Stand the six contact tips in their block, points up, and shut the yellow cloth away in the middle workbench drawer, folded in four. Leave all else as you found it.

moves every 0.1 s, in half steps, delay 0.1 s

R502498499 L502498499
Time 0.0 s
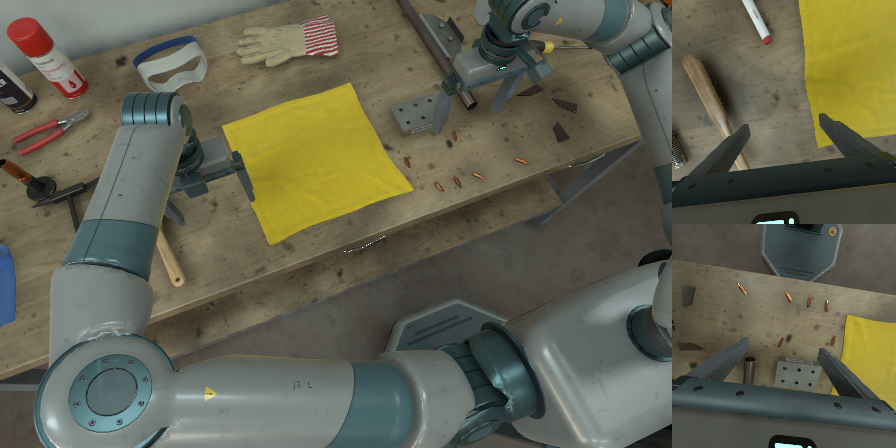C567 R568665374500600500407500463128e642633392 L443672327500600500593500536128e451594242

E490498
E465495
E432490
E405486
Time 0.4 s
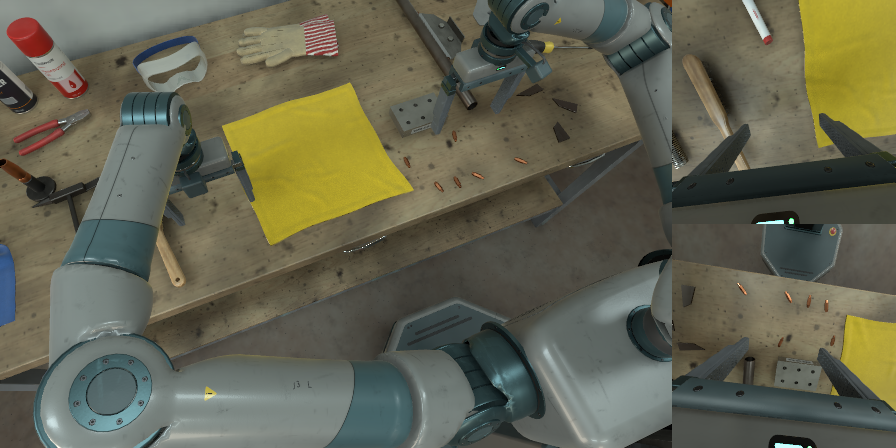C567 R568665374500600500407500463128e642633392 L442672327500600500593500536128e451594242

R504498498 L504496498 E395484
E406486
E435490
hold
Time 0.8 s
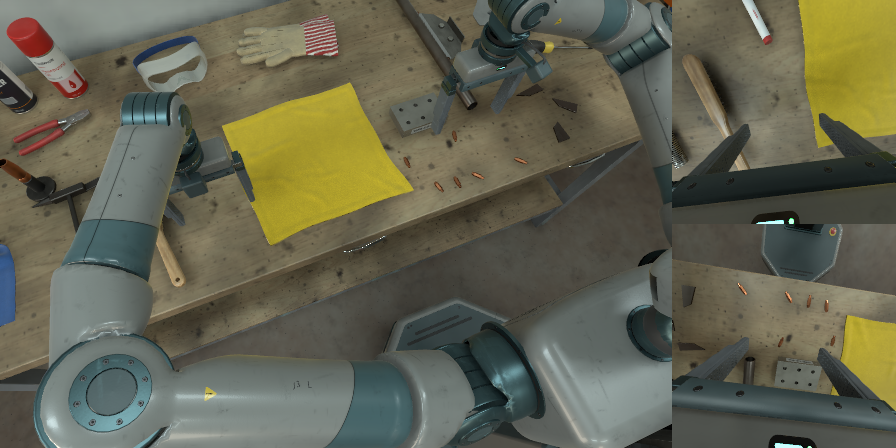C567 R568665374500600500407500463128e642633392 L443672327500600500593500536128e451594242

hold
hold
hold
hold
hold
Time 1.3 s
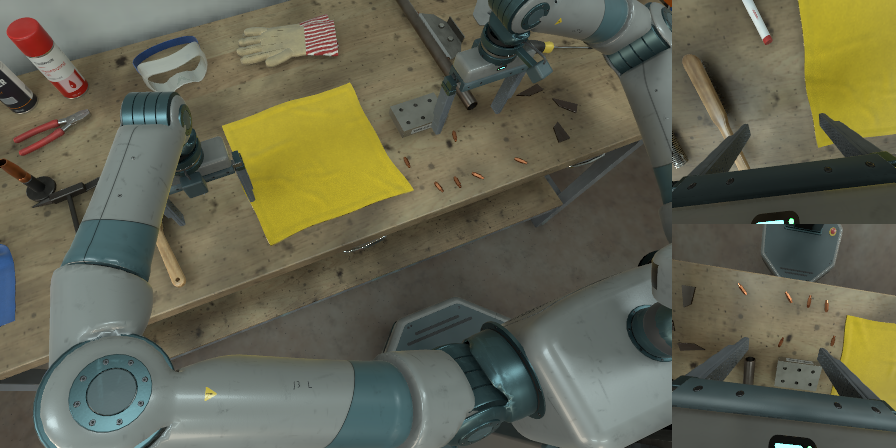C567 R568665374500600500407500463128e642633392 L443672327500600500593500536128e451594242

hold
R502494499 L502492499
R502482499e498486499 L502482499e500484506
R502466499e498470499 L502464499e500468506
R502448499e498454499 L502446499e500452506
R502436499e498444499 L502434499e500444506
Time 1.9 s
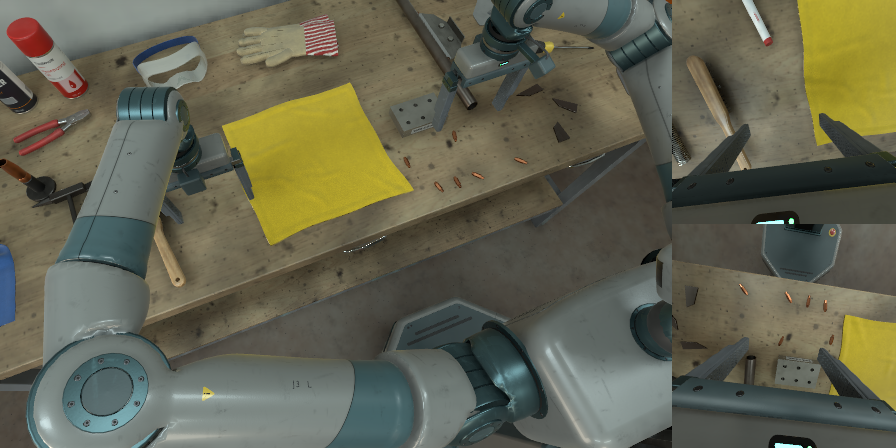C567 R568661374500600500407500464128e642629392 L442667327500600500593500536128e451590242

R502434499e498440499 L502432499e500440506
R502434499e498440499 L502434499e500438506
R502436499e498440499 L502436499e500438506
R502436499e498440499 L502436499e500438506
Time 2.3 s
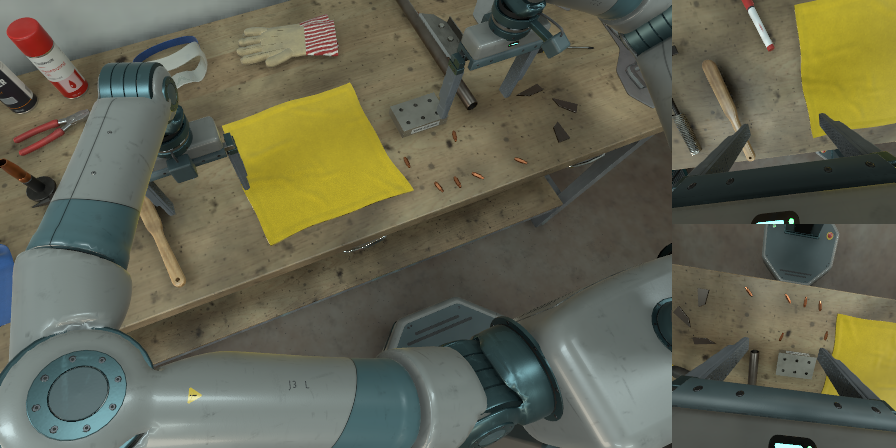C567 R568650374500600500407500463128e642619392 L442657327500600500593500536128e451581242

R502438499e498442499 L502436499e500440506
R502442499e498444499 L502440499e500442506
R502442499e498446499 L502440499e500444506
R502446499e500448500 L502444499e500446506
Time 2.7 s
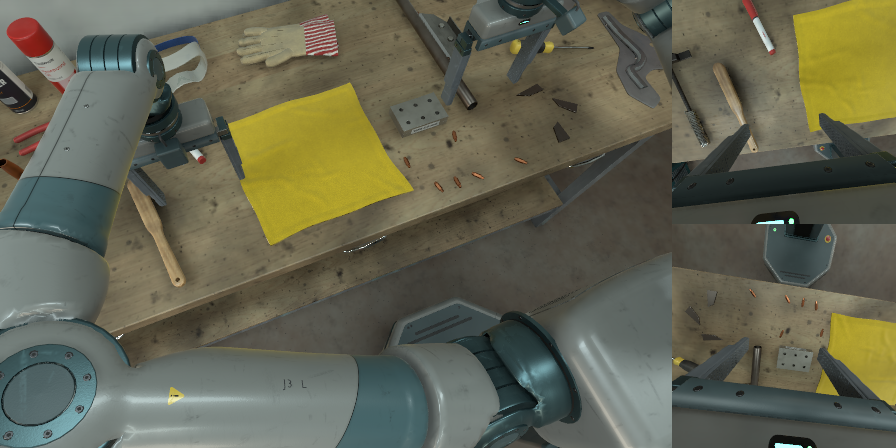C567 R568641374500600500407500463128e642610392 L442648327500600500593500536128e451571242

R502454499e499454502 L502452499e498450506
R505468497e501468502 Le496462507
hold
R502494499
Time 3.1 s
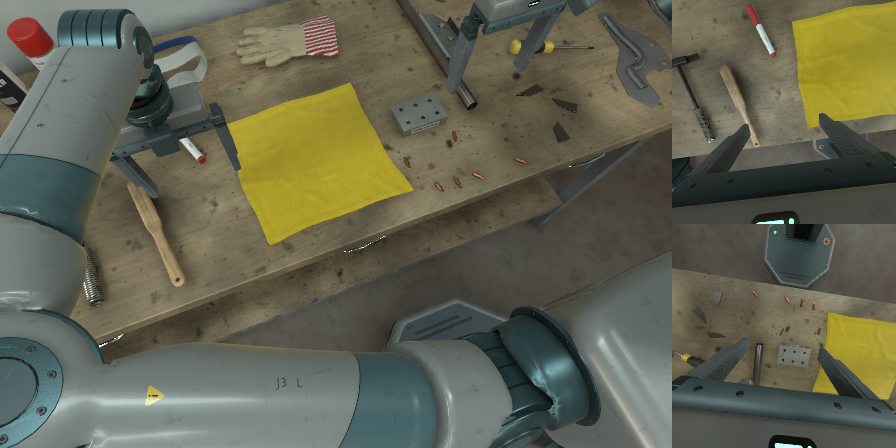C567 R568635374500600500407500463128e642603392 L442642327500600500593500536128e451565242

L502496499
hold
hold
hold
B494500500
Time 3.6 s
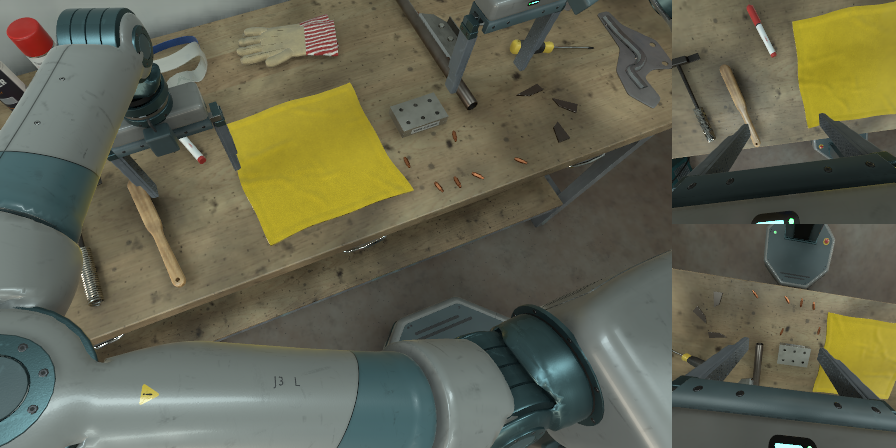C567 R568635374500600500407500463128e642603392 L442642327500600500593500536128e451564242

B482500500
B467500500
L508490488 B455500500
B447500500
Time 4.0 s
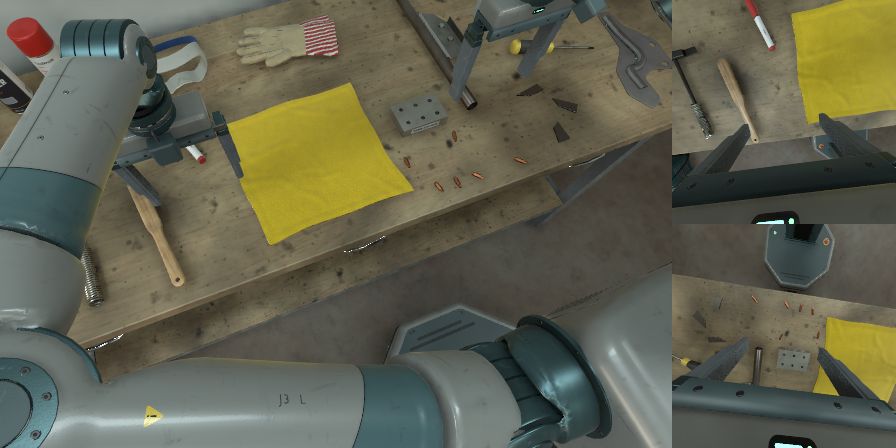C567 R571636365501600499407500464128e647603381 L446642318500600499593500536128e456565229

B445500500
B449500500
B459500500
B473500500
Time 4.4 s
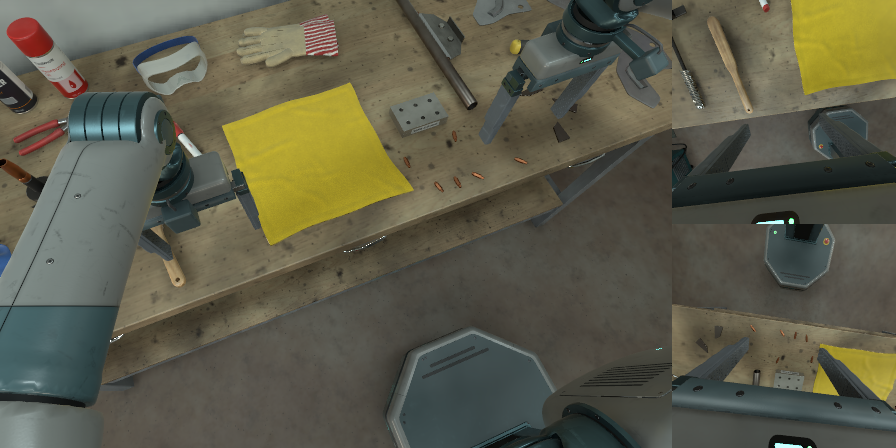C567 R580635342500600500407500463128e655603360 L455641295500600500593500536128e464564210

B488500500
hold
hold
hold
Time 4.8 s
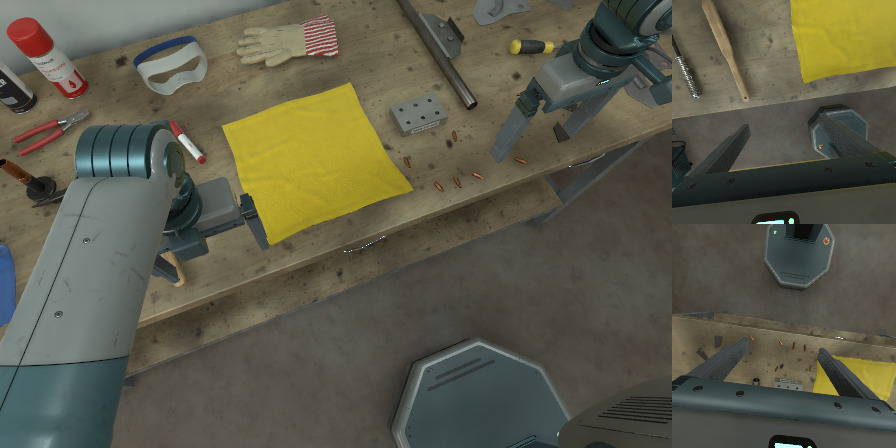C567 R581636339500600500407500464128e656604357 L456642292500600500593500536128e465564208

hold
hold
hold
hold
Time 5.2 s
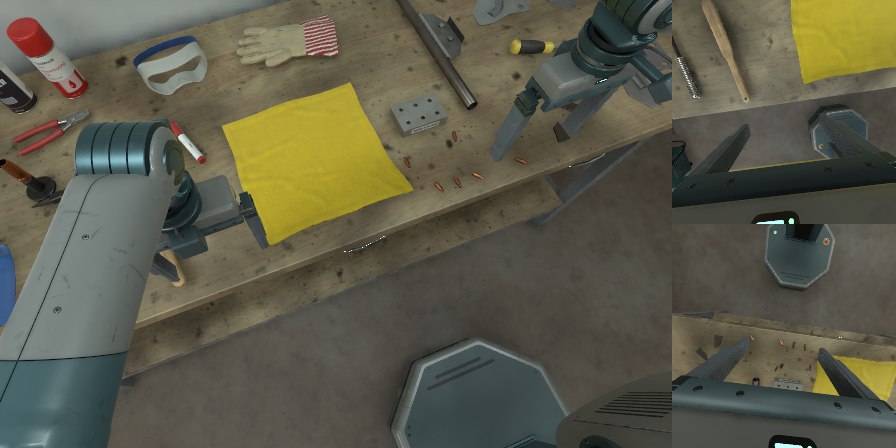C567 R582635338500600500407500463128e656603357 L456642291500600500593500536128e465564207

hold
hold
hold
hold
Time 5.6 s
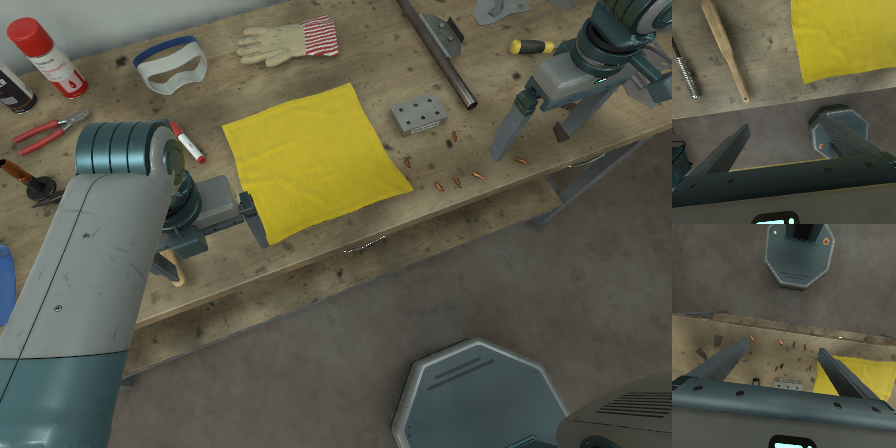C567 R581635339500600500407500464128e656603357 L456642292500600500593500536128e465564207

hold
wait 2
R504498499499502502500
R505496497497504503500
R507494498496508505500
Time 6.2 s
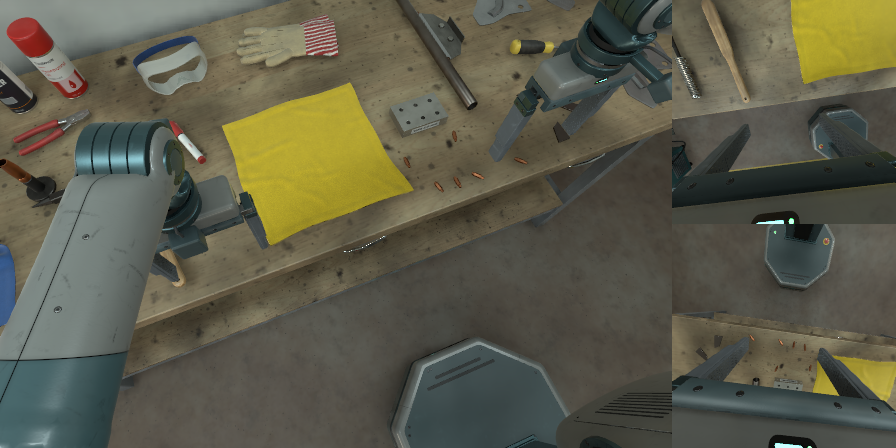C567 R582635339500600500407500464128e657603357 L456642292500600500593500536128e465564207

R507490498493512509500
R508486500490516512500e522518504
R511482499487522515500e527524506
R513480499482526518500e536530506
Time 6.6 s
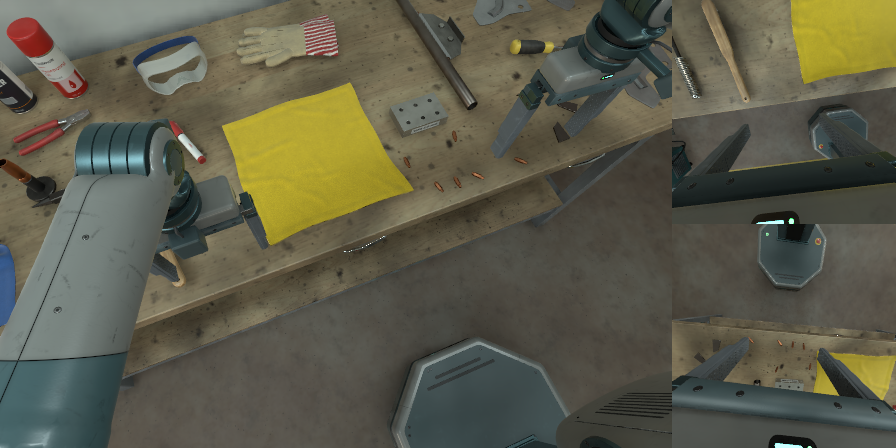C567 R582634339495600496405494470128e660605358 L456642292500600500593500536128e465564207

R515476498479530521500e542532506
R516474494474534524500
R511470482468534526500
R502472465461528528500e558540502
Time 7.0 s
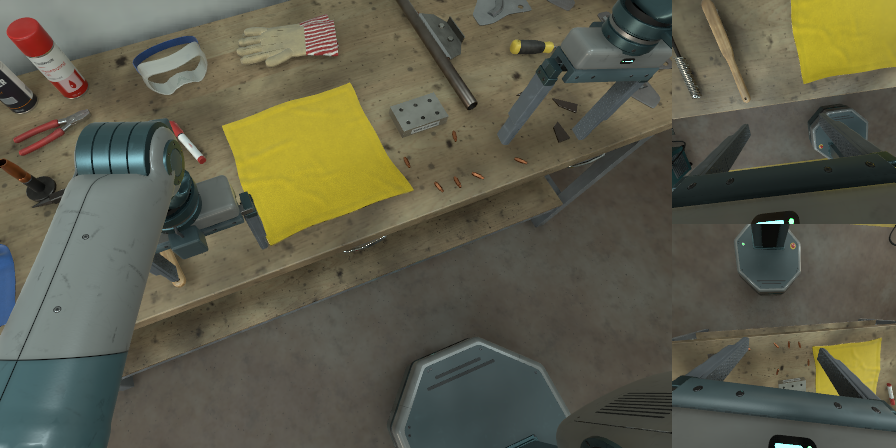C567 R584630338482597486403481488128e668610359 L456642292500600500593500536128e465564207

R490474447459518528500e548540501
R478478431457506527500e535532500
R470480416455496527500e525530499 Le502496509
R463480406455490527500e519528499
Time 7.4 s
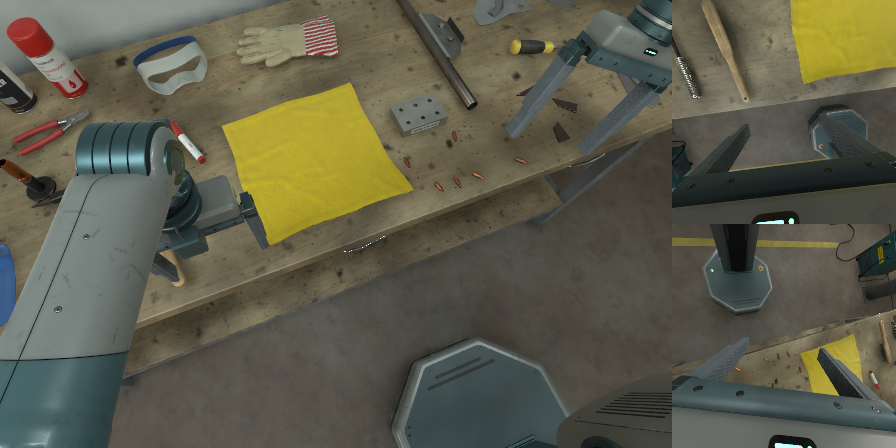C567 R582627330466588468406465503128e675615359 L456642292500600500593500536128e465564207

R460478399453488526500e513526499
R457472396450488527500e506526500
R457464396448488529500e506526500
R456458400446492528500e506528500
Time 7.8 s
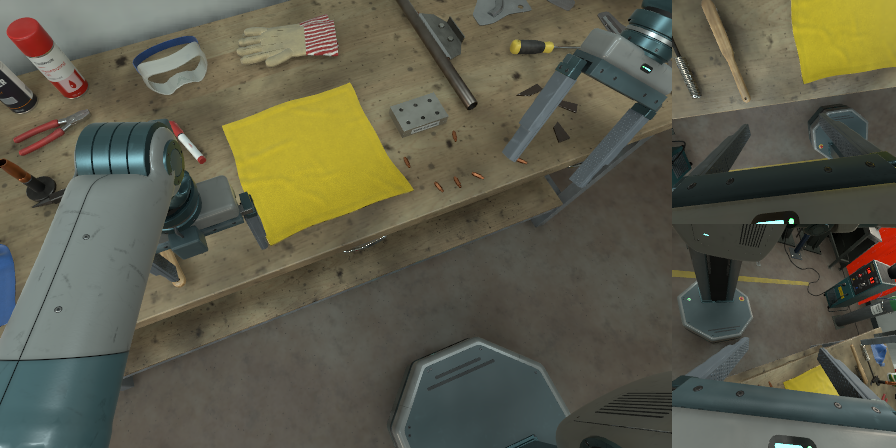C567 R575623315458572445412454508128e676619359 L456642292500600500593500536128e465564207

R456448406442496527500e504528499
R455440416438500526500e504530499
R454434428436504525500e502530499
R451432444435510523500e509532498
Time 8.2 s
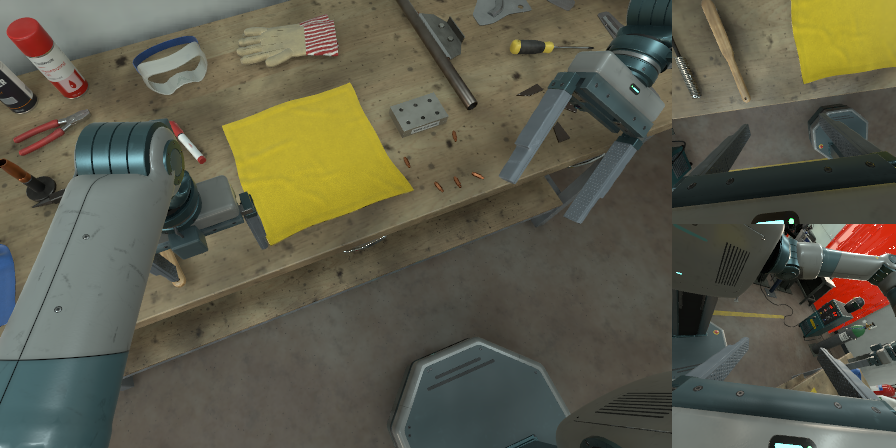C567 R568615300451545425418447522128e677622359 L456642292500600500593500536128e465564207

R448430462434518520500e505534497
R445434482433524516500e505534497
R441442504431528509500e505536497
R435454525432534505500e509534496
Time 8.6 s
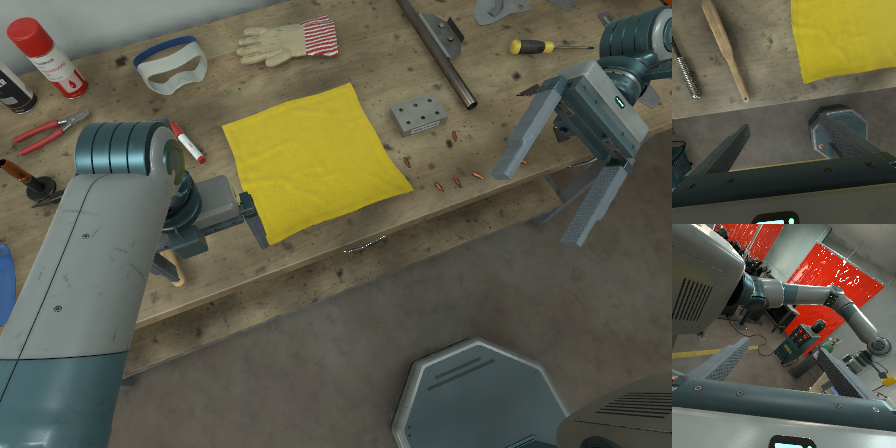C567 R559605294441511420427451548128e678627359 L456642292500600500593500536128e465565207

R430470547432540499500e507534496
R426490568434546491500e506534495
R423508592430550482500e507534496
R421516623424554474500e506528495
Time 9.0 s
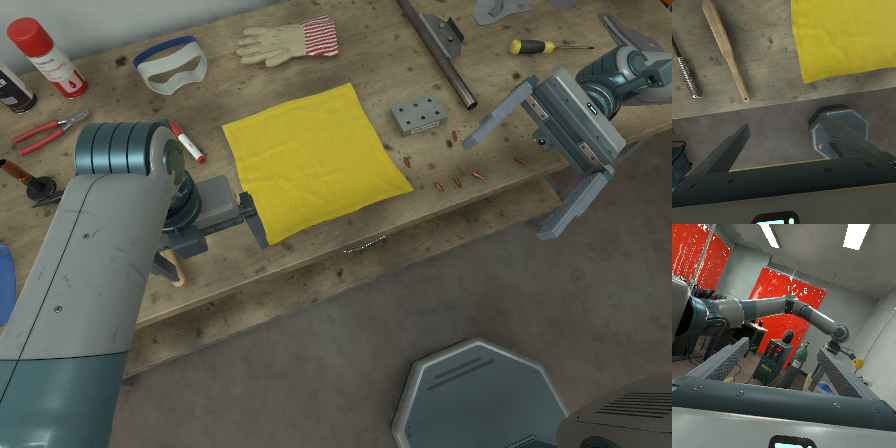C567 R547600301425485436440476576128e680631358 L456642292500600500593500536128e465564207

R422522656412556464500
R427526689400556459500
R439526711389554458500
R455532722381552459500e492506500
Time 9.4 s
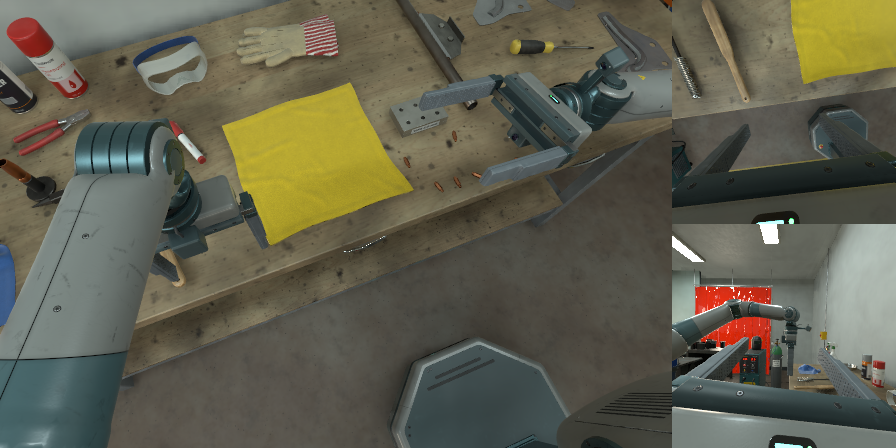C567 R534603326407479471465527590128e680634358 L456642292500600500593500536128e465564207

R472540719376552462500e491504502
R489558705373550463500e489504501
R503574684372548467500e487504501
R517588659373544470500e487502501
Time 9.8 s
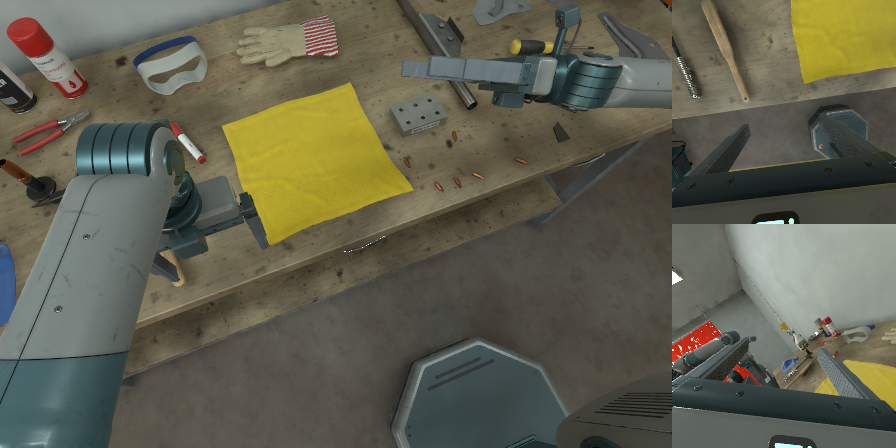C567 R529611360401493508499583556128e679634358 L456642292500600500593500536128e465564207

R526600632375544470500e487502501
R537606604377542471500e485502502
R543608575380538470500e485498502
R549608545384536469500e485496502
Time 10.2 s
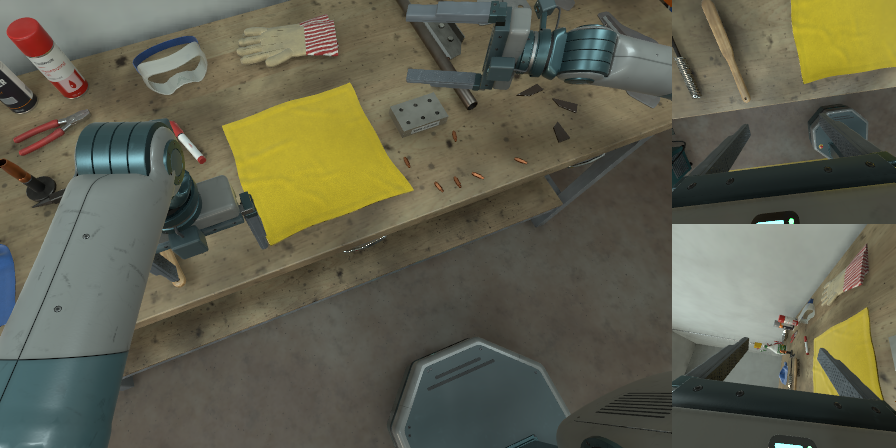C567 R532627382406523525520597488128e678634358 L456642292500600500593500536128e465564207

R552602521396532464500e480490503
R552596500415524457500e472484504
R549584487444510450500e463476506
R547570482473494442500e455466506
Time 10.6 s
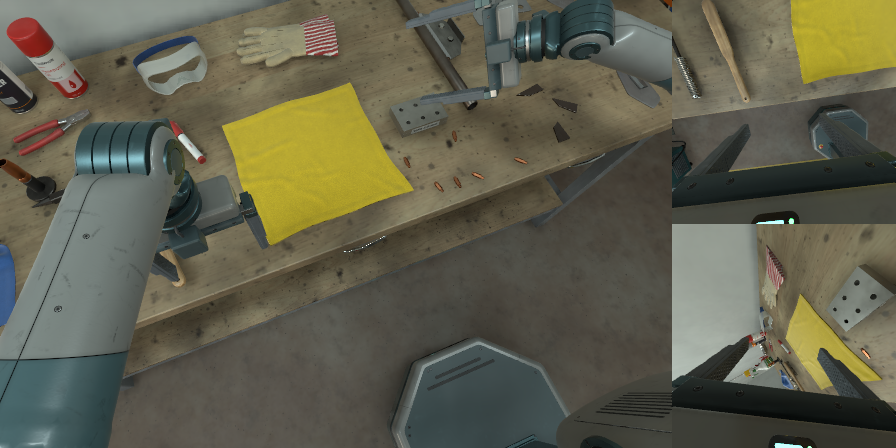C567 R540643386418554519532570436128e675632358 L456642292500600500593500536128e465564207

R545554482499478439500e446458505
R546542486516466438500e441452504
R545530490523458442500e437452503
R546518492526456445500e444452500
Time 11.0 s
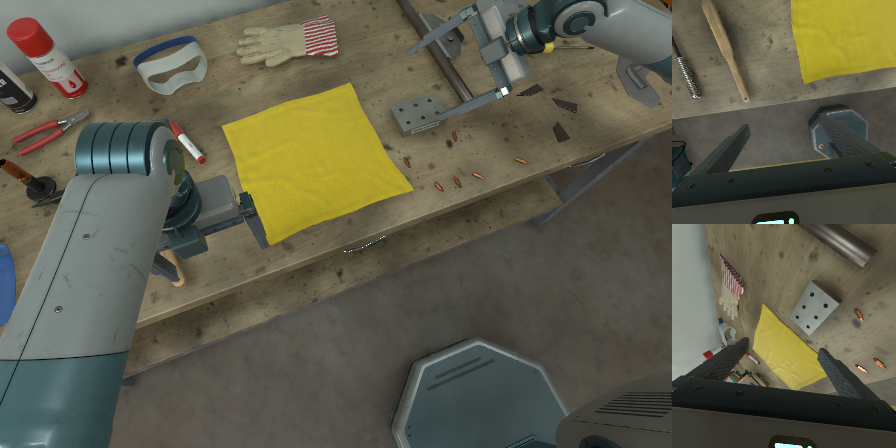C567 R547653384438578510559554440128e666625359 L456642292500600500593500536128e465564207

R546510492523456448500e442454500
R546504492520456452500e447456497
R546498492518458453500e449456496
R546492492515458456500e452460494
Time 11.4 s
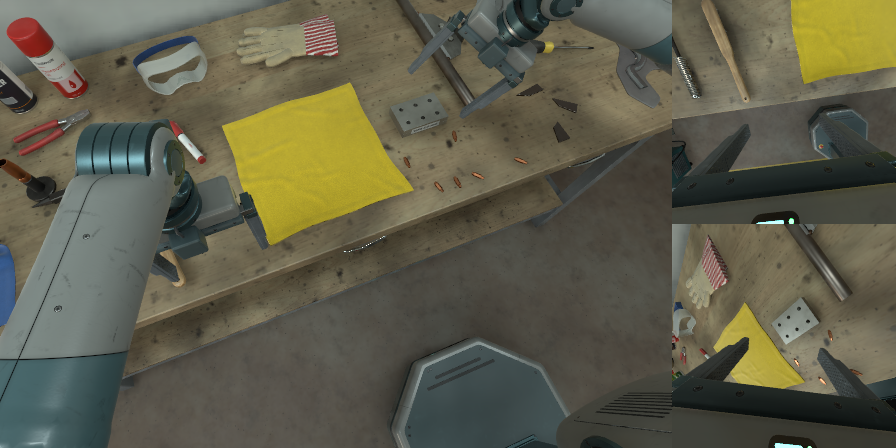C567 R553655383460591508584540464128e659618359 L456642292500600500593500536128e465564207

R544488492512462460500e456462494
R542486491508464465500e462468493
R540484491507468467500e462470493
R538482492504470470500
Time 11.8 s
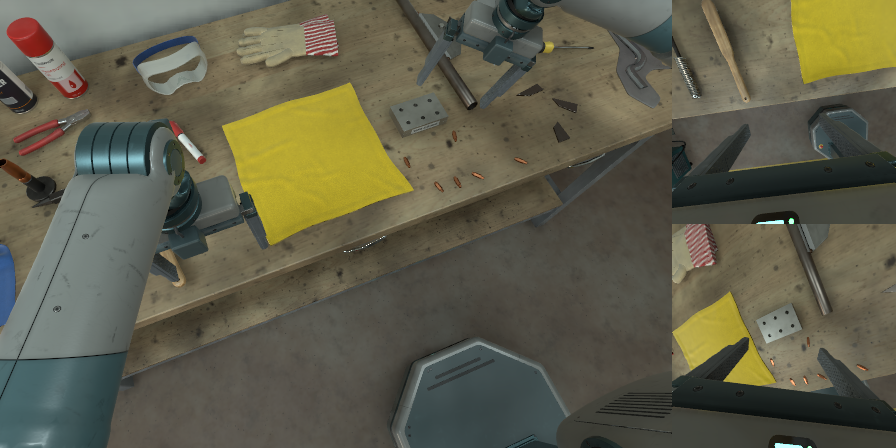C567 R560654382479597507596522486128e653613358 L456642292500600500593500536128e465564207

R533482493503474474500
R531482492502478478500
R527484493502480480500
R523486494501484484500
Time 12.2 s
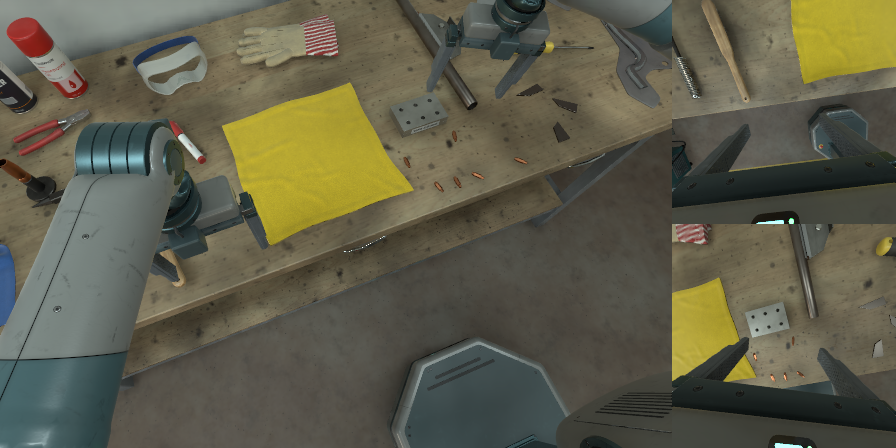C567 R565651381492599507600508500128e650608357 L456642292500600500593500536128e465564207

R518488495499486487500
R514490494501490490500
R510492495500494494500
hold
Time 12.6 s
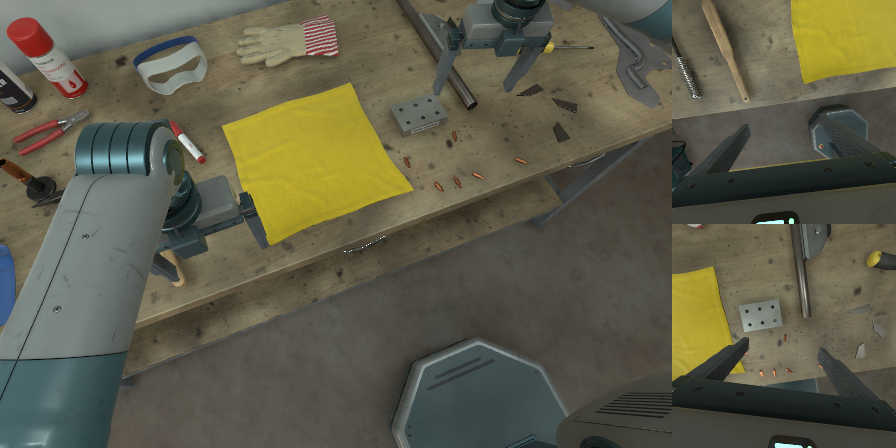C567 R567650380499600507600501508128e648606356 L456642292500600500593500536128e465564207

hold
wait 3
R504498499
R505496497
hold
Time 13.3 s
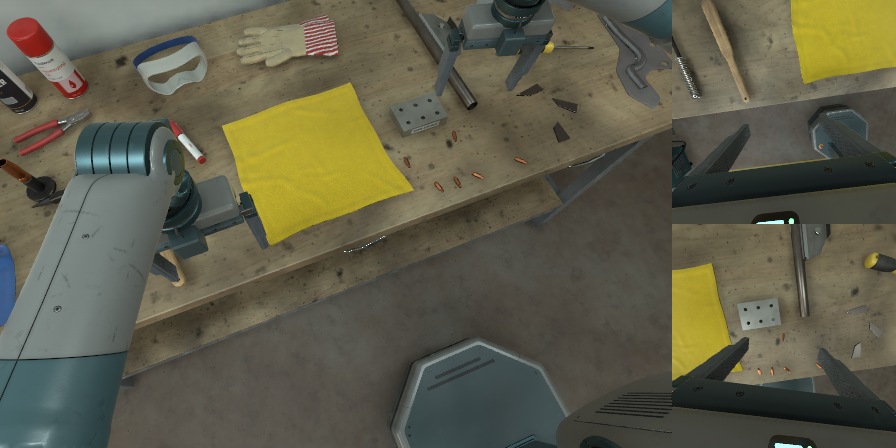C567 R568649380500600507600500508128e648606356 L456642292500600500593500536128e465564207

hold
R504498499
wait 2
R502516499498500499487
R502536499496500501462e504508501
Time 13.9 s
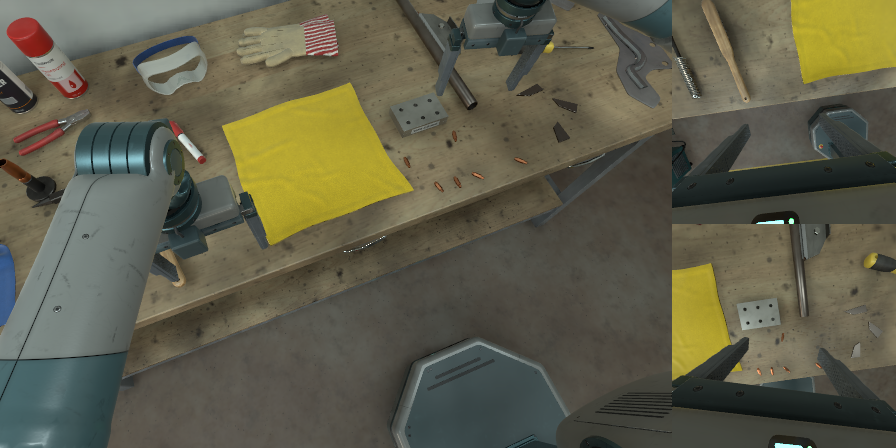C567 R568649380500600507600500508119e648606356 L456642292500600500593500536128e465564207

R504562499494500500500e505522504
R506580500492500500475e507536504
R506592500490500499500
R505596504490500499476
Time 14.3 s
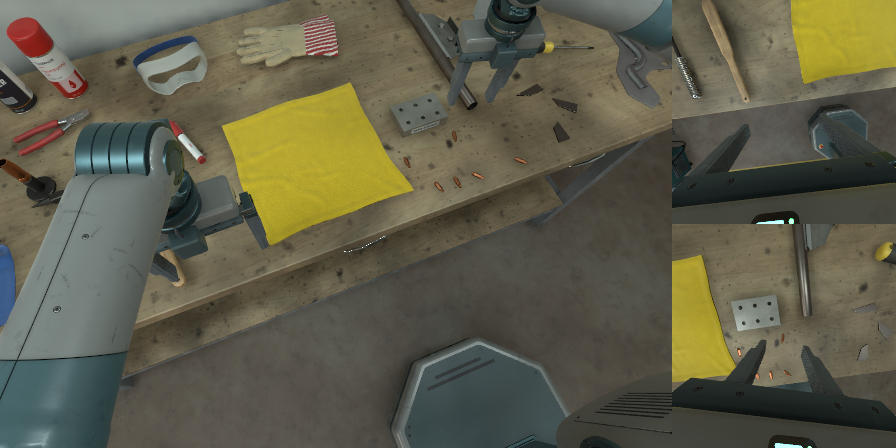C567 R568661380500600502600500508066e649611357 L456642292500600500593500536128e465564207

R505598504490502499500
R505596504489502501487
R504584501
R504568501494500500500
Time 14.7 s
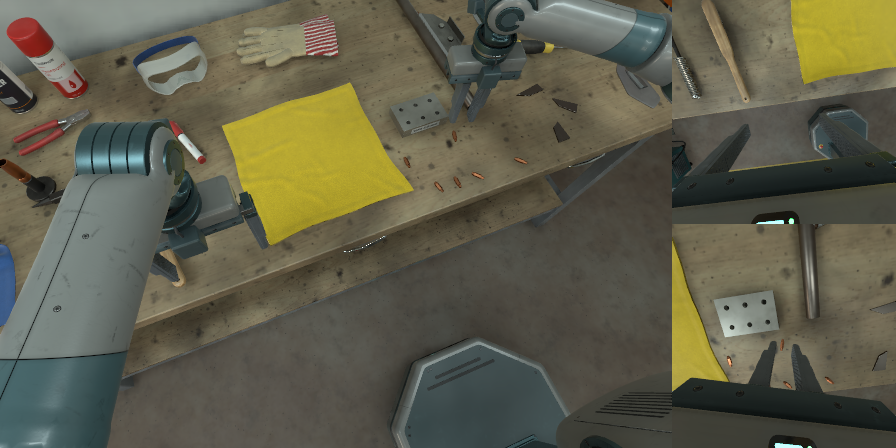C567 R569676381500600497600500508029e649620357 L456642292500600500593500536128e465564207

R504542501
hold
R502506499
hold
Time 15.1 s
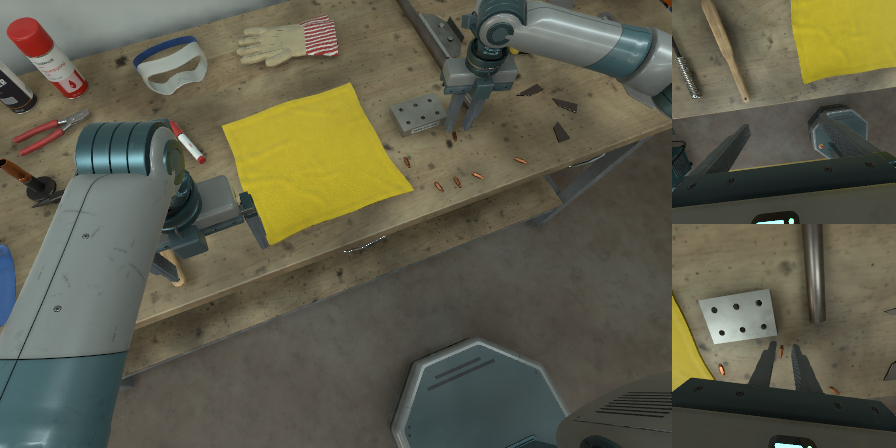C567 R569682381500600495600500508029e649624357 L456642292500600500593500536128e465564207

hold
R502498499500500500503
R501500498
R499500498500500500496
R497504497
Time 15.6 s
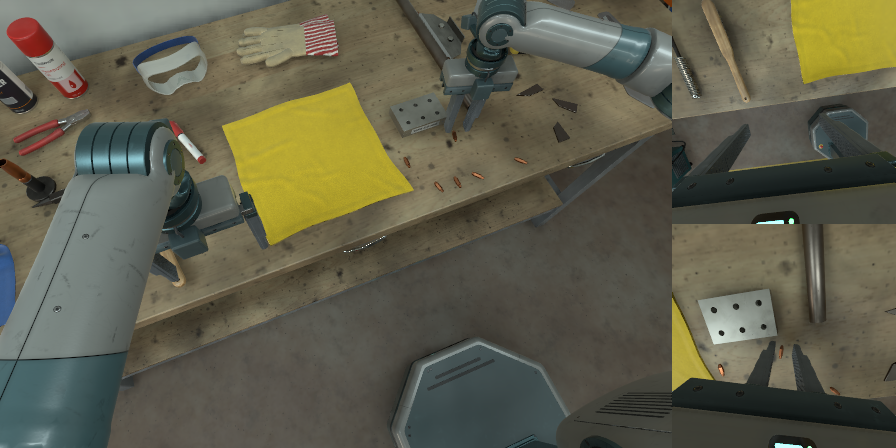C567 R569682381501600495600500508032e649624357 L456642292500600500593500536128e465564207

R497508497499500502492
R499510498
R501512498
R501510498500500500500
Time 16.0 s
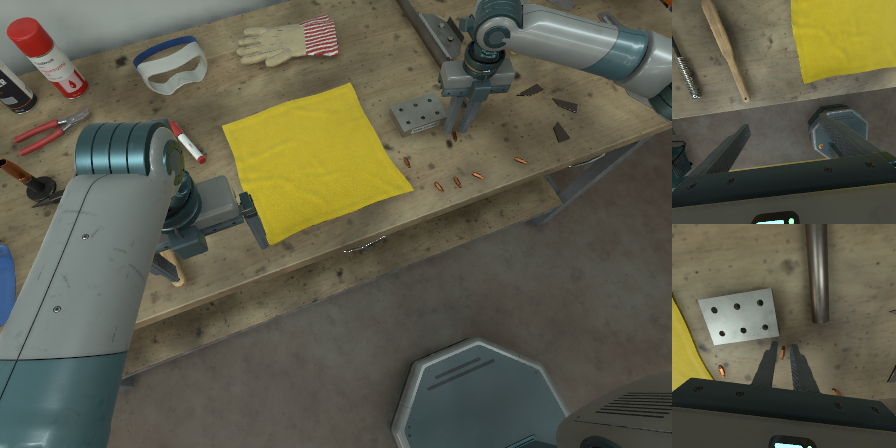C567 R568683381500600495600500508024e648625357 L456642292500600500593500536128e465564207

R501510498500500500496
R501510498
R502508499
hold
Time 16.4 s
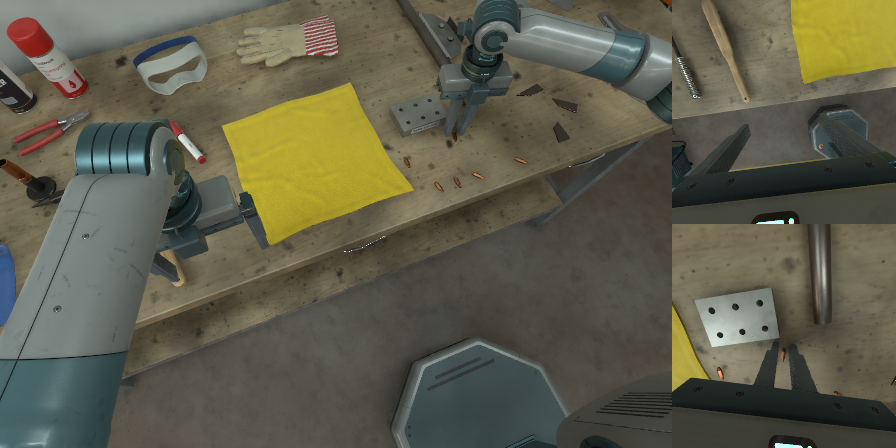C567 R568685381500600495600500508020e648626357 L456642292500600500593500536128e465564207

hold
R502504499500500500497
hold
R501504498500500500497
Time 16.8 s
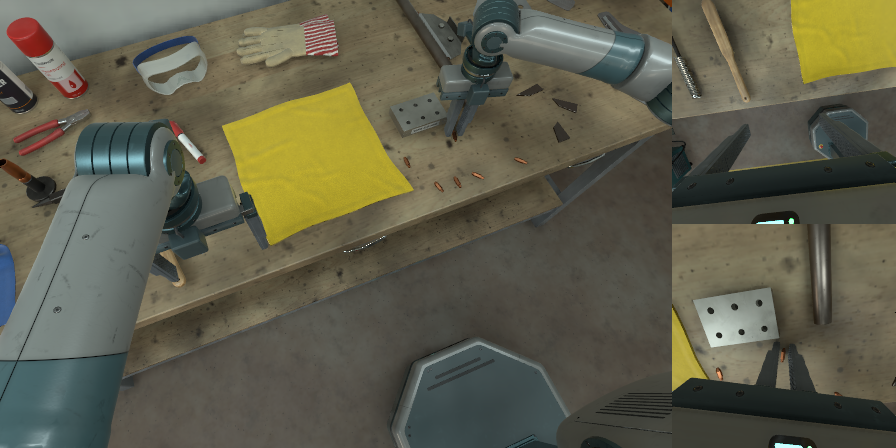C567 R568685381500600495600500508017e648626357 L456642292500600500593500536128e465564207

hold
R501504498500500500497
hold
R502504499500500500497
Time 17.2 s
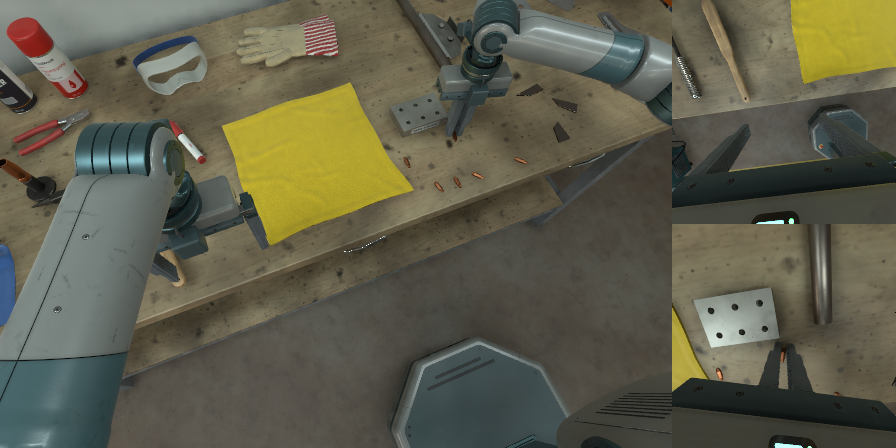C567 R568685381500600495600500508011e648626357 L456642292500600500593500536128e465564207

hold
R502504499498500501497
hold
hold
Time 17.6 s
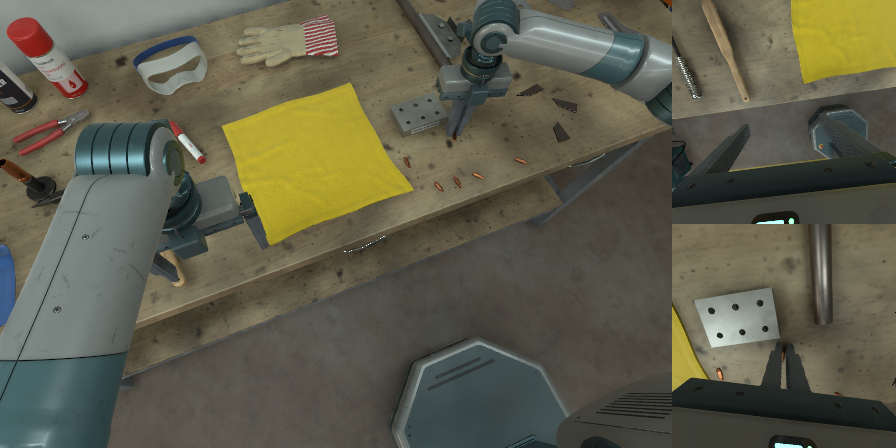C567 R567685381500600495600500508008e648626357 L456642292500600500593500536128e465564207

R502504499500500500500
hold
hold
R502494499502500501500
R504484499504500501500
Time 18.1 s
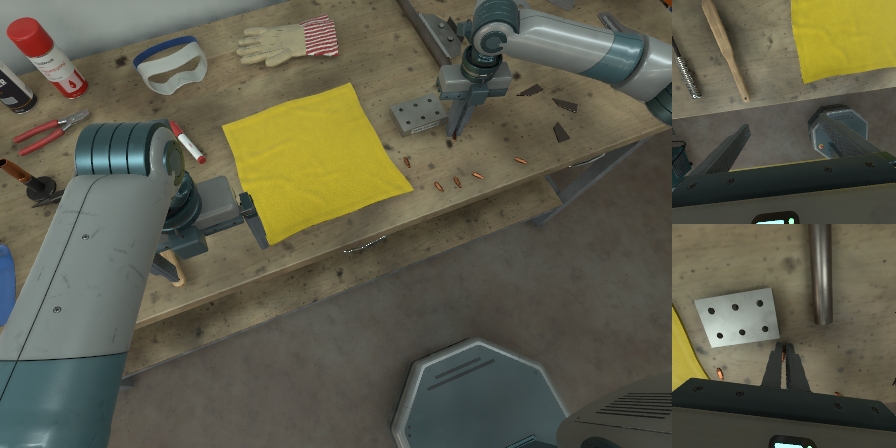C567 R567685381500600495600500508008e648626357 L456642292500600500593500536128e465564207

R502472499508498500500e504478501
R502462499514498502500
R501460498520496502500
R499462502526496503500
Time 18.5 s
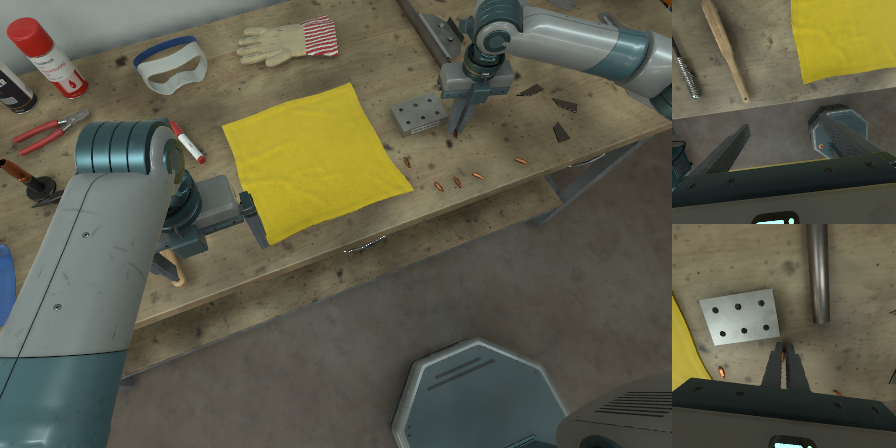C567 R567682381500600500600500509008e650622357 L456642292500600500593500536128e465564207

R496462507532494505500
R495462511536494506500
R490464512538492505500
R490468514538492505500
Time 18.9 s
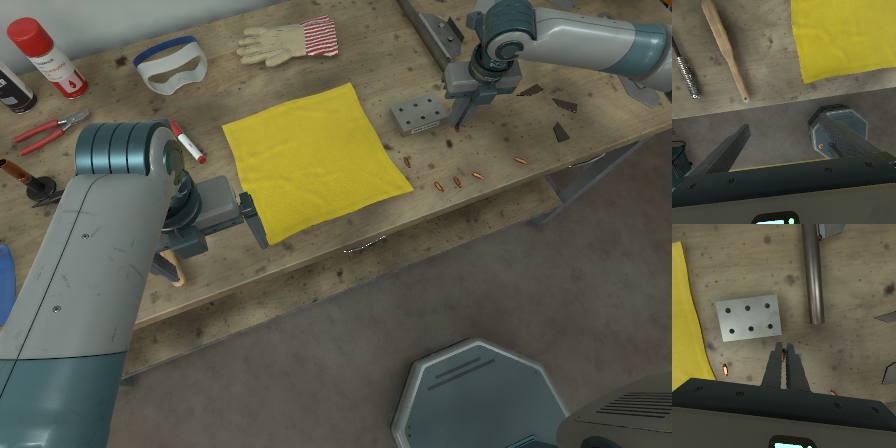C567 R566676382497598517599501512008e653619358 L456642292500600500593500536128e465564207

R489472518540492505500
R490476520540492505500
R490480520540492507500
R491482518540492507500
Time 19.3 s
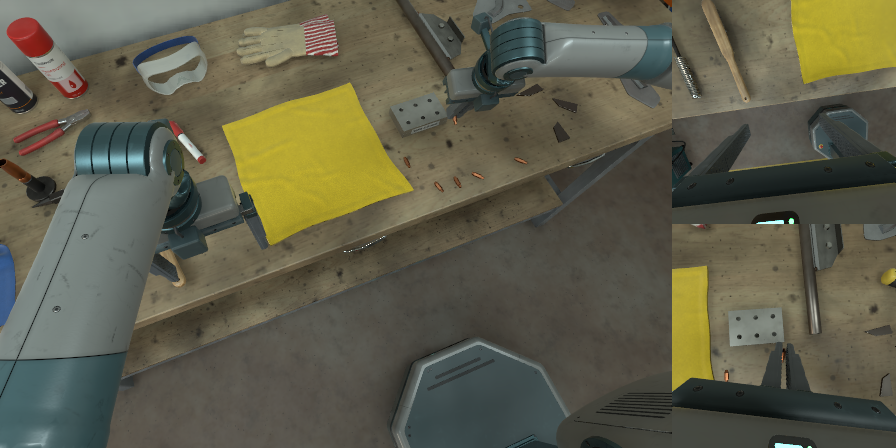C567 R564672385493592538599500516008e654616358 L456642292500600500593500536128e465564207

R489484518539492509500
R486484519539492509500
R488484521539492509500
R488486521541492510500
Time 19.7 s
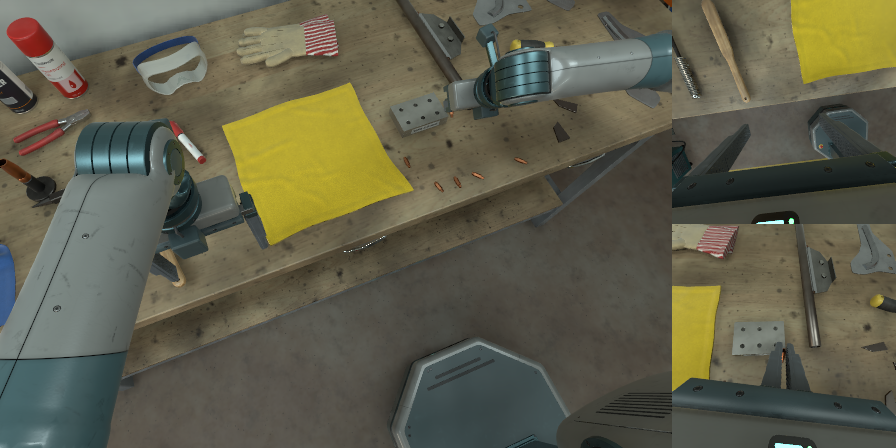C567 R562670388487582556598501521008e656616358 L456642292500600500593500536128e465564207

R487486523540490512500
R485488525540490512500
R485488525538490511500
R485490525538492511500e498514501
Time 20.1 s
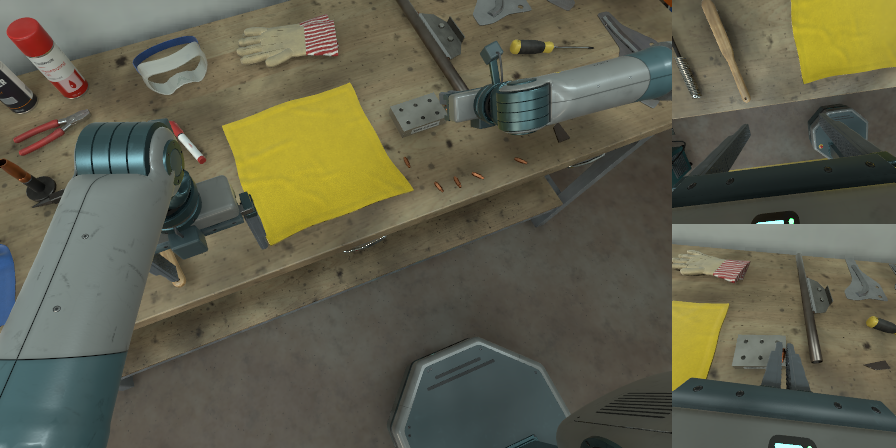C567 R560668393480566572597502526008e657618359 L456642292500600500593500536128e465564207

R485492523538492511500
R486492521541492510500
R486492519541492510500
R487494517538492511500
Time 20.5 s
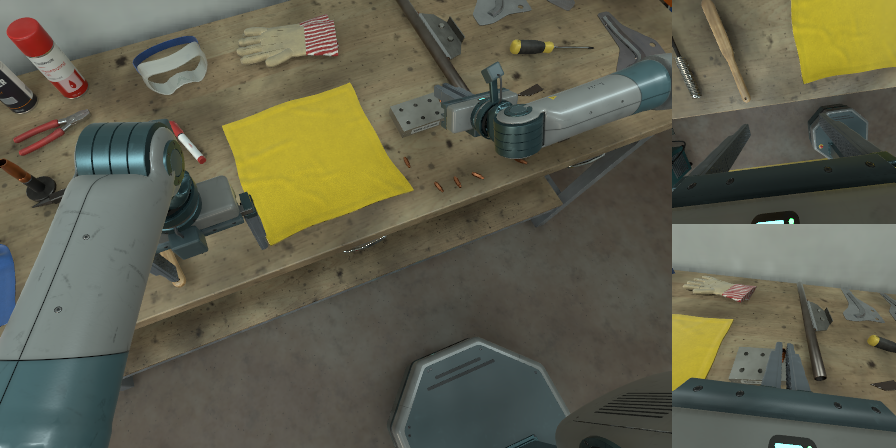C567 R557667396473548583595501530008e657621359 L456642292500600500593500536128e465564207

R489502516537492511500
R492510514532492511500
R493520510528494510500
R496524507524496509500
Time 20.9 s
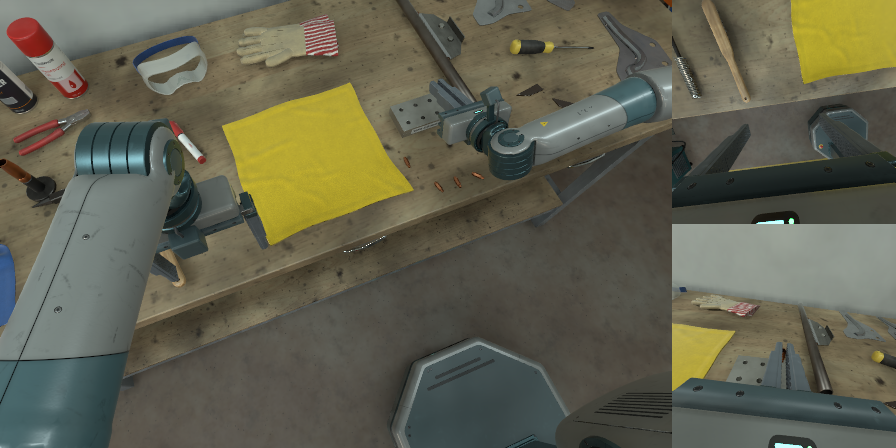C567 R555668399467530590594500534008e657627358 L456642292500600500593500536128e465564207

R497522503521496508500
R499520502515496506500
hold
hold
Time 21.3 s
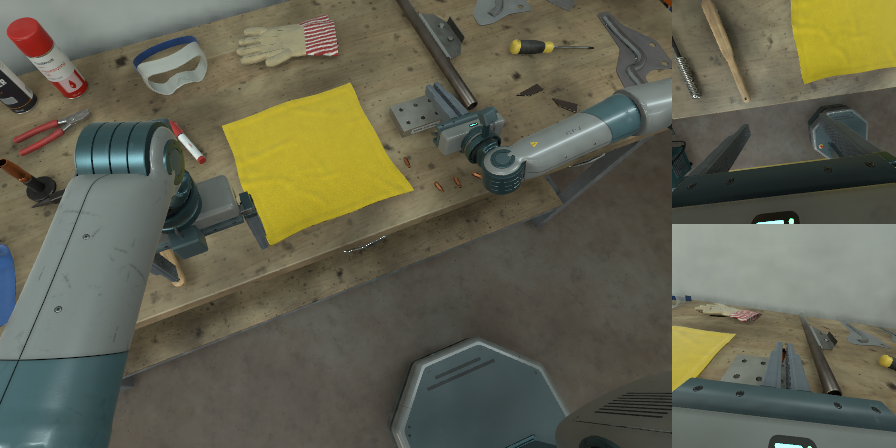C567 R554671400464519591593500536008e657633358 L456642292500600500593500536128e465564207

R502500501502500501500
hold
R502498499
hold
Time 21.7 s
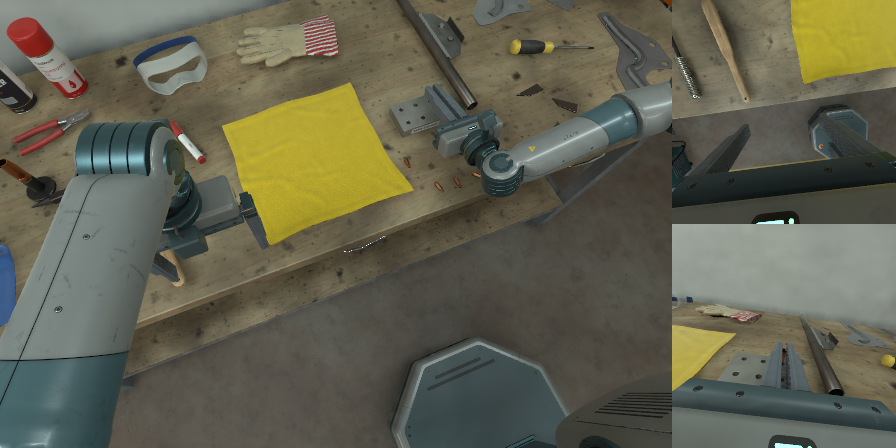C567 R554672400464518592593500536008e656633358 L456642292500600500593500536128e465564207

hold
R504500499
R504502499
R504506499
R504508501
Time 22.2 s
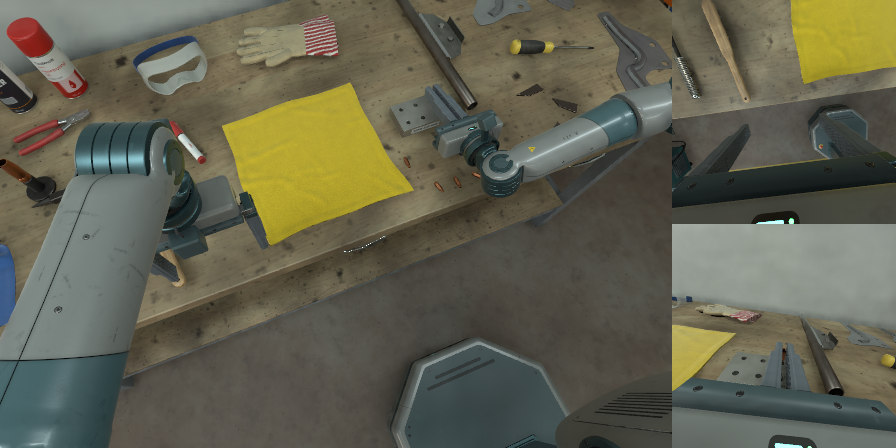C567 R554672400464518592593500536008e657633358 L456642292500600500593500536128e465564207

R504510499
R504508499
R502508499
R502506499
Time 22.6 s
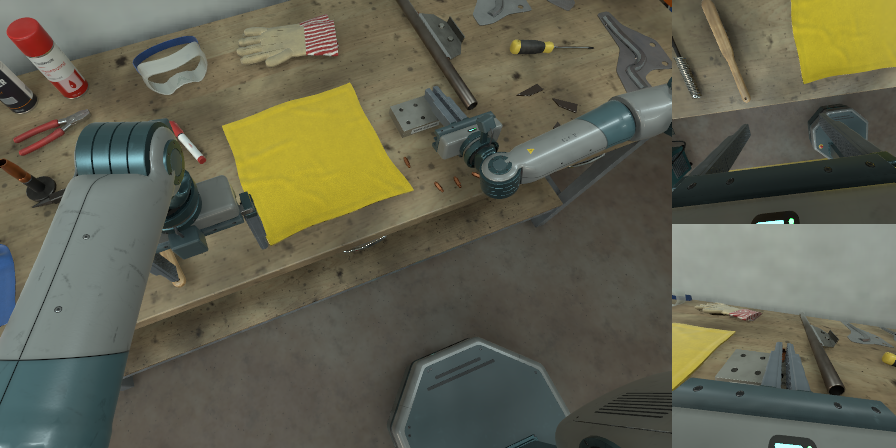C567 R554674401464518592593500536008e657634358 L456642292500600500593500536128e465564207

R501506496
R503506497
R503508497
R502508499
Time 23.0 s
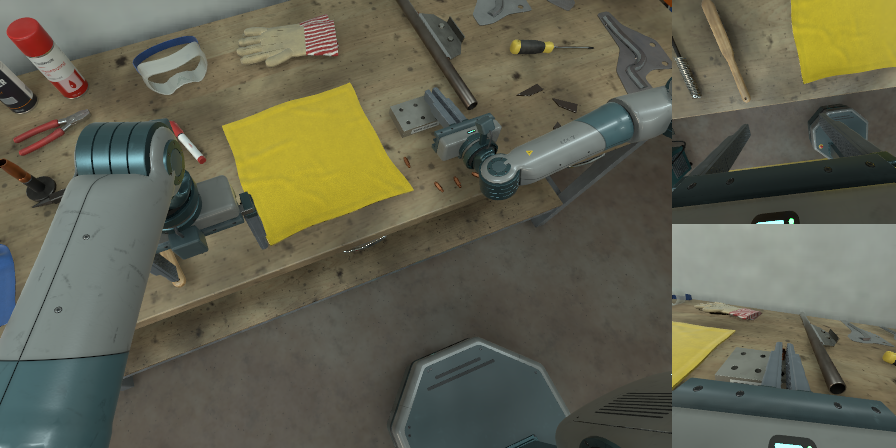C567 R554675400464518592593500536008e657635357 L456642292500600500593500536128e465564207

R502502499
hold
hold
R502498499500500500514
hold
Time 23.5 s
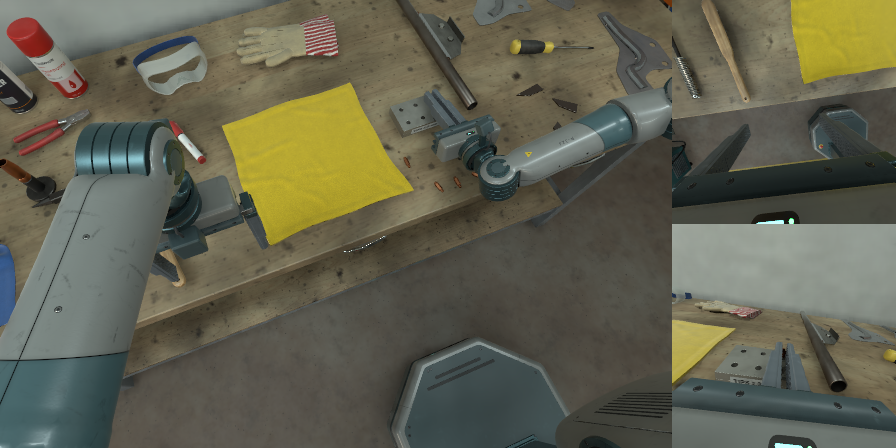C567 R554676400464518592593500536008e656636357 L456642292500600500593500536128e465564207

hold
hold
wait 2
R504490493
R506482487498500499500
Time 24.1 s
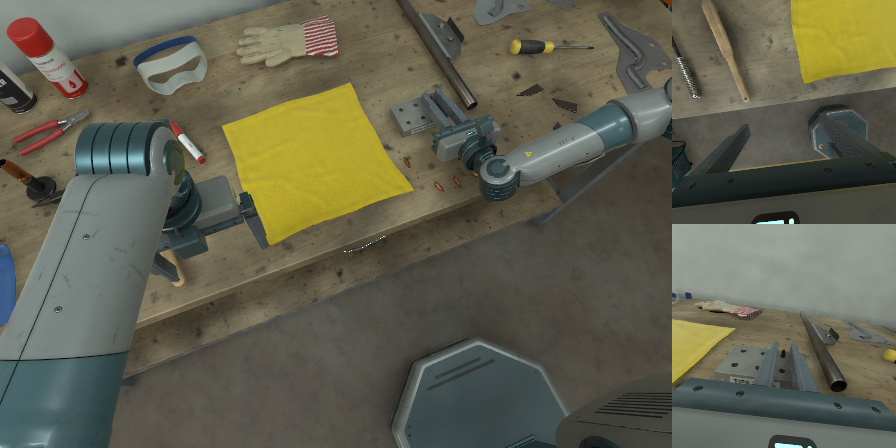C567 R554676400464518592593500536022e656636357 L456642292500600500593500536128e465564207

R508474479495500496500
R510470472489500495500
R511472468483500493500
R510476465476500491504
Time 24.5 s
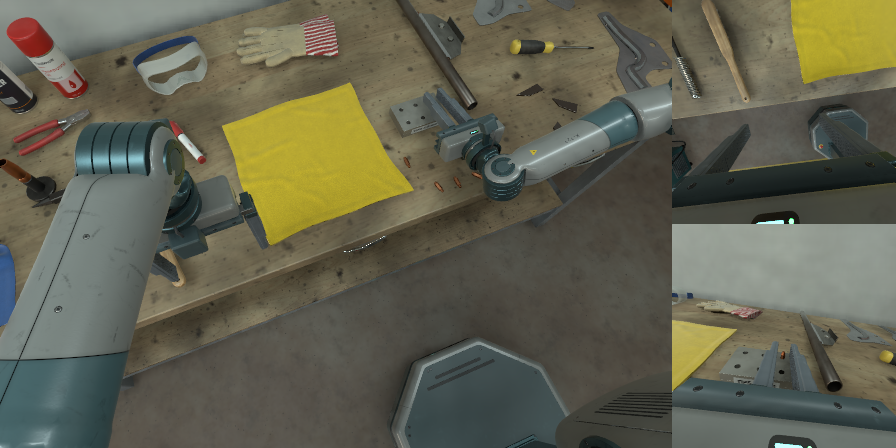C567 R555673397464522591593500536022e658632358 L456642292500600500593500536128e465564207

R502482463470502489500
R495486461466502488497
R484488456465500486500
R478490454463500485500
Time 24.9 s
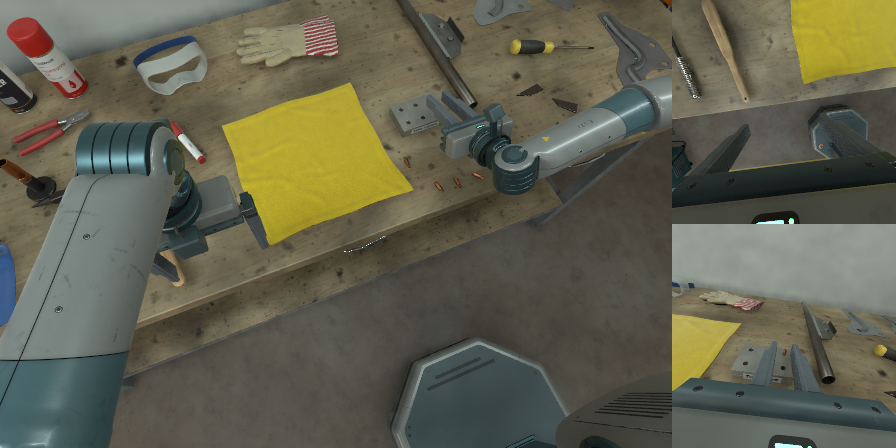C567 R555670392467538586593500536023e656626358 L456642292500600500593500536128e465564207

R473492455463500485500
R470492458460500486500
R468494458460500486500
R470494460460500486504e457466492 Le498500506
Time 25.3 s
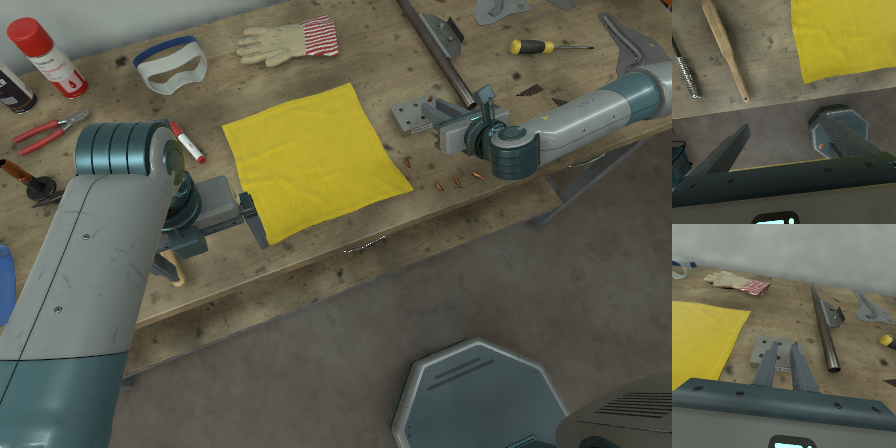C567 R551669385471558576593499536023e650620358 L456642292500600500593500536128e465564207

R472496461463500485500
R478498462463500485500
R479500463462498487497
R483504464460500486500
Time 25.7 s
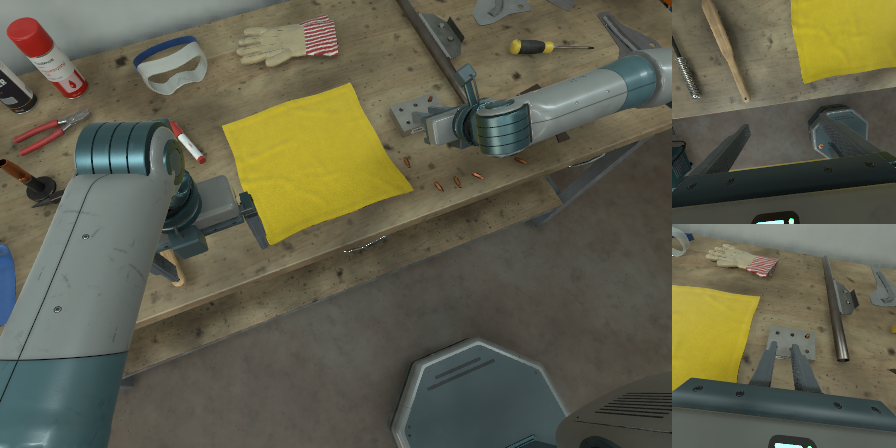C567 R546669379477574563593499536026e644616356 L456642292500600500593500536128e465564207

R483506464460500486500
R485508465460500486500
R485510466462500487500
R485514466462500487500
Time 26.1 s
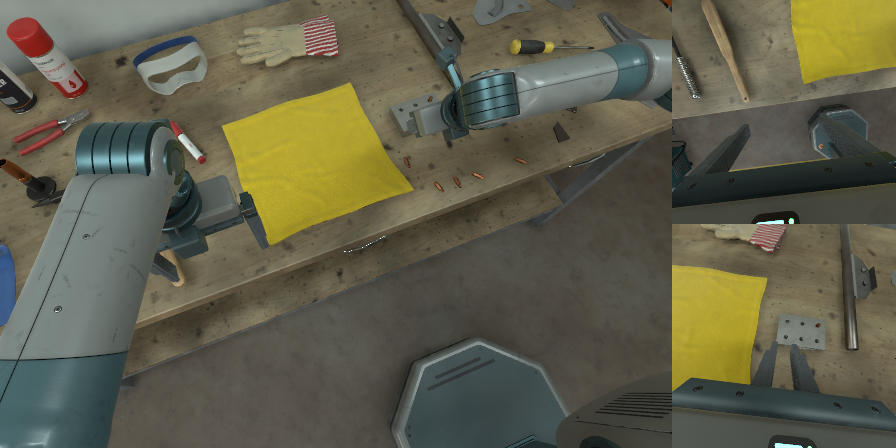C567 R543670374483588545593500536024e638615355 L456642292500600500593500536128e465564207

R487516467462500487500
R486518469462500487500
R489518472462500487500
R491520474462500487500
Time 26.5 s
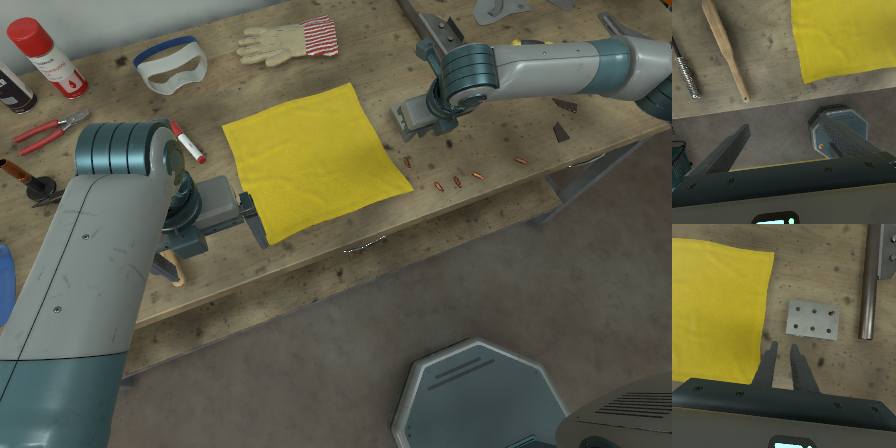C567 R540673369490596526593500536024e631616352 L456642292500600500593500536128e465564207

R492522477464498488500
R495524480468498489500
R496528484474500490500
R497528489477500491500
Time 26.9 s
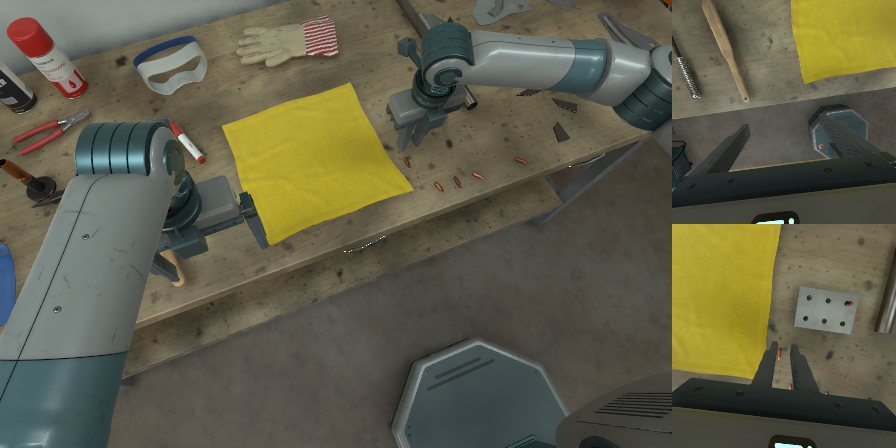C567 R539677365497600506593500536024e624619350 L456642292500600500593500536128e465564207

R498526491483500493500
R500522492487500494500
hold
R503506497496500499500
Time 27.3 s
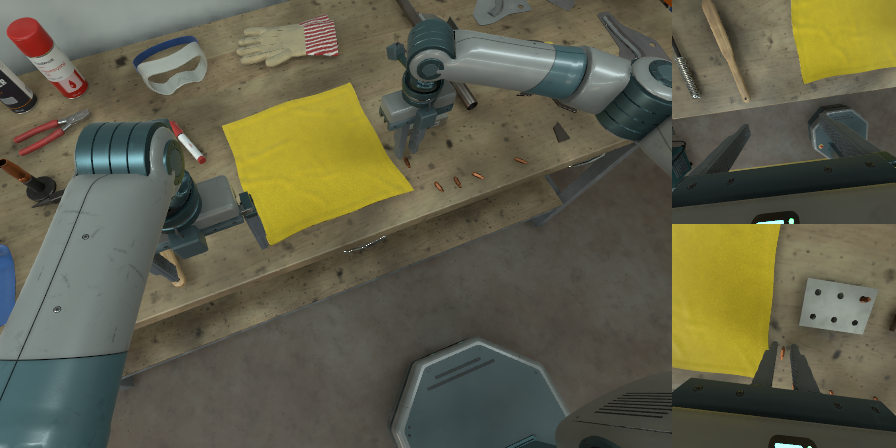C567 R538681364502600497593500536024e620622348 L456642292500600500593500536128e465564207

hold
hold
hold
R502500499
R505502497
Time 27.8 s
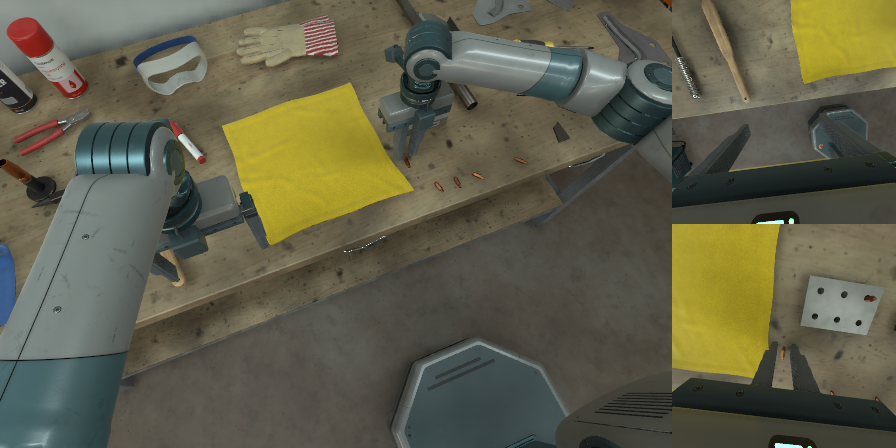C567 R538682364502600495593500536024e620622348 L456642292500600500593500536128e465564207

R506504495498502499503
R506508493
R506510493498502499497
R506512495
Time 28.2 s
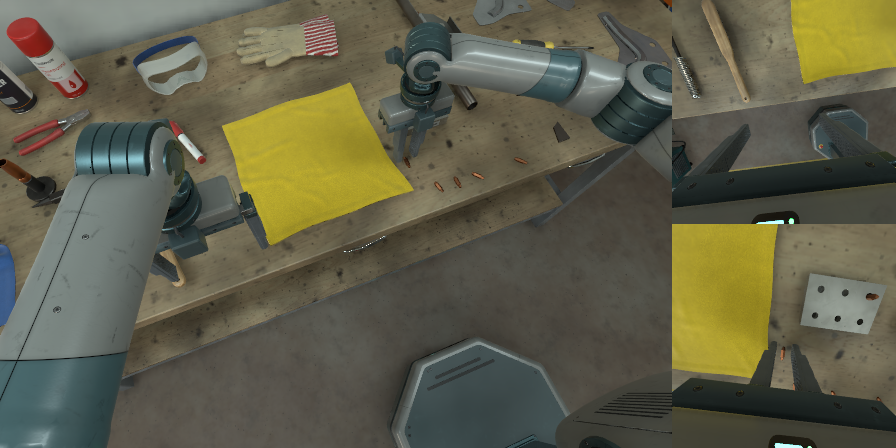C567 R539683363502600495593500536024e620623348 L456642292500600500593500536128e465564207

R505512497500500500497
R504512499
R502508499
R502504499
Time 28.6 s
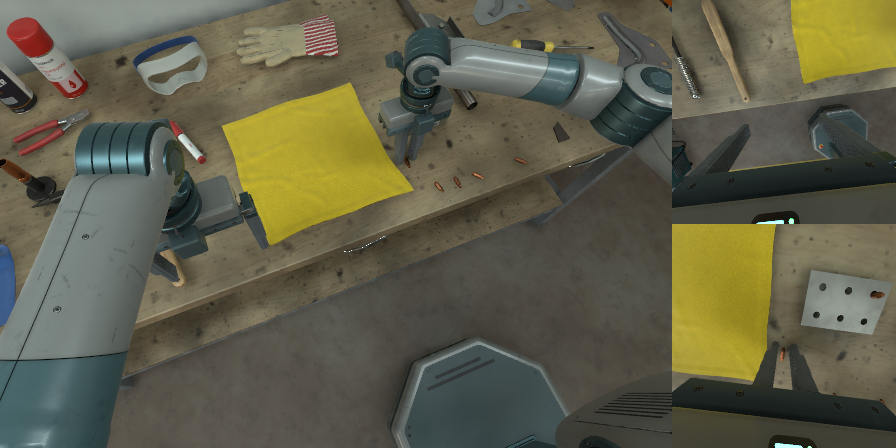C567 R539685363502600494593500536021e621624348 L456642292500600500593500536128e465564207

hold
hold
R502502499500500500497
hold
R502502499500500500497
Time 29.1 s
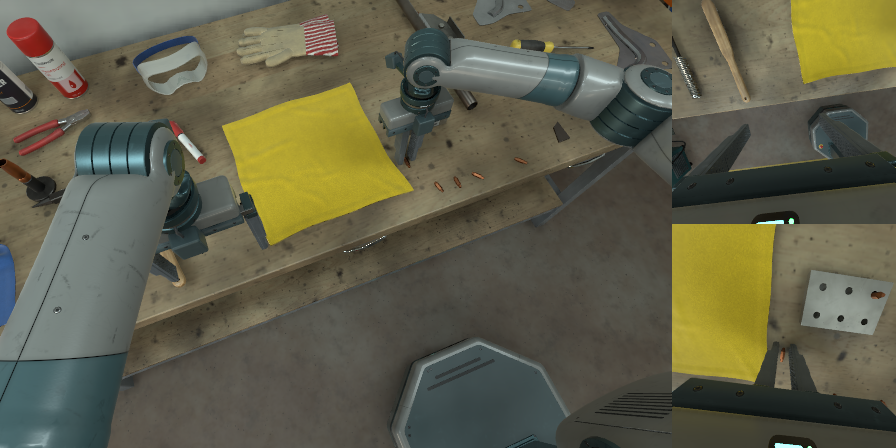C567 R539685363502600495593500536019e621624348 L456642292500600500593500536128e465564207

hold
R502502499500500500497
hold
R502502499500500500497
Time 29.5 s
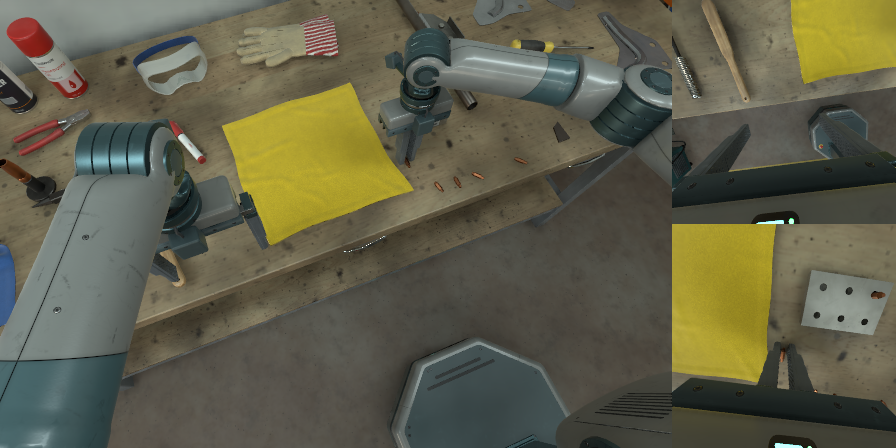C567 R539685363502600495593500536014e620624348 L456642292500600500593500536128e465564207

hold
R504502499500500500497
hold
R504502499500500500497
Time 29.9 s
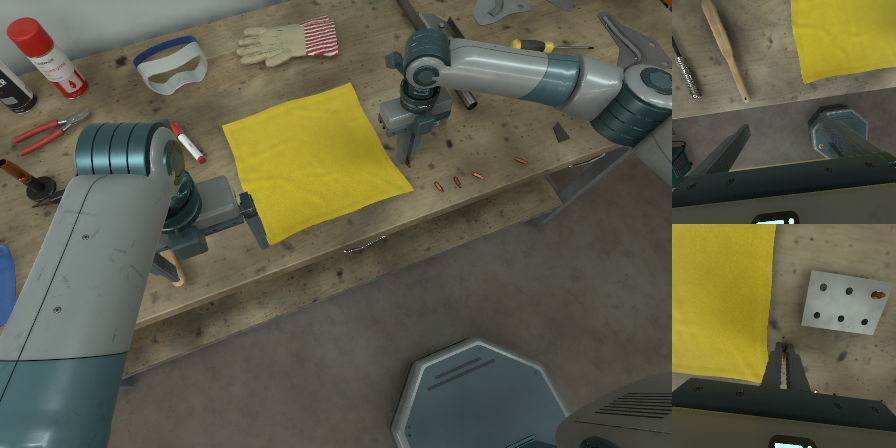C567 R539685363502600495593500536008e621624348 L456642292500600500593500536128e465564207

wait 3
R504492499
R504482499504500501500
R502470499509500505500
R502462499515500506500e516472509
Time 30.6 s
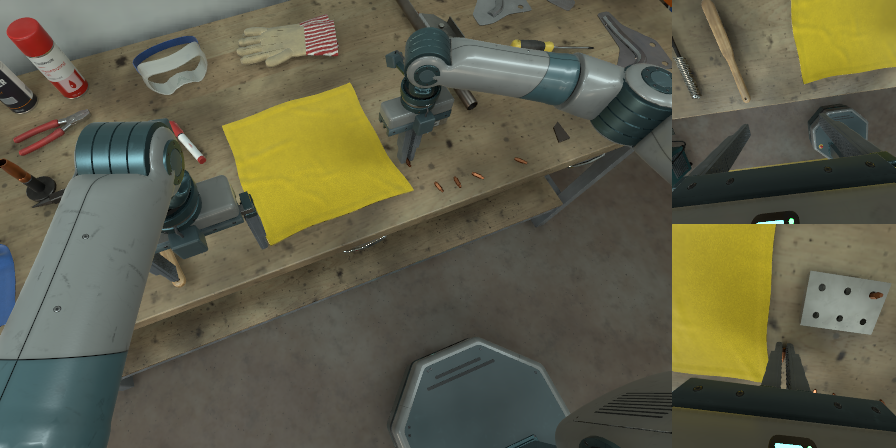C567 R539684363501600496593500536008e621623348 L456642292500600500593500536128e465564207

R502458501523500509500
R501458504528500510500
R501458511532500513500
R501460517535500514500
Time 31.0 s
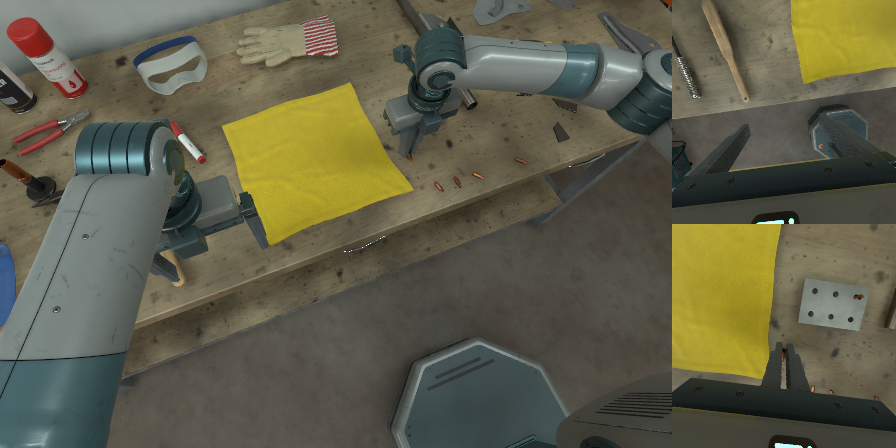C567 R539677364496599510593500536008e626619350 L456642292500600500593500536128e465564207

R502464523537500515500
R500468527539500515500
R500472529539500515500
R501476532541500516500
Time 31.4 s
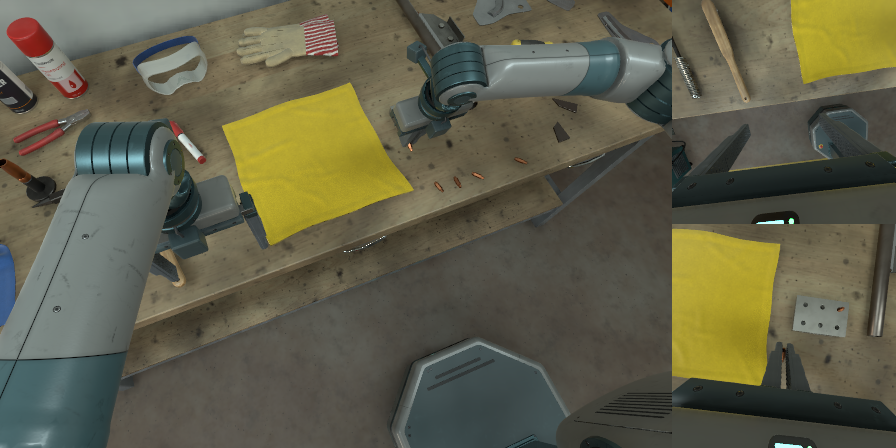C567 R538672369488594531593500535008e632615353 L456642292500600500593500536128e465564207

R499480531541500516500
R499482531541498516500
R501484532540500514500
R499484533539500515500
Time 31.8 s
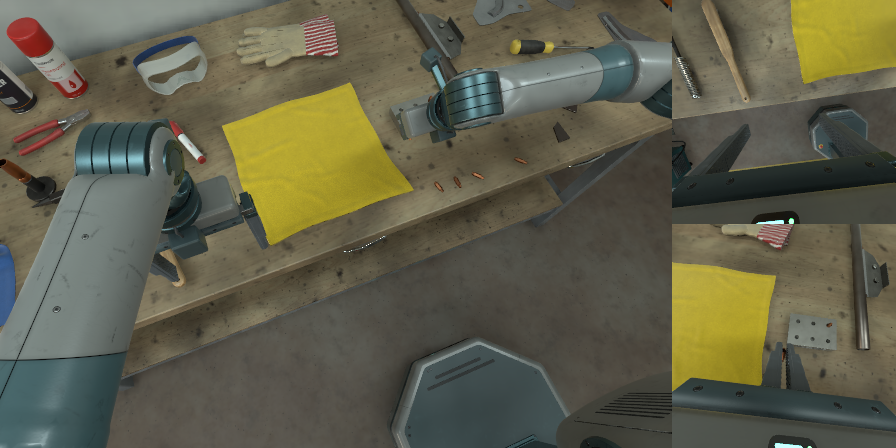C567 R538670374480584551593500536008e635614354 L456642292500600500593500536128e465564207

R500486535541500516500
R502486538541500516500
R503488540541498516500
R503490540541498516500
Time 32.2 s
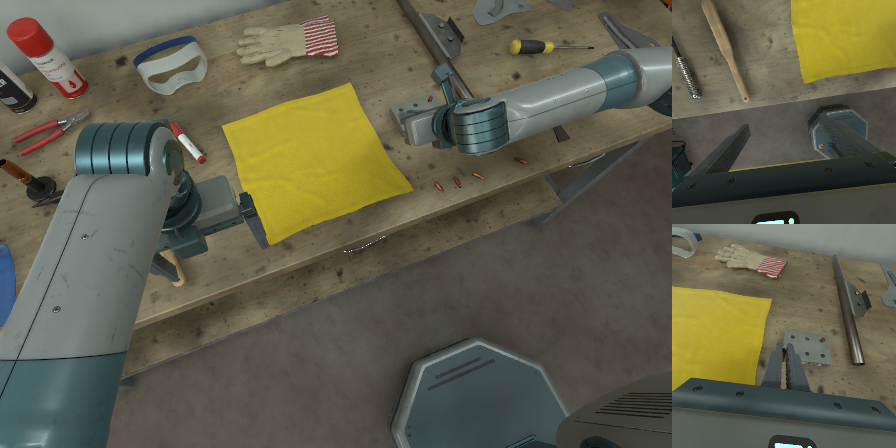C567 R538668380474568568593500536008e638616355 L456642292500600500593500536128e465564207

R501490540541498516500
R501490540541500516500
R502490538541500516500
R502492536539500515500
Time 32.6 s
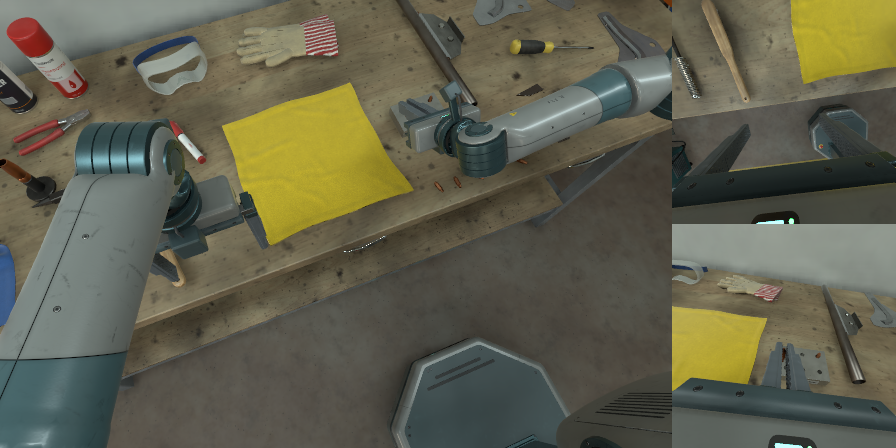C567 R538667387469549581593500536008e640619355 L456642292500600500593500536128e465564207

R502500530537500515500
R502506523536500512500
R501516517532500511500
R502522513528500510500e489538495
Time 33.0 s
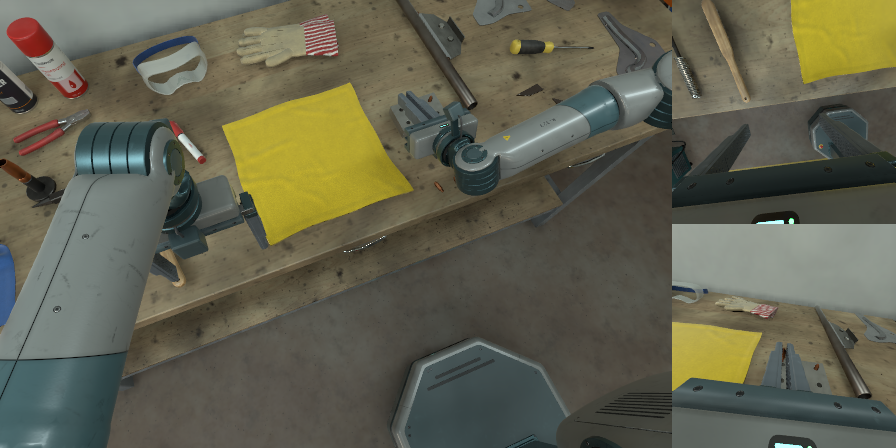C567 R537668391466530589593500536008e639625355 L456642292500600500593500536128e465564207

R503524511523500509500
R504518509517500507500
R503512505
hold
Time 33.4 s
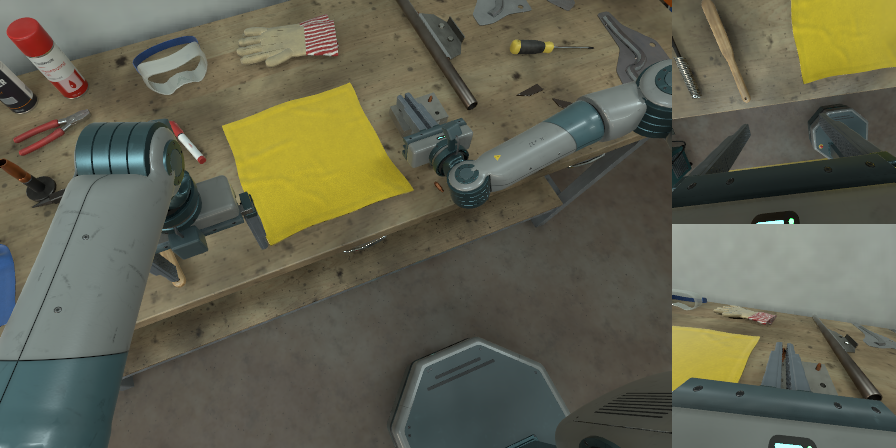C567 R537671393465519592593500536008e638629354 L456642292500600500593500536128e465564207

hold
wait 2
R502500501
R501504502
R501508502
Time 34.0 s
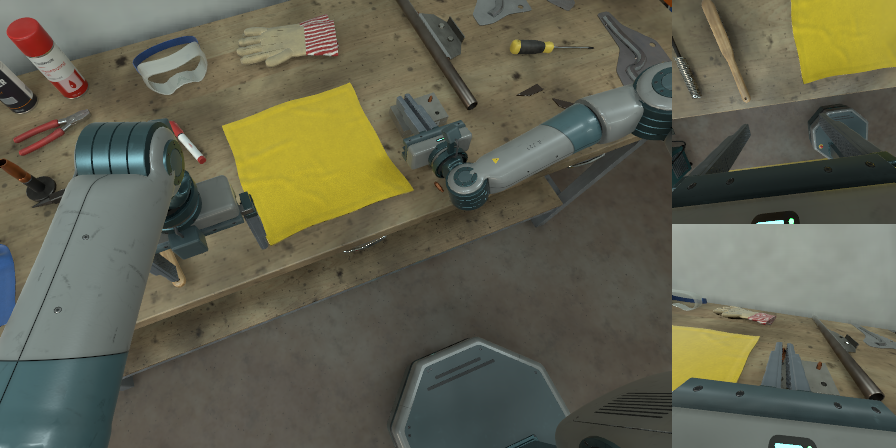C567 R537672393465518592593500536008e638630354 L456642292500600500593500536128e465564207

R501510502
R502510501
R504508499
R505508497
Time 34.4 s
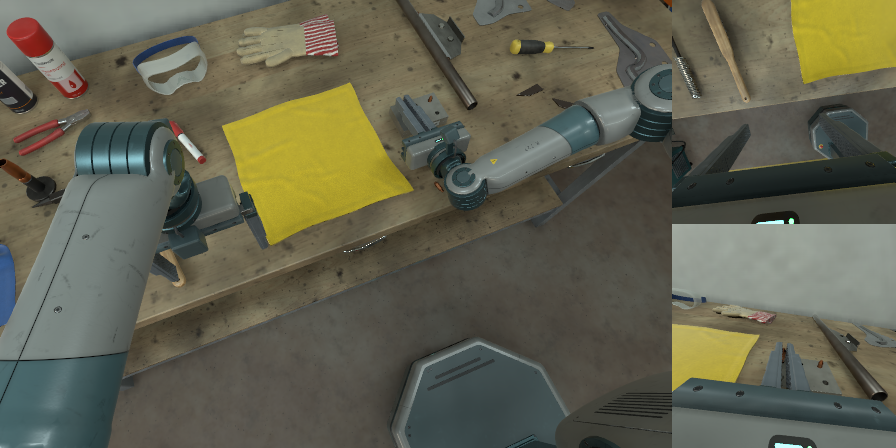C567 R537674394465518592593500536008e638631354 L456642292500600500593500536128e465564207

R505508497
R502508499
R502506499
R502506499
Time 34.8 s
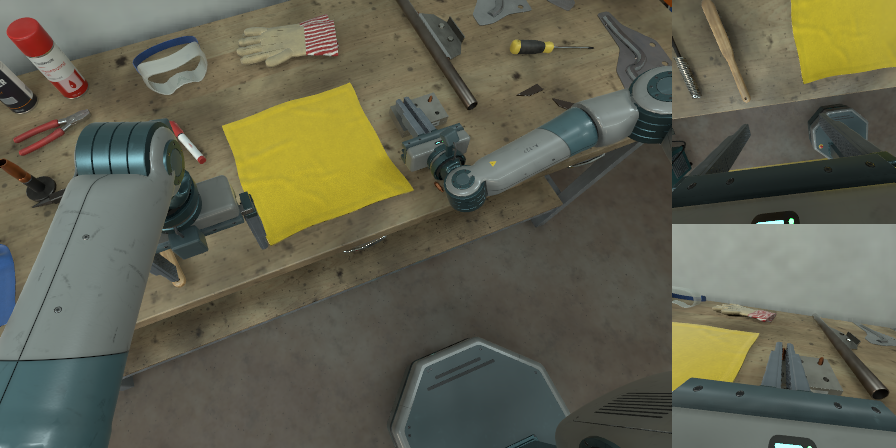C567 R537675394465518592593500536008e638632354 L456642292500600500593500536128e465564207

R502498499500500500500
hold
hold
hold
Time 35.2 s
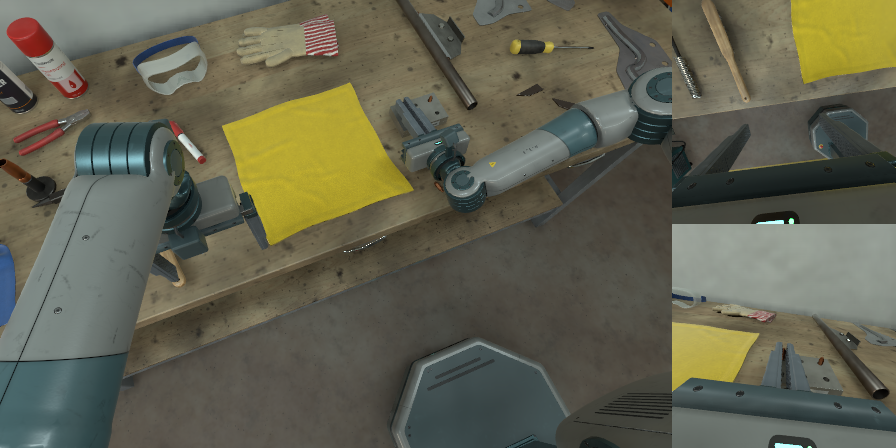C567 R537675394465518592593500536008e638632354 L456642292500600500593500536128e465564207

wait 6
R501500498
hold
R501502498
R502502499
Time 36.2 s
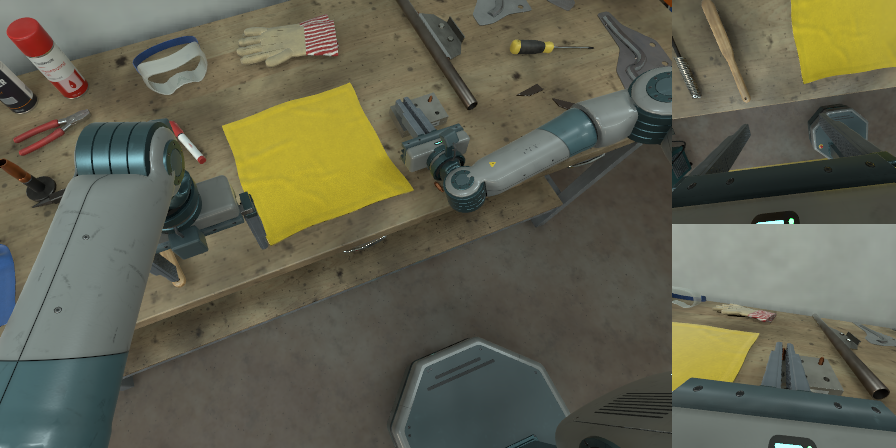C567 R537675394465518592593500536008e638632354 L456642292500600500593500536128e465564207

R504504499
hold
hold
hold
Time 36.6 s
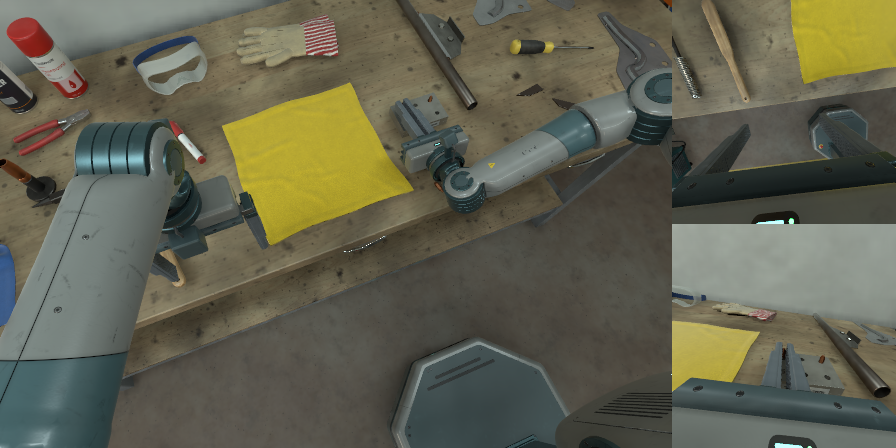C567 R537676394465518592593500536008e638633354 L456642292500600500593500536128e465564207

R502498499500500500514
hold
hold
hold
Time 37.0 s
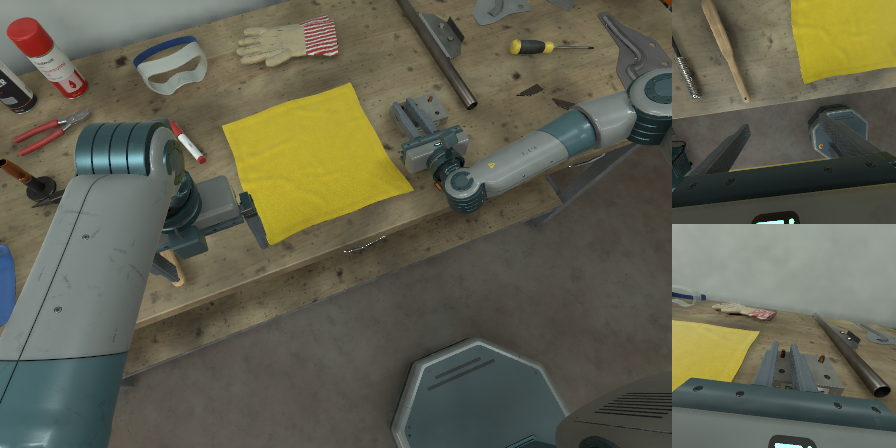C567 R537676394465518592593500536022e638633354 L456642292500600500593500536128e465564207

hold
hold
R504490493498500499500
R506482487496500499500
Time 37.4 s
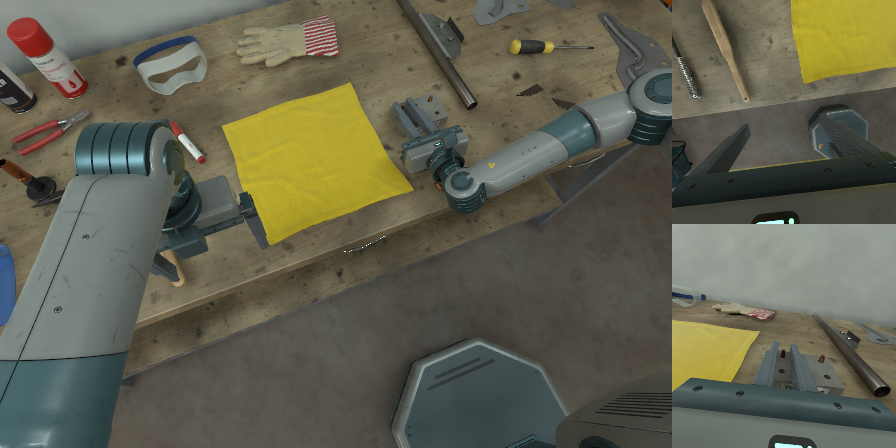C567 R537676394465518592593500536022e638633354 L456642292500600500593500536128e465564207

R508472479492498498500
R512468472488498497500
R516470465483498493500
R520476458477496491504
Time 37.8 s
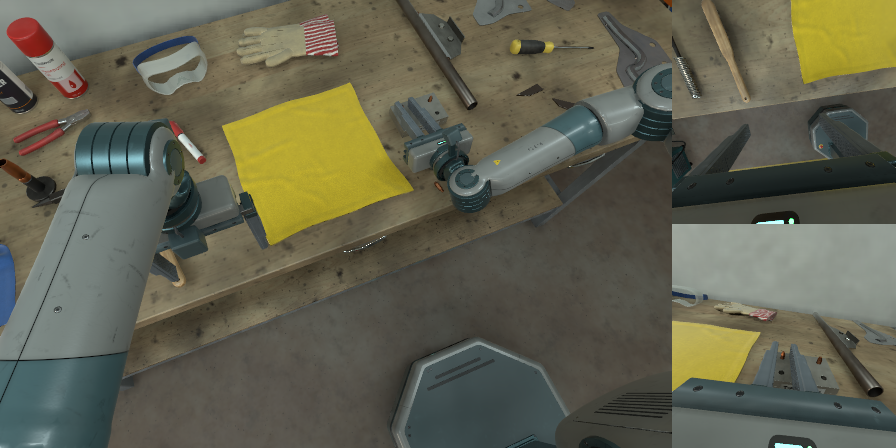C567 R538672390464523591593500537022e640629355 L456642292500600500593500536128e465564207

R522484452472496488500
R523488448467496486497
R522490446465494484500
R522492444463494483500
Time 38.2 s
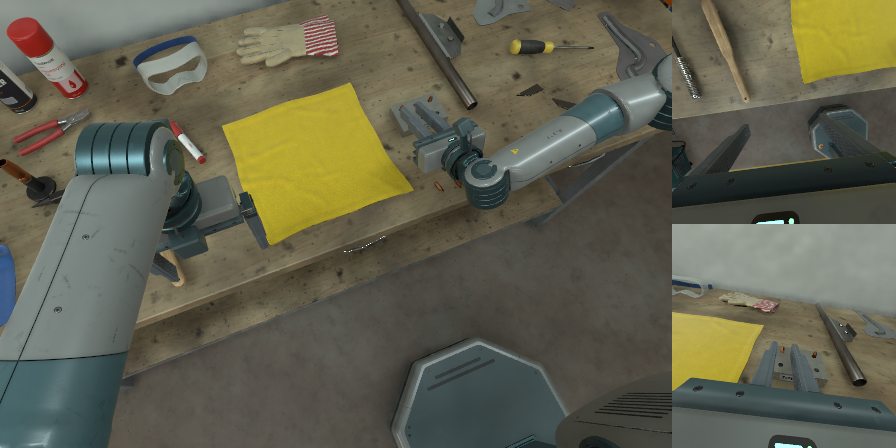C567 R542670383464539585592499539023e643623356 L456642292500600500593500536128e465564207

R520492445463494483500
R518492445463494483500
R520494445461494483500
R519494447461494483504
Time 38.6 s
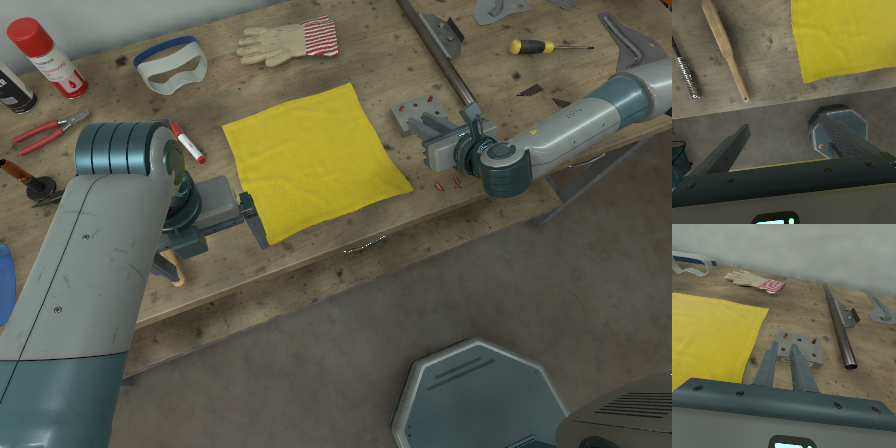C567 R544669375466558574591499542023e645617357 L456642292500600500593500536128e465564207

R521496450461494483500
R518500453463494483500
R518502453463492483500
R517504455464492481500
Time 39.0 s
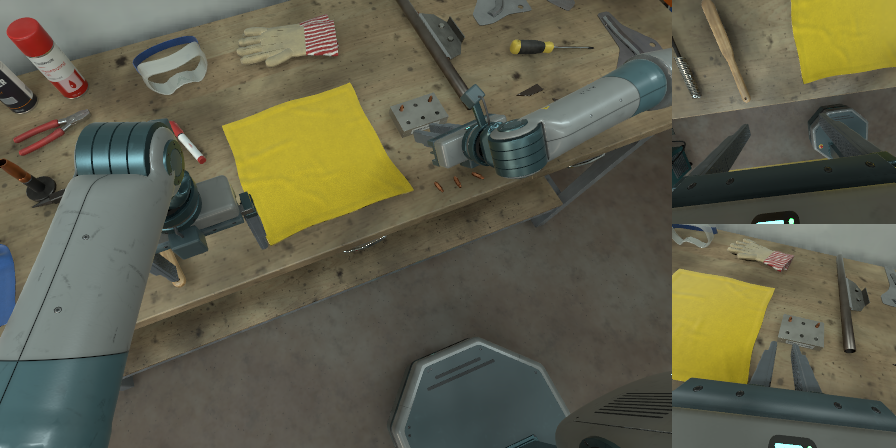C567 R547669367471575559589499545027e647613357 L456642292500600500593500536128e465564207

R517506455464494481500
R517508457464494481503
R517510457464494481500
R516512459464494481497
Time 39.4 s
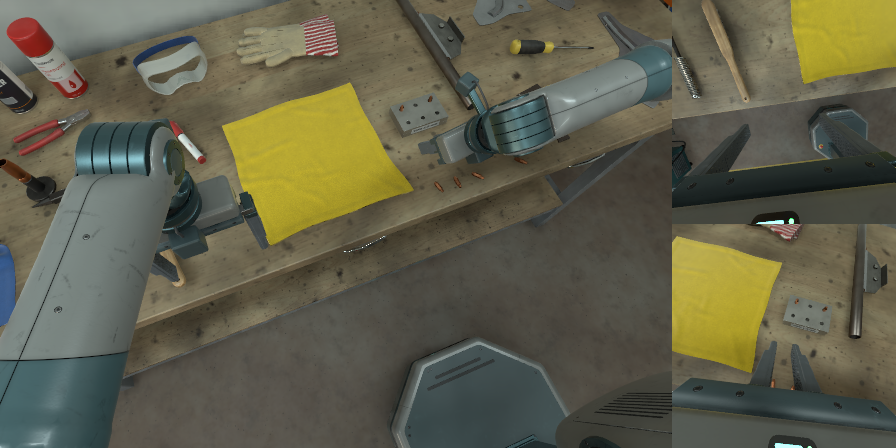C567 R550670360477588542587499549030e646612357 L456642292500600500593500536128e465564207

R516514459464494479500
R515518461464494479500
R514520465464492479500
R514522467464492481500e476512495
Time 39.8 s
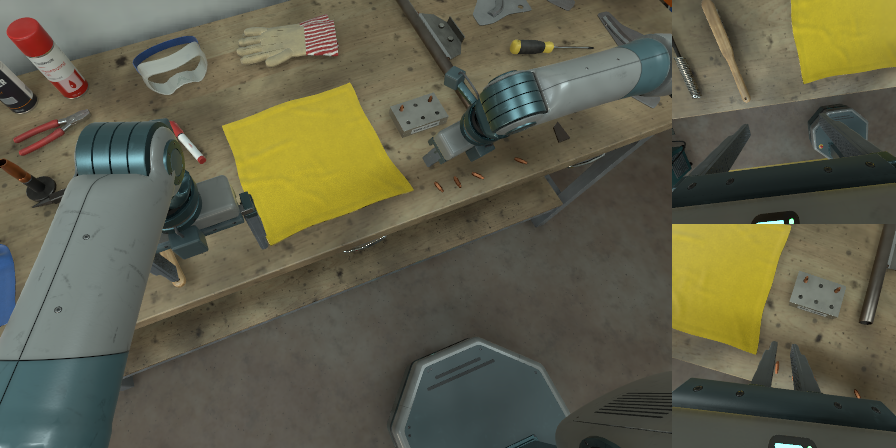C567 R552673354487596524586499552025e643613356 L456642292500600500593500536128e465564207

R513522470468494482500
R512524474471496483500
R510528478475496485500
R507530483479496488500
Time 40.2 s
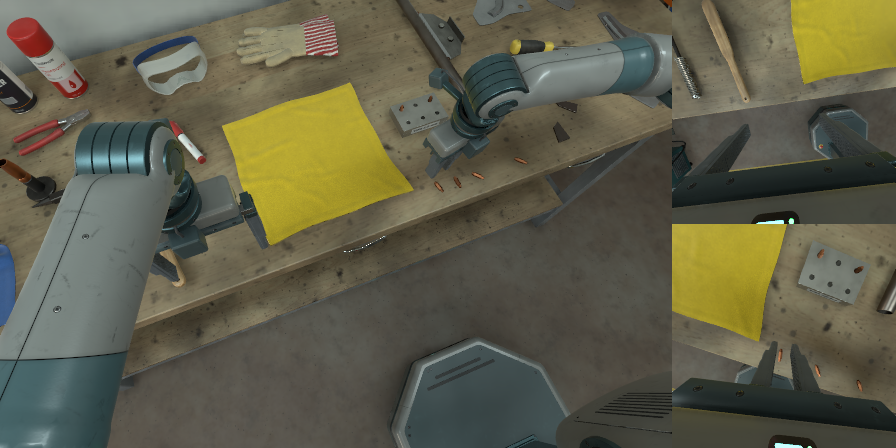C567 R553677350496600506584500555025e640616355 L456642292500600500593500536128e465564207

R506526487482498489500
R504522493488500492500
R504514495491500495500
hold
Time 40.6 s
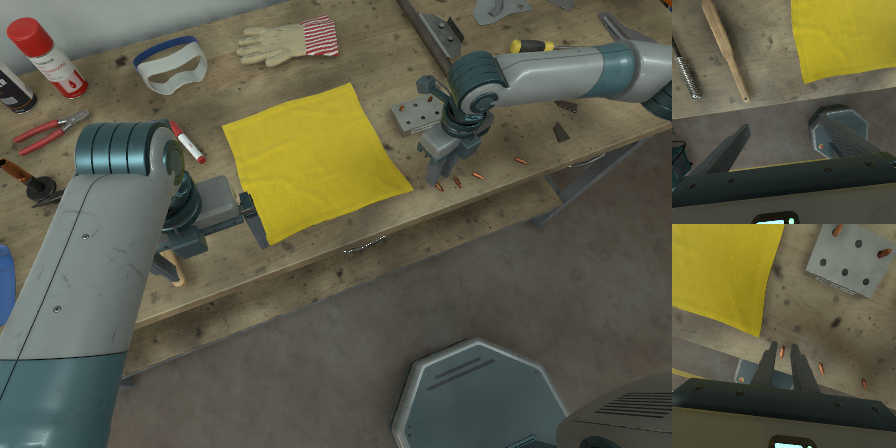C567 R554681348502600497583500556025e637619355 L456642292500600500593500536128e465564207

hold
hold
hold
R502500499502500501503
R503502497
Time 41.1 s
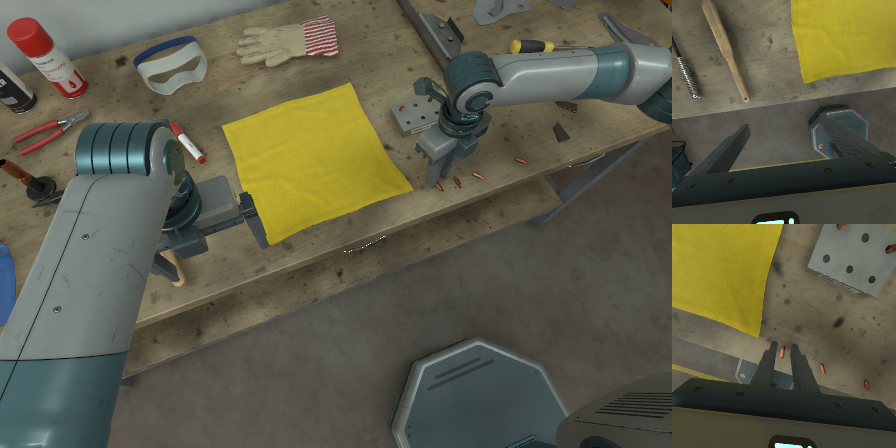C567 R554682348503600495583501556025e637619355 L456642292500600500593500536128e465564207

R503504497500500500497
R504508495
R504510495498498499497
R501510496500498500497
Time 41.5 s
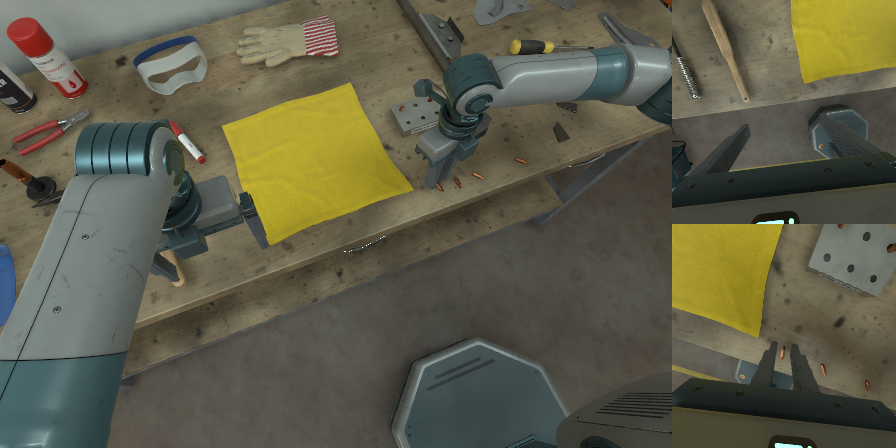C567 R554683347503600495583500556024e637620355 L456642292500600500593500536128e465564207

R501510496500498500497
R502510499500500500497
hold
hold
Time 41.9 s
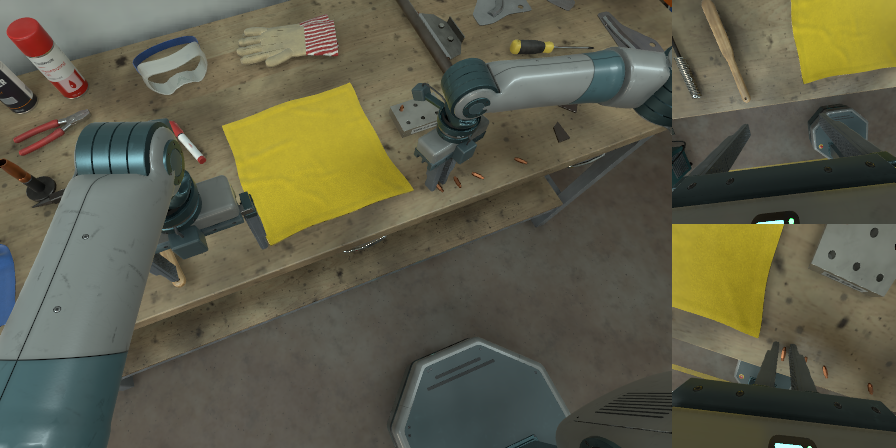C567 R554685347503600495583500556019e637621354 L456642292500600500593500536128e465564207

R502500499
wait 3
R502500499500500500497
hold
R502500499500500500497
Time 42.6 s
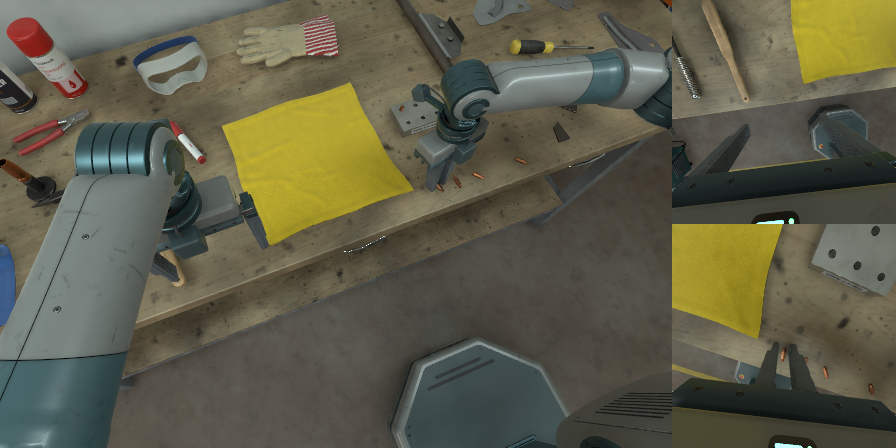C567 R554685347503600495583500556016e637621354 L456642292500600500593500536128e465564207

hold
R502500499500500500497
hold
R502500499500500500497
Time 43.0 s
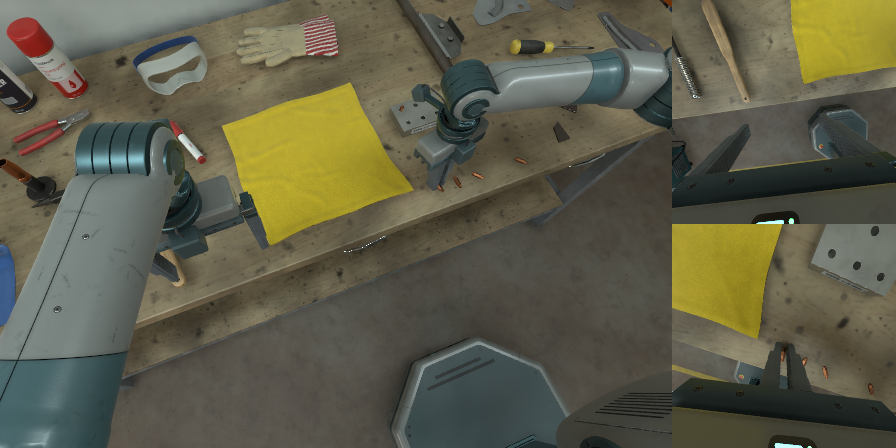C567 R554685347503600495583500556011e637621354 L456642292500600500593500536128e465564207

hold
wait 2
R502492499501500502500
R502482501503500503500
R502470501507500506500
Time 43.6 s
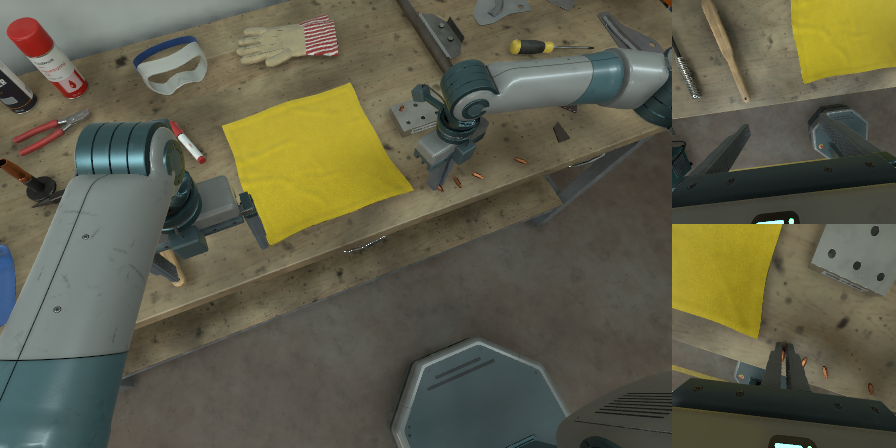C567 R554685347503600495583500556008e637621355 L456642292500600500593500536128e465564207

R502462501512500508500
R501460504518502511500
R500458508523504515500
R499460516527506516500
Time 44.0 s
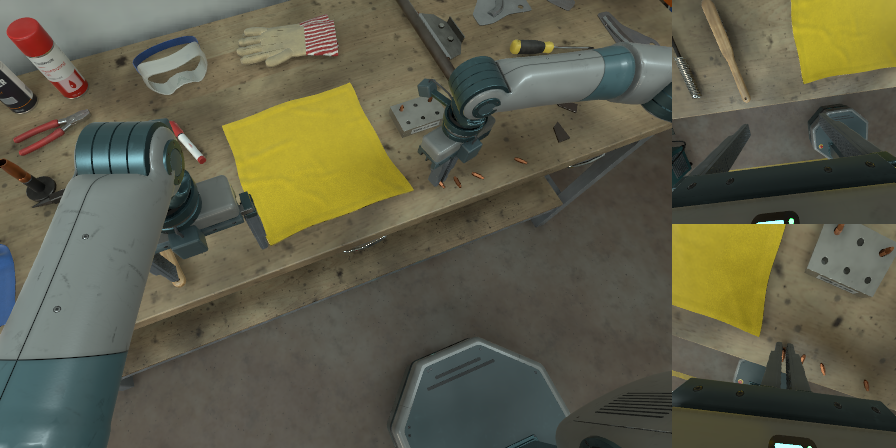C567 R554680348498600502583500556008e640617355 L456642292500600500593500536128e465564207

R499462525530506519500
R499464533532506520500
R497468539534506520500
R496472543534506520500e528478504
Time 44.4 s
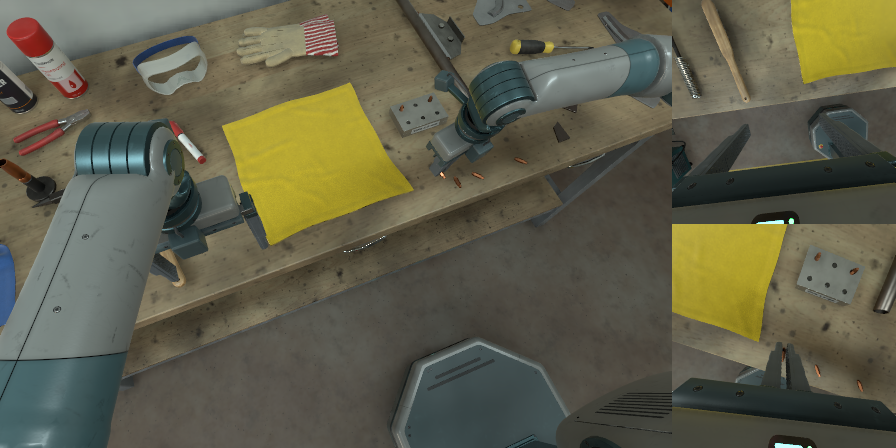C567 R553674352489598519585500553008e645613356 L456642292500600500593500536128e465564207

R493476546535506523500e524484503
R495482546536506521500e522492504
R495484546536506521500
R494486548536506519500
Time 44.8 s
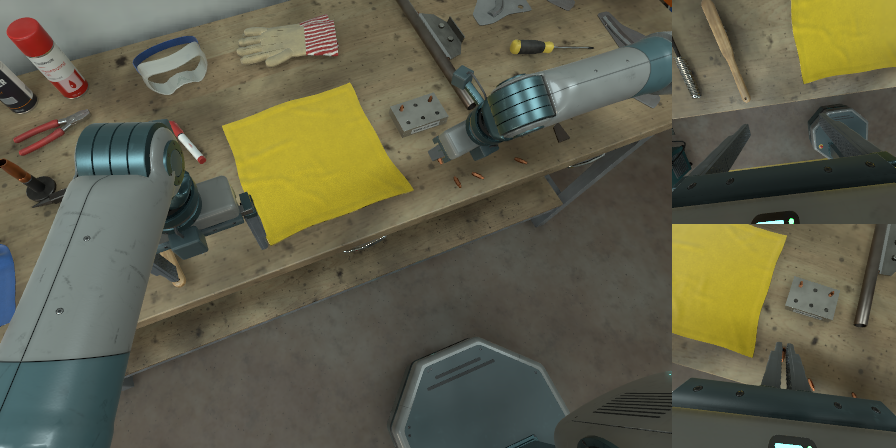C567 R552671360479590537587499550008e649611357 L456642292500600500593500536128e465564207

R492488550536506519500
R491488554536506519500
R492486556536506519500
R494486559536506519500
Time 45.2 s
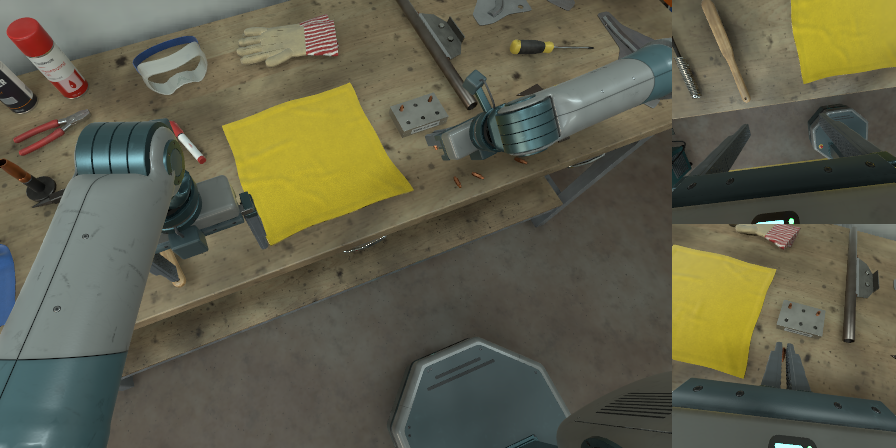C567 R550669368472579555588499547008e650612357 L456642292500600500593500536128e465564207

R492486562538506519500
R492488562539506517500
R492488564539506517500
R492490562537506517500
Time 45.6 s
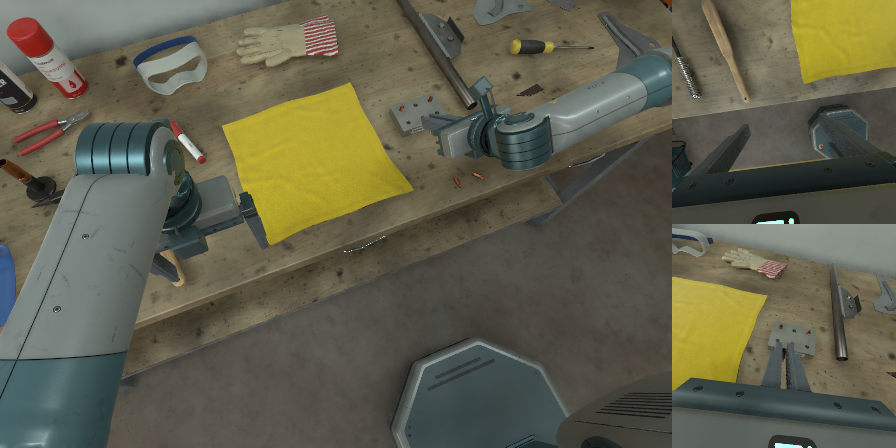C567 R549668378467563570590499543008e651615358 L456642292500600500593500536128e465564207

R493492560536506519500
R492494556536506519500
R493494552537506517500
R495500546535506516500
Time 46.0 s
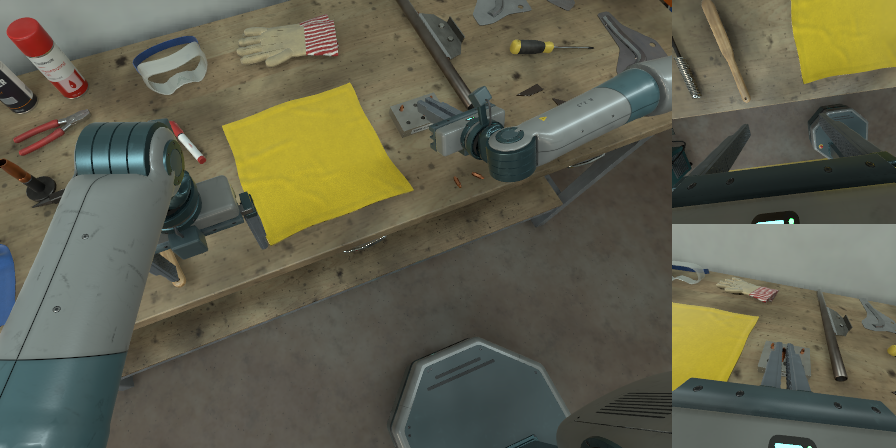C567 R547667388465545582592499540008e650621358 L456642292500600500593500536128e465564207

R495510538533504514500
R497518530530502513500
R499524525524502511500
R501522519519502507500
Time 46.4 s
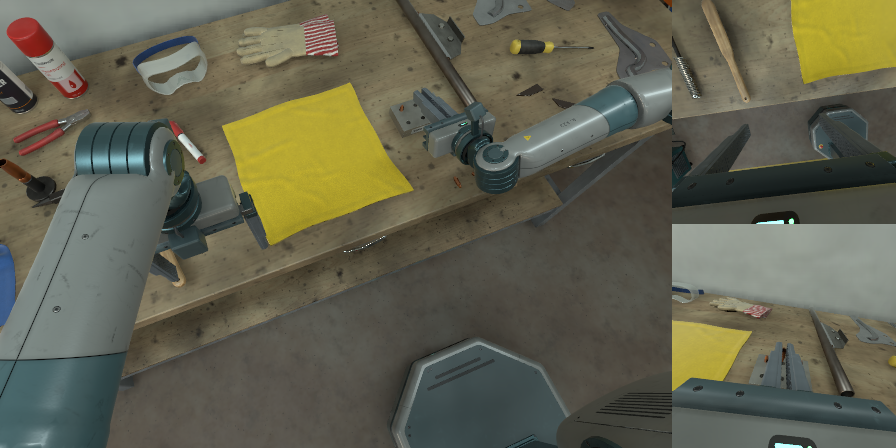C567 R546669394464527589593500538008e649628357 L456642292500600500593500536128e465564207

R501518513515502506500
R500510508
hold
R502500501
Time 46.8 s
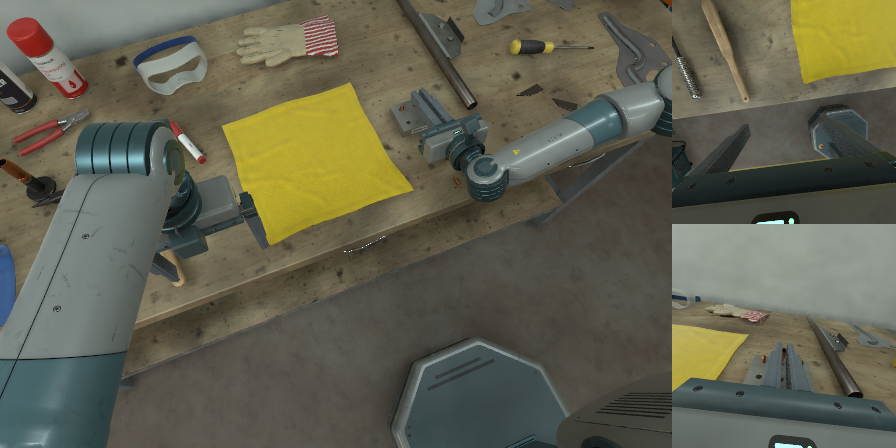C567 R545672397464519591593500537008e648632356 L456642292500600500593500536128e465564207

hold
hold
R504500499
R504504499
R504508499
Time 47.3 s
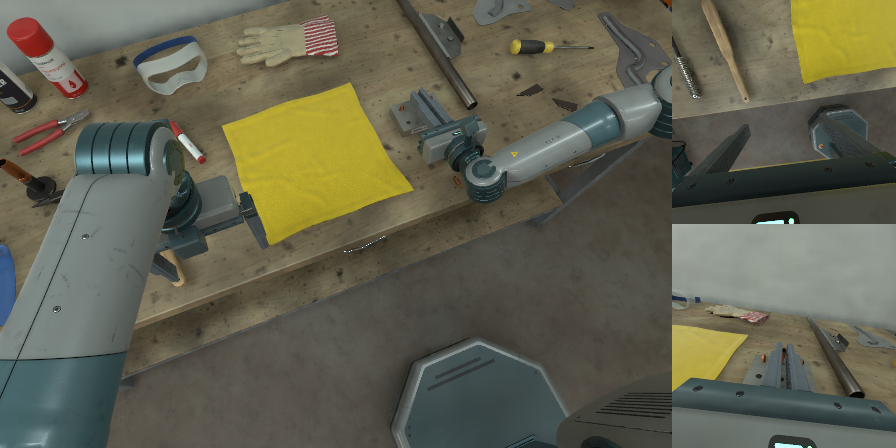C567 R546672397464519591593500537008e648632356 L456642292500600500593500536128e465564207

R504512499
R504512499
R504510499
R502508499
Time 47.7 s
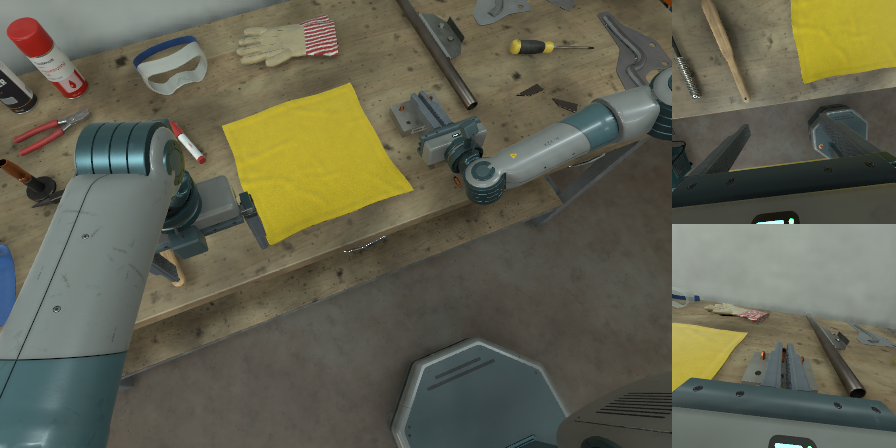C567 R546674397464519591593500537008e648633356 L456642292500600500593500536128e465564207

R502506499
R502504499
R502504499
hold
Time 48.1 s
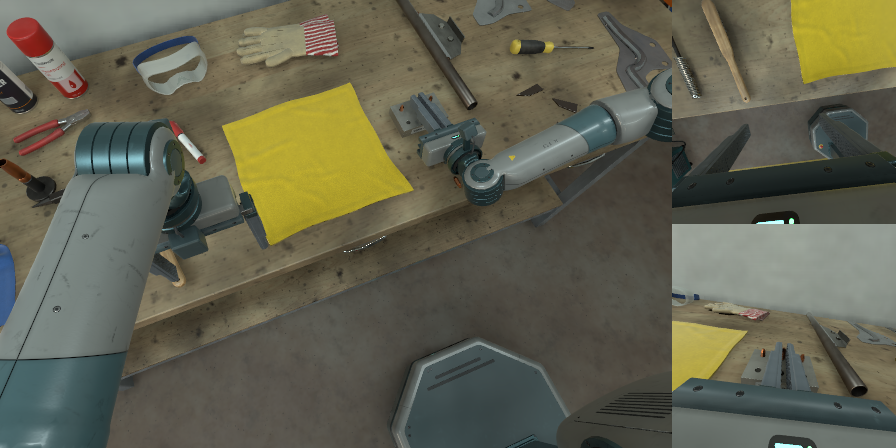C567 R546675397464518592593500537008e648634356 L456642292500600500593500536128e465564207

R502506499
R502498499500500500500
hold
R502492501
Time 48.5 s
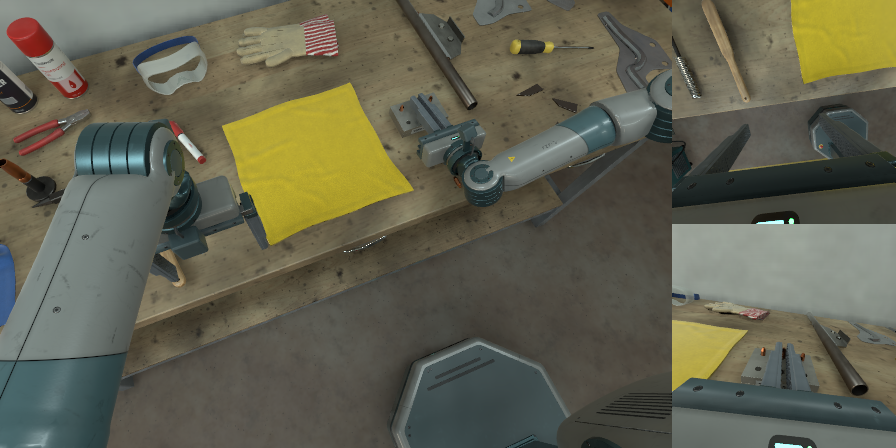C567 R546676397464518591593500537008e648634356 L456642292500600500593500536128e465564207

hold
hold
hold
hold
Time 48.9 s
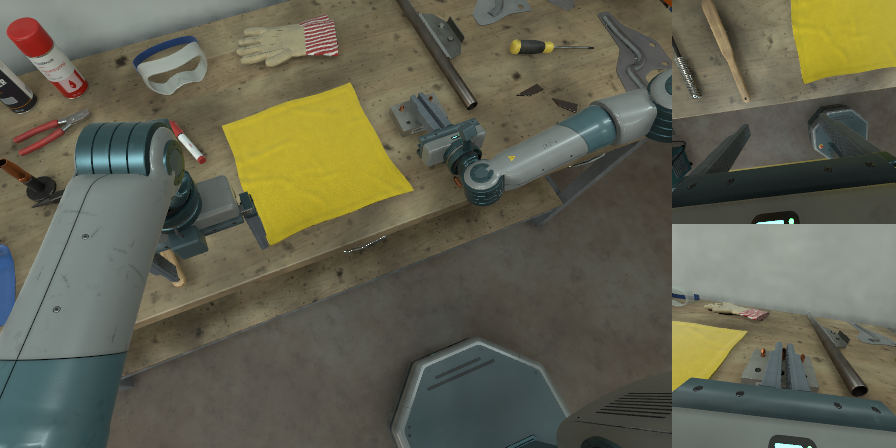C567 R546675397464518592593500537008e648634356 L456642292500600500593500536128e465564207

R502500499
hold
R501502498
R501504498
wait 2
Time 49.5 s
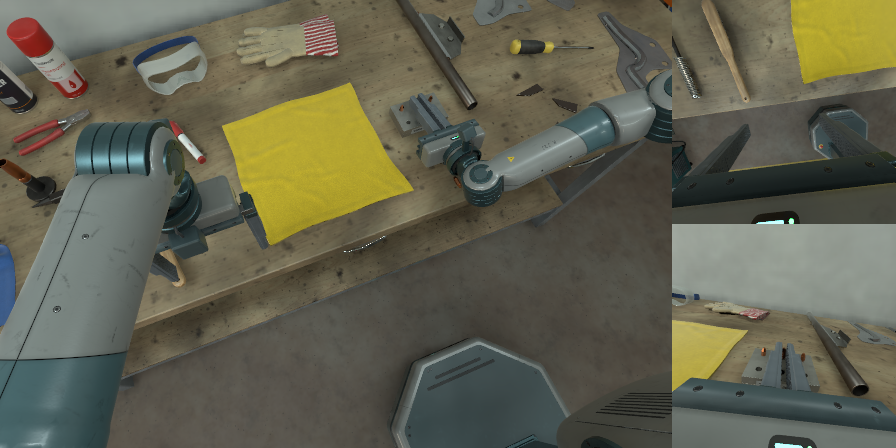C567 R546676397464518592593500537008e647635356 L456642292500600500593500536128e465564207

hold
R502498499500500500514
hold
hold
hold
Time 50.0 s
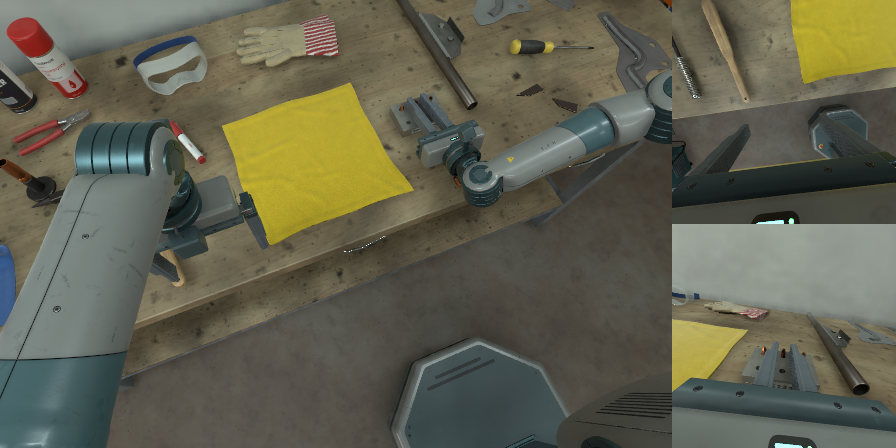C567 R546676397464518592593500537022e647635356 L456642292500600500593500536128e465564207

hold
hold
hold
R506490493498500499500
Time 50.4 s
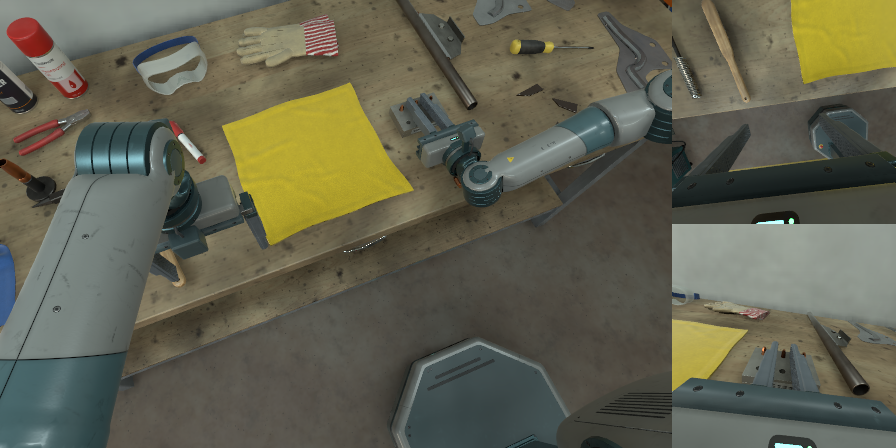C567 R546676397464518592593500537022e647635356 L456642292500600500593500536128e465564207

R508482488496500499500
R510472478494500498500
R512470472490500497500
R516474465483500493500
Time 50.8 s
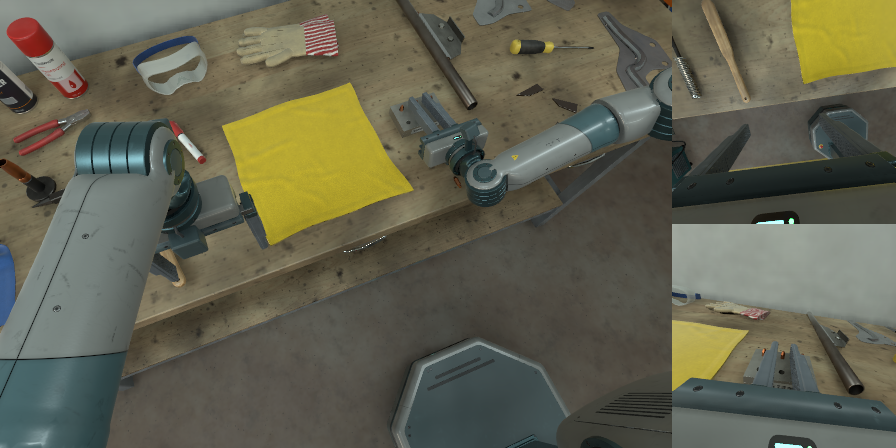C567 R547673394464521591593500537022e648632356 L456642292500600500593500536128e465564207

R518478459477500491500
R522484454470500489500
R523488448466502488500
R526490445465502486500
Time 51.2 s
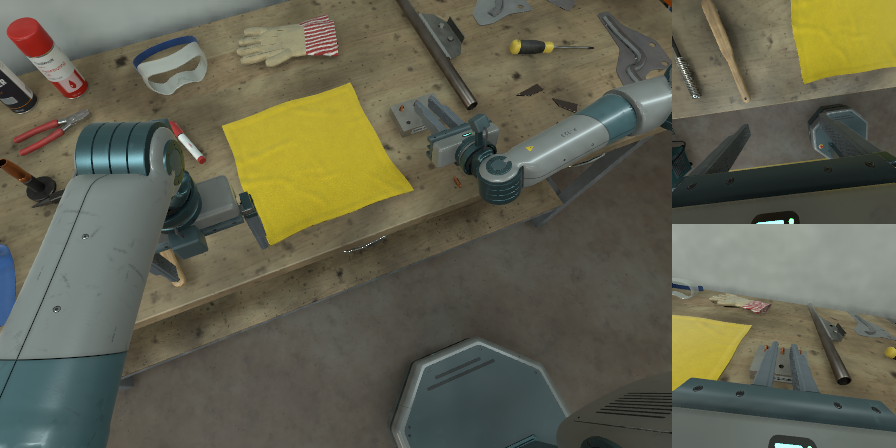C567 R550670388466536587593500537022e651627357 L456642292500600500593500536128e465564207

R525492443463500485504
R525492443463500485500
R524492445461500485500
R524494446461500485500
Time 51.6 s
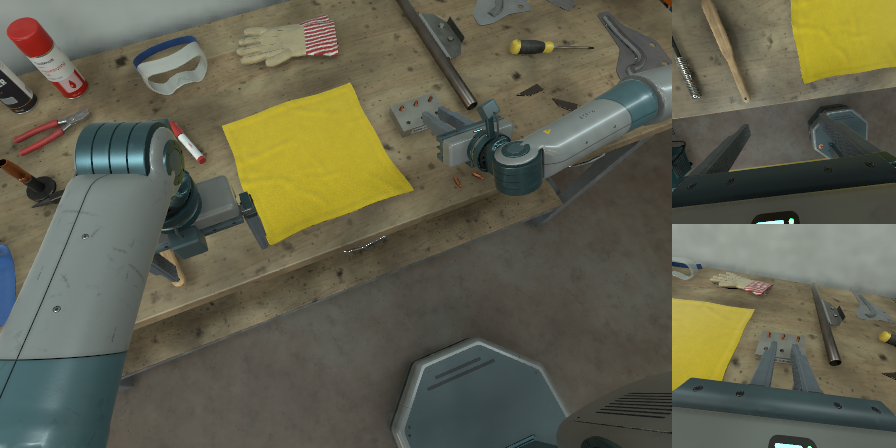C567 R553669379470555578593500536026e652622358 L456642292500600500593500536128e465564207

R523496448461500485500
R523498450463500485500
R522500452462500487503
R522502454460500486500
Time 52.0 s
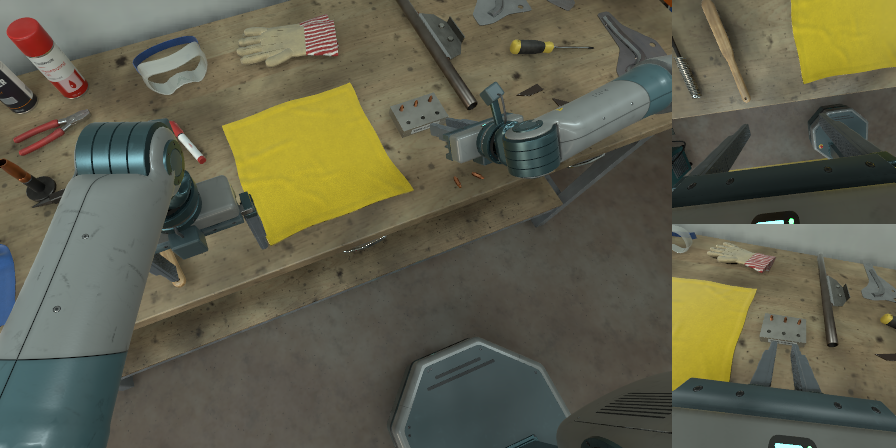C567 R556669371475573564593500537029e653618358 L456642292500600500593500536128e465564207

R522504454460500486497
R521504456461500485500
R519506456463500485496
R518508457463500485500
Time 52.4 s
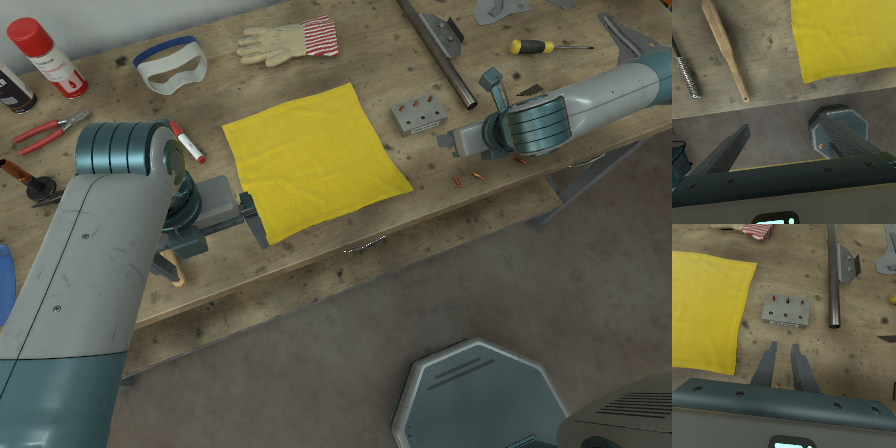C567 R559670364482586547593500536024e653616358 L456642292500600500593500536128e465564207

R518512457461500485500
R518516459460500486500
R517518461460500486500
R516520465462500487500
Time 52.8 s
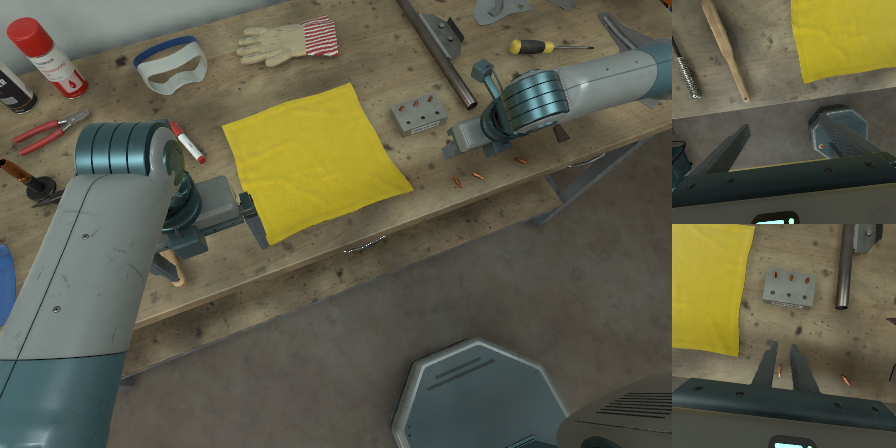C567 R562673358489595528593500536024e652617358 L456642292500600500593500536128e465564207

R514522467463500485500
R512524472467500486500
R511524476468500489500
R510526480472500490500e484518497
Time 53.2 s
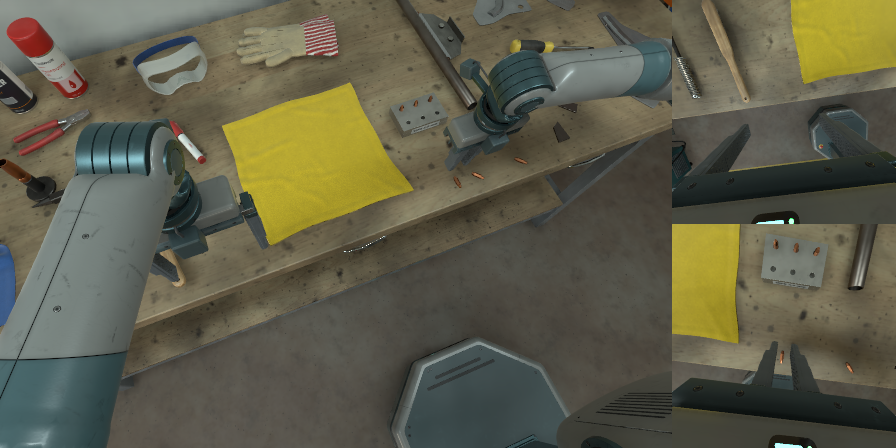C567 R564677353497600509593500536024e650620358 L456642292500600500593500536128e465564207

R509528484476500491500 Le500500506
R508526488481500493500
R505520491487500496500
R504516493492500498500
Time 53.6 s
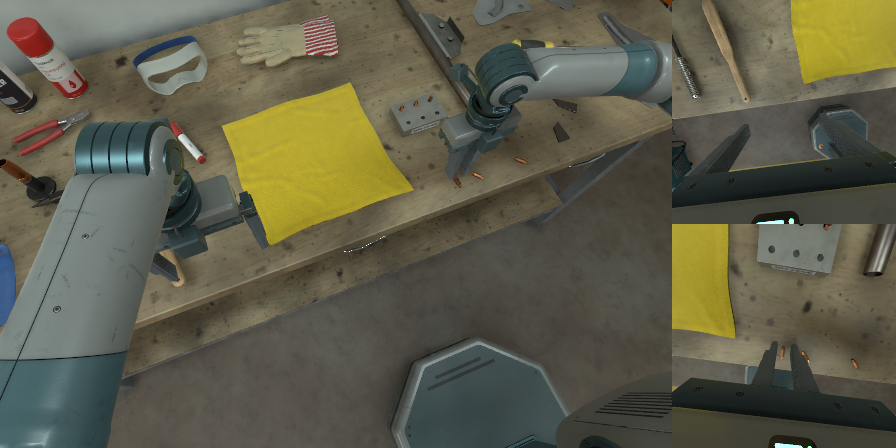C567 R565681351501600497593500536024e648622357 L456642292500600500593500536128e465564207

hold
hold
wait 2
R502500499
R502502499
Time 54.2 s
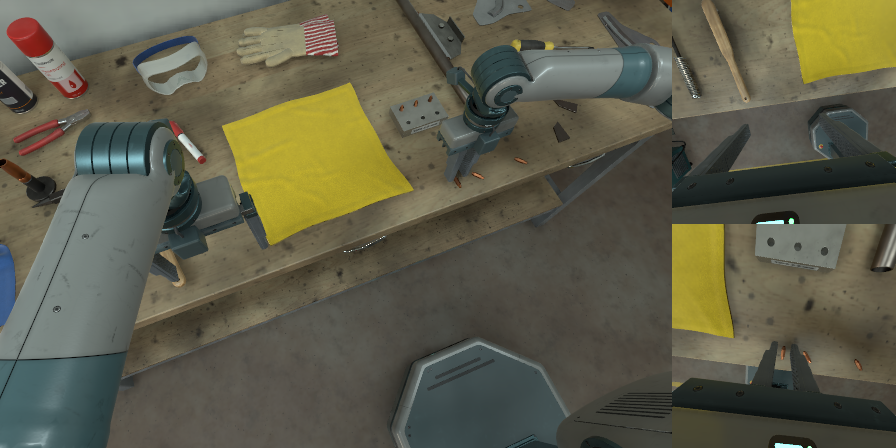C567 R565682351502600495593500536024e648623357 L456642292500600500593500536128e465564207

R503506497498500499503
R504508495
R504510495498500499497
R503512497
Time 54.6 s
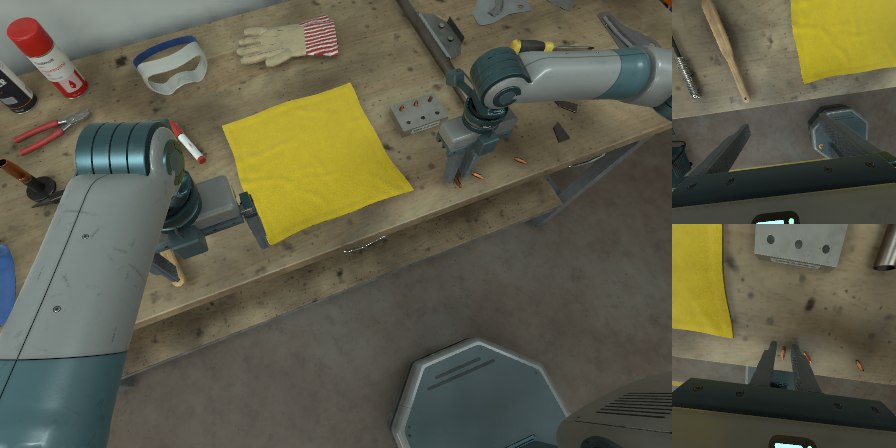C567 R565684351502600494593500536023e648624357 L456642292500600500593500536128e465564207

R503512497500500500497
R504510499
R504506499
hold
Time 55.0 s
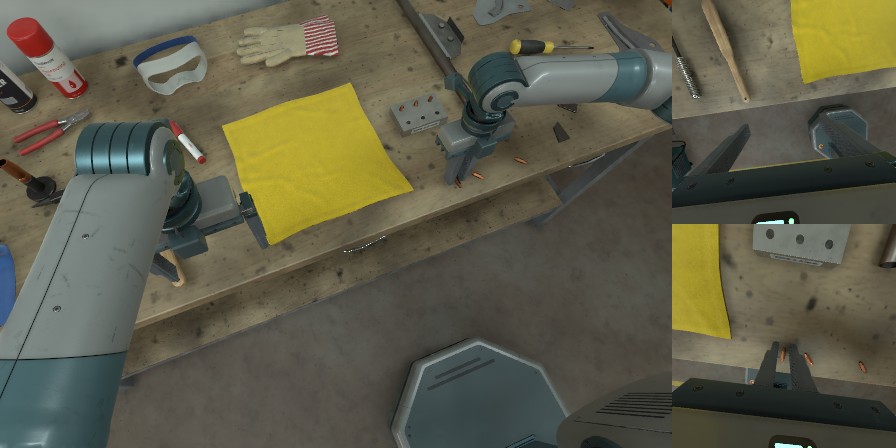C567 R565685350502600494593500537020e648625357 L456642292500600500593500536128e465564207

hold
R502502501500500500497
hold
R502502501500500500497
hold
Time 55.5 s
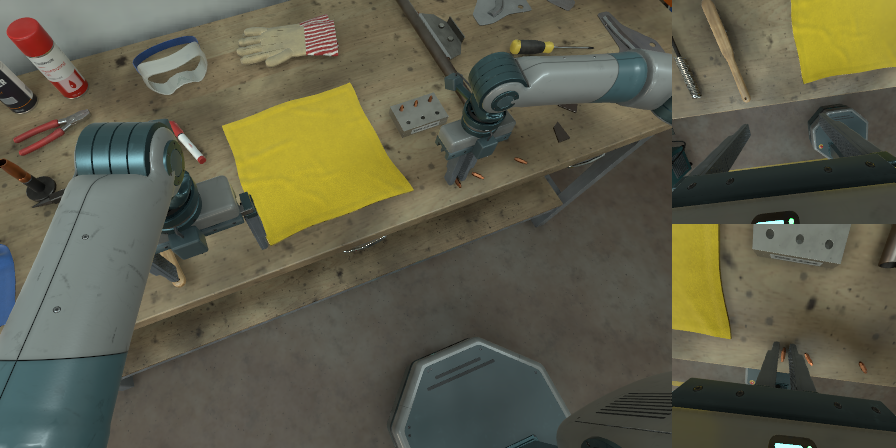C567 R565685350502600494593500537015e648625357 L456642292500600500593500536128e465564207

R502502499500500500497
hold
R502502499500500500497
hold
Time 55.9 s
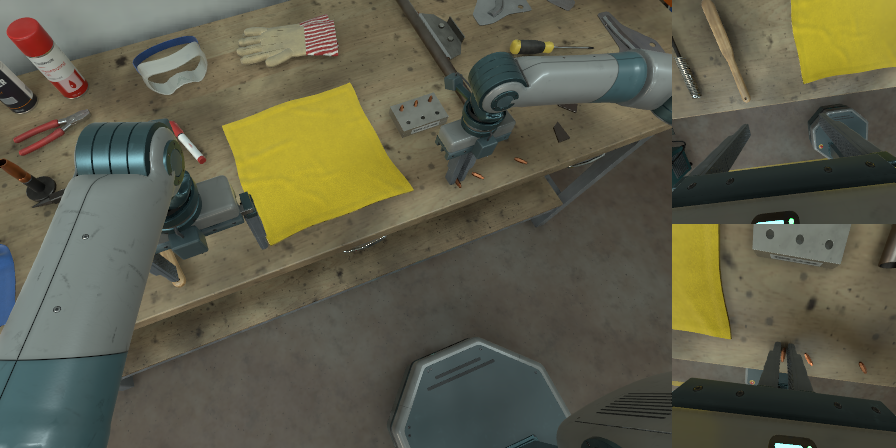C567 R565685350502600494593500537009e648625357 L456642292500600500593500536128e465564207

R504502499500500500497
hold
hold
hold
hold
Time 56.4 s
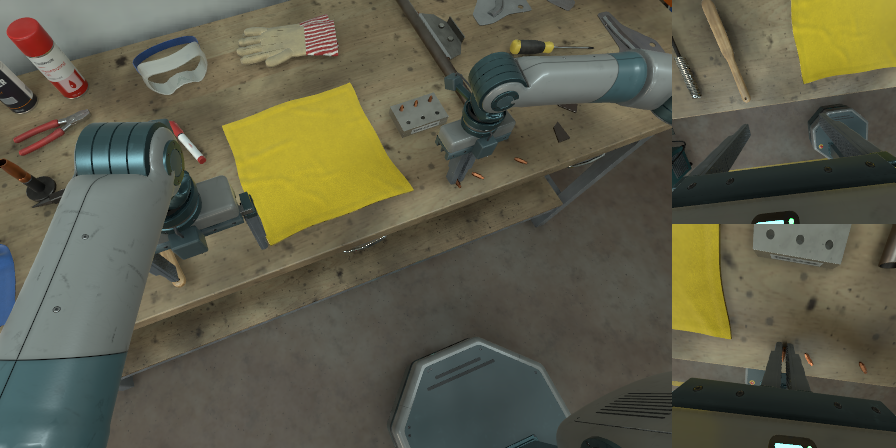C567 R565685350502600495593500537008e648625357 L456642292500600500593500536128e465564207

hold
R502492501502500501500
R502482501504500501500
R502470501509500505500
R502462501515500506500
R499460502523500509500
R496458505528500510500
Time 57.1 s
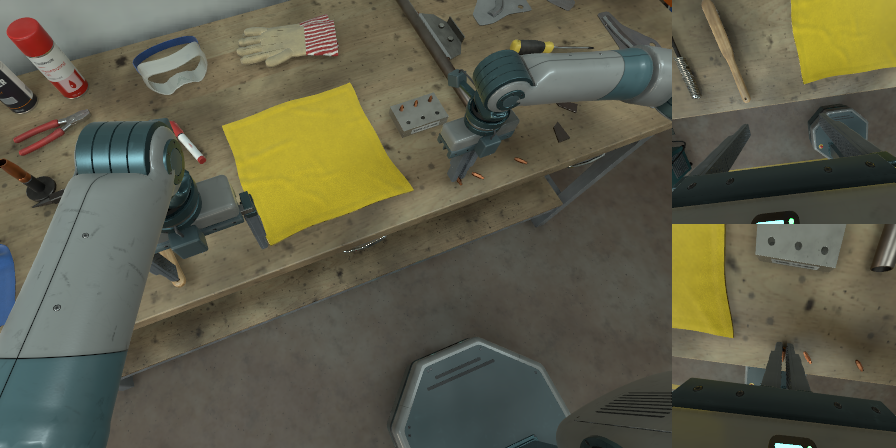C567 R565681351500600500593500537008e649622357 L456642292500600500593500536128e465564207

R492458514533500514500
R488460521535500514500
R484464527537500515500
R480468532539500515500
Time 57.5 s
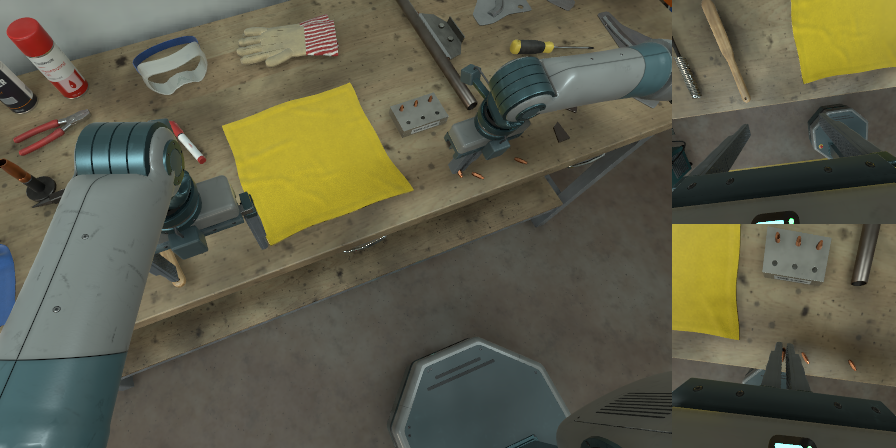C567 R563675353493598518593500537008e651617358 L456642292500600500593500536128e465564207

R480474534541500516500
R480478534541500516500
R480482534541500516500
R478484533541500516500
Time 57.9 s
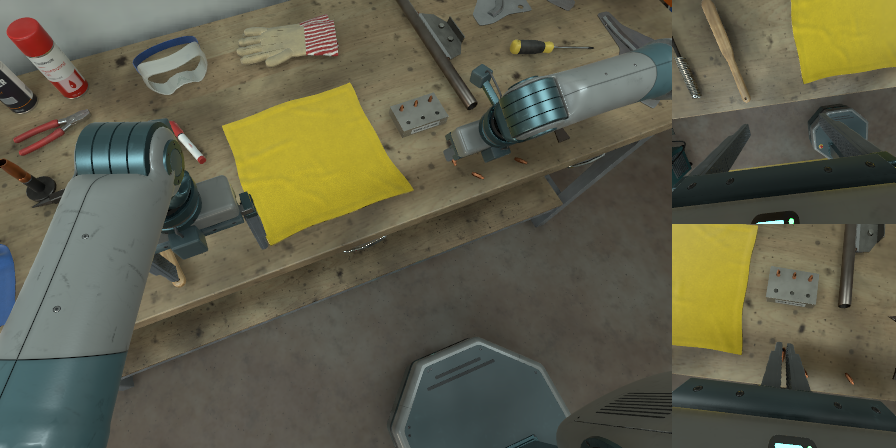C567 R559671359485591539593500536008e651615358 L456642292500600500593500536128e465564207

R477486535541500516500
R474486538541500516500
R473486542541500516500
R471486544539500515500
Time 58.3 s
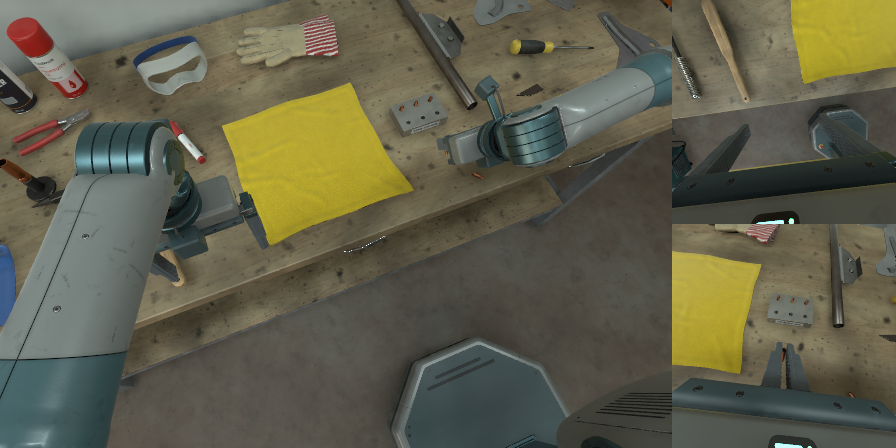C567 R555669365478578558593500536008e649615357 L456642292500600500593500536128e465564207

R468488545539498515500
R468488547541498516500
R468488547541500516500
R468488545541500516500
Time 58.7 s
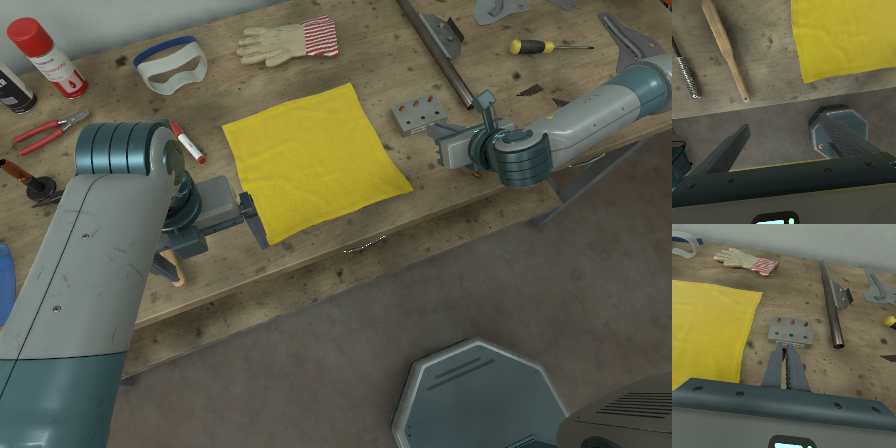C567 R550668372472562573593499537008e646617357 L456642292500600500593500536128e465564207

R471488542541500516500
R472492538541500516500
R476498533539500515500
R480506527535498514500
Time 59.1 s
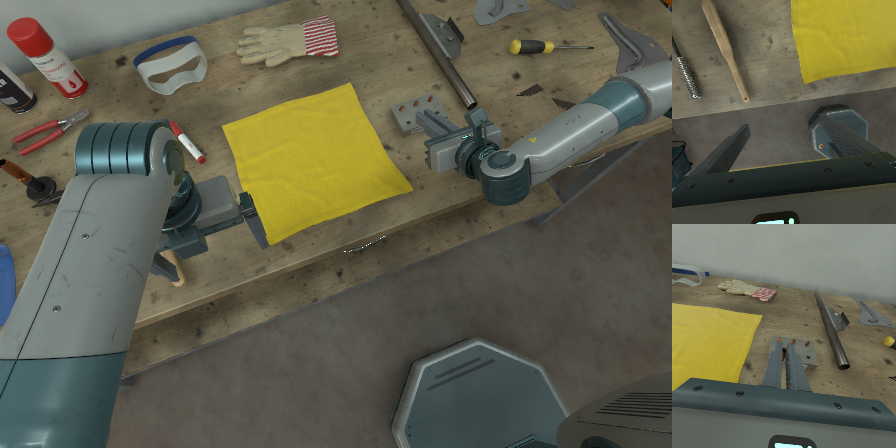C567 R545667379468542585593499536008e642621356 L456642292500600500593500536128e465564207

R486516521532498513500
R489524516528498512500
R493526510523500509500
R495520509517500507500
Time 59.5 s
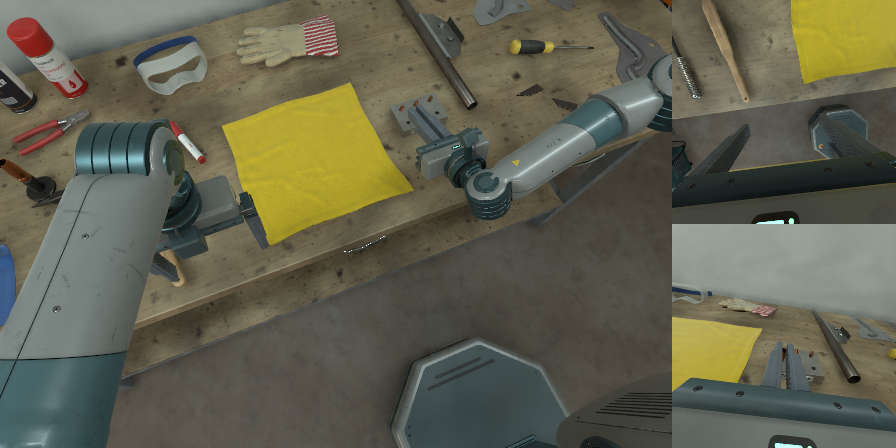C567 R542670383465524590593500537008e640628355 L456642292500600500593500536128e465564207

R498512506
hold
hold
hold
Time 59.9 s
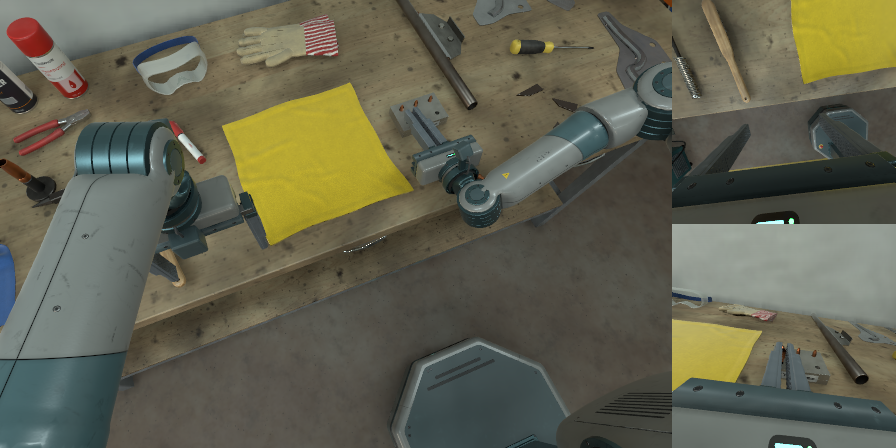C567 R541672384464518592593500536008e639630354 L456642292500600500593500536128e465564207

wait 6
R500498500
R499502502
R499504504
R499508502
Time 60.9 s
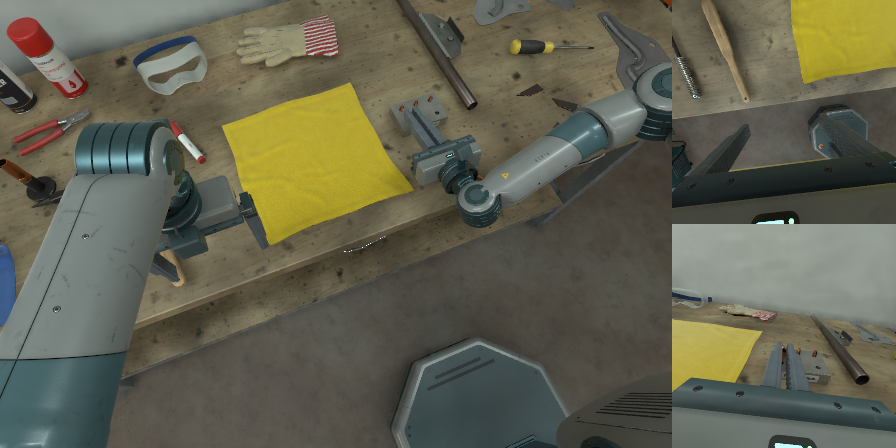C567 R541672385464518592593500536008e638630354 L456642292500600500593500536128e465564207

R500510500
R500510500
R502508501
R502506501
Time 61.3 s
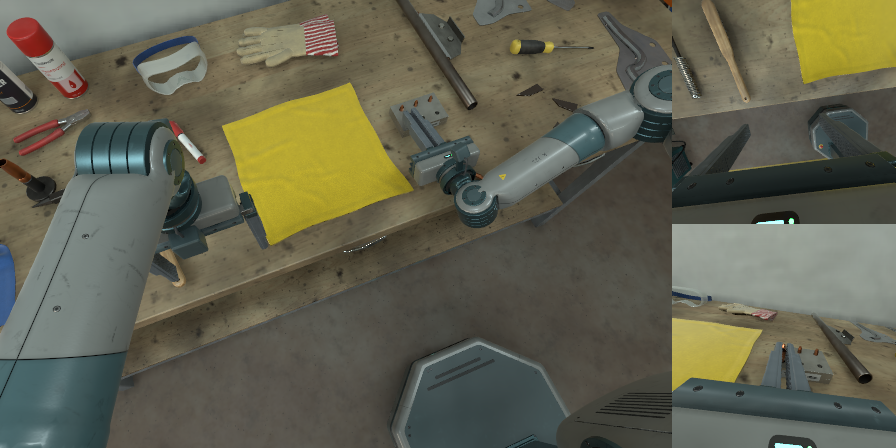C567 R540674385464518592593500536008e638632354 L456642292500600500593500536128e465564207

R502504499
R502504499
R502504499
R502506499
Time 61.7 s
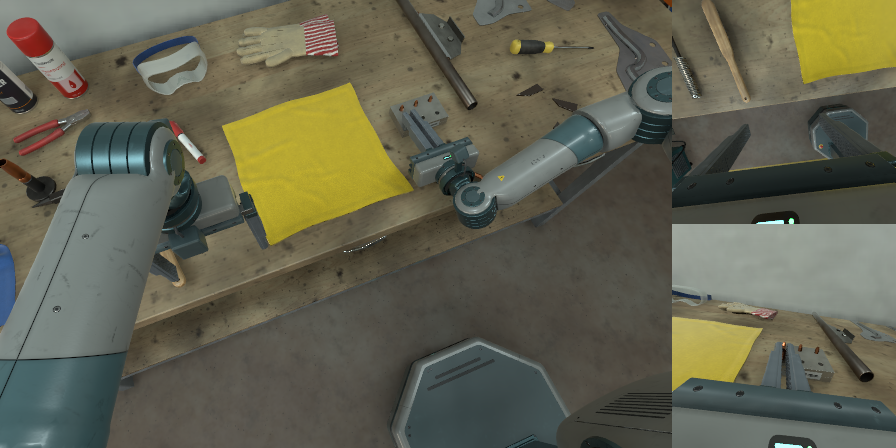C567 R540675385464518592593500536008e638632354 L456642292500600500593500536128e465564207

R502508499
R502498501
hold
hold
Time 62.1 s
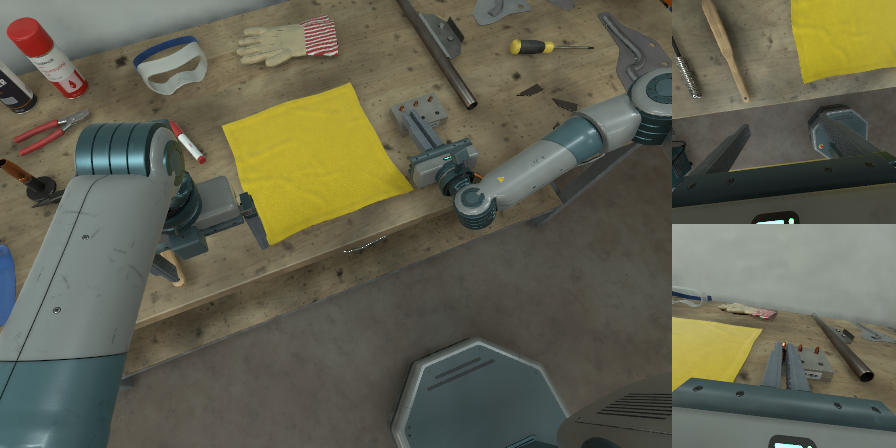C567 R540675385464518592593500536008e638632354 L456642292500600500593500536128e465564207

hold
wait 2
R502498499
R505498497
hold
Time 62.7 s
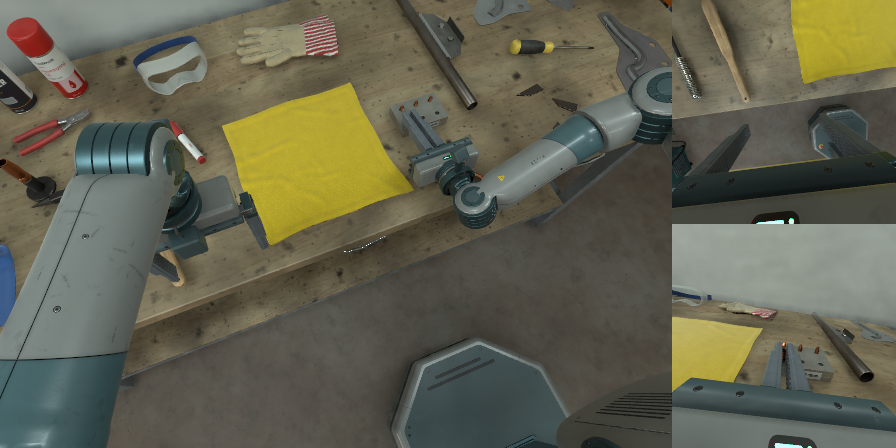C567 R541675385464518592593500537008e638632354 L456642292500600500593500536128e465564207

R505500497
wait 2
R504502499
R504504499
hold
R504506499
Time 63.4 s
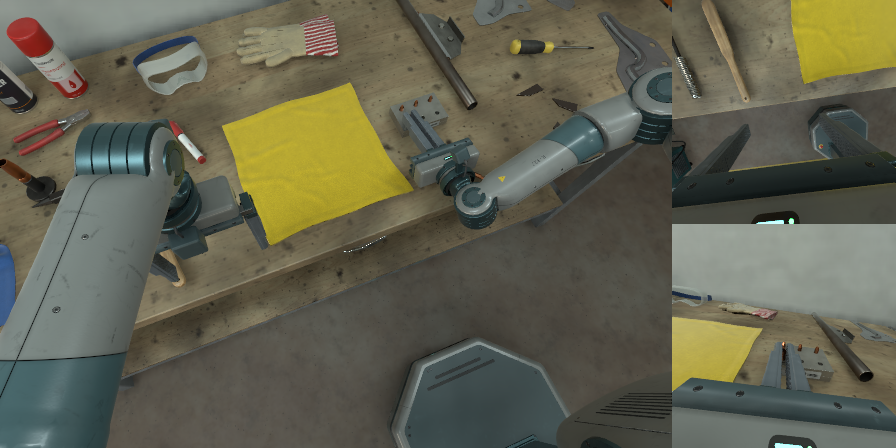C567 R541676385464518591593500537008e639633354 L456642292500600500593500536128e465564207

R502502501
hold
hold
hold
R502498501500500500514
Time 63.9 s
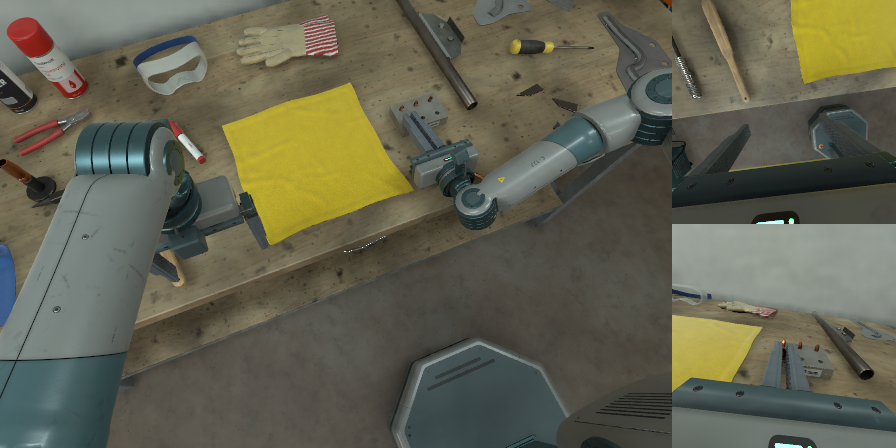C567 R541676385464518591593500537008e638633354 L456642292500600500593500536128e465564207

hold
hold
hold
hold
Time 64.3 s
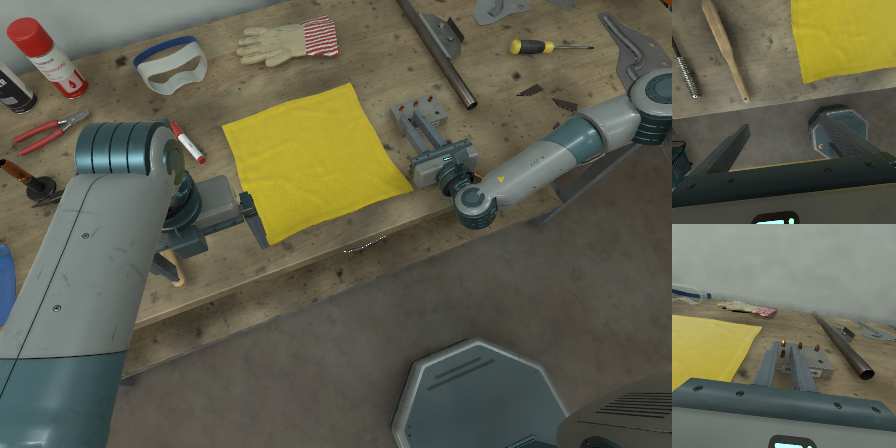C567 R541676385464519591593500537022e638633354 L456642292500600500593500536128e465564207

hold
R504490493
R506482487498500499500
R510474480494500498500
R514470473491500495500
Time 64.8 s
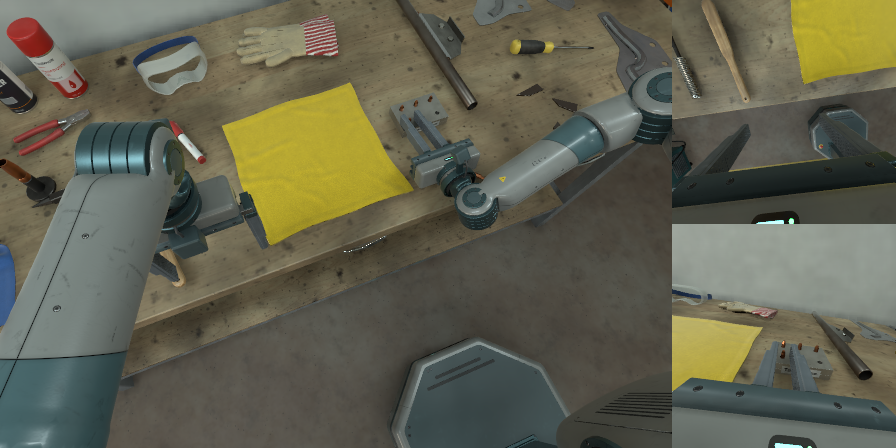C567 R541674384464520591593500537022e639632354 L456642292500600500593500536128e465564207

R518474468486496492500
R519480464480492490504
R525484464475488486500
R531486463471484483497
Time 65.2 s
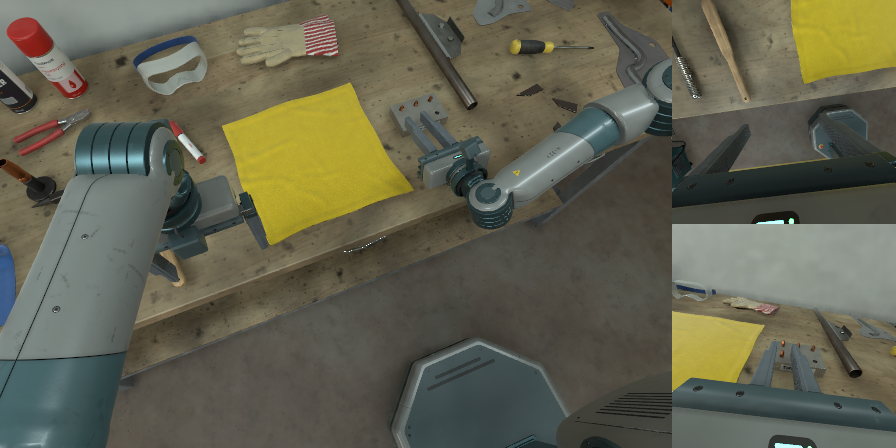C567 R544671378462530588592499540026e642627356 L456642292500600500593500536128e465564207

R537488465470482483500
R541488466468482482500
R545492467466482482500
R547492468466482482500
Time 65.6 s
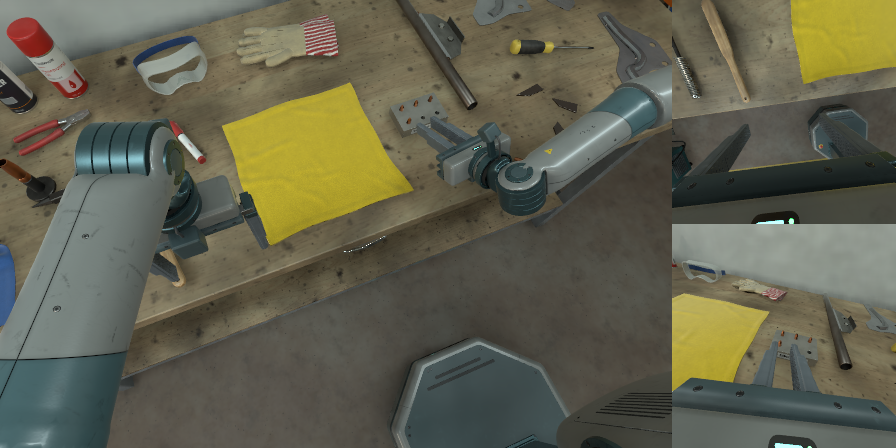C567 R550669373458548577587497549023e652619358 L456642292500600500593500536128e465564207

R546496470466482482500
R546494472466482482504
R543498473466482482500
R541498474466480480497
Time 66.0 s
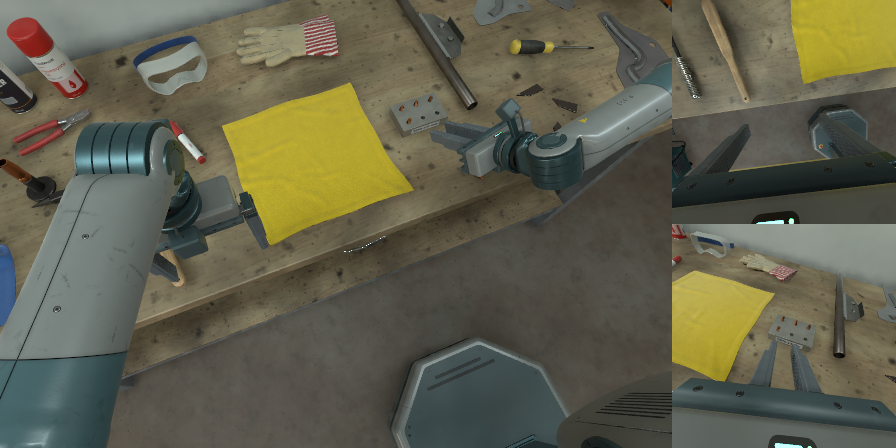C567 R557669369457565562582498558027e663612359 L456642292500600500593500536128e465564207

R537500473469480479500
R532500474472482475500
R532504474472482473500
R531504471472482473500
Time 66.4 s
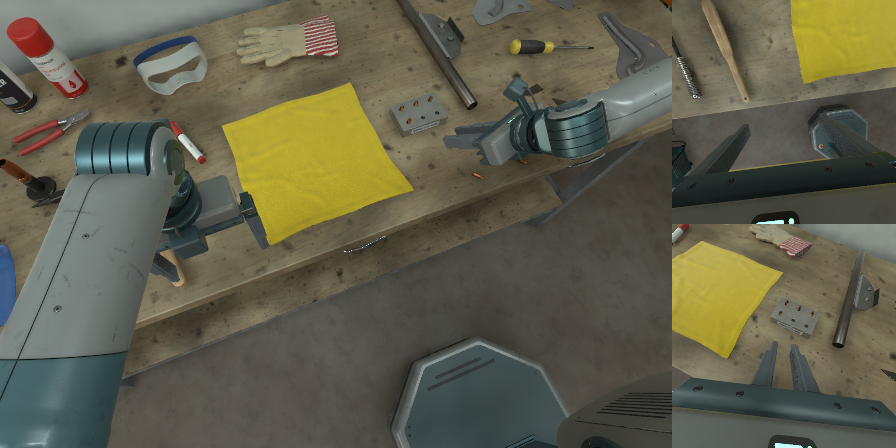C567 R562670365461580547575498566024e669606358 L456642292500600500593500536128e465564207

R533508472473482471500
R533508472475480472500
R531512473475480472500
R528514475475480472500
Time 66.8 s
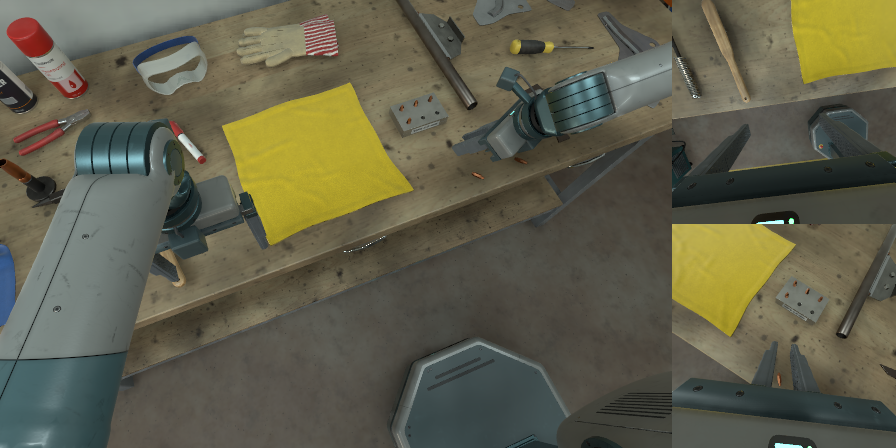C567 R567671361471591531567497574024e670602358 L456642292500600500593500536128e465564207

R528516477475482472500e480490498
R526516476475482472500e475494499
R526518476475482472500e471498500
R524518476474482474500
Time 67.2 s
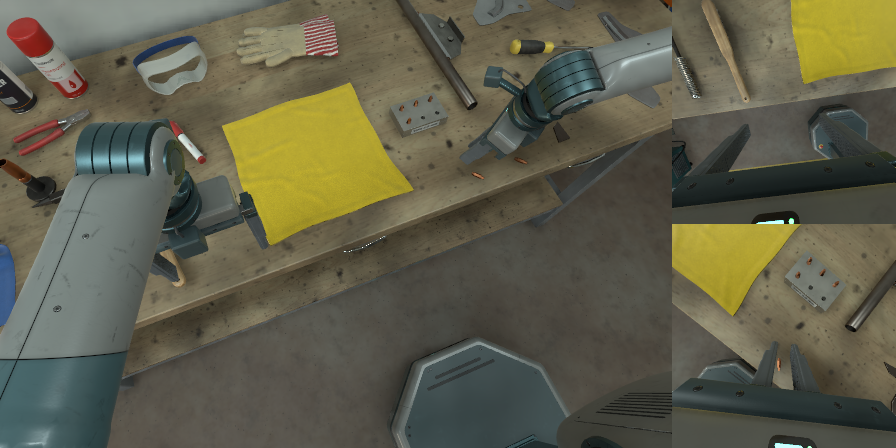C567 R571674357483597516559497581024e666601358 L456642292500600500593500536128e465564207

R523522479476484474500
R520524483480486476500
R515526485483490479500
R513526489487492480500
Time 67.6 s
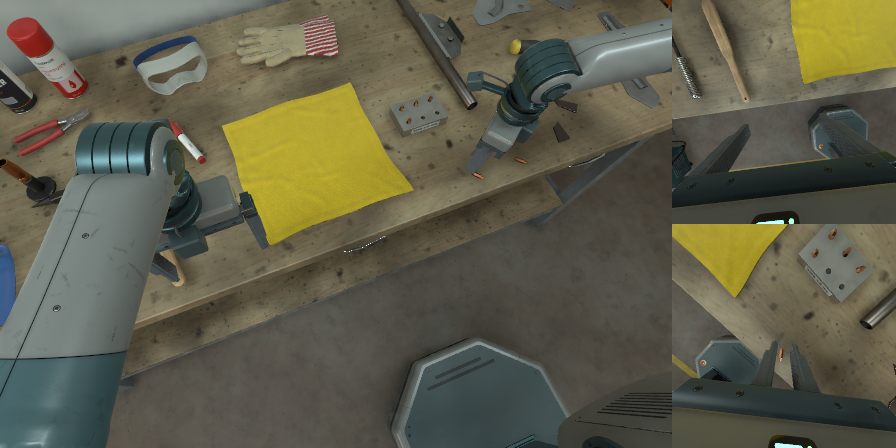C567 R574678355496600503552500585024e661603358 L456642292500600500593500536128e465564207

R509524490490494485500
R509520492493496488500
R506514495
hold
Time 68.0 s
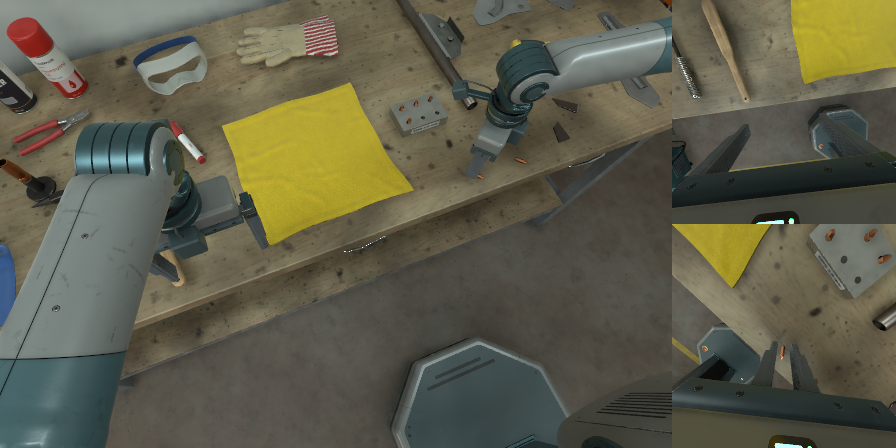C567 R575682354504600498550500587024e657605358 L456642292500600500593500536128e465564207

R502502499
hold
R502498499500500500500
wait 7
R502500499
R502502499498500499503
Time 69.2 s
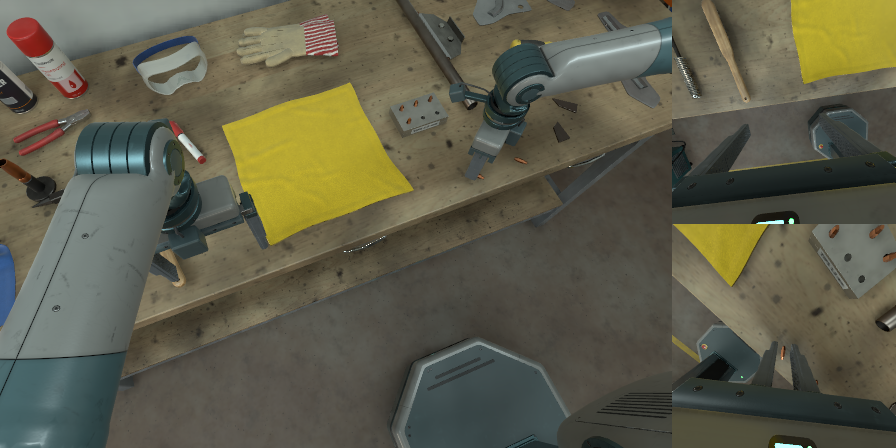C567 R575682353504600498549500587024e656605358 L456642292500600500593500536128e465564207

R504506499
R504510499498500499497
R504512499
R505512497500500500497
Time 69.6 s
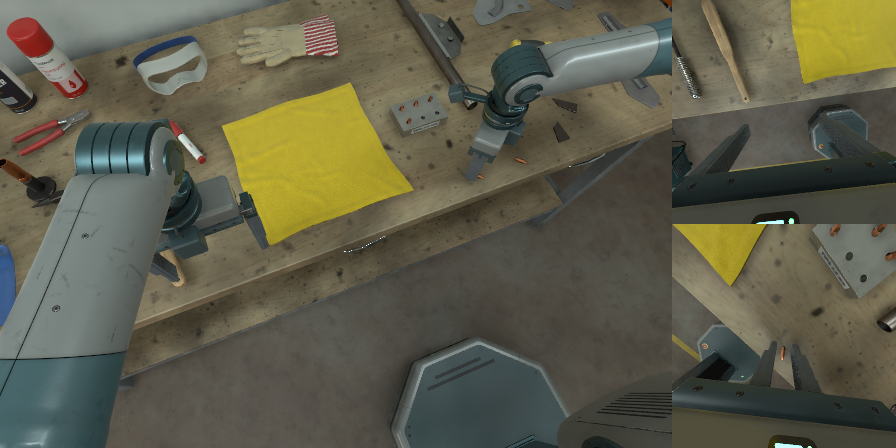C567 R575683354505600497549500587024e656606358 L456642292500600500593500536128e465564207

R503510497500500500497
R502506499500500500496
R502504499
hold
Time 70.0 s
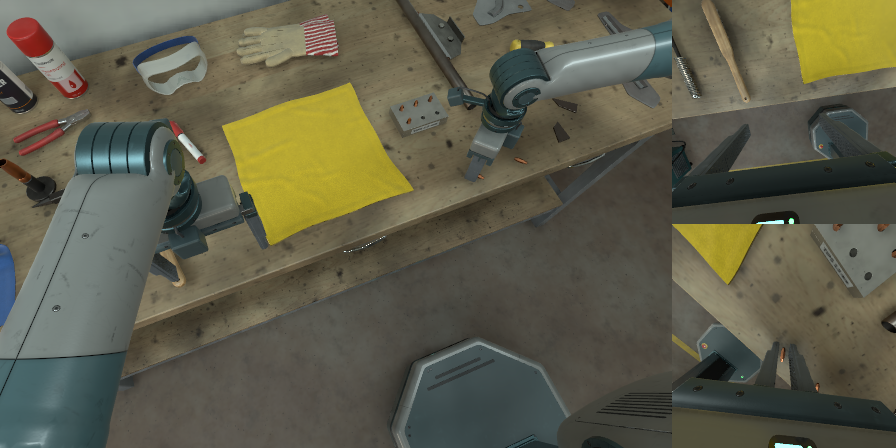C567 R575685353505600497549500587019e656607358 L456642292500600500593500536128e465564207

hold
hold
R502498499500500500497
hold
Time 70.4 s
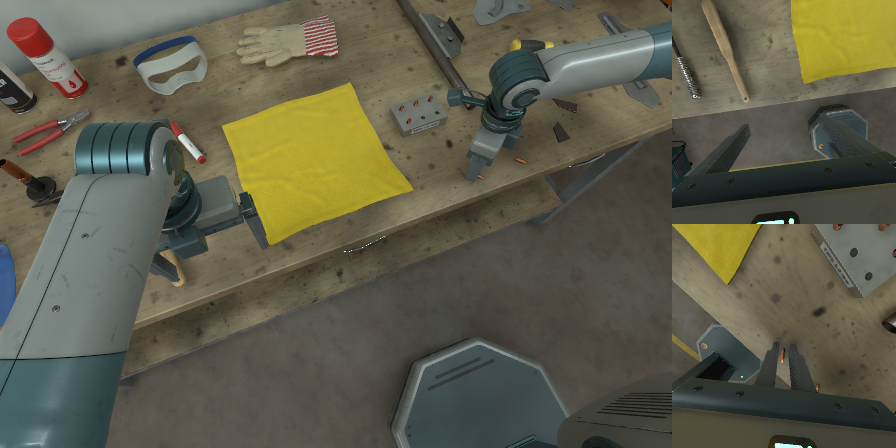C567 R575685353505600497549500587016e656607358 L456642292500600500593500536128e465564207

R502498499500500500497
hold
R502498499500500500497
hold
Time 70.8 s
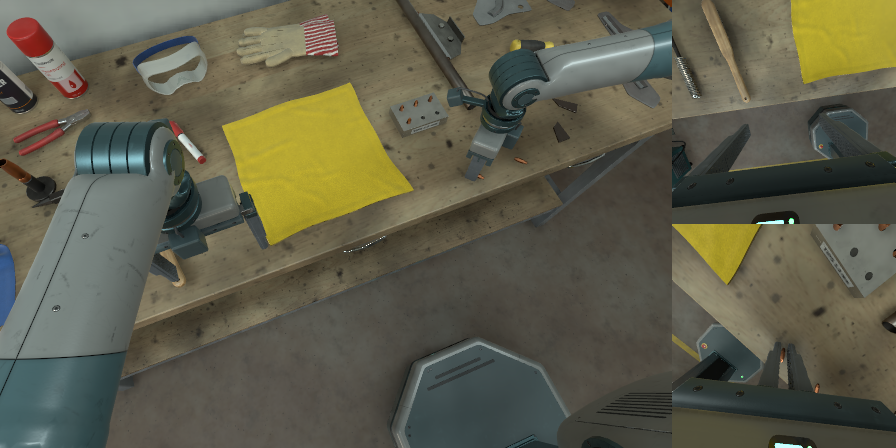C567 R575685353505600497549500587009e656607358 L456642292500600500593500536128e465564207

R502498499502500501497
hold
hold
hold
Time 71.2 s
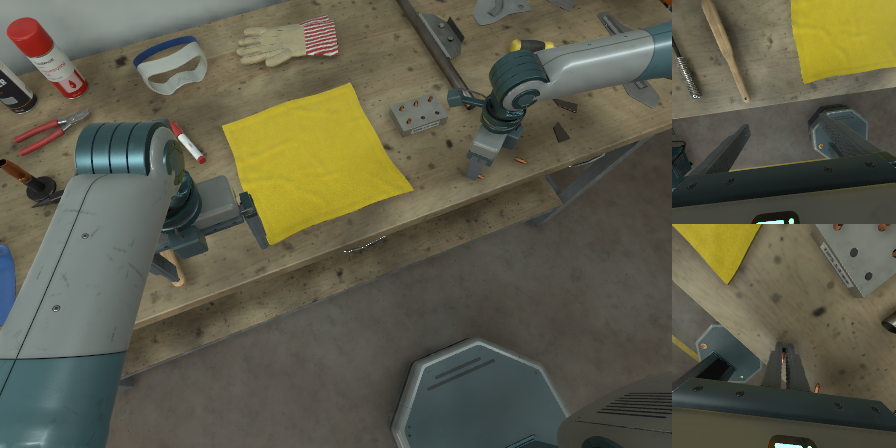C567 R575685353505600497549500587008e656607358 L456642292500600500593500536128e465564207

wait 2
R502490499
R502480499501500504500
R502468501504500507500
R502464501507502512500e523478498
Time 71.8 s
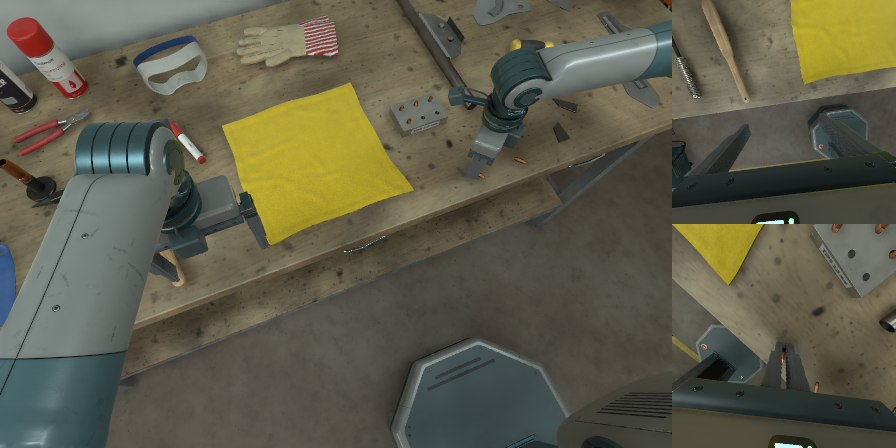C567 R575683354503600498550500587008e658606358 L456642292500600500593500536128e465564207

R501464502512506516500
R498466506513510518500
R495464511516514523500
R493464517519514526500
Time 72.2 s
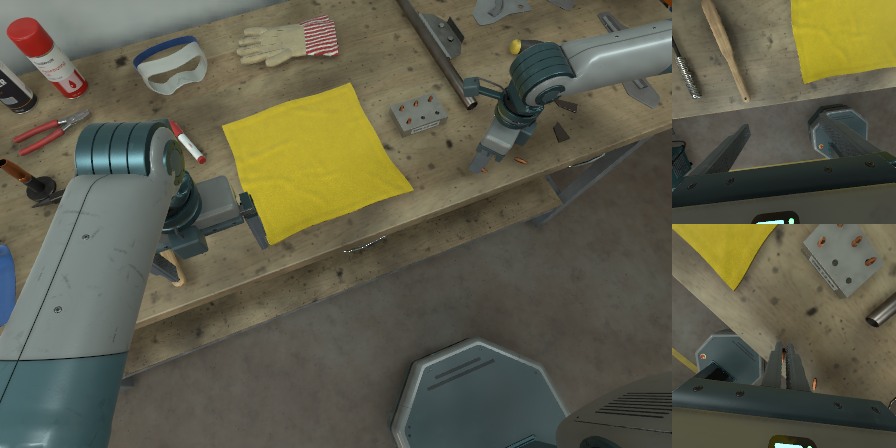C567 R574678354494600505553499585008e663602358 L456642292500600500593500536128e465564207

R490466522521516529500
R485468525522516531500
R482472528522518531500
R481476530522518531500
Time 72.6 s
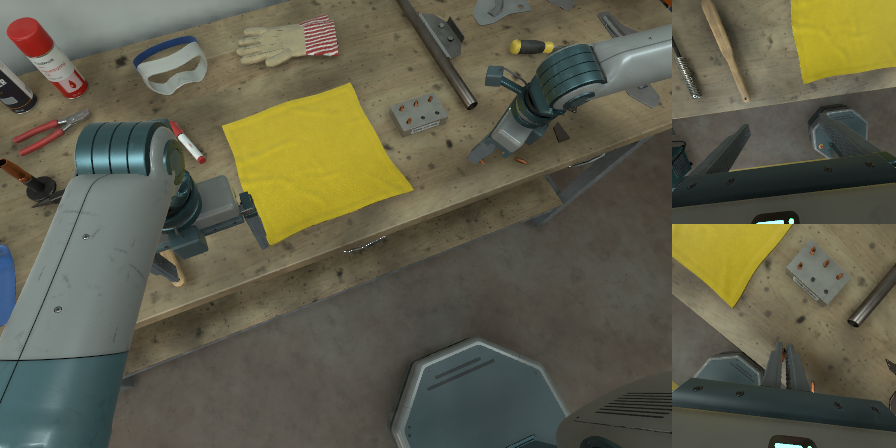C567 R572673358479596518561498579008e670601358 L456642292500600500593500536128e465564207

R480478532525518530500
R480482532525518530500
R478484533527518529500
R475486535528518527500
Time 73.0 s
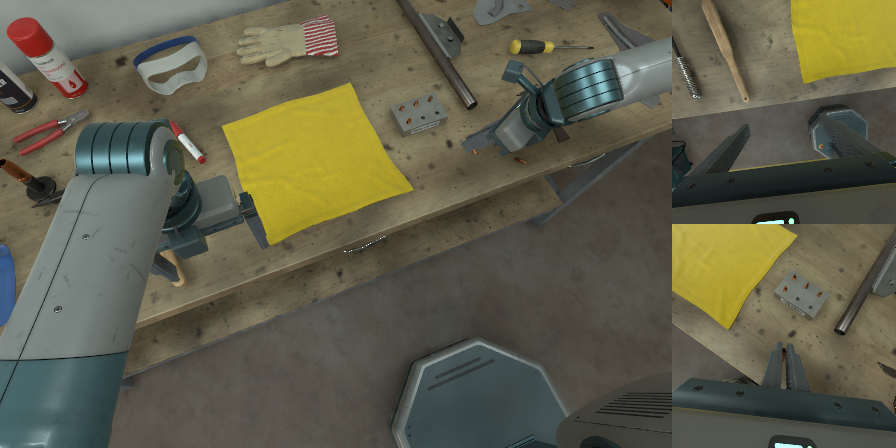C567 R568670364467588533569499572008e674602358 L456642292500600500593500536128e465564207

R471486537531518523500
R467488541531518523500
R462488545531518521500
R460490547531518523500
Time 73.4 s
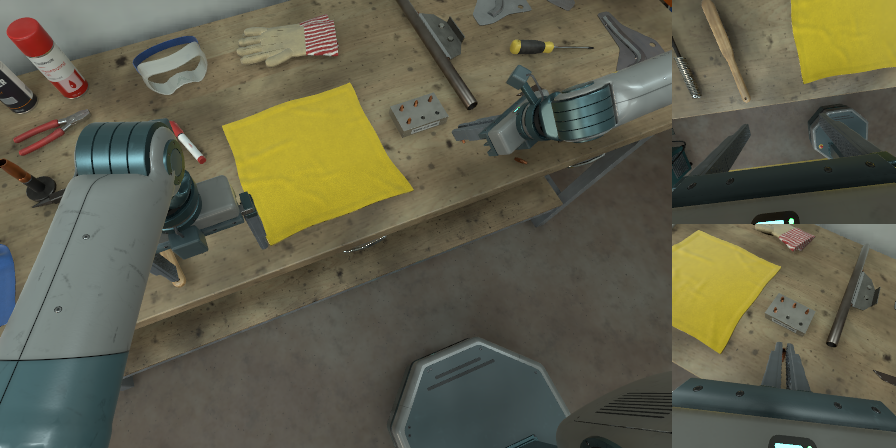C567 R563669370460577550576497565008e671606358 L456642292500600500593500536128e465564207

R456488550531518523500
R459490549533518524500
R461492549533518522500
R463492548533518522500
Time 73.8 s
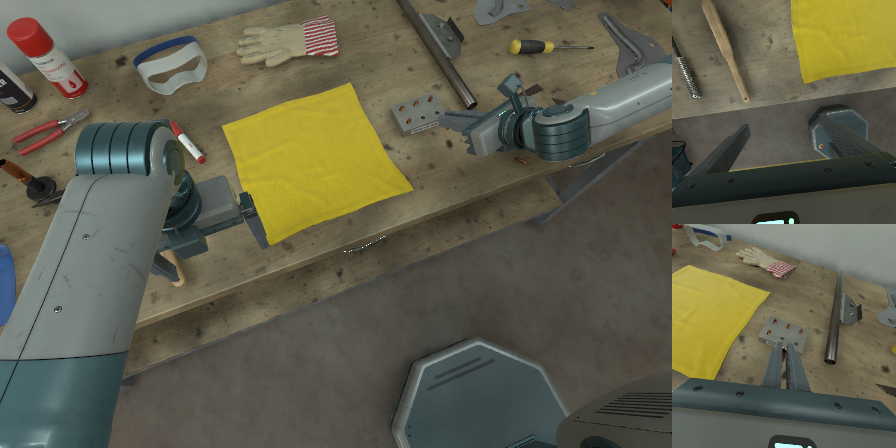C567 R556667379458562566583496556008e665612359 L456642292500600500593500536128e465564207

R467492543533518522500
R472490538531518523500
R481492530531518523500
R486494525531518521500
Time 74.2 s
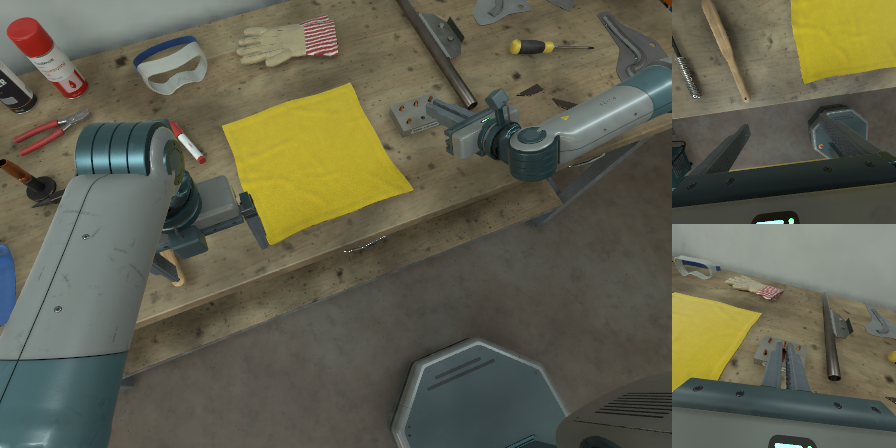C567 R551666385459545579588498547008e658619359 L456642292500600500593500536128e465564207

R491502516530516519500
R497512512529514515500
R498520508526510512500
R501524504522508510500
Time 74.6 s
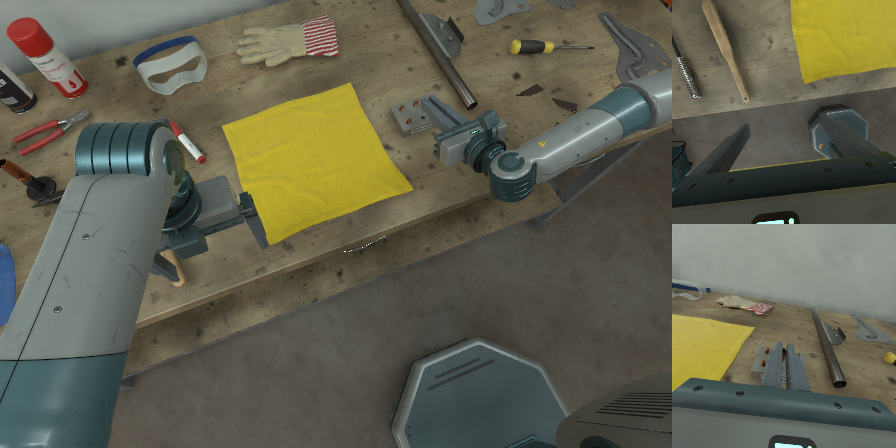C567 R549668388462528588592499540008e652627358 L456642292500600500593500536128e465564207

R501522502518506509500e473534492
R502520499515506506500e477530491
Re485516496
hold
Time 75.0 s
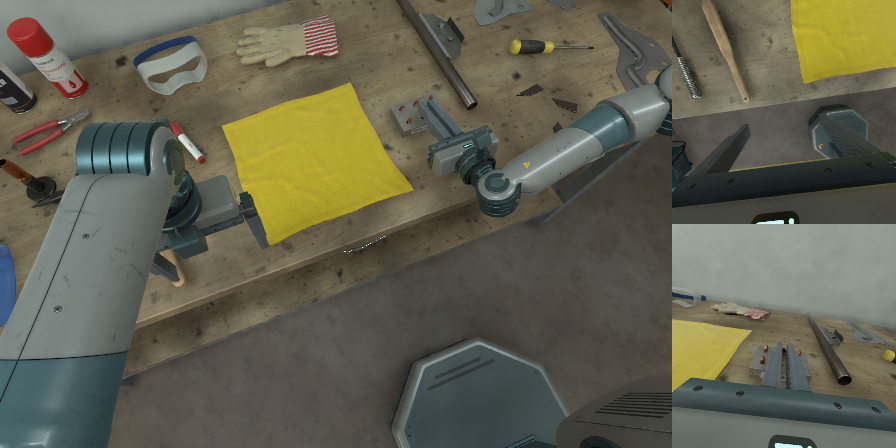C567 R549671388464519591593500537008e648632356 L456642292500600500593500536128e465564207

hold
hold
hold
hold
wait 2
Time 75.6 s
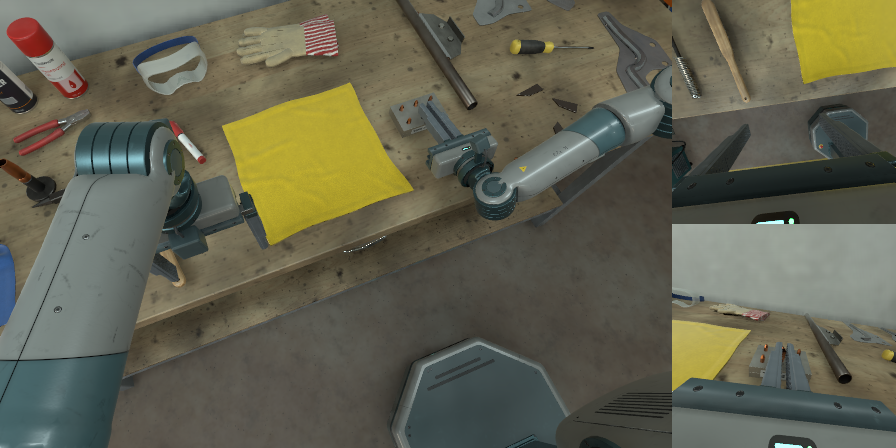C567 R549672388464518592593499536008e648632356 L456642292500600500593500536128e465564207

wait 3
R502500499
R503502497
R503504497
R503508497
R503508497
R502508499
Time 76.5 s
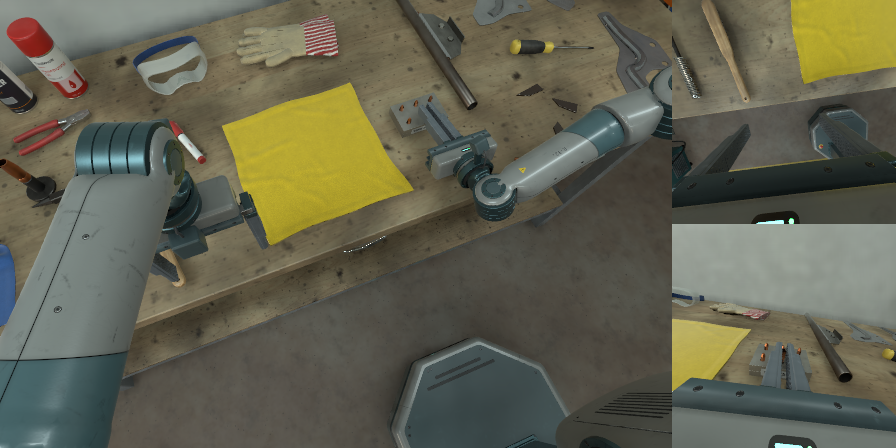C567 R549673388465518592593499536008e648633356 L456642292500600500593500536128e465564207

R501506498
R501506498
R501506498
R502504499
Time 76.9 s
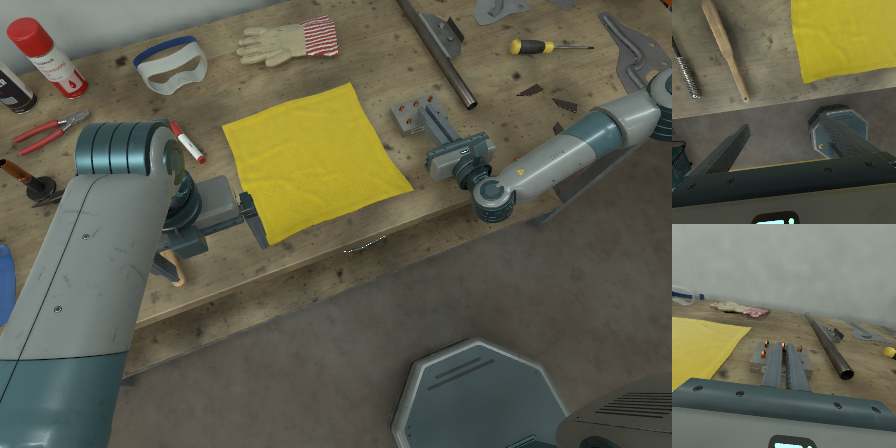C567 R549674388465518592593499536008e647634356 L456642292500600500593500536128e465564207

R504504499
R504506499
hold
R504508501
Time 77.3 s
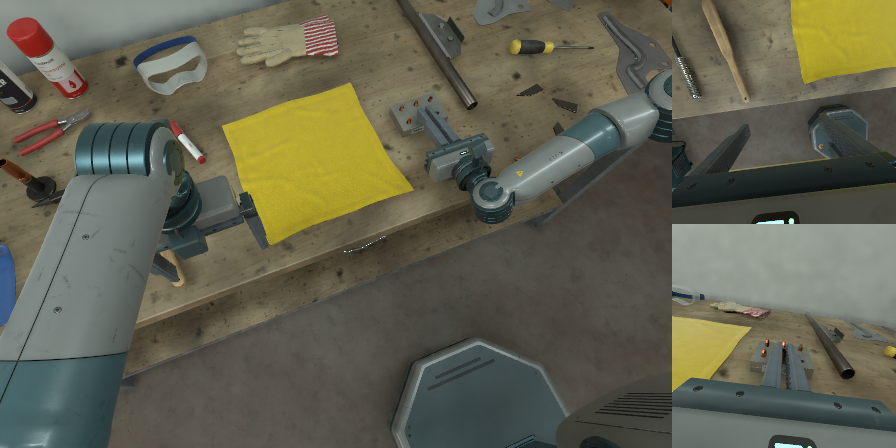C567 R549675388464517592593500536008e647634356 L456642292500600500593500536128e465564207

R502498501
hold
hold
R502498499500500500500
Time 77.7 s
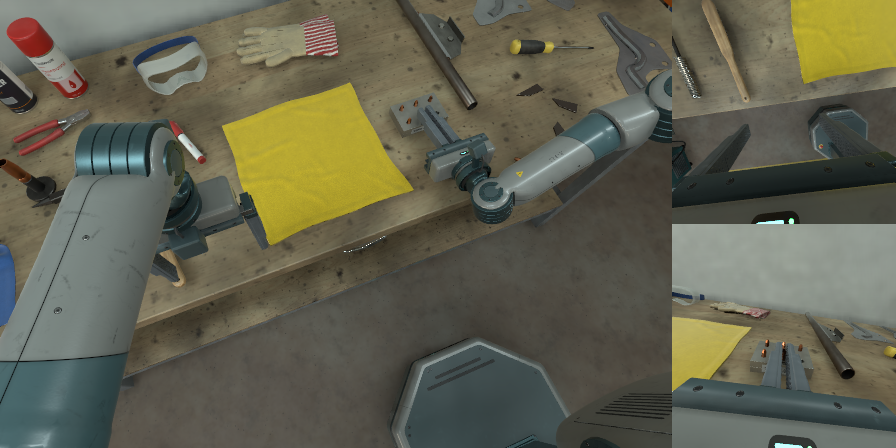C567 R549675388464518592593499536008e647634356 L456642292500600500593500536128e465564207

hold
hold
R504498499
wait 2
R504500499
R504502499
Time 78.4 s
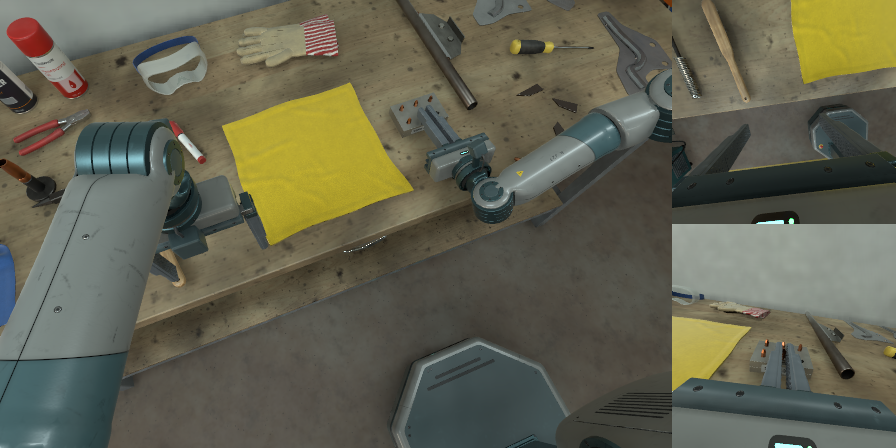C567 R549675388464518592593499536008e648634356 L456642292500600500593500536128e465564207

hold
R502502499
R502502499
R502502499
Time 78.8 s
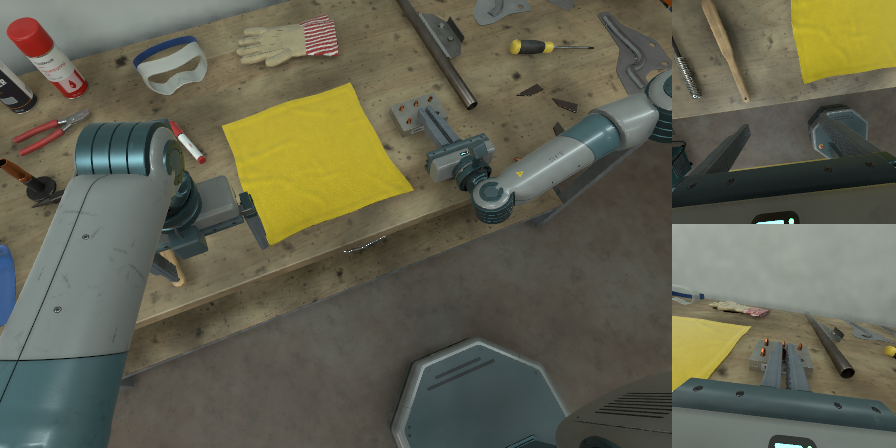C567 R549675388464518592593499536008e648635356 L456642292500600500593500536128e465564207

R502502499
hold
hold
hold
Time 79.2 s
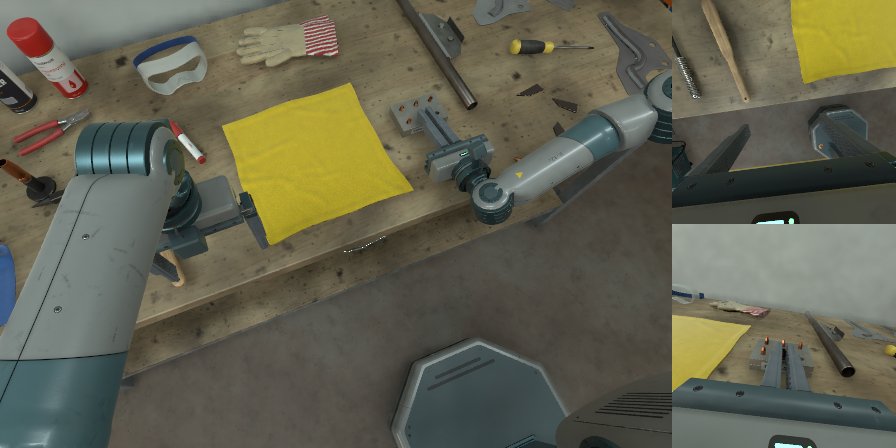C567 R549676388464518592593499536008e648635356 L456642292500600500593500536128e465564207

R502498499500500500514
hold
hold
hold
hold
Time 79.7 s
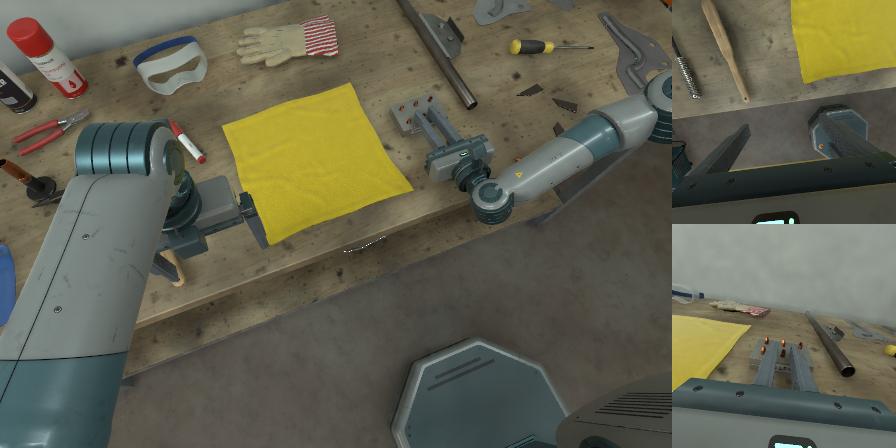C567 R549676388464518592593499536022e647635356 L456642292500600500593500536128e465564207

hold
hold
R506492493498500499500
R508484488496500499500
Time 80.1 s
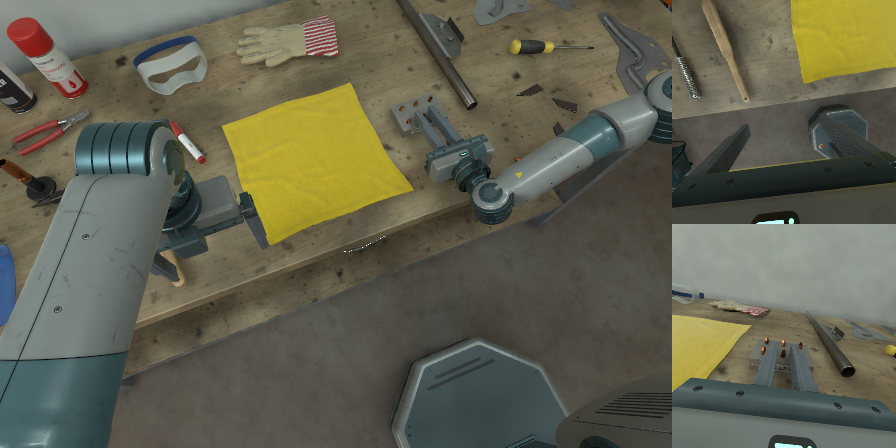C567 R549676388464518592593499536022e648635356 L456642292500600500593500536128e465564207

R510474478492498498500
R513468470488498497500
R518470466483494493500
R525474465480490490504
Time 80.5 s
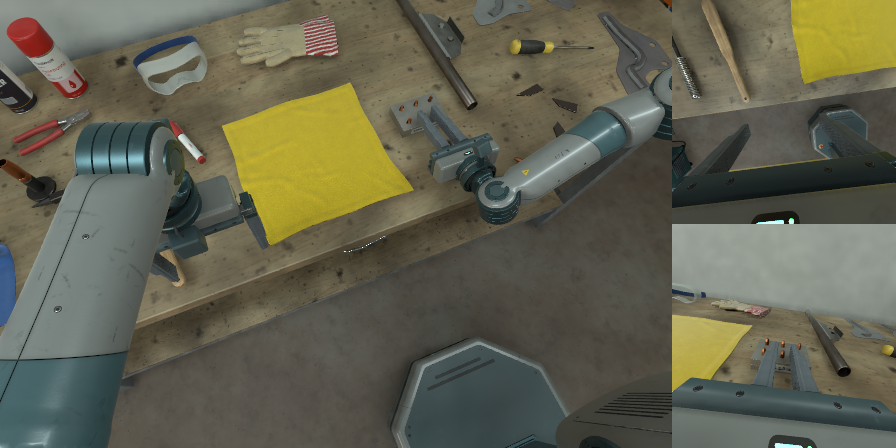C567 R551672385464522591593500537022e650631357 L456642292500600500593500536128e465564207

R535482466475486486500
R543484467471484483500
R552488471470482481497
R557490475468480480500
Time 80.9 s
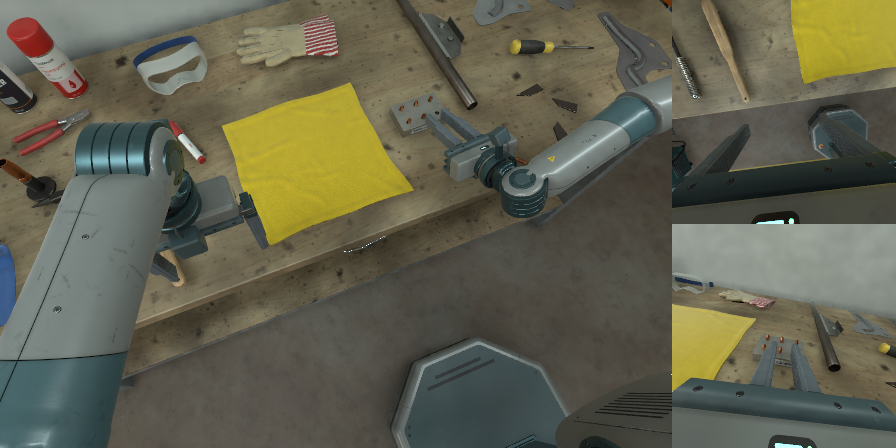C567 R556670380460537584590498544026e659624359 L456642292500600500593500536128e465564207

R565492477468480480500
R570492481466480482500
R572494481466480482500
R571496483466480482500
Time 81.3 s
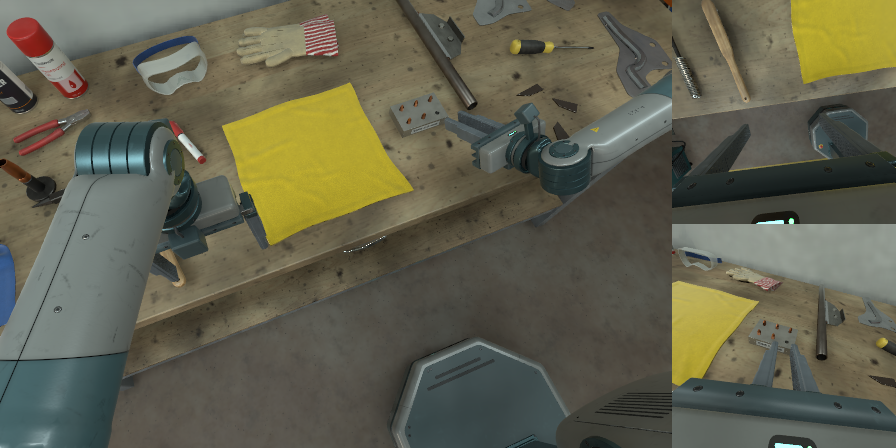C567 R566669376457555571584497554023e675615359 L456642292500600500593500536128e465564207

R566498480466480482500
R562500478466480480504
R556500479469480479500
R554500478472480475497
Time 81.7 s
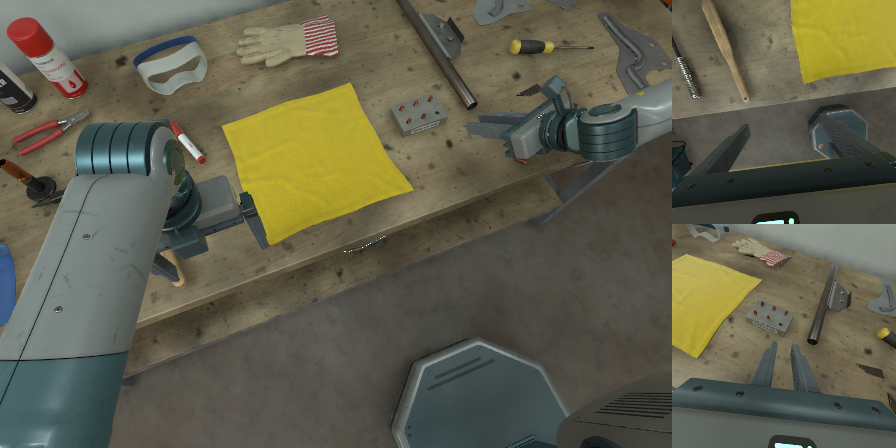C567 R576669374457572555578499563027e688607357 L456642292500600500593500536128e465564207

R550502477472478473500e531450486
R548504478475478472500
R545506480475480470500
R546510478475480470500
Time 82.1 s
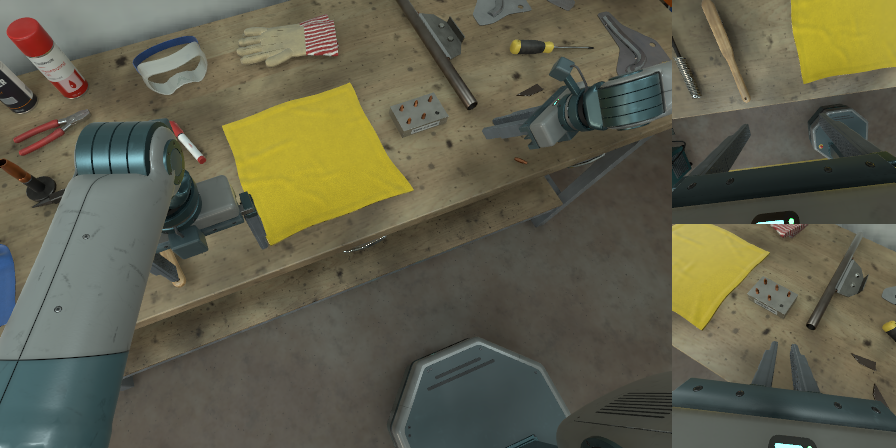C567 R584670371463584539569497572024e693600355 L456642292500600500593500536128e465564207

R543512479475480470500
R542512479475480470500
R540516478475480470500
R539518480475480470500
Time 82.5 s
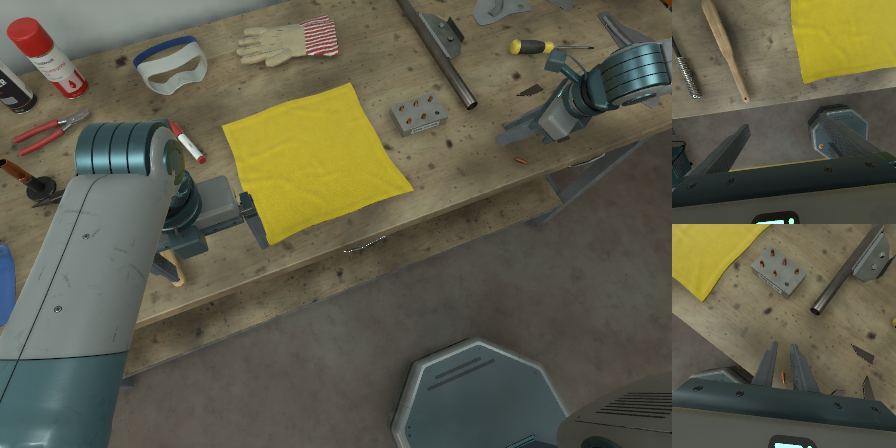C567 R590672368474594524561497579024e692597354 L456642292500600500593500536128e465564207

R537520481475480472500
R534520483477480472500
R530522484479482473500
R525522486481484474500
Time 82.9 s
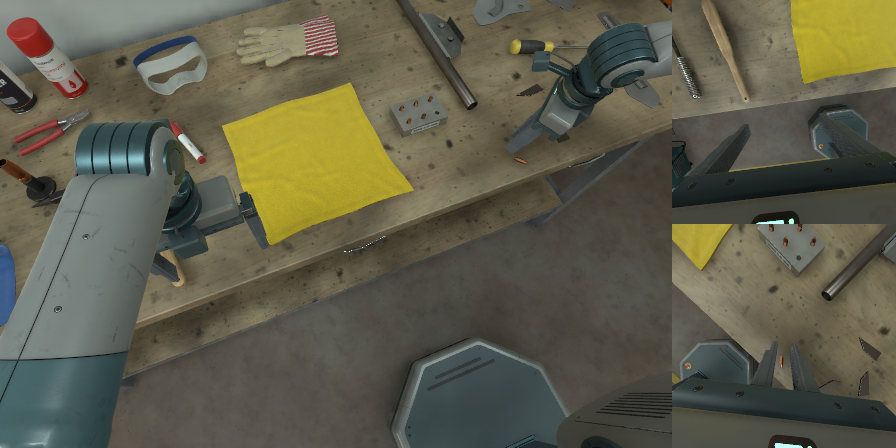C567 R596675365488599509551499586024e688597355 L456642292500600500593500536128e465564207

R522526488484488477500
R517528490487492480500
R514526494492494483500
R510522495493496488500
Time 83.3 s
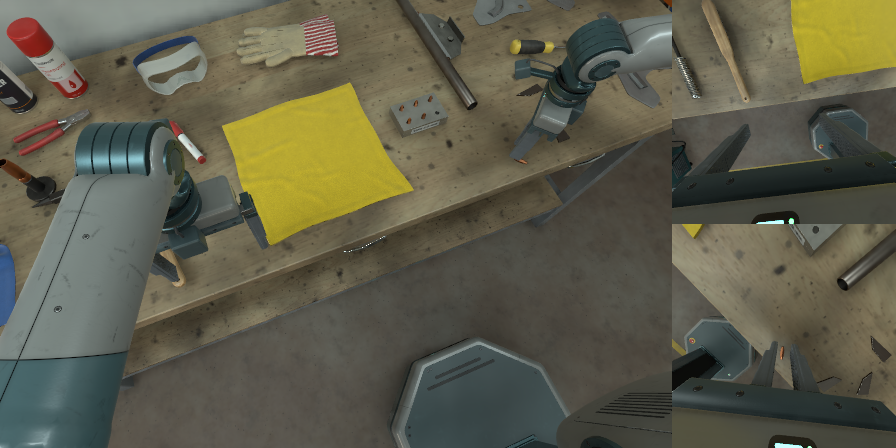C567 R599680363500600499545500589024e682599356 L456642292500600500593500536128e465564207

hold
hold
hold
hold
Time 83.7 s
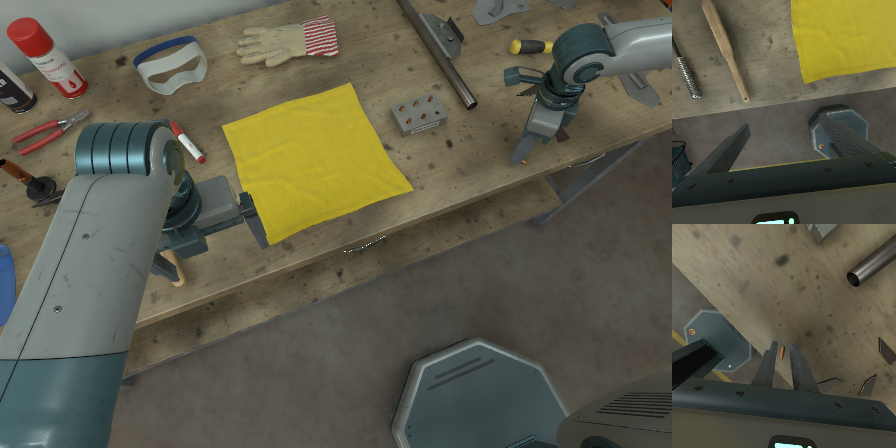C567 R599682363504600497544501590024e680600357 L456642292500600500593500536128e465564207

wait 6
R502500499
R505502497e494496500
R505506497500500500503
R505508497
R503508497502500501497
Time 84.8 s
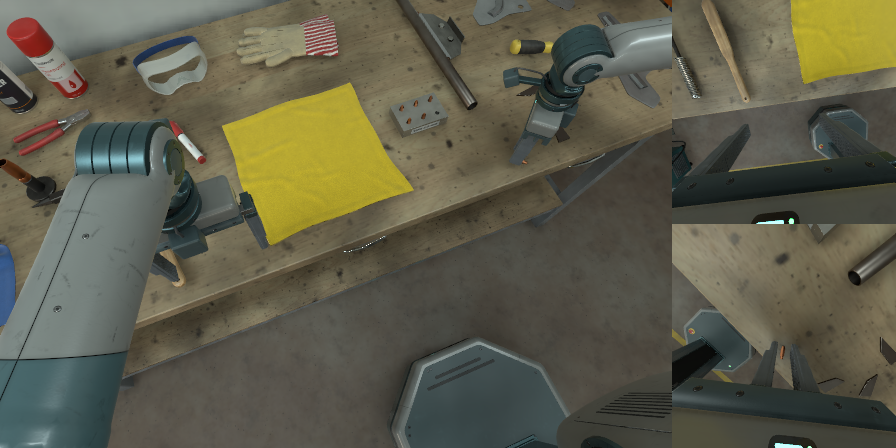C567 R600683363505600497544501590027e680599357 L456642292500600500593500536128e465564207

R503510497
R503510497502500499497
R502510499
R502506499500500500500
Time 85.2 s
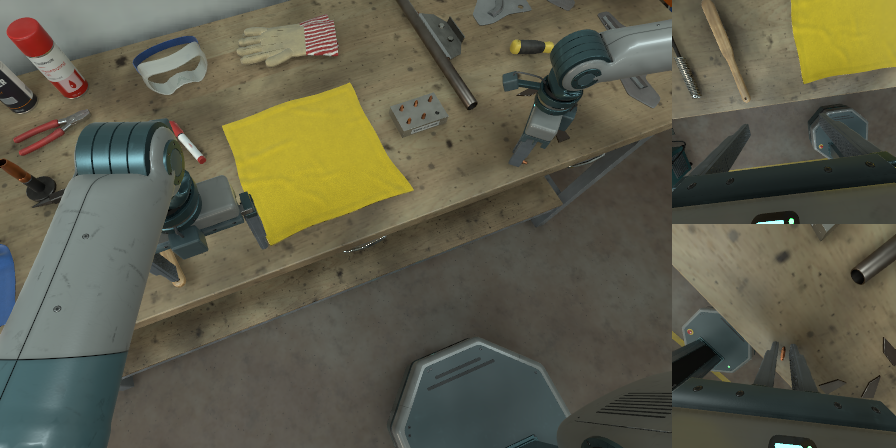C567 R600684362505600498544500590021e680600357 L456642292500600500593500536128e465564207

hold
hold
hold
R502498499500500500497
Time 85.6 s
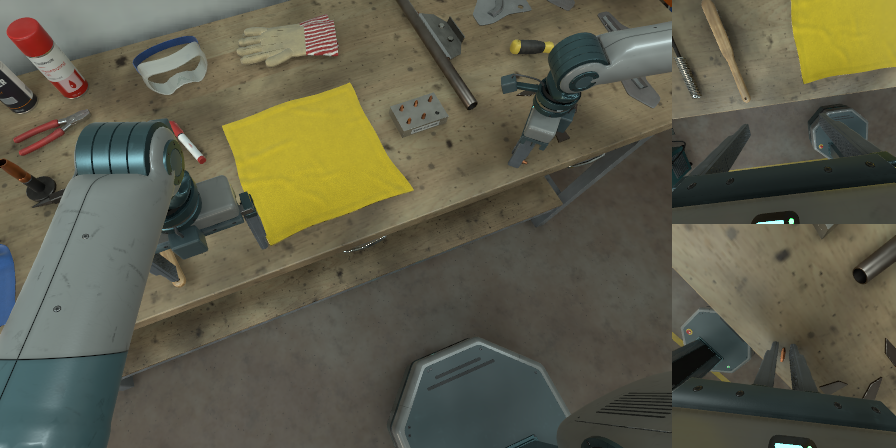C567 R600685362505600498544500590021e680600357 L456642292500600500593500536128e465564207

hold
R502498499500500500497
hold
R502498499500500500497
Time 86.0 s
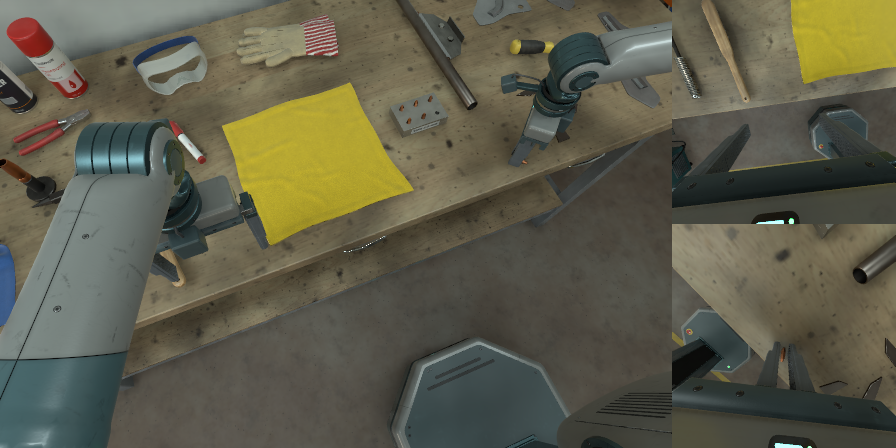C567 R600685362505600498544500590015e680600357 L456642292500600500593500536128e465564207

hold
R502500499500500500497
hold
R502500499500500500497
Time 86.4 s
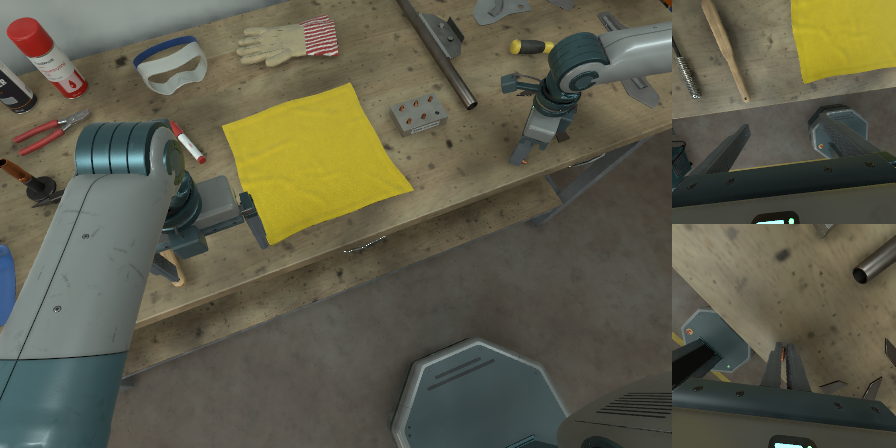C567 R600685362505600498544500590009e680600357 L456642292500600500593500536128e465564207

hold
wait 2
R502490499501500502500
R502480499503500505500
R502470501505502510500
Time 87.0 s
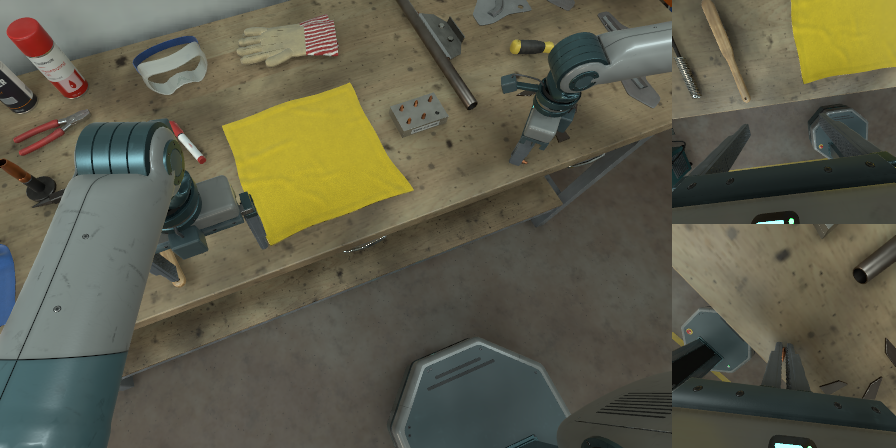C567 R600684362504600498544500590008e680600357 L456642292500600500593500536128e465564207

R502464501507504512500
R499462502510506515500
R496462505513510520500
R493464510516514525500
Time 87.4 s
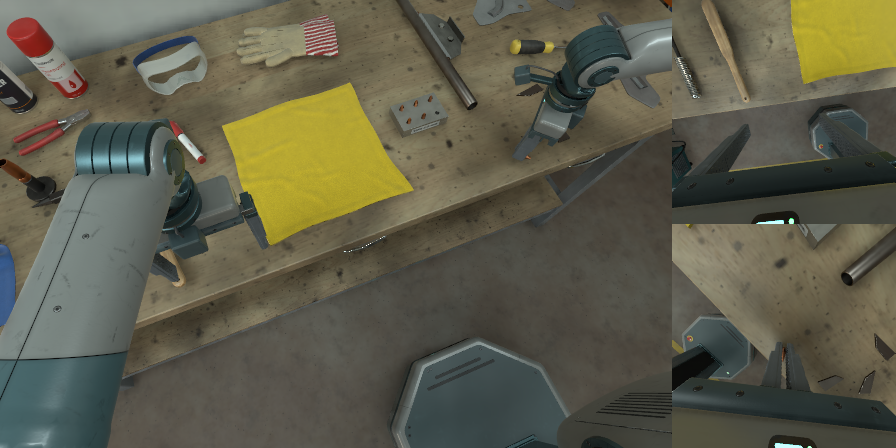C567 R599679363496600503547499588008e686598356 L456642292500600500593500536128e465564207

R487464515517516528500
R482466520518518530500e543494487
R475468522520518531500
R471472523522518531500
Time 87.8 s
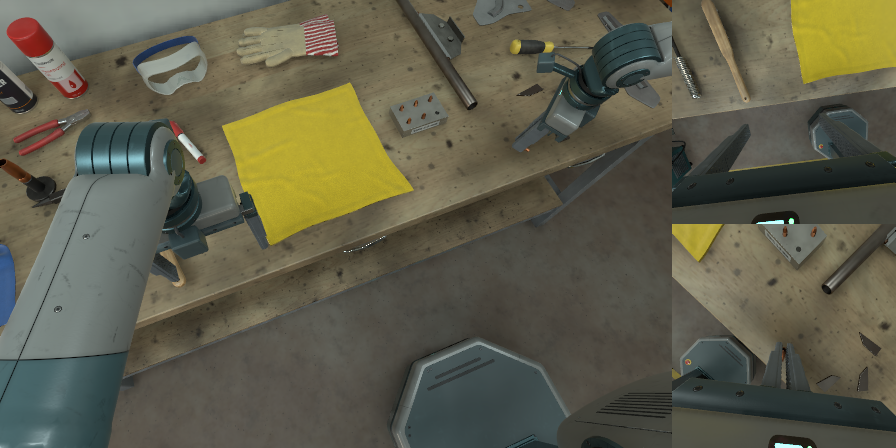C567 R597674366482597514555498583008e693597354 L456642292500600500593500536128e465564207

R466474524522518533500
R466478524522518533500
R466482525522518531500
R461484526525520528500
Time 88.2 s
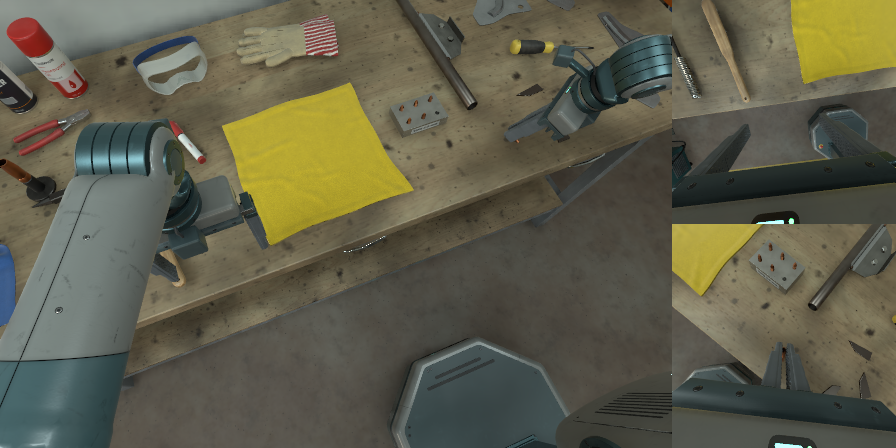C567 R591670370468590528564499577008e697598353 L456642292500600500593500536128e465565207

R456486531528520527500
R447488531530520525500
R441490533530520525500
R432488534530518525500
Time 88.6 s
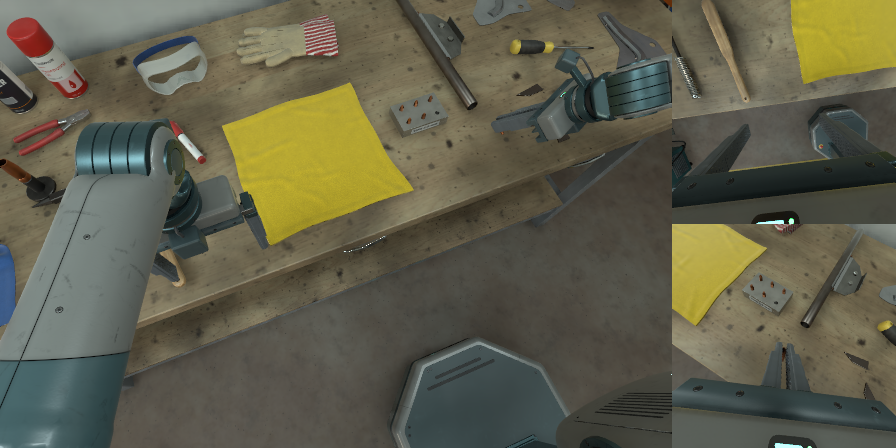C567 R583669375460580545572497569008e693602355 L456642292500600500593500536128e465565207

R429488536531518523500
R427488537533520524500
R429488538533520524500
R433488537533520524500
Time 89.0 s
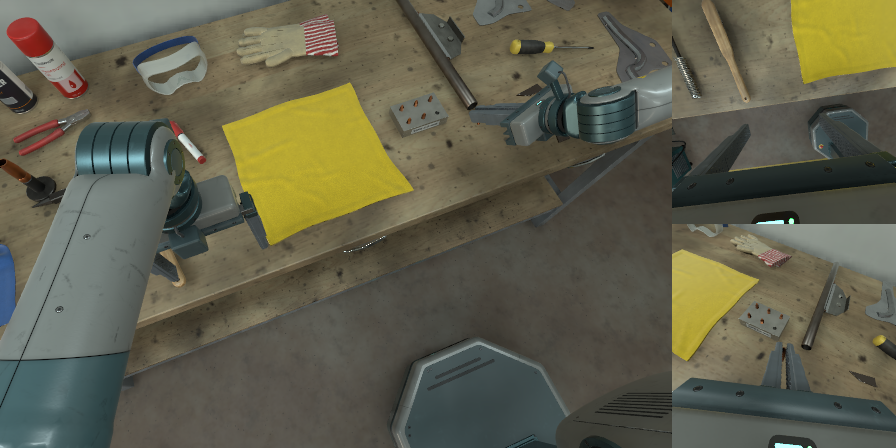C567 R571667381457566562579496561008e682608358 L456642292500600500593500536128e465565207

R438488536531520523500
R445492532531520523500
R454492530530520525500
R466492525533518524500
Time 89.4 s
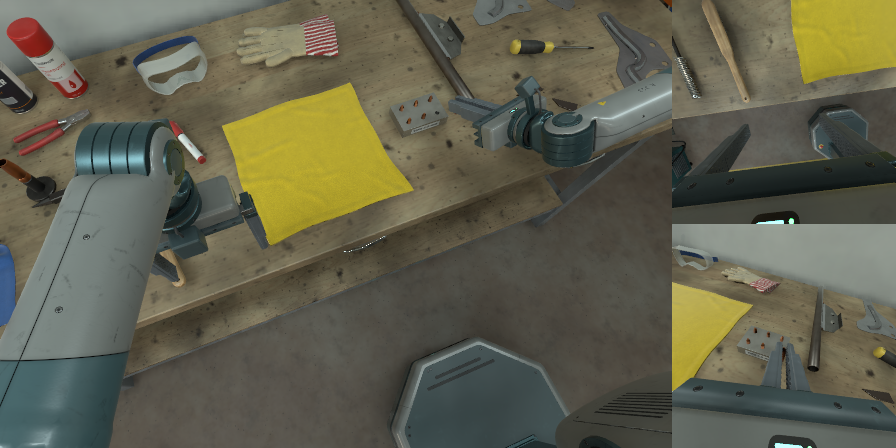C567 R562666387457549576586497551008e671616359 L456642292500600500593500536128e465565207

R477494522531518523500
R487504515530516519500
R493514510529514517500
R498522506525512514500
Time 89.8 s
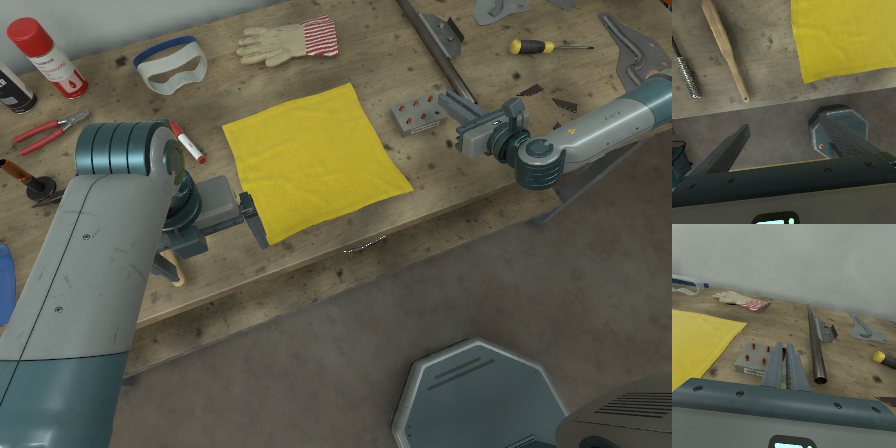C567 R558667390460531586591499542008e663625359 L456642292500600500593500536128e465565207

R501526504522510510500
R502524501519508507500
R502520499515506506500
R503514497e483518495
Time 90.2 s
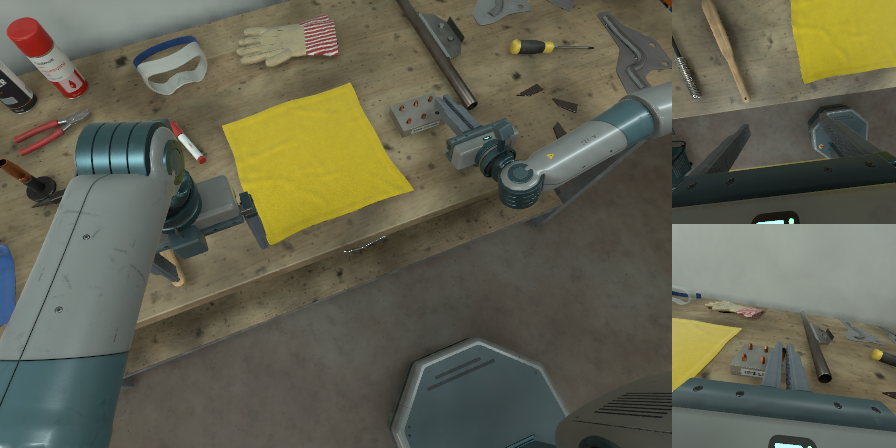C567 R558671391463520591593499538008e659633358 L456642292500600500593500536128e465565207

hold
hold
hold
hold
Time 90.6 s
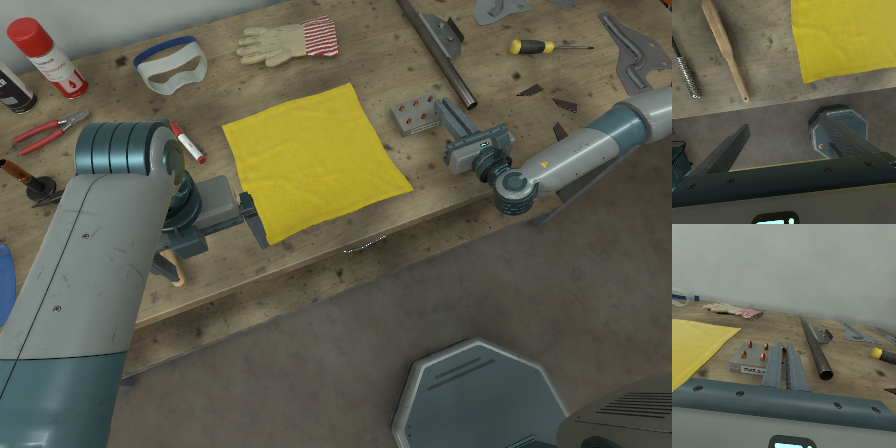C567 R558672391464517591593500537008e658633358 L456642292500600500593500536128e465564207

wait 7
R502500501
R502504501
R502506501
R502506501
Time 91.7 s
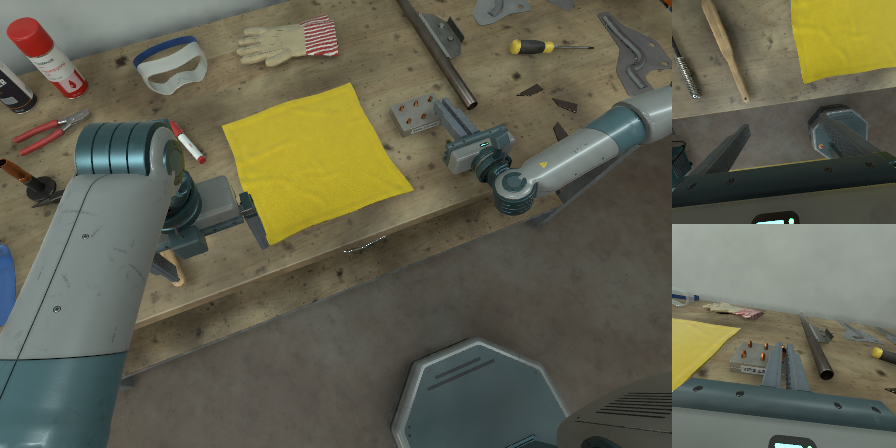C567 R558673391464518591593500537008e658634358 L456642292500600500593500536128e465564207

R502506499
R502506499
R502508499
hold
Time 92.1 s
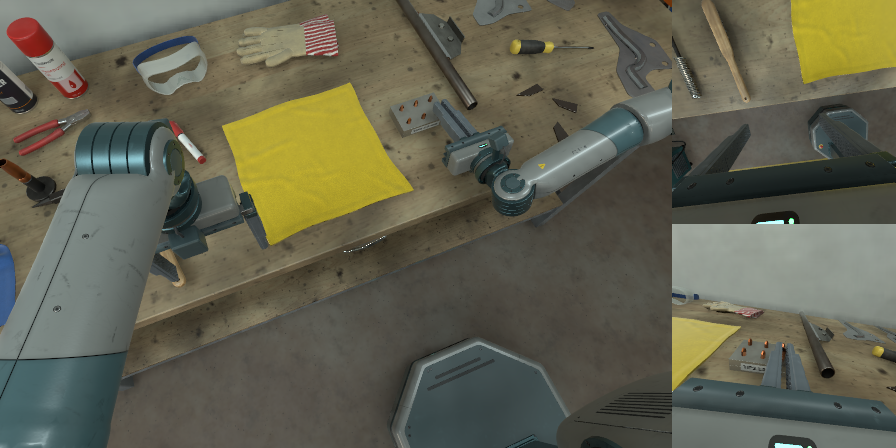C567 R558674391463518591593500537008e658634357 L456642292500600500593500536128e465564207

R502506501
R501504498
R501504498
R501504498
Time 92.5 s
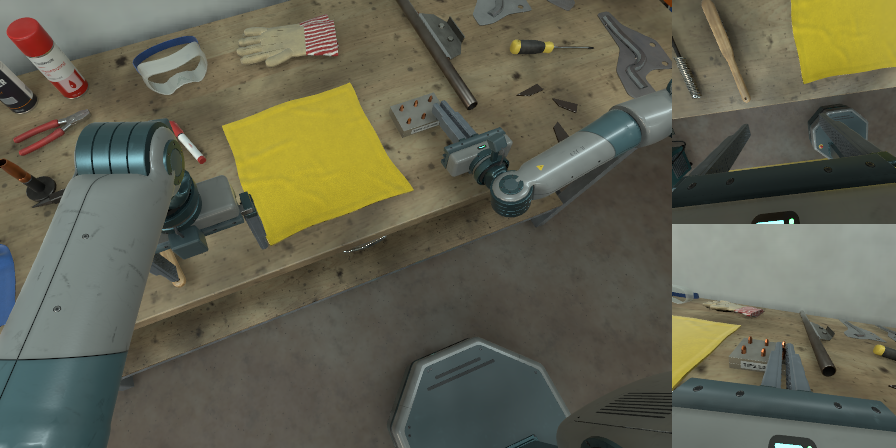C567 R558675391463518591593500537008e658635357 L456642292500600500593500536128e465564207

R502504499
hold
hold
hold
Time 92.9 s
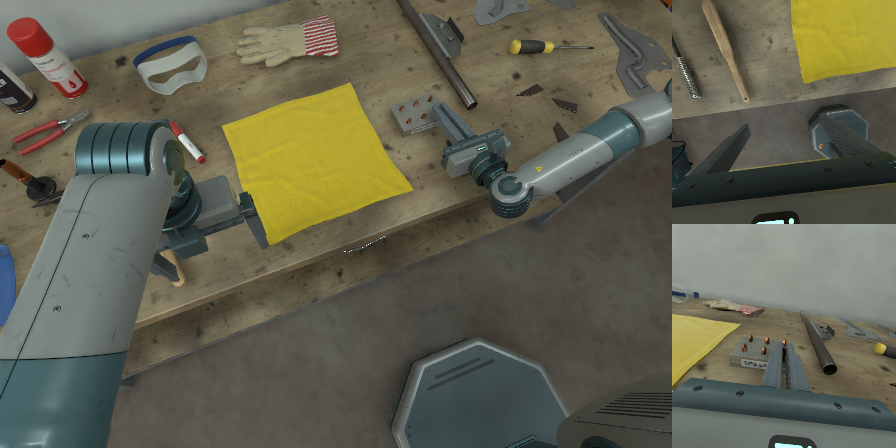C567 R558676391463518591593500537008e657636357 L456642292500600500593500536128e465564207

R502498499500502500514
hold
R502498499
hold
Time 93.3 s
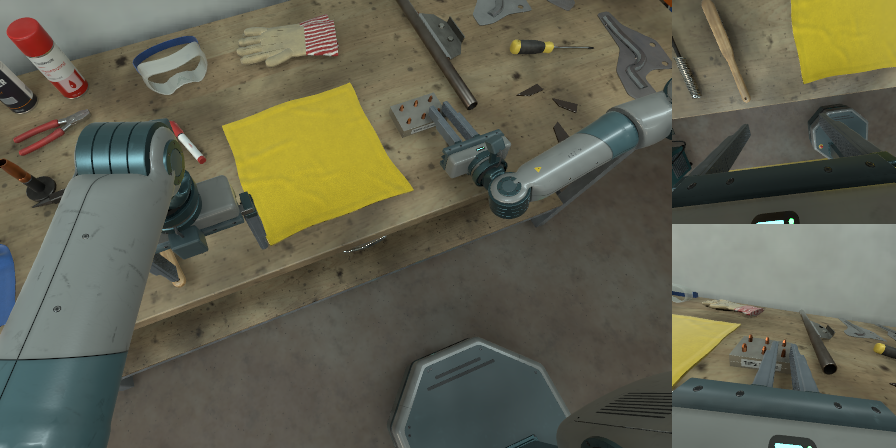C567 R558676391464518592593500536022e657636357 L456642292500600500593500536128e465564207

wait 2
R506490495
R507482491498500499500
R509472484496500499500
R510466480492502498505
R510466480488504497500
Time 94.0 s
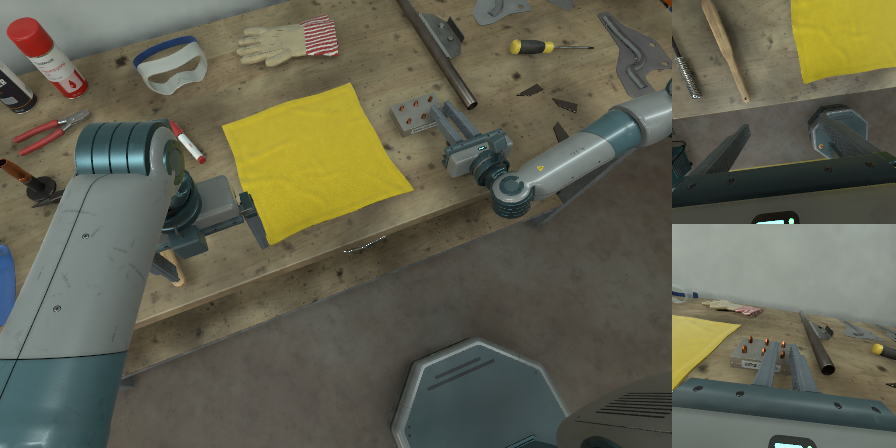C567 R558673389464519591593500536023e658634358 L456642292500600500593500536128e465564207

R508468486484508497500
R509472492478514496500
R509474496476518497500
R513476499472522496500
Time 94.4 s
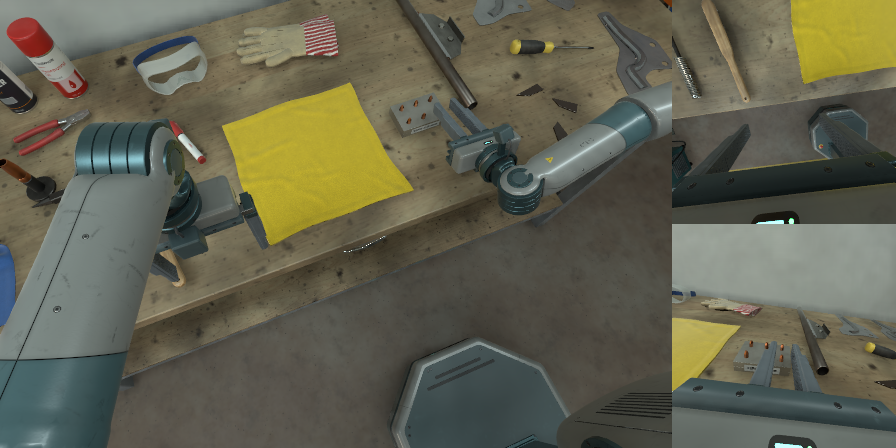C567 R559669388469528591595501532027e656630358 L456642292500600500593500536128e465564207

R516476501470524496505
R518478501468524495500
R521478500466524494503
R522482502466526496500
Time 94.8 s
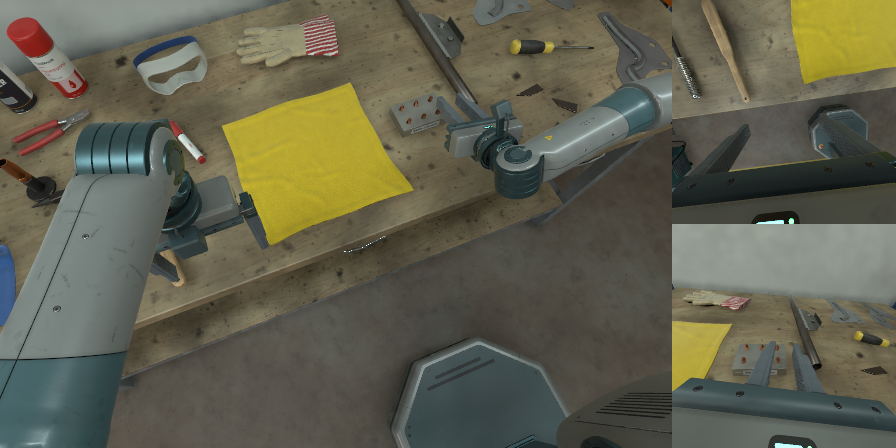C567 R561665388482543588598503519035e653626358 L456642292500600500593500536128e465564207

R522484502466526496503
R522488504466526494500e476478497
R522490504466526494503e476466497
R520494504468526497500e478454498 Le502500507
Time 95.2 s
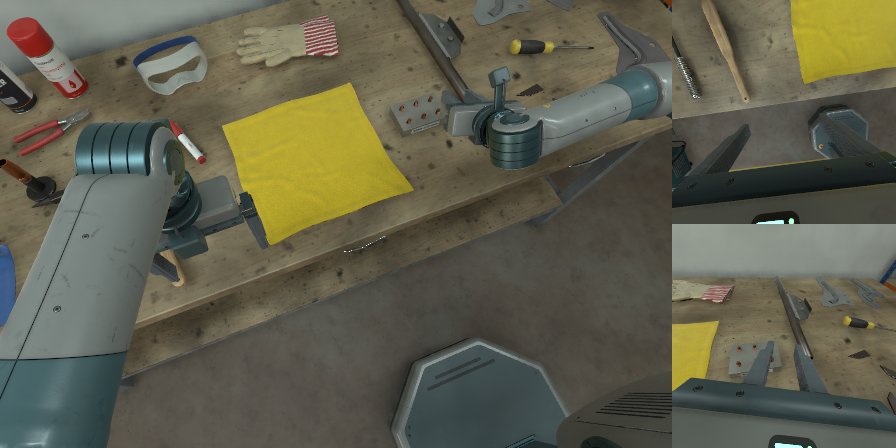C567 R565663389495560580600502505041e649622357 L456642292500600500593500536128e465564207

R520494504468528501500e478448496
R519496506471530506500e485448496
R517496505474532511503e487454496
R517496507477534514500e493458496
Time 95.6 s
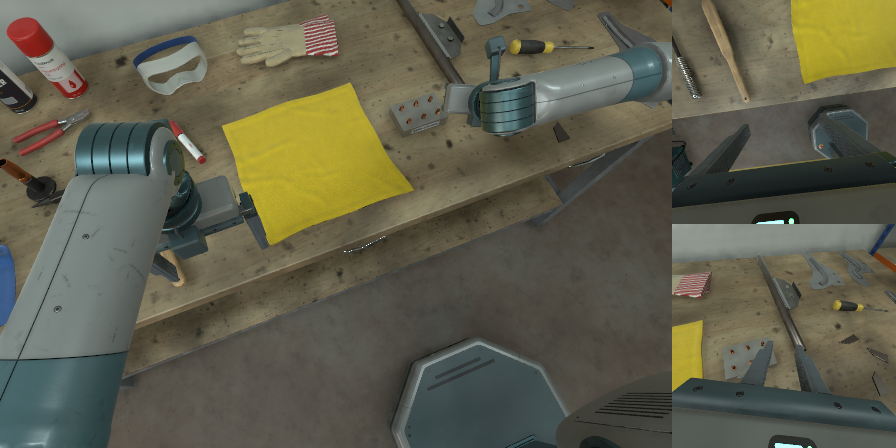C567 R567663390506572569599502489044e647614357 L456642292500600500593500536128e465564207

R516498509479534517500e495462496
R516498509479534517500e497476497
R516498509479534517504
R516496509479534517500
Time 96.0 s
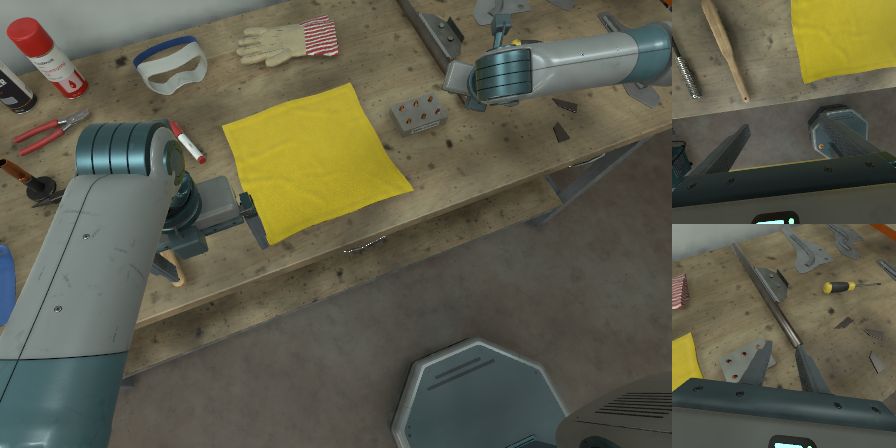C567 R569663391512581558595508470048e647609356 L456642292500600500593500536128e465564207

R518498509479534517500
R518498511479534515500e498496499
R518498511479534515503e501484498
R516496511481534515500e501484498
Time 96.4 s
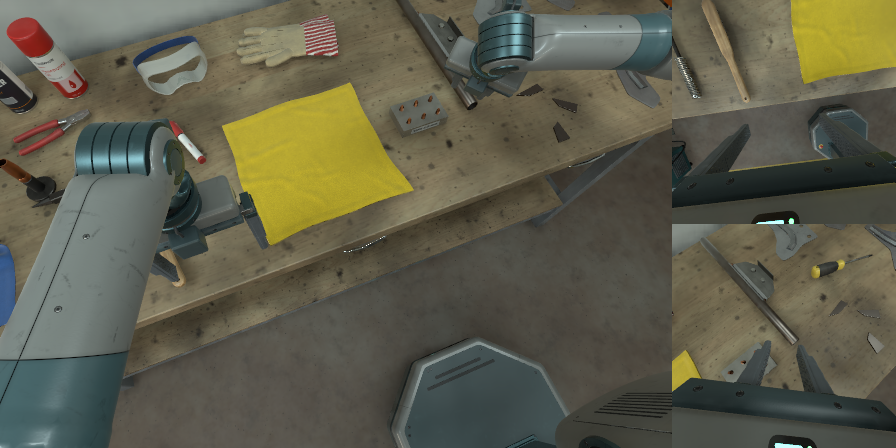C567 R572663393514588545587511451051e647609357 L456642292500600500593500536128e465564207

R516498511480534517500
R513498512479534517500
R513498514479534517504
R513498514479534517500
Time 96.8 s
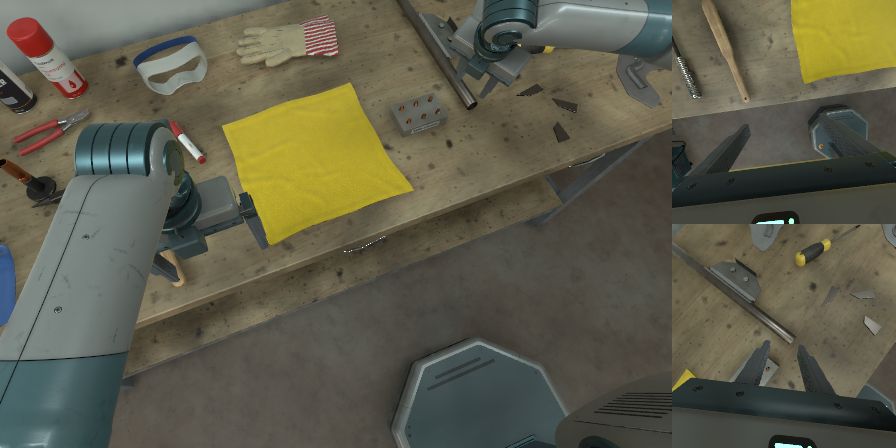C567 R574663395513594532575511435055e648608357 L456642292500600500593500536128e465564207

R513498514479534515500
R512498516481534515500
R512498516481532515503
R513498514481530515500
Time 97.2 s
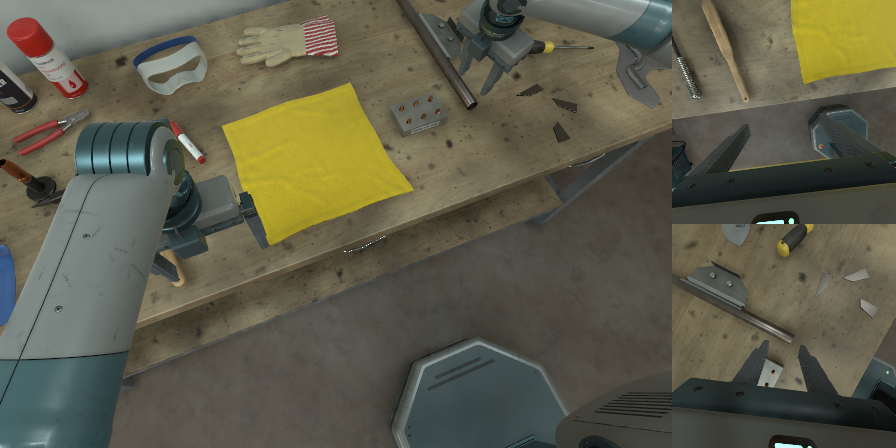C567 R575663398510598518560509421058e648610357 L456642292500600500593500536128e465564207

R511498512483528514500
R511498512484526512500
R509498511487524511500
R509498511489520509500
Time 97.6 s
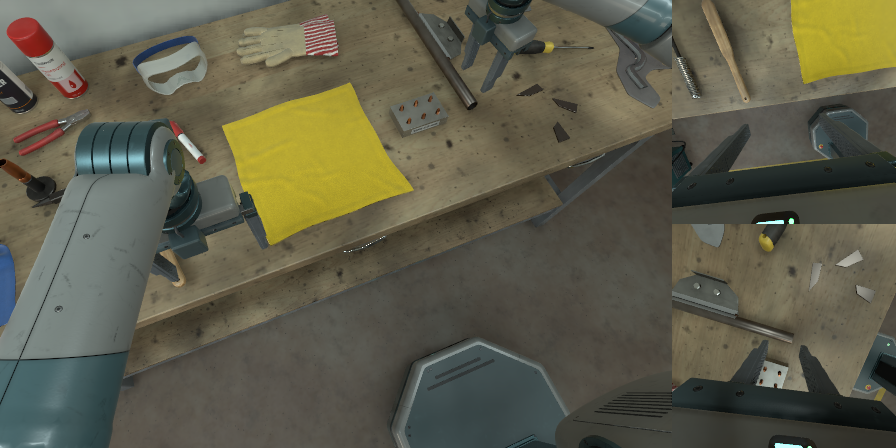C567 R577663400505600507547504412058e648611357 L456642292500600500593500536128e465564207

R508498509490516507505
R507498506492514506500
R505498504494510507497
hold
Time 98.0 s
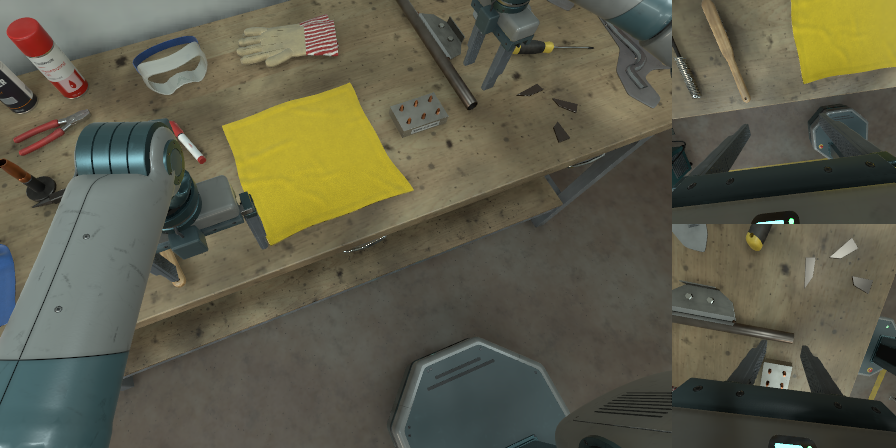C567 R577663402501600501538501408063e648612357 L456642292500600500593500536128e465564207

hold
hold
hold
hold
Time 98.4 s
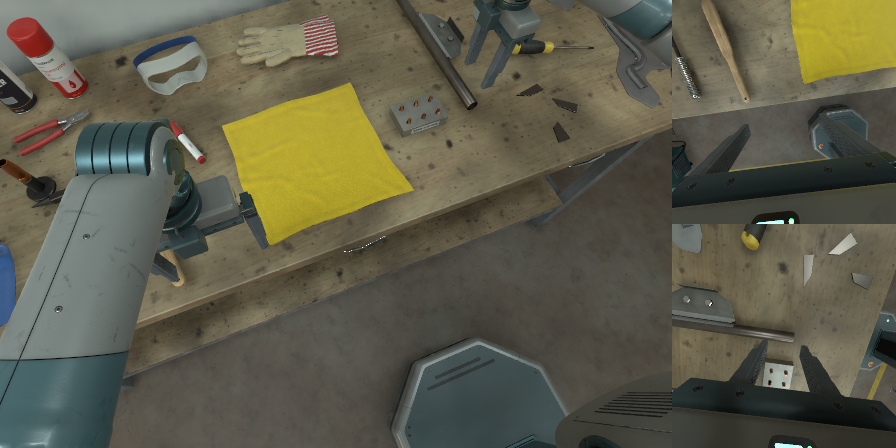C567 R577663402500600500537500407060e649612357 L456642292500600500593500536128e465564207

B500503500
B500511500
B500523500
B500534500
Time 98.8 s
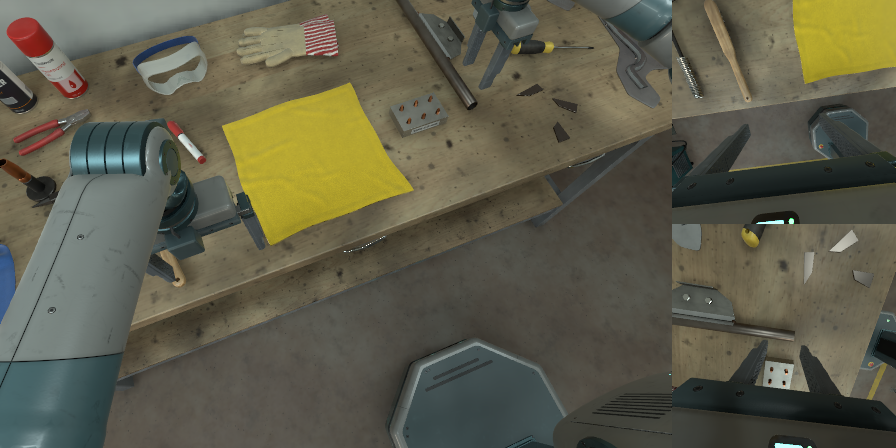C567 R574663401499600500536500407060e644612355 L453641290500600500593500536128e460564205

B500544500
B500552501
B500558501
B500561500
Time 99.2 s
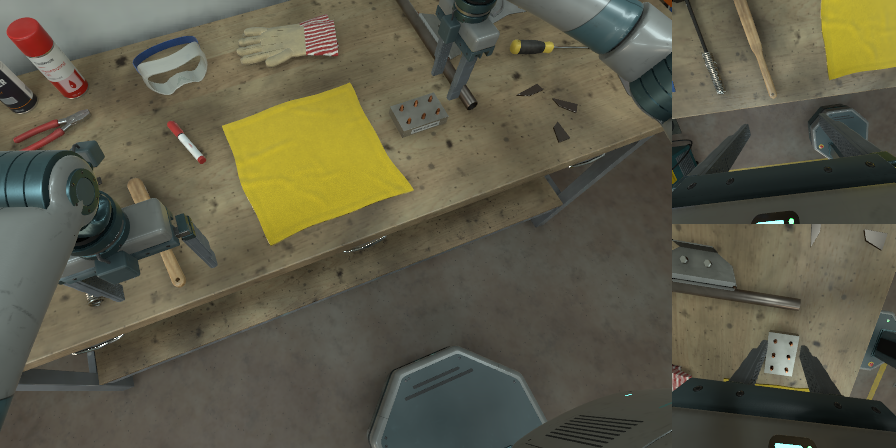C567 R552663392500600500537500407060e623612347 L431642282500600500593500537128e440564197

B500562500
B500560501
B500555501
B500548500
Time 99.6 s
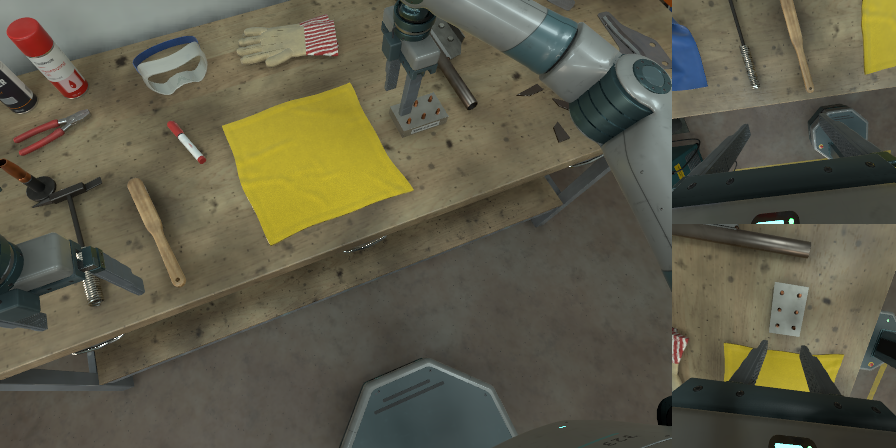C567 R527663382500600501537500407060e599612338 L406642272501600500593499537128e416564187

B500540500
B500530500
B500519500
hold
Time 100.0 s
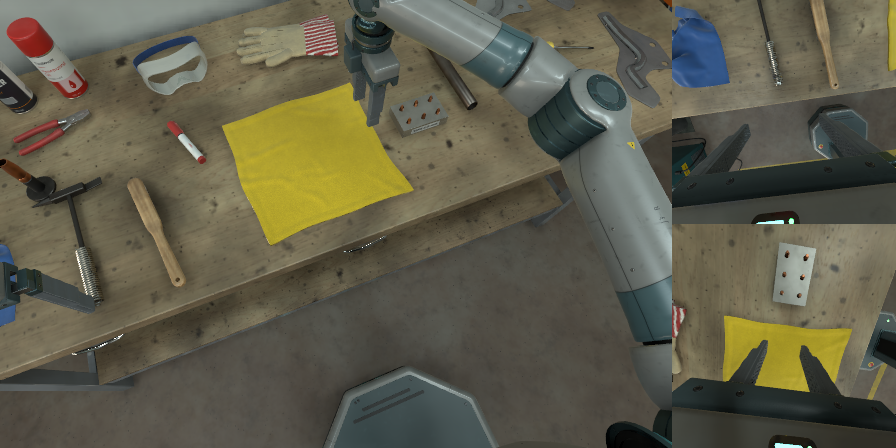C567 R514663378500600501537500407060e587612333 L393642267501600500593499537128e403564182

hold
hold
hold
hold
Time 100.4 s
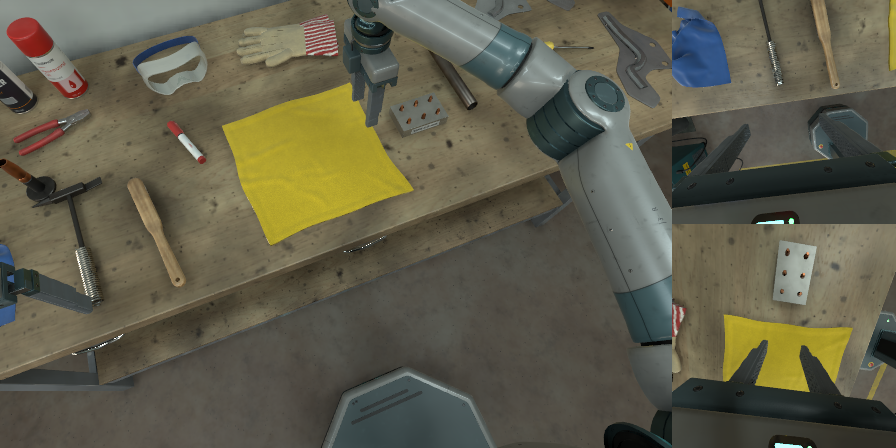C567 R516663378499600500537500407060e586612333 L395641267500600500593500537128e403564182

hold
hold
hold
L504496499
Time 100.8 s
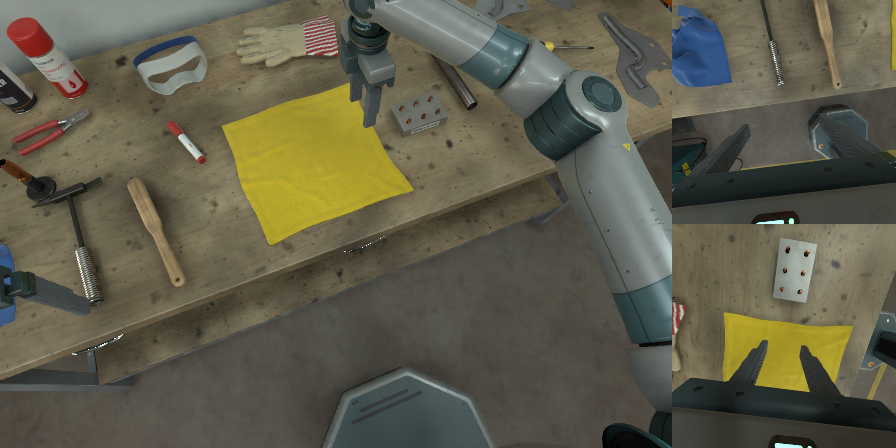C567 R515663378500600500537500407060e586612333 L394642267500600500593500537128e403564182

hold
L499498496
L498498493
L496496491502498499500
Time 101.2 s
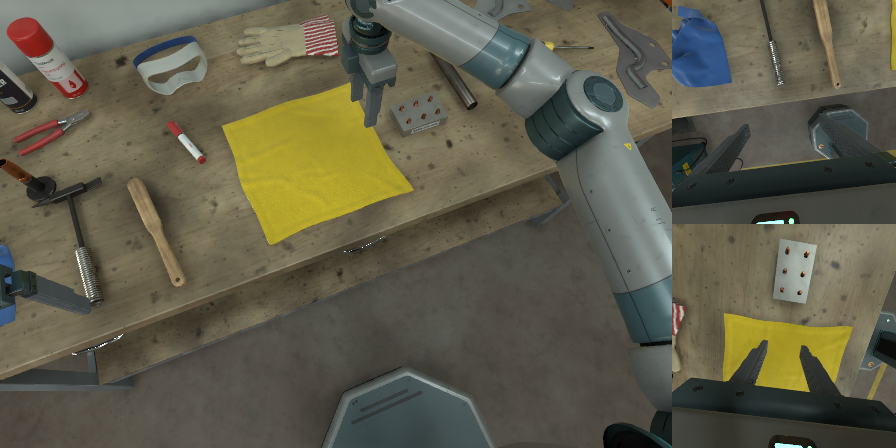C567 R515663378500600500537500407060e586612333 L393642267500600500593500537128e403564182

L495496488503496497500
L492494483505496497500e496506484
L489494480506496495500e497506480
L488494478506496495500e497508474
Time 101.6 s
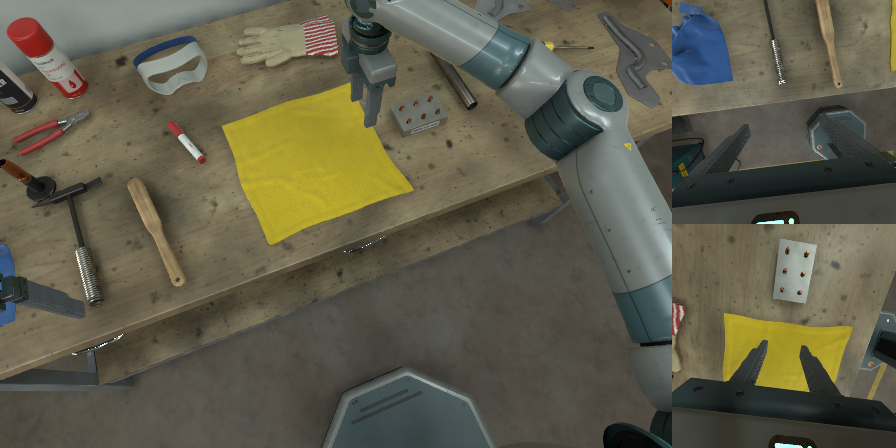C567 R515663378500600500537500407060e586612333 L392641265502600502592497538128e402566178

L487496473506494493500e494514471
L486496471509494492500e494518465
L484498468509494492500e492522462
L482500468509494490500e491526458
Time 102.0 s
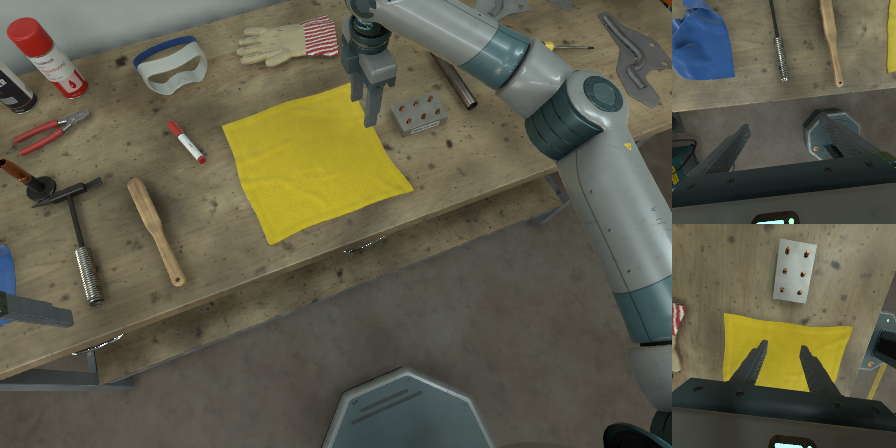C567 R515663378500600500537500407060e586612333 L389641260506600507591492541128e401568172

L485502466511494491500e491530458
L485506466512494489500e491534454
L487508467512494487500e491538454
L491510468513494485500e489544453
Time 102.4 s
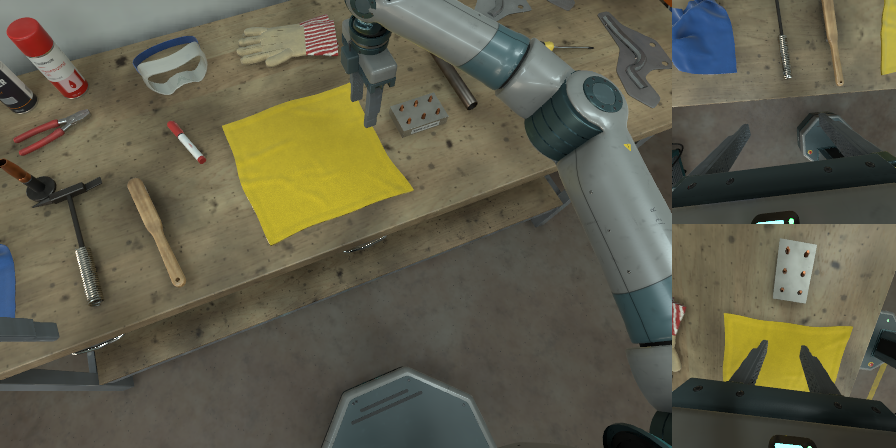C567 R515663378500600500537500407060e586612333 L386642255512598513589483543128e400574163

L492514471515494484500e489550453
L495518474515496484500e488556455
L500522477518498482500e489562459
L505524483518500480500e488566463
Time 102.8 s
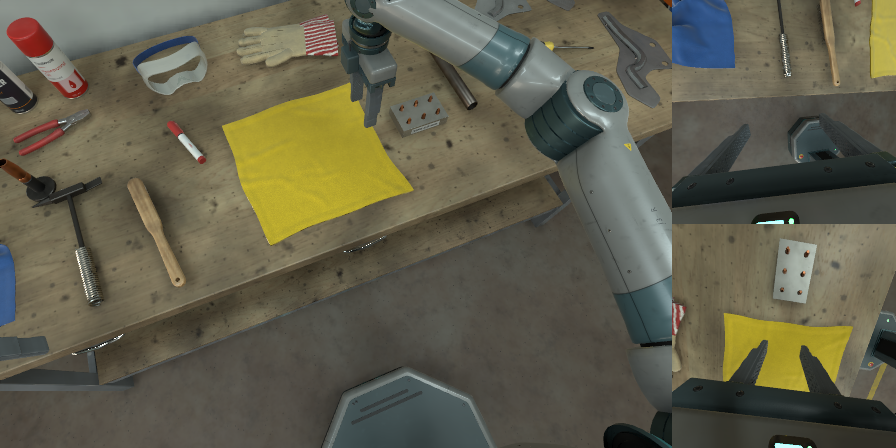C567 R515663378500600500537500407060e586612333 L385645251520595522585471543128e398583155

L512526489518500480500e487572467
L516528496519502478500e486576475
L522530504519504478500
L528532512521506479500
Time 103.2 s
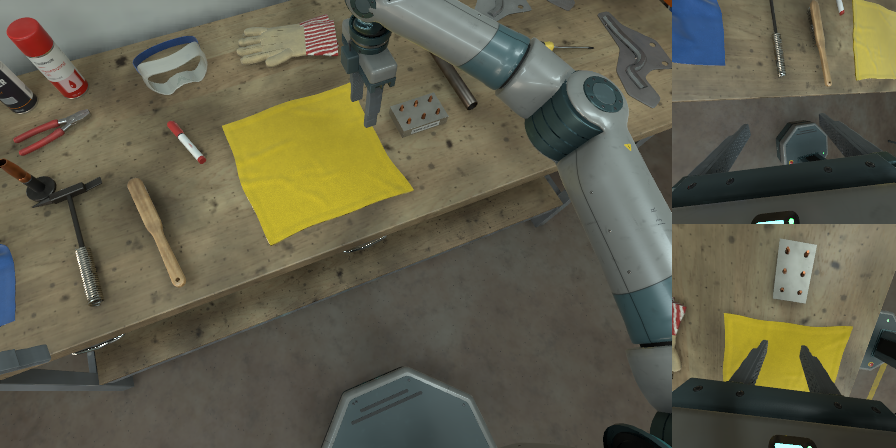C567 R515663378500600500537500407060e586613333 L386650250532589532582457539128e396595149

L533530522521508477500e485588496
L539528530523510478500e484592506
L547526539523512478500e481598515
L553524547523516478500e482600526
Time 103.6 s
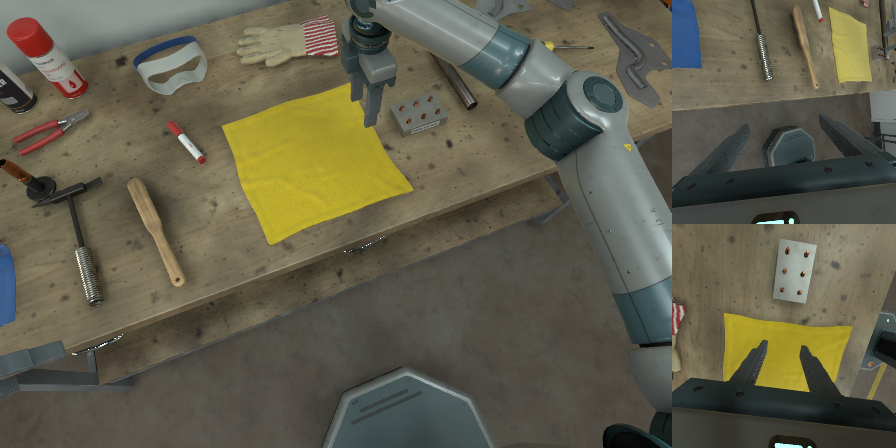C567 R515663378500600500537500407060e586613333 L391655255544580541577443529128e394608149

L562518558523518478500
L569512564523520480500e481598551
L575506572525522480500e485592560
L580498577524524482500e486582571
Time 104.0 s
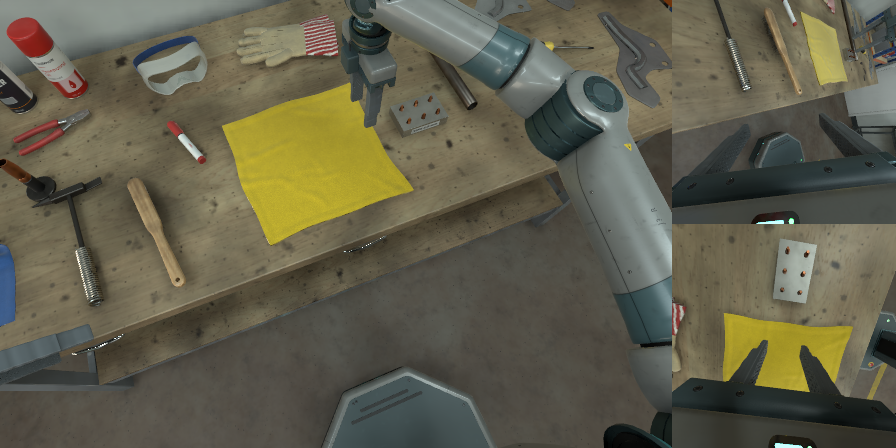C567 R515663378500600500537500407060e586612333 L401658265557569545572432513128e392623155

L587490581523526484500e487574582
L592484583525528486500e488566590
L596478586524530488500e492556600
L600476587524532490500e493546608
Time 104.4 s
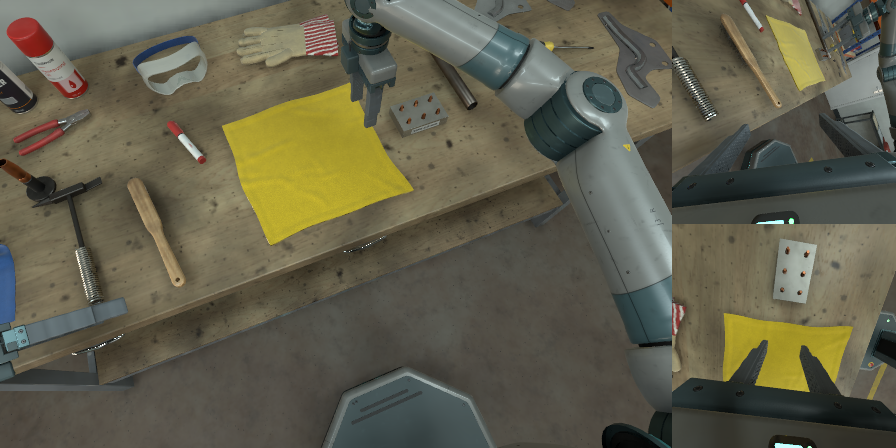C567 R515663378500600500537500407060e586612333 L415656278569557544566425493128e390633168

L599476589523534494500e496536620
L600480592521534500500e500528629
L597484597521536506500e505518639
L596492601521538512500e513508650
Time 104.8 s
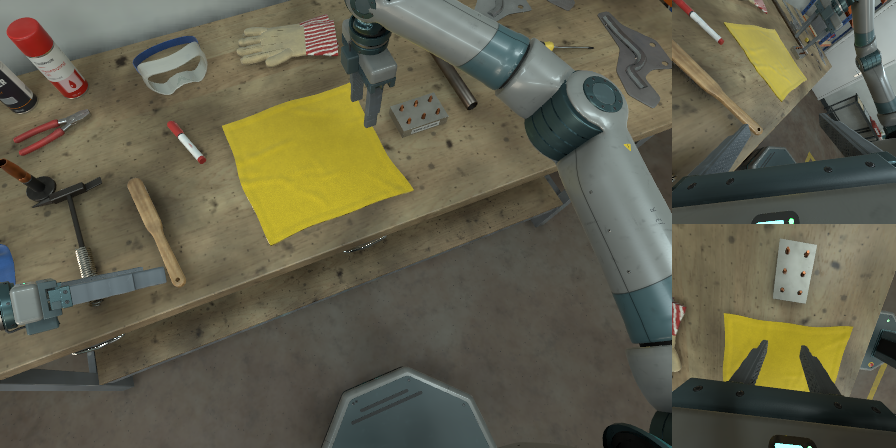C567 R515663378500600500537500407060e586612333 L430653293578552536562426472128e389638187

L589500601520540518500e519498656
L583508601519540526500e527488658
L573514598518538530500e534480656
L564518596517538536500e541472647
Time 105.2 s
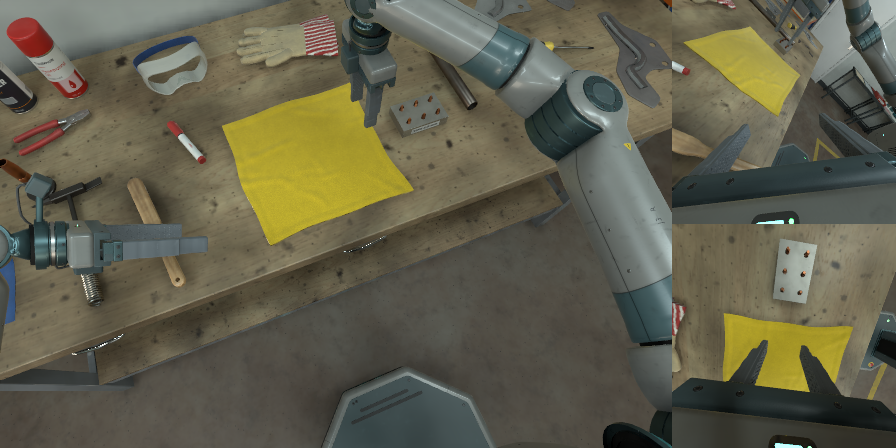C567 R515663378500600500537500407060e586612333 L443655309578558524561438451128e392637211

L555520591514536537500e547466645
L548522587513536541500e553462634
L541520583512534543500e558458629
L533516578512532545500e561452620
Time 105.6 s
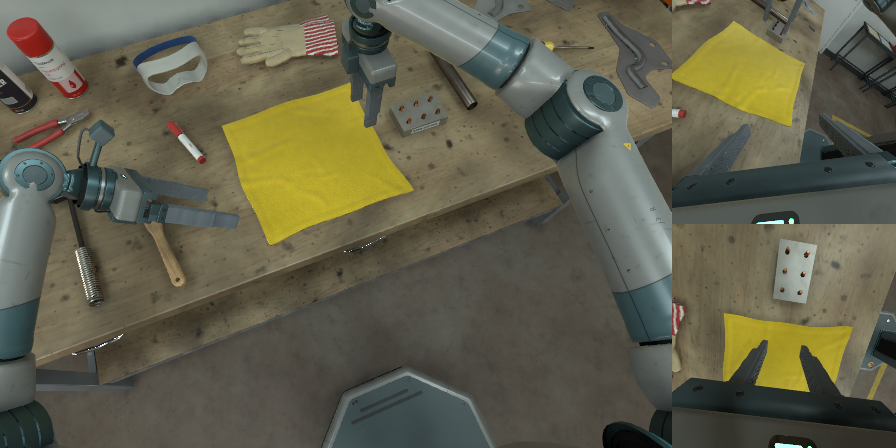C567 R515663378500600500537500407060e586612333 L450658324568572513560455434128e400631232

L529510573510532545500e565450613
L524504567508530544500e567450605
L519500562506530543500e570446597
L516494559506528543500
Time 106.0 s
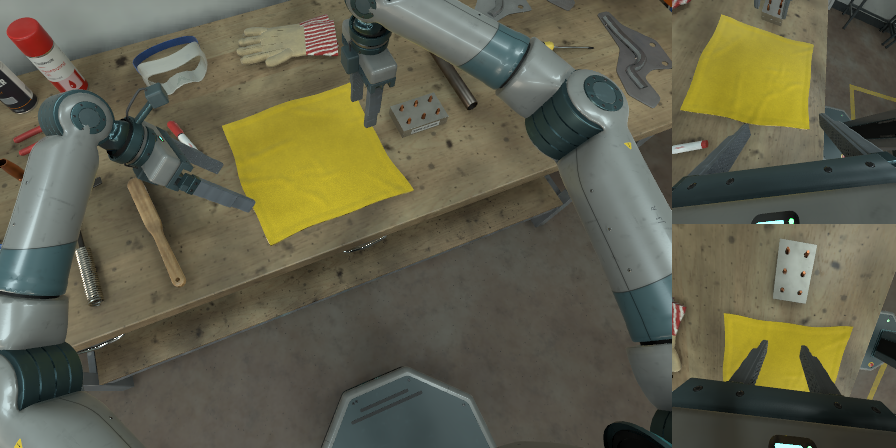C567 R515663378500600500537500407060e586612333 L454660335551586506556472422128e409623249

L514488552505526541500
L511482547505524541500
L509480542503522538500
L506476537504520537500
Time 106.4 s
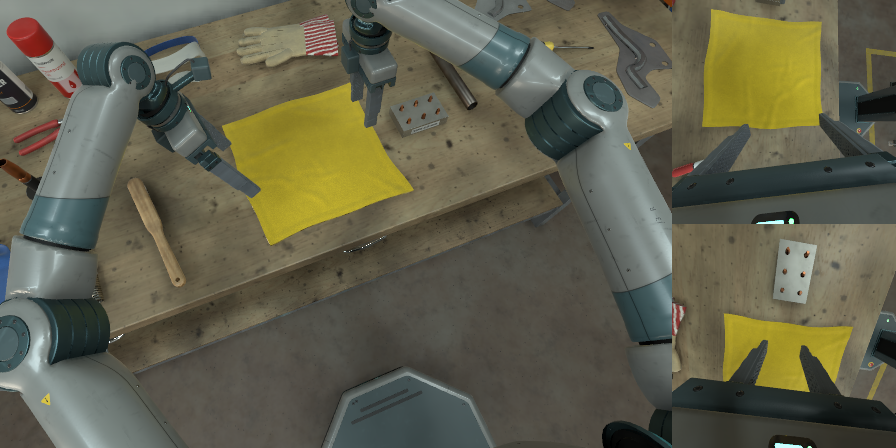C567 R515663378500600500537500407060e586612333 L456658344532595502549485414128e420615260

L505474533503518534500
L504472528501516532500
L503472524500514527500
L502472521501512525500
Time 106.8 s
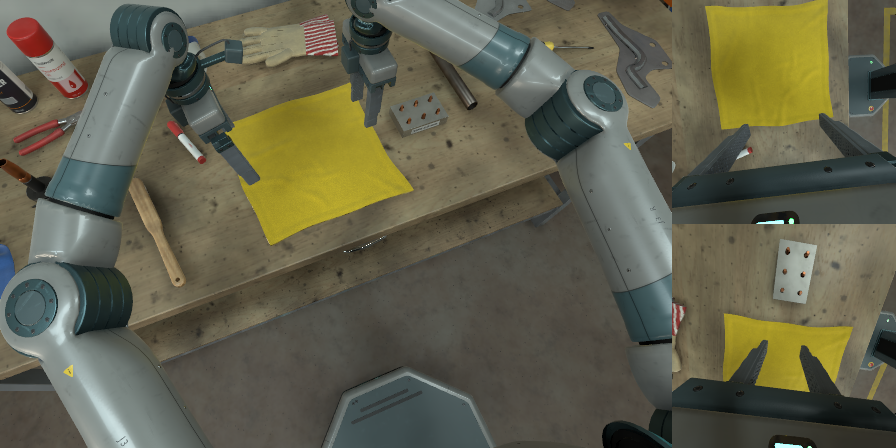C567 R515663378500600500537500407060e586612333 L456655349516599500543494410128e428608267

L503474518502510523500
L502476515501510519500
L503478511499508516500
L502482509500506513500
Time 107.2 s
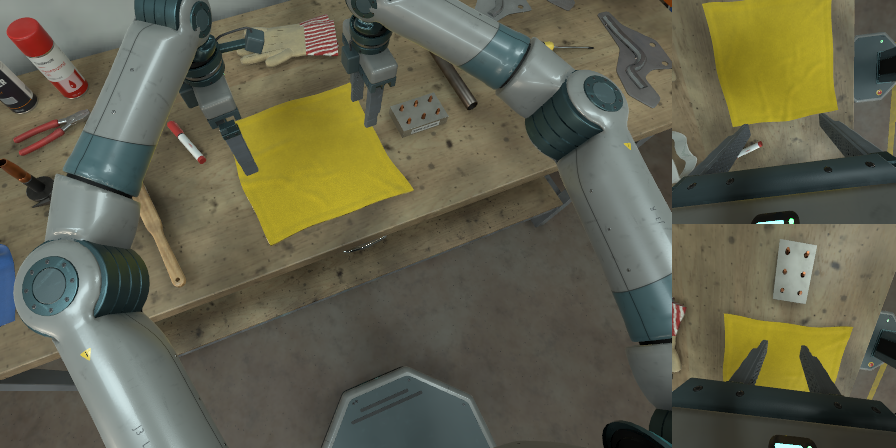C567 R515663378500600500537500407060e586612333 L456651352505600500538498407128e434603271

L503486505501504511500
hold
L501494498
hold
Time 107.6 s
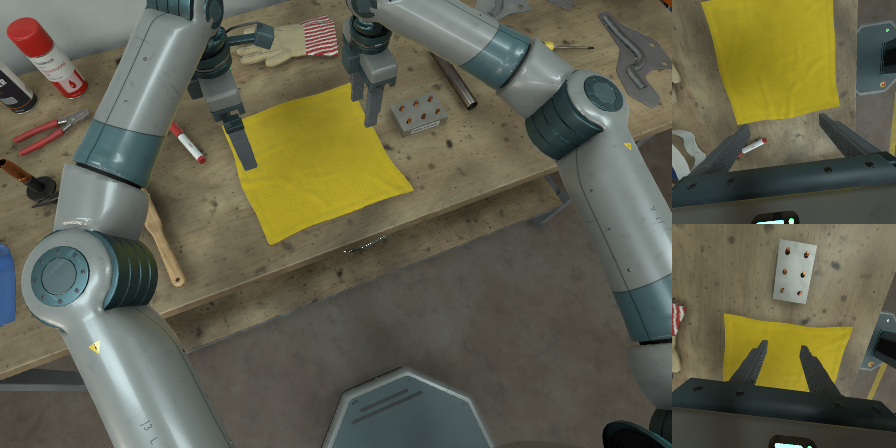C567 R515663378500600500537500407060e586612333 L456649353500600500536500407128e436602272

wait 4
L501498496
L502496494
hold
hold
hold
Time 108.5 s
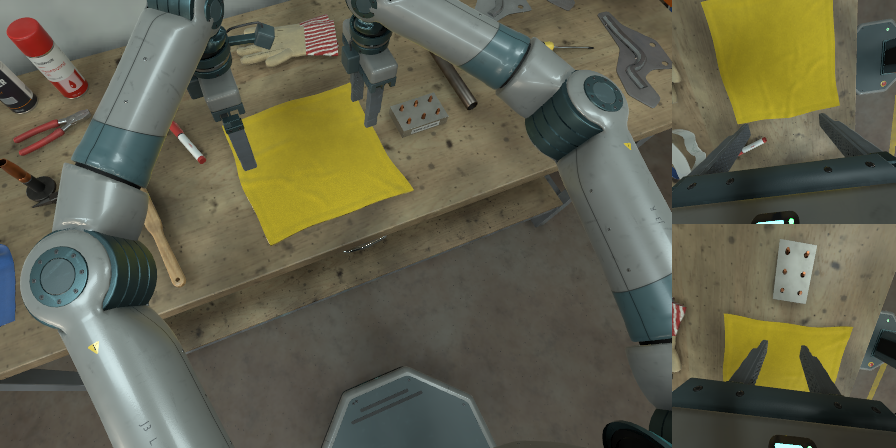C567 R515663378500600500537500407060e586612333 L456649353500600500536500407128e436602272

L501500496500500500494
R501504496 L501508496
R501512496 L502520494500500500487
R502524494 L502538494
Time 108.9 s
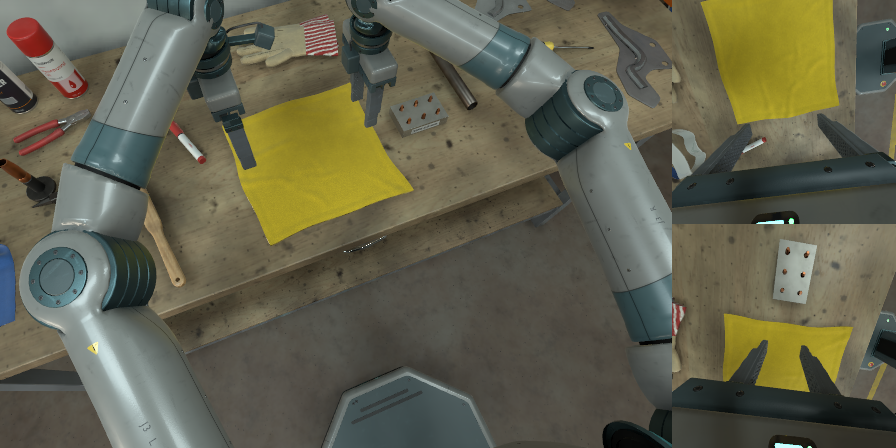C567 R515663378500600500537501407060e586613333 L456650352500600500536500407110e436602272

R502532494 L502554494500500500485
R502540494 L500564494
R502544494 L501570496500500500486
R502544494 L501572496
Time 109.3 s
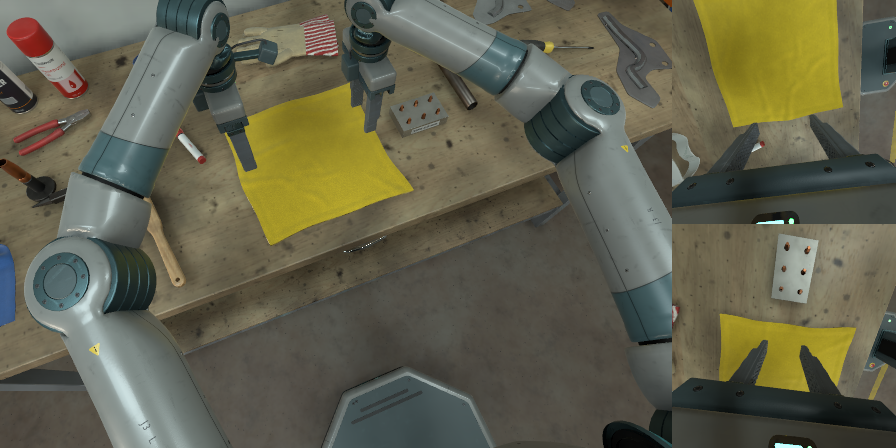C567 R515669377500600500537500407060e587617333 L456658352500600500536500407081e433608271

R502542494500500500500 L504574495500500500486
R502544494 L504574495
R501544496 L502574494500500500494
R499544496 L501572496
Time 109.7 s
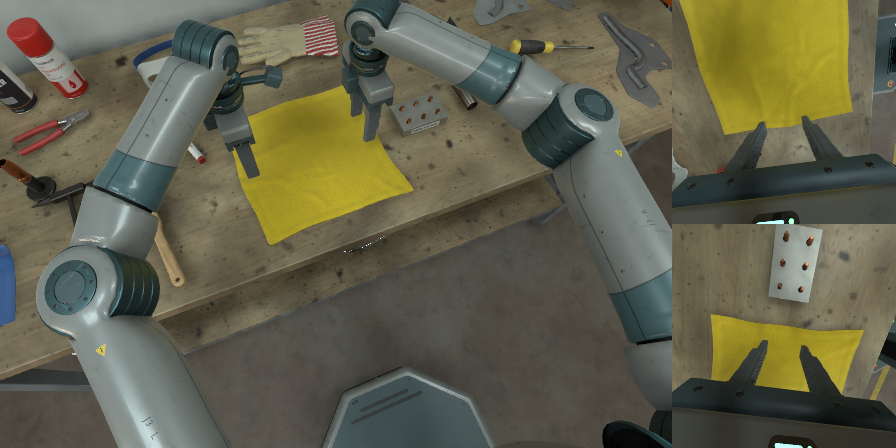C567 R515676377500600500537500407060e588621333 L457670352500600500536500407060e432615271

R499542498 L501570496e500538500
R499534498 L503558497
R501524498 L501546498
R501516496500500500500 L501528498
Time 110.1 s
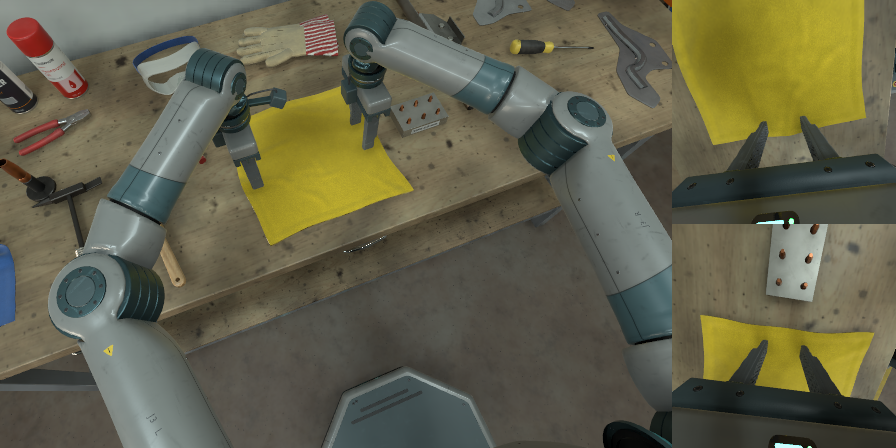C567 R515682377500600500537500407060e588624333 L457681351500600500536500407060e431621270

hold
hold
hold
hold
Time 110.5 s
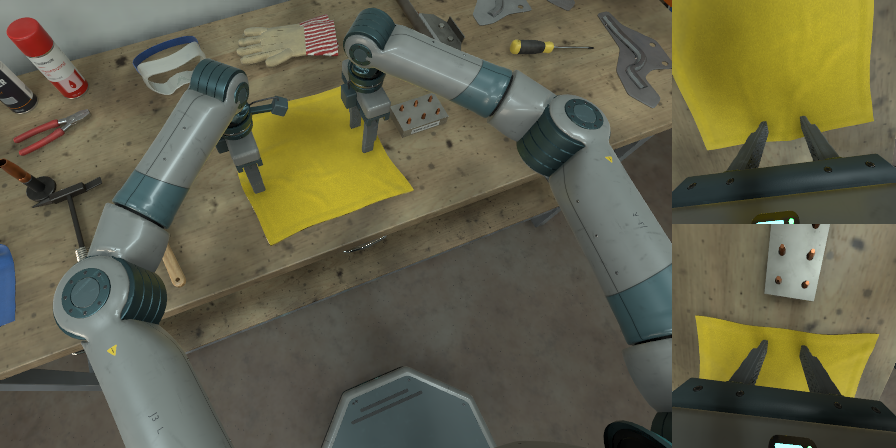C567 R515684377500600500537500407060e588625333 L457684352500600500536500407060e431622270

hold
hold
R499496498
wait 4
R501500496
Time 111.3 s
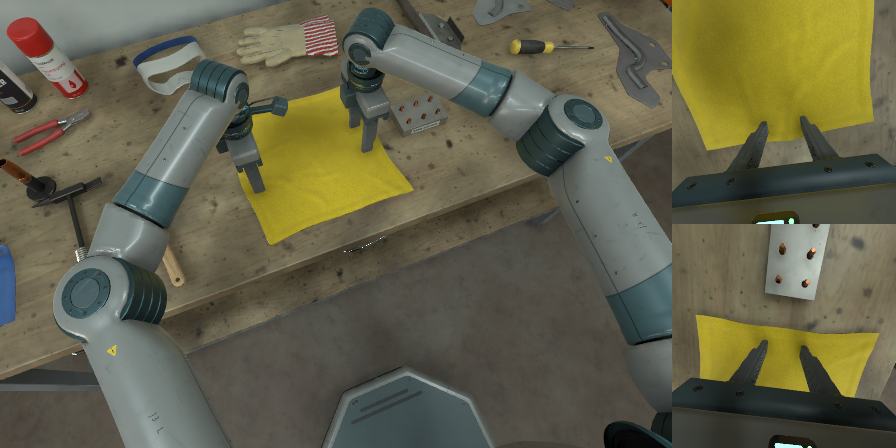C567 R514684377500600500537500407060e588625333 L457684352500600500536500407060e431622270

R501502496 L501502496
R501506496 L501504496
R501506498 L501506498
R501508498 L501508498
R501508498
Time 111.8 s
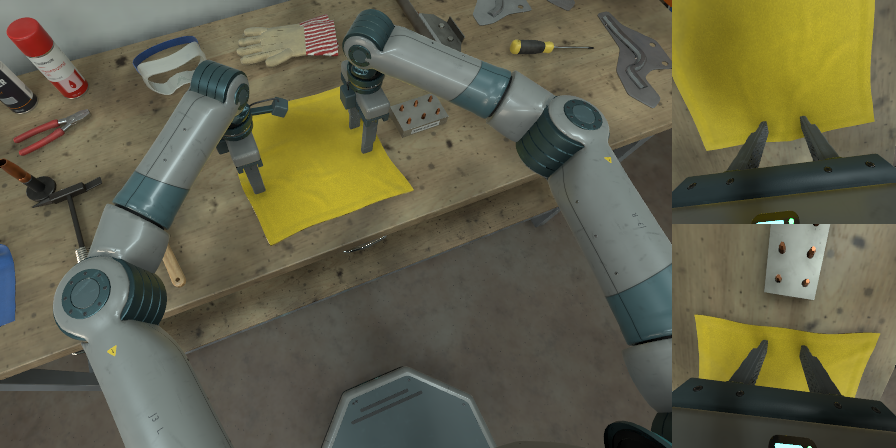C567 R514685376500600500537500407060e588625333 L457685351500600500536500407060e431622270

R501506498500500500493 L501506498500500500493
hold
hold
hold
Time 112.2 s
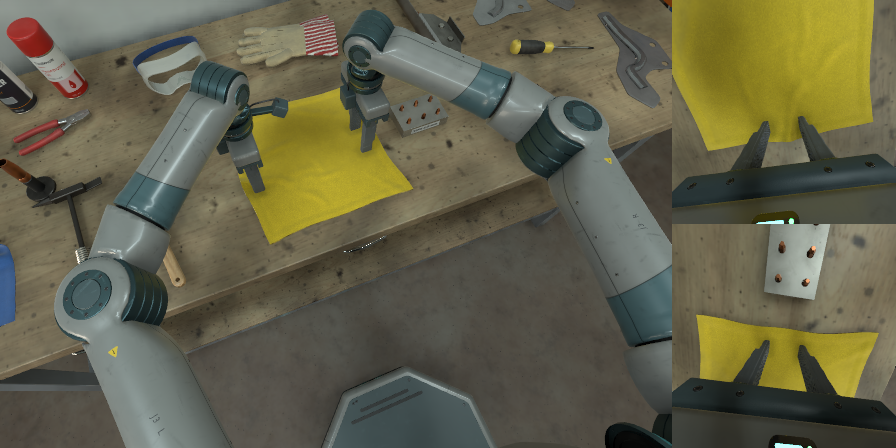C567 R514685376500600500537500407053e588625333 L457685351500600500536500407054e431622270

R502506499500500500496 L501506498500500500495
hold
hold
hold
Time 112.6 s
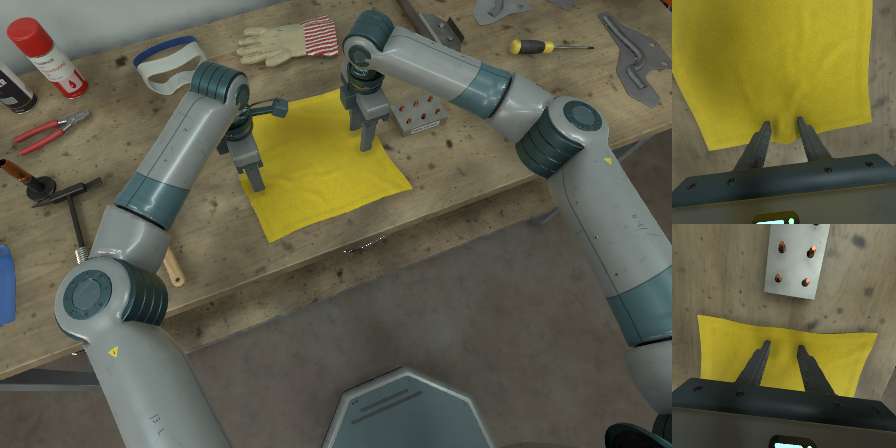C567 R514685376500600500537500407050e588626333 L457685351500600500536500407049e431622270

R502506499500500500494 L501504498500500500495
hold
L501506498
hold
R501504498500500500494 L501506498500500500494
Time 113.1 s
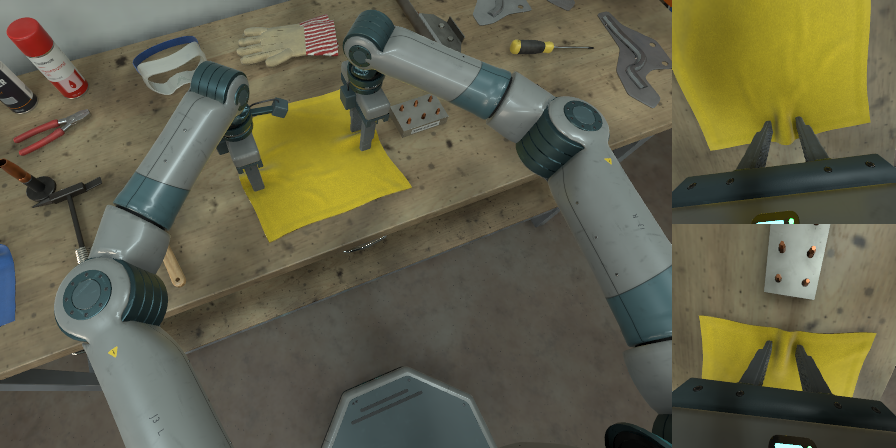C567 R514685376500600500537500407044e588626333 L457685351500600500536500407044e431622270

L501504498
R501506498
L501506498
R502506499501500498496 L501506498500500500495
hold
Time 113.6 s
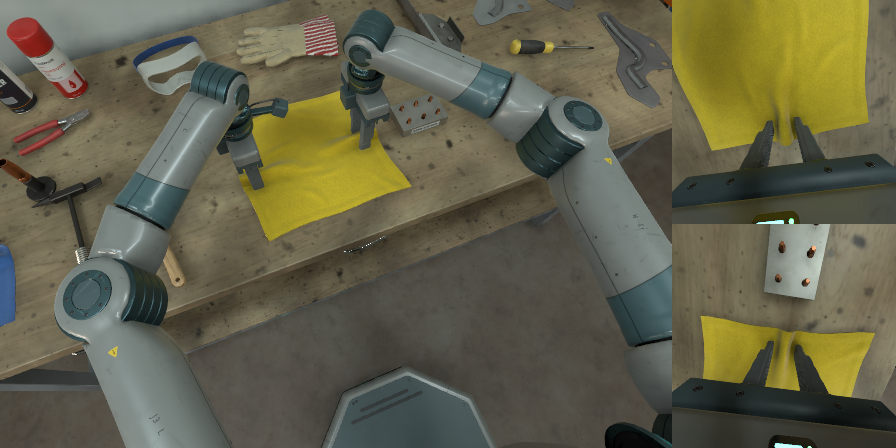C567 R514685376500600500537500407035e588626333 L457685351500600500536500407034e431622270

hold
L501504498
R502504499500500500493 L501504498500500500495
L501506498
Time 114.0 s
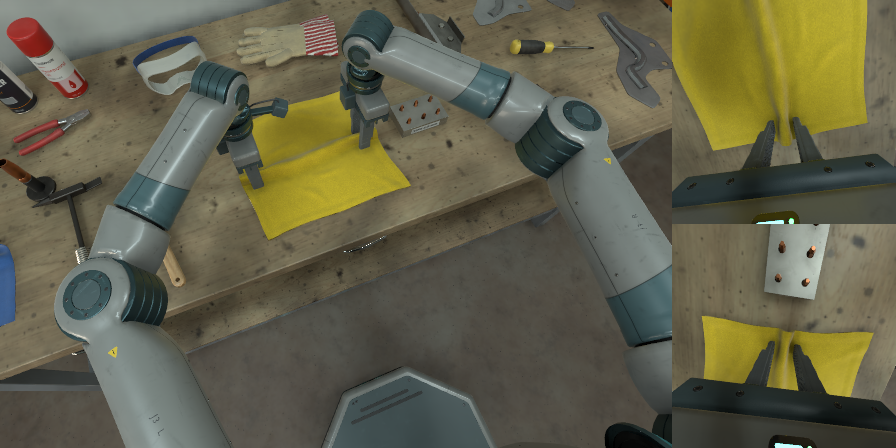C567 R514685376500600500537500407028e588625333 L457685351500600500536500407029e431622270

R502506499
hold
R502506499500500500496 L501504498500500500494
hold
L501506498
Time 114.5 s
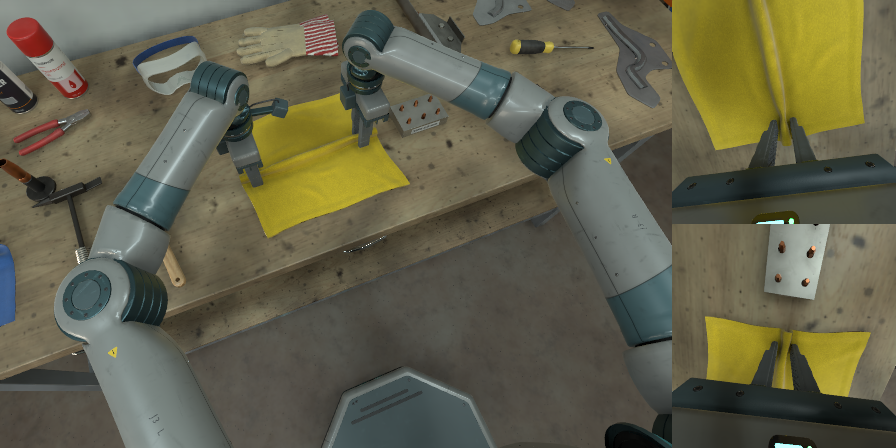C567 R514685376500600500537500407024e588626333 L457685351500600500536500407023e431622270

hold
R502506499500502500494 L501506498500500500495
hold
hold
hold
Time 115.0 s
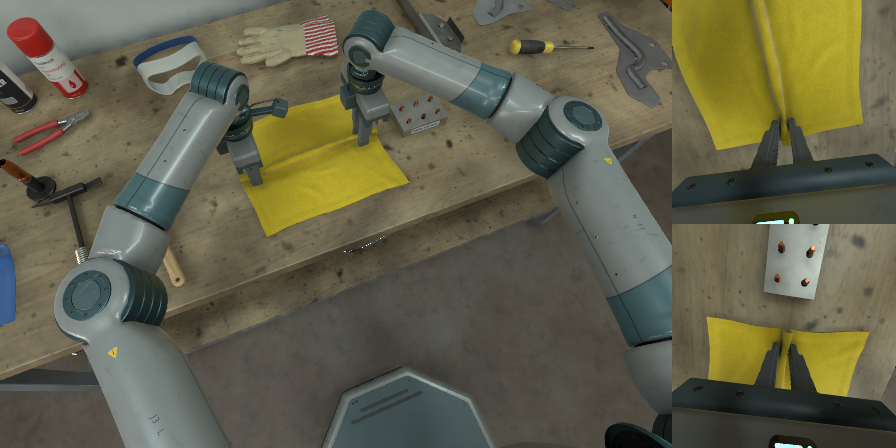C567 R514685376500600500536500407018e588626333 L457685351500600500536500407019e431622270

R501506498500500500495 L501506498500500500495
hold
hold
hold
R502506499500500500496 L501504498500500500495
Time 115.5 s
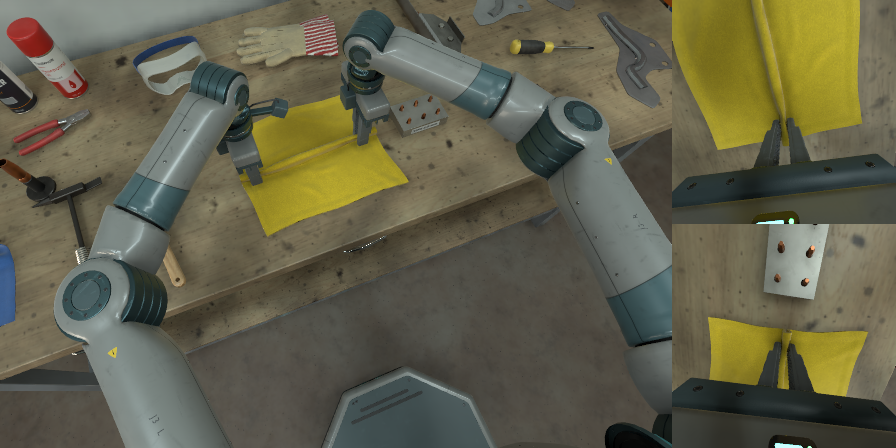C567 R514685376500600500536500407014e588626333 L457685351500600500536500407014e431622270

L501506498
hold
hold
R502506499498500499496 L501506498500500500497
hold
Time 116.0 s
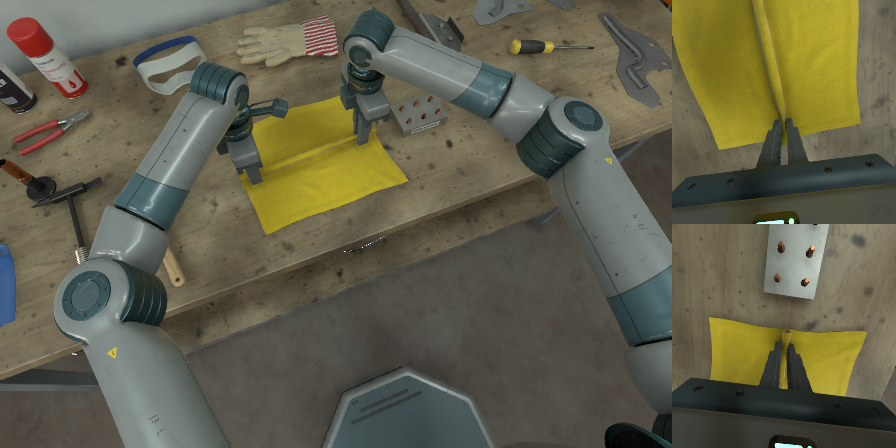C567 R514685376499600500536500407009e588626333 L457685351500600500536500407008e431622270

hold
R502506499501500498500
hold
hold
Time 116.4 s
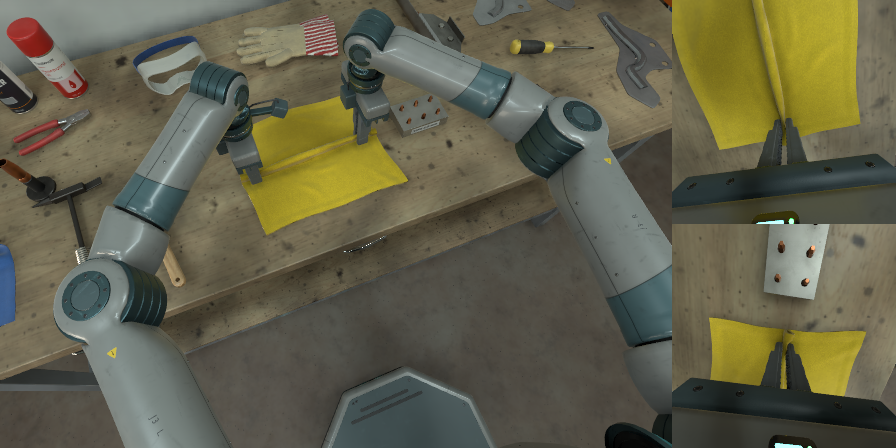C567 R514685376500600500536500407009e588626333 L457685351500600501536500407008e431622270

hold
hold
hold
hold
L501504498
hold
L501506498
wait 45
R500498500 L500498500
R502490501 L500490500
R501478502 L498478499498498501500
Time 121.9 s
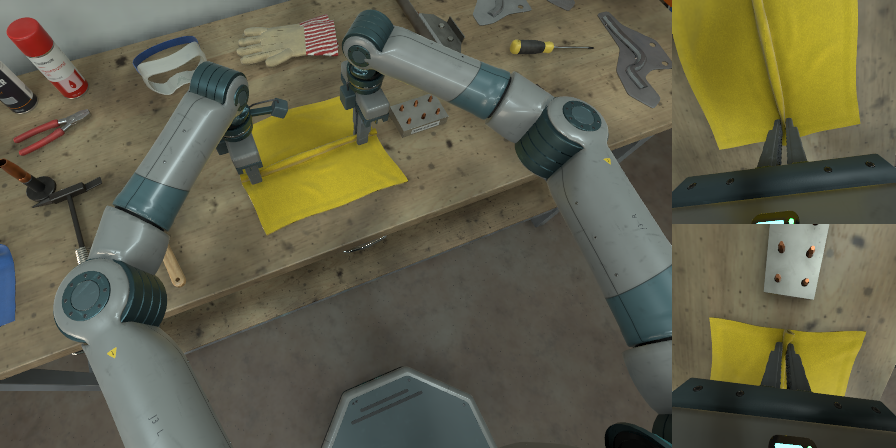C567 R514684376500600500536500407009e587625333 L457684351500600500536500407008e431622270

R501464502 L498464501
R501450504 L498448501
R501440504502500501500 L497442503
R500436506504500501500 L496438505502500501500
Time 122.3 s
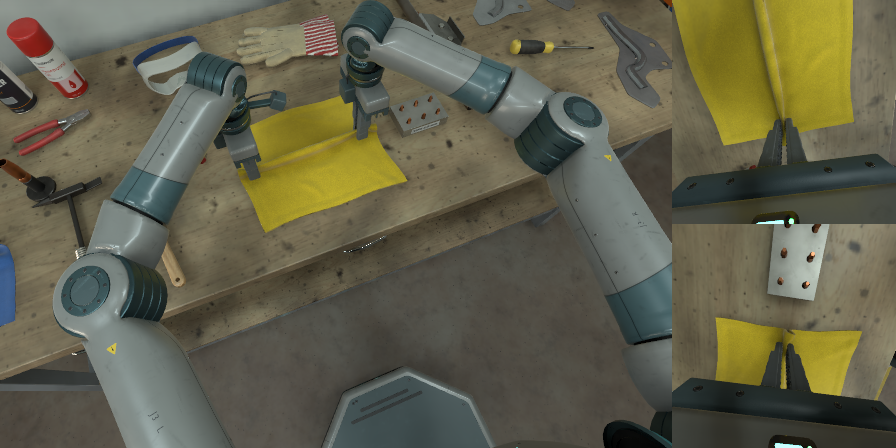C567 R514679377500600500536500407008e587622333 L456679352500600499536499407008e432619271

R497434510508500502500 L498436508505500504500
R497438512510500503500 L497436512509500505500
R497438512512500503500 L498436514511500505500
R498438514511500505500 L496436515511500505500
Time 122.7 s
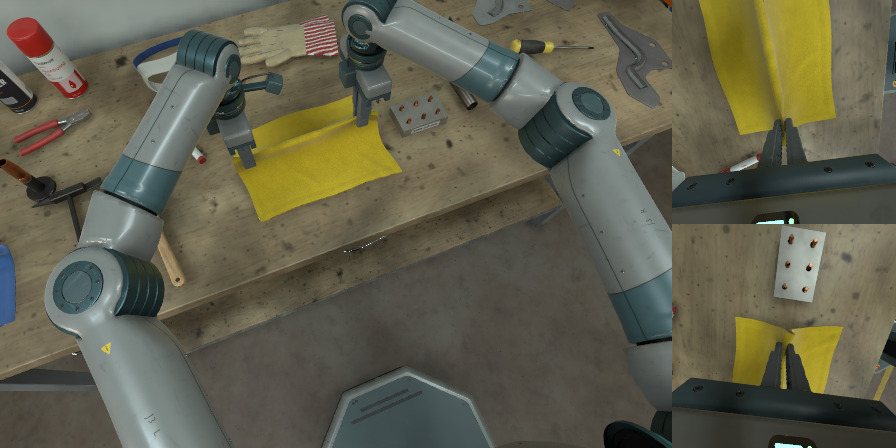C567 R514669379499600503536504407008e586616333 L456669354499600502536503407008e432614271

R497438516511500505500 L496438515511500505500
R497436518511500505500 L496438515511500505500
R495436517513500504500 L496438515513500504500e504466499
R494436515515500504500e501464496 L494440515515500504500e500466494
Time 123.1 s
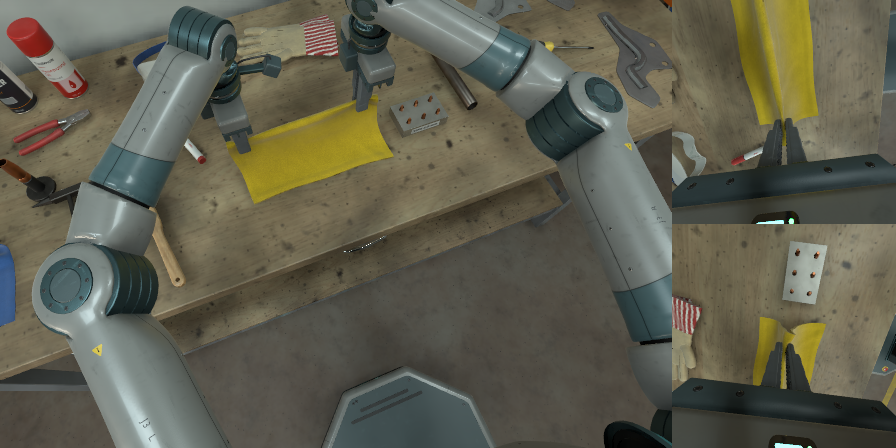C567 R513660382496599509536510407008e587612333 L455660357496600508536509407008e433608271

R494436515519500508500 L492438514519500508500
R496438515519500508500 L492442512519500508500
R496446515517500507500 L494448513517500507500
R495458511513500506500 L495458511513500506500
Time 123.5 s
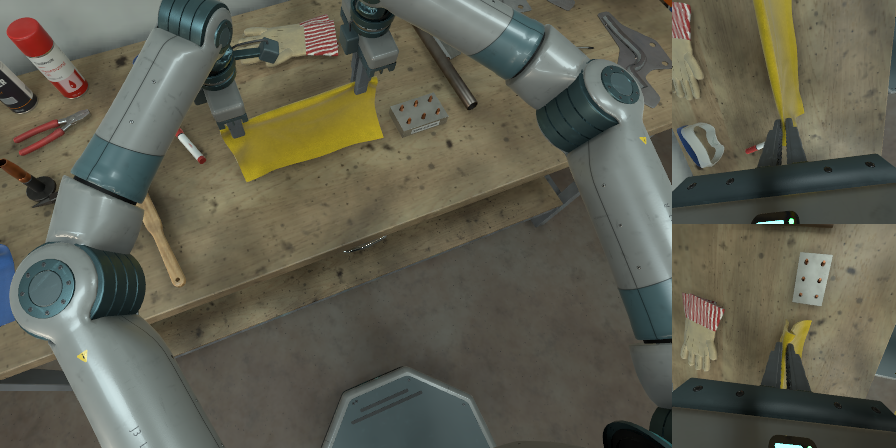C567 R512650385493598519536520409009e589606333 L454650359492598518536519409008e431603269

R496468507512500503500 L495468509512500503500
hold
hold
L501494498
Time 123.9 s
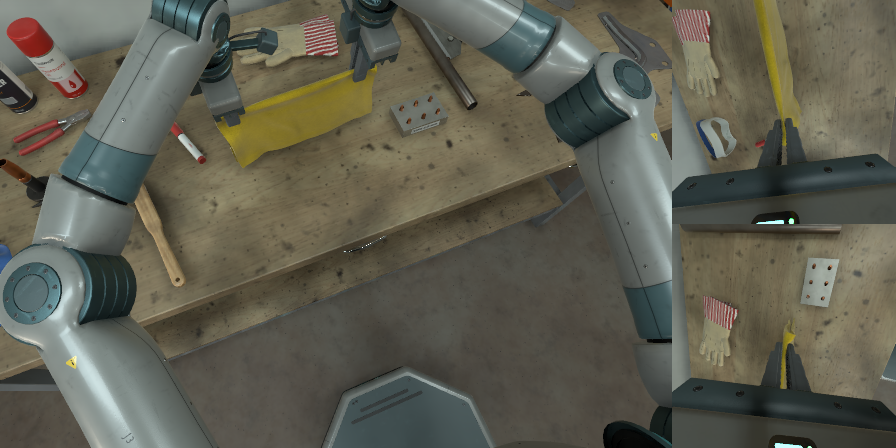C567 R511645386491597524535526410009e590605333 L453646361491597523535525410008e430602268

hold
hold
hold
hold
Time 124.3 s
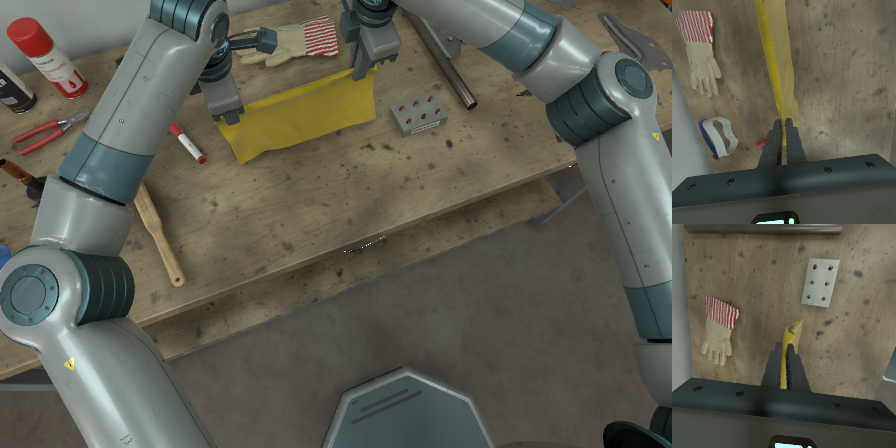C567 R511645386491597524535526410009e590605333 L453646361491597524535525410008e430602268

hold
hold
hold
hold
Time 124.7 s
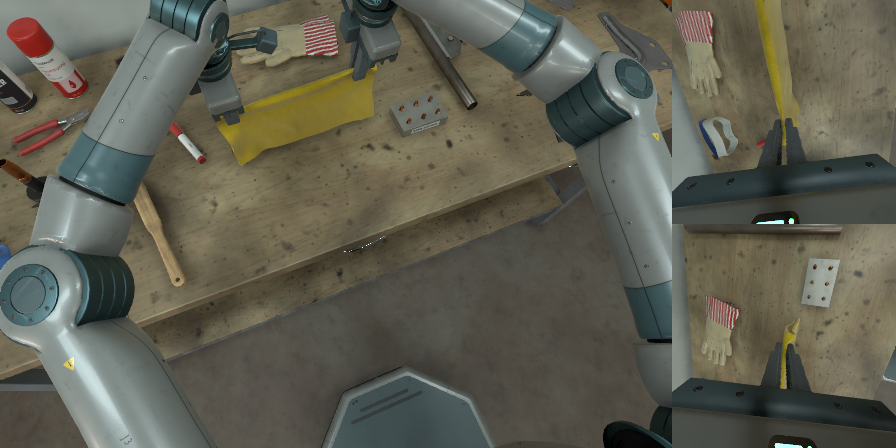C567 R511645386491597524535526410009e590605333 L453646361491597524535525410008e430602268

hold
hold
hold
hold
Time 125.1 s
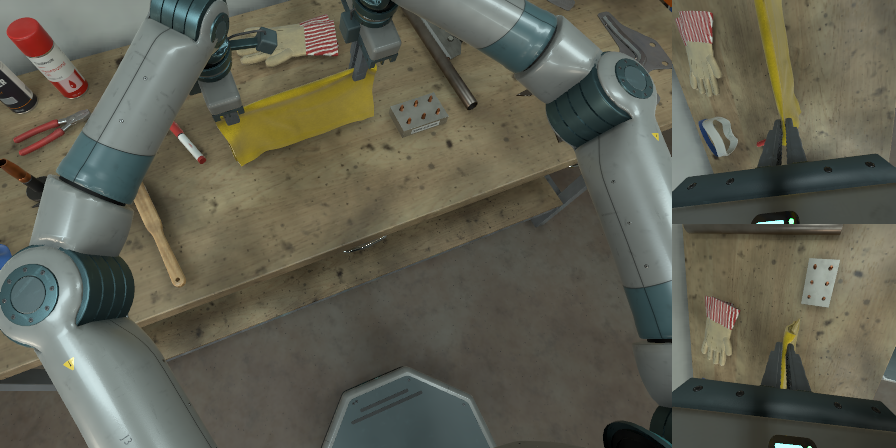C567 R511645386491597524535526410009e590605333 L453646361491597524535525410008e430602268

hold
hold
hold
hold
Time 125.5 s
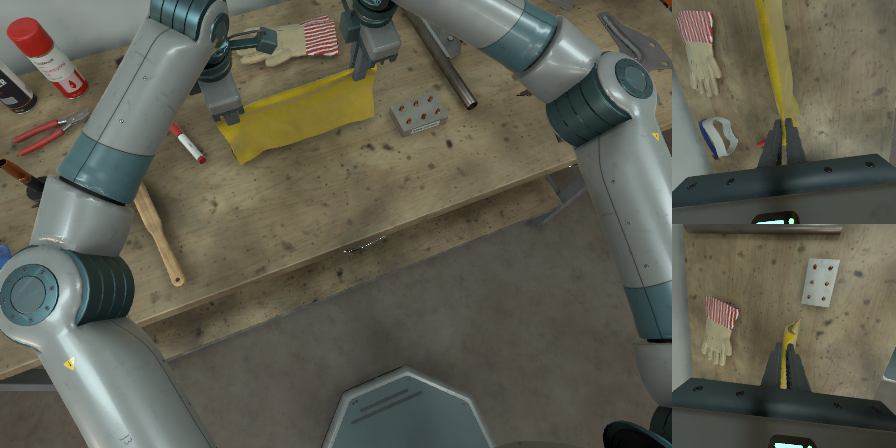C567 R511645386491597524535526410009e590605333 L453646361491597524535525410008e430602268

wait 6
R504500495502500501500 L501500496
R504504493 L504502495501500502500
R505510491503500503500 L505506491503500503500
R506512487505500504500 L505510489505500504500
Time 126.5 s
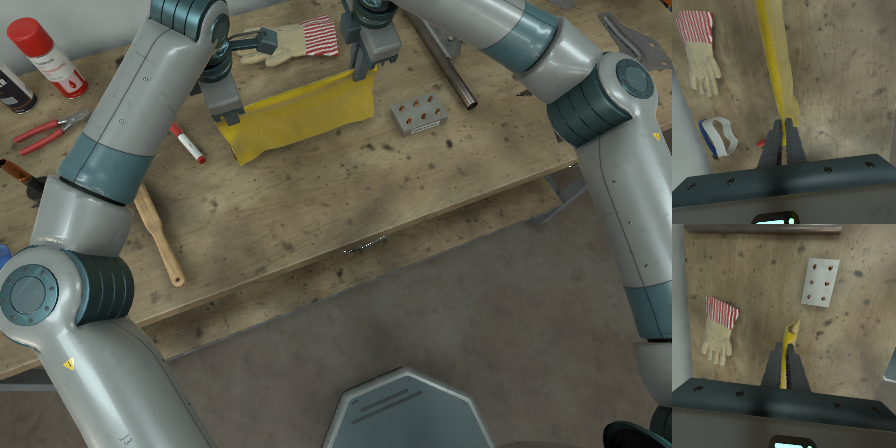C567 R511646386491596525535527410009e591605333 L453646361490597524535526410008e430602267

R506516485508500502500 L504516485508500502500
R507518483510500503500 L505520483510500503500
R508522479510500503500 L506524481512500503500
R509526476511500505500 L507526477512500503500
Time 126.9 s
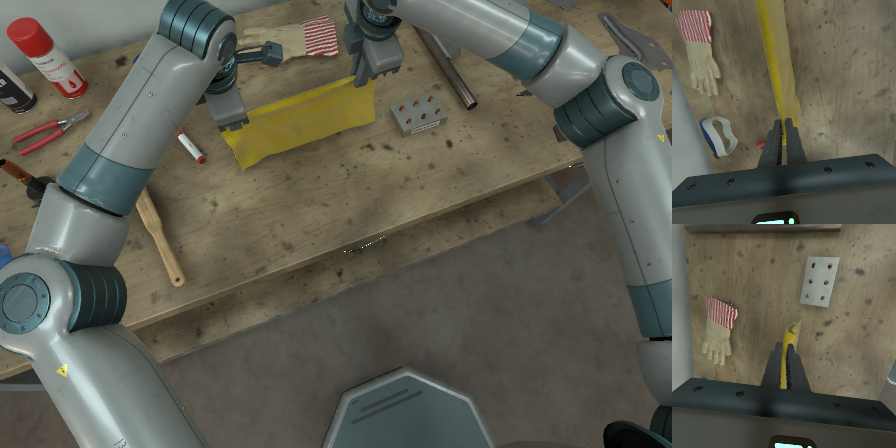C567 R512649384489595529535531411009e596608334 L454649359488595528535530411008e426605264

R510528472513500506500 L510528474511500505500
R513530470513500506500 L511528470513500506500
R514528467515500506500 L514526467515500506500
R514526467515500506500 L514526465515500504500
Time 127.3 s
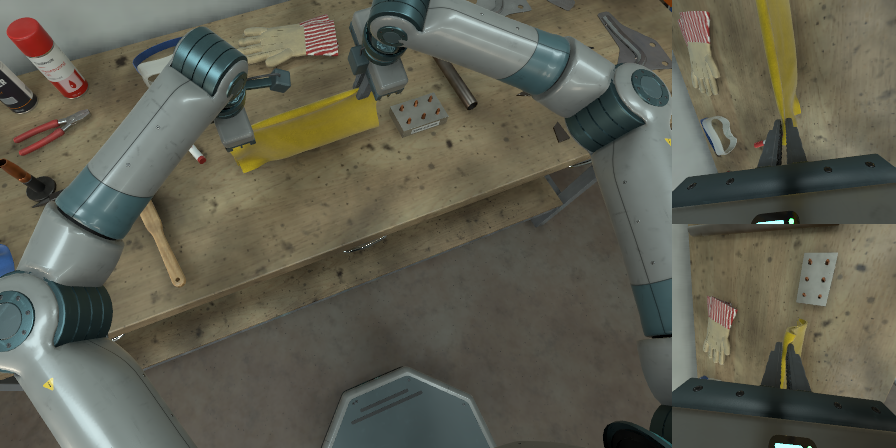C567 R513653380486592536534538414009e603613335 L455653355486593534534537414008e420608260

R513524464515500504500 L515524463515500504500
R513524464515500504500 L515522463515500504500
R513524462515500506500e534520499 L516520461515502506500e484518485
R515522463515500506500 L515522463515502506500e478516477
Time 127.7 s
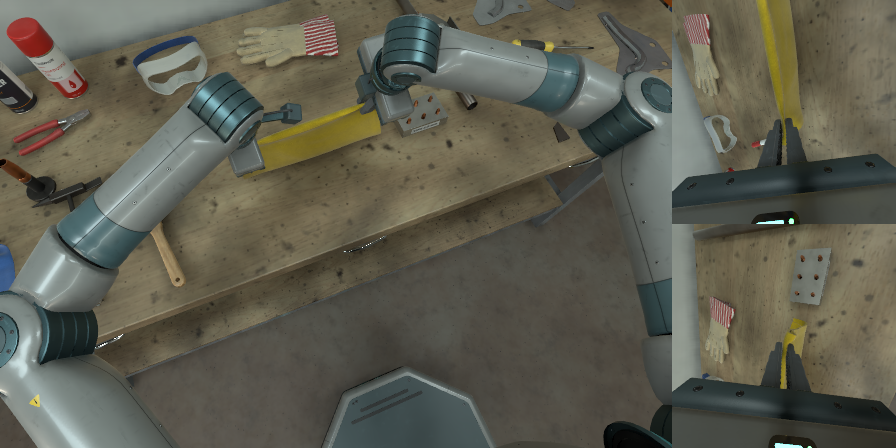C567 R515658375484588544532547418009e610617335 L457658350483589542533546417008e415612256

R515524463515498506500 L515522463515500506500
R515524463513500506500 L513522462515500504500
R513526462513500506500 L511522464515500504500
R513524464515500506500 L510522465515500506500
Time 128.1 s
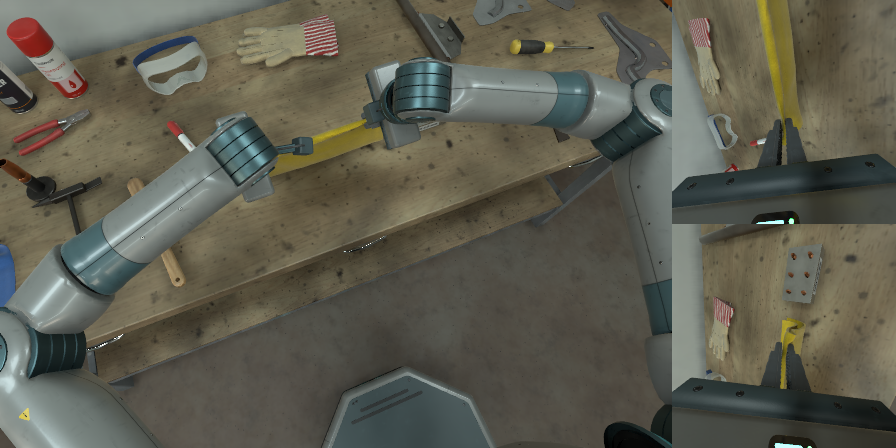C567 R518662369480584551530554422009e615620335 L459661344480584550531554422008e412614252

R513526464515500504500 L512524466515500506500
R514526465515500504500 L514526467515500506500
R514526465515500504500 L514528465515500506500
R514524465515500506500 L513528464515500506500
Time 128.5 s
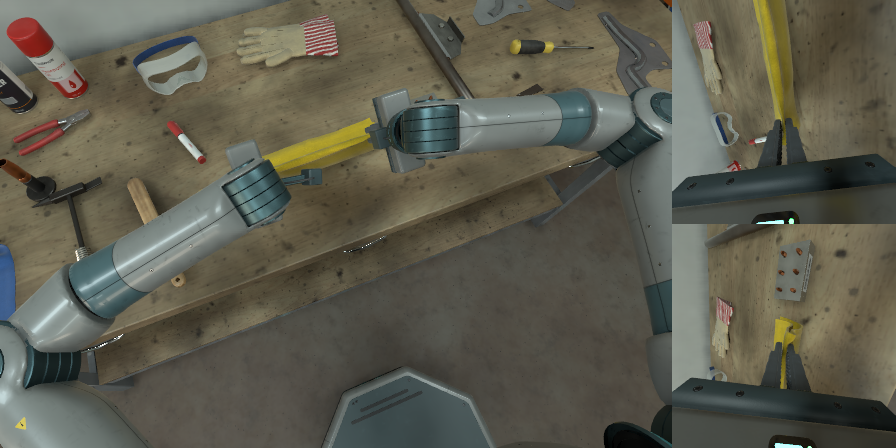C567 R519666364478579558529562427009e618624334 L461666339477579557529561426008e409618249

R512526466515500506500 L513528464515500504500
R514526467515500506500 L514526467515500504500
R514526467515500506500 L512526466515500506500
R514528467517500507500 L512528466515500506500
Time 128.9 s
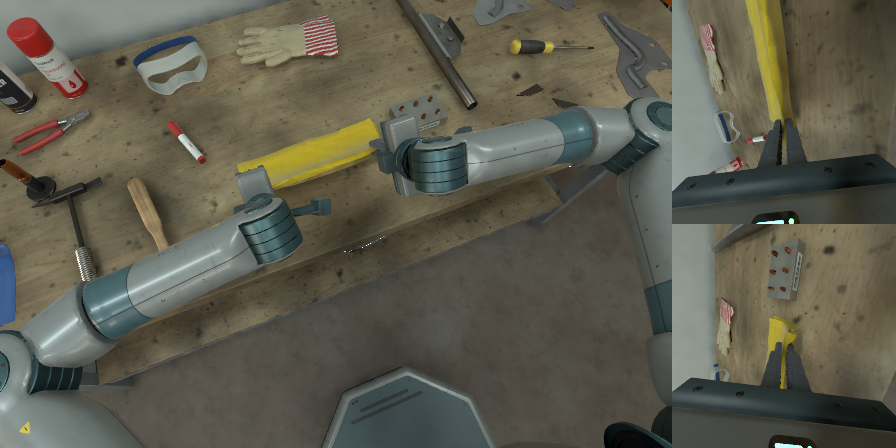C567 R521670359475573564526569432009e621629334 L463670334475573563527568432008e408623247

R514528465517500505500 L512528466517500507500
R514530465517500505500 L514528467517500507500
R514528465517500505500 L514526467517500507500
R514526467517500507500 L514526465517500507500
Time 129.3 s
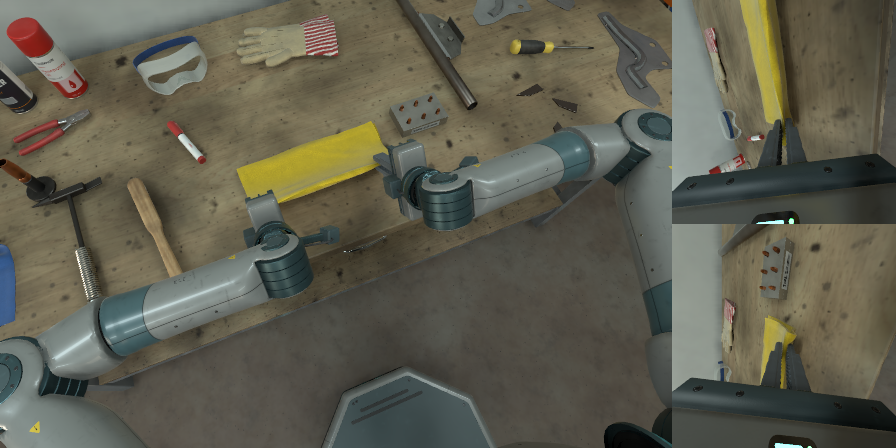C567 R524675354473566570524575439009e622635333 L465675329472566570524575438008e407629245

R515524469515500506500 L514524467515500506500
R513522470513500506500 L514522467513500506500
R514518473512500503500 L513518470511500505500e502526499
R512514472512500503500 L510516472512500503500e503524497
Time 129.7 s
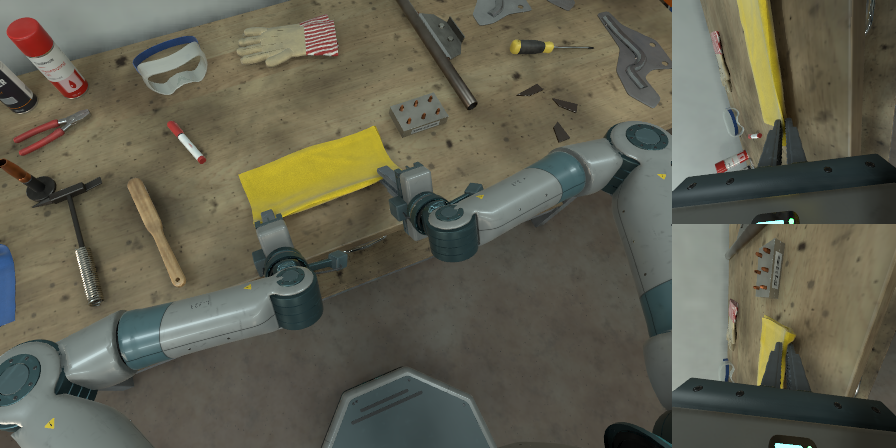C567 R526679349470559575521581445009e623641332 L467679324470559575521580444008e408635245

R511512476510500503500 L509512476510500503500
R508510479508500502500 L507508477508500502500
R507506483506500502500 L506506481505500504500
R504504485 L504504487
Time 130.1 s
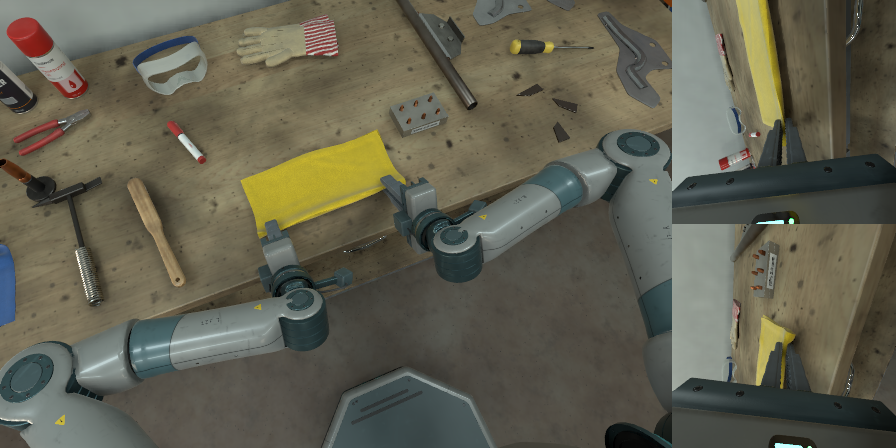C567 R527681345469554578520584449009e623644331 L468681320470555578520583449008e408638244

hold
R502500494502500501500
hold
hold
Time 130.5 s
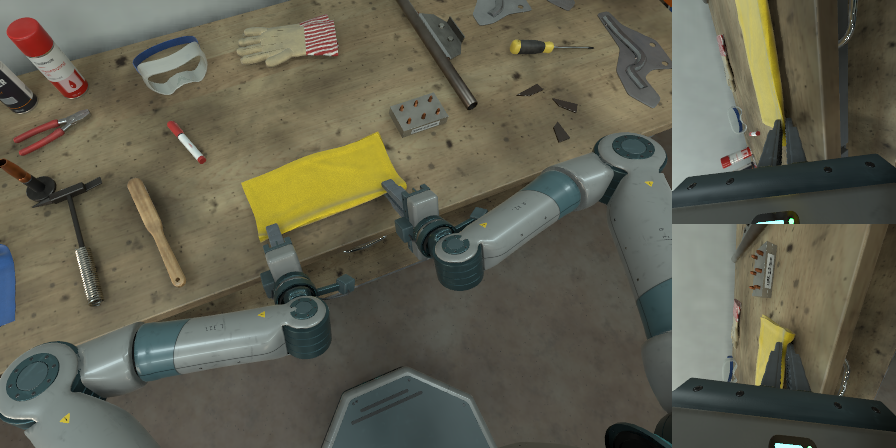C567 R527682344469553579520585451009e623645331 L469682319469554578519584449008e409639245

hold
R502496499500502500514 L501496496502500501514
R501494496 L501494496
L502496494
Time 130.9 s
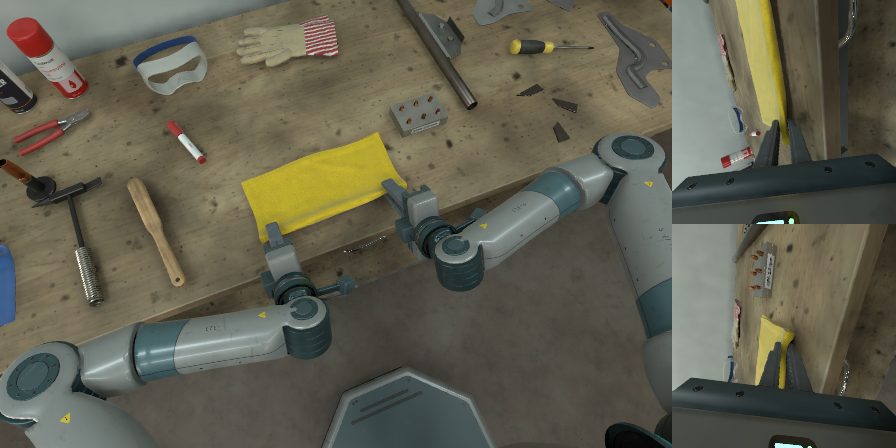C567 R527681345469552579519585451021e623644331 L469681320469553579519585450021e408638245

R502502494
hold
L502502494498500499500
hold
hold
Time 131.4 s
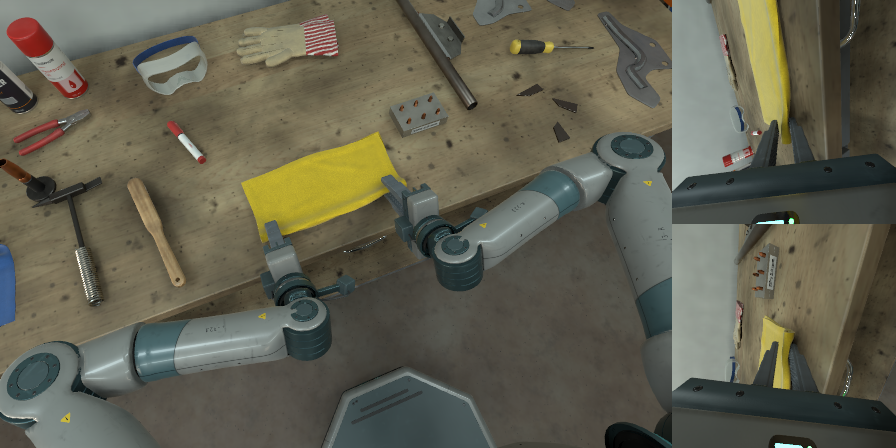C567 R527681345470552580519585451022e622644331 L469681319469553579519585451021e408639245

R502502494498498499500
hold
hold
hold
R504498485 L504498487
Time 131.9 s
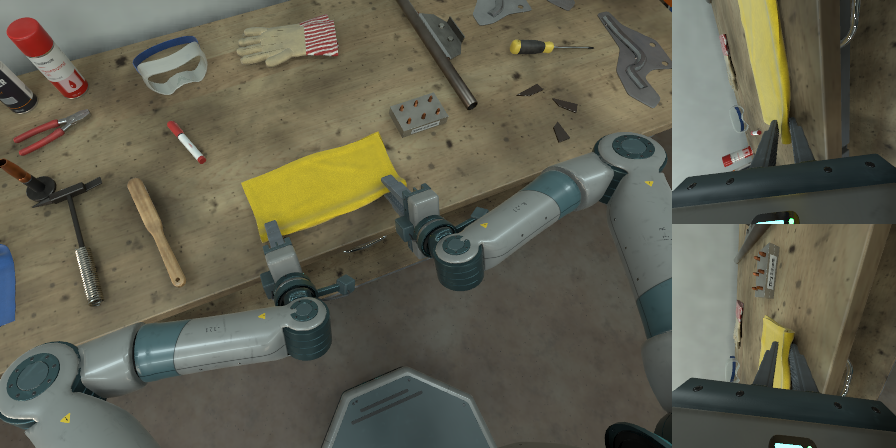C567 R527681345469552579519585452022e623644331 L469681319469553579519585451021e408639245

R509494478496500499505e495492503 L509494478496500499503
R512486466494500498500 L514486467494500498500
R514480458493500496500 L516478459492500498503
R514468460488500497500 L516468461490500497500
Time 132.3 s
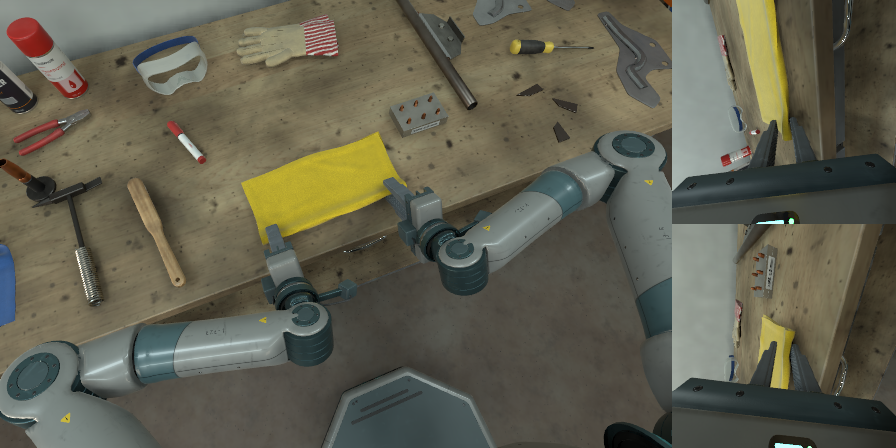C567 R529679340469554578520584450027e622643331 L470680315469555578520584449026e409638245

R514462465487500494500 L514462465487500496503
R513458470483500493500 L513458470483500493500e500454508
R510456474481500492503e491440510 L511456476481500492500
R507460477483500493500e493436510 L509458482483500493500
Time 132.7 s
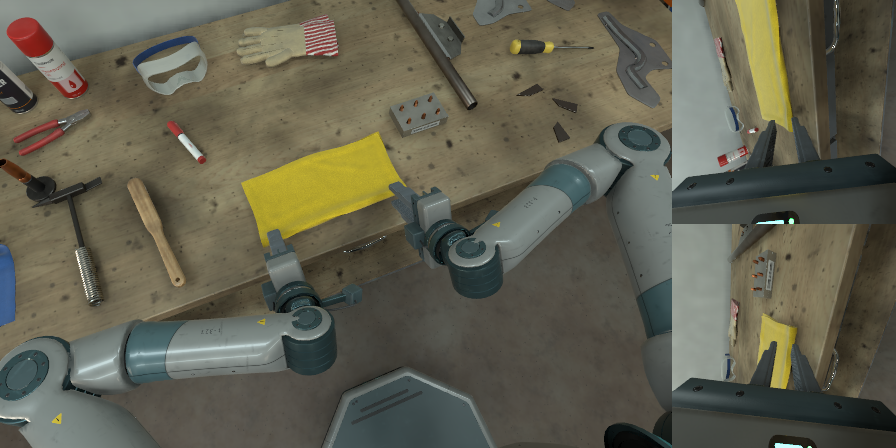C567 R531673336471561574523579443029e620637332 L472673310471562573522579442029e409632247

R505466483485500494500e495436509 L506466485485500496500
R503478488e498456506 L505476491
hold
hold
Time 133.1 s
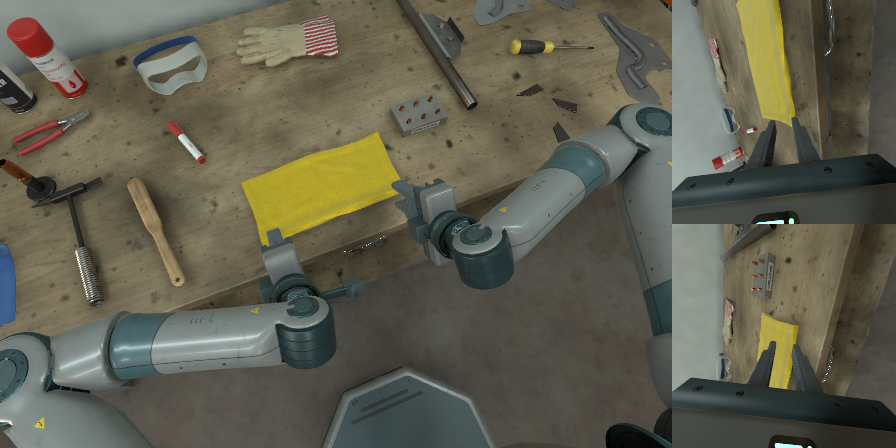C567 R531669334473566570525575438030e620629334 L473669309473567569524574437029e409627247

hold
hold
L501498498
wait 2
R501494511494502500506 L504498499498500499500
R503492526486504498507 L511498499497500497500
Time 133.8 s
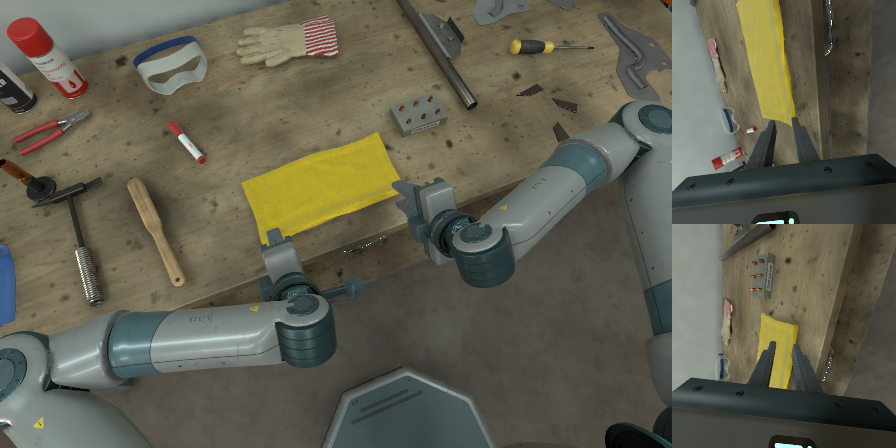C567 R531669334473567569525574438030e620629334 L473669309472567569524574437029e409627248

R503486547474508495500 L519498499495500496500e512488516
R505482562465510492504 L523500498493500496505e515480519
R505478568459512492500 L530502496490500497500e517472526
R507476569455512491505 L534504497488500497500e521468529
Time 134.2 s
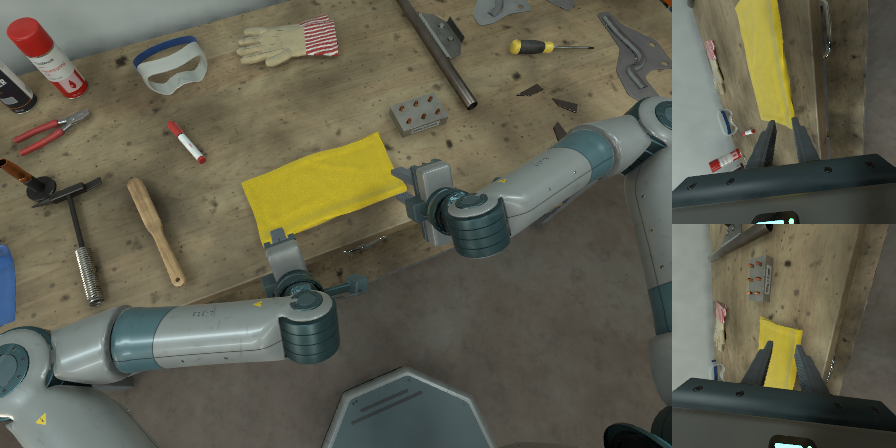C567 R532668341478577560524564427041e624624333 L476669309474570567525572435034e411624250

R506478564455512491500 L541508495487500496500
R502480557454512493504e497482503 L545512496485500494500e531456536
R499484546454512493500 L551512496483500493500
R496488534456514493503 L554514495481500492500
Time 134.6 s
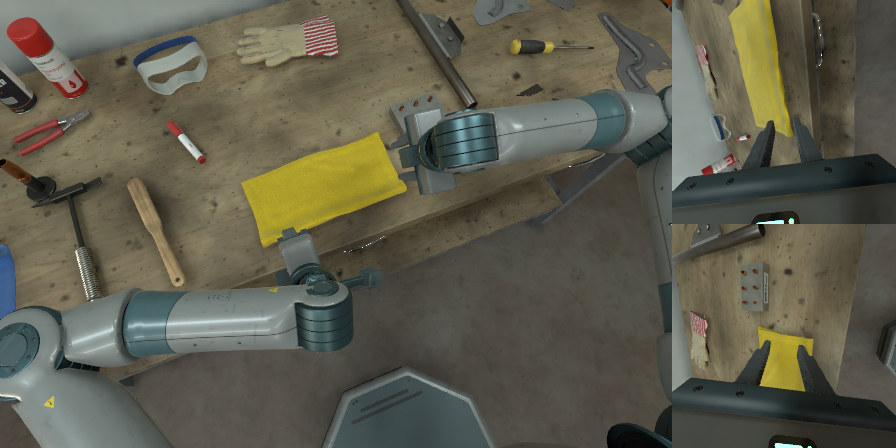C567 R532665352486591540522542412050e624620334 L482671309475575561527566430034e416618256

R495492524466522496500 L560516493479500492500
R495494517477534500503 L563520491479500492500e544486542
R496496513487542502500 L565522492483500493500e548490543
R497496512491546504503 L565524492e550496544
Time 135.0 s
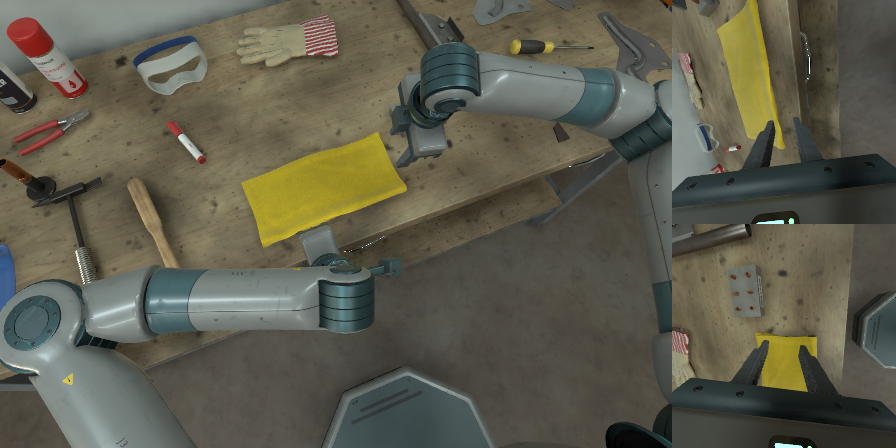C567 R532664356492597523510524403056e619619334 L491674308479582553530557423034e423616264

R495496511491548504500e472494502 L563528491e554494545
R495498511491548504503e474484503 L560532488500500500500e558488544
R495498509491548504500e476482503 L558534488504500501500e562494543
R496498507491548504503e475488501 L556538485506500502500e562498543
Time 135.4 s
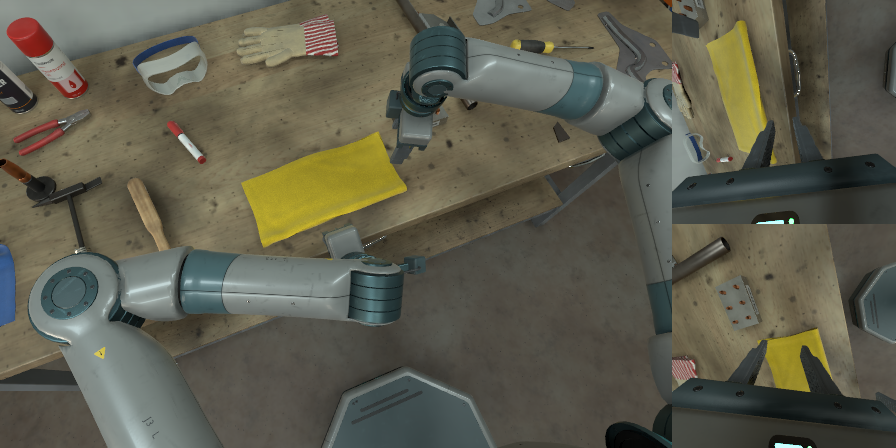C567 R531664358496598519484518403062e615617335 L501679307479584550530555422034e433615271

R494496507493548504500e479482500 L554538487506500502500e561504541
R494496505493548502503e481474501 L552540486506500502500e562502537
R494496505493548502500e481476501 L550542487506500502500e563510535
R495498503491548504500 L546546491508500502500e563510535
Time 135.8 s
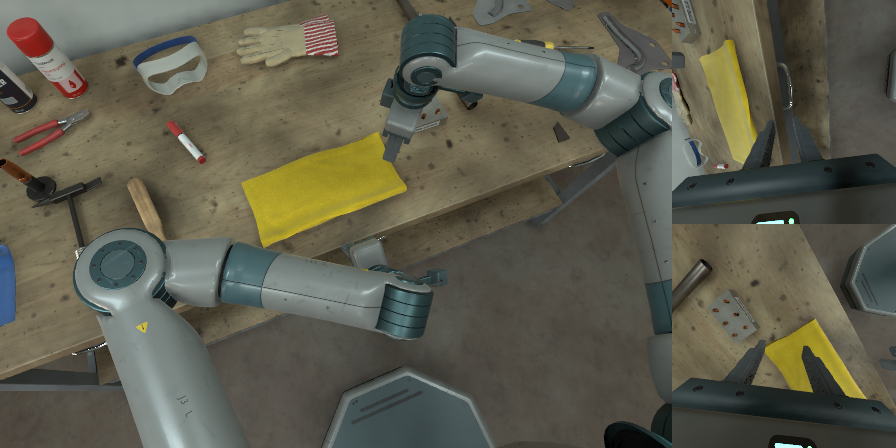C567 R530663360499599515458514410068e612613335 L510685305478582553530557424034e443615278

R495498503491548504500 L543548494508500502500e564516531
R496498501491548504505 L540550499512500503500e564514531
R496498501491548504500 L532546503515502504500e561518526
R494496500491548504503 L526538505519502508500e567510526
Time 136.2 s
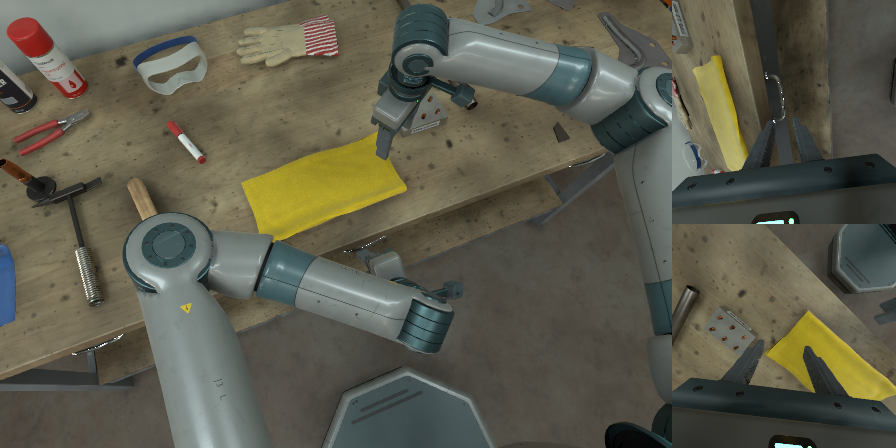C567 R529663361501599510436508424073e610613335 L516693305477579557529562427034e454617283

R494500498491548504500 L519534506522502509500e566514523
R492498498491548504503 L516528509522500509500e569508522
R492498498491546502500 L511526512522500509500e561512520
R491498495491544502500 L509524513521500508500
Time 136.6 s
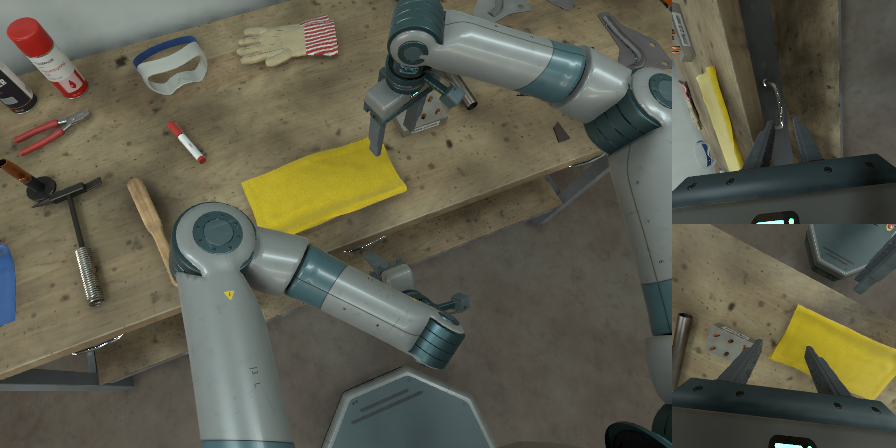C567 R529663361501600505418503443079e608614335 L520699307474570566525571434034e465619287

R493498496493538502500 L507524512519500508500
R493498496495530503500 L507520510519500506500
R495498496498520501500 L505518510517500505500
R497498495499510502504 L504514509515500504500
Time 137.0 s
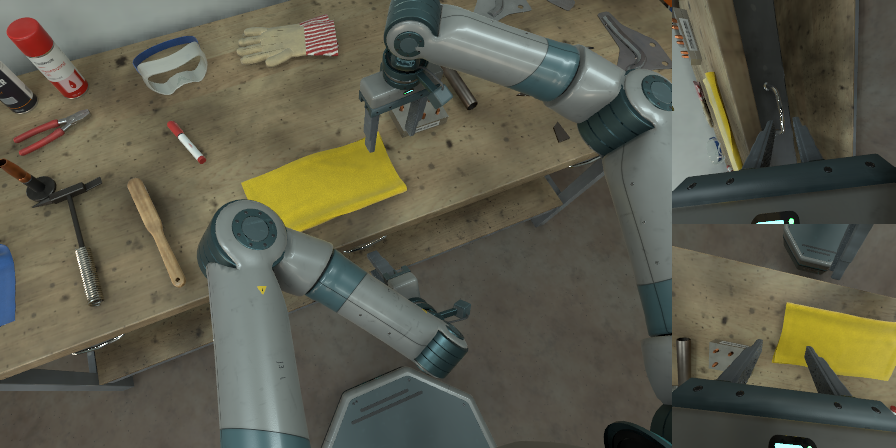C567 R527663361500600500408500461079e606614335 L521703309471562573522579442034e472624289

R499498496500504500500 L502512507511500505500
R499498496500502500497 L500508508511500505500
R499498498500500500500 L500508506
R499498498 L498506506508500502500
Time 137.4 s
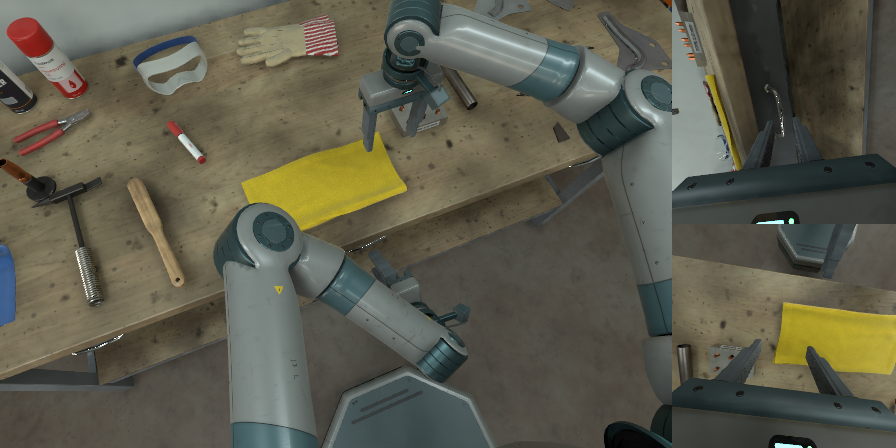C567 R527663360500600500407500464080e606614335 L521705311469556577520583448034e475627289

hold
hold
hold
hold
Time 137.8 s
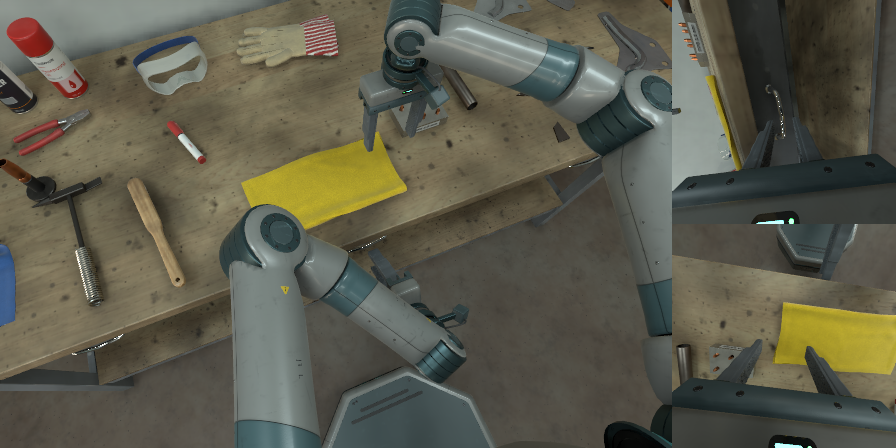C567 R527663361500600500407500464080e606614335 L521705312469554578519584450034e476628289

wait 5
R497498497 L498500499
hold
hold
L499498498
hold
hold
hold
hold
L499498498
hold
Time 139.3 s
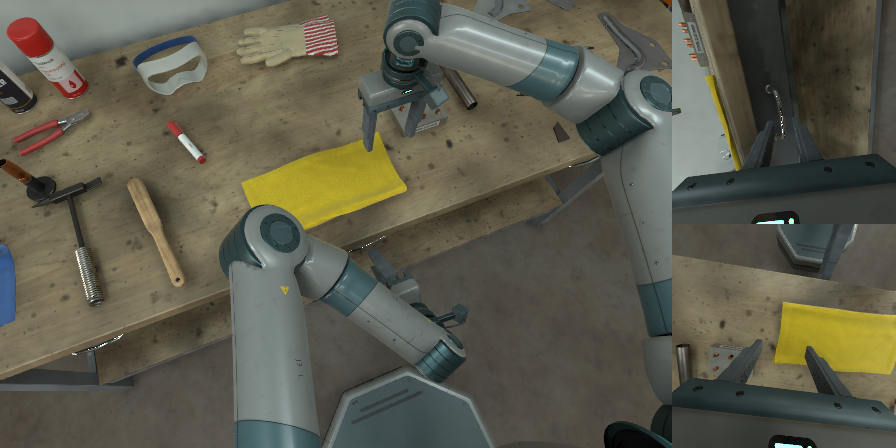C567 R527664361500600500407500463080e606614335 L521706312469554578519584450034e476628289

hold
L494500505
L492504512
L488508521
L485514529
L484516533502502499500e482492497
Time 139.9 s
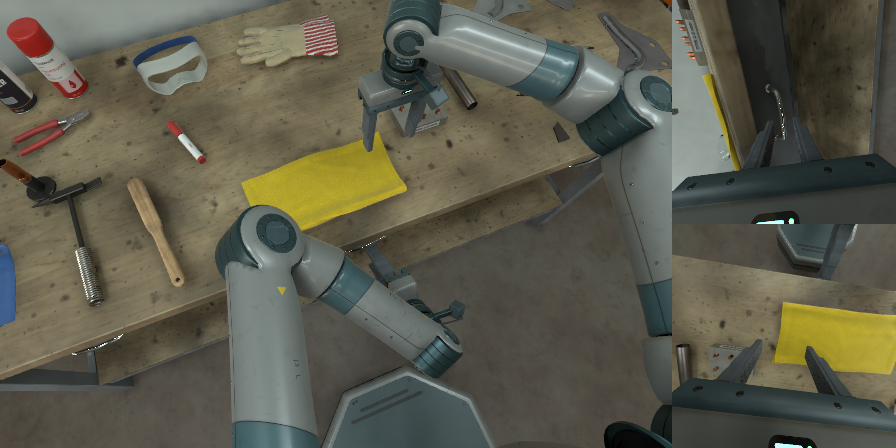C567 R527664361500600500407500463080e606614335 L520707315469554578519584450034e474627289

L484516535502502499497
L483518537502502501507
L484520535500500500500
L487518532
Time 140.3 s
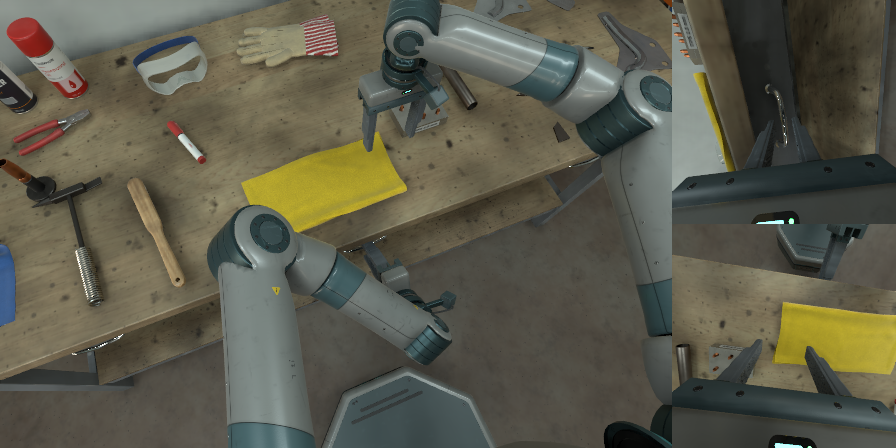C567 R527664361500600500407500463080e606614335 L517710321469553579519585451031e472627288

L489516522
L494510513
L496504505500500500503
hold
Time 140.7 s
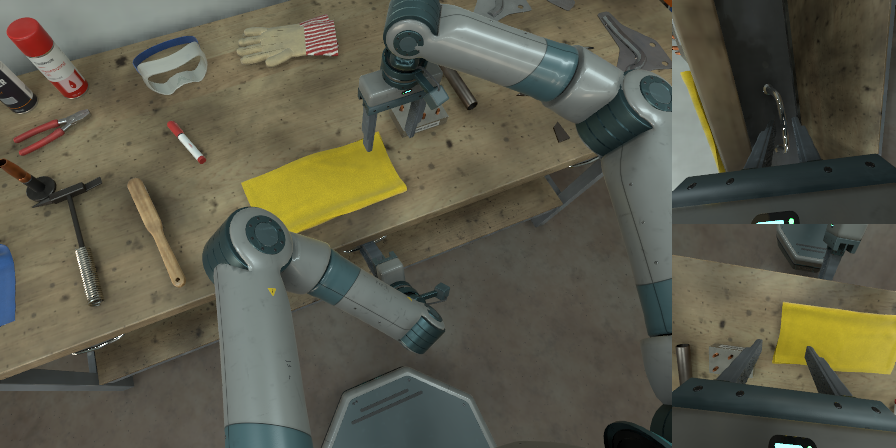C567 R527664361500600500407500463080e606614335 L516712324469553579519585450034e471627288

L498498499500500500496
hold
hold
hold
hold
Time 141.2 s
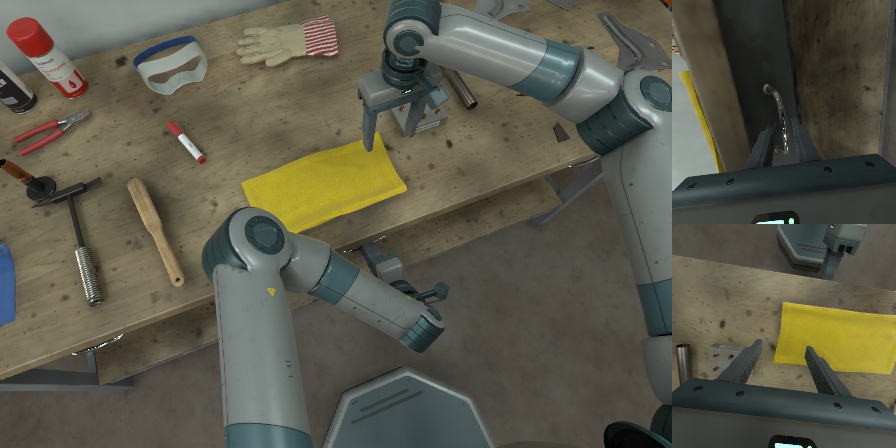C567 R527664361500600500407500463080e606614335 L516712324469553579519585450030e470627288

L501498498500500500495
hold
L501498498501500498495
hold
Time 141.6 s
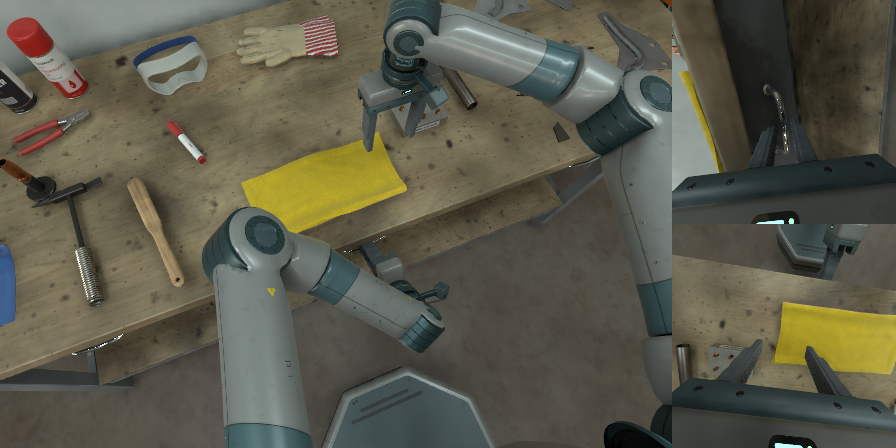C567 R527664361500600500407500463080e606614335 L516712324469553579519585450020e470627288

L499498498502500501495
hold
L499498498500500500495
hold
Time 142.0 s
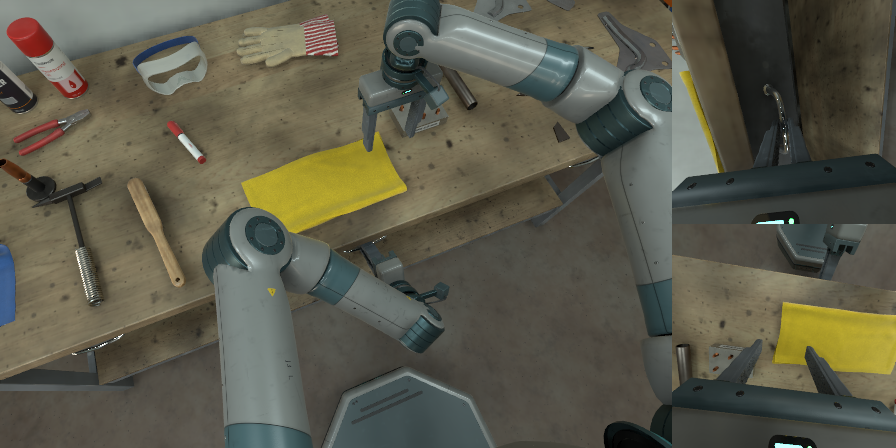C567 R527664361500600500407500463080e606614335 L516713324469553579519585451012e471628288

L499496498500500500497
hold
L499496498502500501497
L499496498502500499497
L499496498502500499497
L499496498501500498497
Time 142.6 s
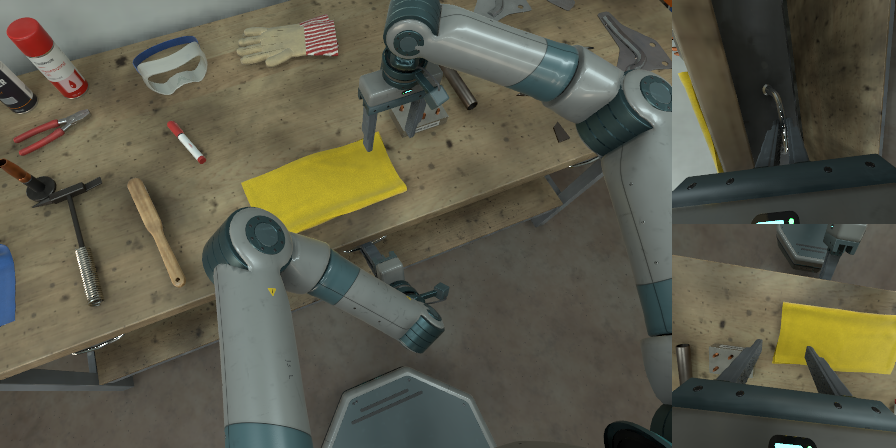C567 R527664361500600500407500463080e606614335 L516713324469553579519585450012e470628288

L499496498501500498504
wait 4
L499496496
L500496492499498498500
L503498488
L505498483497498497500
L506498479495500496500
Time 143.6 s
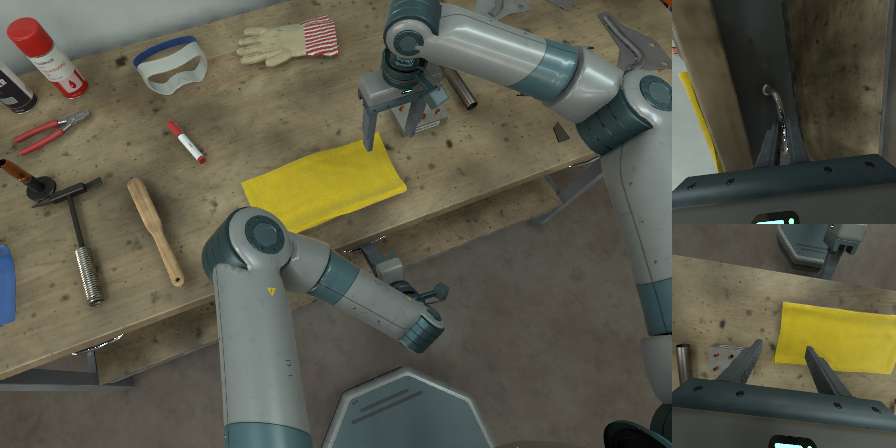C567 R527664361500600500407500463080e606614335 L516713324469554579519584450012e470627288

L507498475
L508498473493500496500e498496499
L509498469e500498500
L509500469493498494500e498498499
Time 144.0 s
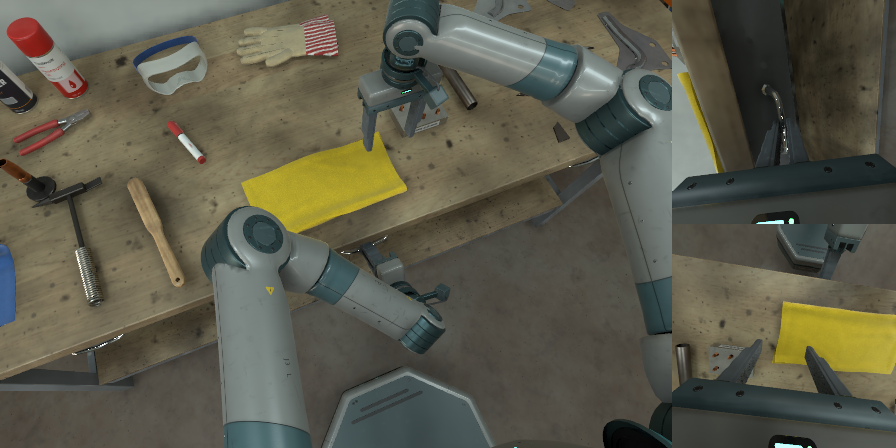C567 R527664361500600500407500464080e606614335 L517713322470556577519583448012e470627288

L508500471
L508500473493500494500
L508500473493500496500
L507500475493500496500
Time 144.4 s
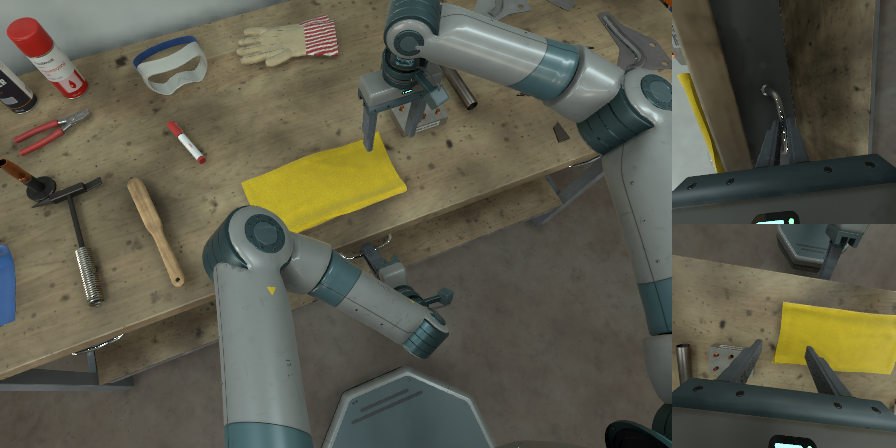C567 R527664361500600500407500464080e606614335 L518713319470558576520581445012e471627288

L507500475
L507500477495498496500
L507500475493498494500
R499496496 L507502475
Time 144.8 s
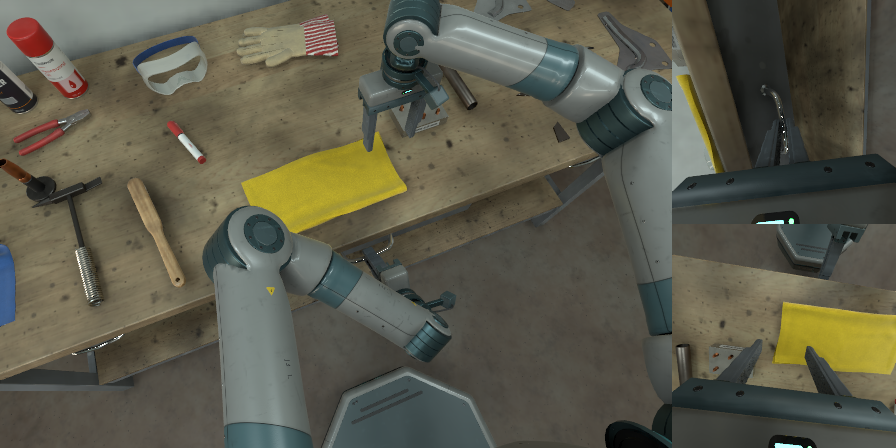C567 R527664361500600500407500463080e606614335 L519713317471560574521580443012e471627288

L507502475493500494500
L507502475493500496500
L507502475493500496500
L507502475493500496500
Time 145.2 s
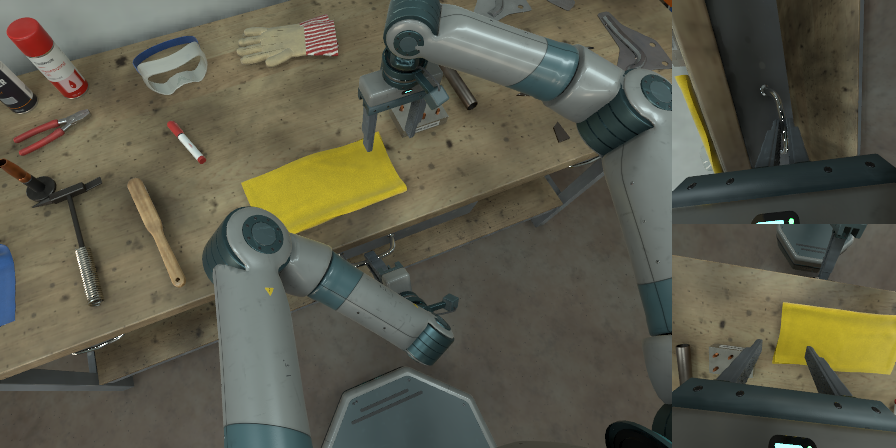C567 R527663360500600500407500463080e606614335 L520713314472563572522578441012e470627288

L507500475493498494500
L507500475493498494500
L507502477493498494500
L507502477493500496500
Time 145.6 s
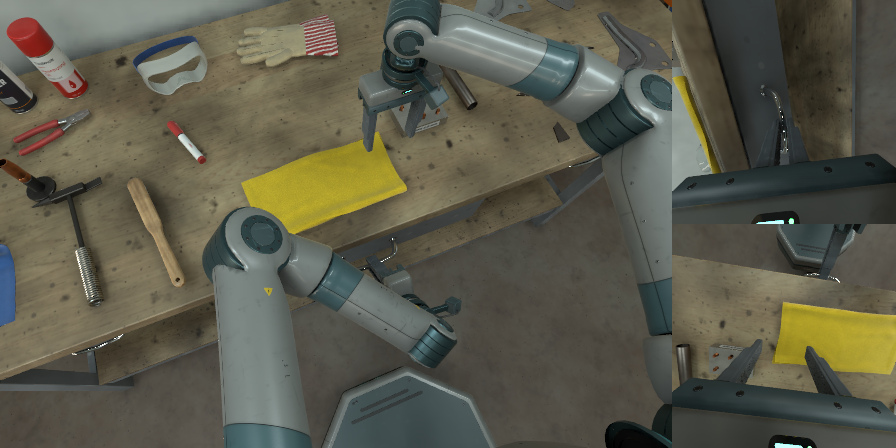C567 R527664361500600500407500463080e606614335 L521713312472565570523576439012e470627288

L507502477493500496500
L507502477493500496500
L507502477
L506502481495500494500
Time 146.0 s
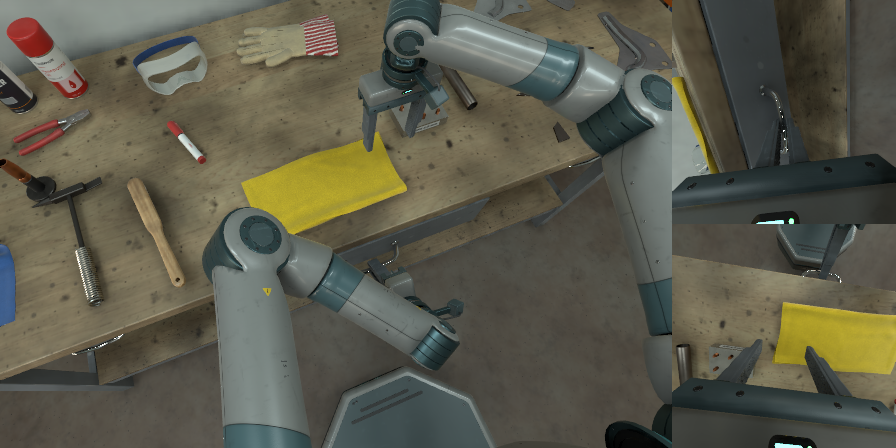C567 R527663361500600500407500463080e606614335 L522713309473568568523574437012e470628288

hold
L501502488
hold
hold
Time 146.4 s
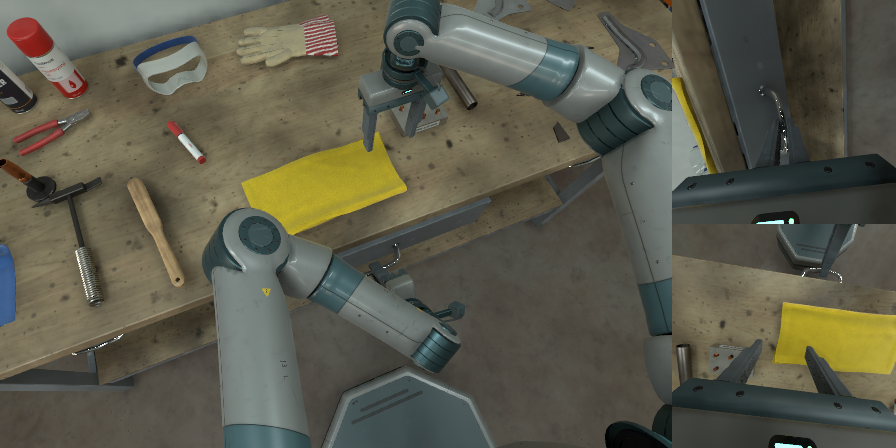C567 R527663361500600500407500463080e606614335 L522713308474568568524573436012e470628288

L501502490
L504502485497498497500
L506502481495498496500
L507504477493498496500
L507504475492498493500e494498498
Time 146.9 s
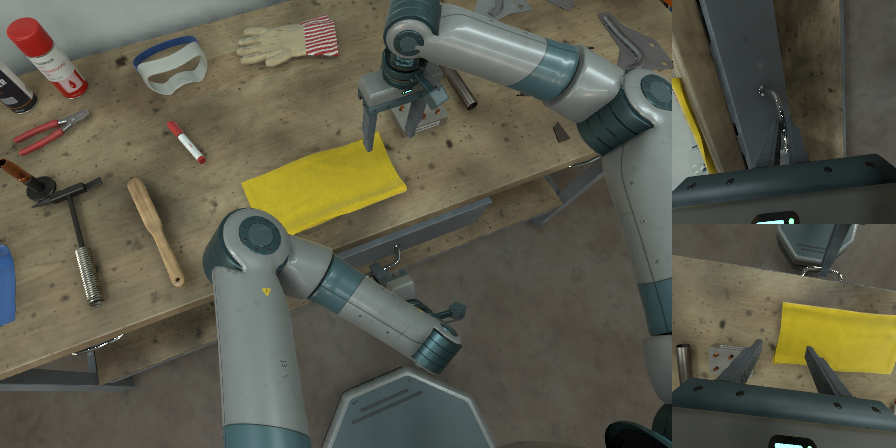C567 R527663361500600500407500464080e606614335 L522713307473569567524572435012e470628288

L508504473492500493500e494498498
L508504473492500493500
L508504473491500495500
L507504475491498495500
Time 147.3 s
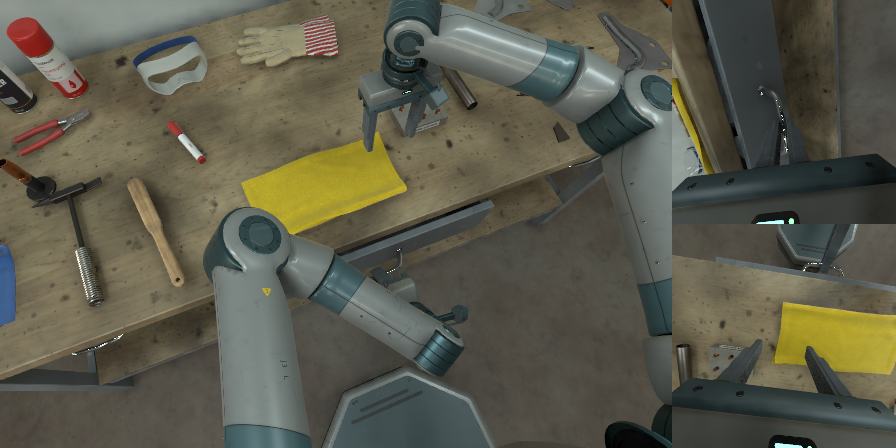C567 R527664361500600500407500463080e606614335 L524713304475572565525569432012e470627288

L507504475492498493500
L507504475492498493500
L507504475
L507504475492500493500
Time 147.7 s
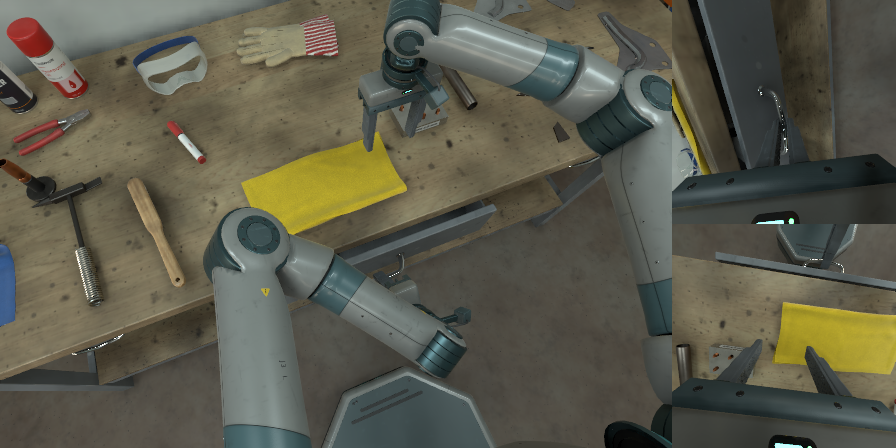C567 R527663360500600500407500463080e606614335 L524713302475574562526567430012e470628288

L507504475
L508504473492500493500
L510504474491498495500
L510504474491498495500
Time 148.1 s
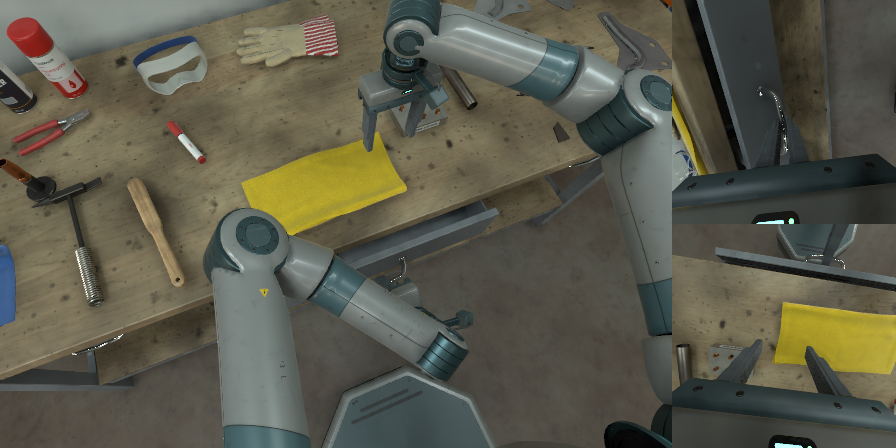C567 R527663361500600500407500463080e606614335 L525713299476577560527564428012e470628288

L509504476491498495500
L509504476492500493500
L509504476492500493500
L510506474492500493500
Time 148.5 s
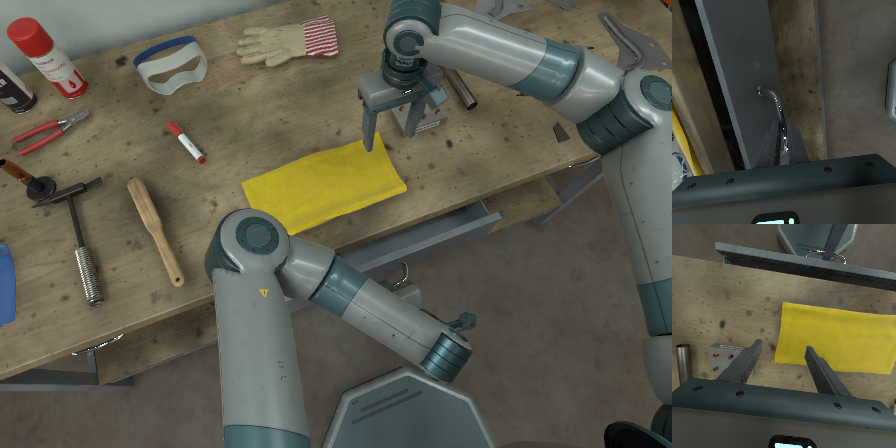C567 R527663360500600500407500463080e606614335 L526713297477579557528561426012e470628288

L510506474492500493500
L510506474492500493500
L510506474492498493500
L509506476492498493500
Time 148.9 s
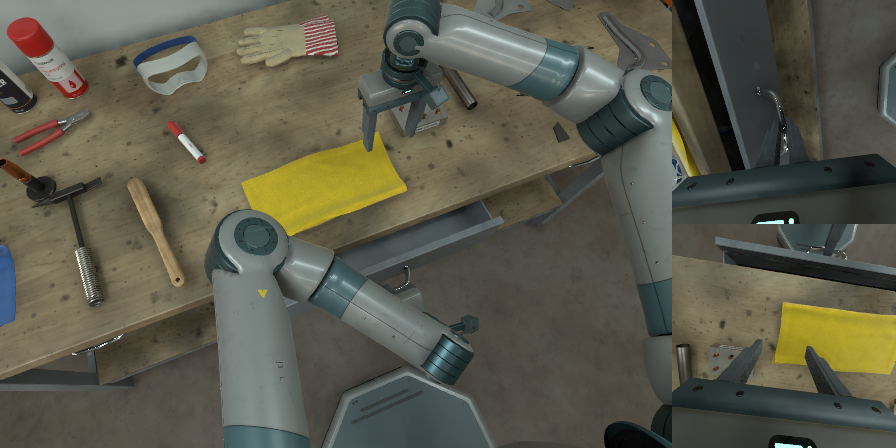C567 R527663360500600500407500463080e606614335 L527713294478581554528559424012e470629288

L509506476492498493500
L509506476492500493500
L510506474492500493500
L510506474492500493500
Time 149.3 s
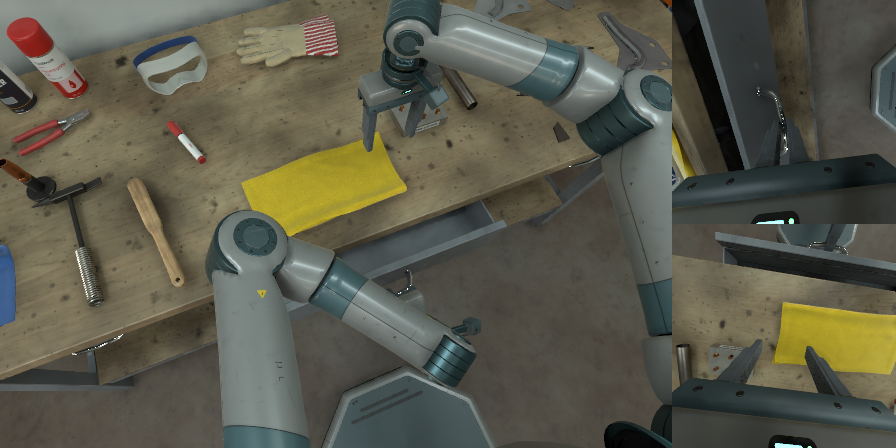C567 R527663360500600500407500463080e606614335 L528713292479583552529556422012e470629288

L507506475490500493500
L507506475
L507506475492498493500
L508506473491498495500
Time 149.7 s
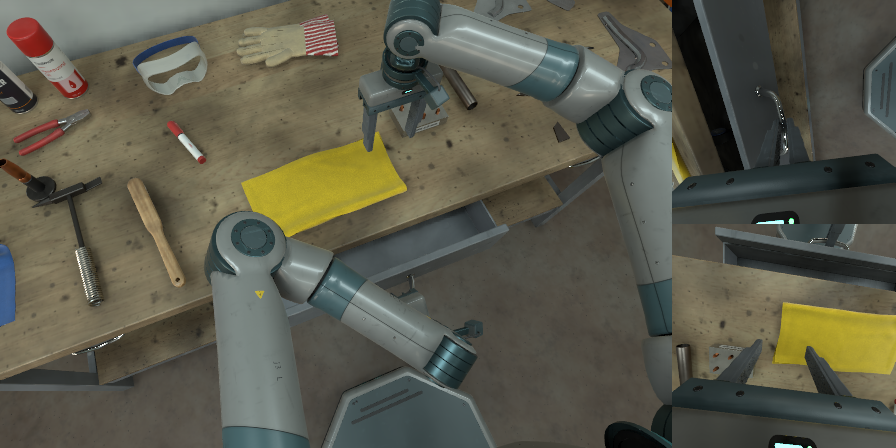C567 R527663360500600500407500464080e606614335 L529713289481585549530553421012e469630288

L508506473489498495500
L508506473
L508506473492498493500
L508506473492500493500
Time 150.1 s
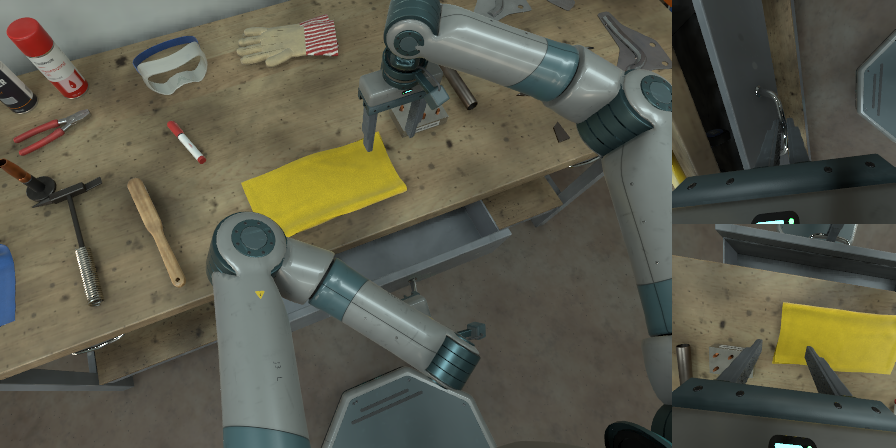C567 R527663360500600500407500464080e606614335 L530713287481587546531550419012e469630288

L508508473490500493500e488502497
L508508473490498493504e488502497
L507508475e490506497
L507508475491498495500
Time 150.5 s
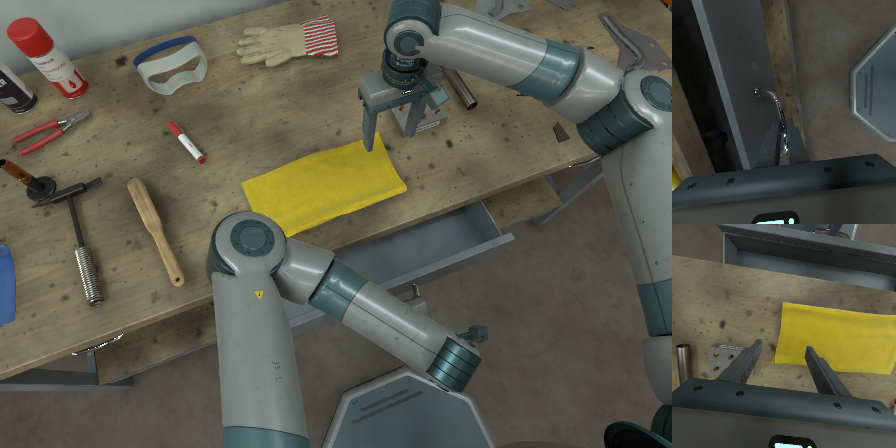C567 R527663360500600500407500463080e606614335 L531713284483589543531546417012e469630288

L507508475491498495500
L507508475489498495500
L509508476
L509506476492498493500
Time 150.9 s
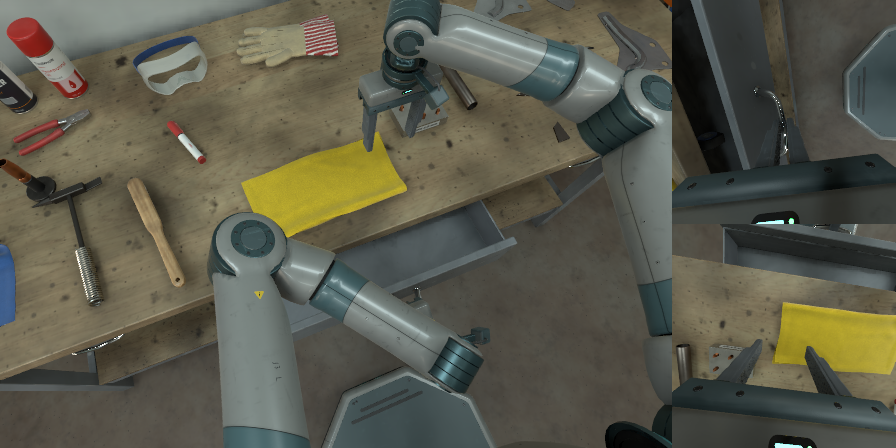C567 R527663360500600500407500463080e606614335 L532713282484590540532543416012e469631288

L509506476492498493500
L509506476490500493500
L509506476
L510506474492498493500
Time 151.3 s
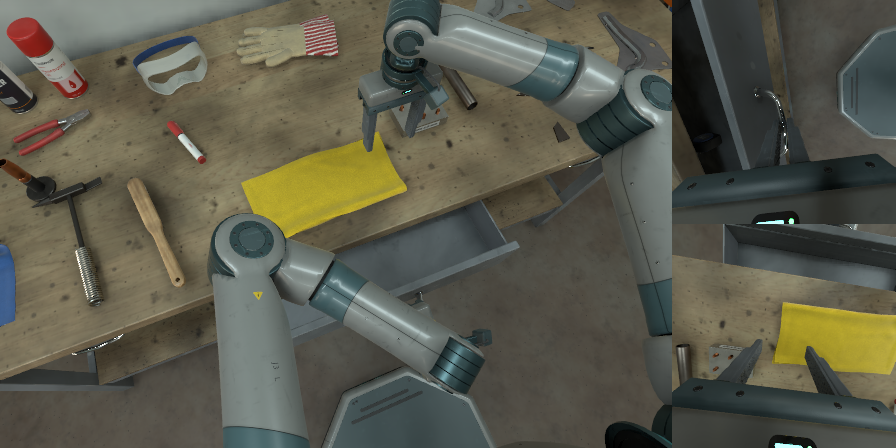C567 R527663360500600500407500463080e606614335 L533714279485592537532540414012e469631287

L510506474492498493500
L510506474490498493500
L510506474
L510506474491498495500
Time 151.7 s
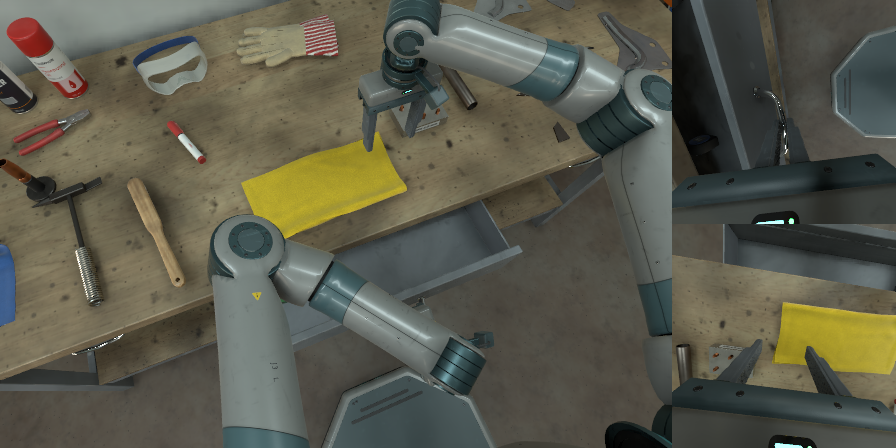C567 R527663360500600500407500463080e606614335 L534714277487593533533536413013e469632287

L510506474491498495500
L510506474491498495500
L510506474492498493500
L512506474492498493500
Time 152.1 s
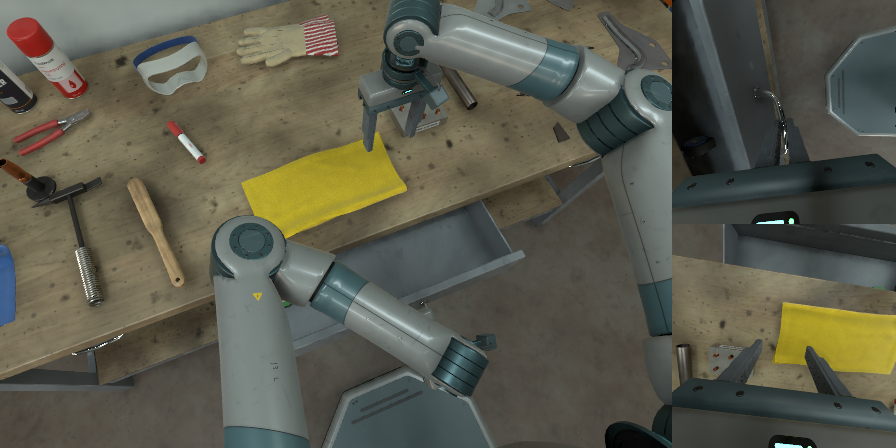C567 R527663360500600500407500463080e606614335 L535714274487594530533533412013e469633287

L512506474490498493500
L509506476
L509506476492498493500
L510506474492498493500
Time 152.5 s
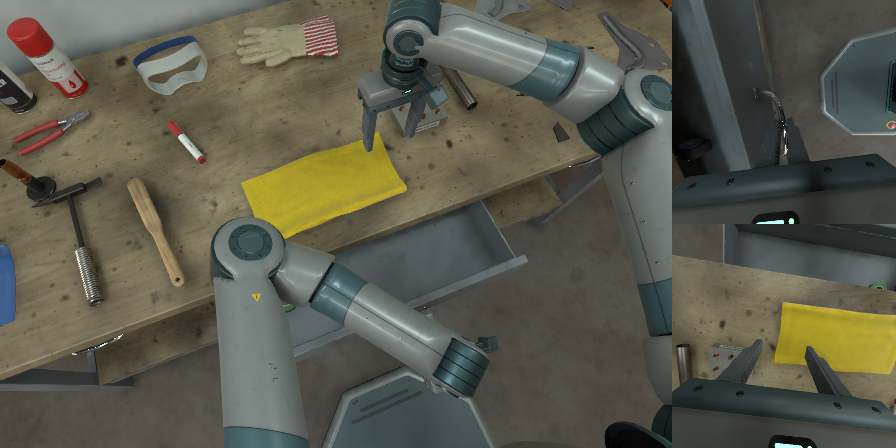C567 R527663360500600500407500463080e606614335 L536714271489596527534529411013e469634287

L510506474492498493500
L510506474492498493500
L509506476491498495500
L509506476491498495500
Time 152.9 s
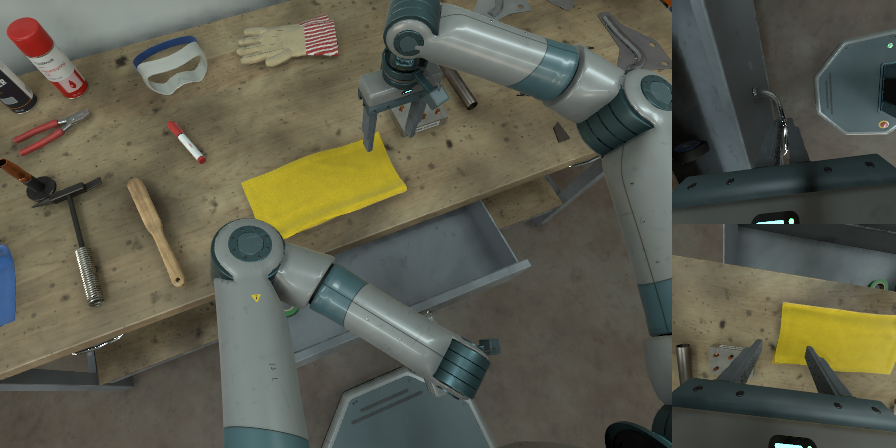C567 R527663360500600500407500463080e606614335 L538714268490597523534525410013e469635287

L509506476491498495500
L510506474492498493500
L510506474492498493500
L510506474492498493500
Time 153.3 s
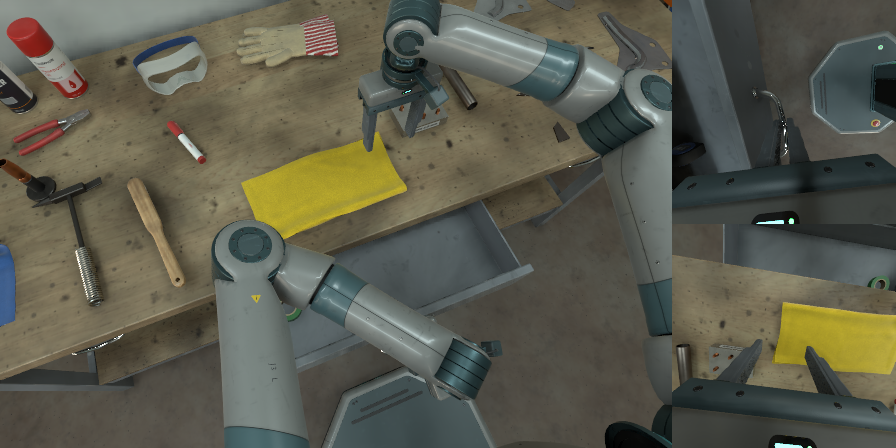C567 R527663360500600500407500463080e606614335 L539714266492598520535522409013e469636287

L509506476491498495500
L509506476491498495500
L511506476491498495500
L512506474492498493500
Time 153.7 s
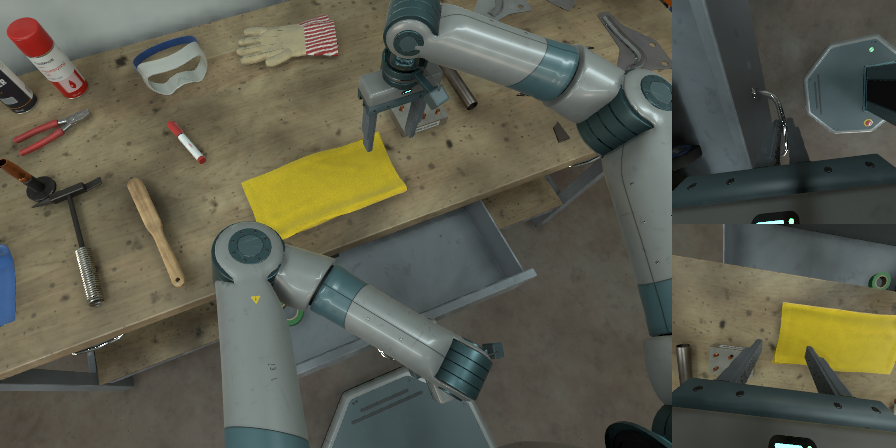C567 R527663360500600500407500463080e606614335 L540714263493598516535518408013e469637287

L512506474492498493500
L512506474492498493500
L509506476491498495500
L509506478491498495500
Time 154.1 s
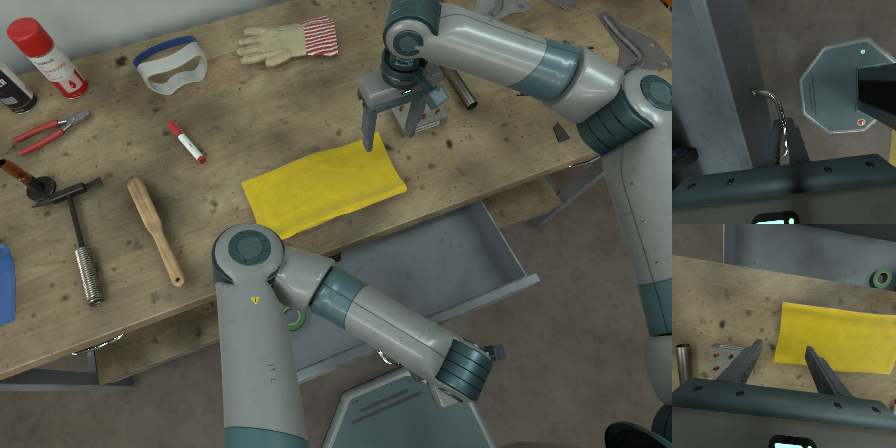C567 R527663360500600500407500463080e606614335 L541714260494599513535514407013e469638286

hold
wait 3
L501498498500500500500
hold
hold
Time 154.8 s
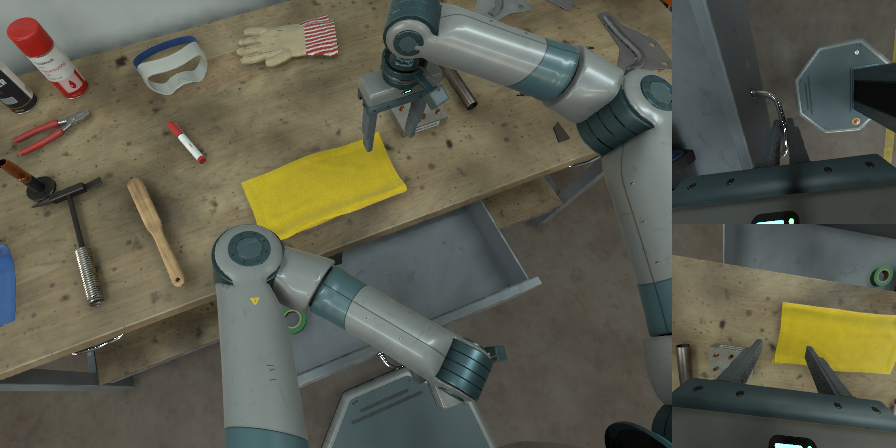C567 R527663360500600500407500463080e606614335 L541714259495599511534512407012e469638286

hold
L499498498500500500500
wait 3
L501498498500498500520
hold
hold
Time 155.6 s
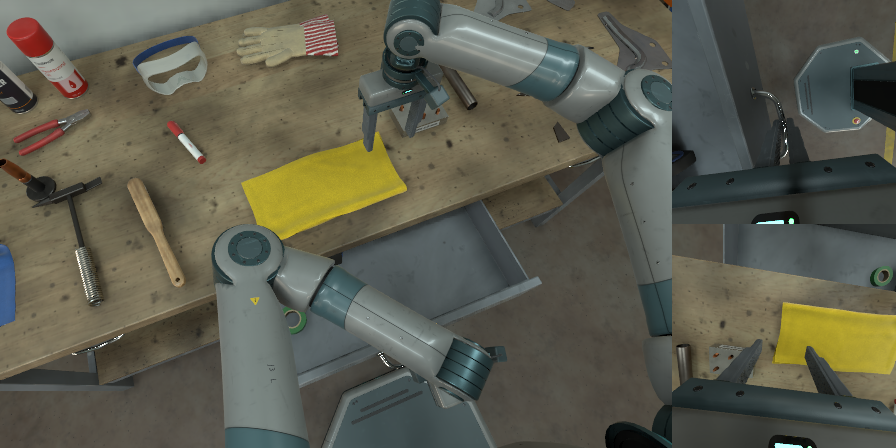C567 R527663360500600500407500463080e606614335 L541714259495599510534512407030e469638286

L499500498
hold
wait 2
R497498497 L500492494499500498500
R493500496 L500484492499498496500
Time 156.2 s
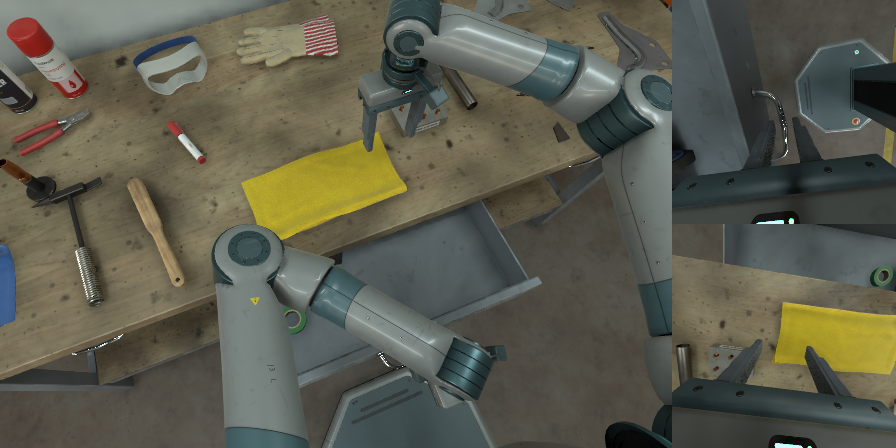C567 R527663360500600500407500463080e606614335 L541714259495599510535511407032e468638286

R490500493 L500470492497496495500
R486502492 L499456496
R482504491 L500440500497498497500
R480504490 L499428502497500497500
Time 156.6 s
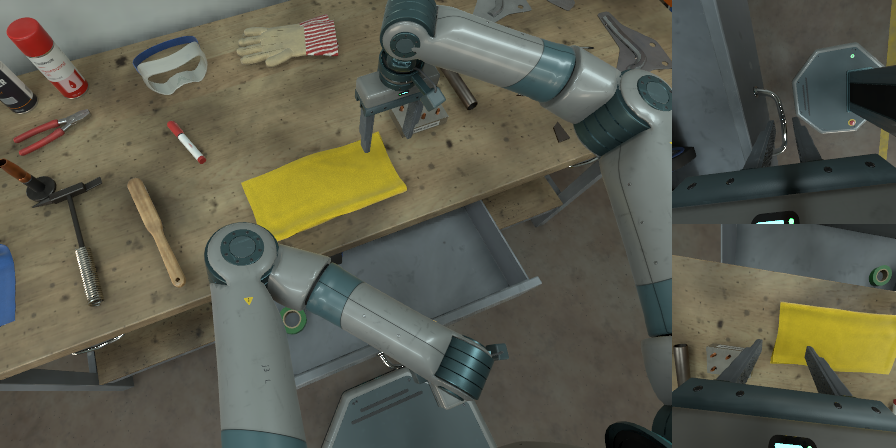C567 R525664360500600500407500464080e605614335 L541708259497600509537509407032e467634286

R477506487 L496416505495500496500
R473506486 L489410509493498496500
R469506485 L466418515493498496500
R467506484 L440432520493498496500
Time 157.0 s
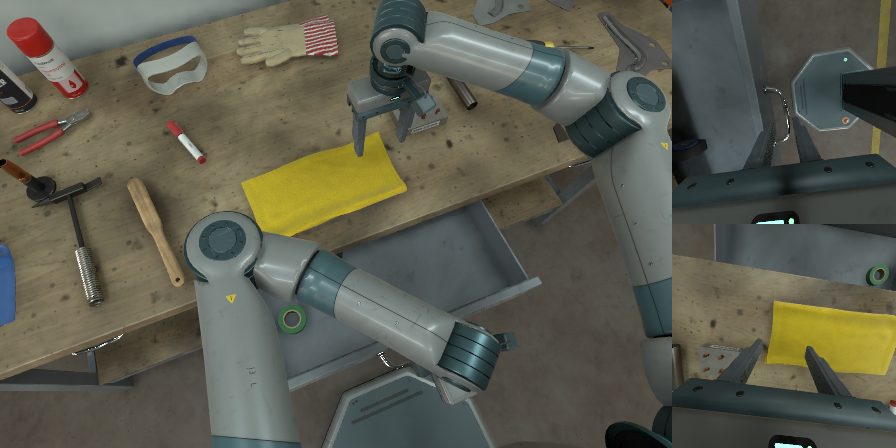C567 R521665358500600500407500463080e601615335 L540695261499600506537506407032e462624286

R467508484 L419448520492500498500
R469508485 L406458521492500498500
R469508485 L403466518494500498500
R471506485 L400470515494500498500
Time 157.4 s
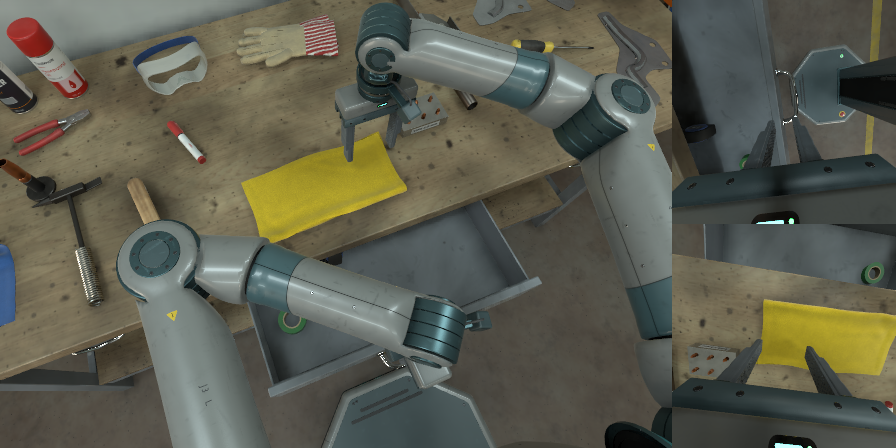C567 R516667356500600500407500463080e597616335 L526687264501600502537501407032e443619278

R471508485 L397472510
R471508485 L396472507496500499500
R469508485 L395474503
R469508485 L394476500
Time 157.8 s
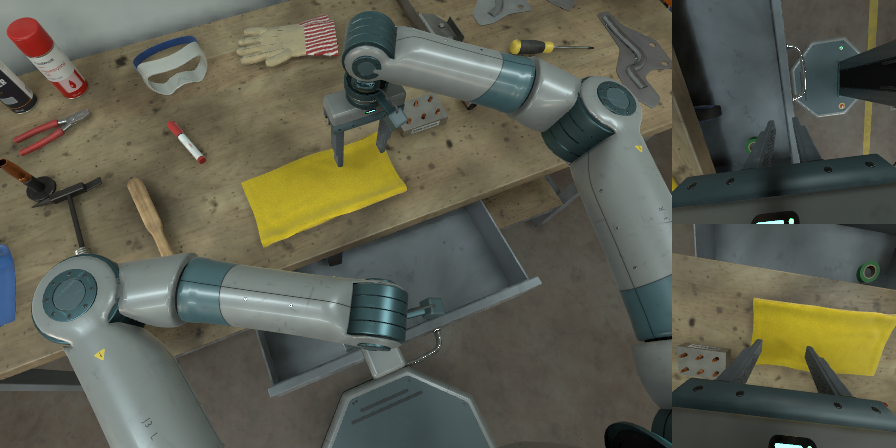C567 R511668354500600500407500464080e593617334 L510683266502600499537499407032e424616265

R469508485 L394478498
R471508485 L395478496
R471508485 L396478493
R471508485 L395480490
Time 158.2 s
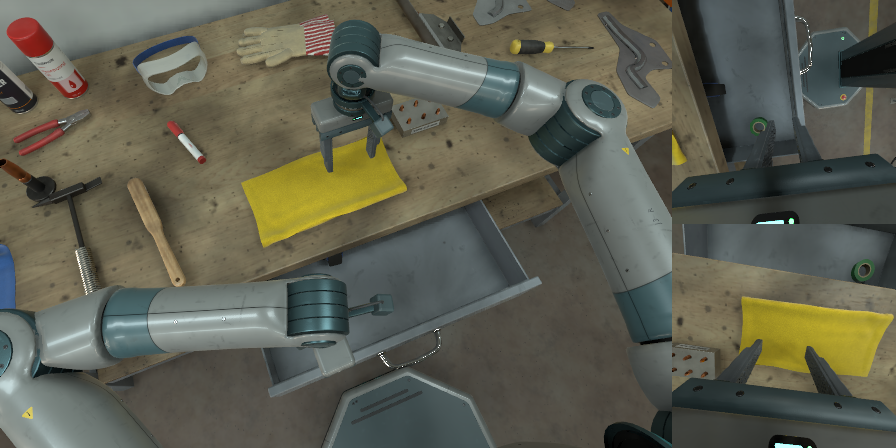C567 R507670352500600500407500463080e588618333 L493680266502600499537498407032e409615248

R471508485 L393480488
R471506485 L391480489
R473508486 L391480487
R471508485e469500493 L394482486
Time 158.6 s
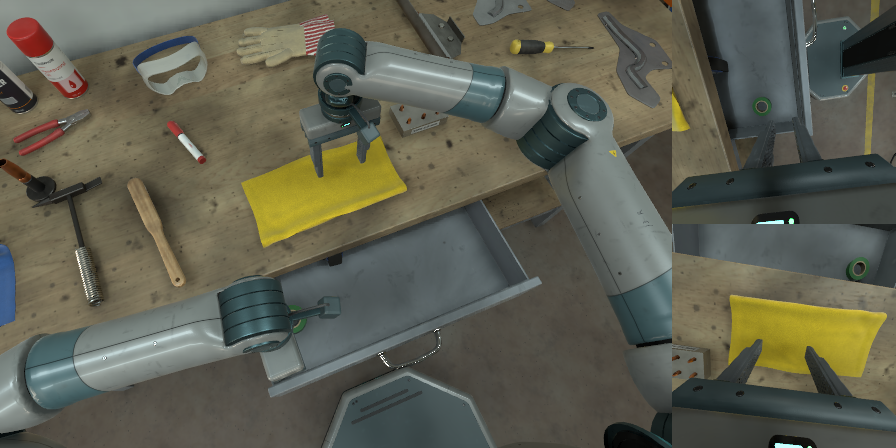C567 R502671350500600500407500464080e584619333 L475677264502600499537498407032e397614229

R473508486 L395486482
R475506486 L397488482
R475506486 L406492481
R476506489 L418494480
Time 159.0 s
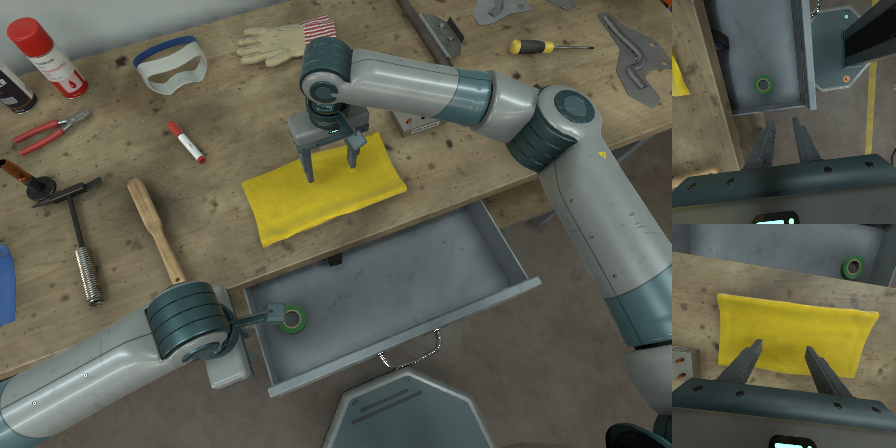C567 R497673348500600500407500463080e580618332 L458675261502600499537498407032e391615210

R480504490 L430498482
R484504491 L442498483
R488502492 L454500485
R492502493 L467498486
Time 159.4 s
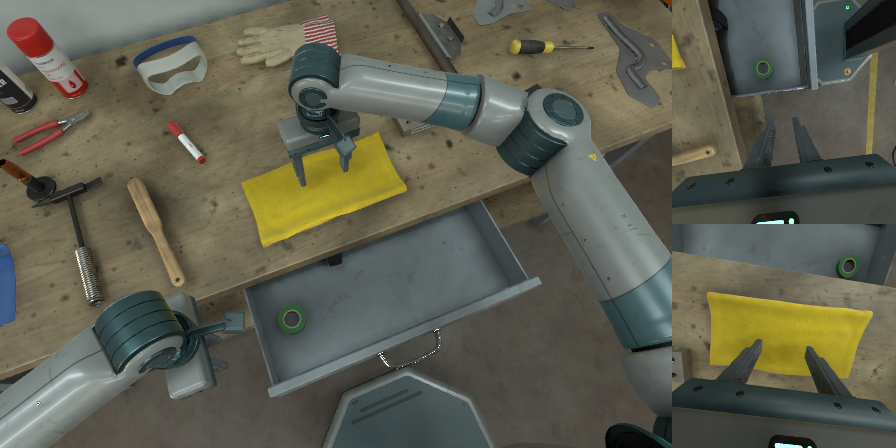C567 R493674346500600500407500463080e577619331 L448675259502600499537498407032e389616198

L480498490
L489498495
hold
hold
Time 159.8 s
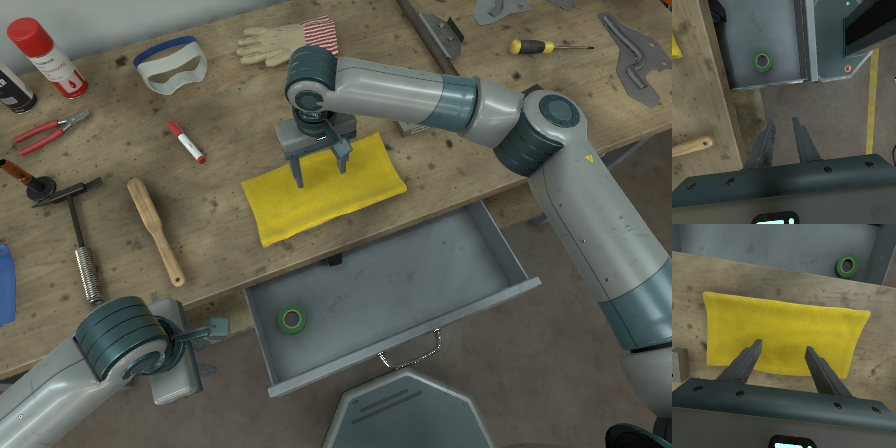C567 R493674346500600500407500464080e576619331 L445675258502600499537499407032e388616195

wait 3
R504498499 L506498500
R506498500 L508498500
hold
R506498500
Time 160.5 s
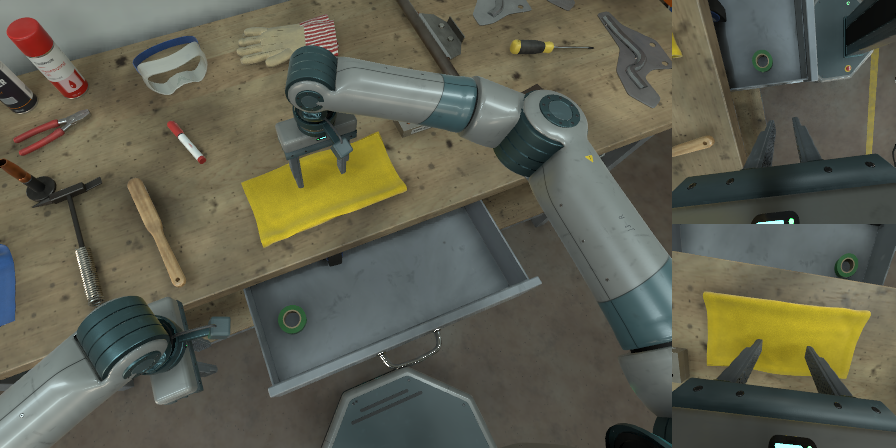C567 R493674346500600500407500463080e576619331 L446675258502600499538499407032e388616196

hold
hold
hold
R502508499
R503518497
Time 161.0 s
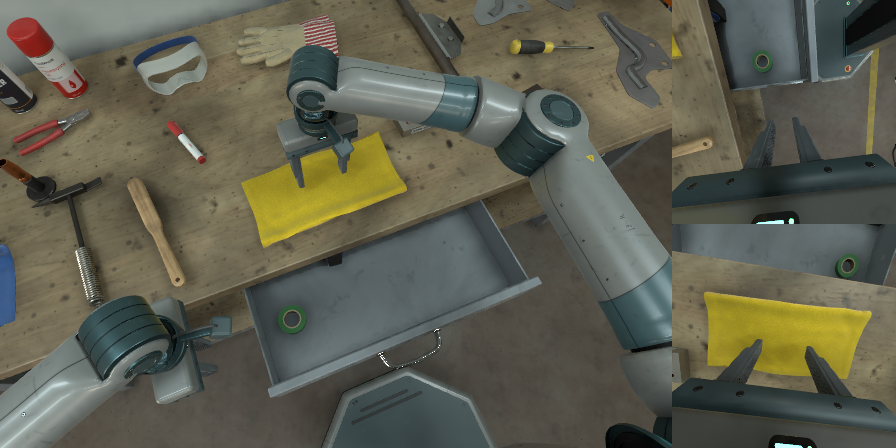C567 R493674346500600500407500463080e576619331 L446675258502600499537499407032e388616196

R504530495
R504536495
R504538495
R503534497
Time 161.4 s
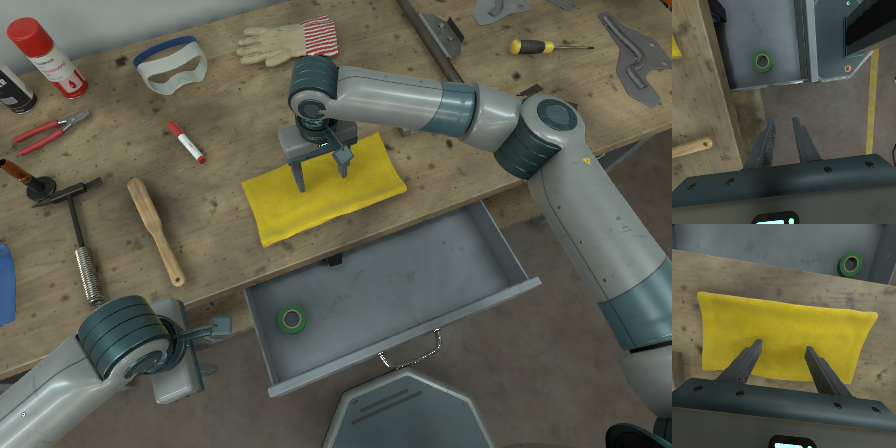C567 R493680346500600500407500463080e577623331 L446675258502600499537499407032e388616196

R503522497
R502512499500500500500
hold
hold
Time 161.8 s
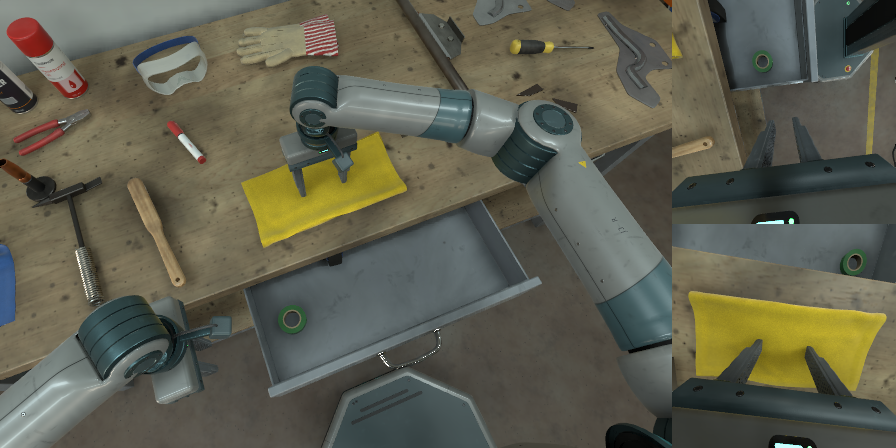C567 R493683346500600500407500464080e577625331 L446675258502600499537499407032e388616196

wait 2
R502500499
R502504499
R502506499
R502508499500500500490
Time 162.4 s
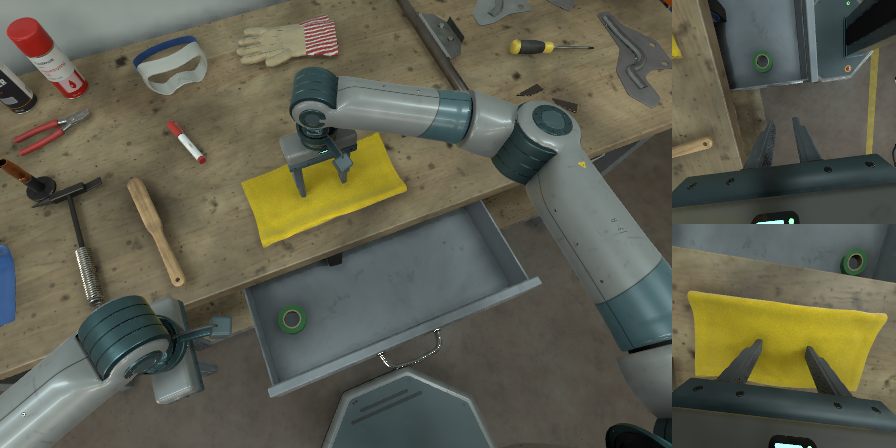C567 R493683346500600500407500464080e577625331 L446675258502600499537499407032e388616196

R502508499500500500490
hold
R502506499500500500503
R502506499500500500494
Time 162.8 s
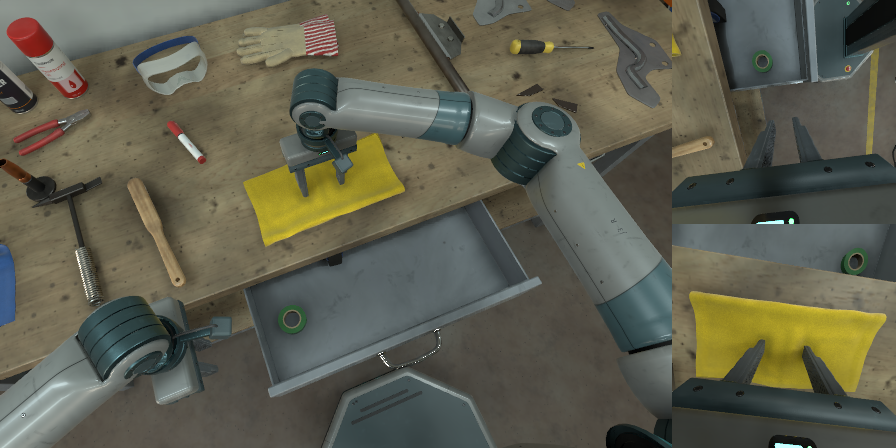C567 R493684346500600500407500463073e577625331 L446675258502600499537499407032e388616196

R502504499500500500490
hold
R502506499500500500503
R502506499500500500493
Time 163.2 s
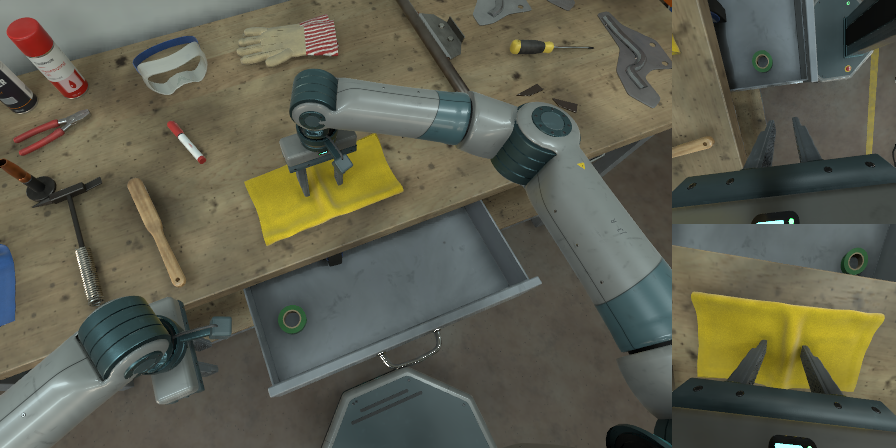C567 R493684346500600500407500463066e577625331 L446675258502600499537499407032e388616196

R502506499500500500490
hold
hold
R505506497498500499493
hold
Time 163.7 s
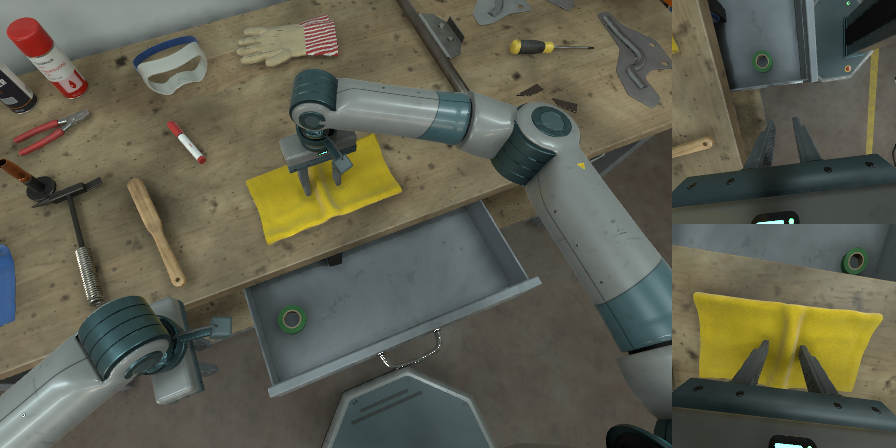C567 R493684346500600500407500463050e577625331 L446675258502600499537499407032e388616196

R505504497498500499492
R504506499500500500500
R502506499500500500493
hold
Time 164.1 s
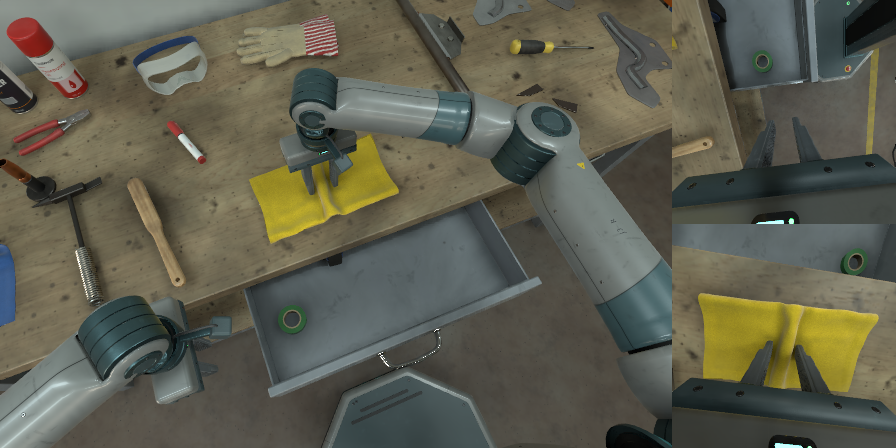C567 R493684346500600500407500463035e577625331 L446675258502600499537499407032e388616196

R502504499500500500492
hold
R502506499500500500492
hold
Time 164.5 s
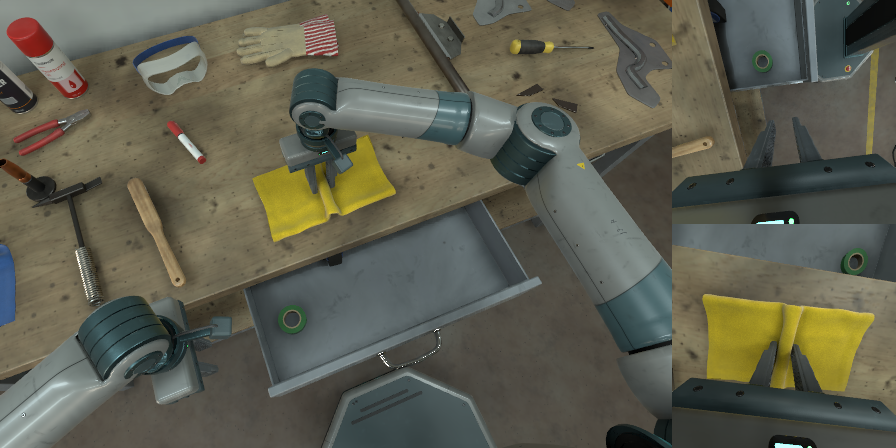C567 R493684346500600500407500463020e577625331 L446675258502600499537499407032e388616196

R505506497500500500492
hold
R504506499500500500493
hold
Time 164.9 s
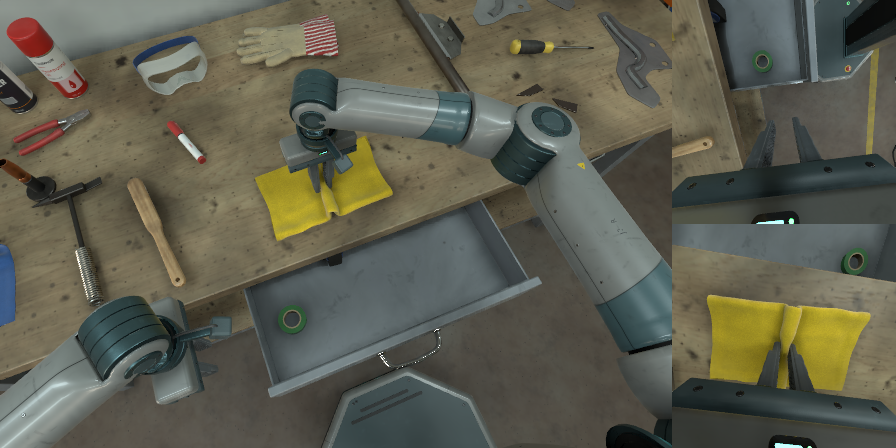C567 R493684346500600500407500463011e577625331 L446675258502600499537499407032e388616196

R502506499498500499494
R503506497498500499494
R503506497500500500495
R503506497500500500495
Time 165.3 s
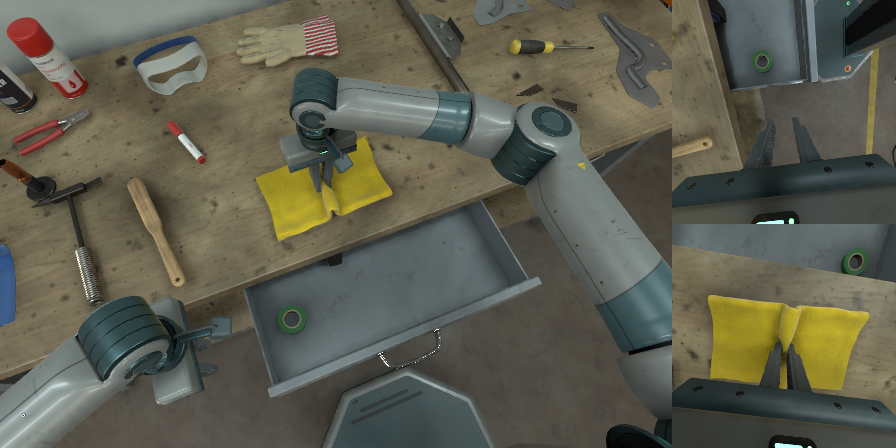C567 R493684346500600500407500463010e577625331 L446675258502600499537499407032e388616196

R502506499500500500495
hold
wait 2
R503498497
R502490499
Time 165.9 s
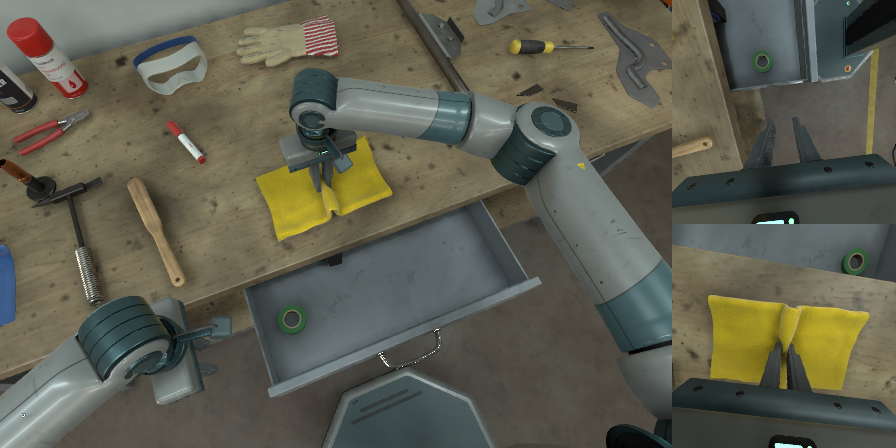C567 R493684346500600500407500463010e577625331 L446675258502600499537499407032e388616196

R504476499
R504460499
R506448500
R506440500
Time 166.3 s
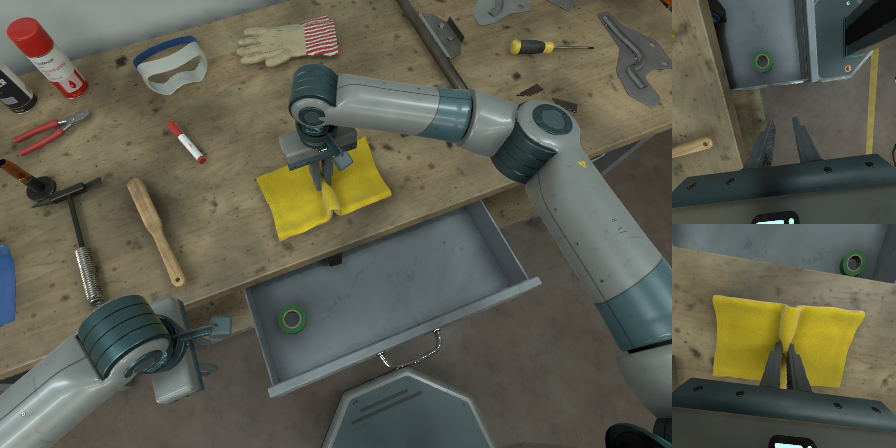C567 R493680346500600500407500463010e577623331 L446675258502600499537498407032e388616196

R506438500
R504436499
R503434497
R503436497500502500500
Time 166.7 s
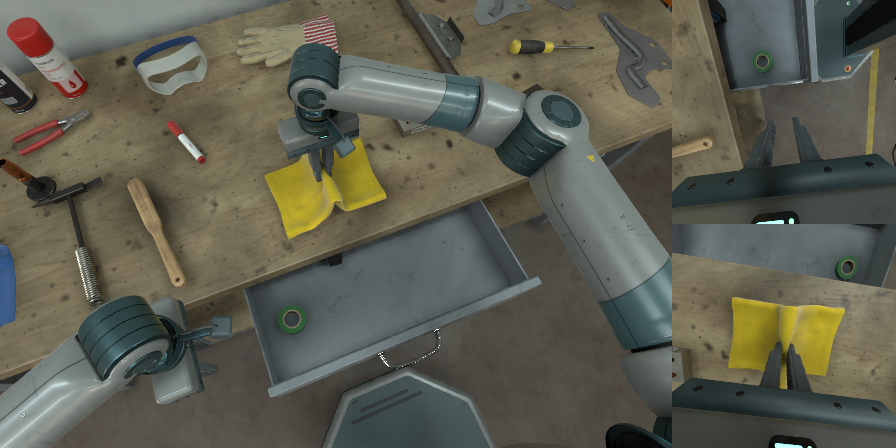C567 R494671346500600500407500463010e576618331 L446675258502600499537499407032e388616196

R504434495e493450496
R506436493e497440495
R509434492e502438494
R513436491e506440495 Le501496502
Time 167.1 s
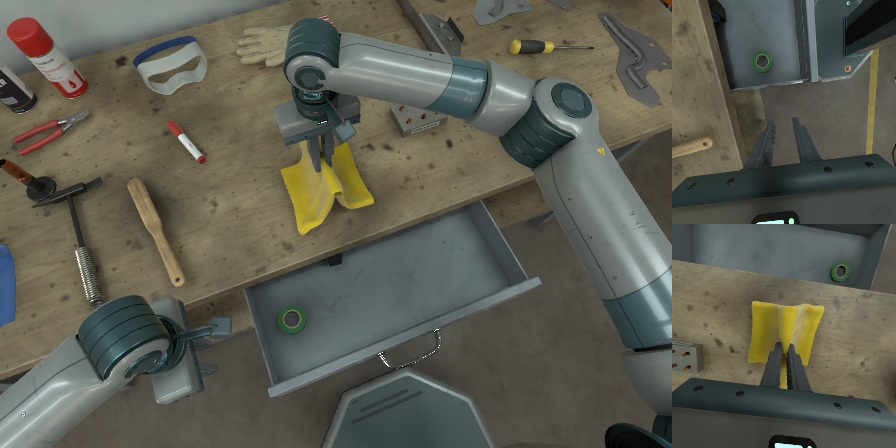C567 R494661345500600500407500464010e576609330 L446675258502600499537499407032e388616196

R514438489e510440495
R516446488e508448494
R514456489
R510466493
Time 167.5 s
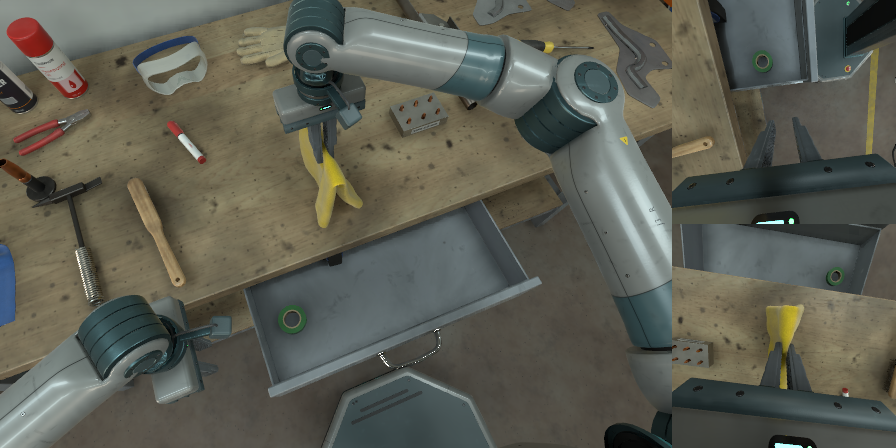C567 R496651344500600500407500464010e578600330 L446675258502600499537498407032e388616196

hold
R505486497
hold
hold
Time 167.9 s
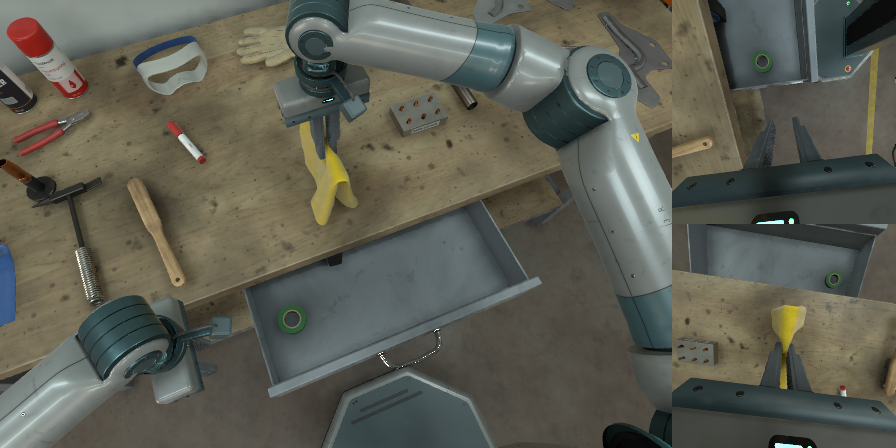C567 R496648343500600500407500464010e579599329 L446675258502600499537498407032e388616196

hold
hold
hold
hold
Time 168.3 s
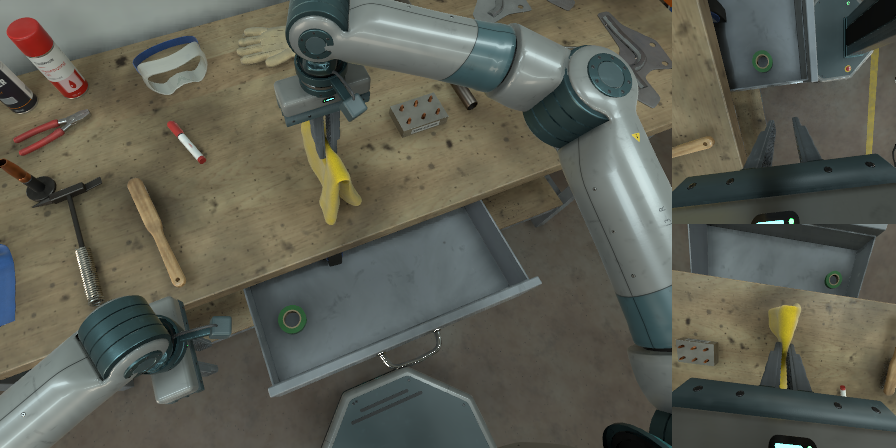C567 R497648343500600500407500464010e579599329 L446675258502600499537499407032e388616196

hold
hold
hold
hold
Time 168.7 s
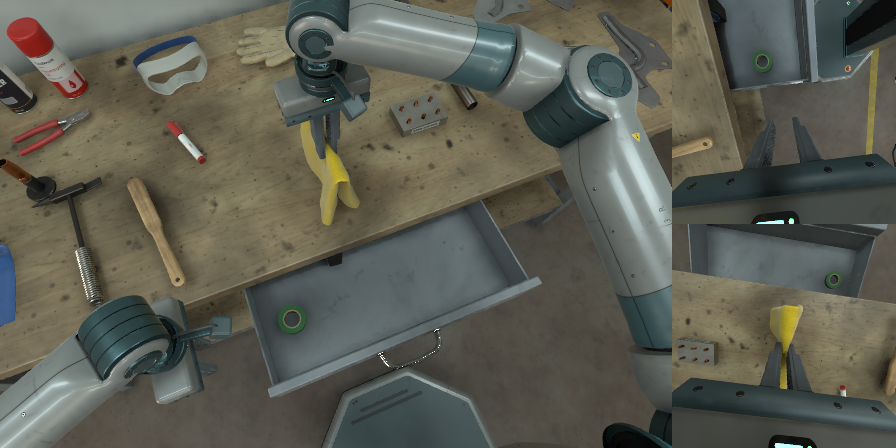C567 R497648343500600500407500464010e579599329 L446675258502600499537499407032e388616196

hold
hold
hold
hold
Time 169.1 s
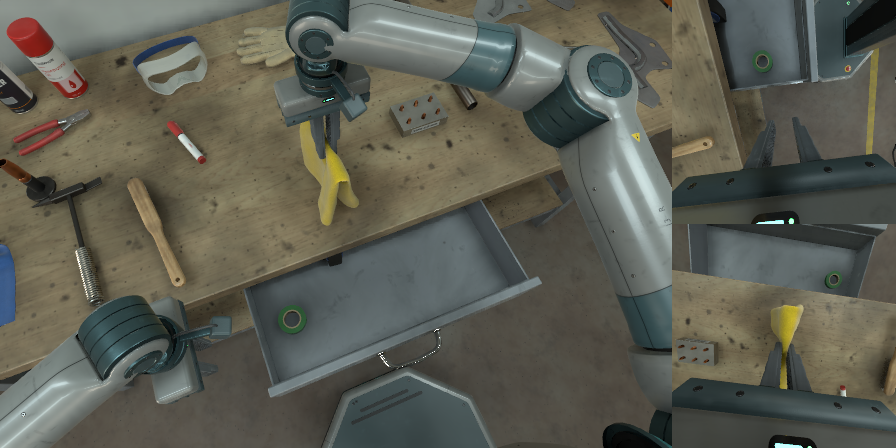C567 R497648343500600500407500464010e579599329 L446675258502600499537499407032e388616196

hold
hold
hold
hold
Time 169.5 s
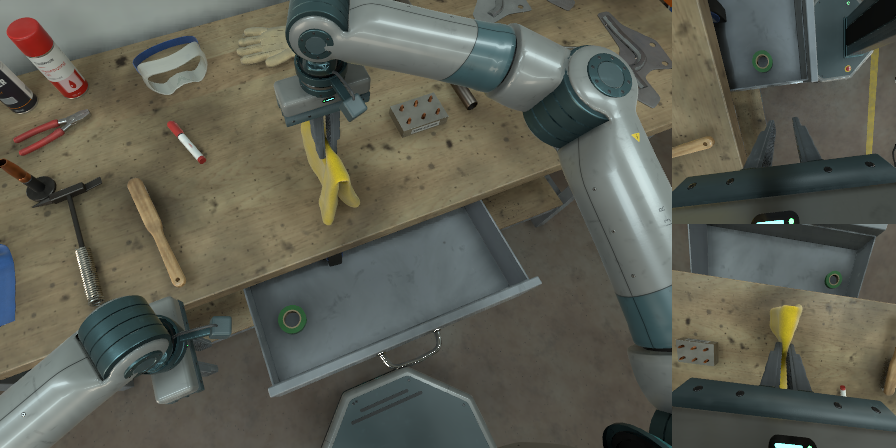C567 R497648343500600500407500464010e579599329 L446675258502600499537499407032e388616196

hold
hold
hold
hold
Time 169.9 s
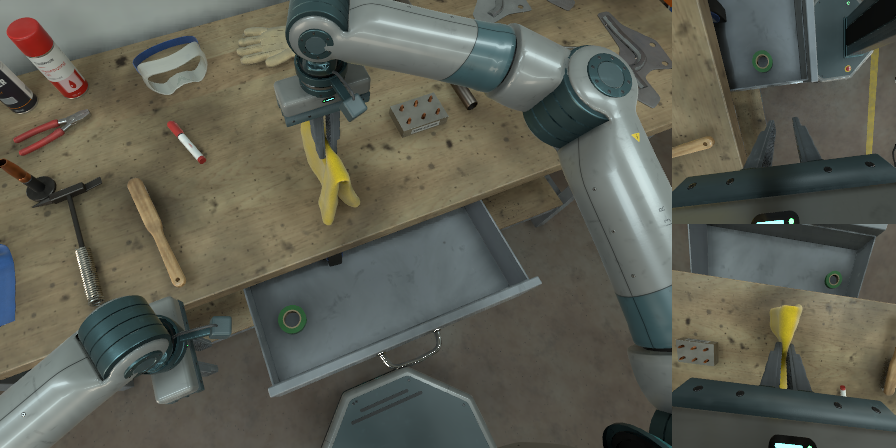C567 R497648343500600500407500464010e579599329 L446675258502600499537499407032e388616196

hold
hold
hold
hold
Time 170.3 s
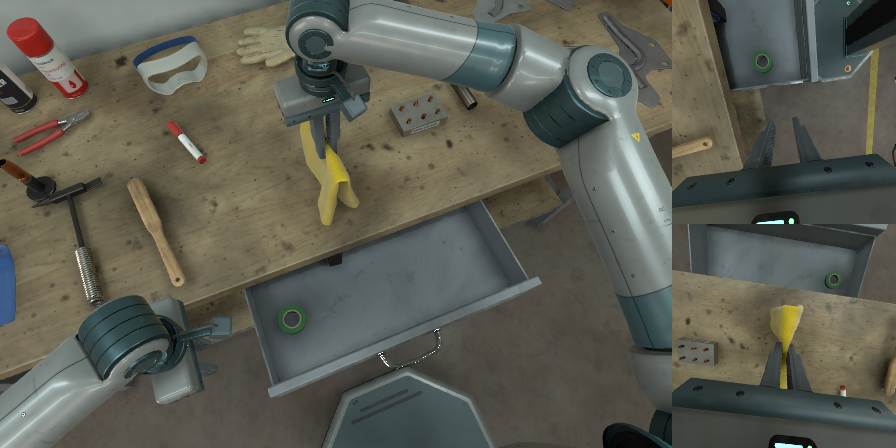C567 R497648343500600500407500464010e579599329 L446675258502600499537499407032e388616196

hold
hold
hold
hold
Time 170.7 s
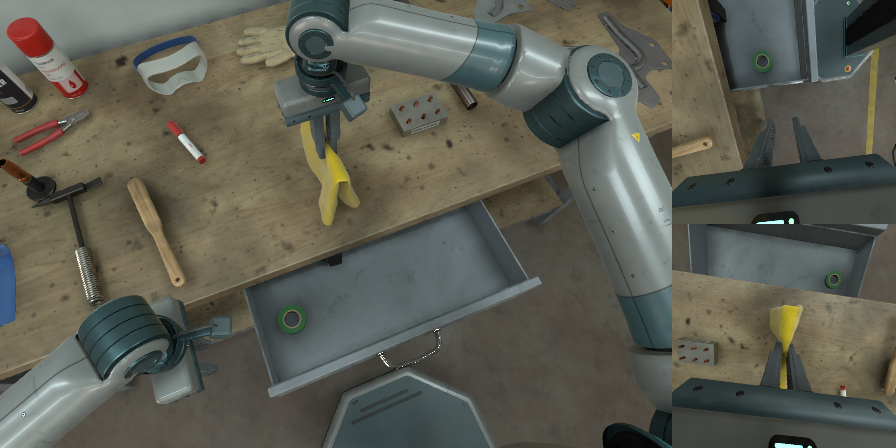C567 R497648343500600500407500464010e579599329 L446675258502600499537499407032e388616196

hold
R505498491
R506498485499500502500
R509498476
R511498470
R512498460498500501500
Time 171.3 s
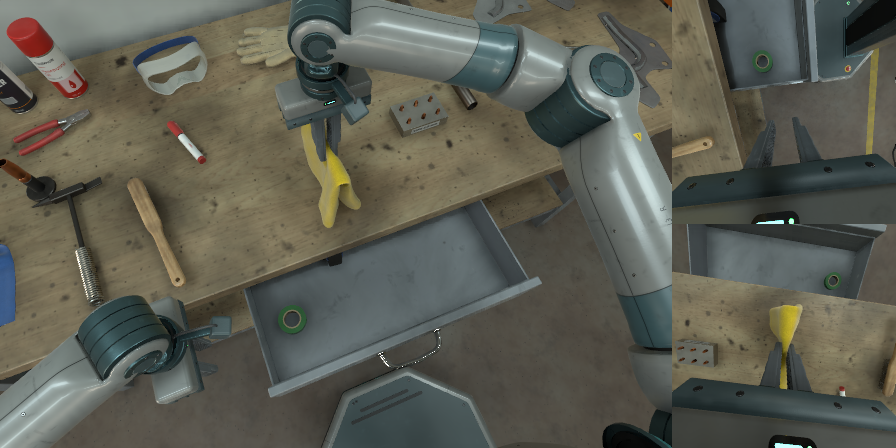C567 R497648341500600500407500464010e580599330 L446675258502600499537498407032e388616196

R512498451498500501500
R512498443
R513498435499500504500
R513498427
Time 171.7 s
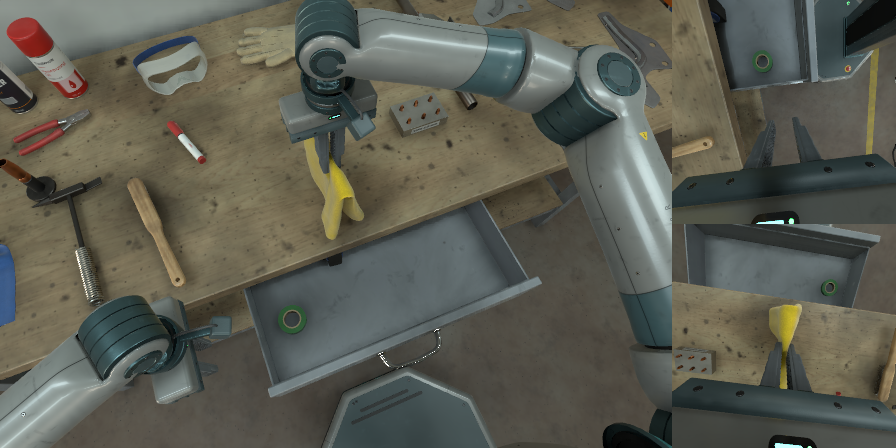C567 R499648334499600499407499464010e583599330 L446675258502600499537498407032e388616196

R514496423497500503500e513498504
R513496420497500503500
R513496420497500503500
R513498420497500503500 L502498499
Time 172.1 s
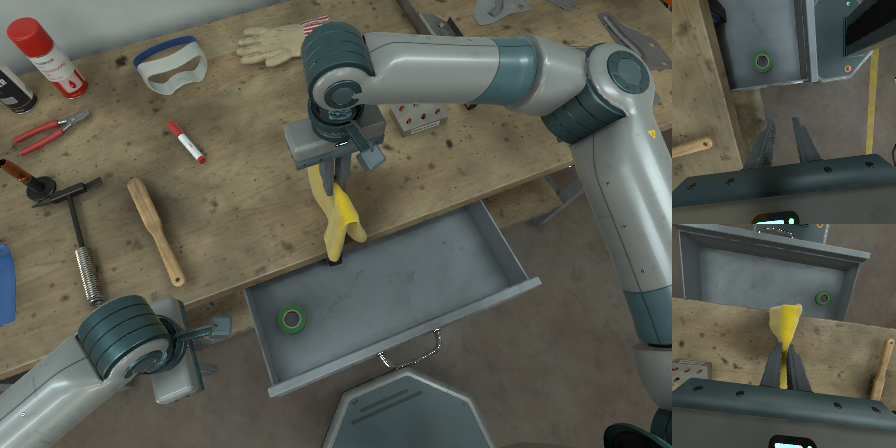C567 R500648322497600499407497464010e585599331 L446675258502600499537499407032e388615196

R513498420497500503500
R513498420497500503500
R513498420496500505500
R511502420496500507500
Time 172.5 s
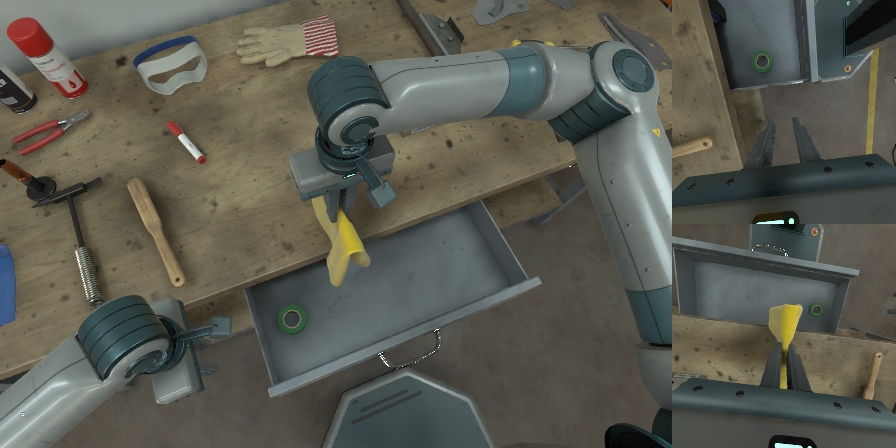C567 R502648309495600498407495464010e585599331 L446675258502600499537498407032e388615196

R510506422496500507500
R510510422496500507500
R510512424496500507500
R507520427495500509500
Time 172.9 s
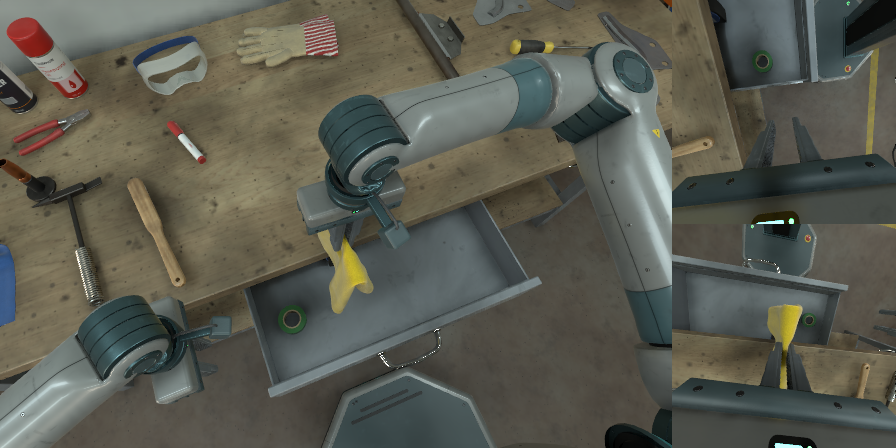C567 R503649297492600497407491464010e585600331 L446675258502600499537498407032e388615196

R501530432495498511500
R495544444494498515500e505536506
R489556459493500517500
R488564476493500517500
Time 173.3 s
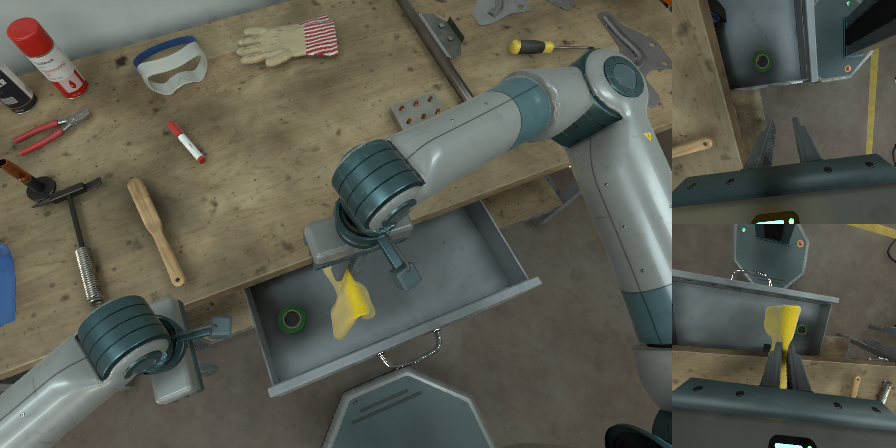C567 R503655287486599495408485464010e585604332 L446675258502600499537498407032e388616196

R489568486494500515500
R493572494494500515500
R497572497494500515500
R499572498494500515500
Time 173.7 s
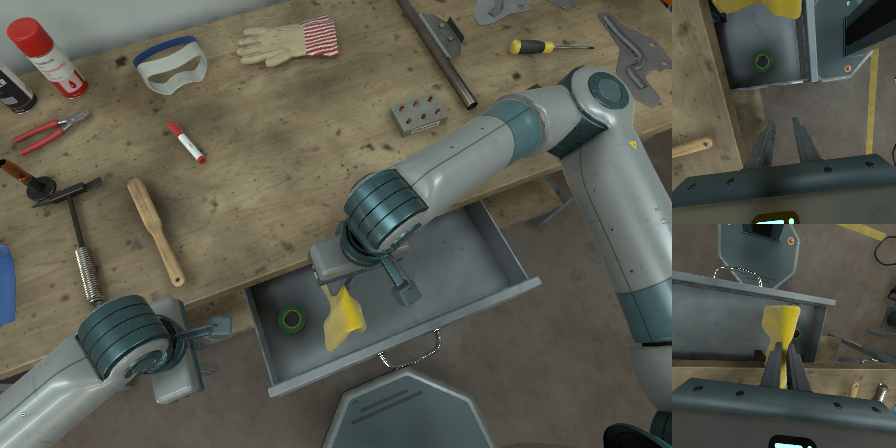C567 R501666285479597491409477465010e588615333 L446675258502600499537498407032e388616196

R501568498496500515500
R504562499496500515500
R506556502496500513500
R506548500496500513500
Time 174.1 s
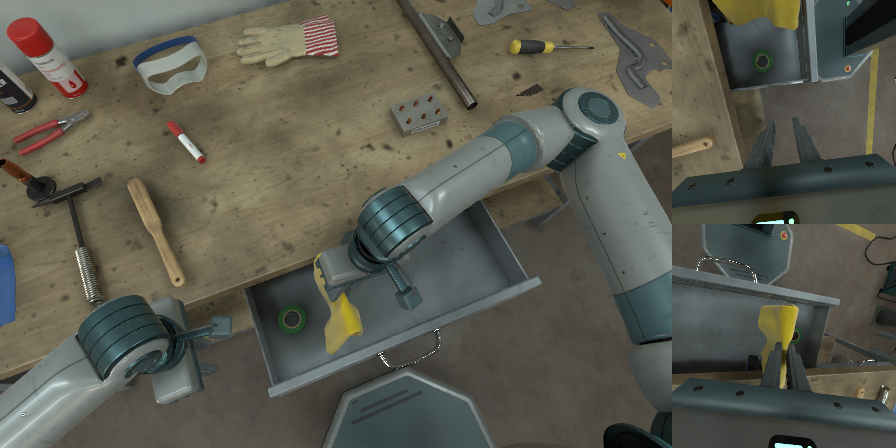C567 R501677285471595488411469466010e594625334 L446675258502600499537499407032e388616196

R506542502497500512500
R506532500497500510500
R506522500
R504512499
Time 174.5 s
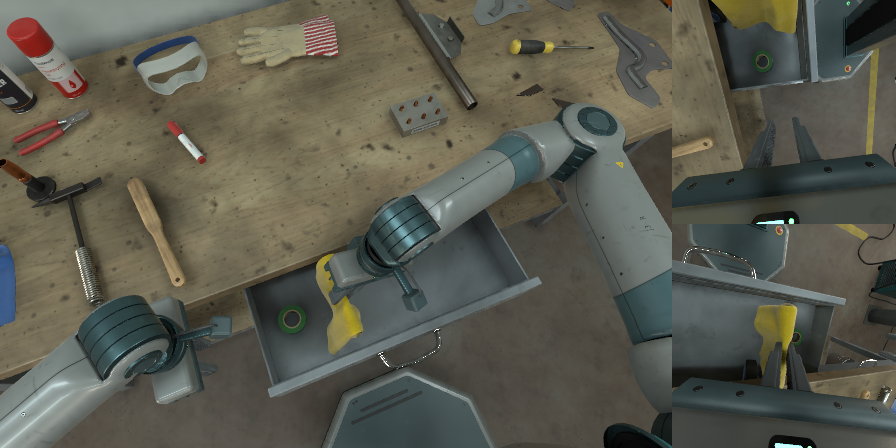C567 R501684285466593487413464466010e599632334 L446675258502600499537499407032e388616196

R502506499499500504500
hold
hold
hold
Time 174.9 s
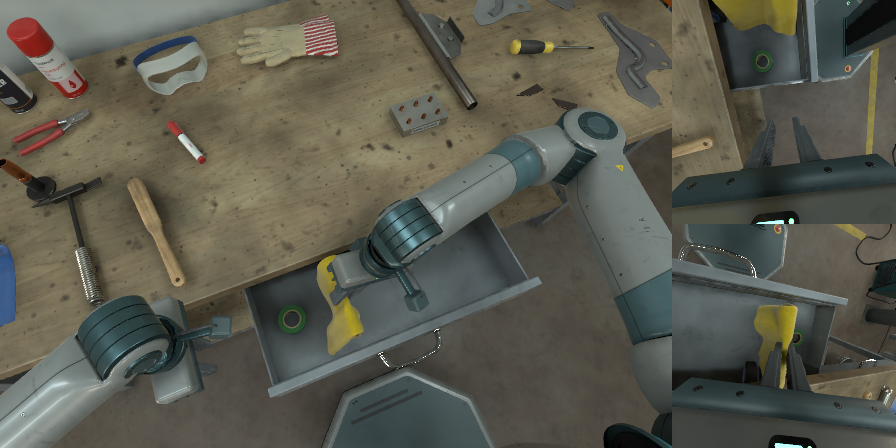C567 R501685285465593486414462466010e600633334 L446675258502600499537499407032e388616196

hold
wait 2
R504500501
R506504502499500504500
R507510504
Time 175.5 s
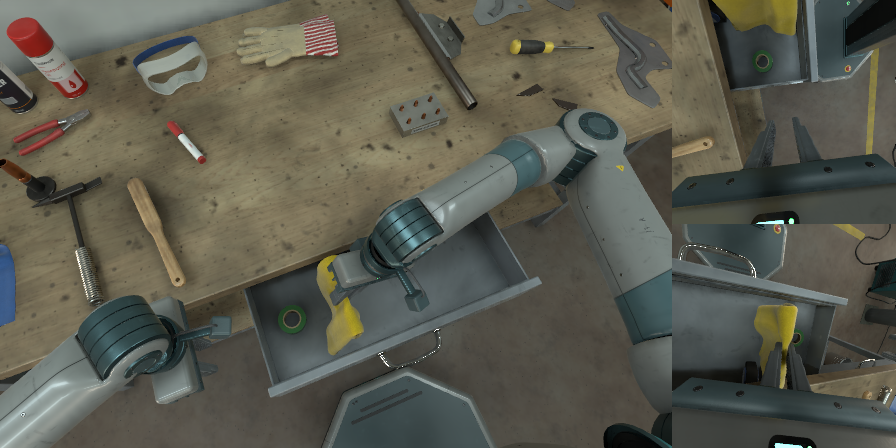C567 R502685286465593486414462467010e600633334 L446675258502600499537499407032e388616196

R509514505498500506500
R511518505498500508500
R515520506497500510500
R521524508495500511500
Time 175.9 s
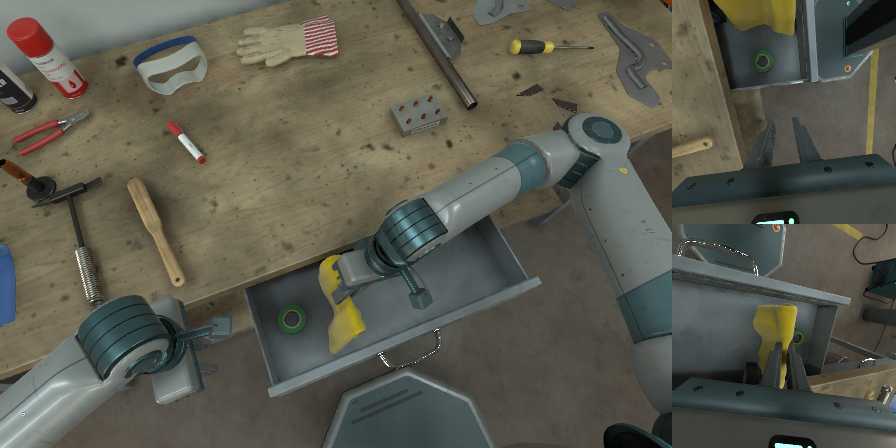C567 R503688287462591485415459467010e604637334 L446675258502600499537499407032e388616196

R526526510494500513500
R530526511494500513500
R534524512496500513500
R540522514497500512500
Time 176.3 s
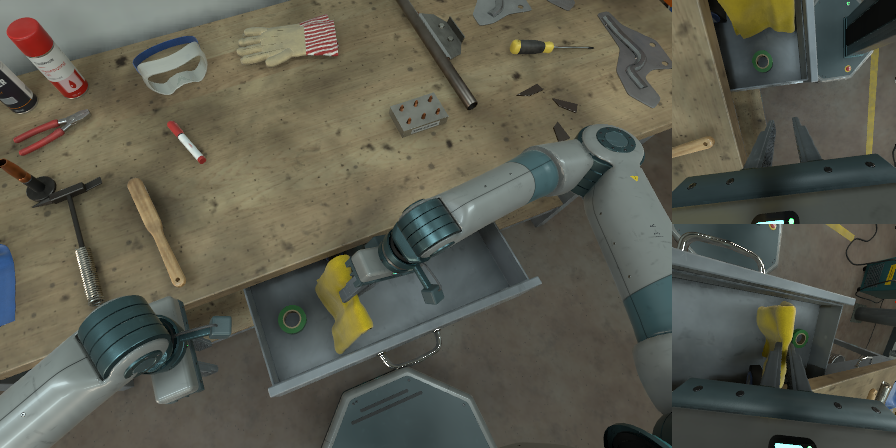C567 R507693289456588483418453468010e615643332 L446675258502600499537499407032e388616196

R544520513497500512500
R546516513497500512500
R546514513495500509500
R546512515495500509500
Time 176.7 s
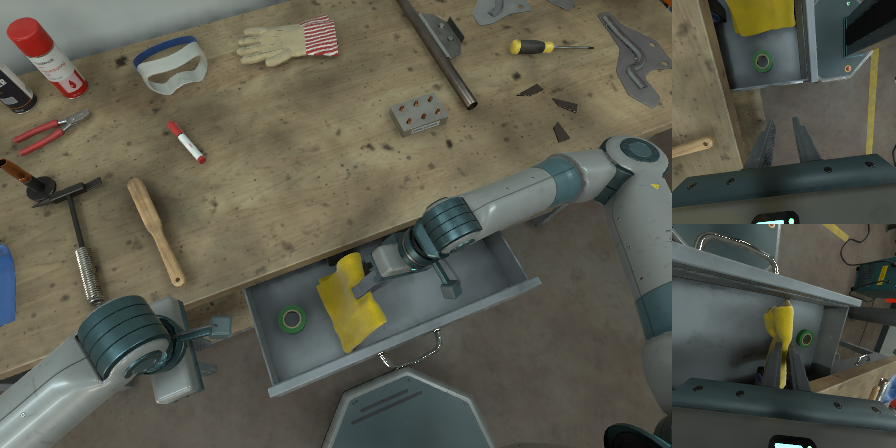C567 R514696291451585481421448469010e627646330 L446675258502600499537499407032e388616196

R546512515495500509500e573504479
R544514515497500510500e571504477
R544516515497500510500
R542520514497500510500
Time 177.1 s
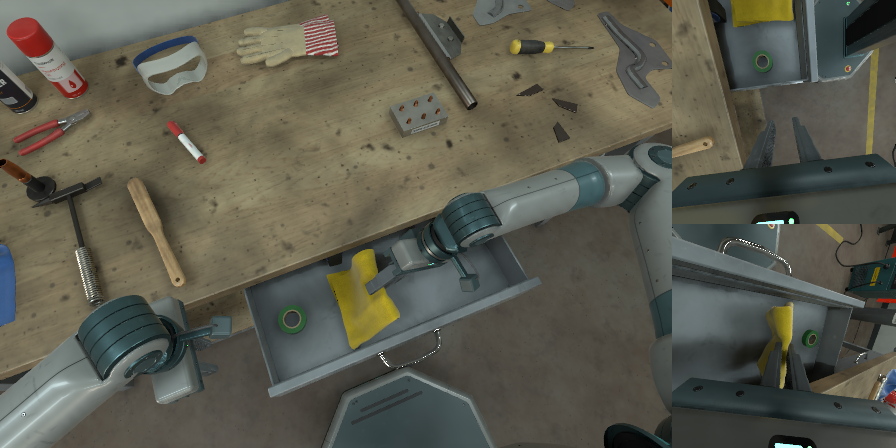C567 R521698294448583479423444470010e638647326 L446675258502600499538499407032e388616196

R540522514497500510500
R539522516498500508500
R539524516498500508500
R539524516496500507500
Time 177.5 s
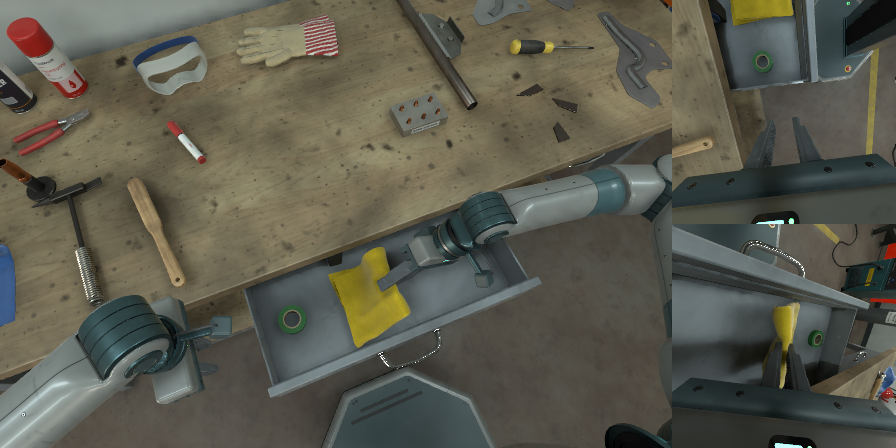C567 R527702296444580478425440471010e648649322 L446675258502600499537499407032e388616196

R540524514496500507500
R540524514498500508500
R540524514498502508500
R538526513498500508500
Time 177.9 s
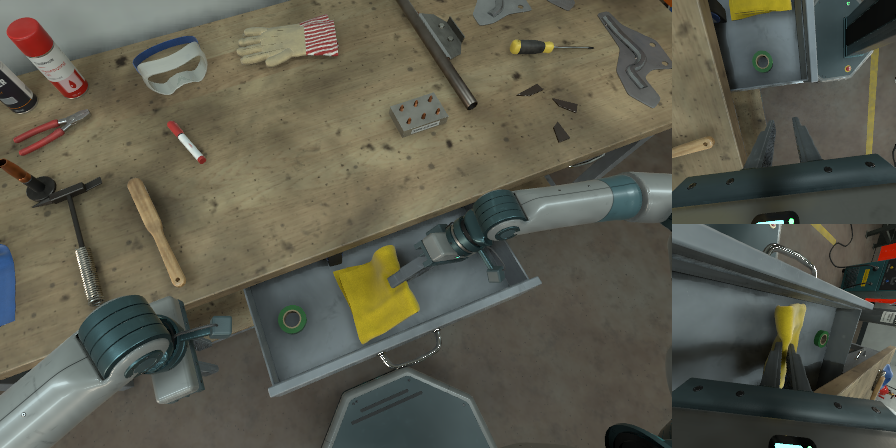C567 R533706299441578477428437472010e657650317 L446675258502600499537499407032e388616196

R538526513498500508500
R538528513498500508500
R538528513
R538526511498500506500
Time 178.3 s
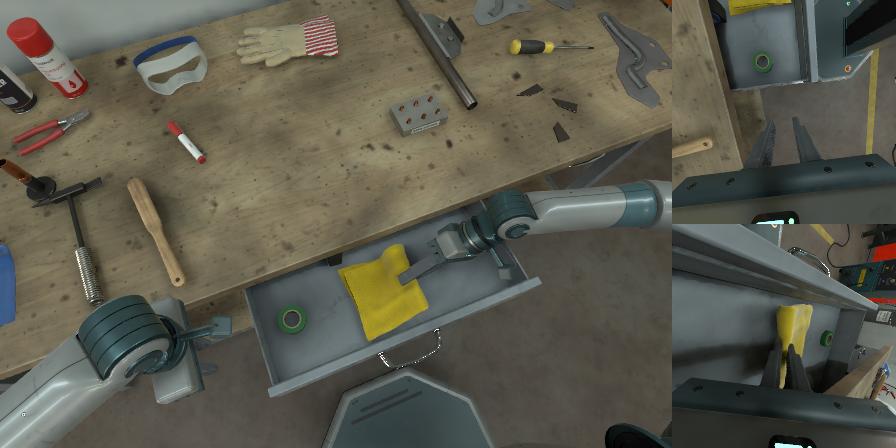C567 R539711301439575476430434473010e664651312 L446675258502600499537499407032e388616196

R536524511
R533522509499500504500
R529520508499500504500
R525518507
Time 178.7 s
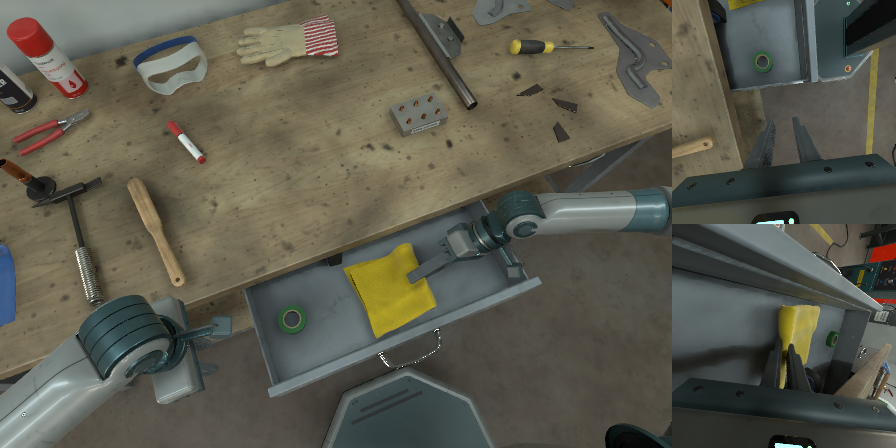C567 R544715303437574476431433473010e669651309 L446675258502600499537499407032e388616196

R521514506
R517512505499500502500
R513508504
hold
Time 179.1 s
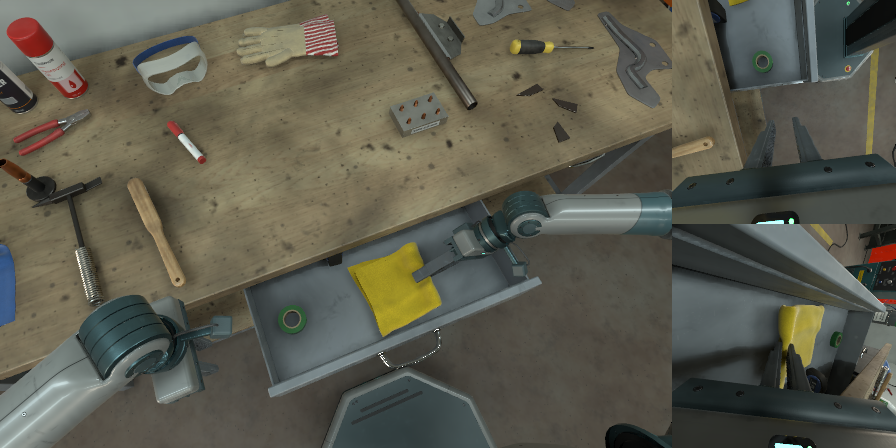C567 R547717304437573475432432473010e672651307 L446675258502600499537499407032e388616196

R504500499499500502500
hold
hold
hold
hold
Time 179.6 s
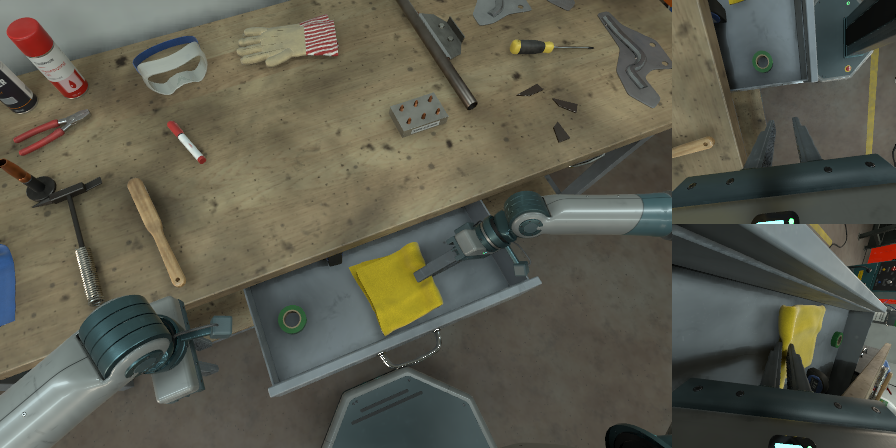C567 R547717304436573475432432474010e672651306 L446675258502600499537499407032e388616196

hold
R499500498
hold
hold
R499498498
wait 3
R501496498500500500521
R501494498
hold
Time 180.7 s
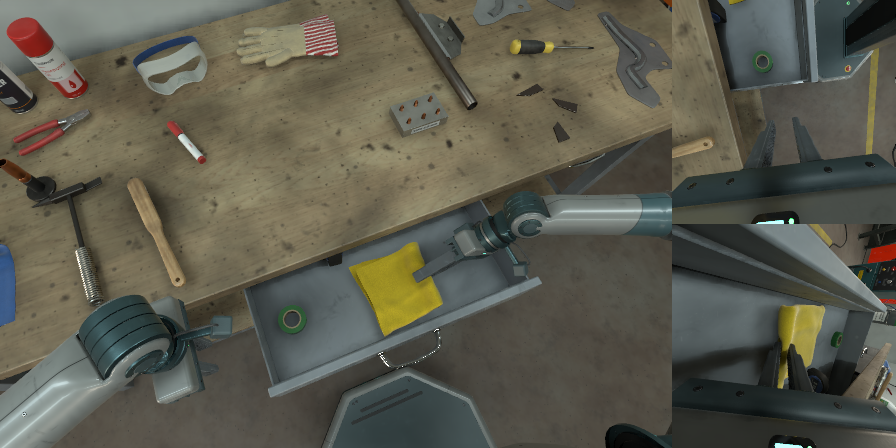C567 R547717304436573475432432474031e672651306 L446675258502600499537499407032e388616196

R501494498
hold
hold
R501498498
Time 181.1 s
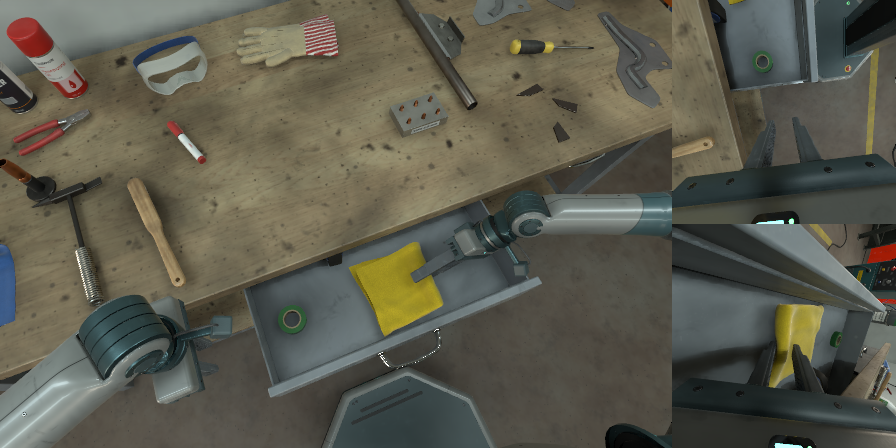C567 R547717304436573475432432474031e672651307 L446675258502600499537499407032e388616196

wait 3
R506494500
R512488501
R521482506
R529474508501500498500
R536466511
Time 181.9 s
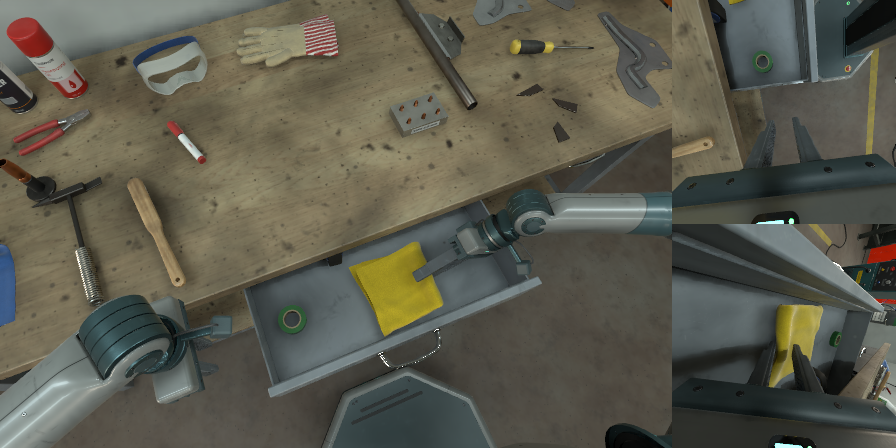C567 R549715305436573475432432474031e674649305 L446675258502600499537499407032e388616196

R538456511501500496500
R540446514502500494500
R538438511502500492500
R536432513505500489500e517452499
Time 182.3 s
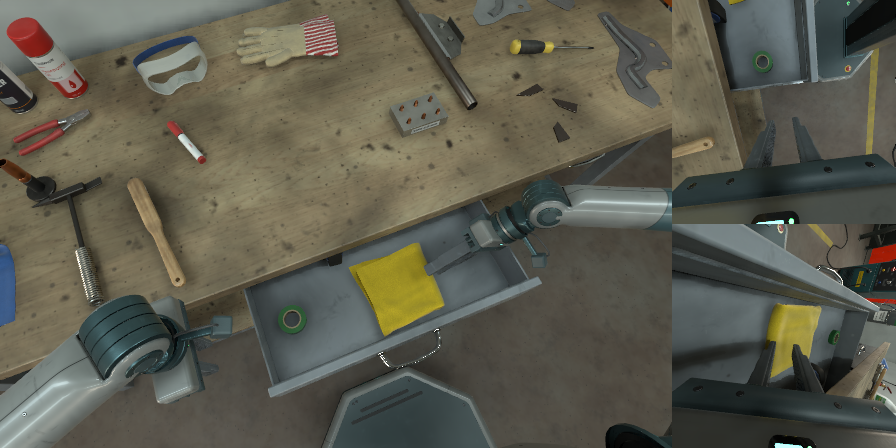C567 R555708307438575476430434473031e679643303 L446675258502600499537499407032e388616196

R533430509506500487500
R530432511506500487500
R529434508504500487500
R531434509504500487500
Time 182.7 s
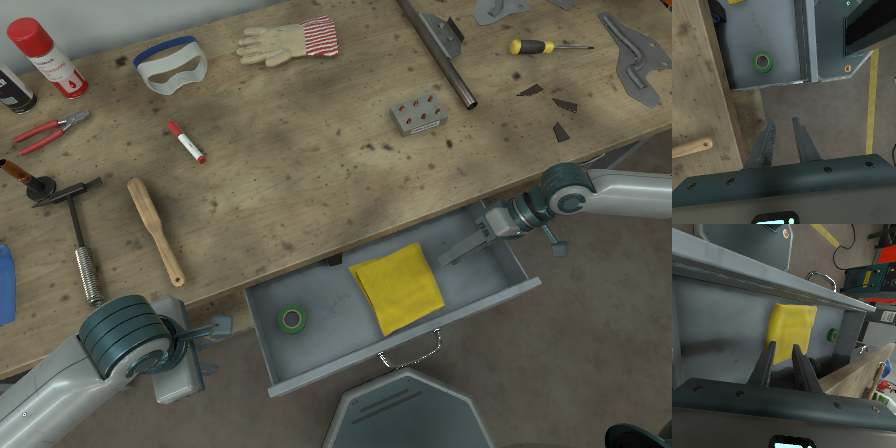C567 R560697309443579478426439471031e681636303 L446675258502600499537498407032e388616196

R533432509504500487500
R536434513504500487500
R538436513503498488500
R541436516505498489500
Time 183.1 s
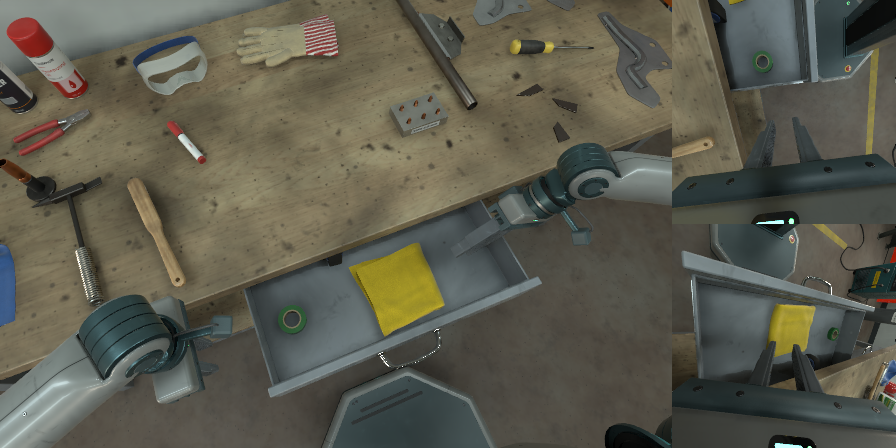C567 R565687311449584480422445470031e682631303 L446675258502600499537499407032e388616196

R544438519503498490500
R548440522503500490500
R549444525503500490500
R549448525503500488500
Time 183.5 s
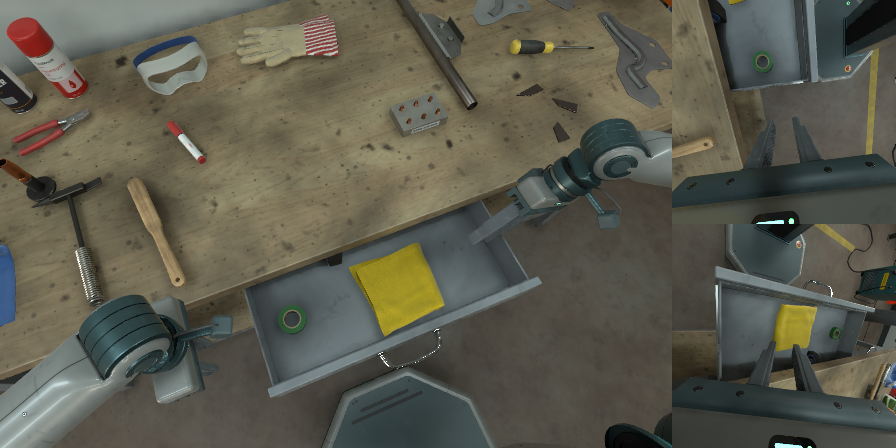C567 R572677314454587482419450469031e685626301 L446675258502600499537499407032e388616196

R546450522505500491500
R542456521505500491500
R537462515502500492500
R530470513502500494500
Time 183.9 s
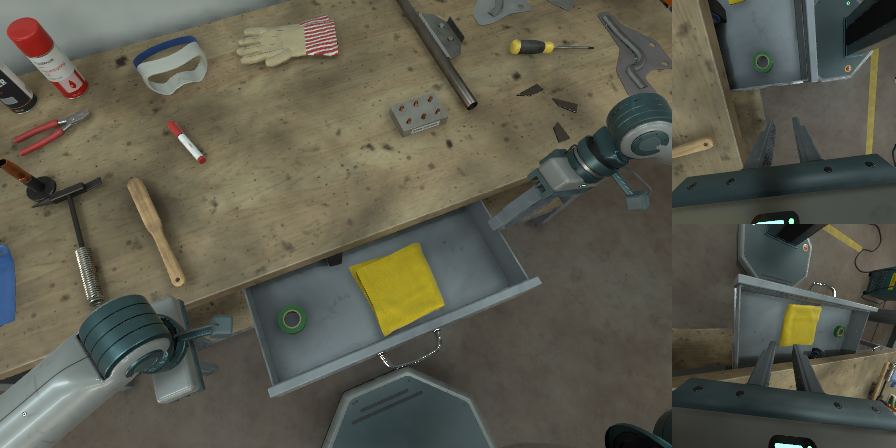C567 R579670318458589484417455468031e686623299 L446675258502600499537499407032e388616196

R522478511501500496500
R515486506
hold
R504496501501500498500
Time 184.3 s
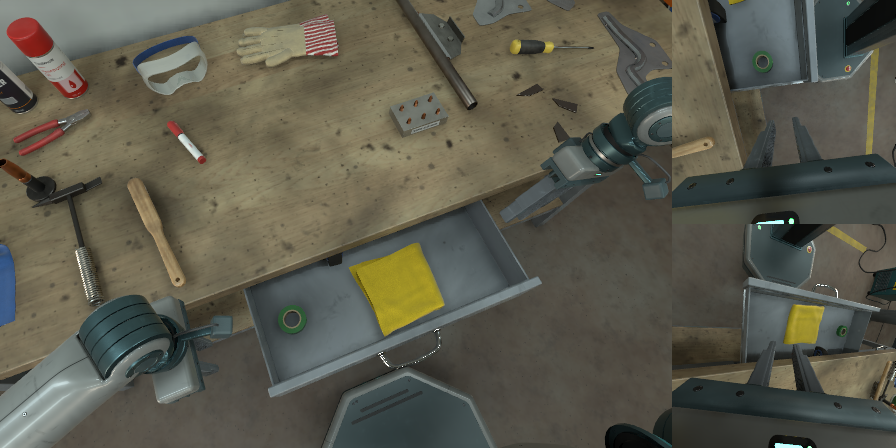C567 R583667320460590484416457468031e687622298 L446675258502600499537499407032e388616196

hold
hold
hold
L510498501
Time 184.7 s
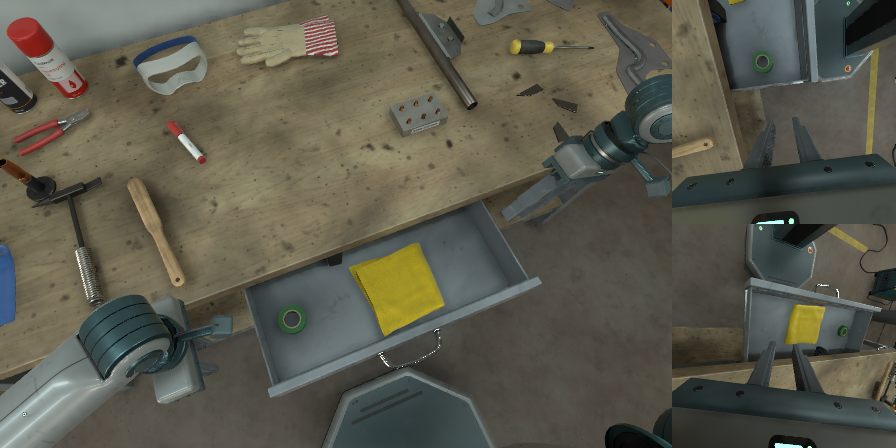C567 R583667320461591484415458468031e687622299 L446675258502600499537499407032e388616196

L520500504
L533500508
L544502513
L558500515
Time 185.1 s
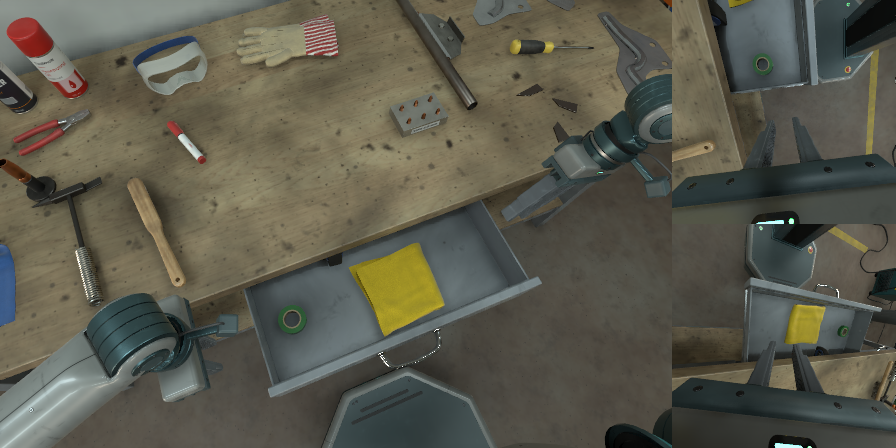C567 R583667320461591484415458468031e687622299 L449675259502600499538499407032e389616201

L568500516
L582502518500502500500
L595504517e535490610
Re499494502 L603504518
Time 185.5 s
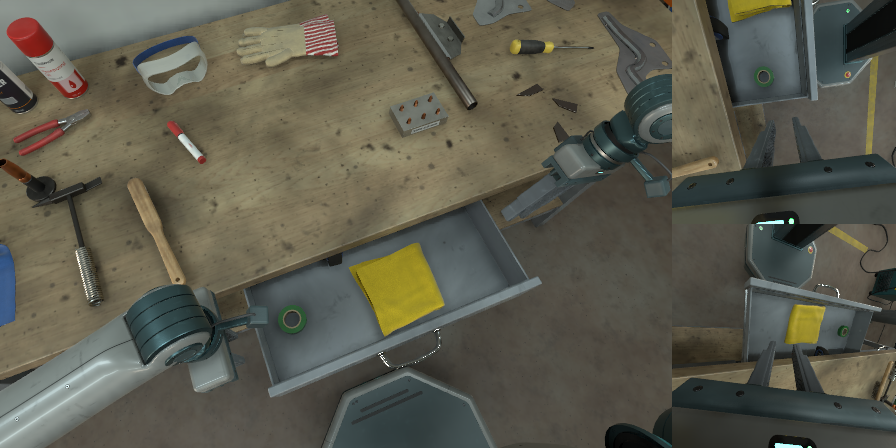C567 R583667320461591484415458468031e687622299 L460676262501600499537499407032e392615215

L608504517502500501500
L609504513
L607506510
L606508508500502500500
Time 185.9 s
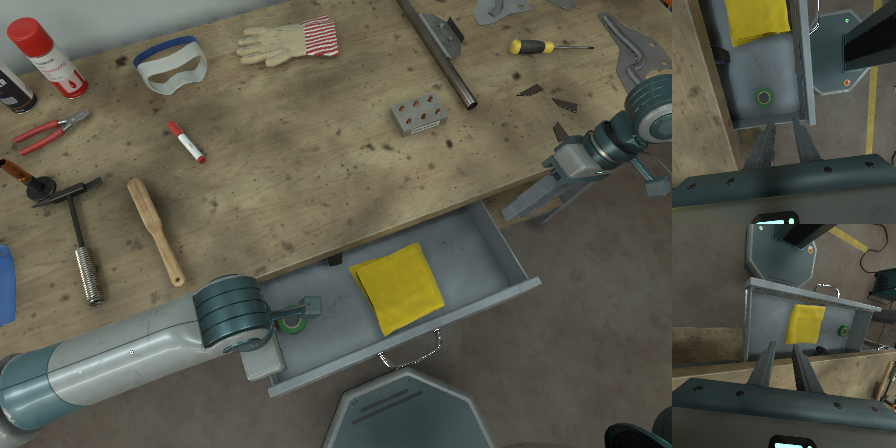C567 R583667321461591484415458468031e687621299 L477677265500600500537500407032e400613234

L607510504
L608510502
L608512500
L607512498502500501500
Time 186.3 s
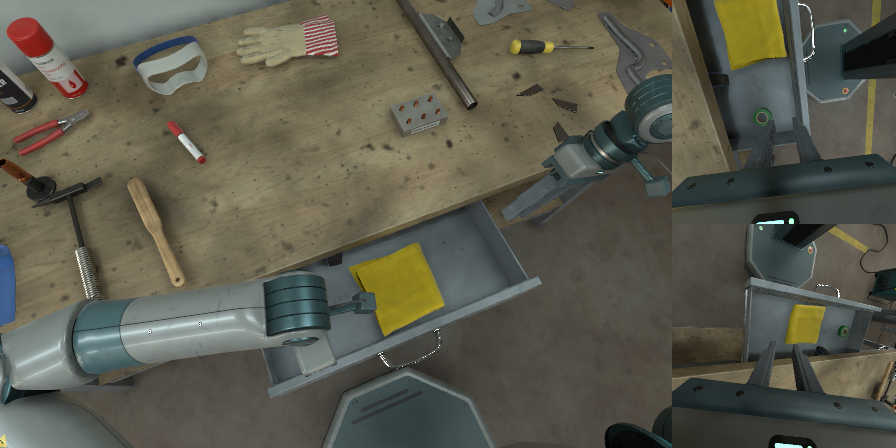C567 R583667321461591484415458468031e687621299 L494678266500600499536499407032e413613253

L606512495
L605514489504500501500
L603518482
L602522478504500499500
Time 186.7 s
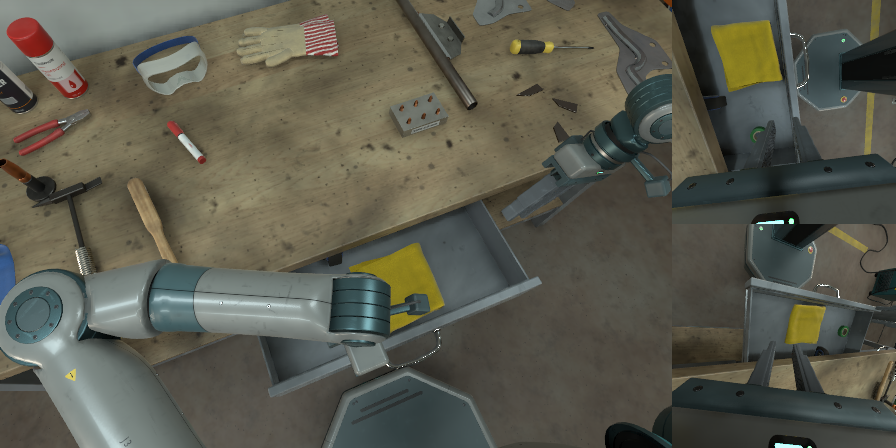C567 R583667321461591484415458468031e687621299 L511681266499600500536501407032e430614269

L599524475504500499500
L598528472506500500500
L596532470
L591540468506502502500
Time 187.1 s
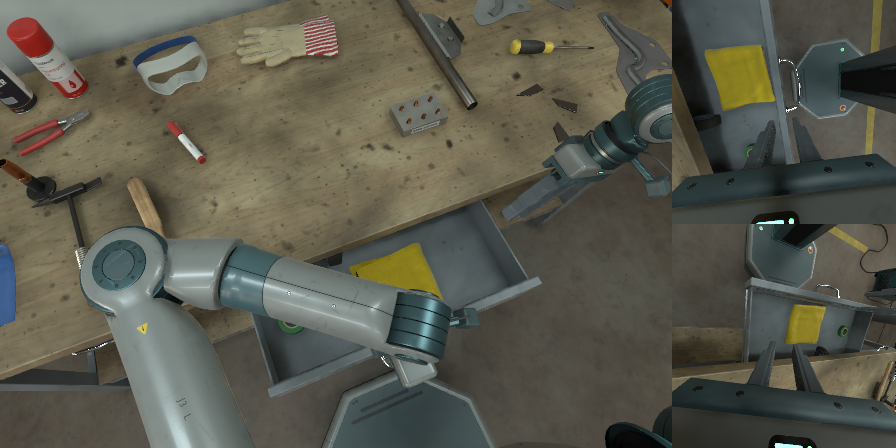C567 R583667321461591484415458468031e687621299 L527685263498600503536503407032e449616281

L582548470506502502500
L563558477506500502500
L544568484508500500500
R497498497 L526568491
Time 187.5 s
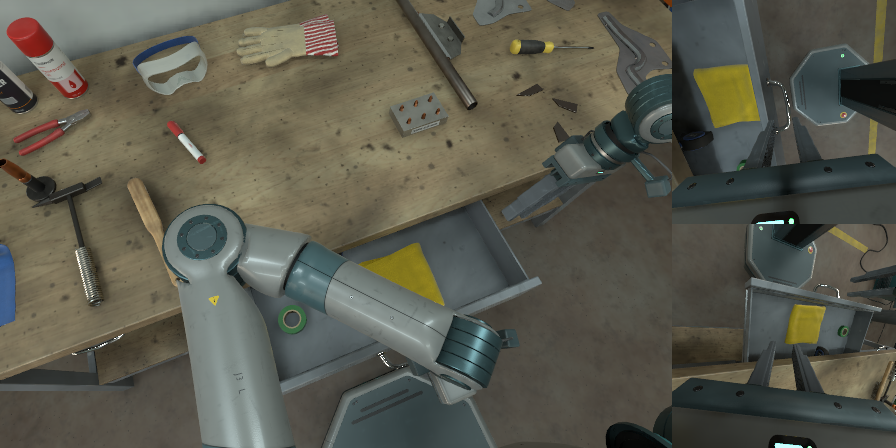C567 R583667321460591484415458468031e687621299 L540693259497600506536507407032e465622287

L512562493506500500500
L506550495
L503538497504500501500
L501522496
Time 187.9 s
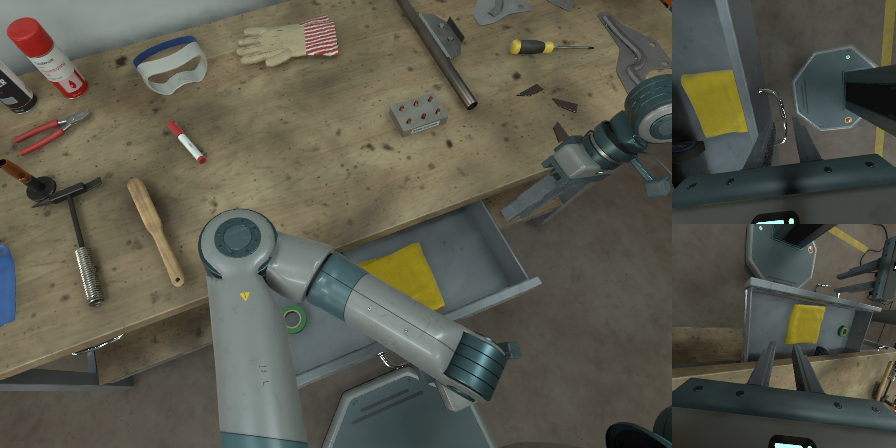C567 R583667321461591484415458468031e687621299 L542703258496600509536509407032e469629288

hold
hold
L499500498
hold
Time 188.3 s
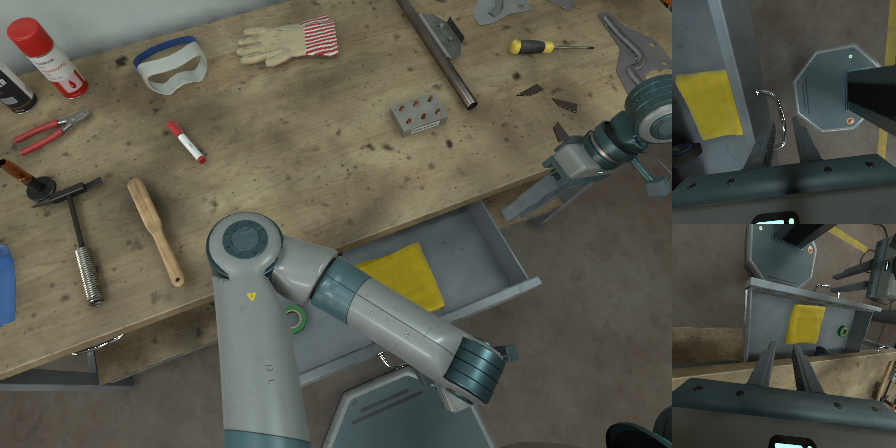C567 R583667321460591484415458468031e687621299 L542705258496599510536510407032e469630288

hold
hold
hold
L497500497
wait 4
L499500498
L499506498
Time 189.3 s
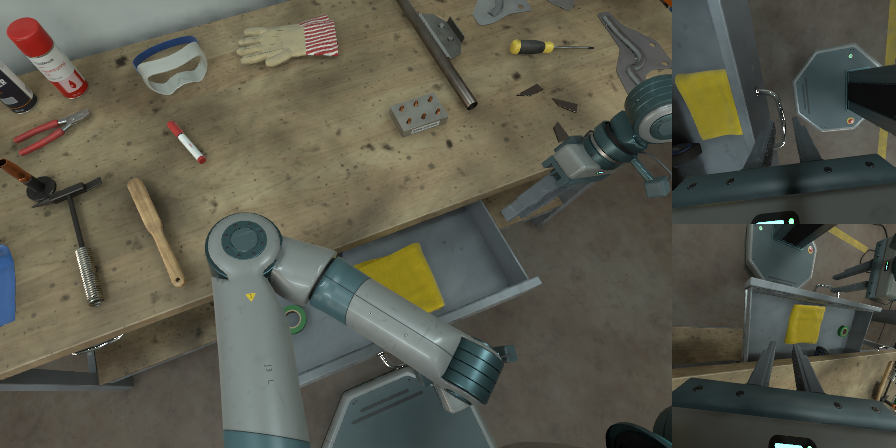C567 R583667321460591484415458468031e687621299 L542705258496599510536510407032e469630287

L498510499
L498514499
L498514499500500500503
L498514499
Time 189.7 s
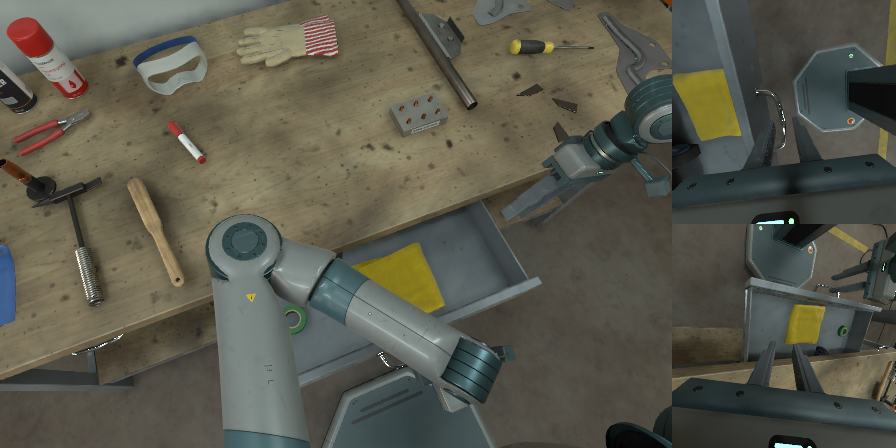C567 R583667321460591484415458468031e687621299 L542707258496599509536510407035e469632287

L498514499500500500496
L498514499
L498514499
L498514499
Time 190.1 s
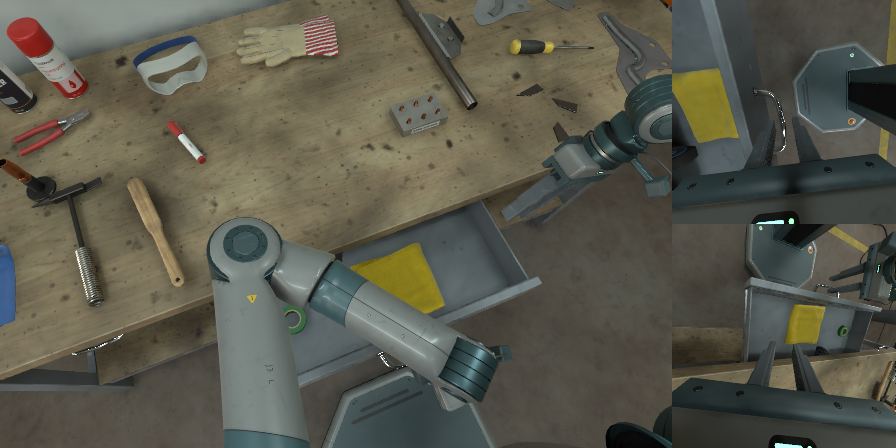C567 R583667321460591484415458468031e687621299 L542710258496599509536510407031e468634287

L498514499
L498514501
L498514501
L498514501
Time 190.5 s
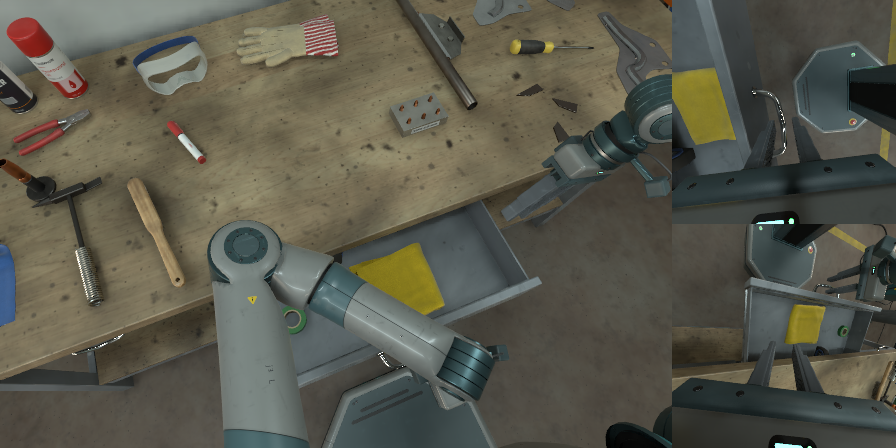C567 R583667321460591484415458468031e687621299 L541712259496599509536510407031e468635287

L498514499
L498514499
L498512499
hold
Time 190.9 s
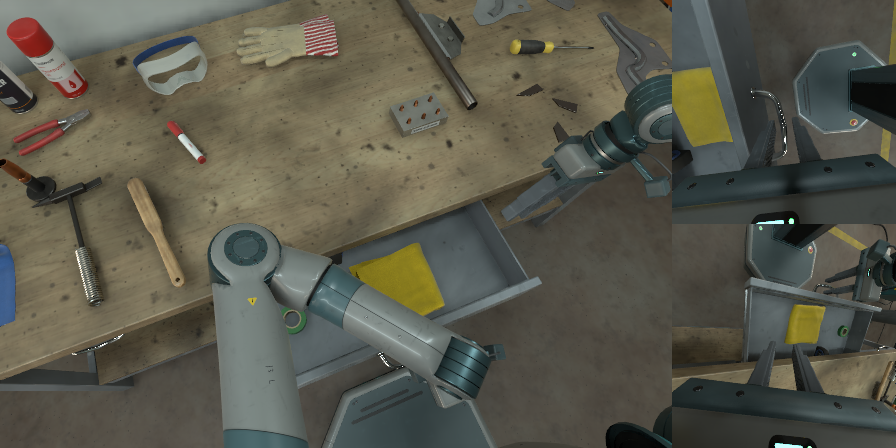C567 R583667321460591484415458468031e687621299 L541715259496599509536510407031e467637286

hold
hold
hold
L501498498501500498495
hold
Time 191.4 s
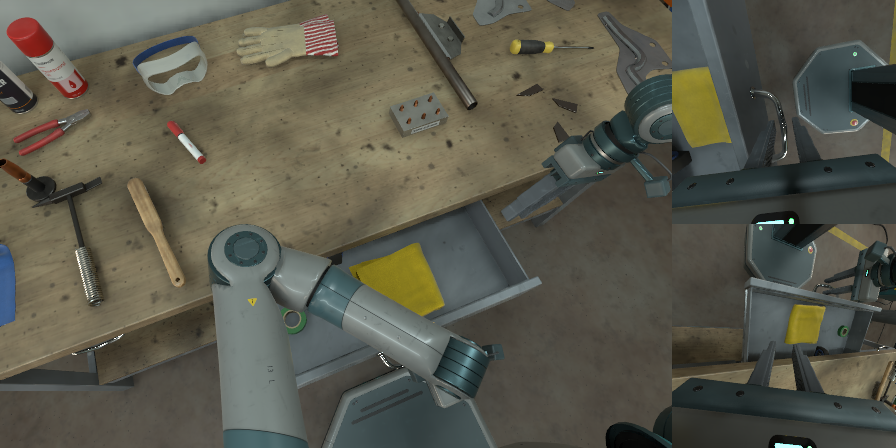C567 R583667321460591484415458468031e687621299 L541715259496599509536510407030e467637286

L499498498500500500495
L499498498
L499498498502500501495
hold
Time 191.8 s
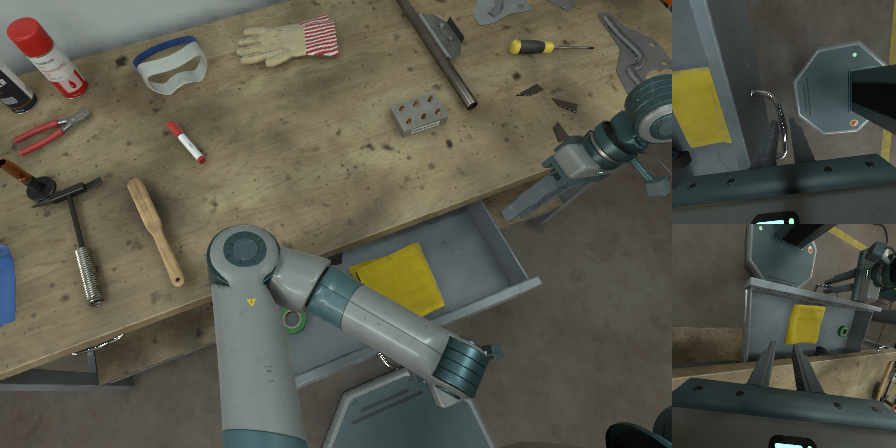C567 R583667321460591484415458468031e687621299 L541715259496599509536510407016e467637286

L499498498500500500495
hold
L501500496500500500496
hold
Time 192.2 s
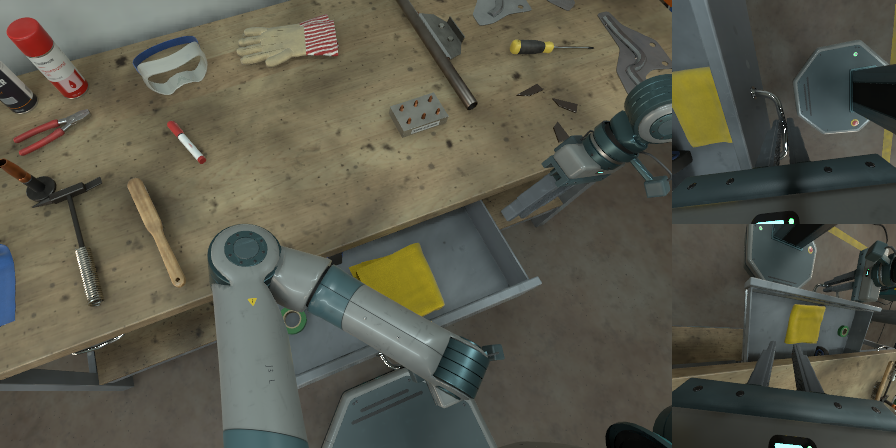C567 R583667321460591484415458468031e687621299 L541715259496599510536510407013e467637286

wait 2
L498498499
L497498503502498501500
L495498509504498501500
L494498515506498502500
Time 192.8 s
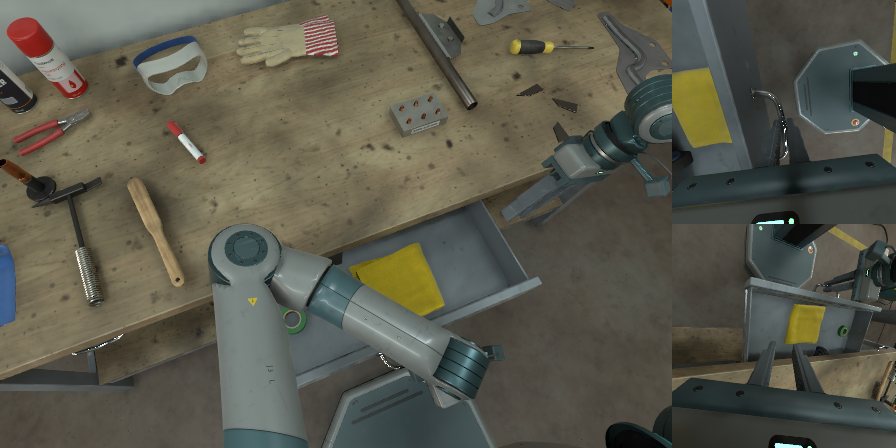C567 R583667320460591484415457468031e687621299 L541715259496599510535511407013e467637286

L492498521508498502500
L491498522510496503500
L491498522510496503500
L492498521510496503500
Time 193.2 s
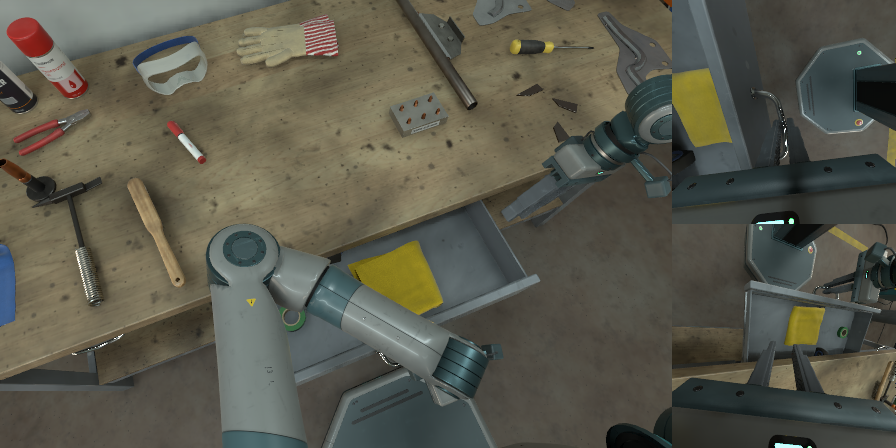C567 R583667320460591484415458468031e687621299 L540715262495599513535514407013e467636286

L490500520510498503500
L490500520509498505500
L490500520509498505500
L490500520509496505500
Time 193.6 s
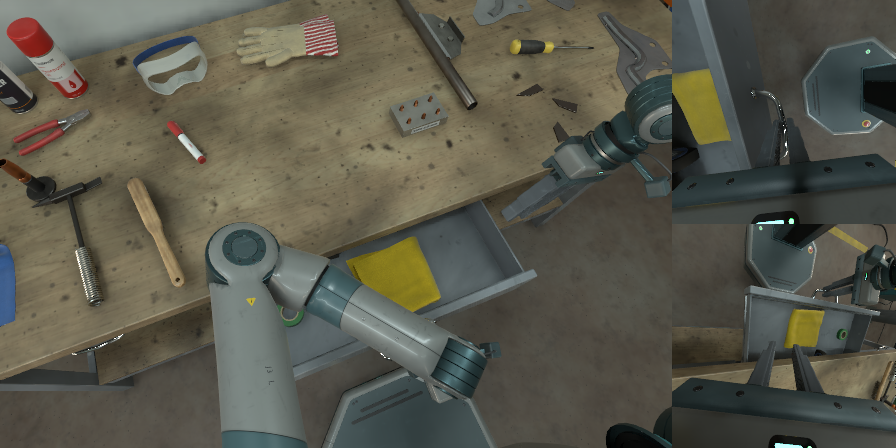C567 R583667320460591484415458468031e687621299 L539715264494598517535518408013e467635286

L490500520
L490500520508496502500
L490500520510498503500
L492500521510498503500
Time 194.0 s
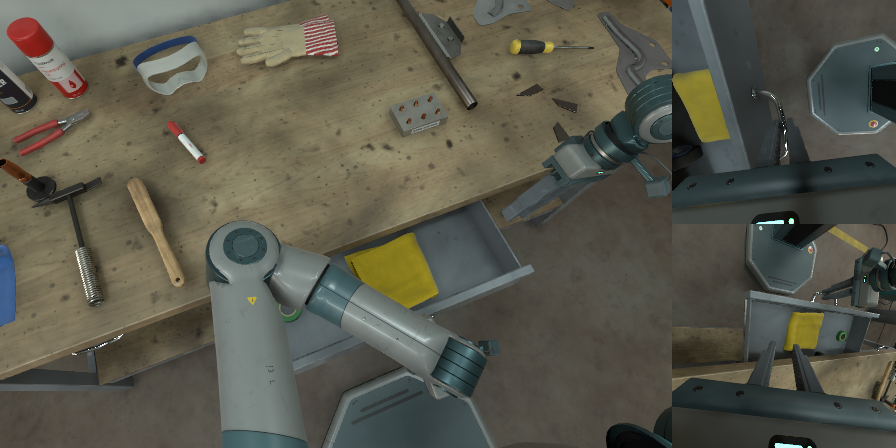C567 R583667320460591484415458468031e687621299 L538715267493598520535521409013e467634286

L492500519509498505500
L492500519507498504500
L492498521509496505500
L492498521510496503500
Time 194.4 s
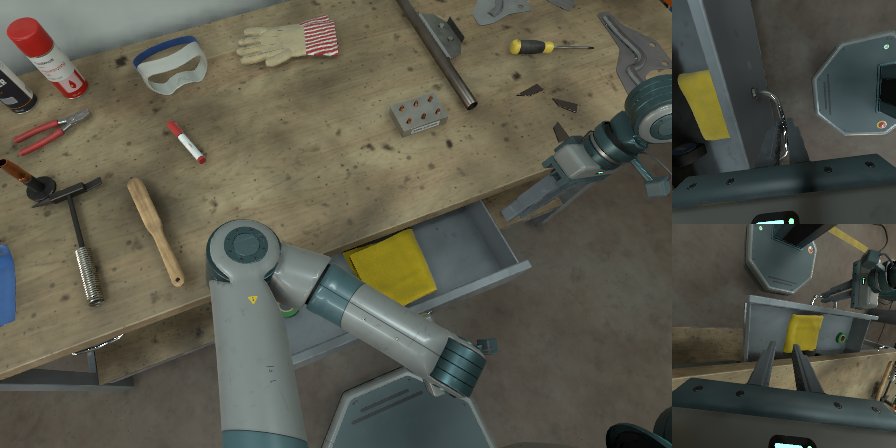C567 R583667320460591484415458468031e687621299 L537715269491597524534525409013e467634287

L492498521510496503500
L492498521510498503500
L492498521
L492498521508498502500
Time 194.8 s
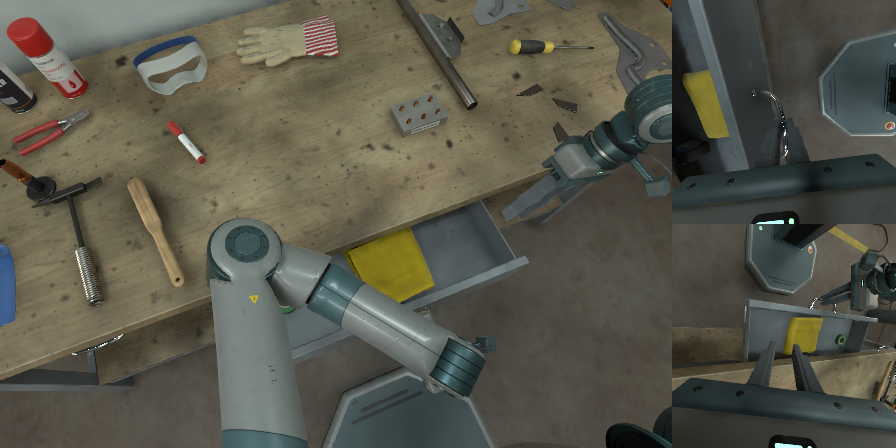C567 R583667320460591484415458468031e687621299 L536715272490596527534529411013e468633287

L492498521508498502500
L492498521510498503500
L492498521510496503500
L492498521510496503500
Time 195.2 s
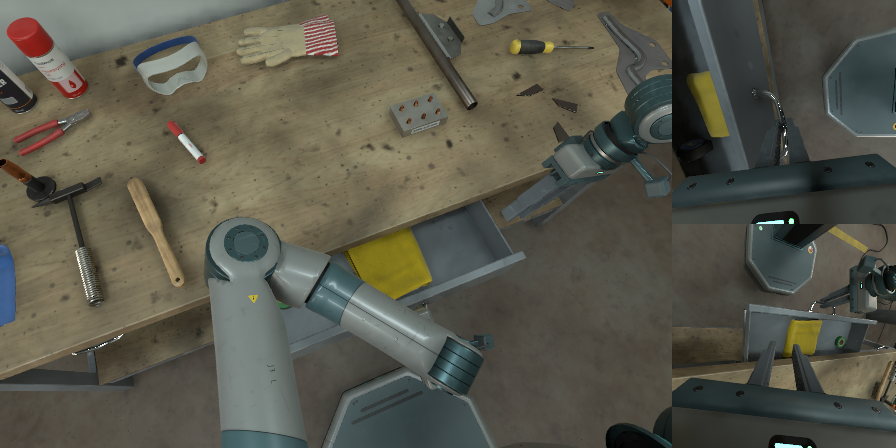C567 R583667320460591484415458468031e687621299 L535715275489595531533533411013e467632287

L492498521510496503500
L492498521510498503500
L492496521
L492496521508498502500
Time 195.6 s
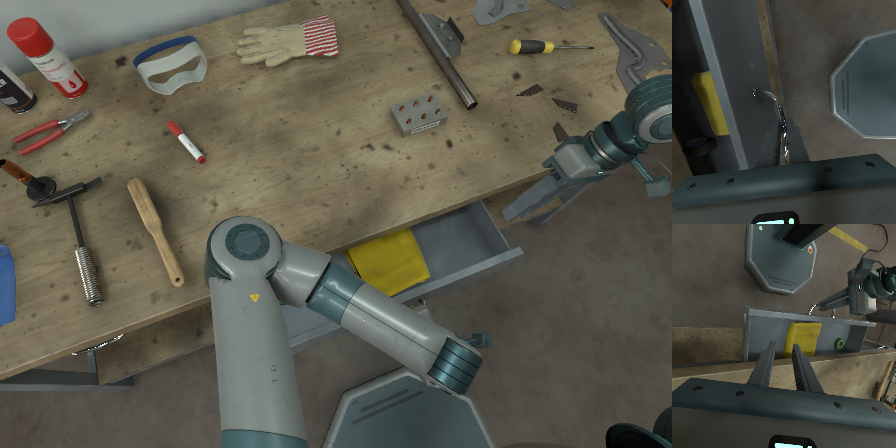C567 R583667320460591484415458468031e687621299 L534715277487593534533536413013e468631287

L492496521510498503500
L492496521
L492496521510496503500
L492496521510496503500
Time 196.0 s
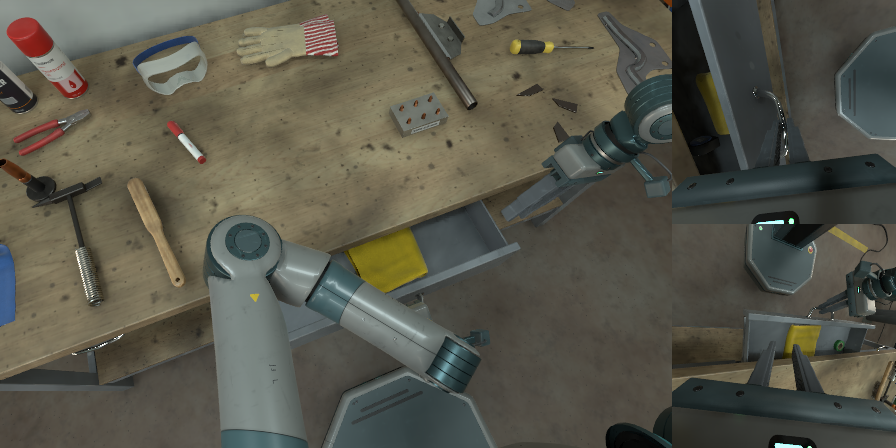C567 R583667320460591484415458468031e687621299 L533715280486592537532540414012e467631287

L492496521510496503500
L492498521510498503500
L492498521
L491498522508498502500
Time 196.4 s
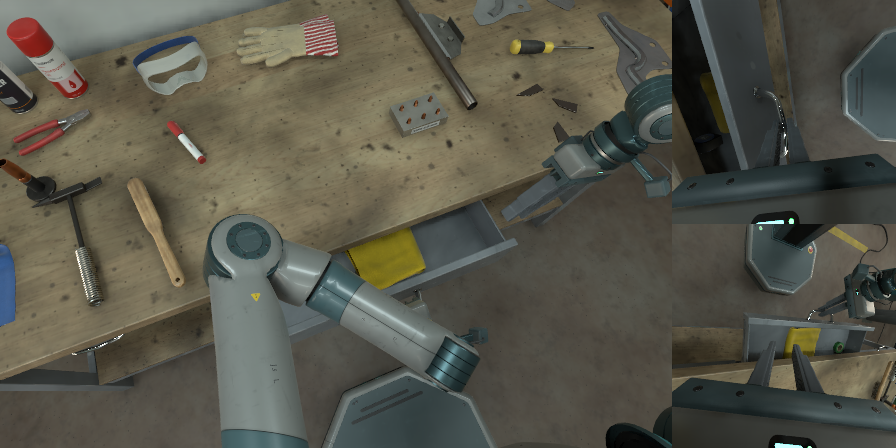C567 R583667320460591484415458468031e687621299 L532714283485590541532543416013e468630287

L491498522508498502500
L491498522510498503500
L492498521510496503500
L492498519510496503500
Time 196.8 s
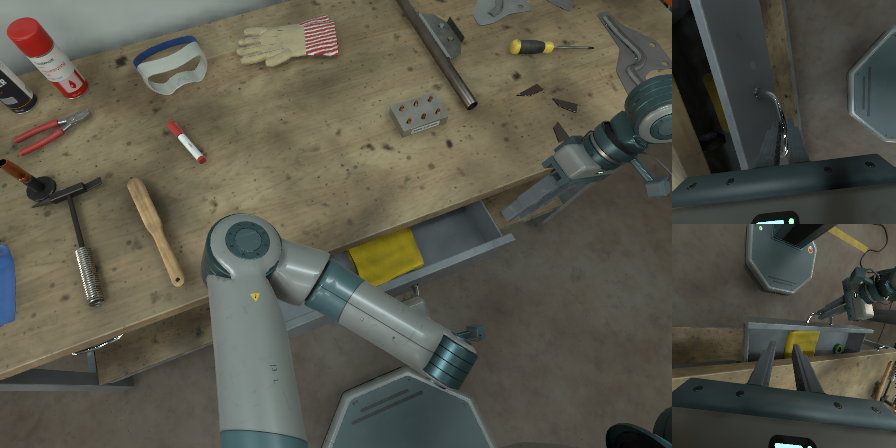C567 R583667320460591484415458468031e687621299 L531714285484589544531546417012e468630287

L492500519510498503500
L492500521508498502500
L492500521508498502500
L492500521508498502500
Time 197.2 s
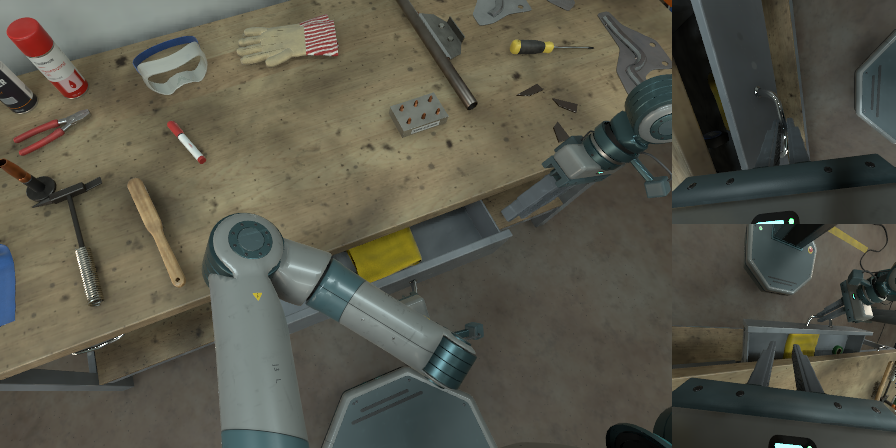C567 R583667320460591484415458468031e687621299 L530714288482587547531550419012e468630287

L492500519508498502500
L492500519508498502500
L491498518508498502500
L490498520508498502500
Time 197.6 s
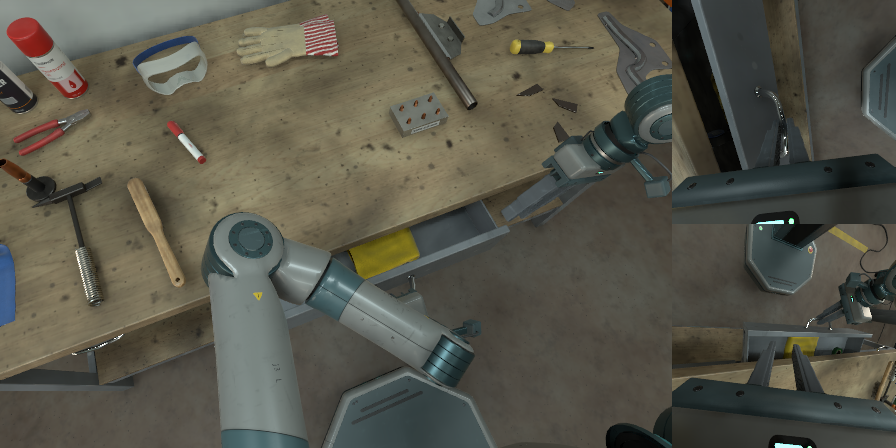C567 R583667320460591484415458468031e687621299 L529714290481585550530553421012e468629287

L490498520508498502500
L490498520510496503500e506494502
L491498518510496503500
L491498518
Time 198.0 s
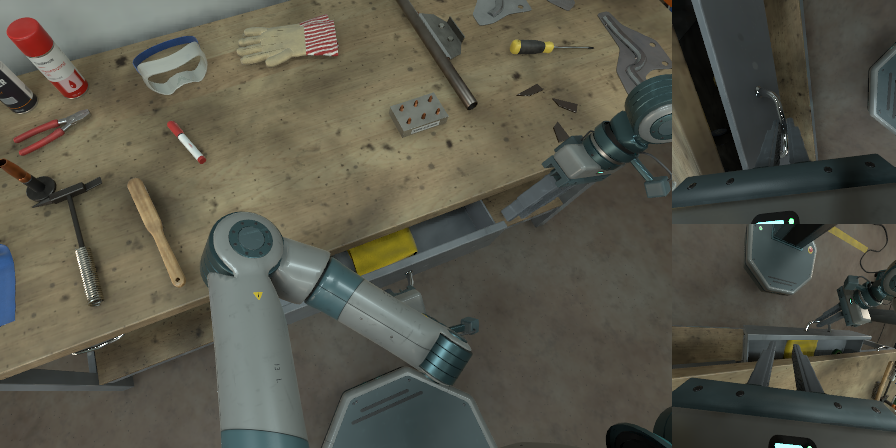C567 R583667321460591484415458468031e687621299 L528714293480583552529556422012e468628287

L491498518508498502500
L490498520508498502500
L490498520510498503500
L490496520
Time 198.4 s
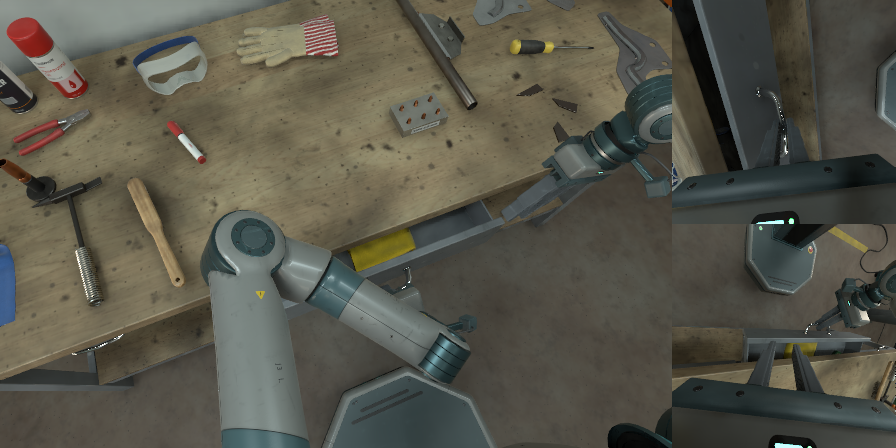C567 R583667320460591484415458468031e687621299 L527714296479581555528559424012e468628288

L491496518508498502500
L490496520508498502500
L490496520510498503500
L490496520510496503500
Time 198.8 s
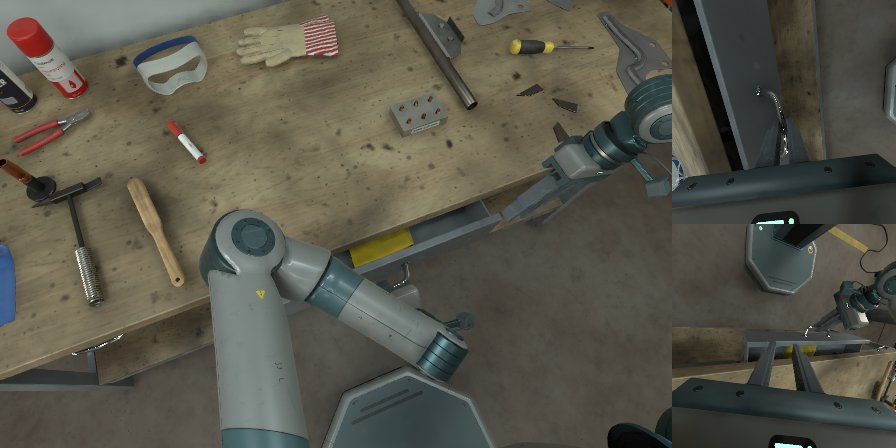C567 R583667321460591484415458468031e687621299 L526714298478579558528562426012e468628288

L491498518510496503500
L491498518
L491498518508498502500
L491498518508498502500
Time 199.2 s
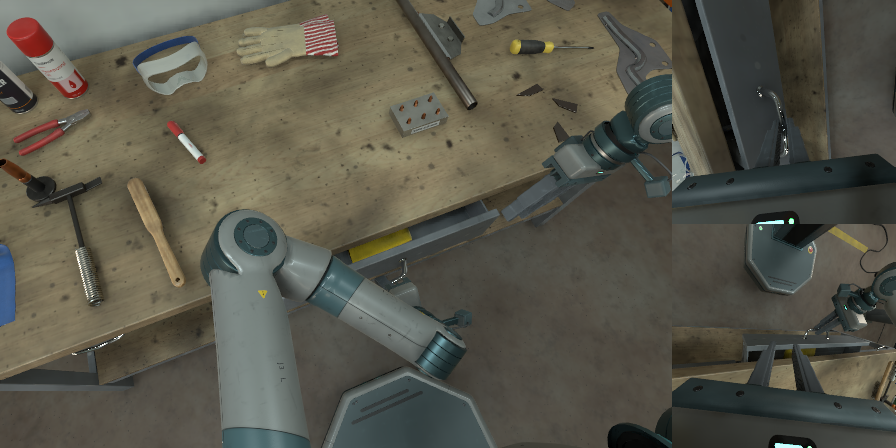C567 R583667320460591484415458468031e687621299 L525714301477576560527565429012e469628288

L491496518508498502500
L491496518508498502500
L491496518508498502500
L491496518510498503500
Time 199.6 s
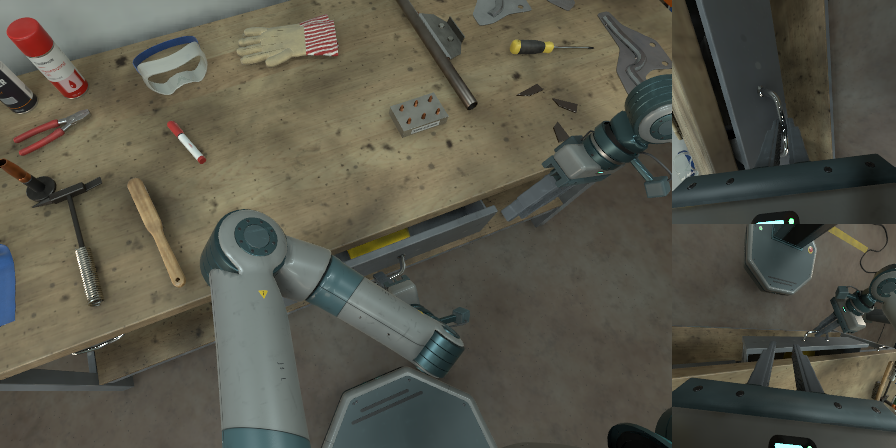C567 R583667321460591484415458468031e687621299 L524714303476574563526567431012e469628288

L491496518510498503500
L491496516510498503500
L491496516
L491496518508496502500
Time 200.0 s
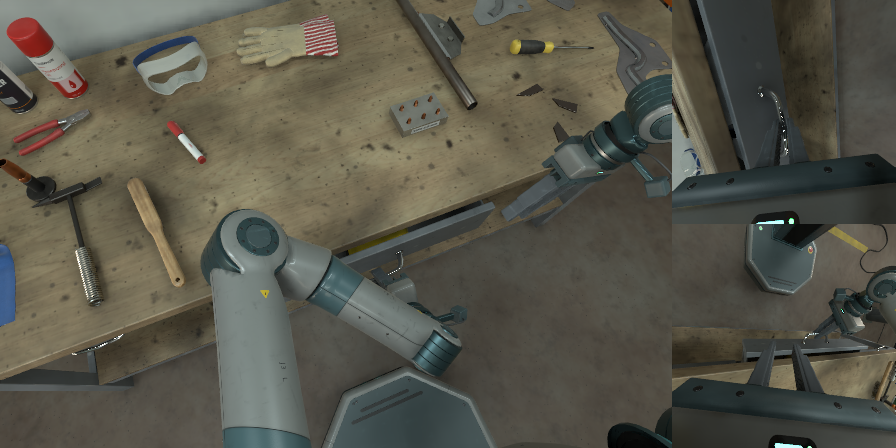C567 R583667320460591484415458468031e687621299 L523714305475571566525570433012e469628288

L491496518508496502500
L491496518510498503500
L491496518e506492502
L491496518508498502500e506494502
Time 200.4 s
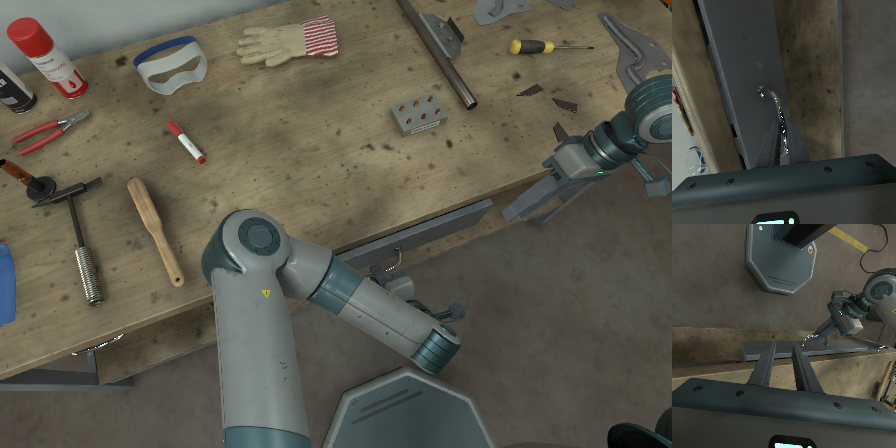C567 R583667321460591484415458468031e687621299 L522714308474569568524572435012e470628288

L491496518508498502500
R499498498 L491496518508498502500
L491494518508498500500
L491494518508498500500
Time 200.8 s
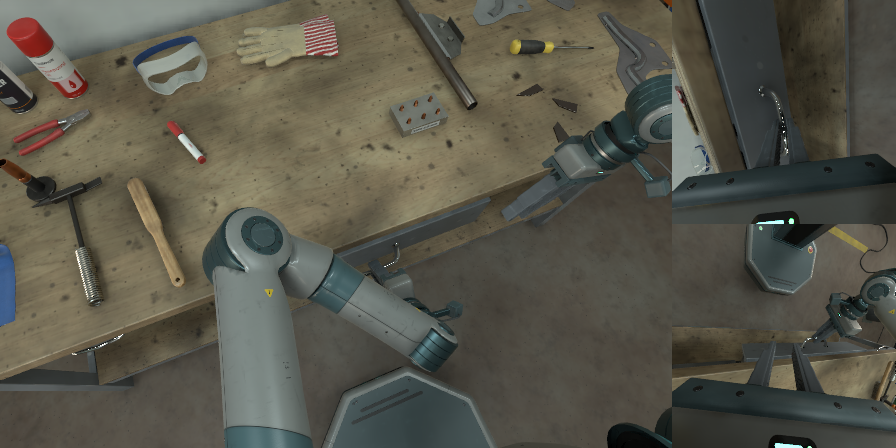C567 R583667320460591484415458468031e687621299 L521714310473567570523575437012e470627288

L490494520510496501500
L490494520510496503500
L488494519
L491494518508498502500
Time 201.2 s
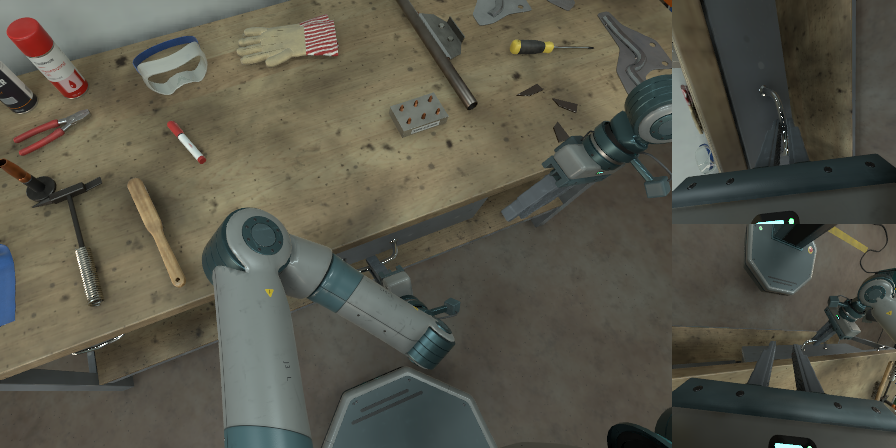C567 R583667320460591484415458468031e687621299 L520714313472564572522577440012e470627288

L491494518508498502500
L491494518510498503500
L491494518
L491494518508498500500
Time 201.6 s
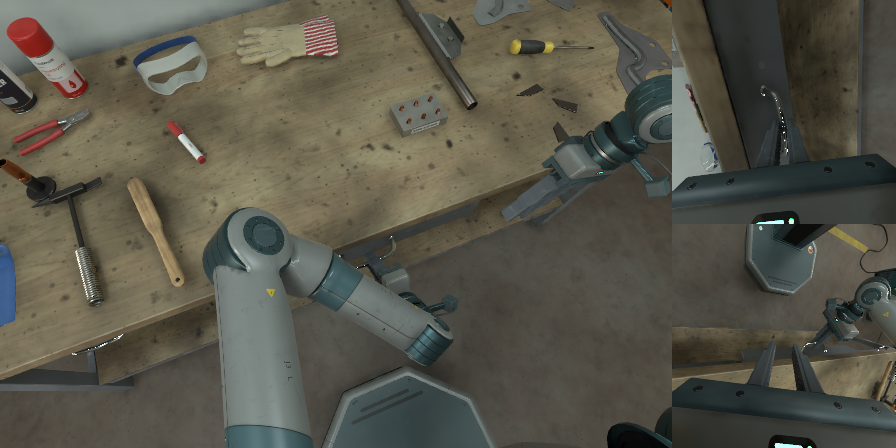C567 R583667320460591484415458468031e687621299 L519714315472561574521579443012e470627288

L491494518508498500500
L491494518510498501500
L491494518
L491494518508498502500
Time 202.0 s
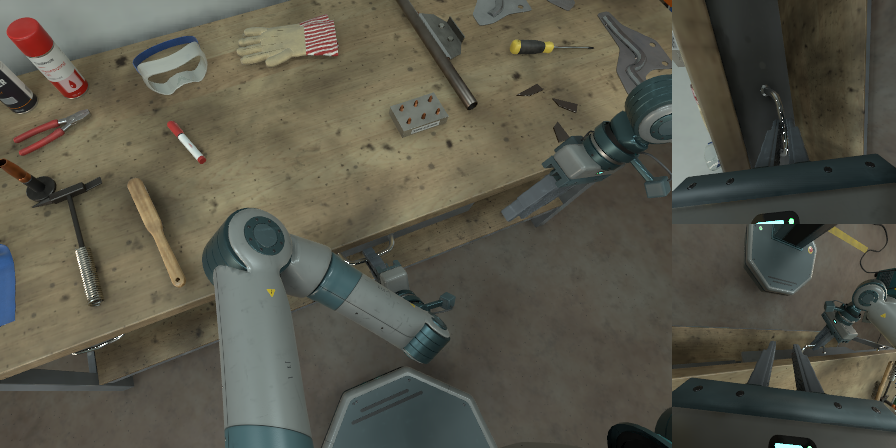C567 R583667320460591484415458468031e687621299 L518713318471559576520581445012e470628288

L491494518508498502500
L490494520508498502500
L490496520e504496501
L491496518
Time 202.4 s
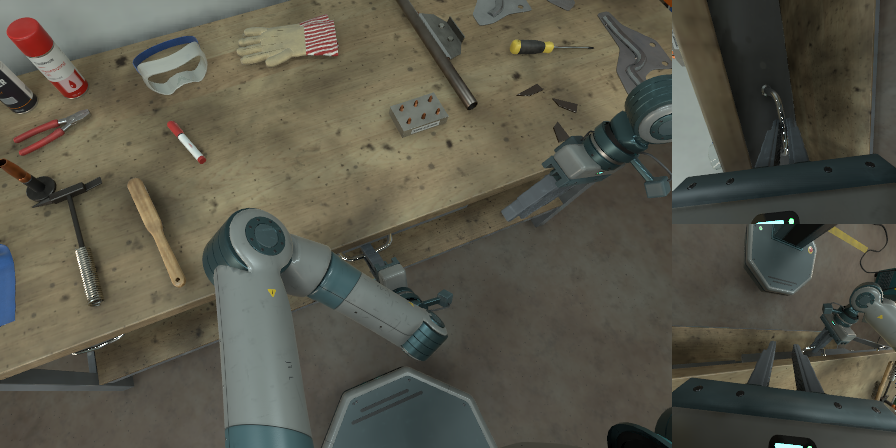C567 R583667320460591484415458468031e687621299 L517713320471556577519583447012e470627288

L491496516
L492496514
L493496510
L493496508
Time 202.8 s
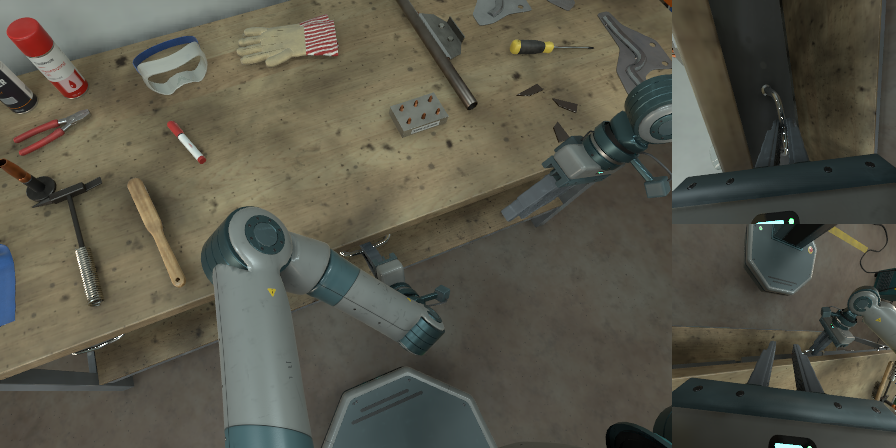C567 R583667321460591484415458468031e687621299 L516713323470556578519583448012e470626288

L496496507
L496496507502498499500
L496496505
L496496505
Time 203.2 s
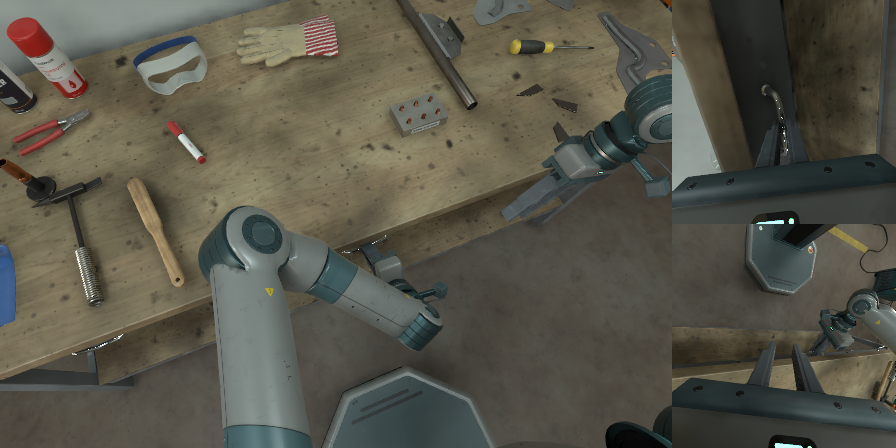C567 R583667320460591484415458468031e687621299 L516713325470555578519583448012e469626288

L494496505
L494496507
L494496507
L493496508
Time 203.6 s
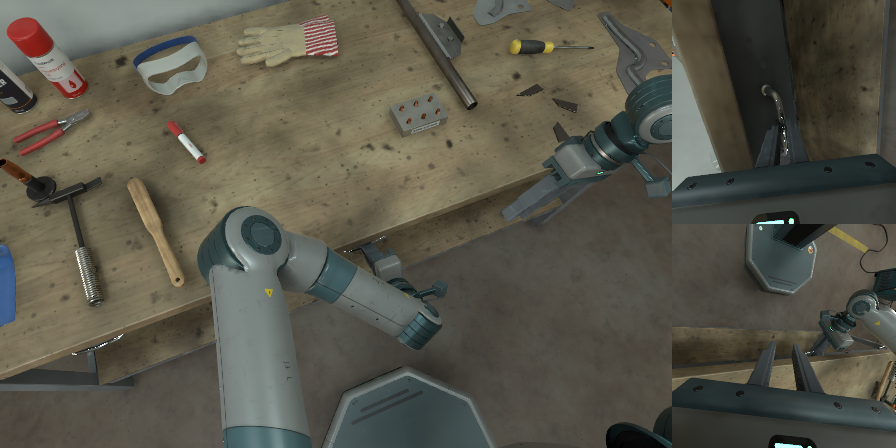C567 R583667320460591484415457468031e687621299 L516713325470555578519583448012e469626288

hold
hold
L498498499500500500500
hold
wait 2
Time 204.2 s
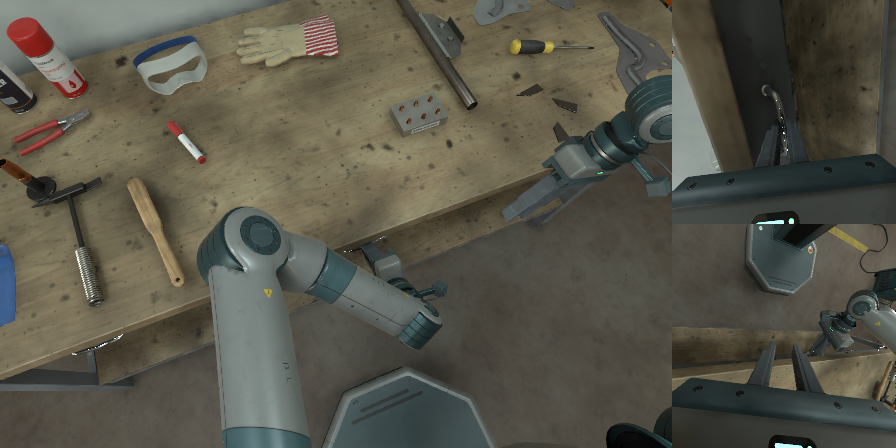C567 R583667321460591484415458468031e687621299 L516713325470556578519583447012e469626288

L498498499
L499498498500500500500
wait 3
L499498498500500500522
hold
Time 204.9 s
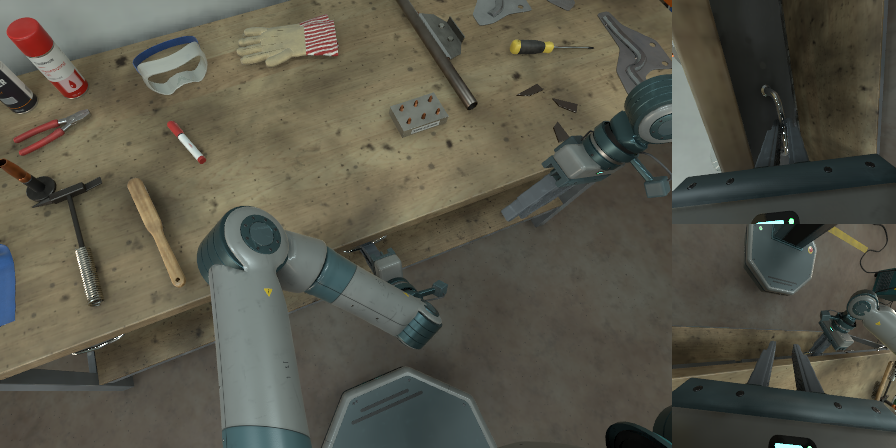C567 R583667321460591484415458468031e687621299 L516713325470556578518583447030e469626288

hold
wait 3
R499498498500500500540 L501494496502498499500
R499498498500500500540 L502488492505496497500
R499498498500500500540 L508482481
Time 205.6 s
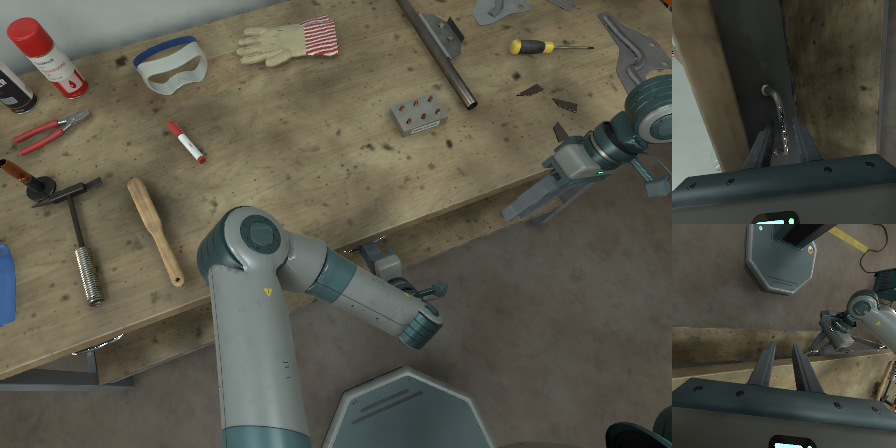C567 R583667321460590484415457468061e687621299 L516713325470555578519583448034e469626288

R499498498500500500539 L511478468
L516470453
L521464444498500499504
L522456438492498498500e515482504
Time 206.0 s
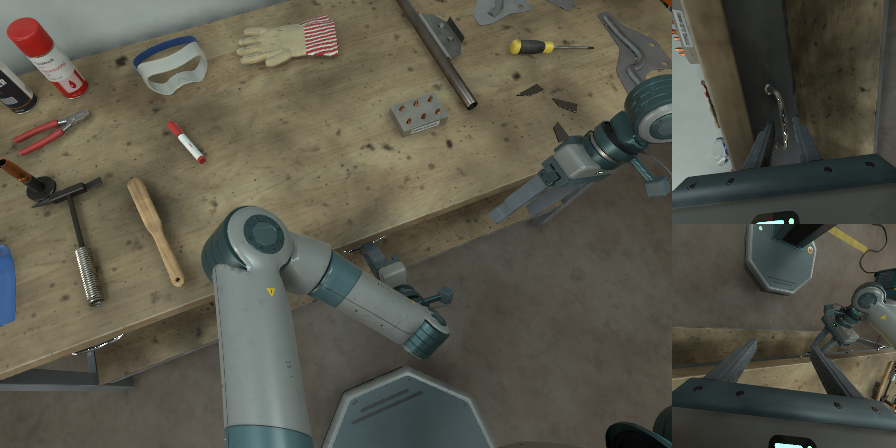C567 R583667321460590484416457468100e687621299 L518709319470555578520584449038e471626288

L520450439485498494500
L514450444478498491500
L505452447470500489500
L496456451465500486500
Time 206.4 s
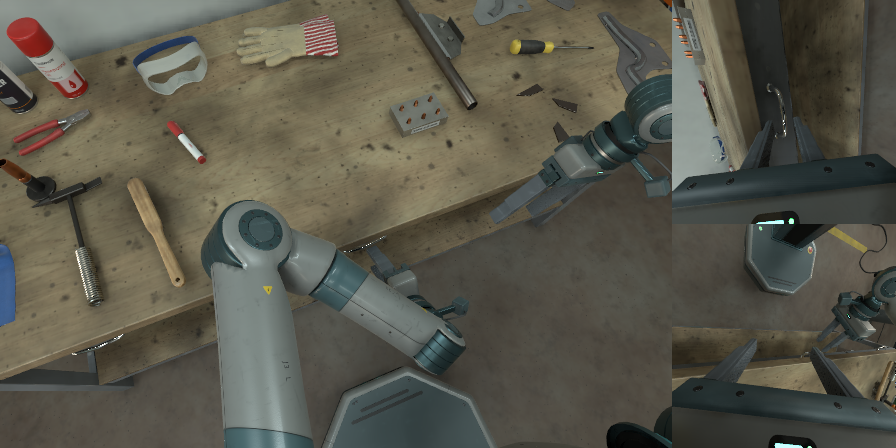C567 R583667320460590484416457468100e687621299 L521701310472564571524577440038e469621288

L487454452463500485504
L482454455463500485500
L475452457463500485508
L465448455463500485500
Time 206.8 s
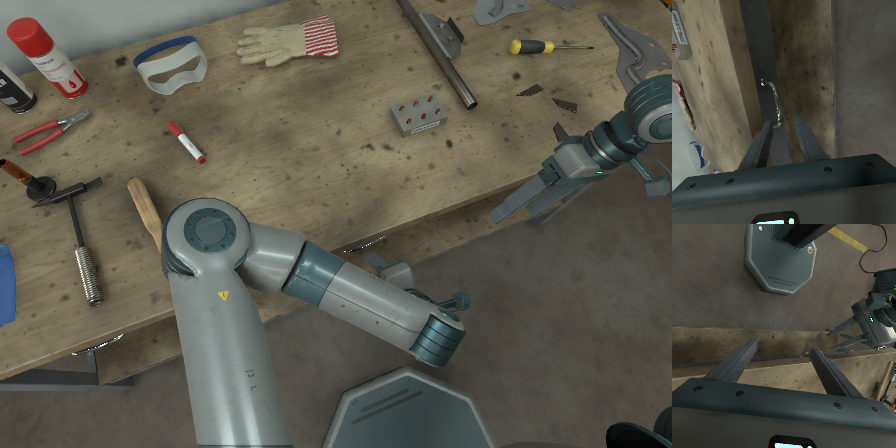C567 R583667321460590484416457468100e687621299 L519694303478579556530561426050e457612284

L454444451463500485507
L442442448463500485500e384440433
L433442449465500484507e380444419
L425446449465500486500
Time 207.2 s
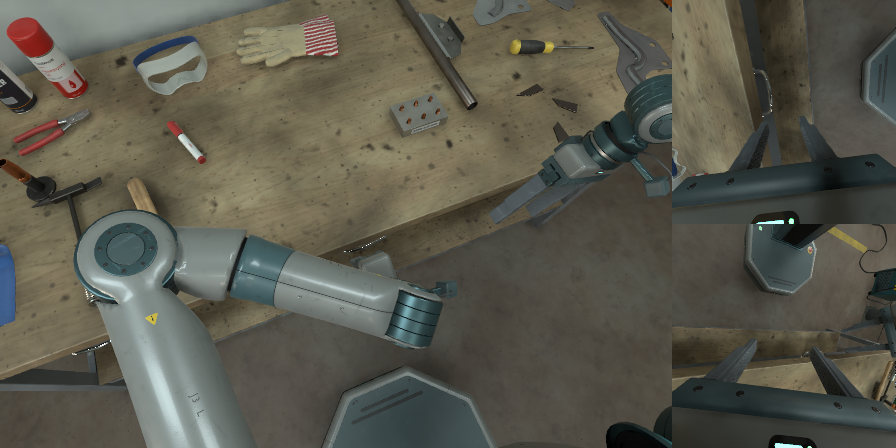C567 R583667321460590484416457468100e687621299 L510686295484591539534542416064e439603274

L419452449467500486508
L413456450467500486500
L411462449468500487507
L408466450474500488500
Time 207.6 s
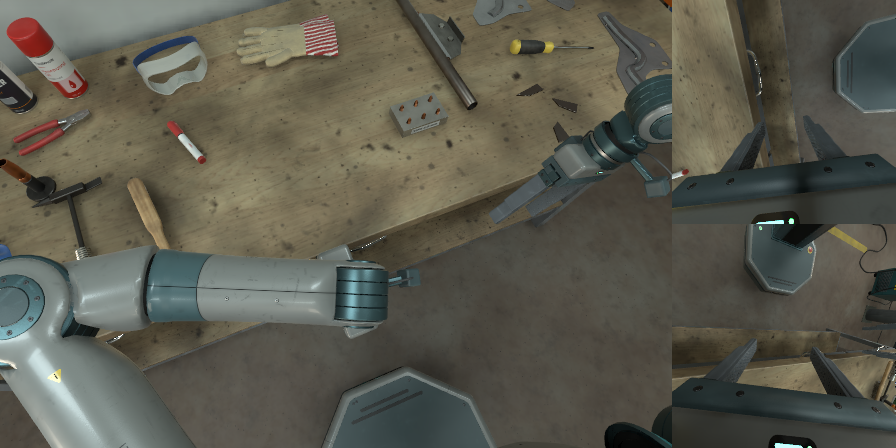C567 R583667321460590484416457468100e687621299 L497679287492597522536523410079e420598258

L408470450479500492506
L408472450485500494500
L407476448487500496506
L405480447487500496500e431502393
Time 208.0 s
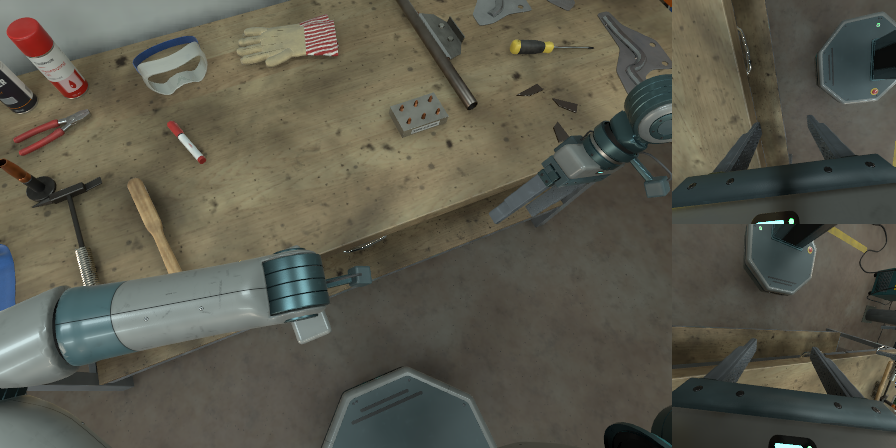C567 R583667321460590484416457468100e687621299 L483674280496599512537513408091e407598241

L407484448487500496505e438506392
L411486453488500497500e447508397
L419490458490500497503e456512406
L431492465490500497500
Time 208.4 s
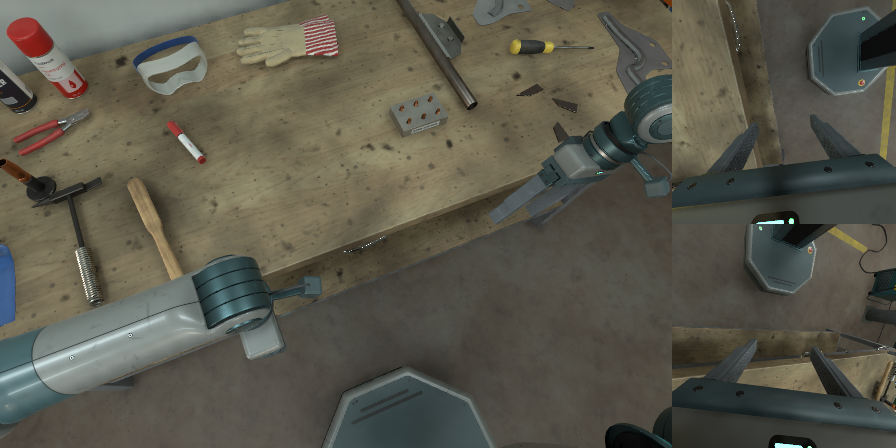C567 R583667320460590484416457468100e687621299 L468672272499600506537506407099e397599224

L442494471
L453496476494500498500
L464498479
L479498488
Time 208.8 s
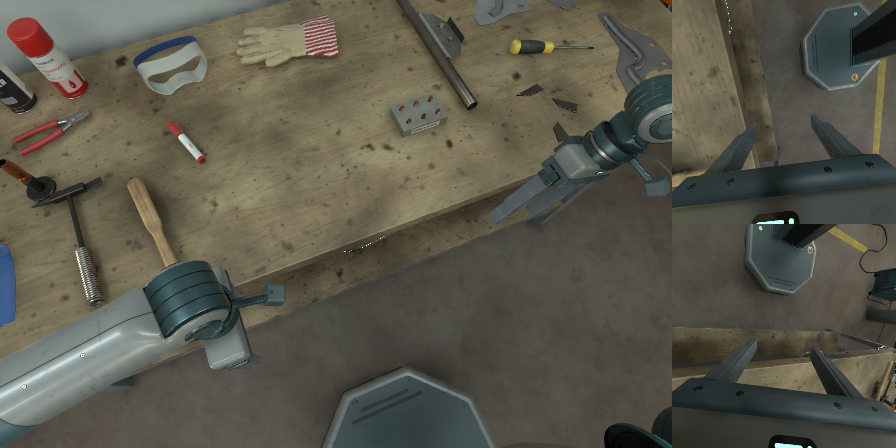C567 R583667320460590484415457468100e687621299 L460671268500600502537502407099e394601214

L490498493498498499504
hold
R501498498
L499498498499500502497
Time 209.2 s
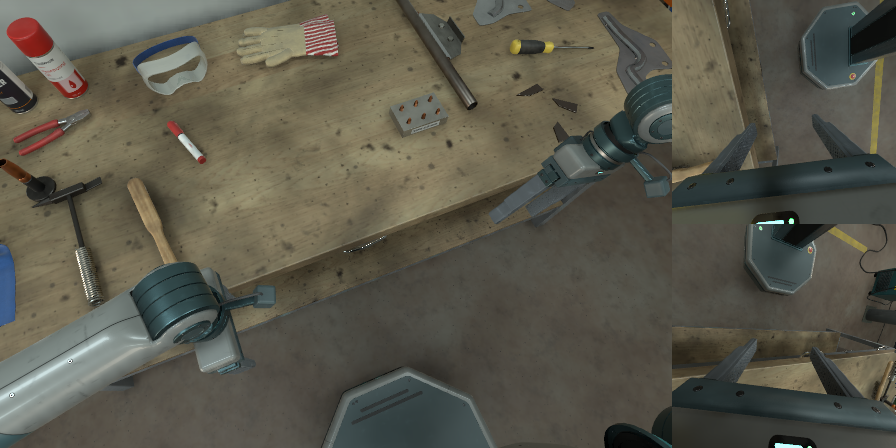C567 R583667320460590484415457468100e687621299 L459671268501600501537501407103e393602213

hold
hold
L501500498
hold
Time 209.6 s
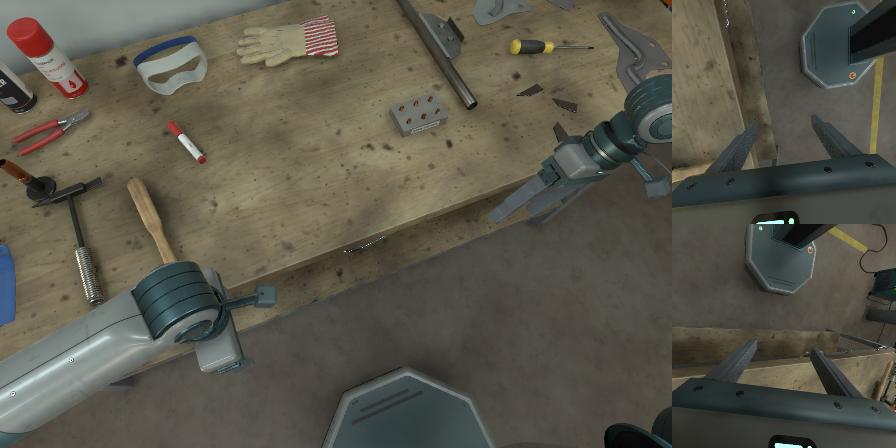C567 R583667320460590484415457468100e687621299 L459671268500600501537501407100e393602213

hold
hold
hold
hold
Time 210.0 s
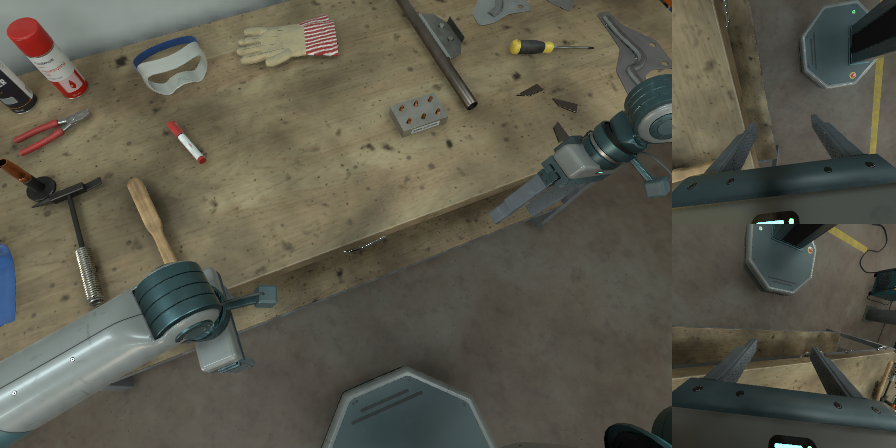C567 R583667320460590484415457468100e687621299 L459672268500600501537501407100e393602213

hold
hold
hold
hold
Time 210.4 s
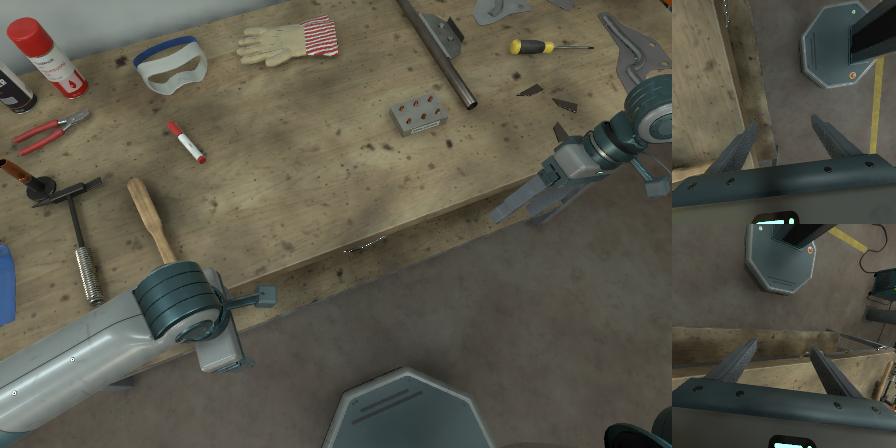C567 R583667320460590484415457468100e687621299 L459672268500600501537501407100e393602213

done
